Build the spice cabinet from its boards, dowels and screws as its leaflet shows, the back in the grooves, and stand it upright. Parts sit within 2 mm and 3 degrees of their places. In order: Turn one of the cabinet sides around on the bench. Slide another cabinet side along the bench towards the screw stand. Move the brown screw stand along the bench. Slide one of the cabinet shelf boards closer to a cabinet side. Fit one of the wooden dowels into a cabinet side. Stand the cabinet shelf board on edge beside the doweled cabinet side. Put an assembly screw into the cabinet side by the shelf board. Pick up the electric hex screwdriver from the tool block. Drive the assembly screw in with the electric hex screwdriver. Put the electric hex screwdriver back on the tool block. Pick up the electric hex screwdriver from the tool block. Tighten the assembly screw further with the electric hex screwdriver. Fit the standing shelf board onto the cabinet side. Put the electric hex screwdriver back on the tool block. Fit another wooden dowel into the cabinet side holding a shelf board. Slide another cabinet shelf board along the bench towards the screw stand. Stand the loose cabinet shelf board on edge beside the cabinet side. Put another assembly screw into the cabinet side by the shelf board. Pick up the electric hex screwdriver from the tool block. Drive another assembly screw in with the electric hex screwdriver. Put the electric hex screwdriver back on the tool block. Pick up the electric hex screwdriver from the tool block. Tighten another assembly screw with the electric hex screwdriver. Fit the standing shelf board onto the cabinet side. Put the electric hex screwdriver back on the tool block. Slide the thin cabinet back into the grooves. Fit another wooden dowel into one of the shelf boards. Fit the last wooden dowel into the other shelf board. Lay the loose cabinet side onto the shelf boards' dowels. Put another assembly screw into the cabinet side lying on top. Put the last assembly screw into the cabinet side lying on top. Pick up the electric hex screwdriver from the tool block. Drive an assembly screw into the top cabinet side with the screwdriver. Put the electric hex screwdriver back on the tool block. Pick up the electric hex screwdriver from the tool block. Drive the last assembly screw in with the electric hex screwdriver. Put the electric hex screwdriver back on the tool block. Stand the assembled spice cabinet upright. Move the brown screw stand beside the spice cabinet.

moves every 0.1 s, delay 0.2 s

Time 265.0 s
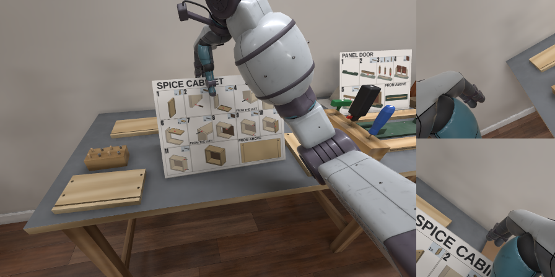C537 R497545391500600500472499596119t521487652i530630654m506630655e576574337 L355537320500600499528500404119t521514652i530370654m506370654e340565221 E484536

hold
R500498500 L500498500
R500493500e499494499 L500493500e500494499
R500487499e499488498 L500487499e500487498
R500481499e499483497 L500482499e501481497
R500478499e497480497 L501478499e501479498
R500473500501500500500e496477498 L501473500e501475501
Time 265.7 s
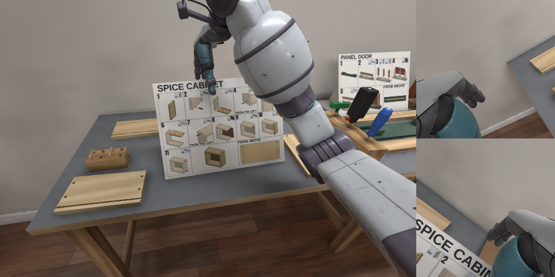C537 R497544392500600500472499596119t521487652i530630654m506630655e575574338 L354536321500600499528500404119t521514652i530370654m506370654e340565222 E484536

R500472500e495477499 L500472500501500500500e501476502
R500475500e496478499 L500475500e501479501
R500479500e498481498 L500480500e501481500
R500482500e498482497 L500482500e501481499
R500480500e498481497 L500480500e501480499
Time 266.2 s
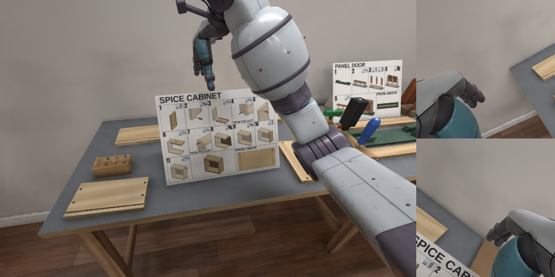C537 R496541395500600501472499596119t521487652i530630654m506630655e572573340 L354534324500600500528500404119t521514652i530370654m506370654e340563225 E484536

R500480500e498480497 L500479500e501479499
R500479500e498480497 L500479500e501479499
R500477500e497479497 L500478500e501478500
R500476500e497478498 L500477500e501477500
R500479500e498480497 L500479500e501479499
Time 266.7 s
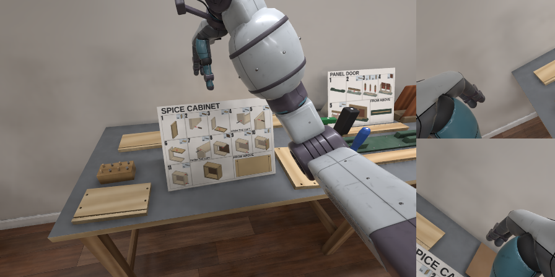C537 R495542397500600501472499596119t521487652i530630654m506630655e570573341 L353534326500600500528500404119t521514652i530370654m506370654e340564227 E484536

R500480500e499480497 L500479500e502479499
R500479500e499479496 L500479500e502478498
R500476500e498477496 L500477500e502476498
R500477500e499478495 L500477500e502476498
R500477500e498478495 L500477500e502477498
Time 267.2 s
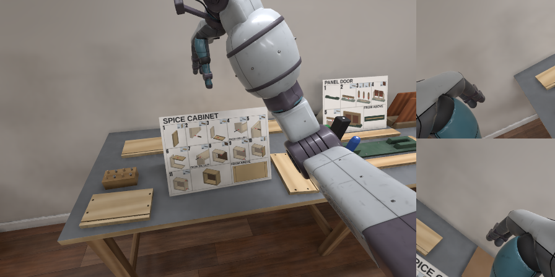C537 R494542400500600501472499596119t521487652i530630654m506630655e568575342 L352535329500600500528500404119t521513652i530370654m506370654e339565230 E484536

R500480500e498480494 L500480500e502478497
R500484500e498482493 L500483500e503479496
R500489501e500485491 L500489501e503482493
R500497501499500500500e499493493 L499496501499500500500e502489495
R499502501e498500497 L499501501
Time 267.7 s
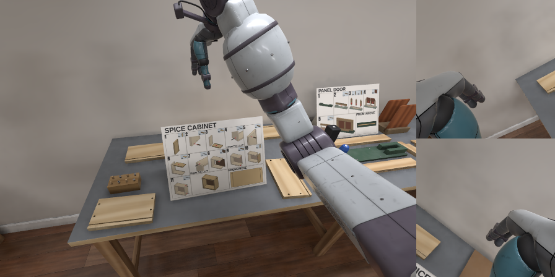C537 R493546405500600501472499596119t521487652i530630654m506630655e566577344 L351538334500600500528500404119t521514652i530370654m506370654e339566233 E484536

hold
hold
hold
hold
B500501500
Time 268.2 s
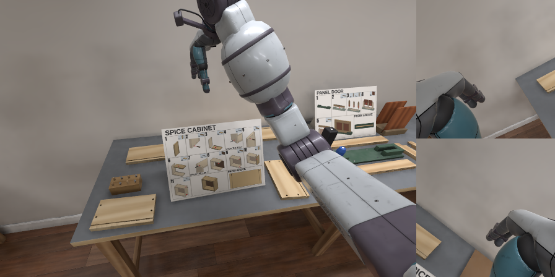C537 R492548406500600500472500596119t521487652i530630654m506630655e565579343 L350540335500600499528499404119t521514652i530370654m506370654e340567233 E484536

B501505498
R500500500 B504511495
B506518492
B508524490
B509529488
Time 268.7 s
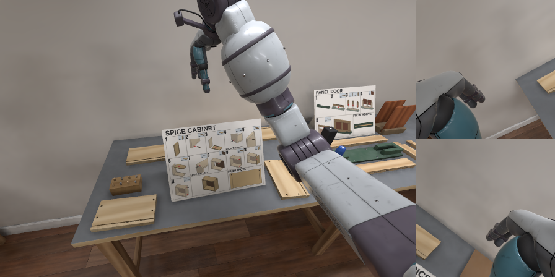C537 R493548406499600500472499596119t521487652i530630654m506630655e564579344 L350540335499600499528500404119t521514652i530370654m506370654e339567233 E484536

B510532486
B511535485
B512536485
B512536485
B511534486
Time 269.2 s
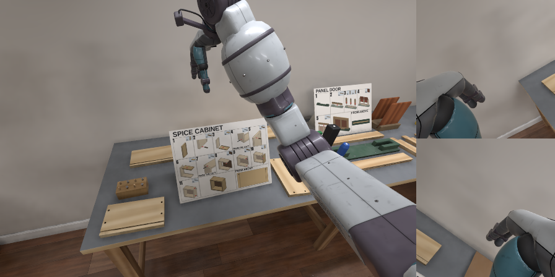C537 R493548406499600500472499596119t521487652i530630654m506630655e565579344 L350540335500600499528499404119t521514652i530370654m506370654e339567233 E484536

B510531487
B509527488
B507522490
B505516493
B503510496
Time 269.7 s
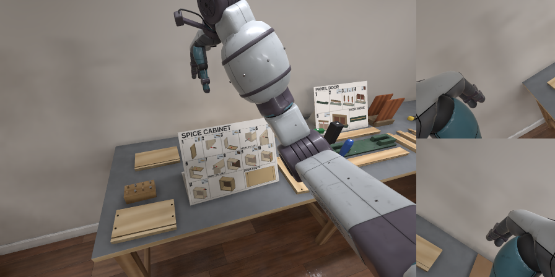C537 R493548406500600500472500596119t521487652i530630654m506630655e566579344 L350540335500600499528499404119t521513652i530370654m506370654e341567232 E484536

hold
hold
hold
hold
hold
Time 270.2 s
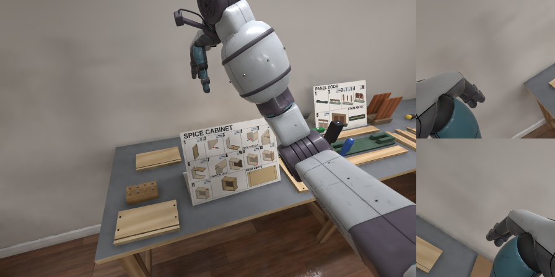C537 R493548406500600500472500596119t521487652i530630654m506630655e565579344 L350540335500600499528499404119t521514652i530370654m506370654e339567233 E484536

hold
E504504
E520522
E542545
E556561
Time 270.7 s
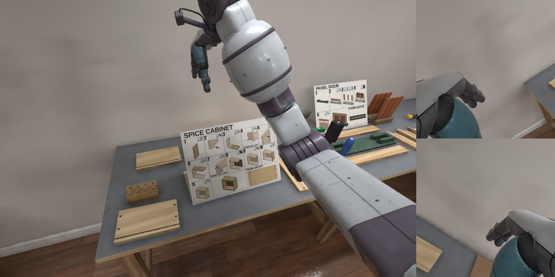C538 R496548406500600500474500597119t521487652i530630654m506630655e567578342 L352540338500600499526499403119t521514652i530370654m506370654e340566236 E485538

E551555
hold
hold
hold
hold
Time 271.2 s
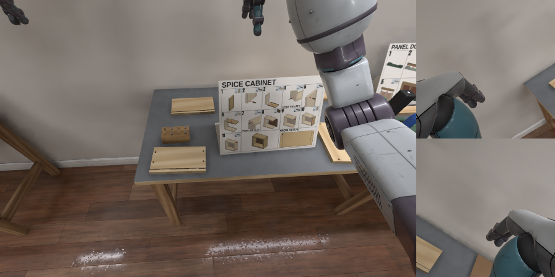C551 R534543406500600500495500600119t521487652i530630654m506630655e590574329 L379535371499600499505499400119t521514652i530370654m506370654e345562274 E497551

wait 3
Lt500501500i500498499
Lt500509496i500489495m500494497
Lt498518491i500480488m500486491
Lt500526482i500476482m500475483
Lt502521484i500480484m500476482
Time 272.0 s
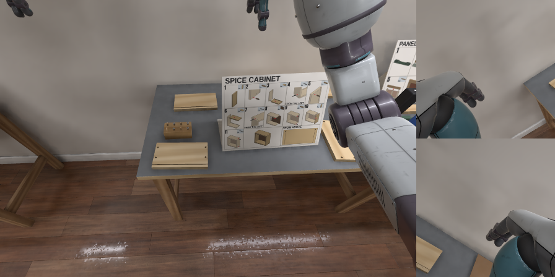C552 R535543406500600500496500600119t521487652i530630654m506630655e590574328 L380535371499600499504499400119t521522648i530360648m506363651e345562275 E498551

Lt500512489i500491491m500486487
Lt500507493i500496494m500494493
Lt500502497
Lt500501498
Ri500501500
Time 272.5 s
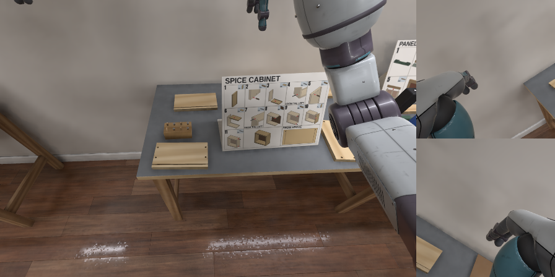C552 R535543406500600500496500600119t521487652i530630654m506630655e590574328 L380535371499600499504499400119t522544631i530341631m506340632e345562275 E498551

Rt500495498i500507497m500503498
Rt500485493i500516491m500512493
Rt499477486i500525484m500517489
Rt499477483i500522482m500523482
Rt497484486i500514487m500515487
Rt501492491i500507491m500512489
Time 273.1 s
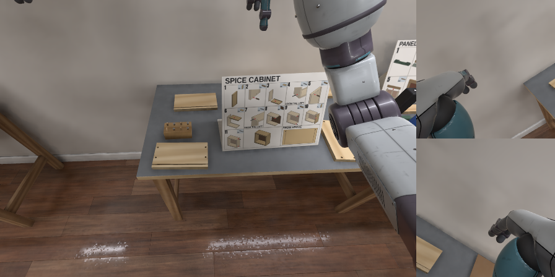C552 R535543406500600500496500600119t521472645i530645645m506641648e590574328 L380535371499600499504499400119t522545630i530341630m506340631e345562275 E498551

Rt501497496i500503496
hold
R502501499500501500500t500502501i500498503m500497503 L502501500t500498501i500502502m500502502
R508505495500503500500t500506504i500494506m500493507e515500495 L507507498t500494505i500505506m500506506e495497492
R516512489500506500500t500508508i500491508m500490509e532499488 L515516496t500492509i500508509m500509509e491496485
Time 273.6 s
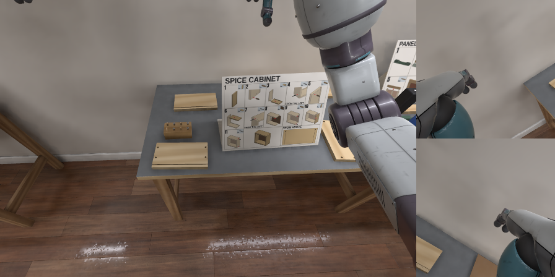C552 R535543406500600500496500600119t521456630i530659631m506660631e590574328 L380535371499600499504499400119t522544630i530341630m506340631e345562275 E498551

R527521480500511500500t500511509i500489509m500490509e553495477 L527528493t500489509i500510509m500510509e493505484
R537529474500516500500t500511509i500489509m500489509e568490468 L537537491t500489508i500511509m500511509
R544533470500518500500t500510507i500489508m500489508e575483460 L541543493501501500500t500490506i500511508m500511508
R545533468500518500500i500489507m500489507e573476456 L542546494i500511508m500511508
R544532468500519501500t500504502i500495503m500495503e568469454 L543545494t500496503i500506504m500505504
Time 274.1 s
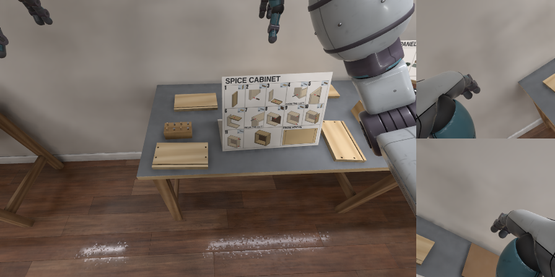C551 R547553398501600501515499599119t521470642i530645644m506645646e618570316 L392548369499600500504500400119t522530642i530354643m506354645e343567269 E498551

R544534469500519501500t500503502i500496503m500496503e561466452 L544546492t500497501i500506503m500505503
R548536470499520501500t500504502i500497502e550477453 L544546492500501499500t500497502i500504502m500504502
R551536473499520500500t500503502i500499501m501500500e538492456 L545545492t500495503
R551539476499520500500t500508502i500492503m500495501e529503460 L546546492500501500500t500499501
R549536479500520500500t500501500i500499500m500499500e525502462 L545544492t500497501
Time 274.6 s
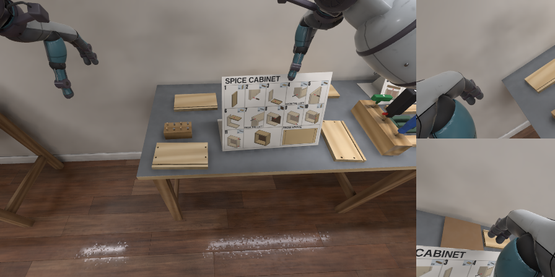C551 R571571381501600502548498588119t521478647i530636650m506636652e647559292 L415572365499600501503501400119t521523647i530365650m506364652e348580268 E498551

R546536480500520500500t500504501i500498501m500499500 L544544492t500497501i500502501m500501500
R543535482500519499500t500512504i500494502m500497501 L543543491501500500500t500494502i500504502m500502501
R544535483500520499500t500521505i500487504m500493501 L544544491501501500500t500501500i500501500m500500499
R547536485500521499500t500495499i500504499m500502500 L544545491t500501500i500498499m500499500
R550537489500521499500t500489498i500508498m500504500 L544545492
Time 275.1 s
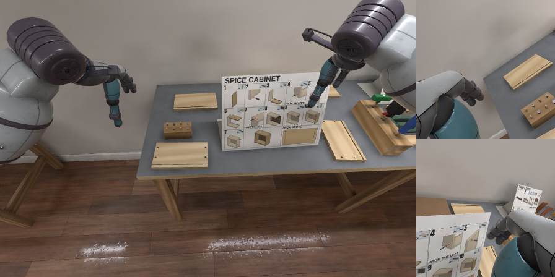C552 R593588372501600502573498568119t521486650i530631652m506633652e656559276 L436593361499600502503502400119t521517649i530367652m506366652e355591270 E498551

R551539492499522499500t500486497i500509497m500505499 L544544492m500499500
R551540494500523499500e506499485 L544545492501501500500
R551541495500523499500t500498499 L543545492
R551541497500522499500 L537544492e522524497
R549542498500522499500 L529540493
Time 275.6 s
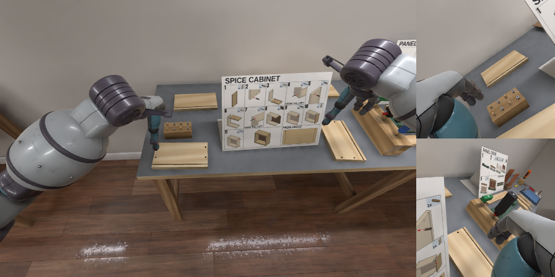C552 R619608366502600501594497535119t521481650i530634651m506635652e661560264 L459616357499600502501502400119t521518649i530365651m506365652e368607272 E498551

R542540499501519499500 L516529496
R532537500501515499500 L507519499
R519527501500509499500 L501508500
R507517501
R501507501
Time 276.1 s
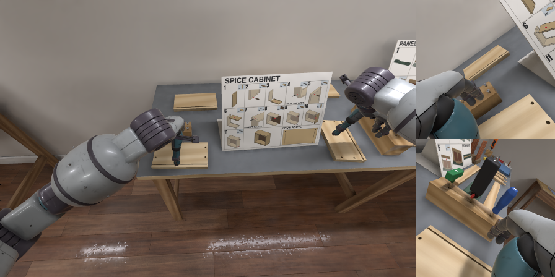C552 R644631365503600500600497497119t521481649i530635651m506635652e661565261 L471634354499600503501503400119t521518649i530365651m506365652e376617270 E498551

hold
hold
R499501500 L500501500
R499507501 L500507500
R498514502 L500514501
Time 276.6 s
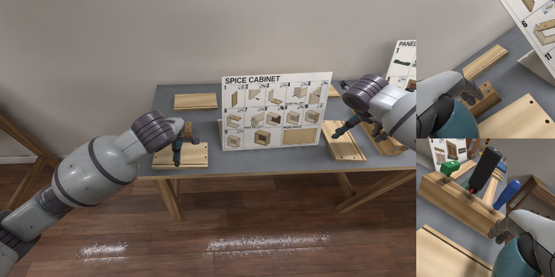C552 R645634365504600500600496496119t521481649i530635651m506635652e661566262 L471634354499600503501503400119t521518649i530365651m506365652e376616270 E498551

R497523502501500500500 L499523502
R496529502 L499529502
R497529501e496509504 L500528501e498504490
R499523501 L500522501
R500515501 L499515501
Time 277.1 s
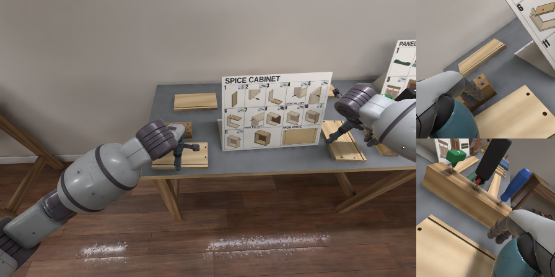C552 R643644366504600500600496496119t521481649i530635651m506635652e659570263 L471644355499600502501502400119t521518649i530365651m506365652e377619266 E498551

R500511500 L500511500
L500505500
L500502500
hold
hold
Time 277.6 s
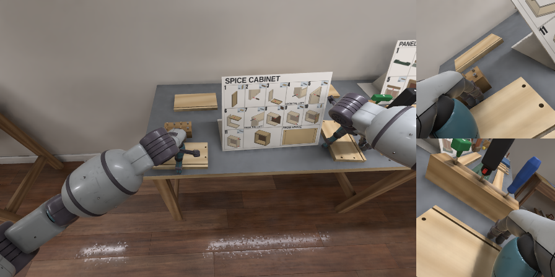C552 R643651366504600501600496496119t521481649i530635651m506635652e658572264 L471650355499600503501503400119t521518649i530365651m506365652e376620264 E498551

hold
Rt500504502i500496502m500497502 Lt500497502i500503502m500503502
Rt500507503i500493503m500493503 Lt500494503i500506503m500507503
Rt500510503i500490503m500491502 Lt500491503i500509503m500510502
Rt500510502i500490502m500490501 Lt500489502i500511502m500511501
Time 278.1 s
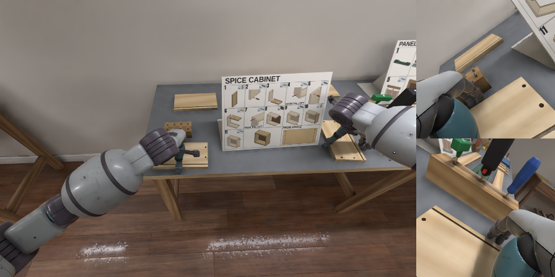C552 R643650366504600501600496496119t521485651i530631653m506632653e658572264 L471651355499600503501503400119t521516651i530368652m506368654e376620264 E498551

Rt500499500i500501500m500501500 Lt500499501i500499500m500498500
Rt500503501i500500501m500502500 Lt500496501i500499500m500497500
Rt500509503i500497502m500501501 Lt500491502i500503501m500499500
Ri500495502m500498501 Lt500490502
R500501500t500514503i500490502m500493500 Lt500485504i500511503m500509501
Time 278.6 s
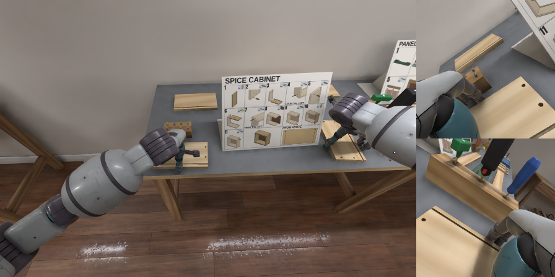C552 R643650366504600501600496496119t521489652i530628654m506628654e658572264 L471651355499600503501503400119t521511652i530372654m506371654e376620264 E498551

Ri500489503m500493500 Lt500486503i500512503
hold
Ri500492502
Rm500496500 Lm500506500
R500502496 L500501498501503500500
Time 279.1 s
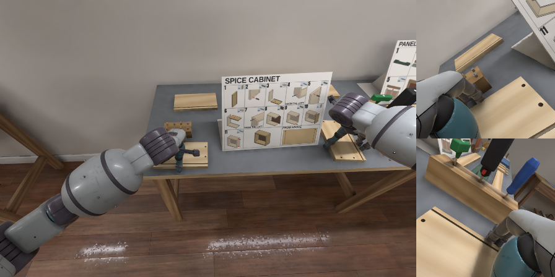C552 R643650366504600501600496496117t521489652i530626655m506626655e658572264 L471650355499600503501503400116t521510653i530373654m506374655e376620264 E498551

R501502489 L500501496501507500500
R504502477499498500500 L500501493500513500500
R507503464499497500500 L499501490500520500500
R509503458499496501500 L498500487500526500500
R509504459500494501500 L498501485500530500500t497485503e467470494
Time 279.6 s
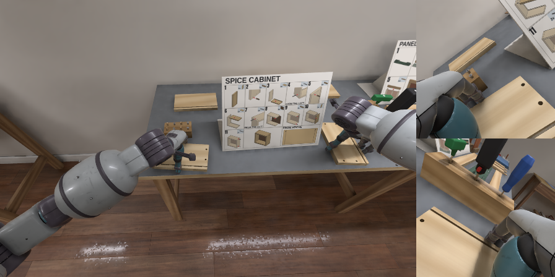C552 R645650358505600501600495498117t523488652i531625655m506625654e662568257 L471650353500600503484503401116t523511653i530374654m505374654e371616262 E498551

R510504466499488501500 L498501486500531499500e468467497
R511503472499481501500 L498501488500531499500
R512503477499475501500t498515503i499495501 L498500492500530499500
R512503481499472501500 L498500494500529499500
R511503487499471501500 L497500496499529499500t497485503
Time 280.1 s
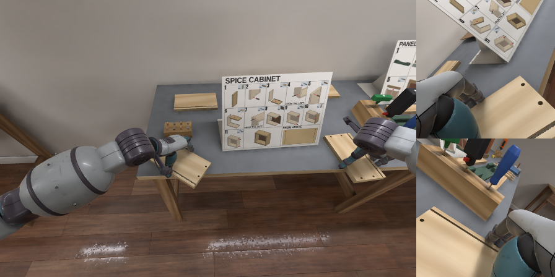C552 R650650342505600502597495524117t523488652i530625655m506625654e670550241 L470650346501600503436503423116t522511653i530374654m506374654e357601261 E498551

R509503492499472501500 L497500498499530499500
R508503497500472501500 L498501499499530499500
R507503501500472501500 L498501499500530499500
R507503502500471501500 L497501499500530500500
R505502503500471501500 L496501500499530500500
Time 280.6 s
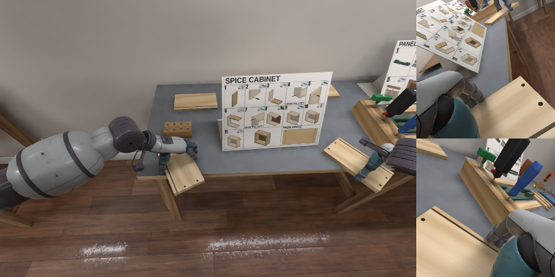C551 R655650339504600503573495568117t522488652i529625655m506625654e672533231 L469650344502600502406503465116t521511653i530374654m506374654e354591268 E498551

R502502504500470501500t497516504 L496501501499530500500
R497502505499469501500 L497501502499531500500
R491502505499469501500 L496501502499531500500
R483502506500469501500 L496501503499530500500
R475503505500473501500e500504502 L496501503499530500500
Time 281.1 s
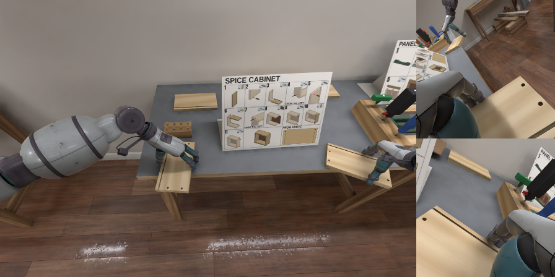C551 R654650342503600504530495595117t521488652i528625655m506625654e672525228 L467650344503600501402503518116t521511653i530374654m505374654e359590277 E498551

R468503504500479501500 L496501503499531501500
R461503502499485502500 L496501504499530501500
R455503499499490501500 L496501504499529501500e521496526
R451503497t502515504m500497501 L496501504499530500500e521494526
R450503496 L496501505500531501500
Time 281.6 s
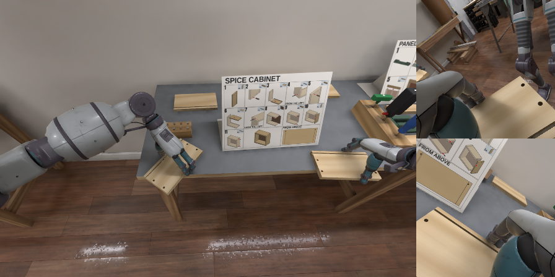C551 R638650343501600505497495600116t519488652i529625655m506625654e672527229 L465650345503600499424503564116t521511653i530374654m505374654e368590289 E498551

R452504497499499501500 L496501505500531501500
R454505498 L497501505499530501500
R454505498 L497501505499530501500
R451505496 L497501505500530501500e518483525
R450505495t504515504i501496501 L497501505500526501500e512474525
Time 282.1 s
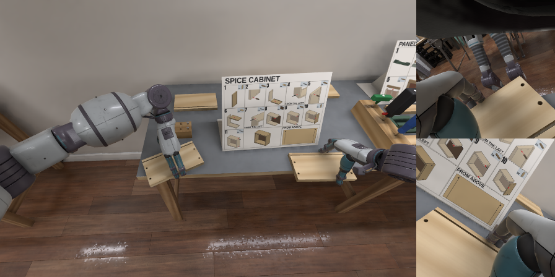C551 R614650342500600505496495600117t518488652i529625655m506625655e672537233 L463650347503600497467503594116t521511653i530374654m505374654e379589301 E498551

R451505496 L497501505500519501500e509473522
R451505497 L498501503500512501500e505482514
R450506498
R449506498
R450505498499499500500t505516504m499497500
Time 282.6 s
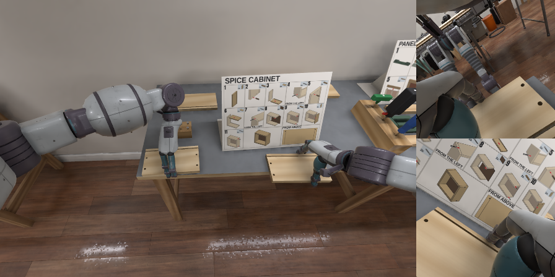C551 R593650341500600505496495600117t519488652i529625655m506625655e670548237 L462650349501600497495503600116t521511653i530374654m505374654e382579309 E498551

R453505499
R457505499e485538520
R463505499e486532518
R472505499e488525514 Lt498485503i500510502m502506501
R482504499t501515503
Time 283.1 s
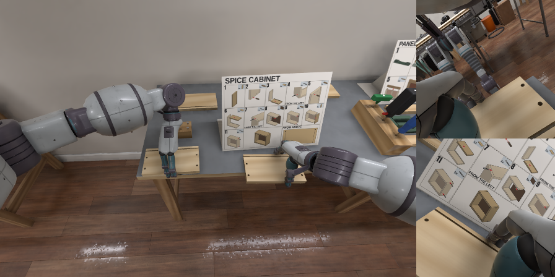C551 R568650340500600505496495600116t522489653i529626655m505625655e663571248 L462650349501600497495503600116t521511653i530374654m505374654e383578309 E498551

R491504500
hold
hold
R498503499t501511503i501496501 L500500500t499489503i500507502m500504501
Rt500504501i500499500m500499500 Lt500496501i500502501m500501500
R499500499t501500500i500501500m500501500 L500497500t500499500i500499500m500499500e500495503
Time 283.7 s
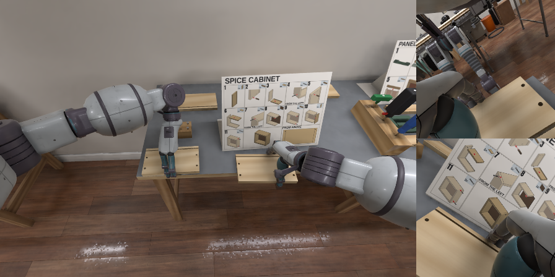C551 R564650340500600505496495600117t521488652i529626655m505625654e661575251 L462650349501600498495503600117t521511652i530374654m506374655e382578309 E498551

R499496499t501500500 L500493501t500501500e498488505
R500485498t501500500i501502499m500501500 L499482501i500499500m500499500e496479506
R500475498t500499500m500501500 L499474500t500501500m500499500e495479505
R501473499t500497499i500505498m500504500 L500473499t500502499i500498499m500497500
R500480499t500495497i501512495m501507498 L501481498t501504498i500495498m500494498
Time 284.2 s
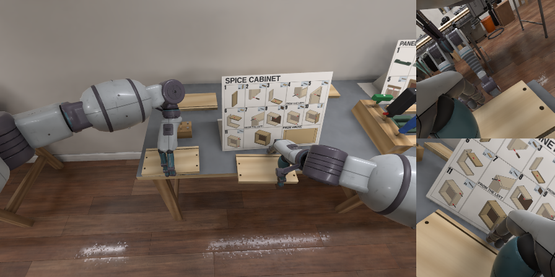C552 R564644340500600505495495600118t521487652i529624655m505626654e662572250 L462643349501600498495502600119t521513652i530372654m506373655e381571311 E498551

R500488501t500493497i501516493m501508497 L500489501t501507497i500492496m500492497
Ri501512495 L500496501t501505498i500491496
Ri501507497
R500500500i501504498 Li500495497
hold
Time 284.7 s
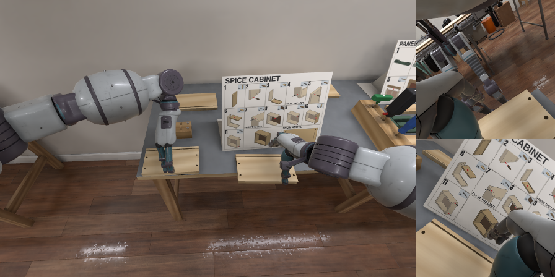C552 R563638339500600504495496600119t521479649i530633652m506635652e663569250 L462638349501600498495503600119t522520649i530369653m506364652e380569311 E498551

Rt500501500i500504498
Lt500500499
L501501500
hold
hold
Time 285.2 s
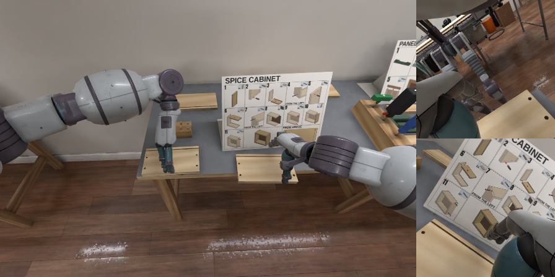C552 R563638339500600504495496600119t521480649i530632653m506635652e663569251 L462638349501600497495503600119t522519649i530369653m506364652e380569311 E498551

hold
R491496500t500505503i500495502m500497502 L496498504500495500500
R480491502t500508504i500491502m500493503 L492494509500489500500
R464485504t500511503i500489501m500490502 L486490516500480500500
R452480506t500511502i500490500m500489501e472536539 L481488521500472500500e481493488
R446478506499499500500t500509501i500491500m500490500e465537546 L477486526500468500500e477491485
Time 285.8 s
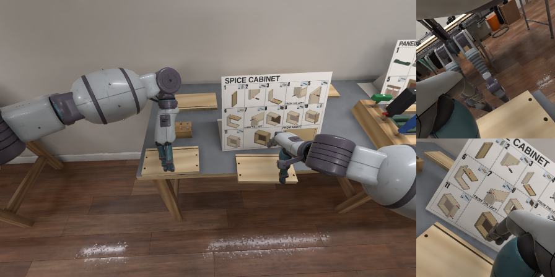C551 R558636340500600504495496600119t521486652i530624655m506630654e659576256 L460636351501600498485502599119t522519649i530369653m506364652e377569309 E498551

R446477505t500510500i500495500m500490500e460535549 L476484528501467499500e477491484
R446479506t500510500i500496500m500490500e454534550 L477483529501466499500e477492483
R445479510t500505500i500496500m500495500e448530552 L477483529501466500500e478492483
R442484516499499499500t500501500i501500500m500499500e442527553 L476483530501466500500e479491482
R440490521t500508500i500496500m500498500e439522552 L474484530501466500500e479491481
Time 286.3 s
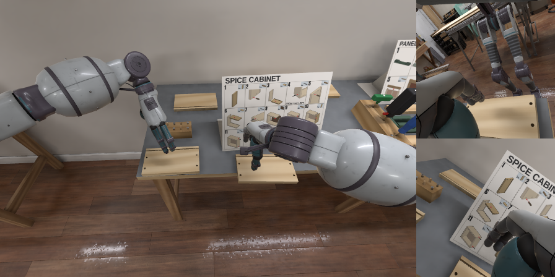C552 R531625343499600503495496600090t521503653i530612655m506614654e638594281 L449628365501600498433502574119t522519649i529369653m506364652e366564302 E498551

R441495526t500502500i500499500m500498500e439517547 L474483530501465500500e479491481
R443498529t500505500i500497500m500498500e442512541 L474483530501465500500e480491482
R446500533500499500500t500498500i500501500m500499500e444508536 L474482531501465500500e481490482
R447501536m500499500e446504531 L473482532502464500500e482489482
R449503540e448501528 L473482531502464500500e483489483
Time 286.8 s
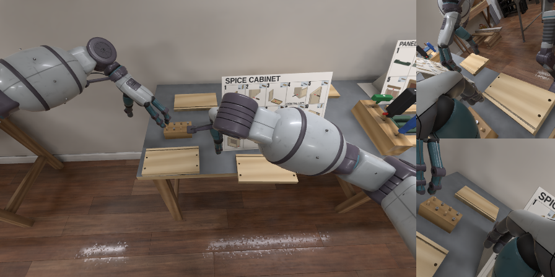C552 R501621355500600502494498600082t521508653i530609655m506611654e607602304 L436620380501600499402501521119t522519649i529369653m506364652e357559293 E498551

R450504542500500501500e450498525 L473481531502465500500e485488485
R453507541e453497522 L472483531501466500500e488488488
R457508538e457496517 L471483531501466500500e489487489
R465513533501499501500 L472484530501466500500e491487491
R473517527 L472484530502465501500e493486493
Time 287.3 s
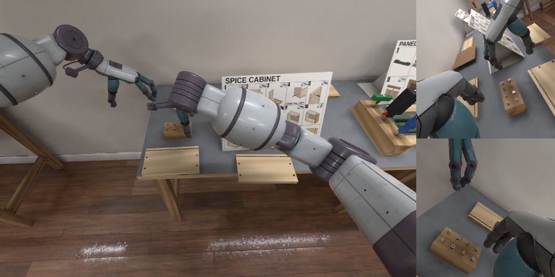C552 R475623376500600500493500600084t521506653i530610655m506611654e580600318 L422610396500600499409500460119t522519649i529369653m506364652e351553287 E498551

R485518517 L472484529501465501500e495486496
R495515508 L473482528501466501500e497486498
R502511502 L473483526501467501500e499487501
L475484525501469501500e501488503
L481487520501476501500
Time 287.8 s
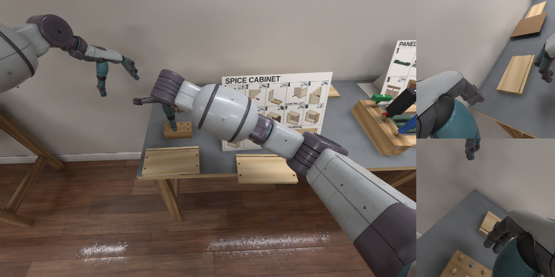C552 R464631385500600500492500600084t521506653i530610655m506611654e572601319 L408602411500600499449499414119t522519649i529369653m506364652e349546286 E498551

L488492514501484501500
L494496507501492501500
L498499502501497501500
hold
hold
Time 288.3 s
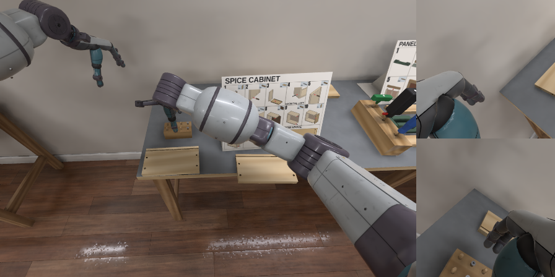C552 R465631386500600501492499600084t521506653i530610655m506611654e573602319 L400597419500600499479499402119t522519649i529369653m506364652e350544288 E498551

R500504500 L500500500
R500510501
R500518501
R500524501
R500525500
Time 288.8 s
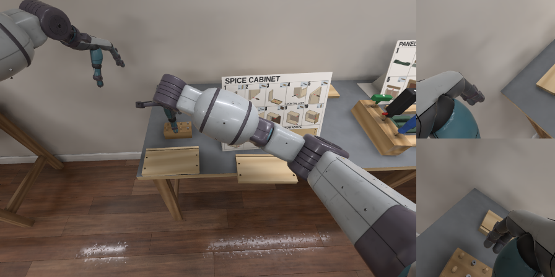C552 R465634386500600501492499600084t521506653i530610655m506611654e573603318 L400597419499600500479500402119t522519649i529369653m506364652e350544288 E498551

R500522500
R500516500
R500510500
hold
R500501500
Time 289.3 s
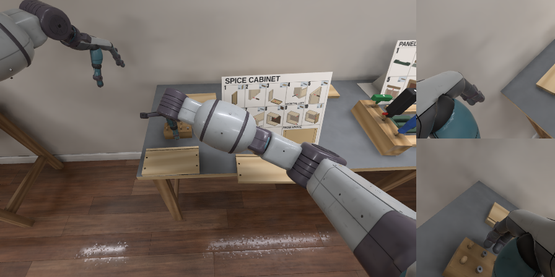C552 R465644386500600501492499600084t521506653i530610655m506611654e573607315 L400597419499600500479500402119t522519649i529369653m506364652e350544288 E498551

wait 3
Rt500502500i500499500m500498500
Rt500506500i500495500m500495500
Rt500509500i500492500m500492500
Rt500510500i500490500m500490500
Rt500511500i500490500m500489500
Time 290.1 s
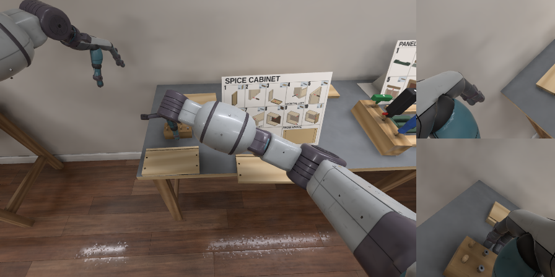C552 R465645386500600501492499600077t521509653i530607655m506607654e573607314 L400597419499600500479500402119t522519649i529369653m506364652e350544288 E498551

Rt500510500i500489500m500489500
Rt500501500i500499500m500501500
Rt501507499i500496499m500500499
Rt501516498i500491499m500497499
Rt501521497i500487498m500494499
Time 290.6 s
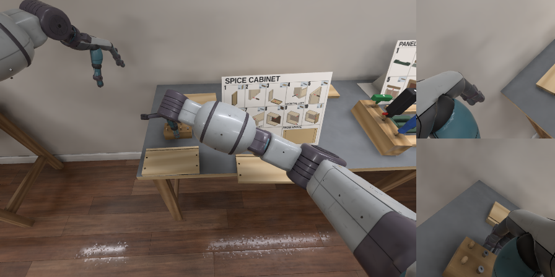C552 R465645386500600501492499600058t522519653i530597655m506598654e573607314 L400597419499600500479500402119t522519649i529369653m506364652e350544288 E498551

Rt501519497
Rt502523495i500483497m500490498
hold
Rt502523496
hold
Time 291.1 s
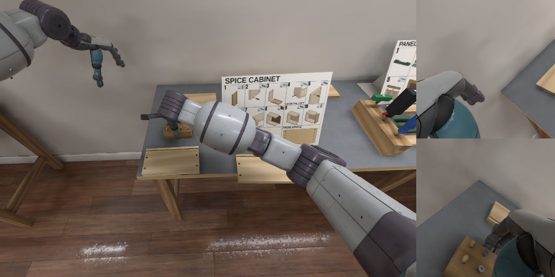C552 R465645386500600501492499600054t522521653i530596654m506596654e573607314 L400597419499600500479500402119t522519649i529369653m506364652e350544288 E498551

hold
R500496500e501496504
R500492500
R501484500
R500478500
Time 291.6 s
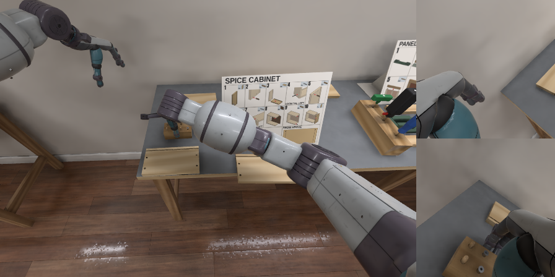C552 R465643386500600501492499600054t522521653i530595654m506596654e573606315 L400597419499600500479500402119t522519649i529369653m506364652e350543288 E498551

R500477500
R500482500
R500490500
hold
R500499500
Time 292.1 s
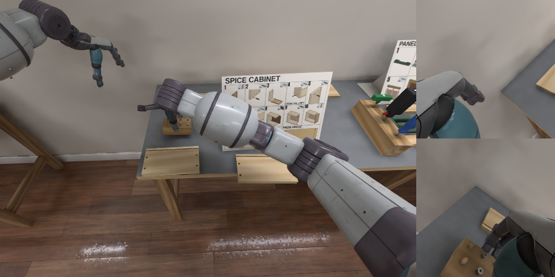C552 R465635386499600501492499600054t522521653i530595654m506596654e573604317 L400597419499600500479500402119t522519649i529369653m506364652e350543288 E498551

hold
hold
hold
R502498495 L500499500t500499500m499501500
R505496488
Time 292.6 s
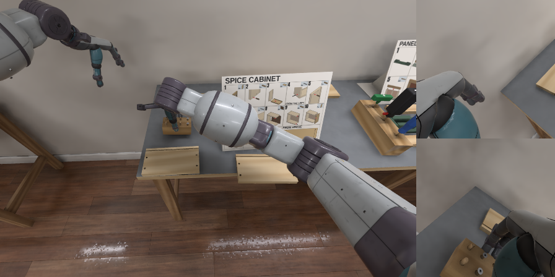C552 R465635386499600501492499600054t522521653i530595654m506596654e573604317 L400597419499600500479500402119t522519649i529369653m506364652e350543288 E498551

R510493478e513501496
R515490469e519501494 L500500499
R524492462500501499500e527504489
R531496459e533506484 L501501500
R537500461e538506481 L507503501
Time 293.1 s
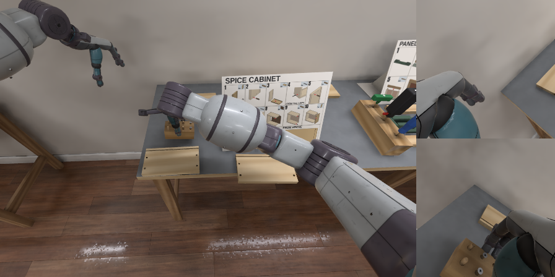C552 R471631374500600502493498600054t522521653i530595654m506596654e581605314 L400597419500600500479500402119t522518649i529369653m505364652e350543288 E498551

R540501465499500499500e540504480 L515506503500499500500
R543502469e542501479 L531513507500497500500
R544500472499500499500e543497478 L545517511501495500500
R547499476e545494476 L555520513501495501500
R549499479499500499500e547491474 L556521514501495501500
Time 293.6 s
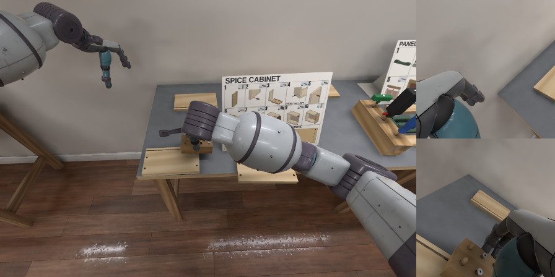C552 R492632356501600502493498600054t522521653i530595654m506596654e603607303 L412602422500600500482500402119t522518649i529369653m505364652e355545294 E498551

R551500483e548488472 L556521513501495500500
R552501486499501498500e549484470 L556520513501494500500
R554501489e550479468 L558521513501494500500
R556499492500500499500e551474465 L561522514501494500500
R556500495e550471464 L562524514501494501500
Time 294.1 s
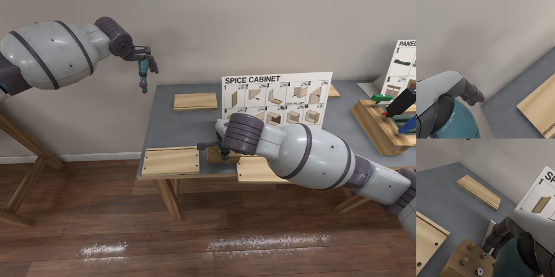C552 R518632348502600502493498600054t522521653i530595654m506596654e628600288 L441613429500600501493501400119t522518649i529369653m505364652e371551309 E498551

R554500497e546468464 L563522514502494501500
R554499500e541466463 L561521514502495500500
R553499501500501499500e538464464 L557521513502495500500
R553499502e535461464 L547522511501495500500
R553499504e532459465 L537524508501496500500
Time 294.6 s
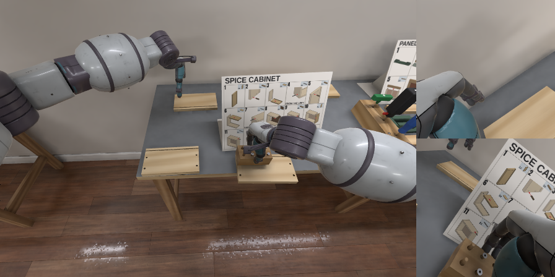C552 R547632346503600502493498600054t522521653i530595654m506596654e651583268 L472624436500600502503502400119t522518649i529369653m505364652e395558323 E498551

R553499506 L521521505
R552499507 L509518502
R552498507 L501508501
R553500506 L500502500
R559502508
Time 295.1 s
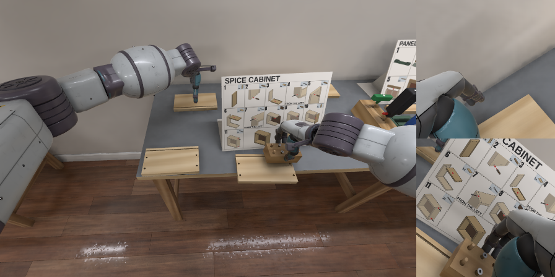C552 R574632349504600502494498600054t522521653i530595654m506596654e665563251 L483634439499600503507503400119t522518649i529369653m505364652e406563326 E498551

R562505509501500499500
R550509507
R532513504
R514513502
R504511500
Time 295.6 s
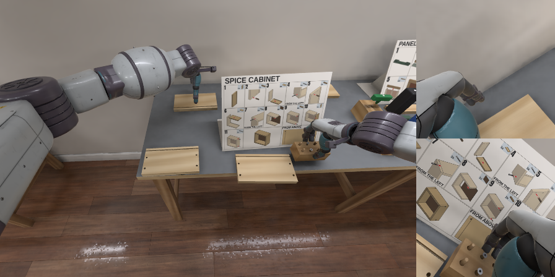C552 R600636353504600503493498600054t522521653i530595654m506596654e670548240 L483634439499600503506503400119t522518649i529369653m505364652e406563327 E498551

hold
hold
hold
R500499500
hold
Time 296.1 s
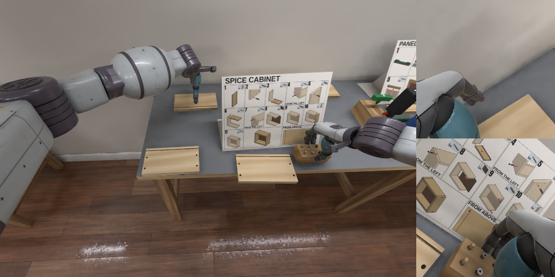C552 R601639353505600503494498600054t522521653i530595654m506596654e670548240 L483634439499600503506503400119t522518649i529369653m505364652e406563327 E498551

R499502500500501499500
R498504499500501498500
R498507498500501497500
R498507498 L500500500
R499506499500500498500
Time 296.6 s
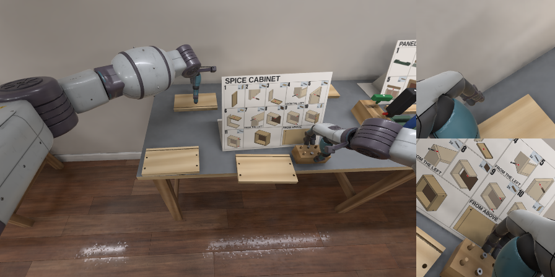C552 R601641353506600503495498600054t522521653i530595654m506596654e670550241 L483634439499600503506503400119t522518649i529369653m505364652e406563326 E498551

R500504499
hold
hold
hold
Rt500512498i499492499m500496499
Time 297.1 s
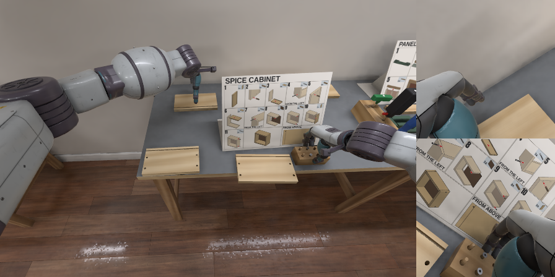C551 R601643352509600503495498600054t522521653i530595654m506595654e669552242 L483634439499600503506503400119t522518649i529369653m505364652e406563327 E498551

Rt500501500i500500501m500499500
Rt500499500i500501500m500501500
hold
R500498500t500499500i500500499m500501500
R500489500i500501500m500501500
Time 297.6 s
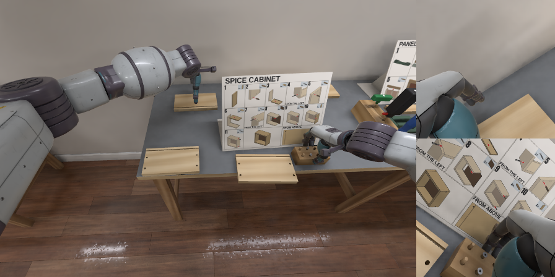C552 R601643352509600503495498600058t522519653i530597655m506597654e669552242 L483634439499600503506503400119t522518649i529369653m505364652e406563327 E498551

R499475500t500495500i500505500m500505500
R499466500t500492500i500508500m500508500
R500469500t500490500i500510500m500510500
R500480500t500491500i500508500m500509500
R500491500m500505500
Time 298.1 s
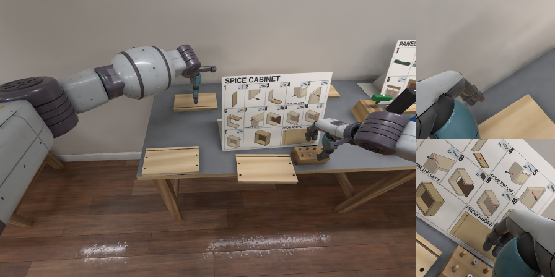C551 R601631352509600503495498600074t522511653i530605654m506606654e670546240 L483634439499600503506503400119t522518649i529369653m505364652e406563327 E498551

R501497501
hold
R500500500
hold
hold
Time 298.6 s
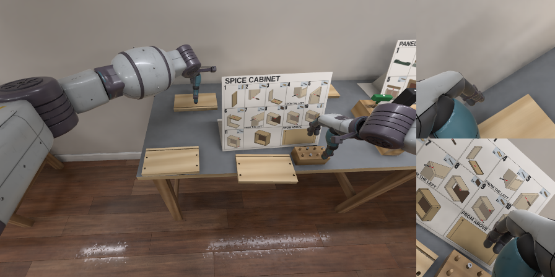C552 R601629352509600503495498600084t522505653i530610654m506610654e670545240 L483634439499600503506503400119t522518649i529369653m505364652e406563327 E498551

L499507500
L499515500
L498525500e504509499
L498529501
L498528501
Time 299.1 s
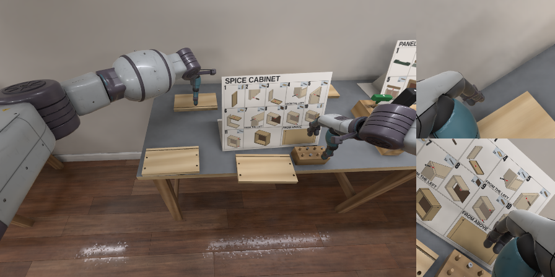C552 R601629352509600503495498600084t522505653i530610654m506610654e670545240 L483639439499600503506503400119t522518649i529369653m505364652e407566326 E498551

L499523500
L499515500
L499510500
hold
L500502499
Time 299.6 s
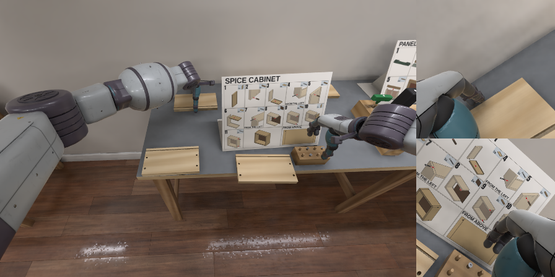C552 R601629352509600503495498600084t522505653i530610654m506610654e670545240 L482650439499600503506503400119t522518649i529369653m505364652e409571325 E498551

hold
hold
Lt500501500i500504501m500502501
Lt500498503i500507502m500505503
Lt500494504i500501501m500508503
Lt500490504m500510502
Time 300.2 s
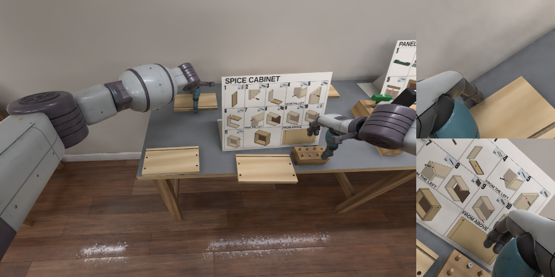C552 R601629352509600503495498600084t522505653i530610654m506610654e670546240 L482650439499600503506503400119t522519649i529371654m505365652e409571325 E498551

Lt500496501i501496499m501500500
Lt500493502i500502501m500498500
Lt500491502i500507502m500499500
Lt500489503m500502500
Lt500488503i500507502m500507500
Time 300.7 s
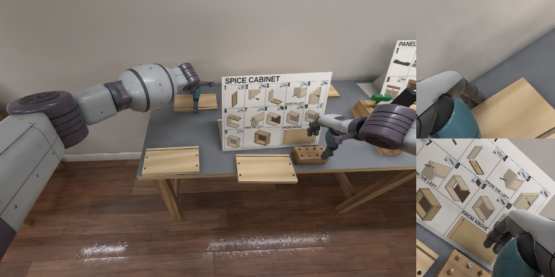C551 R601629352509600503495498600084t522505653i530610654m506610654e670546240 L482650439499600503506503400119t522514652i530374655m506371655e409571325 E498551

Lt500486503i500511501
hold
hold
Lt500486504
hold
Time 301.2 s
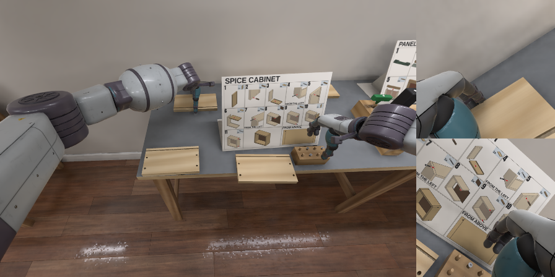C552 R601629352509600503495498600084t522505653i530610654m506610654e670545240 L482650439499600503506503400116t521512652i530376654m506375654e409571325 E498551

Rt500498500i499503500m500493499
Rt500492501i496510501m500474489
Rt500486500i494513500m502450463
Rt500485498i493514498m503456447
Rt500490498i495509498m503476455
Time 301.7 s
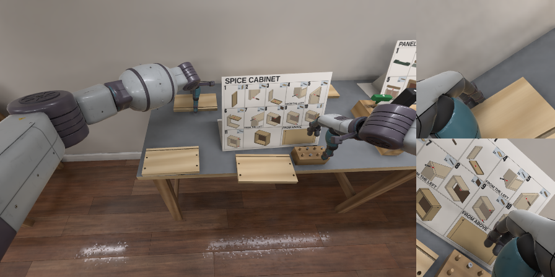C552 R601629352509600503495498600084t521499654i528618655m505590646e670546240 L482650439499600502506502400117t521513652i530376654m506375654e409571326 E498551

Rm501494477
hold
Rm500500498
hold
hold
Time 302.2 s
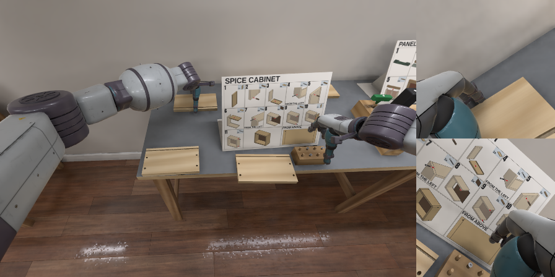C552 R601629352509600503495498600084t521486652i522628653m509554593e670546240 L482650439499600502506502400117t521513652i530376654m506375654e409571325 E498551

R497499499500494501500t500507501i500496501 L495501497501496500500
R494497498499487502500t500511501i500493501 L487501493501491500500
R491496496498479502500t500512501i500491501 L475501485501483500500e483501494
R487495495498472503500t500511500i500493499 L465501479501476501500e479501492
R487495495498469503500t500511500i500497498 L463501477501474501500e480503491
R488495496498470504500t500511500i500498498 L465500478501475501500e483504492
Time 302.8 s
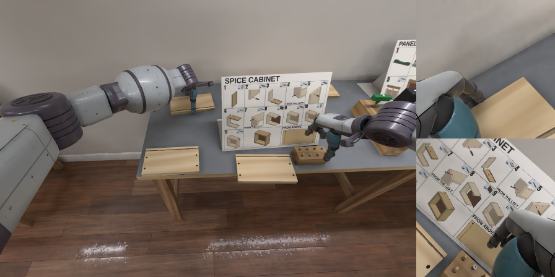C552 R597628351506600502467500594063t522501653i522614657m509554593e671542238 L473650434499600502528502404117t521513652i530376654m506375654e403571323 E498551

R489499497498472504500t500509498i500497499 L467500479500475501500e486504492
R490505497498475504500t501510491i500493500 L465501478500473501500e488505493
R493510498498482503500t502511483i500490495 L465501476500471501500t501487503e490505493
R496514498498490501500t502509483i501490490 L465500476500470501500e492506494
R498512499t501507489i502491485 L467500477500470501500e495506495
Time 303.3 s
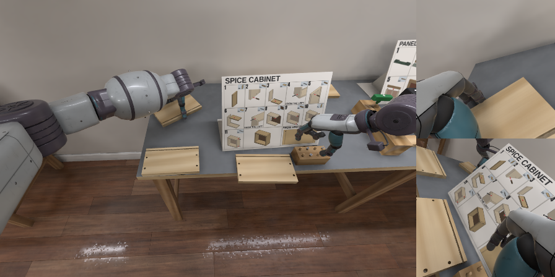C552 R592628349500600501430499572043t522517648i522606655m509554593e670543239 L457650423498600502565503424117t521513652i530376654m506375654e397573319 E498551

R500506499500499500500t500507496i502492486 L468500478499471501500e497506495
Rt500509499i502491491 L470499480499473501500e498506496
Rt500510499i501491496 L471500480499473502500e498506496
Rt500505500i501491499 L472500480499473502500e498507496
Ri500495500 L472499481500473501500e498507496
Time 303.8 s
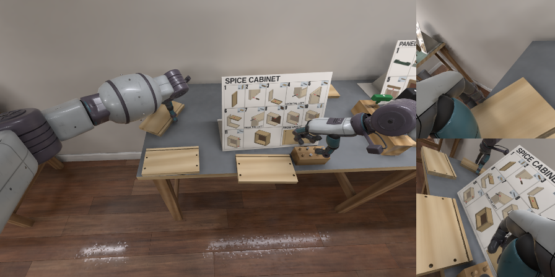C552 R591631348500600501426499567018t524532633i525588635m509554593e670546241 L440650411498600501595502469117t522513652i530376654m506375654e392577316 E498551

Rt500498500i500495500 L476500484500477501500
Rt500499500i500497500 L484500488499483501500
Rt500502500 L491500493499490501500
Rt501500500i500499500
Rt501505498i501494498m500500497
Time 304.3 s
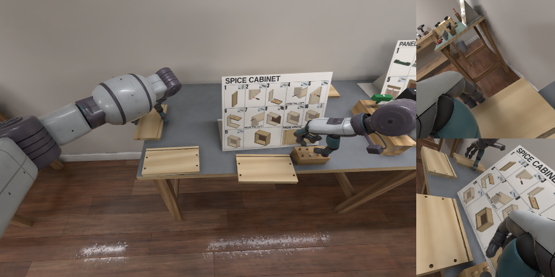C552 R591631348500600501426499568013t524534633i526580635m509554593e670546241 L430650403498600500600502504116t522513652i530376654m506375654e391580313 E498551

Rt500502500i500499500m499500500
Rt500503499i500498499m500500499
Rt500500501i500503501m500500502 Lt500494502i499505501m500502500
L500499500t500499500i500499500m500499500
Rm500500501 L500497500t500501500
L500495500m500499500
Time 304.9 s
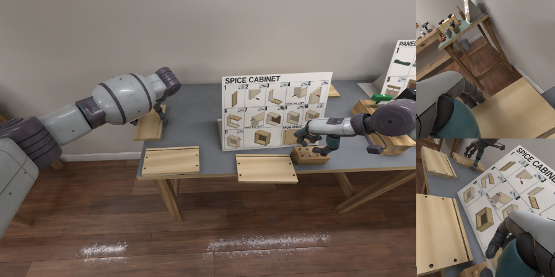C552 R591631348500600501426499568009t524537633i526579635m508554593e670546241 L429650403498600499600502505118t522514652i530376654m506375654e391580313 E498551

R500500500 L500488500i500499500m500499500
L501478500t500501500m500498500e496487504
L501473501t500503499i500494499m500495500e494477506
L500475500t500505497i500492497m500492498e493473507
L499485499t500506497i500493497m500493497e495480505
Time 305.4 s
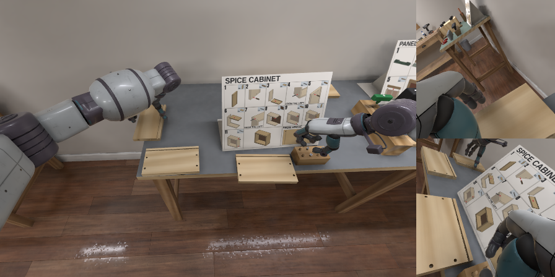C552 R591631348500600501426499568010t524537633i526580635m508554593e670546241 L430642403497600500600503505119t522516651i530372654m506371654e390575315 E498551

L499494500t500503498
Li500494497
hold
hold
Li500494497
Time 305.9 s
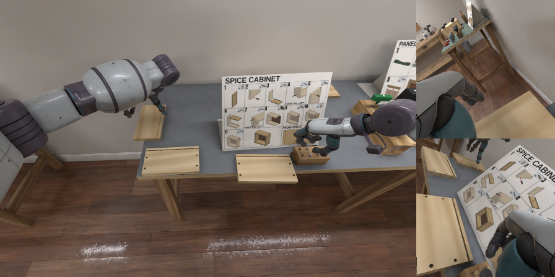C552 R591632348500600501426499568010t524537633i526580635m508554593e670546241 L429638403497600500600503505119t522520649i530369653m506364651e388570316 E498551

R500501500
R500504500
R500509500
R501516501
R501521502
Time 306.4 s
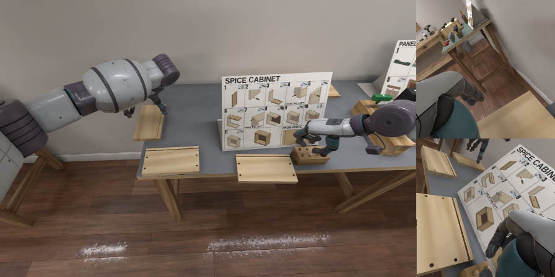C552 R591633349500600501426499568010t524537633i526580635m508554593e670547241 L429638403497600500600503505119t522520649i530368653m506364651e388570316 E498551

R501520501
R501516500500500500500
R500510500
R499506500
R500503500
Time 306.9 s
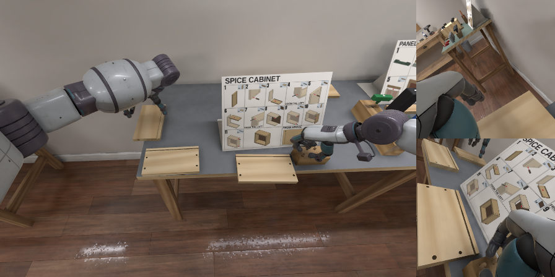C552 R592642349500600500426499568010t524537634i526580635m508554593e669551242 L429638403497600499600503505119t522520649i530368653m506364651e388570316 E498551

hold
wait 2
Rt500504500i500497500
Rt500505500i500495500
Rt500505500i500495500
Ri501495500
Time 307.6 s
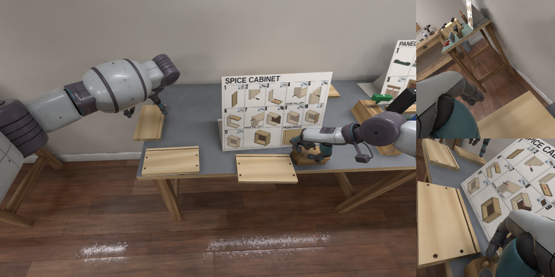C552 R592643349500600500426499568007t524539633i526578635m508554593e669552243 L429638403497600500600503505119t522520649i530368653m506364651e388570316 E498551

Rt500502500i501495500
Rt500502500i501495500
Rt500503500i500495500
Rt500504500i500495500
Rt499504500i500496500
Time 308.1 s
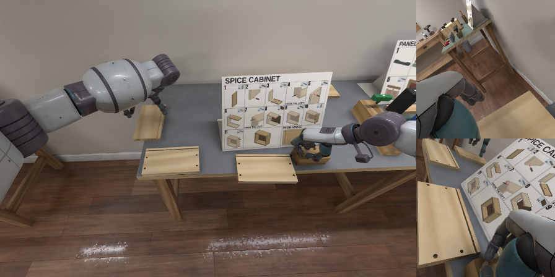C552 R592643349500600500426499568000t524544634i528570635m508554593e669552243 L429638403497600499600503505119t522520649i530368653m506364651e388570316 E498551

Rt500500499i500499499
Rt501502498i501498498m500500498
Ri501497498m500499496
Rt501503499
Rt500503499m500500496
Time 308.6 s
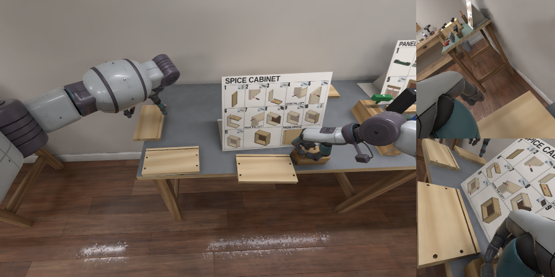C552 R592643349500600500426499568000t524546633i528568635m508554592e669552243 L429638403497600499600503505119t522520649i530368653m506364651e388570316 E498551

Ri500496498m500500496
Rm500500496
Rm500500496
hold
Rm500501497
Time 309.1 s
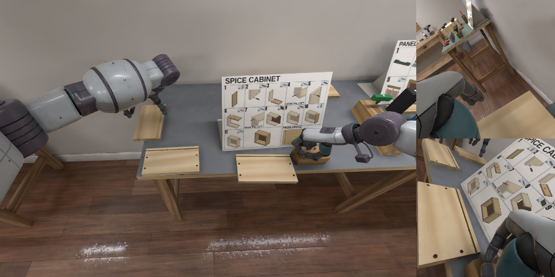C552 R592643349500600500426499568000t524546633i527568635m509554585e669552243 L429638403497600499600503505119t522520649i530368653m506364651e388570316 E498551

hold
hold
hold
hold
hold
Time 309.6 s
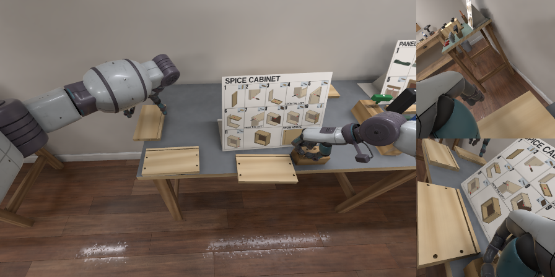C552 R592643349500600500426499568000t524546633i527568635m509555582e669552243 L429638403497600499600503505119t522520649i530368653m506364651e388570316 E498551

hold
L497498500500500496500t500497502i500505502m500502502e492492498
R501500500 L492497500500500490500t500493503i500508502m500506503e482486494
R501499499 L484496499501500481500t500490504i500510502m500509503e467489482
R500497499 L479498498501500473500t500489503i500510500m500511501e458499471
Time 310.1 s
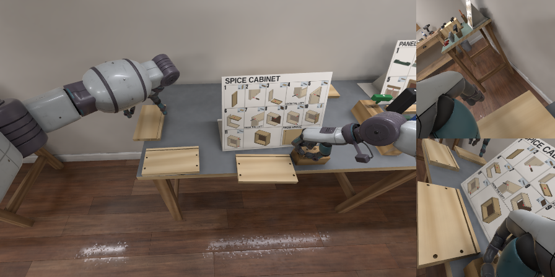C552 R592643349500600500426499568000t524546633i527568635m509555582e669551242 L429638403501600500600499505119t522519650i530371654m506366653e385567315 E498551

R499492500e501494501 L474498498501500469500t500490501i500510499m500511500e456504465
R499487501 L475499498501501468500i500509499m500510500e460507463
R500481501 L475501499501501466500t499494500i500509500m500510500e466514462
R499479499 L474506499501500465500t499493500i500510500m500510500e472520463
R494475500 L474512499502500466500t500490500i500510500m500511500e478521467
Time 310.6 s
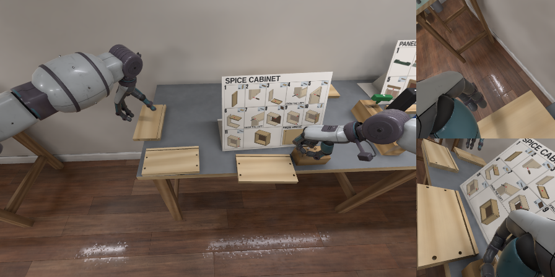C552 R592639349500600501426499568000t524546633i527567635m509555582e670548242 L421636403547588500588453503098t522504653i529389654m506382654e366569299 E498551

R485473500 L475516500502500467500t500489500i500510500m500511500
R469483499499501500500 L475521501502499466500t500489500i500510500m500511500
R456494498499502500500 L474526501502499465500t500489500i500511500m500511500
R447502498500503500500 L475530500502499466500t500489500i500505500m500510500
R443504498500503500500 L478531499502500468500t500489500i500504500m500505500
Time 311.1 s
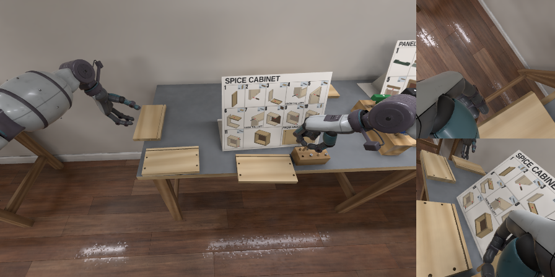C551 R583628349500600500427500568000t524546633i528567635m509555582e669550245 L410642403589546502546411502065t521488653i529405654m506400654e361582287 E498551

R440506497500503500500 L488527499501500474500t500490500m500505500
R440506497500503500500 L498520500501499481500t500498500i500504500m500502500
R441506496501503500500e478538534 L506511501501499489500t501486498i500512498m500508499
R442505495501502501500 L507506499t500499500i501499500m500501500
R441504494501502500500 L506501499t500496500i501500500m500502500
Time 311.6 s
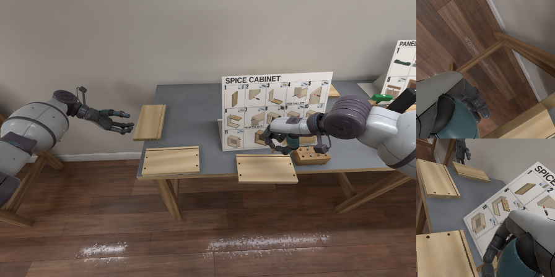C552 R553630347500600500431500572000t524546633i528567635m509555582e660570260 L404652403600501502501400500044t521475653i529413654m506410654e373593291 E498551

R439504495500503500500 Lt500504501i500494501m500498501
R437504496500503500500 Lm500499500
R438504497500503500500
R439504496501503500500e453535535 Lt500501500
R441504494501503500500 Li500499500
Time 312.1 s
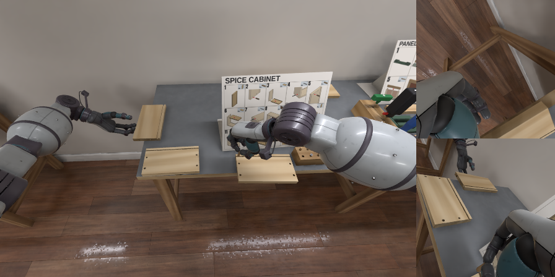C552 R521632344499600500435500576000t524546633i528567635m509555582e640592279 L405653402600500503500400500040t522472653i530412654m506411654e372594291 E498551

R444506494
R448508496500502500500
R460510498
R475514499501501500500
R489515499501501500500
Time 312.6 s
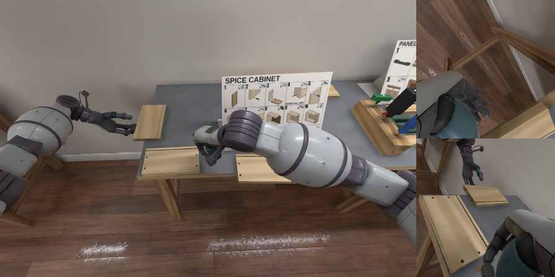C552 R492636343499600500438500579000t524546633i528567635m509555582e616607293 L405653403600500503500400500041t522473653i530411655m506411654e373594291 E498551

R497513499
R500507498
R501503499
hold
hold
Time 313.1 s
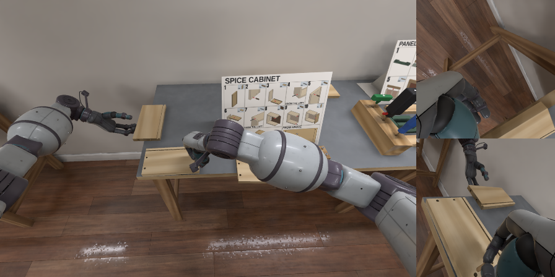C552 R488641342499600500439499579000t524546633i528567635m509555582e613610292 L405653403600500503500400500041t522473653i530411655m506411654e372594291 E498551

R501501501
R501503501
R502506501
R502508501e503498499
R502508501
R501508502
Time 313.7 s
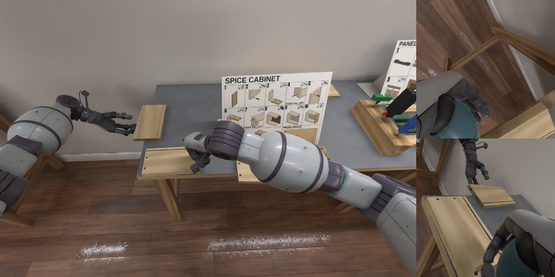C552 R489643342499600501439499579000t524546633i528567635m509555582e614610291 L405653403600500503500400500041t522473653i530411655m506411654e373594291 E498551

R501508501
R501507500
R501505499
R501505499
hold
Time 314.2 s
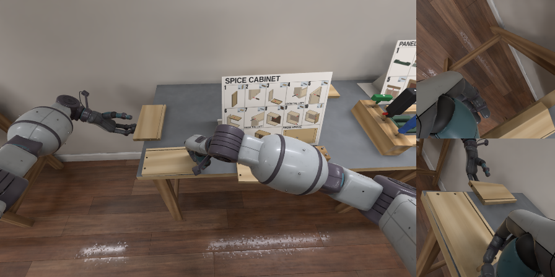C552 R489646343499600501439499579000t524546633i528567635m509555582e615610290 L405653403600500503500400500041t522473653i530411655m506411654e373594291 E498551

hold
Rt502502499m500501499
hold
Rt501502499i500498499
Rt500501500i500499500m500499500
R500501498t499500500i500501500m500499501
R500500499t500499500
R500499499t500498500i500501500
R500495499t500498500i500501500
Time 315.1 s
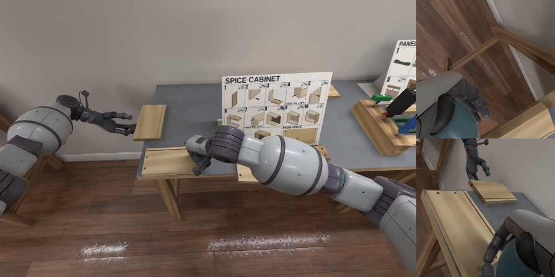C552 R489647343499600501439499579000t524546633i528568635m509555581e615611290 L405653403600500503500400500041t522473653i530411655m506411654e373594291 E498551

R499492498t500496500i500503500
R499490498t500494500i499509500m500500503
R499491499m500500507
Rm500500507
Rm500500507
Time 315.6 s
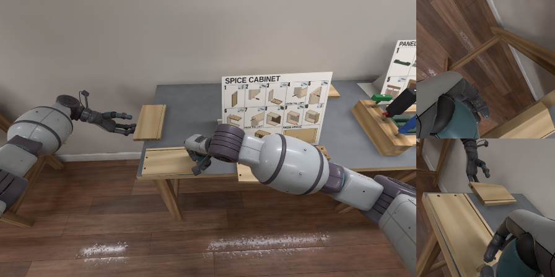C552 R489644342499600501439499579004t524540633i527575635m509555584e615610291 L405653403600500503500400500041t522473653i530411655m506411654e373594291 E498551

hold
Rm500500503
Rt500503500i500499500
R500499500t500506500i500496500
Rt500505500
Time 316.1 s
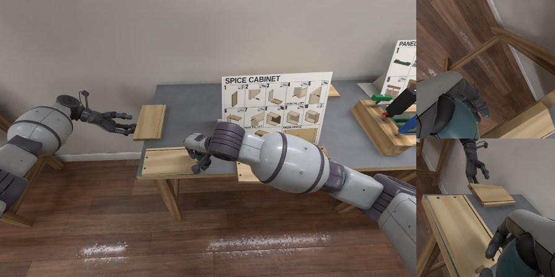C552 R489643342499600501439499579007t524539633i527578635m509554592e614610291 L405653403600500503500400500041t522473653i530411655m506411654e373594291 E498551

Ri500495500
R500501501t500502500i501495500
R500504501t500502500i501495500
R500506500t500503500i501495500
R500509500t500503500i500495500
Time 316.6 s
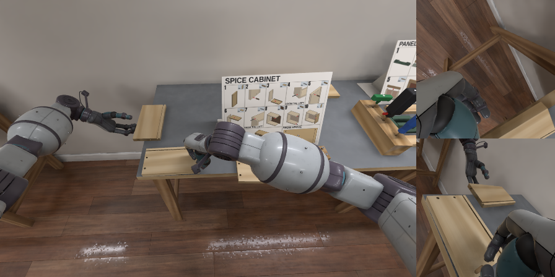C552 R489643342499600501439499579000t524545633i527570635m509554593e614610291 L405653403600500503500400500041t522473653i530411655m506411654e373594291 E498551

R500510500t500504500
R500511500t500504500
R500513499t500500499i500501501
R500516499t501509495i501492496m500500498
R501518499t501506497i501495498m500500496
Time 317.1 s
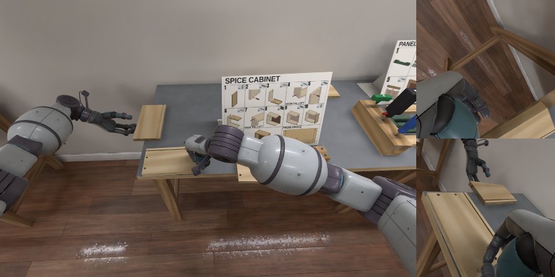C551 R488647343499600501439499579000t524547633i528566634m509554593e614611290 L405653403600500503500400500041t522473653i530411655m506411654e373594291 E498551

R501517498t501503499i500498500
R501516500
R501516500
hold
hold
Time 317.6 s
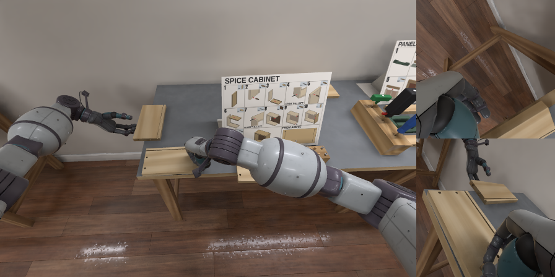C551 R488649343498600501439498579000t523547630i529564631m509554589e614612289 L405653403600500503500400500041t522473653i530411655m506411654e373594292 E498551

R500511500
R500506499
R500494499e501495505
R501479499i500500503
R500461501500499500500i500499501
R500450501500498500500t500503499i500498500
R500440502500497500500t500504499i500497499e497475526
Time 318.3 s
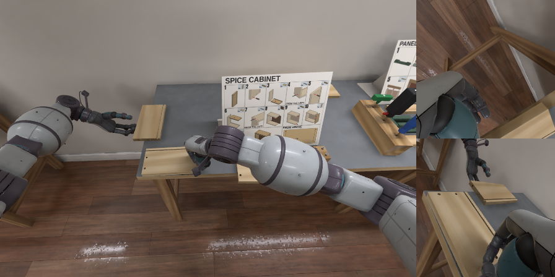C552 R489643342499600500439499579000t524548632i528565634m509554589e615609292 L405653402600500503500400500041t522473653i530411655m506411654e373593291 E498551

R500434503499496499500t501505498m500500499e496470530
R500431502499495499500t501505498i501496498e495468531
R500432501499494500500t501506498m500500499e493468529
R500434502499494500500t501506497i501495498m500500499e492468529
R499434504500495500500e489466529
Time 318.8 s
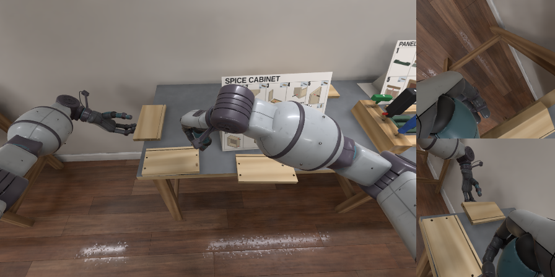C552 R489611343499600501434499575000t524549632i528564634m509554588e613595306 L405653403600500503500400500041t522473653i530411655m506411654e373594291 E498551

R499434504499495500500t502507497i501494497m500500499
R499436504499495500500i501493497
R500450502499496500500t502508496i501493496m500500499
R500468501t502509496i501492496
R500485500500499499500t502510495i502492496m500500499
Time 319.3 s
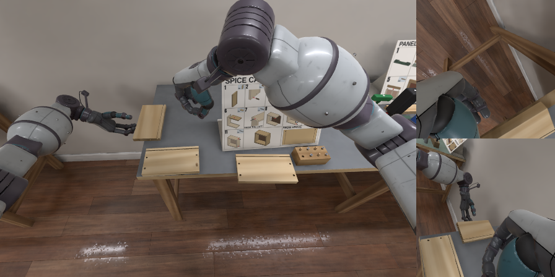C552 R489577345499600501427499569000t524549633i528564634m509554587e608578319 L405653403600500503500400500041t522473653i530411655m506411654e373593291 E498551

Rt502511495i502491495
Rm500500499
R500501500t502511494i500491495
Rt502511495
hold
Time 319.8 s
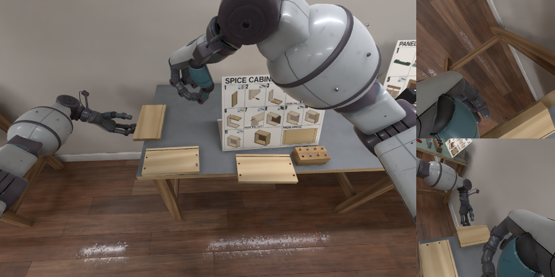C552 R489571345500600501426499568000t524550633i531563634m509554585e606576320 L405653403600500503500400500041t522473653i530411655m506411654e373594291 E498551

Rt503511494
Rt503511494 L502500500
L506500500
Rt503512494 L512500501
Ri502490494 L519500501
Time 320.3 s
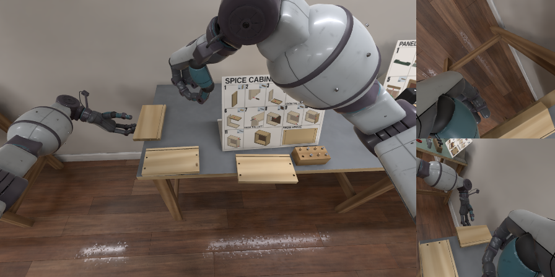C552 R489571345500600500426499568000t523550633i529564635m509554585e606576320 L406653403600500503500400500041t522473653i530411655m506411654e372594291 E498551

Rt503512493m500500499 L525500501e500503497
Rt503513493i502489493 L525501501e500503497
L521501501
Rt503514493i502488493 L516502501
Rt503513493i500489493 L510500501
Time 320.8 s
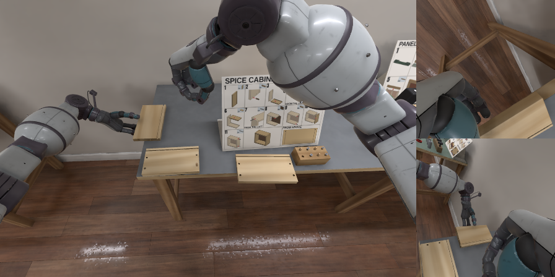C552 R489572345500600500426499568000t523550633i529563635m509554584e606576320 L417653403600500502500400500041t522473653i530411655m506411654e373596289 E498551

Rt503512494i500490494
hold
Rt503513493i501489493
hold
Ri503488493 Lt500498500i500501500m500501500
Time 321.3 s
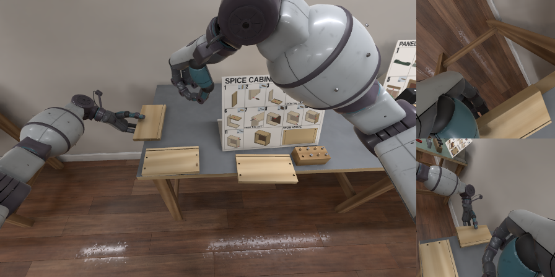C552 R489571345500600500426499568000t523551633i528564635m509554584e606576320 L420653404600500503500400500041t522473653i530411655m506411654e373596289 E498551

Rt504514492 Lt500495500i500505500m500504500
Rm500500499 Lt500492500i500508500m500508500
Lt500490500i500510500m500510500
Ri503487492 Lt500489500i500510500m500511500
Lt500496500i500505500m500503500
Rt504515492 Lt500492498i500507498m500503499
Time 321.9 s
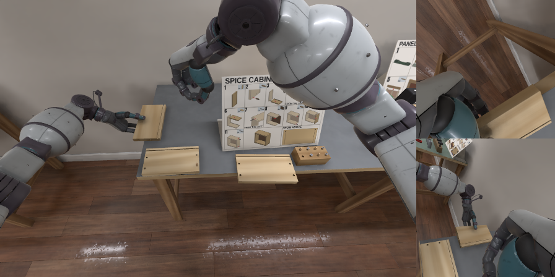C552 R489571345500600500426499568000t522551633i528564635m509554583e606576320 L420653404600500503500400500022t522463653i530420655m506421654e373596289 E498551

Rt504515491 Lt502477492i500515495m500507497
Lt504463484i500524490m500512495
Ri503486491 Lt505462482i499525489m501512495
Lt505461481i499527488m501514494
Rm500501499 Lt505461482
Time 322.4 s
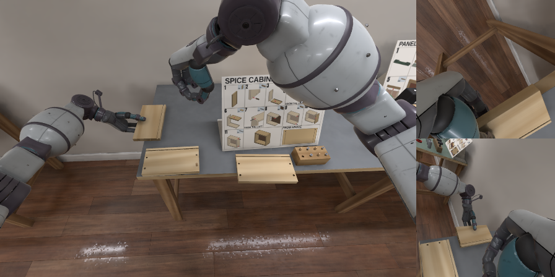C552 R489571345500600500426499568000t522551633i528564635m509554583e606576320 L420653404600500503500400500012t522458652i531426654m506425654e373596289 E498551

Lt506462483i501526489
Lt505464484i501525490m501513495
Lt505466485i502524491m501512495
Lt505467486i503522491m500511495
Lt504469487i503521491
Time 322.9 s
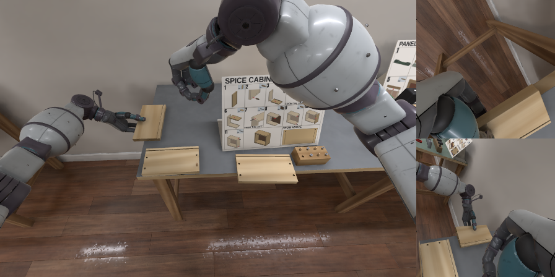C552 R489572345500600500426499568000t522551633i528564635m509555582e606576320 L420653404600500503500400499011t521458652i526426654m506425654e373596289 E498551

Lt504470488i501520492m500510496
Lt503471489i501519493
Lt502472489m501509496
Lt502473489i500518493
Lt502473490
hold
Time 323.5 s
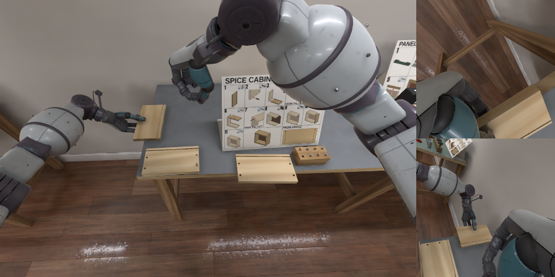C552 R489571345500600500426499568000t522551633i528564635m509555582e606576320 L420653403600500503500400500012t522458653i531426654m506425654e373596289 E498551

hold
hold
hold
Lt503472489
hold
hold
Lt503470488i499519492m500510496
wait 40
L499496500
L497490499
L494480501503502501500
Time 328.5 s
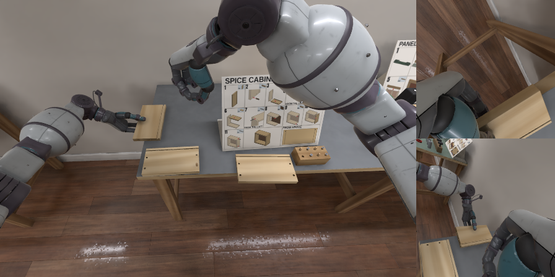C552 R489571345500600500426499568000t522551633i528564635m509555582e606576320 L420653404600500503500400500012t522458653i529426654m506426654e373596289 E498551

L491472504506506503500
L485466508512512508500t502471488m500511495
L481465511518517512500
L483466512522520513500
L489470509522521513500
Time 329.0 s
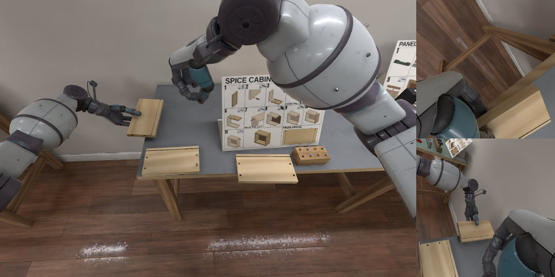C552 R489571345500600500426499568000t522551633i528564635m509555582e607576320 L416643405600506494505401491012t522458653i529426654m506426654e370591290 E498551

L498475503522522512500e493481505
L506478498522522511500e489486498
L512482493522522511500e487491492
L514483490522522510500
L517483488522522509500
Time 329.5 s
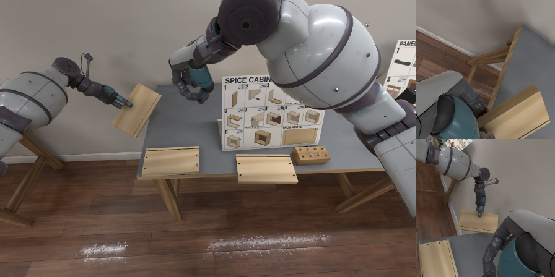C552 R489571345500600500426500568000t522551633i528564635m509555582e606576320 L412629406585539464515418445012t522458653i529426654m505426654e366579294 E498551

L519485487522521509500
L521486485522521509500
L522485484522522509500
L522485483522522509500
L522485483522521509500e486494485
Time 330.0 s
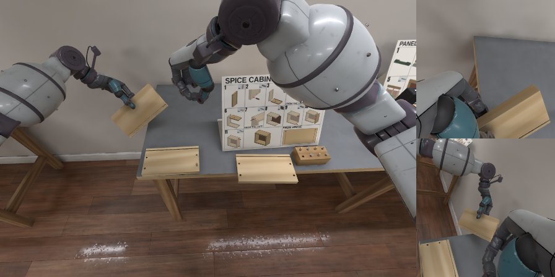C552 R489571345500600500426499568000t522551633i528564635m509555582e606576320 L421623398558570458499449414012t522458653i529426654m505426654e359578286 E498551

L522486481523522510500
L523485479524523510500
L522487477524522510500
L522487478523521510500
L521489478523520510500
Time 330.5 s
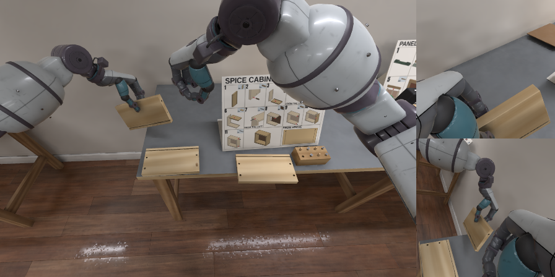C552 R489571345500600500426499568000t522551633i528564635m509555582e606576320 L431617389528593476468485406012t522458653i529426654m505426654e351576277 E498551

L522490478523519510500
L521490478524518510500
L520490477524518511500
L520491477524517511500
L520492477525516511500e490496481
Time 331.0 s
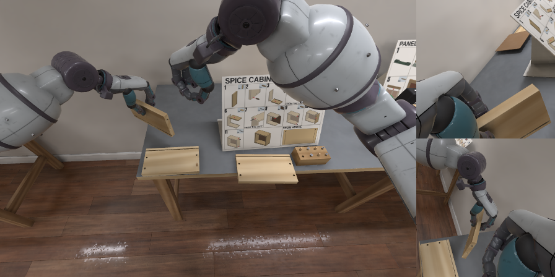C552 R489571345500600500426499568000t522551633i528564635m509555582e606576320 L441612380505599513437514423012t522458653i529426654m505426654e345575268 E498551

L520494476525516512500
L520495475526515513500
L521497474526514513500
L522498474527513513500
L525499473528511513500
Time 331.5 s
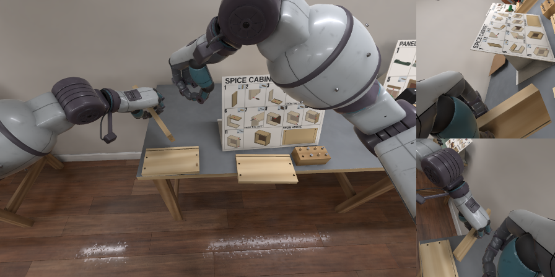C552 R489571345500600500426499568000t522551633i528564635m509555582e606576320 L450608371494585552417525451012t522458653i529426654m505426654e342575259 E498551

L528500471528510514500
L534504468528509515500
L540508465528507515500
L546512461528505514500
L548513461527504513500
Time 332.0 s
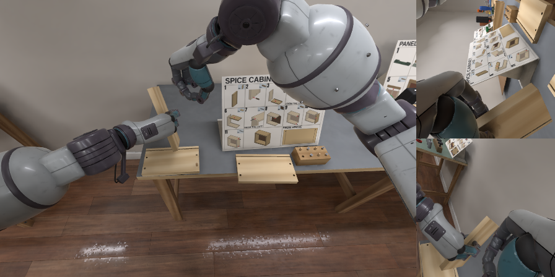C552 R489571345500600500426499568000t522551633i528564635m509555582e607576320 L463607358491548587404519480012t522458653i529426654m505426654e344588249 E498551

L544515466523503512500
L536516475519502510500e531541479
L522514488512502506500t501470488m501512494e520524486
L510511498506501503500
L502506502
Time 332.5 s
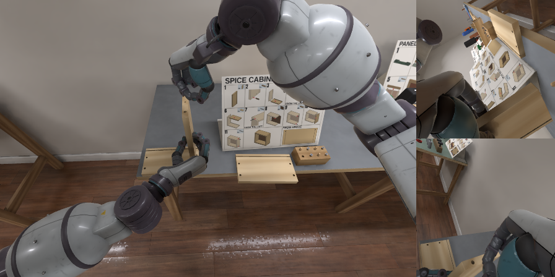C551 R489571345500600501426499568000t522551633i528564635m509555582e606576320 L487613340492503600400502492012t522458653i529426654m505426654e363618236 E498551

hold
hold
hold
hold
L500499501
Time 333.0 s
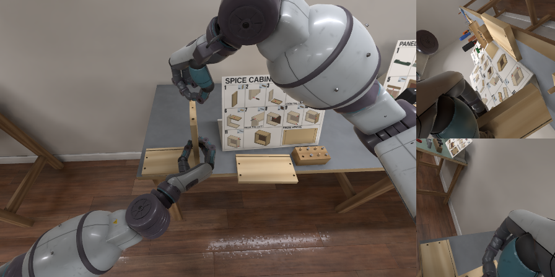C552 R489571345500600500426499568000t522551633i528564635m509555582e606576320 L488615340493500600400500493012t522458653i529426654m505426654e364620235 E498551

L500498501
hold
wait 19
Lt500471489
hold
hold
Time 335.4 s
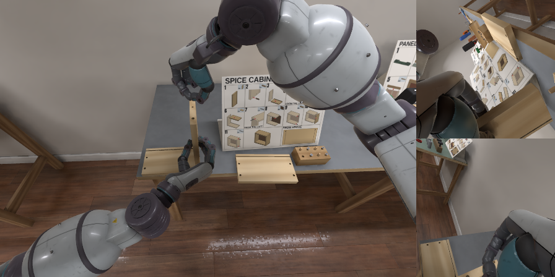C552 R489571345500600500426499568000t522551633i528564635m509555582e606576320 L488615341493500600400500493012t522458653i529426654m505426654e364619236 E498551

hold
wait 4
L498502500502501501500
L497504500503502502500
L497505500503502501500
L498504500503501501500
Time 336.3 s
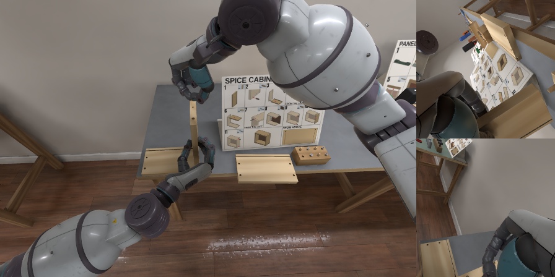C552 R489571345500600500426499568000t522551633i528564635m509555582e606576320 L488616341494498600400499494012t521458653i529426654m505426654e363619234 E498551

hold
hold
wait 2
L499499500
hold
hold
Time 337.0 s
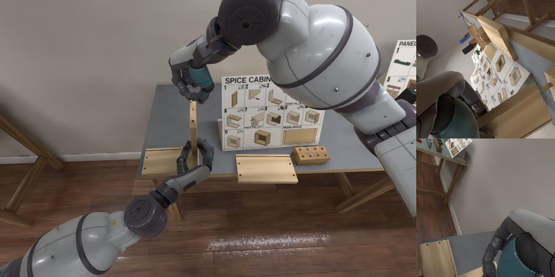C552 R489571345500600500426499568000t522551633i528564635m509555582e606576320 L487617341495496600400498495012t521458653i529427654m505426654e363619233 E498551

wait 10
L501500500
L502501500500499499500
L502503500
L502504500501499499500
L501504500
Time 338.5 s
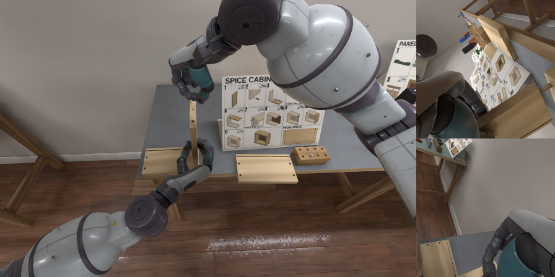C552 R489571345500600500426499568000t522551633i528564635m509555582e606576320 L488617341494496600400499494012t521458653i529427654m505426654e364620232 E498551

L500505500
L500504500t501471489i500518494
L500504499
L500503499
L500503500
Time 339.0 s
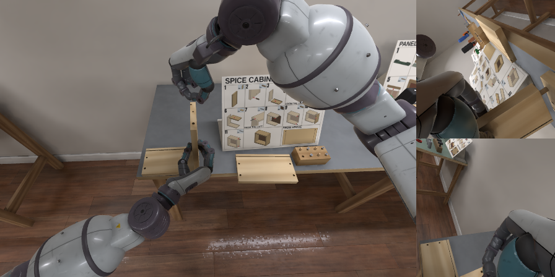C552 R489571345500600500426499568000t522551633i528564635m509555582e606576320 L488620341494495600400500494012t521458653i530427654m505426654e366622230 E498551

Lt501473490i500517494
hold
hold
Lt501474491i499516494m501511494
hold
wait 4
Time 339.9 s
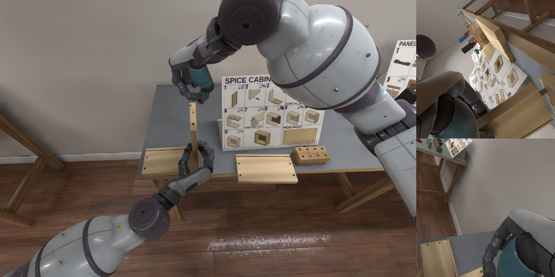C552 R489571345500600500426499568000t522551633i528564635m509555582e606576320 L488620341494495600400500494012t521459653i530427654m506426653e366622229 E498551

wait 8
R500505500 L499502500
R499511501
R499521500 L500503501
R500528500 L500504501500501500500t502475491i499515494
R500533499
R500531499
R500523499 Lt503473490i500516494
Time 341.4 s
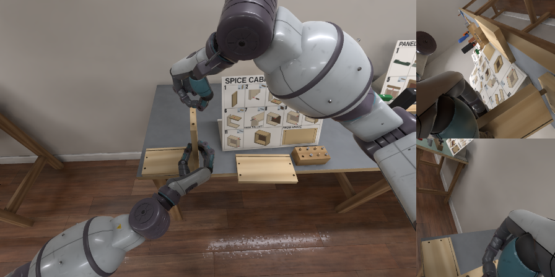C551 R489581345500600500426500568000t522551633i528564635m509555582e608582316 L488621341494495600400500494012t521459653i530427654m506426653e366622229 E498551

R500515499 L500503500
R500512500 L500504500t503472489i500517493
R499513500 L500505501
R499513500 L500506501
R500511500 L499507501
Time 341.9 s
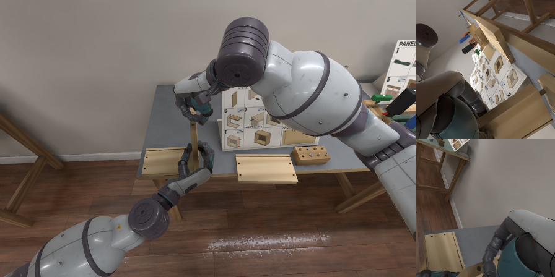C551 R489591344500600500426500568000t522551633i528564635m509555582e610587313 L488621341494495600400500494012t521459653i530427654m506426653e366623229 E498551

R500510501 L499507501t504470489i499518493m501512495
R500511501t505519489i504483489 L500506501
R501514501499500500500t505522486i504480486m500500499 L500505501
R501516502t506524485i505479485m500500498 L500504501
R501518502m500500497 L500503501
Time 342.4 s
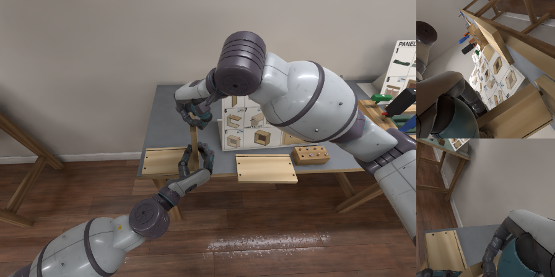C551 R488595344499600501426499568000t522551632i528564634m509555582e611589311 L488622341494495600400500494012t521459653i529427654m506426653e367623228 E498551

R501519501 Lt504472489i500518493
R501520501 L500501501
R501520502
hold
hold
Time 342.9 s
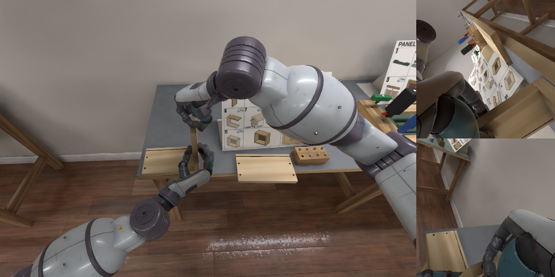C551 R488596344498600501426498567000t522551632i528564633m509555579e611591311 L488624341494495600400500494012t522459653i530427654m506426653e367624228 E498551

hold
R501515502m500501499 Lt503473490i499517494m500511495
R502509502 L500499501
R501499502
R501488502e499488507
R501479501e498484510
R500475500t505520487i504481487 Lt503475491i499516494m501510495
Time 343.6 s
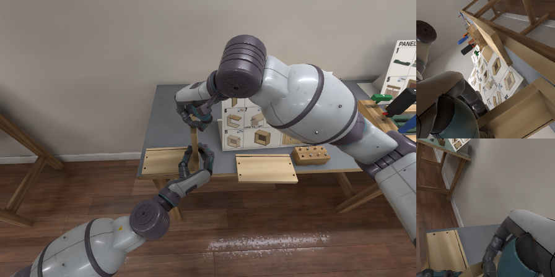C552 R488595344499600500426499568000t522551632i528564634m509556578e611589311 L488623341495495600400500495012t522459653i530427654m506426653e366623227 E498551

R500481499t505520488i504482488m500499501
R499486500
R500494500
R500498500t505518489i503483489m500500501
Ri503484490 Lt503474490
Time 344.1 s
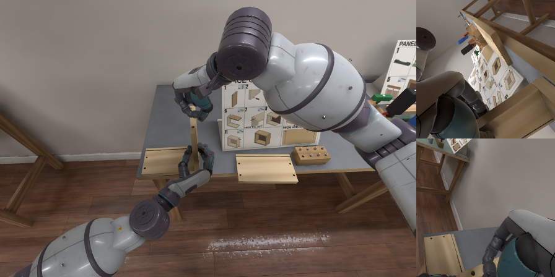C552 R488586344499600500426499568000t522551633i528564634m509555579e609584315 L488623341495495600400500494012t522459653i530426654m507426653e366623227 E498551

Rm500500501
R500501500t505517490m500500501
hold
Rm500500501 Lt503473490i499517493m500511495
L500500499
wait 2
L500500500
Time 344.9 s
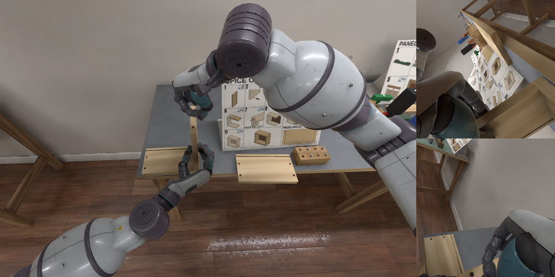C552 R488585344499600500426500568000t523551633i529564634m509555581e609583315 L488623341495495600400500495012t522459653i530427654m506426653e366623227 E498551

Lt503472489
hold
Li499518493
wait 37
R509500500
R521501500t504511493i502491493m500499502
R539504501t502497498i499504498m500499507 Lt504472489
R554506503t502487501i498514501m500497507
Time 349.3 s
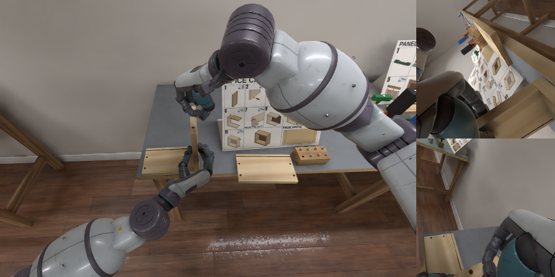C552 R492586344499600500426500568000t522551633i528564634m509555582e613583313 L488623341495495600400500495012t522458653i530426654m506426653e367623227 E498551

R563508504t501486502i498515502m500500503 L500499501499500500500
R565510504m500500503 L500497503497500499500
R565513504t500496500m500501505 L500492511492499499500
R565514505 L499487518486499499500
R561516505e546476445 L498484524482500499500e487473554
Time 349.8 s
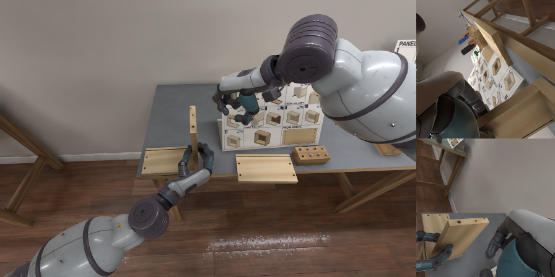C551 R523590346499600500426499568009t524537634i526580635m509554590e641579289 L488622342494501600400500494012t522458653i531427654m506426653e365621232 E498551

R556518504 L498484526480500498500e493476550
R552519501 L498485528478500498500e499479547
R551521500 L498486531477500498500e503481545
R554524501 L498488533477501498500e504478546
R558527502500500500500 L498491533477501498500e503473547
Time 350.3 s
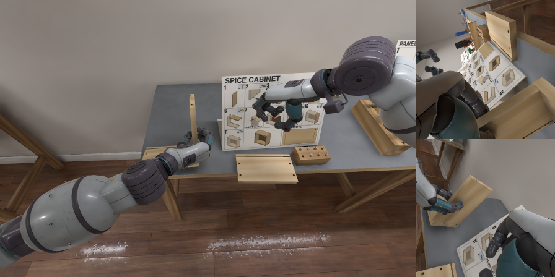C551 R552600347499600500426499567010t524537633i526580635m509554593e660567262 L487616356494536593400500494012t522458653i530426654m506426653e362609258 E498551

R559530502 L498495533477500498500e503469547
R558532502 L497498534476500498500e505468545
R555534502 L497501535475500498500
R554534503 L497505537475500498500
R547534503 L497508537475500498500
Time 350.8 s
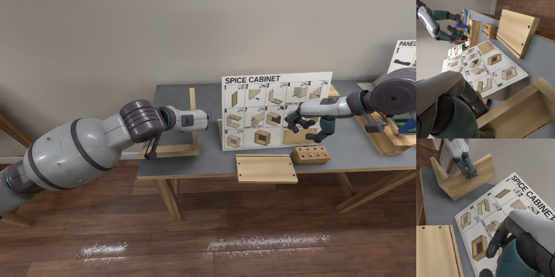C551 R582615348499600500426499567010t524537633i526580635m509554593e670549242 L485615372496570571400500494012t522458653i530426654m506426653e364594281 E498551

R538533502 L497511535475500498500
R525528500 L497514533476500498500t505471489i499519492
R512521500 L497517532476500498500
R503512500 L497519531476499499500
L498519529477499499500
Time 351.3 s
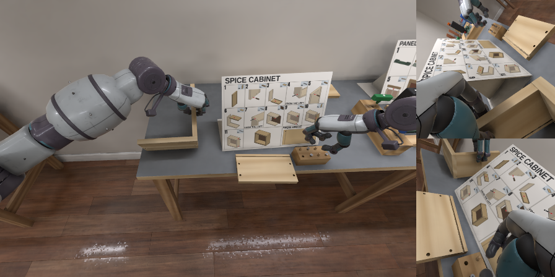C552 R599630349499600500426499567010t524537633i526580635m509554593e671544238 L484621387499592538400501494012t522458653i530427654m506426653e372587295 E498551

L500516523482500499500
L500511515487500499500
L500505508493499500500
R500500499 L500501503498499500500
hold
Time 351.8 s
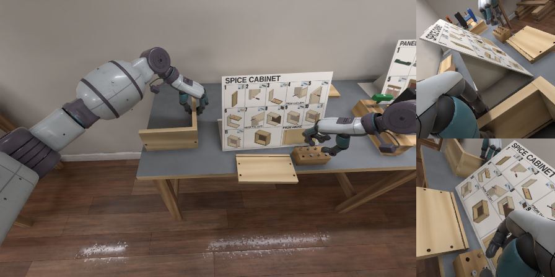C552 R599632349499600500426500567010t524537633i526580635m509554593e671545238 L484630397501600504400501494012t522459653i530427654m506426653e390586309 E498551

hold
Lt504473490i499518493m501510496
R500504500 L500499499t502487496i499509497m500505498
R499509500500499500500 Lt500501500i500499500m499500500
R499517500 L500502499
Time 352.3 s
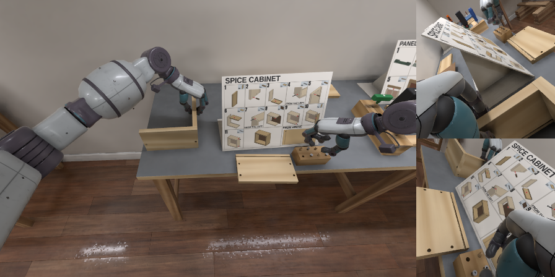C552 R599632349499600500426499567010t524537633i526580635m509554593e671545238 L484630398501600505400501494012t522459653i530427654m507426653e390586309 E498551

R499521500500499500500 L500507499m500499500
R500521500 L500514499499500501500t501500500i500499500
R500517500 L500521500498500501500t500501500m501498500
R501511500 L500524501t500505500i500495500m500494500
R500506500 L500525501499499500500t500509500i500492500m500491500
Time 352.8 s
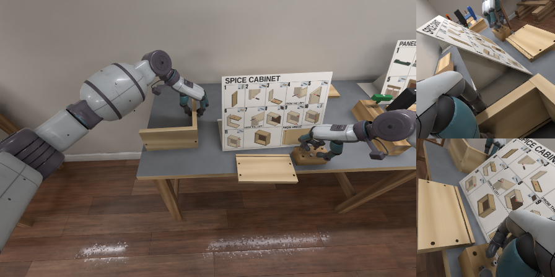C552 R599642349499600500425499566010t524537633i526580635m509554593e670551240 L484635397500600503400500494017t522461653i530424654m506424654e391588309 E498551

R500505499 L500524501499499500500t500506500m500494500e505506498
L501523500t499503500m500497501e505505499
L501517500499500501500e503504500
L500512500
L500505501
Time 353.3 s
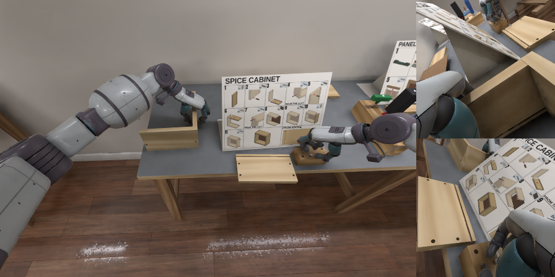C551 R599643350498600501425498567009t524537633i526579635m509554593e670551240 L484647397500600501400500493032t521469653i530416655m506416655e394592308 E498551

hold
Ri500501501
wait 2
Ri499501502
hold
L500500501
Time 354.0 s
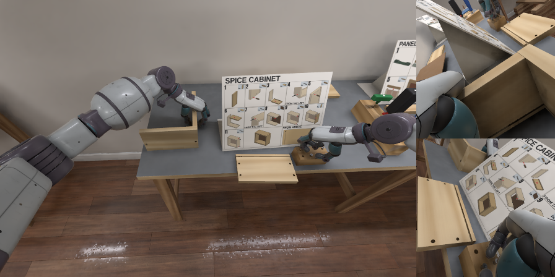C551 R599642350498600501425498566010t524537633i526580635m509554593e670551240 L484648397499600501400499493033t521469653i530416655m506416655e394592308 E498551

hold
hold
L501500501
hold
Rt500503500i500496500
Rt500505500i501494499
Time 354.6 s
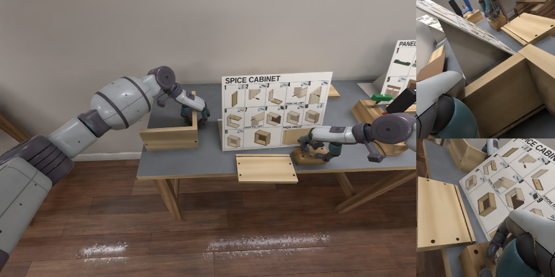C551 R599642350498600501425498566010t524537633i526580636m509554593e670551240 L484648397499600501400499493033t521469653i530416655m506416655e394592309 E498551

hold
Ri501495500
Rt500502500
Rt500502500i500496500
Rt500503500i500496500
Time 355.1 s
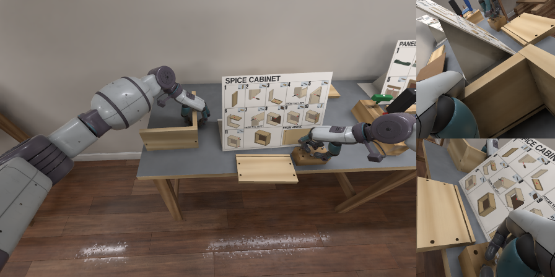C551 R599642350498600501425498567001t524542633i527573635m509554593e670551239 L484648397499600501400499493033t521469653i530416655m506416655e394592308 E498551

Rt500504500i500496501
Rt500504500i500496501
Rt500504500i500498500
Rt500501499i500498499m500500499
Rt501502498i501497498m500500496
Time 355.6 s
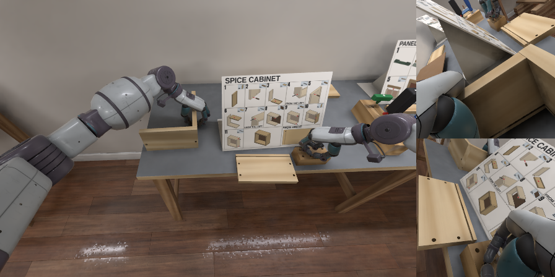C552 R599643349499600500425499567000t524545634i527569636m509554593e670551239 L484648397499600501400499493033t521469653i530416655m506416655e394592308 E498551

hold
Rt501503499i501496498m500500496
Ri500497499m500500496
hold
Rm500500496
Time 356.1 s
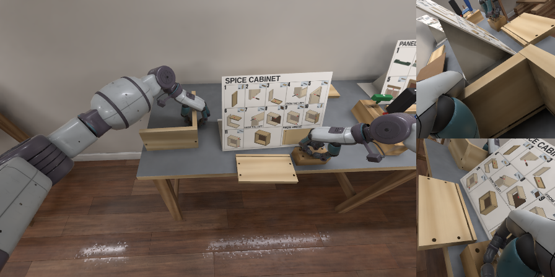C552 R599643349499600500425499567000t524546633i528568635m509554588e670551240 L484648397499600501400499493033t521469653i530416655m506416655e394592308 E498551

Lt500495500i500503500m500504500
Rm500500496 L500499501t500494500i500507500m500507500
R500500500 Lt500494500
R500498500 L500500500t500495500i500505500m500506500
R500494500 Lt500496500i500504500m500505500
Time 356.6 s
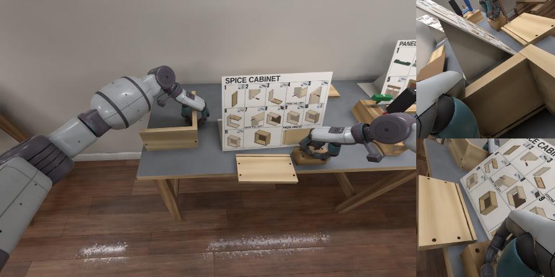C552 R599643349499600500425500567000t524546633i527568635m509554582e670551240 L484648398499600501400499493023t521464653i530421655m506421655e394592308 E498551

R500490500 L500501500t500500499i499500500m500501500
R500487500 L500501500t501492497i499504498m500502498
R500486500 L500503500t502482494i499510496m500505497
R500484500 L500505500t503474491i500516494m500508496
R500483500 L501507500t504466486i500521491m500511495
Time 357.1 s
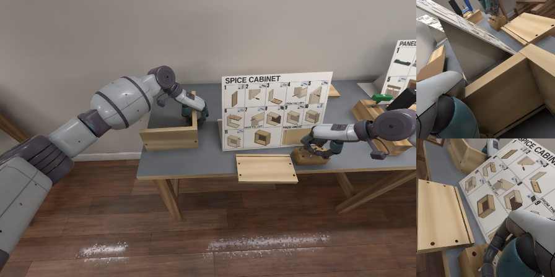C552 R599638349499600500425499566000t524546633i527568635m509554581e670549239 L484648398499600501400499493013t522460652i529426653m506425654e394592308 E498551

R499480500500499500500 L501508500t504465485i500522491
R498476501 L501509500i499521492
R488477501502496497500 L501510500499500500500t504467486i499520492m501510496
R472485499505492492500 Lt504468487
R454498497509486487500 L501510501t504470488i500518493m501509496
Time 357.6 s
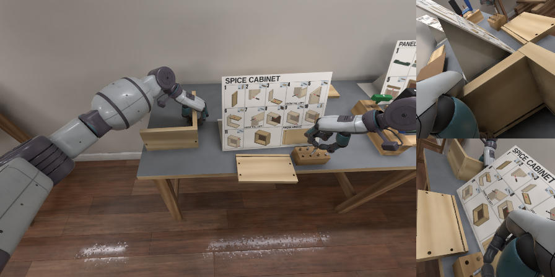C551 R597627349501600501424500565000t524546633i527568635m509554581e671544239 L484649398499600501400500493011t521458652i529427653m505426653e394593309 E498551

R440507497513482484500e490540524 Lt503472490i500517494m501508497
R433512497516480484500 Lt503474490i500516494
R431512497518479484500 Lt503475491i500515494m500507497
R432514496519478485500 Lt503476491
R432514495520478486500 Li500514495
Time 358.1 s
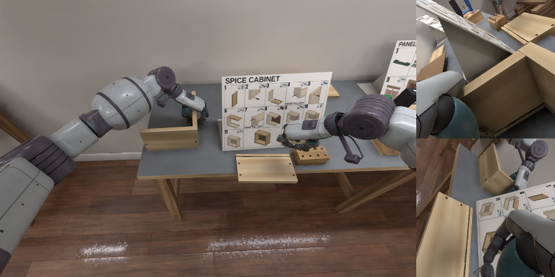C551 R569629348522593529409510539000t524546633i527568635m509554581e665565250 L484649398500600501400500493012t522459652i529427653m506426653e395593309 E498551

R433514494522479488500 Lt503474491i500515495
R434514494524479489500 Lt503472490i500516494m501508497
R433516495525479490500 Lt503471489i499517494
R430517496528479491500
R429519495530480492500
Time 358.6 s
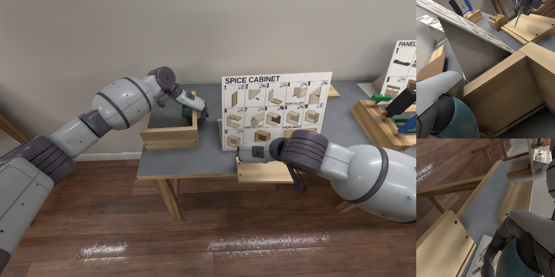C551 R534635347522567571403522509000t524546633i527568635m509554581e648595261 L484649398499600501400500493012t522459652i530427653m506427653e395593309 E498551

R433520494530482494500e461551491
R437520495530484495500e462546486
R440519498530485497500e462544481 Lt503472490i500516494m500507497
R447517502526487498500
R461514508519491499500
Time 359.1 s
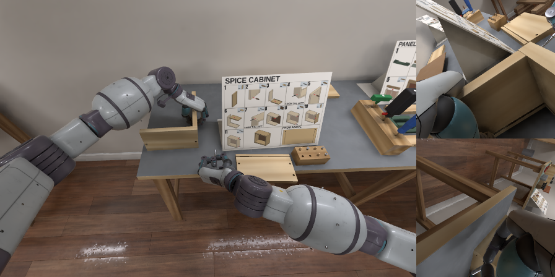C551 R501640347503525597405531495000t524546633i528568635m509554581e631617259 L484649398499600501400500493012t522459652i529427653m506427653e395593309 E498551

R477509512512494499500 Lt503473490i500515494
R491506513
R499504510
R501503506
R501502503
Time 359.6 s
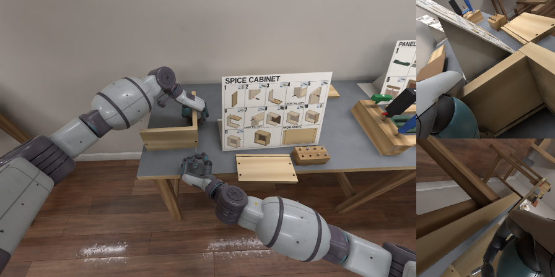C551 R486643351492500600406534493000t524546633i527568635m509554581e618629255 L484649398499600501400500493012t522459652i529427653m506427653e395593309 E498551

hold
hold
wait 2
R500502502
R500502503
hold
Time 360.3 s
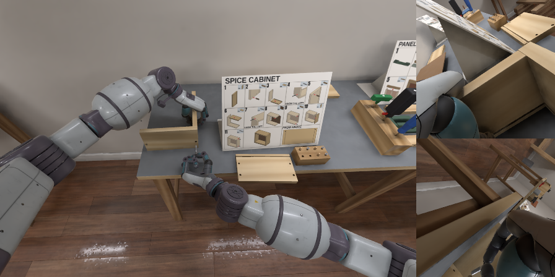C551 R486643351492500600406534492000t525546633i527568635m509554581e618629256 L484649398499600501400500493012t522459652i529427653m506427653e395593309 E498551

hold
hold
R501500502
R501499504
R501498506
R500498508
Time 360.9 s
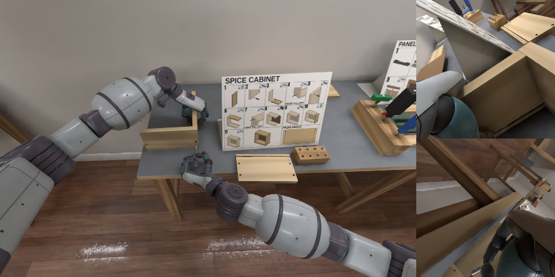C551 R486643352492500600406534492000t525546633i527568635m509554581e618629256 L484649398499600501400500493012t522459652i529427653m506427653e395593309 E498551

R500498509
R500499508
R500500507
R500501507
R500501506
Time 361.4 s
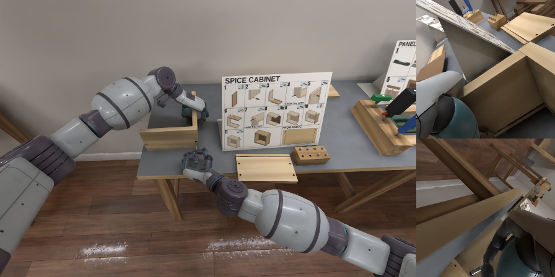C551 R486642356492500600406534492000t525546633i527568635m509554581e618628259 L484649398499600501400500493012t522459652i529427653m506427653e395593309 E498551

R500501504
hold
hold
R500501503
R500502505
R500502507
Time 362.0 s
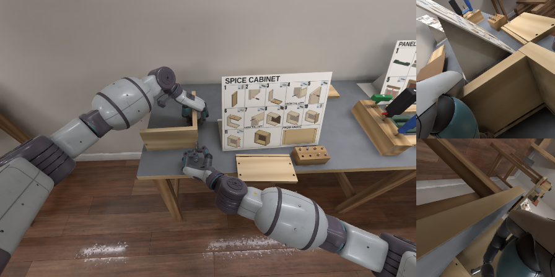C551 R486642357492500600406534492000t525546633i527568635m509554581e618628260 L484649398499600501400500493012t522459652i529427653m506427653e395593309 E498551

R501503509
R501502509 L500509500
R500502507
hold
hold
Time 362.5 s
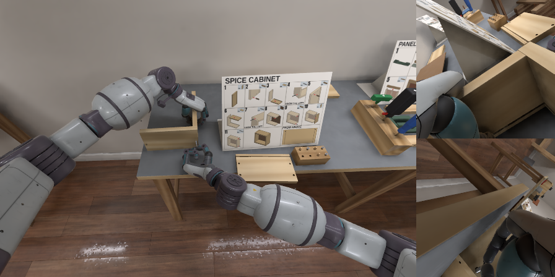C551 R486643360492500600406534492000t524546633i527568635m509554581e617627262 L484649398499600501400500493012t522459652i529427653m506427653e394593309 E498551

hold
R500501501t500502499i500499499
R500501500t500500499i500499500
R501501498t500499500i500501500
R501501495
R501501488t500499500i500502500
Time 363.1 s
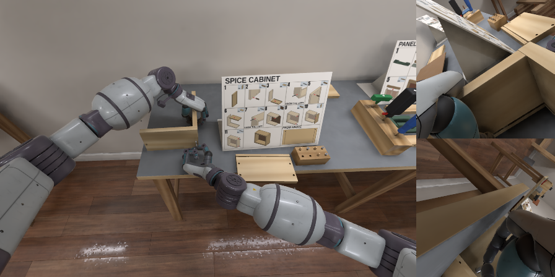C551 R486643360492500600406534492000t524545633i527568635m509554581e617627261 L484649398500600501400500493012t522459652i529427653m506427653e395593309 E498551

R502502481t500498500i500503500m500500501
R503501473t500494500i499507500m500500506
R503500470t500491500i499510500m500500508
R503501474t500493500i499508500m500500508
R502502482t500497500m500500505e504501487
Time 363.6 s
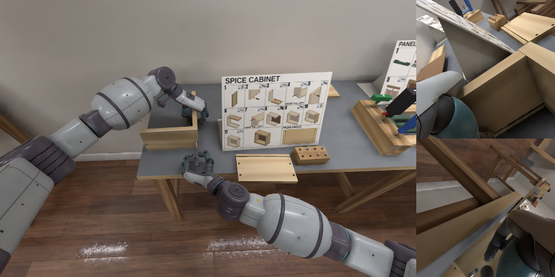C551 R487643349492501600406534492005t524539633i527576635m509554587e620629254 L484649398500600501400500493012t522459652i529427653m506427653e394593309 E498551

R501501492m500500503
R500501498
hold
Rm500500501
hold
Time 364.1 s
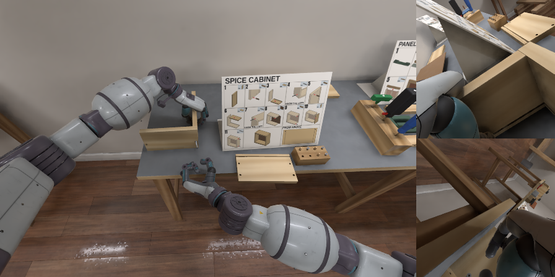C551 R488643343492500600406534492010t524536633i526580635m509554593e621629250 L484649398500600501400500493012t522459652i529427653m506427653e395593309 E498551

Rt500499502i499502503m500500502
Rt500491511i498512513m499502514
Rt500476519i500530519m498515539
R500501501t499464517i503540514m497551555
Rt498464508i505532504m498565544
Rt498475500i504514499m499551518
Ri502506498m500527501
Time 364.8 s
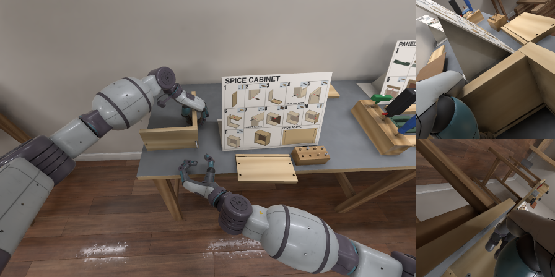C551 R488643343492500600406534492078t524504654i527620656m506586647e621629250 L484649398500600501400500493012t522459652i529427653m506427653e395593309 E498551

Ri501503499m500514499
hold
Rt499499500
hold
hold
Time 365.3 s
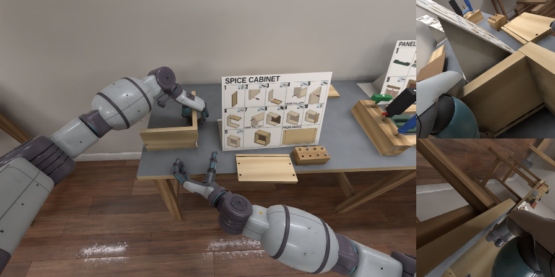C551 R488643343492500600406534492119t522487652i530627654m506630655e621629250 L484649398500600501400500493012t522459652i529427653m506427653e395593309 E498551

R508498504500503501500t500508502i500497501m500496500
R518495507499508501500t500511502i500493501m500493500
R532491510499514503500t500513501i500491500m500490500
R542487513498519504500t500509500i500491499m500490500
R549484515498522505500i500492499m500490500e500504479
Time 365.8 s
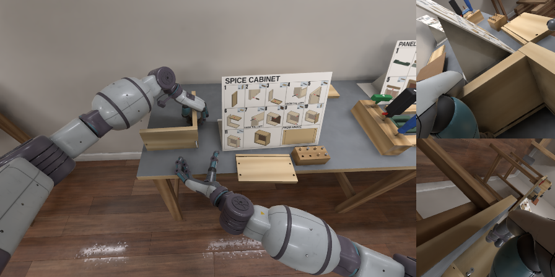C551 R493641345499501600406533499109t521494653i530622656m506625655e621630246 L484649398500600501400500493012t522459652i529427653m506427653e395593309 E498551

R552481516499523507500i500491500m500490500e499505481
R554483516500524508500t500501498i500490500m500489500e495507480
R554483516501525509500t500505499i500495500m500495500e491510480
R557481516502526510500t500509500i500495500m500495500e489510482 Lt503472490i500516494
R560481516502527512500t500501500i500499500m500499500e487511485
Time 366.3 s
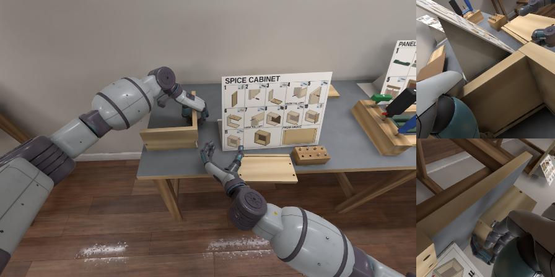C551 R521632352537506593409522535084t521503653i530606655m506608655e621632236 L484649398500600501400500493012t522459652i529427653m506427653e394593309 E498551

R560480516503527513500t500504501i500495500m500496500e484512489
R558478517504527514500t500502500i500499500e481513494
R558479517505526515500t500504500e480513498
R560480516506526515500t500503500e479513501
R562480516506526516500t500501500i500499500m500499500e478512505
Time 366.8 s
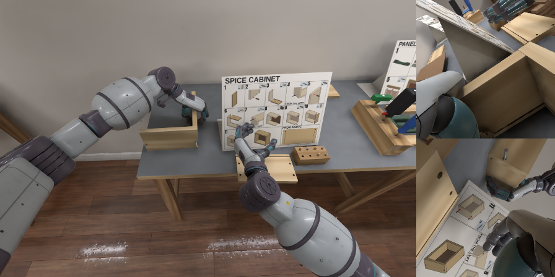C551 R553622359572515568431501572073t521510654i529602655m506604655e614637232 L484649398500600501400500493012t522459652i529427653m506427653e394593309 E498551

R563478517507526517500t500504500i500496500m500498500e477511512
R563479519508526518500t500499500i501500500m500500499e477510518
R562482520509525518500t500500499i500502500m500501500e475509524
R561480519510525518500e475507528
R561480516510525518500i500501500e475505533
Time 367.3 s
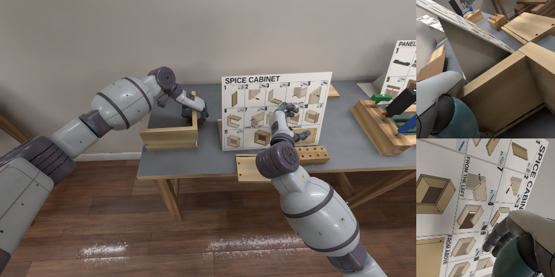C551 R587612366588534534473475593069t521513654i530601655m506602654e604642238 L484649398500600501400500493012t522459652i529427653m506426653e394593309 E498551

R561479516510525519500e477501538
R562480517511524519500t500500501e479498542
R562480517512524519500e481494546
R562482515512524519500e484490548
R561481515512524519500e487484552
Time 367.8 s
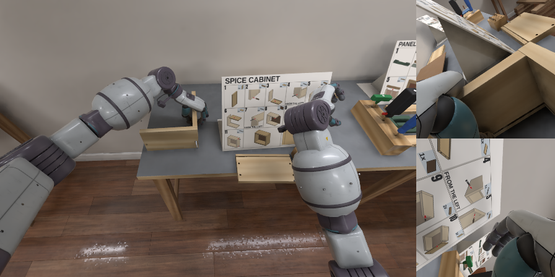C551 R615604372582557507521459589071t521512653i530603655m506604655e594642253 L484649398500600501400500493012t522459652i529427653m506426653e395593309 E498551

R561481516512523520500e490478554
R563481516512524520500e494471558
R565480516512525521500e499464560
R564480515512525520500e504458558
R563480515512524519500e510452554
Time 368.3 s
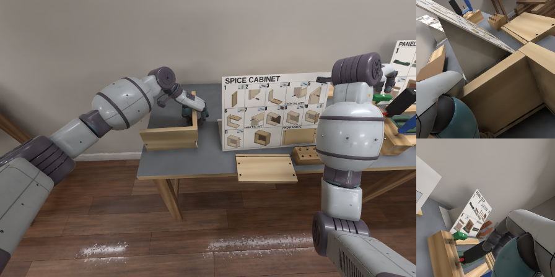C551 R649594379551585491573462556070t521512654i530603655m506604655e588629287 L484649398500600501400500493012t522459652i529427653m506426653e394593309 E498551

R562481515511523519500
R562483515510522519500
R557487513509520518500
R548492512508517515500
R531499508505512509500
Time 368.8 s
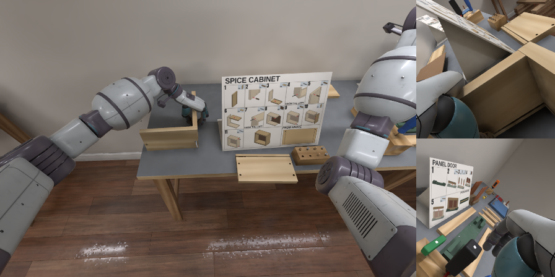C551 R680586386513599495598487514070t521513654i530603655m506604655e596601312 L484649398500600501400500493012t522459652i529427653m506426653e395593309 E498551

R516504505503506504500
R505505503
hold
hold
hold
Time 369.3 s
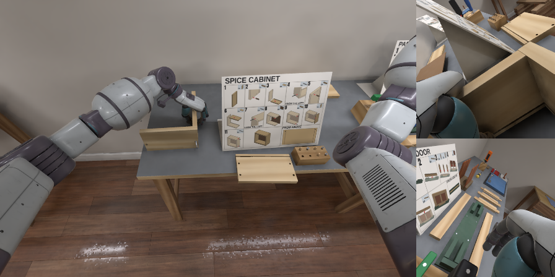C551 R690585388500600500600500499070t521513654i530603655m506604655e600592316 L484649398500600501400500493012t522459652i529427653m506426653e394593309 E498551

hold
R501506503
R501511504
R502520506500501501500
R502526508
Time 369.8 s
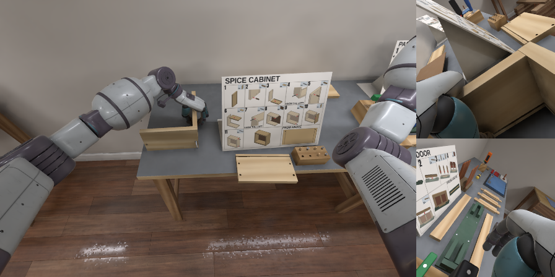C551 R690587389501600500600499499070t521513654i530603655m506604655e600593316 L484649398500600501400500493012t522459652i529427653m506426653e395593309 E498551

R502533509
R502537508
R502538505
R501535503
R500534501
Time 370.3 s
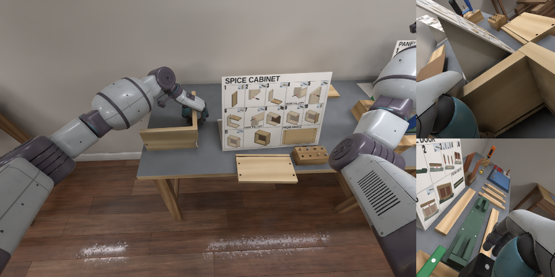C551 R691603392500600500600500498070t521513654i530603655m506604655e598598313 L484649398500600501400500493012t522459652i529427653m506426653e394593309 E498551

R499530501
R499524501
R499515501
R500508501
hold
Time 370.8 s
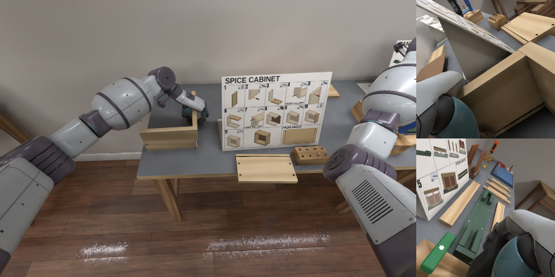C551 R691616392500600500600500498070t521513654i530603655m506604655e596603310 L484649398500600501400500493012t522459652i529427653m506426653e394593309 E498551

hold
R500501501
Rt500501500i500498500m500498500
Rt500504500i500495500m500495500
Ri500495500m500495500
Rt500504500i500495500m500495500
Rt500504500i500495500m500495500
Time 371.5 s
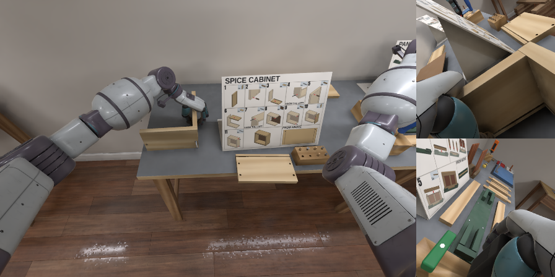C551 R691617392500600501600500498065t522515654i530600655m506600655e596604309 L484649398500600501400500493012t522459652i529427653m506426653e395593309 E498551

Ri500495500m500495500
Rt500504500i500495500m500495500
Rt500504500i500495500m500495500
Rt500504500i500495500m500495500
Rt500505500i500495500m500495500
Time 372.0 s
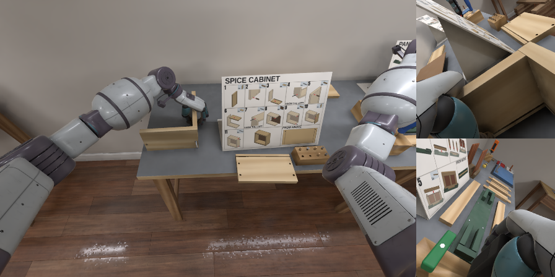C551 R691617392500600501600500498050t522521654i530591655m506592655e596604309 L484649398500600501400500493012t522459652i529427653m506426653e395593309 E498551

Rt500505500i500495500m500495500
Rt500505500i500495500m500495500
Rt499501500i500495500m500494500
Rt500509498i500495499m500497499
Rt502526494i500486496m500493497
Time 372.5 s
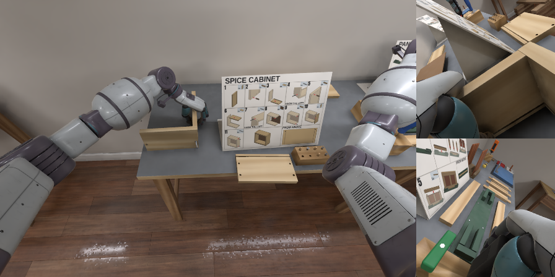C551 R691617392500600501600500498039t522525654i530585655m506585655e596604309 L484649398500600501400500493012t522459652i529427653m506426653e395593309 E498551

Rt504542486i500477492m500489495
Rt504544484i499473490m501486494
Rt504545484i499471490m501484494
hold
hold
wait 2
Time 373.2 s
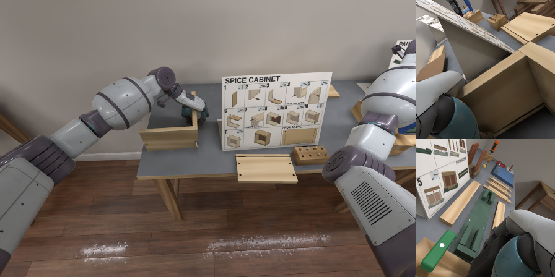C551 R691617392500600501600500498035t522528653i530584655m506584654e596604309 L484649398500600501400500493012t522459652i529427653m506426653e394593309 E498551

hold
R500500501
R500497501
R499489502
R499480502
R500474502
R500470501
R499467501499499500500
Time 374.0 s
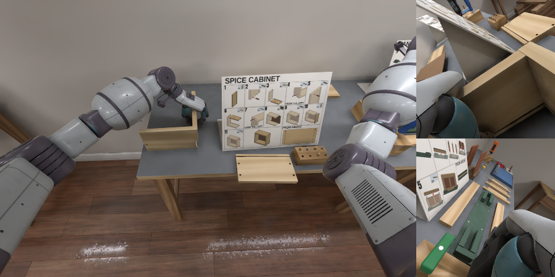C551 R691612392500600501600500498035t522528653i530584655m506584654e597601311 L484649398500600501400500493012t522459652i529427653m506426653e394593309 E498551

R495469500499498499500
R483478497497494495500
R468488493495490490500
R452501487492484484500
R441509482489480480500
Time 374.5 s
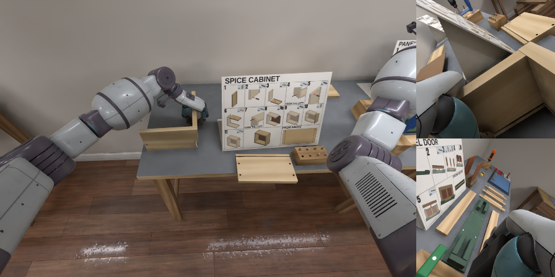C551 R687598391505600498600495504035t521528653i530584655m506584654e594603311 L484649398499600501400500493012t522459652i529427653m506427653e394593309 E498551

R436515481487478479500e480560447
R436514482487478480500e487552445
R438515482487478481500
R440517481487478481500
R442518481487479482500
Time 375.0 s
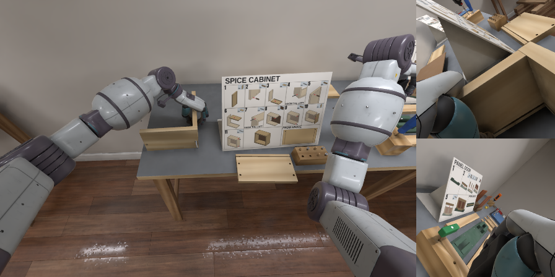C551 R658601381543590489584465542035t521528653i530583655m506584654e586631285 L484649398500600501400500493012t522459652i529427653m506427653e394593309 E498551

R445518481488479483500
R445518481488479483500e509520443
R444519479487478483500e514515442
R442520478487478483500e516511443
R441519478487477483500t506545483e517507446
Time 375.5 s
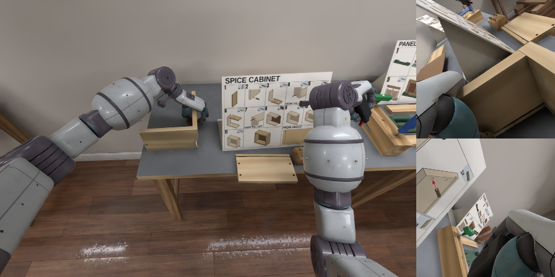C551 R630609371573568495546456577035t522528653i530583655m506584654e588644255 L484649398500600501400500493012t522459652i529427653m506426653e395593309 E498551

R441518478488477483500e520503449
R442518477489477483500e522498453
R443519476489476483500e525495455
R444519475490476484500e528491459
R444519473490475484500e530487462
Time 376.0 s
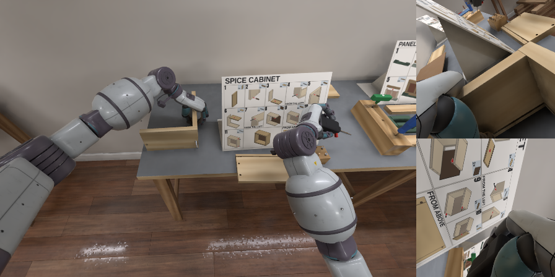C551 R600617359589542518497466594035t523528653i530584655m506584654e599645229 L484649398500600501400500493012t522459652i529427653m506426653e395593309 E498551

R444518472491474485500e532484467
R446517472492475486500e531482472
R448516473494475487500e530481478
R447516473495474488500t503544484i499471489e530480483
R445517472495474489500e529480487
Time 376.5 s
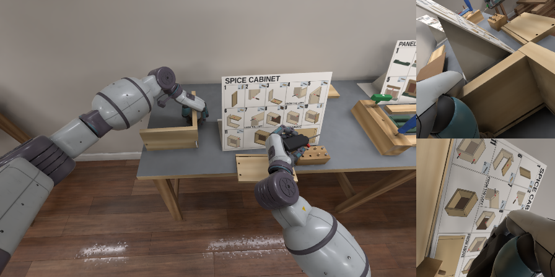C551 R570624346582523552450488586035t523528653i530584655m506584654e614637213 L484649398499600501400500493012t522459652i529427653m506426653e395593309 E498551

R444517472497474490500e525481492
R444517474498473491500
R445519474499473493500
R446517475500474495500
R446517476501475496500e512492504
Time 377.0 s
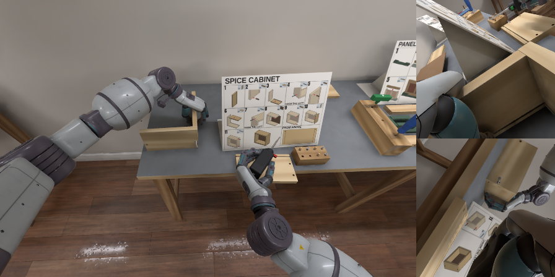C551 R540632333554513583416505554035t523528653i528584655m506584654e625629209 L484649398500600501400500493012t522459652i529427653m506426653e395593309 E498551

R446516478503476498500e508495507
R446516477504477501500e502499504
R447515476504478502500
R450515477504480503500
R455514482504483504500
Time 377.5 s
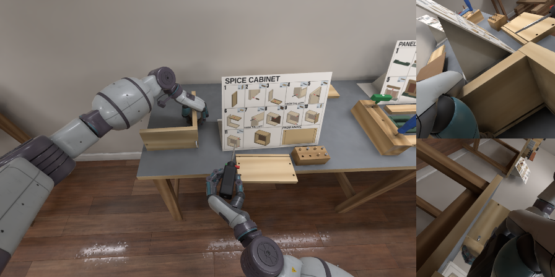C551 R510639321516507598401506516035t523528653i528584655m506583654e626628209 L484649398500600501400500493012t522459652i529427653m506426653e395593309 E498551

R464512492503487504500
R474508503502491503500t502544484
R486505510501495502500e493507511
R494503511
R499502507500499500500
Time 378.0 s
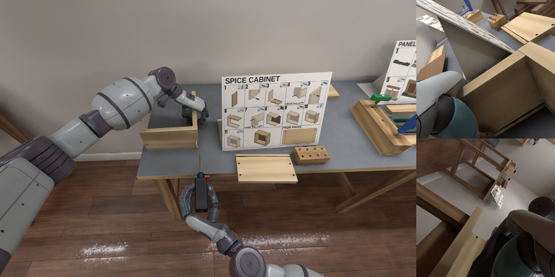C551 R490644315493500600400500493035t523528653i528584655m506583654e619633208 L484649398500600501400500493012t522459652i529427653m506426653e395593309 E498551

R500500503
hold
hold
Rt501544484i501470489m500486495
hold
R502501503498499500500
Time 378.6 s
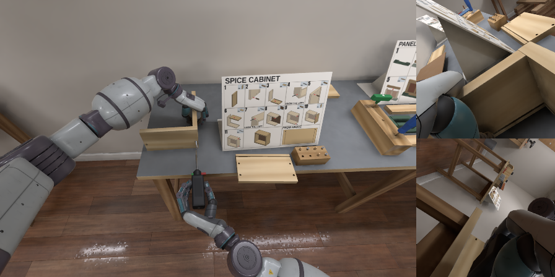C551 R489644317492500600400500492035t523528653i528584655m506583654e619634210 L484649398500600501400500493012t522459652i529427653m506426653e394593309 E498551

R503502505497499500500
R504502505496499499500
R503502504
R502501503498500500500
hold
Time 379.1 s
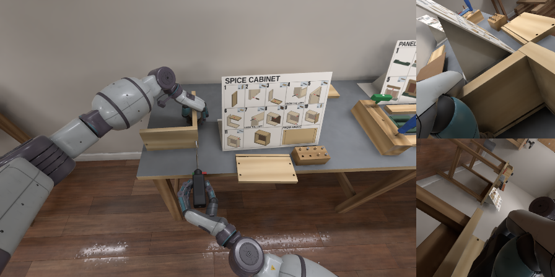C551 R490645319491504600400500491035t522528653i529584655m505584654e622632215 L484649398500600501400500493012t522459652i529427653m506426653e394593309 E498551

hold
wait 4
R500499501t500544484
hold
hold
hold
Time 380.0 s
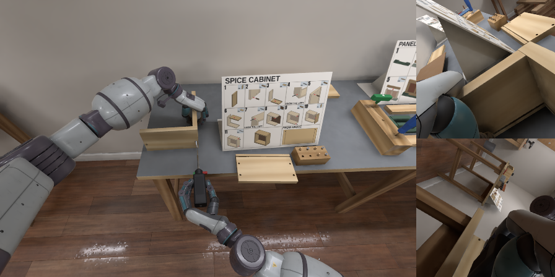C551 R491645319491505599400500491035t521528653i529584655m505584654e622632215 L484649398500600501400500493012t522459652i529427653m506426653e394593309 E498551

R499501502
R499502504
R499501506
R499501506
R499500505
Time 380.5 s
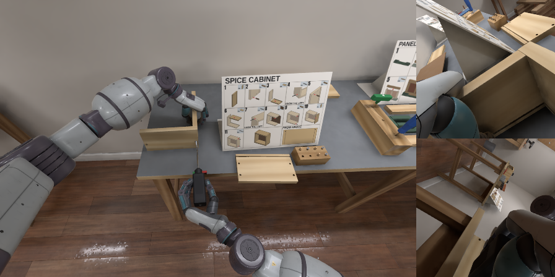C551 R490646320491505599400500491035t520528653i529584655m505584654e622632216 L484649398500600501400500493012t522459652i529427653m506426653e395593309 E498551

R500500504
R500500504
R500500504
R499499505
R500499505t503543484m501484495
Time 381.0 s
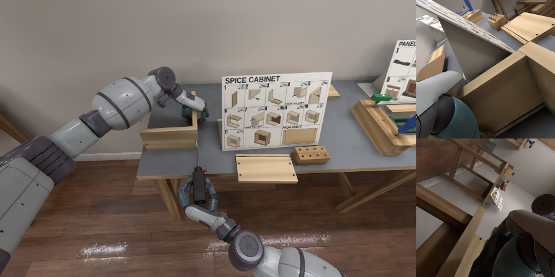C551 R490646322491505599400500491035t520528653i529584655m505585654e621632217 L484649398500600501400500493012t522459652i529427653m506426653e394593309 E498551

R500500505
R500501506
R500500507
R500500508
R500500508
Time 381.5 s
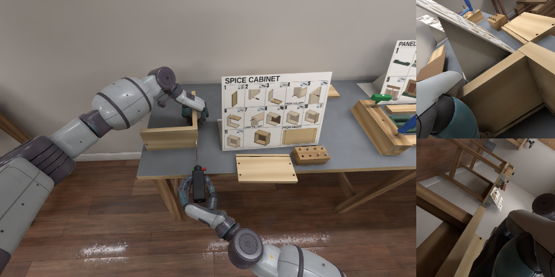C551 R490645323491505599400500491035t520528653i529584655m506585655e621633219 L484649398500600501400500493012t521459652i529427653m506426653e395593309 E498551

hold
R500500507
Rt507544484i500472489
hold
R501499507
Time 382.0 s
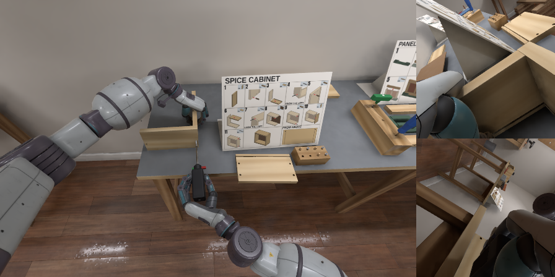C551 R489645324491505599400500491035t517528653i529582654m506585655e621633220 L484649399500600501400500492012t521459652i529427653m506426653e395593309 E498551

hold
Rt509544484m500483494
hold
R500500506
hold
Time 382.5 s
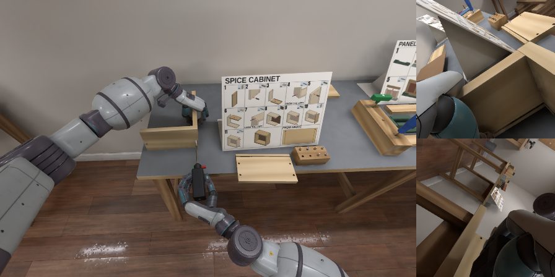C551 R490645324491505599400500491035t517528653i529582654m506585655e621632221 L484649398499600501400500493012t521459652i529427653m506426653e395593309 E498551

Rt510544484
hold
Lt504473490m500507498
hold
Rt511545484
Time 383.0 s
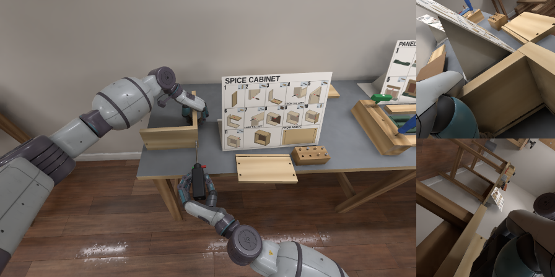C551 R489645325491505599400501491035t518528653i529582654m506585655e621633221 L484649398499600501400500493012t521459652i529427653m506426653e395593309 E498551

hold
hold
Li500515494
Lt504474490
Lt504474491
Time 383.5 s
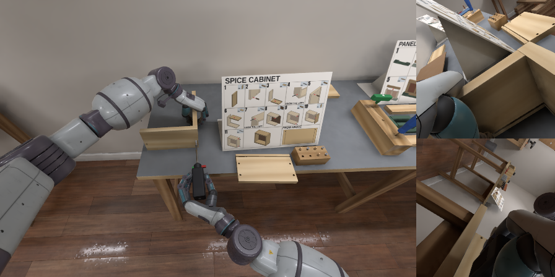C551 R489645325491505599400501491035t519528653i529582654m506585654e621633221 L484649398499600501400500493012t521459652i529427653m506426653e395593309 E498551

R500500504
hold
R500500505t511545484
hold
hold
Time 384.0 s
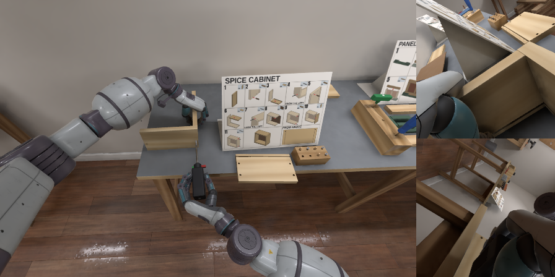C551 R489645325491505599400501491035t519528653i529582654m506585654e621633222 L484649398499600501400499493012t521459652i529427653m506426653e395593309 E498551

hold
R500500505
R500500506t512545484
hold
R501500506
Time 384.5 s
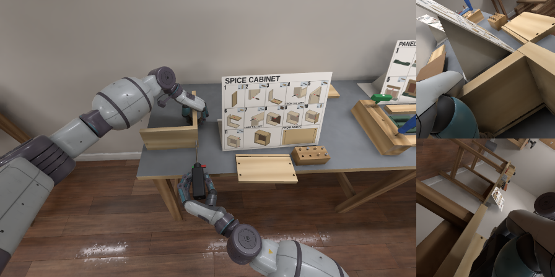C551 R489645325491505599400501491035t520528653i529582654m506584654e621633222 L484649399499600501400499493012t521459652i529427653m506426653e395593309 E498551

R501500507
hold
R500500507
hold
R500500507
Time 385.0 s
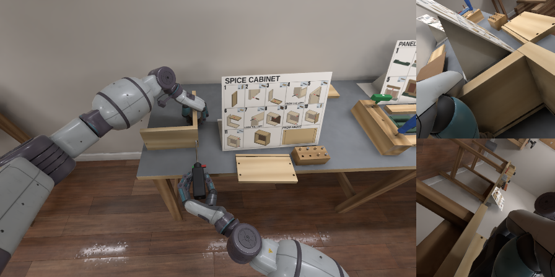C551 R489645326491505599400501491035t521527653i530582654m506584654e621633222 L484649399499600501400499493012t521459652i529427653m506426653e395593309 E498551

R501499508
hold
R500499508 Lt505475491i500514495m501507497
R500500508
hold
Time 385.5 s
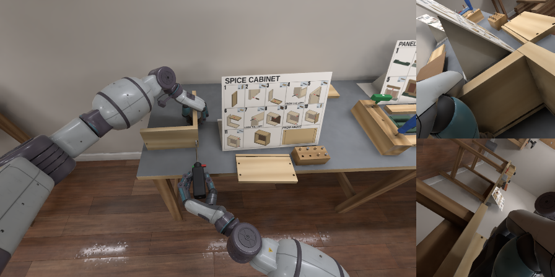C551 R489645326491505599400501491035t521527653i530582654m506584654e621633223 L484649399499600501400499493012t521459652i529427653m506426653e395593309 E498551

hold
R500500508
R500500508
hold
R500499508m499485495
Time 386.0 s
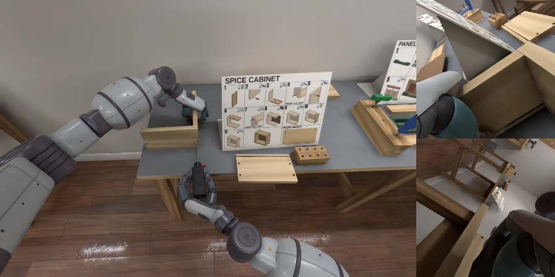C551 R489645327491505599400501491035t522527653i530582654m506584654e621633223 L484649399499600501400499493012t521459652i529427653m506426653e395593309 E498551

R500500509
hold
hold
R500499509
R500499509
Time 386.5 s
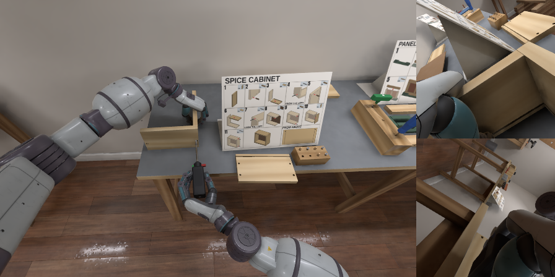C551 R489645327491505599400501491035t522527653i529582654m505583654e621633223 L484649399499600501400499492012t521459652i529427653m506426653e395592309 E498551

Rt504545483i500473490m502485495
R501500509
hold
R500499510
Rt512544484m500481493
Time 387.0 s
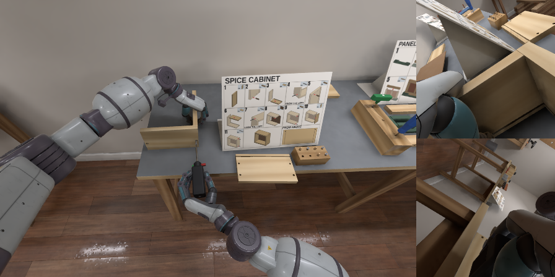C551 R489645327491505599400501491035t516528653i531581654m507586655e621633224 L484649399499600501400499492012t521459652i529427653m506426653e395592309 E498551

Rt512544485m499482494
Lt506474491m500508497
R500499509
R500499510
hold
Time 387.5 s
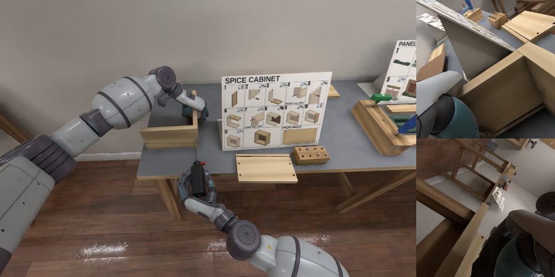C551 R489645328491505599400501491035t512528652i531581654m507587655e621633225 L484649399499600501400499492012t520459652i528427653m506426653e395592309 E498551

hold
hold
R501499509 Lt507475491
R500499509
R500499509
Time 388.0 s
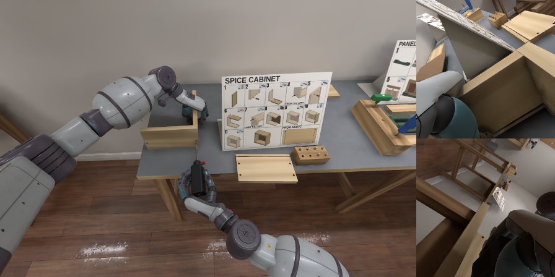C551 R489645328491505599400502491035t511529652i531580654m507588655e621633225 L484649399498600501400498492012t520459652i528427653m506426653e395592309 E498551

hold
hold
hold
hold
hold
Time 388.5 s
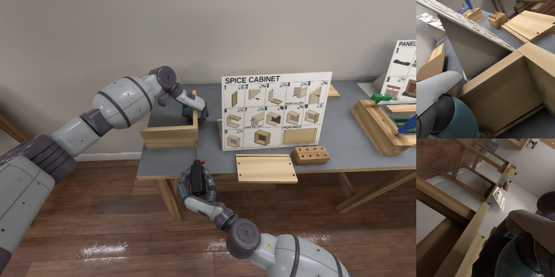C551 R489645329491505599400502491035t509529651i531580654m507589655e621633226 L484649399498600501400498492012t521459652i528427653m506426653e395592309 E498551

hold
Rt521544486i499478492m499478493
Rt534540488i497483493m501477492
Rt536539488
R499496504t537539488i496482493
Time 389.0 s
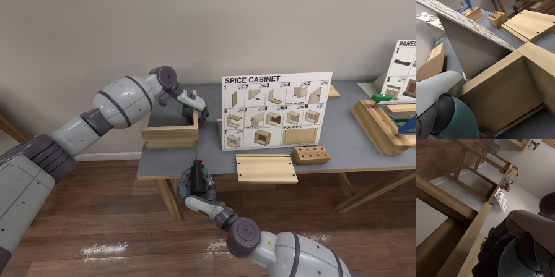C551 R489646329491506599400503491026t495534648i533574652m505588655e622632228 L484649399497600501400497493012t521459652i528427653m506426653e395592309 E498551

hold
R500496503t539539487i496481492
R501496502
R501496501t541540487m501477491 L500509497500500497500
L501509497500500495500
R499496500 L501509498t503475491m500506497
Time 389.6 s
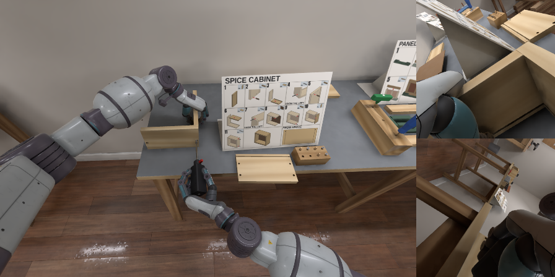C551 R490646329491507599401504490027t497535648i534575653m506589656e623631228 L484649399497600501400497493012t521459652i529427653m506426653e395592309 E498551

Rt541541486i495479491 L501509498500500495500
L501509499500500494500
L502509499500500493500
hold
L501508500500501494500t504472491i501513495
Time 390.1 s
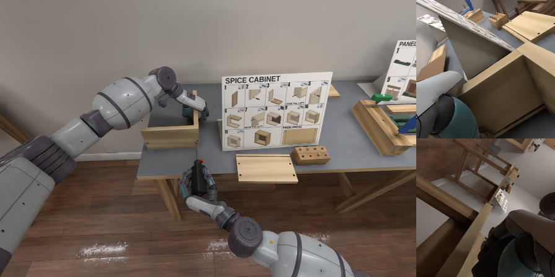C551 R490646329490507599401505490027t497534648i533575653m505589655e624631229 L484649399500600501400500492012t521461652i529428653m506427653e395593309 E498551

hold
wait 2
L501509499
hold
Lt503473491i499511496
hold
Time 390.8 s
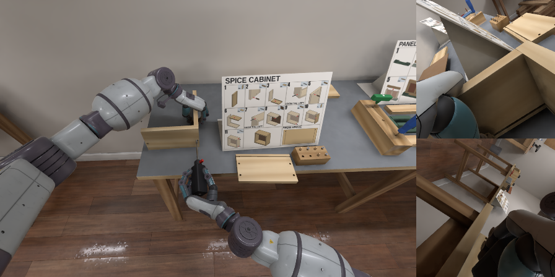C551 R490646329490507599401505490027t496534648i533576653m505589655e624630230 L485649399502600502400502492012t521462653i529429653m506428652e395594308 E498551

hold
R498495501501501504500
R499495501502501500500
R499495501502501496500
R499496501502501493500
R498497501502501492500
R499499501502500491500 Lt503474491m501504499
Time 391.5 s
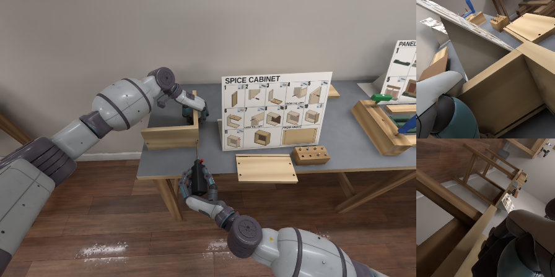C551 R490646329491507599402515490029t499533649i532577653m504589655e625628235 L485649399502600502400502492012t521462653i529429653m506428652e395594308 E498551

R500500501501500490500
R500500501501500489500
R499500501501500488500t533543484i496473490m502479492e498495522 Li500510496
R499500502500500488500
R500500502500499491500
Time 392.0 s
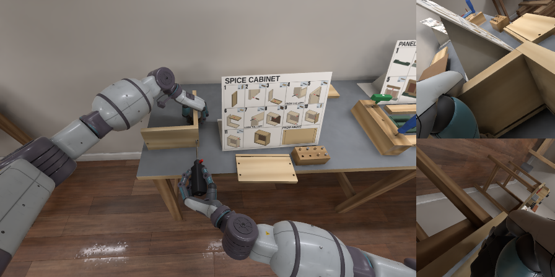C551 R490645329493505600409540492032t510531651i532581654m502587655e625625249 L485649399502600502400502492012t521462653i529429653m506428653e395594308 E498551

R500500502500499494500t528543483m504482492 Lt502475492m500503499
hold
hold
hold
R500500503500500499500
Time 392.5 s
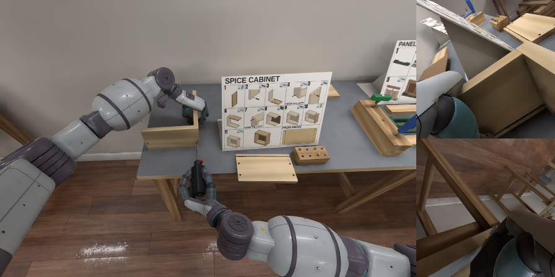C551 R490645329494505600415552492033t515531652i532583655m501586655e624625255 L485649399502600502400503492012t521462653i529429653m506428653e395594308 E498551

R500501502500500495500
R500500502500500491500t523542484i497470488m505482492
R500500502500500489500
R500500502500500488500t517541484
R501501502500500488500t513541485i498465487
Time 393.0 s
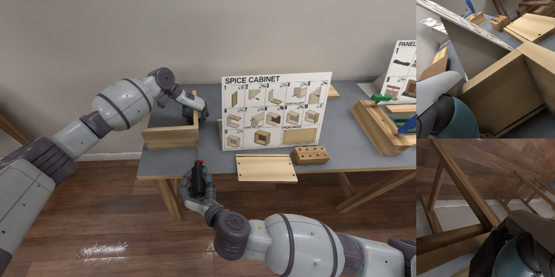C551 R490645329495505600423563493033t522531653i531586655m502584655e622625259 L485649399502600502400503492012t521462653i529429653m506428653e395594308 E498551

R501501502500500487500t509541485i498465487m504485493
R501501502501500486500t507541485
R500500502501501485500
R500500501500501486500t509540485i498466487e485503516
R500500501499501489500t508540485i498467488
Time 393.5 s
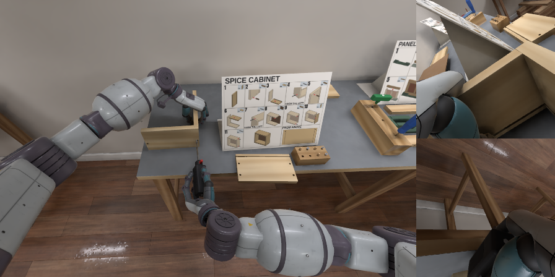C551 R491645329495503600443582494033t523532653i531586655m503583654e615626266 L485649399502600502400503492012t521462653i529429653m506428653e395594309 E498551

R501500501499501492500t507540485i497465486
hold
Rt506540485i498467487m504484493
Rt506540485i500468488
R500501501500500501500t505539485
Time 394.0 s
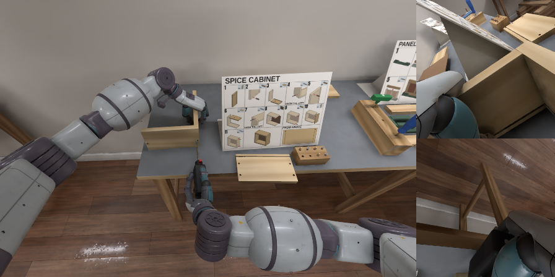C551 R491645329496504600454589495033t521532653i529586655m502583654e612627271 L485649399502600502400503492012t521462653i529429653m506428653e395594308 E498551

Rt504539486i499465487 Lt503476492i500509496
hold
R500500501499501500500t503539485
R500500501499501497500 Lt503474491i500510496m500503498
R500501502500500494500t503539486 Lt503473491m500504498
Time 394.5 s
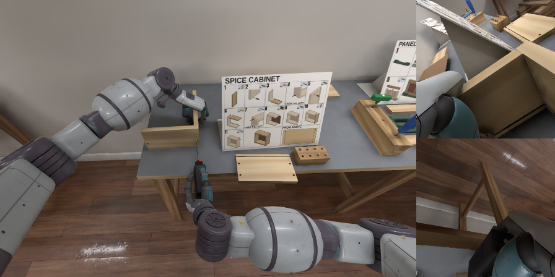C551 R491645329496503600453588495033t520532652i533586655m504584654e612627270 L485649399502600502400503492013t521462653i530429653m506428653e395594308 E498551

R500501501500500490500 Li500511496
R500500501500501487500t503539486 Lt503472490
R500500501500501485500
R500500502501501484500
R501500502501501484500t500539486i496465486m504483493
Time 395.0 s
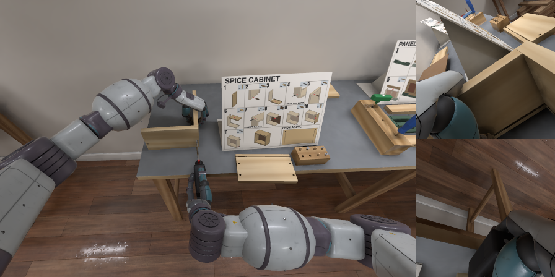C551 R491645329496503600470595496032t520532652i533586655m503584654e606628274 L485649399502600502400503492012t521462653i530429653m506428653e395594308 E498551

R501500502500501485500
R500499502500501487500t505538486i498467487
R500500502500501491500i500469489
R500500502500501495500 Lt503473491
Rt503539486i497466487
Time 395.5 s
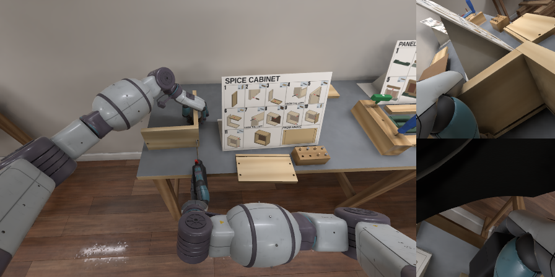C551 R491644329496502600492600498033t515532652i532585655m504584654e600629279 L485649399502600502400502492012t521462653i530429653m506428653e395594308 E498551

hold
Rt501538486i498468488 L501509499
R501500502500501498500
R501500502500501495500 Lt503474491i499510496
R500501502500501492500t500538486i499466487
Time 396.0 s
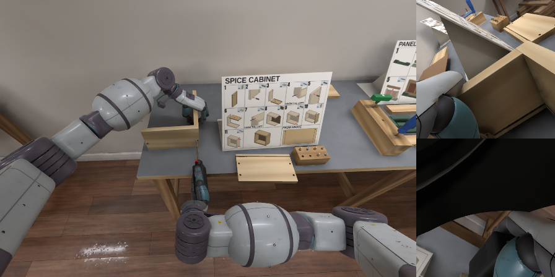C551 R491644329496502600494600498033t515532652i531585655m503584654e599629279 L485649399502600502400503492012t521462653i530429653m506428653e395594309 E498551

R500500502500501488500
R501500502501502485500
R501500501501501483500t499538486i495466486m503484494
R499500501501501483500t508537488
R499499501502501483500i497471488
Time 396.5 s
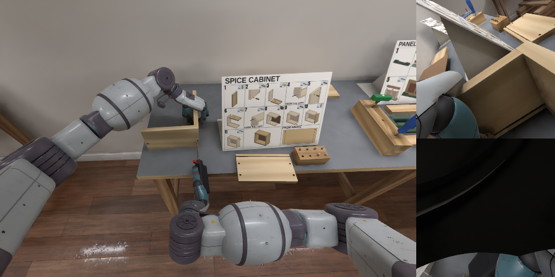C551 R491644329497501600513599499030t505533650i532581654m506585654e594629283 L485649399502600502400503492012t521462653i529429653m506428653e395594308 E498551

R500499501502501483500i500472489m503482493e482504505
R500500501501501483500e484509495
R500501501501501484500t507539486i498469487e485516484
R500500501502502483500e485523470
R500501501502502481500t503539486i500470489e484526462
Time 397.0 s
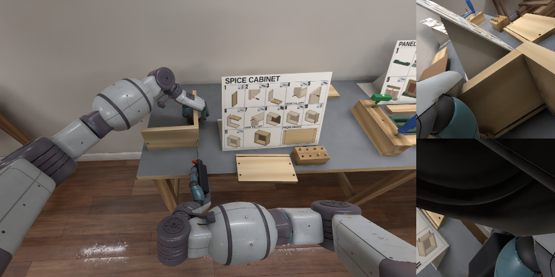C551 R491644329496500600539592501032t513531652i529584654m503583654e586633282 L485649399502600502400503492012t521462653i529429653m506428653e395594309 E498551

R501500501502502481500e484522464
R501500501502501483500t497539486i500466487e487517472
R501500501502501486500e489512481
R500500501502501489500e492508488
R500500501501501493500t507538487i501471489
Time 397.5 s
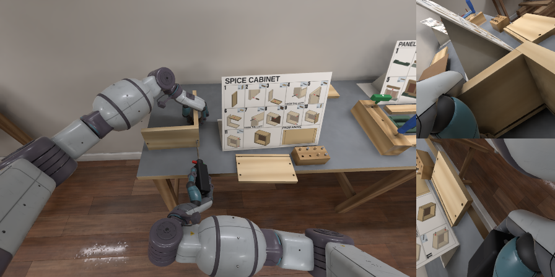C551 R491644329497499600563578503031t507532651i528583654m503583654e580643266 L485649399502600502400503492012t521462653i529429653m506428653e395594309 E498551

R500500501501501497500
Ri501470488
hold
Ri499469487m503484494
R500500501501501496500e497502496
R500500501501501492500e495504492
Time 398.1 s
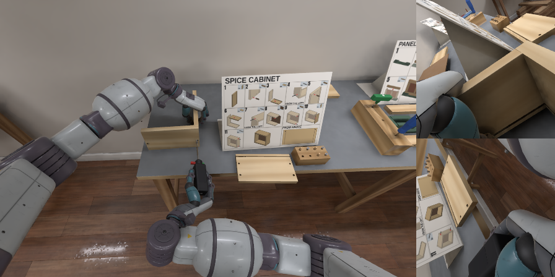C551 R491644329497498600566575503031t508531651i531582654m505583654e579643264 L485649399502600502400503492012t521462653i529429653m506428653e395594308 E498551

R499500501501500488500e493506489
R500500501501500485500e493506489
R500500501502501484500t504539486i498468487m503486495e492506489
R500499501502501483500e492505490
R500500501502501483500e493504492
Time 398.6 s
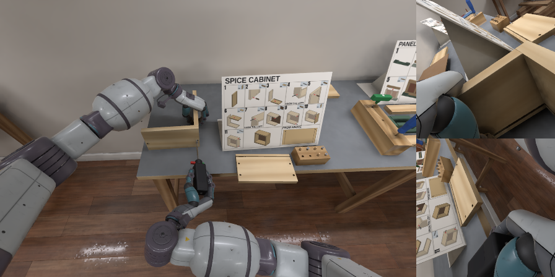C551 R491644329496498600576564504031t514530652i532583654m505581654e576646258 L485649399502600502400503492012t521462653i529429653m506428653e395594309 E498551

R500499501502501483500t497541485i495467486m502489496e495503494
R500499501503501482500e496502495
R499500501502501484500t512537488i493470486e497502496
R499501501502500487500
R500500501501500490500t510538487i488470485m500490496e501501499
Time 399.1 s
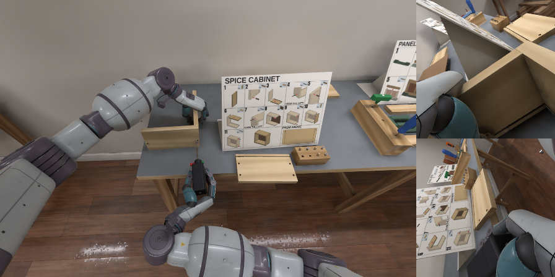C551 R491643329496496600591541505027t507532651i539578654m508581654e573648254 L485649399503600502400503492012t521462653i529429653m506428653e395594308 E498551

Rt512537488i485472486
R500501500500500497500
Rt519533490i492471487m501487495
Ri496473488m503485494
R499500501500499501500t522535489
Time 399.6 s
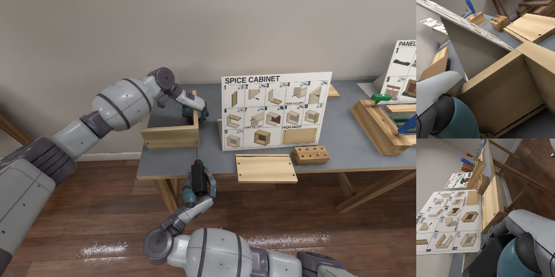C551 R491643329496495600595530505025t499535649i532578653m504582654e573648254 L485649399503600502400503492012t521462653i529429653m506428653e395594308 E498551

R499500501500499504500e501502493
R499500501499499507500t523535490e499504485
R499500501499499511500t524536490i497473489e497506475
R499500501499499515500t525536489e495508468
R500501501499499517500t527536489e494508466
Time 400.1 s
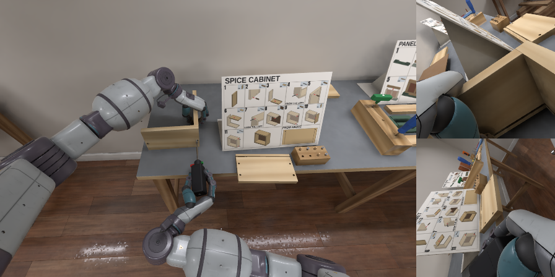C551 R491643329497496600593536505025t499535649i532579653m504582654e572650248 L485649399502600502400503492012t521462653i529429653m506428653e395594308 E498551

R500501501499499518500t530536490
R499501500498498518500t533535490
R498501500498498518500t536535490
R497502500497497519500t538535490
R497502499497497521500t540535491
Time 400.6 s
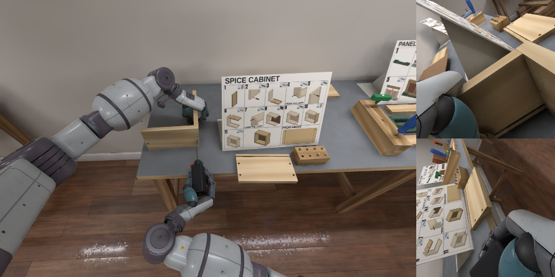C551 R492643329499495600582558503021t493537647i532576653m506583654e569652238 L485649399502600502400503492012t521462653i529429653m506428653e395594308 E498551

R497502499496496522500t542535490
R497502499496496522500 Lt503473491i500510496
R497502499496496520500t546539489i497472488m500478493 Li500510496
R496503499496496518500
Rt548539488i497472487m500478492
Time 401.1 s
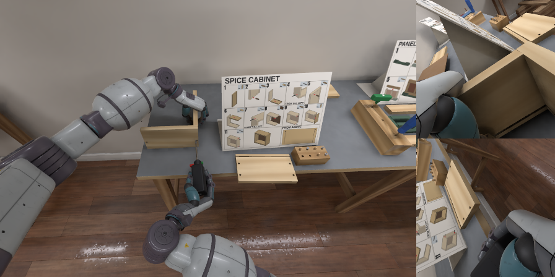C551 R492643329501495600565576503018t490540645i532574653m507583654e569653234 L484649399501600502400501493013t521463653i529430652m506429652e395593309 E498551

Rt548540488m501477491
Rt534538490i497475489m501480493
hold
hold
R496502499497494505500
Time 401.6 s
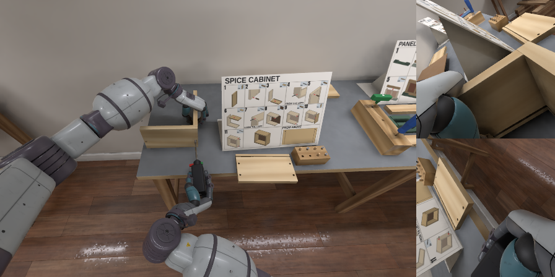C551 R492643329503496600560580502018t488540645i531574653m505583655e568653232 L484649399501600502400501493013t521463653i529431652m506429652e395593309 E498551

R496501499498494502500
R497502499498494499500
R497502499498494496500
R497501499498494494500
R498501500498494493500
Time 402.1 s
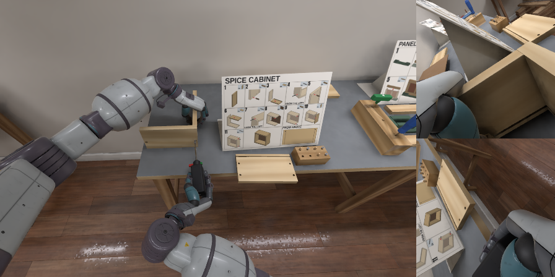C551 R492643329503496600565576501018t486540644i529574654m503583655e568653234 L484649399503600502400503493013t521463653i529431652m506429652e395594308 E498551

R498501500499495492500
R498501499499496492500
R498501500499496491500
R499501500500497490500t531540490m504480493
R500500500501498489500
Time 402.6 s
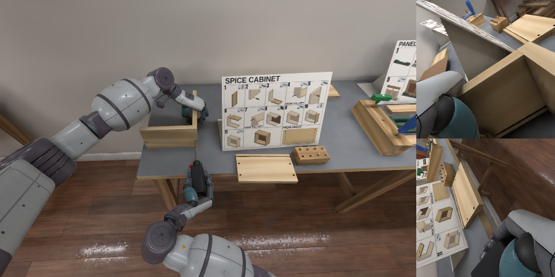C551 R491643329500496600577564502022t491537646i528577654m502583655e569652237 L484649399503600502400504493013t521463653i529431652m506429652e395594308 E498551

R500500500501498489500e503500498
R500500501500498489500t528541488e499501489
R499500501500499489500
R499500501501499491500t526541488
R500501501501499493500
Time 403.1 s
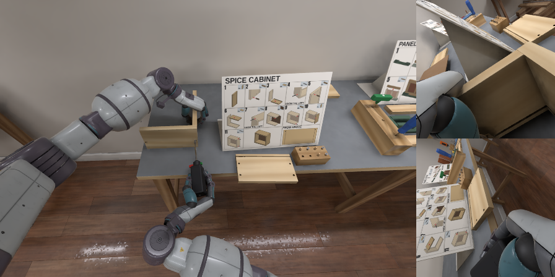C551 R491644329497496600588546504023t493536647i528578654m502582656e568652236 L484649399503600502400504493013t521463653i529431652m506429652e395594308 E498551

hold
R500500501500499498500t525541488
hold
R499500501500499500500t524541488
hold
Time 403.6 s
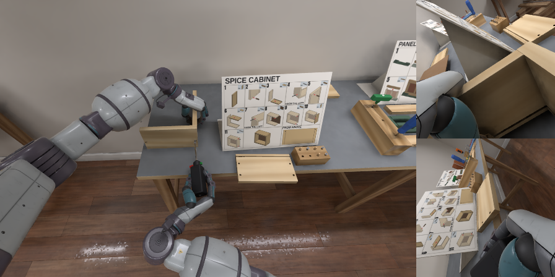C551 R491643329497495600592538504023t492536647i528577654m503582656e569652237 L484649399503600502400504493013t521463653i529431652m506429652e395594308 E498551

Rt523540488 L502509499499500496500
hold
L501509499499500495500
Rt522540489i501472489 L500509499499500493500
L499510499500499493500
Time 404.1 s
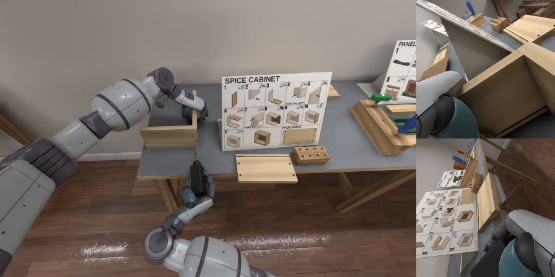C551 R491643329497495600592538504023t492537647i528577654m503582656e568652237 L484649399504600502400504493013t521463653i529431652m506429652e395594308 E498551

L498510499500499492500
L498510499499500491500t503472491
Rt520538489i497474490 L497510499500500490500i500508497
hold
Lm500502499
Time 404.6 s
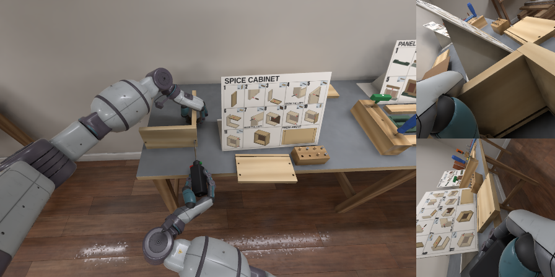C551 R491643329497495600592538505020t492538647i532576654m505583656e568652237 L484649399506600502400506493013t521464653i529431652m506430652e394595308 E498551

R499501501
Lt503472491
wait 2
R499500500
R499500499t519537489
R499500496
R500500494
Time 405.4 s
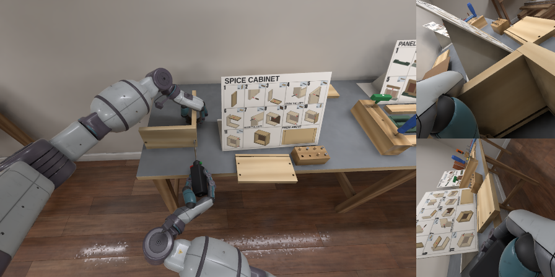C551 R491643328497495600592538505020t491539646i533575655m505583656e568652237 L484649399506600502400506493013t521464653i529431652m506430652e394595307 E498551

R500500494499499500500
R499500495
R499500496
R499500497
R499500499500500501500
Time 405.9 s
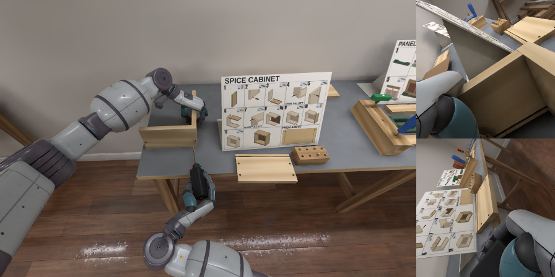C551 R491643325496496600592539506018t489540645i532574654m505582656e569652235 L484649399506600502400506493013t521464653i529431652m506430652e394595307 E498551

hold
hold
hold
Ri497477490m502479492
hold
R498500502
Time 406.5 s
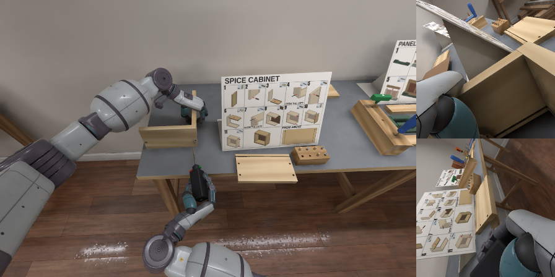C551 R491643325496496600592539506018t489540645i533574654m505582656e570652234 L484649399506600502400506493013t521464653i529431652m506430652e394595307 E498551

hold
hold
hold
R499501500499500505500
R498501501498501510500
R497502501498502519500
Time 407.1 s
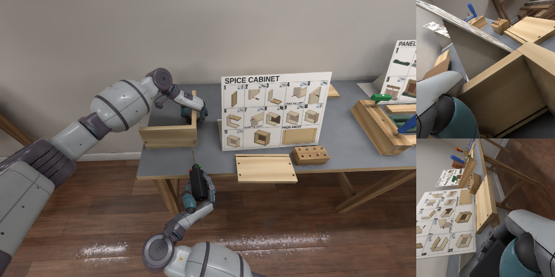C551 R491643325496496600592540506017t490540645i533574654m506582656e569653234 L484649399506600502400506493013t521464653i529431652m506430652e394595307 E498551

R497502502497503526500
R497503501496503530500
R496501501496503531500
R496501501495503531500
R497500502495502531500
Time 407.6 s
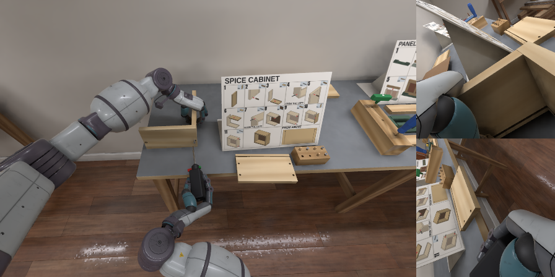C551 R490645325501499600568574500017t490540645i533574654m506582656e564654225 L484649399506600502400506493013t521464653i529431652m506430652e394595307 E498551

R497500502495502530500
R497499502495502530500
R498499502495501530500e513499495
R499500502496500531500e526498502
R499501503497499531500
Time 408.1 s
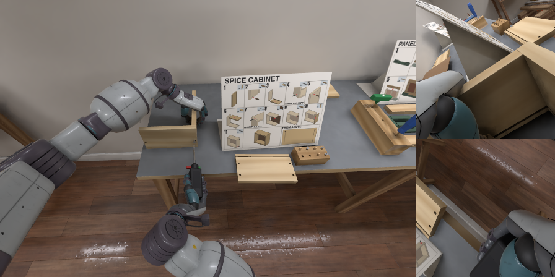C551 R489645325504509600518598490017t490540645i534574654m506582656e563654217 L484649399506600502400506493013t521464653i529431652m506430652e394595307 E498551

R499502502497499531500
R499501500498499532500
R499501500498499532500
R499502501499499532500
R499502501499499532500
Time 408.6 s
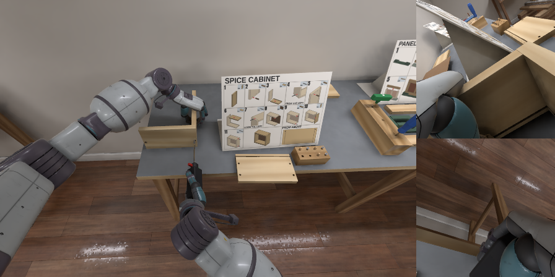C551 R488645326497514599462591486017t490540645i534574654m506582656e576651210 L484649399506600502400506493013t521464653i529431652m506430652e394595307 E498551

R499503500499499532500t522536490m501479491e532488479
R499502500499499531500
R498502500499499531500e529487483
R498502501499498532500
R498502501499498531500
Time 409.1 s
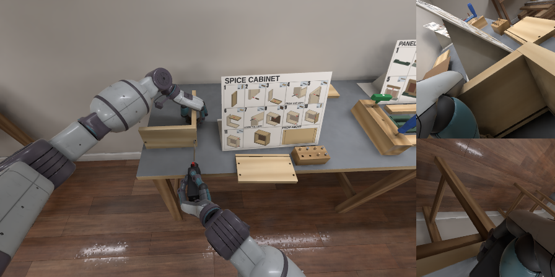C551 R487646326490513599418555484017t490540645i534574654m506582656e590646199 L484649399506600502400506493013t521464653i529431652m506430652e394595307 E498551

R499502501499499529500
R498501501499499530500
R498501501499499531500
R499501501499500531500
R499502501499500531500
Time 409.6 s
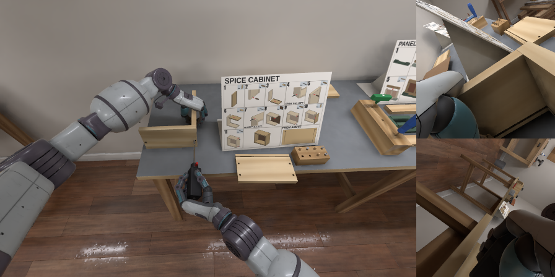C551 R485646326483509598402503482017t490540646i534574654m506582656e602641198 L484649399506600502400506493013t521464653i529431652m506430652e394595307 E498551

R498501501499500531500e513498520
R498501502500500529500
R498500502500500522500
R498500501500500515500
R498500501500500507500
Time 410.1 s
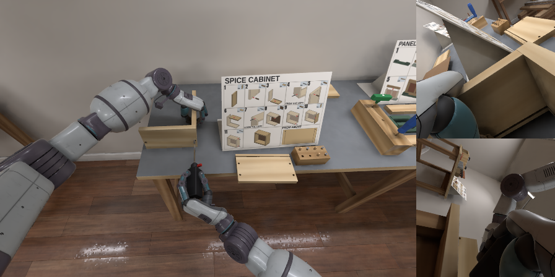C551 R485645326481501598415451484017t490540646i534574654m506582656e606640206 L484649399506600502400506493013t521464653i529431652m506430652e394595307 E498551

hold
hold
hold
R499500502
R499499504
R499498505
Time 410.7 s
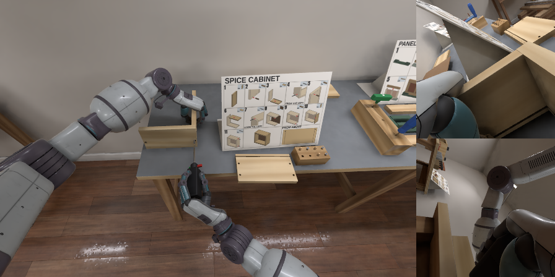C551 R485645326481499598420443483017t490540646i534574654m506582656e606641207 L484649399506600502400506493013t521464653i529431652m506430652e394595307 E498551

R499498505
R499499505
R499500504
R499500504
R499500503
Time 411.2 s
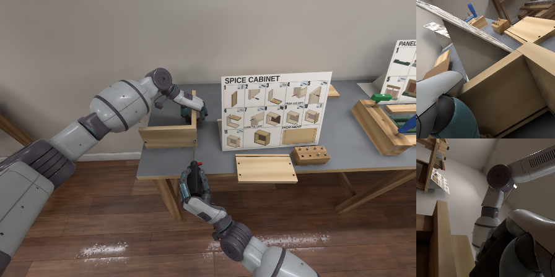C551 R484644328481499598420443483017t490540646i534574654m506582656e605641208 L484649399506600502400506493013t521464653i529431652m506430652e394595307 E498551

R499500503
R499500503
hold
hold
hold
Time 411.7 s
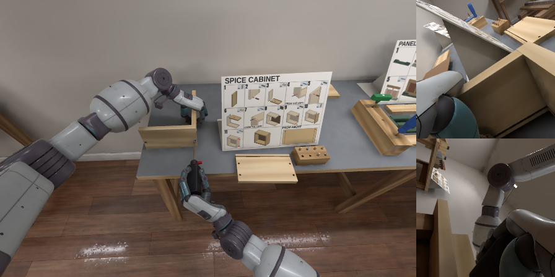C551 R484644329481499598420443483017t490540646i534574654m506582656e605641209 L484649399506600502400506493013t521464653i529431652m506430652e394595307 E498551

R500501501500500495500
R500501501500500490500
R500500501501499485500
R500501501501499481500
R500501501501500479500t522537489i495476490 Lt503473492
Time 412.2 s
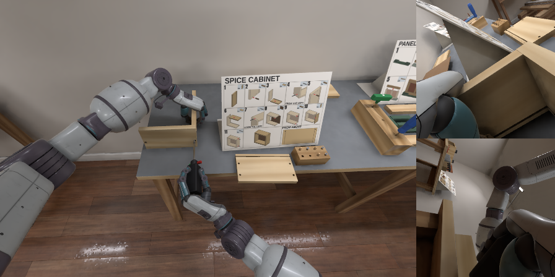C551 R485645329480500598413453483018t491540646i534574654m506582656e606641207 L484649399506600502400506493013t521464653i529431652m506430652e394595307 E498551

R500502501500500477500 L498511498500500491500
R499501502500499477500t518539487i496473489
R500501502500499477500
R500501502500499477500t513541485 Li500507497
R499502502500498476500i496469486m503481491
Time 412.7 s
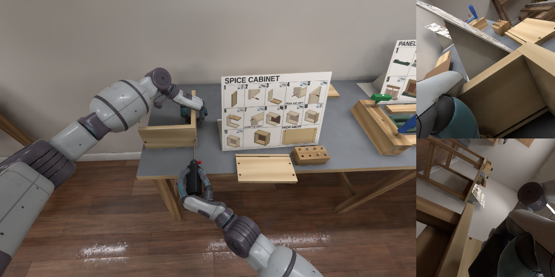C551 R486645328483504598402488484024t500536649i533580656m504580656e601641200 L484649399507600501401507493013t521464653i529432652m506430652e394595307 E498551

R499501503499498475500
R500499502500499476500t515539486i496473488e486506502 L498511499
R501500501500500477500t516539487i496475490m502482492
R500501502500500477500
R499501502500500476500
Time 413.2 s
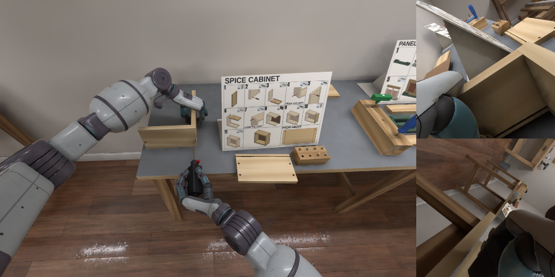C551 R486645329485509598405526483023t498537649i532579656m505580656e596644200 L484649399507600502401507493013t521464653i530432652m506430652e394595307 E498551

R499502502499500475500i498469488
R499502503499499475500
R499500503499499477500i497469487e483508518
R500499502500500477500t515538487i495474489
R500500502500501476500
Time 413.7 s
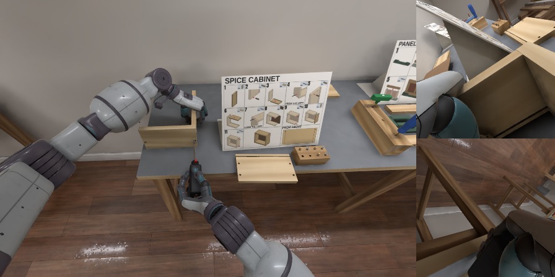C551 R487645329488512599422561484019t496538648i536576655m506580656e589647205 L484649399507600502400507493013t521464653i530432652m506430652e394595307 E498551

R500501502500501476500t513540485i493472488m501484493
R500500502500501476500t516537487i493475489m501483493
R500498501500501478500
R500498501501501478500t518536488i495478490e476507513
R499500501501501478500
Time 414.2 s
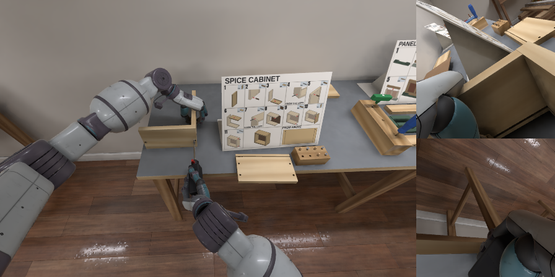C551 R488645329493514599449585485017t491540646i533575655m506580655e582650212 L484649399507600502401507493013t521464653i530432652m506430652e394595307 E498551

R499500501501501477500
R499501502501501477500
R500501502500501477500t512539486i497470489
R500501503499502479500
R500502503499502483500t509541484i496466486
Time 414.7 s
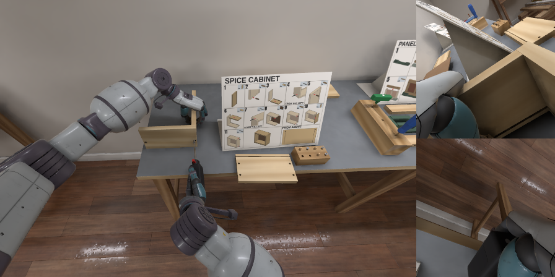C551 R488644329498511599485598489024t502536650i533582656m505580656e573652221 L484649399507600502400507493013t521465653i530432652m506430652e394595307 E498551

R501503503499502488500
Ri497466487
hold
hold
hold
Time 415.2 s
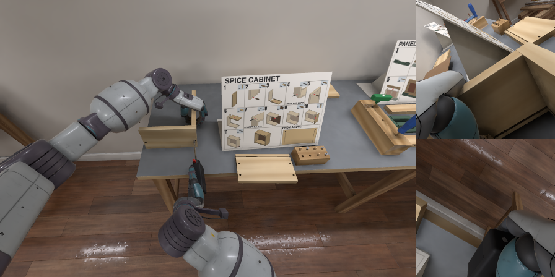C551 R488643329500510599498599490026t506535651i530585657m503580656e571653224 L484649399506600502400507493013t520465653i530432652m506430652e394595307 E498551

L498511499500500490500
L498511499500500489500
L498511498500500488500t503473492
hold
L497512499500501488500
hold
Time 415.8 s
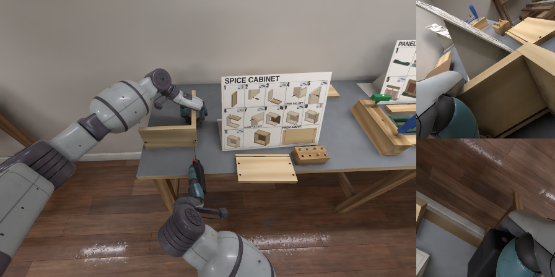C551 R488643329499510599497599490026t506535651i530585657m504580656e571653224 L484649399508600502401508492014t520466654i530432652m506431652e394595307 E498551

L497511498
hold
hold
L498511498500501488500
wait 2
Rt505541483m499508500
Rm499512500
Rt505541484m500514500
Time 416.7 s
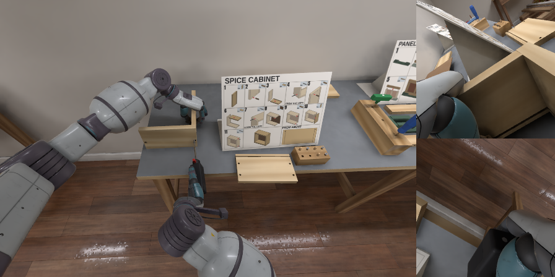C551 R488643329499510600498599490026t506536651i530585657m503580656e571653224 L484649399508600502401508492014t520466654i530433652m506431652e394595307 E498551

Rm502515501
Rm503506501
Rt509540485m501494501
Li500505498
hold
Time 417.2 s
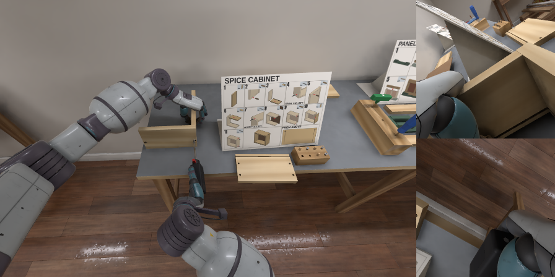C551 R488643329502510600498600490034t502536650i528585656m505596656e570653224 L484649399508600502401509492014t520466654i530433651m506431652e393596307 E498551

hold
Rm499492498
R499502502
R500501502499500497500
R500500501m500494499
R500500501499500498500
hold
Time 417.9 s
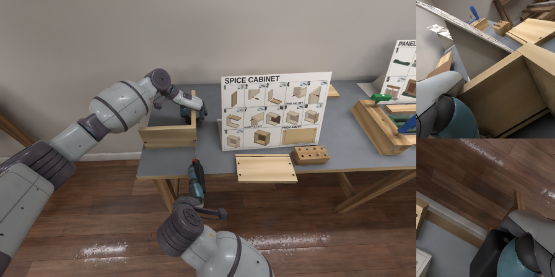C551 R489643329502509600498600491031t502536650i528585656m502589657e570653223 L484649399509600502401509492014t520466654i530433652m506431652e393596307 E498551

hold
R499500501
R499500501500500497500
hold
hold
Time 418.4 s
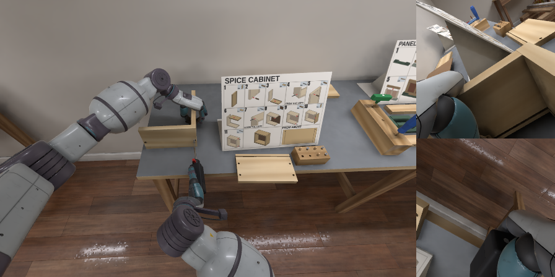C551 R489643329502509600498600491031t502536650i528585656m502589657e570653223 L484649399509600502401509492014t520466654i530433652m506431652e393596307 E498551

hold
hold
R500501501
hold
hold
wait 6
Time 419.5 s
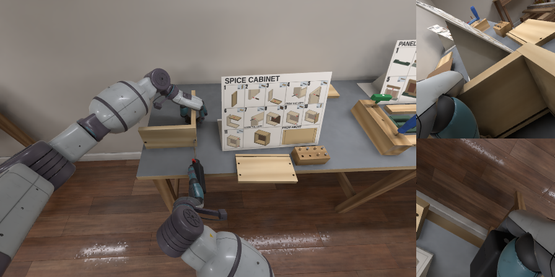C551 R489643329502509600499600491025t494540647i529582656m502588657e570653224 L484649399509600502401509492014t520466654i530433652m506431652e393596306 E498551

Rt521534490i500470489 L498513498
Ri499471489
Rt522533490i498472489m500497499
Rt523532491i498474490
Rt531508505i502491498m504492497
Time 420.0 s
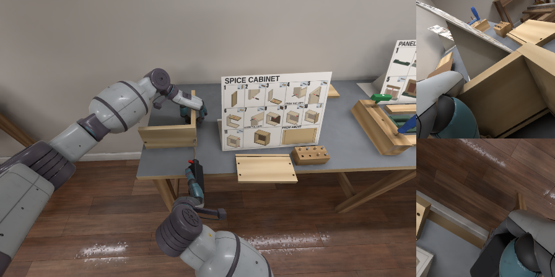C551 R489643329502509600500600491021t490541646i528580655m502585657e569653224 L484649399509600502401509492014t520466654i530433652m506431652e393596307 E498551

R499501499t532521500i502482494m505487495 L498512498500501490500
R499501496t529537490i500471489m504482493 L498512498500501491500
R500500492t517547481i497463485 L498512499500501493500
R500500488t513547481 L498511499500501495500
R501500486t514546482 L498510500499501496500
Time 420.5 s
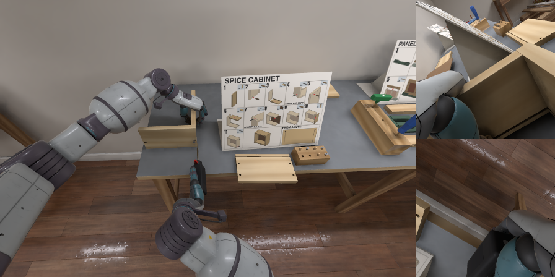C551 R489643327502509600500600491026t505537651i533585656m505582656e570653222 L484649399508600502401508492013t520465654i530432652m506431652e394595307 E498551

R501501487t517543483i495465486 L498510500499500497500m500501500
R501501490 L499510500499500498500t503474492
R500501494 L499510500499500500500t503475492m500502499
Ri488473489 L500510500498500501500t503476493
L500509500498500502500t503478493
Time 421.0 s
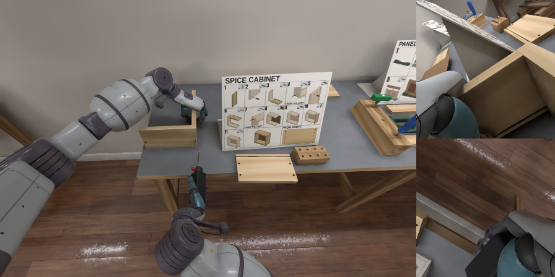C551 R490643320502509600500600491013t497543648i542575654m506578654e572653218 L483649400503600502400503492013t521463653i530430652m506429653e394594308 E498551

L500508499499500502500
Ri494468487m502489496 L500508499499500501500t502477493i499510497
R500500500 Lt503476492i499511496m500505498
Lt503475491i500513495
Lt503475492i500512495
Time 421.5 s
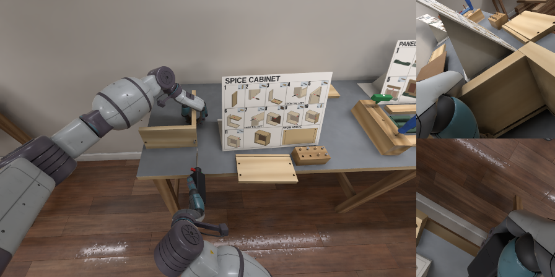C551 R490643320502509600500600491017t496542648i534581656m503579654e572653218 L483649399499600501400499492013t521462653i529429653m506428653e395593309 E498551

Lt503476492m501506498
Rt522540485
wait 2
R501501500
Rt521540485m503490497
Lt503477493i500511496
hold
R500500501
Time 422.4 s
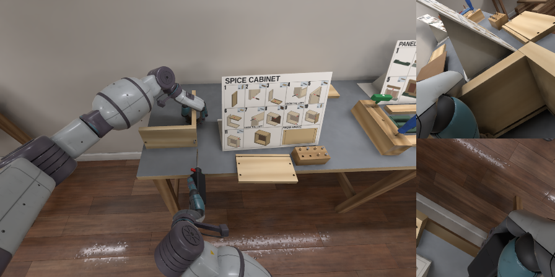C551 R490643320502509600500600491017t496542648i533581656m503579654e573652217 L483649399500600501400500492012t521462653i529429653m506428653e395593309 E498551

R501497499t520540485i496467486
R503493495
R507487490500501501500 Lt502478493m500505498
R513481487501504502500
R523480493502511503500
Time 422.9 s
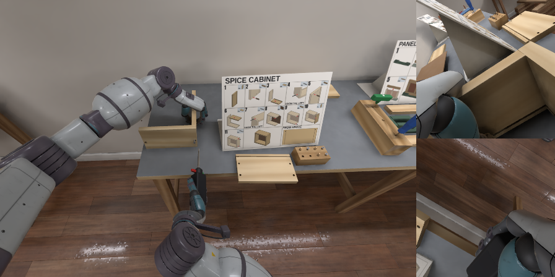C551 R491640317502509600500600491014t495544647i538577655m505579655e573652216 L483649399500600501400500492012t521462653i530429653m506428653e395593309 E498551

R534483505505519506500i491470487m502490497e491500486
R544487517508525508500
R549489523510529510500
R550490527511530511500t521537485i485473487m500492497
R549490528511529511500
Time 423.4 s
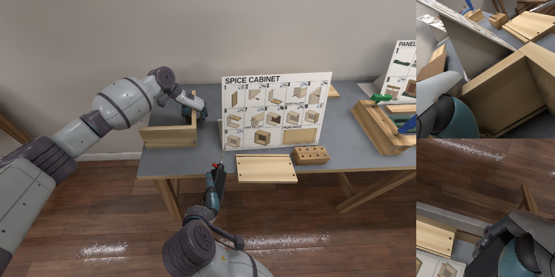C551 R511632321535501594487599504009t495546647i544573654m507578655e570652211 L483649399500600501400500492012t521462653i530429653m506428653e395593309 E498551

R548489529512528511500t522537485i486471486
R547488529514528512500
R548488529515528513500
R550487528516527513500t525537486i494468486m503489496e496502529
R551487528516526513500e508500537
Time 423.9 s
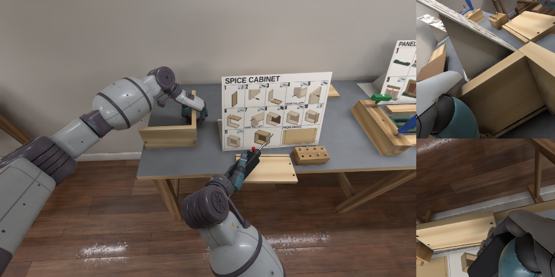C551 R538626333576495564476590536013t492546646i534579655m504580655e562654216 L483649399500600501400500492012t521462653i530429653m506428653e395593309 E498551

R552487529517526513500i492468486e504499535
R551487529518525513500t524536486i487469485m500491497e492499530
R550487528519524513500e501498535 L500507499
R550486528519523513500e511495540 Le500500501
R551485529519523512500t526538486i493468485e507493539
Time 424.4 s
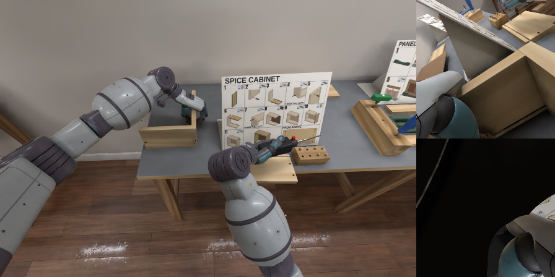C551 R566619345597502522482568571012t492546646i536578655m505579655e562653234 L483649399500600501400500492012t520462653i530429653m506428653e395593309 E498551

R550485527520523512500e497493535
R549484525520522512500
R550483525521522512500 Lm500506497
R553482526522522513500t527538486i492467485m502490497e512488541
R555483526523522512500e520485542
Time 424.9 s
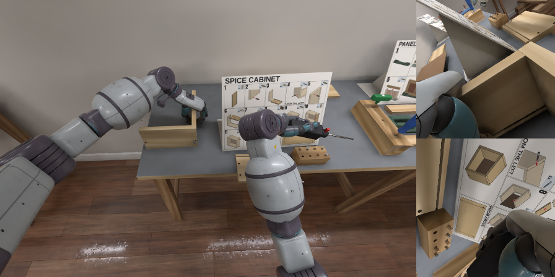C551 R592612357596522485506536593012t493546646i537578655m505579655e562650254 L483649399499600501400500492012t520462653i530429653m506428653e395592309 E498551

R556483525523522511500e513484540
R554484524523522511500e502484538
R553483522523521511500t528538485
R553484521522521510500
R554486520522521510500 Li500512495
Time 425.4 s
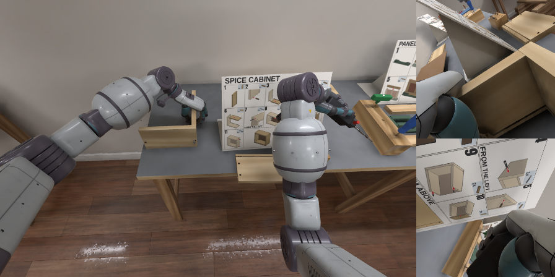C551 R617605367579549465538505592012t493546646i537578655m506579655e567643271 L483649399500600501400500492012t520462653i530429653m506428652e395592309 E498551

R553486520523521510500
R553486520523521509500t529539485
R553486520523521509500
R554486518523521509500
R554486516522522509500
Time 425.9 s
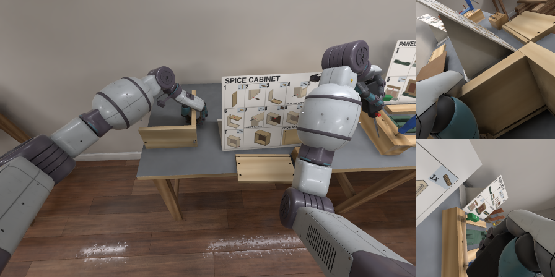C551 R647599378549579465575481563012t493546646i537578655m506579655e569627296 L483649399499600501400500492012t521462653i530430652m506428652e395592309 E498551

R553486514522522509500e518466530
R552487513522522509500
R553488513522523508500
R551490514521522508500
R549492515519521508500
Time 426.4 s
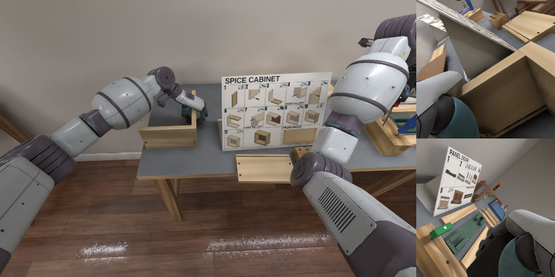C551 R673593386522596485596480518013t493546646i537578655m506579655e578608313 L483649399499600501400500492012t520462653i530430652m506428652e395592309 E498551

R540499513516518507500t530540484
R528509509511512505500
R514515505506506502500
R505514503
R500510502
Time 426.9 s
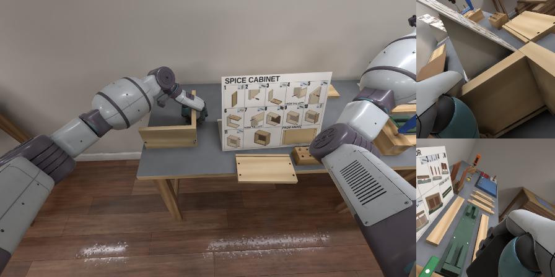C551 R691595392509600504599492488013t493546646i537578655m506579655e587594320 L483649399499600501400500492012t520462653i530430652m506428652e395592309 E498551

R499505501500500499500
hold
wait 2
Li499513495m501507497
R499500501t531540483
R499502501499500499500
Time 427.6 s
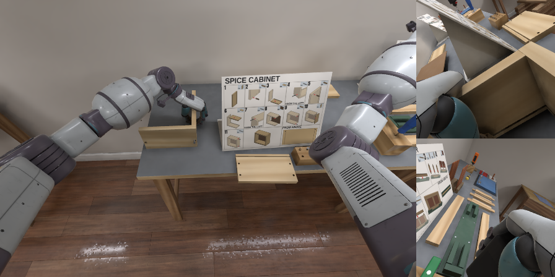C551 R691597392510599505599491487013t493546646i537578655m506579655e586596319 L483649399499600501400500492012t520462653i530430652m506428652e395592309 E498551

R499506501498500498500
R498510501497500497500
R498511501497500497500
R499510500
R500508500
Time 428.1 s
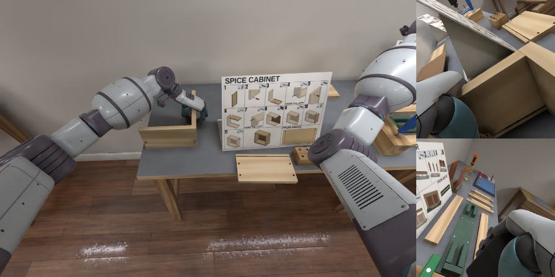C551 R691601392513599501598487487013t494546646i537578655m506579655e586598318 L483649399499600501400500492012t520462653i529430652m507428652e395592309 E498551

R500508501t532541483i492466484
R499509501
R499509500
R499508500
R500506501
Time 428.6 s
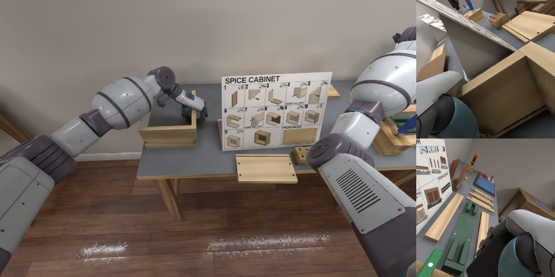C551 R690606391514599501598486488013t494545646i536579655m506579656e585601316 L483649399499600501400500492012t520462653i529430652m507428652e395592309 E498551

R500504501
hold
hold
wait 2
R500502501
R500506501
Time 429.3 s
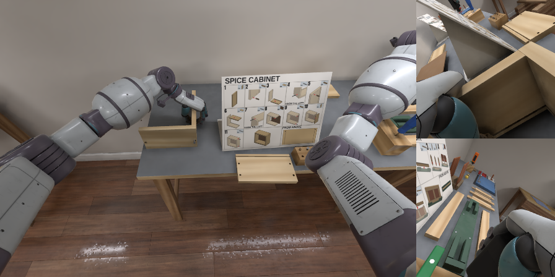C551 R691608391514599501598486487013t494545646i536579655m506579656e585601316 L483649399499600501400500492012t520462653i529430652m507428652e395592309 E498551

R500511501
R500515501
R500517501
R500517501
R499513501t533542482
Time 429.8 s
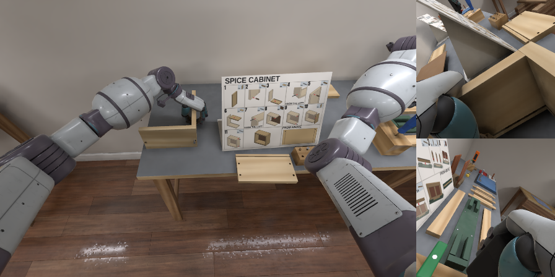C551 R691614392514599501598486488013t494545646i536579655m506579656e585604314 L483649399499600501400500492012t520462653i529430652m507428652e395592309 E498551

R499509501
hold
hold
R500501501t524532490i493471488m501493497
Rt509511498i497491497m500497499
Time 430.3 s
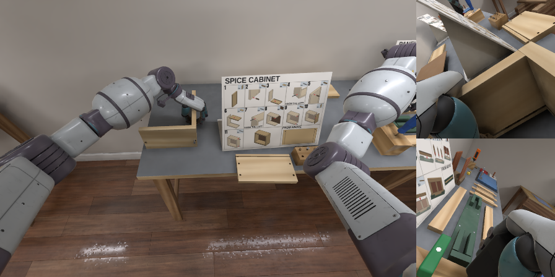C551 R691618392514599501598486487014t494545646i536579655m506579656e584605313 L483649399499600501400499492012t520462653i529430652m507428652e395592309 E498551

R500502501t500499500i500501500m500501500
hold
Rt501500500m501501500
Rt501500500i500501500m501501500
R500502501t502498500i500503500m500503500
Rt509491503i499506499m500507499
Rt521485506i496509499m500510499
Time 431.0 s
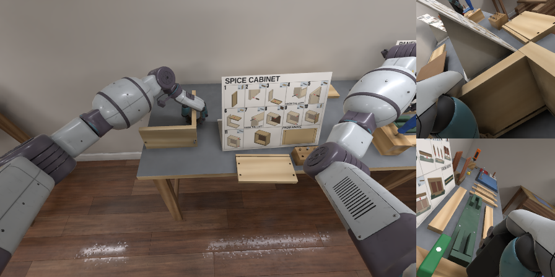C551 R691618392514599501598486488019t493543646i537582655m506582656e584605313 L483649399499600501400500492012t520462653i529430652m507428652e395592309 E498551

Rt522483505i494511499m500509499
Rt527482504i495509500m500508500
Rt523483501i497508500m500508500
Rt506490501i499508500m500509500
Rt495495500i499509500m500510500 Lt503479494i500514494m500508496
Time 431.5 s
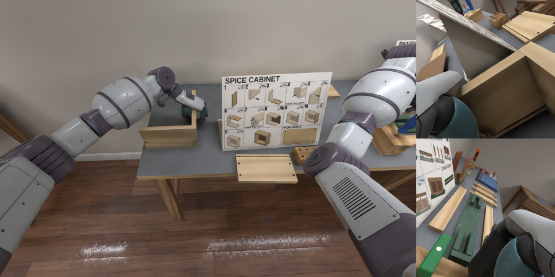C551 R691618392514599501598486487055t523519653i531595654m506595655e584605313 L483649399499600501400499492012t520462653i529430652m507428652e395592309 E498551

Rt492496500i499509500m500509500
Rt496498500i500505500m500505500
Ri500501500m500501500
R500501501500499500500
R500501501500497500500
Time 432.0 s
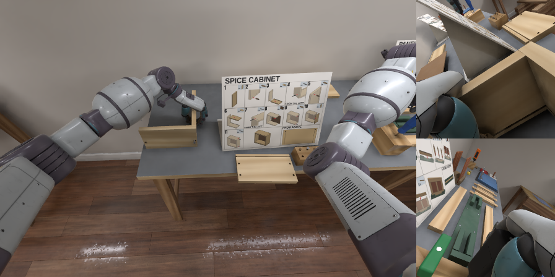C551 R691618392514599501598486487077t522510653i530607654m506607655e584605313 L483649399500600501400500492012t521462653i530430652m506429652e395592309 E498551

R500500501499494501500
R500500501499489503500
R501499501499485505500
R502500501498482506500
R502499502498481507500
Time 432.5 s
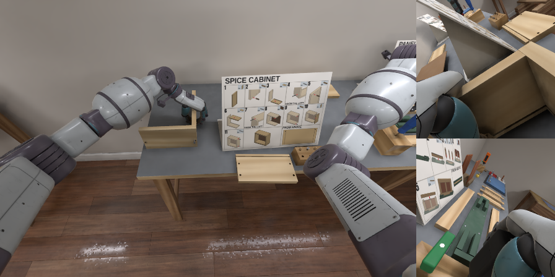C551 R690618392510600501599490503076t522510653i530606655m506607655e585607312 L483649399500600501400500492012t521462653i530430652m506429652e395592309 E498551

R501499502499482507500
R501499502499484506500
R500500502499487504500
R500500502500492503500
R500500501500496501500
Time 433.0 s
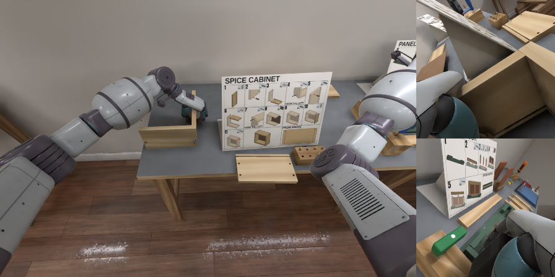C551 R691617392500600499595501532076t522510653i530606655m506607655e590605311 L483649399500600501400500492012t521462653i530430652m506429652e395592309 E498551

hold
R500501501500500500500
R500501501
Rt500502500i500498500m500498500
Rt500505500i500495500m500495500
Ri500495500m500495500
Rt500505500i500495500m500495500
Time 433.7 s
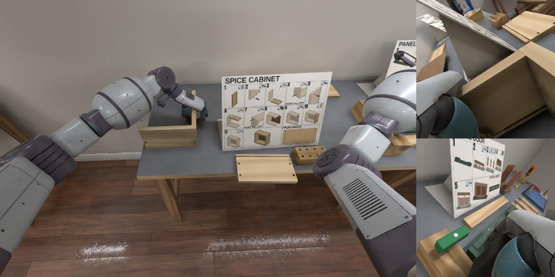C551 R691617392499600499594502535074t522511653i530605654m506605655e590605311 L483649399500600501400500492012t521462653i530430652m506429652e395592309 E498551

Rt500504500i500495500m500495500
Rt499504500i500495500m500495500
Rt499504500i500495500m500495500
Rt500504500i500495500m500495500
Rt500504500i500495500m500495500
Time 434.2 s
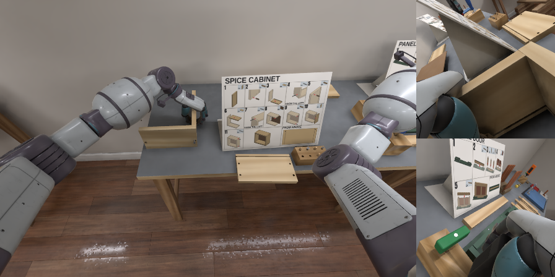C551 R691617392499600499594502535059t521518653i530597655m506597655e590605311 L483649399500600501400500492012t521462653i530430652m506429652e395592309 E498551

Rt500504500i500495500m500495500
Rt500504500i500495500m500495500
Rt500504500i500495500m500495500
Rt500504500i500495500m500495500
Rt500505500i500495500m500495500
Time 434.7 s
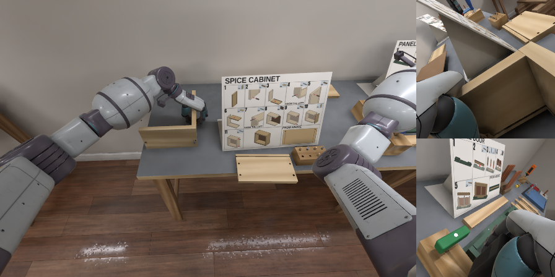C551 R691617392499600499594502535045t521524653i530589655m506589655e590605311 L483649399500600501400500492012t521462653i530430652m506429652e395592309 E498551

Rt499500500i500499500m500495500
Rt501510498i500494498m500497498
Rt502527493i500484495m500492496
Rt504542486i500475492m500488495
Rt504543485i499474491m500486495
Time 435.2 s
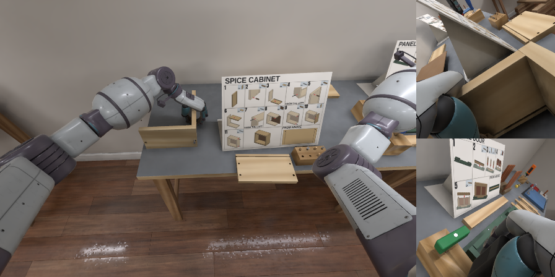C551 R691617392499600499594502535037t522527653i530584654m506585654e590605311 L483649399500600501400500492012t521462653i530430652m506429652e395592309 E498551

Ri499472491m501485495
Rt505542485
hold
hold
R500499501
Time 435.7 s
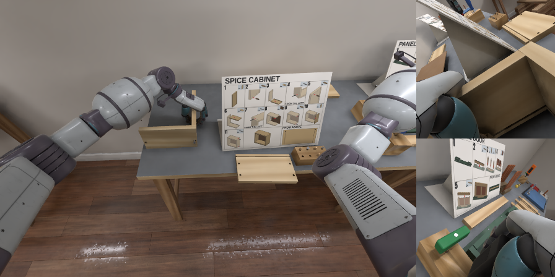C551 R691617392499600500594501535035t521529653i530584654m506585654e590605311 L483649399500600501400500492012t521462653i530430652m506429652e395592309 E498551

R500496501
R500488501
R500479501
R500471501 Lt503478493i500514494
R500466501
R500465500500499501500
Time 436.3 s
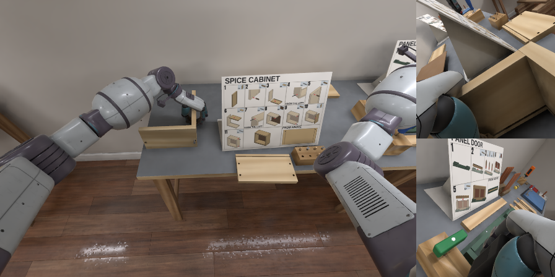C551 R691610393499600500593501535035t521529653i530584654m507585654e591602313 L483649399500600501400500492012t521462653i530430652m506429652e395592309 E498551

R499468500500497501500 Lt503477493i499515494m500508496
R497476499501492502500
R494485500503486504500
R490496499505478507500
R487502499506472508500
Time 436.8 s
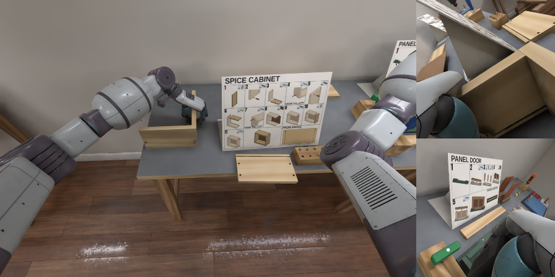C551 R690597392497600501590503543035t521529653i530584654m507585654e593597316 L483650399500600501400500492012t521462653i530430652m506429652e395592309 E498551

R486506497508469508500
R486506495510470507500
R485507493513471506500e501507495
R483508491515471506500e500508495
R482510488518472505500e498511493 Lt503478493
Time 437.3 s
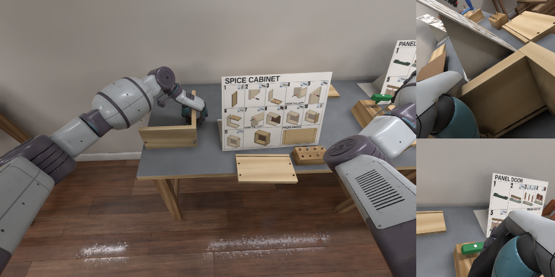C551 R681598390482598510554501584035t521529653i530584654m507585654e595599313 L483649399500600501400500492012t521462653i530430652m506429652e395592309 E498551

R482512484520473504500
R481514480523476504500
R480517476525479503500
R480521471528482502500
R481524466530485500500e482530480
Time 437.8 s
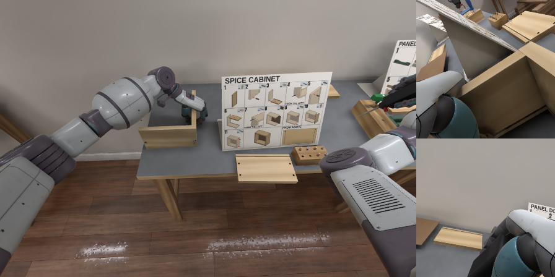C551 R671604382468588535513468594035t521529653i530584654m507585654e592608308 L483649399500600501400500492012t521462653i530430652m506429652e395592309 E498551

R481528462532490499500e481542466
R481532459532494499500e478549455
R480534456531498499500e470543461
R481533455530503499500e461529476
R479536454530507498500e455521485
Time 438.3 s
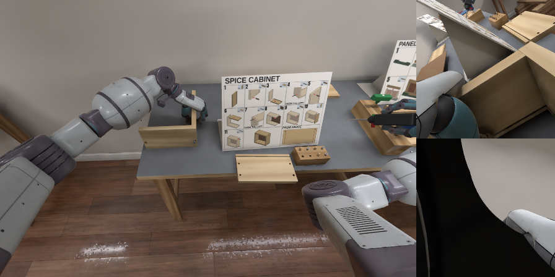C551 R662615367462563568497426567035t521528653i530584654m507584654e583624295 L483649399500600501400500492012t521462653i530430652m506429652e395592309 E498551

R479539453529510497500t506543484e454517487
R479541452528514497500e454513489
R480540453525516498500e459504499
R482539460520515498500e472493512
R486534472514512498500e488488518
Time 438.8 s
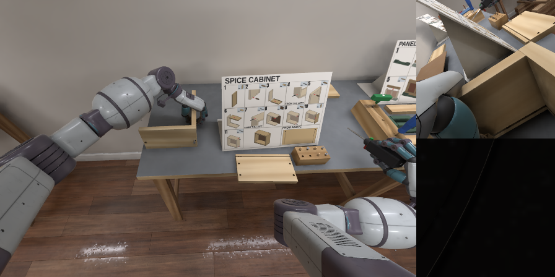C551 R652633341484517597500402517035t522528653i530584654m507584654e557635287 L483649399500600501400500492012t521462653i530430652m506429652e395592309 E498551

R492525486508506499500e498492512
R497517495e503499502
hold
hold
R499501501
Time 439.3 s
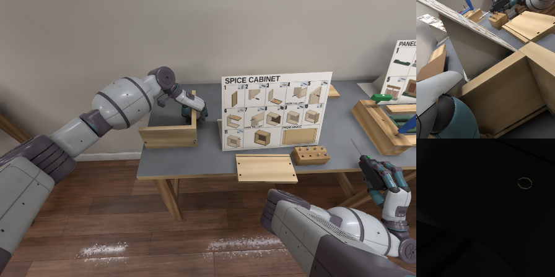C551 R649644333495503600500400503035t522528653i530584654m507584654e554632291 L483649399499600501400500492012t521462653i530430652m506429652e395592309 E498551

hold
hold
R500502500
R500505499
R500508499
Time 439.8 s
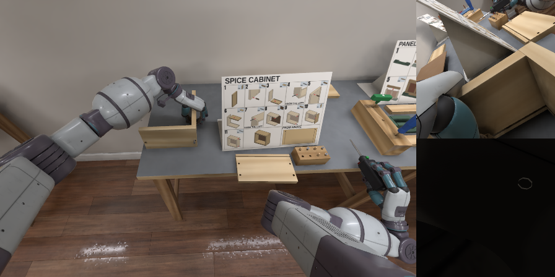C551 R649644333495503600500400503035t522528653i530584654m507584654e554633291 L483649399500600501400500492012t521462653i530430652m506429652e395592309 E498551

R499509500
R499509500
R499508500
R500507501
R500505501e499505493
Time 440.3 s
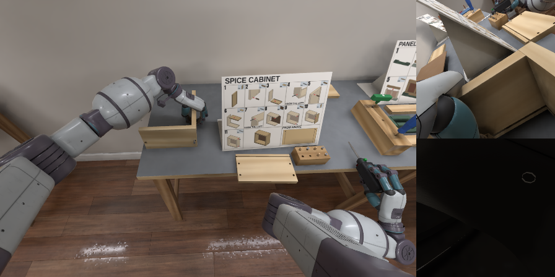C551 R649649333495503600500400503035t522528653i530584654m507584654e555634289 L483649399500600501400500492012t521462653i530430652m506429652e395592309 E498551

R500504500e498505492
R499504500
hold
hold
Re497505492
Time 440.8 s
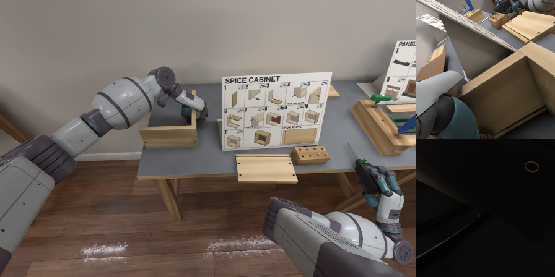C551 R649650333495502600499400502035t522528653i530584654m507584654e555635287 L483650399499600501400500492012t521462653i530430652m506429652e395592309 E498551

R500503500e493513480
Re491518470
Re491519465
Re492518464
Re494517463
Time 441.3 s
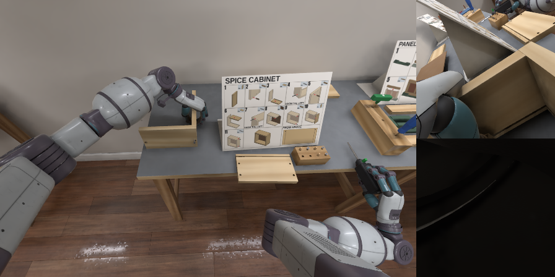C551 R649650333495502600499400502035t522528653i530584654m507584654e554639280 L484649399499600501400500492012t521462653i530430652m506429652e395592309 E498551

Re496516462
Re498514462
Re500513461
Re502512461
Re504511461
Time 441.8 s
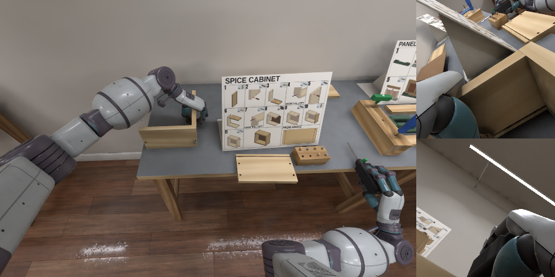C551 R649650333494502600499400502035t522529653i530584654m507584654e552649258 L483649399499600501400500492012t521462653i530430652m506429652e395592309 E498551

Re506509461
Re508507461
Re510506461
Re511505462
Re513503463
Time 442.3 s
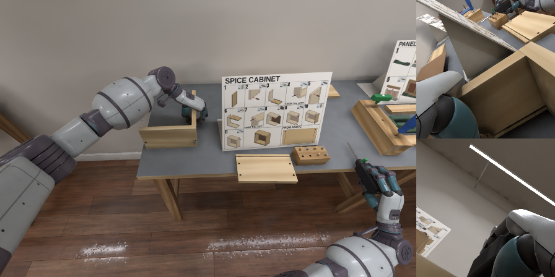C551 R649650333495502600500400502035t522529653i530584654m507584654e556653239 L483649399499600501400500492012t521462653i530430652m506429652e395592309 E498551

Re515502463
R500501500e512501470
R500497500e505500482
R498490499e499500490
R496481497499500499500e495500492
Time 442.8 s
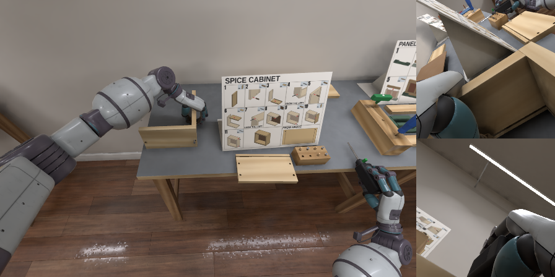C551 R649650332495502600500400502035t522528653i530584654m507584654e562654225 L483649399499600501400499492012t521462653i530430652m506429652e395592309 E498551

R488473496500500496500e489501490 L499507499500500500500
R476466495500500493500e487500478
R463462495501500490500e491498458
R454460495501500487500e496496447
R446466496502499486500e502493442
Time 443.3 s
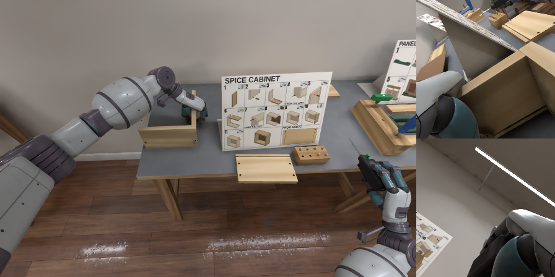C551 R640635330495504600491400504035t523528653i530584654m507584654e558654213 L483650399499600501400499492012t521462653i530430652m506429652e395592309 E498551

R440474496502499485500e502490445
R438484496502499484500e501488450
R438493496502499483500e501488457 Lt502477493i499515493m500507497
R438500496502498482500e505486458
R436502495502498482500e510484458
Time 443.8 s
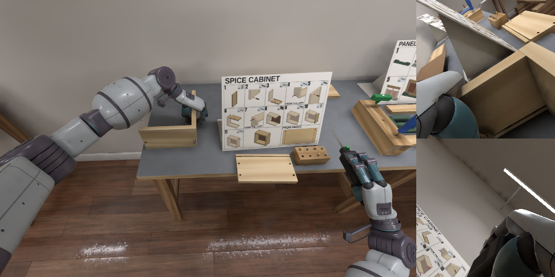C551 R610623328496503600464407502035t523528653i530584654m507584654e557649186 L483649399499600501400499492012t520462653i529430652m506429652e395592309 E498551

R435501494502498482500t503543484i499472490e502486465
R434501494501498481500e492489473
R435500496501498481500e500488474 Lt503476493i501516493m501507496
R437501497501498482500e504488476
R439502496501498483500e498489480
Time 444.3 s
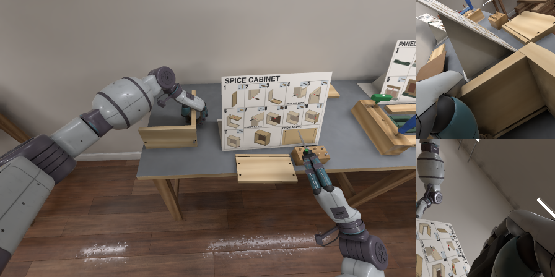C551 R576623325496502600436423499035t523528653i529584654m507584654e556642169 L484649399499600501400499492012t520462653i529430652m505429652e395592309 E498551

R438501494501498482500e507487478
R435501493501498481500e512487478
R434502493501498481500e507490482
R435501494501498482500e500493488
R436502496500498482500e503495492
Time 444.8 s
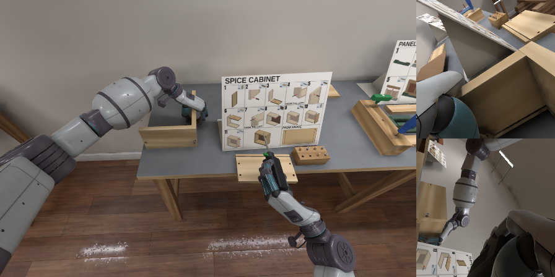C551 R543624322496501600415448497035t523528653i529584654m507584654e556636158 L483649399499600501400499492012t521463653i531431652m506429652e395592309 E498551

R437505496500498482500e530496497
R437509496500498483500e555499507 L499507499499501498500
R439518496500498483500e569503520 L499507500500501497500
R443528496501498483500e557507529 L498507500500500497500
R446536497501498484500e534510530 L498507499500500497500
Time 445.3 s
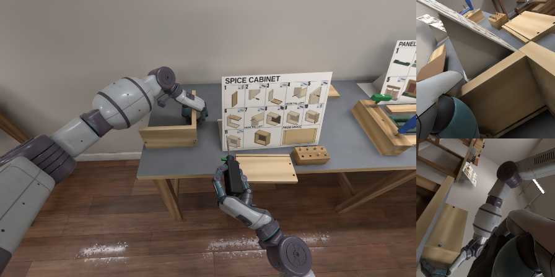C551 R510627320496501600403476496035t523528653i529584654m507584654e571635159 L483650399500600501400500493012t521463653i531431652m506429651e395593309 E498551

R449540499500498486500e508512525 L497507499499500496500
R457535503500498488500e490513520
R471525509500498492500t502543484m500486495e483512516 L498508499500501496500
R484515513499498495500e485510514
R494507514e492507513
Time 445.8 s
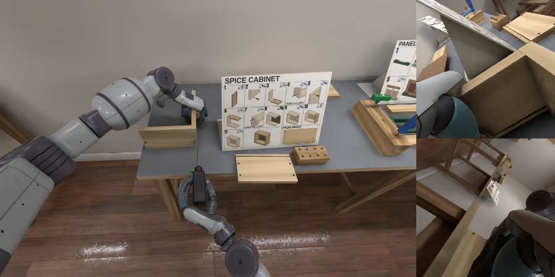C551 R488643320495500600400498495035t523528653i529584654m506584654e575640171 L483649399501600501400501492012t521463653i531431652m506429651e394593309 E498551

R499503511e496505509
Re498502504
hold
hold
hold
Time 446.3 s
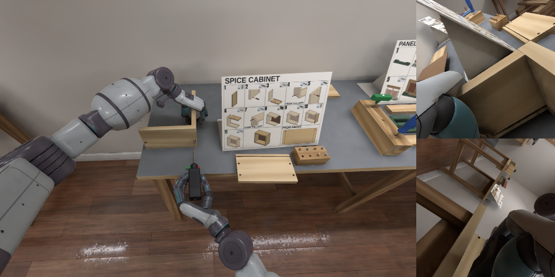C551 R486645324494501600400500494035t522528653i529584654m506584654e574643175 L483650399501600501400501493012t521463653i531431652m506429651e394593309 E498551

R500500503
R500499505499501500500
R500499506498501500500e485502497
R500499506498501500500e486502498
R501499506498501500500e493502501
R500499506e498502504
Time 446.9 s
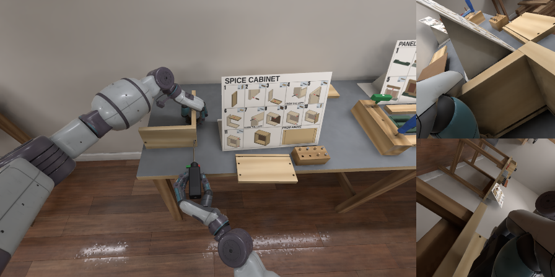C551 R486645326495503600400500495035t522528653i529584654m506584654e569643174 L483649399501600501400501492012t521463653i531431652m506429651e395593309 E498551

R499499505t501543484e502502505
R499500504
R500500505
R500500505
R500500505
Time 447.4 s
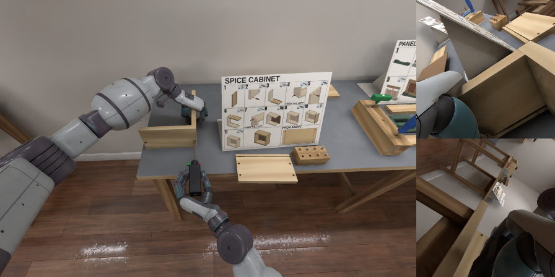C551 R486645328495504600400500495035t521528653i529584654m506584654e570644177 L483649399501600501400501493012t521463653i531431652m506429651e394593309 E498551

R500500506
R500500506
R500500506m500488496
hold
Rt495543484i501470489
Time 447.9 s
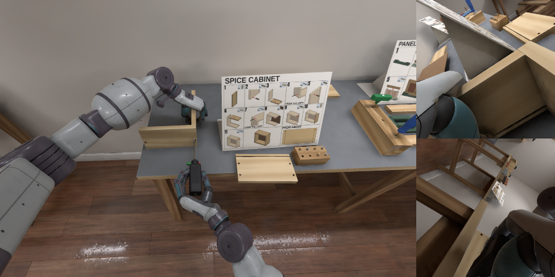C551 R486645329495504600400498495034t527528653i528585654m506582654e570644178 L483649400501600501400502492012t521463653i531431652m506429651e395593309 E498551

hold
Rt490543484m501492497
hold
Rt487542484
R500501502
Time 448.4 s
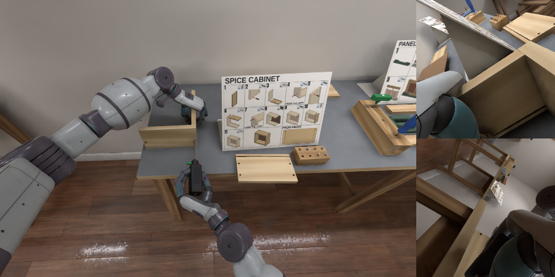C551 R486645329495504600400497495033t531529653i527585654m505580653e571644178 L483649400502600501400502492012t521463653i531431652m506429651e395593309 E498551

R500501500t486542484i503469489
R500501497t485542484
R501501495
R500501495t485543483
Rt490542484i500471490m501488496
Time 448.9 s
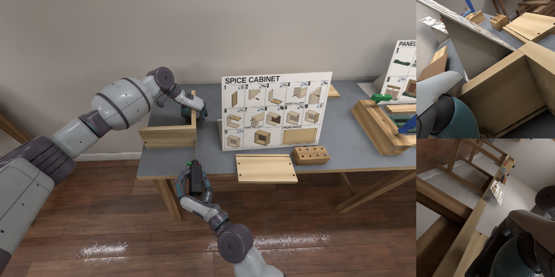C551 R487645328495503600400497495035t525529653i530585655m506583654e573644178 L483650399502600501400502493012t521463653i531431652m506430651e394593308 E498551

Rm501485495 Lt502475492i498516492m501506498
Rt497540485m500483495
R500500497500501498500
R500500499 Lt503473491i500518492
R500501502t499541485i498473490 Lt503472491
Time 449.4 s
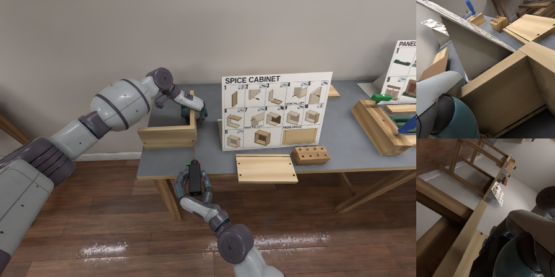C551 R487645328495503600400499495035t518529653i532584655m506586655e572644177 L483650399504600501400504493012t521463653i529431651m507430651e394594308 E498551

R500501504
R499500506 Lm500507497
hold
R500500507t501541485 Lt503474491m500506497
hold
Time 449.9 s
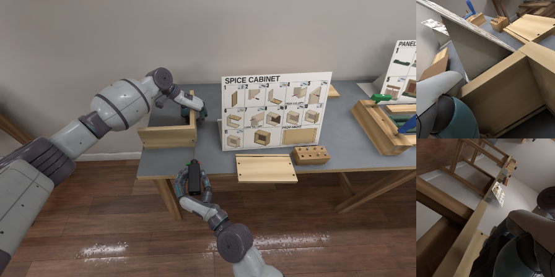C551 R486645329495504600400499495035t517529653i531584654m506586655e571644178 L483650400504600501400504493012t520463653i530431652m507430651e394594308 E498551

hold
hold
hold
R501500505t501542485i499472490
hold
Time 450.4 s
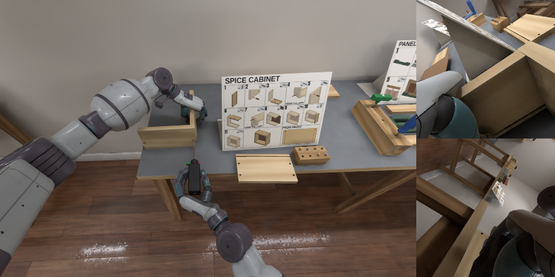C551 R486645329495504600400499495035t519529653i531584654m505585655e570644178 L483650400504600501400504492012t520463653i530431652m507430651e394594308 E498551

R501500505
R501500504
R501500502
R501500500
R501500497
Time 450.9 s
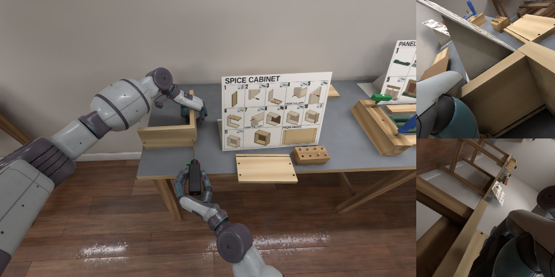C551 R486645328495504600400499495035t520529653i531584654m505584655e571644177 L483650400504600501400504493012t520463653i530431652m507430651e394594308 E498551

R501500495
hold
hold
Rt501542485m501485495
hold
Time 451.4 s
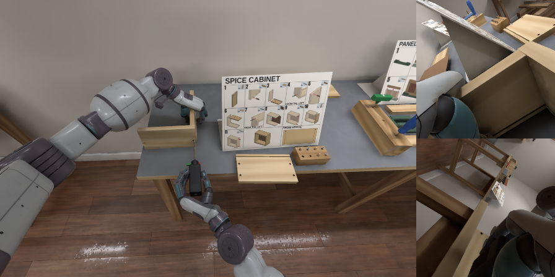C551 R487645328495503600400499495035t520528653i531584654m505585655e572644177 L483650399504600502400504493012t521463653i530431652m507430651e394594308 E498551

Lt504473492
R500500502
R499500506
R499500507t505542485m500484494
R500500508
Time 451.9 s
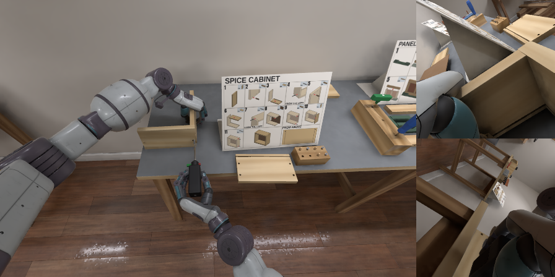C551 R486645327495503600400500495035t517529653i531583654m506586655e571644176 L483650399504600502400504493012t521463653i530431652m507430651e394594308 E498551

R500500509 Lt503475492i499517492m500505498
R500500509
hold
Rt506542485 Lt505476493i500516493
hold
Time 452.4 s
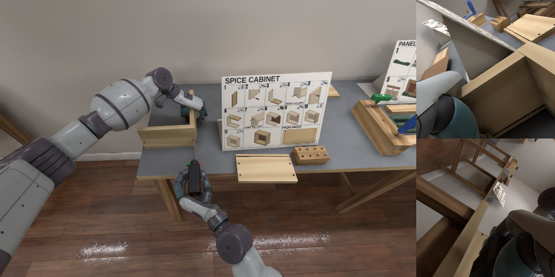C551 R486645328496503600400500496035t518529653i531583654m506586654e570644177 L483650400504600501400504493012t520463653i529431652m506430651e394594308 E498551

hold
Rt507542485
R501499506
R501499505
hold
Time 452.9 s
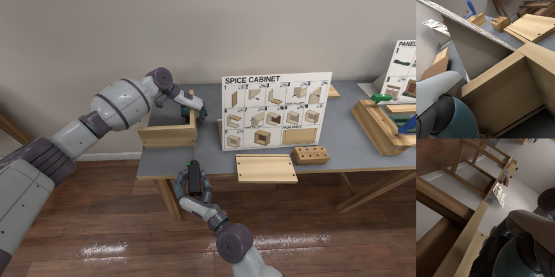C551 R486645328495504600400500495035t519528653i531583654m506585654e571644177 L483650400504600502400504493012t520463653i529431652m506430651e395594308 E498551

R501499503500501502500
R501499500500501504500
R501500497500500505500
R501500493500500504500
R501500489500500503500t507543485
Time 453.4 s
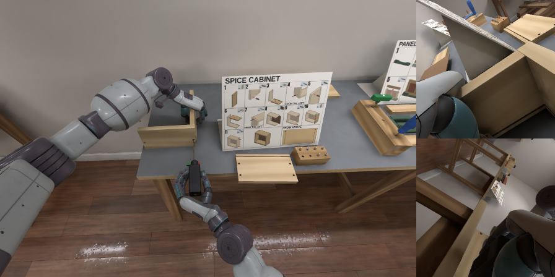C552 R486645327495504600400496495035t520528653i531583654m506585654e574644178 L483650400504600502400504493012t520463653i529431652m506430651e394594308 E498551

R500500488
R500500489
R500499492
R501499496
hold
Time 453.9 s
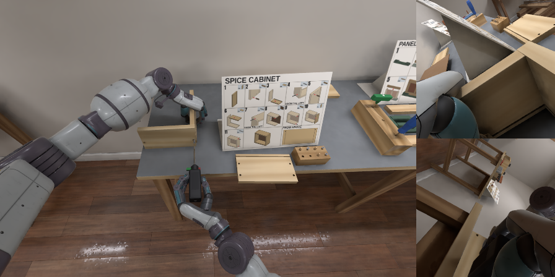C551 R487645322495504600400493495035t521528653i531583654m506585654e579642175 L483650400504600502400504493012t520463653i529431652m506430651e394594308 E498551

R500500500
hold
hold
hold
Re496500497
R500499500
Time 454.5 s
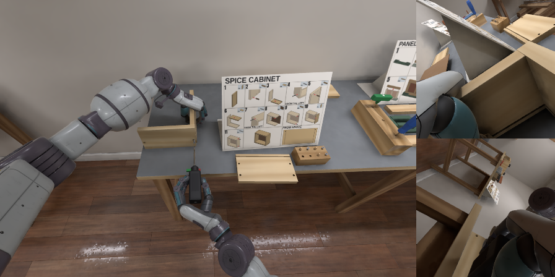C551 R487645322495503600400493495035t521528653i531583654m506585654e580641175 L483650400504600502400504493012t520463653i529431652m506430651e394594308 E498551

hold
Rt507543484
hold
hold
R500499500500500495500
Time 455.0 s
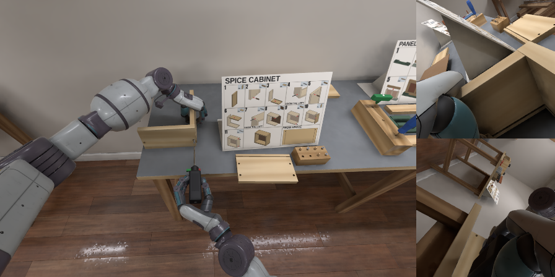C551 R487645321495503600400493495035t522528653i531584654m506584654e579641174 L483650400504600502400504493012t520463653i529431652m506430651e394594308 E498551

R500499501501500489500e474499486
R499499501502499481500e466499485 L499507498499500500500
R500499502502499474500e465500489
R500499502501500469500e469502495 L500507499499500501500
R501500503501501468500e480504503
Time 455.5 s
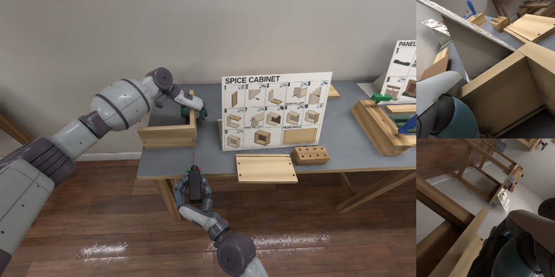C551 R486644322494502600402519494035t523528653i531584654m506584654e567641170 L483650400504600501400504492012t520463653i529431652m506430651e394594308 E498551

R501499503502500468500e490507512 L500507499500500501500
R501499503502500467500e500509520 L500507499500500501500
R501499503501500467500e508512529
R501499504501500467500e514513539
R500500504500500468500e518515549
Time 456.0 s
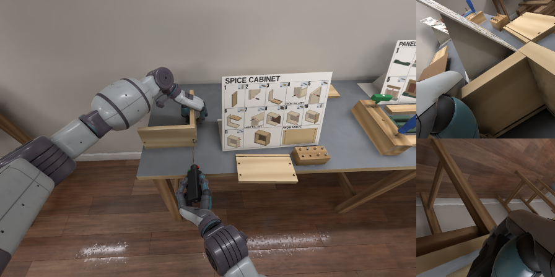C551 R487644323495501600425566496035t523528653i531584655m506584654e564644174 L483650400502600502400502492012t520463653i529431652m506430651e395593309 E498551

R499500504500500468500e520514559
R500501504500500467500e511512556
R500501504501500468500t504543484i498471489m501486495e502510550 Lt505475492
R499504504500500473500e500507543 L500507499
R498506504500500479500e498504531
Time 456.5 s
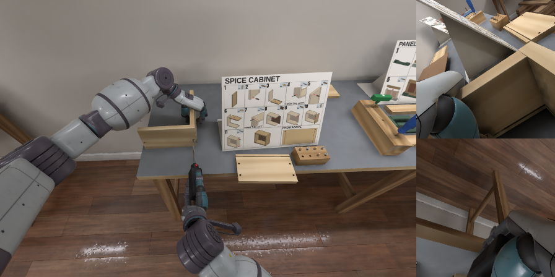C551 R488644324495502600480598498035t523529653i531584655m506584654e572651203 L483650400502600502400502492012t520463653i529431651m507430651e395593308 E498551

R499508503500500487500e497502515
R499509501
R499508500
R499507500
R500507500
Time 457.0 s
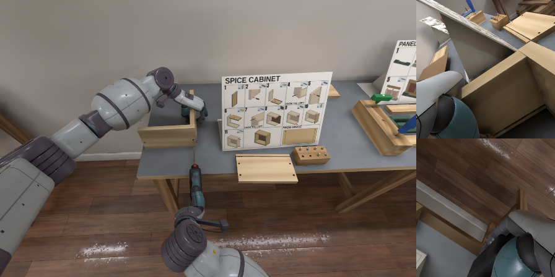C551 R488647325496502600500600498035t523529653i530584654m506584655e572652211 L483650400502600502400502492012t520463653i529431651m507430651e395593309 E498551

R500506500
R500502501499500500500
R500498501
R500494501
R501490501
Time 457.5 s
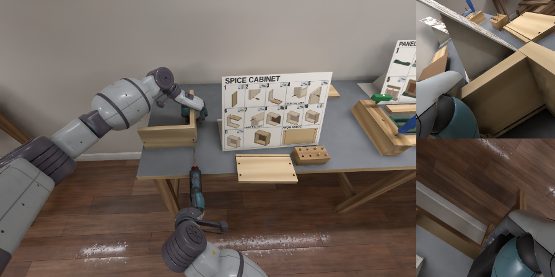C551 R488649325496502600500600498035t523529653i530584654m506584655e573652211 L483650400502600502400502492012t520463653i529431651m507430651e395593309 E498551

R501491501
R500493501t503542485
hold
Lt505474492i500517493m500504499
R500500500
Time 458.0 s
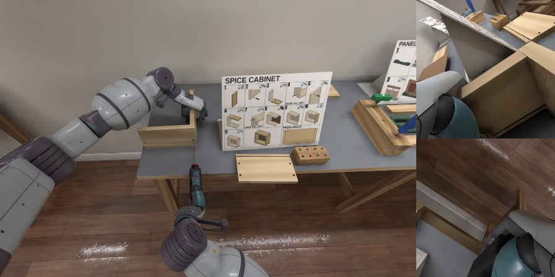C551 R488646325496503600500600497035t522529653i530584654m506584655e572652212 L483650400502600502400502492012t520463653i529431651m507430651e395593309 E498551

hold
hold
L500507499499501501500t505475492i499515493
Lt505476492
L500507499499500501500t504476493i499515494
L500507499499500502500
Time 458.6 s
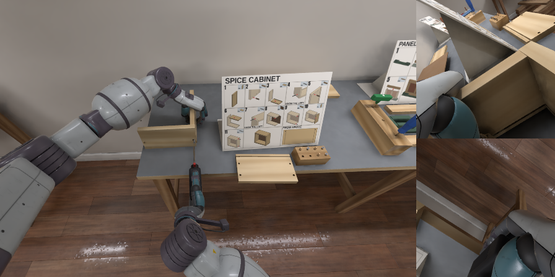C551 R488646325496502600500600498035t522529653i530584654m506584655e572652211 L483650400501600501400501493012t521463653i530431651m506430652e395593309 E498551

hold
L501507499499500502500
L501507499500500502500
hold
Lt504477493i499514494m500503499
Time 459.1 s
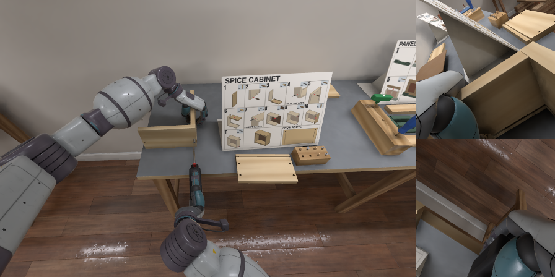C551 R488646325496502600500600498035t522529653i530584654m506584655e572652211 L483650400498600501400498492012t521463653i530431652m506430652e396592310 E498551

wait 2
R499500501 L500507499499500500500
R499501501501501500500
R498501502503502500500 L499507499499500499500
R497502502505503501500 L499506499500500498500
R497502502505504501500 L499507499500500497500
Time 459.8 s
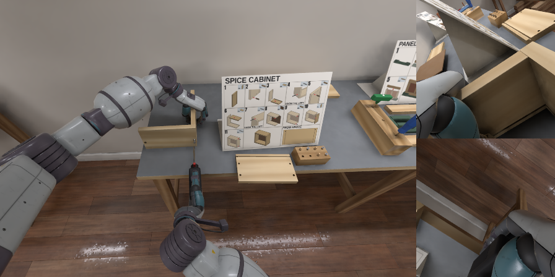C551 R487646325497500600500600500035t522529653i530584654m506584655e571652211 L483650400498600501400498492012t521463653i530431652m506430652e396592310 E498551

R497503501505503500500 L499507499500500497500
R497501501504502500500 L499507499500500497500
L499507499500501497500
R500501500
R500501500500500500500 L499507499499500498500
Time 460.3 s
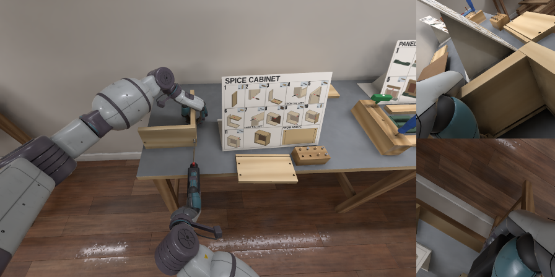C551 R486646326502493600500600507035t521529653i530584654m506584655e569653210 L483650400502600502400502492012t521463653i530431652m506430652e395593309 E498551

hold
hold
R500499501
R501498502499500500500
R503497502498499500500
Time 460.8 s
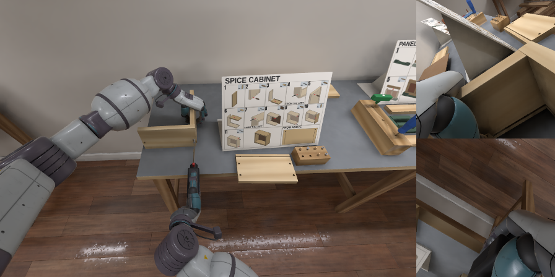C551 R486647325502493600500600507035t521529653i530584654m506584655e569652210 L483650400503600501400503492012t521463653i530431652m506430652e395594308 E498551

R504495503496497500500
R505495504495496500500
R504494505496497500500
R503496504497498499500
R501498504
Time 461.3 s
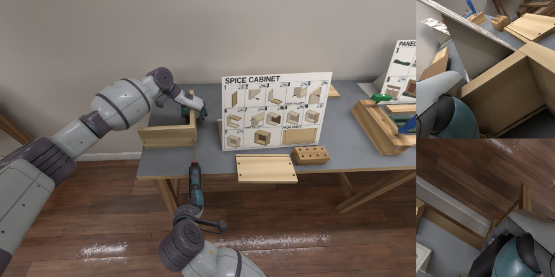C551 R488645327497499600499600501035t521529653i530584654m506584655e571652212 L483650400503600501400503492012t521463653i530431652m506430652e395594308 E498551

R500499504
R499500504
R499500504t505542485
hold
R500500504
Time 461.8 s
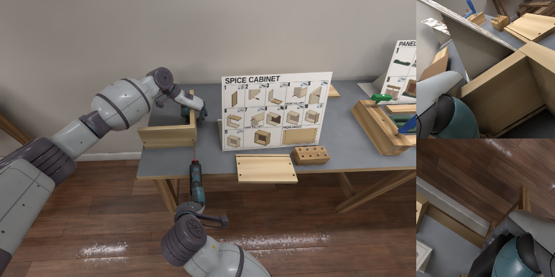C551 R488644328497500600500600500035t521529653i530584654m506584655e571653214 L483650400503600501400503492012t521463653i530431652m506429652e395594308 E498551

hold
hold
hold
hold
hold
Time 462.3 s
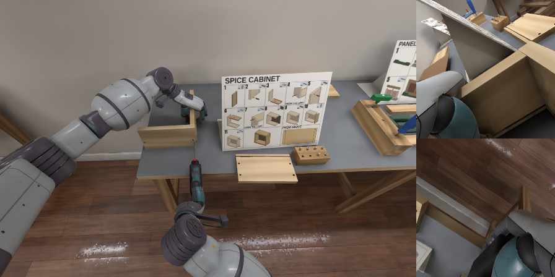C551 R488644328497500600500600500035t522529653i530584654m506584655e571653214 L483650400503600501400503492012t521463653i530431652m506429652e395594308 E498551

R500500501
R500500499
hold
R499499499
R499499500500500501500
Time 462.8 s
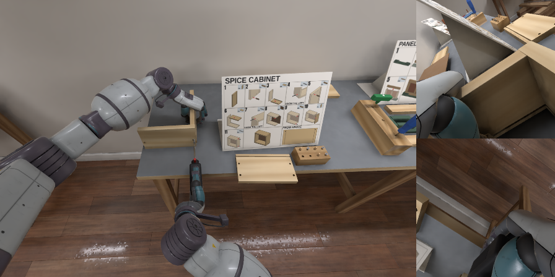C551 R488644328497500600500600500035t522529653i530584654m506584655e571653214 L483650400503600501400503492012t521463653i530431652m506429652e395594308 E498551

R499499501500500502500
R500500502500500505500
R500500502499500509500
R500500501499500512500
R500500501499500513500
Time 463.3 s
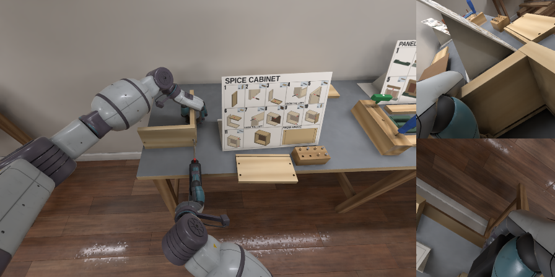C551 R488644329497500600493600500035t521529653i530584654m506584655e572652213 L483650400503600501400503492012t521463653i530431652m506429652e395594308 E498551

R499500501499500514500
R500500501499500514500t510542485m500483494
R500500501499499513500
R500500501499499513500
R499499501499500514500t513541485
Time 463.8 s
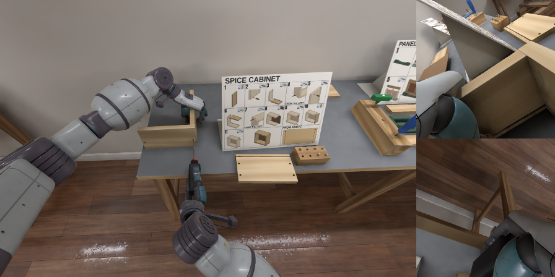C551 R488644329497501600473596498035t516529653i530583654m507587655e574652210 L483650400503600501400503492012t521463653i530431652m506429652e395594308 E498551

R499499501499500515500
R499500501500500512500
R500500501500499509500e507497492
Rt513542485
hold
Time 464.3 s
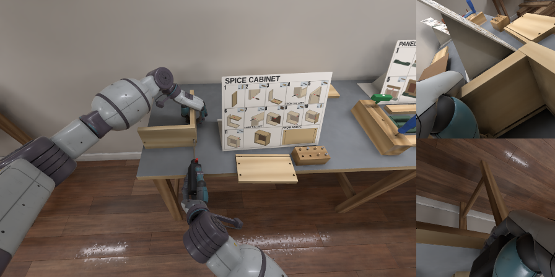C551 R487644329497502600452588497035t518529653i531584654m507587655e579650206 L483650400503600501400503492012t521463653i530431652m506429652e395594308 E498551

hold
hold
hold
R500500501500500505500 Lt504478494i500513495m500504498
R500500501499500509500t513542485
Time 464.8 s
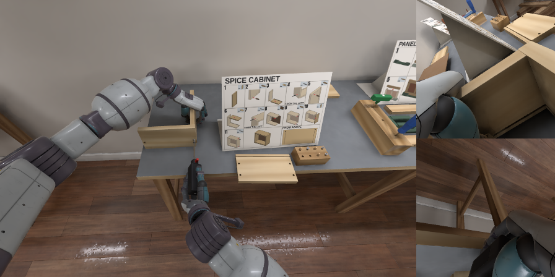C551 R487644329496502600451587496035t519529653i531584654m507586655e579650206 L483650400503600501400503492012t521463653i530431652m506429652e395594308 E498551

R500500501499500514500
R499500501499500517500
R499500501499500519500
R500500501499500519500 Li499512495
R500501501499500520500
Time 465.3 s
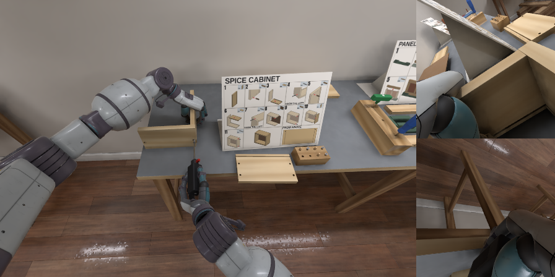C551 R487644329496503600433574496035t521529653i531584654m507585655e583649202 L483650400503600501400503492012t521463653i531431652m506430652e395594308 E498551

R500500501499499520500 Lt503479494
R499499501499499520500
R500499501499499519500
R500500501499500519500
R500500501499500518500e504496489
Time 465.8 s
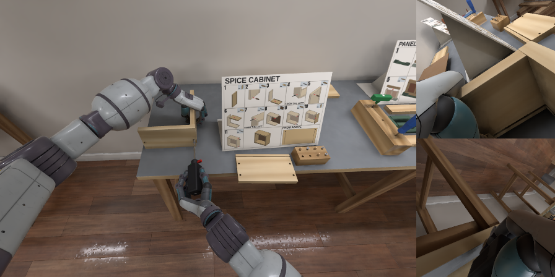C551 R487644329495503600414550494035t522529653i530584654m507585655e587647198 L483650400503600501400503492012t521463653i530431652m506430652e395594308 E498551

R499500501499500515500
R499500501500499512500
R500500501500499507500
hold
hold
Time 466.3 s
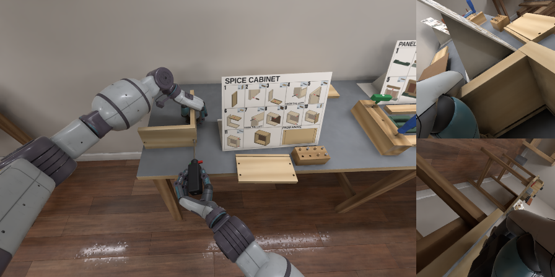C551 R487644329494504600404527493035t522529653i530584654m507585655e589645194 L483650400503600501400503492012t521463653i530431652m506430652e395594308 E498551

R499500501500500501500
hold
hold
R499500501500500503500
R499500501500500505500
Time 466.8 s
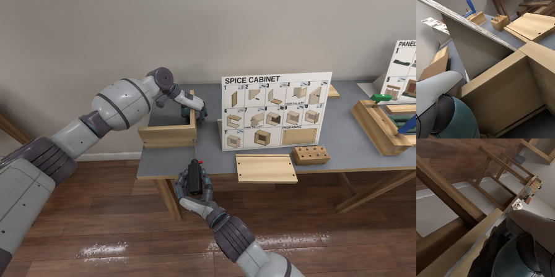C551 R487644329494504600404527494035t523528653i530584654m507585655e589645194 L483650400503600501400503492012t521463653i530431652m506430652e395594308 E498551

R500500501499500508500
R500499501499500510500 L500507499500500500500
R500500501499499510500
R500500501499499510500 L500507498499501500500
R500500501500500510500
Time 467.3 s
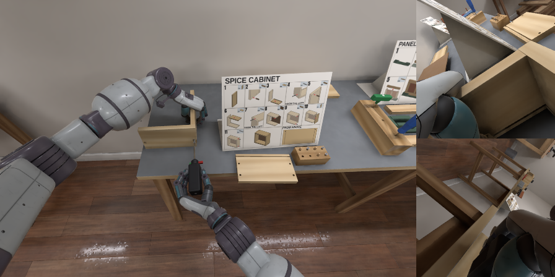C551 R487644329494504600401515493035t523528653i530584654m507584655e590644192 L483650400502600502400502492012t521463653i530431652m506430652e395593309 E498551

R499500501500500510500
R499500501499500508500 L499507499500500499500
R500499501499499506500
R500499501500499504500
hold
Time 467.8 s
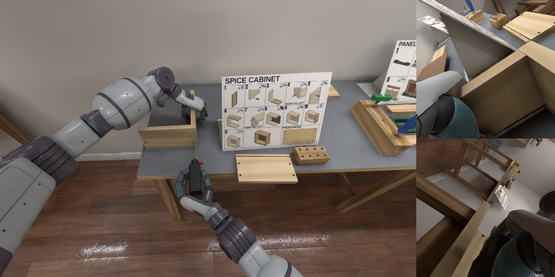C551 R487644329494504600400502494035t523528653i530584654m507584655e590644191 L483650400501600501400501492012t521463653i530431652m506430652e395593309 E498551

hold
R499500502
R499500503
R499500504
R499500505
hold
R500500506
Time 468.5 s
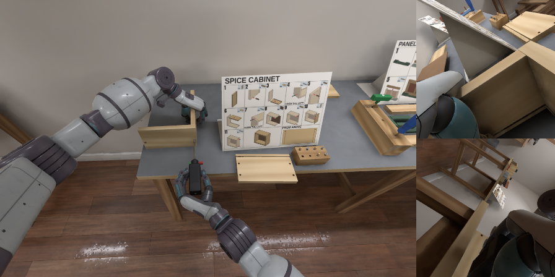C551 R486644329493504600400501493035t523528653i530584654m507584655e590644192 L483650400501600501400501492012t521463653i530431652m506430652e395593309 E498551

hold
R500499507
hold
hold
hold
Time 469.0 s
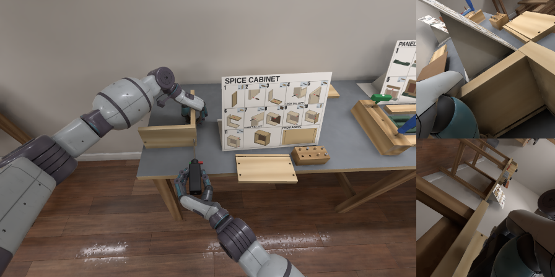C551 R486644329493504600400501493035t524528653i530584654m506584654e590644192 L483650400501600501400501492012t520463653i530431652m506430652e395593309 E498551

R500499506
hold
R500500506
R500500506 Lt504478493i499513494
hold
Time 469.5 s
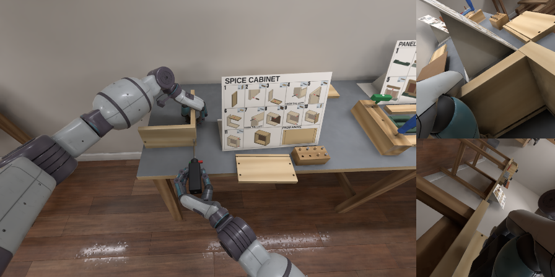C551 R486644330493504600400502493035t519529653i531583654m507586655e591644193 L483650400500600501400500492013t520463653i530431652m506430652e396593309 E498551

R500499506
Lt505476493i499514494
Lt505474492
Rt517543484i498473490m499481493 Li500515494m500505498
hold
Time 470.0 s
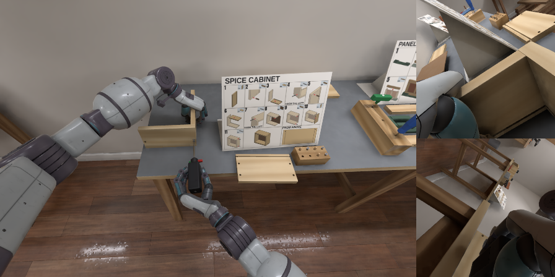C551 R486644330493504600400502493035t517529653i531582654m507587655e591644194 L483650400500600501400500492012t520463653i529431652m506430652e396593309 E498551

hold
hold
Lt505475493i499514494m500504498
Rt518543484
Lt505476493i499513494
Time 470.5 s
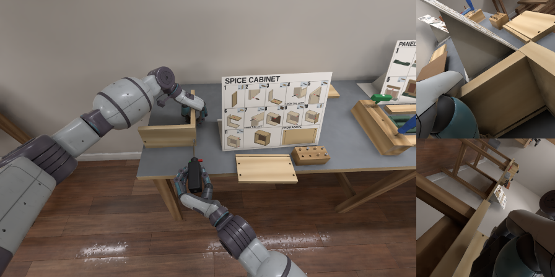C551 R486644331493504600400503493036t517528653i529582654m506586655e591644194 L483650400500600501400500492012t520464653i530431652m506430652e396593309 E498551

hold
R500499504 L500507497t505478494i499512495m500503499
L500507497500500497500
R500500505t519544484
R500500505
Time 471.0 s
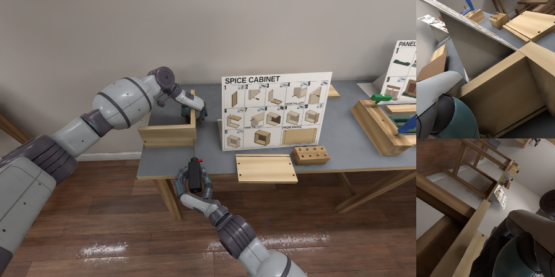C551 R486644331493504600400503493036t518528653i529583654m506586655e591644194 L483650400501600501400501492013t520464653i529431652m505430652e395593309 E498551

hold
R500499506
hold
Lt505479494i500511495
hold
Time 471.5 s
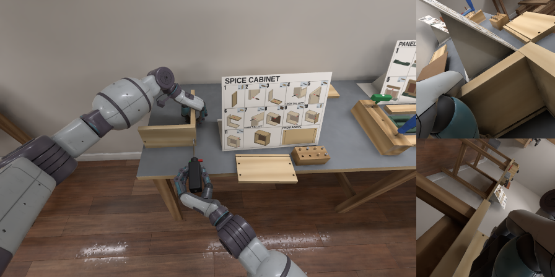C551 R486645331493504600400503493036t520528653i529583654m506586654e591645194 L483650400501600501400501492013t520464653i529431652m505430652e395593309 E498551

R500499506
R500499507
Lt506478493m501503498
R500500507
R500500507 Lt506476493i501512495
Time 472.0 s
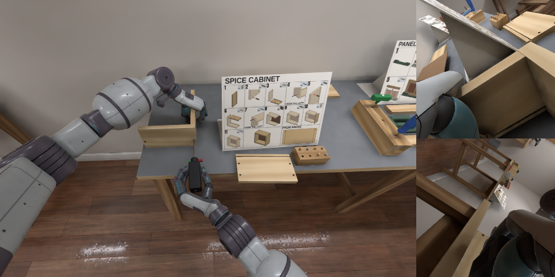C551 R486644331493504600400503493036t520528653i529583654m506585654e591645195 L483650400501600501400501492013t519464653i529431652m506430652e395593309 E498551

R500500508 Lt506474492i500514494m500505498
Lt506472492i500515494
hold
R500499508 Lt507473492i500514494
Lt506475492m500504498
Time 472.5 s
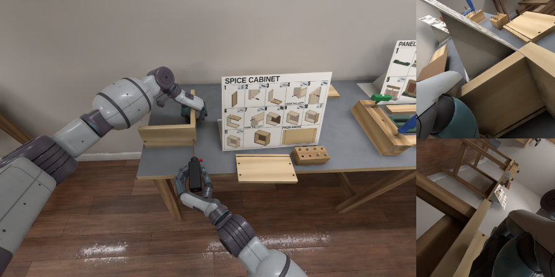C551 R486645332493504600400503493036t520528653i529583654m506585654e591645195 L483650400501600501400501492012t519463653i529431652m506430652e395593309 E498551

R501499509 Lt506477493i500512494
Lt506478494i500511495m500503499
R501500509t506543484i500474491m500484495
hold
R500500508 Lt506479494
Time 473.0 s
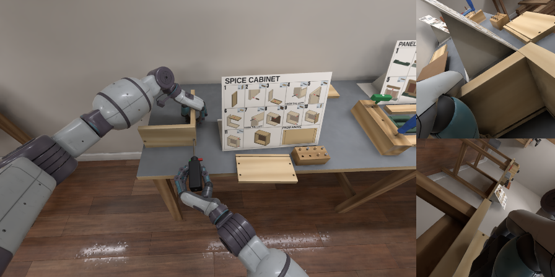C551 R486645332493504600400503493036t517528653i530582654m506586654e591645196 L483650400501600501400501492013t519464653i529431652m505430652e396593309 E498551

Ri499478492m500480493
Rt519544485
hold
hold
Rt523544486m498478493
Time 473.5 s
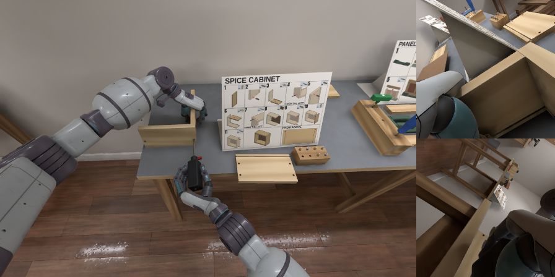C551 R486645333493504600400502492035t507529651i532578653m508589655e591645196 L483650400501600501400501492013t519464653i529431652m505430652e396593309 E498551

hold
Rt526544486
hold
Rt524545484i497480492
hold
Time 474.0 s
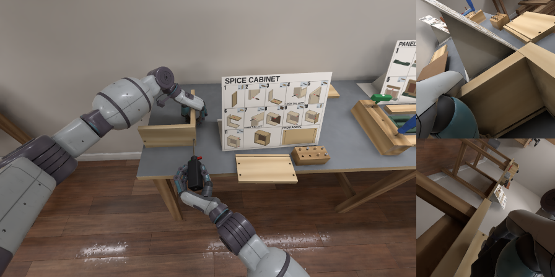C551 R486645333493504600400502493035t509528652i533578653m505589655e591645196 L483650400501600501400501492013t519464653i529431652m505430652e396593309 E498551

Rt526545484
Lt507478494
hold
Rt527545484i497479492
hold
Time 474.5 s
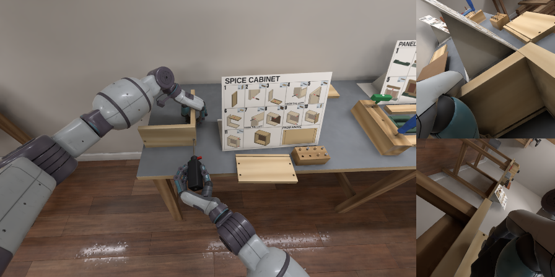C551 R486645333493504600400503493035t509528651i532578653m505589655e591645196 L483650400501600501400501492013t519464653i529431652m505430652e396593309 E498551

Rt528545484
hold
Rt529546484
hold
Rt530546483
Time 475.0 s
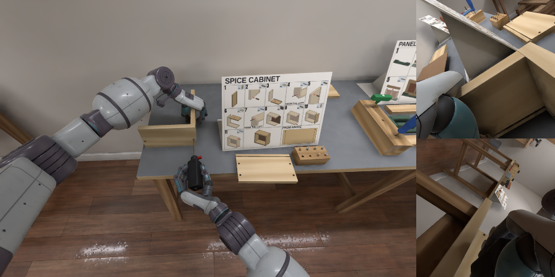C551 R486645333493504600400503493035t510528652i532578653m505589655e591645197 L483650400501600501400501492013t519464653i529431652m505430652e395593309 E498551

hold
hold
L500507497
Ri496477491m501480493
hold
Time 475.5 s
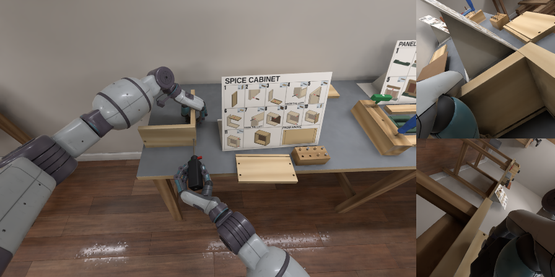C551 R486645333493504600400503493035t513528652i532579653m505588655e591645197 L483650400501600501400501492013t520464653i529431652m505430652e395593309 E498551

hold
hold
hold
hold
hold
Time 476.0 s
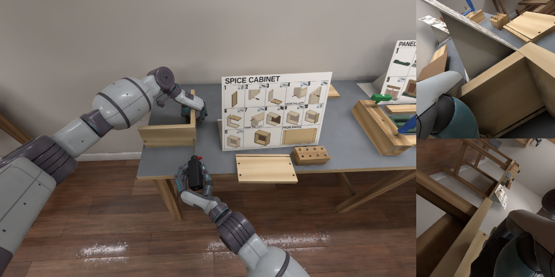C551 R486645333493504600400503493036t514527652i530580653m504588655e591645197 L483650400501600501400501492013t520464653i529431652m505430652e395593309 E498551

hold
R500499504 Lt508467488i500517492m501507496
R500499505 Lt509461484i500521489m501509495
R500500506 Lt509458483i500524489m501511495
R500500507 L500508497t509458483i499524488
hold
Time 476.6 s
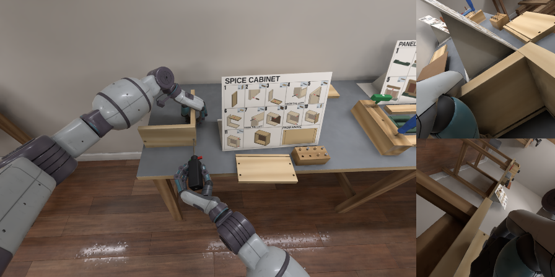C551 R486645333493504600400503493036t515527652i530580653m504587655e591645197 L483650400501600501400501492012t520463653i531432651m506430652e395593309 E498551

R500499507 Lt508460484i498522489
Lt508463486i498520491m500509496
Lt508465487i498519491m500508496
Lt508466488
Lt509467489i501518492
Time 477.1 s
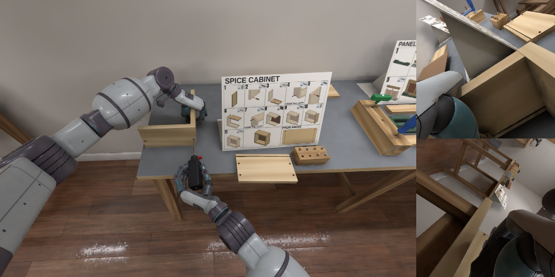C551 R486645334493504600400503493036t514527652i530580653m504587655e591645197 L483650401501600501400501492012t519463653i529432652m506430652e396593309 E498551

Lt510468489m501507497
hold
Li502517493
Lt509468490
Lt509469490
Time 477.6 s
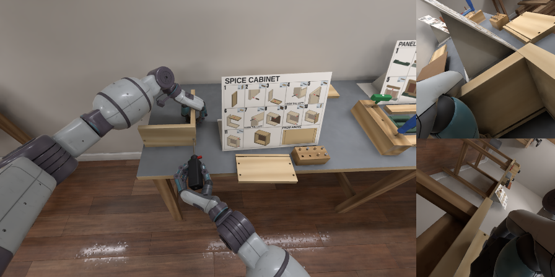C551 R486645334493504600400504493036t513527652i530580653m505588655e591645198 L483650400501600501400501492012t519464653i527432652m506430652e396593309 E498551

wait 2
R500499505500500503500 Lt509470490i501515493m500506497
R500499503500500500500
R500499500500500498500
R500500497500500497500
R500500491500500499500 Lt509468490i500516493
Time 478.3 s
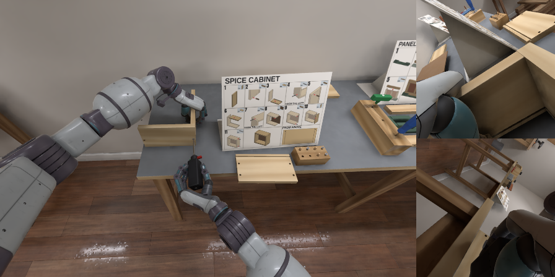C551 R486645334493504600401507493036t515527652i530580653m505587655e591645198 L483650400500600501400501492012t519464654i529432652m506431652e396593309 E498551

R500499485500500501500
R500499479 Lt505466488i500512496m500505499
R500500475t508545484i499476491m502482494
R500501475e498493471
R501500480 Lt499469489i501513495
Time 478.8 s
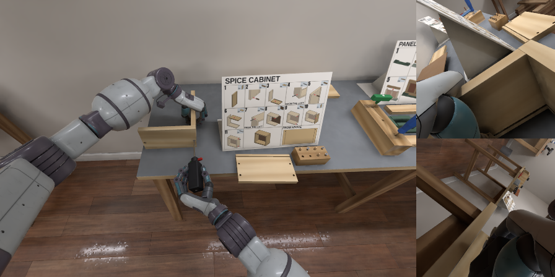C551 R487644331493504600401514493037t518527653i530581654m504587655e592645195 L483650399501600502400501493012t525463654i528431652m506430652e395593308 E498551

R501500494 Lt499470489i501512495m501505497
Rt501543484i500473490m502484494 Lt499471490m501504498
Lt499472490i499511495
hold
hold
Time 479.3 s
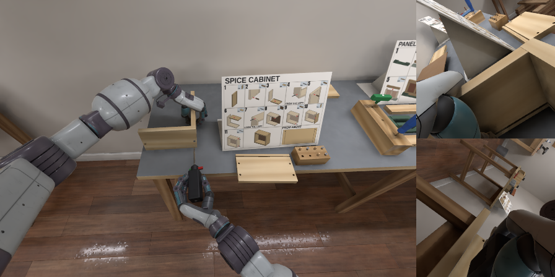C551 R487644323493504600401511492036t523528653i531583654m504586655e592642187 L483650399501600502400501492012t526463654i530431653m506430653e395593309 E498551

Lt499469489i500512495m500505498
hold
R499501502 Lt500468488i500513494
hold
R500501502
hold
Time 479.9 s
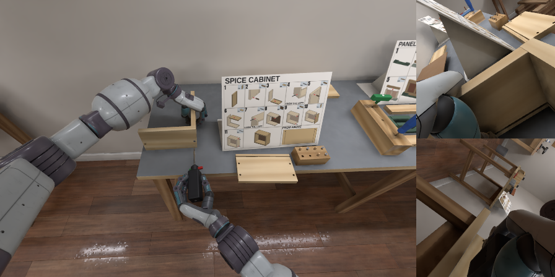C551 R487645323493504600401511493036t523528653i532583654m505586655e591642187 L483650399501600502400501492012t526462654i529430652m506429653e395593309 E498551

Lt500467487i500514494m500506497
hold
Re508499508
Re515499514 Lt500466487i500515494
Re516498516
Re515498515
Re516498516
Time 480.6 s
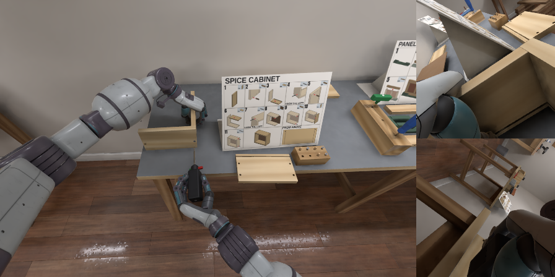C551 R487645323493504600401511493036t523528653i532583654m505586655e596642191 L483650399501600501400501493012t526462654i529430653m505429653e395593309 E498551

Re517497518
Re517497519 Lt500467488i500514495
R500500501e516496518 Lt499470489i500513495m501505498
R500501494e511496506 L500506502t499473491i500511496m501504498
R501500487e505495490 L500505502499500498500t498476492i500509497m501503499
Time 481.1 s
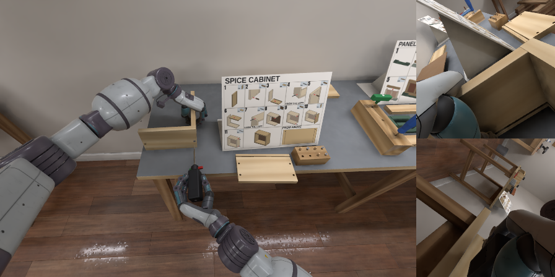C551 R487645323493504600401511493036t523528653i532583654m505586655e604640200 L483650399501600501400501493012t526462654i529430653m506429653e395593309 E498551

R501500475e500493472 L500502501499500499500t498478493i501507497
R502497468499501499500e497491464 L500499500500500500500t498480494i501507498m500502499
R503491476495505498500e495495475 L500497500500500500500t498481494i500507498
R504484492491510496500 L501495500499500500500
R504475515487517496500 L501495500
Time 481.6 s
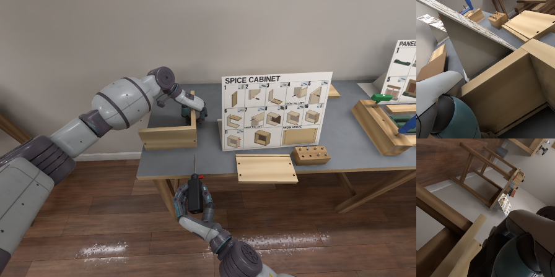C551 R488643311496507600401512495036t523528653i532583654m505586655e604637188 L483649399499600501400499492013t525461653i530428654m506428653e395592309 E498551

R504470533484523496500 L501496500501500500500t500481494i500510496m500505498
R504467539484528499500e422536540 L500493497506500500500
R507466538487530501500e426530554 L501487494511500500500t501480494i500511496m500506498
R518466534490530504500e446520563 L501481488517500501500t501479494
R529468531493528505500e471510569 L502477484522500501500t501479493i500512495
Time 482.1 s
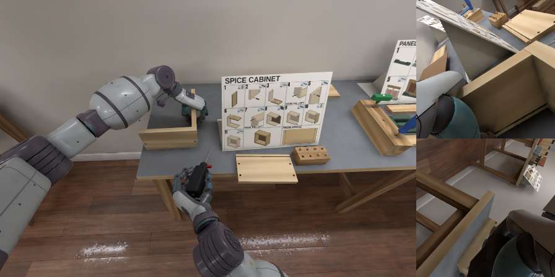C552 R493630325535530589407519531036t522528653i532583654m505586655e577650204 L483646398498600509400499492013t524461653i530428654m506427654e391592306 E498551

R541475530496525506500e497502566 L502476481524501501500
R549481531498522506500e502499547 L503478480524501501500t502481494i500511496
R554484531499521506500e498500527 L503480479523500501500
R554484529499520507500e500498524 L503482477523500501500
R554482525500519507500e512494532 L503483476524500501500
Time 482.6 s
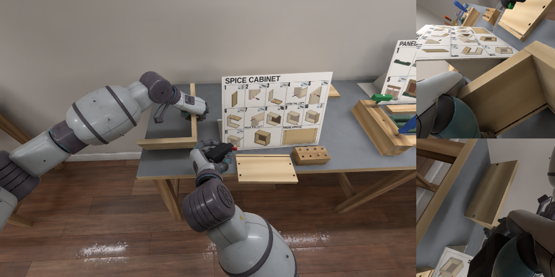C552 R516619340564541565426513566036t522528653i532583654m505586655e571652230 L484634391495587548400499492013t524461653i530428654m506427654e375593294 E498551

R555480524501519507500e512494530 L504486475524501502500
R558480522502520508500e504497522 L504489474524501502500t502482494i499510496
R560480519503520508500e499498517 L504491472524500501500
R561480517503520509500e498498517 L503494470525500501500
R561480517504520509500e497497519 L504496469526500502500
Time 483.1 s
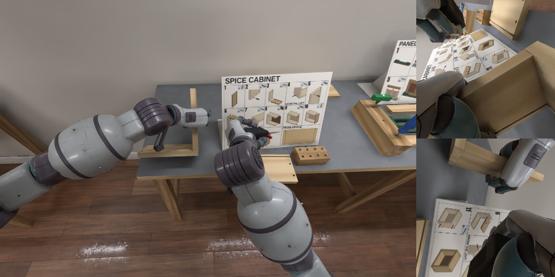C552 R546610350576550541451503587036t522528653i532583654m505586655e575650243 L486625380494559581400500493013t524461653i530428653m506427654e368602277 E498551

R559483518504520509500e497496520 L504499470526499502500t503479494i500511496m501506497
R557486520505520509500e496495521 L504502471525499502500
R557487521506521510500e496495523 L504504472524499502500t503478493i499512496
R558489521506521510500e501493526 L503507474522499502500e520538439
R560489520507521511500e509490527 L502507480518499501500e519530450
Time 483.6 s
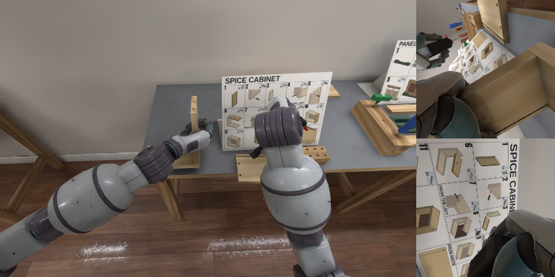C552 R576603359577562518485490598036t522528653i532583654m505586655e574648253 L488622366493518598400500493013t525461653i530428654m506428653e371622250 E498551

R561489520508521511500e508489528 L501505486512500501500t503479493e516521463
R562490519508521512500e513487528
R563490519508521512500e512486529 Lt503480494i500511496
R563489519509521512500e508484530 L499502500501499500500
R562491519509521512500 Lt503481494
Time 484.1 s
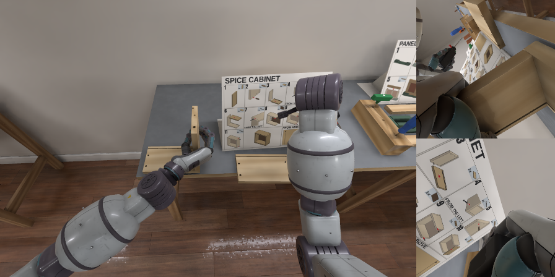C552 R607599368564576499526479594036t522528653i532582654m505586655e578642268 L488623360493500600400500493013t525461653i529428654m506427653e376630235 E498551

R561490518509521512500
R562489518509521512500
R564488519510521512500e499476541
R565489518510521512500e501472542
R566489517510521513500e509467540
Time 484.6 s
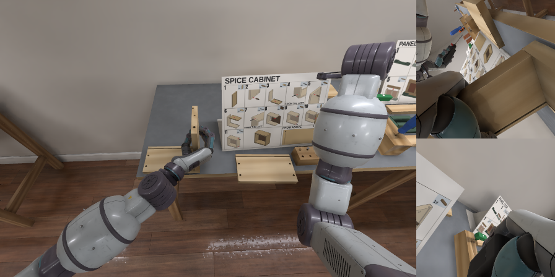C552 R639595377543590491564477573036t522528653i532582654m505586655e579632286 L488623360493499600400500493013t525461653i529428654m506427653e377631234 E498551

R567488517510521513500 Lt504482495
R568489516510522513500m502483493
R567492516510522513500
R565493516510521513500
R560495515509519512500
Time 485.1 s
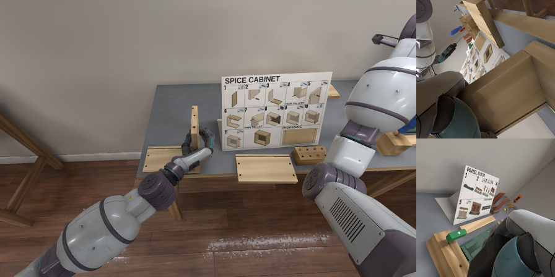C552 R672591386515599495591488539036t521528653i532582654m505586655e587611307 L488623360493499600400500493013t525461654i529428654m506427653e377631234 E498551

R545502510507514509500 Lt504483495i500510496
R527510506505509505500 Lt504484495m500505498
R511514503503504502500
R503511502 Lt504483495
R499506501
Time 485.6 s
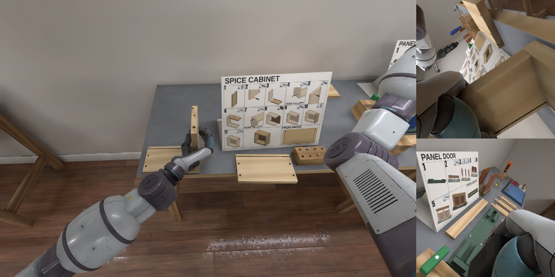C552 R690594391499600503599501517036t521528653i532582654m505586655e595597314 L488623360492499600400500492013t525461654i529428654m506427653e377631234 E498551

Lt505482494i500511496m500506497
hold
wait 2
Rt505543484i497473489 Lt505481494i500512495m500507497
R500497499 Lt505480494i500513495
R500497498
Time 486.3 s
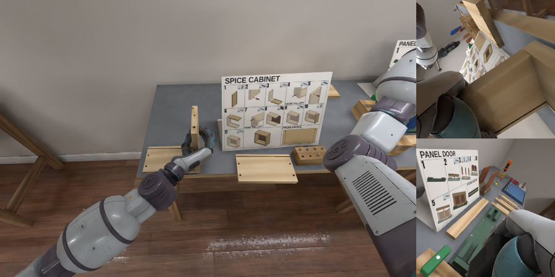C552 R691596391500600504599500517036t521528653i532582654m505586655e595598313 L488623360492499600400500492013t525461653i529428654m506427653e377631234 E498551

hold
hold
hold
R499501500 L499501499t503488496i500508497m500504498
R499504501500500499500 L499501498t501498500i500501500m500501500
R499508501 L499501497t500501500i500499500m500499500
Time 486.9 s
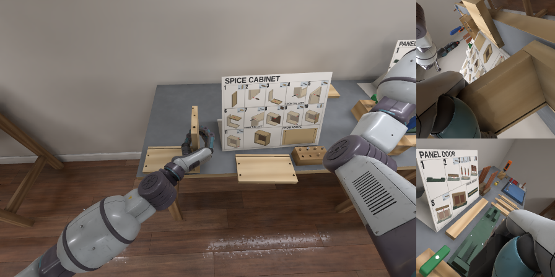C552 R691596391500600504599500517036t521528653i529583654m505586655e595598313 L488623360492499600400500492013t525461653i529428653m505427653e377631234 E498551

R499509502500500499500 L500501494
R499510501 L500501485t500501500i500500499m500499500
R499509500 L501500475i500499500
R499509500 L503500464t500504500i500496500m500496500
R500509500 L504499457t499507500i500491501m500491500
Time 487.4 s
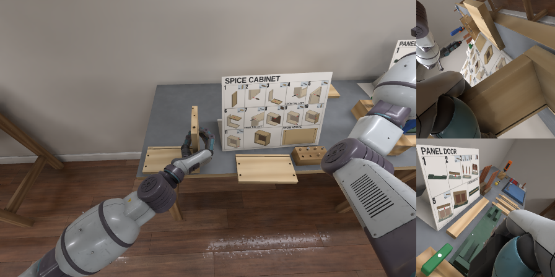C552 R691600391501600503599499517036t521528653i529583654m505586655e594601312 L488623357492499600400500492017t525463654i529426654m505425654e377631231 E498551

R500510500 L504500454t497510499i500488501m500488500
R500509500 L503501455499499500500i501490501m500490501
R500507500 L501506458496496498500e507503458
R500504500t506543484i500473490 L499513462492492495500t499501500
R500502499 L496522467488486491500m501499500
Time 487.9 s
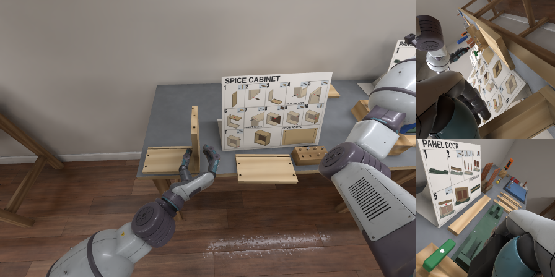C552 R691606391501600504599499517036t521528653i529583654m505586655e594603311 L490623333492501600400500492041t522473653i529412655m505412654e378632208 E498551

L492527470485481488500
L488527470487478486500
L483522469491477484500e564500417
L474515466496477482500e549487422
L466509466501478480500e526477437
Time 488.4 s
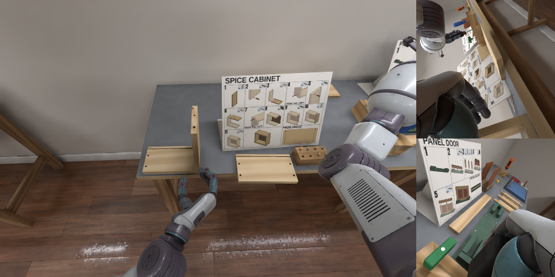C552 R691607391501600504599499517036t521528653i531583654m505586655e594604310 L485636316467525591409515462042t522474653i530411655m506411655e402637173 E498551

L460502470505481480500e509472447
L456498474509484480500e498470457
R499499500499500499500 L452495477511487481500e480468470
L450492481514490482500e461468486
L447487484516493482500e447467499
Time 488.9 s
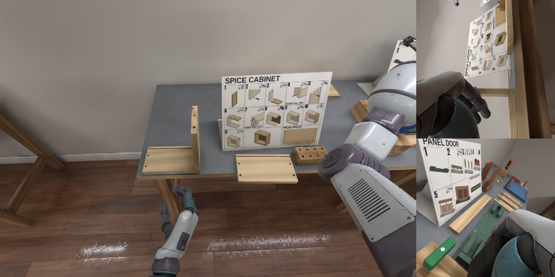C552 R691607391501600503599499517036t521528653i531583654m505586655e594604310 L465639300450537578436546438042t522474653i530411655m506411655e403622147 E498551

L442486487518496481500e436463509
L438485490519499480500
L436488494521503479500
L435493496522506479500
L436498499521508480500
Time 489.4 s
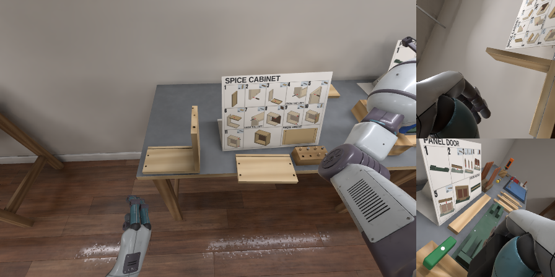C552 R691607391501600503599498517036t521528653i531583654m505586655e594604310 L436631292458531585463580453042t522474653i530411655m506411655e370600153 E498551

L437501502519510481500
L438504503518513482500
L442504504517514484500
L455503503513510488500
L471502502508506492500
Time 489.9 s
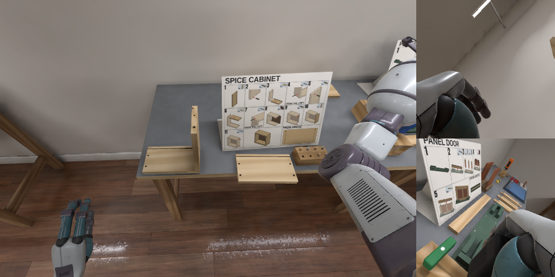C552 R691607391501600503599498517036t521528653i531583654m505586655e594604310 L406630292486510599491599489042t522474653i530411655m506411655e347582170 E498551

L487501501504502496500
L496500501
Rt507543485
hold
hold
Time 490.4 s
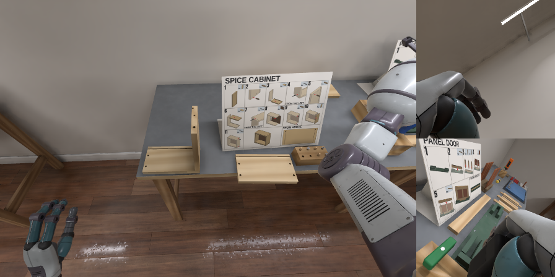C552 R691607391501600503599498517036t521528653i531583654m505586655e594604310 L396630293496501600500600499042t522474653i530411655m506411655e346582173 E498551

L499500500
hold
L499500500
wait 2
R500503500
R500509500
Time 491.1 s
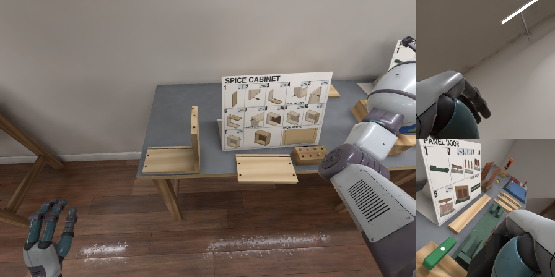C552 R691607391501600503599498517036t523528653i531583654m505585655e594604310 L396630293495501600500600499042t522474653i530411655m506411655e346582173 E498551

R500517500
R500521500
R500518499
R500512499
R500505500t504543484
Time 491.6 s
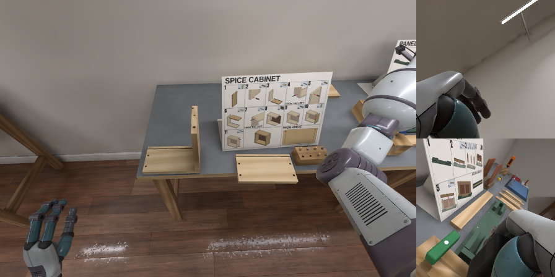C552 R691616391501600502599498517036t523528653i531583654m505585655e593607308 L396630293495501600500600499042t522474653i530411655m506411655e346582173 E498551

R500502500
hold
L500500500
R500502500t503533490i498479493m502488496
Rt501512498i499493498m501496499
R500501501t500499500i501500500m499500500
Ri500501500m500501500
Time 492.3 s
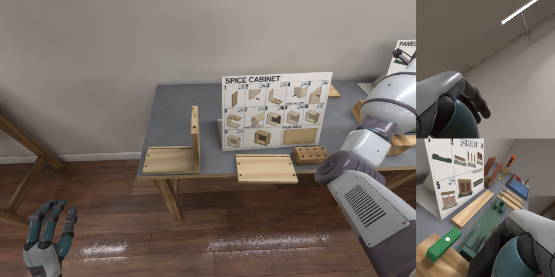C551 R691617391501600503599498517036t523528653i530583654m505586655e593608308 L396630293495501600500600499042t522474653i530411655m506411655e346582173 E498551

R500502501
R500501500t501500500i500501500m500501500
R500499500t501498500i500503500m500503500
R500491501t501495500i500507500m500507500
R500480501t500493499i499510500m501509499
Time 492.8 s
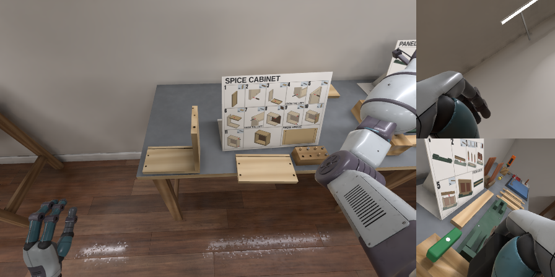C551 R691617391502600503599498517041t522525653i531585654m505588655e593608308 L396630293495501600500600499042t522474653i530411655m506411655e346582173 E498551

R500467500t499492499i499511500m501509499
R499460500t499493500i499511500m501509500
R499456500t500494500i500508500m500507500
R499459500t500497501m500504500
R500468500m500501500
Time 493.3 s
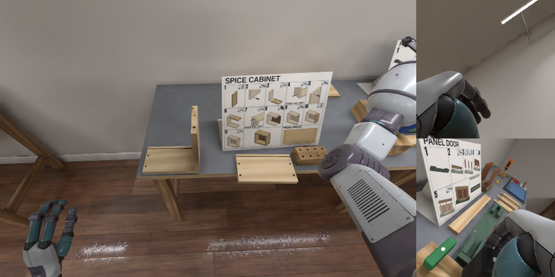C552 R691603391502600503599498517066t521515653i530601654m506601654e595601312 L396630293495501600500600499042t522474653i530411655m506411655e346582173 E498551

R501480500
R501492499
R501497500
hold
hold
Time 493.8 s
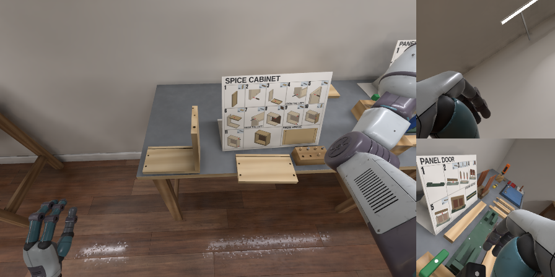C552 R691591391502600503599498517070t521512654i530603654m506603654e596596315 L396630293495501600500600499042t522474653i530411655m506411655e346582173 E498551

hold
Rt500497500i499504501m500494498
Rt500489501i496513502m500478487
Rt500481500i494519500m502456462
Rt500479498i493519497m502461453
Rt500485498i495512497m503479457
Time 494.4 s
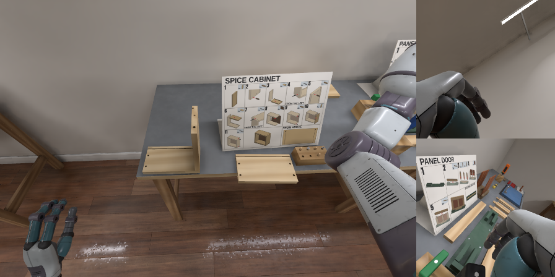C552 R691591391501600503599498517075t521501654i526617656m506575637e596596315 L396630293495501600500600499042t522474653i530411655m506411655e346582173 E498551

hold
Rm500499490
Rm500500497
R498499499t500502501i500498501
R491496497500499500500t500505501i500495501
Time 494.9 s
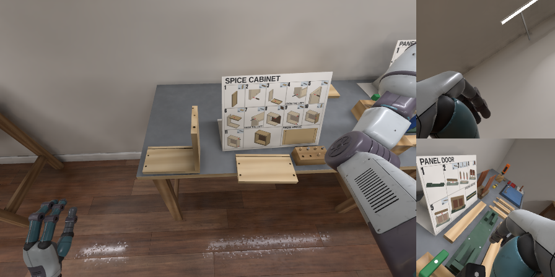C552 R691591391502600503599498517085t521486652i521628653m508554594e596596315 L396630293495501600500600499042t522474653i530411655m506411655e346582173 E498551

R481493494500497500500t500508501i500492501
R467492489500494500500t500510501i500491501
R455494484500491500500t500511500i500490500
R446502481499489501500t500508500i500490500
R441509480498489501500i500490500
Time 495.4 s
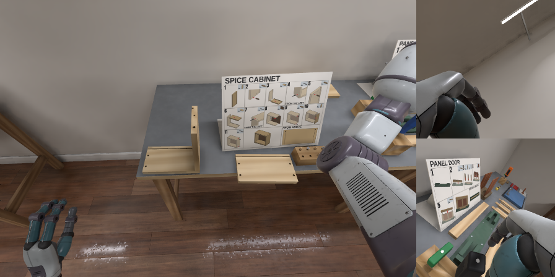C552 R681588388502600504597497523070t521495653i521618655m509554593e592600314 L395630293495501600500600499042t522474653i530411655m506411655e346582173 E498551

R440516479498488501500t500502499i500490497
R442520479498488501500t500506500i501490491
R445521479499489501500t500509500i502490486
R445520481499489501500t500509497i502491484
R443521480498489501500t501510491i502492490
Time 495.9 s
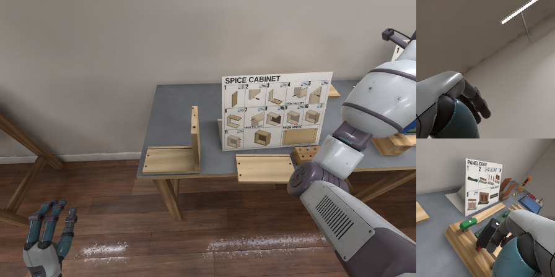C552 R651594377502600503591497542050t522506653i522599648m509554593e575618305 L396630293495501600500600499042t522474653i530411655m506411655e346582173 E498551

R441522480498488501500t502511484i502492496
R442521479498489501500t502510483i501491499
R444520480498489502500t501509489i501495500e469522470
R445522481498489502500t500509496i500495500e485524461
R446527482499490501500t500509499i500496500e494527453
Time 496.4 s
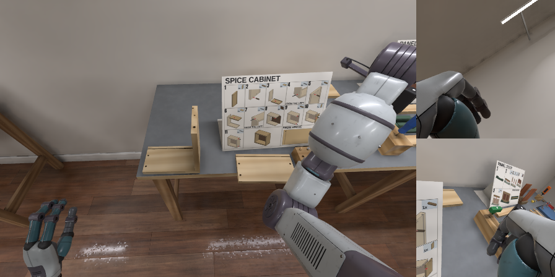C552 R619606365501600502579498561024t524525634i526584635m509554593e554635287 L396630293495501600500600499042t522474653i530411655m506411655e346582173 E498551

R451534482499490501500i500497500e503528446
R456539483499491502500t500502500e498524447
R466539486499493502500t500502500e505519450 L500500500
R474538491499495501500t500503500e516515454
R486530495499497501500t500500499i500498499e527510464
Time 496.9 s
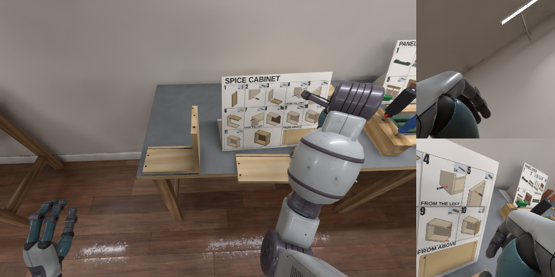C551 R595622357501600501568499573013t524534634i526580635m509554593e553648261 L396631293495501600500600499042t522474653i530411655m506411655e346582173 E498551

R494521498t501503498i501495498m500500497e526505476
R499510500t500499500i500501500m499500500e517502488
Rt500503500i500499500m500500499
Rt500500501i500503501m500500502
hold
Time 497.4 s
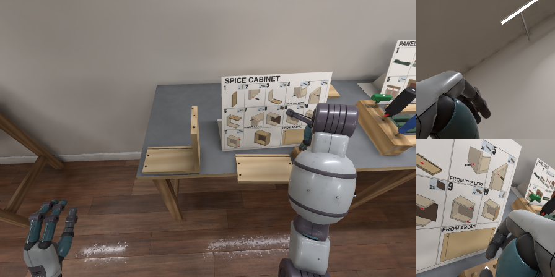C552 R591632355500600500567499575010t524536633i526579635m508554592e562651249 L395631293495501600500600499042t522474653i530411655m506411655e346582173 E498551

R500501500m500500501
R500504500e506501495
R500509499e512501490
R500516499e519502483
R499521499e522502480
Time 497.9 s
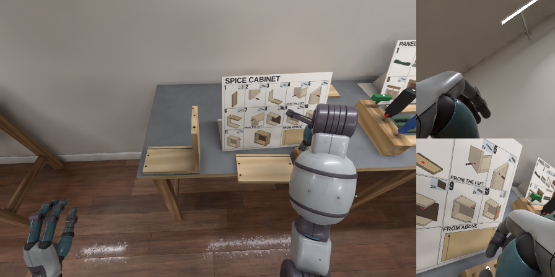C552 R591633355500600500567500575011t524536633i527580635m508554593e565651248 L396631293495501600500600499042t522474653i530411655m506411655e346582173 E498551

R500519499e521501481
R501514499e517500485
R501510500e515499489
R500507500e514499492
hold
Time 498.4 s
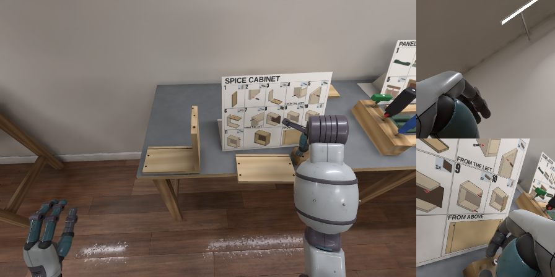C552 R591641355500600500567500575011t524536633i527580635m508554593e573651241 L396631293495501600500600499042t522474653i530411655m506411655e346582173 E498551

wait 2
Rt500502500i500499500
Rt500505500i500495500
hold
Ri500495500
Rt500502500i501495500
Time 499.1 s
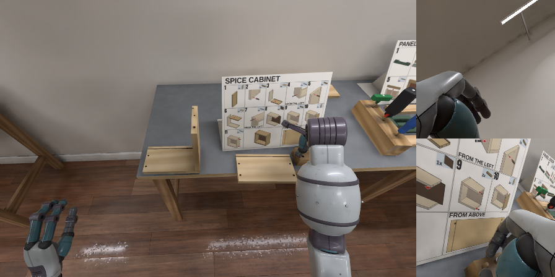C552 R591643355500600500567500575006t524539633i526577635m508554593e577650239 L396631293495501600500600499042t522474653i530411655m506411655e346582173 E498551

Rt500502500i501495500
Rt500503500i501495500
Rt500504500i500495500
Rt500504500i500495500
Rt500504500
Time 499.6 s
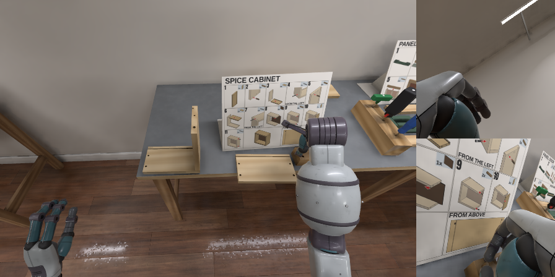C552 R591643355500600500566500575000t524543634i528570635m508554593e577650239 L396631293495501600500600499042t522474653i530411655m506411655e346582173 E498551

Rt500500499i500499499
Rt500502498i501497498m500500498
Rm500499496
Rt500503499
Ri500496498m500500496
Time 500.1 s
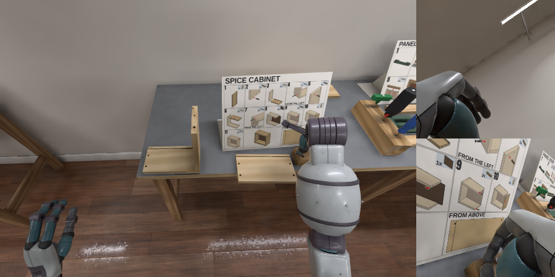C552 R591643355500600500566500575000t524545633i527568636m508554592e577650239 L396631293495501600500600499042t522474653i530411655m506411655e346582173 E498551

Rm500500496
Rm500500496
Rm500500496
hold
R500499500i501496498m500501497
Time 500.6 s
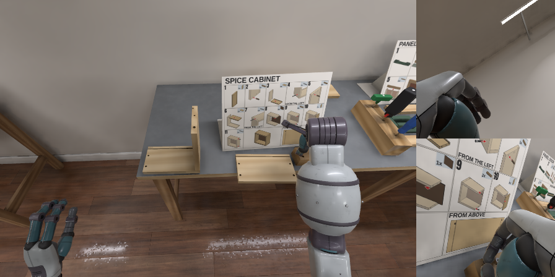C552 R591643355500600500566500575000t524546633i527568636m509554585e577650239 L396631293495501600500600499042t522474653i530411655m506411655e346582173 E498551

R500498500
R501494500
R501490500
R500483500
R500477500
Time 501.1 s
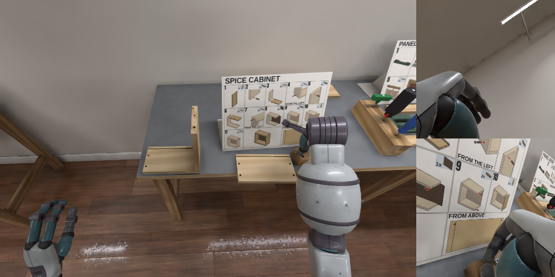C552 R591642355500600500567500575000t524545633i528567636m509555582e577650240 L396631293495501600500600499042t522474653i530411655m506411655e346582173 E498551

R497474496500499500500
R494474491
R485482480500499500500
R475493467500499500500e494506480
R464505461500498500500e506505465
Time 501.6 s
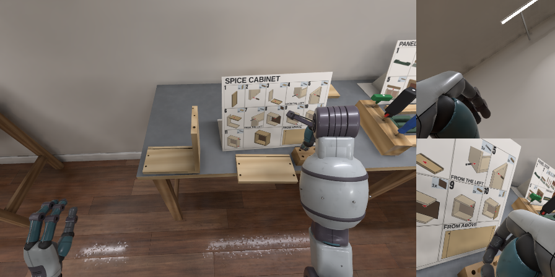C552 R589629352500600501566499575000t524545633i528567636m509555582e577649245 L396631293495501600500600499042t522474653i530411655m506411655e346582173 E498551

R457513465499497500500e508503463
R450516476499496500500e494504473
R442517487499496501500e478506485
R439513494499497501500e472506496
R440506495499497501500e472504503
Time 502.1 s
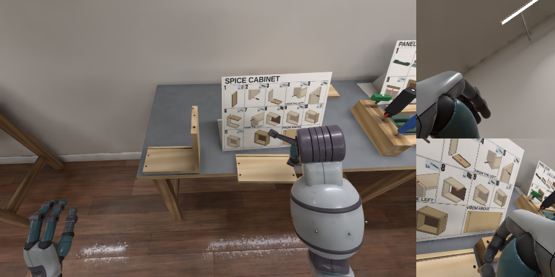C551 R568633336501600501562499578000t524545633i528567636m509555582e574652230 L395631293495501600500600499042t522474653i530411655m506411655e346582173 E498551

R440502493500496501500e471504505
R439500489500496501500e470503504
R438498484500496501500e469503502
R437495480500496500500e468501500
R439495476499496500500e461501494
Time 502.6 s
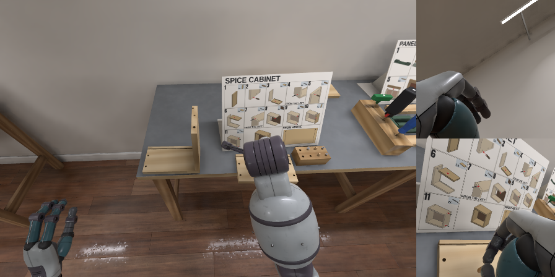C552 R536635332500600501557499582000t524545633i528567636m509555582e560654231 L395630293495501600500600499042t522474653i530411655m506411655e346582173 E498551

R441493474499496501500e453500486
R442494474499496501500e449498483
R440493479499496500500e451496486
R437497485499495500500e456494493
R435501490500495501500e463494499
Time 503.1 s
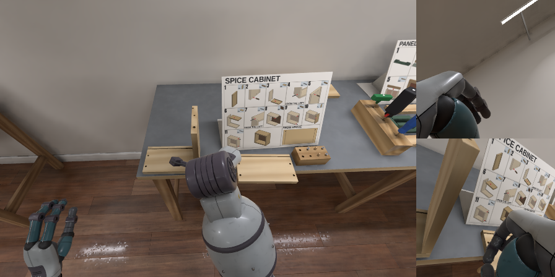C552 R505632319500600501551499586000t524545633i528567636m509555582e537653225 L396631293495501600500600499042t522474653i530411655m506411655e346582173 E498551

R435504494500496501500e468494504
R435504497500496501500e470493510
R438504504499496501500e473491517
R445504513499496501500e477491526
R451503526500497501500e481490538
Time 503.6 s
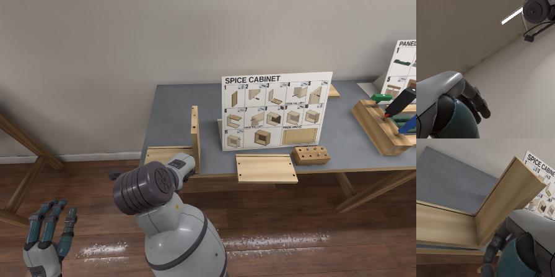C552 R475632315500600501545499589000t524545633i528567636m509555582e523651227 L396630293495501600500600499042t522474653i530411655m506411655e346582173 E498551

R456504537500497501500e486489549
R459504544500497501500e492486557
R461505546500497502500t502503499m500501499e498484561
R469509538e504485553
R480514526e509490537
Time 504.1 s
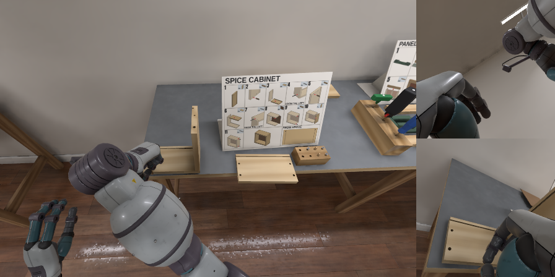C552 R447635331501600500540499592000t524545633i528567636m509555581e513643255 L396631293495501600500600499042t522474653i530411655m506411655e346582173 E498551

R490514514500499502500e512496522
R497512506e512500512
R500508502e510501506
R501504501
hold
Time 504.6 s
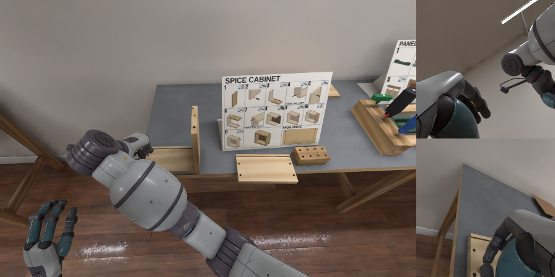C552 R438640340501600500538499592000t525545633i528567636m509556581e516640266 L396631293495501600500600499042t522474653i530411655m506411655e346582173 E498551

hold
hold
R501501500e504500504
R501503500e507499507
R501505500e510499508
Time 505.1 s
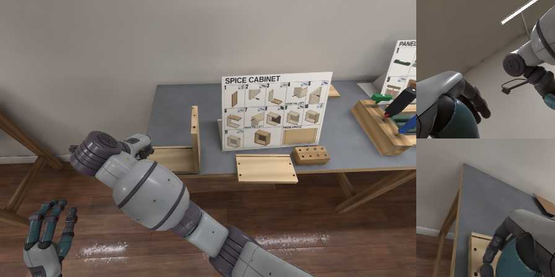C552 R439641341500600500538500592000t525545633i528567636m509556581e518640267 L396631293495501600500600499042t522474653i530411655m506411655e346582173 E498551

R502507499e510500507
R502509498e510500507
R501508499500500500500e510500507
R500506500e509498508
R500506500e508498508
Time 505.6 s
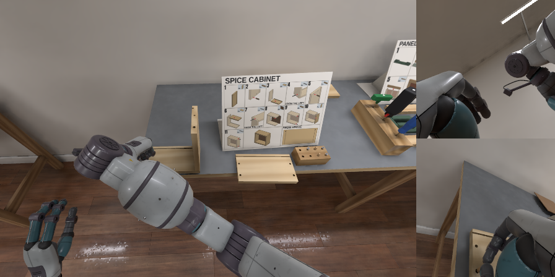C552 R439645340500600501538499592000t525545633i528567636m509556581e523640271 L396631293495501600500600499042t522474653i530411655m506411655e346582173 E498551

R500504500e507498509
R500504499e506498508
Re504499505
hold
hold
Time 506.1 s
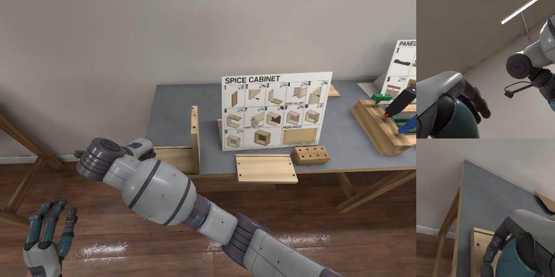C552 R439647340500600501538499592000t526546633i528567635m509556581e526638275 L395631293495501600500600499042t522474653i530411655m506411655e346582173 E498551

Rt500501500i500498499
Rt500499500i500499500e502499503
R499500500i500501500
R499499500t500499500e498500498
R499495499t500499500i500502500e493502491
R500492499t500498500i500502500e489503487
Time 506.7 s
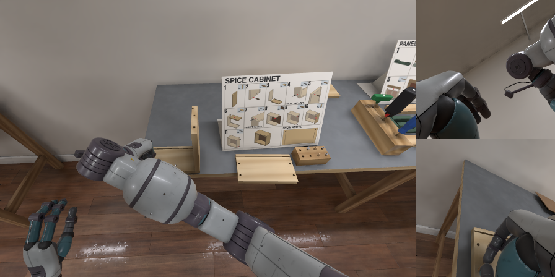C552 R439646340500600501538500592000t525545633i528568635m509556581e527638276 L396631293495501600500600499042t522474653i530411655m506411655e346582173 E498551

R500491499t500495500i499507500m500499503e488503488
R500493499t500493500i499508500m500499507e490502490
R500496500t499496500m500500507e494501494
R500498500t499499500i499503500m500500507
Rm500500505
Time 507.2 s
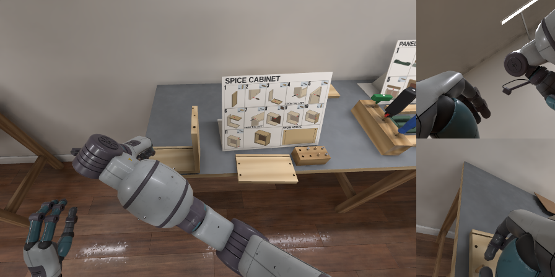C552 R439643340500600500538500592007t525538633i527576635m509555587e522640271 L396631293495501600500600499042t522474653i530411655m506411655e346582173 E498551

Rm500499504
Rt499503500i500498500m500500502
Rt500505500i501495500
R500499500
R500500500t500504500i500495500
R500502501t500503500i500495500
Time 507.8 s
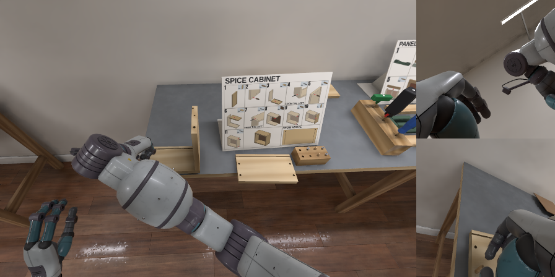C552 R439643340500600501538500592002t524542633i527574635m509554593e522640271 L396631293495501600500600499042t522474653i530411655m506411655e346582173 E498551

R500506501t500503500i501495500e505500505
R500508500t500503500i501495500e508499508
R500510500t500504500i501496500e510499508
R500512501t500504500e509499506
R500514500t500501500i500500501e509500505
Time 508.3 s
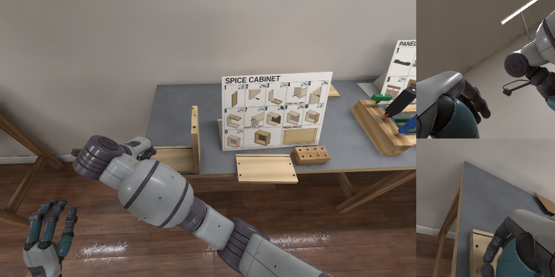C552 R439645340500600501538499592000t524547634i528567635m509554593e524639273 L396631293495501600500600499042t522474653i530411655m506411655e346582173 E498551

R500516500t501507496i501494497m500500498e509500505
R500517500t501504497i500496498m500500497e510499506
R500516501t501502499i500499501m500500497e509499506
R500515500e508499506
R501514500e508499506
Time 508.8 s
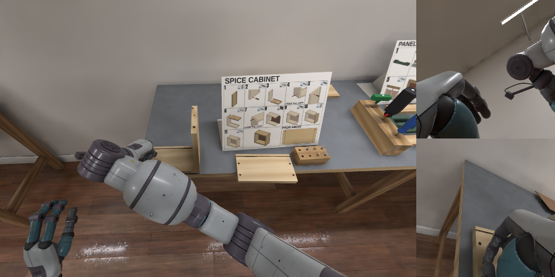C551 R438648341499600502538499592000t523548632i528564632m509555590e528638278 L395631293495500600500600500042t522474653i530411655m506411655e346582174 E498551

Re506500503
hold
hold
R500510500e503500502
R500506500e501499502
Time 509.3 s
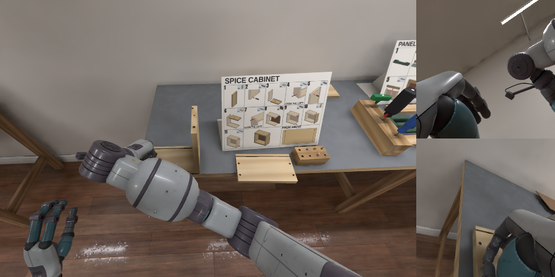C551 R439648341499600502538499592000t524547631i529564632m509555589e530637280 L395631293495501600500600499042t522474653i530411655m506411655e346582174 E498551

R500498499e490506486
R501489497t501503500e478512468
R507479490i500499500e472515454
R515473483501499500500t501504499i500498499e475514449
R528479476501497499500t501504498i500497498m500500499e492517450
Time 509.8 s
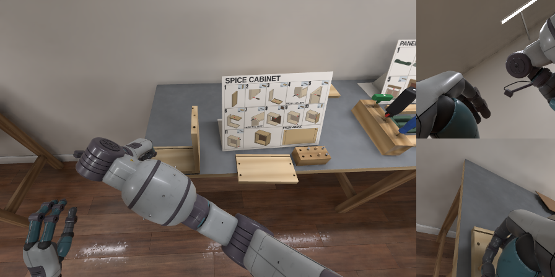C552 R440643338499600500538500593000t524548633i529564634m509555589e523640270 L396630293495501600500600499042t522474653i530411655m506411655e346582173 E498551

R541487471501496499500t500505498e510518454
R551491468500495499500t501505497i501496498m500500499e524519455
R555491466500494499500t501506497m500500499e530517457
R558491468500494499500i501495498m500500499e535514462
R560492473500494499500t501506497m500500499e540512469
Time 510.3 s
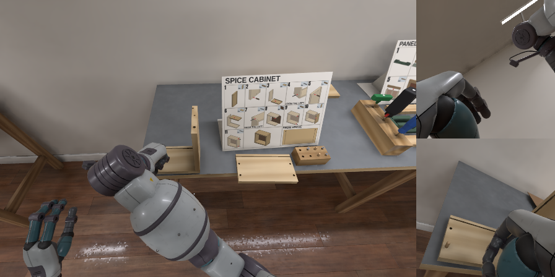C552 R461635324499600501530499595000t524549632i529564634m509555588e528649246 L395631293495501600500600499042t522474653i530411655m506411655e346582173 E498551

R564493483499493499500t501507497i500494497m500500499e547509480
R567495494499493498500i501494497e553506489
R564498511499493499500t502508496i502493496m500500499e552501497
R558502525499493499500t502509496e547499503
R554502533500493499500t502510496i501492496m500500499e543497509
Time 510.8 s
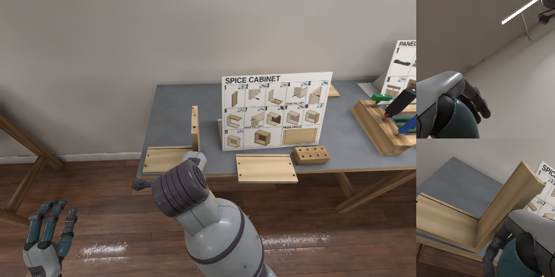C552 R493632318499600501518499598000t524549632i529563634m509555587e553653236 L395631293495501600500600499042t522474653i530411655m506411655e346582173 E498551

R554499534500494499500t502510495e542495511
R556494532500494500500t502511495i500491495m500500499e541493512
R559490530500494500500t502511494
R562486527501494500500t502512494i500490494m500500499
R563483526501495500500
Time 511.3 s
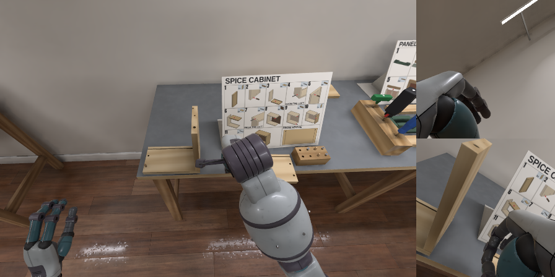C552 R522631335500600500506500600000t524550633i530563634m509555585e575650242 L396631293495501600500600499042t522474653i530411655m506411655e346582173 E498551

R559484526501495500500m500500499
R552487527500495500500
R539490523500496500500
R525493516
R511497508501499499500t502512493
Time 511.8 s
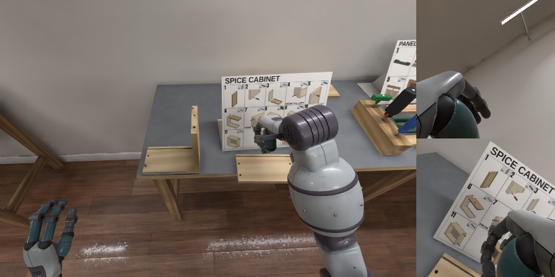C552 R550623348499600500496500600000t524551633i532563634m509555584e592644248 L395631293495501600500600499042t522474653i530411655m506411655e346582173 E498551

Ri499489494
R500500500500500500500t503513493
Rt503513493i500488493m500500499
Ri503488493
hold
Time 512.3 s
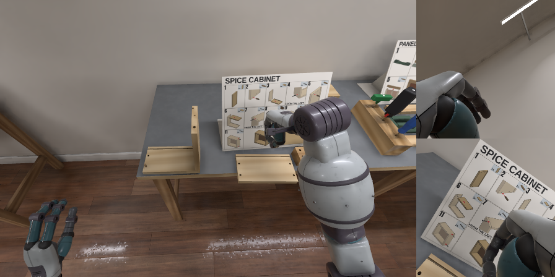C552 R553622350499600500496500600000t522550633i528564634m509555584e594643250 L396631293495501600500600499042t522474653i530411655m506411655e346582173 E498551

hold
Rt504514492
Ri503487492
Rt504515492
hold
Rt504515491
Ri503486491m500500499
Rt504516491 B500499500
Ri503485491 B500496500
Rt504517490 B500493500
B500489500
Rt504515491i503487491 B500486500
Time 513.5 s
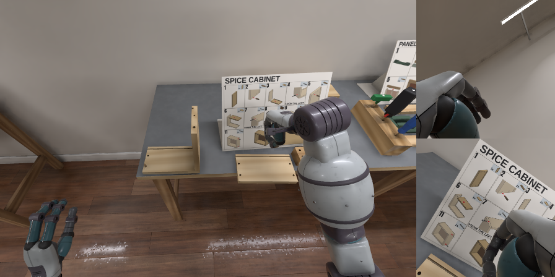C552 R553622350500600500496500600000t523551633i528563635m509555582e594643250 L396631293495501600500600499042t522474653i530411655m506411655e347582173 E498551

Rt504516491i503486491 B500482500
Rt504517490i503485490 B500479500
B500476500
B500473500
B500470500
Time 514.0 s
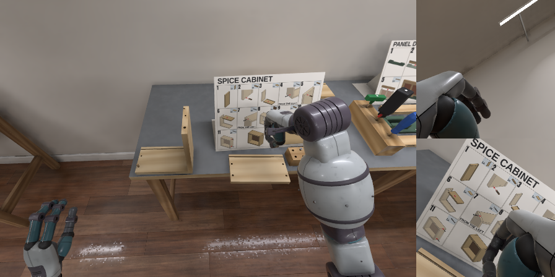C552 R553622350499600500496500600000t522551633i528563634m509555582e595643250 L396631293495501600500600499042t522474653i530411655m506411655e347582173 E498551

Ri503485491 B500468500
B500466500
Rt504516491i503486491 B500464500
B500462500
B500461500
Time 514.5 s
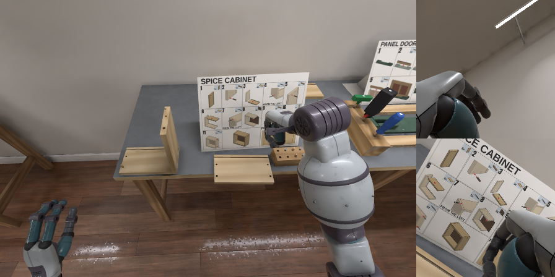C552 R553622350499600500496500600000t522551633i528563635m509555582e596643250 L396631293495501600500600499042t522474653i530411655m506411655e348582173 E498551

B500460500
B500460500
B500459501
B500459501
B500460500
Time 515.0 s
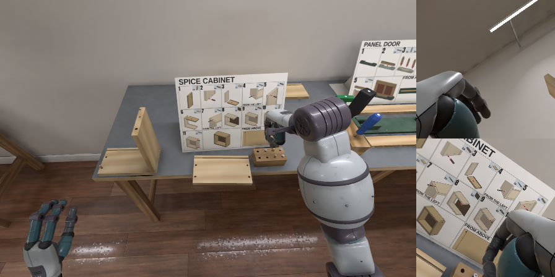C552 R553622350499600500496500600000t522551633i528563635m509555582e593643249 L396631293495501600500600499042t522474653i530411655m506411655e346582173 E498551

B500461500
B500462500
B500463500
B500465500
B500467500
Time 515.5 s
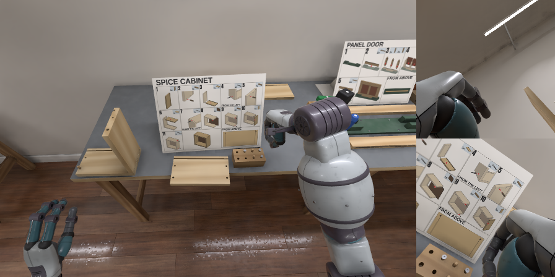C552 R553622350499600500496500600000t522551633i528563635m509555582e593643249 L395631293495501600500600499042t522474653i530411655m506411655e346582173 E498551

B500469500
B500472500
B500475500
B500478500
B500481500
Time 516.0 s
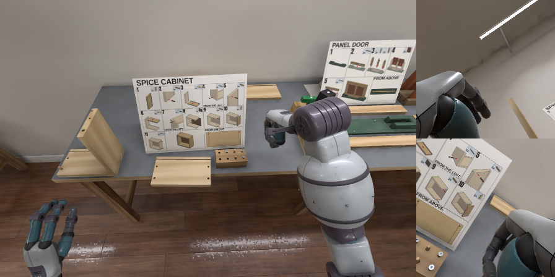C552 R553622350499600500496500600000t522551633i528563635m509555582e594643249 L395631293495501600500600499042t522474653i530411655m506411655e347582173 E498551

B500484500
B500488500
B500492500
B500495500
hold
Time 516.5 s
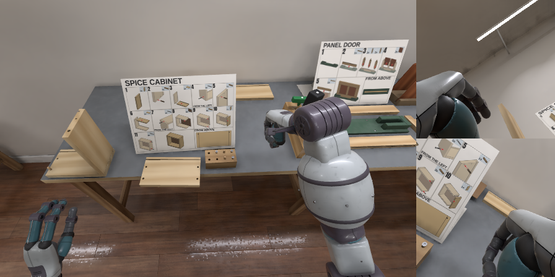C552 R553622350499600500496500600000t522551633i528563635m509555582e593643249 L395631293495501600500600499042t522474653i530411655m506411655e346582173 E498551

hold
hold
hold
E492496
E474487
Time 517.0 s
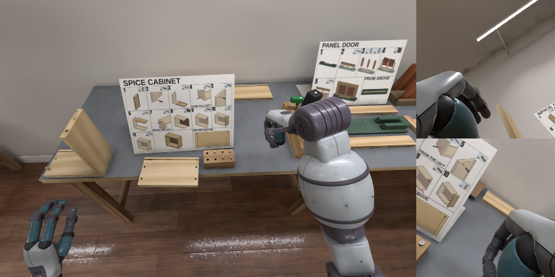C552 R553622350499600500496500600000t522551633i528563635m509555582e594643249 L396631293495501600500600499042t522474653i530411655m506411655e346582173 E498551

E454478
E447474
E460481
hold
hold
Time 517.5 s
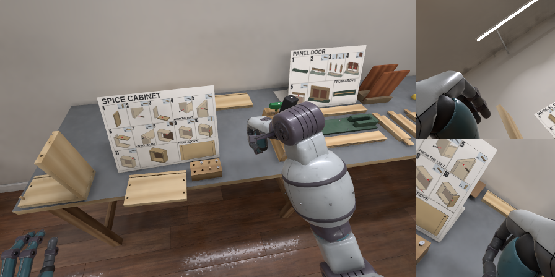C547 R532624356499600500479500598000t522551633i528563635m509555582e589645264 L387632274478501598500600499042t522474653i530411655m506411655e358584147 E488547

hold
hold
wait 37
Rt503512494i502489493
Rt503511495i501493496m500500501
Rt502493512i498516508m499504518
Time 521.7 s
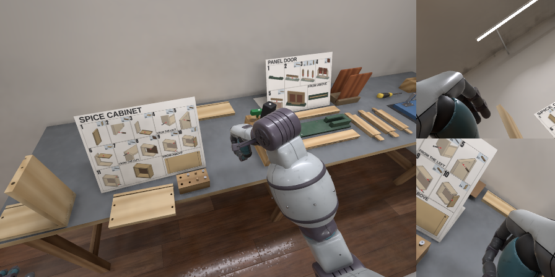C545 R526624358499600500474500597000t523551633i529563635m509555582e588645268 L385633268473501596500600499042t522474653i530411655m506411655e363584139 E485545

Rt499453521i497559511m497530548
Rt496419506i499582499m496579552
Rt498420484i503570487m498596526
Rt498454480i505532488m500572498
Rt501480487i504515492
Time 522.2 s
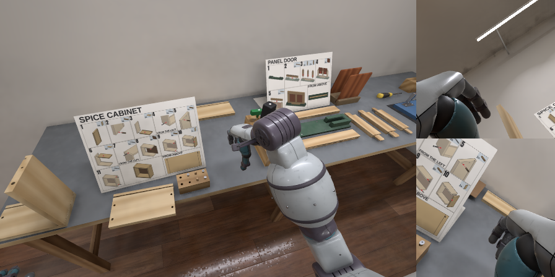C545 R526624358499600500474500597119t520476645i526644639m505627641e588645268 L385633268473501596500600499042t522474653i530411655m506411655e363584139 E485545

Rm501510495
Rt502497497
Rt501499498i500502499
Rt500499498
Rt500500499i499500500m500500501
R499499506t500504502i500496504m500497504
R497497515t500507507i500492507m500493507
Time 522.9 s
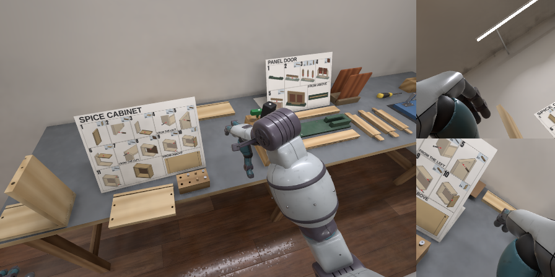C545 R526624358499600500474500597119t521456630i530660631m506660631e588645268 L385633268473501596500600499042t522474653i530411655m506411655e363584139 E485545

R494494531t500510509i500490509m500490509
R490491547t500511509i500489509m500489509
R488489560501500500500t500512508i500489509m500489509
R488489567i500489508m500489508
R487491567t500505503i500489507m500489507
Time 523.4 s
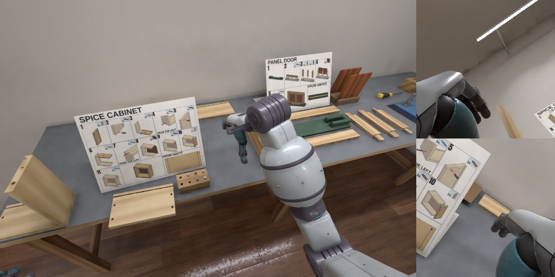C545 R523621376499600500474500597119t521470642i530645643m506646644e582641284 L385633268473501596500600499042t522474653i530411655m506411655e363584139 E485545

R486493566502500501500t500503501i500495503m500495503
R487496565t500502501i500496502m500496502
R488499565t500504502
R489503565t500502502i500501500m499500500
R490508566503500500500t500506502i500493502m500496501
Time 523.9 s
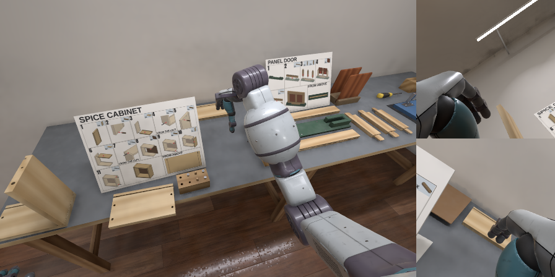C545 R516618411499600500474500596119t521478647i530635650m506636651e571628307 L385633268473501596500600499042t522474653i530411655m506411655e363584139 E485545

R489512565t500499500i500500501m500500501
R488515563503500501500t500501501i500501500
R488517563t500511503i500495501m500498500
R487519564t500501501i500500499m500501500
R489520558503501500500t500498500i500502499m500501500
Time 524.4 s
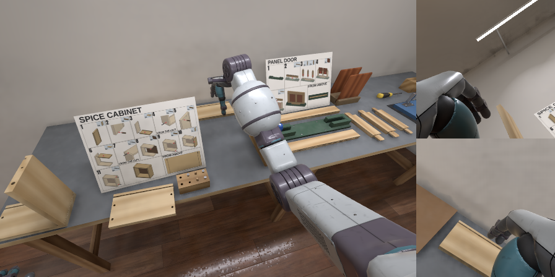C545 R511623441499600501474499596119t521481649i530634651m506635652e563617320 L385633268473501596500600499042t522474653i530411655m506411655e363584139 E485545

R491523548
R495522531503500500500
R498517515
R500511505
R501506501
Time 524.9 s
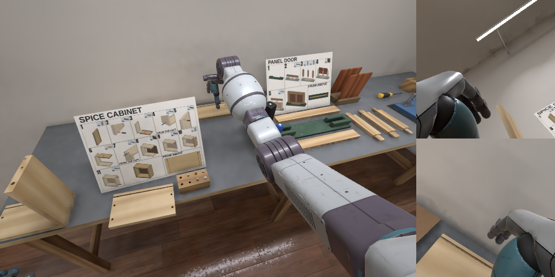C545 R506634465499600502474498596119t521481649i530634650m506635652e550600333 L385633268473501596500600499042t522474653i530411655m506411655e363584139 E485545

hold
hold
hold
hold
R499507499
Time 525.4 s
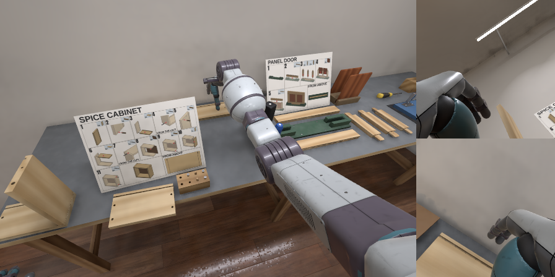C545 R506636466499600503474496596119t521481649i530634650m506635652e550601333 L385633268473501596500600499042t522474653i530411655m506411655e363584139 E485545

R497514499
R496525498
R495529498501500500500
R496529498
R498523499
R500516499
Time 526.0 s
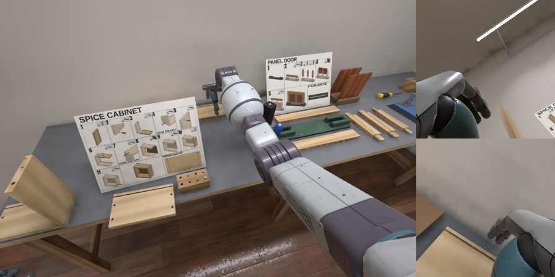C545 R505646465499600504474496596119t521481649i530634650m506635652e549604331 L385633268473501596500600499042t522474653i530411655m506411655e363584139 E485545

R500511499
R500505500
hold
hold
hold
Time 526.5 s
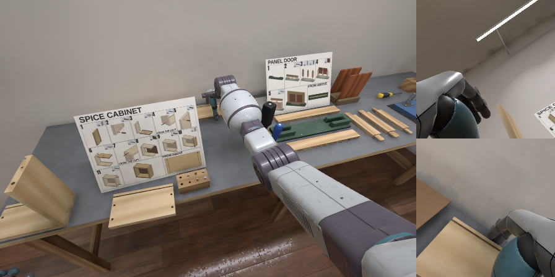C545 R505652465499600504474496596119t521481649i530634650m506635652e549605330 L385633268473501596500600499042t522474653i530411655m506411655e363584139 E485545

Rt500505502i500499501m500496502
Rt500508503i500495503m500493502
Rt500510503i500492504m500490502
Rt500509502i500490503m500490501
Rt500497499i500501500m500498501
Rt500501500i500501500m500499501
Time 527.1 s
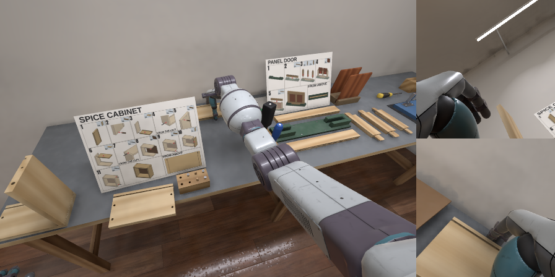C545 R505652465499600504474496596118t522490652i530629654m506628654e549605330 L385633268473501596500600499042t522474653i530411655m506411655e363584139 E485545

Rt500507502i500498501m500498501
Rt500509502i500494501m500496500
Ri500495501
Rt500513504i500490503m500489500
hold
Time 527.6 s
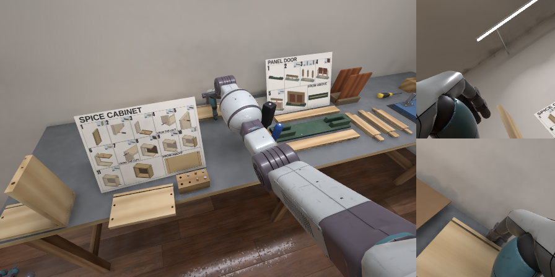C545 R505652465499600504474496596117t522490652i530628654m506627654e549605330 L385633268473501596500600499042t522474653i530411655m506411655e363584139 E485545

Rt500514503i500490502
hold
R500501495 L505501502
R502501489 L513502504
R504501478 L525504507
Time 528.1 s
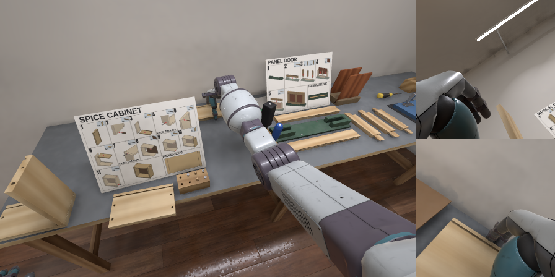C545 R505652464499600504474496596116t521489653i530626654m506625654e549605330 L386633268473501596500600499042t522474653i530411655m506411655e363585139 E485545

R507501466 L537506511
R509501457 L548509514
R510501453 L556510515
R510501451 L558511516
R511501450 L555512517e536540504
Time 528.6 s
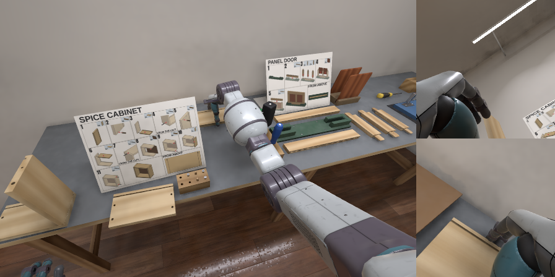C545 R508652447499600505474495596116t522489653i530626654m506625654e558621316 L406636274472500596500600500042t522474653i530411655m506411655e375601139 E485545

R511501450 L554512517e537539505
R511502450 L557512516
R512503449 L558512516
R514501450 L556510516
R514501450 L555512517e539531513
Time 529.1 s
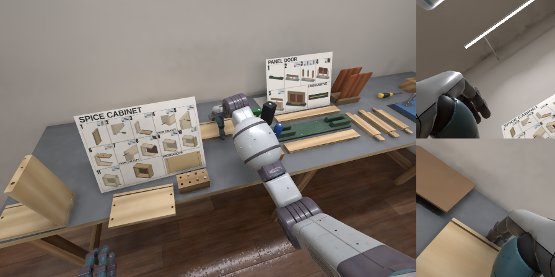C545 R513652421499600505474495596116t521489652i530626654m506625654e570635297 L435642282472500596500600500042t522474653i530411655m506411655e395622142 E485545

R514502451 L557513519e543531515
R513502451 L557513518e543529517
R512502452 L553512515e538524517
R512502452 L544510512e531518514
R512503453 L532507510e523513511
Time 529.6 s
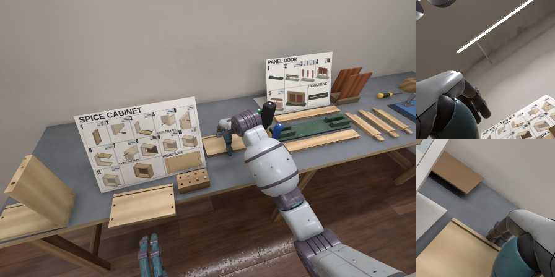C545 R519652398499600505474495596116t521489653i530626654m506625654e578642282 L461648290472500596500600500042t522474653i530411655m506411655e413635148 E485545

R512502452 L519504507
R512502450 L509501503
R513502450
R513503451
R512504453
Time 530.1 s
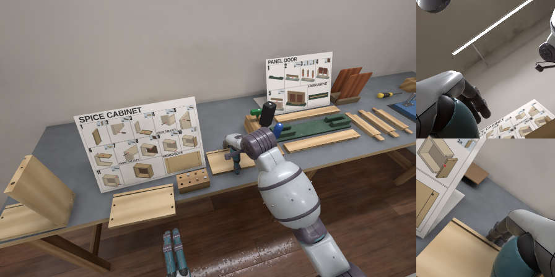C545 R526652371499600505474495596116t522489653i530626654m506625654e590648257 L473650294473500596500600500042t522474653i530411655m506411655e424641153 E485545

R511504454
R509504461
R507503471
R504503483
Rt499514503i500492502
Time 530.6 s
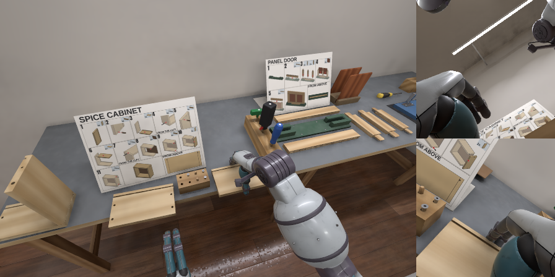C545 R531652352499600505474495596116t522489653i530626654m506625654e597648241 L473650294473501596500600499042t522474653i530411655m506411655e424641153 E485545

hold
R500503499
hold
Rt500507501i500496501m500495500
Rt500499500i500499500m500499500
R500501499i500501500m500500501
R500497499t500499500m500500501
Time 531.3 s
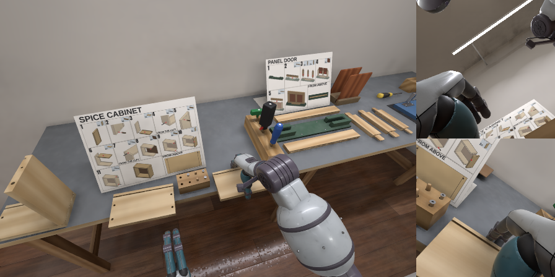C545 R531652348499600504474495596118t521489652i530627654m506627654e598647237 L473650294473501596500600499042t522474653i530411655m506411655e424641153 E485545

R501488499m500501500
R501477500t500499500i500500501
R500472500t500496499i500504499m500504499
R500475500t500494497i500506497m500507498
R500484500t500493497i500506497m500507498
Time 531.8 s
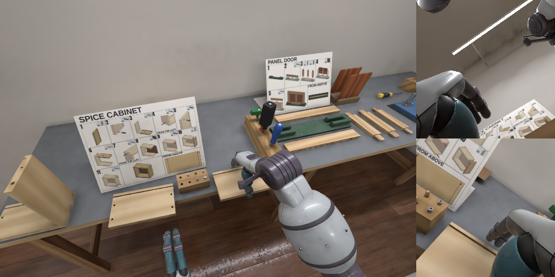C545 R531645348499600505474495596119t521486652i530630653m506629654e598647241 L473650294473501596500600499042t522474653i530411655m506411655e424641153 E485545

R500493501t500496497m500504498
Rt500498499i500506497
R500500500
hold
R499497502 L504501502
R498492505 L513501505
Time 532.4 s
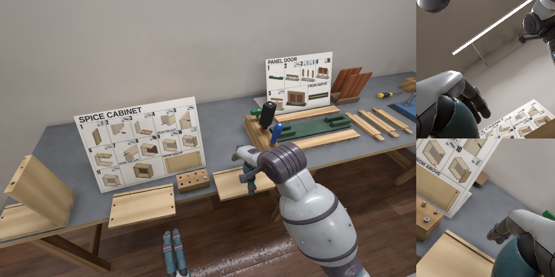C545 R532640348499600504474496596119t521480649i529631653m506636651e598647244 L473650294473501596500600499042t522474653i530411655m506411655e424641153 E485545

R497484512499500500500 L525501510
R496475520 L537502516
R495468526499500500500 L547503521e522517534
R493465528498500500500 L554504524e516519546
R493465528 L556505524e522518545
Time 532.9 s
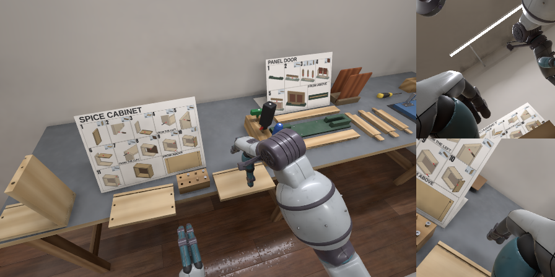C545 R530631356499600503474497596119t521480649i529632653m506636651e594646259 L488651300473500596500600500042t522474653i530411655m506411655e433647162 E485545

R492466527498500500500 L556505522e524516545
R495470522 L557504521e520514551
R496479515 L556504522e519511557
R498490509 L556505523e529508550
L556503524e541504538
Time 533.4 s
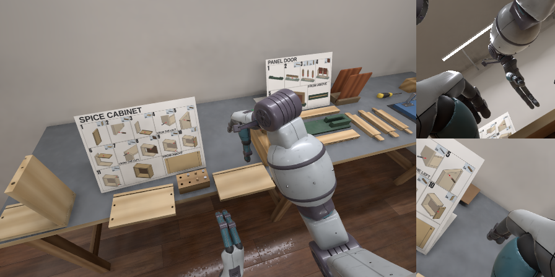C545 R527615368499600500474499597119t521480649i529632653m506636651e587640282 L517653312473500596500600500042t522474653i530411655m506411655e445655188 E485545

L550502523e543502528
R500499499500500500500 L537501523e534499523
L522502520e519499520
L508500516e505499517
L501501509e497500511
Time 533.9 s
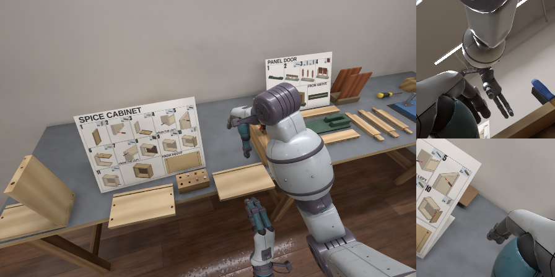C545 R526614369499600500474499597119t521480649i529632653m506636651e586639284 L539654324473500596500600500042t522474653i530411655m506411655e463656205 E485545

L499500504500501500500e496500505
hold
L500500500
hold
Rt500501500m500499500
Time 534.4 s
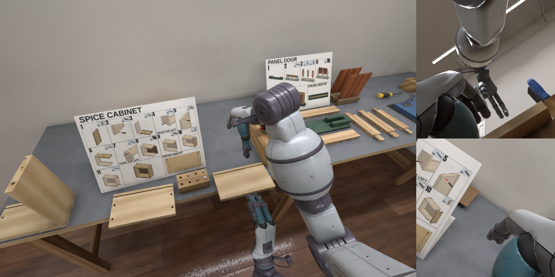C545 R526614369499600500474499597119t521480649i529632653m506636651e587639284 L540655326474500596500600500042t522474653i530411655m506411655e462656208 E485545

Rt500502501i498503498m500482500
Rt500503502i495501499m501444486
Rt500504503i493499500m502428459
Rt501505502m502448449
Rm502478465
Ri499500500
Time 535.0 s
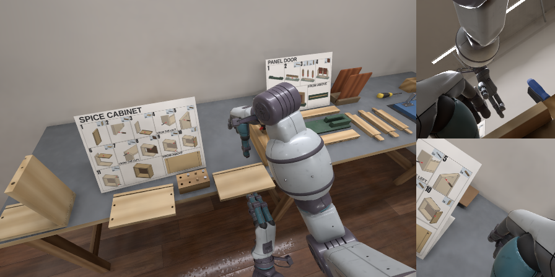C545 R526614369499600500474499597094t521484651i523630653m507566622e587639283 L540655326474500596500600500042t522474653i530411655m506411655e462656208 E485545

Rm500498492
Rm500499493
L500500503
L499500507
L497501513e497500512
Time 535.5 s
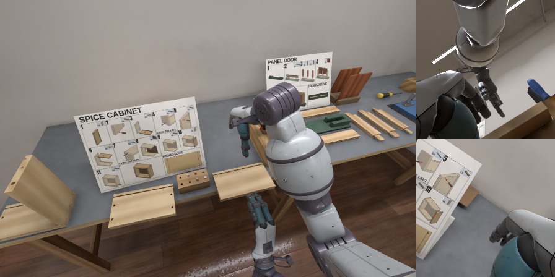C545 R526614369499600500474499597085t522487652i522630653m508555594e587639283 L540655326474500596500600500042t522474653i530411655m506411655e462656208 E485545

L494501519e492499522
L493501524e491499527
L494500526e493498527
L495501521e494498524
L497499515e493497520
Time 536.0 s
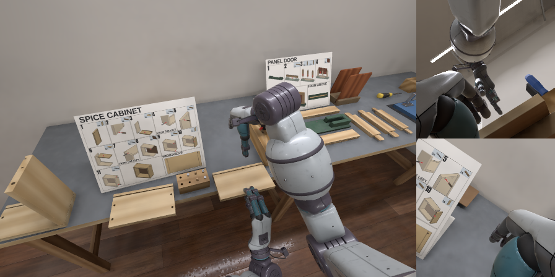C545 R526614368499600500474499597085t522487652i522630653m508555593e587639283 L537655335474500596500600500042t522474653i530411655m506411655e460655219 E485545

L498500508e495498512
Le497499504
hold
hold
Lt500496500i500504500m500504500
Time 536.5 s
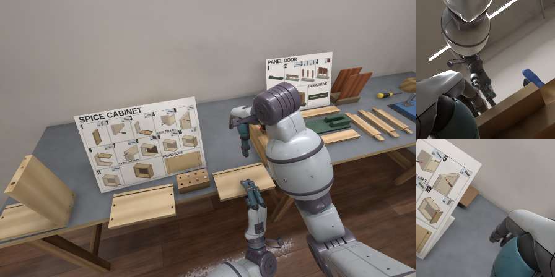C545 R526614369499600500474499597085t522487652i522630653m508555593e587639283 L536655341474500596500600500042t522474653i530411655m506411655e458654225 E485545

Lt500493500i500508500m500507500
Lt500490500i500510500m500510500
Lt500490500i500511500m500511500
Lt500490500i500506500m500511500
Lt500495500i500506500m500505500
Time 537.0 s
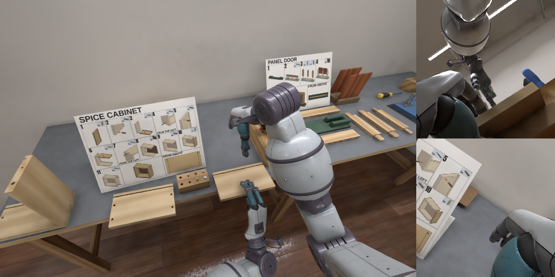C545 R526614369499600500474499597085t522487652i522630653m508555593e587639283 L536655341474500596500600500021t522464653i530422655m506421655e458654225 E485545

Lt499500500i500501499m500500499
Lt501488496i500510496m500506497
Lt503474490i499518493m500511495
Lt504466485i499524490m500514494
Lt504466485i499525490
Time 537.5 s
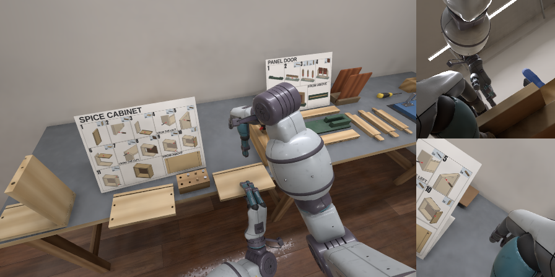C545 R526614369499600500474499597085t522487652i522630653m508555593e587639283 L536655341474500596500600500013t522459653i530426654m506425655e458654225 E485545

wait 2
Lt504469487i500523491
L500500500t504471488i500521491m501512495
Rt500508501i500497501 Lt503474490i500520493m501511496
R501500499t500510501i500495501 Lt503475491i499518493m501510496
R502501496i500496501 L500498499t503476491
R502501493t499506500i500497501 L501493498t502477492i499517494m501509496
R502500492t500506500i500495500 L502486492t502478492i500516494
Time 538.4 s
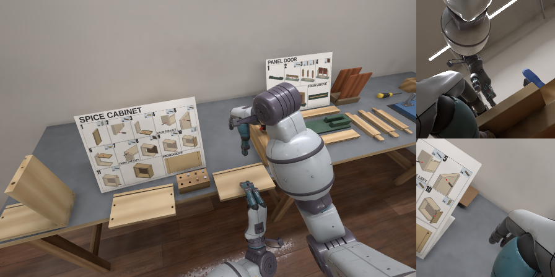C545 R526614368499600500474499597074t522495653i522625654m508555593e587639283 L536655341474500596500600500012t522458653i530426655m506426655e458654225 E485545

R502500491t500507500i500493500 L503479484
R502500492t500507500i500495500 L504479473t502477492
R501500494t500507500i500495500 L505480464t503475491i499517493m500509496
Rt500507500i500494500 L505483464t503474490i499518493m500510496
R500500499t500506500i500494500 L503488472t503473490
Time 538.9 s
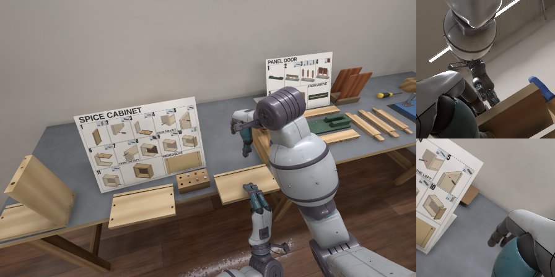C545 R527614364499600501474499597061t522505653i522618654m508555593e588640280 L537647333474501596500600499012t522459653i530427654m506426655e455655219 E485545

Rt500505499i500494500 L502493483
Rt500505496i500494500 L501497493
Rt500505492i499494500
Ri499494497
Ri500494495 Lt503474490
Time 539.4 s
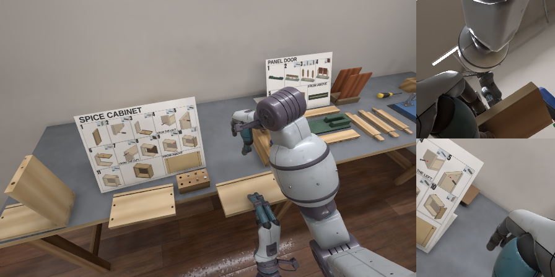C545 R528614364499600500474499597044t522516649i522606654m508555593e588640280 L539643322474501596500600499012t522459653i529427654m506426655e453656211 E485545

Rt501503494i501495492
Rt502506490i501496492
Rt502506490i502496492 B500501500
Rt501505494i502496492 B500503500
Rt500504497i502496492 B500507500
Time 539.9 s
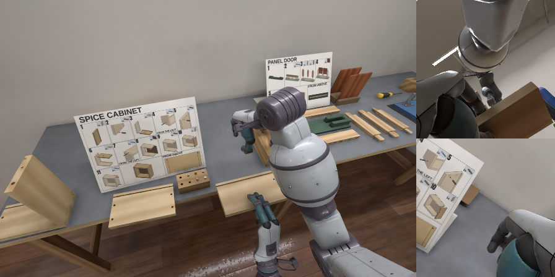C545 R527614364499600500474499597032t524523636i523596643m508555593e588640280 L539643322474500596500600500012t522459652i529427654m506427655e453656211 E485545

Ri501496495 B500511500
Ri501496498 B500514500
Ri500496499 B500517500
Rt500501500i500495500 B500520500
Rt500504500i500495500 B500524500
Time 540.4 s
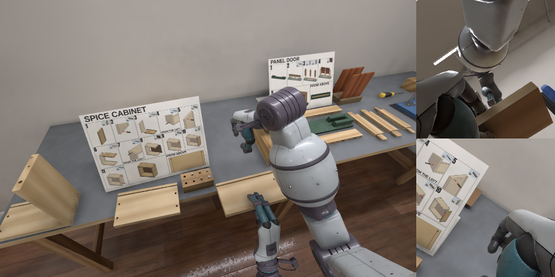C545 R527614364499600500474499597025t524527633i525589635m508555593e588640280 L539643322474500596500600500012t522459652i529427654m506427655e453656211 E485545

Rt500505500i500495500 B500526500
Ri500495500 B500529501
Rt500503500i501495500 B500531501
Rt500502500i501495500 B500533500
Rt500502500i501495500 B500535500
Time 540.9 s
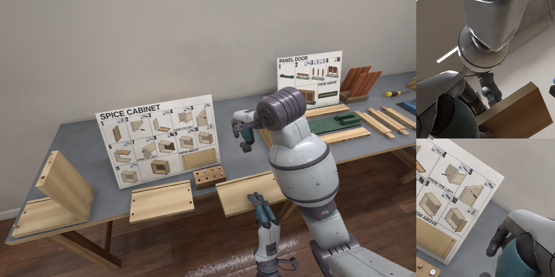C545 R527614364499600500474499597016t524532633i526582635m508555593e588640280 L539643322474500596500600500012t522459652i529427654m506427655e453656211 E485545

Rt500503500i500495500 B500537500
Rt500504500i500495500 B500539500
Rt500504500i500495500 B500540500
Rt500504500i501495500 B500540501
Rt500503500i501495500 B500540501
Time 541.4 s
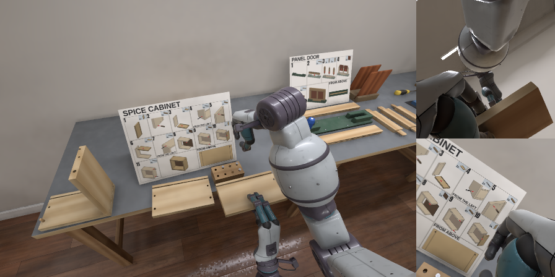C545 R528614364499600500474499597007t524537633i527574636m508555593e588640280 L539643322474500596500600500012t522459652i529427654m506427655e453656211 E485545

Rt500504500i501495500 B500541500
Rt500504500i500495500 B500541500
Rt500505500i500496500 Lt502474490 B500541500
Rt500505500 B500540500
Rt500505500 B500539500
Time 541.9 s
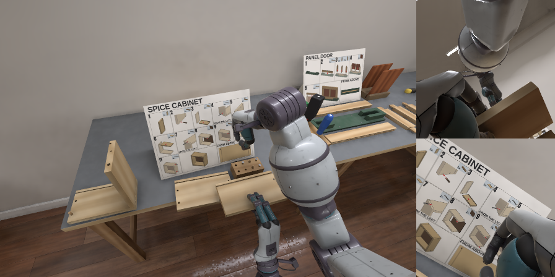C545 R528614364499600500474499597000t524543633i528566636m508555593e588640280 L539643322474500596500600500012t521459652i529427654m506427655e453656212 E485545

Rt500505500 B500537501
Rt500505500 B500536501
Rt500501499i500499499 B500535500
Rt501507496i502492496m500500498 B500533500
Rt502515491i503484490m500499496 B500530500
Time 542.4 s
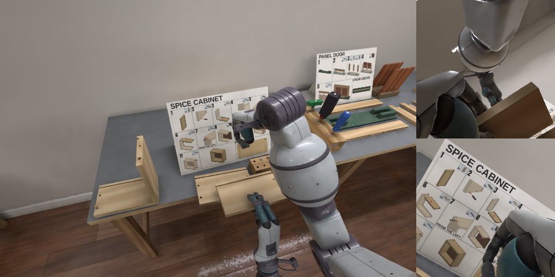C545 R528614364499600500474499597000t524548634i528566636m508555593e588640280 L539643322474500596500600500012t521459652i529427654m506426655e453656211 E485545

Rt504523485i505478484 B500527500
Rt504524485i504478484m500500496 B500525500
Rm500500496 B500522500
Rt503515492i503487491m500500496 B500519500
Rm500500496 B500516500
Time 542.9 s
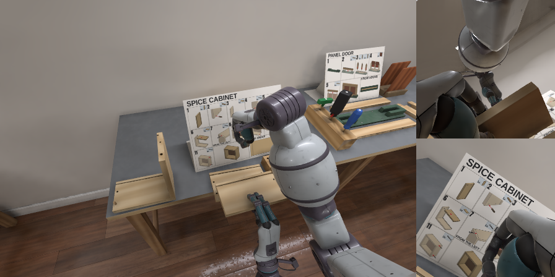C545 R528614364499600500474499597000t523551632i528563635m508554587e588640280 L539643322474500596500600500012t521459652i529427654m506426655e453656212 E485545

Rt504516491i503486490m500500497 B500513500
R501500500t504518490i504484489m500501497 B500509500
B500506500
hold
hold
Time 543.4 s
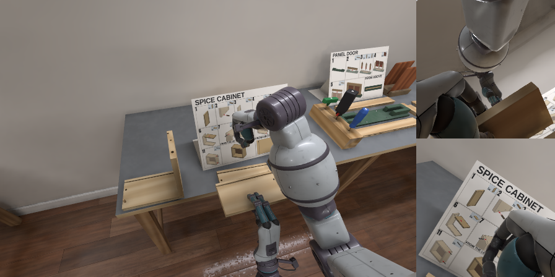C545 R528614364499600500474499597000t523551632i528563635m508555582e589640280 L539643322474500596500600500012t521459652i529427654m506426655e453656212 E485545

hold
hold
E502501
E517509
E541523
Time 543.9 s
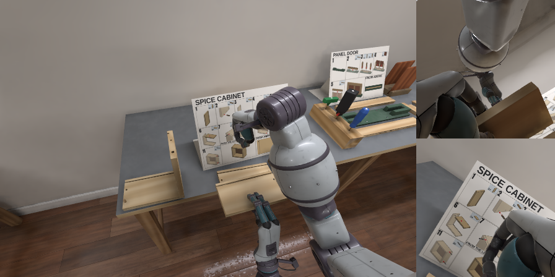C546 R528614364499600500474499597000t523551632i528563635m508555581e588640280 L539643322474500596500600500012t521459652i529427654m506426655e453656212 E485545

E561535
E562536
E544526
hold
hold
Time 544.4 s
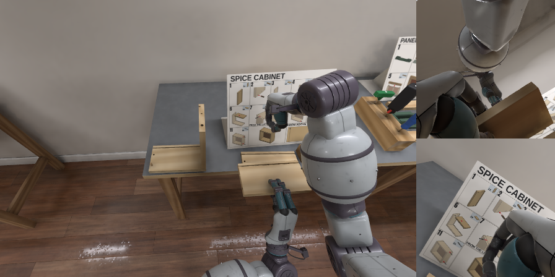C554 R559612355499600501498499600000t523551632i528563635m508555581e597638259 L560640312498500600500600500012t521459652i529427654m506426655e450653226 E499553

hold
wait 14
Lt501474490m501510495
hold
hold
hold
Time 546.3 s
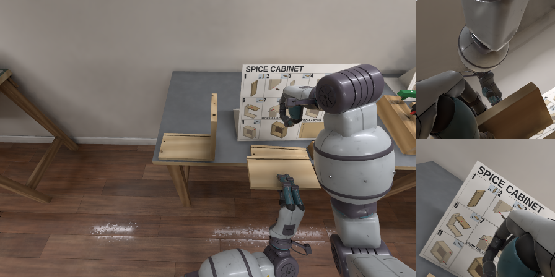C555 R563611354499600501501499600000t523551632i528563635m508555581e598638256 L562640311501500600500600500012t521459652i529427654m506426655e449653228 E501555

Lt502472490i500518493
hold
hold
hold
hold
Lt502473490
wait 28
L491496499501500503500
R500499500 L480491498501500506500
L463486496501501511500
R499500500 L450480493501501515500
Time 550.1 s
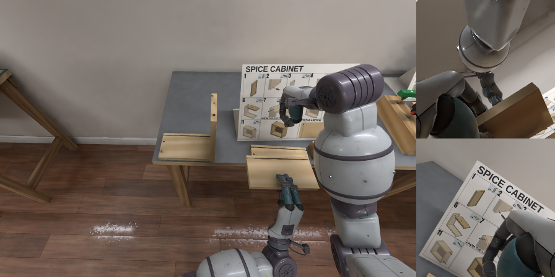C555 R563611354499600501501499600000t523551632i528563635m508555581e598638256 L558639310501500600496600500012t521459652i529427654m506427654e444653227 E501555

L439476491501501518500
R498499499 L435473490502501519500
R492495499500498500500 L435473492503501519500
R483489499500496500500 L438475494503501519500
R469481499500494500500 L439475494503501518500
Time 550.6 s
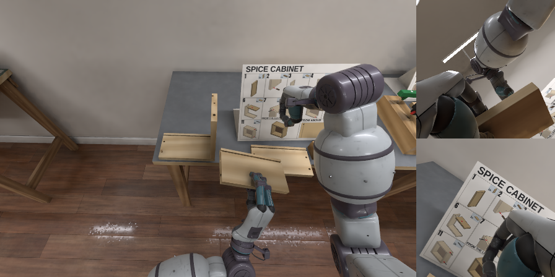C555 R562611353499600501500499600000t523551632i528563635m508555581e598638257 L528627306503500600465594501012t521459652i529427654m506427654e404646222 E501555

R457473498500492500500e495487537 L438475495502500518500
R448467498500489500500e512472547 L437476497502500518500e428451486
R445464497500488500500e525458553 L437477501502500519500e434447472
R444464497500488500500e527449556 L437483507502501519500e439442473
R443467496499488501500e521445557 L438490513502501518500e441436491
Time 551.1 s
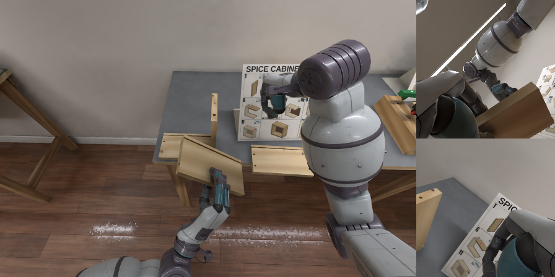C555 R542598353500600501487499599000t523551632i528563635m508555581e598632271 L500615304505499600438579503012t521459652i529427654m506427654e373629217 E501555

R441470497499488501500e515442555 L439496518502500517500e443430510
R440474499499488502500e508440552 L440500522502500517500
R440477498499488502500e503439549 L445499528502500519500
R440478496499487502500e498437546 L451496534502500521500
R439479496499487502500e485447541 L464494544502500525500
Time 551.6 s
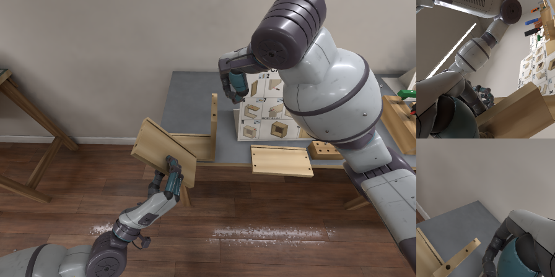C555 R509582351501600501464500593000t523551632i528563635m508555581e607596305 L465612314507499600414551507012t521459652i529427654m506427654e338586217 E501555

R438480496499487502500e466468535 L476496553502500529500
R434484496499486502500e451486530 L486502556502500528500
R432487496500485502500e446492526 L492507552501501524500
R434491496500486502500e447493521 L496509536500501516500
R439493496500487502500 L499507519
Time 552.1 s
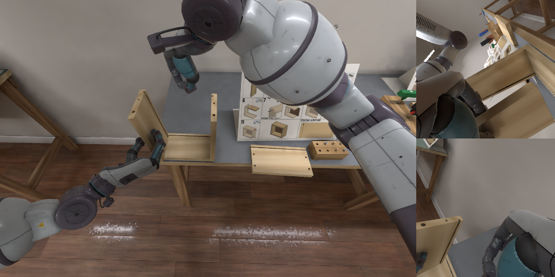C555 R476573349501600500443501582000t523551632i528563635m508555581e587579324 L453612340509499600401506509012t521459652i529427654m506426654e333573228 E501555

R453494497500490501500 L501505506500500502500
R468496498501493501500e479489509
R484498500e494489505
Re501495502 L501500499499500500500
R500500500 L501500500
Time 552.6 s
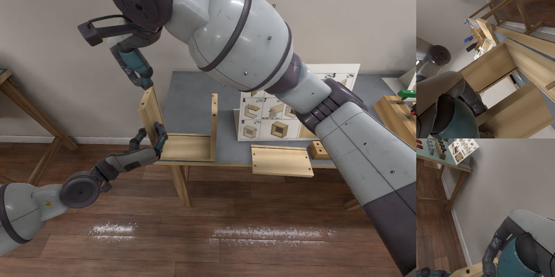C555 R455571347501600500431500572000t523551632i528563635m508555581e572575330 L452614345509499600400500509012t521459652i529427654m506426654e334576229 E501555

hold
hold
hold
hold
hold
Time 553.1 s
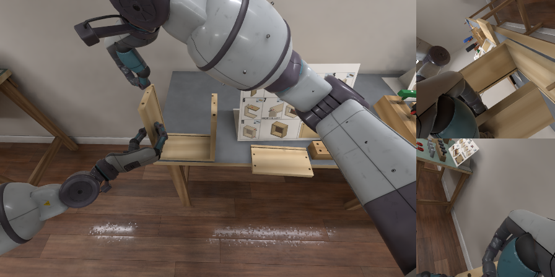C555 R454571347500600500431500572000t523551632i528563635m508555581e571574331 L452614345509500600400500509012t521459652i529427654m506426654e334576229 E501555

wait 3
R500500500
L500499500501500500500
L501501500502500500500
L501503499503499500500
L502503499504499500500
L501502500505499500500
L501501500
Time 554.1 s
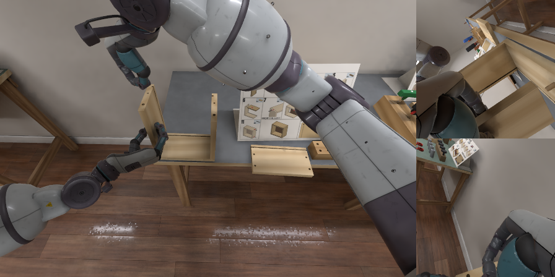C555 R454571348500600500431500572000t523551632i528563635m508555581e571574330 L453615345509498600400500509012t521459652i529427654m506426654e335578229 E501555

L500501500
hold
Lt503474490m500510495
hold
hold
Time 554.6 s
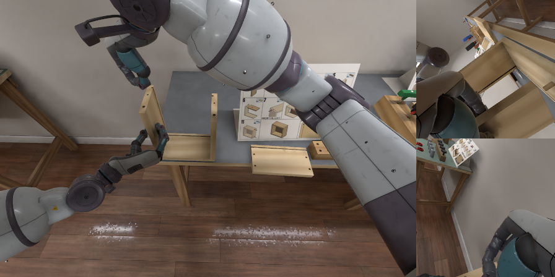C555 R454571348500600500431500572000t523551632i528563635m508555581e571574331 L453615345508494600400499508012t521459652i529427654m506426654e335580228 E501555

hold
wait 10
L500501500500501500500
L500503500
L500504500
L500505500
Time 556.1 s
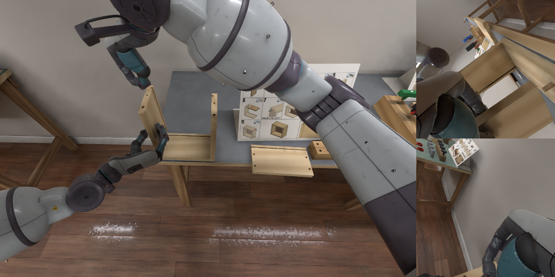C555 R454571348500600500431500572000t523551632i528563635m508555581e571574331 L453616345509495599400499509012t521459652i529427654m505427654e335579229 E501555

L499505499
L499505499
L500504500
L500503500
hold
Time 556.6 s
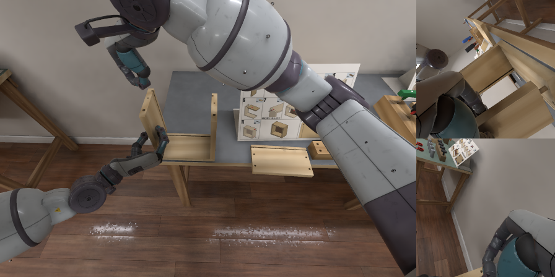C555 R454571348500600500431500572000t523551632i528563635m508555581e571574331 L453619345509494599400500509012t521459652i529427654m505427654e335580228 E501555

hold
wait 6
R499504501 L500502500
R499511501 L500503500
R499521501 L500504500
R500529501
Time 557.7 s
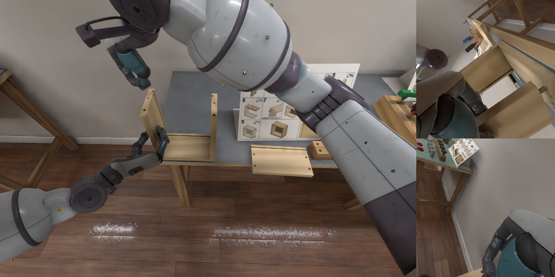C555 R454573348500600500431500572000t523551632i528563635m508555581e572575330 L453619346509494599400499509012t521459652i529427654m505427654e336581229 E501555

R500531501
R499529501 L500503499
R499521501
R500514501 L499504499
R500512501 L499505499
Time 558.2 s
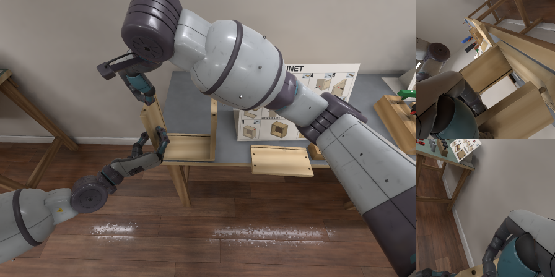C555 R453587348500600500431500572000t523551632i528563635m508555581e574584326 L453620346509494599400500509012t520459652i529427654m505426654e336581229 E501555

R500513500 L500505499
R500513500 L500506499
R499511501 L500507499
R499510501 L500508499
R500510500 L500507499
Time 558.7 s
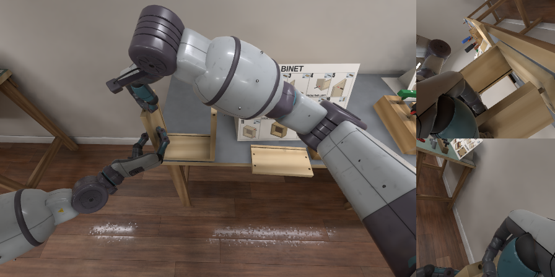C555 R453593348500600501431499572000t523551632i528563635m508555581e576587324 L453621346509494599400500509012t520459652i529427654m505427654e336582229 E501555

R500513500499500500500t505519489i504483488 L499506499
R499515501t505522487i504481486m500500499 L499505499
R499518501t505523486i505479485m500500498
R500520501e505505496
R500520500m500501499
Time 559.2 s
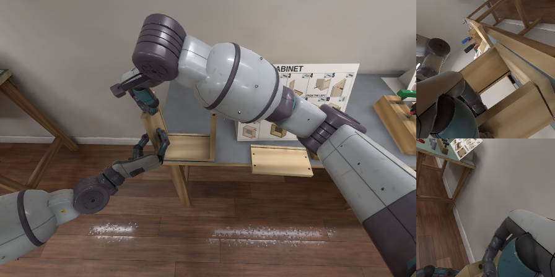C555 R453595349498600500431498572000t523551631i528563634m508555580e576589323 L452622346509494599400499509012t521459652i529427654m505427654e336582229 E501555

R500519501m500501499
R500520501t505523487
Lt503472490i501518493
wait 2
L500501500499500500500
Lt502473491i498516494
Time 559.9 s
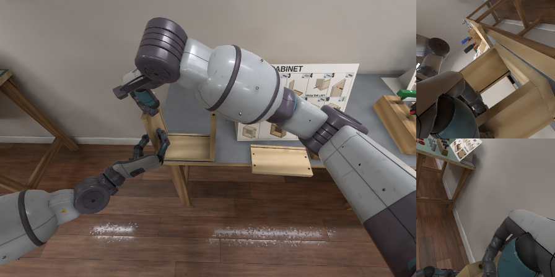C555 R453595349497600500431498572000t523550631i528563633m508556579e577589323 L452622346509494599400499509012t522459653i531427654m505427654e336583229 E501555

hold
R500519500
R500515500 Lt503475491i500516494m501508496
R500510500
R500500500 Lt502477491i500515494
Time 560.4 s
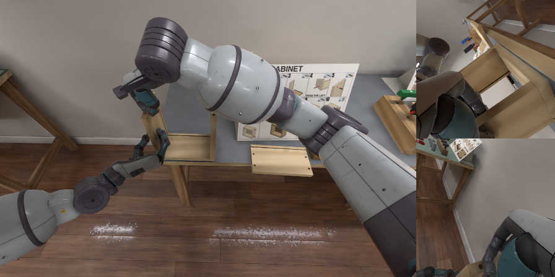C555 R453595349497600500431498572000t523550631i528563633m508556579e577589323 L452622346509495599400499509012t521460653i530427654m506427654e336583229 E501555

R500489499 Lt502477492
R499479500
R498475501t505520488i504481487 Lt503474491i499516494m500509496
R499480501i504482487 Lt503473490i499517493m500510496
R499486500m500499501
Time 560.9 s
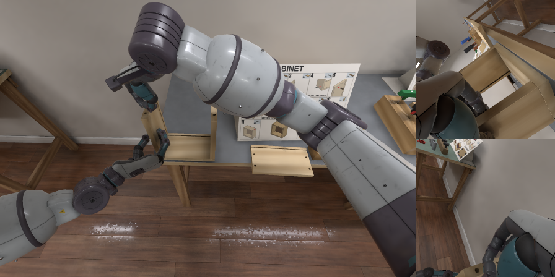C555 R453588348499600500431499572000t523551632i528563634m508556579e575585325 L453622345509495599400499509012t521459653i531427654m506427654e336582228 E501555

R500493500i504481487 L500501499
R500498500i504481486
Ri504481487
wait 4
R499502500
hold
hold
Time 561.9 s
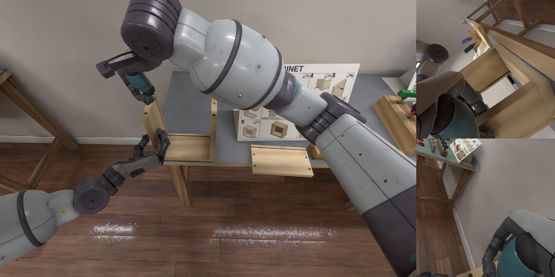C555 R453585348499600500431500572000t523551632i528563635m509555580e573583327 L453622345509495599400499509012t521459653i531427654m505427654e336582228 E501555

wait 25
Lt504473490m501509496
hold
hold
hold
hold
hold
hold
hold
hold
hold
hold
hold
hold
hold
R510499500500503500500t505519488i504482487 Lt505472489i498518493
R523497500500506500500t503512493i502489492m500500503
R541494501500511500500t502497499i500504498m500499508
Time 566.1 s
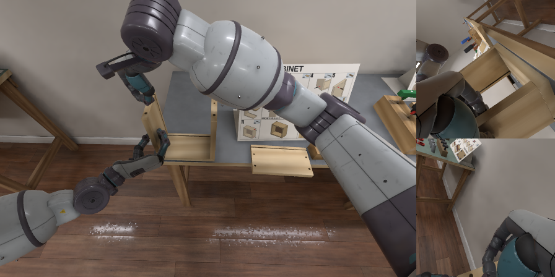C555 R454585348500600500432500573000t523551632i528563634m509555580e574583326 L453622345509495599400500509012t522459653i530427654m506427654e337582228 E501555

R554491502500514500500t501486503i498515501m500499511e540497490
R560492501500516500500t501485503i498515501m500499509e545496487
R561494500500517500500t500490502i498511502m500500505e545496484
R561497501500518499500e548490483
R562498502499518499500t500499499i499501500m500501501e554479482
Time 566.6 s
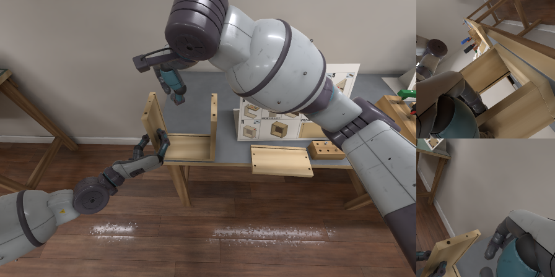C555 R480581349498600501452499588008t524537634i527579635m508554592e595582320 L452622345509495599400499509012t521459653i529427654m506427654e336582228 E501555

R564500502499518499500e554481478 L500499500t505473490i500518493
R564503501499518499500e549491472 L500498503498499500500
R560505501499517499500e542497471 L500494508493499500500
R554505502500515499500e538497471 L500490514489500500500e497492510
R547506502500513499500e532497474 L501488516488500500500e495485519
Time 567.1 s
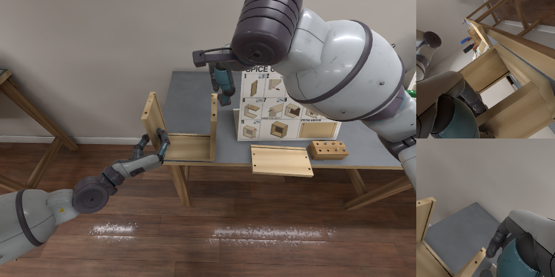C555 R513582350498600500482499598010t524537633i526580635m509554593e621577307 L452622347508499600400499508012t522459653i530427654m506427654e336582229 E501555

R537505501500510499500e525497478 L501489515489500500500e495481522
R530506500499508499500e519498481 L502492513490500500500e496481523
R526505500500507499500e517498483 L501493513490500500500e496481523
R526506500500507499500e517498482 L501493513490500500500e497480523
R526507500500507499500e517498482 L501494512490500500500e498480523
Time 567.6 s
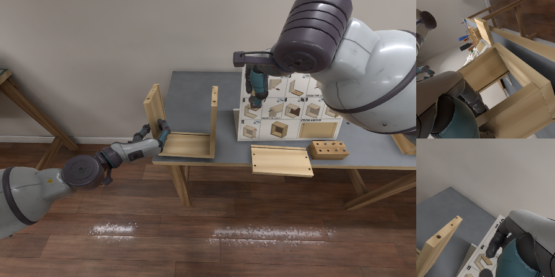C555 R532584350499600501500499600010t524537633i526580635m508554593e635575295 L453618354508518598400500509012t522459653i530427654m506427654e334573239 E501555

R525507500500507500500 L501495513490500500500e498480522
R524509499500507500500 L501496513490500500500e499481521
R524508499500507500500 L500496513490500500500e500482520
R524507499500506500500 L500496513490499500500
R523510499499506500500 L500497513490499500500
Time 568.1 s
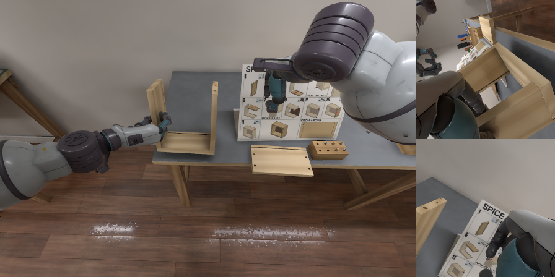C555 R545588350500600501513499599010t524537633i526580635m508554593e643574285 L453616360509535593400501509012t522459653i530427654m506427654e333563250 E501555

R523510500500506500500 L500497514490500500500
R523512501500507500500 L500497514490500500500e504483521
R524511500500507499500 L500498514490499500500e504484520
R524511500500507499500 L501498514489499500500e505484521
R526513500500507500500 L500499516488500500500e506482523
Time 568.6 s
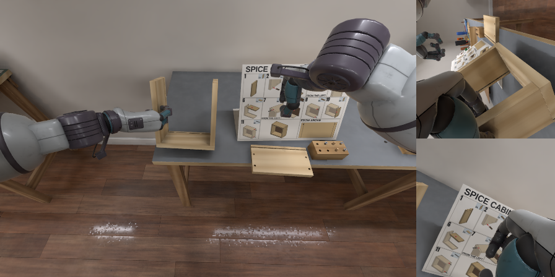C555 R557594350500600500524500597010t524537633i526580635m508554593e650573275 L453615367508550586400502508012t522459653i530427654m506426654e334554261 E501555

R531516501500508500500 L500500519487500500500
R534517500500509500500 L500500520486499500500e509477528
R536517501501510500500 L499501521485499500500e511479528
R537519500501510500500 L499503523484499500500e514486529
R538521499500511500500 L499505525483499501500e516494530
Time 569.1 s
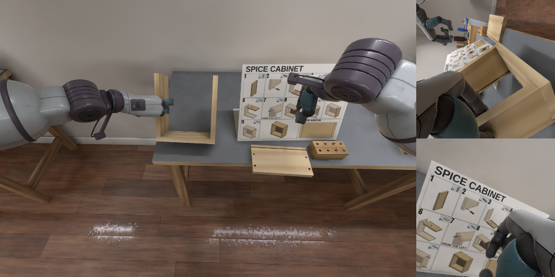C555 R573602350500600500539500592010t524537633i526580635m508554593e657570262 L454615376508568573400503508012t522459653i530427654m506426654e338543274 E501555

R541524499500512500500 L500507526481500501500e519502532
R547529499500513500500 L501511529478500500500m500508497
R550530499500514500500 L502513531476500500500
R550531499500514499500 L504515532476499501500
R546531499500512499500 L504516530476499501500t502474490
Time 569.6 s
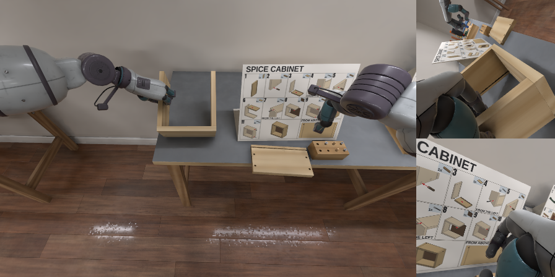C555 R596615349500600500558500581010t524537633i526580635m508554593e665563247 L453621389507590544400505506012t523459653i530427654m506427654e349544292 E501555

R538532499501510500500 L503518528477499501500e539510541
R527529500501508500500 L502516523481500501500e537509536
R514522500 L501511516486500501500t502475491i500517493m500506497e529507526
R505514499 L500507509491499501500e518505515
L500502504e508501507
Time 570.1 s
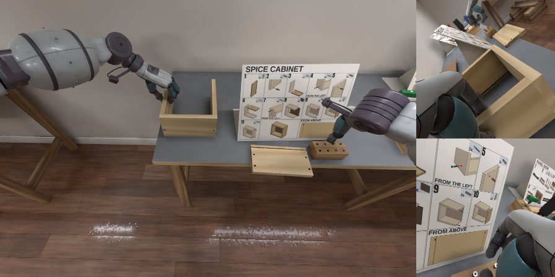C555 R613630349500600500571500571010t524537633i526580635m508554593e666561240 L454630400506600508400505505012t523459653i530427654m506427654e367549310 E501555

R499501499 Le502500502
Lt502473490i498518493m501508497
L500501499500500500500
hold
L500500500
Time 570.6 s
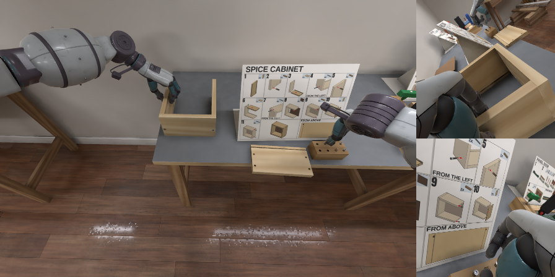C555 R613632350500600500570500571010t524537633i526580635m508554593e666561240 L454631401505600505400505504012t522459653i529427654m506426654e369550312 E501555

L500501500t502485495i500510496m500505498
Lt500499500i500501500m500501500
R500500500500501500500 L500503500t500501500i500499500m500499500
L500508500499500501500
L500516500t500500499i500499500m500499500
L501523500498499502500t500501500m500499500e507506505
L500527501498499503500t501504500i500496500m500496500e509506507
L501527501498499503500t500508501i500490500m500492500e510508507
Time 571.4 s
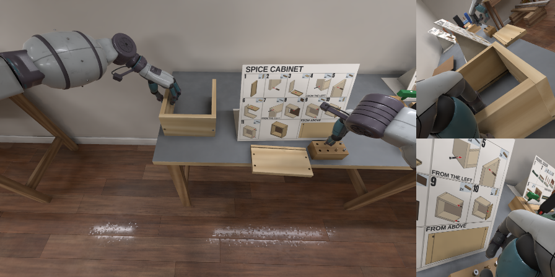C555 R613632350500600500571500570010t524537633i526580635m508554593e666562241 L454635401505600504400504504017t521462653i529425655m506425654e371552313 E501555

L501524500499500503500i501492500
L501517501499500502500t500503500m500495500
L500510500
L500504500
hold
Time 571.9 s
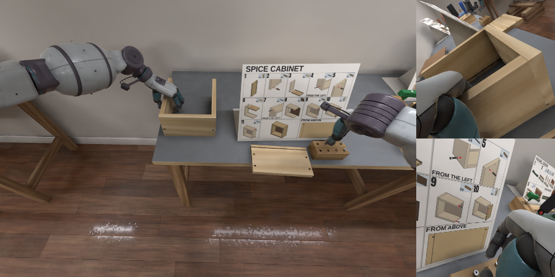C555 R613631349500600500571500570010t524537633i526580635m508554593e666561240 L455647401500600500400500503032t522469653i530416655m505416654e375556315 E501555

hold
L500500500
R500502500
R501506499
R501512499
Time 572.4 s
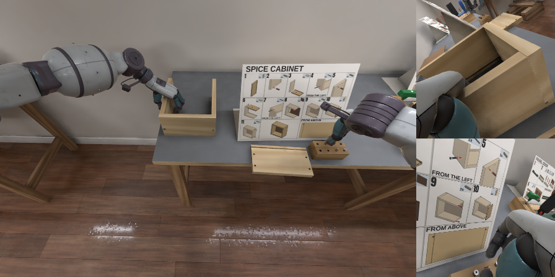C555 R613631349500600500571500570010t524537633i526580635m508554593e666561240 L454647401500600501400500503032t522468653i530416655m505416654e375556315 E501555

R502518499
R502521500
R501518500
R500513500
R500508499
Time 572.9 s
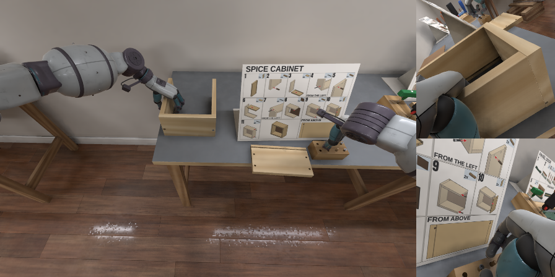C555 R614639349500600500571500570010t524537633i526580635m508554593e666564240 L454647401500600501400500503032t522468653i530416655m505416654e375556315 E501555

R500505499
hold
hold
hold
hold
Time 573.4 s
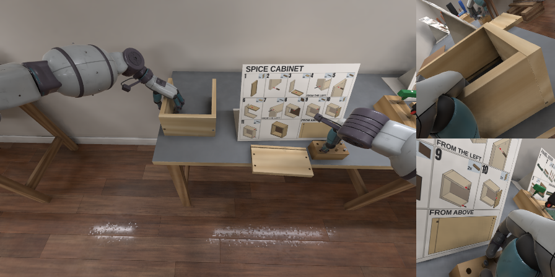C555 R614642349500600500571500570010t524537633i526580635m508554593e665565240 L454647401500600501400500503032t522468653i530416655m505416654e375556315 E501555

hold
R500499500
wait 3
Rt500503500i500497500
Rt500505500i501495500
hold
Rt500503500i501495500
Ri500495500
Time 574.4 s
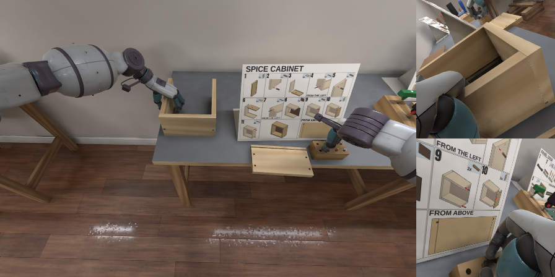C555 R614642349500600500571500570004t524541633i527576635m509554593e665565240 L455647401500600501400500503032t522468653i530416655m505416654e375556315 E501555

Rt500502500i500495500
Rt500503500i500495500
Rt500504500i501495500
Rt500504500i500500499
R500500500t500499500i500499500
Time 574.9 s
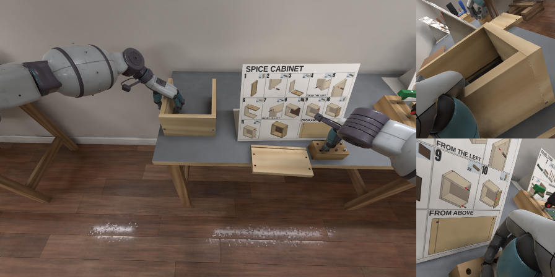C555 R614642349500600500571500570000t524544633i527569636m509554593e665565240 L455647401500600501400500503032t522468653i530416655m505416654e375556315 E501555

Rt500501499i500497499m500500498
Rt501502498i501496498m500499496
hold
Ri501496499m500500496
Rt500503499i500497500m500500496
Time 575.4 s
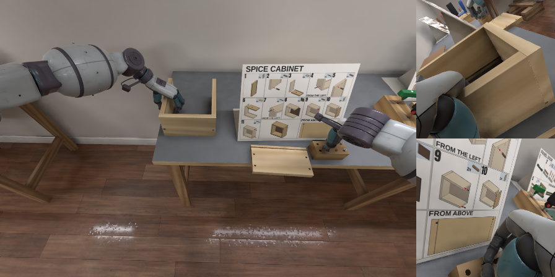C555 R614642349500600500571500570000t524545633i528568634m509554590e665565240 L454647401500600501400500503032t522468653i530416655m505416654e375556315 E501555

Rm500500496
Rm500500496
Lt500498500i500503500m500503500
Rm500501497 Lt500494500i500507500m500506500
R500500500 L500499500t500491500i500510500m500509500
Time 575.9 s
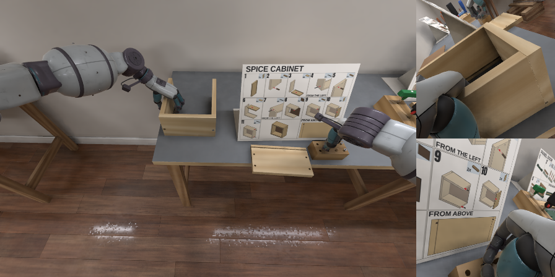C555 R614642349500600500571500570000t524545633i528567635m509554583e665565240 L455647401500600501400500503031t522468653i530416655m505416654e375556315 E501555

R500498500 L500500500t500490500i500506500m500505500
R500495500 Lt500497500i500506500m500505500
R500490500 Lt500497499i500504499m500502500
R500487500 L501501500t502481493i499514495m501507497
R500487499 L501503500t504466486i499523490m501510495
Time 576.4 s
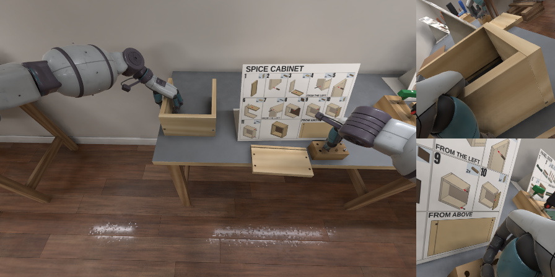C555 R614640349500600501571500570000t524545633i528567635m509555582e666564240 L455647400500600501400500503015t522461653i530425655m505425655e375556315 E501555

R500487499 L500505500t504463484i499524490m501511495
R501486500 L500507500t504462483i499525489m500512495
R500482502 L500509499t504463484
R499478502 L500510500t505465484
R493476503499497499500 L500511500t505466486i505524491m501511496
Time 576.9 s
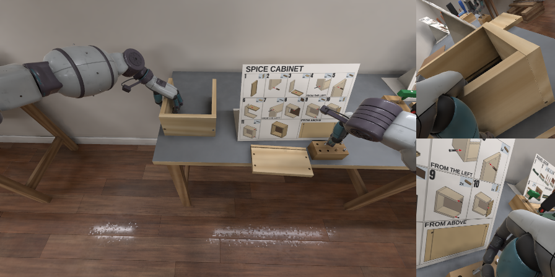C555 R614632349500600501571500570000t524545633i528567635m509555582e666561240 L455648401500600501400500503011t521458652i524427654m505426654e375557316 E501555

R480480503498492497500 Lt505467486i505522491
R462489503497486494500e493515519 Lt504468487m501510496
R444499503497479492500 Lt503469488i500521491
R434506503496474490500 Lm501509496
R431509503496472489500
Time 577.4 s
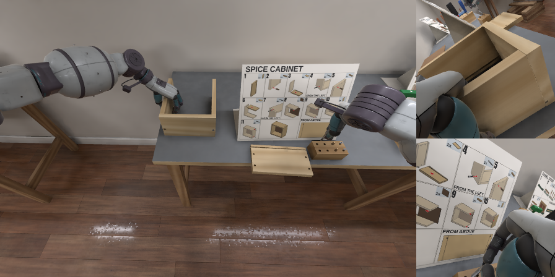C555 R600624350508600499556497583000t524545633i528567636m509555582e663566247 L454648401500600501400500503011t522459652i529427654m506427654e375557316 E501555

R431508504497472488500e473536540 Lt503470489i501520492
R432508503499472487500t501504498m500500499e471531540
R434508501500472486500e470527538
R437508500501472486500e470525535
R437508500501473487500e469523534
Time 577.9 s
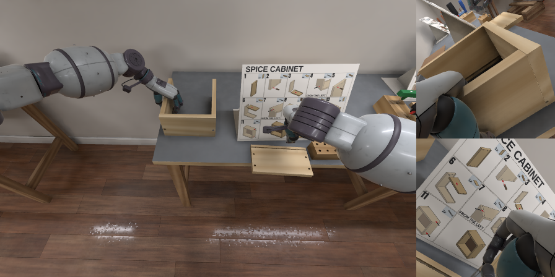C555 R566628350531595504508493599000t524546633i527567636m509555581e649584267 L455648401500600501400500503012t523459652i530427654m506427653e375557316 E501555

R435510498502472486500e466521535
R435510498503472485500e464518534 Lt503469487i499521491m500509496
R436511499505472484500e464515533
R438510500506473484500e464512531
R439511498507473484500i501496498e465511529 Lt503467487i500522491m500510496
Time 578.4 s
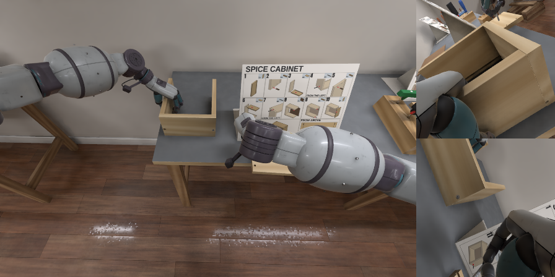C555 R534632351548583529457493590000t524546632i527567636m509555581e631595286 L455648401500600501400500503011t522459652i529428654m506427653e375557316 E501555

R440510497508473484500e465509527 Lt503466486
R441511496509474484500e465506527
R441510497510474484500e464503526
R441512497511474483500e464502525
R442513496513474483500e464500523
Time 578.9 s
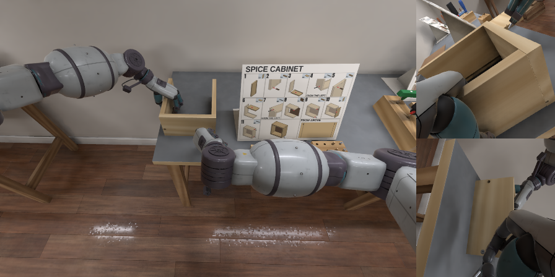C555 R506636350549563560423500563000t524546632i528567636m509555581e615599298 L455648401500600501400500503011t522459652i532428654m506427653e375557316 E501555

R443513496514475483500e465498522 Lt503467487
R446512496515476484500e466496521
R448511497515477485500e467495520
R451511498515478486500e468494518
R453510500516479486500e469492518
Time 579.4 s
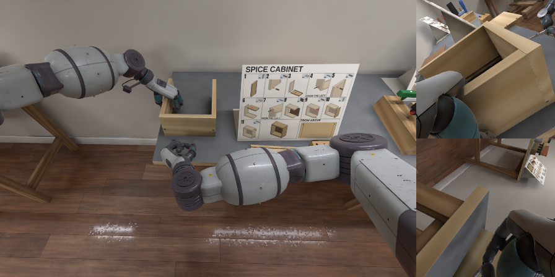C555 R472640349527527592404519523000t524546632i528567636m509555581e591599313 L455648401500600501400500502011t522459652i532428654m506427653e375557316 E501555

R460510503515482488500e473490516
R471508510511487491500
R483504516506492495500
R493502516502496498500t500502500
R499501511
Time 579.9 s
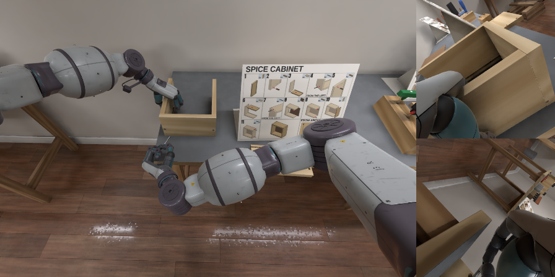C555 R453642352504500600406534504000t524546632i528567636m509555581e579595320 L455648401500600501400500503011t523459652i532428654m506427653e375557316 E501555

R501500506
R500500503 Lt503468487i497521491m501509496
hold
hold
hold
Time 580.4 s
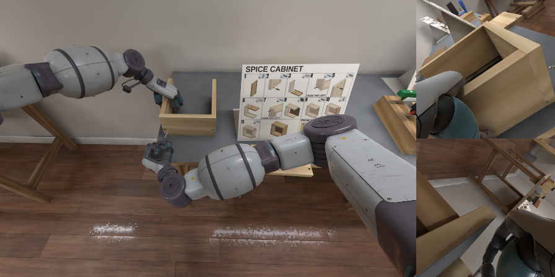C555 R452642355503500600406534502000t524546633i528567636m509555581e579593320 L455648401500600501400500503011t522459652i530427654m506427653e375557316 E501555

Lt504467487i500522491m500510496
R500502502
Ri501495497
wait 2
R501501501499497500500
R501501500498494500500
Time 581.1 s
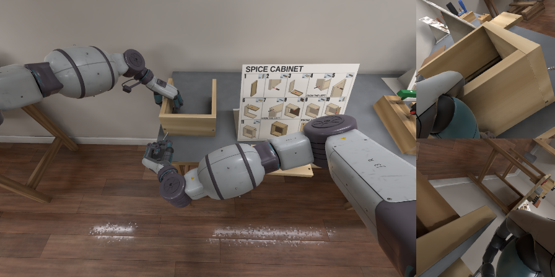C555 R452642355503500600406534502000t524546633i528567636m509555581e579593320 L455648401500600501400500503011t522459652i530427654m506427653e375557316 E501555

R502500500497490500500e516483505
R503501499496486500500
R503500500496484500500
R504500500496484501500e525475503
R503500500497487500500e519479503
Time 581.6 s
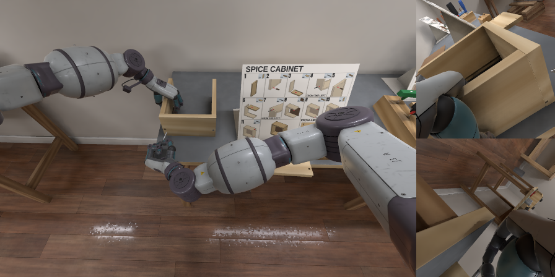C555 R452642354484505599407534483000t524546633i528567636m509555581e588585322 L455648401500600501400500503011t522459652i530428654m506427653e375557316 E501555

R502502501497491500500
R501502501
hold
R499500501500499500500
hold
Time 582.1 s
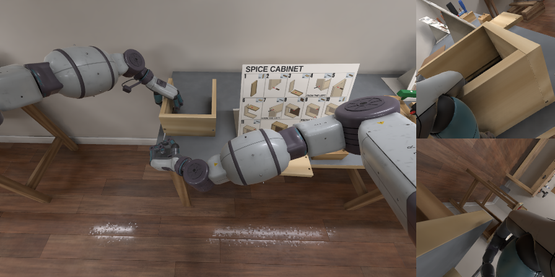C555 R453642353471508595410532470000t524546633i528567636m509555581e594580322 L455648401500600501400500503011t522459652i530427654m506427653e375557316 E501555

hold
R500501503
R500501505
R499500508
R499500510
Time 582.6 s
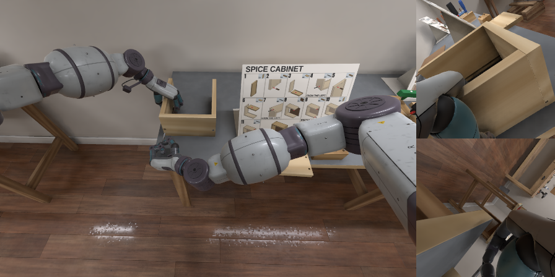C555 R453642354470508595411532469000t524546633i528567636m509555581e594580322 L455648401500600501400500503011t522459652i530427654m506427653e375557316 E501555

R499500510
R500501508
R500501508
R500501507
R500501506
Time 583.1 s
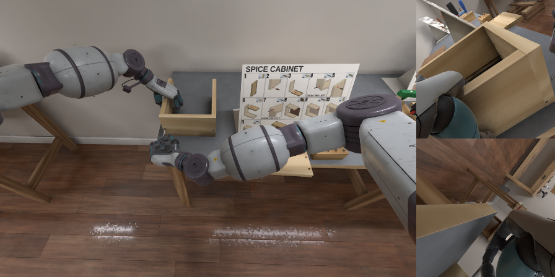C555 R452642358470508595411532469000t524546633i528567636m509555581e594579323 L455648401500600501400500503011t522459652i530427654m506427653e375557316 E501555

R500501504e498496502
hold
hold
hold
hold
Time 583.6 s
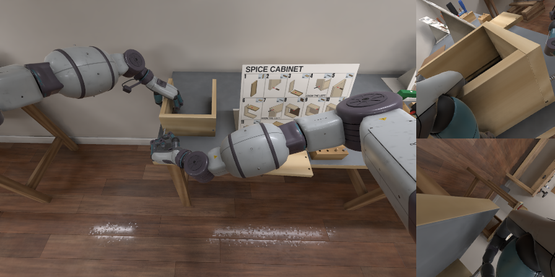C555 R452642360470508595411532469000t524546633i528567636m509555581e593578323 L455648401500600501400500503011t522459652i530427654m506427653e375557316 E501555

R500501503
R500501505
R500501507
R500502509
R500502508
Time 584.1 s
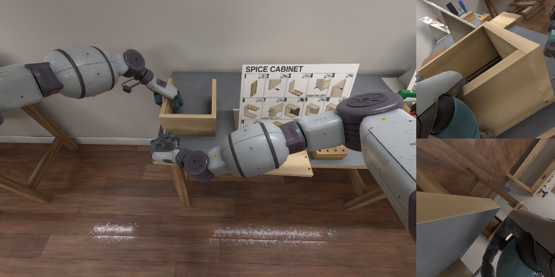C555 R452642361470508595411532469000t524546633i528567636m509555581e593578323 L455648401500600501400500503011t522459652i530427654m506427653e375557316 E501555

R500502506
R500501503
hold
hold
R500501503
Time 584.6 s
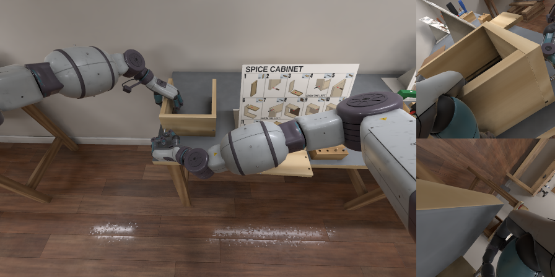C555 R452642363470508595411532469000t524546633i528567636m509555581e593578323 L455648401500600501400500503011t522459652i530427654m506427653e375557316 E501555

R500501504
R500501505
R500501506
hold
hold
Rt501501500i501496498
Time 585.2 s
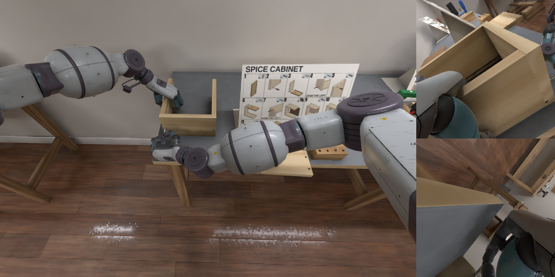C555 R452642363470508595411532469000t524546632i528567636m509555581e593578323 L455648401500600501400500503011t522459652i530427654m506427653e375557316 E501555

R500502504t500501500i500499499
Rt500499500i500501500
R500502503
Rt500498500i500501500
R500501501t500498500i500501500
R500501496t500496500i499503500
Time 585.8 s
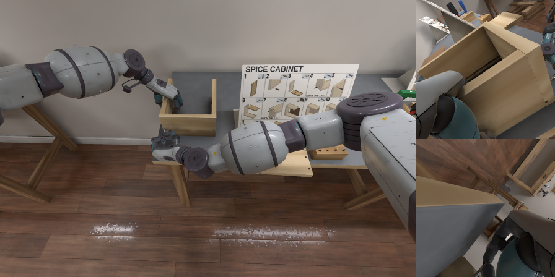C555 R452643363470508595411532469000t524545632i528568636m509555581e593578323 L455648401500600501400500503011t522459652i530427654m506427653e375557316 E501555

R500500489t500493500i498510500m500499504
R500500480t500491501i498511500m500500507e499501500
R501498474t500494501m500500508
R505494471m500500507
R510490472t500501500m500500505
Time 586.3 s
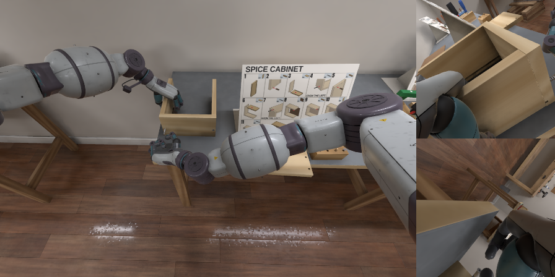C555 R453642356470508595411533469011t524536633i526580636m509555587e594578323 L455648401500600501400500503011t522459652i530427654m506427653e375557316 E501555

R512489479e511496497
R509492486
R504496494
hold
hold
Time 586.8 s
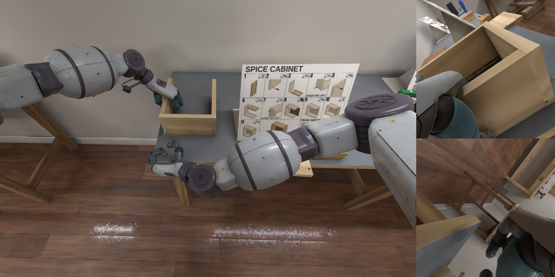C555 R457637346470508595411532469011t524536633i526581636m509554592e598577321 L455648401500600501400500503011t522459652i530427654m506427653e375557316 E501555

hold
Rt501496505i499505506m500500505
Rt501483516i499520517m499502525
Rt500468520i501537518m497527550
Rt501461513i503536510m497566553
Rt499470503i505526500m499563532
Rt497484498i504511498m500543509
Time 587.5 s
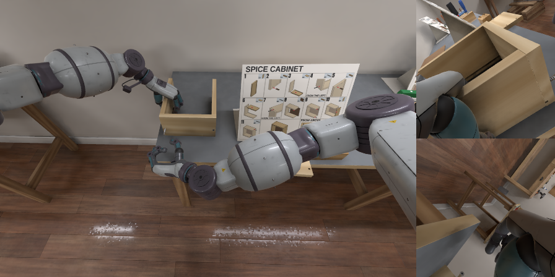C555 R457637345470508595411532469059t524511653i525613655m506569635e598578321 L455648401500600501400500503011t522459652i530427654m506427653e375557316 E501555

Rt497493498m500519500
hold
R502500501500501500500t499502500i500498500m500498499
R509498501500503502500t499506501i500495500m500492499
R519496501501506504500t500509501i500493500m500490500
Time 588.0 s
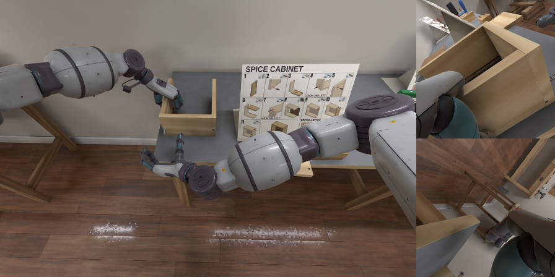C555 R457637345470508595411532469119t522487652i530628654m506629655e599578321 L455648401500600501400500503011t522459652i530427654m506427653e375557316 E501555

R534492500502511507500t500510500i500494498m500490500e526515479
R547488499503516510500t500511500i500496498m500489500e533519471
R555486498503519513500t500510500i500495499m500489500e537521465
R559486498503520514500t500510500i500493500m500489500e537520462
R561485498504521514500t500505500i500490500m500495500e536516463
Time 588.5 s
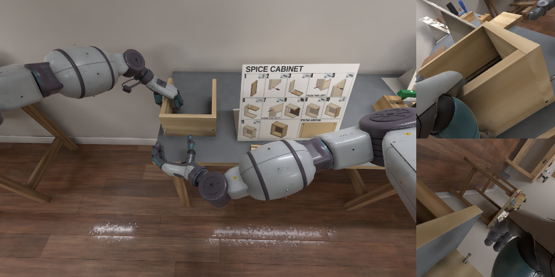C555 R474633345488504599403522487091t521502653i530616654m506612654e613585309 L455648401500600501400500503011t522459652i530427654m506427653e375557316 E501555

R561484499504521514500t500504500i500494500m500496500e532512464
R561484501503521514500t500504500i500495500e530509465
R562485502503521514500t500508500i500495500m500497500e529505467
R563486502503521514500t500499500i500499500m500499500e526502469
R562486502503521515500t500502500i500498500e524500471
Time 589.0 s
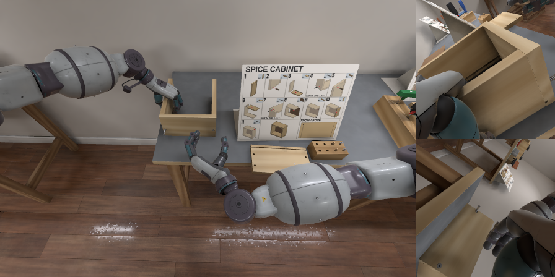C555 R507624344523501597403497523072t522512653i529605654m506603654e630589291 L455648401500600501400500503011t522459652i530427654m506427653e375557316 E501555

R562485504502521515500t500499500i501500500m500501500e523497473
R562485504502520515500e522494474
R562484506502520515500t500499500e521491476
R562484507502521515500e520488478
R563483508502521516500e520485479
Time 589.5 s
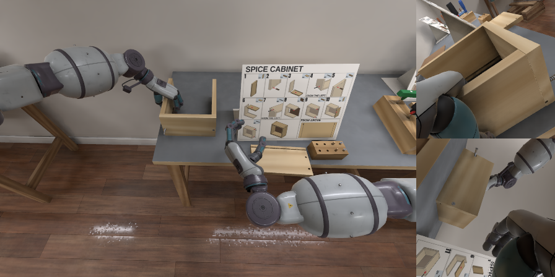C555 R541617345554509584421472554069t522513653i530603654m506603654e644586276 L455648401500600501400500503011t522459652i530427654m506427653e375557316 E501555

R564483509502520516500i499500500e521481479
R564485509501520516500e520479479
R563485509501520517500e519478479
R563485510501520517500e519476479
R564485510501519517500e519473478
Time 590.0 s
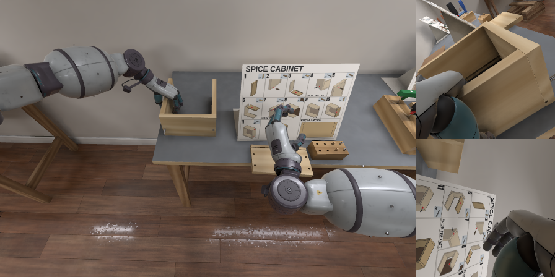C555 R575609347574527561455452576070t521513653i530603654m506603654e655575265 L455648401500600501400500503011t522459652i530427654m506427653e375557316 E501555

R565483511502519517500e518471477
R564483511502519518500e516470477
R564483512501519518500e515470477
R564484512501518518500e512470478
R564484514501518518500
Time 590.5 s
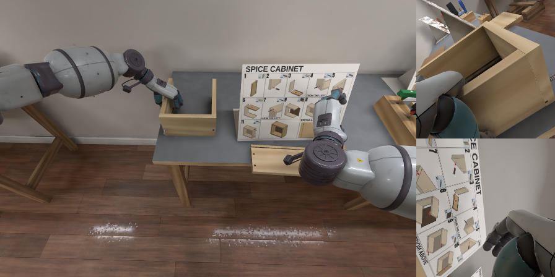C555 R609602351579550536499443582070t522513653i529603654m506603654e664560253 L455648401500600501400500503011t522459652i530427654m506427653e375557316 E501555

R564483516502518518500
R564484517502518519500
R564485517502517519500
R564486517502517519500
R563486517503517518500
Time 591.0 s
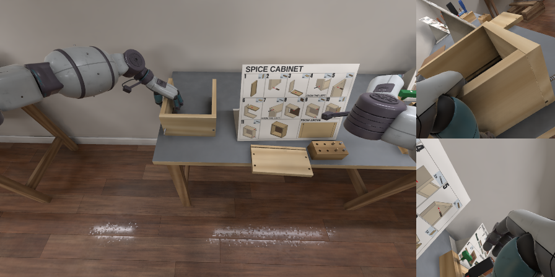C555 R638595356568572515539447575070t521513653i529603654m506603654e668549244 L455648401500600501400500503011t522459652i530427654m506427653e375557316 E501555

R563486518503516518500
R563485518503516519500e501490499
R564485518503516519500e500491504
R564485519503516519500
R564486520503515519500
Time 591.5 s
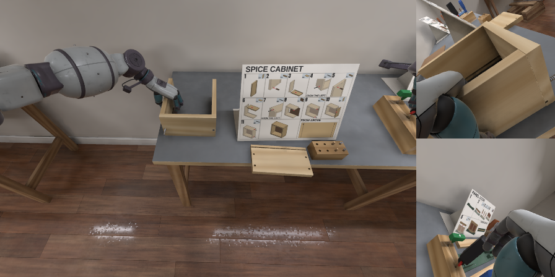C555 R673588364539592500578467554070t521513653i529603654m506603654e669542241 L455648401500600501400500503011t522459652i530427654m506427653e375557316 E501555

R562487521504515518500
R558492519504514516500
R550498517504512514500
R533504513503507509500
R516507508502504503500
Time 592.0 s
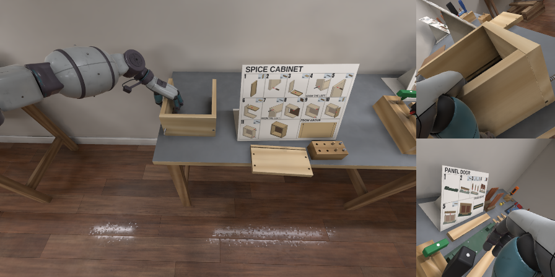C555 R701583373509600498595492531070t521513653i529603654m506603654e667544251 L455649401500600501400500503011t522459652i530427654m506427653e375557316 E501555

R504505504501501500500
hold
R500501502500500499500
hold
R499502503
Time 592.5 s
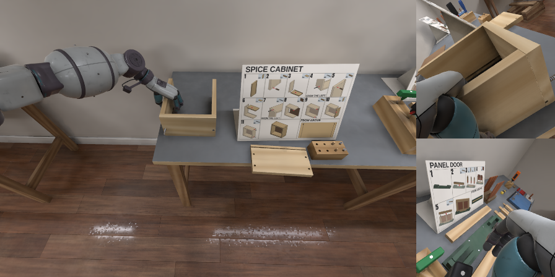C555 R710584376500600501597500524070t521513653i529603654m506603654e665546256 L455649401500600501400500503011t522459652i530427654m506427653e375557316 E501555

R498504504500498500500
R497509507499496500500e500498500
R495518511499492500500e500500501
R493526514499489499500
R493532513499489499500
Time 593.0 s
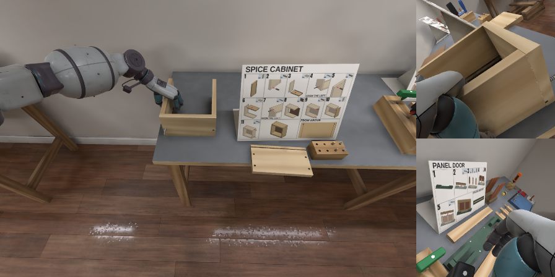C555 R709586377500600500596499526070t521513653i529603654m506603654e665545256 L455648401500600501400500503011t522459652i530427654m506427653e375557316 E501555

R495534509499491500500
R499535505500495500500
R501535502
R501535501
R500533500
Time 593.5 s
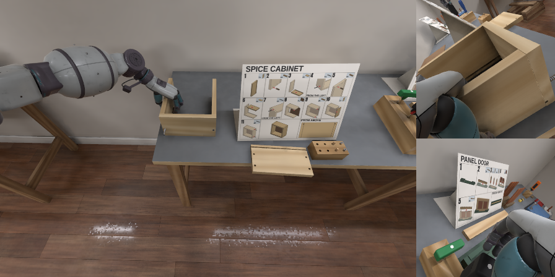C555 R707603381502600498591499542070t521513653i529603654m506603654e664550257 L455648401500600501400500503011t522459652i530427654m506427653e375557316 E501555

R500526500500499500500
R500516500 L499509499
R500507501500500500500
R499503501
hold
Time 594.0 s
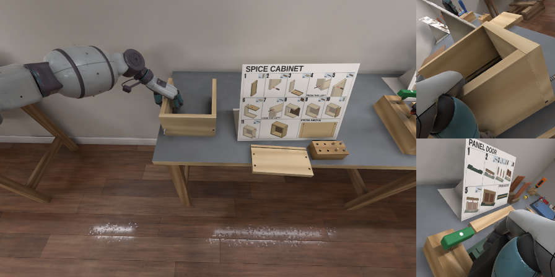C555 R707615381501600499591499542070t521513653i529603654m506603654e664553256 L455648401500600501400500503011t522459652i530427654m506427653e375557316 E501555

hold
Rt500502500i500498500m500498500
Rt500505500i500495500m500495500
Ri500495500m500495500
Rt500504500i500495500m500495500 Lt503468487i499521491
Rt500504500i500495500m500495500
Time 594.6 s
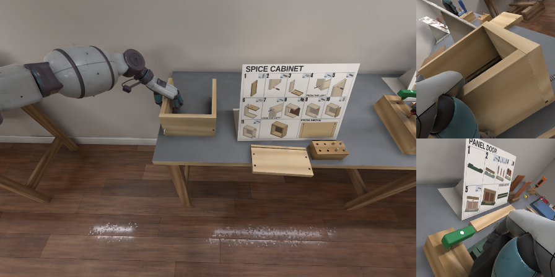C555 R707616381501600499591499542062t522517653i529599654m506599654e664553256 L455648401500600501400500503011t522459652i530427654m506427653e375557316 E501555

Rt500504500i500495500m500495500
Rt500504500i500495500m500495500
Rt500504500i501495500m500495500
Rt500504500i501495500m500495500
Rt500504500i500495500m500495500
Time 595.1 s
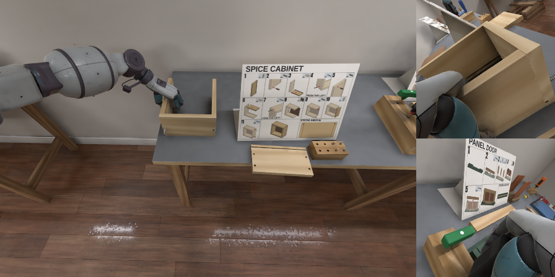C555 R707616381501600499591499542048t522522653i530591654m506591654e664553256 L455648401500600501400500503011t522459652i531428654m506427653e375557316 E501555

Rt500504500i500495500m500495500
Rt499504500i500501500m500501500
Rt499505500m500501500
Rt500506499i500495499m500497499
Rt502522494i499483496m500490497
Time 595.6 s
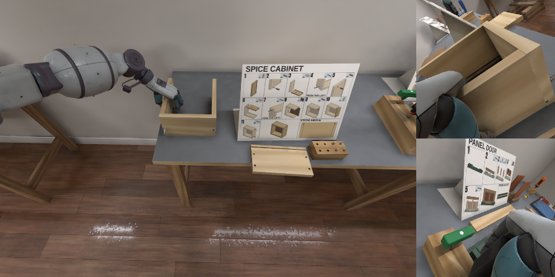C555 R707616381501600499591499542041t521528653i530589655m506589655e664553256 L455648401500600501400500503011t522459652i531428654m506427653e375557316 E501555

Rt504536488i499473492m501484495
Rt505541485i499472491m501484495
Rt504542485i500471491m501483495
hold
hold
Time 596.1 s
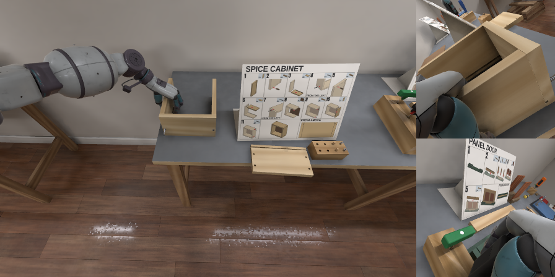C555 R707616381502600499591499542035t522530653i529586654m506586654e664553256 L455648401500600501400500503011t522459652i531428654m506427653e375557316 E501555

Rt505542484m500484494
hold
R499499501
R500497501
R500489502
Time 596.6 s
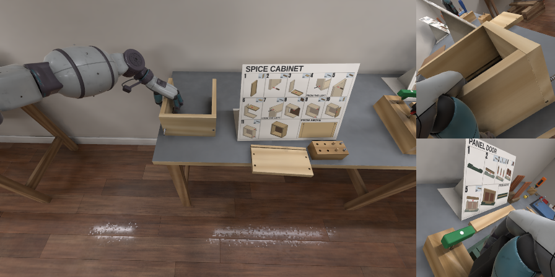C555 R707616381502600499591499542035t522530653i530585655m506586655e664553256 L455648401500600501400500503011t522459652i531428654m506427653e375557316 E501555

R499479502
R499471502
R499467502
R498464502e501488501
R495463503499497499500
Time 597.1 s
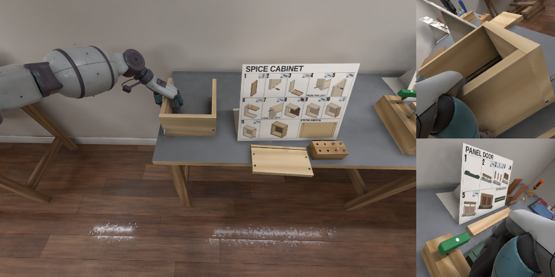C555 R707605381502600499591499542035t522530653i530585655m506586655e664550256 L455648401500600501400500503011t522459652i531428654m506427653e375557316 E501555

R486465506497491496500
R476469511495484493500
R466470515493478489500
R460472517492474486500
R457473515491473483500
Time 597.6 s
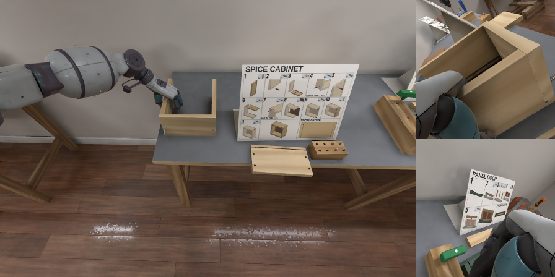C555 R698588385512599494580494560035t522530653i530585655m506586655e664546257 L455648401500600501400500503011t522459652i531428654m506427653e375557316 E501555

R458475512491474482500
R459476509491476480500e500494502
R459477506491478478500e500494502
R459478504491479476500e499497504
R457480503492480475500e499499503
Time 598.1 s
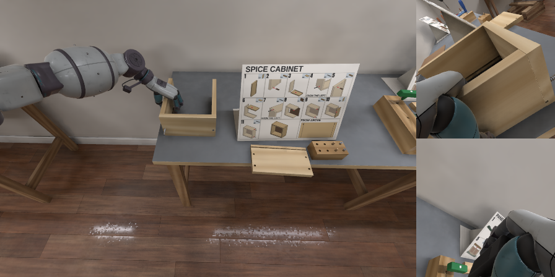C555 R679574390549587493541484590035t522530653i530585655m506586655e664544259 L455648401500600501400500503011t522459652i531428654m506427653e375557316 E501555

R454483501493482474500e499500503
R451486498494484473500e498501505
R447490495496486472500e497504507
R443493493498487472500e497506507
R439497492499487473500e495507511
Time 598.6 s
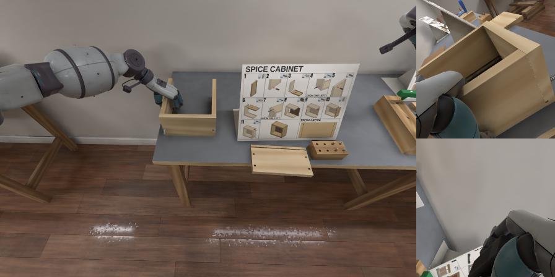C555 R656564390585553506502485599035t523530653i530585655m506585655e664545261 L455648401500600501400500503011t522459652i531428654m506427653e375557316 E501555

R438499491501488474500
R437502490504489477500
R437505488505489479500
R437505487506489482500e491515516
R438506486507490484500e490514518
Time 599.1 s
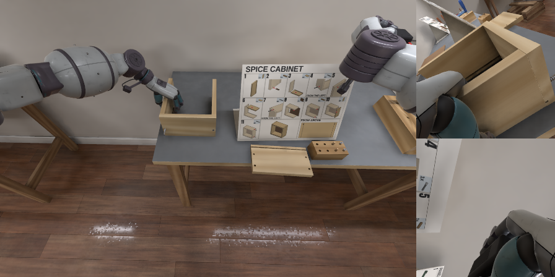C555 R625561385595511528474485595035t523530653i530585655m506585654e661550266 L455648401500600501400500503011t522459652i531428654m506427653e375557316 E501555

R438507485508490486500e488516519
R438509483508490488500e487519519
R437512480508489490500e485521520
R436513479508489492500e483523521
R437513480507489493500e481524521 Lt504467487i498522491
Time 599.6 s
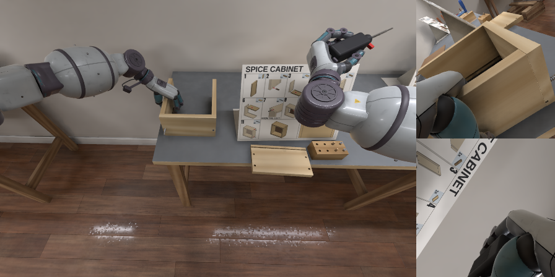C555 R592563376587484546452481586035t523530653i530585655m506585654e654559275 L455648401500600501400500503011t522459652i531428654m506427653e375557316 E501555

R440514481507489494500e480523521
R443517480506489495500e479524520
R444519479505489496500e478525519
R444520479505489497500t502542484e476526519
R444521479504488497500e475526518
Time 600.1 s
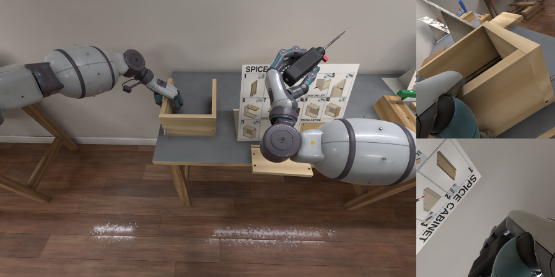C555 R560570364574470560434477571035t523530653i530585655m506585654e644572286 L455648401500600501400500503011t522459652i530428654m506427653e375557316 E501555

R446523478503488497500e474526516
R448525478502489497500e473526514
R448527481501489498500e472525514
R448529483500489498500e470525513
R449531482499489497500e471525511 Lt504468487i499521491
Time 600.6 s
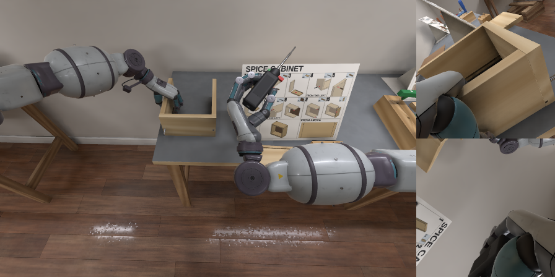C555 R534579354561463570421477557035t522530653i530585655m506585654e633582293 L455648401500600501400500503012t522459652i530427654m506427653e375557316 E501555

R450533480498489497500e471524509
R450535480496489497500e470524508
R449535481495488497500e469523508
R450536481494489497500e469522507
R451536479493489497500e469522505
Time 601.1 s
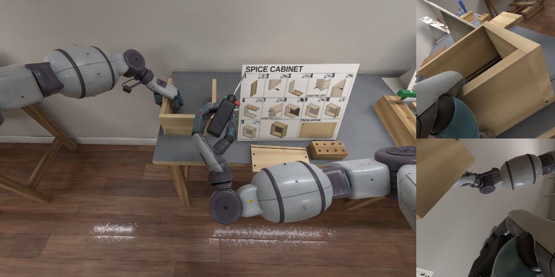C555 R505597342542464583409483539035t522530653i530585655m506585654e614598299 L455648401500600501400500503012t522459652i531428654m506427653e375557316 E501555

R452537478492489496500e470521502
R453539477491489496500e471521501
R455540477490490497500e471519500
R456541477489490498500e471519498
R457541477488490498500e473518497
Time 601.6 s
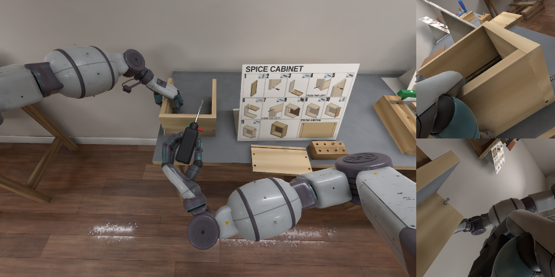C555 R479617331524474593403493523035t522530653i530585655m506585654e598610300 L455648401500600501400500503012t522459652i531428654m506427653e375557316 E501555

R459541476487490497500e474517496
R460539475486490498500e475516496
R462536478487491499500e477514496
R471528488489493499500e483508499
R482519501493495499500
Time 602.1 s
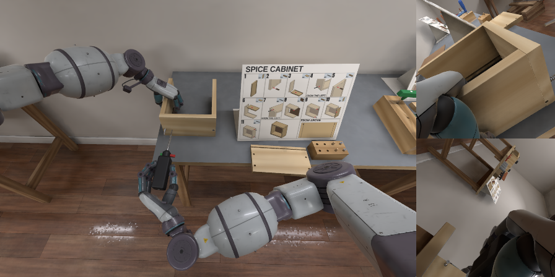C555 R457639318508494599400499508035t522530653i530585655m506585654e583619298 L455648401500600501400500503012t522459652i531428654m506427653e375557316 E501555

R492509510496497500500
R498503512
R501500509
R501500504
hold
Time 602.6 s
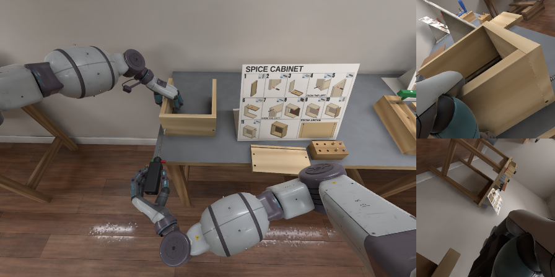C555 R452644320503500600400500503035t522530653i530585655m506585654e581619298 L455648401500600501400500503012t522459652i531428654m506427653e375557316 E501555

hold
R501501504498499500500
R502501506497499500500
R502501507497499500500
R502501506
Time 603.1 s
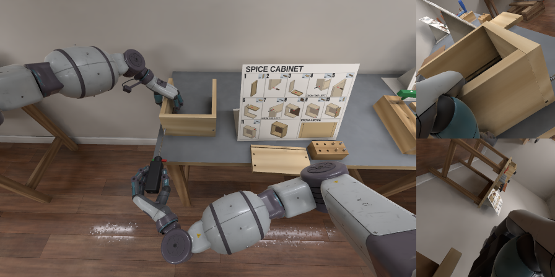C555 R452645321502502600400500502035t522530653i530585655m506585654e583618299 L455648401500600501400500503012t522459652i531428654m506427653e375557316 E501555

R501501505499500500500
hold
R500500501
hold
hold
hold
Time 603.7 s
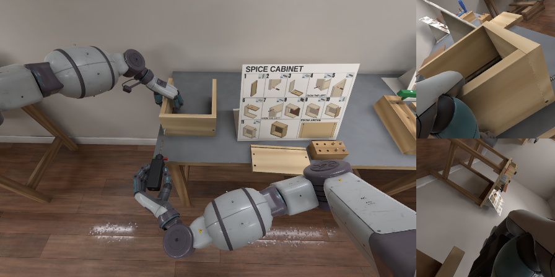C555 R453645323502504600400500502035t522530653i530585655m506585654e584617300 L455648401500600501400500503012t522459652i531428654m506427653e375557316 E501555

R500500502
R500500503e499497503
R500500504
R500500504
R500500505
R500500505
R500500505
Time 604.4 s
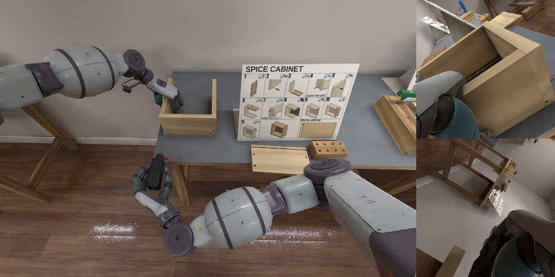C555 R453645324502504600400500502035t522530653i530585655m506585654e584616300 L455648401500600501400500503012t522459652i531428654m506427653e375557316 E501555

R500500505
R500499506
R500500507
R500500506
hold
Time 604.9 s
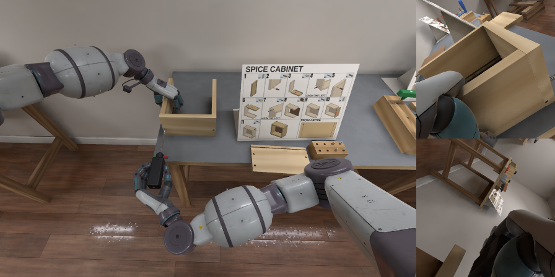C555 R453645325502504600400500502035t522530653i530585655m506585654e584616301 L455648401500600501400500503012t522459652i531428654m506427653e375557316 E501555

hold
R500500506
hold
R500500506
R501500507
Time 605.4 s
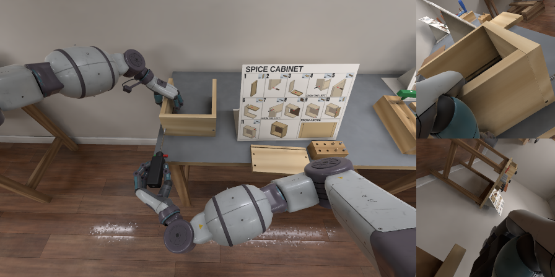C555 R453645326502504600400500502035t519530653i531585655m506586654e584616301 L455648401500600501400500503012t522459652i531428654m506427653e375557316 E501555

hold
hold
hold
Rt508542485
hold
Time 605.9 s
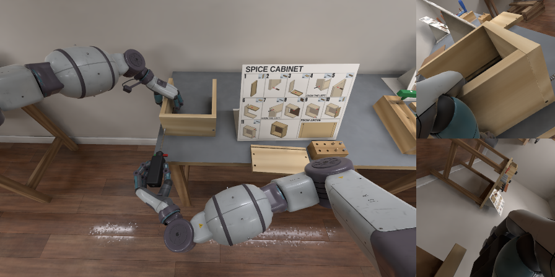C555 R453645326502504600400501502035t518530653i531584655m506587654e584615301 L455648401500600501400500503012t522459652i531428654m506427653e375557316 E501555

hold
hold
Rt509542484i498473490
R500500505
hold
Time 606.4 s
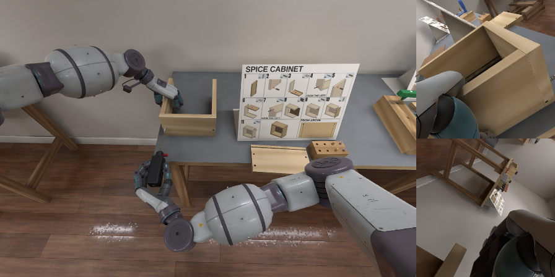C555 R453645326502504600400501502035t519530653i531584655m506587654e585615301 L455648401500600501400500503012t522459652i531428654m506427653e375557316 E501555

hold
hold
R501500505
Rt510542484
R500499506
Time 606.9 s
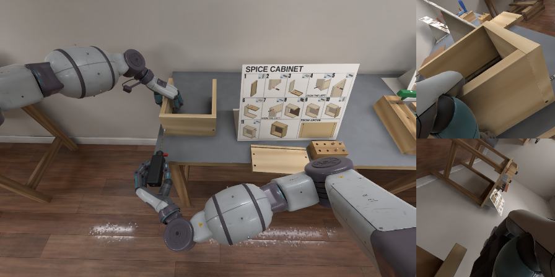C555 R453645327502504600400501502035t519530653i529584654m506586654e585615301 L455648401500600501400500503012t522459652i531428654m506427653e375557316 E501555

R500499506
hold
R501500506 L499509498499500499500
hold
R501500507
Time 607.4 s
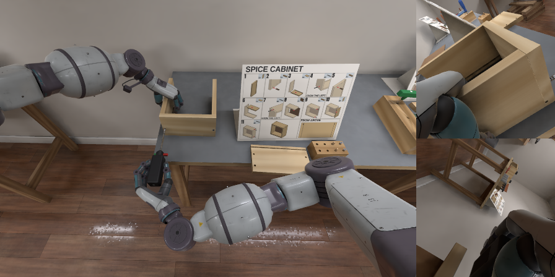C555 R453645327502504600400501501035t520529653i529584654m506586654e585615302 L455648402500600501400500503012t522459652i531428654m506427653e375557316 E501555

hold
R501499507
L499509499
hold
R501500507 L499509498500500499500
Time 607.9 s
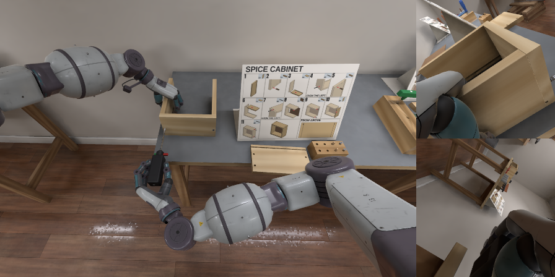C555 R453645327501504600400501501035t520529653i529584654m506586654e585615302 L455648402500600501400500502012t522459652i531428654m506427653e375557316 E501555

Rt510542484
hold
hold
hold
hold
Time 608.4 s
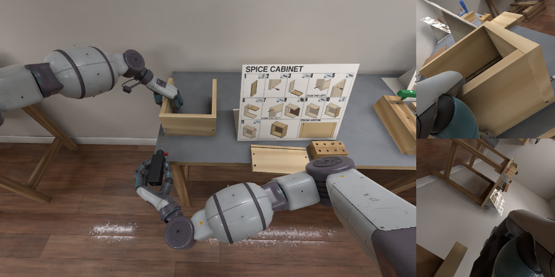C555 R453645328501504600400501501035t520529653i529584654m506586654e585615302 L455648402501600502400501502012t522459652i531428654m506427653e375557316 E501555

hold
hold
Rt511543484
hold
hold
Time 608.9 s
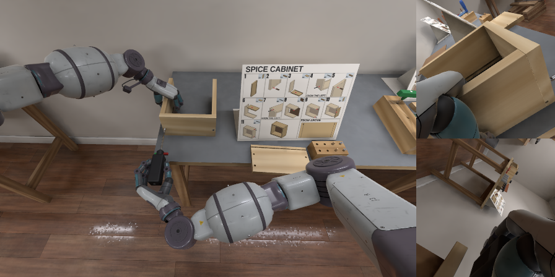C555 R453645328501504600400501501035t520529653i529584654m506586654e585615302 L455648402501600502400501502012t522459652i531428654m506427653e375557316 E501555

hold
hold
hold
hold
hold
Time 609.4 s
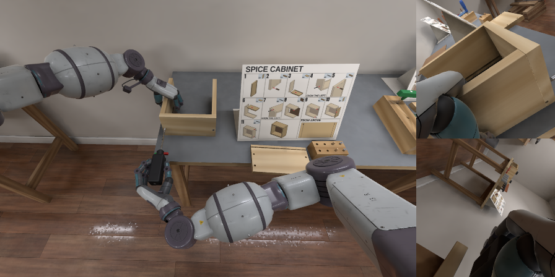C555 R453645328501504600400501501035t520529653i529584654m506586654e585614302 L455648402501600502400501502012t522459652i531428654m506427653e375557316 E501555

hold
hold
hold
hold
hold
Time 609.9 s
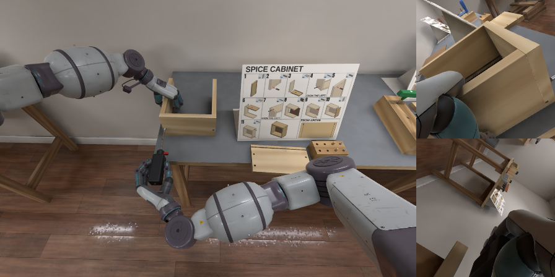C555 R453645328501504600400501501035t521529653i529584654m506586654e585614302 L455648402501600502400501502012t522459652i531428654m506427653e375557316 E501555

hold
hold
hold
hold
hold
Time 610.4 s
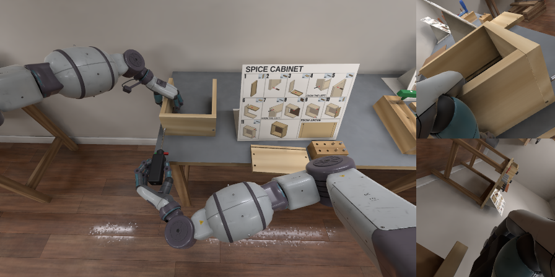C555 R453645328501504600400501501035t521529653i529584654m506586654e585614302 L455648402501600502400501502012t522459652i531428654m506427653e375557316 E501555

hold
hold
L499509498499501499500
R499499504
Re498498503 L499509498499500498500
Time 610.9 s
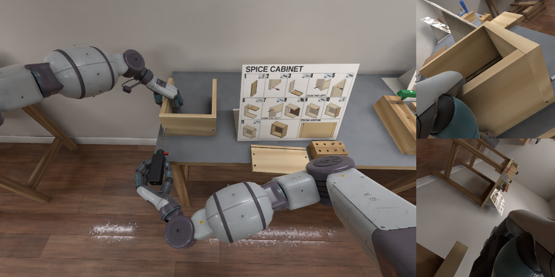C555 R453645328501504600400501501035t521529653i529584654m506586654e585614302 L455648402501600502400501502012t522459652i531428654m506427653e375557316 E501555

R500500505
hold
R500500506
R500500506
hold
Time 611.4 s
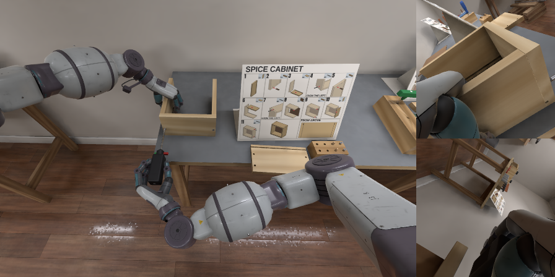C555 R453645328502504600400501501035t521529653i529584654m506586654e585614303 L455648402501600501400501502012t522459652i531428654m506427653e375558316 E501555

R501500507
hold
R500500507
Rt511543484
hold
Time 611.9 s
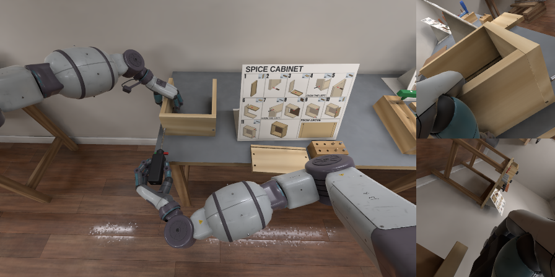C555 R453645328502504600400501502035t521529653i529584654m506586654e584614303 L455648402501600501400501502012t522459652i531428654m506427653e375558316 E501555

hold
hold
hold
hold
hold
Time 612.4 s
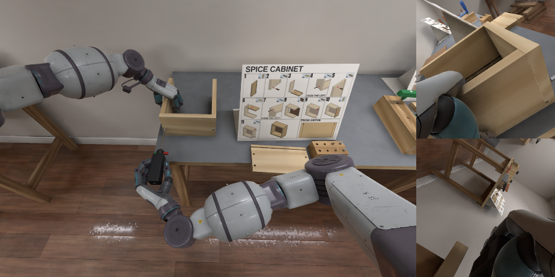C555 R453645329502504600400501502035t521529653i529584654m506586654e584614303 L455648402501600501400501502012t522459652i531428654m506427653e375558316 E501555

Lt506468487
hold
hold
hold
hold
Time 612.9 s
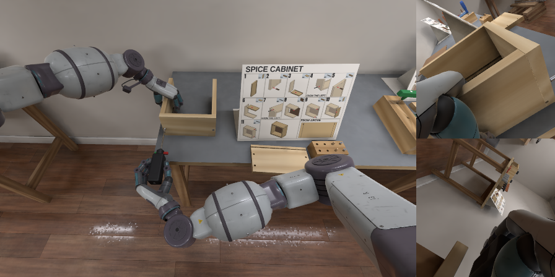C555 R453645329502504600400501502035t522529653i529584654m506586654e584614303 L455648402501600501400501502012t522459652i531428654m506427653e375558316 E501555

hold
hold
hold
hold
hold
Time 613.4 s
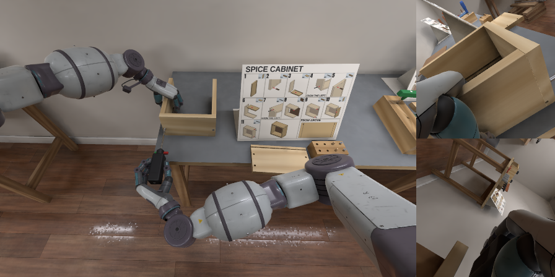C555 R453645329502504600400502502035t522529653i529584654m506586654e584614303 L455648402501600501400501502012t522459652i531428654m506427653e375558316 E501555

hold
hold
hold
hold
hold
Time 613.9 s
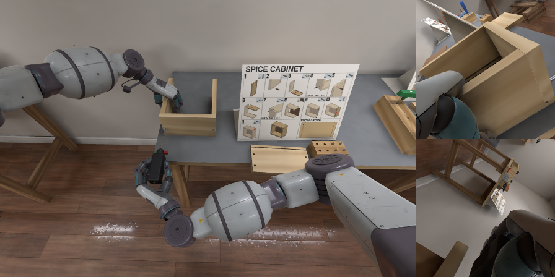C555 R453645329502504600400502502035t522529653i529584654m506586654e584614303 L455648402501600501400501502012t522459652i531428654m506427653e375558316 E501555

hold
hold
hold
hold
hold
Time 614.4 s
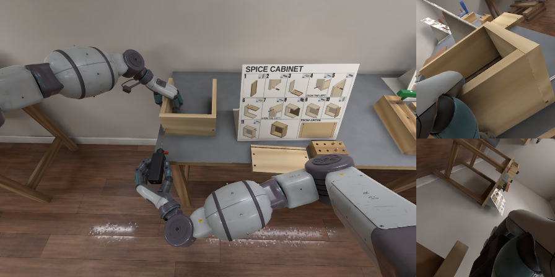C555 R453645329502504600400502502035t522529653i529584654m506586654e584614303 L455648402501600501400501502012t522459652i531428654m506427653e375558316 E501555

hold
hold
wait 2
L499509497499500498500
R501500504
R501500505 L498509497499500497500
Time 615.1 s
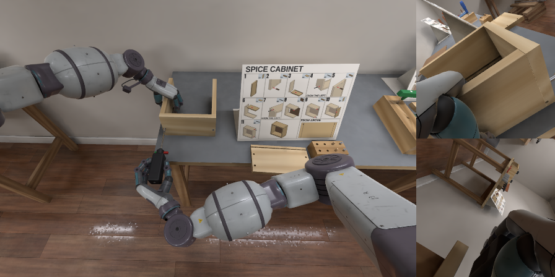C555 R453645329502504600400502502035t522529653i529584654m506586654e584614303 L455648402501600501400501502012t522459652i531428654m506427653e375558316 E501555

hold
R500500506
Lt503468487
hold
R500500507
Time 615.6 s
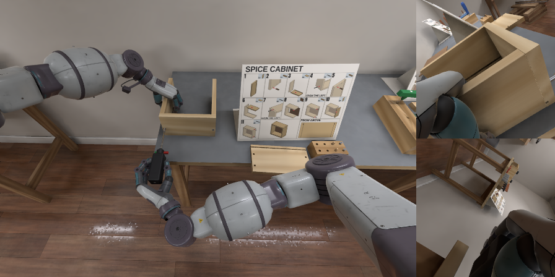C555 R453645329502504600400501501035t522529653i529584654m506586654e584614303 L455648402502600501400502502012t522459652i531428654m506427653e375558316 E501555

R500500508
hold
R501500508
hold
R500500508
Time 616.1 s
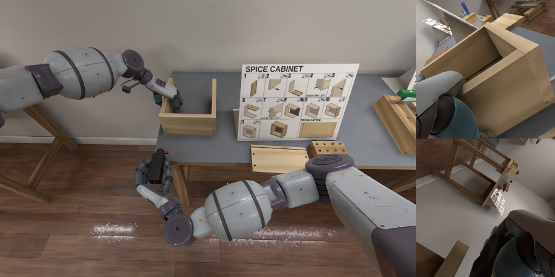C555 R453645329502504600400502502035t521529653i529584654m506586654e584614303 L455648402502600501400502502012t521459652i531428654m506427653e375558316 E501555

R500500509
hold
R501500509
hold
R500500509
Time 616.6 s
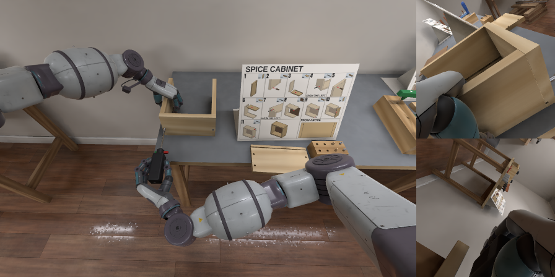C555 R453645330502504600400502502035t521529653i529584654m506586654e584614303 L455648402502600501400502502012t521459652i531428654m506427654e375558316 E501555

R500500510
hold
Lt505468488
R501499510
hold
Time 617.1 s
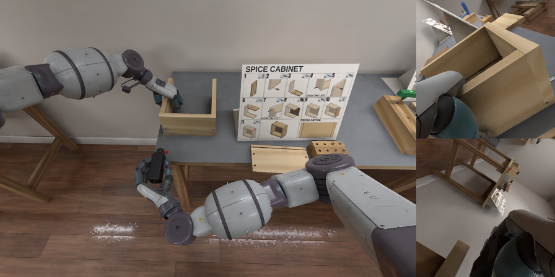C555 R453645330502504600400502502035t520529653i529584654m506586654e585614303 L455648402502600501400502502012t521459652i531428654m506427654e375558316 E501555

hold
hold
Rt514543484 Lt505469488i498520492m501509496
hold
hold
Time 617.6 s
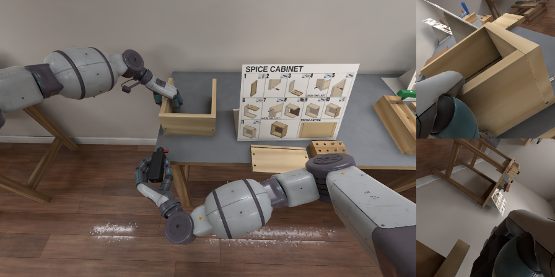C555 R453645331502504600400502501036t519529653i529584654m506586654e585613303 L455648402502600501400502502012t521460652i531428654m506427653e375558316 E501555

L499509497500501498500
hold
hold
hold
Rt516543484m499484495
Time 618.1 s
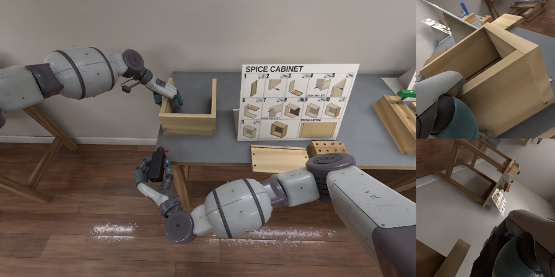C555 R453645331502504600400502501036t519529653i530583654m506587654e585613303 L455648402502600501400502503012t520459652i528428654m506427653e375558316 E501555

hold
hold
hold
hold
hold
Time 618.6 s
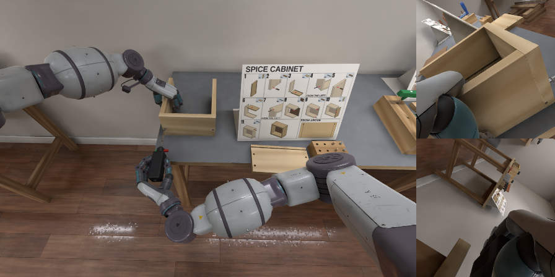C555 R453645331502504600400503501036t520529653i529584654m505586654e585613303 L455648402502600501400502503012t520460652i528428654m506427653e375558316 E501555

hold
hold
hold
hold
hold
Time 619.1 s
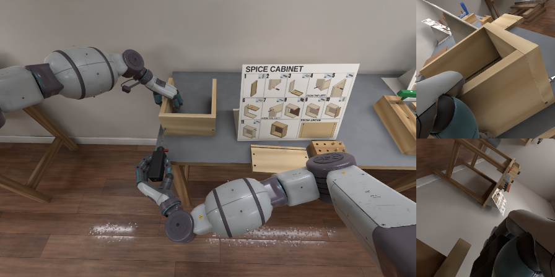C555 R453645332502504600400503501036t520529653i529584654m505586654e585613303 L455648402502600501400502503012t520460652i528428654m506427653e375558316 E501555

hold
hold
hold
hold
hold
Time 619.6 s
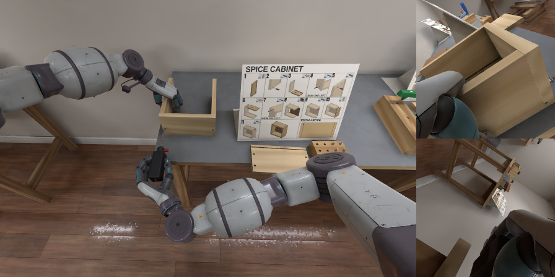C555 R453645332502504600400503501036t520529653i529584654m505586654e585613303 L455648402502600501400502503012t520460652i528428654m506427653e375558316 E501555

R500499504
R500499505
hold
R500500506
hold
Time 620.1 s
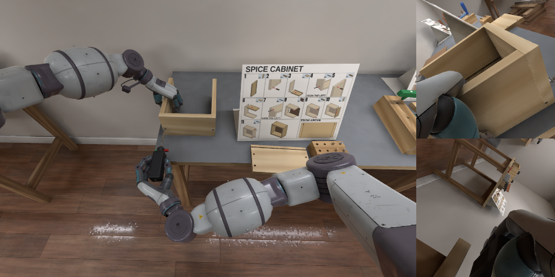C555 R453645332501504600400502501036t521529653i529584654m505586654e585613303 L455648402502600501400502503012t520459652i528428654m506427653e375558316 E501555

hold
R501499507 Lt507469488i501519492
hold
R500499508
R500499508
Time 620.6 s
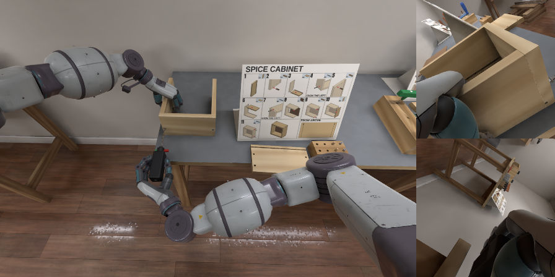C555 R453645332502504600400502501035t523529653i529584654m505585654e585613303 L455648402502600501400502503012t521460652i530428654m506427653e375558316 E501555

hold
hold
R501499509
hold
R501500509
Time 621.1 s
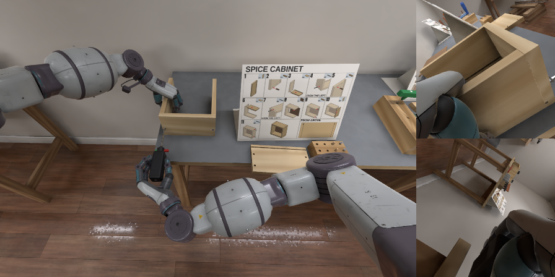C555 R453645332502504600400502501035t525529653i529584654m504585654e585613303 L455648402502600501400502502012t521460652i530428654m506427653e375558316 E501555

R500500510t510544484m501486496
hold
R501499510t502543484m502485495
hold
R501499510
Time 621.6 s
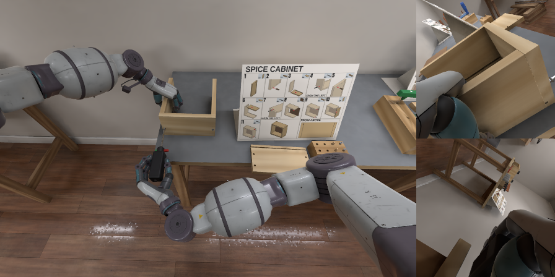C555 R453645332502504600400502501036t524529653i529584654m505586654e585613303 L455648402502600501400502502012t521460652i530428654m506427653e375558316 E501555

R501499511
hold
Rt515542486
R501499511
Re500496504
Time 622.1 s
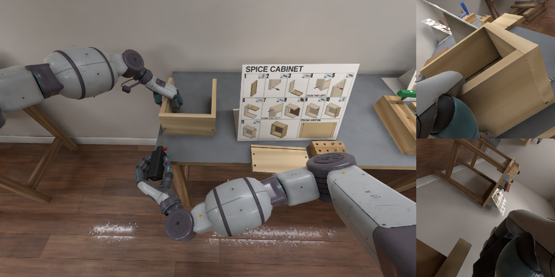C555 R453645333501504600400502501035t508529651i530580653m507590655e585613304 L455648402502600501400502502012t521460652i530428654m506427653e375558316 E501555

R501498511
Lt504469488i499519492
R501499510
L499509496
hold
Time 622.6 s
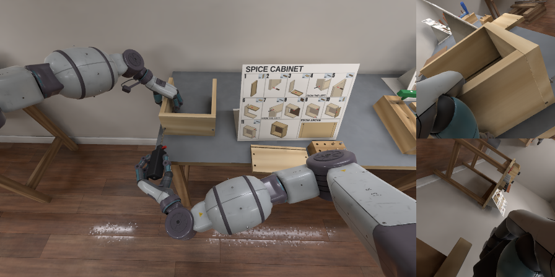C555 R453645333501504600400503501034t502529650i529577652m508591655e585611305 L455648402502600501400502502012t520460652i530428654m506427653e375558316 E501555

hold
hold
hold
hold
hold
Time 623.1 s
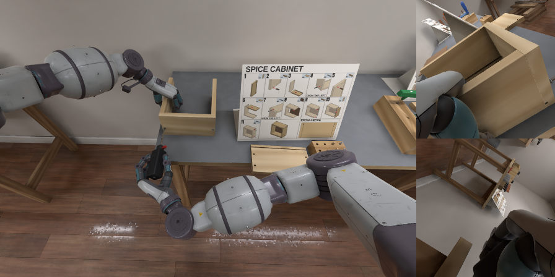C555 R453645333501504600400503501034t502529650i530577652m508591655e585611305 L455648402502600501400502502012t520460652i530428654m506427653e375558316 E501555

hold
hold
hold
hold
hold
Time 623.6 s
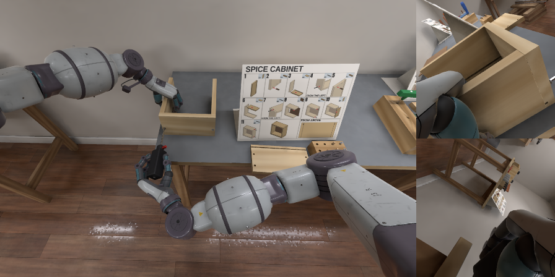C555 R453645334501504600400502501034t502529650i530577652m508591655e585612305 L455648402502600501400502502012t520460652i530428654m506427653e375558316 E501555

hold
hold
hold
hold
hold
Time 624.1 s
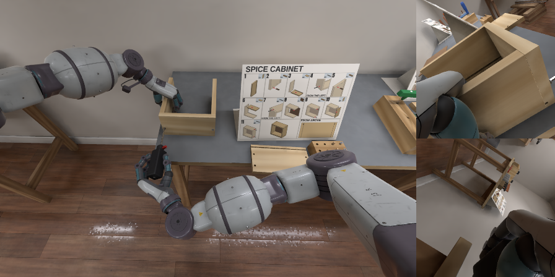C555 R453645334501504600400502501035t503529650i530578652m507591655e585612305 L454648402502600501400502502012t520460652i530428654m506427653e375558316 E501555

hold
hold
hold
hold
hold
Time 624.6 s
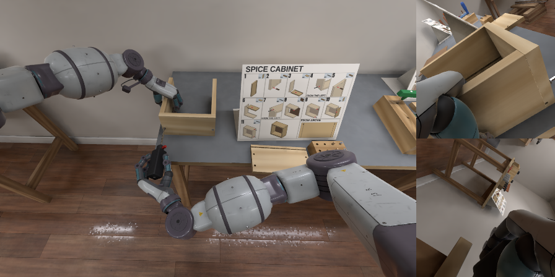C555 R453645334501504600400502501035t503529650i530577652m507591655e585612305 L454648402502600501400502502012t520460652i530428654m506427653e375558316 E501555

R501499506
R500499505500501502500
R499500504500501499500
R499499503499501495500
R500499503499501491500
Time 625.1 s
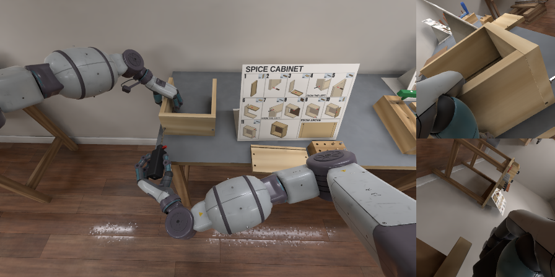C555 R452645333501504600400502501035t503529650i530577652m507591655e585612304 L454648402502600501400502502012t520460652i530428654m506427653e375558316 E501555

R500499503499501488500
R500500504499500486500e492489512
R500499504499500486500t516543486e491488514
R500498504499500488500e492490511
R500498503499501492500t524542487i499481493m499477492e494494507
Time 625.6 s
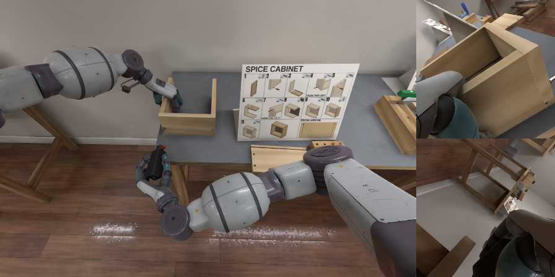C555 R452645333502504600403524501035t502529650i530577653m507592656e581607310 L454648402502600501400502502012t520460652i530428654m506427653e375558316 E501555

R500498503500501497500
hold
hold
hold
hold
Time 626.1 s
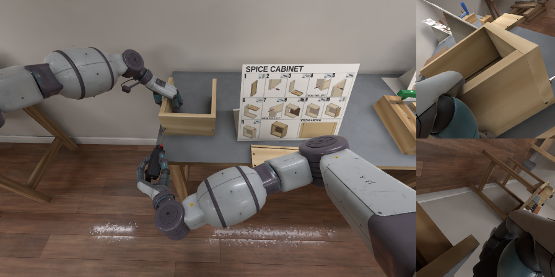C555 R452645333502505600407537500034t500530649i530577652m507592656e579605312 L454648402502600501400502502012t520460652i530428654m506427653e375558315 E501555

hold
hold
hold
hold
hold
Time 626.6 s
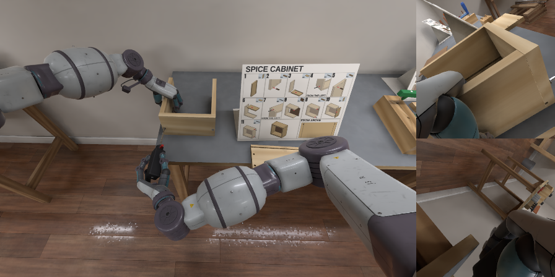C555 R452645333503505600407536501035t503529650i530578653m506591656e579606312 L454648402502600501400502502012t520460652i530428654m506427653e375558315 E501555

hold
hold
hold
hold
R500500502
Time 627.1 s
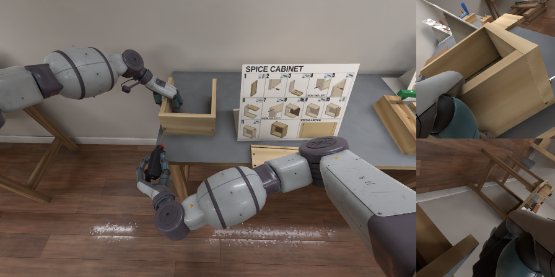C555 R452645333503505600407536501035t504529651i530578653m506591656e579606312 L454648402502600501400502502012t520460652i530428654m506427653e375558315 E501555

R500500501
R500499500
hold
hold
hold
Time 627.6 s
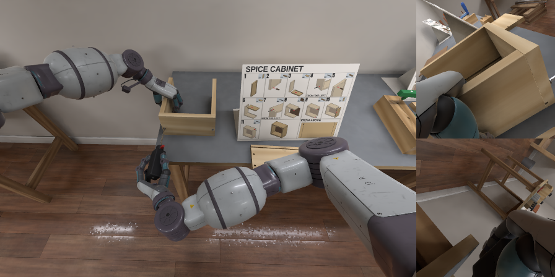C555 R453644333503505600407535501036t506529651i530579653m506591656e579606311 L454648402503600501400502502012t520460652i531428654m506427653e375558315 E501555

R499500500500500502500t518543487i499478492
hold
hold
Rt517542486m501478492
hold
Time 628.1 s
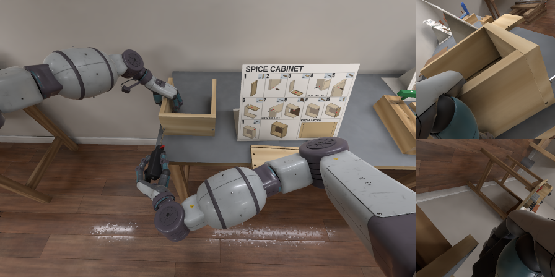C555 R452644333503505600406535501036t506529651i530579653m507591656e579606311 L454648402503600501400503502012t520460652i531428654m506427653e375558315 E501555

hold
hold
R500499500t516542487
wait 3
Rt514536490i499482494m500480493
Rt513530493i499486495m500483494
Rt511523496i499491497m500485495
Rt511518498i499493498m500487496
Rt510516498i499495498
Rt509515499i499496499m500489497
Rt509514499i499497499
Rt509513499m500490497
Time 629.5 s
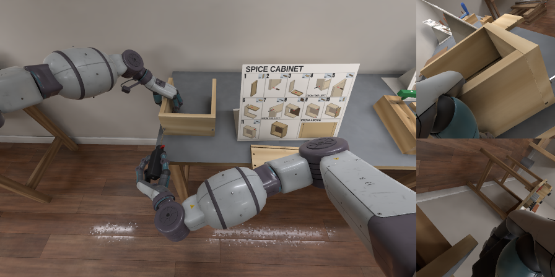C555 R452644333503505600406535501038t507527652i530580653m507591656e579606311 L454648401503600501400503502012t520460652i531428654m506427653e374558315 E501555

Rt509512499i500498499
Rt509512499
hold
R500500500500500498500t509511499i499497500m500491498
R500500500500500494500
R499499500500500489500
R499499501499500486500e485490512
R500499501499500487500
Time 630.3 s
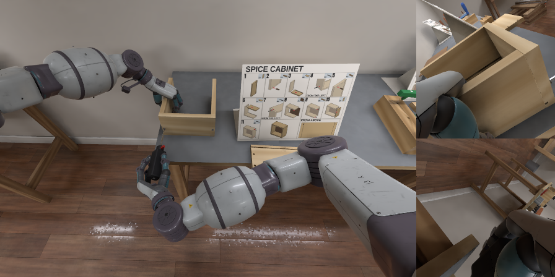C555 R452644333503504600410544501039t511527652i530582654m507591656e577605313 L454648401503600501400503502012t520460652i531428654m506427653e374558315 E501555

R500500500499501490500
hold
hold
R500500501500500499500
hold
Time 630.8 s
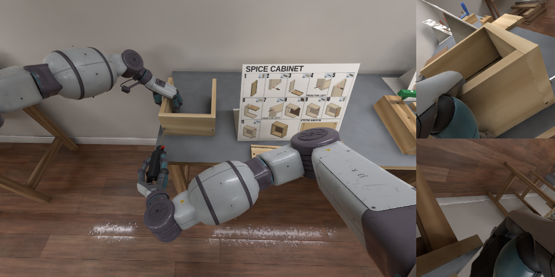C555 R453644332504505600417556501039t516527653i530583654m507589656e573602316 L454648401503600501400503502012t520460652i531428654m506427653e374558315 E501555

hold
R500500501500500498500
R500500501500500494500
R500499501499500490500
R500499501499500488500
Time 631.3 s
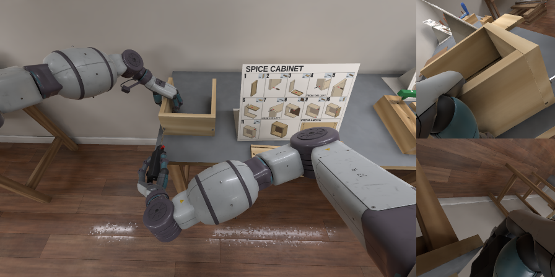C555 R453644333504504600420560501039t516527653i530583654m507589656e571601317 L454648401503600501400503502012t520460652i531428654m506427653e374558315 E501555

R499499501500501490500
R500501501500501493500
R500500501500500496500i501493498m500495498
R500500501
hold
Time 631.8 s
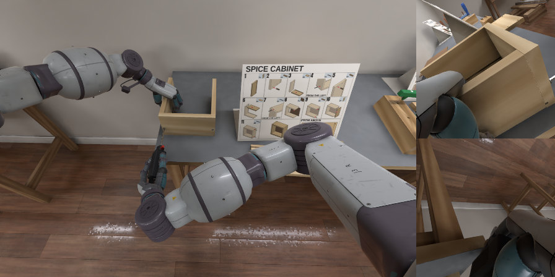C555 R453644333505504600430571501038t518527653i530584654m507588656e567599319 L455648401503600501400503502012t520460652i531428654m506427653e374558315 E501555

hold
Rt497515497i500490498m500494498
Rt494528492i499482495m500489497
R500500501499500499500t496542485i499473490m500484495
Ri499472490
Rt496541484i499471489m501483494
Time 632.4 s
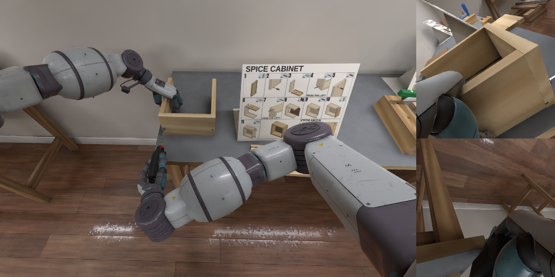C555 R453644333505505600430571500036t516529652i530584654m506588655e567599319 L454648401503600501400503502012t520460652i531428654m506427653e374558315 E501555

hold
R500500501500500498500t495541484
hold
R499500503e497495503
R499499504e497495503
R499498505e497495503
R499499506e498497502
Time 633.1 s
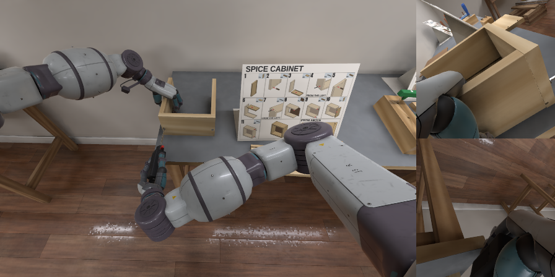C555 R453644333505505600430571500036t515530652i530584654m507588655e567599319 L454648401503600501400503502012t520460652i531428654m506427653e374558315 E501555

Re498497502
R500500507
hold
R501500507
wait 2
R501500508
hold
R501501509
R500501509
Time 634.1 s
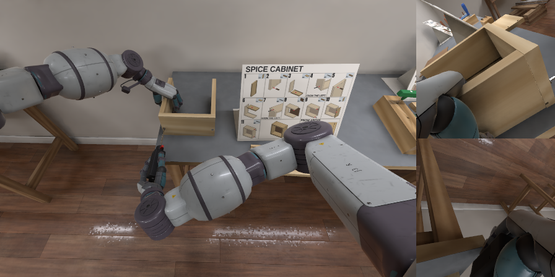C555 R452644333505505600429571500035t515530652i530583654m507588655e567599319 L454648402503600501400503502012t520460652i531428654m506427653e375559315 E501555

R500500509
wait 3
R501500507
R501500506501500499500
R500500503501500500500
R500500501500501500500
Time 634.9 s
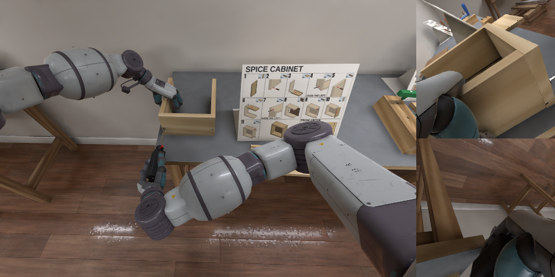C555 R452644333505505600429570500035t514530652i530583654m507589655e568599319 L454648402503600501400503502012t520460652i531428654m506427653e375559315 E501555

R500500499500500500500
R500500498500500500500
R500500498
hold
hold
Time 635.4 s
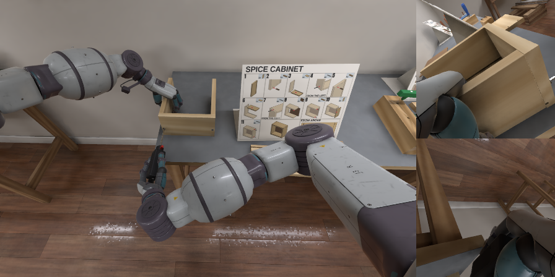C555 R452644333505505600426568501035t513530652i530583654m507589655e568600318 L454648401503600501400503502012t520460652i531428654m506427653e374558315 E501555

R499500499t497540485i499472490m501483495
R500500501
R500500503
R500499505e499495504
R500499506e498495504
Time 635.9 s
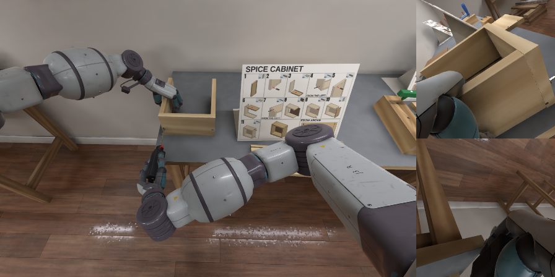C555 R452644333505505600426568500035t513530652i530583654m508589656e569600318 L454648402503600501400503502012t520460652i531428654m506427653e374559315 E501555

Re499495503
R501500506
R501500507
hold
hold
R501500508
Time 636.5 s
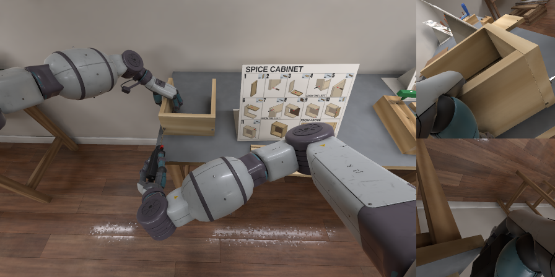C555 R452644333505505600426567500035t512530652i530583654m508589656e568600319 L454649402503600501400503502012t520460652i531428654m506427653e375559315 E501555

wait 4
R501500508
hold
hold
hold
R502500506
R502500504
R501500502
R500500500500500499500
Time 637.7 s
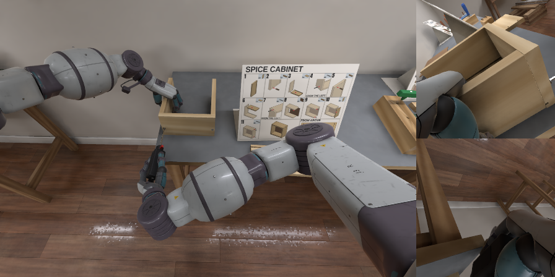C555 R452644333505505600426567500035t512530652i530583654m508589656e569600318 L454649402503600501400503502012t520460652i531428654m506427653e375559315 E501555

R500500498501500501500
R500500497501500504500
R500500497500500505500
R499500497500500505500e504504498
R499499496501500504500e502504498
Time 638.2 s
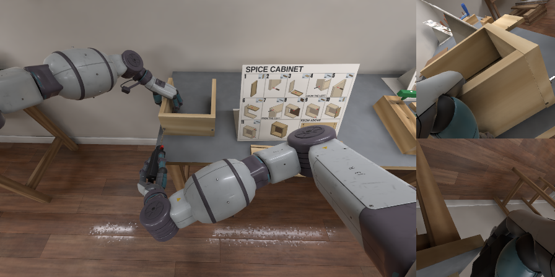C555 R453644333504505600421562500035t510531651i530582654m508590656e571601317 L454649401503600501400503502012t520460652i531428654m506427653e374559315 E501555

R499499496501500504500e502504497
Re501502498
hold
hold
R500501496t502539486i499475490
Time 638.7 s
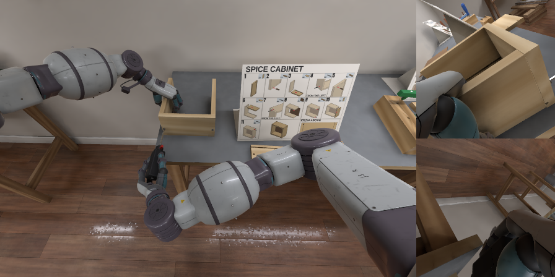C555 R452644333504505600417556500034t507531651i530581654m509590656e573602316 L454648401503600501400503502012t521460652i531428654m506427653e374558315 E501555

R500502496501501497500
R500502496500500495500
R500502496500500495500
hold
hold
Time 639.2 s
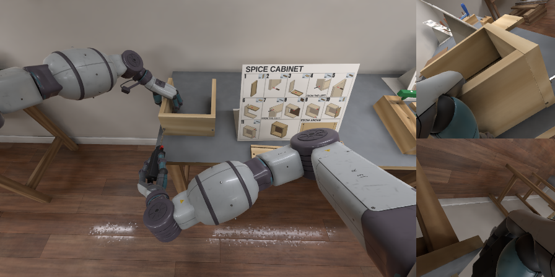C555 R453645332504505600419559500034t507531651i530581654m508590656e572602316 L454649401503600501400503503012t521460652i531428654m506427653e374558315 E501555

R499501496500500497500
hold
R499500496
hold
R499500496500500499500
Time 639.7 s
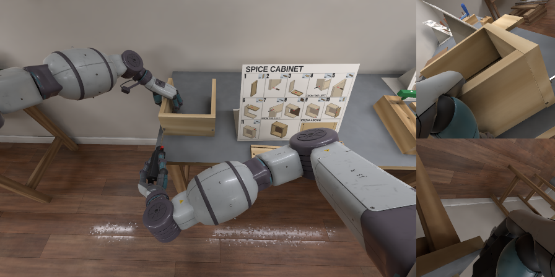C555 R453645332505505600420560501034t506531651i530581654m508590656e572602316 L454649401503600501400503503012t521460652i531428654m506427653e374558315 E501555

R499500496500500500500
R499500496500500502500e500502499
R499500496500500503500e502502498
R500501496501500504500e503503497
R500501496501500504500e503504497
R499501496500500504500e503505497
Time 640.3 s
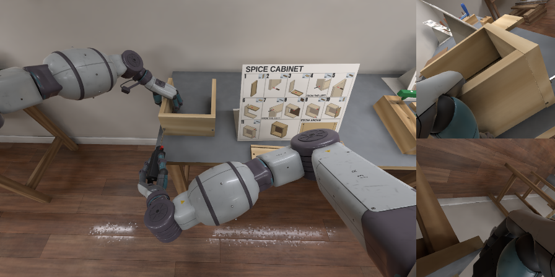C555 R453645332505505600417556501034t504531650i530581653m509590656e573603315 L454649401503600501400503503012t521460652i531428654m506427653e374558315 E501555

R499499499501500505500t510535490i499478492m498480494e504504497
R499500500501500506500
R499500500500500506500
R500500500500500505500
R500500501500500504500
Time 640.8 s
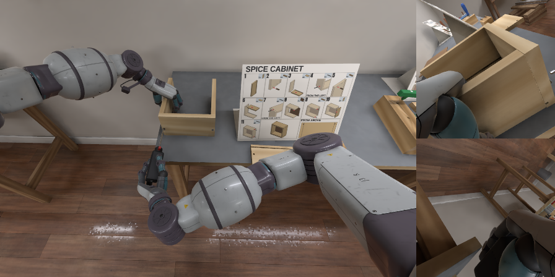C555 R453645331504504600412548501030t495533648i530577653m510591656e575605313 L454648401503600501400503502012t521460652i531428654m506427653e374558315 E501555

R500501501500500503500t515535491m497479493
hold
Rt516535491
hold
Rt516536490
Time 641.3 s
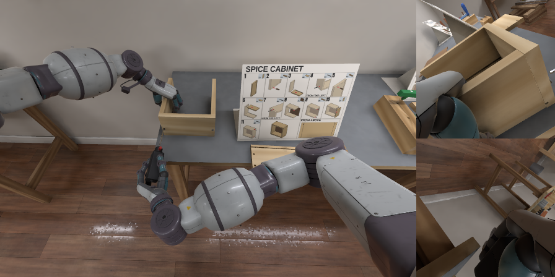C555 R453645331504505600410543502031t496533648i530577653m509591656e577606312 L454648401503600501400503502012t521460652i531428654m506427653e374558315 E501555

R500500500500500501500
R500500497t517537490
R500500492e498501499
R499500484e495504498
R498499479e493508495
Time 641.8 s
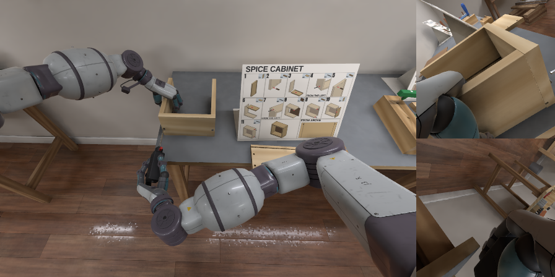C555 R453645330504504600409542502032t499532649i530577653m509590656e577607311 L454648401503600501400503502012t521460652i531428654m506427653e374558315 E501555

R501492483500501501500e496508495
R504480493501503502500t516538489i499478491e499502499
R507466508503505504500e502494504
R508457519504506506500e504489507
R510451524505507507500e507486509
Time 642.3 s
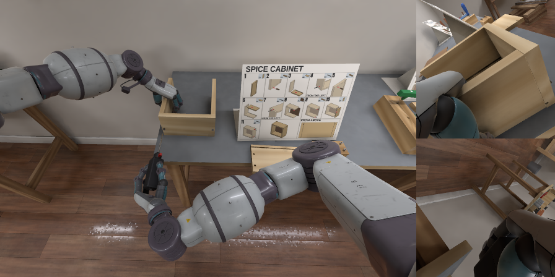C555 R454640323506504600409540504032t500531650i530578653m509590656e576608311 L454648401503600501400503502012t521460652i531428654m506427653e374558315 E501555

R513449524505507507500t516539489e508485509
R516448524505507508500e510483510
R518448524505507508500e511483509
R520448523505508508500e511484508
R521450522505508508500e512484506
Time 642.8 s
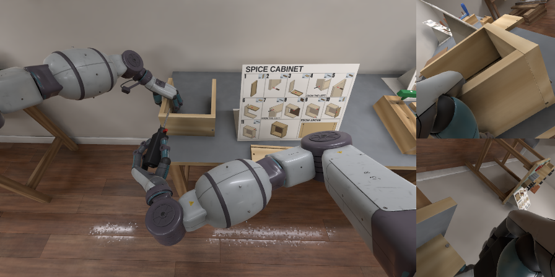C555 R461613335518497598405527518033t502531650i530578653m508589656e581600316 L454648401503600501400503502012t521460652i531428654m506427653e374558315 E501555

R524451522504508509500e514484505
R528452522504508509500e518484504
R530455522504508509500t516540488i499477490e519484503
R530457522504508508500e519484503
R531459523504508509500e519484501
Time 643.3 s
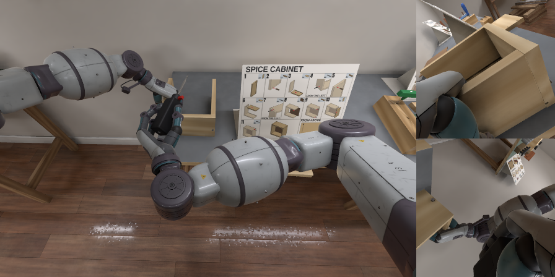C555 R473590345531495595406512531033t502530650i530578653m508589656e587593318 L455649401503600501400503502012t521460652i531428654m506427653e374559315 E501555

R533459523504509510500e521484500
R537461524504509510500e523484498
R540464525503509511500e526486495
R541468526503509511500e527488493
R542470527503510511500e525488492
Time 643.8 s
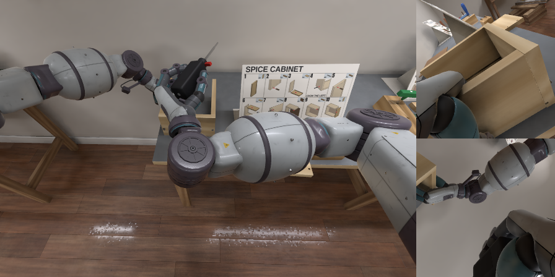C555 R493566357546496588412492546034t504530651i530579653m508588656e601583317 L455648401503600501400503502012t521460652i531428654m506427653e374558315 E501555

R542474527503510511500e525489491
R544476528503510512500e526490489
R546479528502509512500e526491487
R548481528502509512500e526492486
R549483528503510512500e525493485
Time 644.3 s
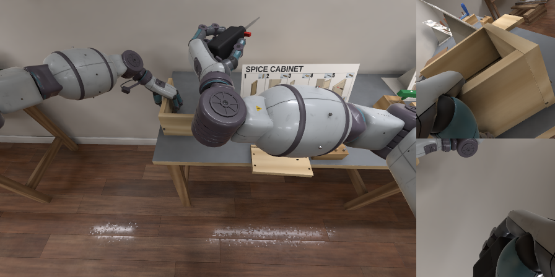C555 R517552370561504579425472560034t504530651i530579653m508588656e615577312 L455648401503600501400503502012t521460652i531428654m506427653e374558315 E501555

R550486529503510512500e524494484
R551489528503510512500e523495483
R552492526503510512500e522497483
R552494525503510512500e520497483
R552497524503510512500e518498483
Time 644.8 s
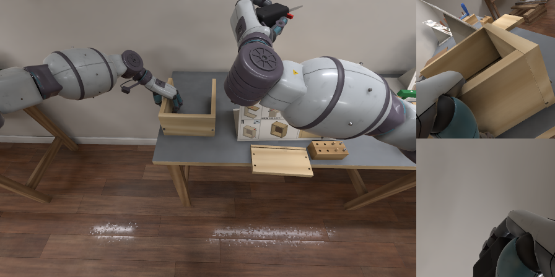C555 R544545384572515568444455570034t505530651i530579653m508588656e627574303 L454648401503600501400503502012t521460652i531428654m506427653e374558315 E501555

R553498522503510512500e517499483
R554500521504511512500t512541487e516499484
R554503519504511511500e514500485
R553506519504511511500e512501486
R554508518504511512500e511502486
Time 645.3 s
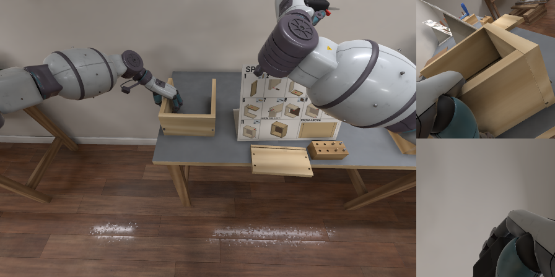C555 R572544395579529554470440575033t504530651i530579653m508588656e636574295 L454649401503600501400503502012t521460652i531428654m506427653e374558315 E501555

R555509518504512512500e509502488
R555512517503513512500e506503490
R555514517504513512500e504504492
R554518514504514512500e503505493
R553523511503514512500e502507494
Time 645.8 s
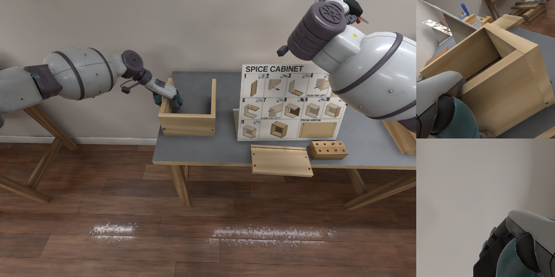C555 R602550403581544539501432574033t503530651i530578653m508588656e640575289 L454649401503600501400503502012t521460652i531428654m506427653e374558315 E501555

R554523509503515512500e501507495
R554524508503515512500e501506495
R553522505503515512500e500505496
R551521502503515512500e500505497
R552519499503516513500e500504497
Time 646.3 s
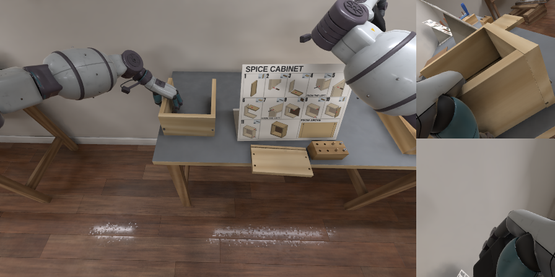C555 R631562407577560521535432565033t503530651i530578653m508588656e641578286 L454648401503600501400503502012t521460652i531428654m506427653e374558315 E501555

R553518496504516513500e501502497
R555518494504516514500e501501497
R556520492504517515500e501502497
R556519490505518515500e501501499
R554518487506518516500e500501499
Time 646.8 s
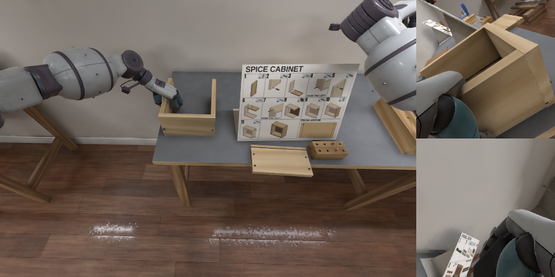C555 R659573404564577505567441545033t503530651i530578653m508588656e642579284 L454649401503600501400503502012t521460652i531428654m506427653e374559315 E501555

R553516484506519517500e500500499
R553514480507520518500e501498499
R552515478508521518500e502498499
R552512477510521518500e502496500
R548511476510521518500e502495500
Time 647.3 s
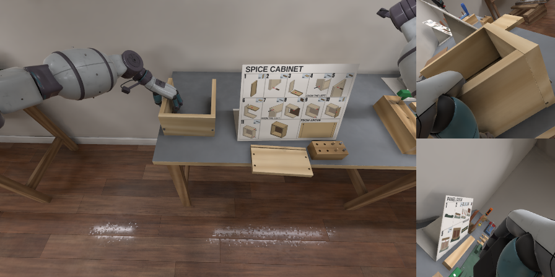C555 R687583395537593498592463512033t503530651i530578653m508588656e642579284 L454649401503600501400503502012t521460652i531428654m506427653e374558315 E501555

R543510476510520517500e503494499
R531515482507515512500
R519517489505510507500
R507517497502505503500
R501512500
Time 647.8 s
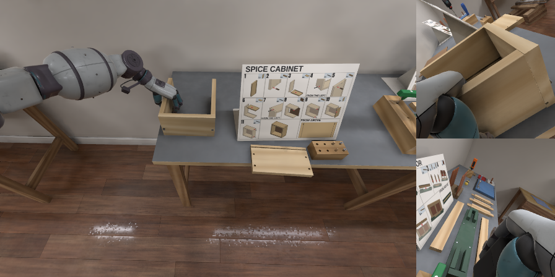C555 R707590384510599506597492476033t503530651i530578653m508588656e643577283 L454648401503600501400503502012t521460652i531428654m506427653e374558315 E501555

R498506502
R499502501
hold
hold
R499501500499500501500t515540488i499476490
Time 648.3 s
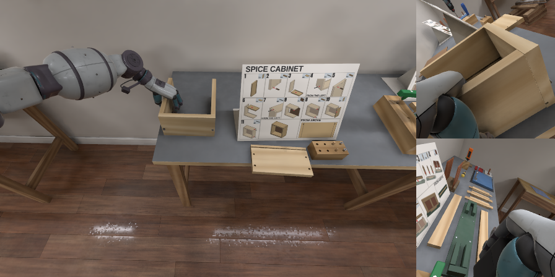C555 R708595383508599507596494473033t503530651i530578653m508588656e643579283 L454648401503600501400503502012t521460652i531428654m506427653e374558315 E501555

R498503499
R499504498499500502500
R499504498499500502500
hold
hold
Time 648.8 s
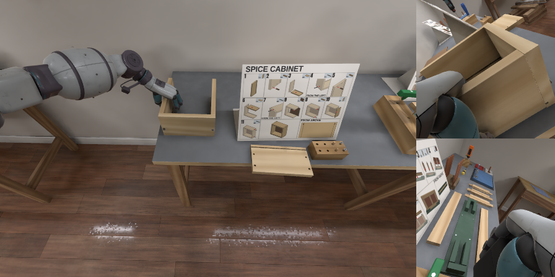C555 R708596382506600506596496473033t503530651i530578653m508588656e643579282 L454648401503600501400503502012t521460652i531428654m506427653e374558315 E501555

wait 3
R500501501
R500503501
R500505502
R500507502
R499508502
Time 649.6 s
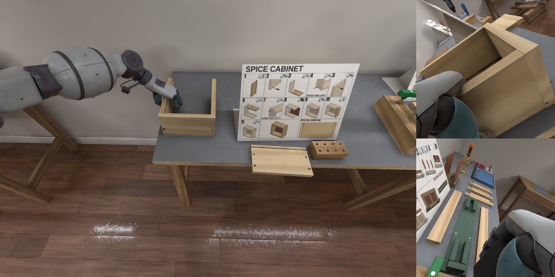C555 R708597382506600506596496473033t503530651i530578653m508588656e643580282 L454648401503600501400503502012t521460652i531428654m506427653e374558315 E501555

R499508501
R499508501
R500509501
R500509501
R499508501
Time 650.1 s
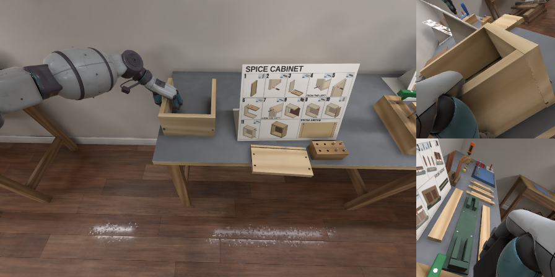C555 R708601382506600506596496473033t503530651i530578653m508588656e642581282 L454648401503600501400503502012t521460652i531428654m506427653e374558315 E501555

R499506501
R499503502
R499501501
hold
hold
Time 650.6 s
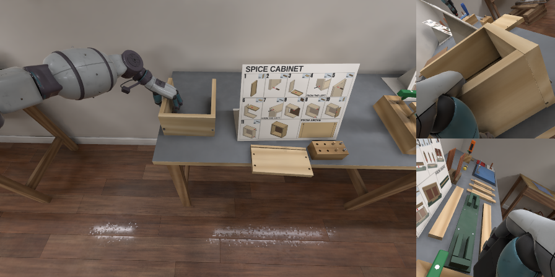C555 R708605383506600506596496473033t503530651i530578653m508588656e641583282 L454648401503600501400503502012t521460652i531428654m506427653e374558315 E501555

hold
R500501501
R500504501
R499510501
R499515501
R499521501
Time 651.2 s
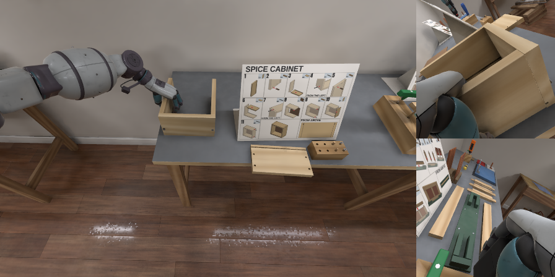C555 R708607383506600506596496473033t503530651i530578653m508588656e641583281 L454648401503600501400503502012t521460652i531428654m506427653e374558315 E501555

R500527501t522543486i500479492m499481493
R501517502
R499506500
Rt515543485i498477491
hold
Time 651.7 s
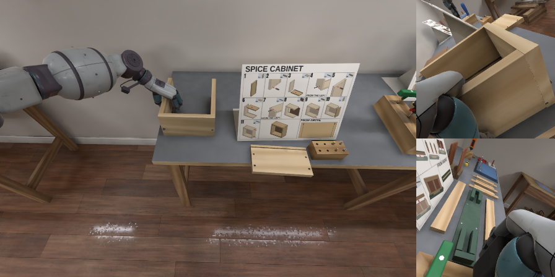C555 R708615382506600506596496473034t509529652i531580654m507588655e640587280 L454648401503600501400503502012t521460652i531428654m506427653e374558315 E501555

hold
Rt512542486i499475491m500482494
R499501502t509533491i500481494m500487496
Rt503511498i500493498m500495499
R500500502t501500500i499500500m500500499
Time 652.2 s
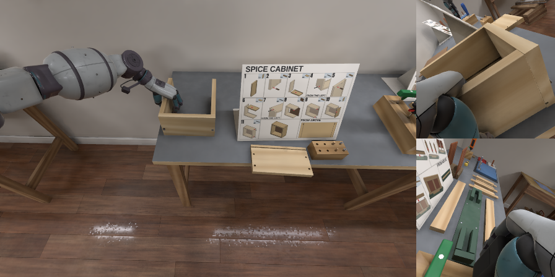C555 R708615382506600506596496473035t509529652i530581654m507588655e640587280 L454648401503600501400503502012t521460652i531428654m506427653e374558315 E501555

Rt501499500i499501500m500501500
R500501502t501500500i500501500
Rt501500500i500501500m500501500
R499501501500499500500t501498500i500503500m500503500
R499501500499495501500t505494500i500508500m500506499e505499493
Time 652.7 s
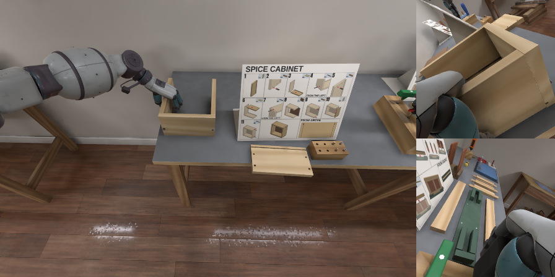C555 R708615382506600506596496473040t508526652i530583654m507590656e640587281 L454648401503600501400503502012t521460652i531428654m506427653e374558315 E501555

R499502500499491501500t509492501i500512500m500507499
R499501499498485501500t509492501i500512500m499508499
R498502498497480502500t507493501i500510501m499508500
R500501497497479502500m499504500
R499501497497480502500t502498500m500501500
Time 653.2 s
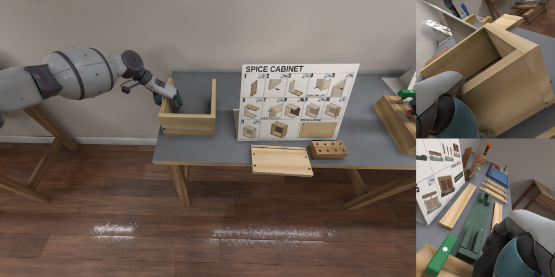C555 R707616382503600503600497494063t519517653i530599654m506601655e644587274 L454648401503600501400503502012t521460652i531428654m506427653e374558315 E501555

R500501498498484502500
R500500500499489501500t501500500
R500501500500494501500
R499500501
R499501501500500500500
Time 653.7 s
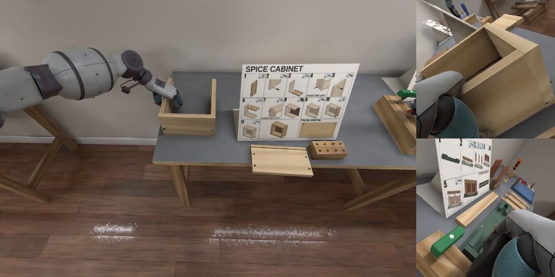C555 R707616380501600500598499518066t521515653i530601655m506602655e647587268 L454648401503600501400503502012t521460652i531428654m506427653e374558315 E501555

hold
R500501501
hold
R500500502499502500500
R499501502499505500500
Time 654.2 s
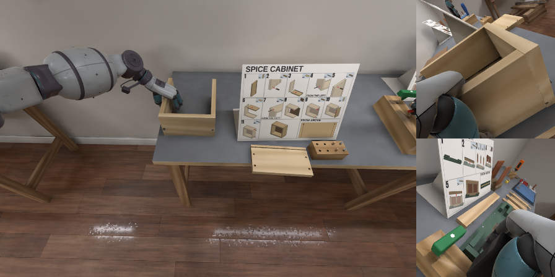C555 R707616380501600500598499519066t521515653i530601655m506602655e648587267 L454648401503600501400503502012t521460652i531428654m506427653e374558315 E501555

R498501504499510499500
R498502505498513498500
R498501506498511498500
R498501504498507499500
R500500502
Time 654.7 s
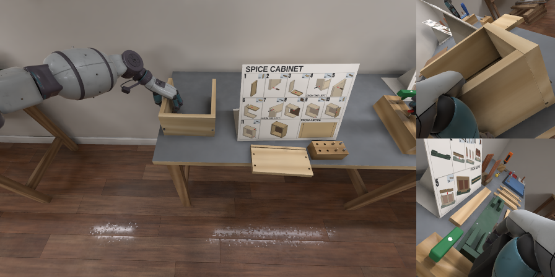C555 R707616382502600498600498503066t521515653i530601655m506602655e644587274 L454648401503600501400503502012t521460652i531428654m506427653e374558315 E501555

hold
hold
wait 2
Rt500502500i500498500m500498500
Rt500505500i500495500m500495500
Rt500505500m500495500
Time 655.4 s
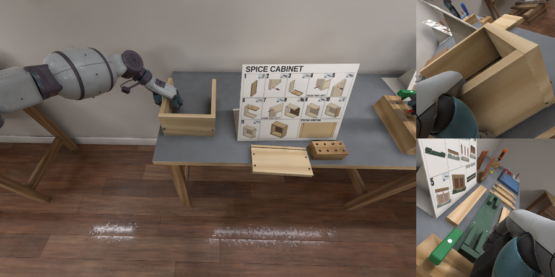C555 R707616382502600497600498500066t521515653i530601655m506601655e643586276 L454648401503600501400503502012t521460652i531428654m506427653e374558315 E501555

Rt500504500i500495500m500495500
Rt500504500i500494500m500495500
Ri500494500m500495500
Rt500504500i500494500m500495500
Rt500504500i500493500m500495500
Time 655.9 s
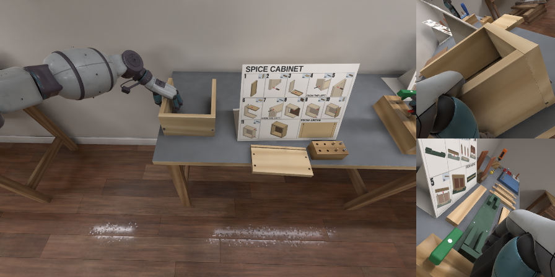C555 R707616382502600497600498500052t521521653i530593655m506594655e643586276 L454648401503600501400503502012t521460652i531428654m506427653e374558315 E501555

Rt500504500i500498499m500495500
Rt500504500i500499499m500499500
Rt500504500
Rt500504500
Rt500504500i500501500
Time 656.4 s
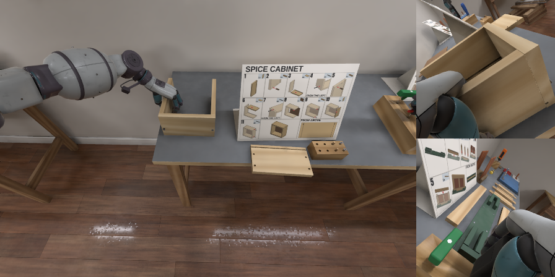C555 R707616382502600497600498500042t521527653i530589654m506589655e643586276 L454648401503600501400503502012t521460652i531428654m506427653e374558315 E501555

Rt500500501
Rt501514497i500490498m500494498
Rt503530491i500479495m500488496
Rt504541484i500472492m500484495
hold
Rt504541484i499471491m501483495
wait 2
R499499501
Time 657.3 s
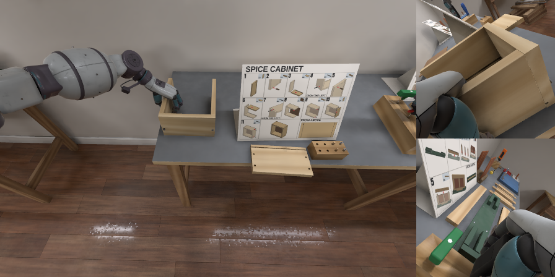C555 R707616382502600497600498500035t522532653i530588654m506589655e643586276 L454648401503600501400503502012t521460652i531428654m506427653e374558315 E501555

R499496501
R499488502e503493501
R499479502
R499471502
R499468502
R500464503
R499463502499500499500
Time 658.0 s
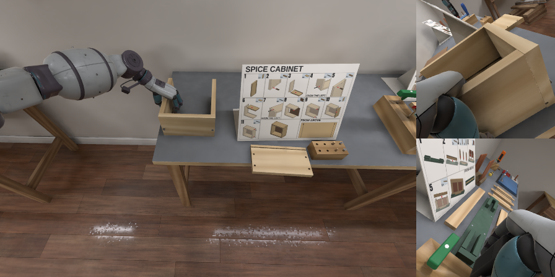C555 R706608382502600497600498500035t522532653i530587654m506588655e645582277 L454649401503600501400503502012t521460652i531428654m506427653e374558315 E501555

R498464502498497494500
R497468502496492489500
R495476503493487483500
R494482503490483478500e513496480
R490488504489481477500e515497475
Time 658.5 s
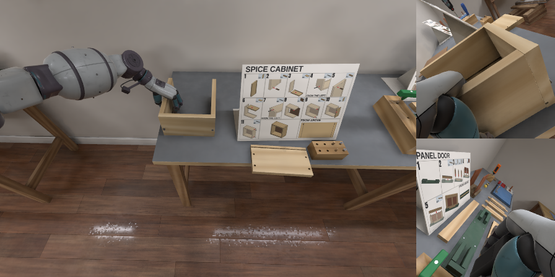C555 R706590383514599494599487508035t522532653i530587654m506588655e647577277 L454649401503600501400503502012t521460652i531428654m506427653e374558315 E501555

R487491504489480477500e515497473
R481496504489479478500e514498473
R477497504489478479500e515495470
R473498504489476479500e517491467
R470498505489473478500
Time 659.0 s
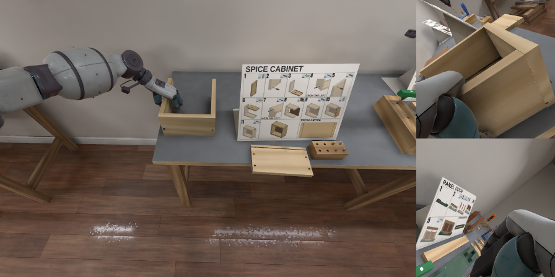C555 R702584384556582489576454546035t522532653i530587654m506588655e655575264 L454648401503600501400503503012t521460652i531428654m506427653e374558315 E501555

R466496505490473480500
R463493504492473482500
R459488504494472483500
R456484503495471484500
R453479503497471485500
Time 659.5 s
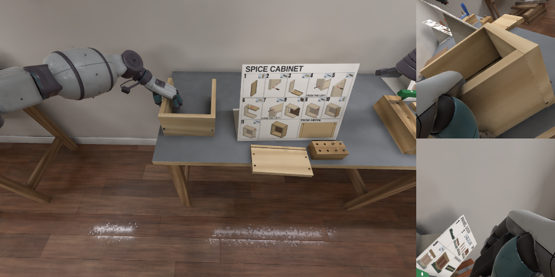C555 R686580387583555510526446580035t522532653i530587654m506588655e664566247 L454648401503600501400503503012t521460652i531428654m506427653e374558315 E501555

R450476502498472487500
R447475500499473488500
R445474499500474489500
R444474498501475491500
R444475497502476492500
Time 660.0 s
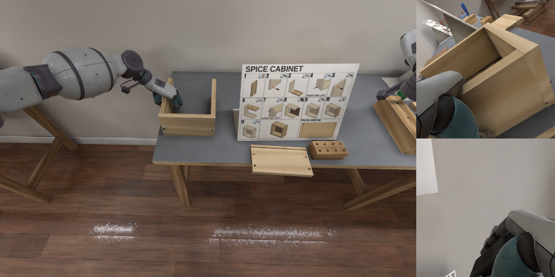C555 R660568389580533550470450581035t522532653i530587654m506588655e669550234 L454648401503600501400503503012t521460652i531428654m506427653e374558315 E501555

R443477495502477491500
R442479493502478491500
R440482492501479492500
R439488492501480492500
R438493491502480492500
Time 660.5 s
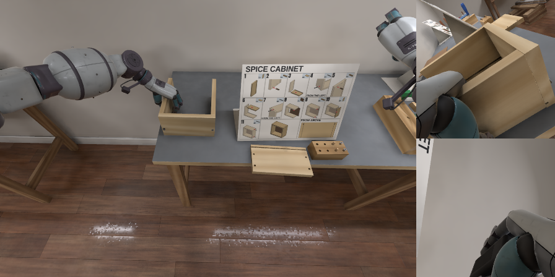C555 R632557387560521577436456562035t522532653i530587654m506588655e671541229 L454648401503600501400503502012t521460652i531428654m506427653e374558315 E501555

R439497490502481492500
R441500489501482492500e498508507
R442503488501483492500e498512508
R443506487502484493500e498516509
R443510486502485494500e497520512
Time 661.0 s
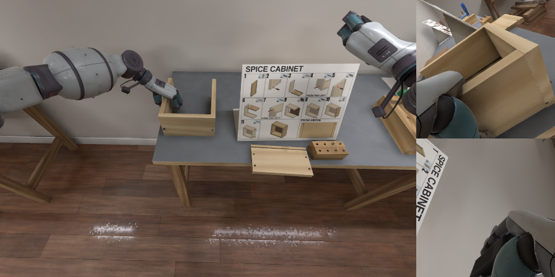C555 R596554381531511594411468533035t522532653i530587654m506588655e670543231 L454649401503600501400503503012t521460652i531428654m506427653e374558315 E501555

R443511486502485494500
R442514485501486494500
R443517483502487494500
R444519481502487495500
R445520480502487496500
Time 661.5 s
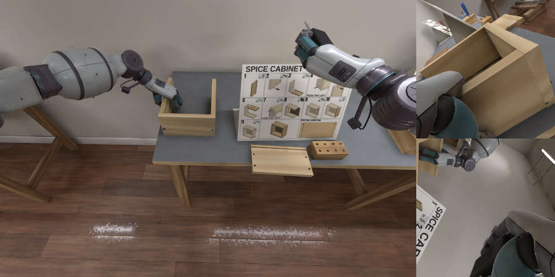C555 R568560374509506599403478510035t522532653i530587654m506588655e669552236 L454648401503600501400503502012t521460652i531428654m506427653e374558315 E501555

R446519479502488496500
R447523479501489496500
R447526477501489497500e487525521
R447528476502490498500e485529520
R448528475502490499500e483532519
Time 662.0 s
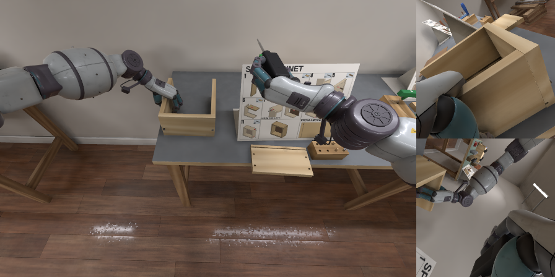C555 R536571361487502599402486487035t522532653i530587654m507588655e662569248 L454648401503600501400503502012t521460652i531428654m506427653e374558315 E501555

R447529474502491499500e480536518
R446531472501492499500
R447532471501493500500
R449533471501495501500
R450534472501497501500
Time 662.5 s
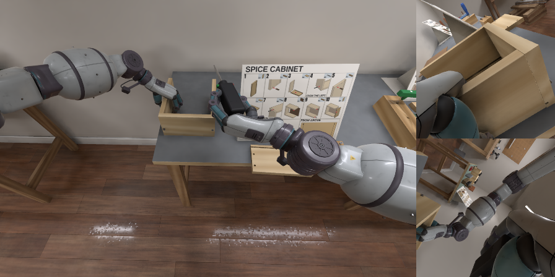C555 R507587347472498596405489472035t522532653i530587654m507588655e650590257 L454649401503600501400503503012t521460652i531428654m506427653e374558315 E501555

R451535473501499501500
R453537475501501501500e460549498
R455539477500503501500
R455542480500505500500
R455546482499508498500t502541483i500472491
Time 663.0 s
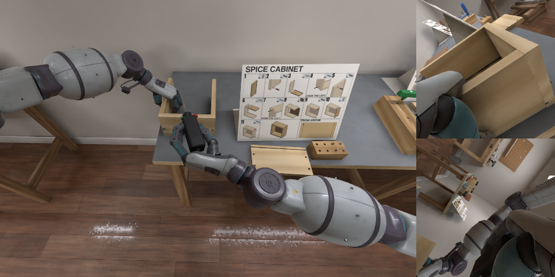C555 R482605332470494595405488470035t522532653i530587654m507588655e630617256 L454649401503600501400503502012t521460652i531428654m506427653e374558315 E501555

R456549484498511496500
R458550487497513495500e441542481
R461551489496514494500e440537480
R465549491496514493500e442531480
R473539499496512494500e454521487
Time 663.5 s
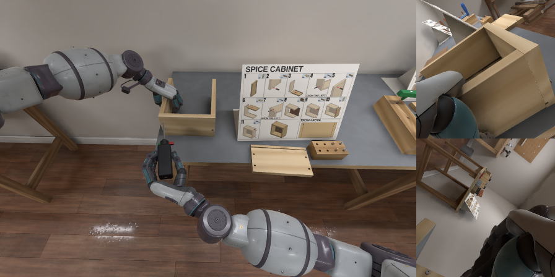C555 R460629324488497599401492488035t522532653i531587654m507588655e600640245 L454648401503600501400503502012t521460652i531428654m506427653e374558315 E501555

R483527507496508495500
R492513513
R498505512498501499500
R500501508
hold
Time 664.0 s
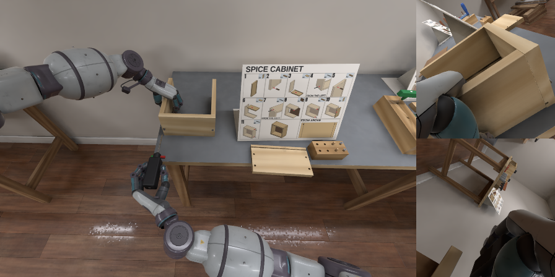C555 R451644325503502600400500503035t522532653i531587654m507588655e585646243 L455649401503600501400503502012t521460652i531428654m506427653e374558315 E501555

R500500501
hold
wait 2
R500500503
R501500504
R502500506500499500500
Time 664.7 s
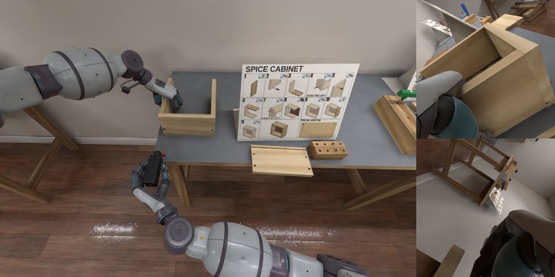C555 R451644327503502600400500503035t522532653i531587654m507588655e585646244 L454649401503600501400503502012t521460652i531428654m506427653e374558315 E501555

R503501508
R503500508
R501500505
R500500502
hold
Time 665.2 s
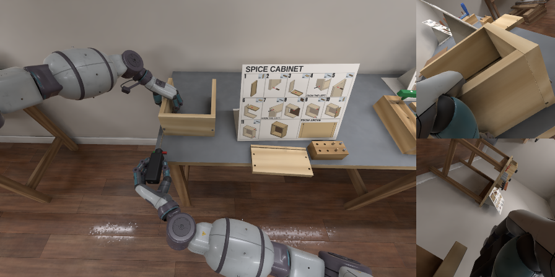C555 R452644329502502600400500502035t522532653i531587654m507588655e586645245 L454649401503600501400503502012t521460652i531428654m506427653e374558315 E501555

R500500501
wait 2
R500500502t504541484
R500501504
R500501505
R500501505
R500500505 L499508499499500498500
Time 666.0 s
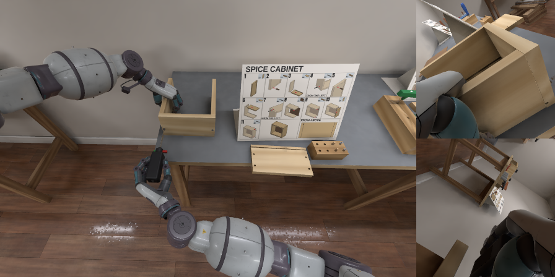C555 R452645331502502600400500502035t522532653i531587654m507588655e586645246 L454649401503600501400503502012t521460652i531428654m506427653e374558315 E501555

R500500505 L499509499
R500500504
R500500505 L499509498
R501500506
R501500507499500500500
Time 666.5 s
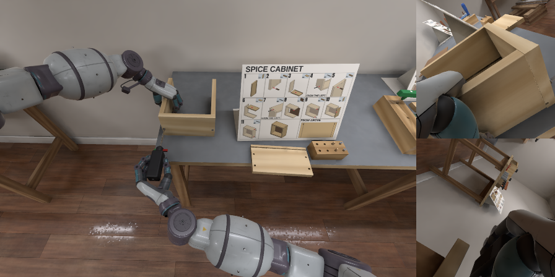C555 R452645332502502600400500502035t522532653i531587654m507588655e586645247 L454649401503600501400503502012t520460652i531428654m506427653e374559315 E501555

R501500508
R501500509
R501500509500500500500
hold
hold
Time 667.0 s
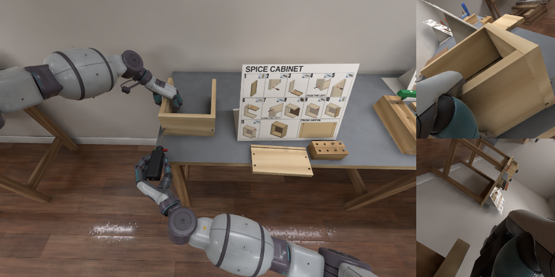C555 R452645332501503600400500501035t521532653i531587654m507588655e586645247 L454649402503600501400503502012t520460652i531428654m506427653e375559315 E501555

R501500509
hold
hold
R501500509
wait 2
R502500510
hold
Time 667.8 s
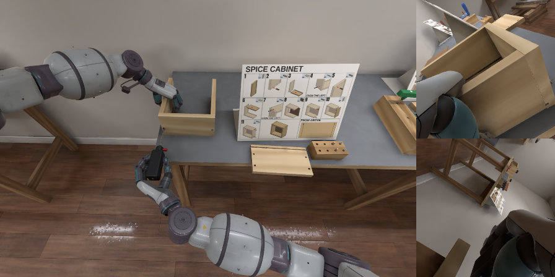C555 R452645333501503600400501501035t521532653i531587654m507588655e586645247 L454649402503600501400503502012t520460652i531428654m506427653e375559315 E501555

Rt510541484m499482494
Rt516542485i498476492m498480494
R501499507t522542485i498479493
hold
Rt525543485
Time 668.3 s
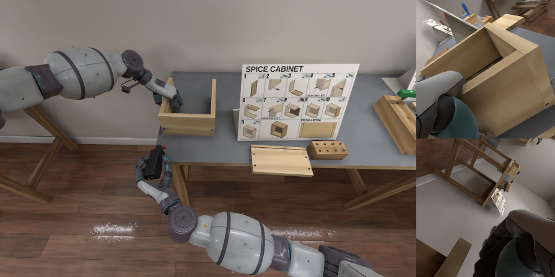C555 R452645333501503600400503501034t507532651i531582653m508592655e587644249 L454649402503600501400503502012t520460652i531428654m506427653e375559315 E501555

hold
Rt526543484m498478493
hold
Rt527544483
hold
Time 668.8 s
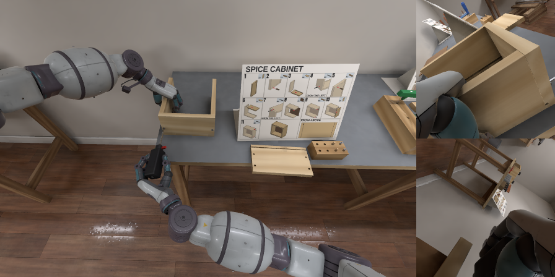C555 R452645334501503600400504501035t509531651i531582654m508591655e587644249 L454649402502600501400502502012t520460652i531428654m506427653e375558315 E501555

Rt527544483
hold
Rt527545482i498478492
hold
hold
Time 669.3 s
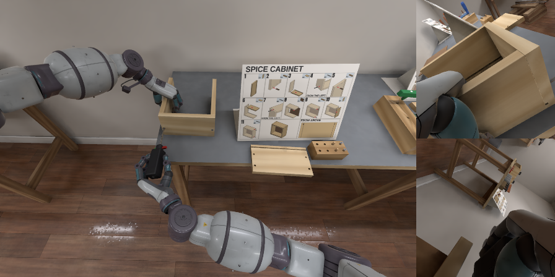C555 R452645334501503600400504501035t513531652i531583654m508590655e587644249 L454649402502600501400502502012t520460652i531428654m506427653e375558315 E501555

Rt525545482i498477492m498481494
hold
hold
Lt506469488
hold
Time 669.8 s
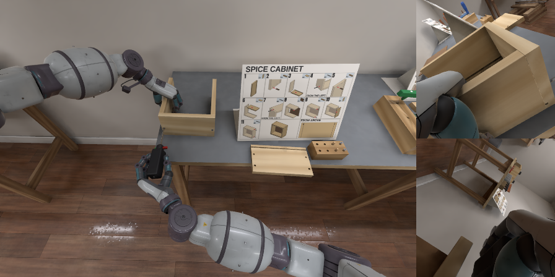C555 R452645334501503600400504501036t517530653i530584654m506589654e587644249 L454649402502600501400502502012t520460652i531428654m506427653e375558315 E501555

hold
hold
hold
Rm499484495
hold
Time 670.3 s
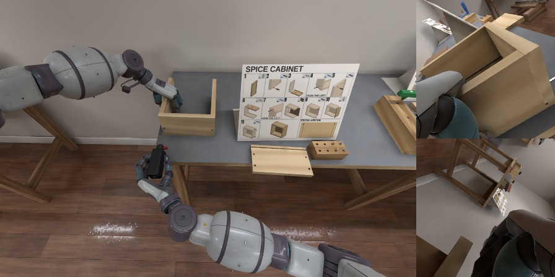C555 R452645334501503600400503501036t520530653i530584654m506588654e587644249 L454649402502600501400502502012t520460652i531429654m506427653e375558315 E501555

hold
hold
Ri499474492m501487496
hold
Rt511544482
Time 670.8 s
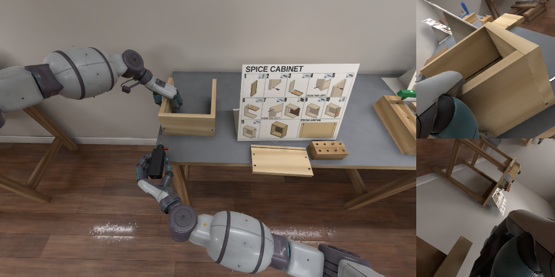C555 R452645334501503600400503501035t526530653i530586654m505586654e586644249 L454649402502600501400502502012t520460652i531428654m506427653e375558315 E501555

hold
hold
R500500504t508543482i499472491
R500500505
R500499505
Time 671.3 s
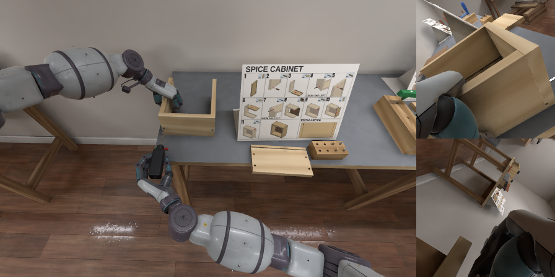C555 R452645334501503600400502501035t528531653i529587654m505585654e586645249 L454649402502600501400502502012t520460652i531428654m506427653e375558315 E501555

R500499506t507543483
R500499506
R500499507t506543483
hold
R500499507 Lt507468488
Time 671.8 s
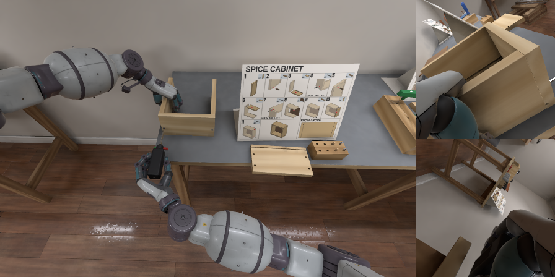C555 R452645334501503600400502501035t525531653i528587654m505586654e586645249 L454649402503600501400503502012t520460652i531428654m506427653e375558315 E501555

hold
Rt511542483i501473491m501483494
hold
Lt507469488
Rt518542484i498475492m499479493
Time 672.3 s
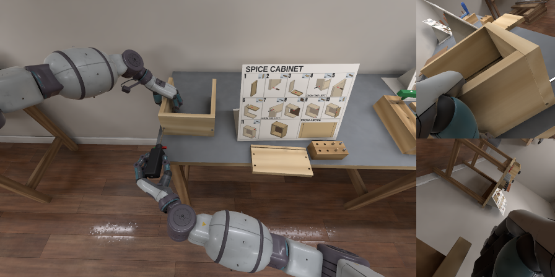C555 R452645334501503600400503501036t515532652i531585654m507591655e586645249 L454649402502600501400502502012t520460652i531429654m506427653e375558316 E501555

hold
Rt521543483
hold
Rt522543483
hold
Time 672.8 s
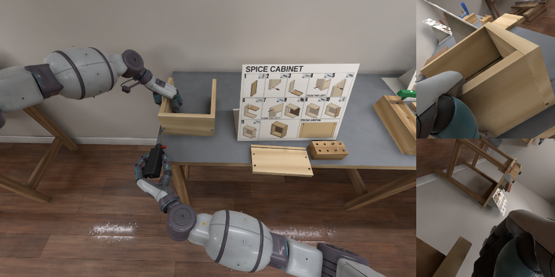C555 R452645334501503600400504501036t514532652i531584654m507592655e586644250 L454649402502600501400502502012t520460652i531429654m506427653e375558316 E501555

Rt523543483
hold
hold
Rt524544483
hold
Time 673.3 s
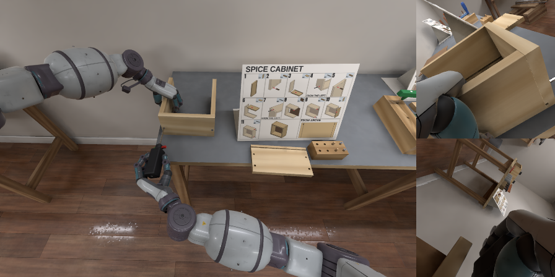C555 R452645334501503600400504501036t514532652i531584654m507592655e586644250 L454649402502600501400502502012t520460652i531429654m506427653e375558316 E501555

Rt526544482m498478493
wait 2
R500498507
R500498508
hold
R501499509
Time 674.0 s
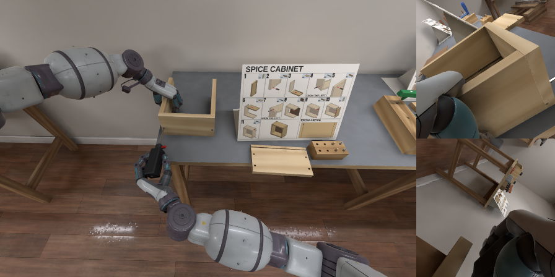C555 R452645335501503600400505501036t514531652i531584654m507592655e586644250 L454649402502600501400502502012t520460652i531429654m506427653e375558316 E501555

Re500500500 L500509496
R501498508 Lt505469489
Rt511542485m500480494
hold
hold
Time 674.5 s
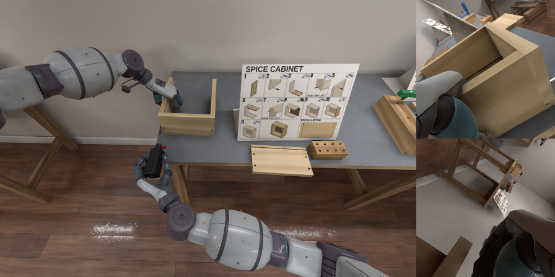C555 R452645335501503600400505501036t514531652i531584654m507592655e586644251 L454648402502600501400502502012t520460653i531429654m506427653e375558316 E501555

hold
hold
L500509496500501497500
Lt505470489i499517493m500508497
Rt515542485
hold
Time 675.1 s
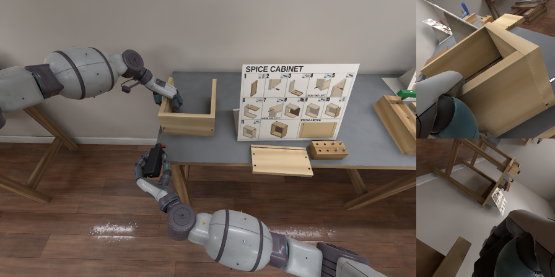C555 R451644335501503600400502501036t511531652i531583654m507592655e586644250 L454648402503600501400503502012t520461653i531429654m506427653e375559316 E501555

hold
R501500505 L499509497500500498500
R501500502t516542485m499480494 L498509498500500499500
R501499499500500500500 L498509498500501500500
R500499497500500498500 L499509498500501500500t505471490
R500499497500500497500 L499509498500500500500e501500501
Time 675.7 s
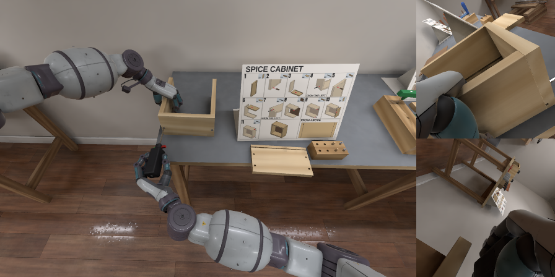C555 R452645334501503600400502501036t512531652i531583654m507592655e586644250 L454649402502600501400502502012t520460653i531429654m506427653e375558316 E501555

R499500497500501497500 L499508498500500501500
R500499497500501497500
R499499497500500496500
R500499497500500496500 L499508498499500500500
R500500496499500496500
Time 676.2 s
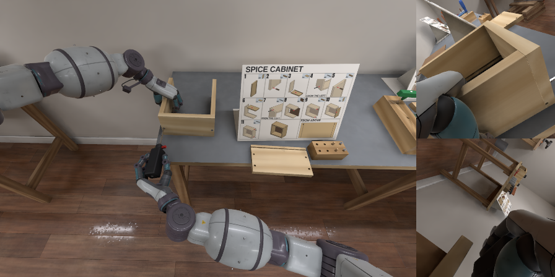C555 R452645334502503600401510502036t515531652i531584654m506591655e586644252 L454649402500600502400500503012t520460653i531429654m506427654e375557316 E501555

R500500496499500496500
R499500496500500497500
R499500497500500498500i499474491m500484494
Rt505543483m500486495
hold
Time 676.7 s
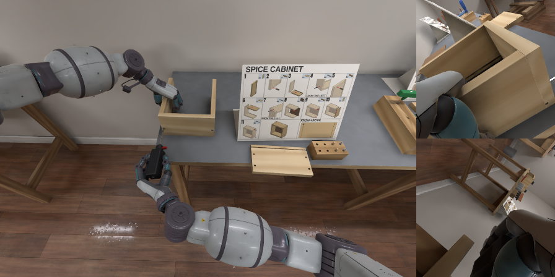C555 R452644333502503600402519501036t522530653i530585654m506588655e586643255 L454649402500600501400500502012t520460653i531429654m506427654e375557316 E501555

Rt503543483m501486495
R500500500
R500500496t502543483 L499507499
R500500490 L499505499
R500499481500500501500t501543484e502503490 L499503499500500500500
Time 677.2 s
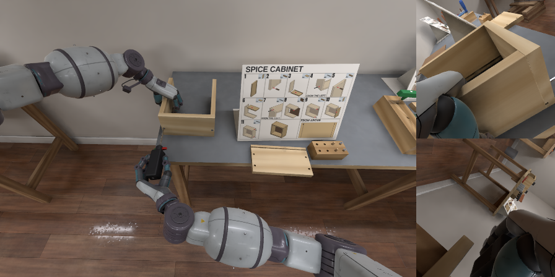C555 R452644333502503600402519501036t522530653i531585654m506588655e586643255 L454649402500600501400500502012t520460653i531429654m506427654e375557316 E501555

R504496476 L499501499
R516490480500497503500
R530482488500493506500 L500501499t504472490i498517493
R543475496500490508500e563472501
R549469502501489508500t503542484e570463504 Lt504473490m500507496
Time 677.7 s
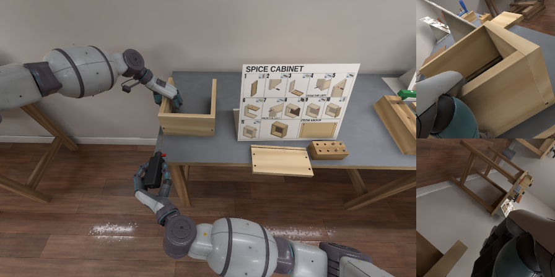C555 R455642324500503600402517499036t518531653i531585654m506589655e591643250 L454648401500600502400500502012t520460653i531428654m506427654e375556315 E501555

R552463506502489507500e571456503 L500501500m501507497
R552460508502489506500e568451500
R551459511502490505500e563448499
R550459515503491503500 Lt505472490m500508497
R550460520503493502500t503542484m501483495
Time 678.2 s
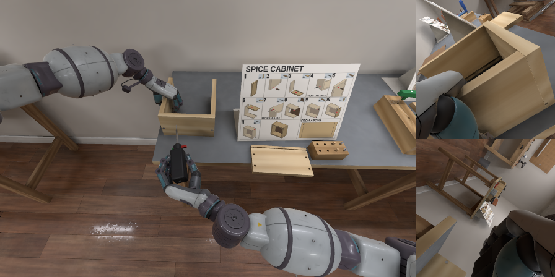C555 R478626324481501598402505481036t517531653i531585654m506590655e624623251 L454648401500600501400500502012t520460653i529428654m506427654e375556315 E501555

R550461524503495500500
R550463527
R548464529502499498500
R545467529501501498500
R542468528501503498500 L500500500501500500500
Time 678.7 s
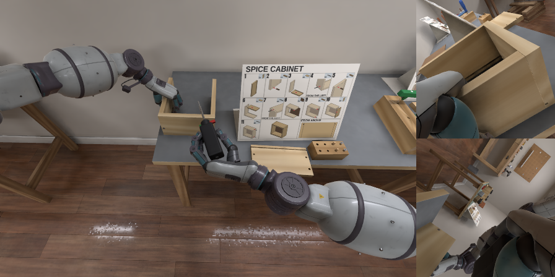C555 R503605334470497595405504470036t515531652i531585654m506590655e650596248 L454648401500600501400500502012t520460653i529428654m506427654e375556315 E501555

R541469528501504499500 L500496498505500500500
R542467530501505499500 L500490495511500499500
R543466530500507500500 L500482491517500498500
R543465529499508501500 L500475487522500498500t504473490e464484471
R543466528499509502500 L500474484524500498500e463482468
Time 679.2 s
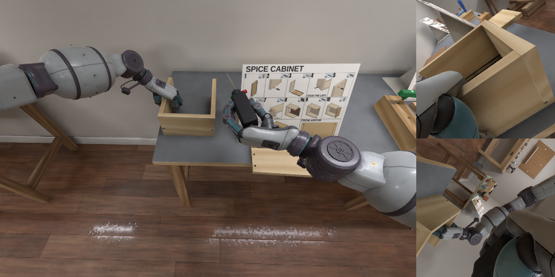C555 R528587350474498597404507475036t515531652i531585654m507591655e663570242 L454647400500599511400500502012t520460653i529428654m506427654e368554310 E501555

R544466529499509502500 L500474481525500498500i500516494
R545467528497510503500 L500477479525501498500
R545466527497511505500 L500479479524501498500
R542471522497511506500 L499483480521501498500t504474491
R538477518498510506500e504482491 L499486480519501499500
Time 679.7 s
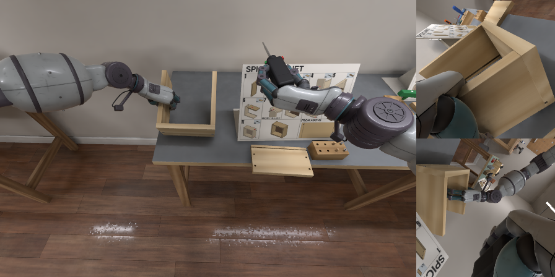C555 R552569366490501599401502490036t515531652i531585654m507591655e668554238 L454634394502586551400501503012t520460653i530428654m506427654e351547294 E501555

R535481516498510506500e503483493 L500489481517500499500e482519469
R531485514497510506500 L500492483515500499500e485528468
R529487512497509506500 L499495484513501499500
R528487511497509506500 L499496485513501499500
R528490510497509506500 L499497486513500499500
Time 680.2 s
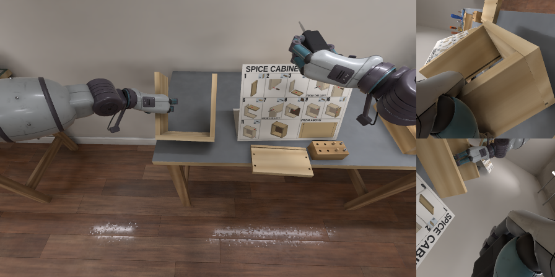C555 R570560374506506600400492506036t514531652i531584654m507591655e670547235 L454628387503567574400502503012t520460653i530428654m506427654e343553281 E501555

R526491508497508506500 L499498486512500499500t503475491i499515494m500507497
R524493506497508506500 L499499487511500499500
R523494505498508506500 L499499488511500500500
R523495505498508506500 L499499489511500500500
R523497506497508507500 L499500489511500499500
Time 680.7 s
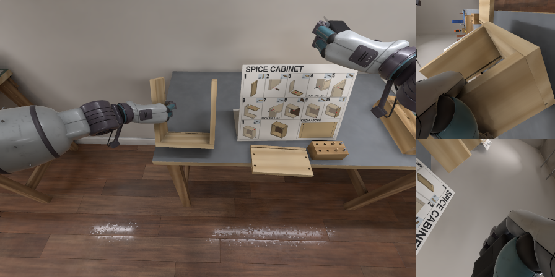C555 R586555380520514597404481523036t514531652i531584654m507591655e671541231 L454625380505548587400503504012t519460653i529428654m505427654e340569265 E501555

R523498506497508507500 L499500489511500499500
R523499506497509507500 L499501489511500500500
R524499506497509507500 L499501489511500500500
R524500506497509507500 L498502489510500499500
R529502506497511509500 L499502489511500499500e510534469
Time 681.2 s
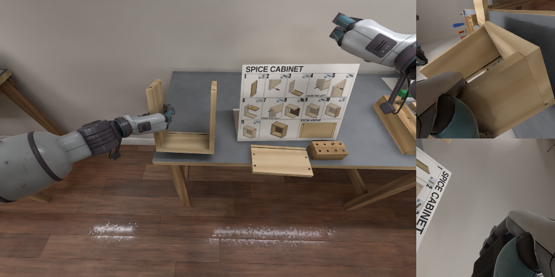C555 R599554383532522592412471537036t514531652i531584654m507591655e671539230 L453623374506531595400502505012t519460653i529428654m505427654e341584250 E501555

R536505506496514511500 L500503488512499500500e514537466
R542507507495516513500 L500504488512499500500e519542461
R549510507494519515500 L499504488512499499500t504474491i500516494m501507497e524544457
R556517506493523518500 L498504488512499499500
R559520505494525520500 L499503490509499500500
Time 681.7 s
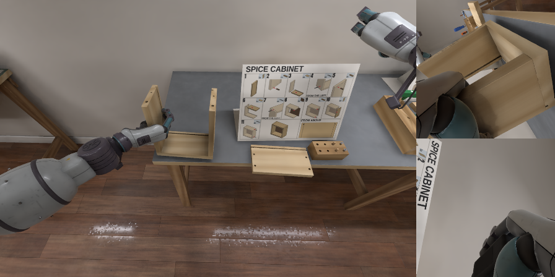C555 R618557386546536581430459558036t514531652i531584654m507591655e671538229 L453623368506511599400502506012t520460653i529428654m505427654e348603231 E501555

R559521505495526519500 L500503492506499500500
R556520504496526518500 L501502496504500500500
R552518504497525517500 L501502498
R551516503498526517500
R552514503499528517500
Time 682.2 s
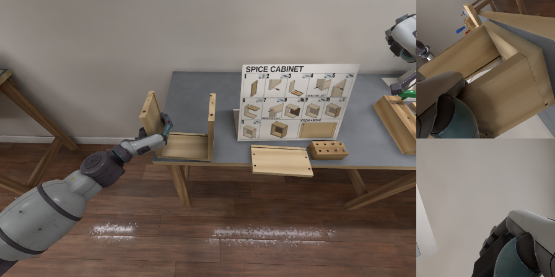C555 R648569387559562553478450584035t513532652i531584654m507591655e670542232 L452623364506499600400502506012t520460653i530428654m506427654e356613220 E501555

R552512503500528517500e495519521
R551508503502528517500e494518523
R550505502503529516500e493519525
R548505502503529516500e491520528
R545502501503528516500
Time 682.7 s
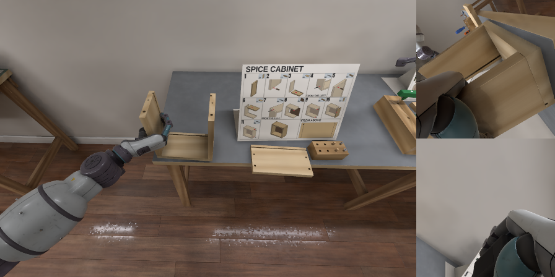C555 R675576387554580525536452580035t513532652i531584654m507591656e668551242 L452623364506498600400502506012t520460653i530428654m506427654e356613220 E501555

R542502499504528516500t508541485
R537505497504528516500
R534506496504528516500
R529508495503527516500
R525510494503527517500
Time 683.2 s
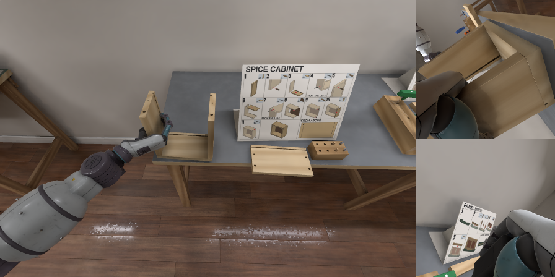C555 R697580386534594507582467547035t513532652i531584654m507591656e662560257 L452623364506498600400502506012t520460653i530428654m506427654e356613220 E501555

R519512494502525516500
R514515493501522515500
R509519494501517511500e492503516
R507521495500511507500e495504508
R504519497500505503500t509541485m500481493e498505503
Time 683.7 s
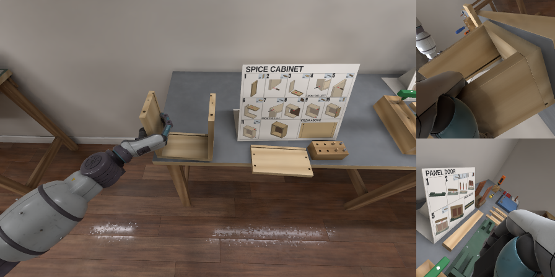C555 R706587383508600502599491509035t513532652i531584654m507591656e657563268 L452623364506498600400502506012t520460653i530428654m506427654e356613220 E501555

R501514499e499504500
R500506500
hold
hold
hold
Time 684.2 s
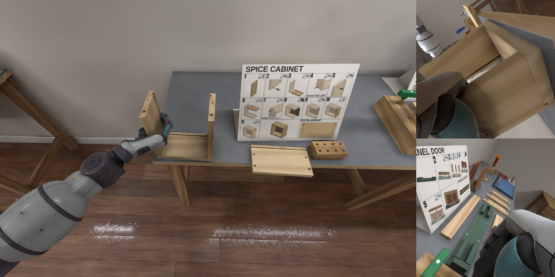C555 R707595381502600502600498498035t513532652i531584654m507590655e655565270 L452623364506498600400502506012t520460653i530428654m506427654e356613220 E501555

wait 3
R500498499
hold
Rt510541485
hold
hold
R500500499 L501502498t502486496i500509497m500504498
R500502499500501499500 Lt500499500i500501500m500501500
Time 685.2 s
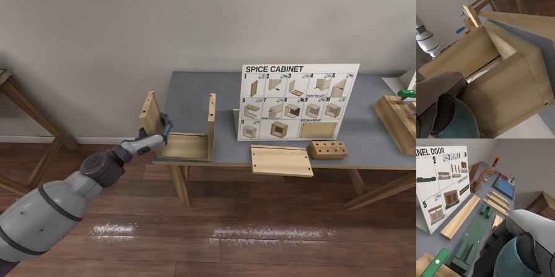C555 R707595381502600502600498499036t515531652i531584654m507590655e656565270 L452623364506498600400502506012t520460653i530428654m506427654e356613220 E501555

R500505499501501499500 Lt500501500i500499500m500499500
R500507499501500499500
R501508499 L500501494i500499500m500499500
R501507499 L499500486t501500500i500499500m500498500
R500508499 L498500472t501503500i500496500m500495500
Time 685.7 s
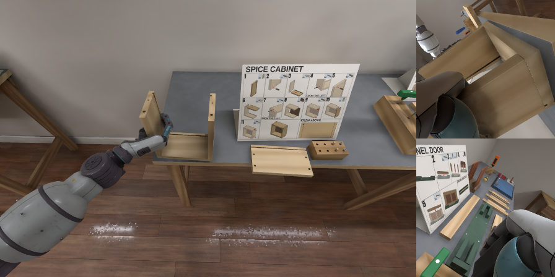C555 R708598381503600503600497498036t515531652i531584654m507590655e656567268 L452624364506498600400502506016t519463653i530427654m506426654e356614219 E501555

R499508499 L498501462t501507499i500491500m500492500
R499508499 L499501456t501510499i500488500m500489500
R500507499 L498501456t501508500i500489500m500490500
R500508500 L498501459
R499509500 L498501463t501501500
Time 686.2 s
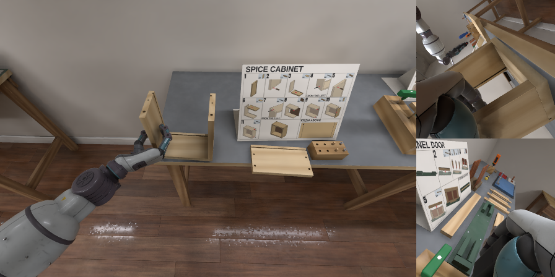C555 R708603381503600503600497498036t515531652i531584654m507590655e656568268 L452624347506499600400502506035t521471652i530416654m506415654e357612199 E501555

R499507501 L499500472
R500504501 L499500481t500499500
L499500491
hold
R499499500
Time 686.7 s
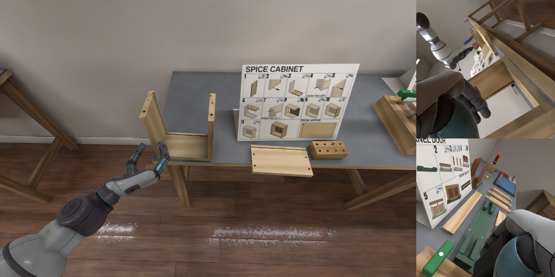C555 R708607381503600503600497498036t515531652i531584654m507590655e655570268 L451624332506499600400502506042t521473653i530411654m506411654e361609184 E501555

hold
hold
R500501499
R499504499 L500500500
R499509500
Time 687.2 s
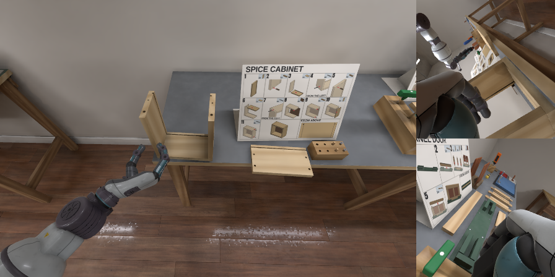C555 R708607381503600503600497498036t515531652i531584654m507590655e655570267 L451624331506498600400502506042t521473653i530411654m506411654e361610184 E501555

R499514500
R500517500
R500517500
R500511500
R500506499
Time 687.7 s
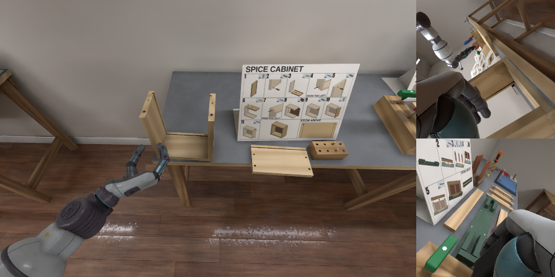C555 R707613381503600503600497498036t515531652i531584654m507590655e655572267 L451624331506498600400502506042t521473653i530411654m506411654e361610184 E501555

hold
hold
hold
Rt506532490i499480494m500487496
Rt502511498i500493499m500495499
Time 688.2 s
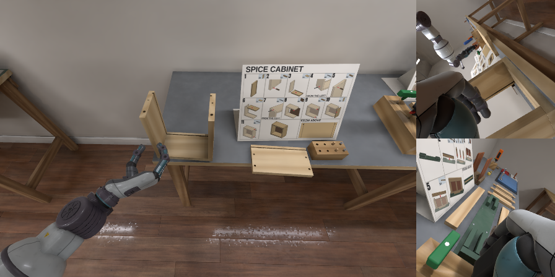C555 R708616381503600503600497498036t515531652i531585654m507590655e654573267 L451624332506498600400502506042t521473653i530411654m506411654e361610184 E501555

Rt500499500i500501500m500501500
R500500499
Ri500501500m500501500
R500499500t500500499m500501500
R500492500t500498500i500502500m500503500e503494499
R500482501501500500500t502493500i499507500m500506499
R501468500t505489501i499511500m500508499
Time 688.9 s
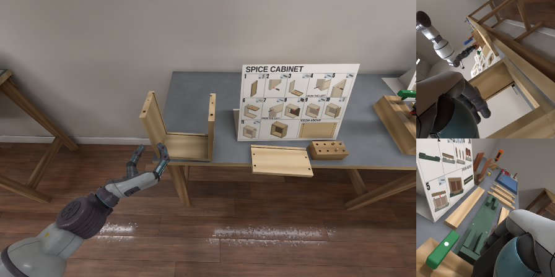C555 R708616381503600503600497498041t515528652i531587655m507592656e655572267 L451624331506498600400502506042t521473653i530411654m506411654e361610184 E501555

R500459500t505489501i499511500m499509500
R499455500i499508500m499507500
R499457500t502496500i500504500m499503500
R500466500i500501500m500500499
R500478500499500500500m500498500
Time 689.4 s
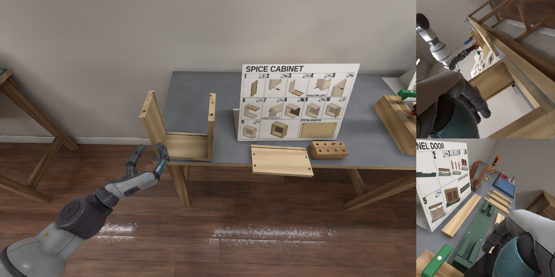C555 R707597381504600504600497498066t520516653i530601655m506604655e656566268 L451624331506498600400502506042t521473653i530411654m506411654e361610184 E501555

R500490500m500498500
R500497500m500498500
hold
hold
R500496498t500502500i500498500m500498500 L500500496
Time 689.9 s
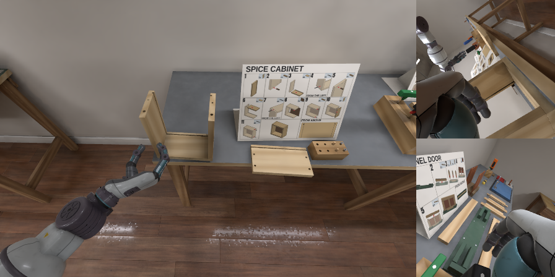C555 R707589381504600503600496498067t521514653i530601655m506602655e656564269 L451624331506498600400502506042t521473653i530411654m506411654e361609184 E501555

R501492495t500505500i500495500m500495500 L499500492
R501487491t500509500i500492500m500492500 L499500487
R500485489t500511500i500490500m500490500e507490491 L499500484
R499485491t500511500i500489500m500489500e505493491 L500500485
R500489493t500510500i500495500m500495500e504495494 L500499489e502495489
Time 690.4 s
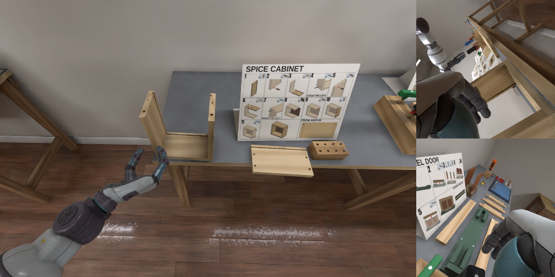C555 R708585378504600504600496498050t521523653i530593655m506593655e658562267 L451624327506498600400502506041t521473653i530411654m506411654e362608178 E501555

R499496497t500502500i500495500m500495500
Rt500503500i500496500m500496500
Rt500502499i500497499m500498499
Rt501514497i500491498m500496499
Rt500501500i500499500m500499500
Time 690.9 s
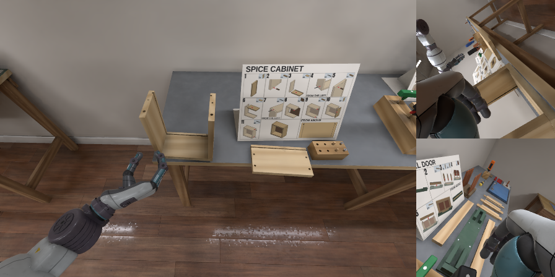C555 R707582376504600503600496498032t521531653i530583654m506584654e659560265 L451624324506498600400502506042t521473653i530411654m506411654e363607175 E501555

Rt500504500i500497500m500498500 B500498502
Rt500495502i500504501m500501501 B500494504
B500489508
B500485511
Rt500498500 B501481514
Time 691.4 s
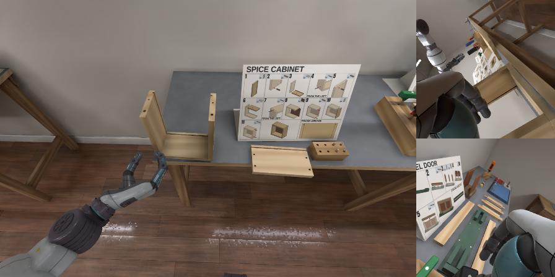C555 R708581376504600504600496498028t521534653i530582654m506583655e660560265 L451624324506498600400502506042t521473653i530411654m506411654e363607175 E501555

B501477516
L500500500 B501473519
B501470521
B501467523
L501500500 B501465525
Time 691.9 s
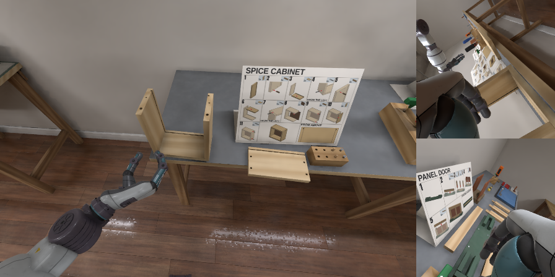C555 R708581376504600503600496498030t521533653i530583655m506583655e659560265 L451624324506498600400502506042t521473653i530411654m506411654e363607175 E501555

B501463527
B501462528
B502461528
B502460528
B501460528
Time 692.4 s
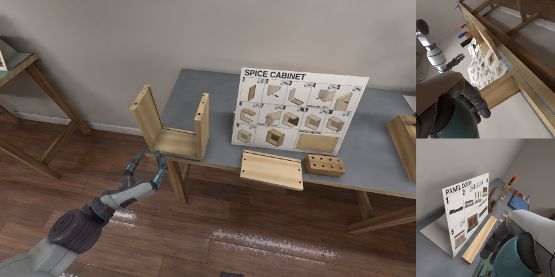C555 R707581376504600503600496498030t521533653i530583655m506583655e659560265 L451624324506498600400502506042t521473653i530411654m506411654e363607175 E501555

B501461527
B501463527
B502465526
B501467524
B501469522
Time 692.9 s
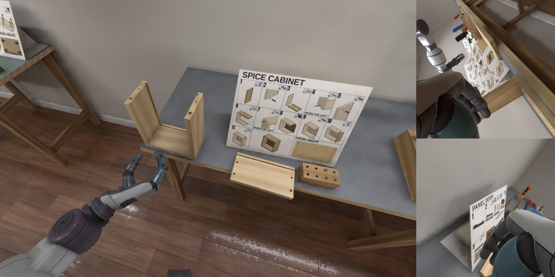C555 R707582376504600503600497498030t521533653i530583655m506583655e659560266 L450624324506498600400502506042t521473653i530411654m506411654e363607175 E501555

B501472519
B501476517
B500480514
B500484512
B500488509
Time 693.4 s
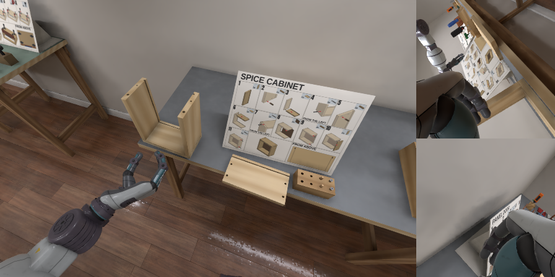C555 R707582376503600503600497498030t521533653i530583655m506583655e658560265 L450624324506498600400502506042t521473653i530411654m506411654e362607175 E501555

B500492506
hold
hold
hold
hold
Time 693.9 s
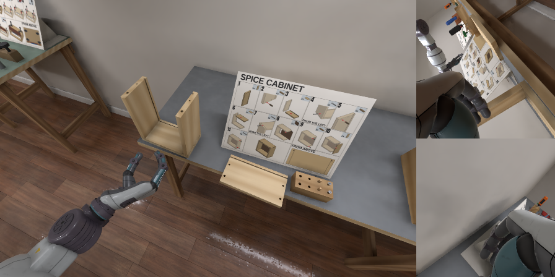C555 R707582376504600503600497498030t521533653i530583655m506583655e659560265 L450624324506498600400502506042t521473653i530411654m506411654e363607175 E501555

hold
hold
R496508503500500503500
R491516507500501506500
R484527512501501509500
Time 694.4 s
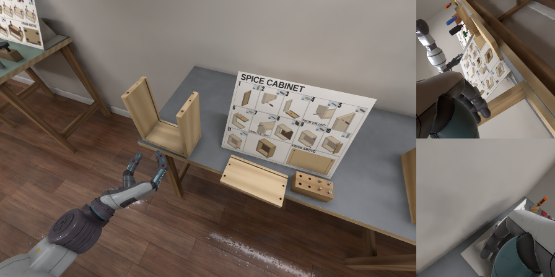C555 R707583376502600504600498498030t521533653i530583655m506583655e659561266 L450624324506498600400502506042t521473653i530411654m506411654e363607175 E501555

R478534515501502512500
R473540515501502515500
R469541515501502516500
R467540515502503516500
R465539515503504516500e488518511
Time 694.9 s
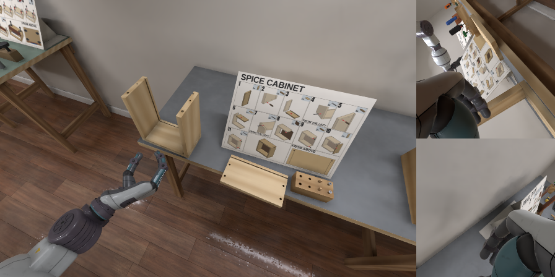C555 R694600383480598505598520495030t521533653i530583655m506583655e653569272 L450624324506498600400502506042t521473653i530411654m506411654e363607175 E501555

R465540514502505516500
R465540515502505515500
R461539517502507515500
R458538518501508515500
R458536519500509513500
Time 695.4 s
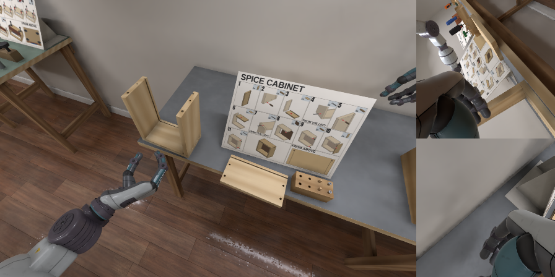C555 R674620392454588512587547488030t521532653i530583655m506583655e645580278 L450624324506498600400502506042t521473653i530411654m506411654e363607175 E501555

R461534517499508511500
R468530513499505507500
R477525509499503504500
R486520505
R491515503
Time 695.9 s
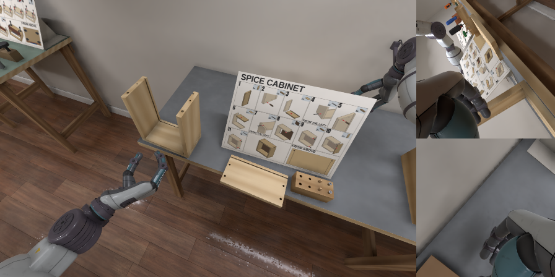C555 R655637400442579517576561478030t521532653i530583655m506583655e635589285 L451624324506498600400502506042t521473653i530411654m506411654e363607175 E501555

R496507501
R499502500
hold
hold
Re504497498
Re509491496
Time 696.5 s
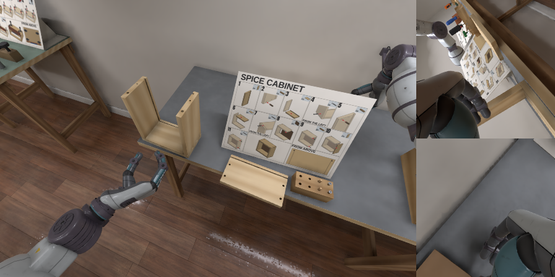C555 R653641400441579517576561477030t521532653i530583655m506583655e633591286 L451624324506498600400502506042t521473653i530411654m506411654e363607175 E501555

Re514485495
Re515481495
R500500500e514481495
Re513480496
Re513480496
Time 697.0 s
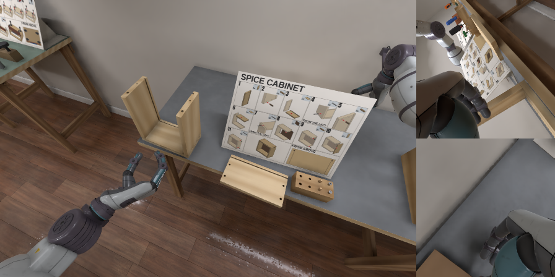C555 R653641400442579517576561477030t521532653i530583655m506583655e639583284 L450624324506498600400502506042t521473653i530411654m506411654e363607175 E501555

Re512480496
Re511480497
Re509480498
Re508480499
Re507480499
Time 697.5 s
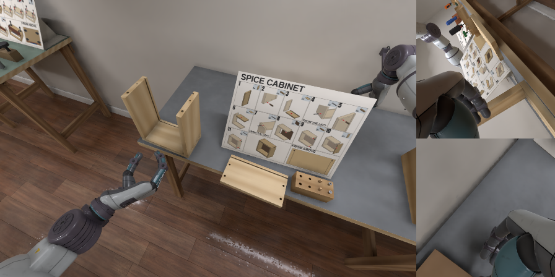C555 R652640401442579517576561477030t521532653i530583655m506583655e645573283 L450624324506498600400502506042t521473653i530411654m506411654e363607175 E501555

Re507481500
Re506480500
Re505481501
Re504480501
Re503482502
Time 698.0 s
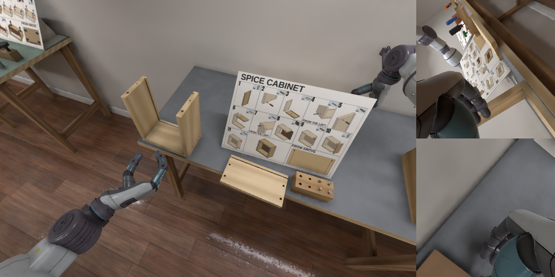C555 R652641401442579517576561477030t521532653i530583655m506583655e648563284 L450624324506498600400502506042t521473653i530411654m506411654e363607175 E501555

Re502482502
Re502481503
Re502481503
Re501482503
Re500483503
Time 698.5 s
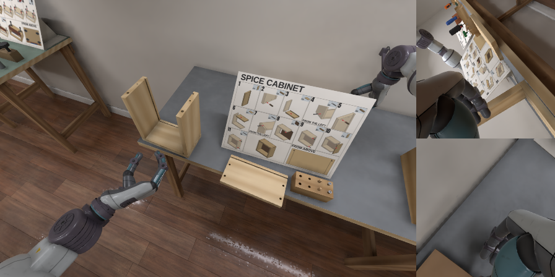C555 R653641401441579518576561477030t521532653i530583655m506583655e650553285 L451624324506498600400502506042t521473653i530411654m506411654e363607175 E501555

hold
R501501499500500500500
hold
hold
hold
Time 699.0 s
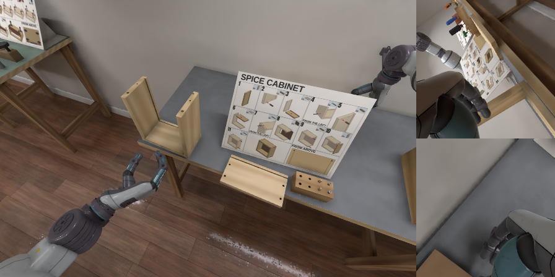C555 R653641400441579518576561477030t521532653i530583655m506583655e650549286 L451624324506498600400502506042t521473653i530411654m506411654e363607175 E501555

R498502500
R495505501
R492509501
R490511502
R488510502
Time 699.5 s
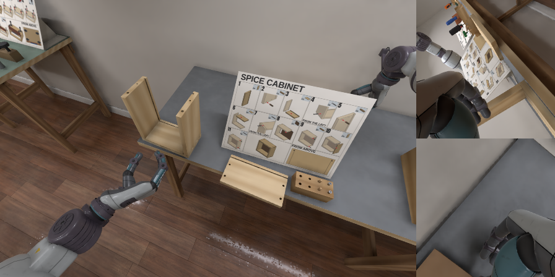C555 R652642400441579518576561477030t521532653i530583655m506583655e650550286 L451624324506498600400502506042t521473653i530411654m506411654e363607175 E501555

R488507502e498499503
R488504503
R489501504
R488500504
R488500503
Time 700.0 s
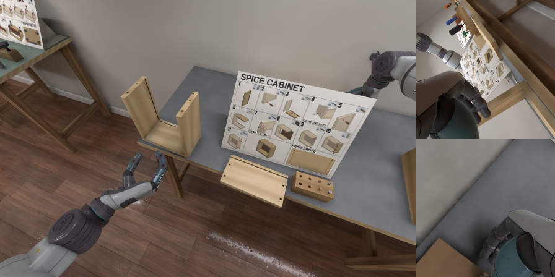C555 R646646402442579518576561477030t521532653i530583655m506583655e648550288 L451624324506498600400502506042t521473653i530411654m506411654e363607175 E501555

R488500503
R488500503
R489500504501500501500
R491499503501500502500
R496498502502500506500
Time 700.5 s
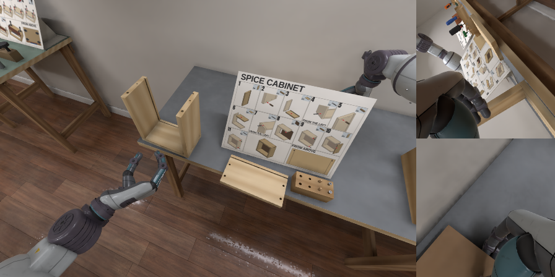C555 R639646403441579518576561477030t521532653i530583655m506583655e647551289 L451624324506498600400502506042t521473653i530411654m506411654e363607175 E501555

R500496500503500510500
R504496498504500515500
R506496497505500518500
R507496498506500521500
R507495498507500522500
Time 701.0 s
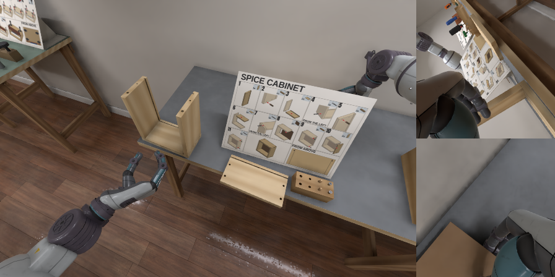C555 R638644404431570521567572480030t521532653i530584655m506583655e649553287 L451624324506498600400502506042t521473653i530411654m506411654e363607175 E501555

R506497498506500518500e500511496
R504498498504500512500
R501498499502500506500
hold
hold
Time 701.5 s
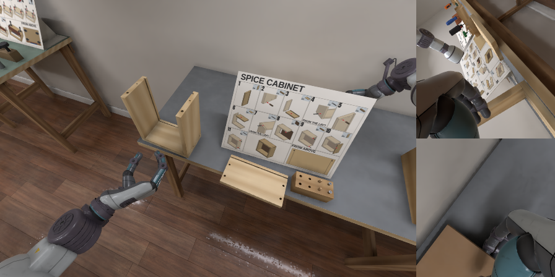C555 R640641403413542526540591488031t521532653i530584655m506583655e649559284 L450624324506498600400502506042t521473653i530411654m506411654e363607175 E501555

hold
Rt500503500i500498500m500497500
Rt500506500i500495500m500494500
Ri500495500
Rt500505500i500495500m500494499
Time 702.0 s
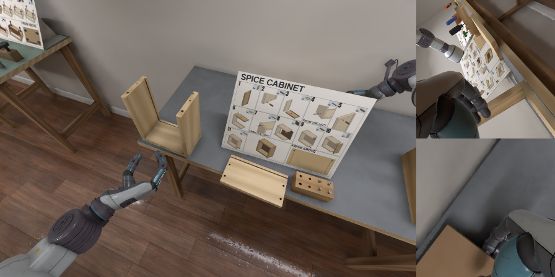C555 R640641403413541526540591488028t521534653i530583655m506582655e649559284 L450624324506498600400502506042t521473653i530411654m506411654e363607175 E501555

Rt500505500i500495500m500494499
Rt500504500i500494500m500499500
Rt500505500i500494500m500501500
Rt500505500i500494500
Rt500505500i500500499
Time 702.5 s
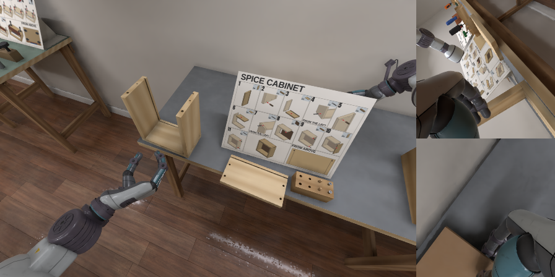C555 R640641403413541526540591488012t522543653i530573655m506576655e649559284 L450624324506498600400502506042t521473653i530411654m506411654e363607175 E501555

Rt500505500
Rt500505500i500502500
Rt500500499
Rt501509496i500492498m500496499
Rt502523490i499483494m500491497
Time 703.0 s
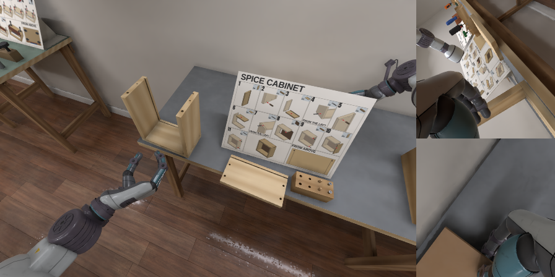C555 R640641403413541526540591488005t522550653i530574655m506577655e649559284 L451624324506498600400502506042t521473653i530411654m506411654e363607175 E501555

Rt504535482i499475488m501487494
Rt505536481i499473487
Ri498473487m501489495
hold
hold
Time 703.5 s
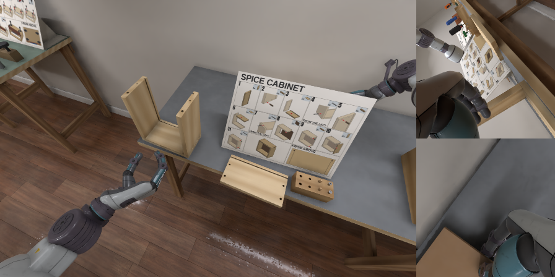C555 R640641403413541526540591488000t522554651i530571654m506572653e649559284 L451624324506498600400502506042t521473653i530411654m506411654e363607175 E501555

R501497500501500502500
R501494500501500503500
R501490499502500505500
R500485498503500507500
R499481496503500508500
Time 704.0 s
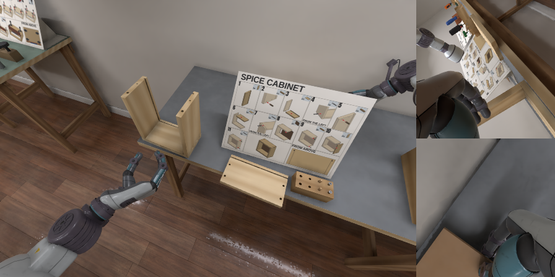C555 R640638403411537527536593489000t522554651i531571654m507572653e649559284 L450624324506498600400502506042t521473653i530411654m506411654e363607175 E501555

R498477495502500508500
R496472494502500506500
R494467494501499504500
R493464494
R493465495e509483488
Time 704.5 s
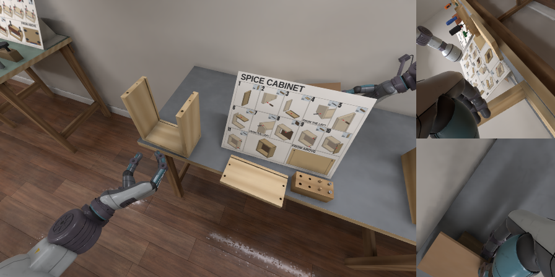C555 R638627401408527528526596493000t522553652i531570654m507572653e652558279 L450624324506498600400502506042t521473653i530411654m506411654e363607175 E501555

R495472495500500500500
R496481496
R498491498
hold
hold
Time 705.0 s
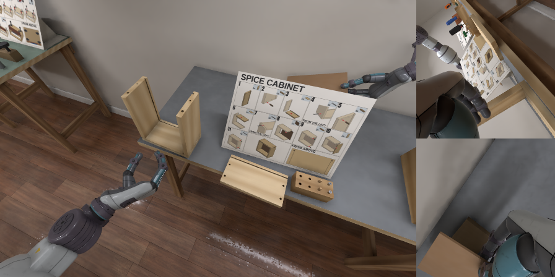C555 R635613399408527528526596492000t522553652i531570654m507572653e657551273 L451624324506498600400502506042t521473653i530411654m506411654e363607175 E501555

hold
R494494503501499501500
R486486507502497501500
R475475513504496501500
R467467518505494501500
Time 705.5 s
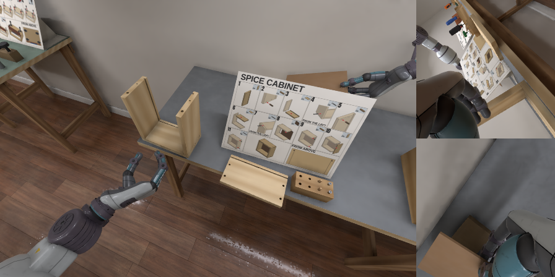C555 R633610400407526526525597494000t522553652i531570654m507572653e657551274 L450624324506498600400502506042t521473653i530411654m506411654e363607175 E501555

R462461519506493501500
R460460519506493501500e492490517
R460458518506493501500e492487517
R460458516506493501500
R460460512506493501500
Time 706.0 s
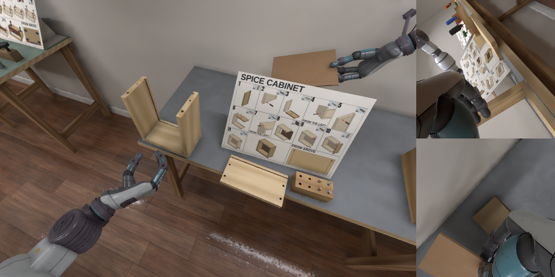C555 R614591409404523518525597506000t522553652i531570654m507572653e653546282 L451624324506498600400502506042t521473653i530411654m506411654e363607175 E501555

R460459510506492500500
R461460508506492500500t506536480
R460462507506492500500
R460461506506493499500e491486514
R457458506506492499500e489483516
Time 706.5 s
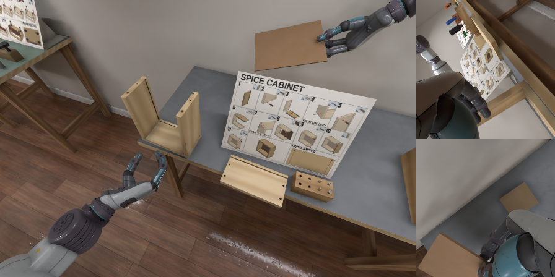C555 R593570414403523507524595519000t522553652i531570654m507572653e649541289 L451624324506498600400502506042t521473653i530411654m506411654e363607175 E501555

R456456503507492498500
R455459501506491497500
R455458500507491497500
R453460500507491496500
R452463498507491495500e483479519
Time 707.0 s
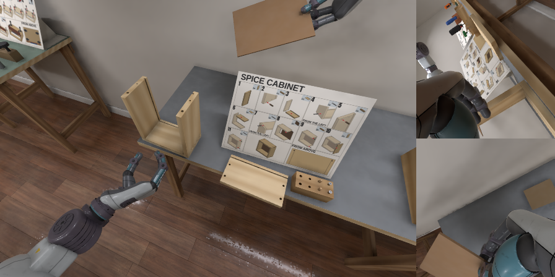C555 R570549415404528495525591534000t522553652i531570654m507572653e642533298 L451624324506498600400502506042t521473653i530411654m506411654e363607175 E501555

R451463496507490494500
R450464494508489492500
R448466492508489491500
R446468490508489490500e475473519
R445470488508489489500
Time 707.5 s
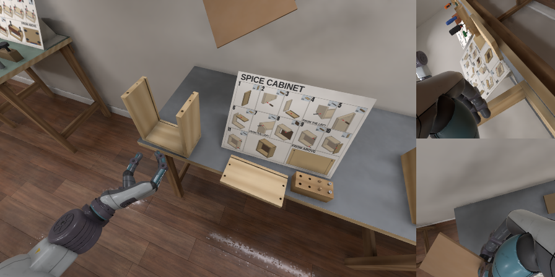C555 R545531412411542482529581550000t522553652i531570654m507572653e632522308 L450624324506498600400502506042t521473653i530411654m506411654e363607175 E501555

R445472486508489487500
R445477484507489486500
R444479482507489484500e463466518
R444482481507489483500e462463515
R445485478507490482500
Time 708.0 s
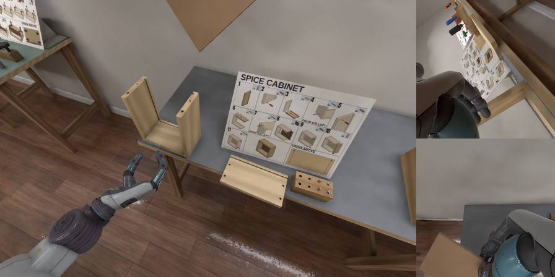C555 R517519404429565473535566567000t522553652i531570654m507572653e616507317 L450624324506498600400502506042t521473653i530411654m506411654e363607175 E501555

R446489476507490481500
R447494474507491480500
R447500473507492479500e451466508
R447505471508493478500
R448509469509494478500
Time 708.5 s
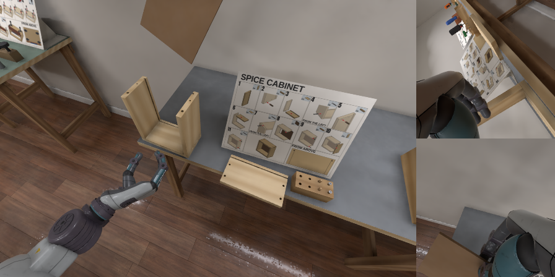C555 R493515392457586473541545579000t522553652i531570654m507572653e598493322 L451624324506498600400502506042t521473653i530411654m506411654e363607175 E501555

R449516469509495478500
R453521471510496478500e442478502
R464525478508497483500e454484500
R476525484506498489500e468486497
R490521493503499495500e483489496
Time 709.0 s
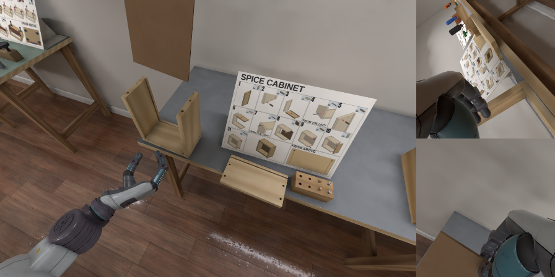C555 R468525377499599487545511589000t522553651i531570654m507572653e566477325 L451624324506498600400502506041t521473653i530411654m506411654e363607175 E501555

R498512497e493491496
R502505500e499496498
hold
Rt507536481m500489495
hold
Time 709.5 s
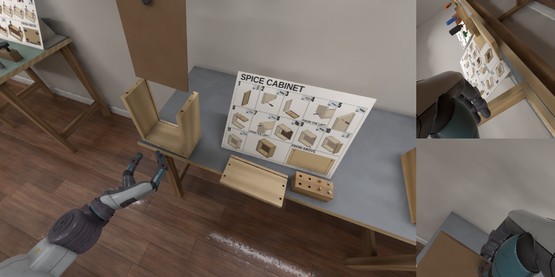C555 R465532375504599490545507589000t522553651i531570654m507572653e561474323 L450624324506498600400502506041t521473653i530411654m506411654e363607175 E501555

R500500500500500499500
R500502500501500499500
R498504499503500498500
R497506499505499497500
R497508498507499496500
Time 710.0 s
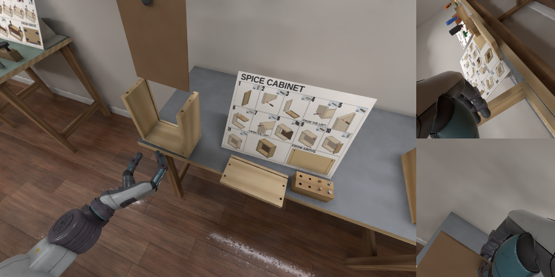C555 R465532375506600492545505589000t522553651i531570654m506572653e560474323 L450624324506498600400502506041t521473653i530411654m506411654e363607175 E501555

R497507498506500496500
R498505498504500497500
R499502499502500498500
hold
hold
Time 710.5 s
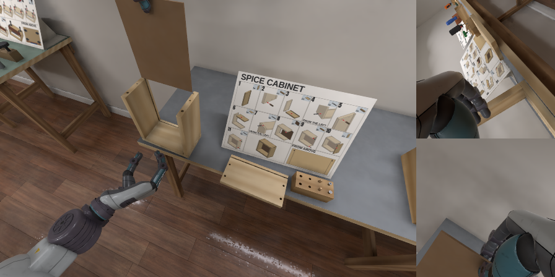C555 R464535375511599500544495590000t522553651i531570654m506572653e558473323 L451624324506498600400502506041t521473653i530411654m506411654e363607175 E501555

R501500501
R501501501
R501502502
R500501503
R500501503
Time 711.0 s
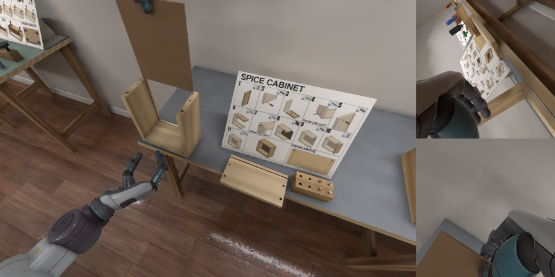C555 R464536375512599500544494590000t522553651i531570654m506572653e557473323 L451624324506498600400502506041t521473653i530411654m506411654e363607175 E501555

hold
hold
R500499500
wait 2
R500501500500499500500
R500501499
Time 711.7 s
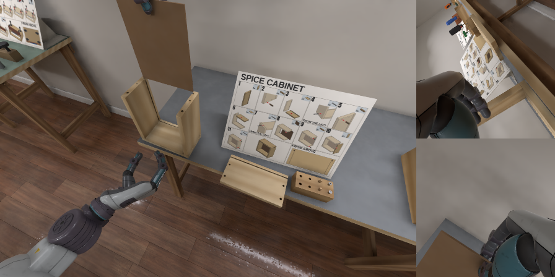C555 R464536376512599500544494590000t522553651i531570654m506572653e557473323 L451624324506498600400502506041t521473653i530411654m506411654e363607175 E501555

R501502499
R500502499
R500502500
R499501500
hold
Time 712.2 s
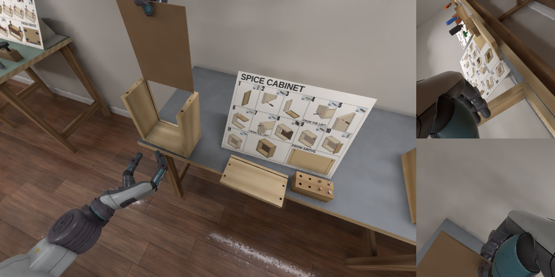C555 R464538376512599500543494590000t522553651i531570654m506572653e558474323 L450624324506498600400502506041t521473653i530411654m506411654e363607175 E501555

R500500500
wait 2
R500500500
R500501500
R500503499
R501504499
R502505499
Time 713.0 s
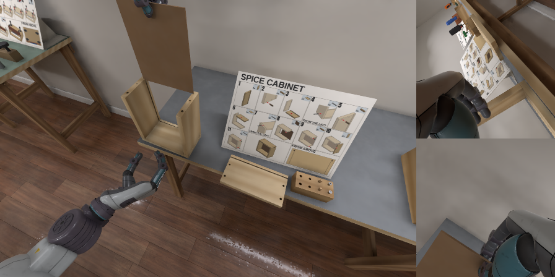C555 R464538376512599500543494590000t522553651i531570654m506572653e558474324 L451624324506498600400502506041t521473653i530411654m506411654e363607175 E501555

R502505499501500501500e504500500
R502504499e504498499
R502502498
R501502499500500501500
hold
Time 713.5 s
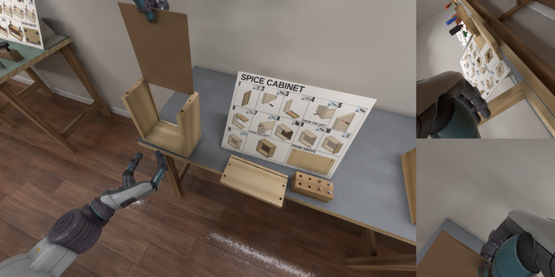C555 R465541376511599502543494590000t522553651i531570654m506572653e559475324 L450624324506498600400502506041t521473653i530411654m506411654e363607175 E501555

hold
hold
R500501499
R500504499
R500508499
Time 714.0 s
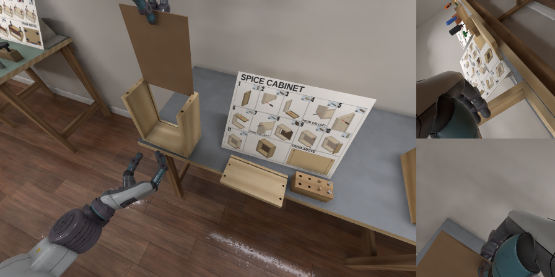C555 R465542376510600502543494590000t522553651i531570654m506572653e560475324 L451624324506498600400502506041t521473653i530411654m506411654e363607175 E501555

R500511499501500500500
R500516498
R500521498501500499500
R500528499e497510505
R499533501e496512506
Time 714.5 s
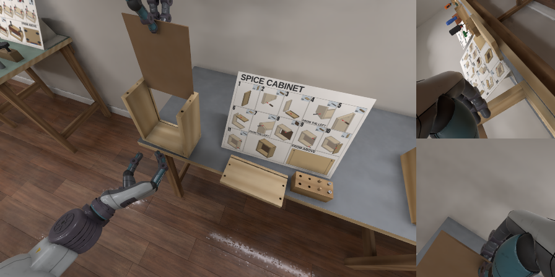C555 R465549375510599503543493590000t523553651i531570654m506572653e559479326 L450624324506498600400502506041t521473653i530411654m506411654e363607175 E501555

R500535501e496516508
R500533500e498514507
R501534499
R500535499
R500537499
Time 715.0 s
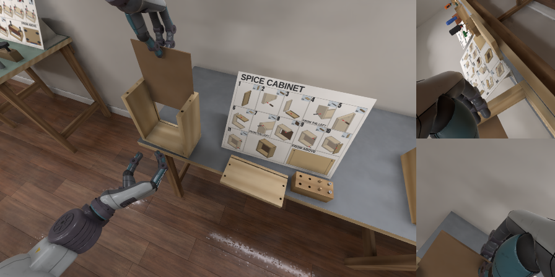C555 R465565375511599503543493590000t523553651i531570654m506572653e558484328 L451624324506498600400502506041t521473653i530411654m506411654e363607175 E501555

R501538500e497518507
R501538500e497516506
R501535500e496518507
R500527500e497515505
R500522500e497512504
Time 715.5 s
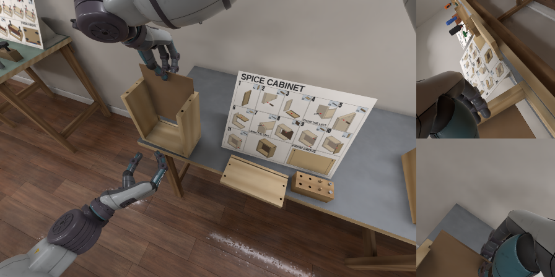C555 R465584375511599503543493590000t523553651i531570654m506572653e556493332 L451624324506498600400502506041t521473653i530411654m506411654e363607175 E501555

R500514499t507535481m500488494e498507503
R500510499e498505501
R500506500
R500505500
R501509499
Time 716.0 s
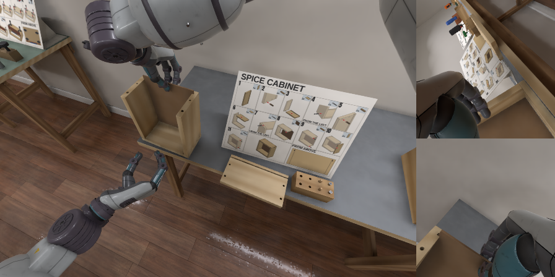C555 R465594375511599503543492590000t523553651i531570654m506572653e554500335 L451624324506498600400502506041t521473653i530411654m506411654e363607175 E501555

R500505500
R500503500
hold
hold
hold
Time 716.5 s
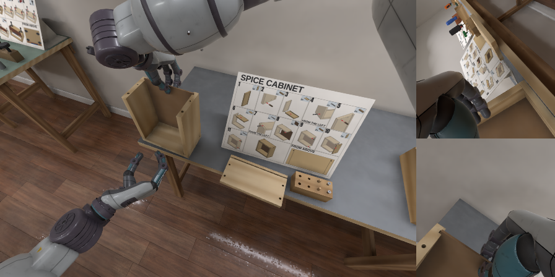C555 R465596375511599503543493590000t523553651i531570654m506572653e554502335 L450625324506498600400502506041t521473653i530411654m506411654e363607175 E501555

Rt504519492i499487495m501494497
R500501500t500501500i500499500m500499500
Rt500499500i500501500m500501500
R500500500
R500496500t500500499i500500499m500501499
R500489500t500500499i500501500m500501500
R500476500t500496500i500505500m500505500
R500465499t500486501i499510500m500509501e505480494
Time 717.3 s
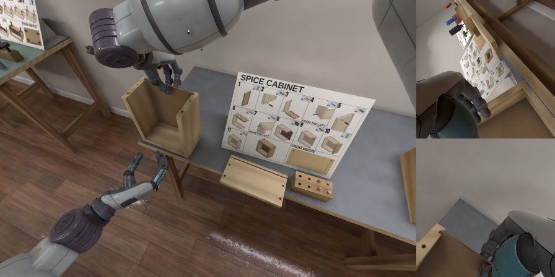C555 R465595375511599503543493590003t522550652i531573654m506574653e554501335 L451625324506498600400502506041t521473653i530411654m506411654e363607175 E501555

R500458499t499482501i499512500m500512501e505475492 Le500501500
R500460499t499484501i499512501m500512501e505478492
R500469500t499490501e504485494
R500480501i500503500e502490496
R500491501t500497500i500499500m501500500e501495498
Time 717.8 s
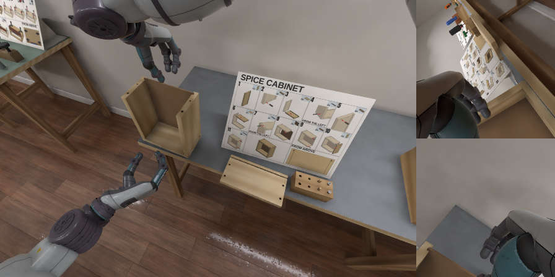C555 R465576375511599503543493590036t521532653i530588655m506589654e557490331 L451624324506498600400502506041t521473653i530411654m506411654e363607175 E501555

Ri500499500m500498500e499497499
hold
hold
hold
B500503498
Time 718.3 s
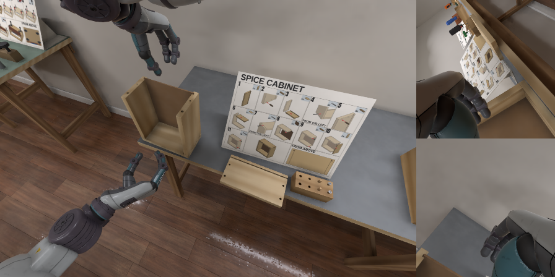C555 R465573375511599503543493590040t521528653i530588655m506589654e557489331 L451624324506498600400502506041t521473653i530411654m506411654e363607175 E501555

B499508493
B498513488
B497518483
B496523479
B495527475
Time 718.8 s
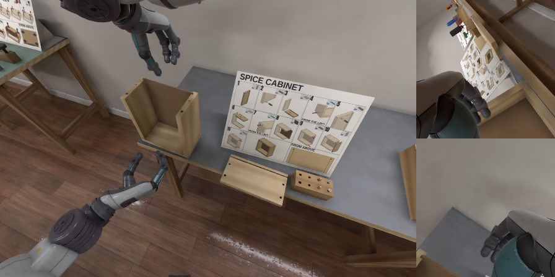C555 R465573375511599503543493590040t521528653i530588655m506589654e556489330 L450624324506498600400502506041t521473653i530411654m506411654e361607176 E501555

B495531472
B495534470
B495536467
B495537466
B495538465
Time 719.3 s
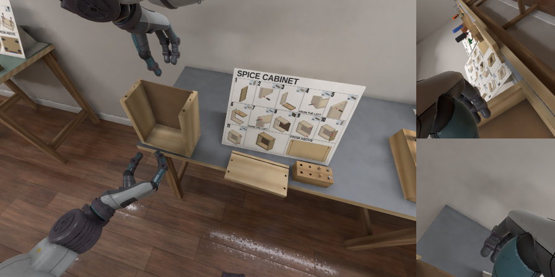C555 R465573375511599503543493590040t521528653i530588655m506589654e557489330 L450624324506498600400502506041t521473653i530411654m506411654e361607176 E501555

R500500500 B494539465
B494538465
B495536467
B495533470
B495530472
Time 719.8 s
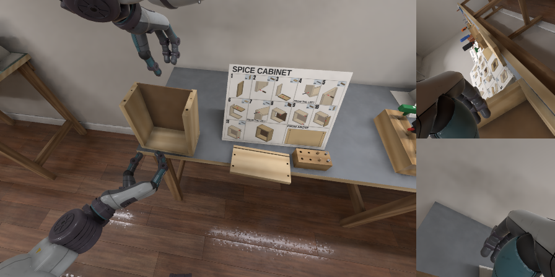C555 R465573375511599503543493590040t521528653i530588655m506589654e557489331 L451624324506498600400502506041t521473653i530411654m506411654e363607175 E501555

B496526475
B497522479
B497518485
B498513489
B499507494
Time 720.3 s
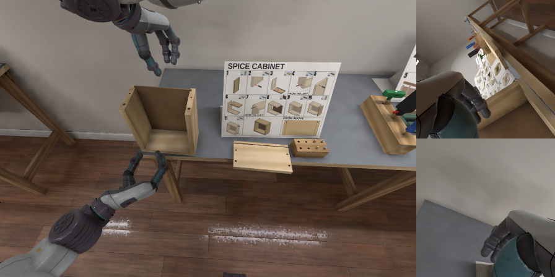C555 R465573375511599503543493590040t521528653i530588655m506589654e557489331 L451624324506498600400502506041t521473653i530411654m506411654e363607175 E501555

hold
hold
hold
hold
hold
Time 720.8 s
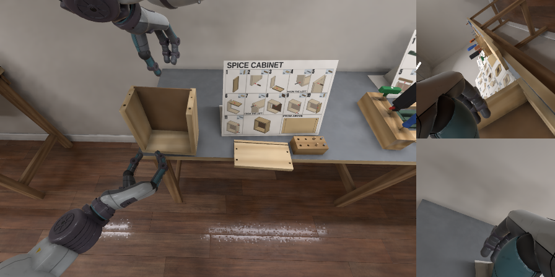C555 R465573375511599503543493590040t521528653i530588655m506589654e557489331 L450624324506498600400502506041t521473653i530411654m506411654e363607175 E501555

hold
Rt500496501i499505501m500496498
Rt500485502i497518502m501481486
Rt500471501i494527501m502471466
Rt500466498i493533497m502473449
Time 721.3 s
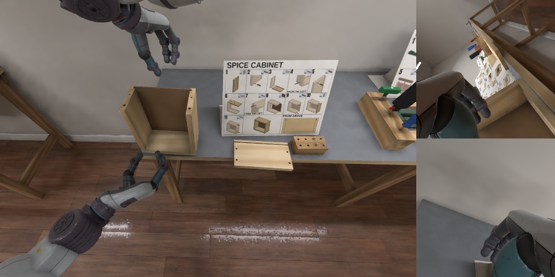C555 R465573375511599503543493590041t521527653i530589655m506588654e557489331 L451624324506498600400502506041t521473653i530411654m506411654e363607175 E501555

Rt501474497i495523496m502489460
Rm501497482
Rm500498492
Rm500499495
R501500500t500505501i500499500
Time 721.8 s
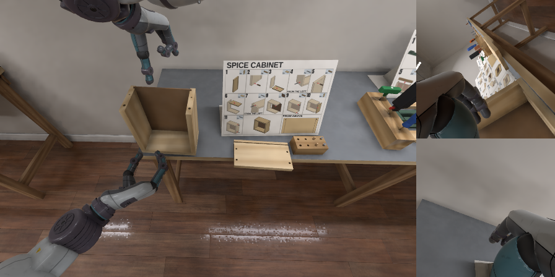C555 R465573375511599503543493590085t521487652i522629653m508556598e557489331 L451624324506498600400502506041t521473653i530411654m506411654e363607175 E501555

R508503499497498500500t500509501i500495501
R518508497494495500500t500511501i500493501
R535514494488491500500t500511500i500494500
R550519491484487501500t499510500i499495499e560512495
R560522490482484502500t499510500i499494499e572515490
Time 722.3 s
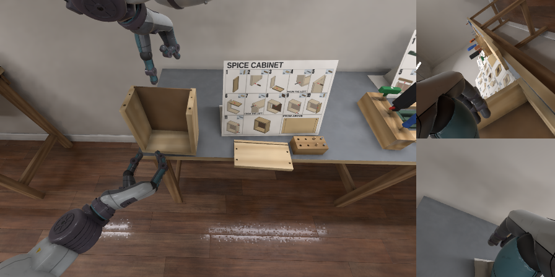C555 R470575374511599498539498592069t522497653i522618656m508555593e567491331 L451624324506498600400502506041t521473653i530411654m506411654e364607175 E501555

R564523490483483504500t500510500i500493499e575522486
R563524490484482505500t500510496i500491500e577527481
R563525489486482506500t501511488i500490495e576528475
R563523489489482507500t502510484i501490490e573527469
R564524487491482508500t502507486i502491485e572530463
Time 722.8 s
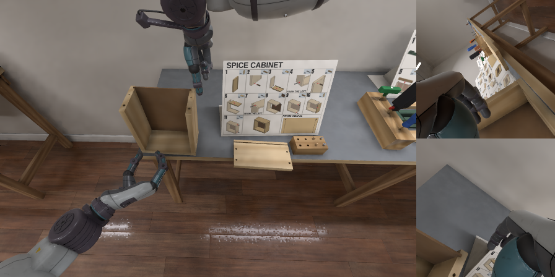C555 R498586368511596474513524596049t521512652i521609655m508555593e596500325 L450624324506499600400502506041t521473653i530411654m506411654e363607175 E501555

R564524487493483509500t502506491i503491485e568530458
R563522489495483509500t501508496i503491491e564527453
R561522490497484509500t500510498i502491496e557526451
R559522490499485509500i501490500e550525450
R558520491502486509500i500495500
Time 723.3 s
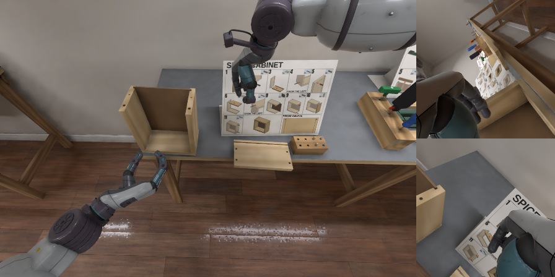C555 R533599361508593464474537589024t524528633i525589635m508555593e638517301 L450624324506498600400502506041t521473653i530411654m506411654e363607175 E501555

R559522490504486509500t501500500i500495500
R560522489506486508500t500499500
R560522488507487507500t500501500i500498500e533519441
R560522487509488506500t500503500e529515439
R560522487511489505500t500502499i501497499m500500499e525514438
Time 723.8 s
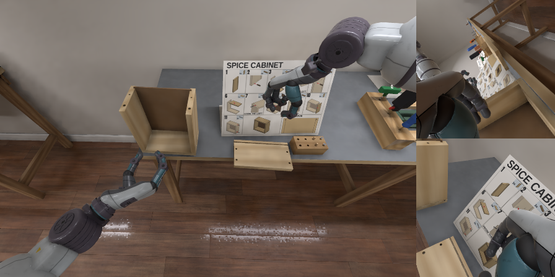C555 R564610356503596471447526581014t524533633i526580635m508555593e660529271 L450624324506498600400502506041t521473653i530411654m506411654e363607175 E501555

R561521488513491504500t499500500i500499500m500499500e520513439
R562520489514492502500t499500500
R554523490512494501500t500501501i500501501
R541526492509495500500i500501500
R524523497506497499500m500501500
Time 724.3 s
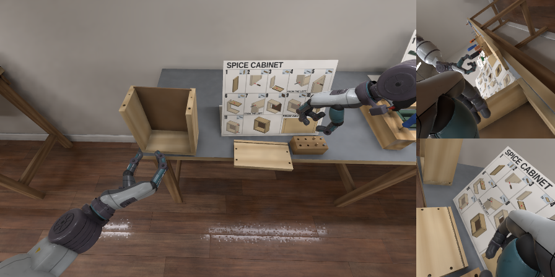C555 R595621351499600493432505573011t524535633i526579635m508554593e669535241 L450624324506498600400502506041t521473653i530411654m506411654e363607175 E501555

R510518499
R502510500
R500504500500500500500
hold
hold
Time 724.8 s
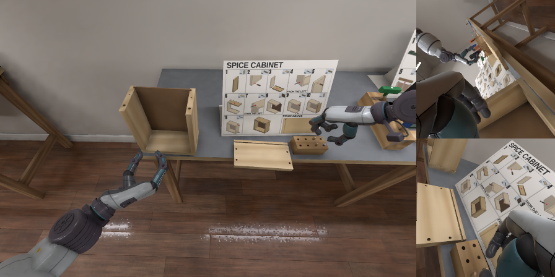C555 R604630349500600500430500571011t524536634i526580635m508555593e670537237 L451624324506498600400502506041t521473653i530411654m506411654e363607175 E501555

R500504500
R500510501
R501517500500499500500
R500522499
R500521500
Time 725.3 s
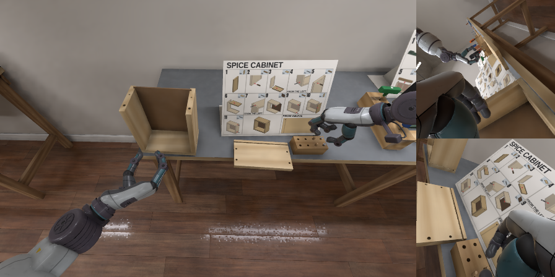C555 R604633350500600500430500571011t524536634i526580635m508555593e670537239 L451624324506498600400502506041t521473653i530411654m506411654e363607175 E501555

R500516500
R501509501
R500506500
hold
hold
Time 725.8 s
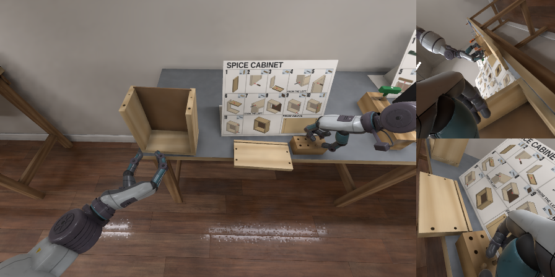C555 R605641350500600500429499570011t524536634i526580635m508555593e669539241 L451624324506498600400502506041t521473653i530411654m506411654e363607175 E501555

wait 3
Rt500503499i500497500
Rt500505499i500495500
Rt500504500
Rt500503500i501495500
Rt500502500i501495500
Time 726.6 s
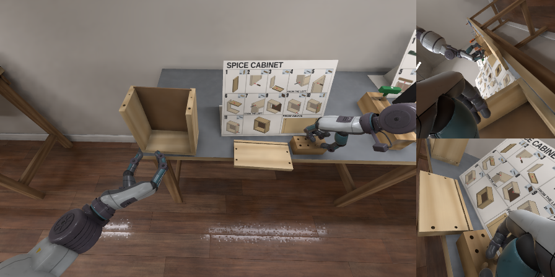C555 R604642349500600500429499570007t524539633i526577635m508555593e669539241 L451624324506498600400502506041t521473653i530411654m506411654e363607175 E501555

Rt500503500i501495500
Rt500503500i500495500
Rt500504500i500495500
Rt500504500i500495500
Rt500504500
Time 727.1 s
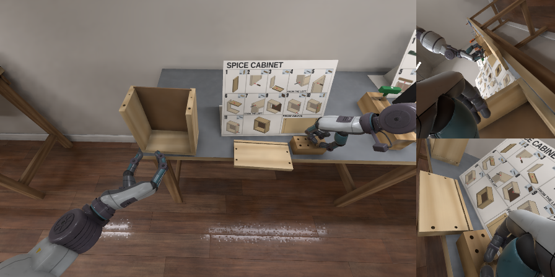C555 R604642349500600500429499570000t524544633i527569635m508555593e669539241 L451624324506498600400502506041t521473653i530411654m506411654e363607175 E501555

Rt500500499i500499499
Rt501502498i501497498m500500498
Rm500499496
Rt501503499i501496498
Rt500503499m500500496
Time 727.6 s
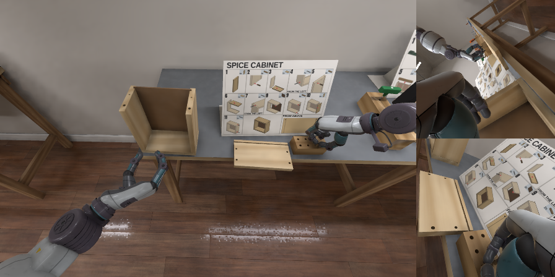C555 R604642350500600500429499571000t524545633i528567636m508555593e669539241 L451624324506498600400502506041t521473653i530411654m506411654e363607175 E501555

Rm500500496
Rm500500496
R501501500m500500496
hold
Rm500500497
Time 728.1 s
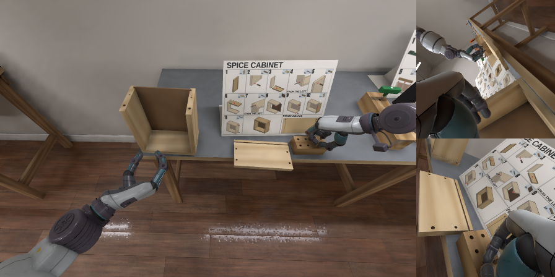C555 R604642350500600500429499571000t524545633i528567636m508554585e669539241 L451624324506498600400502506041t521473653i530411654m506411654e363607175 E501555

hold
Rm500501498
hold
hold
hold
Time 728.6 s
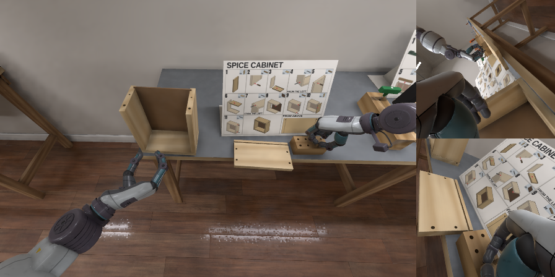C555 R605642350500600500429499571000t524545633i528567636m509555581e669539241 L451624324506498600400502506041t521473653i530411654m506411654e363607175 E501555

R501499500
R501496500
R500491500
R499487500
R499481500
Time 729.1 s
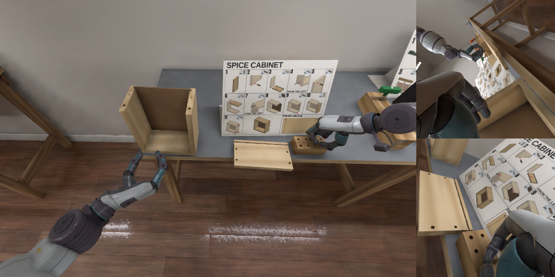C555 R605641349500600500429499571000t524545633i528567636m509555581e669539240 L450624324506498600400502506041t521473653i530411654m506411654e363607175 E501555

R498475500
R495469501
R488466502
R474465502
R460464501500501500500e498492513
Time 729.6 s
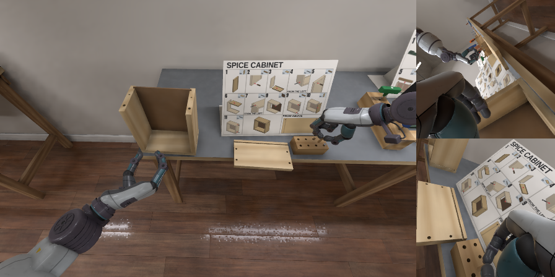C555 R603628350500600501429499571000t524545633i528567636m509555581e670537237 L450624324506498600400502506041t521473653i530411654m506411654e363607175 E501555

R451465502500502500500
R447467502500502500500
R443472501499502500500
R441474501
R441478502500502500500e489489540
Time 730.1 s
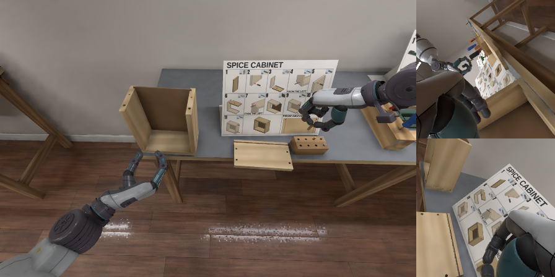C555 R581610350500600501431500572000t524545633i528567636m509555581e668533247 L451624324506498600400502506041t521473653i530411654m506411654e363607175 E501555

R441481502e485488544
R440482503500502501500e481488548
R437484502500502501500e478490551
R436483502501502500500e473489554
R436480501501502500500e467488555
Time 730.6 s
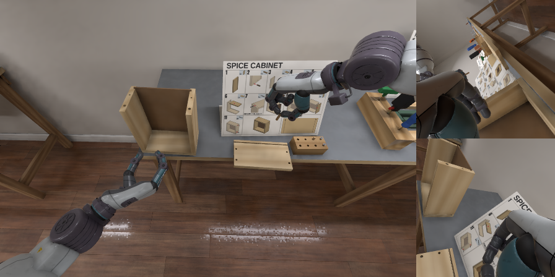C555 R550600352500600500434500575000t524545633i528567636m509555581e659528272 L451625324506498600400502506041t521473653i530411654m506411654e363608175 E501555

R437481501500502501500e466487552
R438483501500502501500e462488551
R438483501500502500500e455487552
R436483502501502500500e450485551
R435483502501502500500
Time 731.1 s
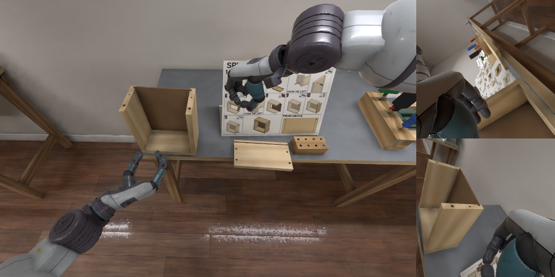C555 R520591352499600500436500577000t524545633i528567636m509555581e645522294 L451624324506498600400502506041t521473653i530411654m506411654e363607175 E501555

R435482502500502500500
R435482501500502501500e442486540
R436484501501502501500e439486536
R439485501501502501500e441485530
R441487502501502500500
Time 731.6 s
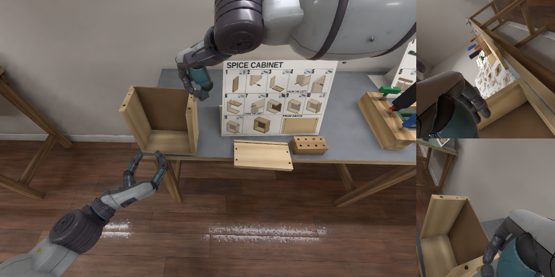C555 R486582353500600499439500580000t524545633i528567636m509555581e617515318 L451624324506498600400502506041t521473653i530411654m506411654e363607175 E501555

R440489503501502500500
R438495502500502500500e438495521
R439502502500502501500e438497517
R444508502501502501500
R459516501
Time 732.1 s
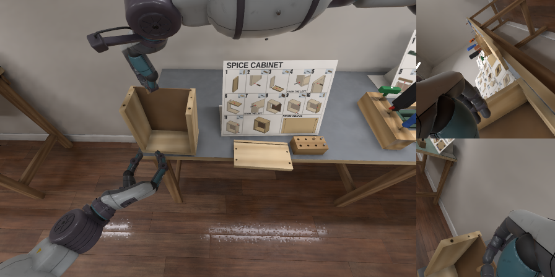C555 R451577354500600499443501582000t524545633i528567636m509555581e578509334 L451624324506498600400502506041t521473653i530411654m506411654e364607175 E501555

R475518501501501500500
R490517501
R498512501
R502507500
hold
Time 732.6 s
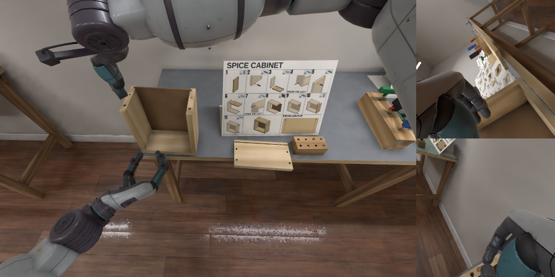C555 R435583355501600500445500583000t524545633i528567636m509555581e565513337 L451625324506498600400502506041t521473653i530411654m506411654e364607175 E501555

R500501500
hold
hold
hold
R500502500
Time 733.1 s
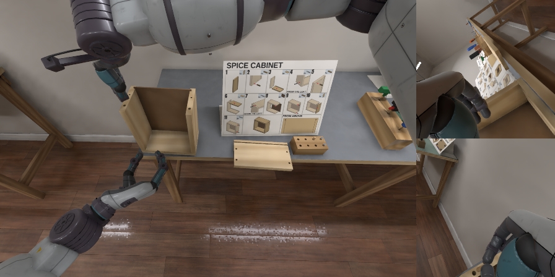C555 R435585355500600500445500583000t524545633i528567636m509555581e565515337 L451625324506498600400502506041t521473653i530411654m506411654e363607175 E501555

R500504500
R500507499
R500508499t501504499e499503501
R500509500e499503501
R499509500e499504501
R499508500e499502500
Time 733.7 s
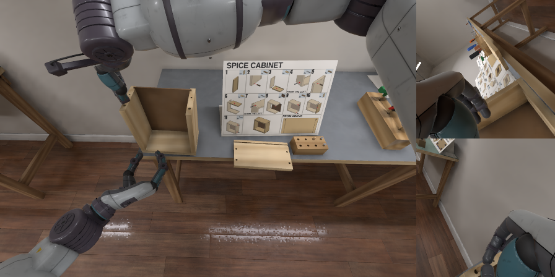C555 R435588354500600500445500583000t524545633i528567636m509555581e565516337 L451624324506498600400502506041t521473653i530411654m506411654e363607175 E501555

R499508500
R500508500
R500509500
hold
hold
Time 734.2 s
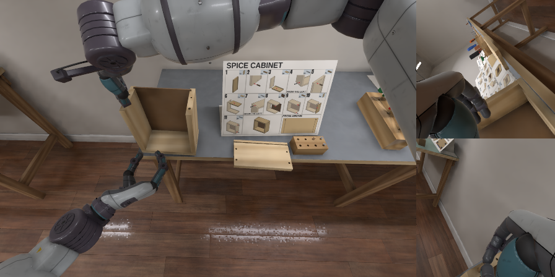C555 R435591355500600501445499583000t524545633i528567635m509555581e564518338 L450625324506498600400502506041t521473653i530411654m506411654e363607175 E501555

hold
R500504500t501502499i500498499
R500502500t500499500i500499500
R500501500i500501500
R500499499t500499500
R500496499t500499500i500502500
R500492499t500498500i500502500
R500491499t500495500i499506500m500500502
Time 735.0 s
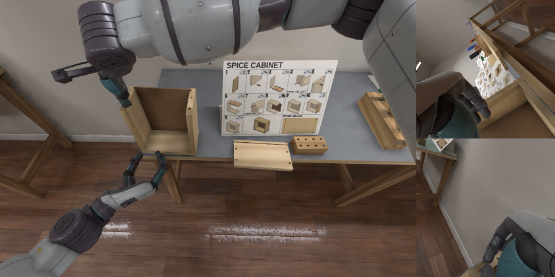C555 R435591355500600500445500583000t524544633i528568635m509555581e564517338 L451624324506498600400502506041t521473653i530411654m506411654e363607175 E501555

R500492499t500494500i499509500m500499506
R500495499t500496500i499507500m500499508
Rt500499500m500500507
Rm500500505
Rm500500503
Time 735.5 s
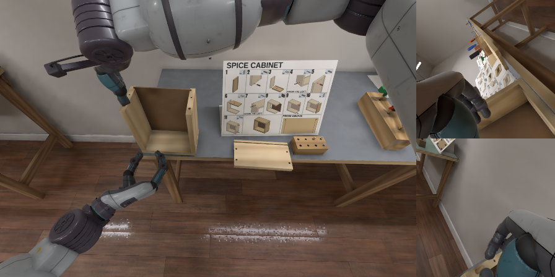C555 R435588354500600500445500583007t524538633i527577635m508554589e565516337 L451624324506498600400502506041t521473653i530411654m506411654e363607175 E501555

Rt500503500i500499500m500500502
R500499500t500506500i500495500
Rt500505500m500500501
R500500500i500495500
R500503500t500503500i500495500
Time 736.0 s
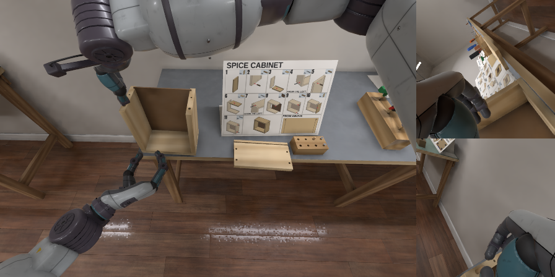C555 R435587354500600500445500583000t524543633i527573635m509554592e565516337 L451624324506498600400502506041t521473653i530411654m506411654e363607175 E501555

R500505501i501495500
R500508501t500503500i501495500
R500510500t500504500i500496500
R500512499t500504500e499504501
R500513499t500500499i500499500
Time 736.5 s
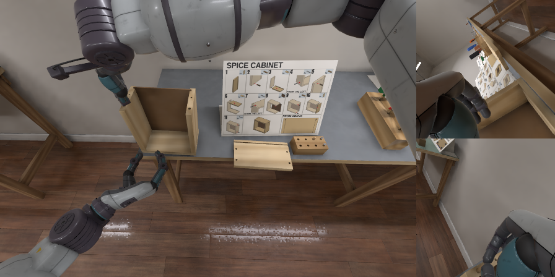C555 R435590354500600500445500583000t524547633i528567635m509554593e564518338 L451624324506498600400502506041t521473653i530411654m506411654e363607175 E501555

R500517499t501503498i501496498m500500499
R500516500m500500498
R501515500m500500497
R500514500t502506498i501494497m500500497
R500511499m500500497
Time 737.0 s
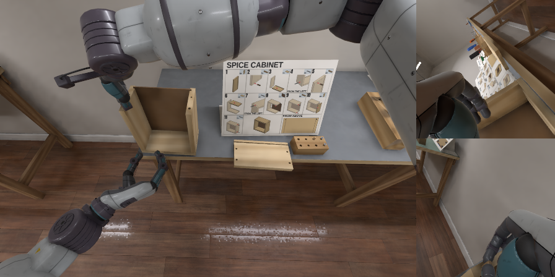C555 R435595354500600500445499583000t523545633i528568635m509554591e564520338 L450624324506498600400502506041t521473653i530411654m506411654e363607175 E501555

R500510499
Rt502508498i501493498
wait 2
R500507499t501504499i501496499
R500504499t500499500i500499500
R500501499i500501500
R500498499t500499500
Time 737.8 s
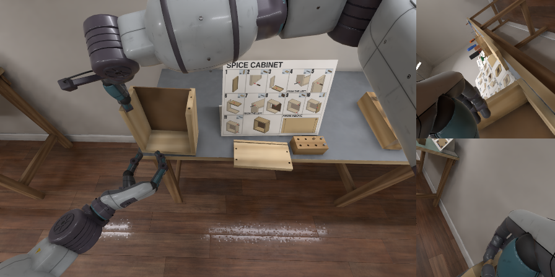C555 R435595355499600501445499583000t523545632i528568634m509554588e564521338 L450624324506498600400502506041t521473653i530411654m506411654e363607175 E501555

R500494499i500501500e500492499
R500490499t501499500i500501500
R500485499t500495500i499505500
R501484500t500494500i498509500m500500502
R500485501t500496501m500500504
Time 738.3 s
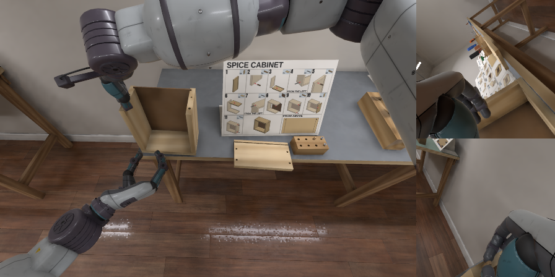C555 R435592354500600500445500583000t524543633i528570634m509554588e564518338 L451624324506498600400502506041t521473653i530411654m506411654e363607175 E501555

R500490501t501500501i500503501
R500495500i500500501
Rm500500501
Rm500500501
hold
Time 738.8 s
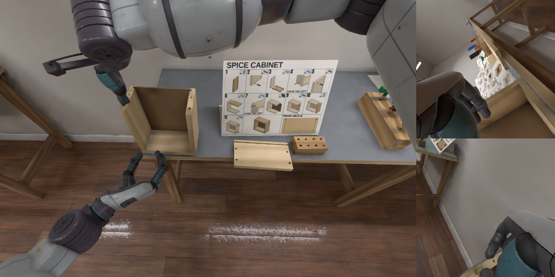C555 R435587354500600500445500583007t524539634i527578635m509554592e565515337 L451624324506498600400502506041t521473653i530411654m506411654e363607175 E501555

Rt500502500i500498500
Rt500505500i500495500
R500500500
Rt500504500i501495500
Rt500503500i501495500
R500501500t500503500i501495500
Rt500504500i500495500
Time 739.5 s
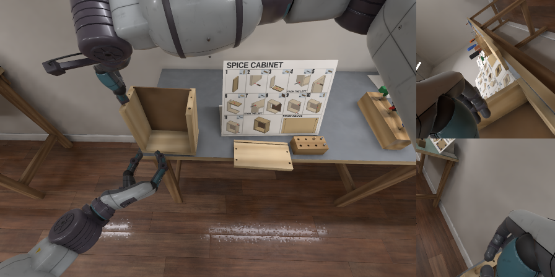C555 R435587354500600500445500583000t524544634i527572635m509554593e565515337 L451624324506498600400502506041t521473653i530411654m506411654e363607175 E501555

Rt500504500i500496500
Rt500504500
Rt500503498i500497498
Rt501510494i502489494m500500497
Rt503518488i504482488m500499496
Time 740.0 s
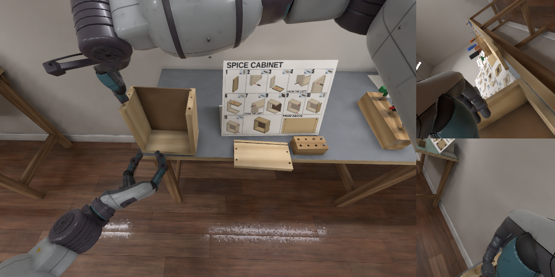C555 R435587354500600500445500583000t524549634i528566636m509554593e565516337 L451624324506498600400502506041t521473653i530411654m506411654e363607175 E501555

Rt504524485i505478484m500500496
Rm500500496
Ri505479485m500500496
Rt504521487i504481487m500500496
Rt504520488i504482488m500500496
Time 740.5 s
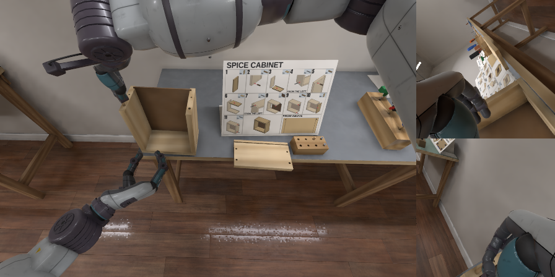C555 R435587354500600500445500583000t524551633i528564634m509554586e565516337 L451624324506498600400502506041t521473653i530411654m506411654e363607175 E501555

Rm500500496
R500501500m500501497
R500502501
R500504501m500501499
R500506501
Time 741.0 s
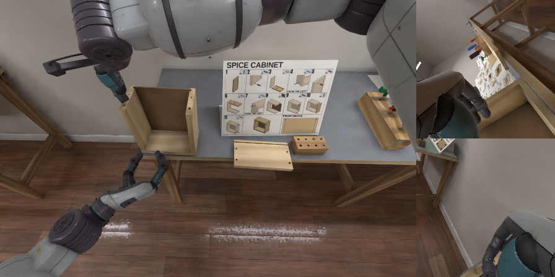C555 R435587354500600500445500583000t524551633i528564634m509555581e565516337 L451624324506498600400502506041t521473653i530411654m506411654e363607175 E501555

R499508501e499501500
R499508501
R499508500
R500511499t504520487
R501514499t505523485i505479485
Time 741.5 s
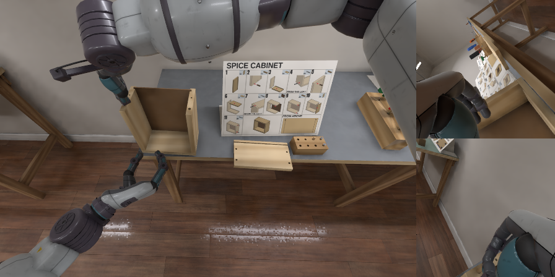C555 R435591355500600501445499583000t524551633i528564634m509555580e564518338 L450625324506498600400502506041t521473653i530411654m506411654e363608175 E501555

R501518499m500500499
R501520499
R501521499
R501521499
R500522499m500501499
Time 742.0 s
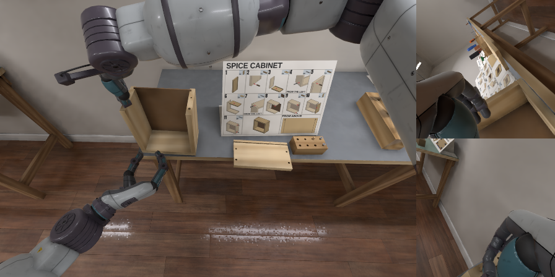C555 R435593355499600501445499583000t524551632i528564633m509555579e564519339 L450625324506498600400502506041t521473653i530411654m506411654e363608176 E501555

hold
R501520500
hold
hold
R500515499t504520489i504481489m500499501
R500510499t502507495i501494496m500499506e498501501
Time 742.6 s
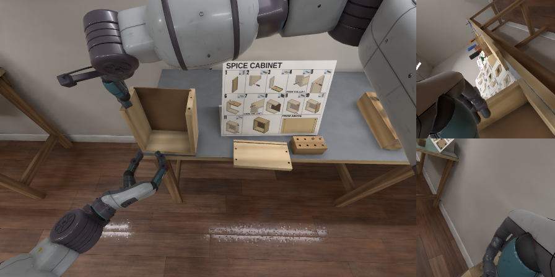C555 R434594356499600501445499583000t524551631i528565633m509556579e564521339 L450625324506498600400502506041t521473653i530411654m506411654e363608176 E501555

R499500498t501491501i499510501m500497510e498494500
R499489498t501486502i498515502m500499508e499489499
R502474498501501500500t500486503e503482497
R510467499500502500500t500493501m500501505e509479495
R526474500500506500500e522483494
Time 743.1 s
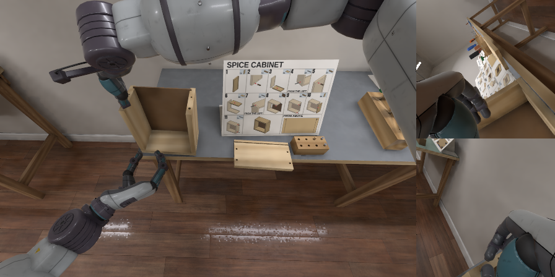C555 R435590354500600500445500583003t524541632i527576634m509554588e564517337 L451624324506498600400502506041t521473653i530411654m506411654e363607175 E501555

R542488502500510500500e534491493
R555501503500512500500e544498491
R562503504500514500500e547499488
R564507502499514499500e549500486
R563509501499514499500e549502484
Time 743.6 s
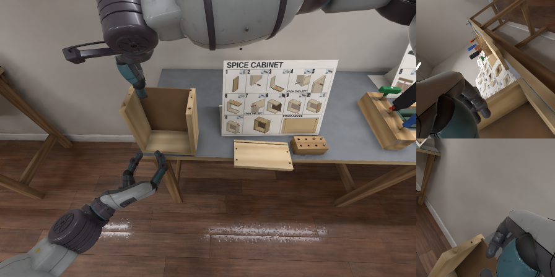C555 R457582355499600501460498592010t524537633i526580635m509555593e583511333 L451624324506498600400502506041t521473653i530411654m506411654e363607175 E501555

R562507502500514499500e546502482
R563509501500515499500e547503480
R565513500499515499500e546507478
R565512500499515499500e547507475
R566514500499515499500e546508472
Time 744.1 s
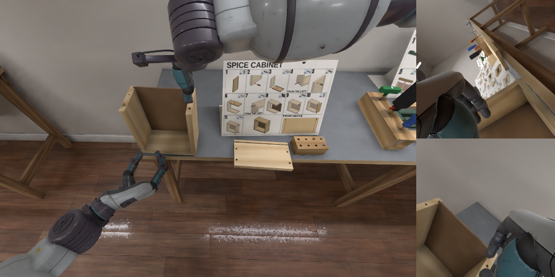C555 R489586355499600501485499599010t524537633i526580635m509555593e609513323 L451624324506498600400502506041t521473653i530411654m506411654e363607175 E501555

R567515500500515499500e546509469
R564516500500515499500e542511469
R560518500499515499500e538512470
R559517501500514499500e536511468
R562520500500514499500e537513464
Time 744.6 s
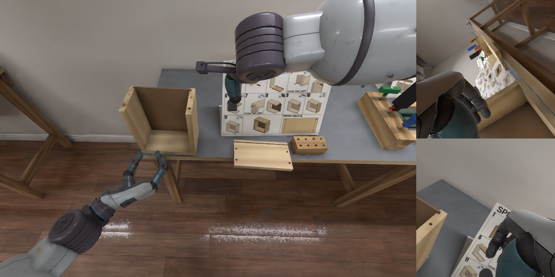C555 R522594356499600501512499599010t524537633i526580635m509555593e632519307 L450624324506498600400502506041t521473653i530411654m506411654e363607175 E501555

R564520499500515499500e536514462
R564520499500515500500e532513461
R559522499499513500500e529515462
R555521500500512499500e526512464
R555522500500513499500e522511466
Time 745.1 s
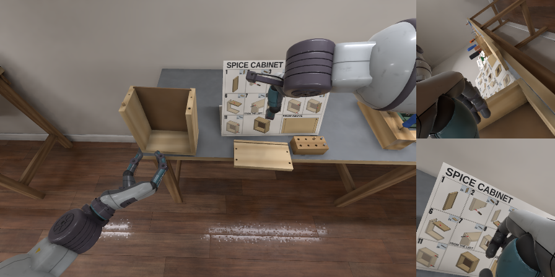C555 R555604356499600501536500593010t524537633i526580635m509555593e650526287 L450624324506498600400502506041t521473653i530411654m506411654e363607175 E501555

R557523500500514499500e520512466
R558523499500514499500e518512466
R557522499500513499500e516510467
R557524500500513500500e514508469
R555524500500513500500e512507472
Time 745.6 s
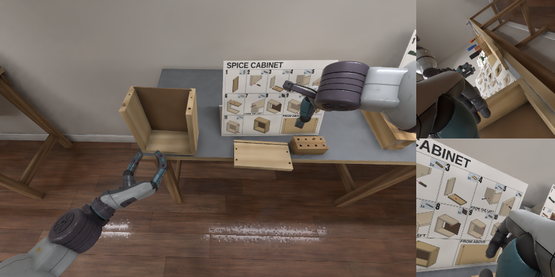C555 R584616356500600500557500582010t524537633i526580635m509555593e661532269 L450624324506498600400502506041t521473653i530411654m506411654e363607175 E501555

R545525500501511499500
R532525501501508499500
R517523500
R507518500
R502509500
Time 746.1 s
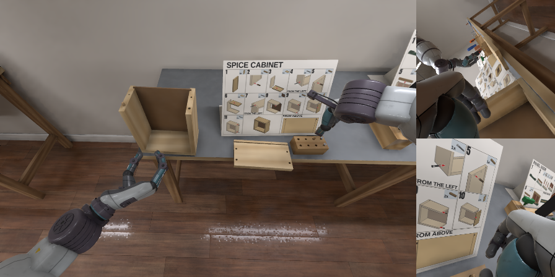C555 R605628355500600501570500571010t524537633i526580635m509555593e664535259 L450624324506498600400502506041t521473653i530411654m506411654e363607175 E501555

R500503500
hold
hold
R499504500
R499510500
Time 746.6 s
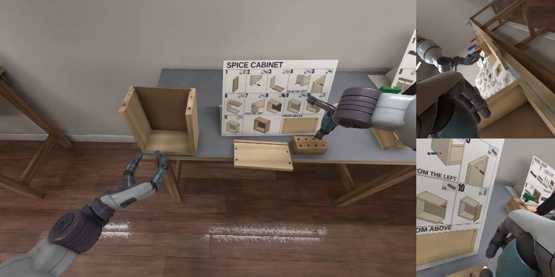C555 R605630355500600501570499572010t524537633i526580635m509555593e664536260 L451624324506498600400502506041t521473653i530411654m506411654e363607175 E501555

R498517500
R498522500e496503510
R498521500
R498515501
R499510500
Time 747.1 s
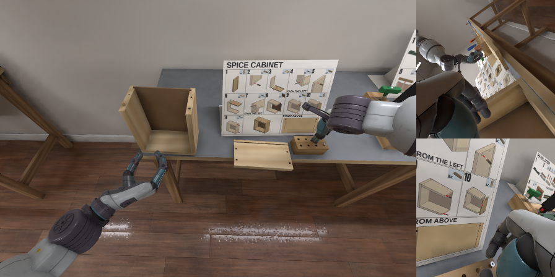C555 R604639355500600501570499572010t524537633i526580635m509555593e663538263 L451624324506498600400502506041t521473653i530411654m506411654e363607175 E501555

R500506499
hold
R500501500
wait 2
Rt500502500i500499500
Rt500506500i501496500
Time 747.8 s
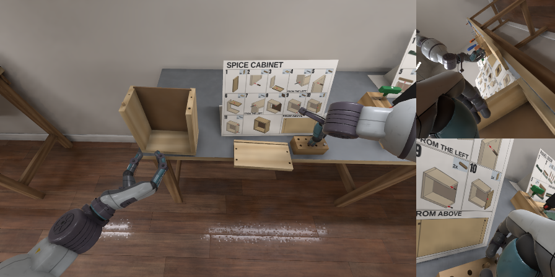C555 R604642355500600501570499572010t524537633i526580635m509555593e663539264 L451624324506498600400502506041t521473653i530411654m506411654e363607175 E501555

hold
Rt500503500i500496500
Rt500502500i500496500
Ri500496500
Rt500502500i501496500
Rt500503500i501496500
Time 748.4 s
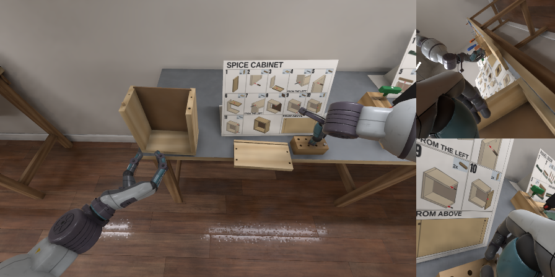C555 R604642355500600501570499572001t524543633i527574635m509555593e663539264 L451624324506498600400502506041t521473653i530411654m506411654e363607175 E501555

Rt499504500i500496500
Rt500504500i500496500
Rt500504500i499500500
Rt500500499i500499499
Rt501501498i501497498m500500496
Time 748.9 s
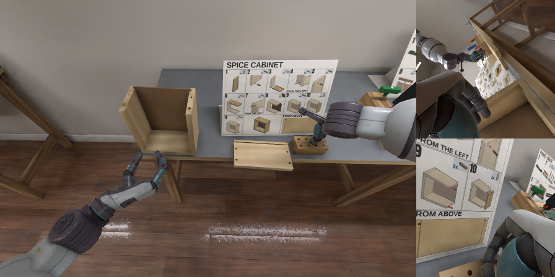C555 R604642356500600501570499572000t524547633i527569636m509555593e663539264 L451624324506498600400502506041t521473653i530411654m506411654e363607175 E501555

Ri501496498
Rt501502499i501496498m500500496
Rt500503499m500500496
Rm500500496
Rm500500496
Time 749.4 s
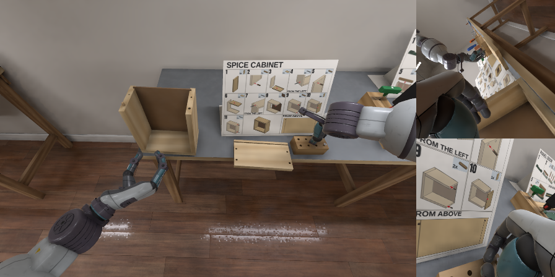C555 R604642355500600501570499572000t525546633i528569635m509555588e663539264 L450624324506498600400502506041t521473653i530411654m506411654e363607175 E501555

Rm500500496
hold
hold
hold
R500498500
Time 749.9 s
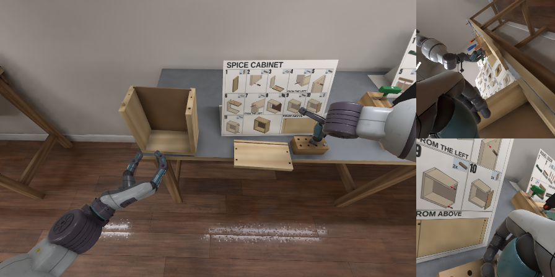C555 R604642355500600501570499572000t524546633i528569635m509555582e663539264 L451624324506498600400502506041t521473653i530411654m506411654e363607175 E501555

R500495501
R500491501
R500486500
R500479499
R498473499
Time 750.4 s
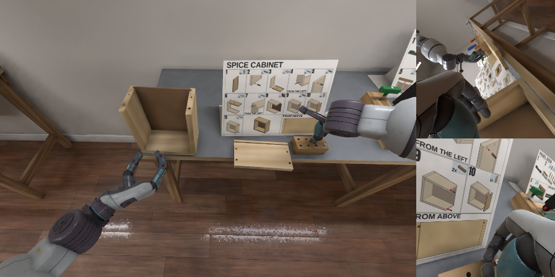C555 R604639356500600501570499572000t524546633i528569635m509555582e663538263 L451624324506498600400502506041t521473653i530411654m506411654e363607175 E501555

R490469500499497500500
R480468501499493500500e499490502
R463470501500488500500e496488511
R448472500500483500500e492488520
R439475498499480500500e489490526
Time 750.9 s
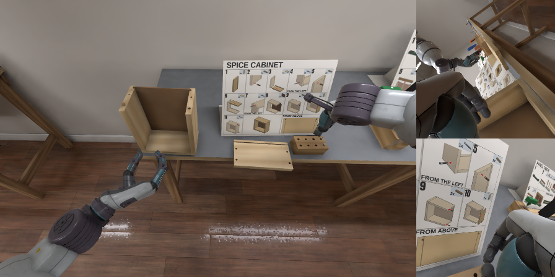C555 R598625356500600501565499576000t524546633i528569635m509555582e663534263 L450624324506498600400502506041t521473653i530411654m506411654e363607175 E501555

R437474498500480500500e487491528
R437476498500479500500e485490530
R437477498500479500500e482489533
R438476497499480501500e482487532
R439475497499480501500e481487531
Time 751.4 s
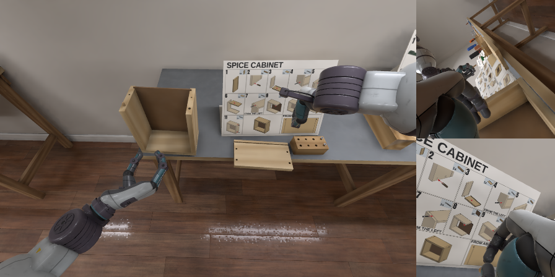C555 R567611355501600501534499594000t524546633i528569635m509555582e656529278 L451624324506498600400502506041t521473653i530411654m506411654e363607175 E501555

R440475498500481501500e478485532
R442477498500481501500e475485532
R443477499500481501500e474485531
R445476500500481501500e473484529
R444477500499481501500e471484529
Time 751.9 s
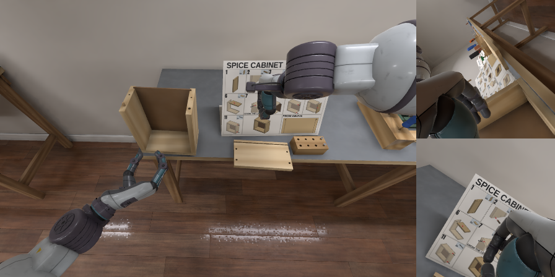C555 R539600353501600501503499600000t524546633i528569635m509555582e646523292 L451624324506498600400502506041t521473653i530411654m506411654e363607175 E501555

R443476500499481501500e468484529
R443478499500482501500e468485528
R443480498500482501500e466486527
R444480496500482501500e466488525
R448482496500483501500e467488522
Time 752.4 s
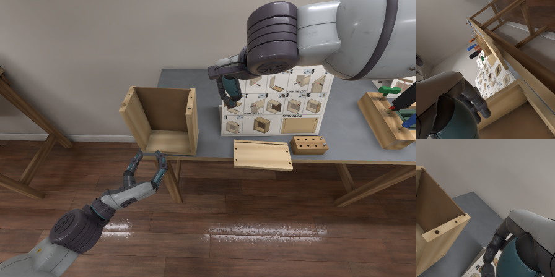C555 R506587353501600501467500594000t524546633i528569635m509555582e626512311 L451624324506498600400502506041t521473653i530411654m506411654e363607175 E501555

R460493497500486501500
R474503499500491501500
R488509500
R497509501500499501500
R500506500
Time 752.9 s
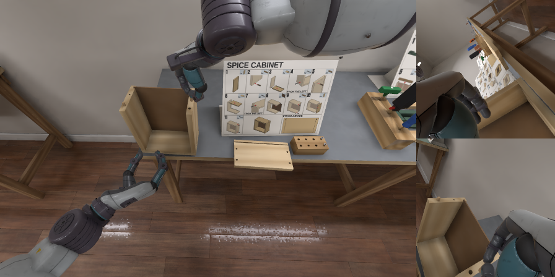C555 R485583351501600500445500584000t524546633i528569635m509555582e614510319 L451624324506498600400502506041t521473653i530411654m506411654e363607175 E501555

R501503500500500501500
hold
R500500500
hold
R500501500
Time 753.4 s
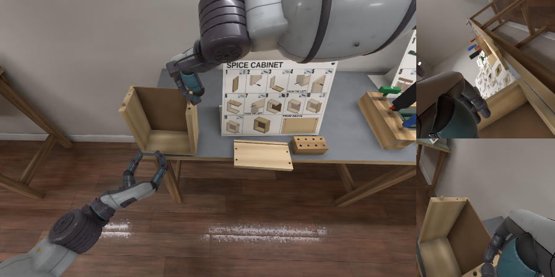C555 R485585351500600500445499584000t524546633i528569635m509555582e614512319 L451624324506498600400502506041t521473653i530411654m506411654e363607175 E501555

R499503499
R499506498
R499508498
R499509499
R500508499
R501507500e501501500
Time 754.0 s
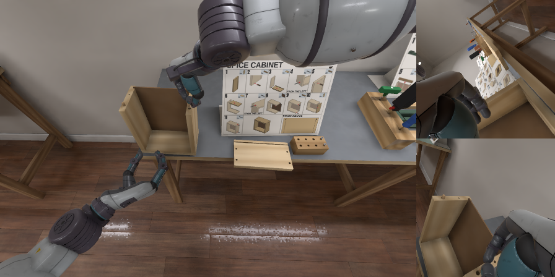C555 R485588350500600500445500584000t524546633i528569635m509555582e614514320 L451624324506498600400502506041t521473653i530411654m506411654e363607175 E501555

R501506500
R501508500
R501509500
R501508500
R501506500
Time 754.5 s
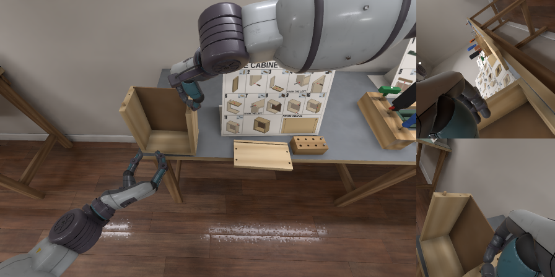C555 R485591351499600501445499584000t524546632i528569635m509555582e614515320 L451624324506498600400502506041t521473653i530411654m506411654e363607175 E501555

hold
R500501499
hold
hold
R499500500
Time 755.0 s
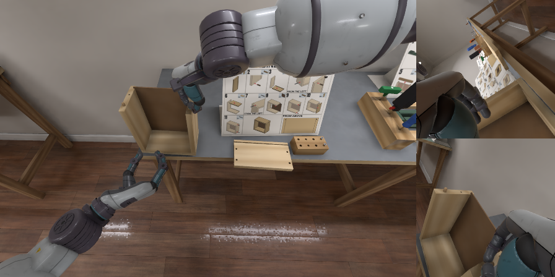C555 R485593351500600500445499584000t524547633i528569635m509555582e614516320 L451624324506498600400502506041t521473653i530411654m506411654e363607175 E501555

hold
R498500499t500502500m500501499
R498500499
hold
hold
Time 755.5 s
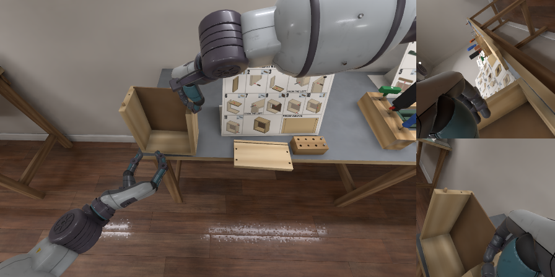C555 R485593351500600500445499584000t524547633i528569635m509555581e614516321 L450624324506498600400502506041t521473653i530411654m506411654e363607175 E501555

Rt501501499m500499501
Rt501501500i500497499m500499502
Rm500499503
R499500500
R499501500m500500502
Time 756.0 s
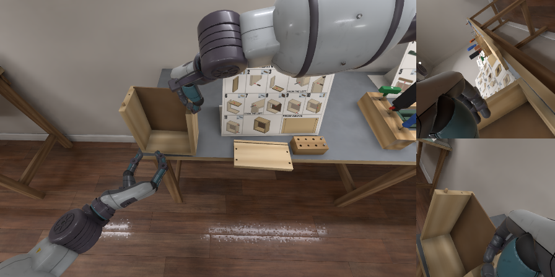C555 R485593350500600500445499584000t524546633i527569635m509555582e613516321 L451624324506498600400502506041t521473653i530411654m506411654e363607175 E501555

R499502500
R499503500
R500503500
R500503500
hold
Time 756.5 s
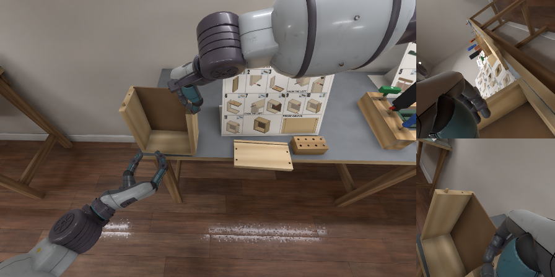C555 R484594350500600500445499584000t524546634i527568636m509555585e613517321 L451624324506498600400502506041t521473653i530411654m506411654e363607175 E501555

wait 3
Rt500501499i500499499
R500500501t500501500i500501500
Rt500499500
Ri500501500
R500499501t500499500i500501500
R500496501t500498500i500502500
R501490500t500495500i499505500
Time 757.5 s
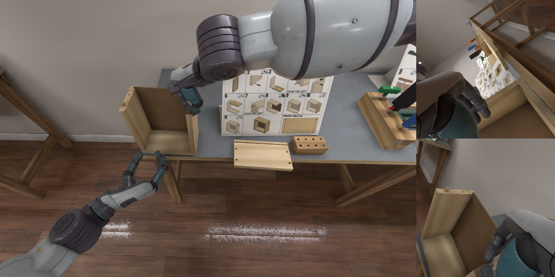C555 R484594350500600500445499584000t525544634i527569635m509555585e613517321 L451624324506498600400502506041t521473653i530411654m506411654e363607175 E501555

R501487499t499492500i499508500m500500504
R502487500t499495499m500500506e501489497
R503489501t499499499m500500506
R503492502t500502499
R502495502m500500502
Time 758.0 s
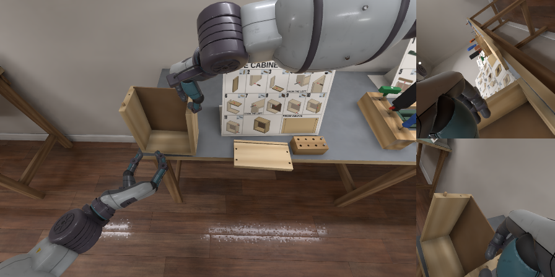C555 R485589350500600501445499584009t524537634i526577635m509554590e614513320 L451624324506498600400502506041t521473653i530411654m506411654e363607175 E501555

Rt500501500
R500499500
hold
hold
Rt500501500i500498500
R500499500t500504500i500495500
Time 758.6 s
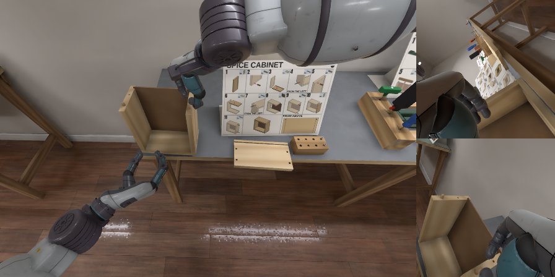C555 R485587351500600500445499584007t524539633i526578635m509554592e614512319 L451624324506498600400502506041t521473653i530411654m506411654e363607175 E501555

R500500500t500504500
Rt500504500i501495500
Rt500503500i501495500
Rt500503500i501495500
Rt500503500i500495500
Rt500504500i500496500
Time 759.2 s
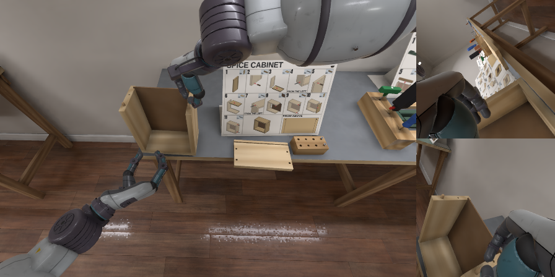C555 R485587351500600500445499584000t524544633i527570635m509554592e614512319 L451624324506498600400502506041t521473653i530411654m506411654e363607175 E501555

Rt500504500
R500501500t500504500
R500504500t500500499
R500507500t501506497i502493497m500500499
R500509500t502514492i503485491m500500496
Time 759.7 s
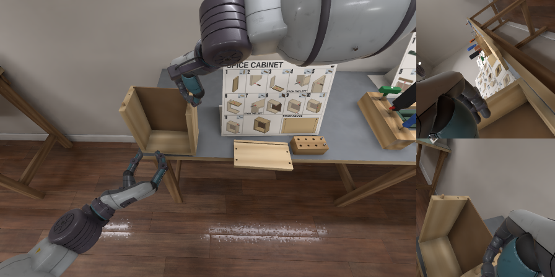C555 R485587351500600500445499584000t524548634i528566636m509554592e614513320 L451624324506498600400502506041t521473653i530411654m506411654e363607175 E501555

R500510500t504522486i505479485
R500510499t504524485i504478484m500500496
R499510499t504521488i504482487m500500496
R500513500t505523486i505480485m500500496e497504502
R500516500m500500496
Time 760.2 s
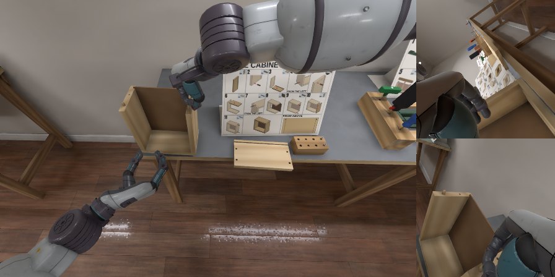C555 R485591351499600501445499584000t524550632i528563634m509554587e614516320 L450624324506498600400502506041t521473653i530411654m506411654e363607175 E501555

R500519500t505523487m500500496
R501521500m500500496
R501521500m500500497
R501521500m500501497
Ri505479487
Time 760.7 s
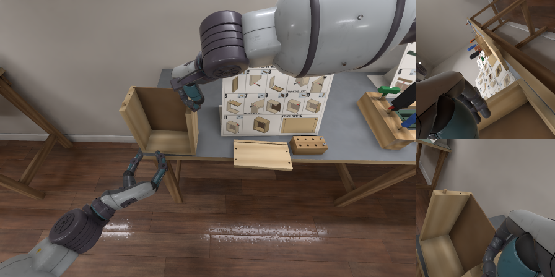C555 R485593352498600501445498583000t524550631i528563633m509555581e614517321 L450624324506498600400502506041t521473653i530411654m506411654e363607176 E501555

hold
hold
R501515500 L508503502500500504500
R500511500 L519506502500500509500
R500504500 L530510502501500513500
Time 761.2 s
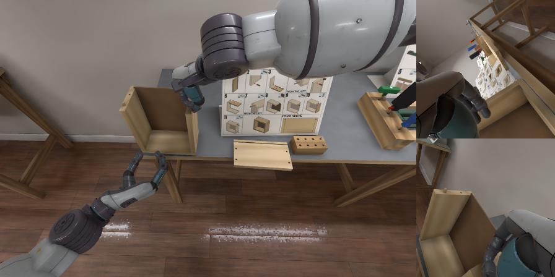C555 R485593352498600501445498584000t524551631i528564633m509556578e614517321 L452625324506498600400500506042t521473653i530411654m506411654e362607177 E501555

R500496499 L537513501501500516500
R500487499i505479486e499488498 L541516499501500518500e480501562
R500477499e500481496 L541517498500500519500e492509558
R500470499500499500500t504519488i504481487 L542518496500501520500e508521548
R500464500500498500500m500500501 L548517494500501523500e524534541
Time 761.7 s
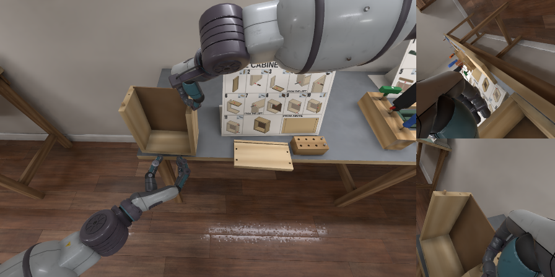C555 R485588350500600500445499584000t523551632i528563635m509556578e614513319 L471631323505497600404472504042t521473653i530411654m506411654e355609200 E501555

R501461501500497500500t504520488 L555516492500501526500e538544541
R501458503500496500500 L560512491500501528500e552550543
R501462503499495500500 L562511490500500528500e565552540
R500470502499495500500 L563512491500500528500e577551533
R500480501 L562515493500500529500e585545526
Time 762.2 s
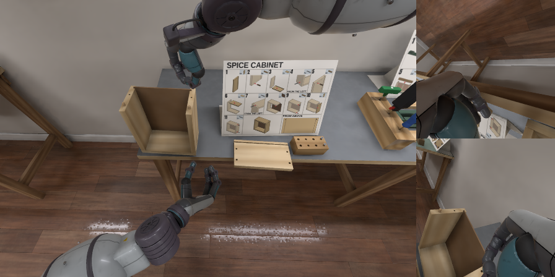C555 R485568351500600500440500580000t523551632i528563635m509556579e616502316 L499639319507497600427432503042t521473653i530411654m506411654e378632220 E501555

R500491500500498500500 L563518494500500529500
L564518495501499529500
L564518495501499529500e590523523
R500501501 L562517496500499527500e583513528
L553515501500499523500
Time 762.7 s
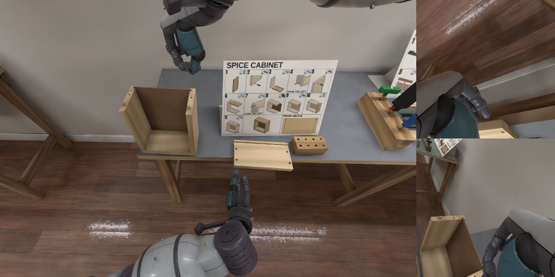C555 R485563351500600500437500578000t523551632i528563635m509556579e616500315 L531647316508498600472404500042t521473653i530411654m506411654e422651233 E501555

L542511507500499519500
L525508510500499512500
L511503510
L502502506
hold
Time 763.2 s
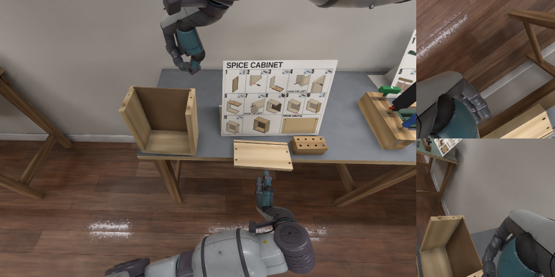C555 R485563352500600500437500578000t523551632i528563635m509556579e616500315 L550652319507499600500400499042t521473653i530411654m506411654e446652241 E501555

hold
hold
hold
hold
L501499505
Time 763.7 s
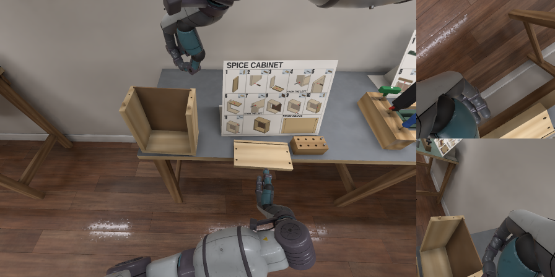C555 R485563352500600500437500578000t523551632i528563635m509556579e616500315 L550653320507499600500400499042t521473653i530411654m506411654e447652242 E501555

L502499511
L503499518
L503500522
L502500524
L501501524
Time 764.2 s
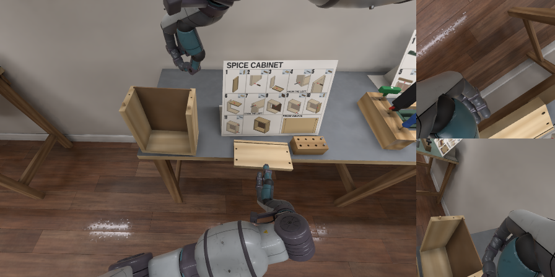C555 R485563352500600500437500578000t523551632i528563635m509556579e616500315 L551652326507499600500400499042t521473653i530411654m506411654e449651246 E501555

L501500519
L501500511
L500500505
hold
L500500500
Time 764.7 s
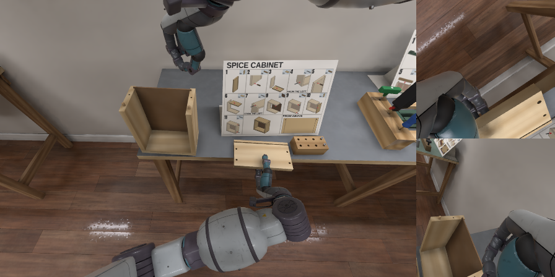C555 R485563352500600500437500578000t523551632i528563635m509556579e616500315 L552652335507499600500400499042t521473653i530411654m506411654e450650250 E501555

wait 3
Lt500499500i500502500m500502500
Lt500495500i500505500m500505500
Lt500492500i500508500m500508500
Lt500490500i500510500m500510500
Lt500490500i500511500m500511500
Lt500491500i500505500m500506500
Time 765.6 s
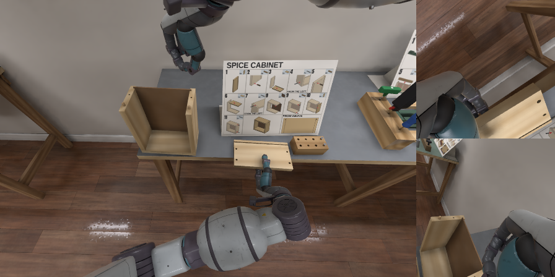C555 R485563352500600500437500578000t523551632i528563635m509556579e616500315 L552652335507499600500400499029t521467653i530418655m506417654e450650250 E501555

Lt500498500i500505500m500504500
Li499503499m500501499
Lt502484494i499513495m500507497
Lt504468487i499522491m500511495
Lt505462482i499526488m501514494
Li499527488
Lt506462483i501528488m501514494
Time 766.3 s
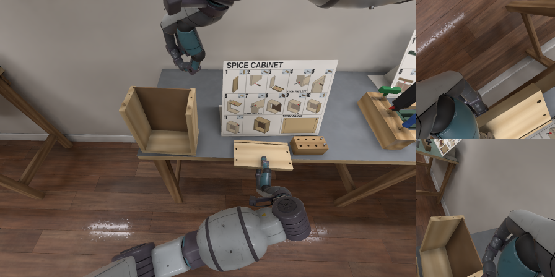C555 R485563352500600500437500578000t523551632i528563635m509556579e616500315 L552652335507499600500400499012t522458652i530426654m506425654e450650250 E501555

Lt506463483i502527488
Lt503465484i497526489
Lt502467486i498524490m500512495
Lt505469487i503523491
L500500500500500500500t505470488m501511495
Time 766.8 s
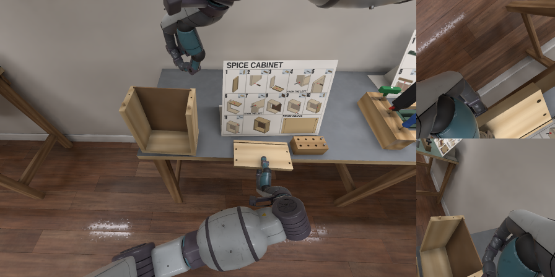C555 R485563352500600500437500578000t523551632i528563635m509556579e616500315 L552652335507499600500400499011t520458652i525426654m506426654e450650250 E501555

Lt504471488i501522491
Lt502472489i498520492
Lt501473489i498520492
Lm500510496
Lt502473490
hold
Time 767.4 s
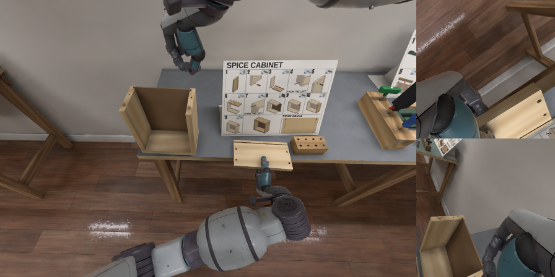C555 R485563352500600500437500578000t523551632i528563635m509556579e616500315 L552652335507500600500400500012t522458652i530426654m506426654e450650250 E501555

Lt502472489i499521492m500511496
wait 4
Lt502473490i500519493m500510496
hold
hold
Lt502474491m501509496
Lt502475491i500518493
hold
Lt501476491
hold
hold
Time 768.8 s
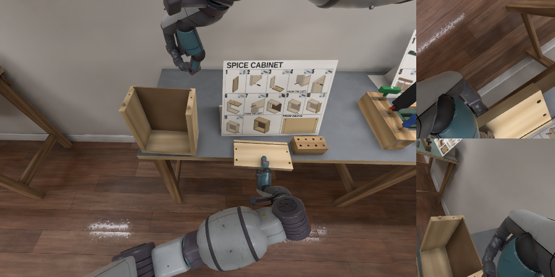C555 R485563352500600500437500578000t523551632i528563635m509556579e616500315 L552652335507500600500400500012t521459652i529426655m506426654e450650250 E501555

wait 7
L500499500
L500495499
L500489496
L502478489501498498500
L505469481502496495500
L509461470504491491500
L511458462506487487500e524498500
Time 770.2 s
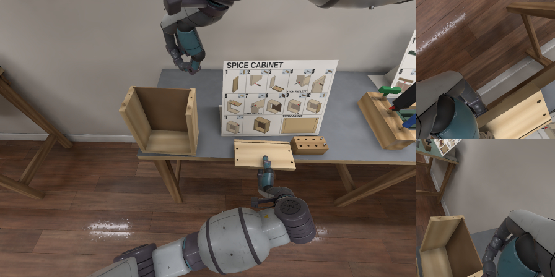C555 R485563352500600500437500578000t523551632i528563635m509556579e616500314 L552644330505499600497400499012t521459652i529426655m506426654e453650248 E501555

L513455459509485483500e524493522
L510455463510483481500e525489531
L504458469511482478500e526492515
L498460476512482476500e522496498
L491466484513483474500t501475491e513500491
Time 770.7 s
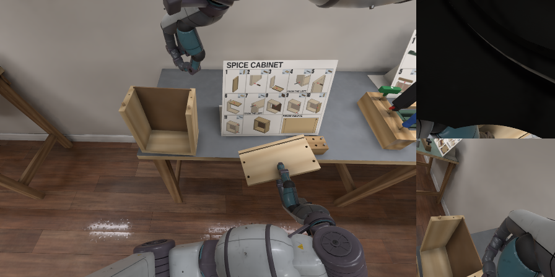C555 R485563352500600500437500578000t523551632i528563635m509556579e616500314 L556622311477488596469407481012t521459652i529426654m506426654e465647254 E501555

L485470492514484474500e504501494
L479476500515486473500e494502499
L476478505515488473500e487502502
L474479508516490473500e483502504
L474477508516491472500e482501506
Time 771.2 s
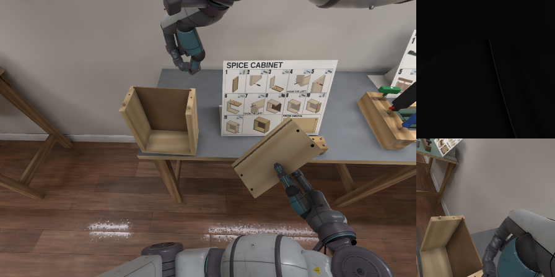C555 R485563352500600500437500578000t523551632i528563635m509556579e616500315 L547608307447486584442434452012t521459653i529427654m506426654e468647252 E501555

L473477508516493472500e480502504
L472477507516495472500e477504497
L471478506516497473500
L471477505517498473500
L470476505517500473500e467499510
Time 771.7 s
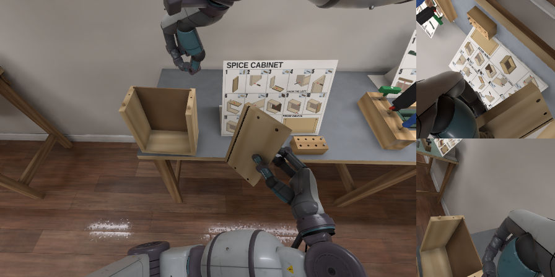C555 R485563352500600500437500578000t523551632i528563635m509556579e616500315 L531596311431498573428490432012t521459653i529427654m506426654e456649251 E501555

L470477505516502473500e464498512
L471478504516503473500e461496512
L472479504516505473500e459495511
L475481505516507473500e456493511
L477485507516508473500e453491511
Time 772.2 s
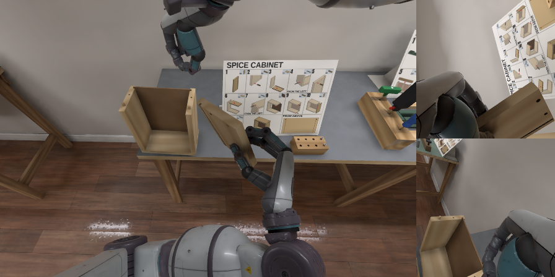C555 R485563352500600500437500578000t523551632i528563635m509556579e616500314 L516585313437512577434545439012t521459653i529427654m506426654e438648256 E501555

L479490511516510473500e449487512
L479497515515512474500t500475491e443484511
L473501521514513475500e433477511
L465503527513513477500e424468509
L457505531512514479500e418460505
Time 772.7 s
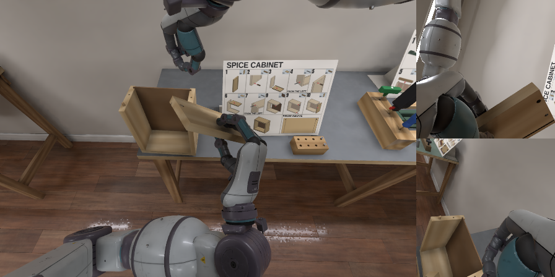C555 R485563352500600500437500578000t523551632i528563635m509556579e616500315 L507581319458516589455582464012t520459653i529427654m506426655e417643261 E501555

L451507533510514481500e418454500
L446505532508513483500e421449495
L443501531508513485500e426444491
L442498528507512486500e433442487
L443496527506512487500t502476491i501516494m500510495e443443486
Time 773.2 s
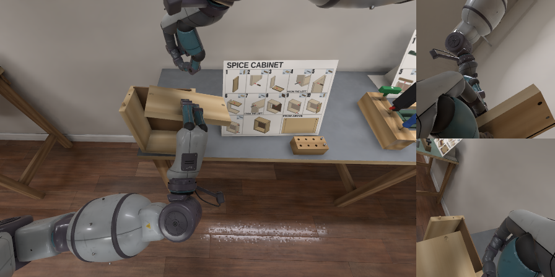C555 R485563352500600500437500578000t523551632i528563635m509556579e616500314 L481583338489508599484598490012t520459653i529427654m506425655e368616261 E501555

Rt505519488 L453497526505509489500e460454488
L465504524504507492500e476470492
L481506518t503474490
L493508511501501498500
L500503505
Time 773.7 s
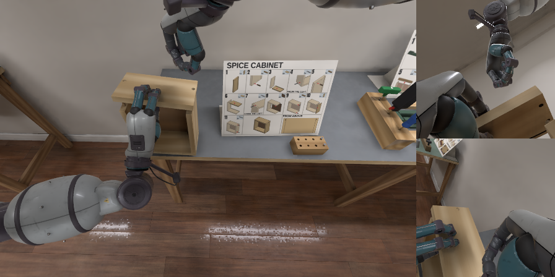C555 R485563352500600500437500578000t523551632i528563635m509556579e616500315 L460584350506501600499600499012t519459652i531428654m505426654e349595256 E501555

Lt503472490i499517493m501511495
hold
hold
hold
hold
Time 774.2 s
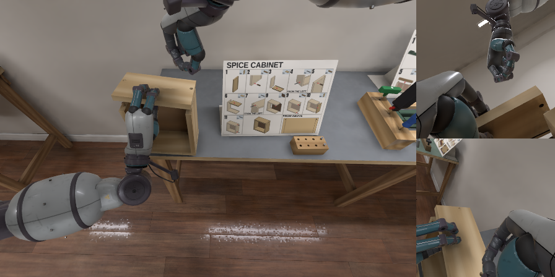C555 R485563352500600500437500578000t523551632i528563635m509556579e616500315 L460585352505501600500600499012t519459652i531428654m505425654e349595256 E501555

hold
Lt504472490i498516494
hold
hold
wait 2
Lt505473490
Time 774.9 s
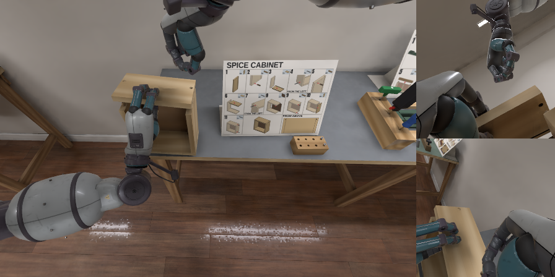C555 R485563352500600500437500578000t523551632i528563635m509556579e616500315 L460585352505501600500600499012t519459652i530428654m505425654e349596256 E501555

hold
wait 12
Lt506473490
hold
hold
hold
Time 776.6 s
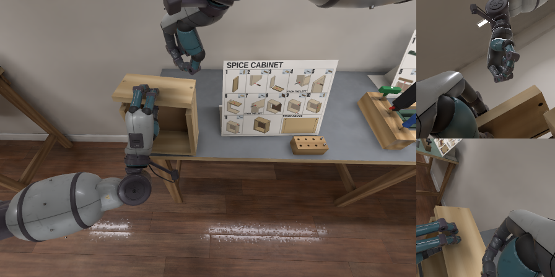C555 R485563352500600500437500578000t523551632i528563635m509556579e616500315 L460585352505501600500600499012t520459652i530427654m505426654e349596256 E501555

hold
L500501500501500499500
L500502500502500498500
L499504500504499496500
L499505499505499494500
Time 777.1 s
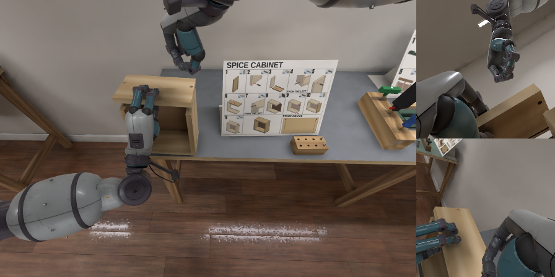C555 R485563352500600500437500578000t523551632i528563635m509556579e616500315 L460585352505500600501600500012t521459652i530427655m505426654e350596256 E501555

L499505499504499495500
L499502499503499496500
hold
hold
L500500500
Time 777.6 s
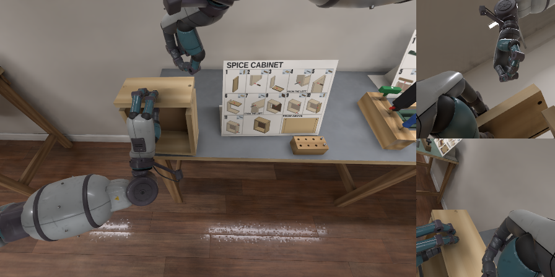C555 R485563352500600500437500578000t523551632i528563635m509556579e616500315 L459587351504494600509599506012t521459652i530427655m505426654e353601256 E501555

hold
hold
hold
hold
hold
hold
hold
Lt505474491m501510495
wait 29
Lt506473490i499517493
hold
hold
hold
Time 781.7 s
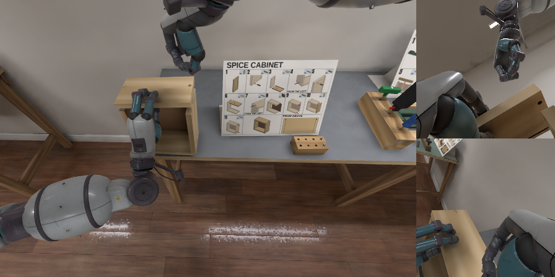C555 R485563352500600500437500578000t523551632i528563635m509556579e616500315 L459587351504494600509599506012t521459652i530427655m506426654e353601256 E501555

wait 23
L500500500501501502500
L499500500501502504500
L498500500501502505500
L499500500501502504500
hold
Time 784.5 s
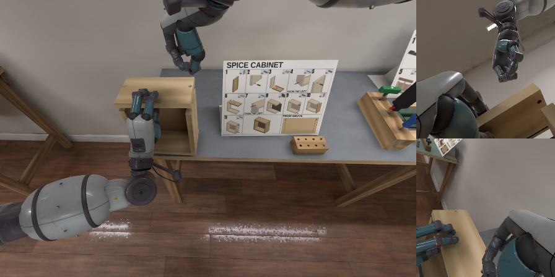C555 R485563352500600500437500578000t523551632i528563635m509556579e616500315 L459587351506493600504600506012t521459652i530427654m506426654e351598256 E501555

hold
L500499499
hold
hold
hold
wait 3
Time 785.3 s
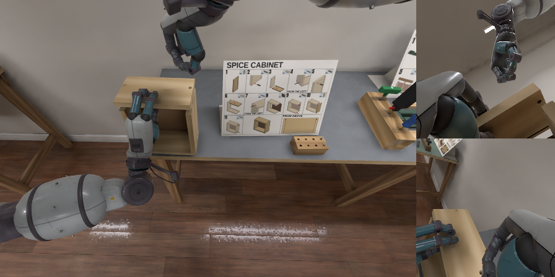C555 R485563352500600500437500578000t523551632i528563635m509556579e616500315 L459587351507493600502600507012t521459652i530427654m506426654e350597255 E501555

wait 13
L500500500500499501500
L501502501
L501504501501499501500
L501506500
L500506499500500501500t505472490i499518493
L500506500500500501500
L500504500
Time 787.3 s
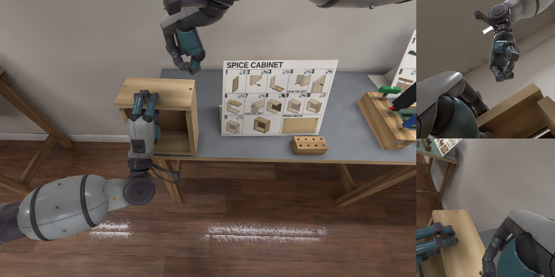C555 R485563352500600500437500578000t523551632i528563635m509556579e616500315 L459589351506493600501600507012t522459653i530427654m506426654e351599255 E501555

L500503500
L500503500
Lt504474490i499519492
hold
hold
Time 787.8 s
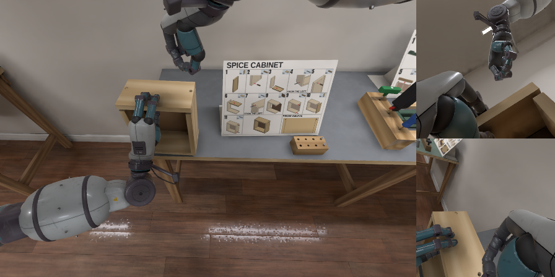C555 R485563352500600500437500578000t523551632i528563635m509556579e616500315 L459590351506493600500600507012t521458652i530426655m506426654e351599255 E501555

hold
hold
hold
hold
hold
hold
hold
hold
Lt504474490i499521492m501511495
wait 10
R500507500
R501515501
R500527501
R500536502e500518506
R499542500e499521507
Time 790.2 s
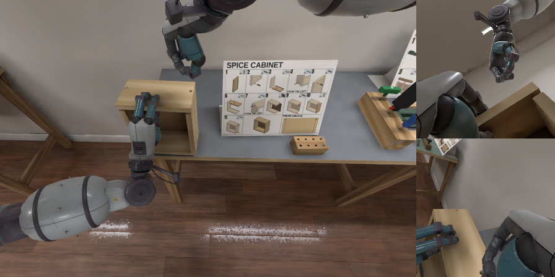C555 R485569352500600500437500578000t523551632i528563635m509556579e616503316 L459590352506493600500600507012t521458652i530426655m506426654e351599255 E501555

R499539500e500520506
R499527500
R501517501
R500511501
R500513501
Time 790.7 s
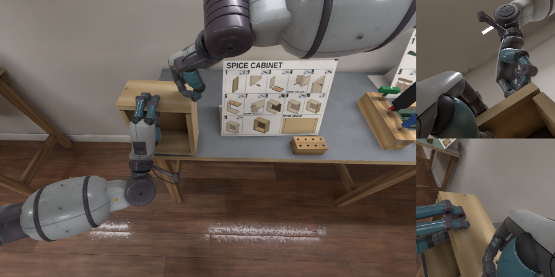C555 R485585352500600500437500578000t523551632i528563635m509556579e615512319 L459591352506493600500600507012t521458652i530426655m506426654e351599255 E501555

R500513501
R500512501
R500511501t504520488
R500513501t505523486i505479485
R500515501e499505502
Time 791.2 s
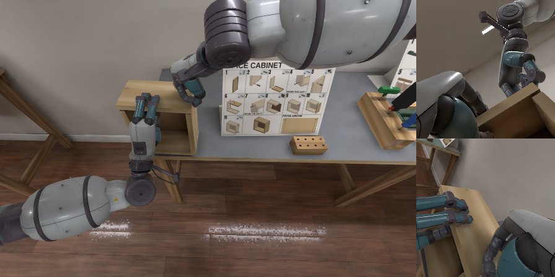C555 R485590353499600501437499578000t523551632i528563634m509556579e615516320 L459591352506493600500600507012t521458652i530427655m506426654e351599256 E501555

R500518501m500500499e497506503
R500520501e496509504 Lt504474490i500518492
R500523501t505523487e498509504
R500523501t505523487
R500524501 Lt505471490m500508496
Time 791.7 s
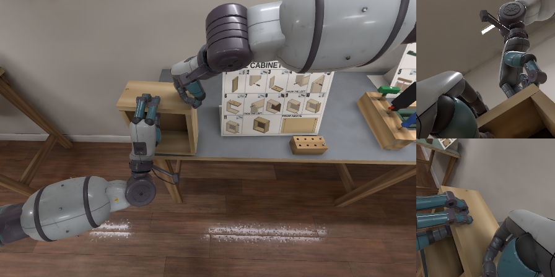C555 R485591353497600501437497578000t523550631i528563633m509556579e616517320 L459592352506493600500600507012t521460653i531428654m506427654e351599256 E501555

Lt505469489m500508496
Li498518493
Ri504480487
Lt505471490
Lt505472490i499517493
hold
R500523500 Lt505474491i499516494m500507497
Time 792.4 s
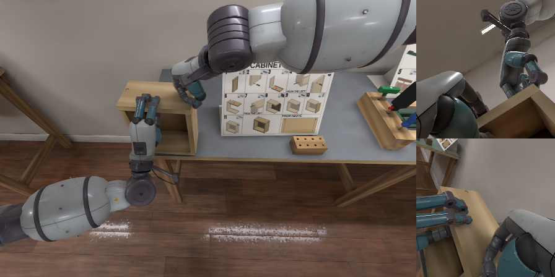C555 R485591353497600502437497578000t523550631i529563633m509556578e616517320 L459592352506493600499600507012t521460653i529428654m506427654e351599256 E501555

R500518500
R499511500
R498498501 Li500515494
R495485504i504480486 Lt504475492
R486478513e482482507
R475479522t505519489i504482488m500500501e472484513
R460488532e458491521 Li500514494m500506497
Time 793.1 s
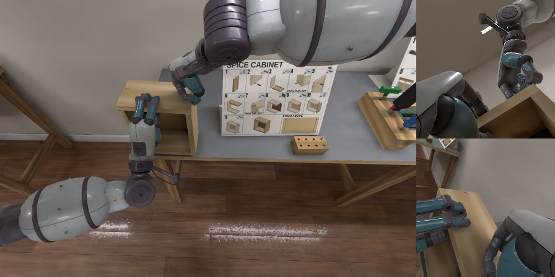C555 R483586355499600500437499578000t523551632i528563634m509556578e613513320 L459591351506493600500600507012t521461653i530429654m506428654e351599255 E501555

R448496536e448496525
R440499525t505519489m500500501e441498525
R438499508i504483488e443499521 Lt504474491
R440498490e444499517 Lt504472490i499515494m501506497
R443498478i504482488e448499513 Lt504471490
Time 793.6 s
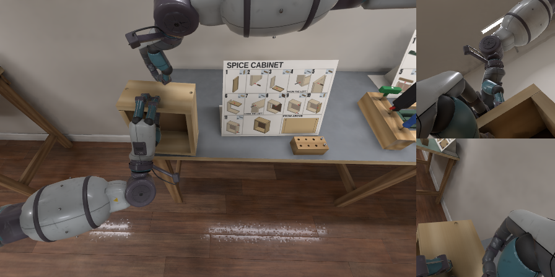C555 R457583367500600499437501578000t523551632i528563635m509555580e587510331 L459591351506493600500600507012t521461653i531429654m505428654e351599255 E501555

R452505471e454502510 Lt504470489i499516493m501507497
R463508472e464501506
R480511482t505518489i504483488 Lt504471490
R493510493
R501513498t505519489
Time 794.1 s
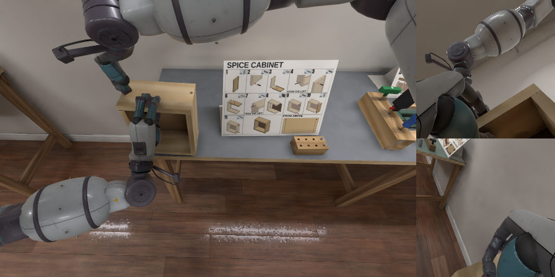C555 R435585356500600500437500578000t523551632i528563635m509556580e566510336 L459591352506493600500600507012t521461653i531429654m506428653e352599255 E501555

R501513499i504482487
R500512499
R500510500i504482488 L500501500
R500509500
R501512500t505520488i504481487 L501502500
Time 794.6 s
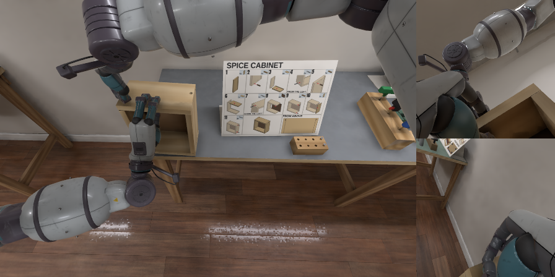C555 R434590356500600500437500578000t523551632i528563634m509556580e565514337 L459592351506493600500600507012t521461653i531429654m506428654e351599255 E501555

R502514501t505521487i504481486e499505501 L501502501t504472490i498515494m500506497
R502517500t505523486i504479485m500500499
R502519500 L501501501
R503521500t505522487i504479486 Lt505471489
R503522500
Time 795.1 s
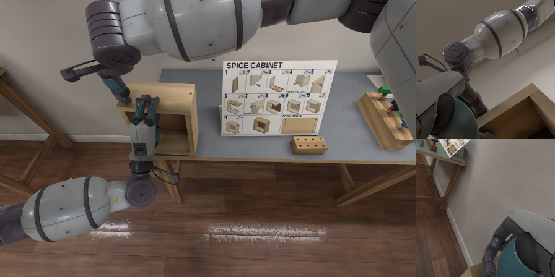C555 R434591357498600501437498578000t523551631i529563634m509556580e565515338 L459592352506493600500600507012t521461653i529428654m506428653e351600256 E501555

R502523500
Li500517493
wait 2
R502516501
R502508501
R502494500e499491499
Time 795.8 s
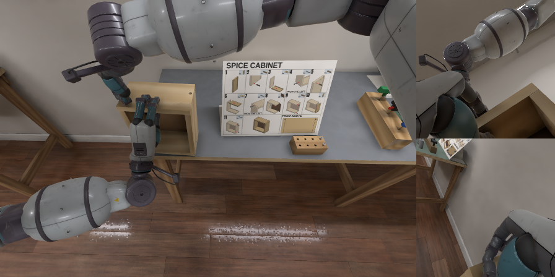C555 R434592357498600501437498578000t523551631i529564633m509555579e565516338 L459592352506493600500600507012t521460653i529428654m506427654e351600256 E501555

R502478500e500481497 Le499498503
R500463500e501475495
R499458500t505519488i504482487e501474494 Lt505471489i500519493m501508497
R500469499t505519489
R500478500t505520488i504481487 Lt505470489
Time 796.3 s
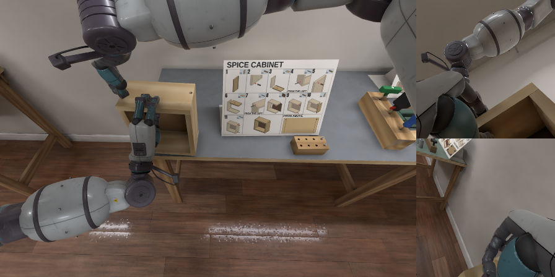C555 R434583356499600501437499578000t523551632i528563634m509555579e566509336 L459592351506493600500600507012t521460653i529428654m506427653e351599255 E501555

R501490501i504481486 Lt505471489i500518493
Ri504481487 Li500517493
Lt504473490m500507497
Li499516493
Ri504482487m500500501
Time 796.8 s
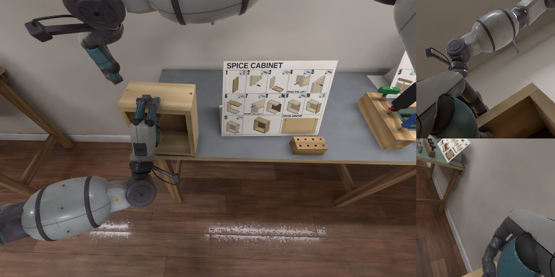C555 R434573356500600500437500578000t523551632i528563634m509555579e567504335 L459593352506493600500600507012t521460653i530428654m506427654e351599256 E501555

hold
Ri504481487 Lt504472489i500517493
hold
hold
Ri504482487
Lt504470489
hold
Ri504481487 Li498518493
hold
hold
Ri504482487
hold
hold
Ri504481487
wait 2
Ri504482487
Rt505519488 Lt504472489i500517493
Rt505520488
Ri504481487
Lt504471489i499518493
Ri504482487
Rt505519489
Rt505520488
Ri504481487
hold
Ri504482487
Rt505519489
Rt505520488
Ri504481487
hold
Ri504482487
Rt505519489
Rt505520488
Ri504481487
hold
R508499499t504514491i503487490m500500502
R518498499t502500498i500501497m500499507
R537497499t501488502i498514500m500498510e538498493
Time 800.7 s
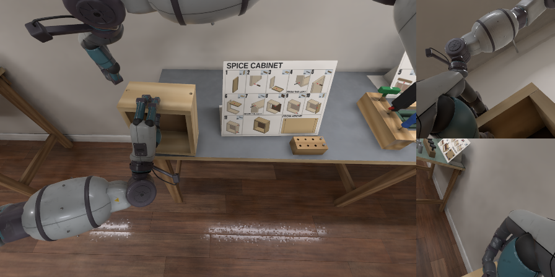C555 R435574356500600500437500578000t523551632i528563634m509555580e568505335 L459593352506493600500600507012t521460653i529427654m506427654e351599256 E501555

R554497499500499500500t501485503i498516501m500498506e554499488
R563499498t500488502i498512502m500499504e564500483
R565503498499499500500t500495500m499501504e563505480
R564510497499499500500e563509477
R562517497m500501502e561513475
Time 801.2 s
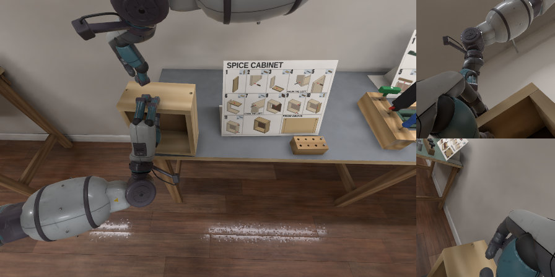C555 R458572355499600501437499577009t524537633i526579635m509553590e594505328 L459592352506493600500600507012t521460653i529428654m506427654e351599256 E501555

R562517497499499499500e558515472
R562518497499498499500e557515468
R563519497e556515464
R562518497499499500500e552516461
R561517498e550515458
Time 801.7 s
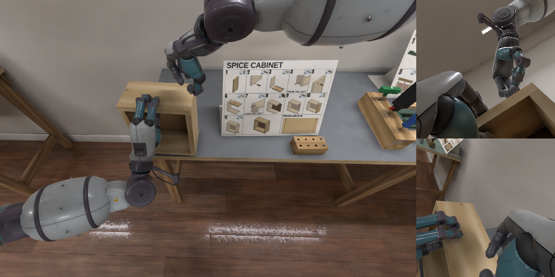C555 R491580353499600501435499576010t524537633i526580635m509554593e625512312 L459592351506493600500600507012t521459653i529427654m506427654e351599256 E501555

R560517499500499499500e547515456
R559519498499498499500e542514455
R558518498e537514455
R560518498500499500500e538515449
R564520497500499500500e536517445
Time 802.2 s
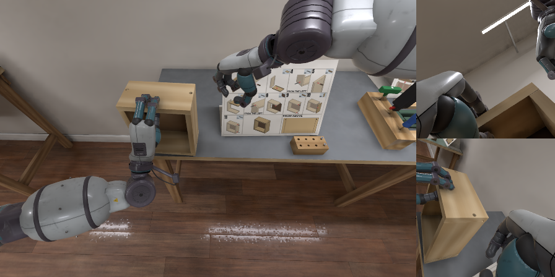C555 R519588352499600501433499574010t524537633i526580635m509554593e645519294 L459592351506493600500600507012t521460653i529427654m506427654e351599256 E501555

R565517499e530514446
R564519499499499499500e525512450
R562519500e522513451
R561518501499499500500e518513454
R560516501500499500500e515509456
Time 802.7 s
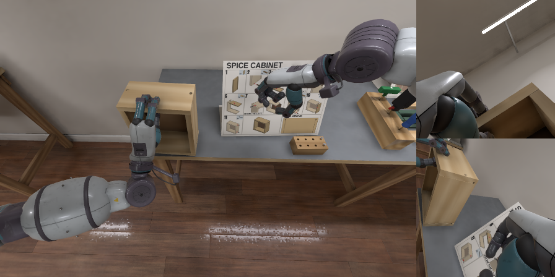C555 R555599351499600500431499573010t524537633i526580635m509554593e664528261 L459592351506493600500600507012t521459652i529427654m506426654e351599256 E501555

R560521497e512510459
R558521498500499499500
R557526499
R555531499500498499500
R554535497
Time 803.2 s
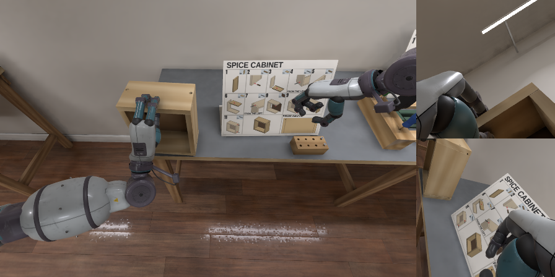C555 R583608351499600501430499572010t524537633i526580635m509554593e669532244 L459592351506493600500600507012t521459653i529427654m506427654e351599256 E501555

R547536497500499500500
R538536498
R523530499
R510522499 Lt503472489i500517493m500507497
R502511499
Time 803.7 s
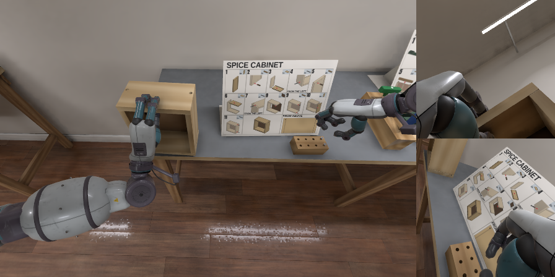C555 R610627350499600500429499570010t524537633i526580635m509554593e670536235 L459592351506493600500600507012t521459653i529427654m506427654e351599256 E501555

R501504499
hold
hold
R500504500
R501510500
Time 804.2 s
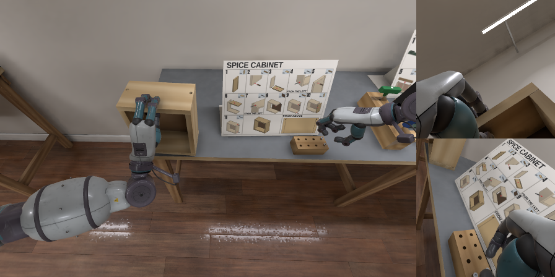C555 R611631350499600500429499570010t524537633i526580635m509554593e670537235 L459592351506493600500600507012t521459652i530427654m505427654e351599256 E501555

R501517500
R502521500
R501519500e499499509
R501515499
R502509500
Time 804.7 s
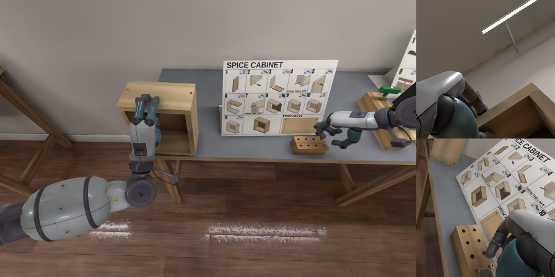C555 R612639350499600500429499570010t524537633i526580635m509554593e670538238 L459592351506493600500600507012t521459652i530427654m505427654e351599256 E501555

R502508499
hold
hold
hold
Rt500502500i500498500
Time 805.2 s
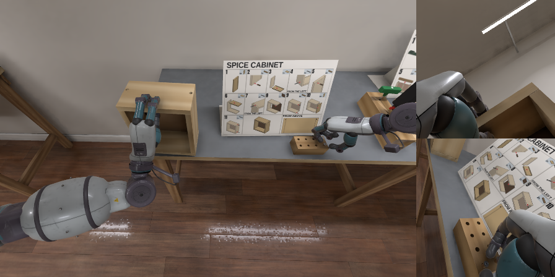C555 R613643350499600500429499570010t524537633i526580635m509554593e670538239 L459592351506493600500600507012t521459652i530427654m505427654e351599256 E501555

Rt500505500i500495500
hold
Ri500495500
Rt500502500i500495500
Rt500502500i500495500
Rt500503500i500495500
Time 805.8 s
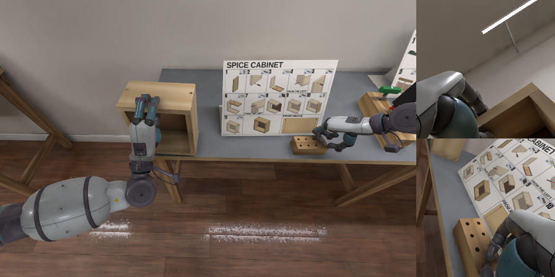C555 R612643350499600500429499570002t524541633i527574635m509554593e670537239 L459592351506493600500600507012t521459652i530427654m505427654e351599256 E501555

Rt500504500i500495500
Rt500504500i500499500
Rt500499500i500499500
Rt501501499i501497498m500500499
Rt501502498i501495497m500499496
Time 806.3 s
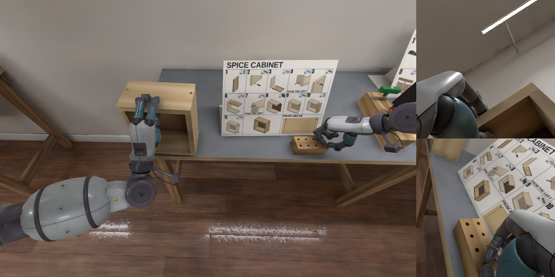C555 R612642350499600500429499570000t524545634i527569636m509554593e670537239 L459592351506493600500600507012t521459652i530427654m505427654e351599256 E501555

Ri501496498
Rt500503499m500500496
Rm500500496
Rm500500496
Rm500500496
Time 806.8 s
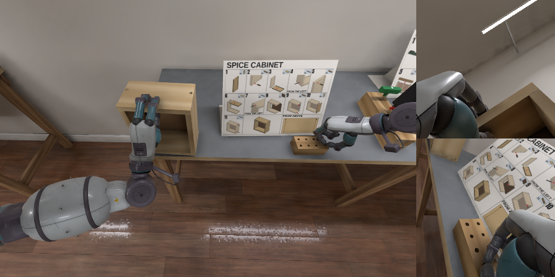C555 R612642350499600500429499570000t524545633i528567635m509554588e670537239 L459592351506493600500600507012t521459652i530427654m505427654e351599256 E501555

hold
Rt501503499m500501497
hold
R500499499
R500496499
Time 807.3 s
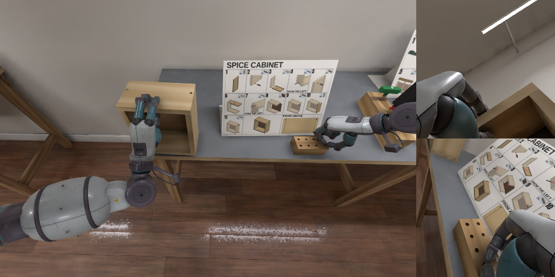C555 R612642350499600500429499570000t524545633i528567635m509554582e670537239 L459592351506493600500600507012t521459652i530427654m505427654e351599256 E501555

R500491499
R500488500 Lt503471489m501507498
R500486500
R500485501
R500485500
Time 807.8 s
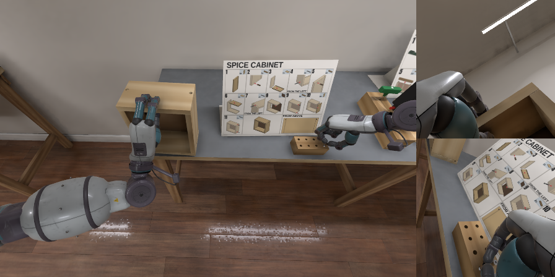C555 R612639349499600500429499570000t524545633i528567635m509555582e670537237 L459592351506493600500600507012t521459652i530427654m506427654e351599256 E501555

R500484500
R499478500 Lt503472489
R496472500
R485467501499500500500
R472464503
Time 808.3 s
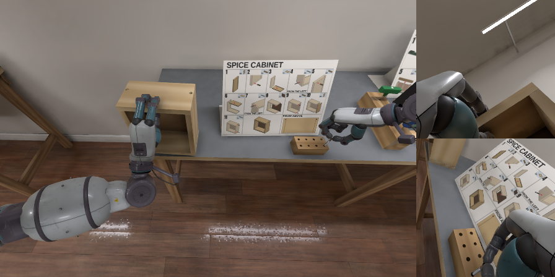C555 R612629349499600501429499570000t524545633i528567635m509555582e671536233 L459592351506493600500600507012t521459652i530427654m506427654e351599256 E501555

R459464504500501500500
R451465505500502500500 Lt503473490i500516494m500506497
R446465506500502500500e496490526
R445466506500502500500e494488531
R445466507e493487533
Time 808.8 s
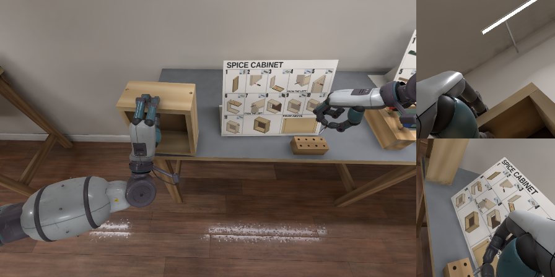C555 R596612351500600500430499571000t524545633i528567635m509555582e670534237 L459592351506493600500600507012t521459652i530427654m506427654e351599256 E501555

R445467506500502501500e490487537 Lt502472490
R444467507500502501500
R443470506
R441471506500501500500
R439471506500502500500e476478550
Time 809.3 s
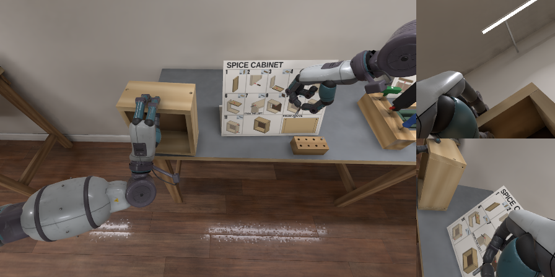C555 R565593354499600500433500574000t524545633i528567635m509555582e664526260 L459592351506493600500600507012t521459653i531427654m506426654e351599256 E501555

R438473506500502500500e473477551
R438475506501502501500e470477549
R439481505500502501500e466481549
R440477507501502500500e462479548 Lt502474490m500508497
R441483506500502500500e460481546
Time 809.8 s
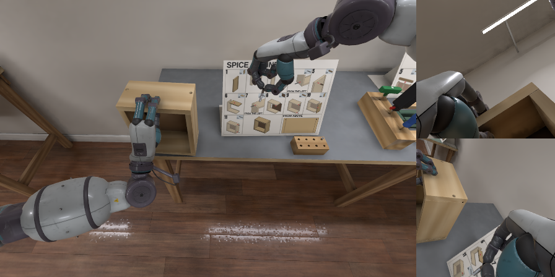C555 R533579357499600500435500576000t524545633i528567635m509555582e649514286 L459591351506493600500600507012t521459653i531427654m506426654e351599255 E501555

R441486506501502500500e456481544 Lt502474490i499516494m500507498
R440489505501502501500e455484541
R438489504501502501500e450484540
R436490505500502501500 Lt502475490i499515494m501506497
R435493505500502500500 Lt502476491
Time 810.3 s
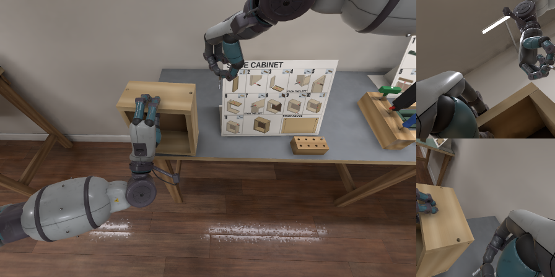C555 R501572361499600500438500579000t524545633i528567635m509555582e626505310 L459592351506493600500600507012t521459653i531427654m505426654e351599256 E501555

R434494505501502500500t501503498i500498500m500501499e439489534
R434496505501502500500e436489530 Lt503473490i499516494
R434498505501502501500e435491526 Lt503471489i499517493m500507497
R435500507501503501500
R437502508t500503499i501496498
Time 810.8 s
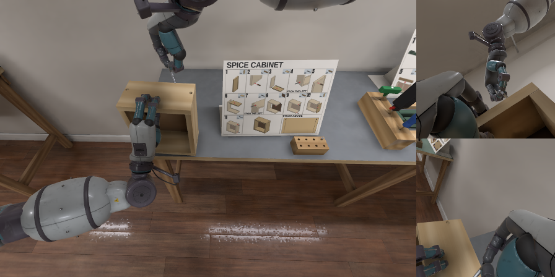C555 R467568363500600499441500581000t525546632i528568636m509556581e593500327 L459592351505493600500600507012t521459653i530427654m505426654e351599256 E501555

R440504508501502500500e439500515
R453509506
R469514504501501501500t500502500
R487516501
R498512500
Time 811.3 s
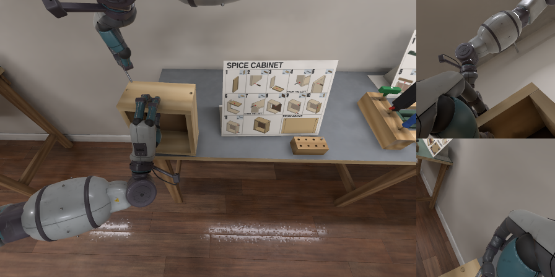C555 R438571367500600500444501583000t525547632i528567636m509556581e566502334 L459593352506493600500600507012t521459653i530427654m505426654e352599256 E501555

R502507500 Lt503471488i499518493
hold
R500500500
Lt503470488m501508497
R500500500501501500500
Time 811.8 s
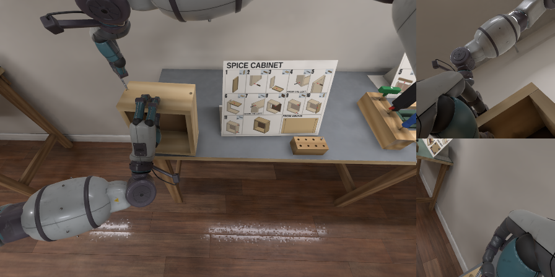C555 R435576367499600500444499583000t525547632i528567637m509556581e565504335 L459592352506493600500600507012t521459652i530427654m505426654e351599256 E501555

R501500500502502501500
R501500499505502503500
R502500499508503505500e506499499
R502501498511505506500
R502500498513506507500
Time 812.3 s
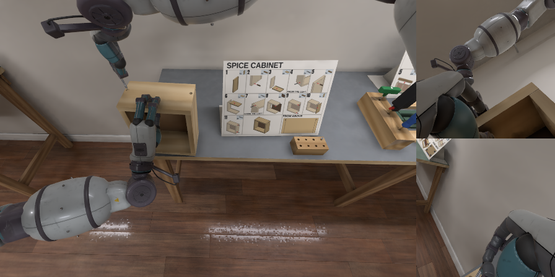C555 R435576367496600505447494584000t525547632i528567637m509556581e566504335 L459592352506493600500600507012t521459652i530427654m505426654e351599256 E501555

R502500498514506508500
R502501498515506509500e502511502
R502501498515507509500
R501501498514507509500
R501502498513506507500
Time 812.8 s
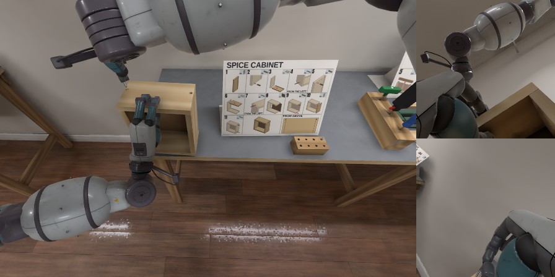C555 R436575367483593532460464584000t525547632i528567637m509556581e569508335 L459592351506493600500600507012t521459652i530427654m505426654e351599256 E501555

R501503498509504505500e494508502
R500502499506502503500
Rt500501501i501495497
hold
hold
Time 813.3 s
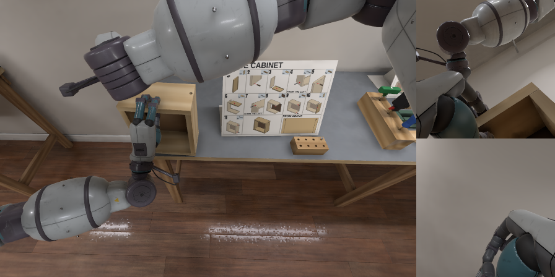C555 R436576368478586546469449580000t525547632i528567637m509556581e567512337 L459592352506493600500600507012t521459652i530427654m505426654e351599256 E501555

R501502499t500502499i500496497
R501503499
R501506499
R500507499
R500508499
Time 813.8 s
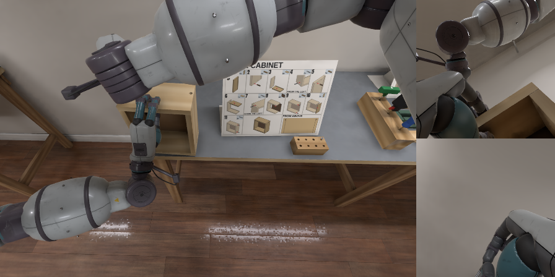C555 R436577367478586546469449580000t524547632i527567637m509556581e567513337 L459592352506493600500600507012t521459652i530427654m505426654e351599256 E501555

R500506500
R501506500
R501505500
R500504500
R500503500
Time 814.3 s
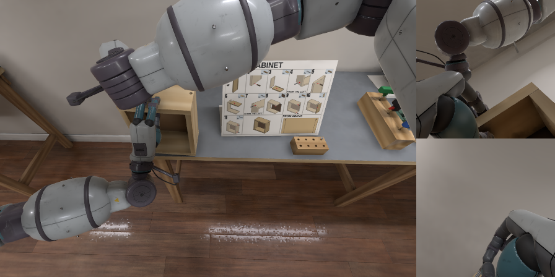C555 R436580367478586546469449580000t524547632i527567637m509556581e567516337 L459592352506493600500600507012t521459652i530427654m505426654e351599256 E501555

hold
hold
hold
R500501500
R500503500
R500505499e497499500
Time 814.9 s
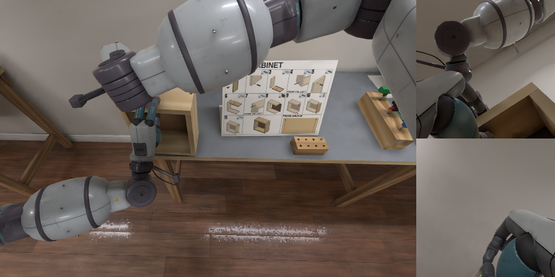C555 R436582367478586546469449580000t524547632i527567636m509556581e567517337 L459592352506493600500600507012t521459652i530427654m505426654e351599256 E501555

R500506499e499501501
R500505499e499503501
R500505499e500504501
Lt503471489
hold
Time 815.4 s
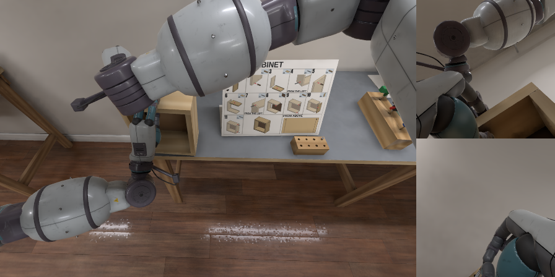C555 R436583367478586546469449580000t524547632i527567636m509556581e567517337 L459592351506493600500600507012t521459652i530427654m505426654e351599256 E501555

hold
R500500500t500501500i501497498
R500499500i500499499
Rt500499500i500501500
hold
R501497500t500498500i500501500
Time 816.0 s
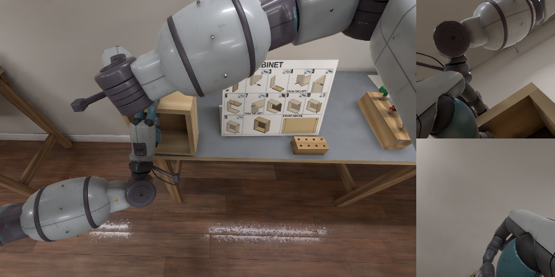C555 R436583367478586546469449580000t524547632i527568636m509556581e566517337 L459592351506493600500600507012t521459652i530427654m505426654e351599256 E501555

R501494500t500498500i500502500
R501487500t500497500i499503500
R502482500t500493500i499508499m500499505e503486497
R507477500499501500500t500490501i499510499m500499508e508483496
R515477499498503500500t500493501m500499509e513483495
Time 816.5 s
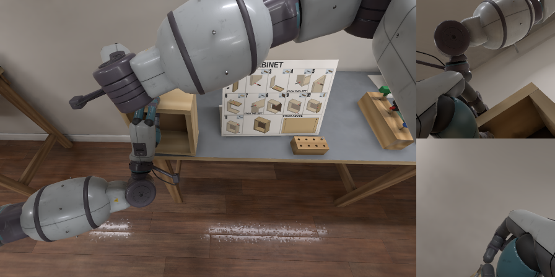C555 R436580367478586546469449580000t524544632i527571636m509556581e568515337 L459592351506493600500600507012t521459652i530427654m505426654e351599256 E501555

R534487498496507500500t500497501m500500506e527491494
R551495498496510501500m500500504e537494491
R560504498495511501500e543499489 Lt503472489i499517494
R562508497494511500500e546504488
R561511497494511500500e545505486
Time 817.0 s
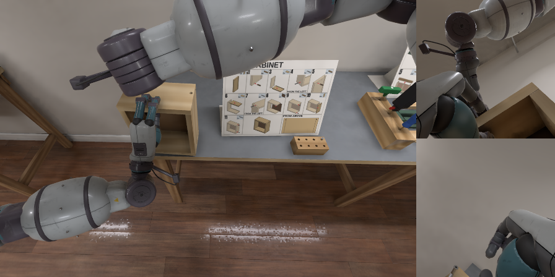C555 R453573366482588544478453585011t524536633i526580635m509554592e583510333 L459592351506493600500600507012t521459652i530427654m505426654e351599256 E501555

R559511496494511500500e543503484
R560508497494512500500e542502482
R561511496494512500500e544505480 Lt503473490i500516494m501507497
R561512497494512500500e543507478
R560512498495511500500e542506475
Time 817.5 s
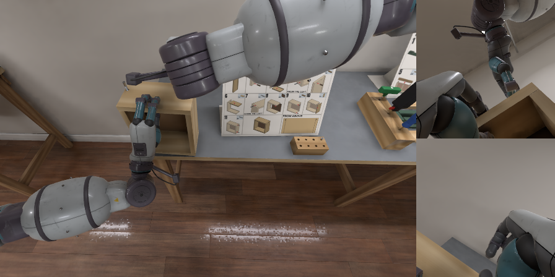C555 R484578364488592538497462592011t524536633i526580635m509554593e607513324 L459592351506493600500600507012t521459652i530427655m505426654e351599256 E501555

R561516496494511500500e544508472 Lt502474490i499515494
R561515494494512500500e544507470
R562516495494512500500e540508468
R561517496494511500500e540510465
R560519497494511500500e539512464 Lt503472490i500516494
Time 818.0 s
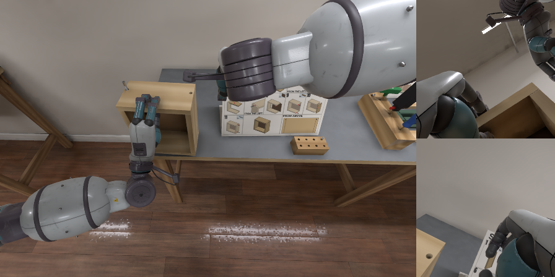C555 R513585362493595531514470594011t524536633i526580635m509554593e625516312 L459592351506493600500600507012t521459652i530427654m506426654e351599256 E501555

R560522497494511500500e536512463
R561523497494511500500e534512461
R562521498495512500500e533511459
R564525497494512500500e530514458
R565527495494512500500e529513456 Lt502474490
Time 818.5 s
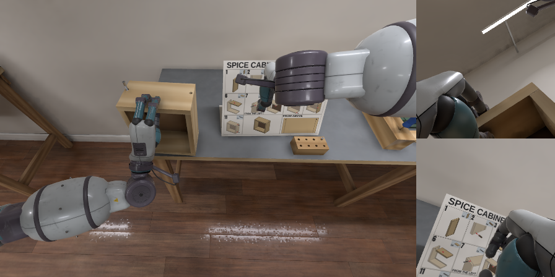C555 R548596360498598521535481592011t524536633i526580635m509554593e649523288 L459592351506493600500600507012t521459653i531427654m506426654e351599256 E501555

R564528494494512500500e525511458
R561527495495512501500e520511461
R560527498495511500500e517509465
R560527498495511500500 Lt503473490
R559527498495511500500
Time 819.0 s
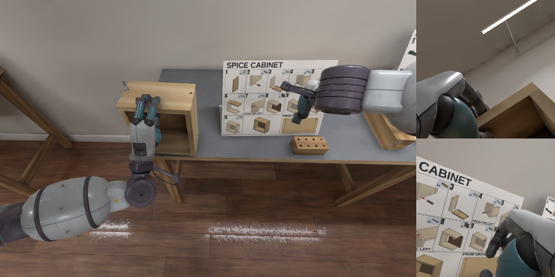C555 R581611357500599511554491584011t524536633i526580635m509554593e662530267 L459592352506493600500600507012t521459653i531427654m506426654e351599256 E501555

R557527498495511501500
R549530498495509500500e506504483
R538530499497507500500
R522523500499504500500
R509517499
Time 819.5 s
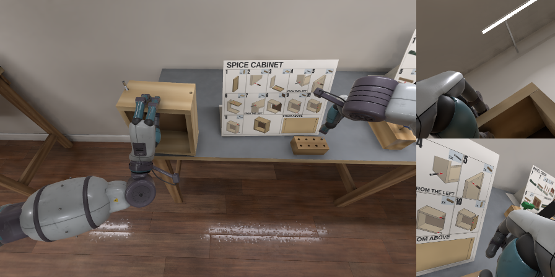C555 R609625356500600501568499573011t524536633i526580635m509554593e666533255 L459592351506493600500600507012t521459653i531427654m506426654e351599256 E501555

R502508499
R500503499500500499500
hold
hold
R500504500
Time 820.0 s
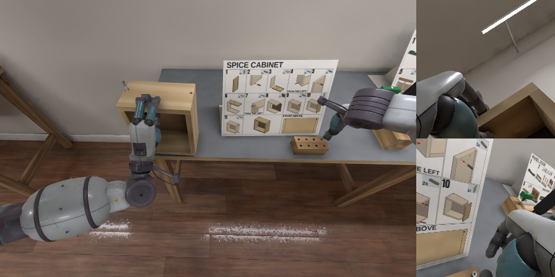C555 R613631355500600501570499572011t524536633i526580635m509554593e666535255 L459592351506493600500600507012t521459653i531427654m506426654e351599256 E501555

R499509499500501500500
R499516498
R499521498500502500500
R500520499
R499517500
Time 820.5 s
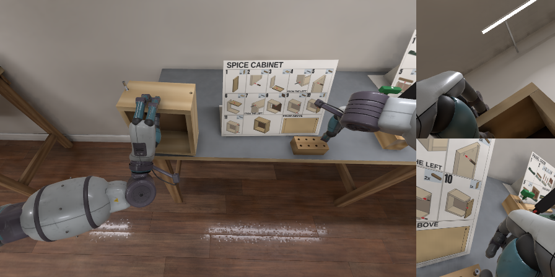C555 R612636355501600500571499571011t524536633i526580635m509554593e665536257 L459592351506493600500600507012t521459653i531427654m506426654e351599256 E501555

R499511500
R500507499
hold
hold
R500500500
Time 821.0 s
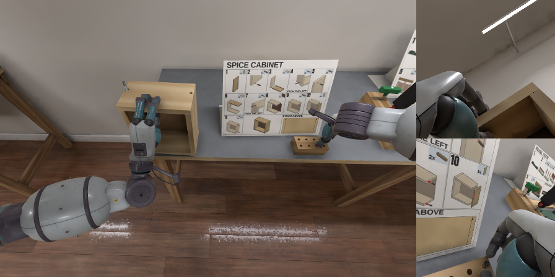C555 R612642355501600500571499570011t524536633i526580635m509554593e665538259 L459592351506493600500600507012t521459653i531427654m506426654e351599256 E501555

hold
Rt500502500i500498500
Rt500505500i501495500
Ri501495500
Ri501495500
Rt500502500i500495500
Rt500502500i500495500
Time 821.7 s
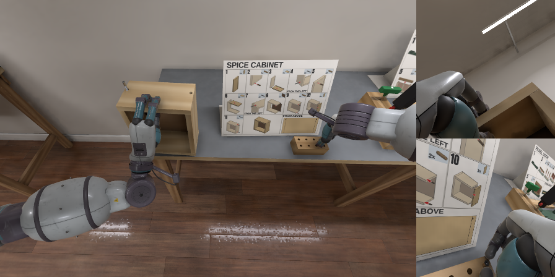C555 R612643355501600501571499570005t524540633i527576636m509554593e665538259 L459592351506493600500600507012t521459653i531427654m506426654e351599256 E501555

Rt500503500i500495500
Rt500504500i501495500
Rt500504500i500500499
R500500500t500500499i500499499
Rt500501498i500497498m500500499
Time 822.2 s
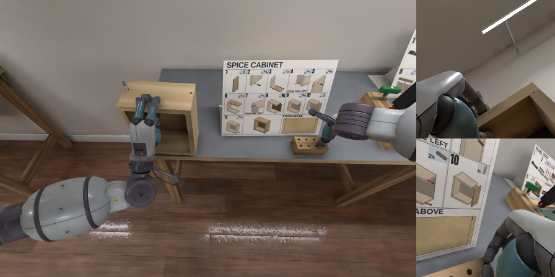C555 R612642355501600501571499570000t524544634i527569636m509554593e665538259 L459592351506493600500600507012t521459653i531427654m506426654e351599256 E501555

Rt500502498i501495498m500499496
hold
Rm500500496
Rm500500496
Rm500500496 Lt504473490i498516494m500508496
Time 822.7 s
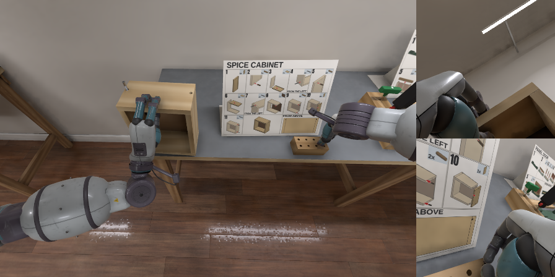C555 R612642355501600501571499570000t524545632i528568635m509554589e665538259 L459592351506493600500600507012t521459653i531427654m506426654e351599256 E501555

Rm500500496
Rm500500496
hold
Rm500501498
R500498499
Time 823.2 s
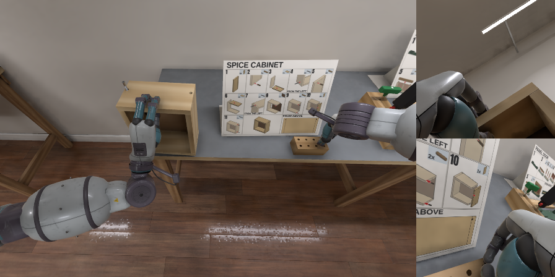C555 R612642355501600501571499570000t524545632i528568635m509554582e664538259 L459592351506493600500600507012t521459653i530427654m505426654e351599256 E501555

R500496499
R500491500e501495498
R499487500e501492498 Lt505472489i499517493
R499485500e501493497
R499485500e502496495
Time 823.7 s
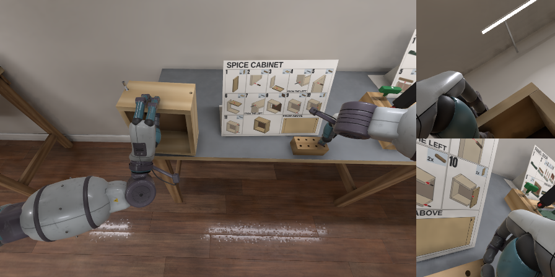C555 R612641354501600501571499570000t524545633i528567635m509555581e665537259 L459592351506493600500600507012t521459652i530427654m505426654e351599256 E501555

R500485500
R500483500 Lt505471488i500518493m501509496
R499478501
R496474501499499500500 Lt505470488
R485470502500495500500 Li500519493
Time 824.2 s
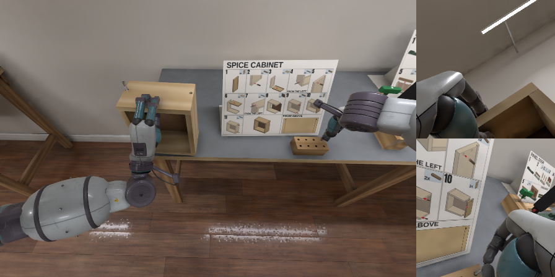C555 R612633355501600501571499570000t524545633i528567635m509555581e666535256 L459592351506493600500600507012t521459652i529427654m506426654e351599256 E501555

R472469502500491500500
R456471503500486500500e495489515
R446473504499483500500e492486524
R441473505499481500500
R440474505499481500500 Lt504471489i499518493
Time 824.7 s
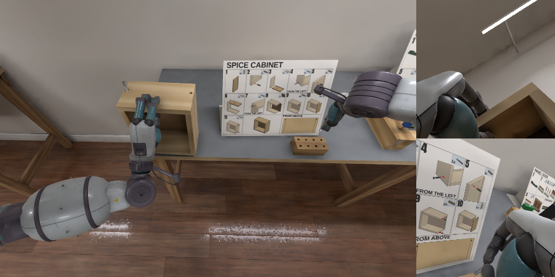C555 R598616356501600501560499580000t524545633i528567635m509555581e664530260 L459592351506493600500600507012t521459652i530427654m506427654e351599256 E501555

R439473505500481501500e487487530
R437475503500480501500e483485533
R437475503500480501500e481483534
R438476503500481501500e477484536 Lt504472490i499517494m500508497
R438475504500481501500e475484536
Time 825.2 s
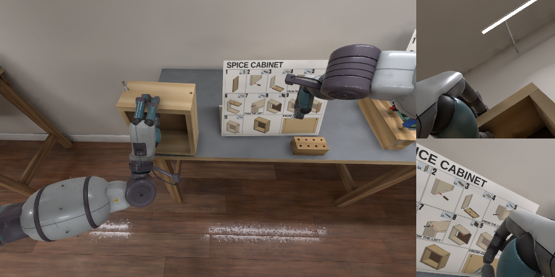C555 R569604358501600501532499595000t524545633i528567635m509555581e658525274 L459592351506493600500600507012t521459652i530427654m506427654e351599256 E501555

R438474505500481501500t501503499i500498500e474482535
R438474506500481501500e473481534
R439474505499481501500e470481533 Lt504474491i500515494m501507497
R439474505499480501500e470483531 Lt504475491
R439473506500480501500e468484530 Lt504476491i500514494
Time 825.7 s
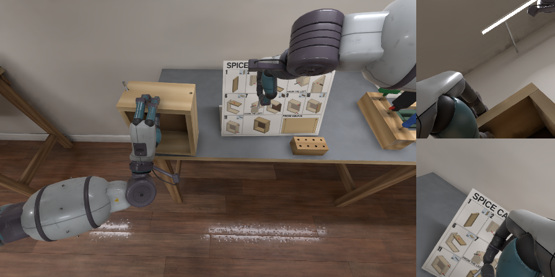C555 R537591360501600501498499600000t524545633i527567635m509555581e644515293 L459592351506493600500600507012t521459653i529427655m505427654e351599256 E501555

R440473505500481501500t501503499i501497498e465483529 Li500514495
R441471504500481501500e466482526 Lt504474490i500515494
R441473503500482501500e465484525 Lt504472489i500517493m500508496
R443478503500483501500e465488524 Lt504471489
R455489503500486501500e472495519 Li499518493m500509496
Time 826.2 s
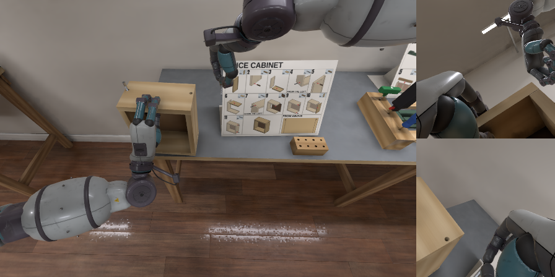C555 R503576362501600500460500592000t525545633i528567636m509555581e622504312 L459592351506493600500600507012t521459652i530427654m506426654e351599256 E501555

R471502503500491501500e480503514 Lt504470488
R487510502500496502500e492506507
R497511501e498507503
R501507500
hold
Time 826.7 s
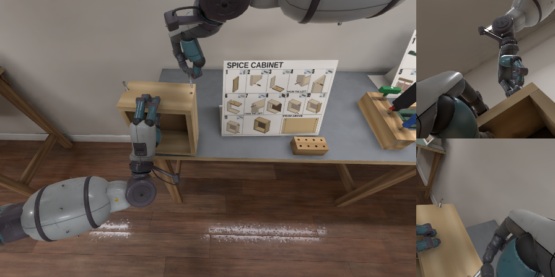C555 R485574363500600500445500584000t525545633i528567636m509555581e613504318 L459592351506493600500600507012t522459652i530427654m506426654e351599256 E501555

hold
hold
R501501500501500502500 Lt504471489
R502501500502500504500
R504502500502500508500
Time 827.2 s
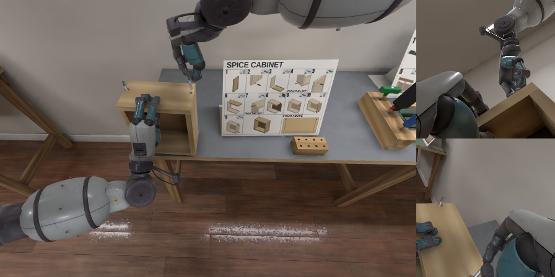C555 R486575363500600500445500584000t525545633i528567636m509555581e613504318 L459592351506493600500600507012t522459652i530427654m506426654e351599256 E501555

R504502500502500510500
R504505500502500509500
R502505500502500506500
R500507500501500503500 Lt503472489i499517493
R500507500
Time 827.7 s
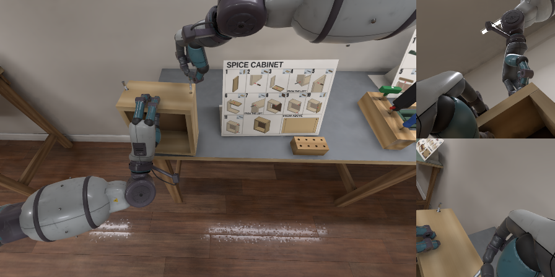C555 R486576363486599504446489583000t525545633i528567636m509555581e621512315 L459592351506493600500600507012t522459652i530427654m506427654e351599256 E501555

R501508500500500501500
R501507500
R501505500
R500503500
hold
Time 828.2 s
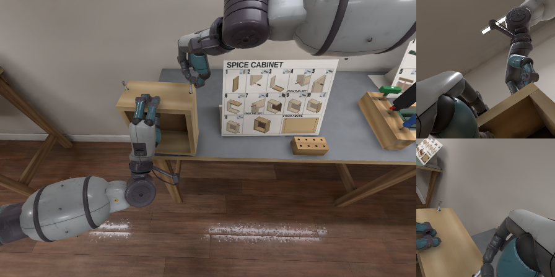C555 R486580363484599504446488583000t525545633i528567636m509555581e622515314 L459592351506493600500600507012t521459652i530427654m506427654e351599256 E501555

hold
hold
R500501500
hold
R500502500
R500504500
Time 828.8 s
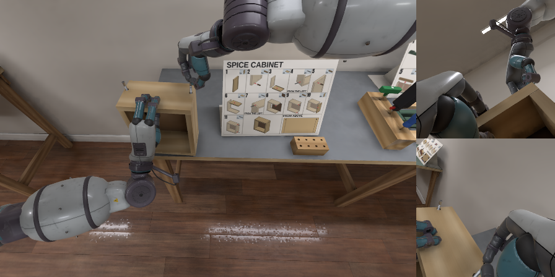C555 R486581363484599504446487583000t525545633i528567635m509555581e622516315 L459592351506493600500600507012t521459652i530427654m506427654e351599256 E501555

R500506500e498501501
R500505500e500499500
R500503500
hold
hold
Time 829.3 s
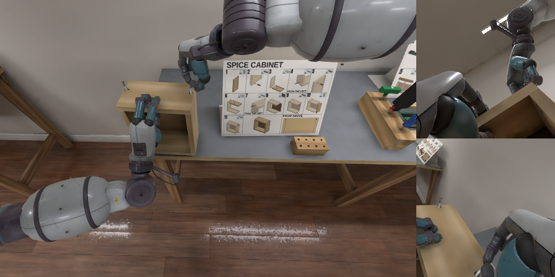C555 R486583363484599504446488583000t525545633i528567635m509555581e622516315 L459592351506493600500600507012t521459652i530427654m506427654e351599256 E501555

R500500500
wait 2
R500499500t500502499
Rt500501500i500499500
Rt500499500i500501500
R500501500
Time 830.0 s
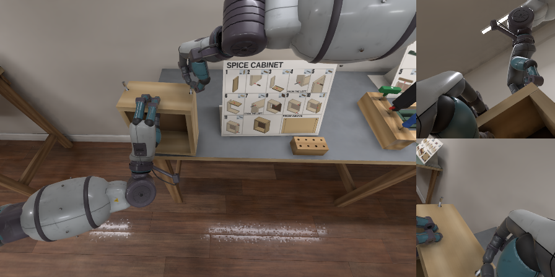C555 R486583363484599504446487583000t525545633i528567635m509555581e622516315 L459592351506493600500600507012t521459652i530427654m505427654e351599256 E501555

R500500500t500499500i500501500
R500498499t500498500i500502500m500500501
R500491499t500496500i499504500
R500485500t500493500i499509500m500499504
R500478501t500492501i499510500m500500507
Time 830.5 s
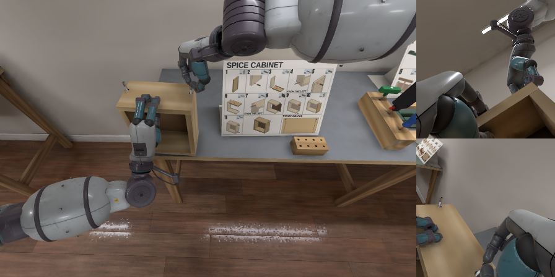C555 R486583363484599504446487583000t525543633i528569636m509555581e622516315 L459592351506493600500600507012t521459652i530427654m505427654e351599256 E501555

R499474501i499507500m500500507e499482497
R499474500t499498500m500500506
R499480500m500500504
R500490500t500501500
Rm500500502
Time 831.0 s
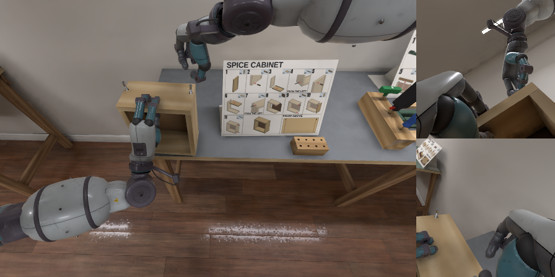C555 R486571363484599505446487583011t524535633i526580636m509554591e622509313 L459592351506493600500600507012t521459652i530427654m505427654e351599256 E501555

hold
hold
Ri500501500
Rt500496505i499507507m499500506
Rt500482517i499522518m498505527
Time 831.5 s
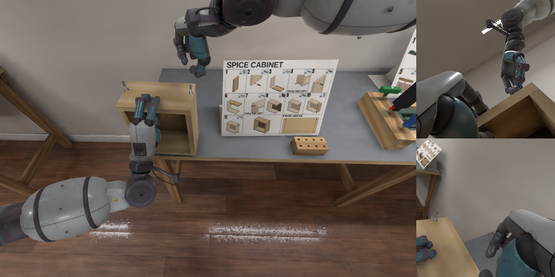C555 R486569363484599504446487583010t524536633i526580636m509554593e622508313 L459592351506493600500600507012t521459652i530427654m505427654e351599256 E501555

Rt501465519i501539517m497533551
Rt499460511i501537508m498562551
Rt498470502i503523500m499567529
Rt497485498i504509498m500538507
Rt498494499m500518500
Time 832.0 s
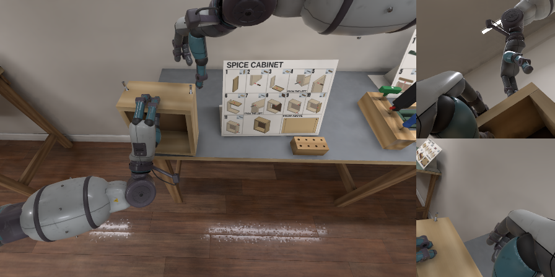C555 R486569363484599504446488583096t524496654i526625655m506600653e622508313 L459592351506493600500600507012t521459652i530427654m505427654e351599256 E501555

hold
hold
hold
hold
hold
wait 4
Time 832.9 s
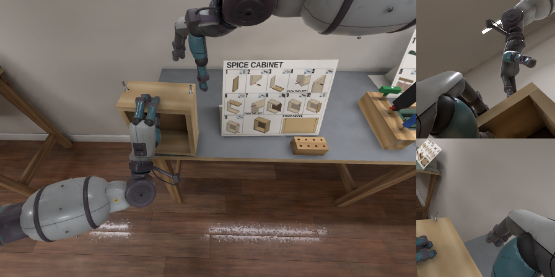C555 R486569363484599504446487583119t521486652i530625655m506630655e622508313 L459592351506493600500600507012t521459652i530427654m505427654e351599256 E501555

hold
hold
hold
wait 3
Lt503471488
hold
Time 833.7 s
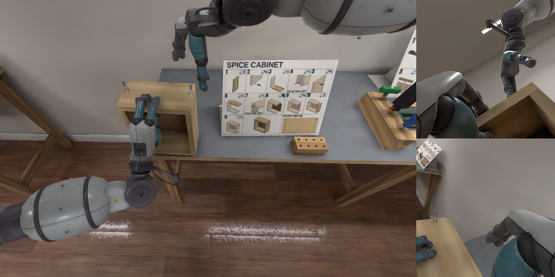C555 R486569363484599504446487583119t521486652i530625655m506630655e622508313 L459592351506493600500600507012t521459652i530427654m505427654e351599256 E501555

hold
hold
Lt503470488i499518493m501509496
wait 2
R510500501500503499500t500508502i500501500m500498500
R521501502500506499500t500512502i500498500m500495500
R537501503500510499500t500514501i500494499m500492499e522501482
R551501504500514499500t500512500i500491499m500490499e530501474
R562502506500518499500t500510500i500491499m500489500e535502468
R566504506499519499500t500510500i500491500m500489501e534504466
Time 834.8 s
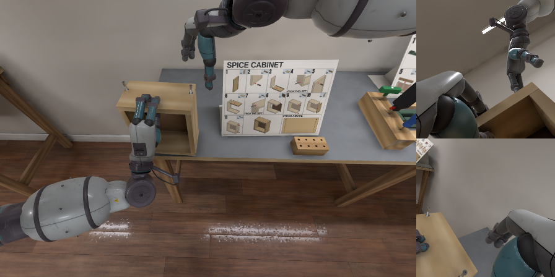C555 R494570364485599506453488587104t522498654i529621655m506624655e627509309 L459592351506493600500600507012t521459652i530427654m506427654e351599256 E501555

R566505505499519498500i500490500m500490500
R563502505499519498500t500505500i500494500m500490500
R562503505498519498500i500495500m500495500e524506470
R561503506499518498500t500499500i500499500m500501500e523504469
R561503506499518498500t500503500i500496500m500499500e521506470
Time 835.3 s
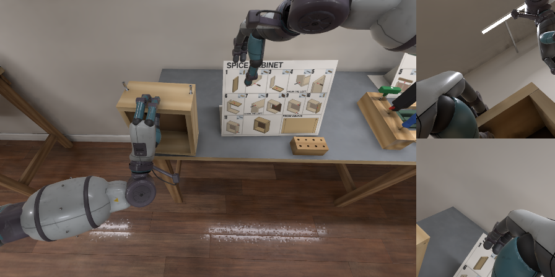C555 R527572368489599509484489598075t522511653i529606654m506607654e645513292 L459592351506493600500600507012t521459652i530427654m506426654e351599256 E501555

R561504506499518498500t499500500i500499500e518507472
R561504506498518498500t500501500i500498500m500499500e517507473
R561503505499518498500i500501500m500498500e515505474
R561503505499518498500
R561504506499519499500
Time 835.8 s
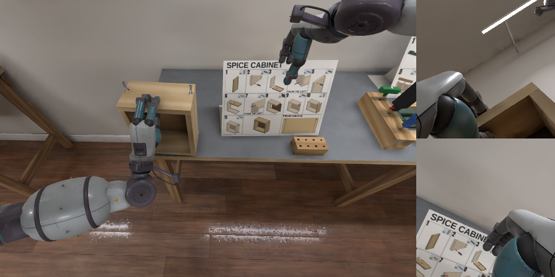C555 R562573371494599509519492598070t521513653i529603654m506605655e658517273 L459592351506493600500600507012t521459652i530427654m506427654e351599256 E501555

R563503506498519499500e510507479
R566503506498519499500e509505479
R566502506498519499500e508504481
R564502505499519499500e506504484
R563503505499519499500
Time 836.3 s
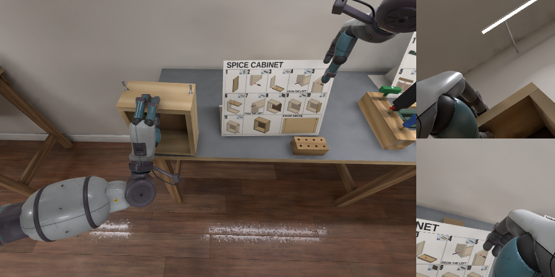C555 R595575374498600508550494586070t522513653i529603654m506603655e663520260 L459592351506493600500600507012t521459652i530427654m506426654e351599256 E501555

R563504504498519499500
R563505505498519499500
R564504506499519499500e502502495
R567504506499519499500e501501496
R570504506498520499500e500500500
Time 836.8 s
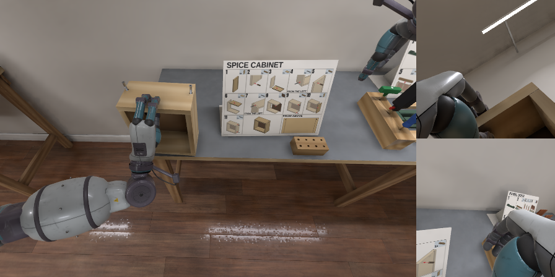C555 R628577376500600505576497565070t522513653i529603654m506603655e666523254 L459592351506493600500600507012t521459652i530427654m506426654e351599256 E501555

R570504506498520499500e499501503
R569504506499520499500e498500507
R570505506499521499500e496499512
R570505506499521500500e495498516
R564507506499519500500e494498518
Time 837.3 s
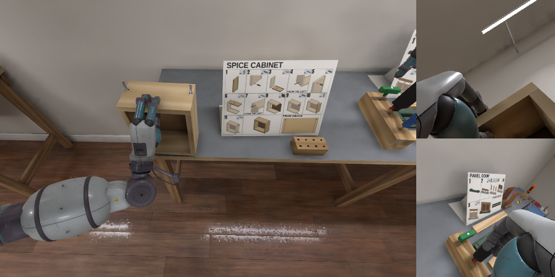C555 R664579379501600502594499534070t522513653i529603654m506603655e665524256 L459592351506493600500600507012t521459652i530427654m506426654e351599256 E501555

R554509505499516499500
R535508504500511499500
R518508503500506499500
R506505501
hold
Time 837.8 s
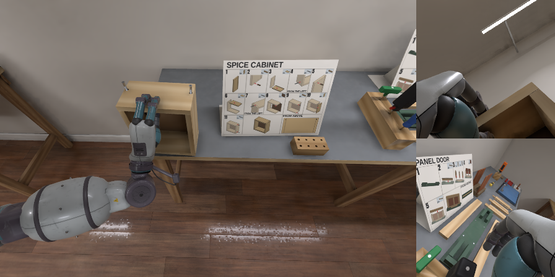C555 R690583380499600500600501507070t522513653i529604654m506603655e663523263 L459592351506493600500600507012t521459652i530427654m506426654e351599255 E501555

R500500500
hold
hold
hold
R500499501
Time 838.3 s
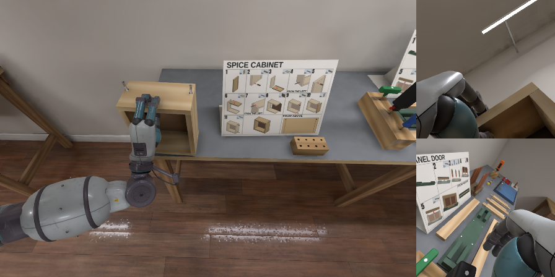C555 R691584381500600500600500506070t522513653i529604654m506603655e663524263 L459592351506493600500600507012t521459652i530427654m506426654e351599256 E501555

hold
hold
hold
hold
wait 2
R499504501501499500500
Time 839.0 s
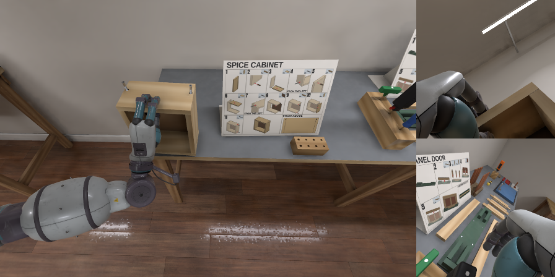C555 R691584381501600500600499506070t522513653i529604654m506603655e663524263 L459592351506493600500600507012t521459652i530427654m506426654e351599256 E501555

R499510503501498500500
R500518506500496500500
R500525508500494500500
R499532508501494500500
R499535507501495500500e499507502
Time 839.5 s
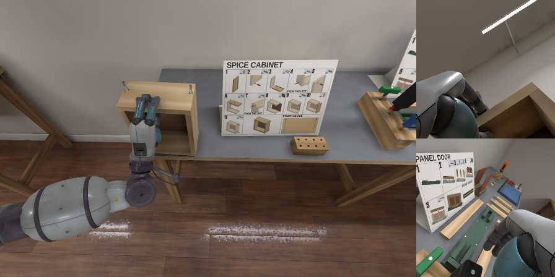C555 R691591383500600500599500512070t522513653i529604654m506603655e663526264 L459592351506493600500600507012t521459652i530427654m506426654e351599256 E501555

R500536504501497500500e499507503
R501535502e498505504
R500534500e498508505
R499528501
R499525499
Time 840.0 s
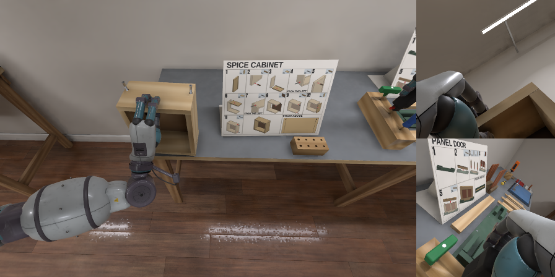C555 R691609386500600501599499516070t522513653i529604654m506603655e662530267 L459593352506493600500600507012t521459652i530427654m506427654e351599256 E501555

R500514500
R500506500
hold
hold
hold
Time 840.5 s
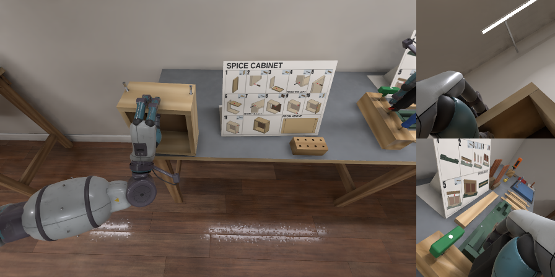C555 R691617386500600502599499516070t522513653i529604654m506603655e661533268 L459593352506493600500600507012t521459652i530427654m506427654e351599256 E501555

hold
Ri500499500
Rt500503500i500496500m500496500
Rt500504500i500495500m500495500
Rt500504500i500495500m500495500
Rt500504500i500495500m500495500
Rt500504500i500495500m500495500
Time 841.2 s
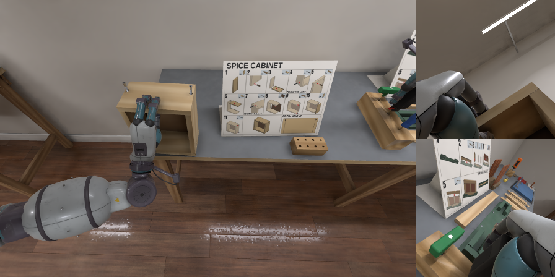C555 R691617386500600502599499516063t522516653i529599654m506599655e661533268 L459593352506493600500600507012t521459652i530427654m506427654e351599256 E501555

Rt500504500i501495500m500495500
Rt500504500i501495500m500495500
Rt499504500i500495500m500495500
Rt499504500i500495500m500495500
Rt500505500i500495500m500495500
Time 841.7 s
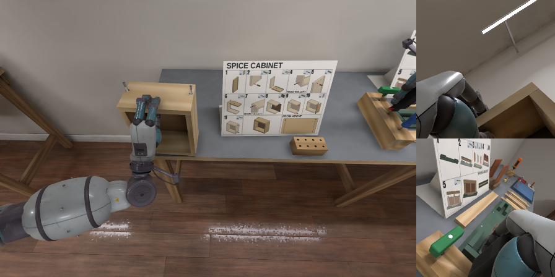C555 R691617386500600502599499516049t522522653i530591655m506591655e661533268 L459593352506493600500600507012t521459652i530427654m506427654e351599256 E501555

Rt500505500i500495500m500495500
Rt500505500i499500500m499500500
Rt500502500i500499500m500499500
Rt501518496i500489497m500494498
Rt503533490i500477494m501487496
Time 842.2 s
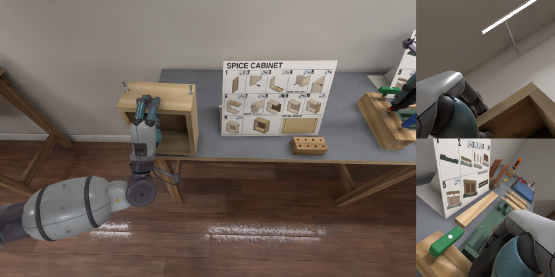C555 R691617386500600502599499516040t521527654i530587655m506587655e661533268 L459593352506493600500600507012t521459652i530427654m506427654e351599256 E501555

Rt504543484i499472490m501484494
Rt504541485
Rt504542484i500471490m500483494
hold
hold
hold
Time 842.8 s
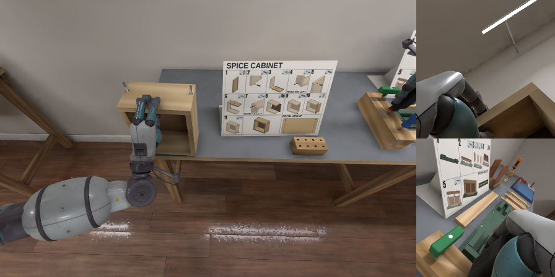C555 R691617386500600502599499516035t521530653i530585654m506586654e661533268 L459593352506493600500600507012t521459652i530427654m506427654e351599256 E501555

hold
hold
hold
hold
hold
R500498500
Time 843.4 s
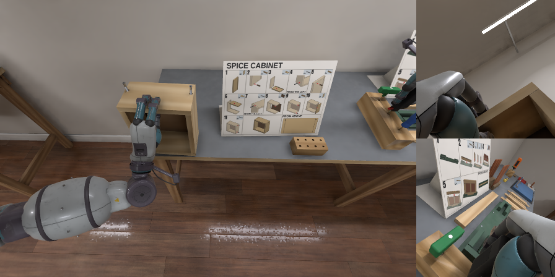C555 R691617386500600502599499516035t521530653i531585654m506586655e661533268 L459593352506493600500600507012t521459652i530427654m506427654e351599256 E501555

R500496500
R500488500
R500479500
R500472499
R500468498
R499465499e502489495
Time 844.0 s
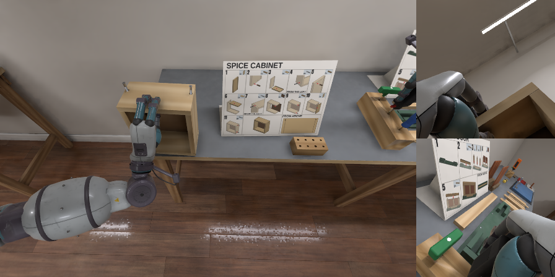C555 R691611386500600502599499516035t521530653i531585654m506586655e662531267 L459593352506493600500600507012t521459652i530427654m506427654e351599256 E501555

R496464500500499500500e501487497
R485464500500498500500
R472464498501496501500
R457468495502495502500
R448468494502493502500
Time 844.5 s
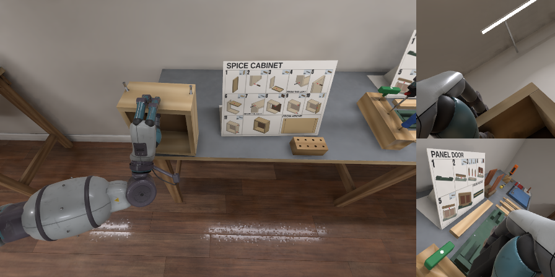C555 R688595386500600502598499518035t521530653i531585654m506586655e662527264 L459593352506493600500600507012t521459652i530427654m506427654e351599256 E501555

R444469495502493502500e503492492
R444473496501493503500e501491495
R442475495501492503500e500493498
R439475495501491503500e499493501
R436479494501492503500e498493505
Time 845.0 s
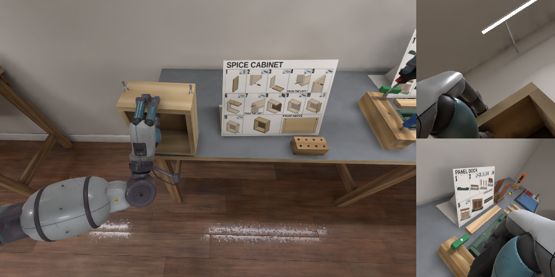C555 R660578383497600506595501530035t521530653i531585654m506586655e664522258 L459592351506493600500600507012t521459652i530427654m506426654e351599256 E501555

R435482495501492503500e496493508
R435483496501491502500e495491512
R435485497501491502500e493490515
R437486497501492502500e491490518
R439487497501492502500e491491519
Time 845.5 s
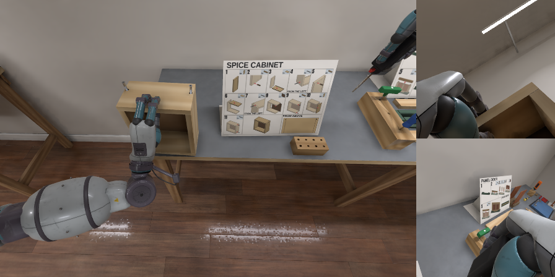C555 R627568380493599509590503544035t521530653i531585654m506586655e662519263 L459592351506493600500600507012t521459652i530427654m506426654e351599256 E501555

R439486497500491502500e489489521
R438485497500491502500e487486523
R436485495500491502500e485486525
R436484494501491501500e483485526
R436483495501491501500e480485529
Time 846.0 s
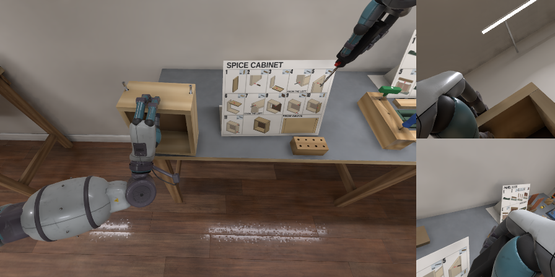C555 R595561379489599509582504557035t521530653i531585654m506586655e656512274 L459592351506493600500600507012t521459652i530427654m506426654e351599256 E501555

R437483497500492501500e477483531
R436485497499492501500e473484534
R436486498500491500500e470483534
R438485497500491500500t506542484e470482531
R440485496500492500500e468482530
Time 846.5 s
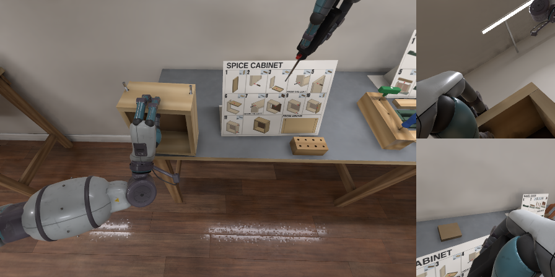C555 R561554376487599508572504569035t521530653i531585654m506586655e643504291 L459592351506493600500600507012t521459652i530427654m506426654e351599256 E501555

R440485496500492500500e465483530
R438484497500492500500e461481530
R436486495500491500500e459483529
R435484494500491499500e457483528
R436484493500491499500e453484527
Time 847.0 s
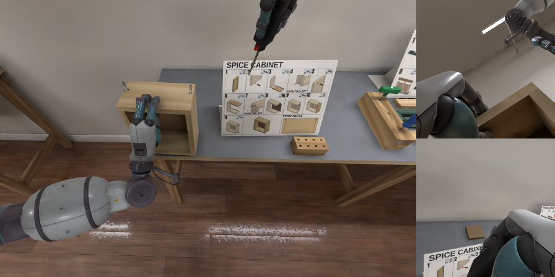C555 R529546375487599506561503579035t522530653i531585654m506585655e624494307 L459592351506493600500600507012t521459652i530427654m506426654e351599256 E501555

R437480494500492499500e453481523
R439482494500492499500e451481520
R440482495500492498500e451483518
R439484496500492498500e449486517
R436486497500492498500e445488516
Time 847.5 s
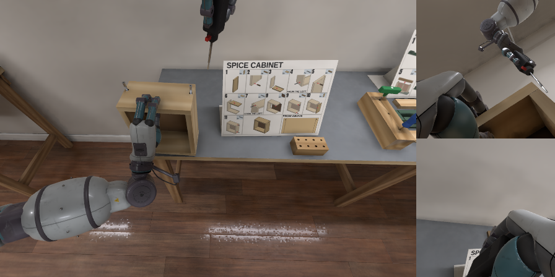C555 R496538371489599504548502587035t522530653i531585654m506585655e599485319 L459592351506493600500600507012t521459652i530427654m506426654e351599256 E501555

R435489497500492498500e444490514
R435492495500492498500e443491511
R435496493500492497500e441493509
R436499493500492497500e440496507
R440501494500492497500e445498504
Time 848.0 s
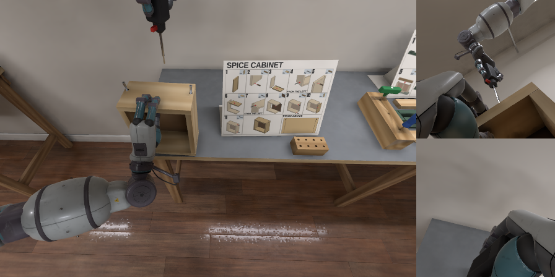C555 R463532369493600502535501593035t522530653i531585654m506585655e568480325 L459592351506493600500600507012t521459652i530427654m506426654e351599256 E501555

R447504496500493498500e452501502
R459509498501495499500e461504502
R472514499501497499500e473506502
R486514500
R497512500
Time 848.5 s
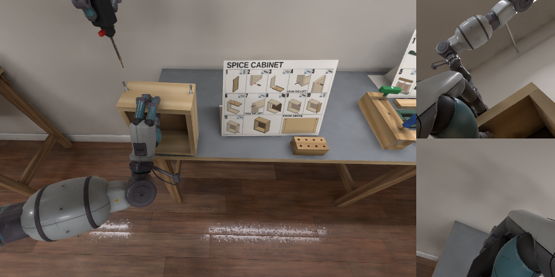C555 R436536367499600501524500597035t522530653i531585654m506585655e544481327 L459592351506493600500600507012t521459652i530427654m506426654e351599256 E501555

R502505500
R502501499
hold
hold
hold
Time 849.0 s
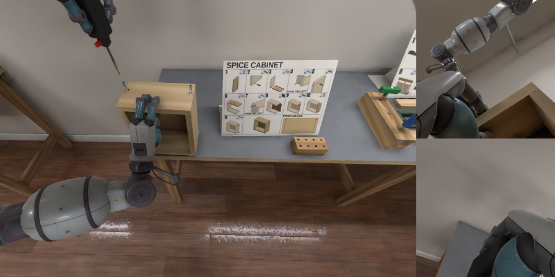C555 R434540367499600501524499597035t522530653i531585654m506585655e543483328 L459592351506493600500600507012t521459652i530427654m506426654e351599256 E501555

hold
hold
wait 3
Rt504542484i498471490m501483494
hold
hold
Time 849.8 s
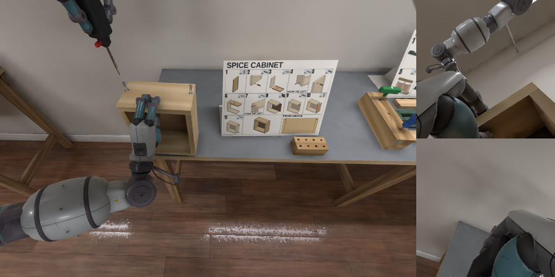C555 R434540367499600501524499597035t522530653i531585654m506585655e543483328 L459592351506493600500600507012t521459652i530427654m506426654e351599256 E501555

hold
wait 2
Lt504471489i499519493
R501500499
R501501499499500500500
R501503499
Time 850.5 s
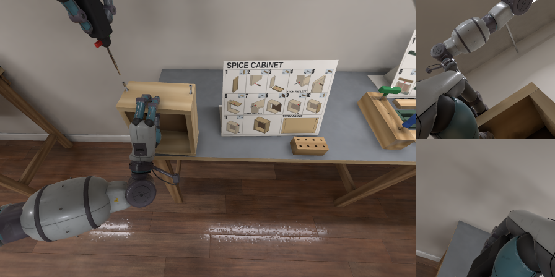C555 R434540367499600501524499597035t522530653i529585654m506585655e543483328 L459592351506493600500600507012t521459652i530427654m506426654e351599256 E501555

R502506498499500500500
R502507498499500499500t503542484
R502506498
R500503499 Lt504472490i500518493m500509496
R500501499499500500500
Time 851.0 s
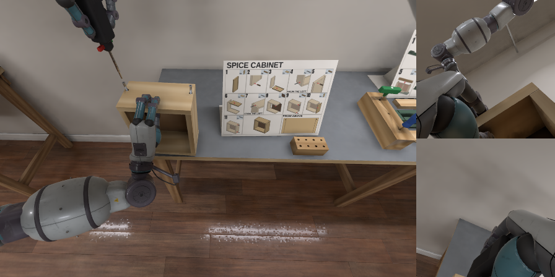C555 R435543366499600499524501597035t522530653i529585654m506585655e544484329 L459592351506493600500600507012t521459652i529427655m506426654e351599256 E501555

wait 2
Lt504473490i499517493
R500499500
R500501500
R499502500
R499503500
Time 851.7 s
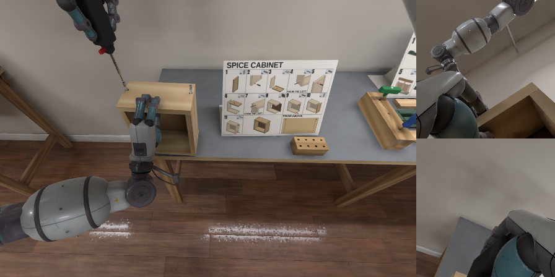C555 R435544366500600498524502597035t522530653i529585654m506585655e544485329 L459592351506493600500600507012t521459652i530427654m506426654e351599256 E501555

R500503500
R501503500
R501502500
R500503500
R500503499
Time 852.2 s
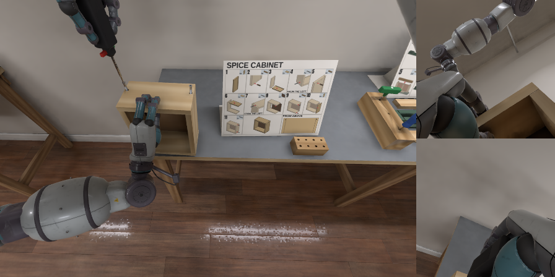C555 R435546366500600498524502597035t522530653i529585654m506585655e544486329 L459592351506493600500600507012t521459652i530427654m506426654e351599256 E501555

R500503499
R500504499t502542484
R499505500
R499505500500500500500
R500505500t508543484i500473491m501482493
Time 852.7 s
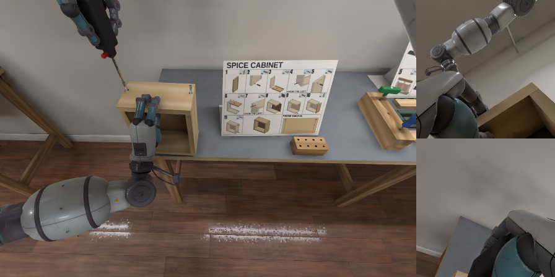C555 R435546366499600499524501597035t519529653i529584654m506585655e544487330 L459592352506493600500600507012t521459652i530427654m506426654e351599256 E501555

Re499500500
R500505499
hold
R500505499t511544484i499475491
R500505500
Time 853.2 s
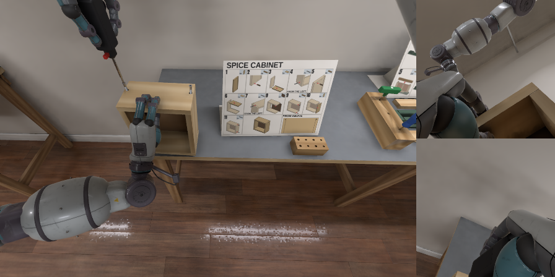C555 R435547366499600499523501597035t516529653i530582654m507586654e544486330 L459592351506493600500600507012t521459652i530427654m506426654e351599256 E501555

hold
hold
Rt512544484
R500504500
hold
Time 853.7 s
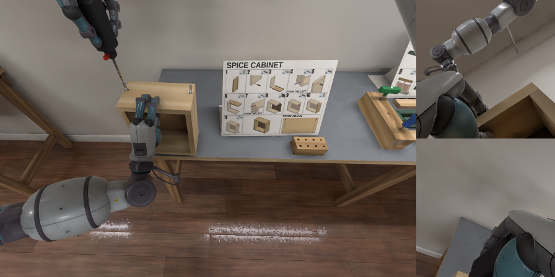C555 R435547366499600499523501597035t516528653i529583654m506586654e544487330 L459592351506493600500600507012t521459652i530427654m506426654e351599256 E501555

hold
Rt513544484
hold
hold
hold
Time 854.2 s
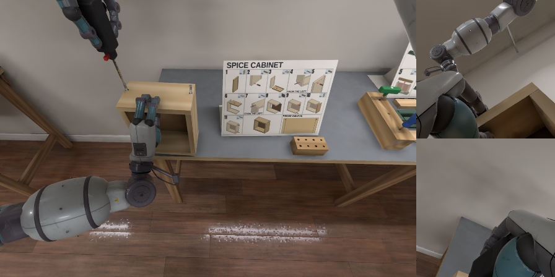C555 R435548366499600499523501597035t517528653i529583654m506586654e544487330 L459592351506493600500600507012t521459652i530427654m506426654e351599256 E501555

hold
hold
Rt514545483
hold
hold
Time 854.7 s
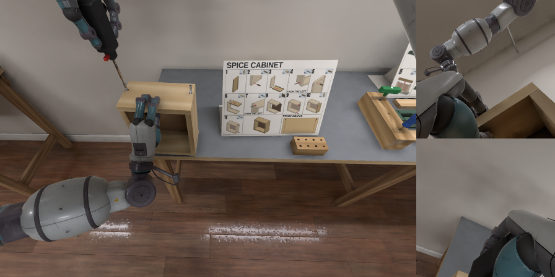C555 R435548366499600499522501597035t517528653i529583654m506586654e544487330 L459592351506493600500600507012t521459652i530427654m506427654e351599256 E501555

hold
hold
hold
hold
hold
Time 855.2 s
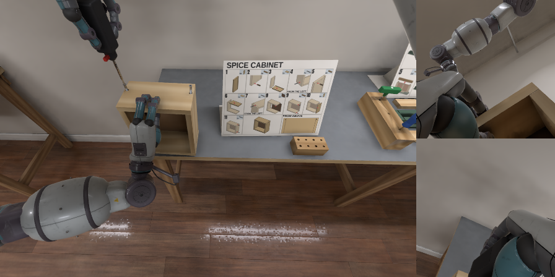C555 R435548366499600499522501597035t519528653i529583654m506585654e544487330 L459592351506493600500600507012t521459652i530427654m506427654e351599256 E501555

hold
Rt514545483
hold
Lt503472490
hold
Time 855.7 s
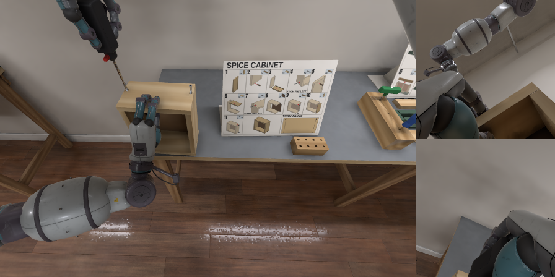C555 R435548366499600499522501597035t520528653i529583654m506585654e544487330 L459592351506493600500600507012t521459652i530427654m506427654e351599256 E501555

hold
hold
hold
hold
R500502500
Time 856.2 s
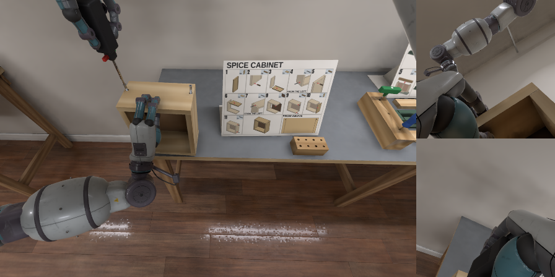C555 R435548366499600499523501597035t522528653i529583654m506584654e544487330 L459592351506493600500600507012t521459653i530427654m506426654e351599256 E501555

R500503500 Lt503473490m500508496
Ri500474491m500485494
R500504500
hold
R500505499
hold
R500506500
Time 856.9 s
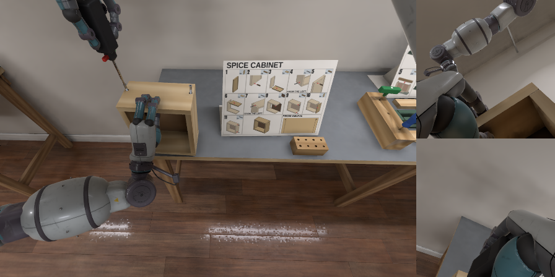C555 R434548366499600499523501597035t522528653i530583654m506584654e544487330 L459592352506493600500600507012t521459652i530427654m505427654e351599256 E501555

hold
R500507500
hold
R500507500
hold
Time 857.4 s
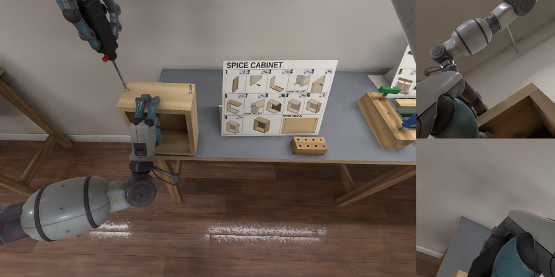C555 R434549366499600499522501597035t522528653i530583654m506584654e544487330 L459592352506493600500600507012t521459653i530427654m505427654e351599256 E501555

R500508500
hold
hold
hold
R500508501
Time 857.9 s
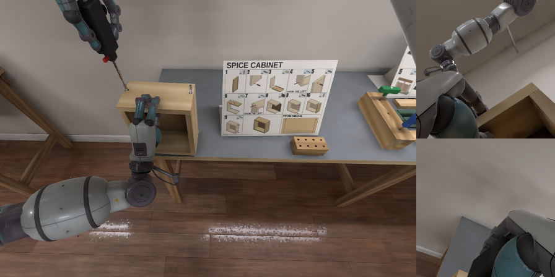C555 R434549366499600499522501598035t521528653i530583654m506584654e544488330 L459592352506493600500600507012t521459652i530427654m505427654e351599256 E501555

hold
hold
R500508500
hold
hold
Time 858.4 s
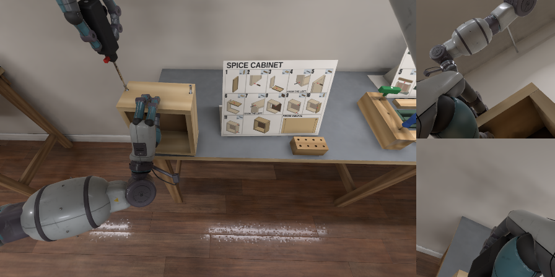C555 R434550366499600499522501598035t520528653i530583654m506585654e544488330 L459592352506493600500600507012t521459653i530427654m505427654e351599256 E501555

R500508501
hold
hold
R501507500
R500507500
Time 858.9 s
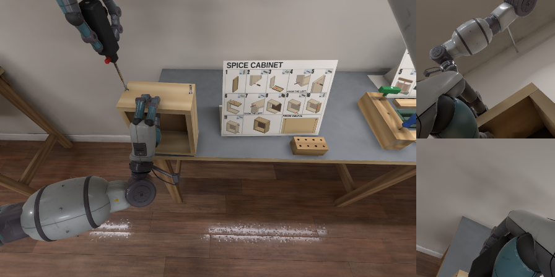C555 R434550366499600499522501598036t519528653i530583654m506586654e544488331 L459592352506493600500600507012t521459653i530427654m505427654e351599256 E501555

R500507500t516545483m500482494
R500507500
R500507500
R500507500
R500507500
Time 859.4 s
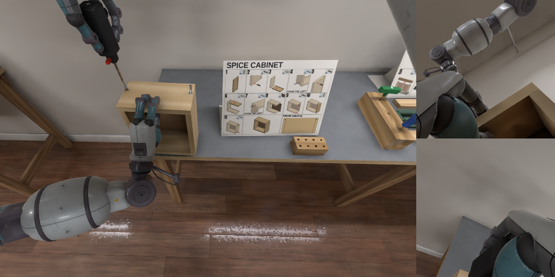C555 R434551366499600499522501598036t518528653i531583654m507586654e544489331 L459592351506493600500600507012t521459653i530427654m505427654e351599256 E501555

R500507500
hold
R500507500t517545483
hold
hold
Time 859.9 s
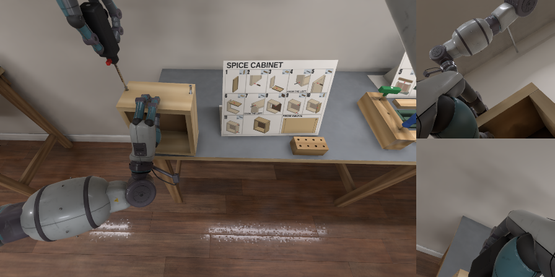C555 R434551366499600499521501598036t519528653i531583654m507586654e544489331 L459592351506493600500600507012t521459653i530427654m505427654e351599256 E501555

hold
hold
hold
Rt518546482 Lt502472489m501508497
hold
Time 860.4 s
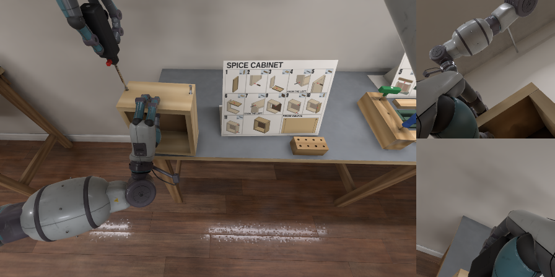C555 R434552366499600499521501598036t519528653i531583654m507586654e544489331 L459592351506493600500600507012t521459653i530427654m505427654e351599256 E501555

hold
hold
hold
hold
hold
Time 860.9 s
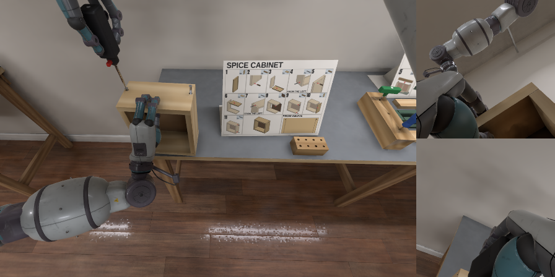C555 R434552366499600499521501598036t520528653i531583654m507586654e544489331 L459592351506493600500600507012t521459652i530427654m505426654e351599256 E501555

hold
hold
hold
hold
hold
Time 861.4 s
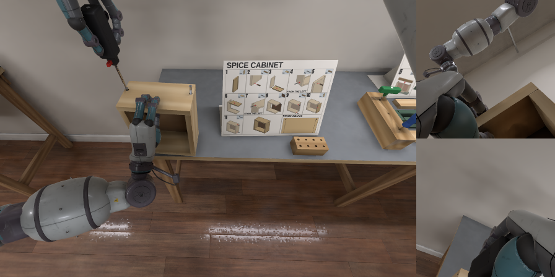C555 R434552366499600499521501598036t521528653i531583654m507586654e544489331 L459592351506493600500600507012t521459652i530427654m505426654e351599256 E501555

Lt502473490
Rt518546482
hold
hold
hold
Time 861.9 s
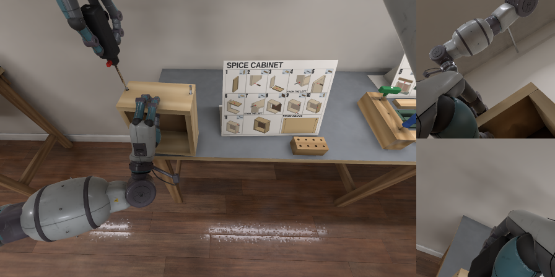C555 R434552366499600499521501598036t521528653i531583654m507586654e544489331 L459592351506493600500600507012t521459652i530427654m505426654e351599256 E501555

hold
hold
R500503500
hold
hold
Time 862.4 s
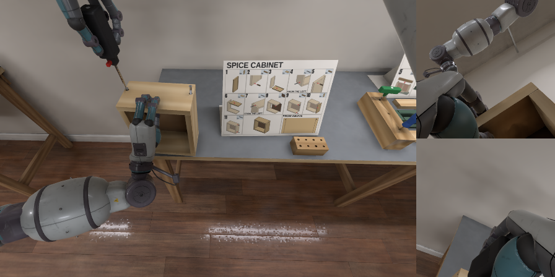C555 R434552366499600499521501598036t522528653i531583654m507586654e544489331 L459592351506493600500600507012t521459652i530427654m505426654e351599256 E501555

R500504500
hold
R500505500e497498499
hold
hold
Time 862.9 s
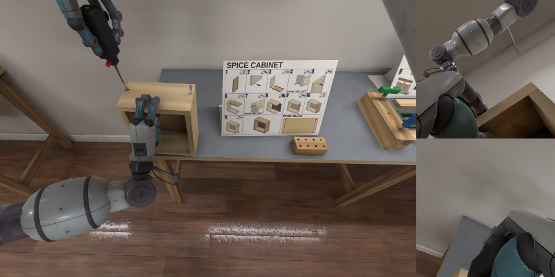C555 R434552366499600499521501598036t523528653i531583654m507586654e544489331 L459592351506493600500600507012t521459652i530427654m505426654e351599256 E501555

R500506500
hold
R500507500
R501507500
R501507500
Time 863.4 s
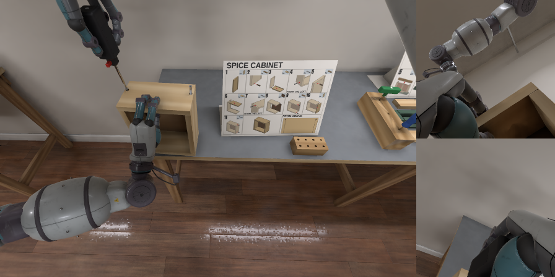C555 R434553366499600499521501598036t523528653i531583654m507586654e544489331 L459592352506493600500600507012t521459652i530427654m505427654e351599256 E501555

hold
R500508501
hold
Rt514546482
R500508500
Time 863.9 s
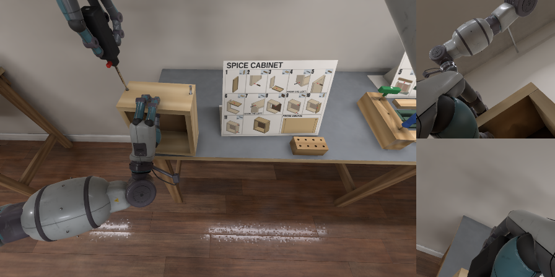C555 R434553366499600499521501598036t523528653i531583654m507586654e544489331 L459592352506493600500600507012t521459652i529427654m505427654e351599256 E501555

hold
hold
hold
R501508500
hold
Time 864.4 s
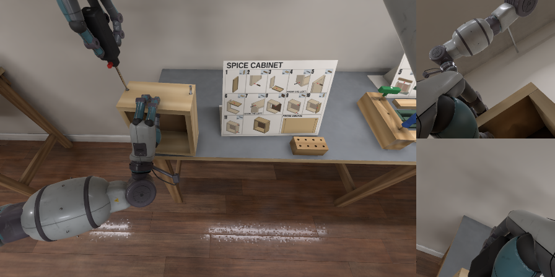C555 R434554366499600499521501598036t521528653i531582654m507587654e544489331 L459592352506493600500600507012t521459652i529427654m505427654e351599256 E501555

hold
R500508500
hold
hold
Rt519546482m499480493
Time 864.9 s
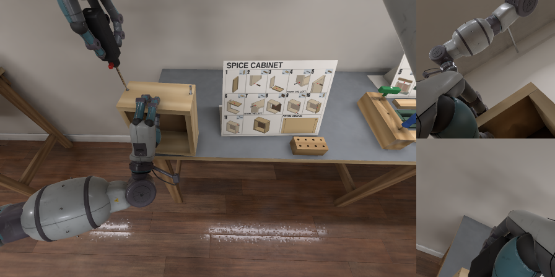C555 R434554366499600499520501598037t520528653i531582654m507588655e544489331 L459592352506493600500600507012t521459652i529427654m505427654e351599256 E501555

R500507500
hold
Rt521545482i497474491m501478493 Lt503474490i500516494m500508497
hold
hold
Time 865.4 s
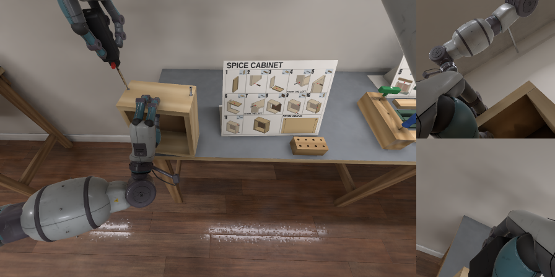C555 R434555366499600500521501598033t519530653i532582654m504585654e544490331 L459592351506493600500600507009t520458652i529429654m505428654e351599256 E501555

Lt503474491
Lt503474491i499516494m501508497
Ri498472490m503482493 Lt503475492i499515495m501507497
Lt503476492
R501504500 Lt503477492i500514495
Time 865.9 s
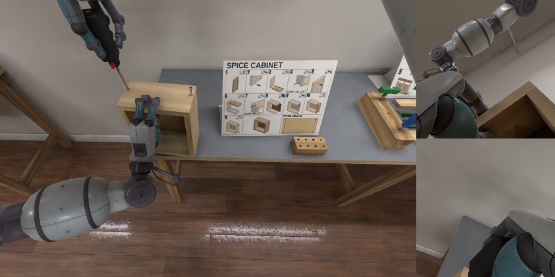C555 R434554366499600500521500598033t521530653i531583654m503584654e544490331 L459592351506493600500600507012t520459653i530428654m505427654e351599256 E501555

R501503500i496470489 Lt503477493m501506497
R501502500 Lt503478493i500513495
R501501500
R500501499499502500500
R500501499499500500500 Lt503476492i500514495m500507497
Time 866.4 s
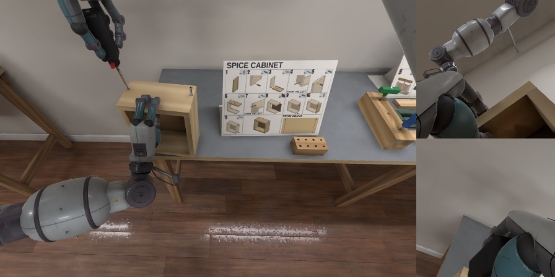C555 R435554366499600500521500598034t522529653i531584654m503584654e544489331 L459592351506493600500600507012t521460653i530427655m506427654e351599256 E501555

R500500499498499500500 Lt503475492
R501500499498499500500 Lt503474491i499515495m500508497
R501500499499499500500 Lt503475492
R500499498499499500500t514546482i499469490 Li499514495
R500499499499499501500
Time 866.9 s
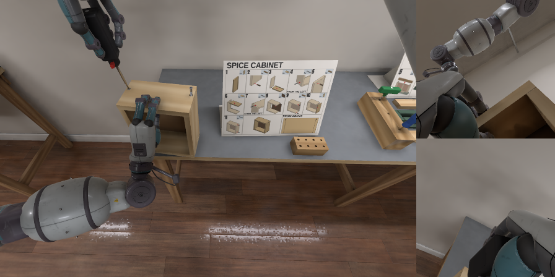C555 R435554366500600500515500599034t525529653i530585655m503583654e546490331 L459592351506493600500600507012t521460653i531427655m505427655e351599256 E501555

R500499499499499501500t511546482i498468489 Lt503477492i499513495m501507497
R501499499498499500500t509545482i497467488 Lt503478493m501506497
R500499499498499500500 Lt503479493i499512496
R500499499499498500500 Lm500506497
Rt506545482m503485494
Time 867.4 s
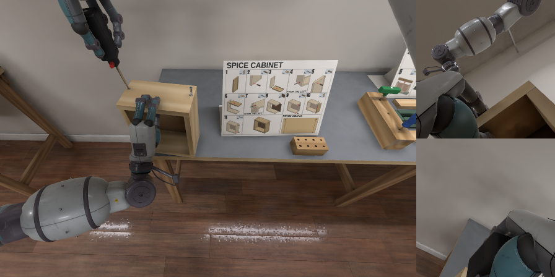C555 R435554366500600500510500599034t528530653i531586655m503582654e547490331 L459592351506493600500600507012t521460653i530427655m506427655e351599256 E501555

hold
R499499499498500501500
Rt503545482i497466487
R500499499
R500499499499501500500
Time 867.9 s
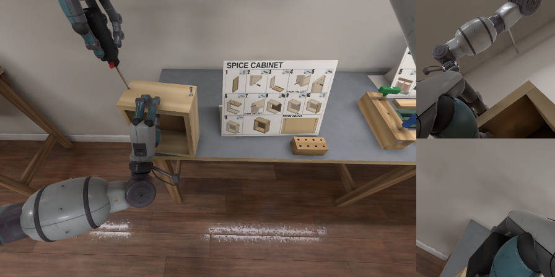C555 R435554366500600500507500600033t530529653i532586655m504581654e549491331 L459592351506493600500600507012t521460653i530427655m505427655e351599256 E501555

R501499499499501501500t502545483i499467488
R502499499498501502500
R504498500498501503500
R505499500498501504500t501545483i498466488
R505499500498500504500
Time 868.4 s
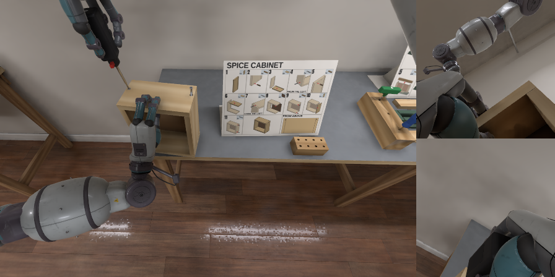C555 R435554366499600499507501600033t529530653i531586655m503581654e550491332 L459592351506493600500600507012t521460653i530427655m505427655e351599256 E501555

R505499500498500504500t500545483i497466487
R505499500498500504500e512501500
R505498500498500503500t499545483
R503497500 Lt503478493i499513495
R500496500t499544483i499467488m504485494
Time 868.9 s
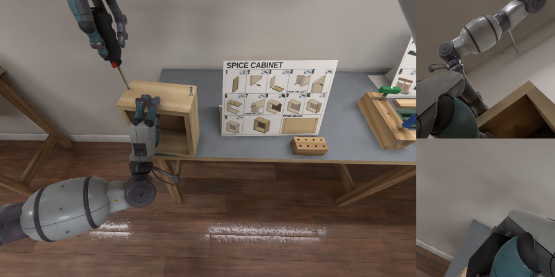C555 R438553366492600498508502600034t528530654i530586655m503581654e556492332 L459592351506493600500600507012t521460653i530427655m505427655e351599255 E501555

R500496500
R500497499499500501500t498544483m504484493
R500497500 Lt504477492i500514495m501507497
R500497500
hold
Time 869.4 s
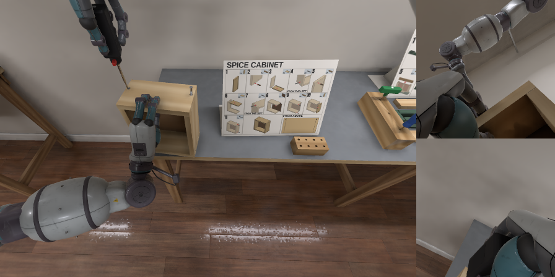C555 R438552366491600497507503600034t526530653i530586655m503582654e556492332 L459592351506493600500600507012t521460653i530427655m505427654e351599256 E501555

hold
Rt499544483
Lt503476492m500508497
R501498500
R501495500t499544483m505482492
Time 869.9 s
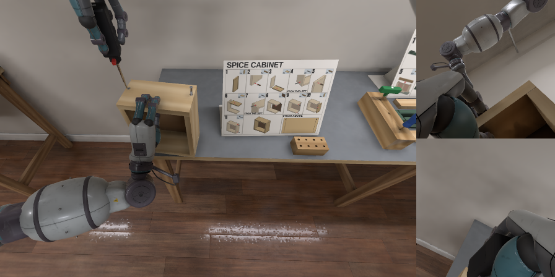C555 R438552366491600497507504600034t524530653i530586655m503582655e556492332 L459592351506493600500600507012t521460653i530427655m506427654e351599256 E501555

R500490500 Lt503477492
R501482500
R503475500500501500500
R512475501500503500500
R524480502500505501500e518488494
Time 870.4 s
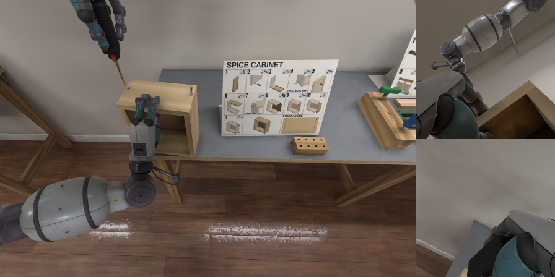C555 R438547366491600497508504600035t520530653i531585655m504584655e557489331 L459592351506493600500600507012t521460653i530427655m505427655e351599256 E501555

R541489504500508502500e536494494
R555496505500511502500e546498493
R562503505499512502500e549502492
R563502506499513502500e552502489
R563503506499513502500e550503487
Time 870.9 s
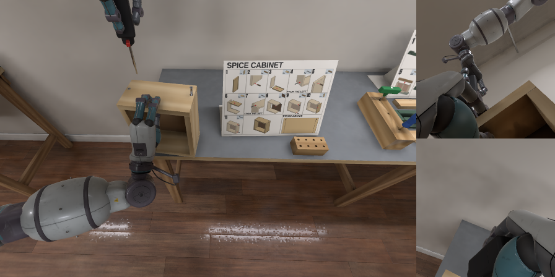C555 R457541368488599498521504598035t519530653i531585655m504585655e575487328 L459592351506493600500600507012t521460653i530427655m505427655e351599256 E501555

R564504505499514501500t505543484i498467488e550504485
R565503504500514501500e548505483
R565504503500513501500e548507481 Lt503478493m501507497
R563504503499513501500e546508480
R560503504499512501500t506544483e541507479
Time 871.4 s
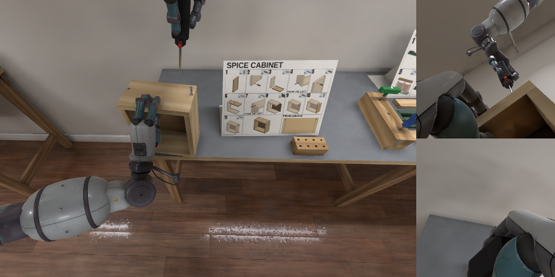C555 R489543371484599502543506590035t518530653i531585655m504584655e602490319 L459592351506493600500600507012t521460653i530427655m505427655e351599256 E501555

R561504504499513500500e541507477
R564506504499513500500e541509475
R565506505499513500500e540511474
R565508505499513500500e538514474
R564509505499514500500t507544484e534513474
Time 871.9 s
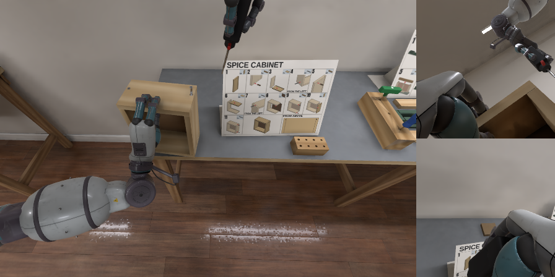C555 R522546373482598504563508578035t518530653i531585655m504584655e625495307 L459592351506493600500600507012t521460653i530427655m506427655e351599256 E501555

R562508505499514500500e532511473
R561510505499514500500e529512474
R562510504499513500500e528513473
R562511504499513500500e527515473
R560511503499512500500e524514474
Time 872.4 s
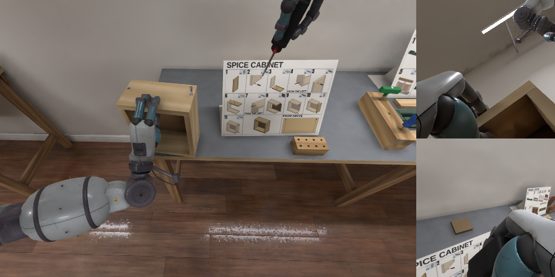C555 R555551376482598507580510560035t519530653i531585655m505584655e642502292 L459592351506493600500600507012t521460653i531427655m506427655e351599256 E501555

R560512503499513499500e521514476
R561512504499513499500e519512476
R563515504498514499500e518514477
R563515505498514499500e515511479
R563516505499513499500t508544483i498467487m503481492e513512481
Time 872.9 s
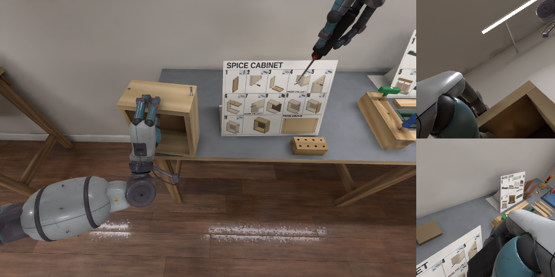C555 R587558378484598509591512540035t519530653i531585655m505584655e653510280 L459592351506493600500600507012t521460653i531427655m506427655e351599256 E501555

R561513505499513499500e512511482
R559513503499513499500e509508485
R558513504499513499500
R559515504499513499500i499468488
R562517503498513498500
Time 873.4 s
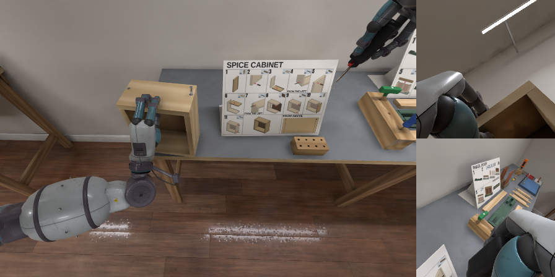C555 R616565380486599509597512519035t521529653i530585655m505583655e658514272 L459592351506493600500600507012t521460653i530427655m506427655e351599256 E501555

R563517503498513498500e504506494
R563517503498513498500e502504496
R563516504498513498500e500504501
R563516505498513498500e499506503
R562518506498513497500e496504510 Lt504478493i499513496
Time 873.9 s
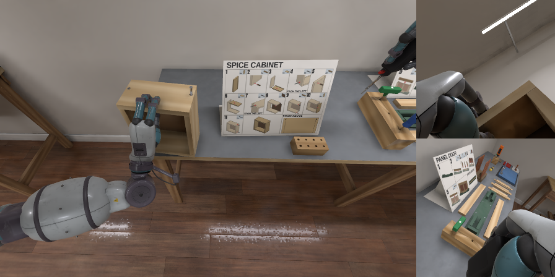C555 R652575382490599508599511493034t521529653i529585655m505583655e660520268 L459592351506493600500600507012t521460653i530427655m506427655e351599256 E501555

R560519506498513497500e494504514
R555518506499512497500e493503516
R549519505499511497500 Lt504479493
R536521504499508498500 Li499512495
R523523503499505498500 Lt503480494
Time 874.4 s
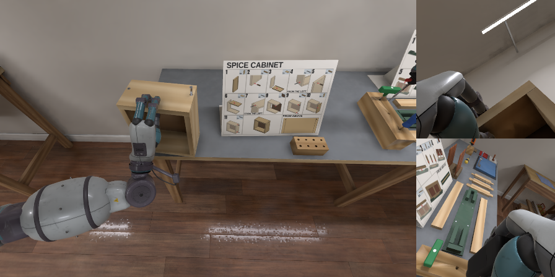C555 R683585384494600505595507470034t522529653i529585655m505583655e657522275 L459592351506493600500600507012t521460653i530427655m506427655e351599256 E501555

R510519502t504544483i499467488m503483493
R503513501501501499500 Lt504478493i500513496
Lt504477492i500514495m500508496
R499501500
hold
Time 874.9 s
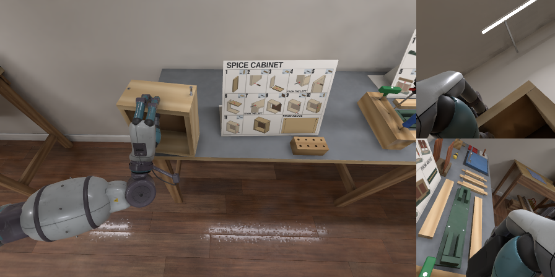C555 R692595385495600504593506463034t522529653i529585655m505582655e656526278 L459592351506493600500600507012t521460653i530427655m506427655e351599256 E501555

hold
hold
hold
R499498500
hold
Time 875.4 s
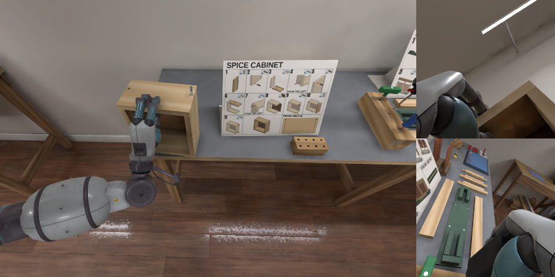C555 R692595385496600505593506463034t522529653i529585655m505582655e656526278 L459592351506493600500600507012t521460653i531427655m505427654e351599256 E501555

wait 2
R499500501499500500500
R499502501498500500500
R498505501497500500500
R499507501496500500500t503544483i500468488
R500508501497500500500
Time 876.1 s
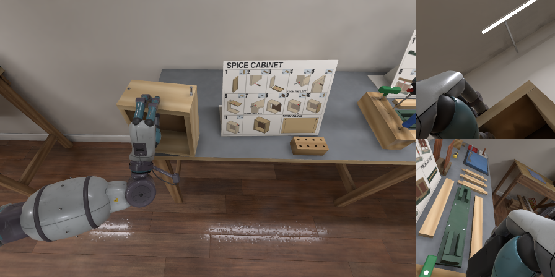C555 R692596385496600503593505463034t522529653i529585655m505582655e655526280 L459592351506493600500600507012t521460653i531427655m505427654e351599256 E501555

R500508501498500500500
R500507500
R500507500
R500508499e500501501
R500509499e500501501
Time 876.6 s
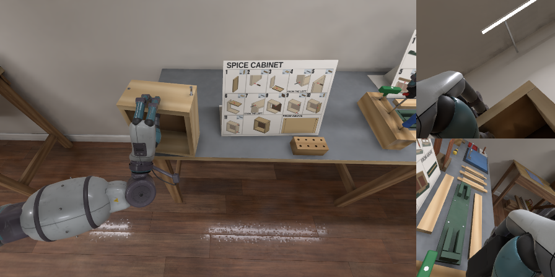C555 R691601385495600499593504463034t521529653i529585655m505583655e653528283 L459592351506493600500600507012t521460653i531427655m505427654e351599256 E501555

R499508500e499500502
R499508500
R499505500
R500504499 Lt504476492
Lt504476492
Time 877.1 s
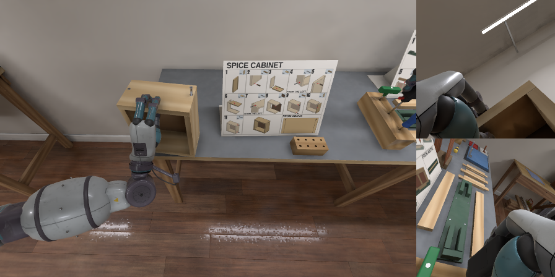C555 R691606385495600499593504463034t521529653i529585655m505583655e653529283 L459592352506493600500600507012t521460653i531427655m505427654e351599256 E501555

hold
hold
R500501499
R500504499
R500510500
R499514501
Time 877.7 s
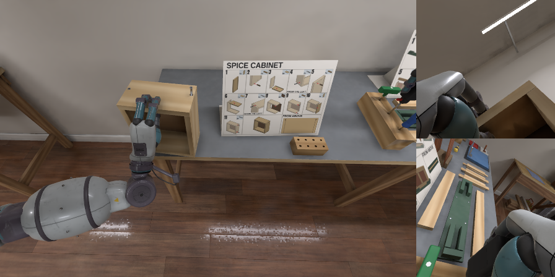C555 R691607385495600499593504463034t521529653i529585655m505583655e653529283 L459592352506493600500600507012t521460653i531427655m505427654e351599256 E501555

R499517500
R500516499
R500512499
R500506500
R500501500
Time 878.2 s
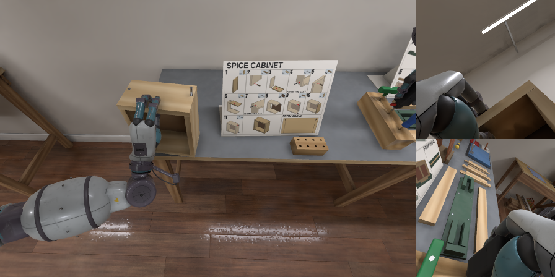C555 R691615385495600499593504463034t521529653i529585655m505583655e652533285 L459592351506493600500600507012t521460653i531427655m505427654e351599256 E501555

hold
hold
R500500500t502534489i499475492m501487495
Rt500512498i499491498m501496499
Rt500499500i500501500m500501500
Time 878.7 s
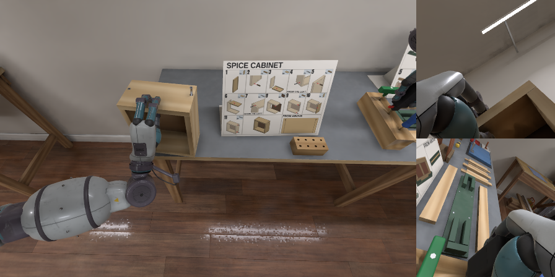C555 R691617385495600499593504463034t521529653i529585655m505583655e652533285 L459592352506493600500600507012t521460653i531427655m505427654e351599256 E501555

R500499500
Rm501501500
Rt500500499i499500500m501501500
Rt500498500i499502500m501503500
Rt501495499i500506499m501508499
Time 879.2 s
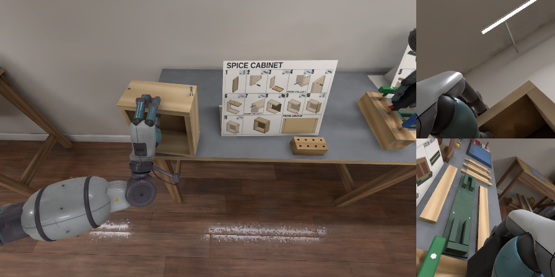C555 R691617385495600499593504463039t521527653i530588655m505584655e652533285 L459592352506493600500600507012t522460653i531427655m505427654e351599256 E501555

Rt501493500i500509499m501512499
Rt501493500i500510499m500513499
Rt500492500i500509500m500510500
hold
Ri500501500m500502500
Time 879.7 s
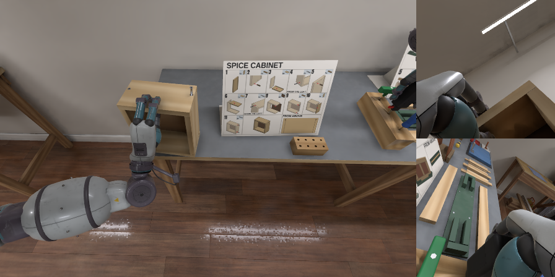C555 R691617385495600499593504463062t521518653i529600654m506600654e652533285 L459592352506493600500600507012t522460653i531427655m505427654e351599256 E501555

hold
hold
R500500500500497499500
R500500500500493499500
R500500500501486499500
R499500501501481498500e512496479
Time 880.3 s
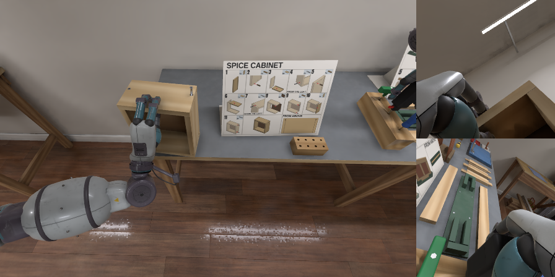C555 R691617385496600499594503466067t521515653i529602654m506602654e653533284 L459592352506493600500600507012t522460653i531427655m505427654e351599256 E501555

R499499501501478497500
R499499502502478498500
R500499502502483499500
R500500500501490499500
R500500500501495500500
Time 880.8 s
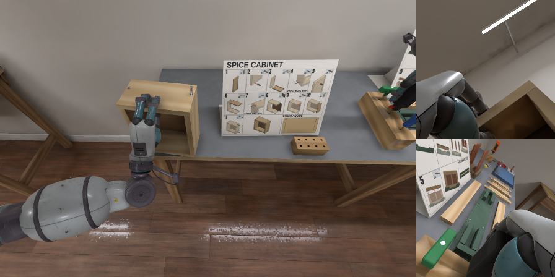C555 R691616386500600500600500500067t521515653i529602654m506602654e659532273 L459592351506493600500600507012t522460653i531427655m505427654e351599256 E501555

hold
hold
hold
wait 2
R501500500
hold
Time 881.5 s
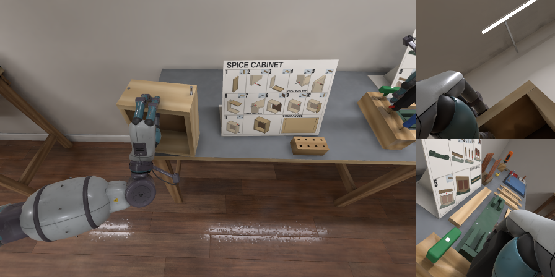C555 R691616386500600501600499506067t521515653i529602654m506602654e660532272 L459592351506493600500600507012t522460653i531427655m505427654e351599256 E501555

Lt502476492i499515495
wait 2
Rt500505500i500496500m500497500
Rt500506500i500495500m500495500
Ri501495500 Lt502477493i499514495
Rt500504500i501495500m500495500
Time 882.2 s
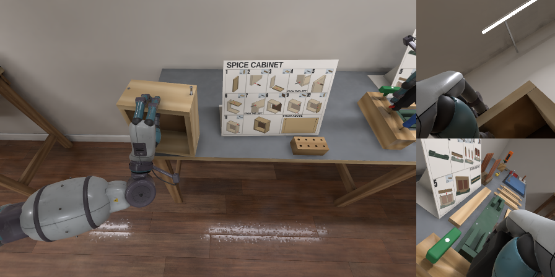C555 R691616386500600501600500506060t521518653i529598654m506599654e659532272 L459592351506493600500600507012t521460653i531427655m505427654e351599256 E501555

Rt500503500i500496500m500495500
Rt500503500i500496500m500495500 Lt502478493i499513495m501507497
Rt500503500i500496500m500495500 Lt502479493i499512495
Rt500503500i500496500m500496500 Lt502480493i499512496
Rt500504500i500496500m500496500
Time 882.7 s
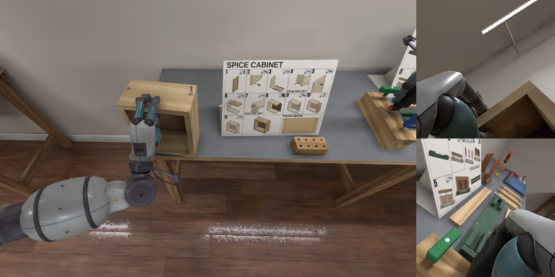C555 R691616386500600501600500506048t521523653i530592654m506591654e659532272 L459592351506493600500600507012t521460653i530427655m506427654e351599256 E501555

Ri500496500m500495500 Lt502479493
Rt500504500i500496500 Lt502478492i500513495
Rt500504500i500501500m500501500
Rt500506499i500497499m500498499
Rt502522495i500486497m500492498 Lt502476492i499514495m500508497
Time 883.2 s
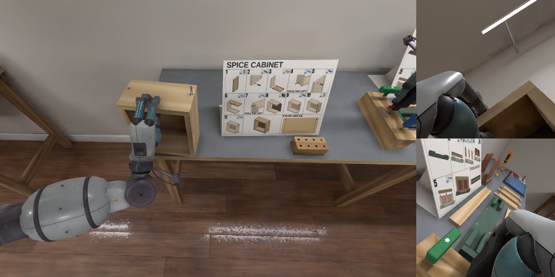C555 R691616386500600501600499506040t522528653i530588654m506587654e660532272 L459592351506493600500600507012t522460653i531427655m506427654e351599256 E501555

Rt503536488i499475493m500486496 Lt502475491i499515494m500508496
Rt504540486i499473492m500485495 Lt503474491m500509496
Rt504542485i499472491m501484495
Ri500472491
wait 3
R500499500
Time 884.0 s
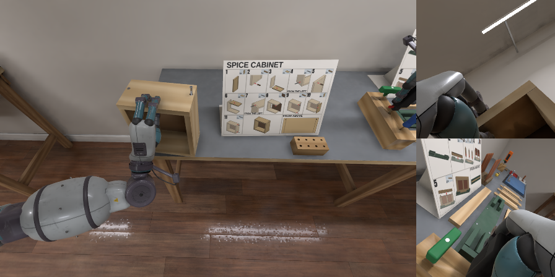C555 R691616386500600501600499506035t521529653i530585654m506585654e659532272 L459592351506493600500600507012t522460653i531427655m505427654e351599256 E501555

R500496500e500496500
R500488500e500492500
R499479499
R499471499
R500467498
R499463499
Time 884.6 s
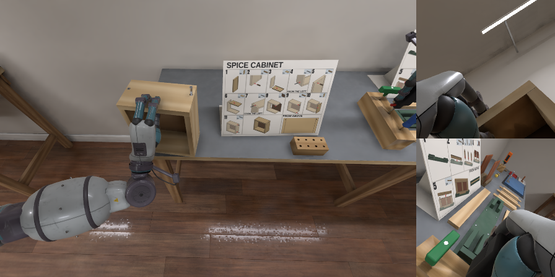C555 R691611386501600501600499506035t521529653i530585654m506585654e660529270 L459592351506493600500600507012t522460653i531427655m505427654e351599256 E501555

R495464499500499500500
R482468498500497500500
R468473496499495500500e503490491
R453477494499492500500e503490492
R444479494499490500500e503492491
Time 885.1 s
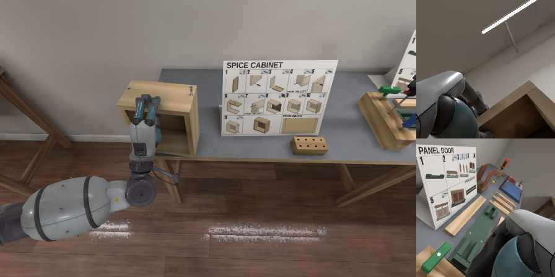C555 R686594385501600501600499509035t521529653i530585654m506585655e661525266 L459592351506493600500600507012t522460653i531427655m505427654e351599256 E501555

R438480495500489500500e502495494
R437481494499490501500e500495499
R436481493499490501500e499494501
R436481493499490501500e498494504
R437480493499489501500e497492506
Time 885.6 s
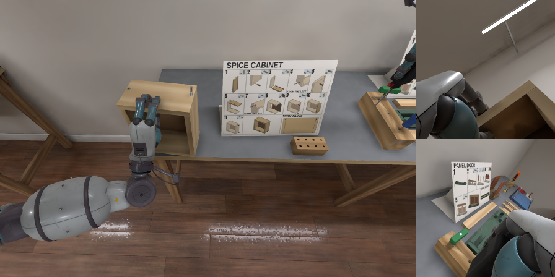C555 R657583382501600501597499526035t521529653i530585654m506585655e662522263 L459592351506493600500600507012t522460653i531427655m505427654e351599256 E501555

R438481493499489501500e495490509
R439480493499489501500e494489511
R439481493499490501500e493490514
R439482493499490501500e490490517
R437482493499490501500t506542484e489487519
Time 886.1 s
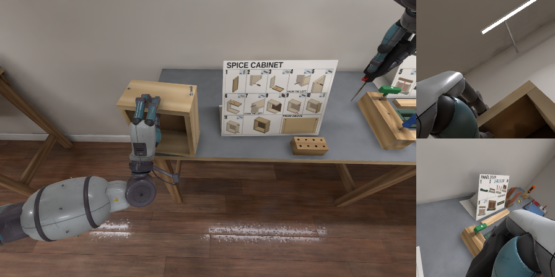C555 R625574378501600501590499544035t521529653i530585654m506585655e660518268 L459592351506493600500600507012t522459653i531427655m505427654e351599256 E501555

R436482492499489501500e487486521
R436481492500489501500e484483523
R436481493500489501500e482483525
R435482493499490501500e480484528
R435483493499490500500e476484531
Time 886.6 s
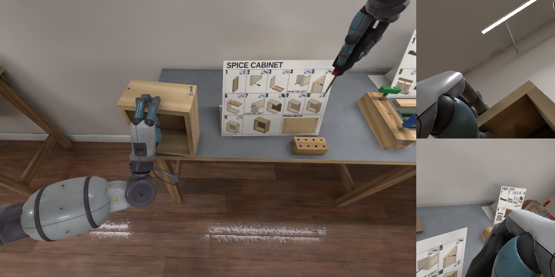C555 R592565374501600501580499560035t522529653i530585654m506585655e653510279 L459592351506493600500600507012t522460653i531427655m505427654e351599256 E501555

R435482494499490500500e475481530
R436483494499489501500e472482530
R437482493500489501500e470482529
R438482493500490501500e469482528
R438483493500490501500e465481528
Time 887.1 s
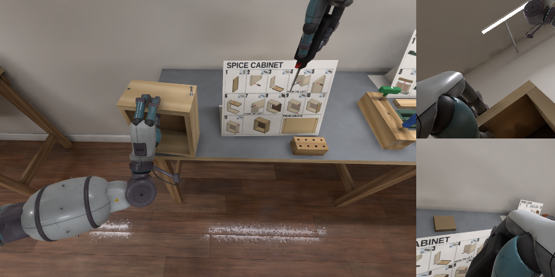C555 R559556370501600500567499574035t522530653i530585654m507585655e639501295 L459592351506493600500600507012t522459653i531427655m505427654e351599256 E501555

R438482493499489500500e464482527
R439480492499489500500e461482526
R439481492500490501500e461483524
R439481492500490501500e460482522
R439482492500489501500e458484521
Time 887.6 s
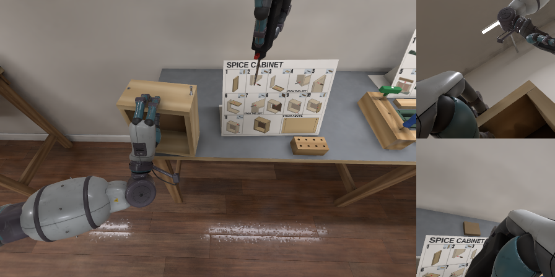C555 R527546366501600500552500585035t522530653i530585654m507585655e620491308 L459592351506493600500600507012t522459653i531427655m505427654e351599256 E501555

R439482491500490501500e457484519
R440483491500490501500e456485517
R444485491500490500500e458488515
R456494494500492500500e468494512
R472503497500495501500
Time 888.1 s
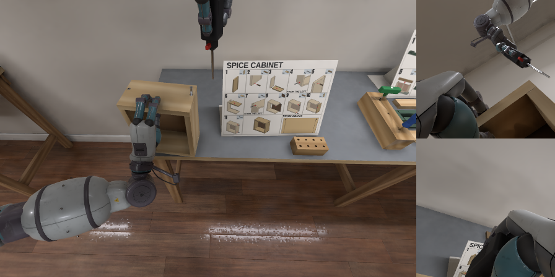C555 R498539363501600500538500593035t522530653i530585654m507585655e601484317 L459592351506493600500600507012t522459653i531427655m505427654e351599256 E501555

R488509499
R497509500
R501505500
hold
hold
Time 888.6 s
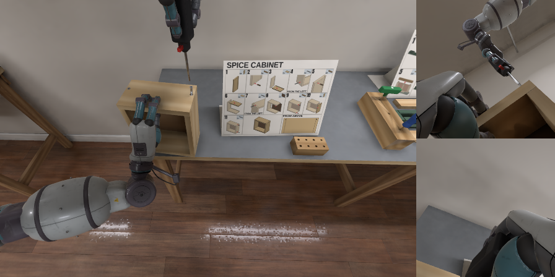C555 R484541361501600500530500595035t522530653i530585654m507585655e591484321 L459592351506493600500600507012t522459653i531427655m505427654e351599256 E501555

hold
R502501499500500501500
R504502499501500501500
R506504498501500502500
R506504497501500503500
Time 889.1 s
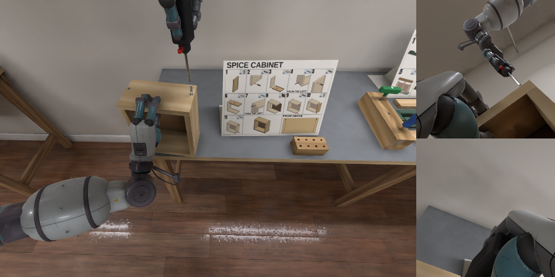C555 R485541361500600500530500595035t522530653i530585654m507585655e592485321 L459592351506493600500600507012t522459653i531427655m505427654e351599256 E501555

R505504498501500503500 Lt502474491i498516494m501509496
R504502499501500502500
hold
hold
hold
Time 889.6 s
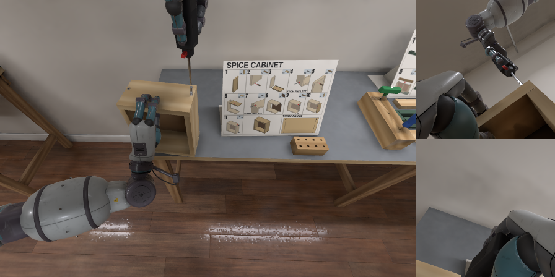C555 R487543360496600502530500595035t522530653i530585654m507585655e596487321 L459592351506493600500600507012t521459653i530427654m506427654e351599256 E501555

Rt504542485m500484494
hold
R500501499
R499502499
R499503500
R499503500
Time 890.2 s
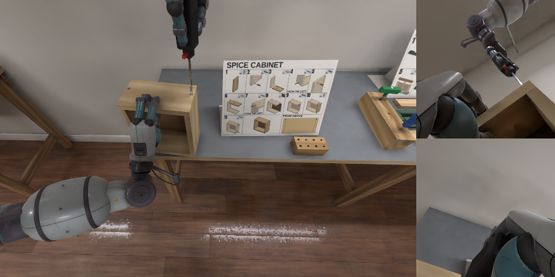C555 R487544360496600502530500595035t522529653i530585654m506585654e596487321 L459592351506493600500600507012t521459653i529427654m506427654e351599256 E501555

R500503500
R500502500
R500502500
R499502500
R499503500
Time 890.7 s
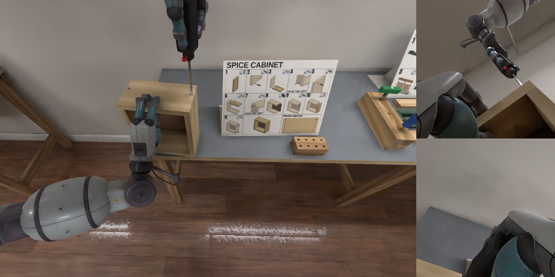C555 R487545360496600502530500595035t522529653i530585654m506585654e596488321 L459592351506493600500600507012t521459653i529427654m506427654e351599256 E501555

R499504500
R499505500
R499506499
R499505500
R499505500
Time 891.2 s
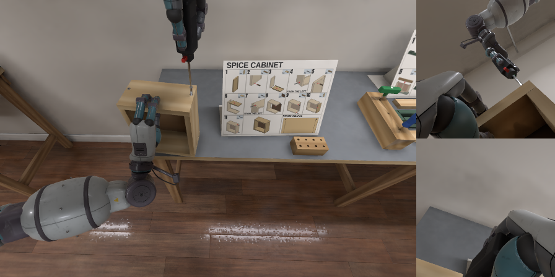C555 R487546360496600502530499595035t522529653i530585654m506585654e596489322 L459592352506493600500600507012t521459653i529427654m506427654e351599256 E501555

R500505500500500500500
hold
R501505500
R500505500e499499500
Re497498500
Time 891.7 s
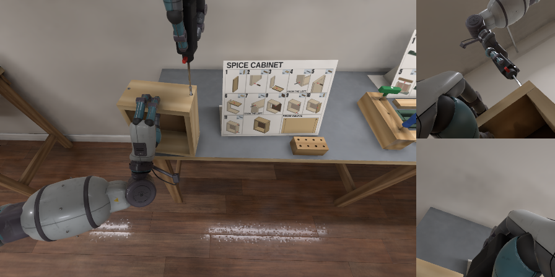C555 R486547360496600502529499596035t519529653i530584654m506586654e596489322 L459592352506493600500600507012t521459653i529427654m506427654e351599256 E501555

R500505499
hold
R500504500t510542485i499475492
hold
R499504500
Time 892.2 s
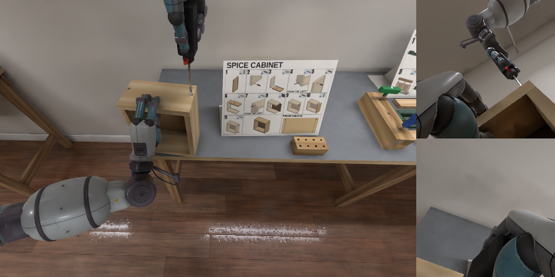C555 R486547360496600502529499596035t517529653i530584654m506586655e596489322 L459592352506493600500600507012t521459653i529427654m506427654e351599256 E501555

hold
R500503499t511542484m500482493
hold
hold
Rt512543484
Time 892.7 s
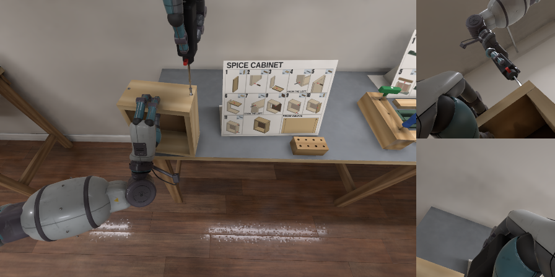C555 R486548360496600502529499596035t518529653i530584654m506586654e596489322 L459592351506493600500600507012t521459653i529427654m506427654e351599256 E501555

hold
Lt501474491i500515495
hold
hold
R500502500t513543484
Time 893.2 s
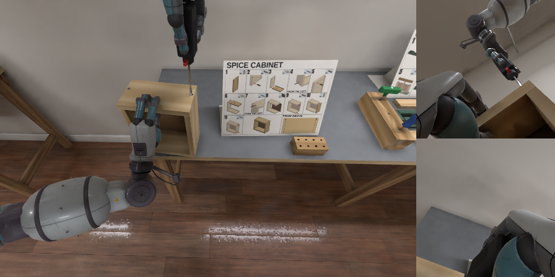C555 R486548360496600502529499596035t518529653i530584654m506586654e596489322 L459592351506493600500600507012t521459653i530427655m506427654e351599256 E501555

R500503500 Lt501475491m501508496
hold
R500504500
R501504500
hold
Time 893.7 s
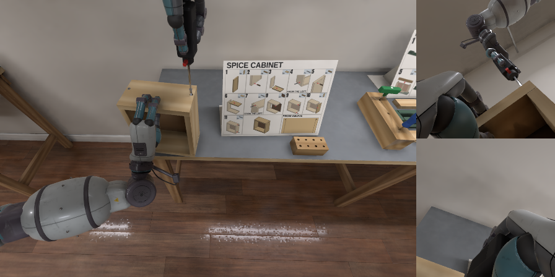C555 R486548360496600502529499596035t519529653i530584654m506586654e596490322 L459592352506493600500600507012t521460653i530427655m506427654e351599256 E501555

R501505500
R500505500
Rt513543484
R499505500
R500506500
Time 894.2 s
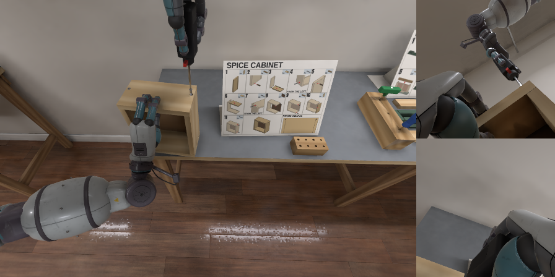C555 R486549360495600502529499596035t520529653i530584654m506586654e596490322 L459592352506493600500600507012t521460653i530427655m506427654e351599256 E501555

R500506500
hold
hold
R499506500
hold
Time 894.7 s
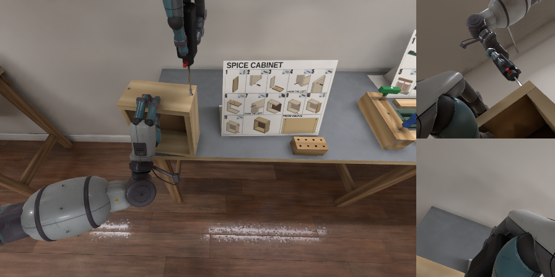C555 R486549360496600502528499596035t520529653i530584654m506586654e596490322 L459592352506493600500600507012t521460653i530427655m506427654e351599256 E501555

R500506501t514543483m499483494
R500506501
R500506501
hold
R500506500
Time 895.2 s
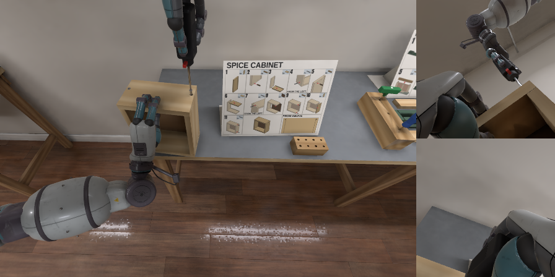C555 R486550360496600502528499596035t521529653i530584654m505586654e596490322 L459592352506493600500600507012t521460653i530427655m506427654e351599256 E501555

R500506500
R501506500
hold
R500506501
R500506501
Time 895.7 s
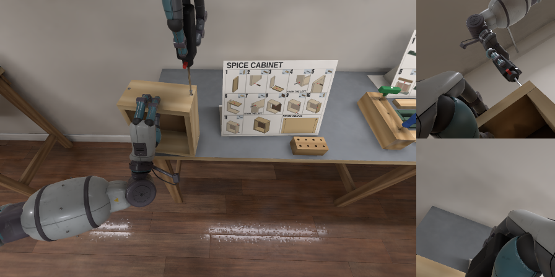C555 R486550360496600502528499596035t521529653i531584654m505586654e596491322 L459592352506493600500600507012t521460653i530427655m506427654e351599256 E501555

hold
R501506500
hold
R500506501 Lt502475491i499514495m500508497
R500507501
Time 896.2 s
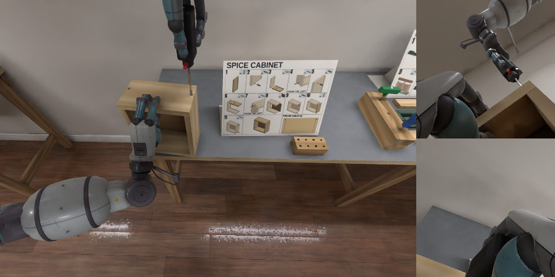C555 R486551360496600502528499596035t520529653i531584654m505586654e596491322 L459592352506493600500600507012t521460653i530427655m506427654e351599256 E501555

hold
R500507500
hold
R500507501
Rt517543484i498475491
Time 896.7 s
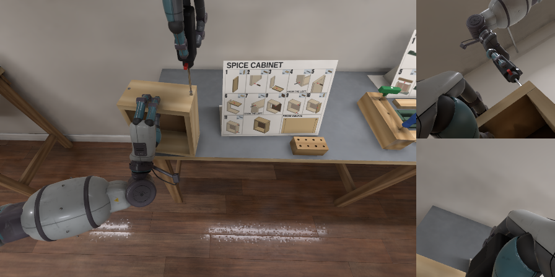C555 R486551360496600502528499596035t519530652i531584654m504587654e596491323 L459592352506493600500600507012t521460653i530427655m506427654e351599256 E501555

hold
hold
hold
R501505500
hold
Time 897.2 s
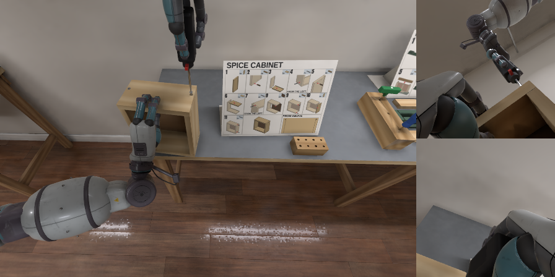C555 R486552361496600502527499596035t518530652i532583654m504586654e596491323 L459592352506493600500600507012t521460653i530427655m506427654e351599256 E501555

Lt502476492m500507497
Rt519543483i497475491
hold
hold
hold
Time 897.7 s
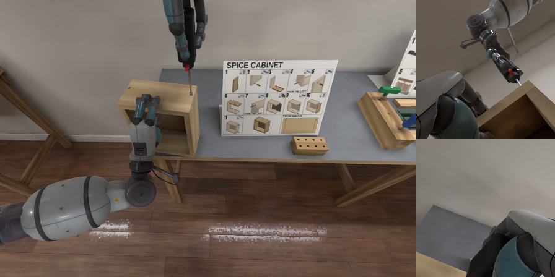C555 R486552360496600502527499596035t518530652i531584654m504586654e596492323 L459592352506493600500600507012t521460653i530427655m506427654e351599256 E501555

Rt520543483
hold
hold
Lt502477492i500513495
hold
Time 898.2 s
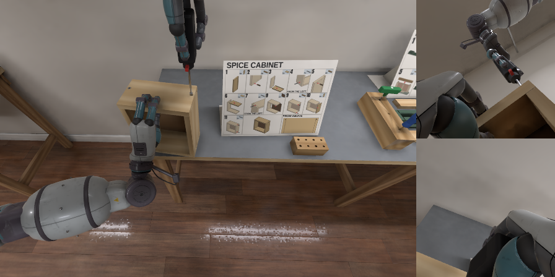C555 R486552360496600502527499596035t518530652i531584654m504586654e596492323 L459592352506493600500600507012t521460653i530427655m506427654e351599256 E501555

hold
Rt521543483 Lt502476491
hold
Lt502475491i499514495
hold
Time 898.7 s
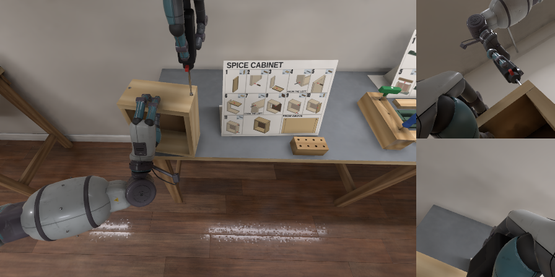C555 R486552360496600502527499596035t519530652i531584654m504586654e596492323 L459592352506493600500600507012t521460653i530427655m506427654e351599256 E501555

Lt503474491i499515495m500508497
hold
hold
Lt502476492i499514495m501507497
hold
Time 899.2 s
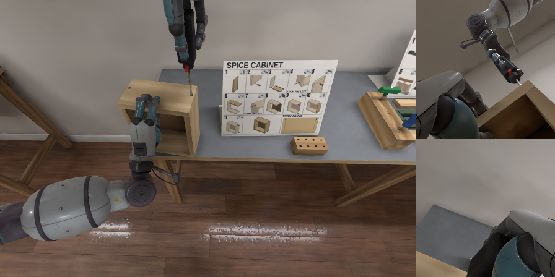C555 R486552360496600502527500596035t520529653i531584654m504585654e596492323 L459592352506493600500600507012t521460653i530427655m505427655e351599256 E501555

R500502500 Lt502477492i500512495
R500503500 Lt502478493i500512496
hold
R500504500 Lt502476492
L500500499t502477492
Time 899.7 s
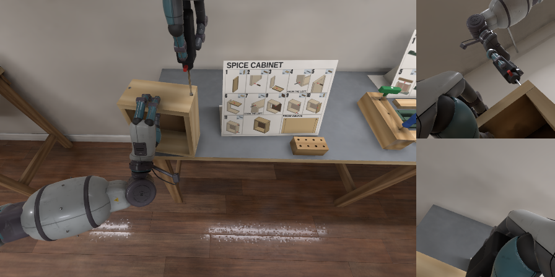C555 R486552360496600502528499596035t523529653i530584654m504584654e596492323 L459592352506493600500600507012t521460653i530427655m506427655e351599256 E501555

hold
Lt502478493m500506497
R500505501
hold
hold
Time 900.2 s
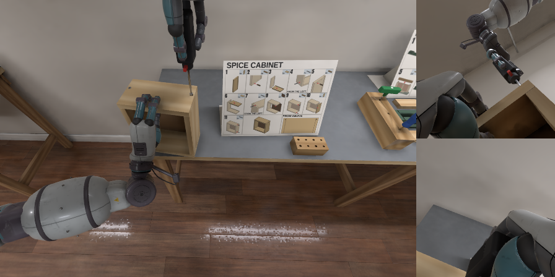C555 R486552360496600502527499596035t523529653i530584654m504584654e596492323 L459592352506493600500600507012t521460653i530427655m506427655e351599256 E501555

Rt515543483i498473491m503484494
R501505500
R501506500
hold
R500506501
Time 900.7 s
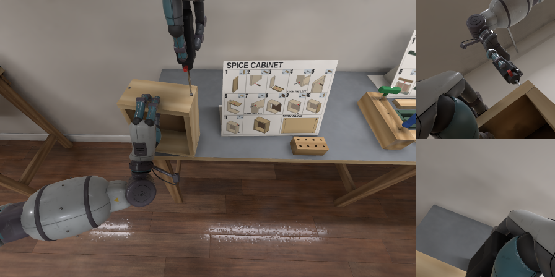C555 R486553360496600502527499596035t522529653i530584654m506585654e596492323 L459592352506493600500600507012t521460653i530427655m506427655e351599256 E501555

hold
R500506501
Lt502479493i500511496
R501507501
hold
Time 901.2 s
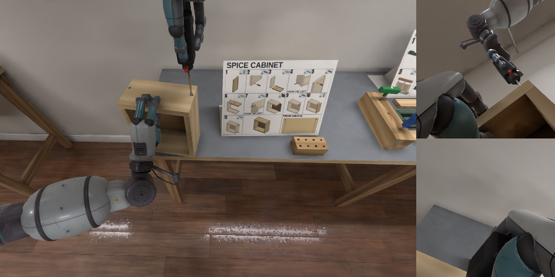C555 R486553360496600502527499596035t521529653i530584654m506586654e596492323 L459592352506493600500600507012t521460653i530427655m506427655e351599256 E501555

hold
R500507501
R500507501 Lt502478492i499512496
R500507500
hold
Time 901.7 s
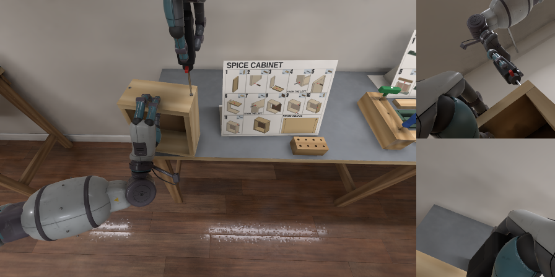C555 R486553361495600502527499596035t520529653i530584654m506586654e596493323 L459592352506493600500600507012t521460653i531427655m506427655e351599256 E501555

R501507500
R501507501 Lt502476492i499513495m501507497
hold
hold
Rt521544483i499475491
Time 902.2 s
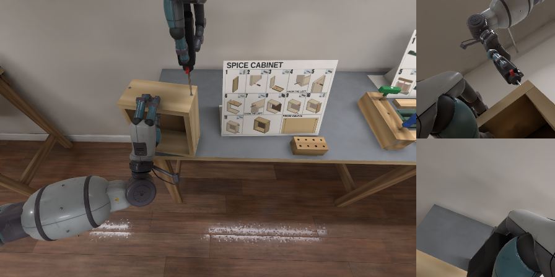C555 R486554360495600502527499596035t519529652i530583654m507586654e596493323 L459592352506493600500600507012t521460653i530427655m506427655e351599256 E501555

hold
hold
Rt509541485i498470490m500487497 Lt503480493i500515495m500508497
Ri496467489
hold
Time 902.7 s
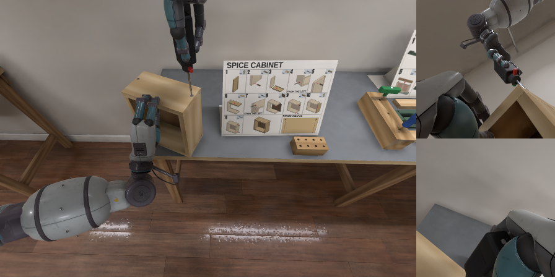C555 R486554360496600501527500596024t519536651i533588655m506573650e597493323 L459592352506493600500600507005t521455652i530428655m506430654e351599256 E501555

Rt510535486i496464488m501493498 Lt500513505i500494502m500494503
R499505502 L501502503t500512505m500494503
R499503502 Li500493502
R500502502e498498500 Li500492502
Re500497499 Li500492502
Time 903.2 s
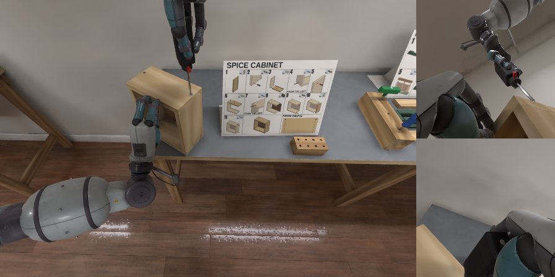C555 R486553361496600502529499596019t514540651i534587655m506572652e596492324 L459592351506493600500600507003t521455653i530434653m506429655e351599256 E501555

Li500495501
Li500499500
Li500502500
hold
R500502501t513537485
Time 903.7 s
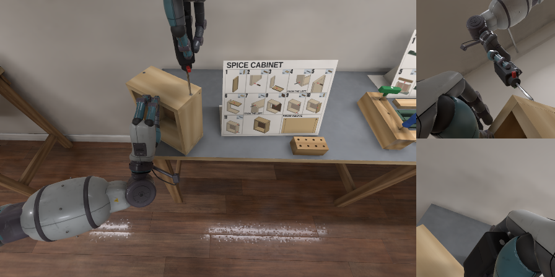C555 R486553360496600502529500596020t514540651i535588656m506572652e595491323 L459592351506493600500600507008t521456653i530426655m506429655e351599256 E501555

R500501500
R500500500 Li500501499
R500498501 Lt501499500i500502499
hold
R500497501
R499496500
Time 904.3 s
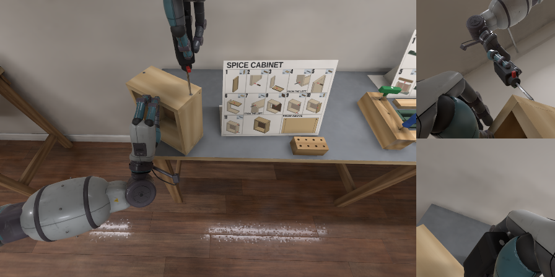C555 R486553360496600502529500596021t513539651i535589656m506572652e596491323 L459592351506493600500600507007t521456653i530428655m506429655e351599256 E501555

hold
Rt515538484i494462487m501493496 Li500502500
R500497500
hold
hold
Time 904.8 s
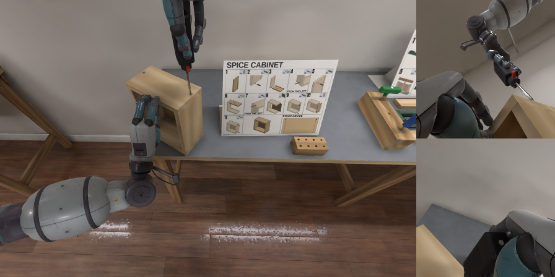C555 R486553360496600502529500596022t514538651i536590656m506572652e595491323 L459592351506493600500600507007t521456653i530428655m506429655e351599256 E501555

Lt501500500
hold
R500501501
Ri494461486m500495498 Li500502499
R500500500501500500500
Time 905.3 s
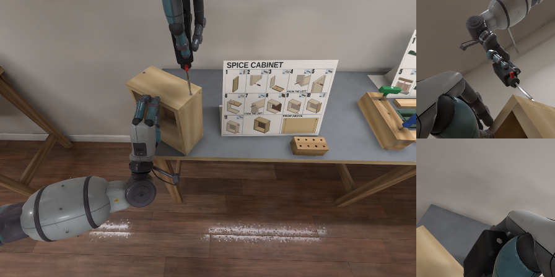C555 R486552360496600502530500595022t517538652i535590656m506571651e595491323 L459592351506493600500600507007t521456653i530428655m506429655e351599256 E501555

hold
hold
R501499501t507540483m501498499
R501498501
R500497501t505540483m501499499
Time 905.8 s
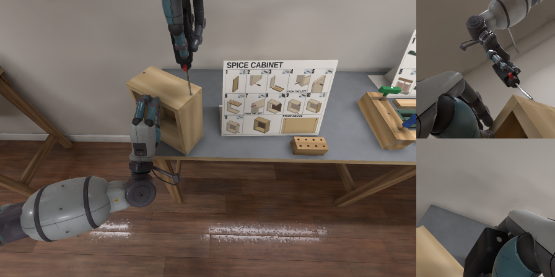C555 R486552360496600502530499595023t521537652i530592656m506569651e595491323 L459592351506493600500600507007t522456653i530429654m506429655e351599256 E501555

R500495501
R500495501
R500495501 Li501501500
R499496500t503540483
R499496500
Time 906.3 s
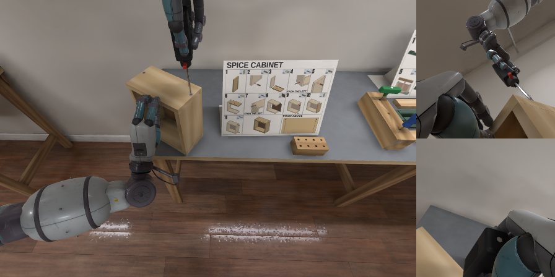C555 R486551361496600502530499595023t520537652i530592656m506569651e595490323 L459592351506493600500600507007t522456653i530429654m506429655e351599256 E501555

R500497500
hold
Rt502539483i499460487 Lt500499501i499501500
hold
Li499501499
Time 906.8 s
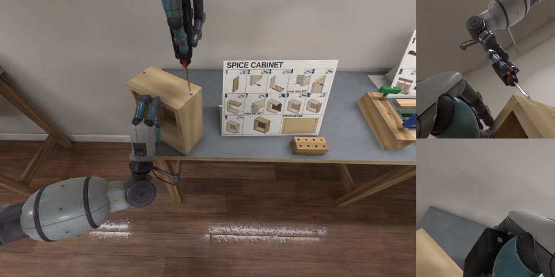C555 R486550361496600502530499595023t520537652i530592656m506569651e595490322 L459592351506493600500600507007t522456653i531428655m506429655e351599256 E501555

hold
R500499500 Lt500500499
R500498500
hold
hold
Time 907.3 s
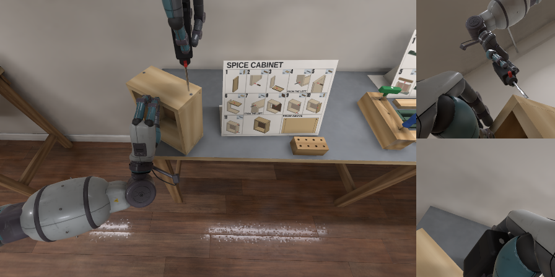C555 R486550361496600502530499595023t516538652i533591656m506571652e595490322 L459592351506493600500600507006t522455654i529428654m506429655e351599256 E501555

hold
R500496500 L500500500t500504499i501497500m500496499
R502493500 Lt500509499i501493500m500493499
R510492501500503500500 Lt500513499i501488500m500490500
R521494502500505500500e515497492 Lt500511501i500488501m500489501
R537500502500508500500e526501488 L501500499t500510501i499489501m500489501
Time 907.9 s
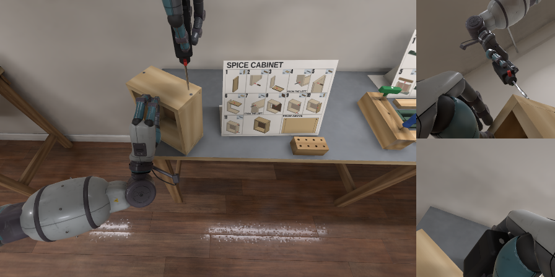C555 R486548361496600502530499595023t516538652i533591656m506571652e596489322 L459592351506493600500600507017t521461652i530424654m506423654e351599256 E501555

R549506503500511500500t504538483e534505485 L501500496t500509501i499491500m500490500
R556510504500513500500e537508483 L500500488
R557511505500514500500e537510482 L499501479i500497500
R555510505500514500500e535510481 L496501476499500498500
R554511505500513499500e534510480 L493503477498501495500
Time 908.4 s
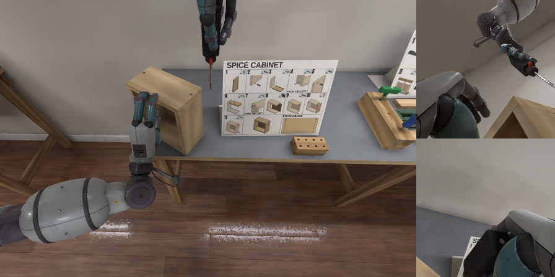C555 R508550363496600503547499588023t515538651i534591656m506572652e613492314 L459592348506493600500600507047t521476653i530408654m506408654e350598253 E501555

R554510505501513499500e533510479 L490504487497503490500
R556510506501514499500e532510478 L487504497495504485500
R556510506500514500500e531511477 L484505504493505482500
R556512506500514499500e530515478 L483506506493506481500
R556509505500513499500e527513477 L482504508493506481500
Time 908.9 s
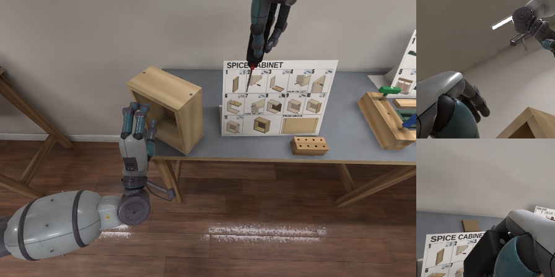C555 R537556366497600505567498574022t515539651i534591656m506572652e631498303 L454594341510498599516599500048t521476653i530408655m506408654e347596249 E501555

R555508505500513499500e525512477 L481505508492506480500
R555508504501513499500e524511476 L480505508492505479500
R554511505501514499500e522513478 L480507508492505479500
R553511506501514500500e520512478 L481506508492506479500
R553512507500513500500e517512480 L482507508492506480500
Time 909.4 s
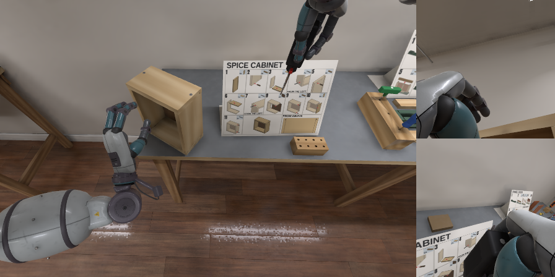C555 R567562369499600506583498556022t514539651i534591656m506572652e644506290 L445598345523506597549585483048t521476653i530408655m506408654e343591246 E501555

R554509507501513499500e517510479 L482505508492505480500
R554508506501513499500e515509480 L483505508492505481500
R543508503500510499500t507537484 L486505506494504485500
R531506502500507499500 L490504504496503490500
R523504502501506499500 L491503503497502492500
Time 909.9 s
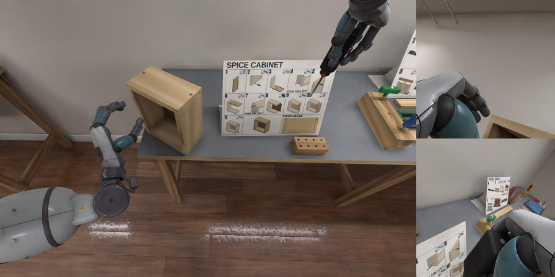C555 R594567372500600506594498535022t514539651i534591656m506572652e653511280 L436600349536508593573560466048t521476653i530408655m506408654e338583243 E501555

R521503502501506499500 L492503504496502492500e498500489
R521503502500505500500 L494502504496502492500e501511478
R518502501500504500500 L497502502497502494500e505521470
R515501500501504500500 L497501501498502495500e508525465
R513501501501503499500 L494501500499501495500e510525464
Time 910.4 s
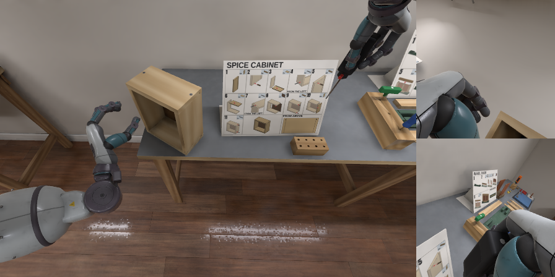C555 R606570373501600506597498526022t514539651i534591656m506572652e655513276 L433602351541508591579547460048t521476653i530408655m506408654e338583238 E501555

R512501501500503499500 L493501501499501495500e511522468
R511502501500503500500 L494502501499501496500e511520472
R512503501500503500500 L494502501498501496500e511519475
R513502501500503499500 L495502501498501496500e511517478
R513502501501504499500t508537484i496461486 L495502501498501495500e511516479
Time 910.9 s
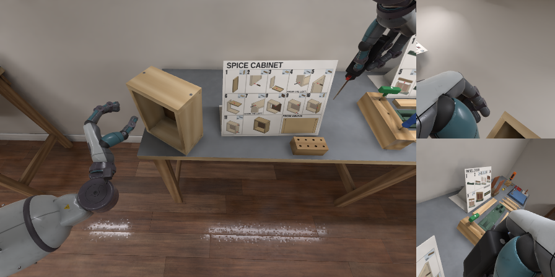C555 R614572374501600506598498520022t514539651i534591656m506572652e657515274 L431603352545507589581538455048t521476653i530408655m506408654e343596220 E501555

R524502503501506500500 L491502504497502491500e521526468
R541508504500510500500 L486506506494504485500e531535457
R553510505500513500500 L483507507493505482500e531532460
R556511506501514500500 L484506508493505481500e524522472
R554510507501513499500t511537485m500495498 L491505512495504485500e519519489
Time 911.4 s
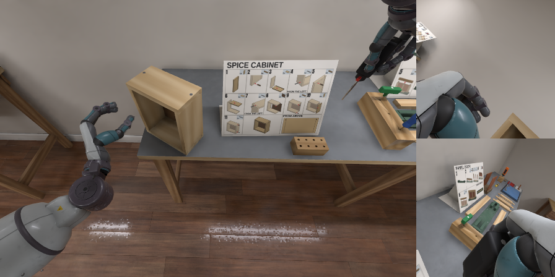C555 R628574375502600506600497507022t512539651i536590656m506572652e659517271 L426604354551505586584520449048t521476653i530408655m506408654e355609203 E501555

R552508508501513499500 L499503517497502490500e518520503
R552510507501514499500 L505502516498501496500e517520509
R553510506501514499500t512537485 L506500512e514516509
R555511505501513499500 L505500506e508510505
R557510506501513499500 Le504504503
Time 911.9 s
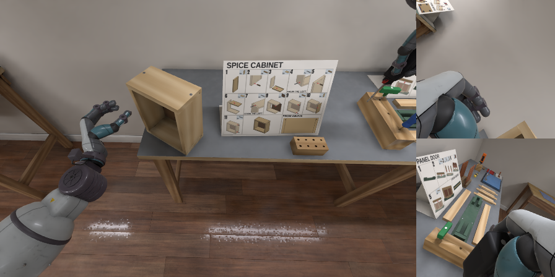C555 R653579379503600506599497485021t512539651i536589656m506572652e659519270 L424606360556501583583500444048t521476653i530408655m506408654e362617202 E501555

R555510506501513499500t513538484
R552512506501513499500
R540515505501510499500e494504513
R526519503501506499500e496505510
R511517502501503498500t514538484i493461486e497503507 L500500500
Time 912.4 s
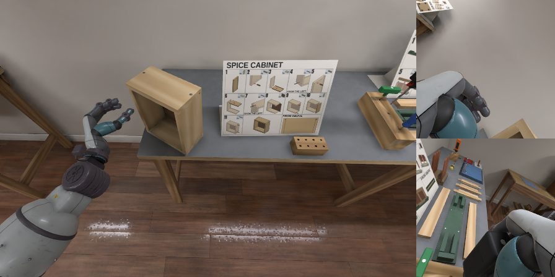C555 R684587382505600505592498460021t512539651i536590656m506572652e657523276 L425606362556501583583500444048t521476653i530408655m506408654e364619203 E501555

R503513500e499504503 L499501500500500499500
R499505500 L500498500
L500501499
Ri501460487m501499500
hold
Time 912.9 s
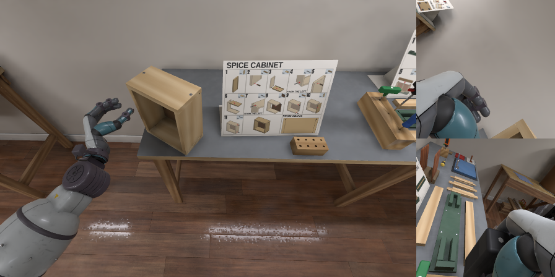C555 R689594382506600506590497456023t519538652i528592656m506569651e656524277 L425606362556501583583500444048t521476653i530408655m506408654e364620203 E501555

Rt506539483i499459486
hold
hold
R499498500
hold
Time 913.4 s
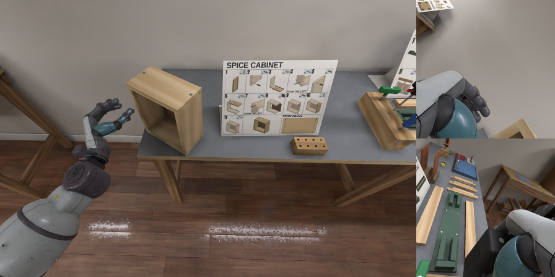C555 R689594382506600506590497457023t518538652i529592656m506570652e656524277 L425606362556501583583500444048t521476653i530408655m506408654e364620203 E501555

hold
Rt504539483i501460487
hold
R500499500t504539483i500459486
R500501500
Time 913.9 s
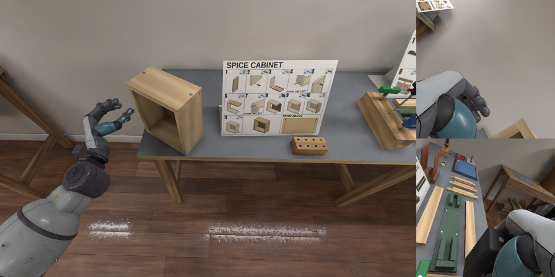C555 R689594382506600506590497457022t518538652i530592656m506570652e656524277 L425606362556501583583500444048t521476653i530408655m506408654e364620203 E501555

R500503501500500501500
R501507502
R501510502500500501500
R501512501
R500510500t504538484i500460487
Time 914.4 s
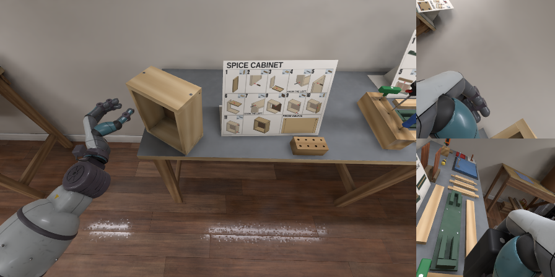C555 R689597383505600506590498457022t517538652i529592656m506570652e656526278 L425606362556501583583500444048t521476653i530408655m506408654e364620203 E501555

R499509500
R499508500
R499510500
R499514501m500496498
R500516501
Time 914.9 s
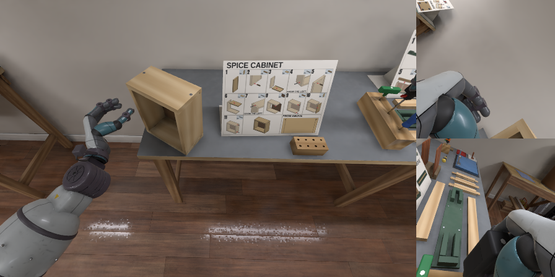C555 R689601383505600506590498456021t512539651i534590656m506572652e656527279 L425606362556501583583500444048t521476653i530408655m506408654e365620204 E501555

R501517502t515536485m501492496
R501517502
hold
hold
hold
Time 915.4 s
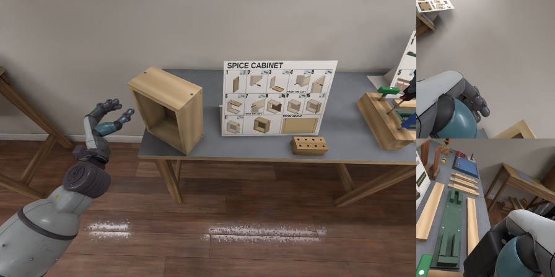C555 R689604383506600506590497456022t513539651i535590656m506572651e656529280 L425606362556501583583499444048t521476653i530408655m506408654e365620204 E501555

Rt511538484m500495497
R498497498
R500504499500502500500
R500511501500504501500
R499515501500505501500
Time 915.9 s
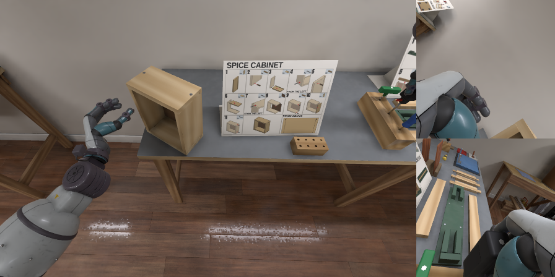C555 R689606383505600506590498456021t513539651i535590656m506571651e655529280 L425606362556501583583500444048t521476653i530408655m506408654e365620204 E501555

R499522500500506501500e495505509
R499528500500506501500
R501525502500505501500
R499509502500503501500
hold
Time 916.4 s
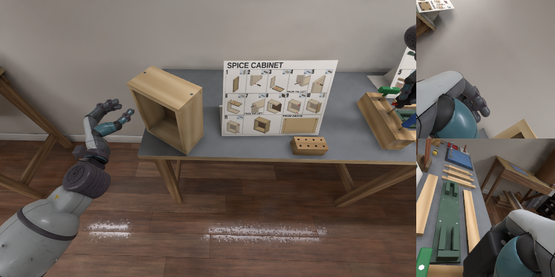C555 R689614383506600505585498448021t513539651i535590656m506571651e653531283 L425606362556501583583500444048t521476653i530408655m506408654e364620203 E501555

R498498498
L499500499
hold
R499501500t509529490i495471492m501496499
Rt503510498i498490499m500499500
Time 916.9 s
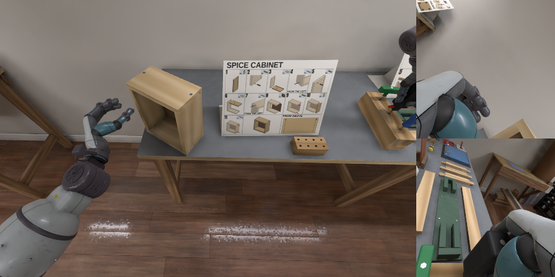C555 R689615383506600505584498446021t513539651i535590656m506571651e652532285 L425605362556501583583500444048t521476653i530408655m506408654e364620203 E501555

R499498499t499500500i501500500m500501500
Rt499500500i501500500
R501499500t500500499i500500499m500501499
Rt500500499i500500499m500501499
Rt500498499i500502499m500504500
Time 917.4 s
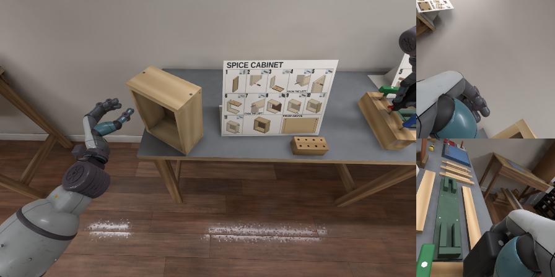C555 R689615383506600505584498446026t513537652i535593657m506572651e652532284 L425606362556501583583500444048t521476653i530408655m506408654e364620203 E501555

R500500499t503492501i498504500m500511502
Rt506488501i496505499m500515503
Rt506488502i496505499m500516503
Rt504489501i497506499m500514502
Rt503490501i499508500m500513501
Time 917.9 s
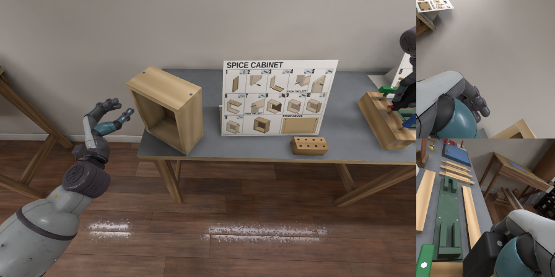C555 R689615383505600505584498446044t517527652i532597655m506586653e652532284 L425606362556501583583500444048t521476653i530408655m506408654e364620203 E501555

Rt502491500i499507500m500510500
Ri500503500
hold
Ri500498500
Ri500497500
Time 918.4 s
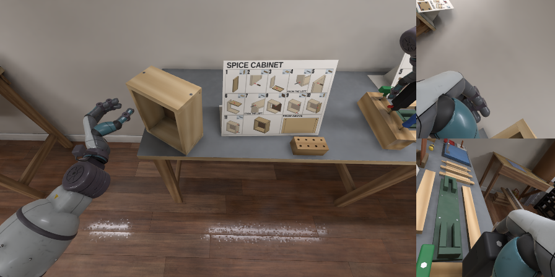C555 R689615383505600505584498446071t521513653i530606655m505603654e652532284 L425606362556501583583500444048t521476653i530408655m506408654e364620203 E501555

hold
R501501500i500499500
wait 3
R500495501
R500489501
R499478500
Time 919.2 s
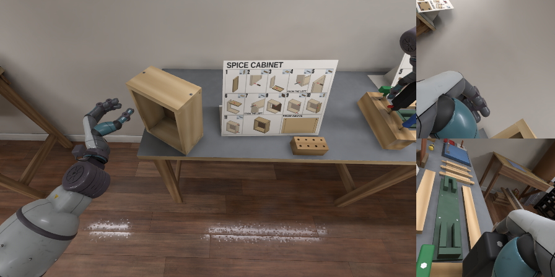C555 R689615383505600505584498446070t521513653i530603655m505603654e652532284 L425606362556501583583500444048t521476653i530408655m506408654e364620203 E501555

R499468499
R499457500e502482496
R498452501
R492456499499495500500
R484466495499489500500 L500501501e507506498
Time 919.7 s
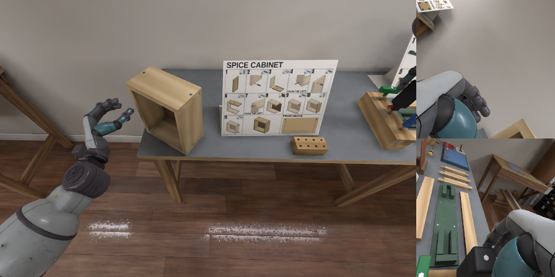C555 R689602383505600505584498446070t521513653i530603655m505603654e653528282 L425606362556501583583500444048t521476653i530408655m506408654e364620203 E501555

R473481490499481500500 L504500505e512511502
R464494486499474501500 L508499510e515515508
R458504483499469501500 L512499517e522521515
R455508483499467501500 L515500523e531528519
R453511483499467501500 L517500525e534528521
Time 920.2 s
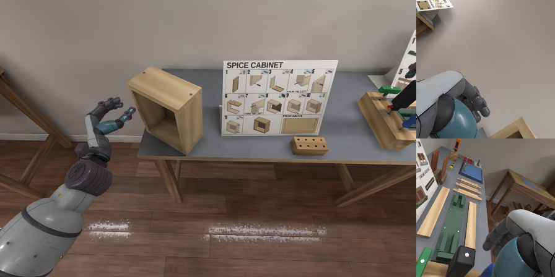C555 R676588379504600505597497475070t521513653i530603655m505603654e661523267 L427606365556501583583500444048t521476653i530408655m506408654e371626206 E501555

R453513483498467501500 L517500523e532524521
R455514483498468502500 L514500521e528519519
R456516484499469502500 L513501519e521514519
R453519484499468501500 L512500518e514509520
R449523483499467501500 L511500516e509506519
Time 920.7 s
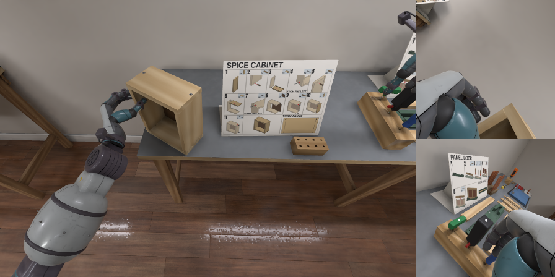C555 R652593370501600504595498532070t521513653i530603655m506603654e667527250 L435606377556501583583500444048t521476653i530408655m506408654e386638217 E501555

R448525483499466501500 L508500513e506503515
R449527483499466501500 L506500508e504502510
R449529483499467501500 L504499504e502501505
R451532483499467501500 Le500500501
R450534482499466501500
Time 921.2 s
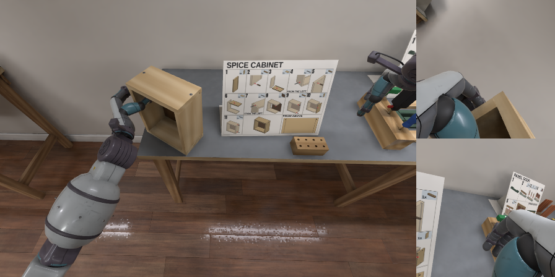C555 R626605361500600502560498580070t521513653i530603655m506603654e670531240 L440605383556501583583500444048t521476653i530408655m506408654e390639223 E501555

R451536482499467501500
R458538484500473501500
R468537487500479501500
R482530492500487501500
R493520497
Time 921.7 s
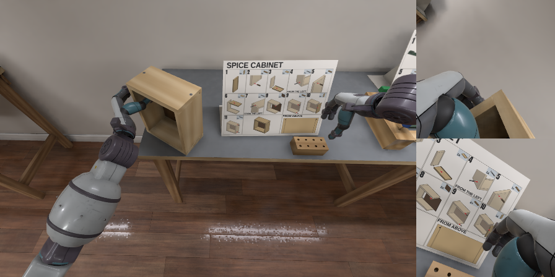C555 R603623353501600501511499599070t521513653i530603655m506603654e670535241 L440606384556501583583500444048t521476653i530408655m506408654e389639224 E501555

R499511500
hold
hold
hold
Rt500497500i500503500m500503500 Lt500495500i500504500m500503500
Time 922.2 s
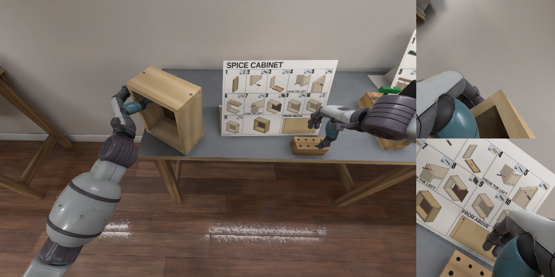C555 R600630352500600501503499600070t521513653i530603655m506603654e669536242 L440606384556501583583500444048t521476653i530408655m506408654e389639224 E501555

Rt500493500i500507500m500507500 Lt500491500i500508500m500507500
Lt500489500i500510500m500510500
Lt500489500i500510500m500511500
Lt500489500i500510500m500511500
Lt500491500i500506500m500507500
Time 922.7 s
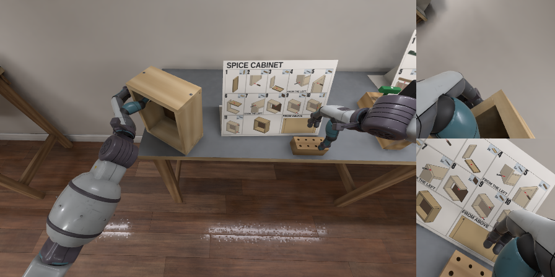C555 R600630352500600501503499600083t521506653i530610655m505609654e669536242 L440606384556501583583500444026t521465654i530418655m506418655e389639224 E501555

Lt500496500i500506500m500505500
Lt501493497i500506498m500503498
Lt502478492i500515495m500507497
Lt504467486i500521491m500511495
Lt504469488i499520492
Li499521492
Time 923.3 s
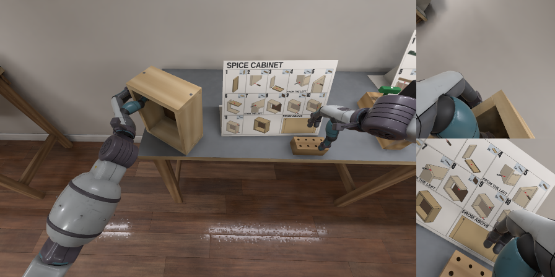C555 R600630352500600501503499600083t521506653i530610655m505610654e669536242 L440606384556501583583500444013t521458653i530425655m506425654e389639224 E501555

Li499520492
Lt503470488
Lt503471489i499519493
L499500498500499500500t503473490i499518493
L498500497500498500500m501510496
L498500494500496500500t503474490
L497500492500494500500
L497500489500493500500
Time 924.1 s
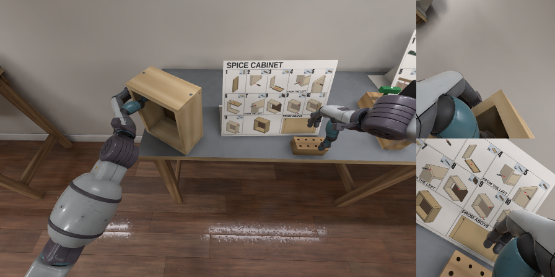C555 R600630352500600501503499600083t521506653i530610655m505610654e669536242 L440606383555501583583500445012t521458653i529426655m506425654e391640223 E501555

L497500487500492500500
L497500487500491500500e524510487
L497500487500491500500
L498500489501493500500
L498500492501495500500
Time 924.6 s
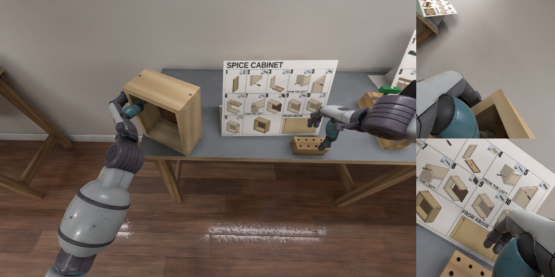C555 R600630352500600501503499600083t521506653i530610655m505610654e669536242 L438606378543501590590500457012t521457653i529425655m506425655e403646217 E501555

L499500495500497500500
hold
hold
hold
L502498498501500501500
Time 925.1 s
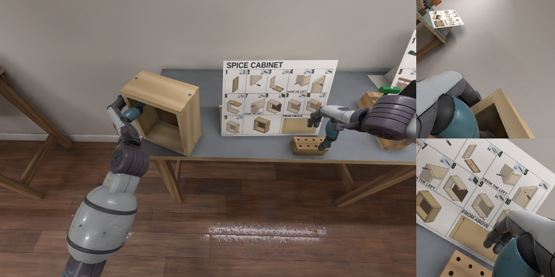C555 R600630352500600501503499600083t521506653i530610655m505610654e669536242 L437606376537501593593500463012t521457653i529425655m506425655e408647215 E501555

L504496497501500502500
L508492495502500504500
L512488493503499506500
L514485490503499508500e505502498
Re500497501 L516484489504499509500e503501497
L519482487504499510500
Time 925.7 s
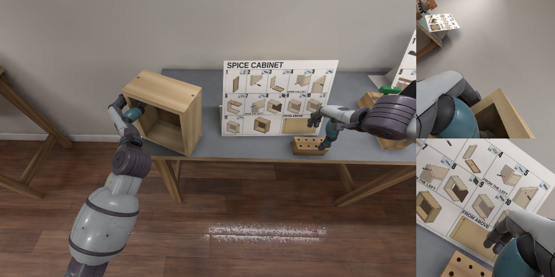C555 R600630352500600501503499600083t521506653i530610655m505610654e670536242 L440603373536501593593507464012t521457653i529425655m506425655e410648214 E501555

L523479485505499511500
L527479483505498513500
L531480482506498514500e512504496
L533482483506498515500
L534484485505499515500
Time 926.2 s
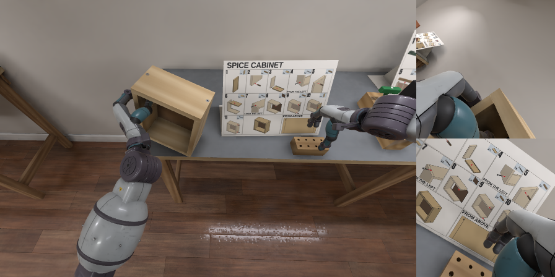C555 R600630352500600501503499600083t521506653i530610655m505610654e669535242 L450593366533501595591528468012t521457653i529425655m506425655e416649212 E501555

L534486486505499515500e509502499
L534489486505499514500e506501500
L535491487505500514500
L537492488504500515500
L538495488504500515500
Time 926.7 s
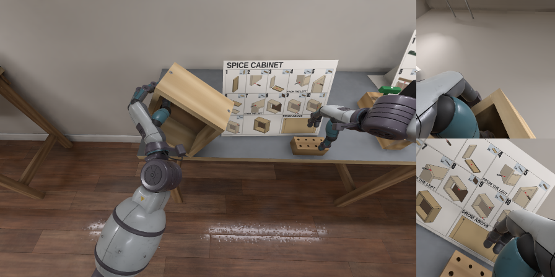C555 R600630352500600501503499600083t521506653i530610655m505610654e669535242 L467586359529501596581554475012t522457653i529425655m506425655e421651212 E501555

L538498487505501515500e499500504
L538502487505501515500e495500505
L537504488504501515500e496500505
L534506489504501514500e498500504
L531506491503501513500e497499504
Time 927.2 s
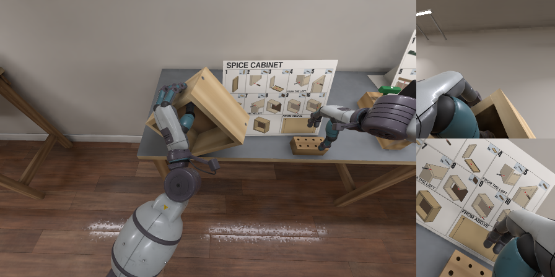C555 R600630352500600501503499600083t521506653i530610655m505610654e669535242 L487583353527501596563575482012t522457653i529425655m506424655e423651215 E501555

R500500500 L527507493503501512500e496499505
L523508494502501510500
L520508495502501509500
L518507496502501508500
L512506498501501506500
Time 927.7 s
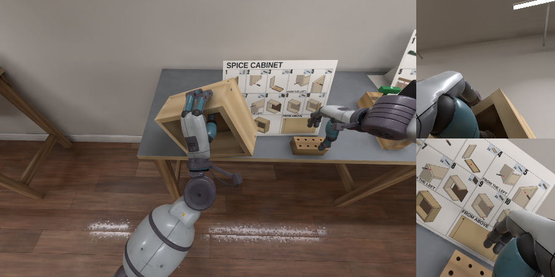C555 R600630352500600501503499600083t521506653i530610655m505610654e669535242 L501585349527501596547587486012t522457653i529425655m506425655e423651217 E501555

L507505500500501504500
L502503501500500502500
hold
hold
hold
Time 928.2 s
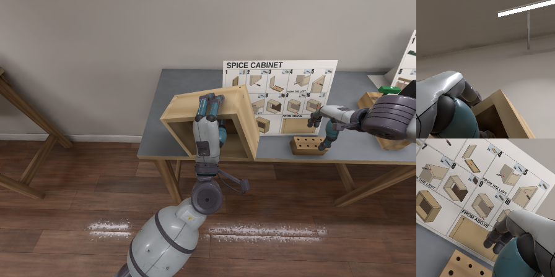C555 R600630352500600501503499600083t521506653i530610655m505610654e669535242 L508587347528501596538592488012t522457653i529425654m506425655e423651218 E501555

L501503502500500501500
L505504501500500503500
L512507499501499506500
R500502501 L518510497502499508500
R500507501 L521512497502499509500
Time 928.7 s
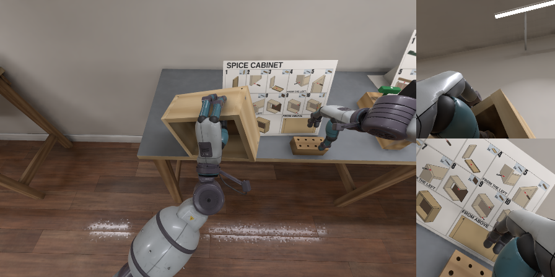C555 R600630352500600501503499600083t521506653i530610655m505610654e669535242 L510588346527501596534594489012t522457653i529425654m506425654e423651219 E501555

R501513500 L520513497502499509500
R501518500 L519514497502499510500
R500521500 L518514498502499509500t501474491m500511495
R499522500 L516513499502499509500
R500519500 L515512499502500508500
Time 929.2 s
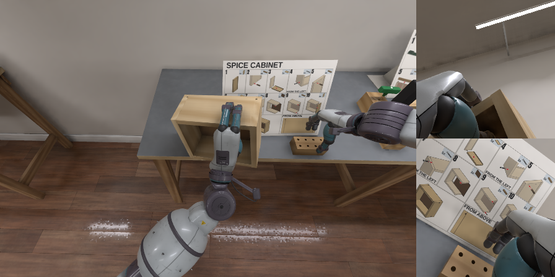C555 R600637352500600501503499600083t521506653i530610655m505610654e669536245 L522594343525501597518598495012t521458653i529426654m506425654e424652221 E501555

R500514500 L513510498502500507500e500500503
R500510499 L511509498502500507500t502474490i500516494e501500501
L509508498501500506500t502474491i500515495m500509496e500500502
L507507498501500504500t502475491e499500503
L506505498501500503500i500514495e499500503
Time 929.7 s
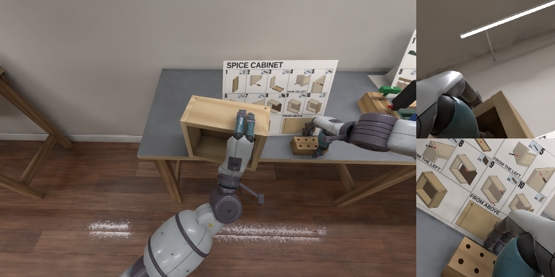C555 R600644351500600501503499600083t521506653i530610655m505610654e668538247 L529600342525501597504600498012t521459653i529427654m506426654e425652223 E501555

L505505499501500503500m501508496e499500502
L504503499501500503500t502476492i500513495e499500502
L504504499e499500501
L503504500500501501500e499500500
Li500515494e499500500
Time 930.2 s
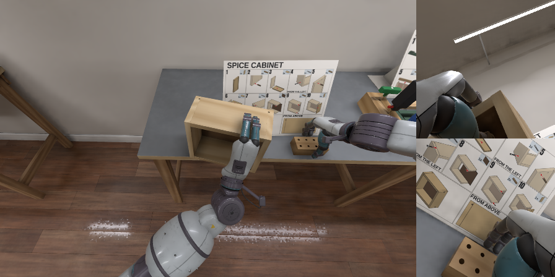C555 R600643351500600501503499600083t521506653i530610655m505610654e669537247 L532602341524500597500600500012t521459653i530426655m506426654e425652224 E501555

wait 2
Rt500504500i500499500m500498500 Lt503476491i499517494m500510496
Rt500508500i500495500m500495500 Lt503475491
Rt500511500i500492500m500492500
Rt500511500i500490500m500490500 Li500518493
Rt500511500i500490500m500489500
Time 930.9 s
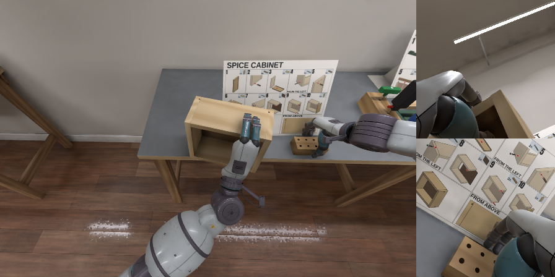C555 R600644351500600501503499600074t521512653i530607655m506606654e668538247 L532602341525500597500600500012t520458653i529425655m505425654e425652224 E501555

Ri500489500m500490500
Rt500503500i500498500m500499500
Rt501512499i500494499m500498499
R500501500t502522496i499489498m501496498
Ri499488498m501494498
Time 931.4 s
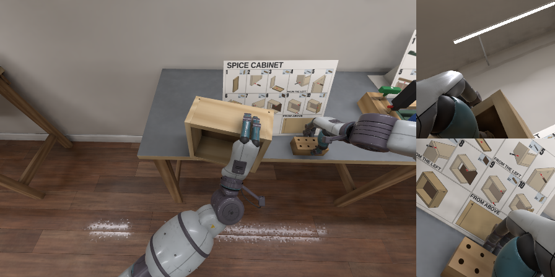C555 R600644351500600501503499600055t521521653i530596655m506597654e668538247 L532602341525500597500600500012t520458653i529426654m505425654e425652224 E501555

Rt502524495i500484497m500490498
Rt501523496
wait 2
R501499500
R500496501
R500489500
R500482500
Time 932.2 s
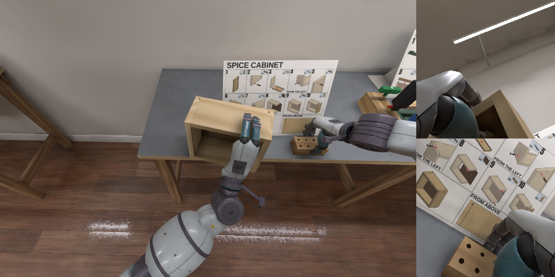C555 R600643351500600501503499600054t521521653i530596654m505596654e668537247 L532602341525500597500600500012t520458653i529426654m505425654e425652224 E501555

R501476499
R500474498
R500479498
R500487499
R501495499
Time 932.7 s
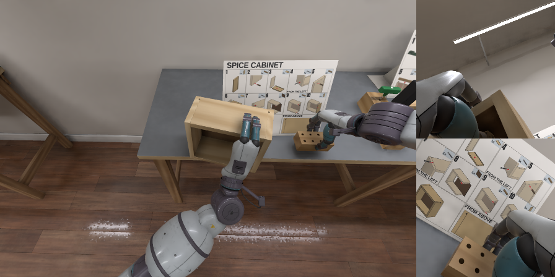C555 R600633351500600501503499600054t521521653i530596654m505596654e669536243 L532602341525500597500600500012t520458653i529426654m505425654e425652224 E501555

R501498500
hold
hold
R500492499
R499481498
R497465496
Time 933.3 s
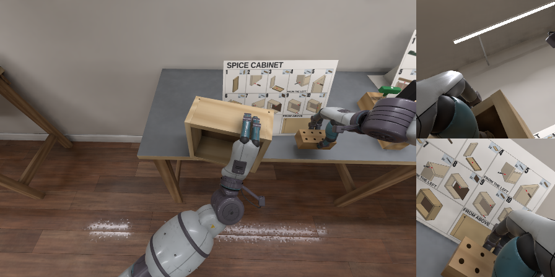C555 R600631351500600501503499600054t521521653i530596654m505596654e670536241 L532602341525500597500600500012t520458653i529426654m505425654e425652224 E501555

R494453494
R494445493
R493442493
R490440495
R483440498e500488506
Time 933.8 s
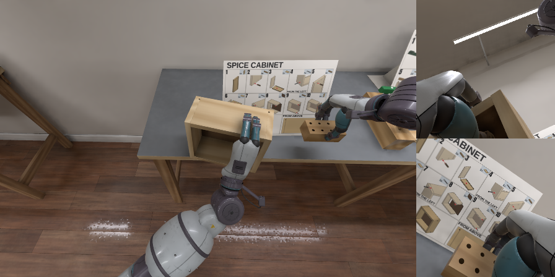C555 R598609348500600501503499600054t521521653i530596654m505596654e671534233 L532602341525500597500600500012t520458653i529426654m505425654e425652224 E501555

R474444503e497482522
R467449508499500500500e494476534 Le499499500
R462455510e491475542
R459457511e488473543
R453464510e484470548
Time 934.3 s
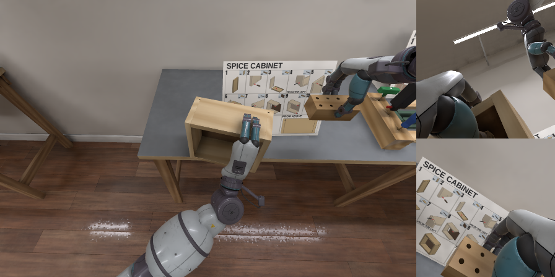C555 R587584349500600501503499600054t521521653i530596654m505596654e670528240 L532603341525500597500600500012t520458653i529426654m505425654e424652225 E501555

R448471510500501500500e478467553
R443480512e472468558
R440488514e468472560
R440489515e462472559
R441490515e461473554
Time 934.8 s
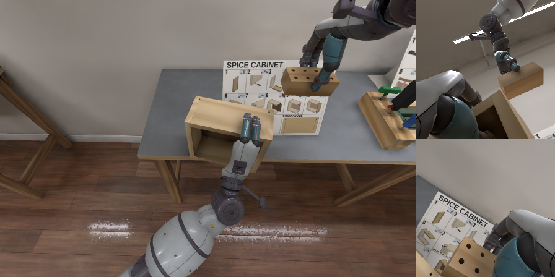C555 R559565354500600501504499600054t521521653i530596654m505596654e657509272 L532602341525500597500600500012t520458653i529426654m505425654e425651224 E501555

R442493515500501500500e456476553
R441498516e453481552
R440505517500501501500e449485550
R442509519e449491546
R444511520500501500500e449495543
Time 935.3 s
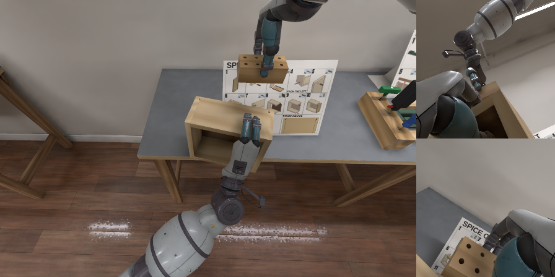C555 R531563361501600500505500600054t521521653i530596654m505596654e638499295 L532602341524500597500600500012t520458653i529426654m505425654e425652224 E501555

R445512520e447498540
R447511522e448499535
R449514524501501501500e450505532
R452516526e451509529
R455519528501501501500e452510526
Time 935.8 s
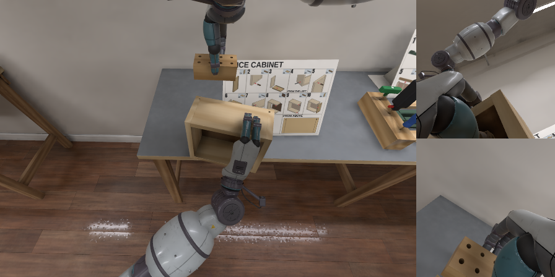C555 R501568372501600499506501600054t521521653i530596654m505596654e611496317 L532602341525500597500600500012t520458653i529426654m505425654e425652224 E501555

R456520529501501500500e451512523
R456518529e452515521
R457519528501501501500e452515518
R462524525501501501500e458518515
R474531520e470519511
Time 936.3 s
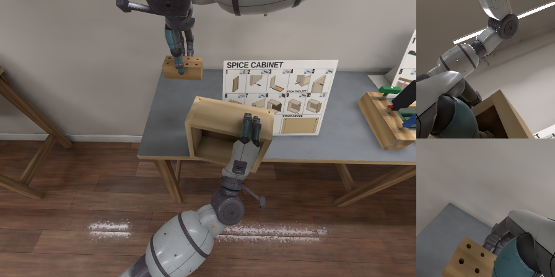C555 R474579387501600499509501600054t521521653i530596654m505596654e579503332 L532602341525500597500600500012t520458653i529425654m505425654e425651224 E501555

R486540514e481525509
R497542509e492524506
R502542506e496524505
R504543504e498524504
R502539503e496523504
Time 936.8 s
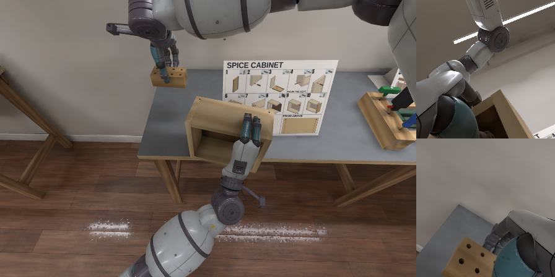C555 R463598395500600499509501600054t521521653i530596654m505596654e569515337 L532602341525500597499600500012t520458653i529426654m505425654e425652224 E501555

R501529503e495517503
R500521501e497513502
R500509501e498506501
hold
R501499500500501500500
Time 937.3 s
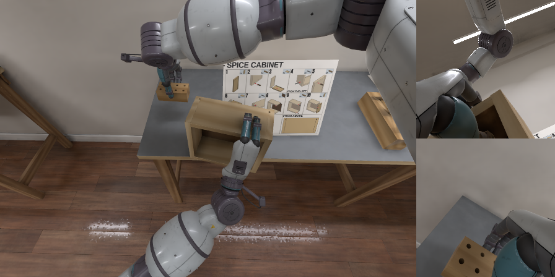C555 R464613396500600500509500600054t521521653i530596654m505596654e567523338 L532602341525500597499600500012t520458653i529426654m505425654e425652224 E501555

Lt504476492m501511495
hold
R501500500
R500504500
R500508500
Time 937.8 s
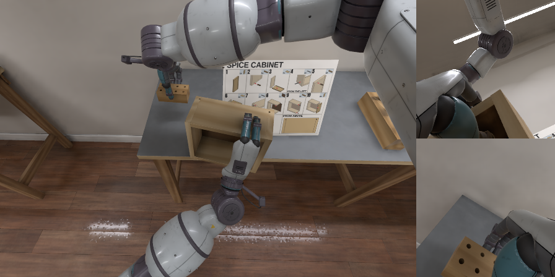C555 R464614396500600500510500599054t521521653i530596654m505596654e567523338 L532602341525500597499600500012t521458653i529426654m505425654e425652224 E501555

R499516500
R500523500t502524495i499485498m501492499e496513501
R500529500e495516501
R501529501e496516501
R501531500e496518501
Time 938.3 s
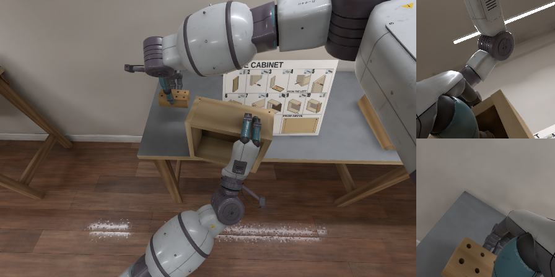C555 R463623397500600500510500599054t521522653i530596654m506597655e565529339 L532602341525500597499600500012t521458653i529426654m505425654e425652224 E501555

R501528501e496517501
R499524501e496515500 Lt504477492i500517494
R499522500e496514500
R499519500e496511500
R501517500501500500500e497510500
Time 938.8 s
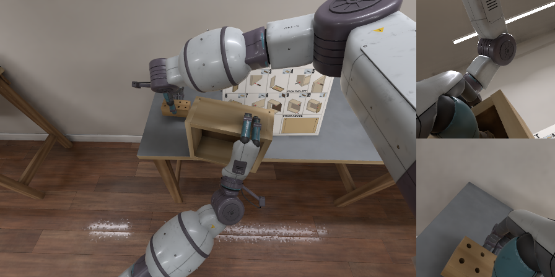C555 R463638397500600499510501599054t521522653i530596655m506597655e563537339 L532602341525500597499600500012t521458653i530426655m505425654e425652224 E501555

R501511500
R501508500
R500505500
R500502500
hold
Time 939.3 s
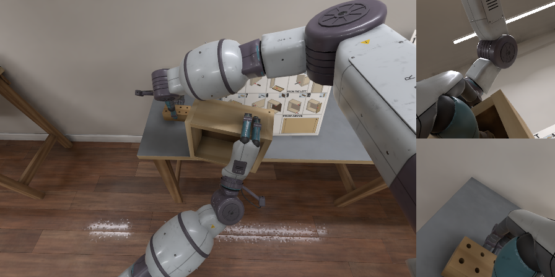C555 R463643397500600500510500599054t521521653i530596655m506596655e562541339 L532602341525500597499600500012t521458653i530425655m505425654e425652224 E501555

hold
Rt501512498i500492499m500495499
Rt500500501i500499500m500499500
Rt500499500i500501500m500501500
hold
R500499499i500501500m500501500
R500493500t500499500i500501500m500501500
R501483500t500495500i500505500m500505500
R501474501t500490500i500509500m500509500e505482500
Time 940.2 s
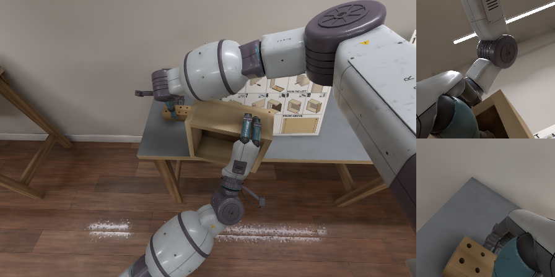C555 R463643397500600500510500599059t521519653i530598655m506599655e562541339 L532602341525500597499600500012t521458653i530425655m505425654e425652224 E501555

R501465501t500489500i500510500m500510500e506476500
R501459500t500490500i500509500m500509500e507474499
R500454500i500505500m500505500e506473499
R500449501i500502500m500502500e506469498
R501447498e508468497
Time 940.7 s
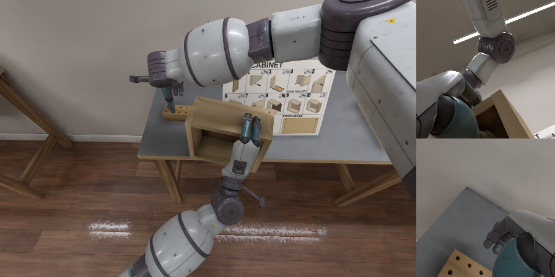C555 R463624397500600501510499599085t521505653i530611655m506611655e565529339 L532602341525500597499600500012t521458653i530426655m505425654e425652224 E501555

R502443497e511467495 Lt503478492m501510495
R505444493e512468494
R508445490e513468493
R512444486e517467491
R515442485e522465488 Lt504476491i499518493m501511495
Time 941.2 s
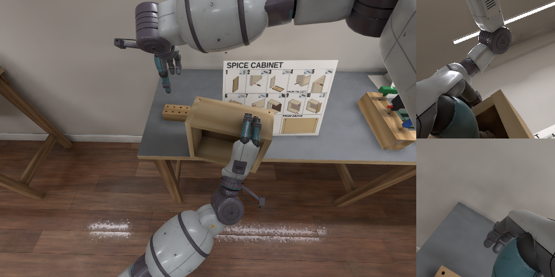C555 R465596394500600501510499599087t521504653i530611655m506611655e571513336 L532602341525500597499600500012t521458653i530425655m506425654e425652224 E501555

R522446482499499500500e526467486
R529455478
R539466473499499500500
R546471470499498500500e551484477 Lt504475491i501519493
R551475469e553484473
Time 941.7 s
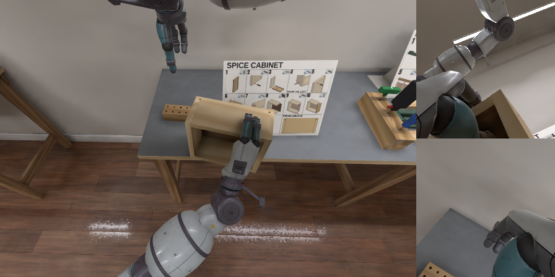C555 R478570384500600501509499600087t521504653i530611655m506611655e587498328 L532602341525500597499600500012t521458653i528425654m506425654e425652224 E501555

R552475469499498500500e552487470
R554479470e554492467
R556487472499499499500e555500466
R556491475499499499500e553503464 L501502501499500501500
R555497477499498499500e552508462 L500501500
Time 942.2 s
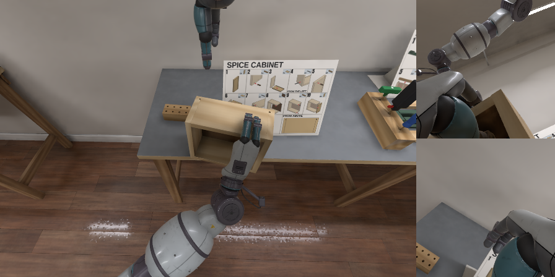C555 R505559368499600502506498600087t521504653i530611655m506611655e616493312 L532602341525500597499600500012t521458653i530426655m506425654e425652224 E501555

R557499476e553510457 L499500500500500501500
R559499475499499500500e552513452 L497499501500500502500
R559499475499499500500e551516448 L495499501
R557501476e546521448 L492499501
R553501479e541521448 L488499503
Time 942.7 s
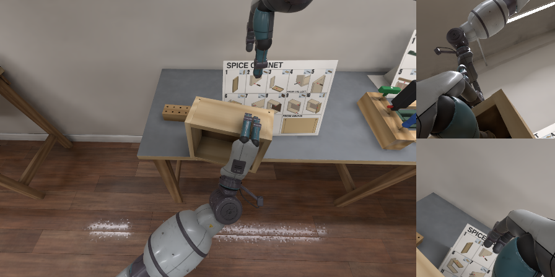C555 R534558355499600501503499600087t521504653i530611655m506611655e643499289 L531602341526501597497600500012t522458653i531426655m507426654e423651224 E501555

R550506482e535524450 L486499504
R548507483e532525449 L486499504
R548508483e529527448 L487500503t502475491i498517493m500508496
R547507483e524527449 L488500503
R545508484e521526449 L488500503
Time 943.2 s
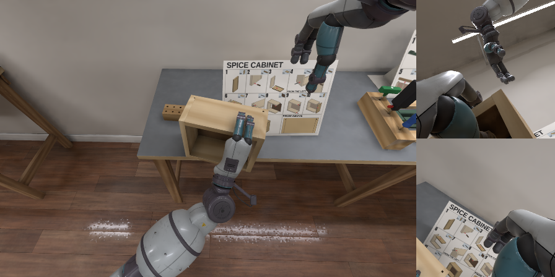C555 R561560345499600501503499600087t521504653i530611655m506611655e662512261 L526602342526501597497600500012t523459653i530426654m506426654e418650223 E501555

R544508484 L490500503t502474491
R543506485 L492500503
R534506488 Lt502473490m500509496
R523504492
R510503497
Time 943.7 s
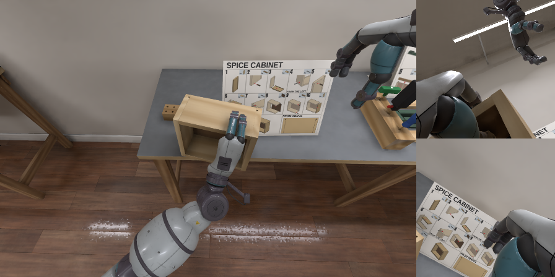C555 R583563337499600501503499600087t521504653i530611655m506611655e670526236 L522602343526501597497600500012t522459653i528426654m506426653e415650224 E501555

hold
R499500501
hold
L498500501
L496499502
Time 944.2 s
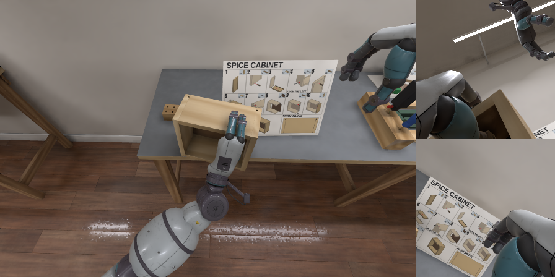C555 R586564336500600501503499600087t521504653i530611655m506611655e670527233 L522602343525501597497600500012t522459653i528426654m506426653e415650224 E501555

L492499502
L486500504
L481500505
L478500506501499500500
L476501506
L475501507500499500500
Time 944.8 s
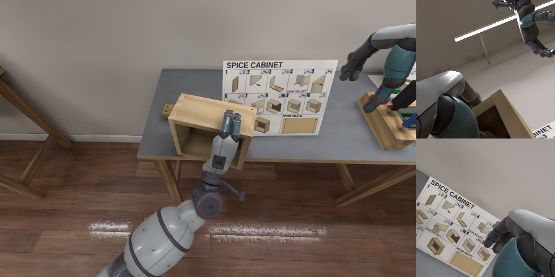C555 R586564336500600501503499600087t521504653i530611655m506611655e670527233 L517602344525501597497600500012t522459653i528426654m506426653e411648224 E501555

L475500507t501473490m501509497
L475500508e484494498
L474500508
L473500508500498500500
L473500508t500474490m500508496
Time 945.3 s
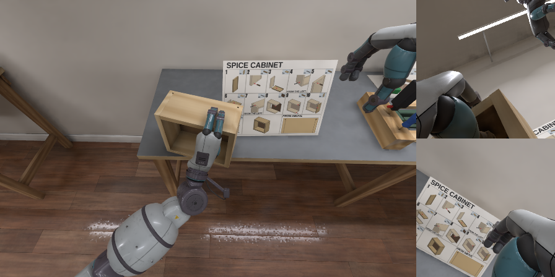C555 R586564336500600501503499600087t521504653i530611655m506611655e670527233 L504602348525501597497600500012t522459653i528426654m506426654e399644224 E501555

L474500508500498500500
L475499508500497500500
L478500509500496500500
L481500511500494500500
L486500513500492500500
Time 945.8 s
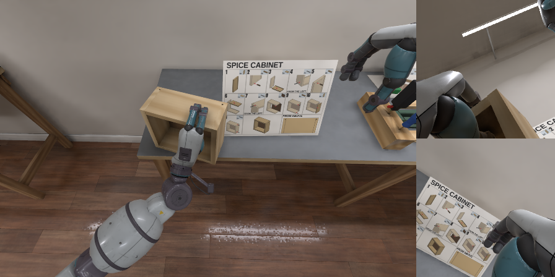C555 R586564336500600501503499600087t521504653i530611655m506611655e670527233 L492602351522501598497600500012t522459653i528427654m506427654e392641224 E501555

L489500513500491500500t500472490i501517494
L494500512500490500500e526512495
L497500511500490500500e530513495
L500500510500491499500
L500501508500493498500t499473490
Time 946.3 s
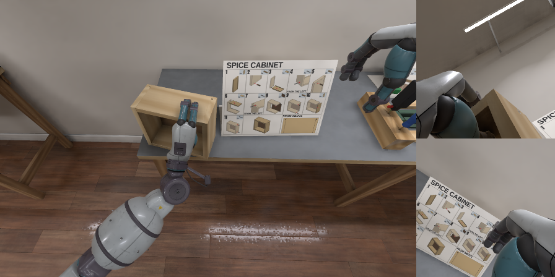C555 R586564336500600501503499600087t521504653i530611655m506611655e670527233 L486602357508501600497600500012t522459653i530427654m506427654e401645222 E501555

L500501505
L499501503499498499500
L499501502499499499500
hold
hold
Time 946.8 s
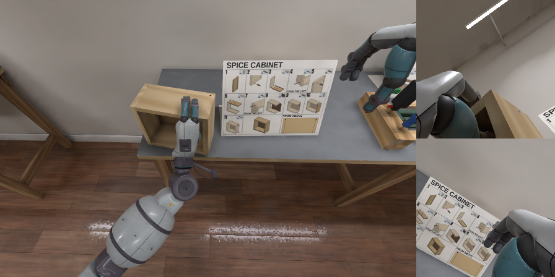C555 R586564336500600501503499600087t521504653i530611655m506611655e670527233 L486602360501501600500600499012t522459653i530427654m506426654e407647222 E501555

L499502501t500486496i500508497m500504498
L499502500t501500500i500501500m500501500
L499501501t500501500i500499500m500499500
hold
Lt499501500
L499501498i500500499m500499500
L498500491t500505500i500496500m500495500
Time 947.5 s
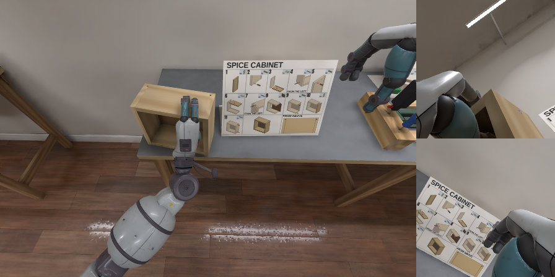C555 R586564336500600501503499600087t521504653i530611655m506611655e670527233 L486602360500501600500600499016t522461653i530424654m506424654e407647222 E501555

L497500483t500508500i500491500m500491500
L495500477t500510500i500488500m500489500
L493500474t500510500i500489500m500490500
L492500469
L492499464
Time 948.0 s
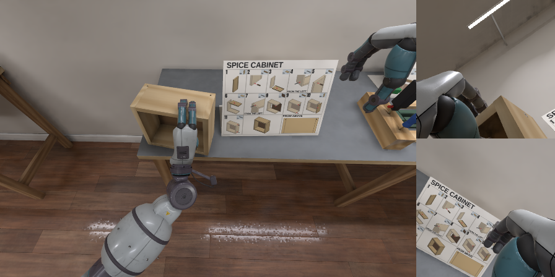C555 R586564336500600501503499600087t521504653i530611655m506611655e670527233 L484602351500501600500600499039t521472654i530412654m506412654e403645215 E501555

L491500461t500501500e483489468
L489500462
L486501466
L485501472
L488502480
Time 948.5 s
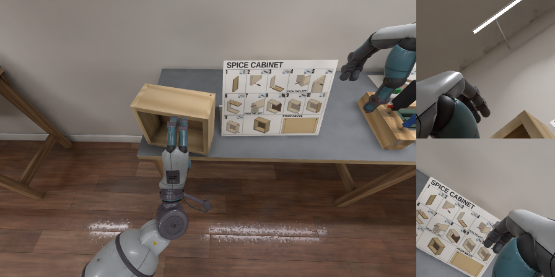C555 R586564336500600501503499600087t521504653i530611655m506611655e670527233 L478602332500502600500600498045t521475653i530409654m506409654e393639199 E501555

L492501487
L496500494
hold
hold
hold
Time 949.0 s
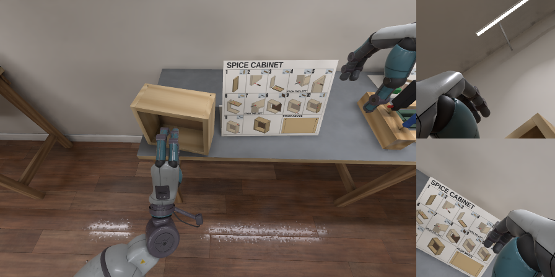C555 R586564336500600501503499600087t521504653i530611655m506611655e670527233 L474602326500501600500600499046t521475653i530409654m506409654e387635195 E501555

hold
hold
hold
hold
hold
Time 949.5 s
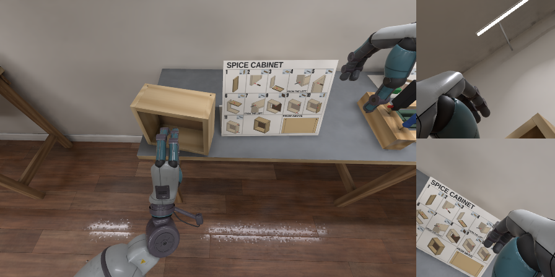C555 R586564336500600501503499600087t521504653i530611655m506611655e670527233 L474602326500501600500600499046t521475653i530409654m506409654e387635195 E501555

hold
hold
hold
hold
hold
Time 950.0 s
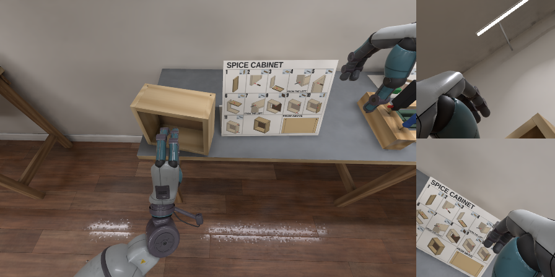C555 R586564336500600501503499600087t521504653i530611655m506611655e670527233 L474602326500501600500600499046t521475653i530409654m506409654e387635195 E501555

done
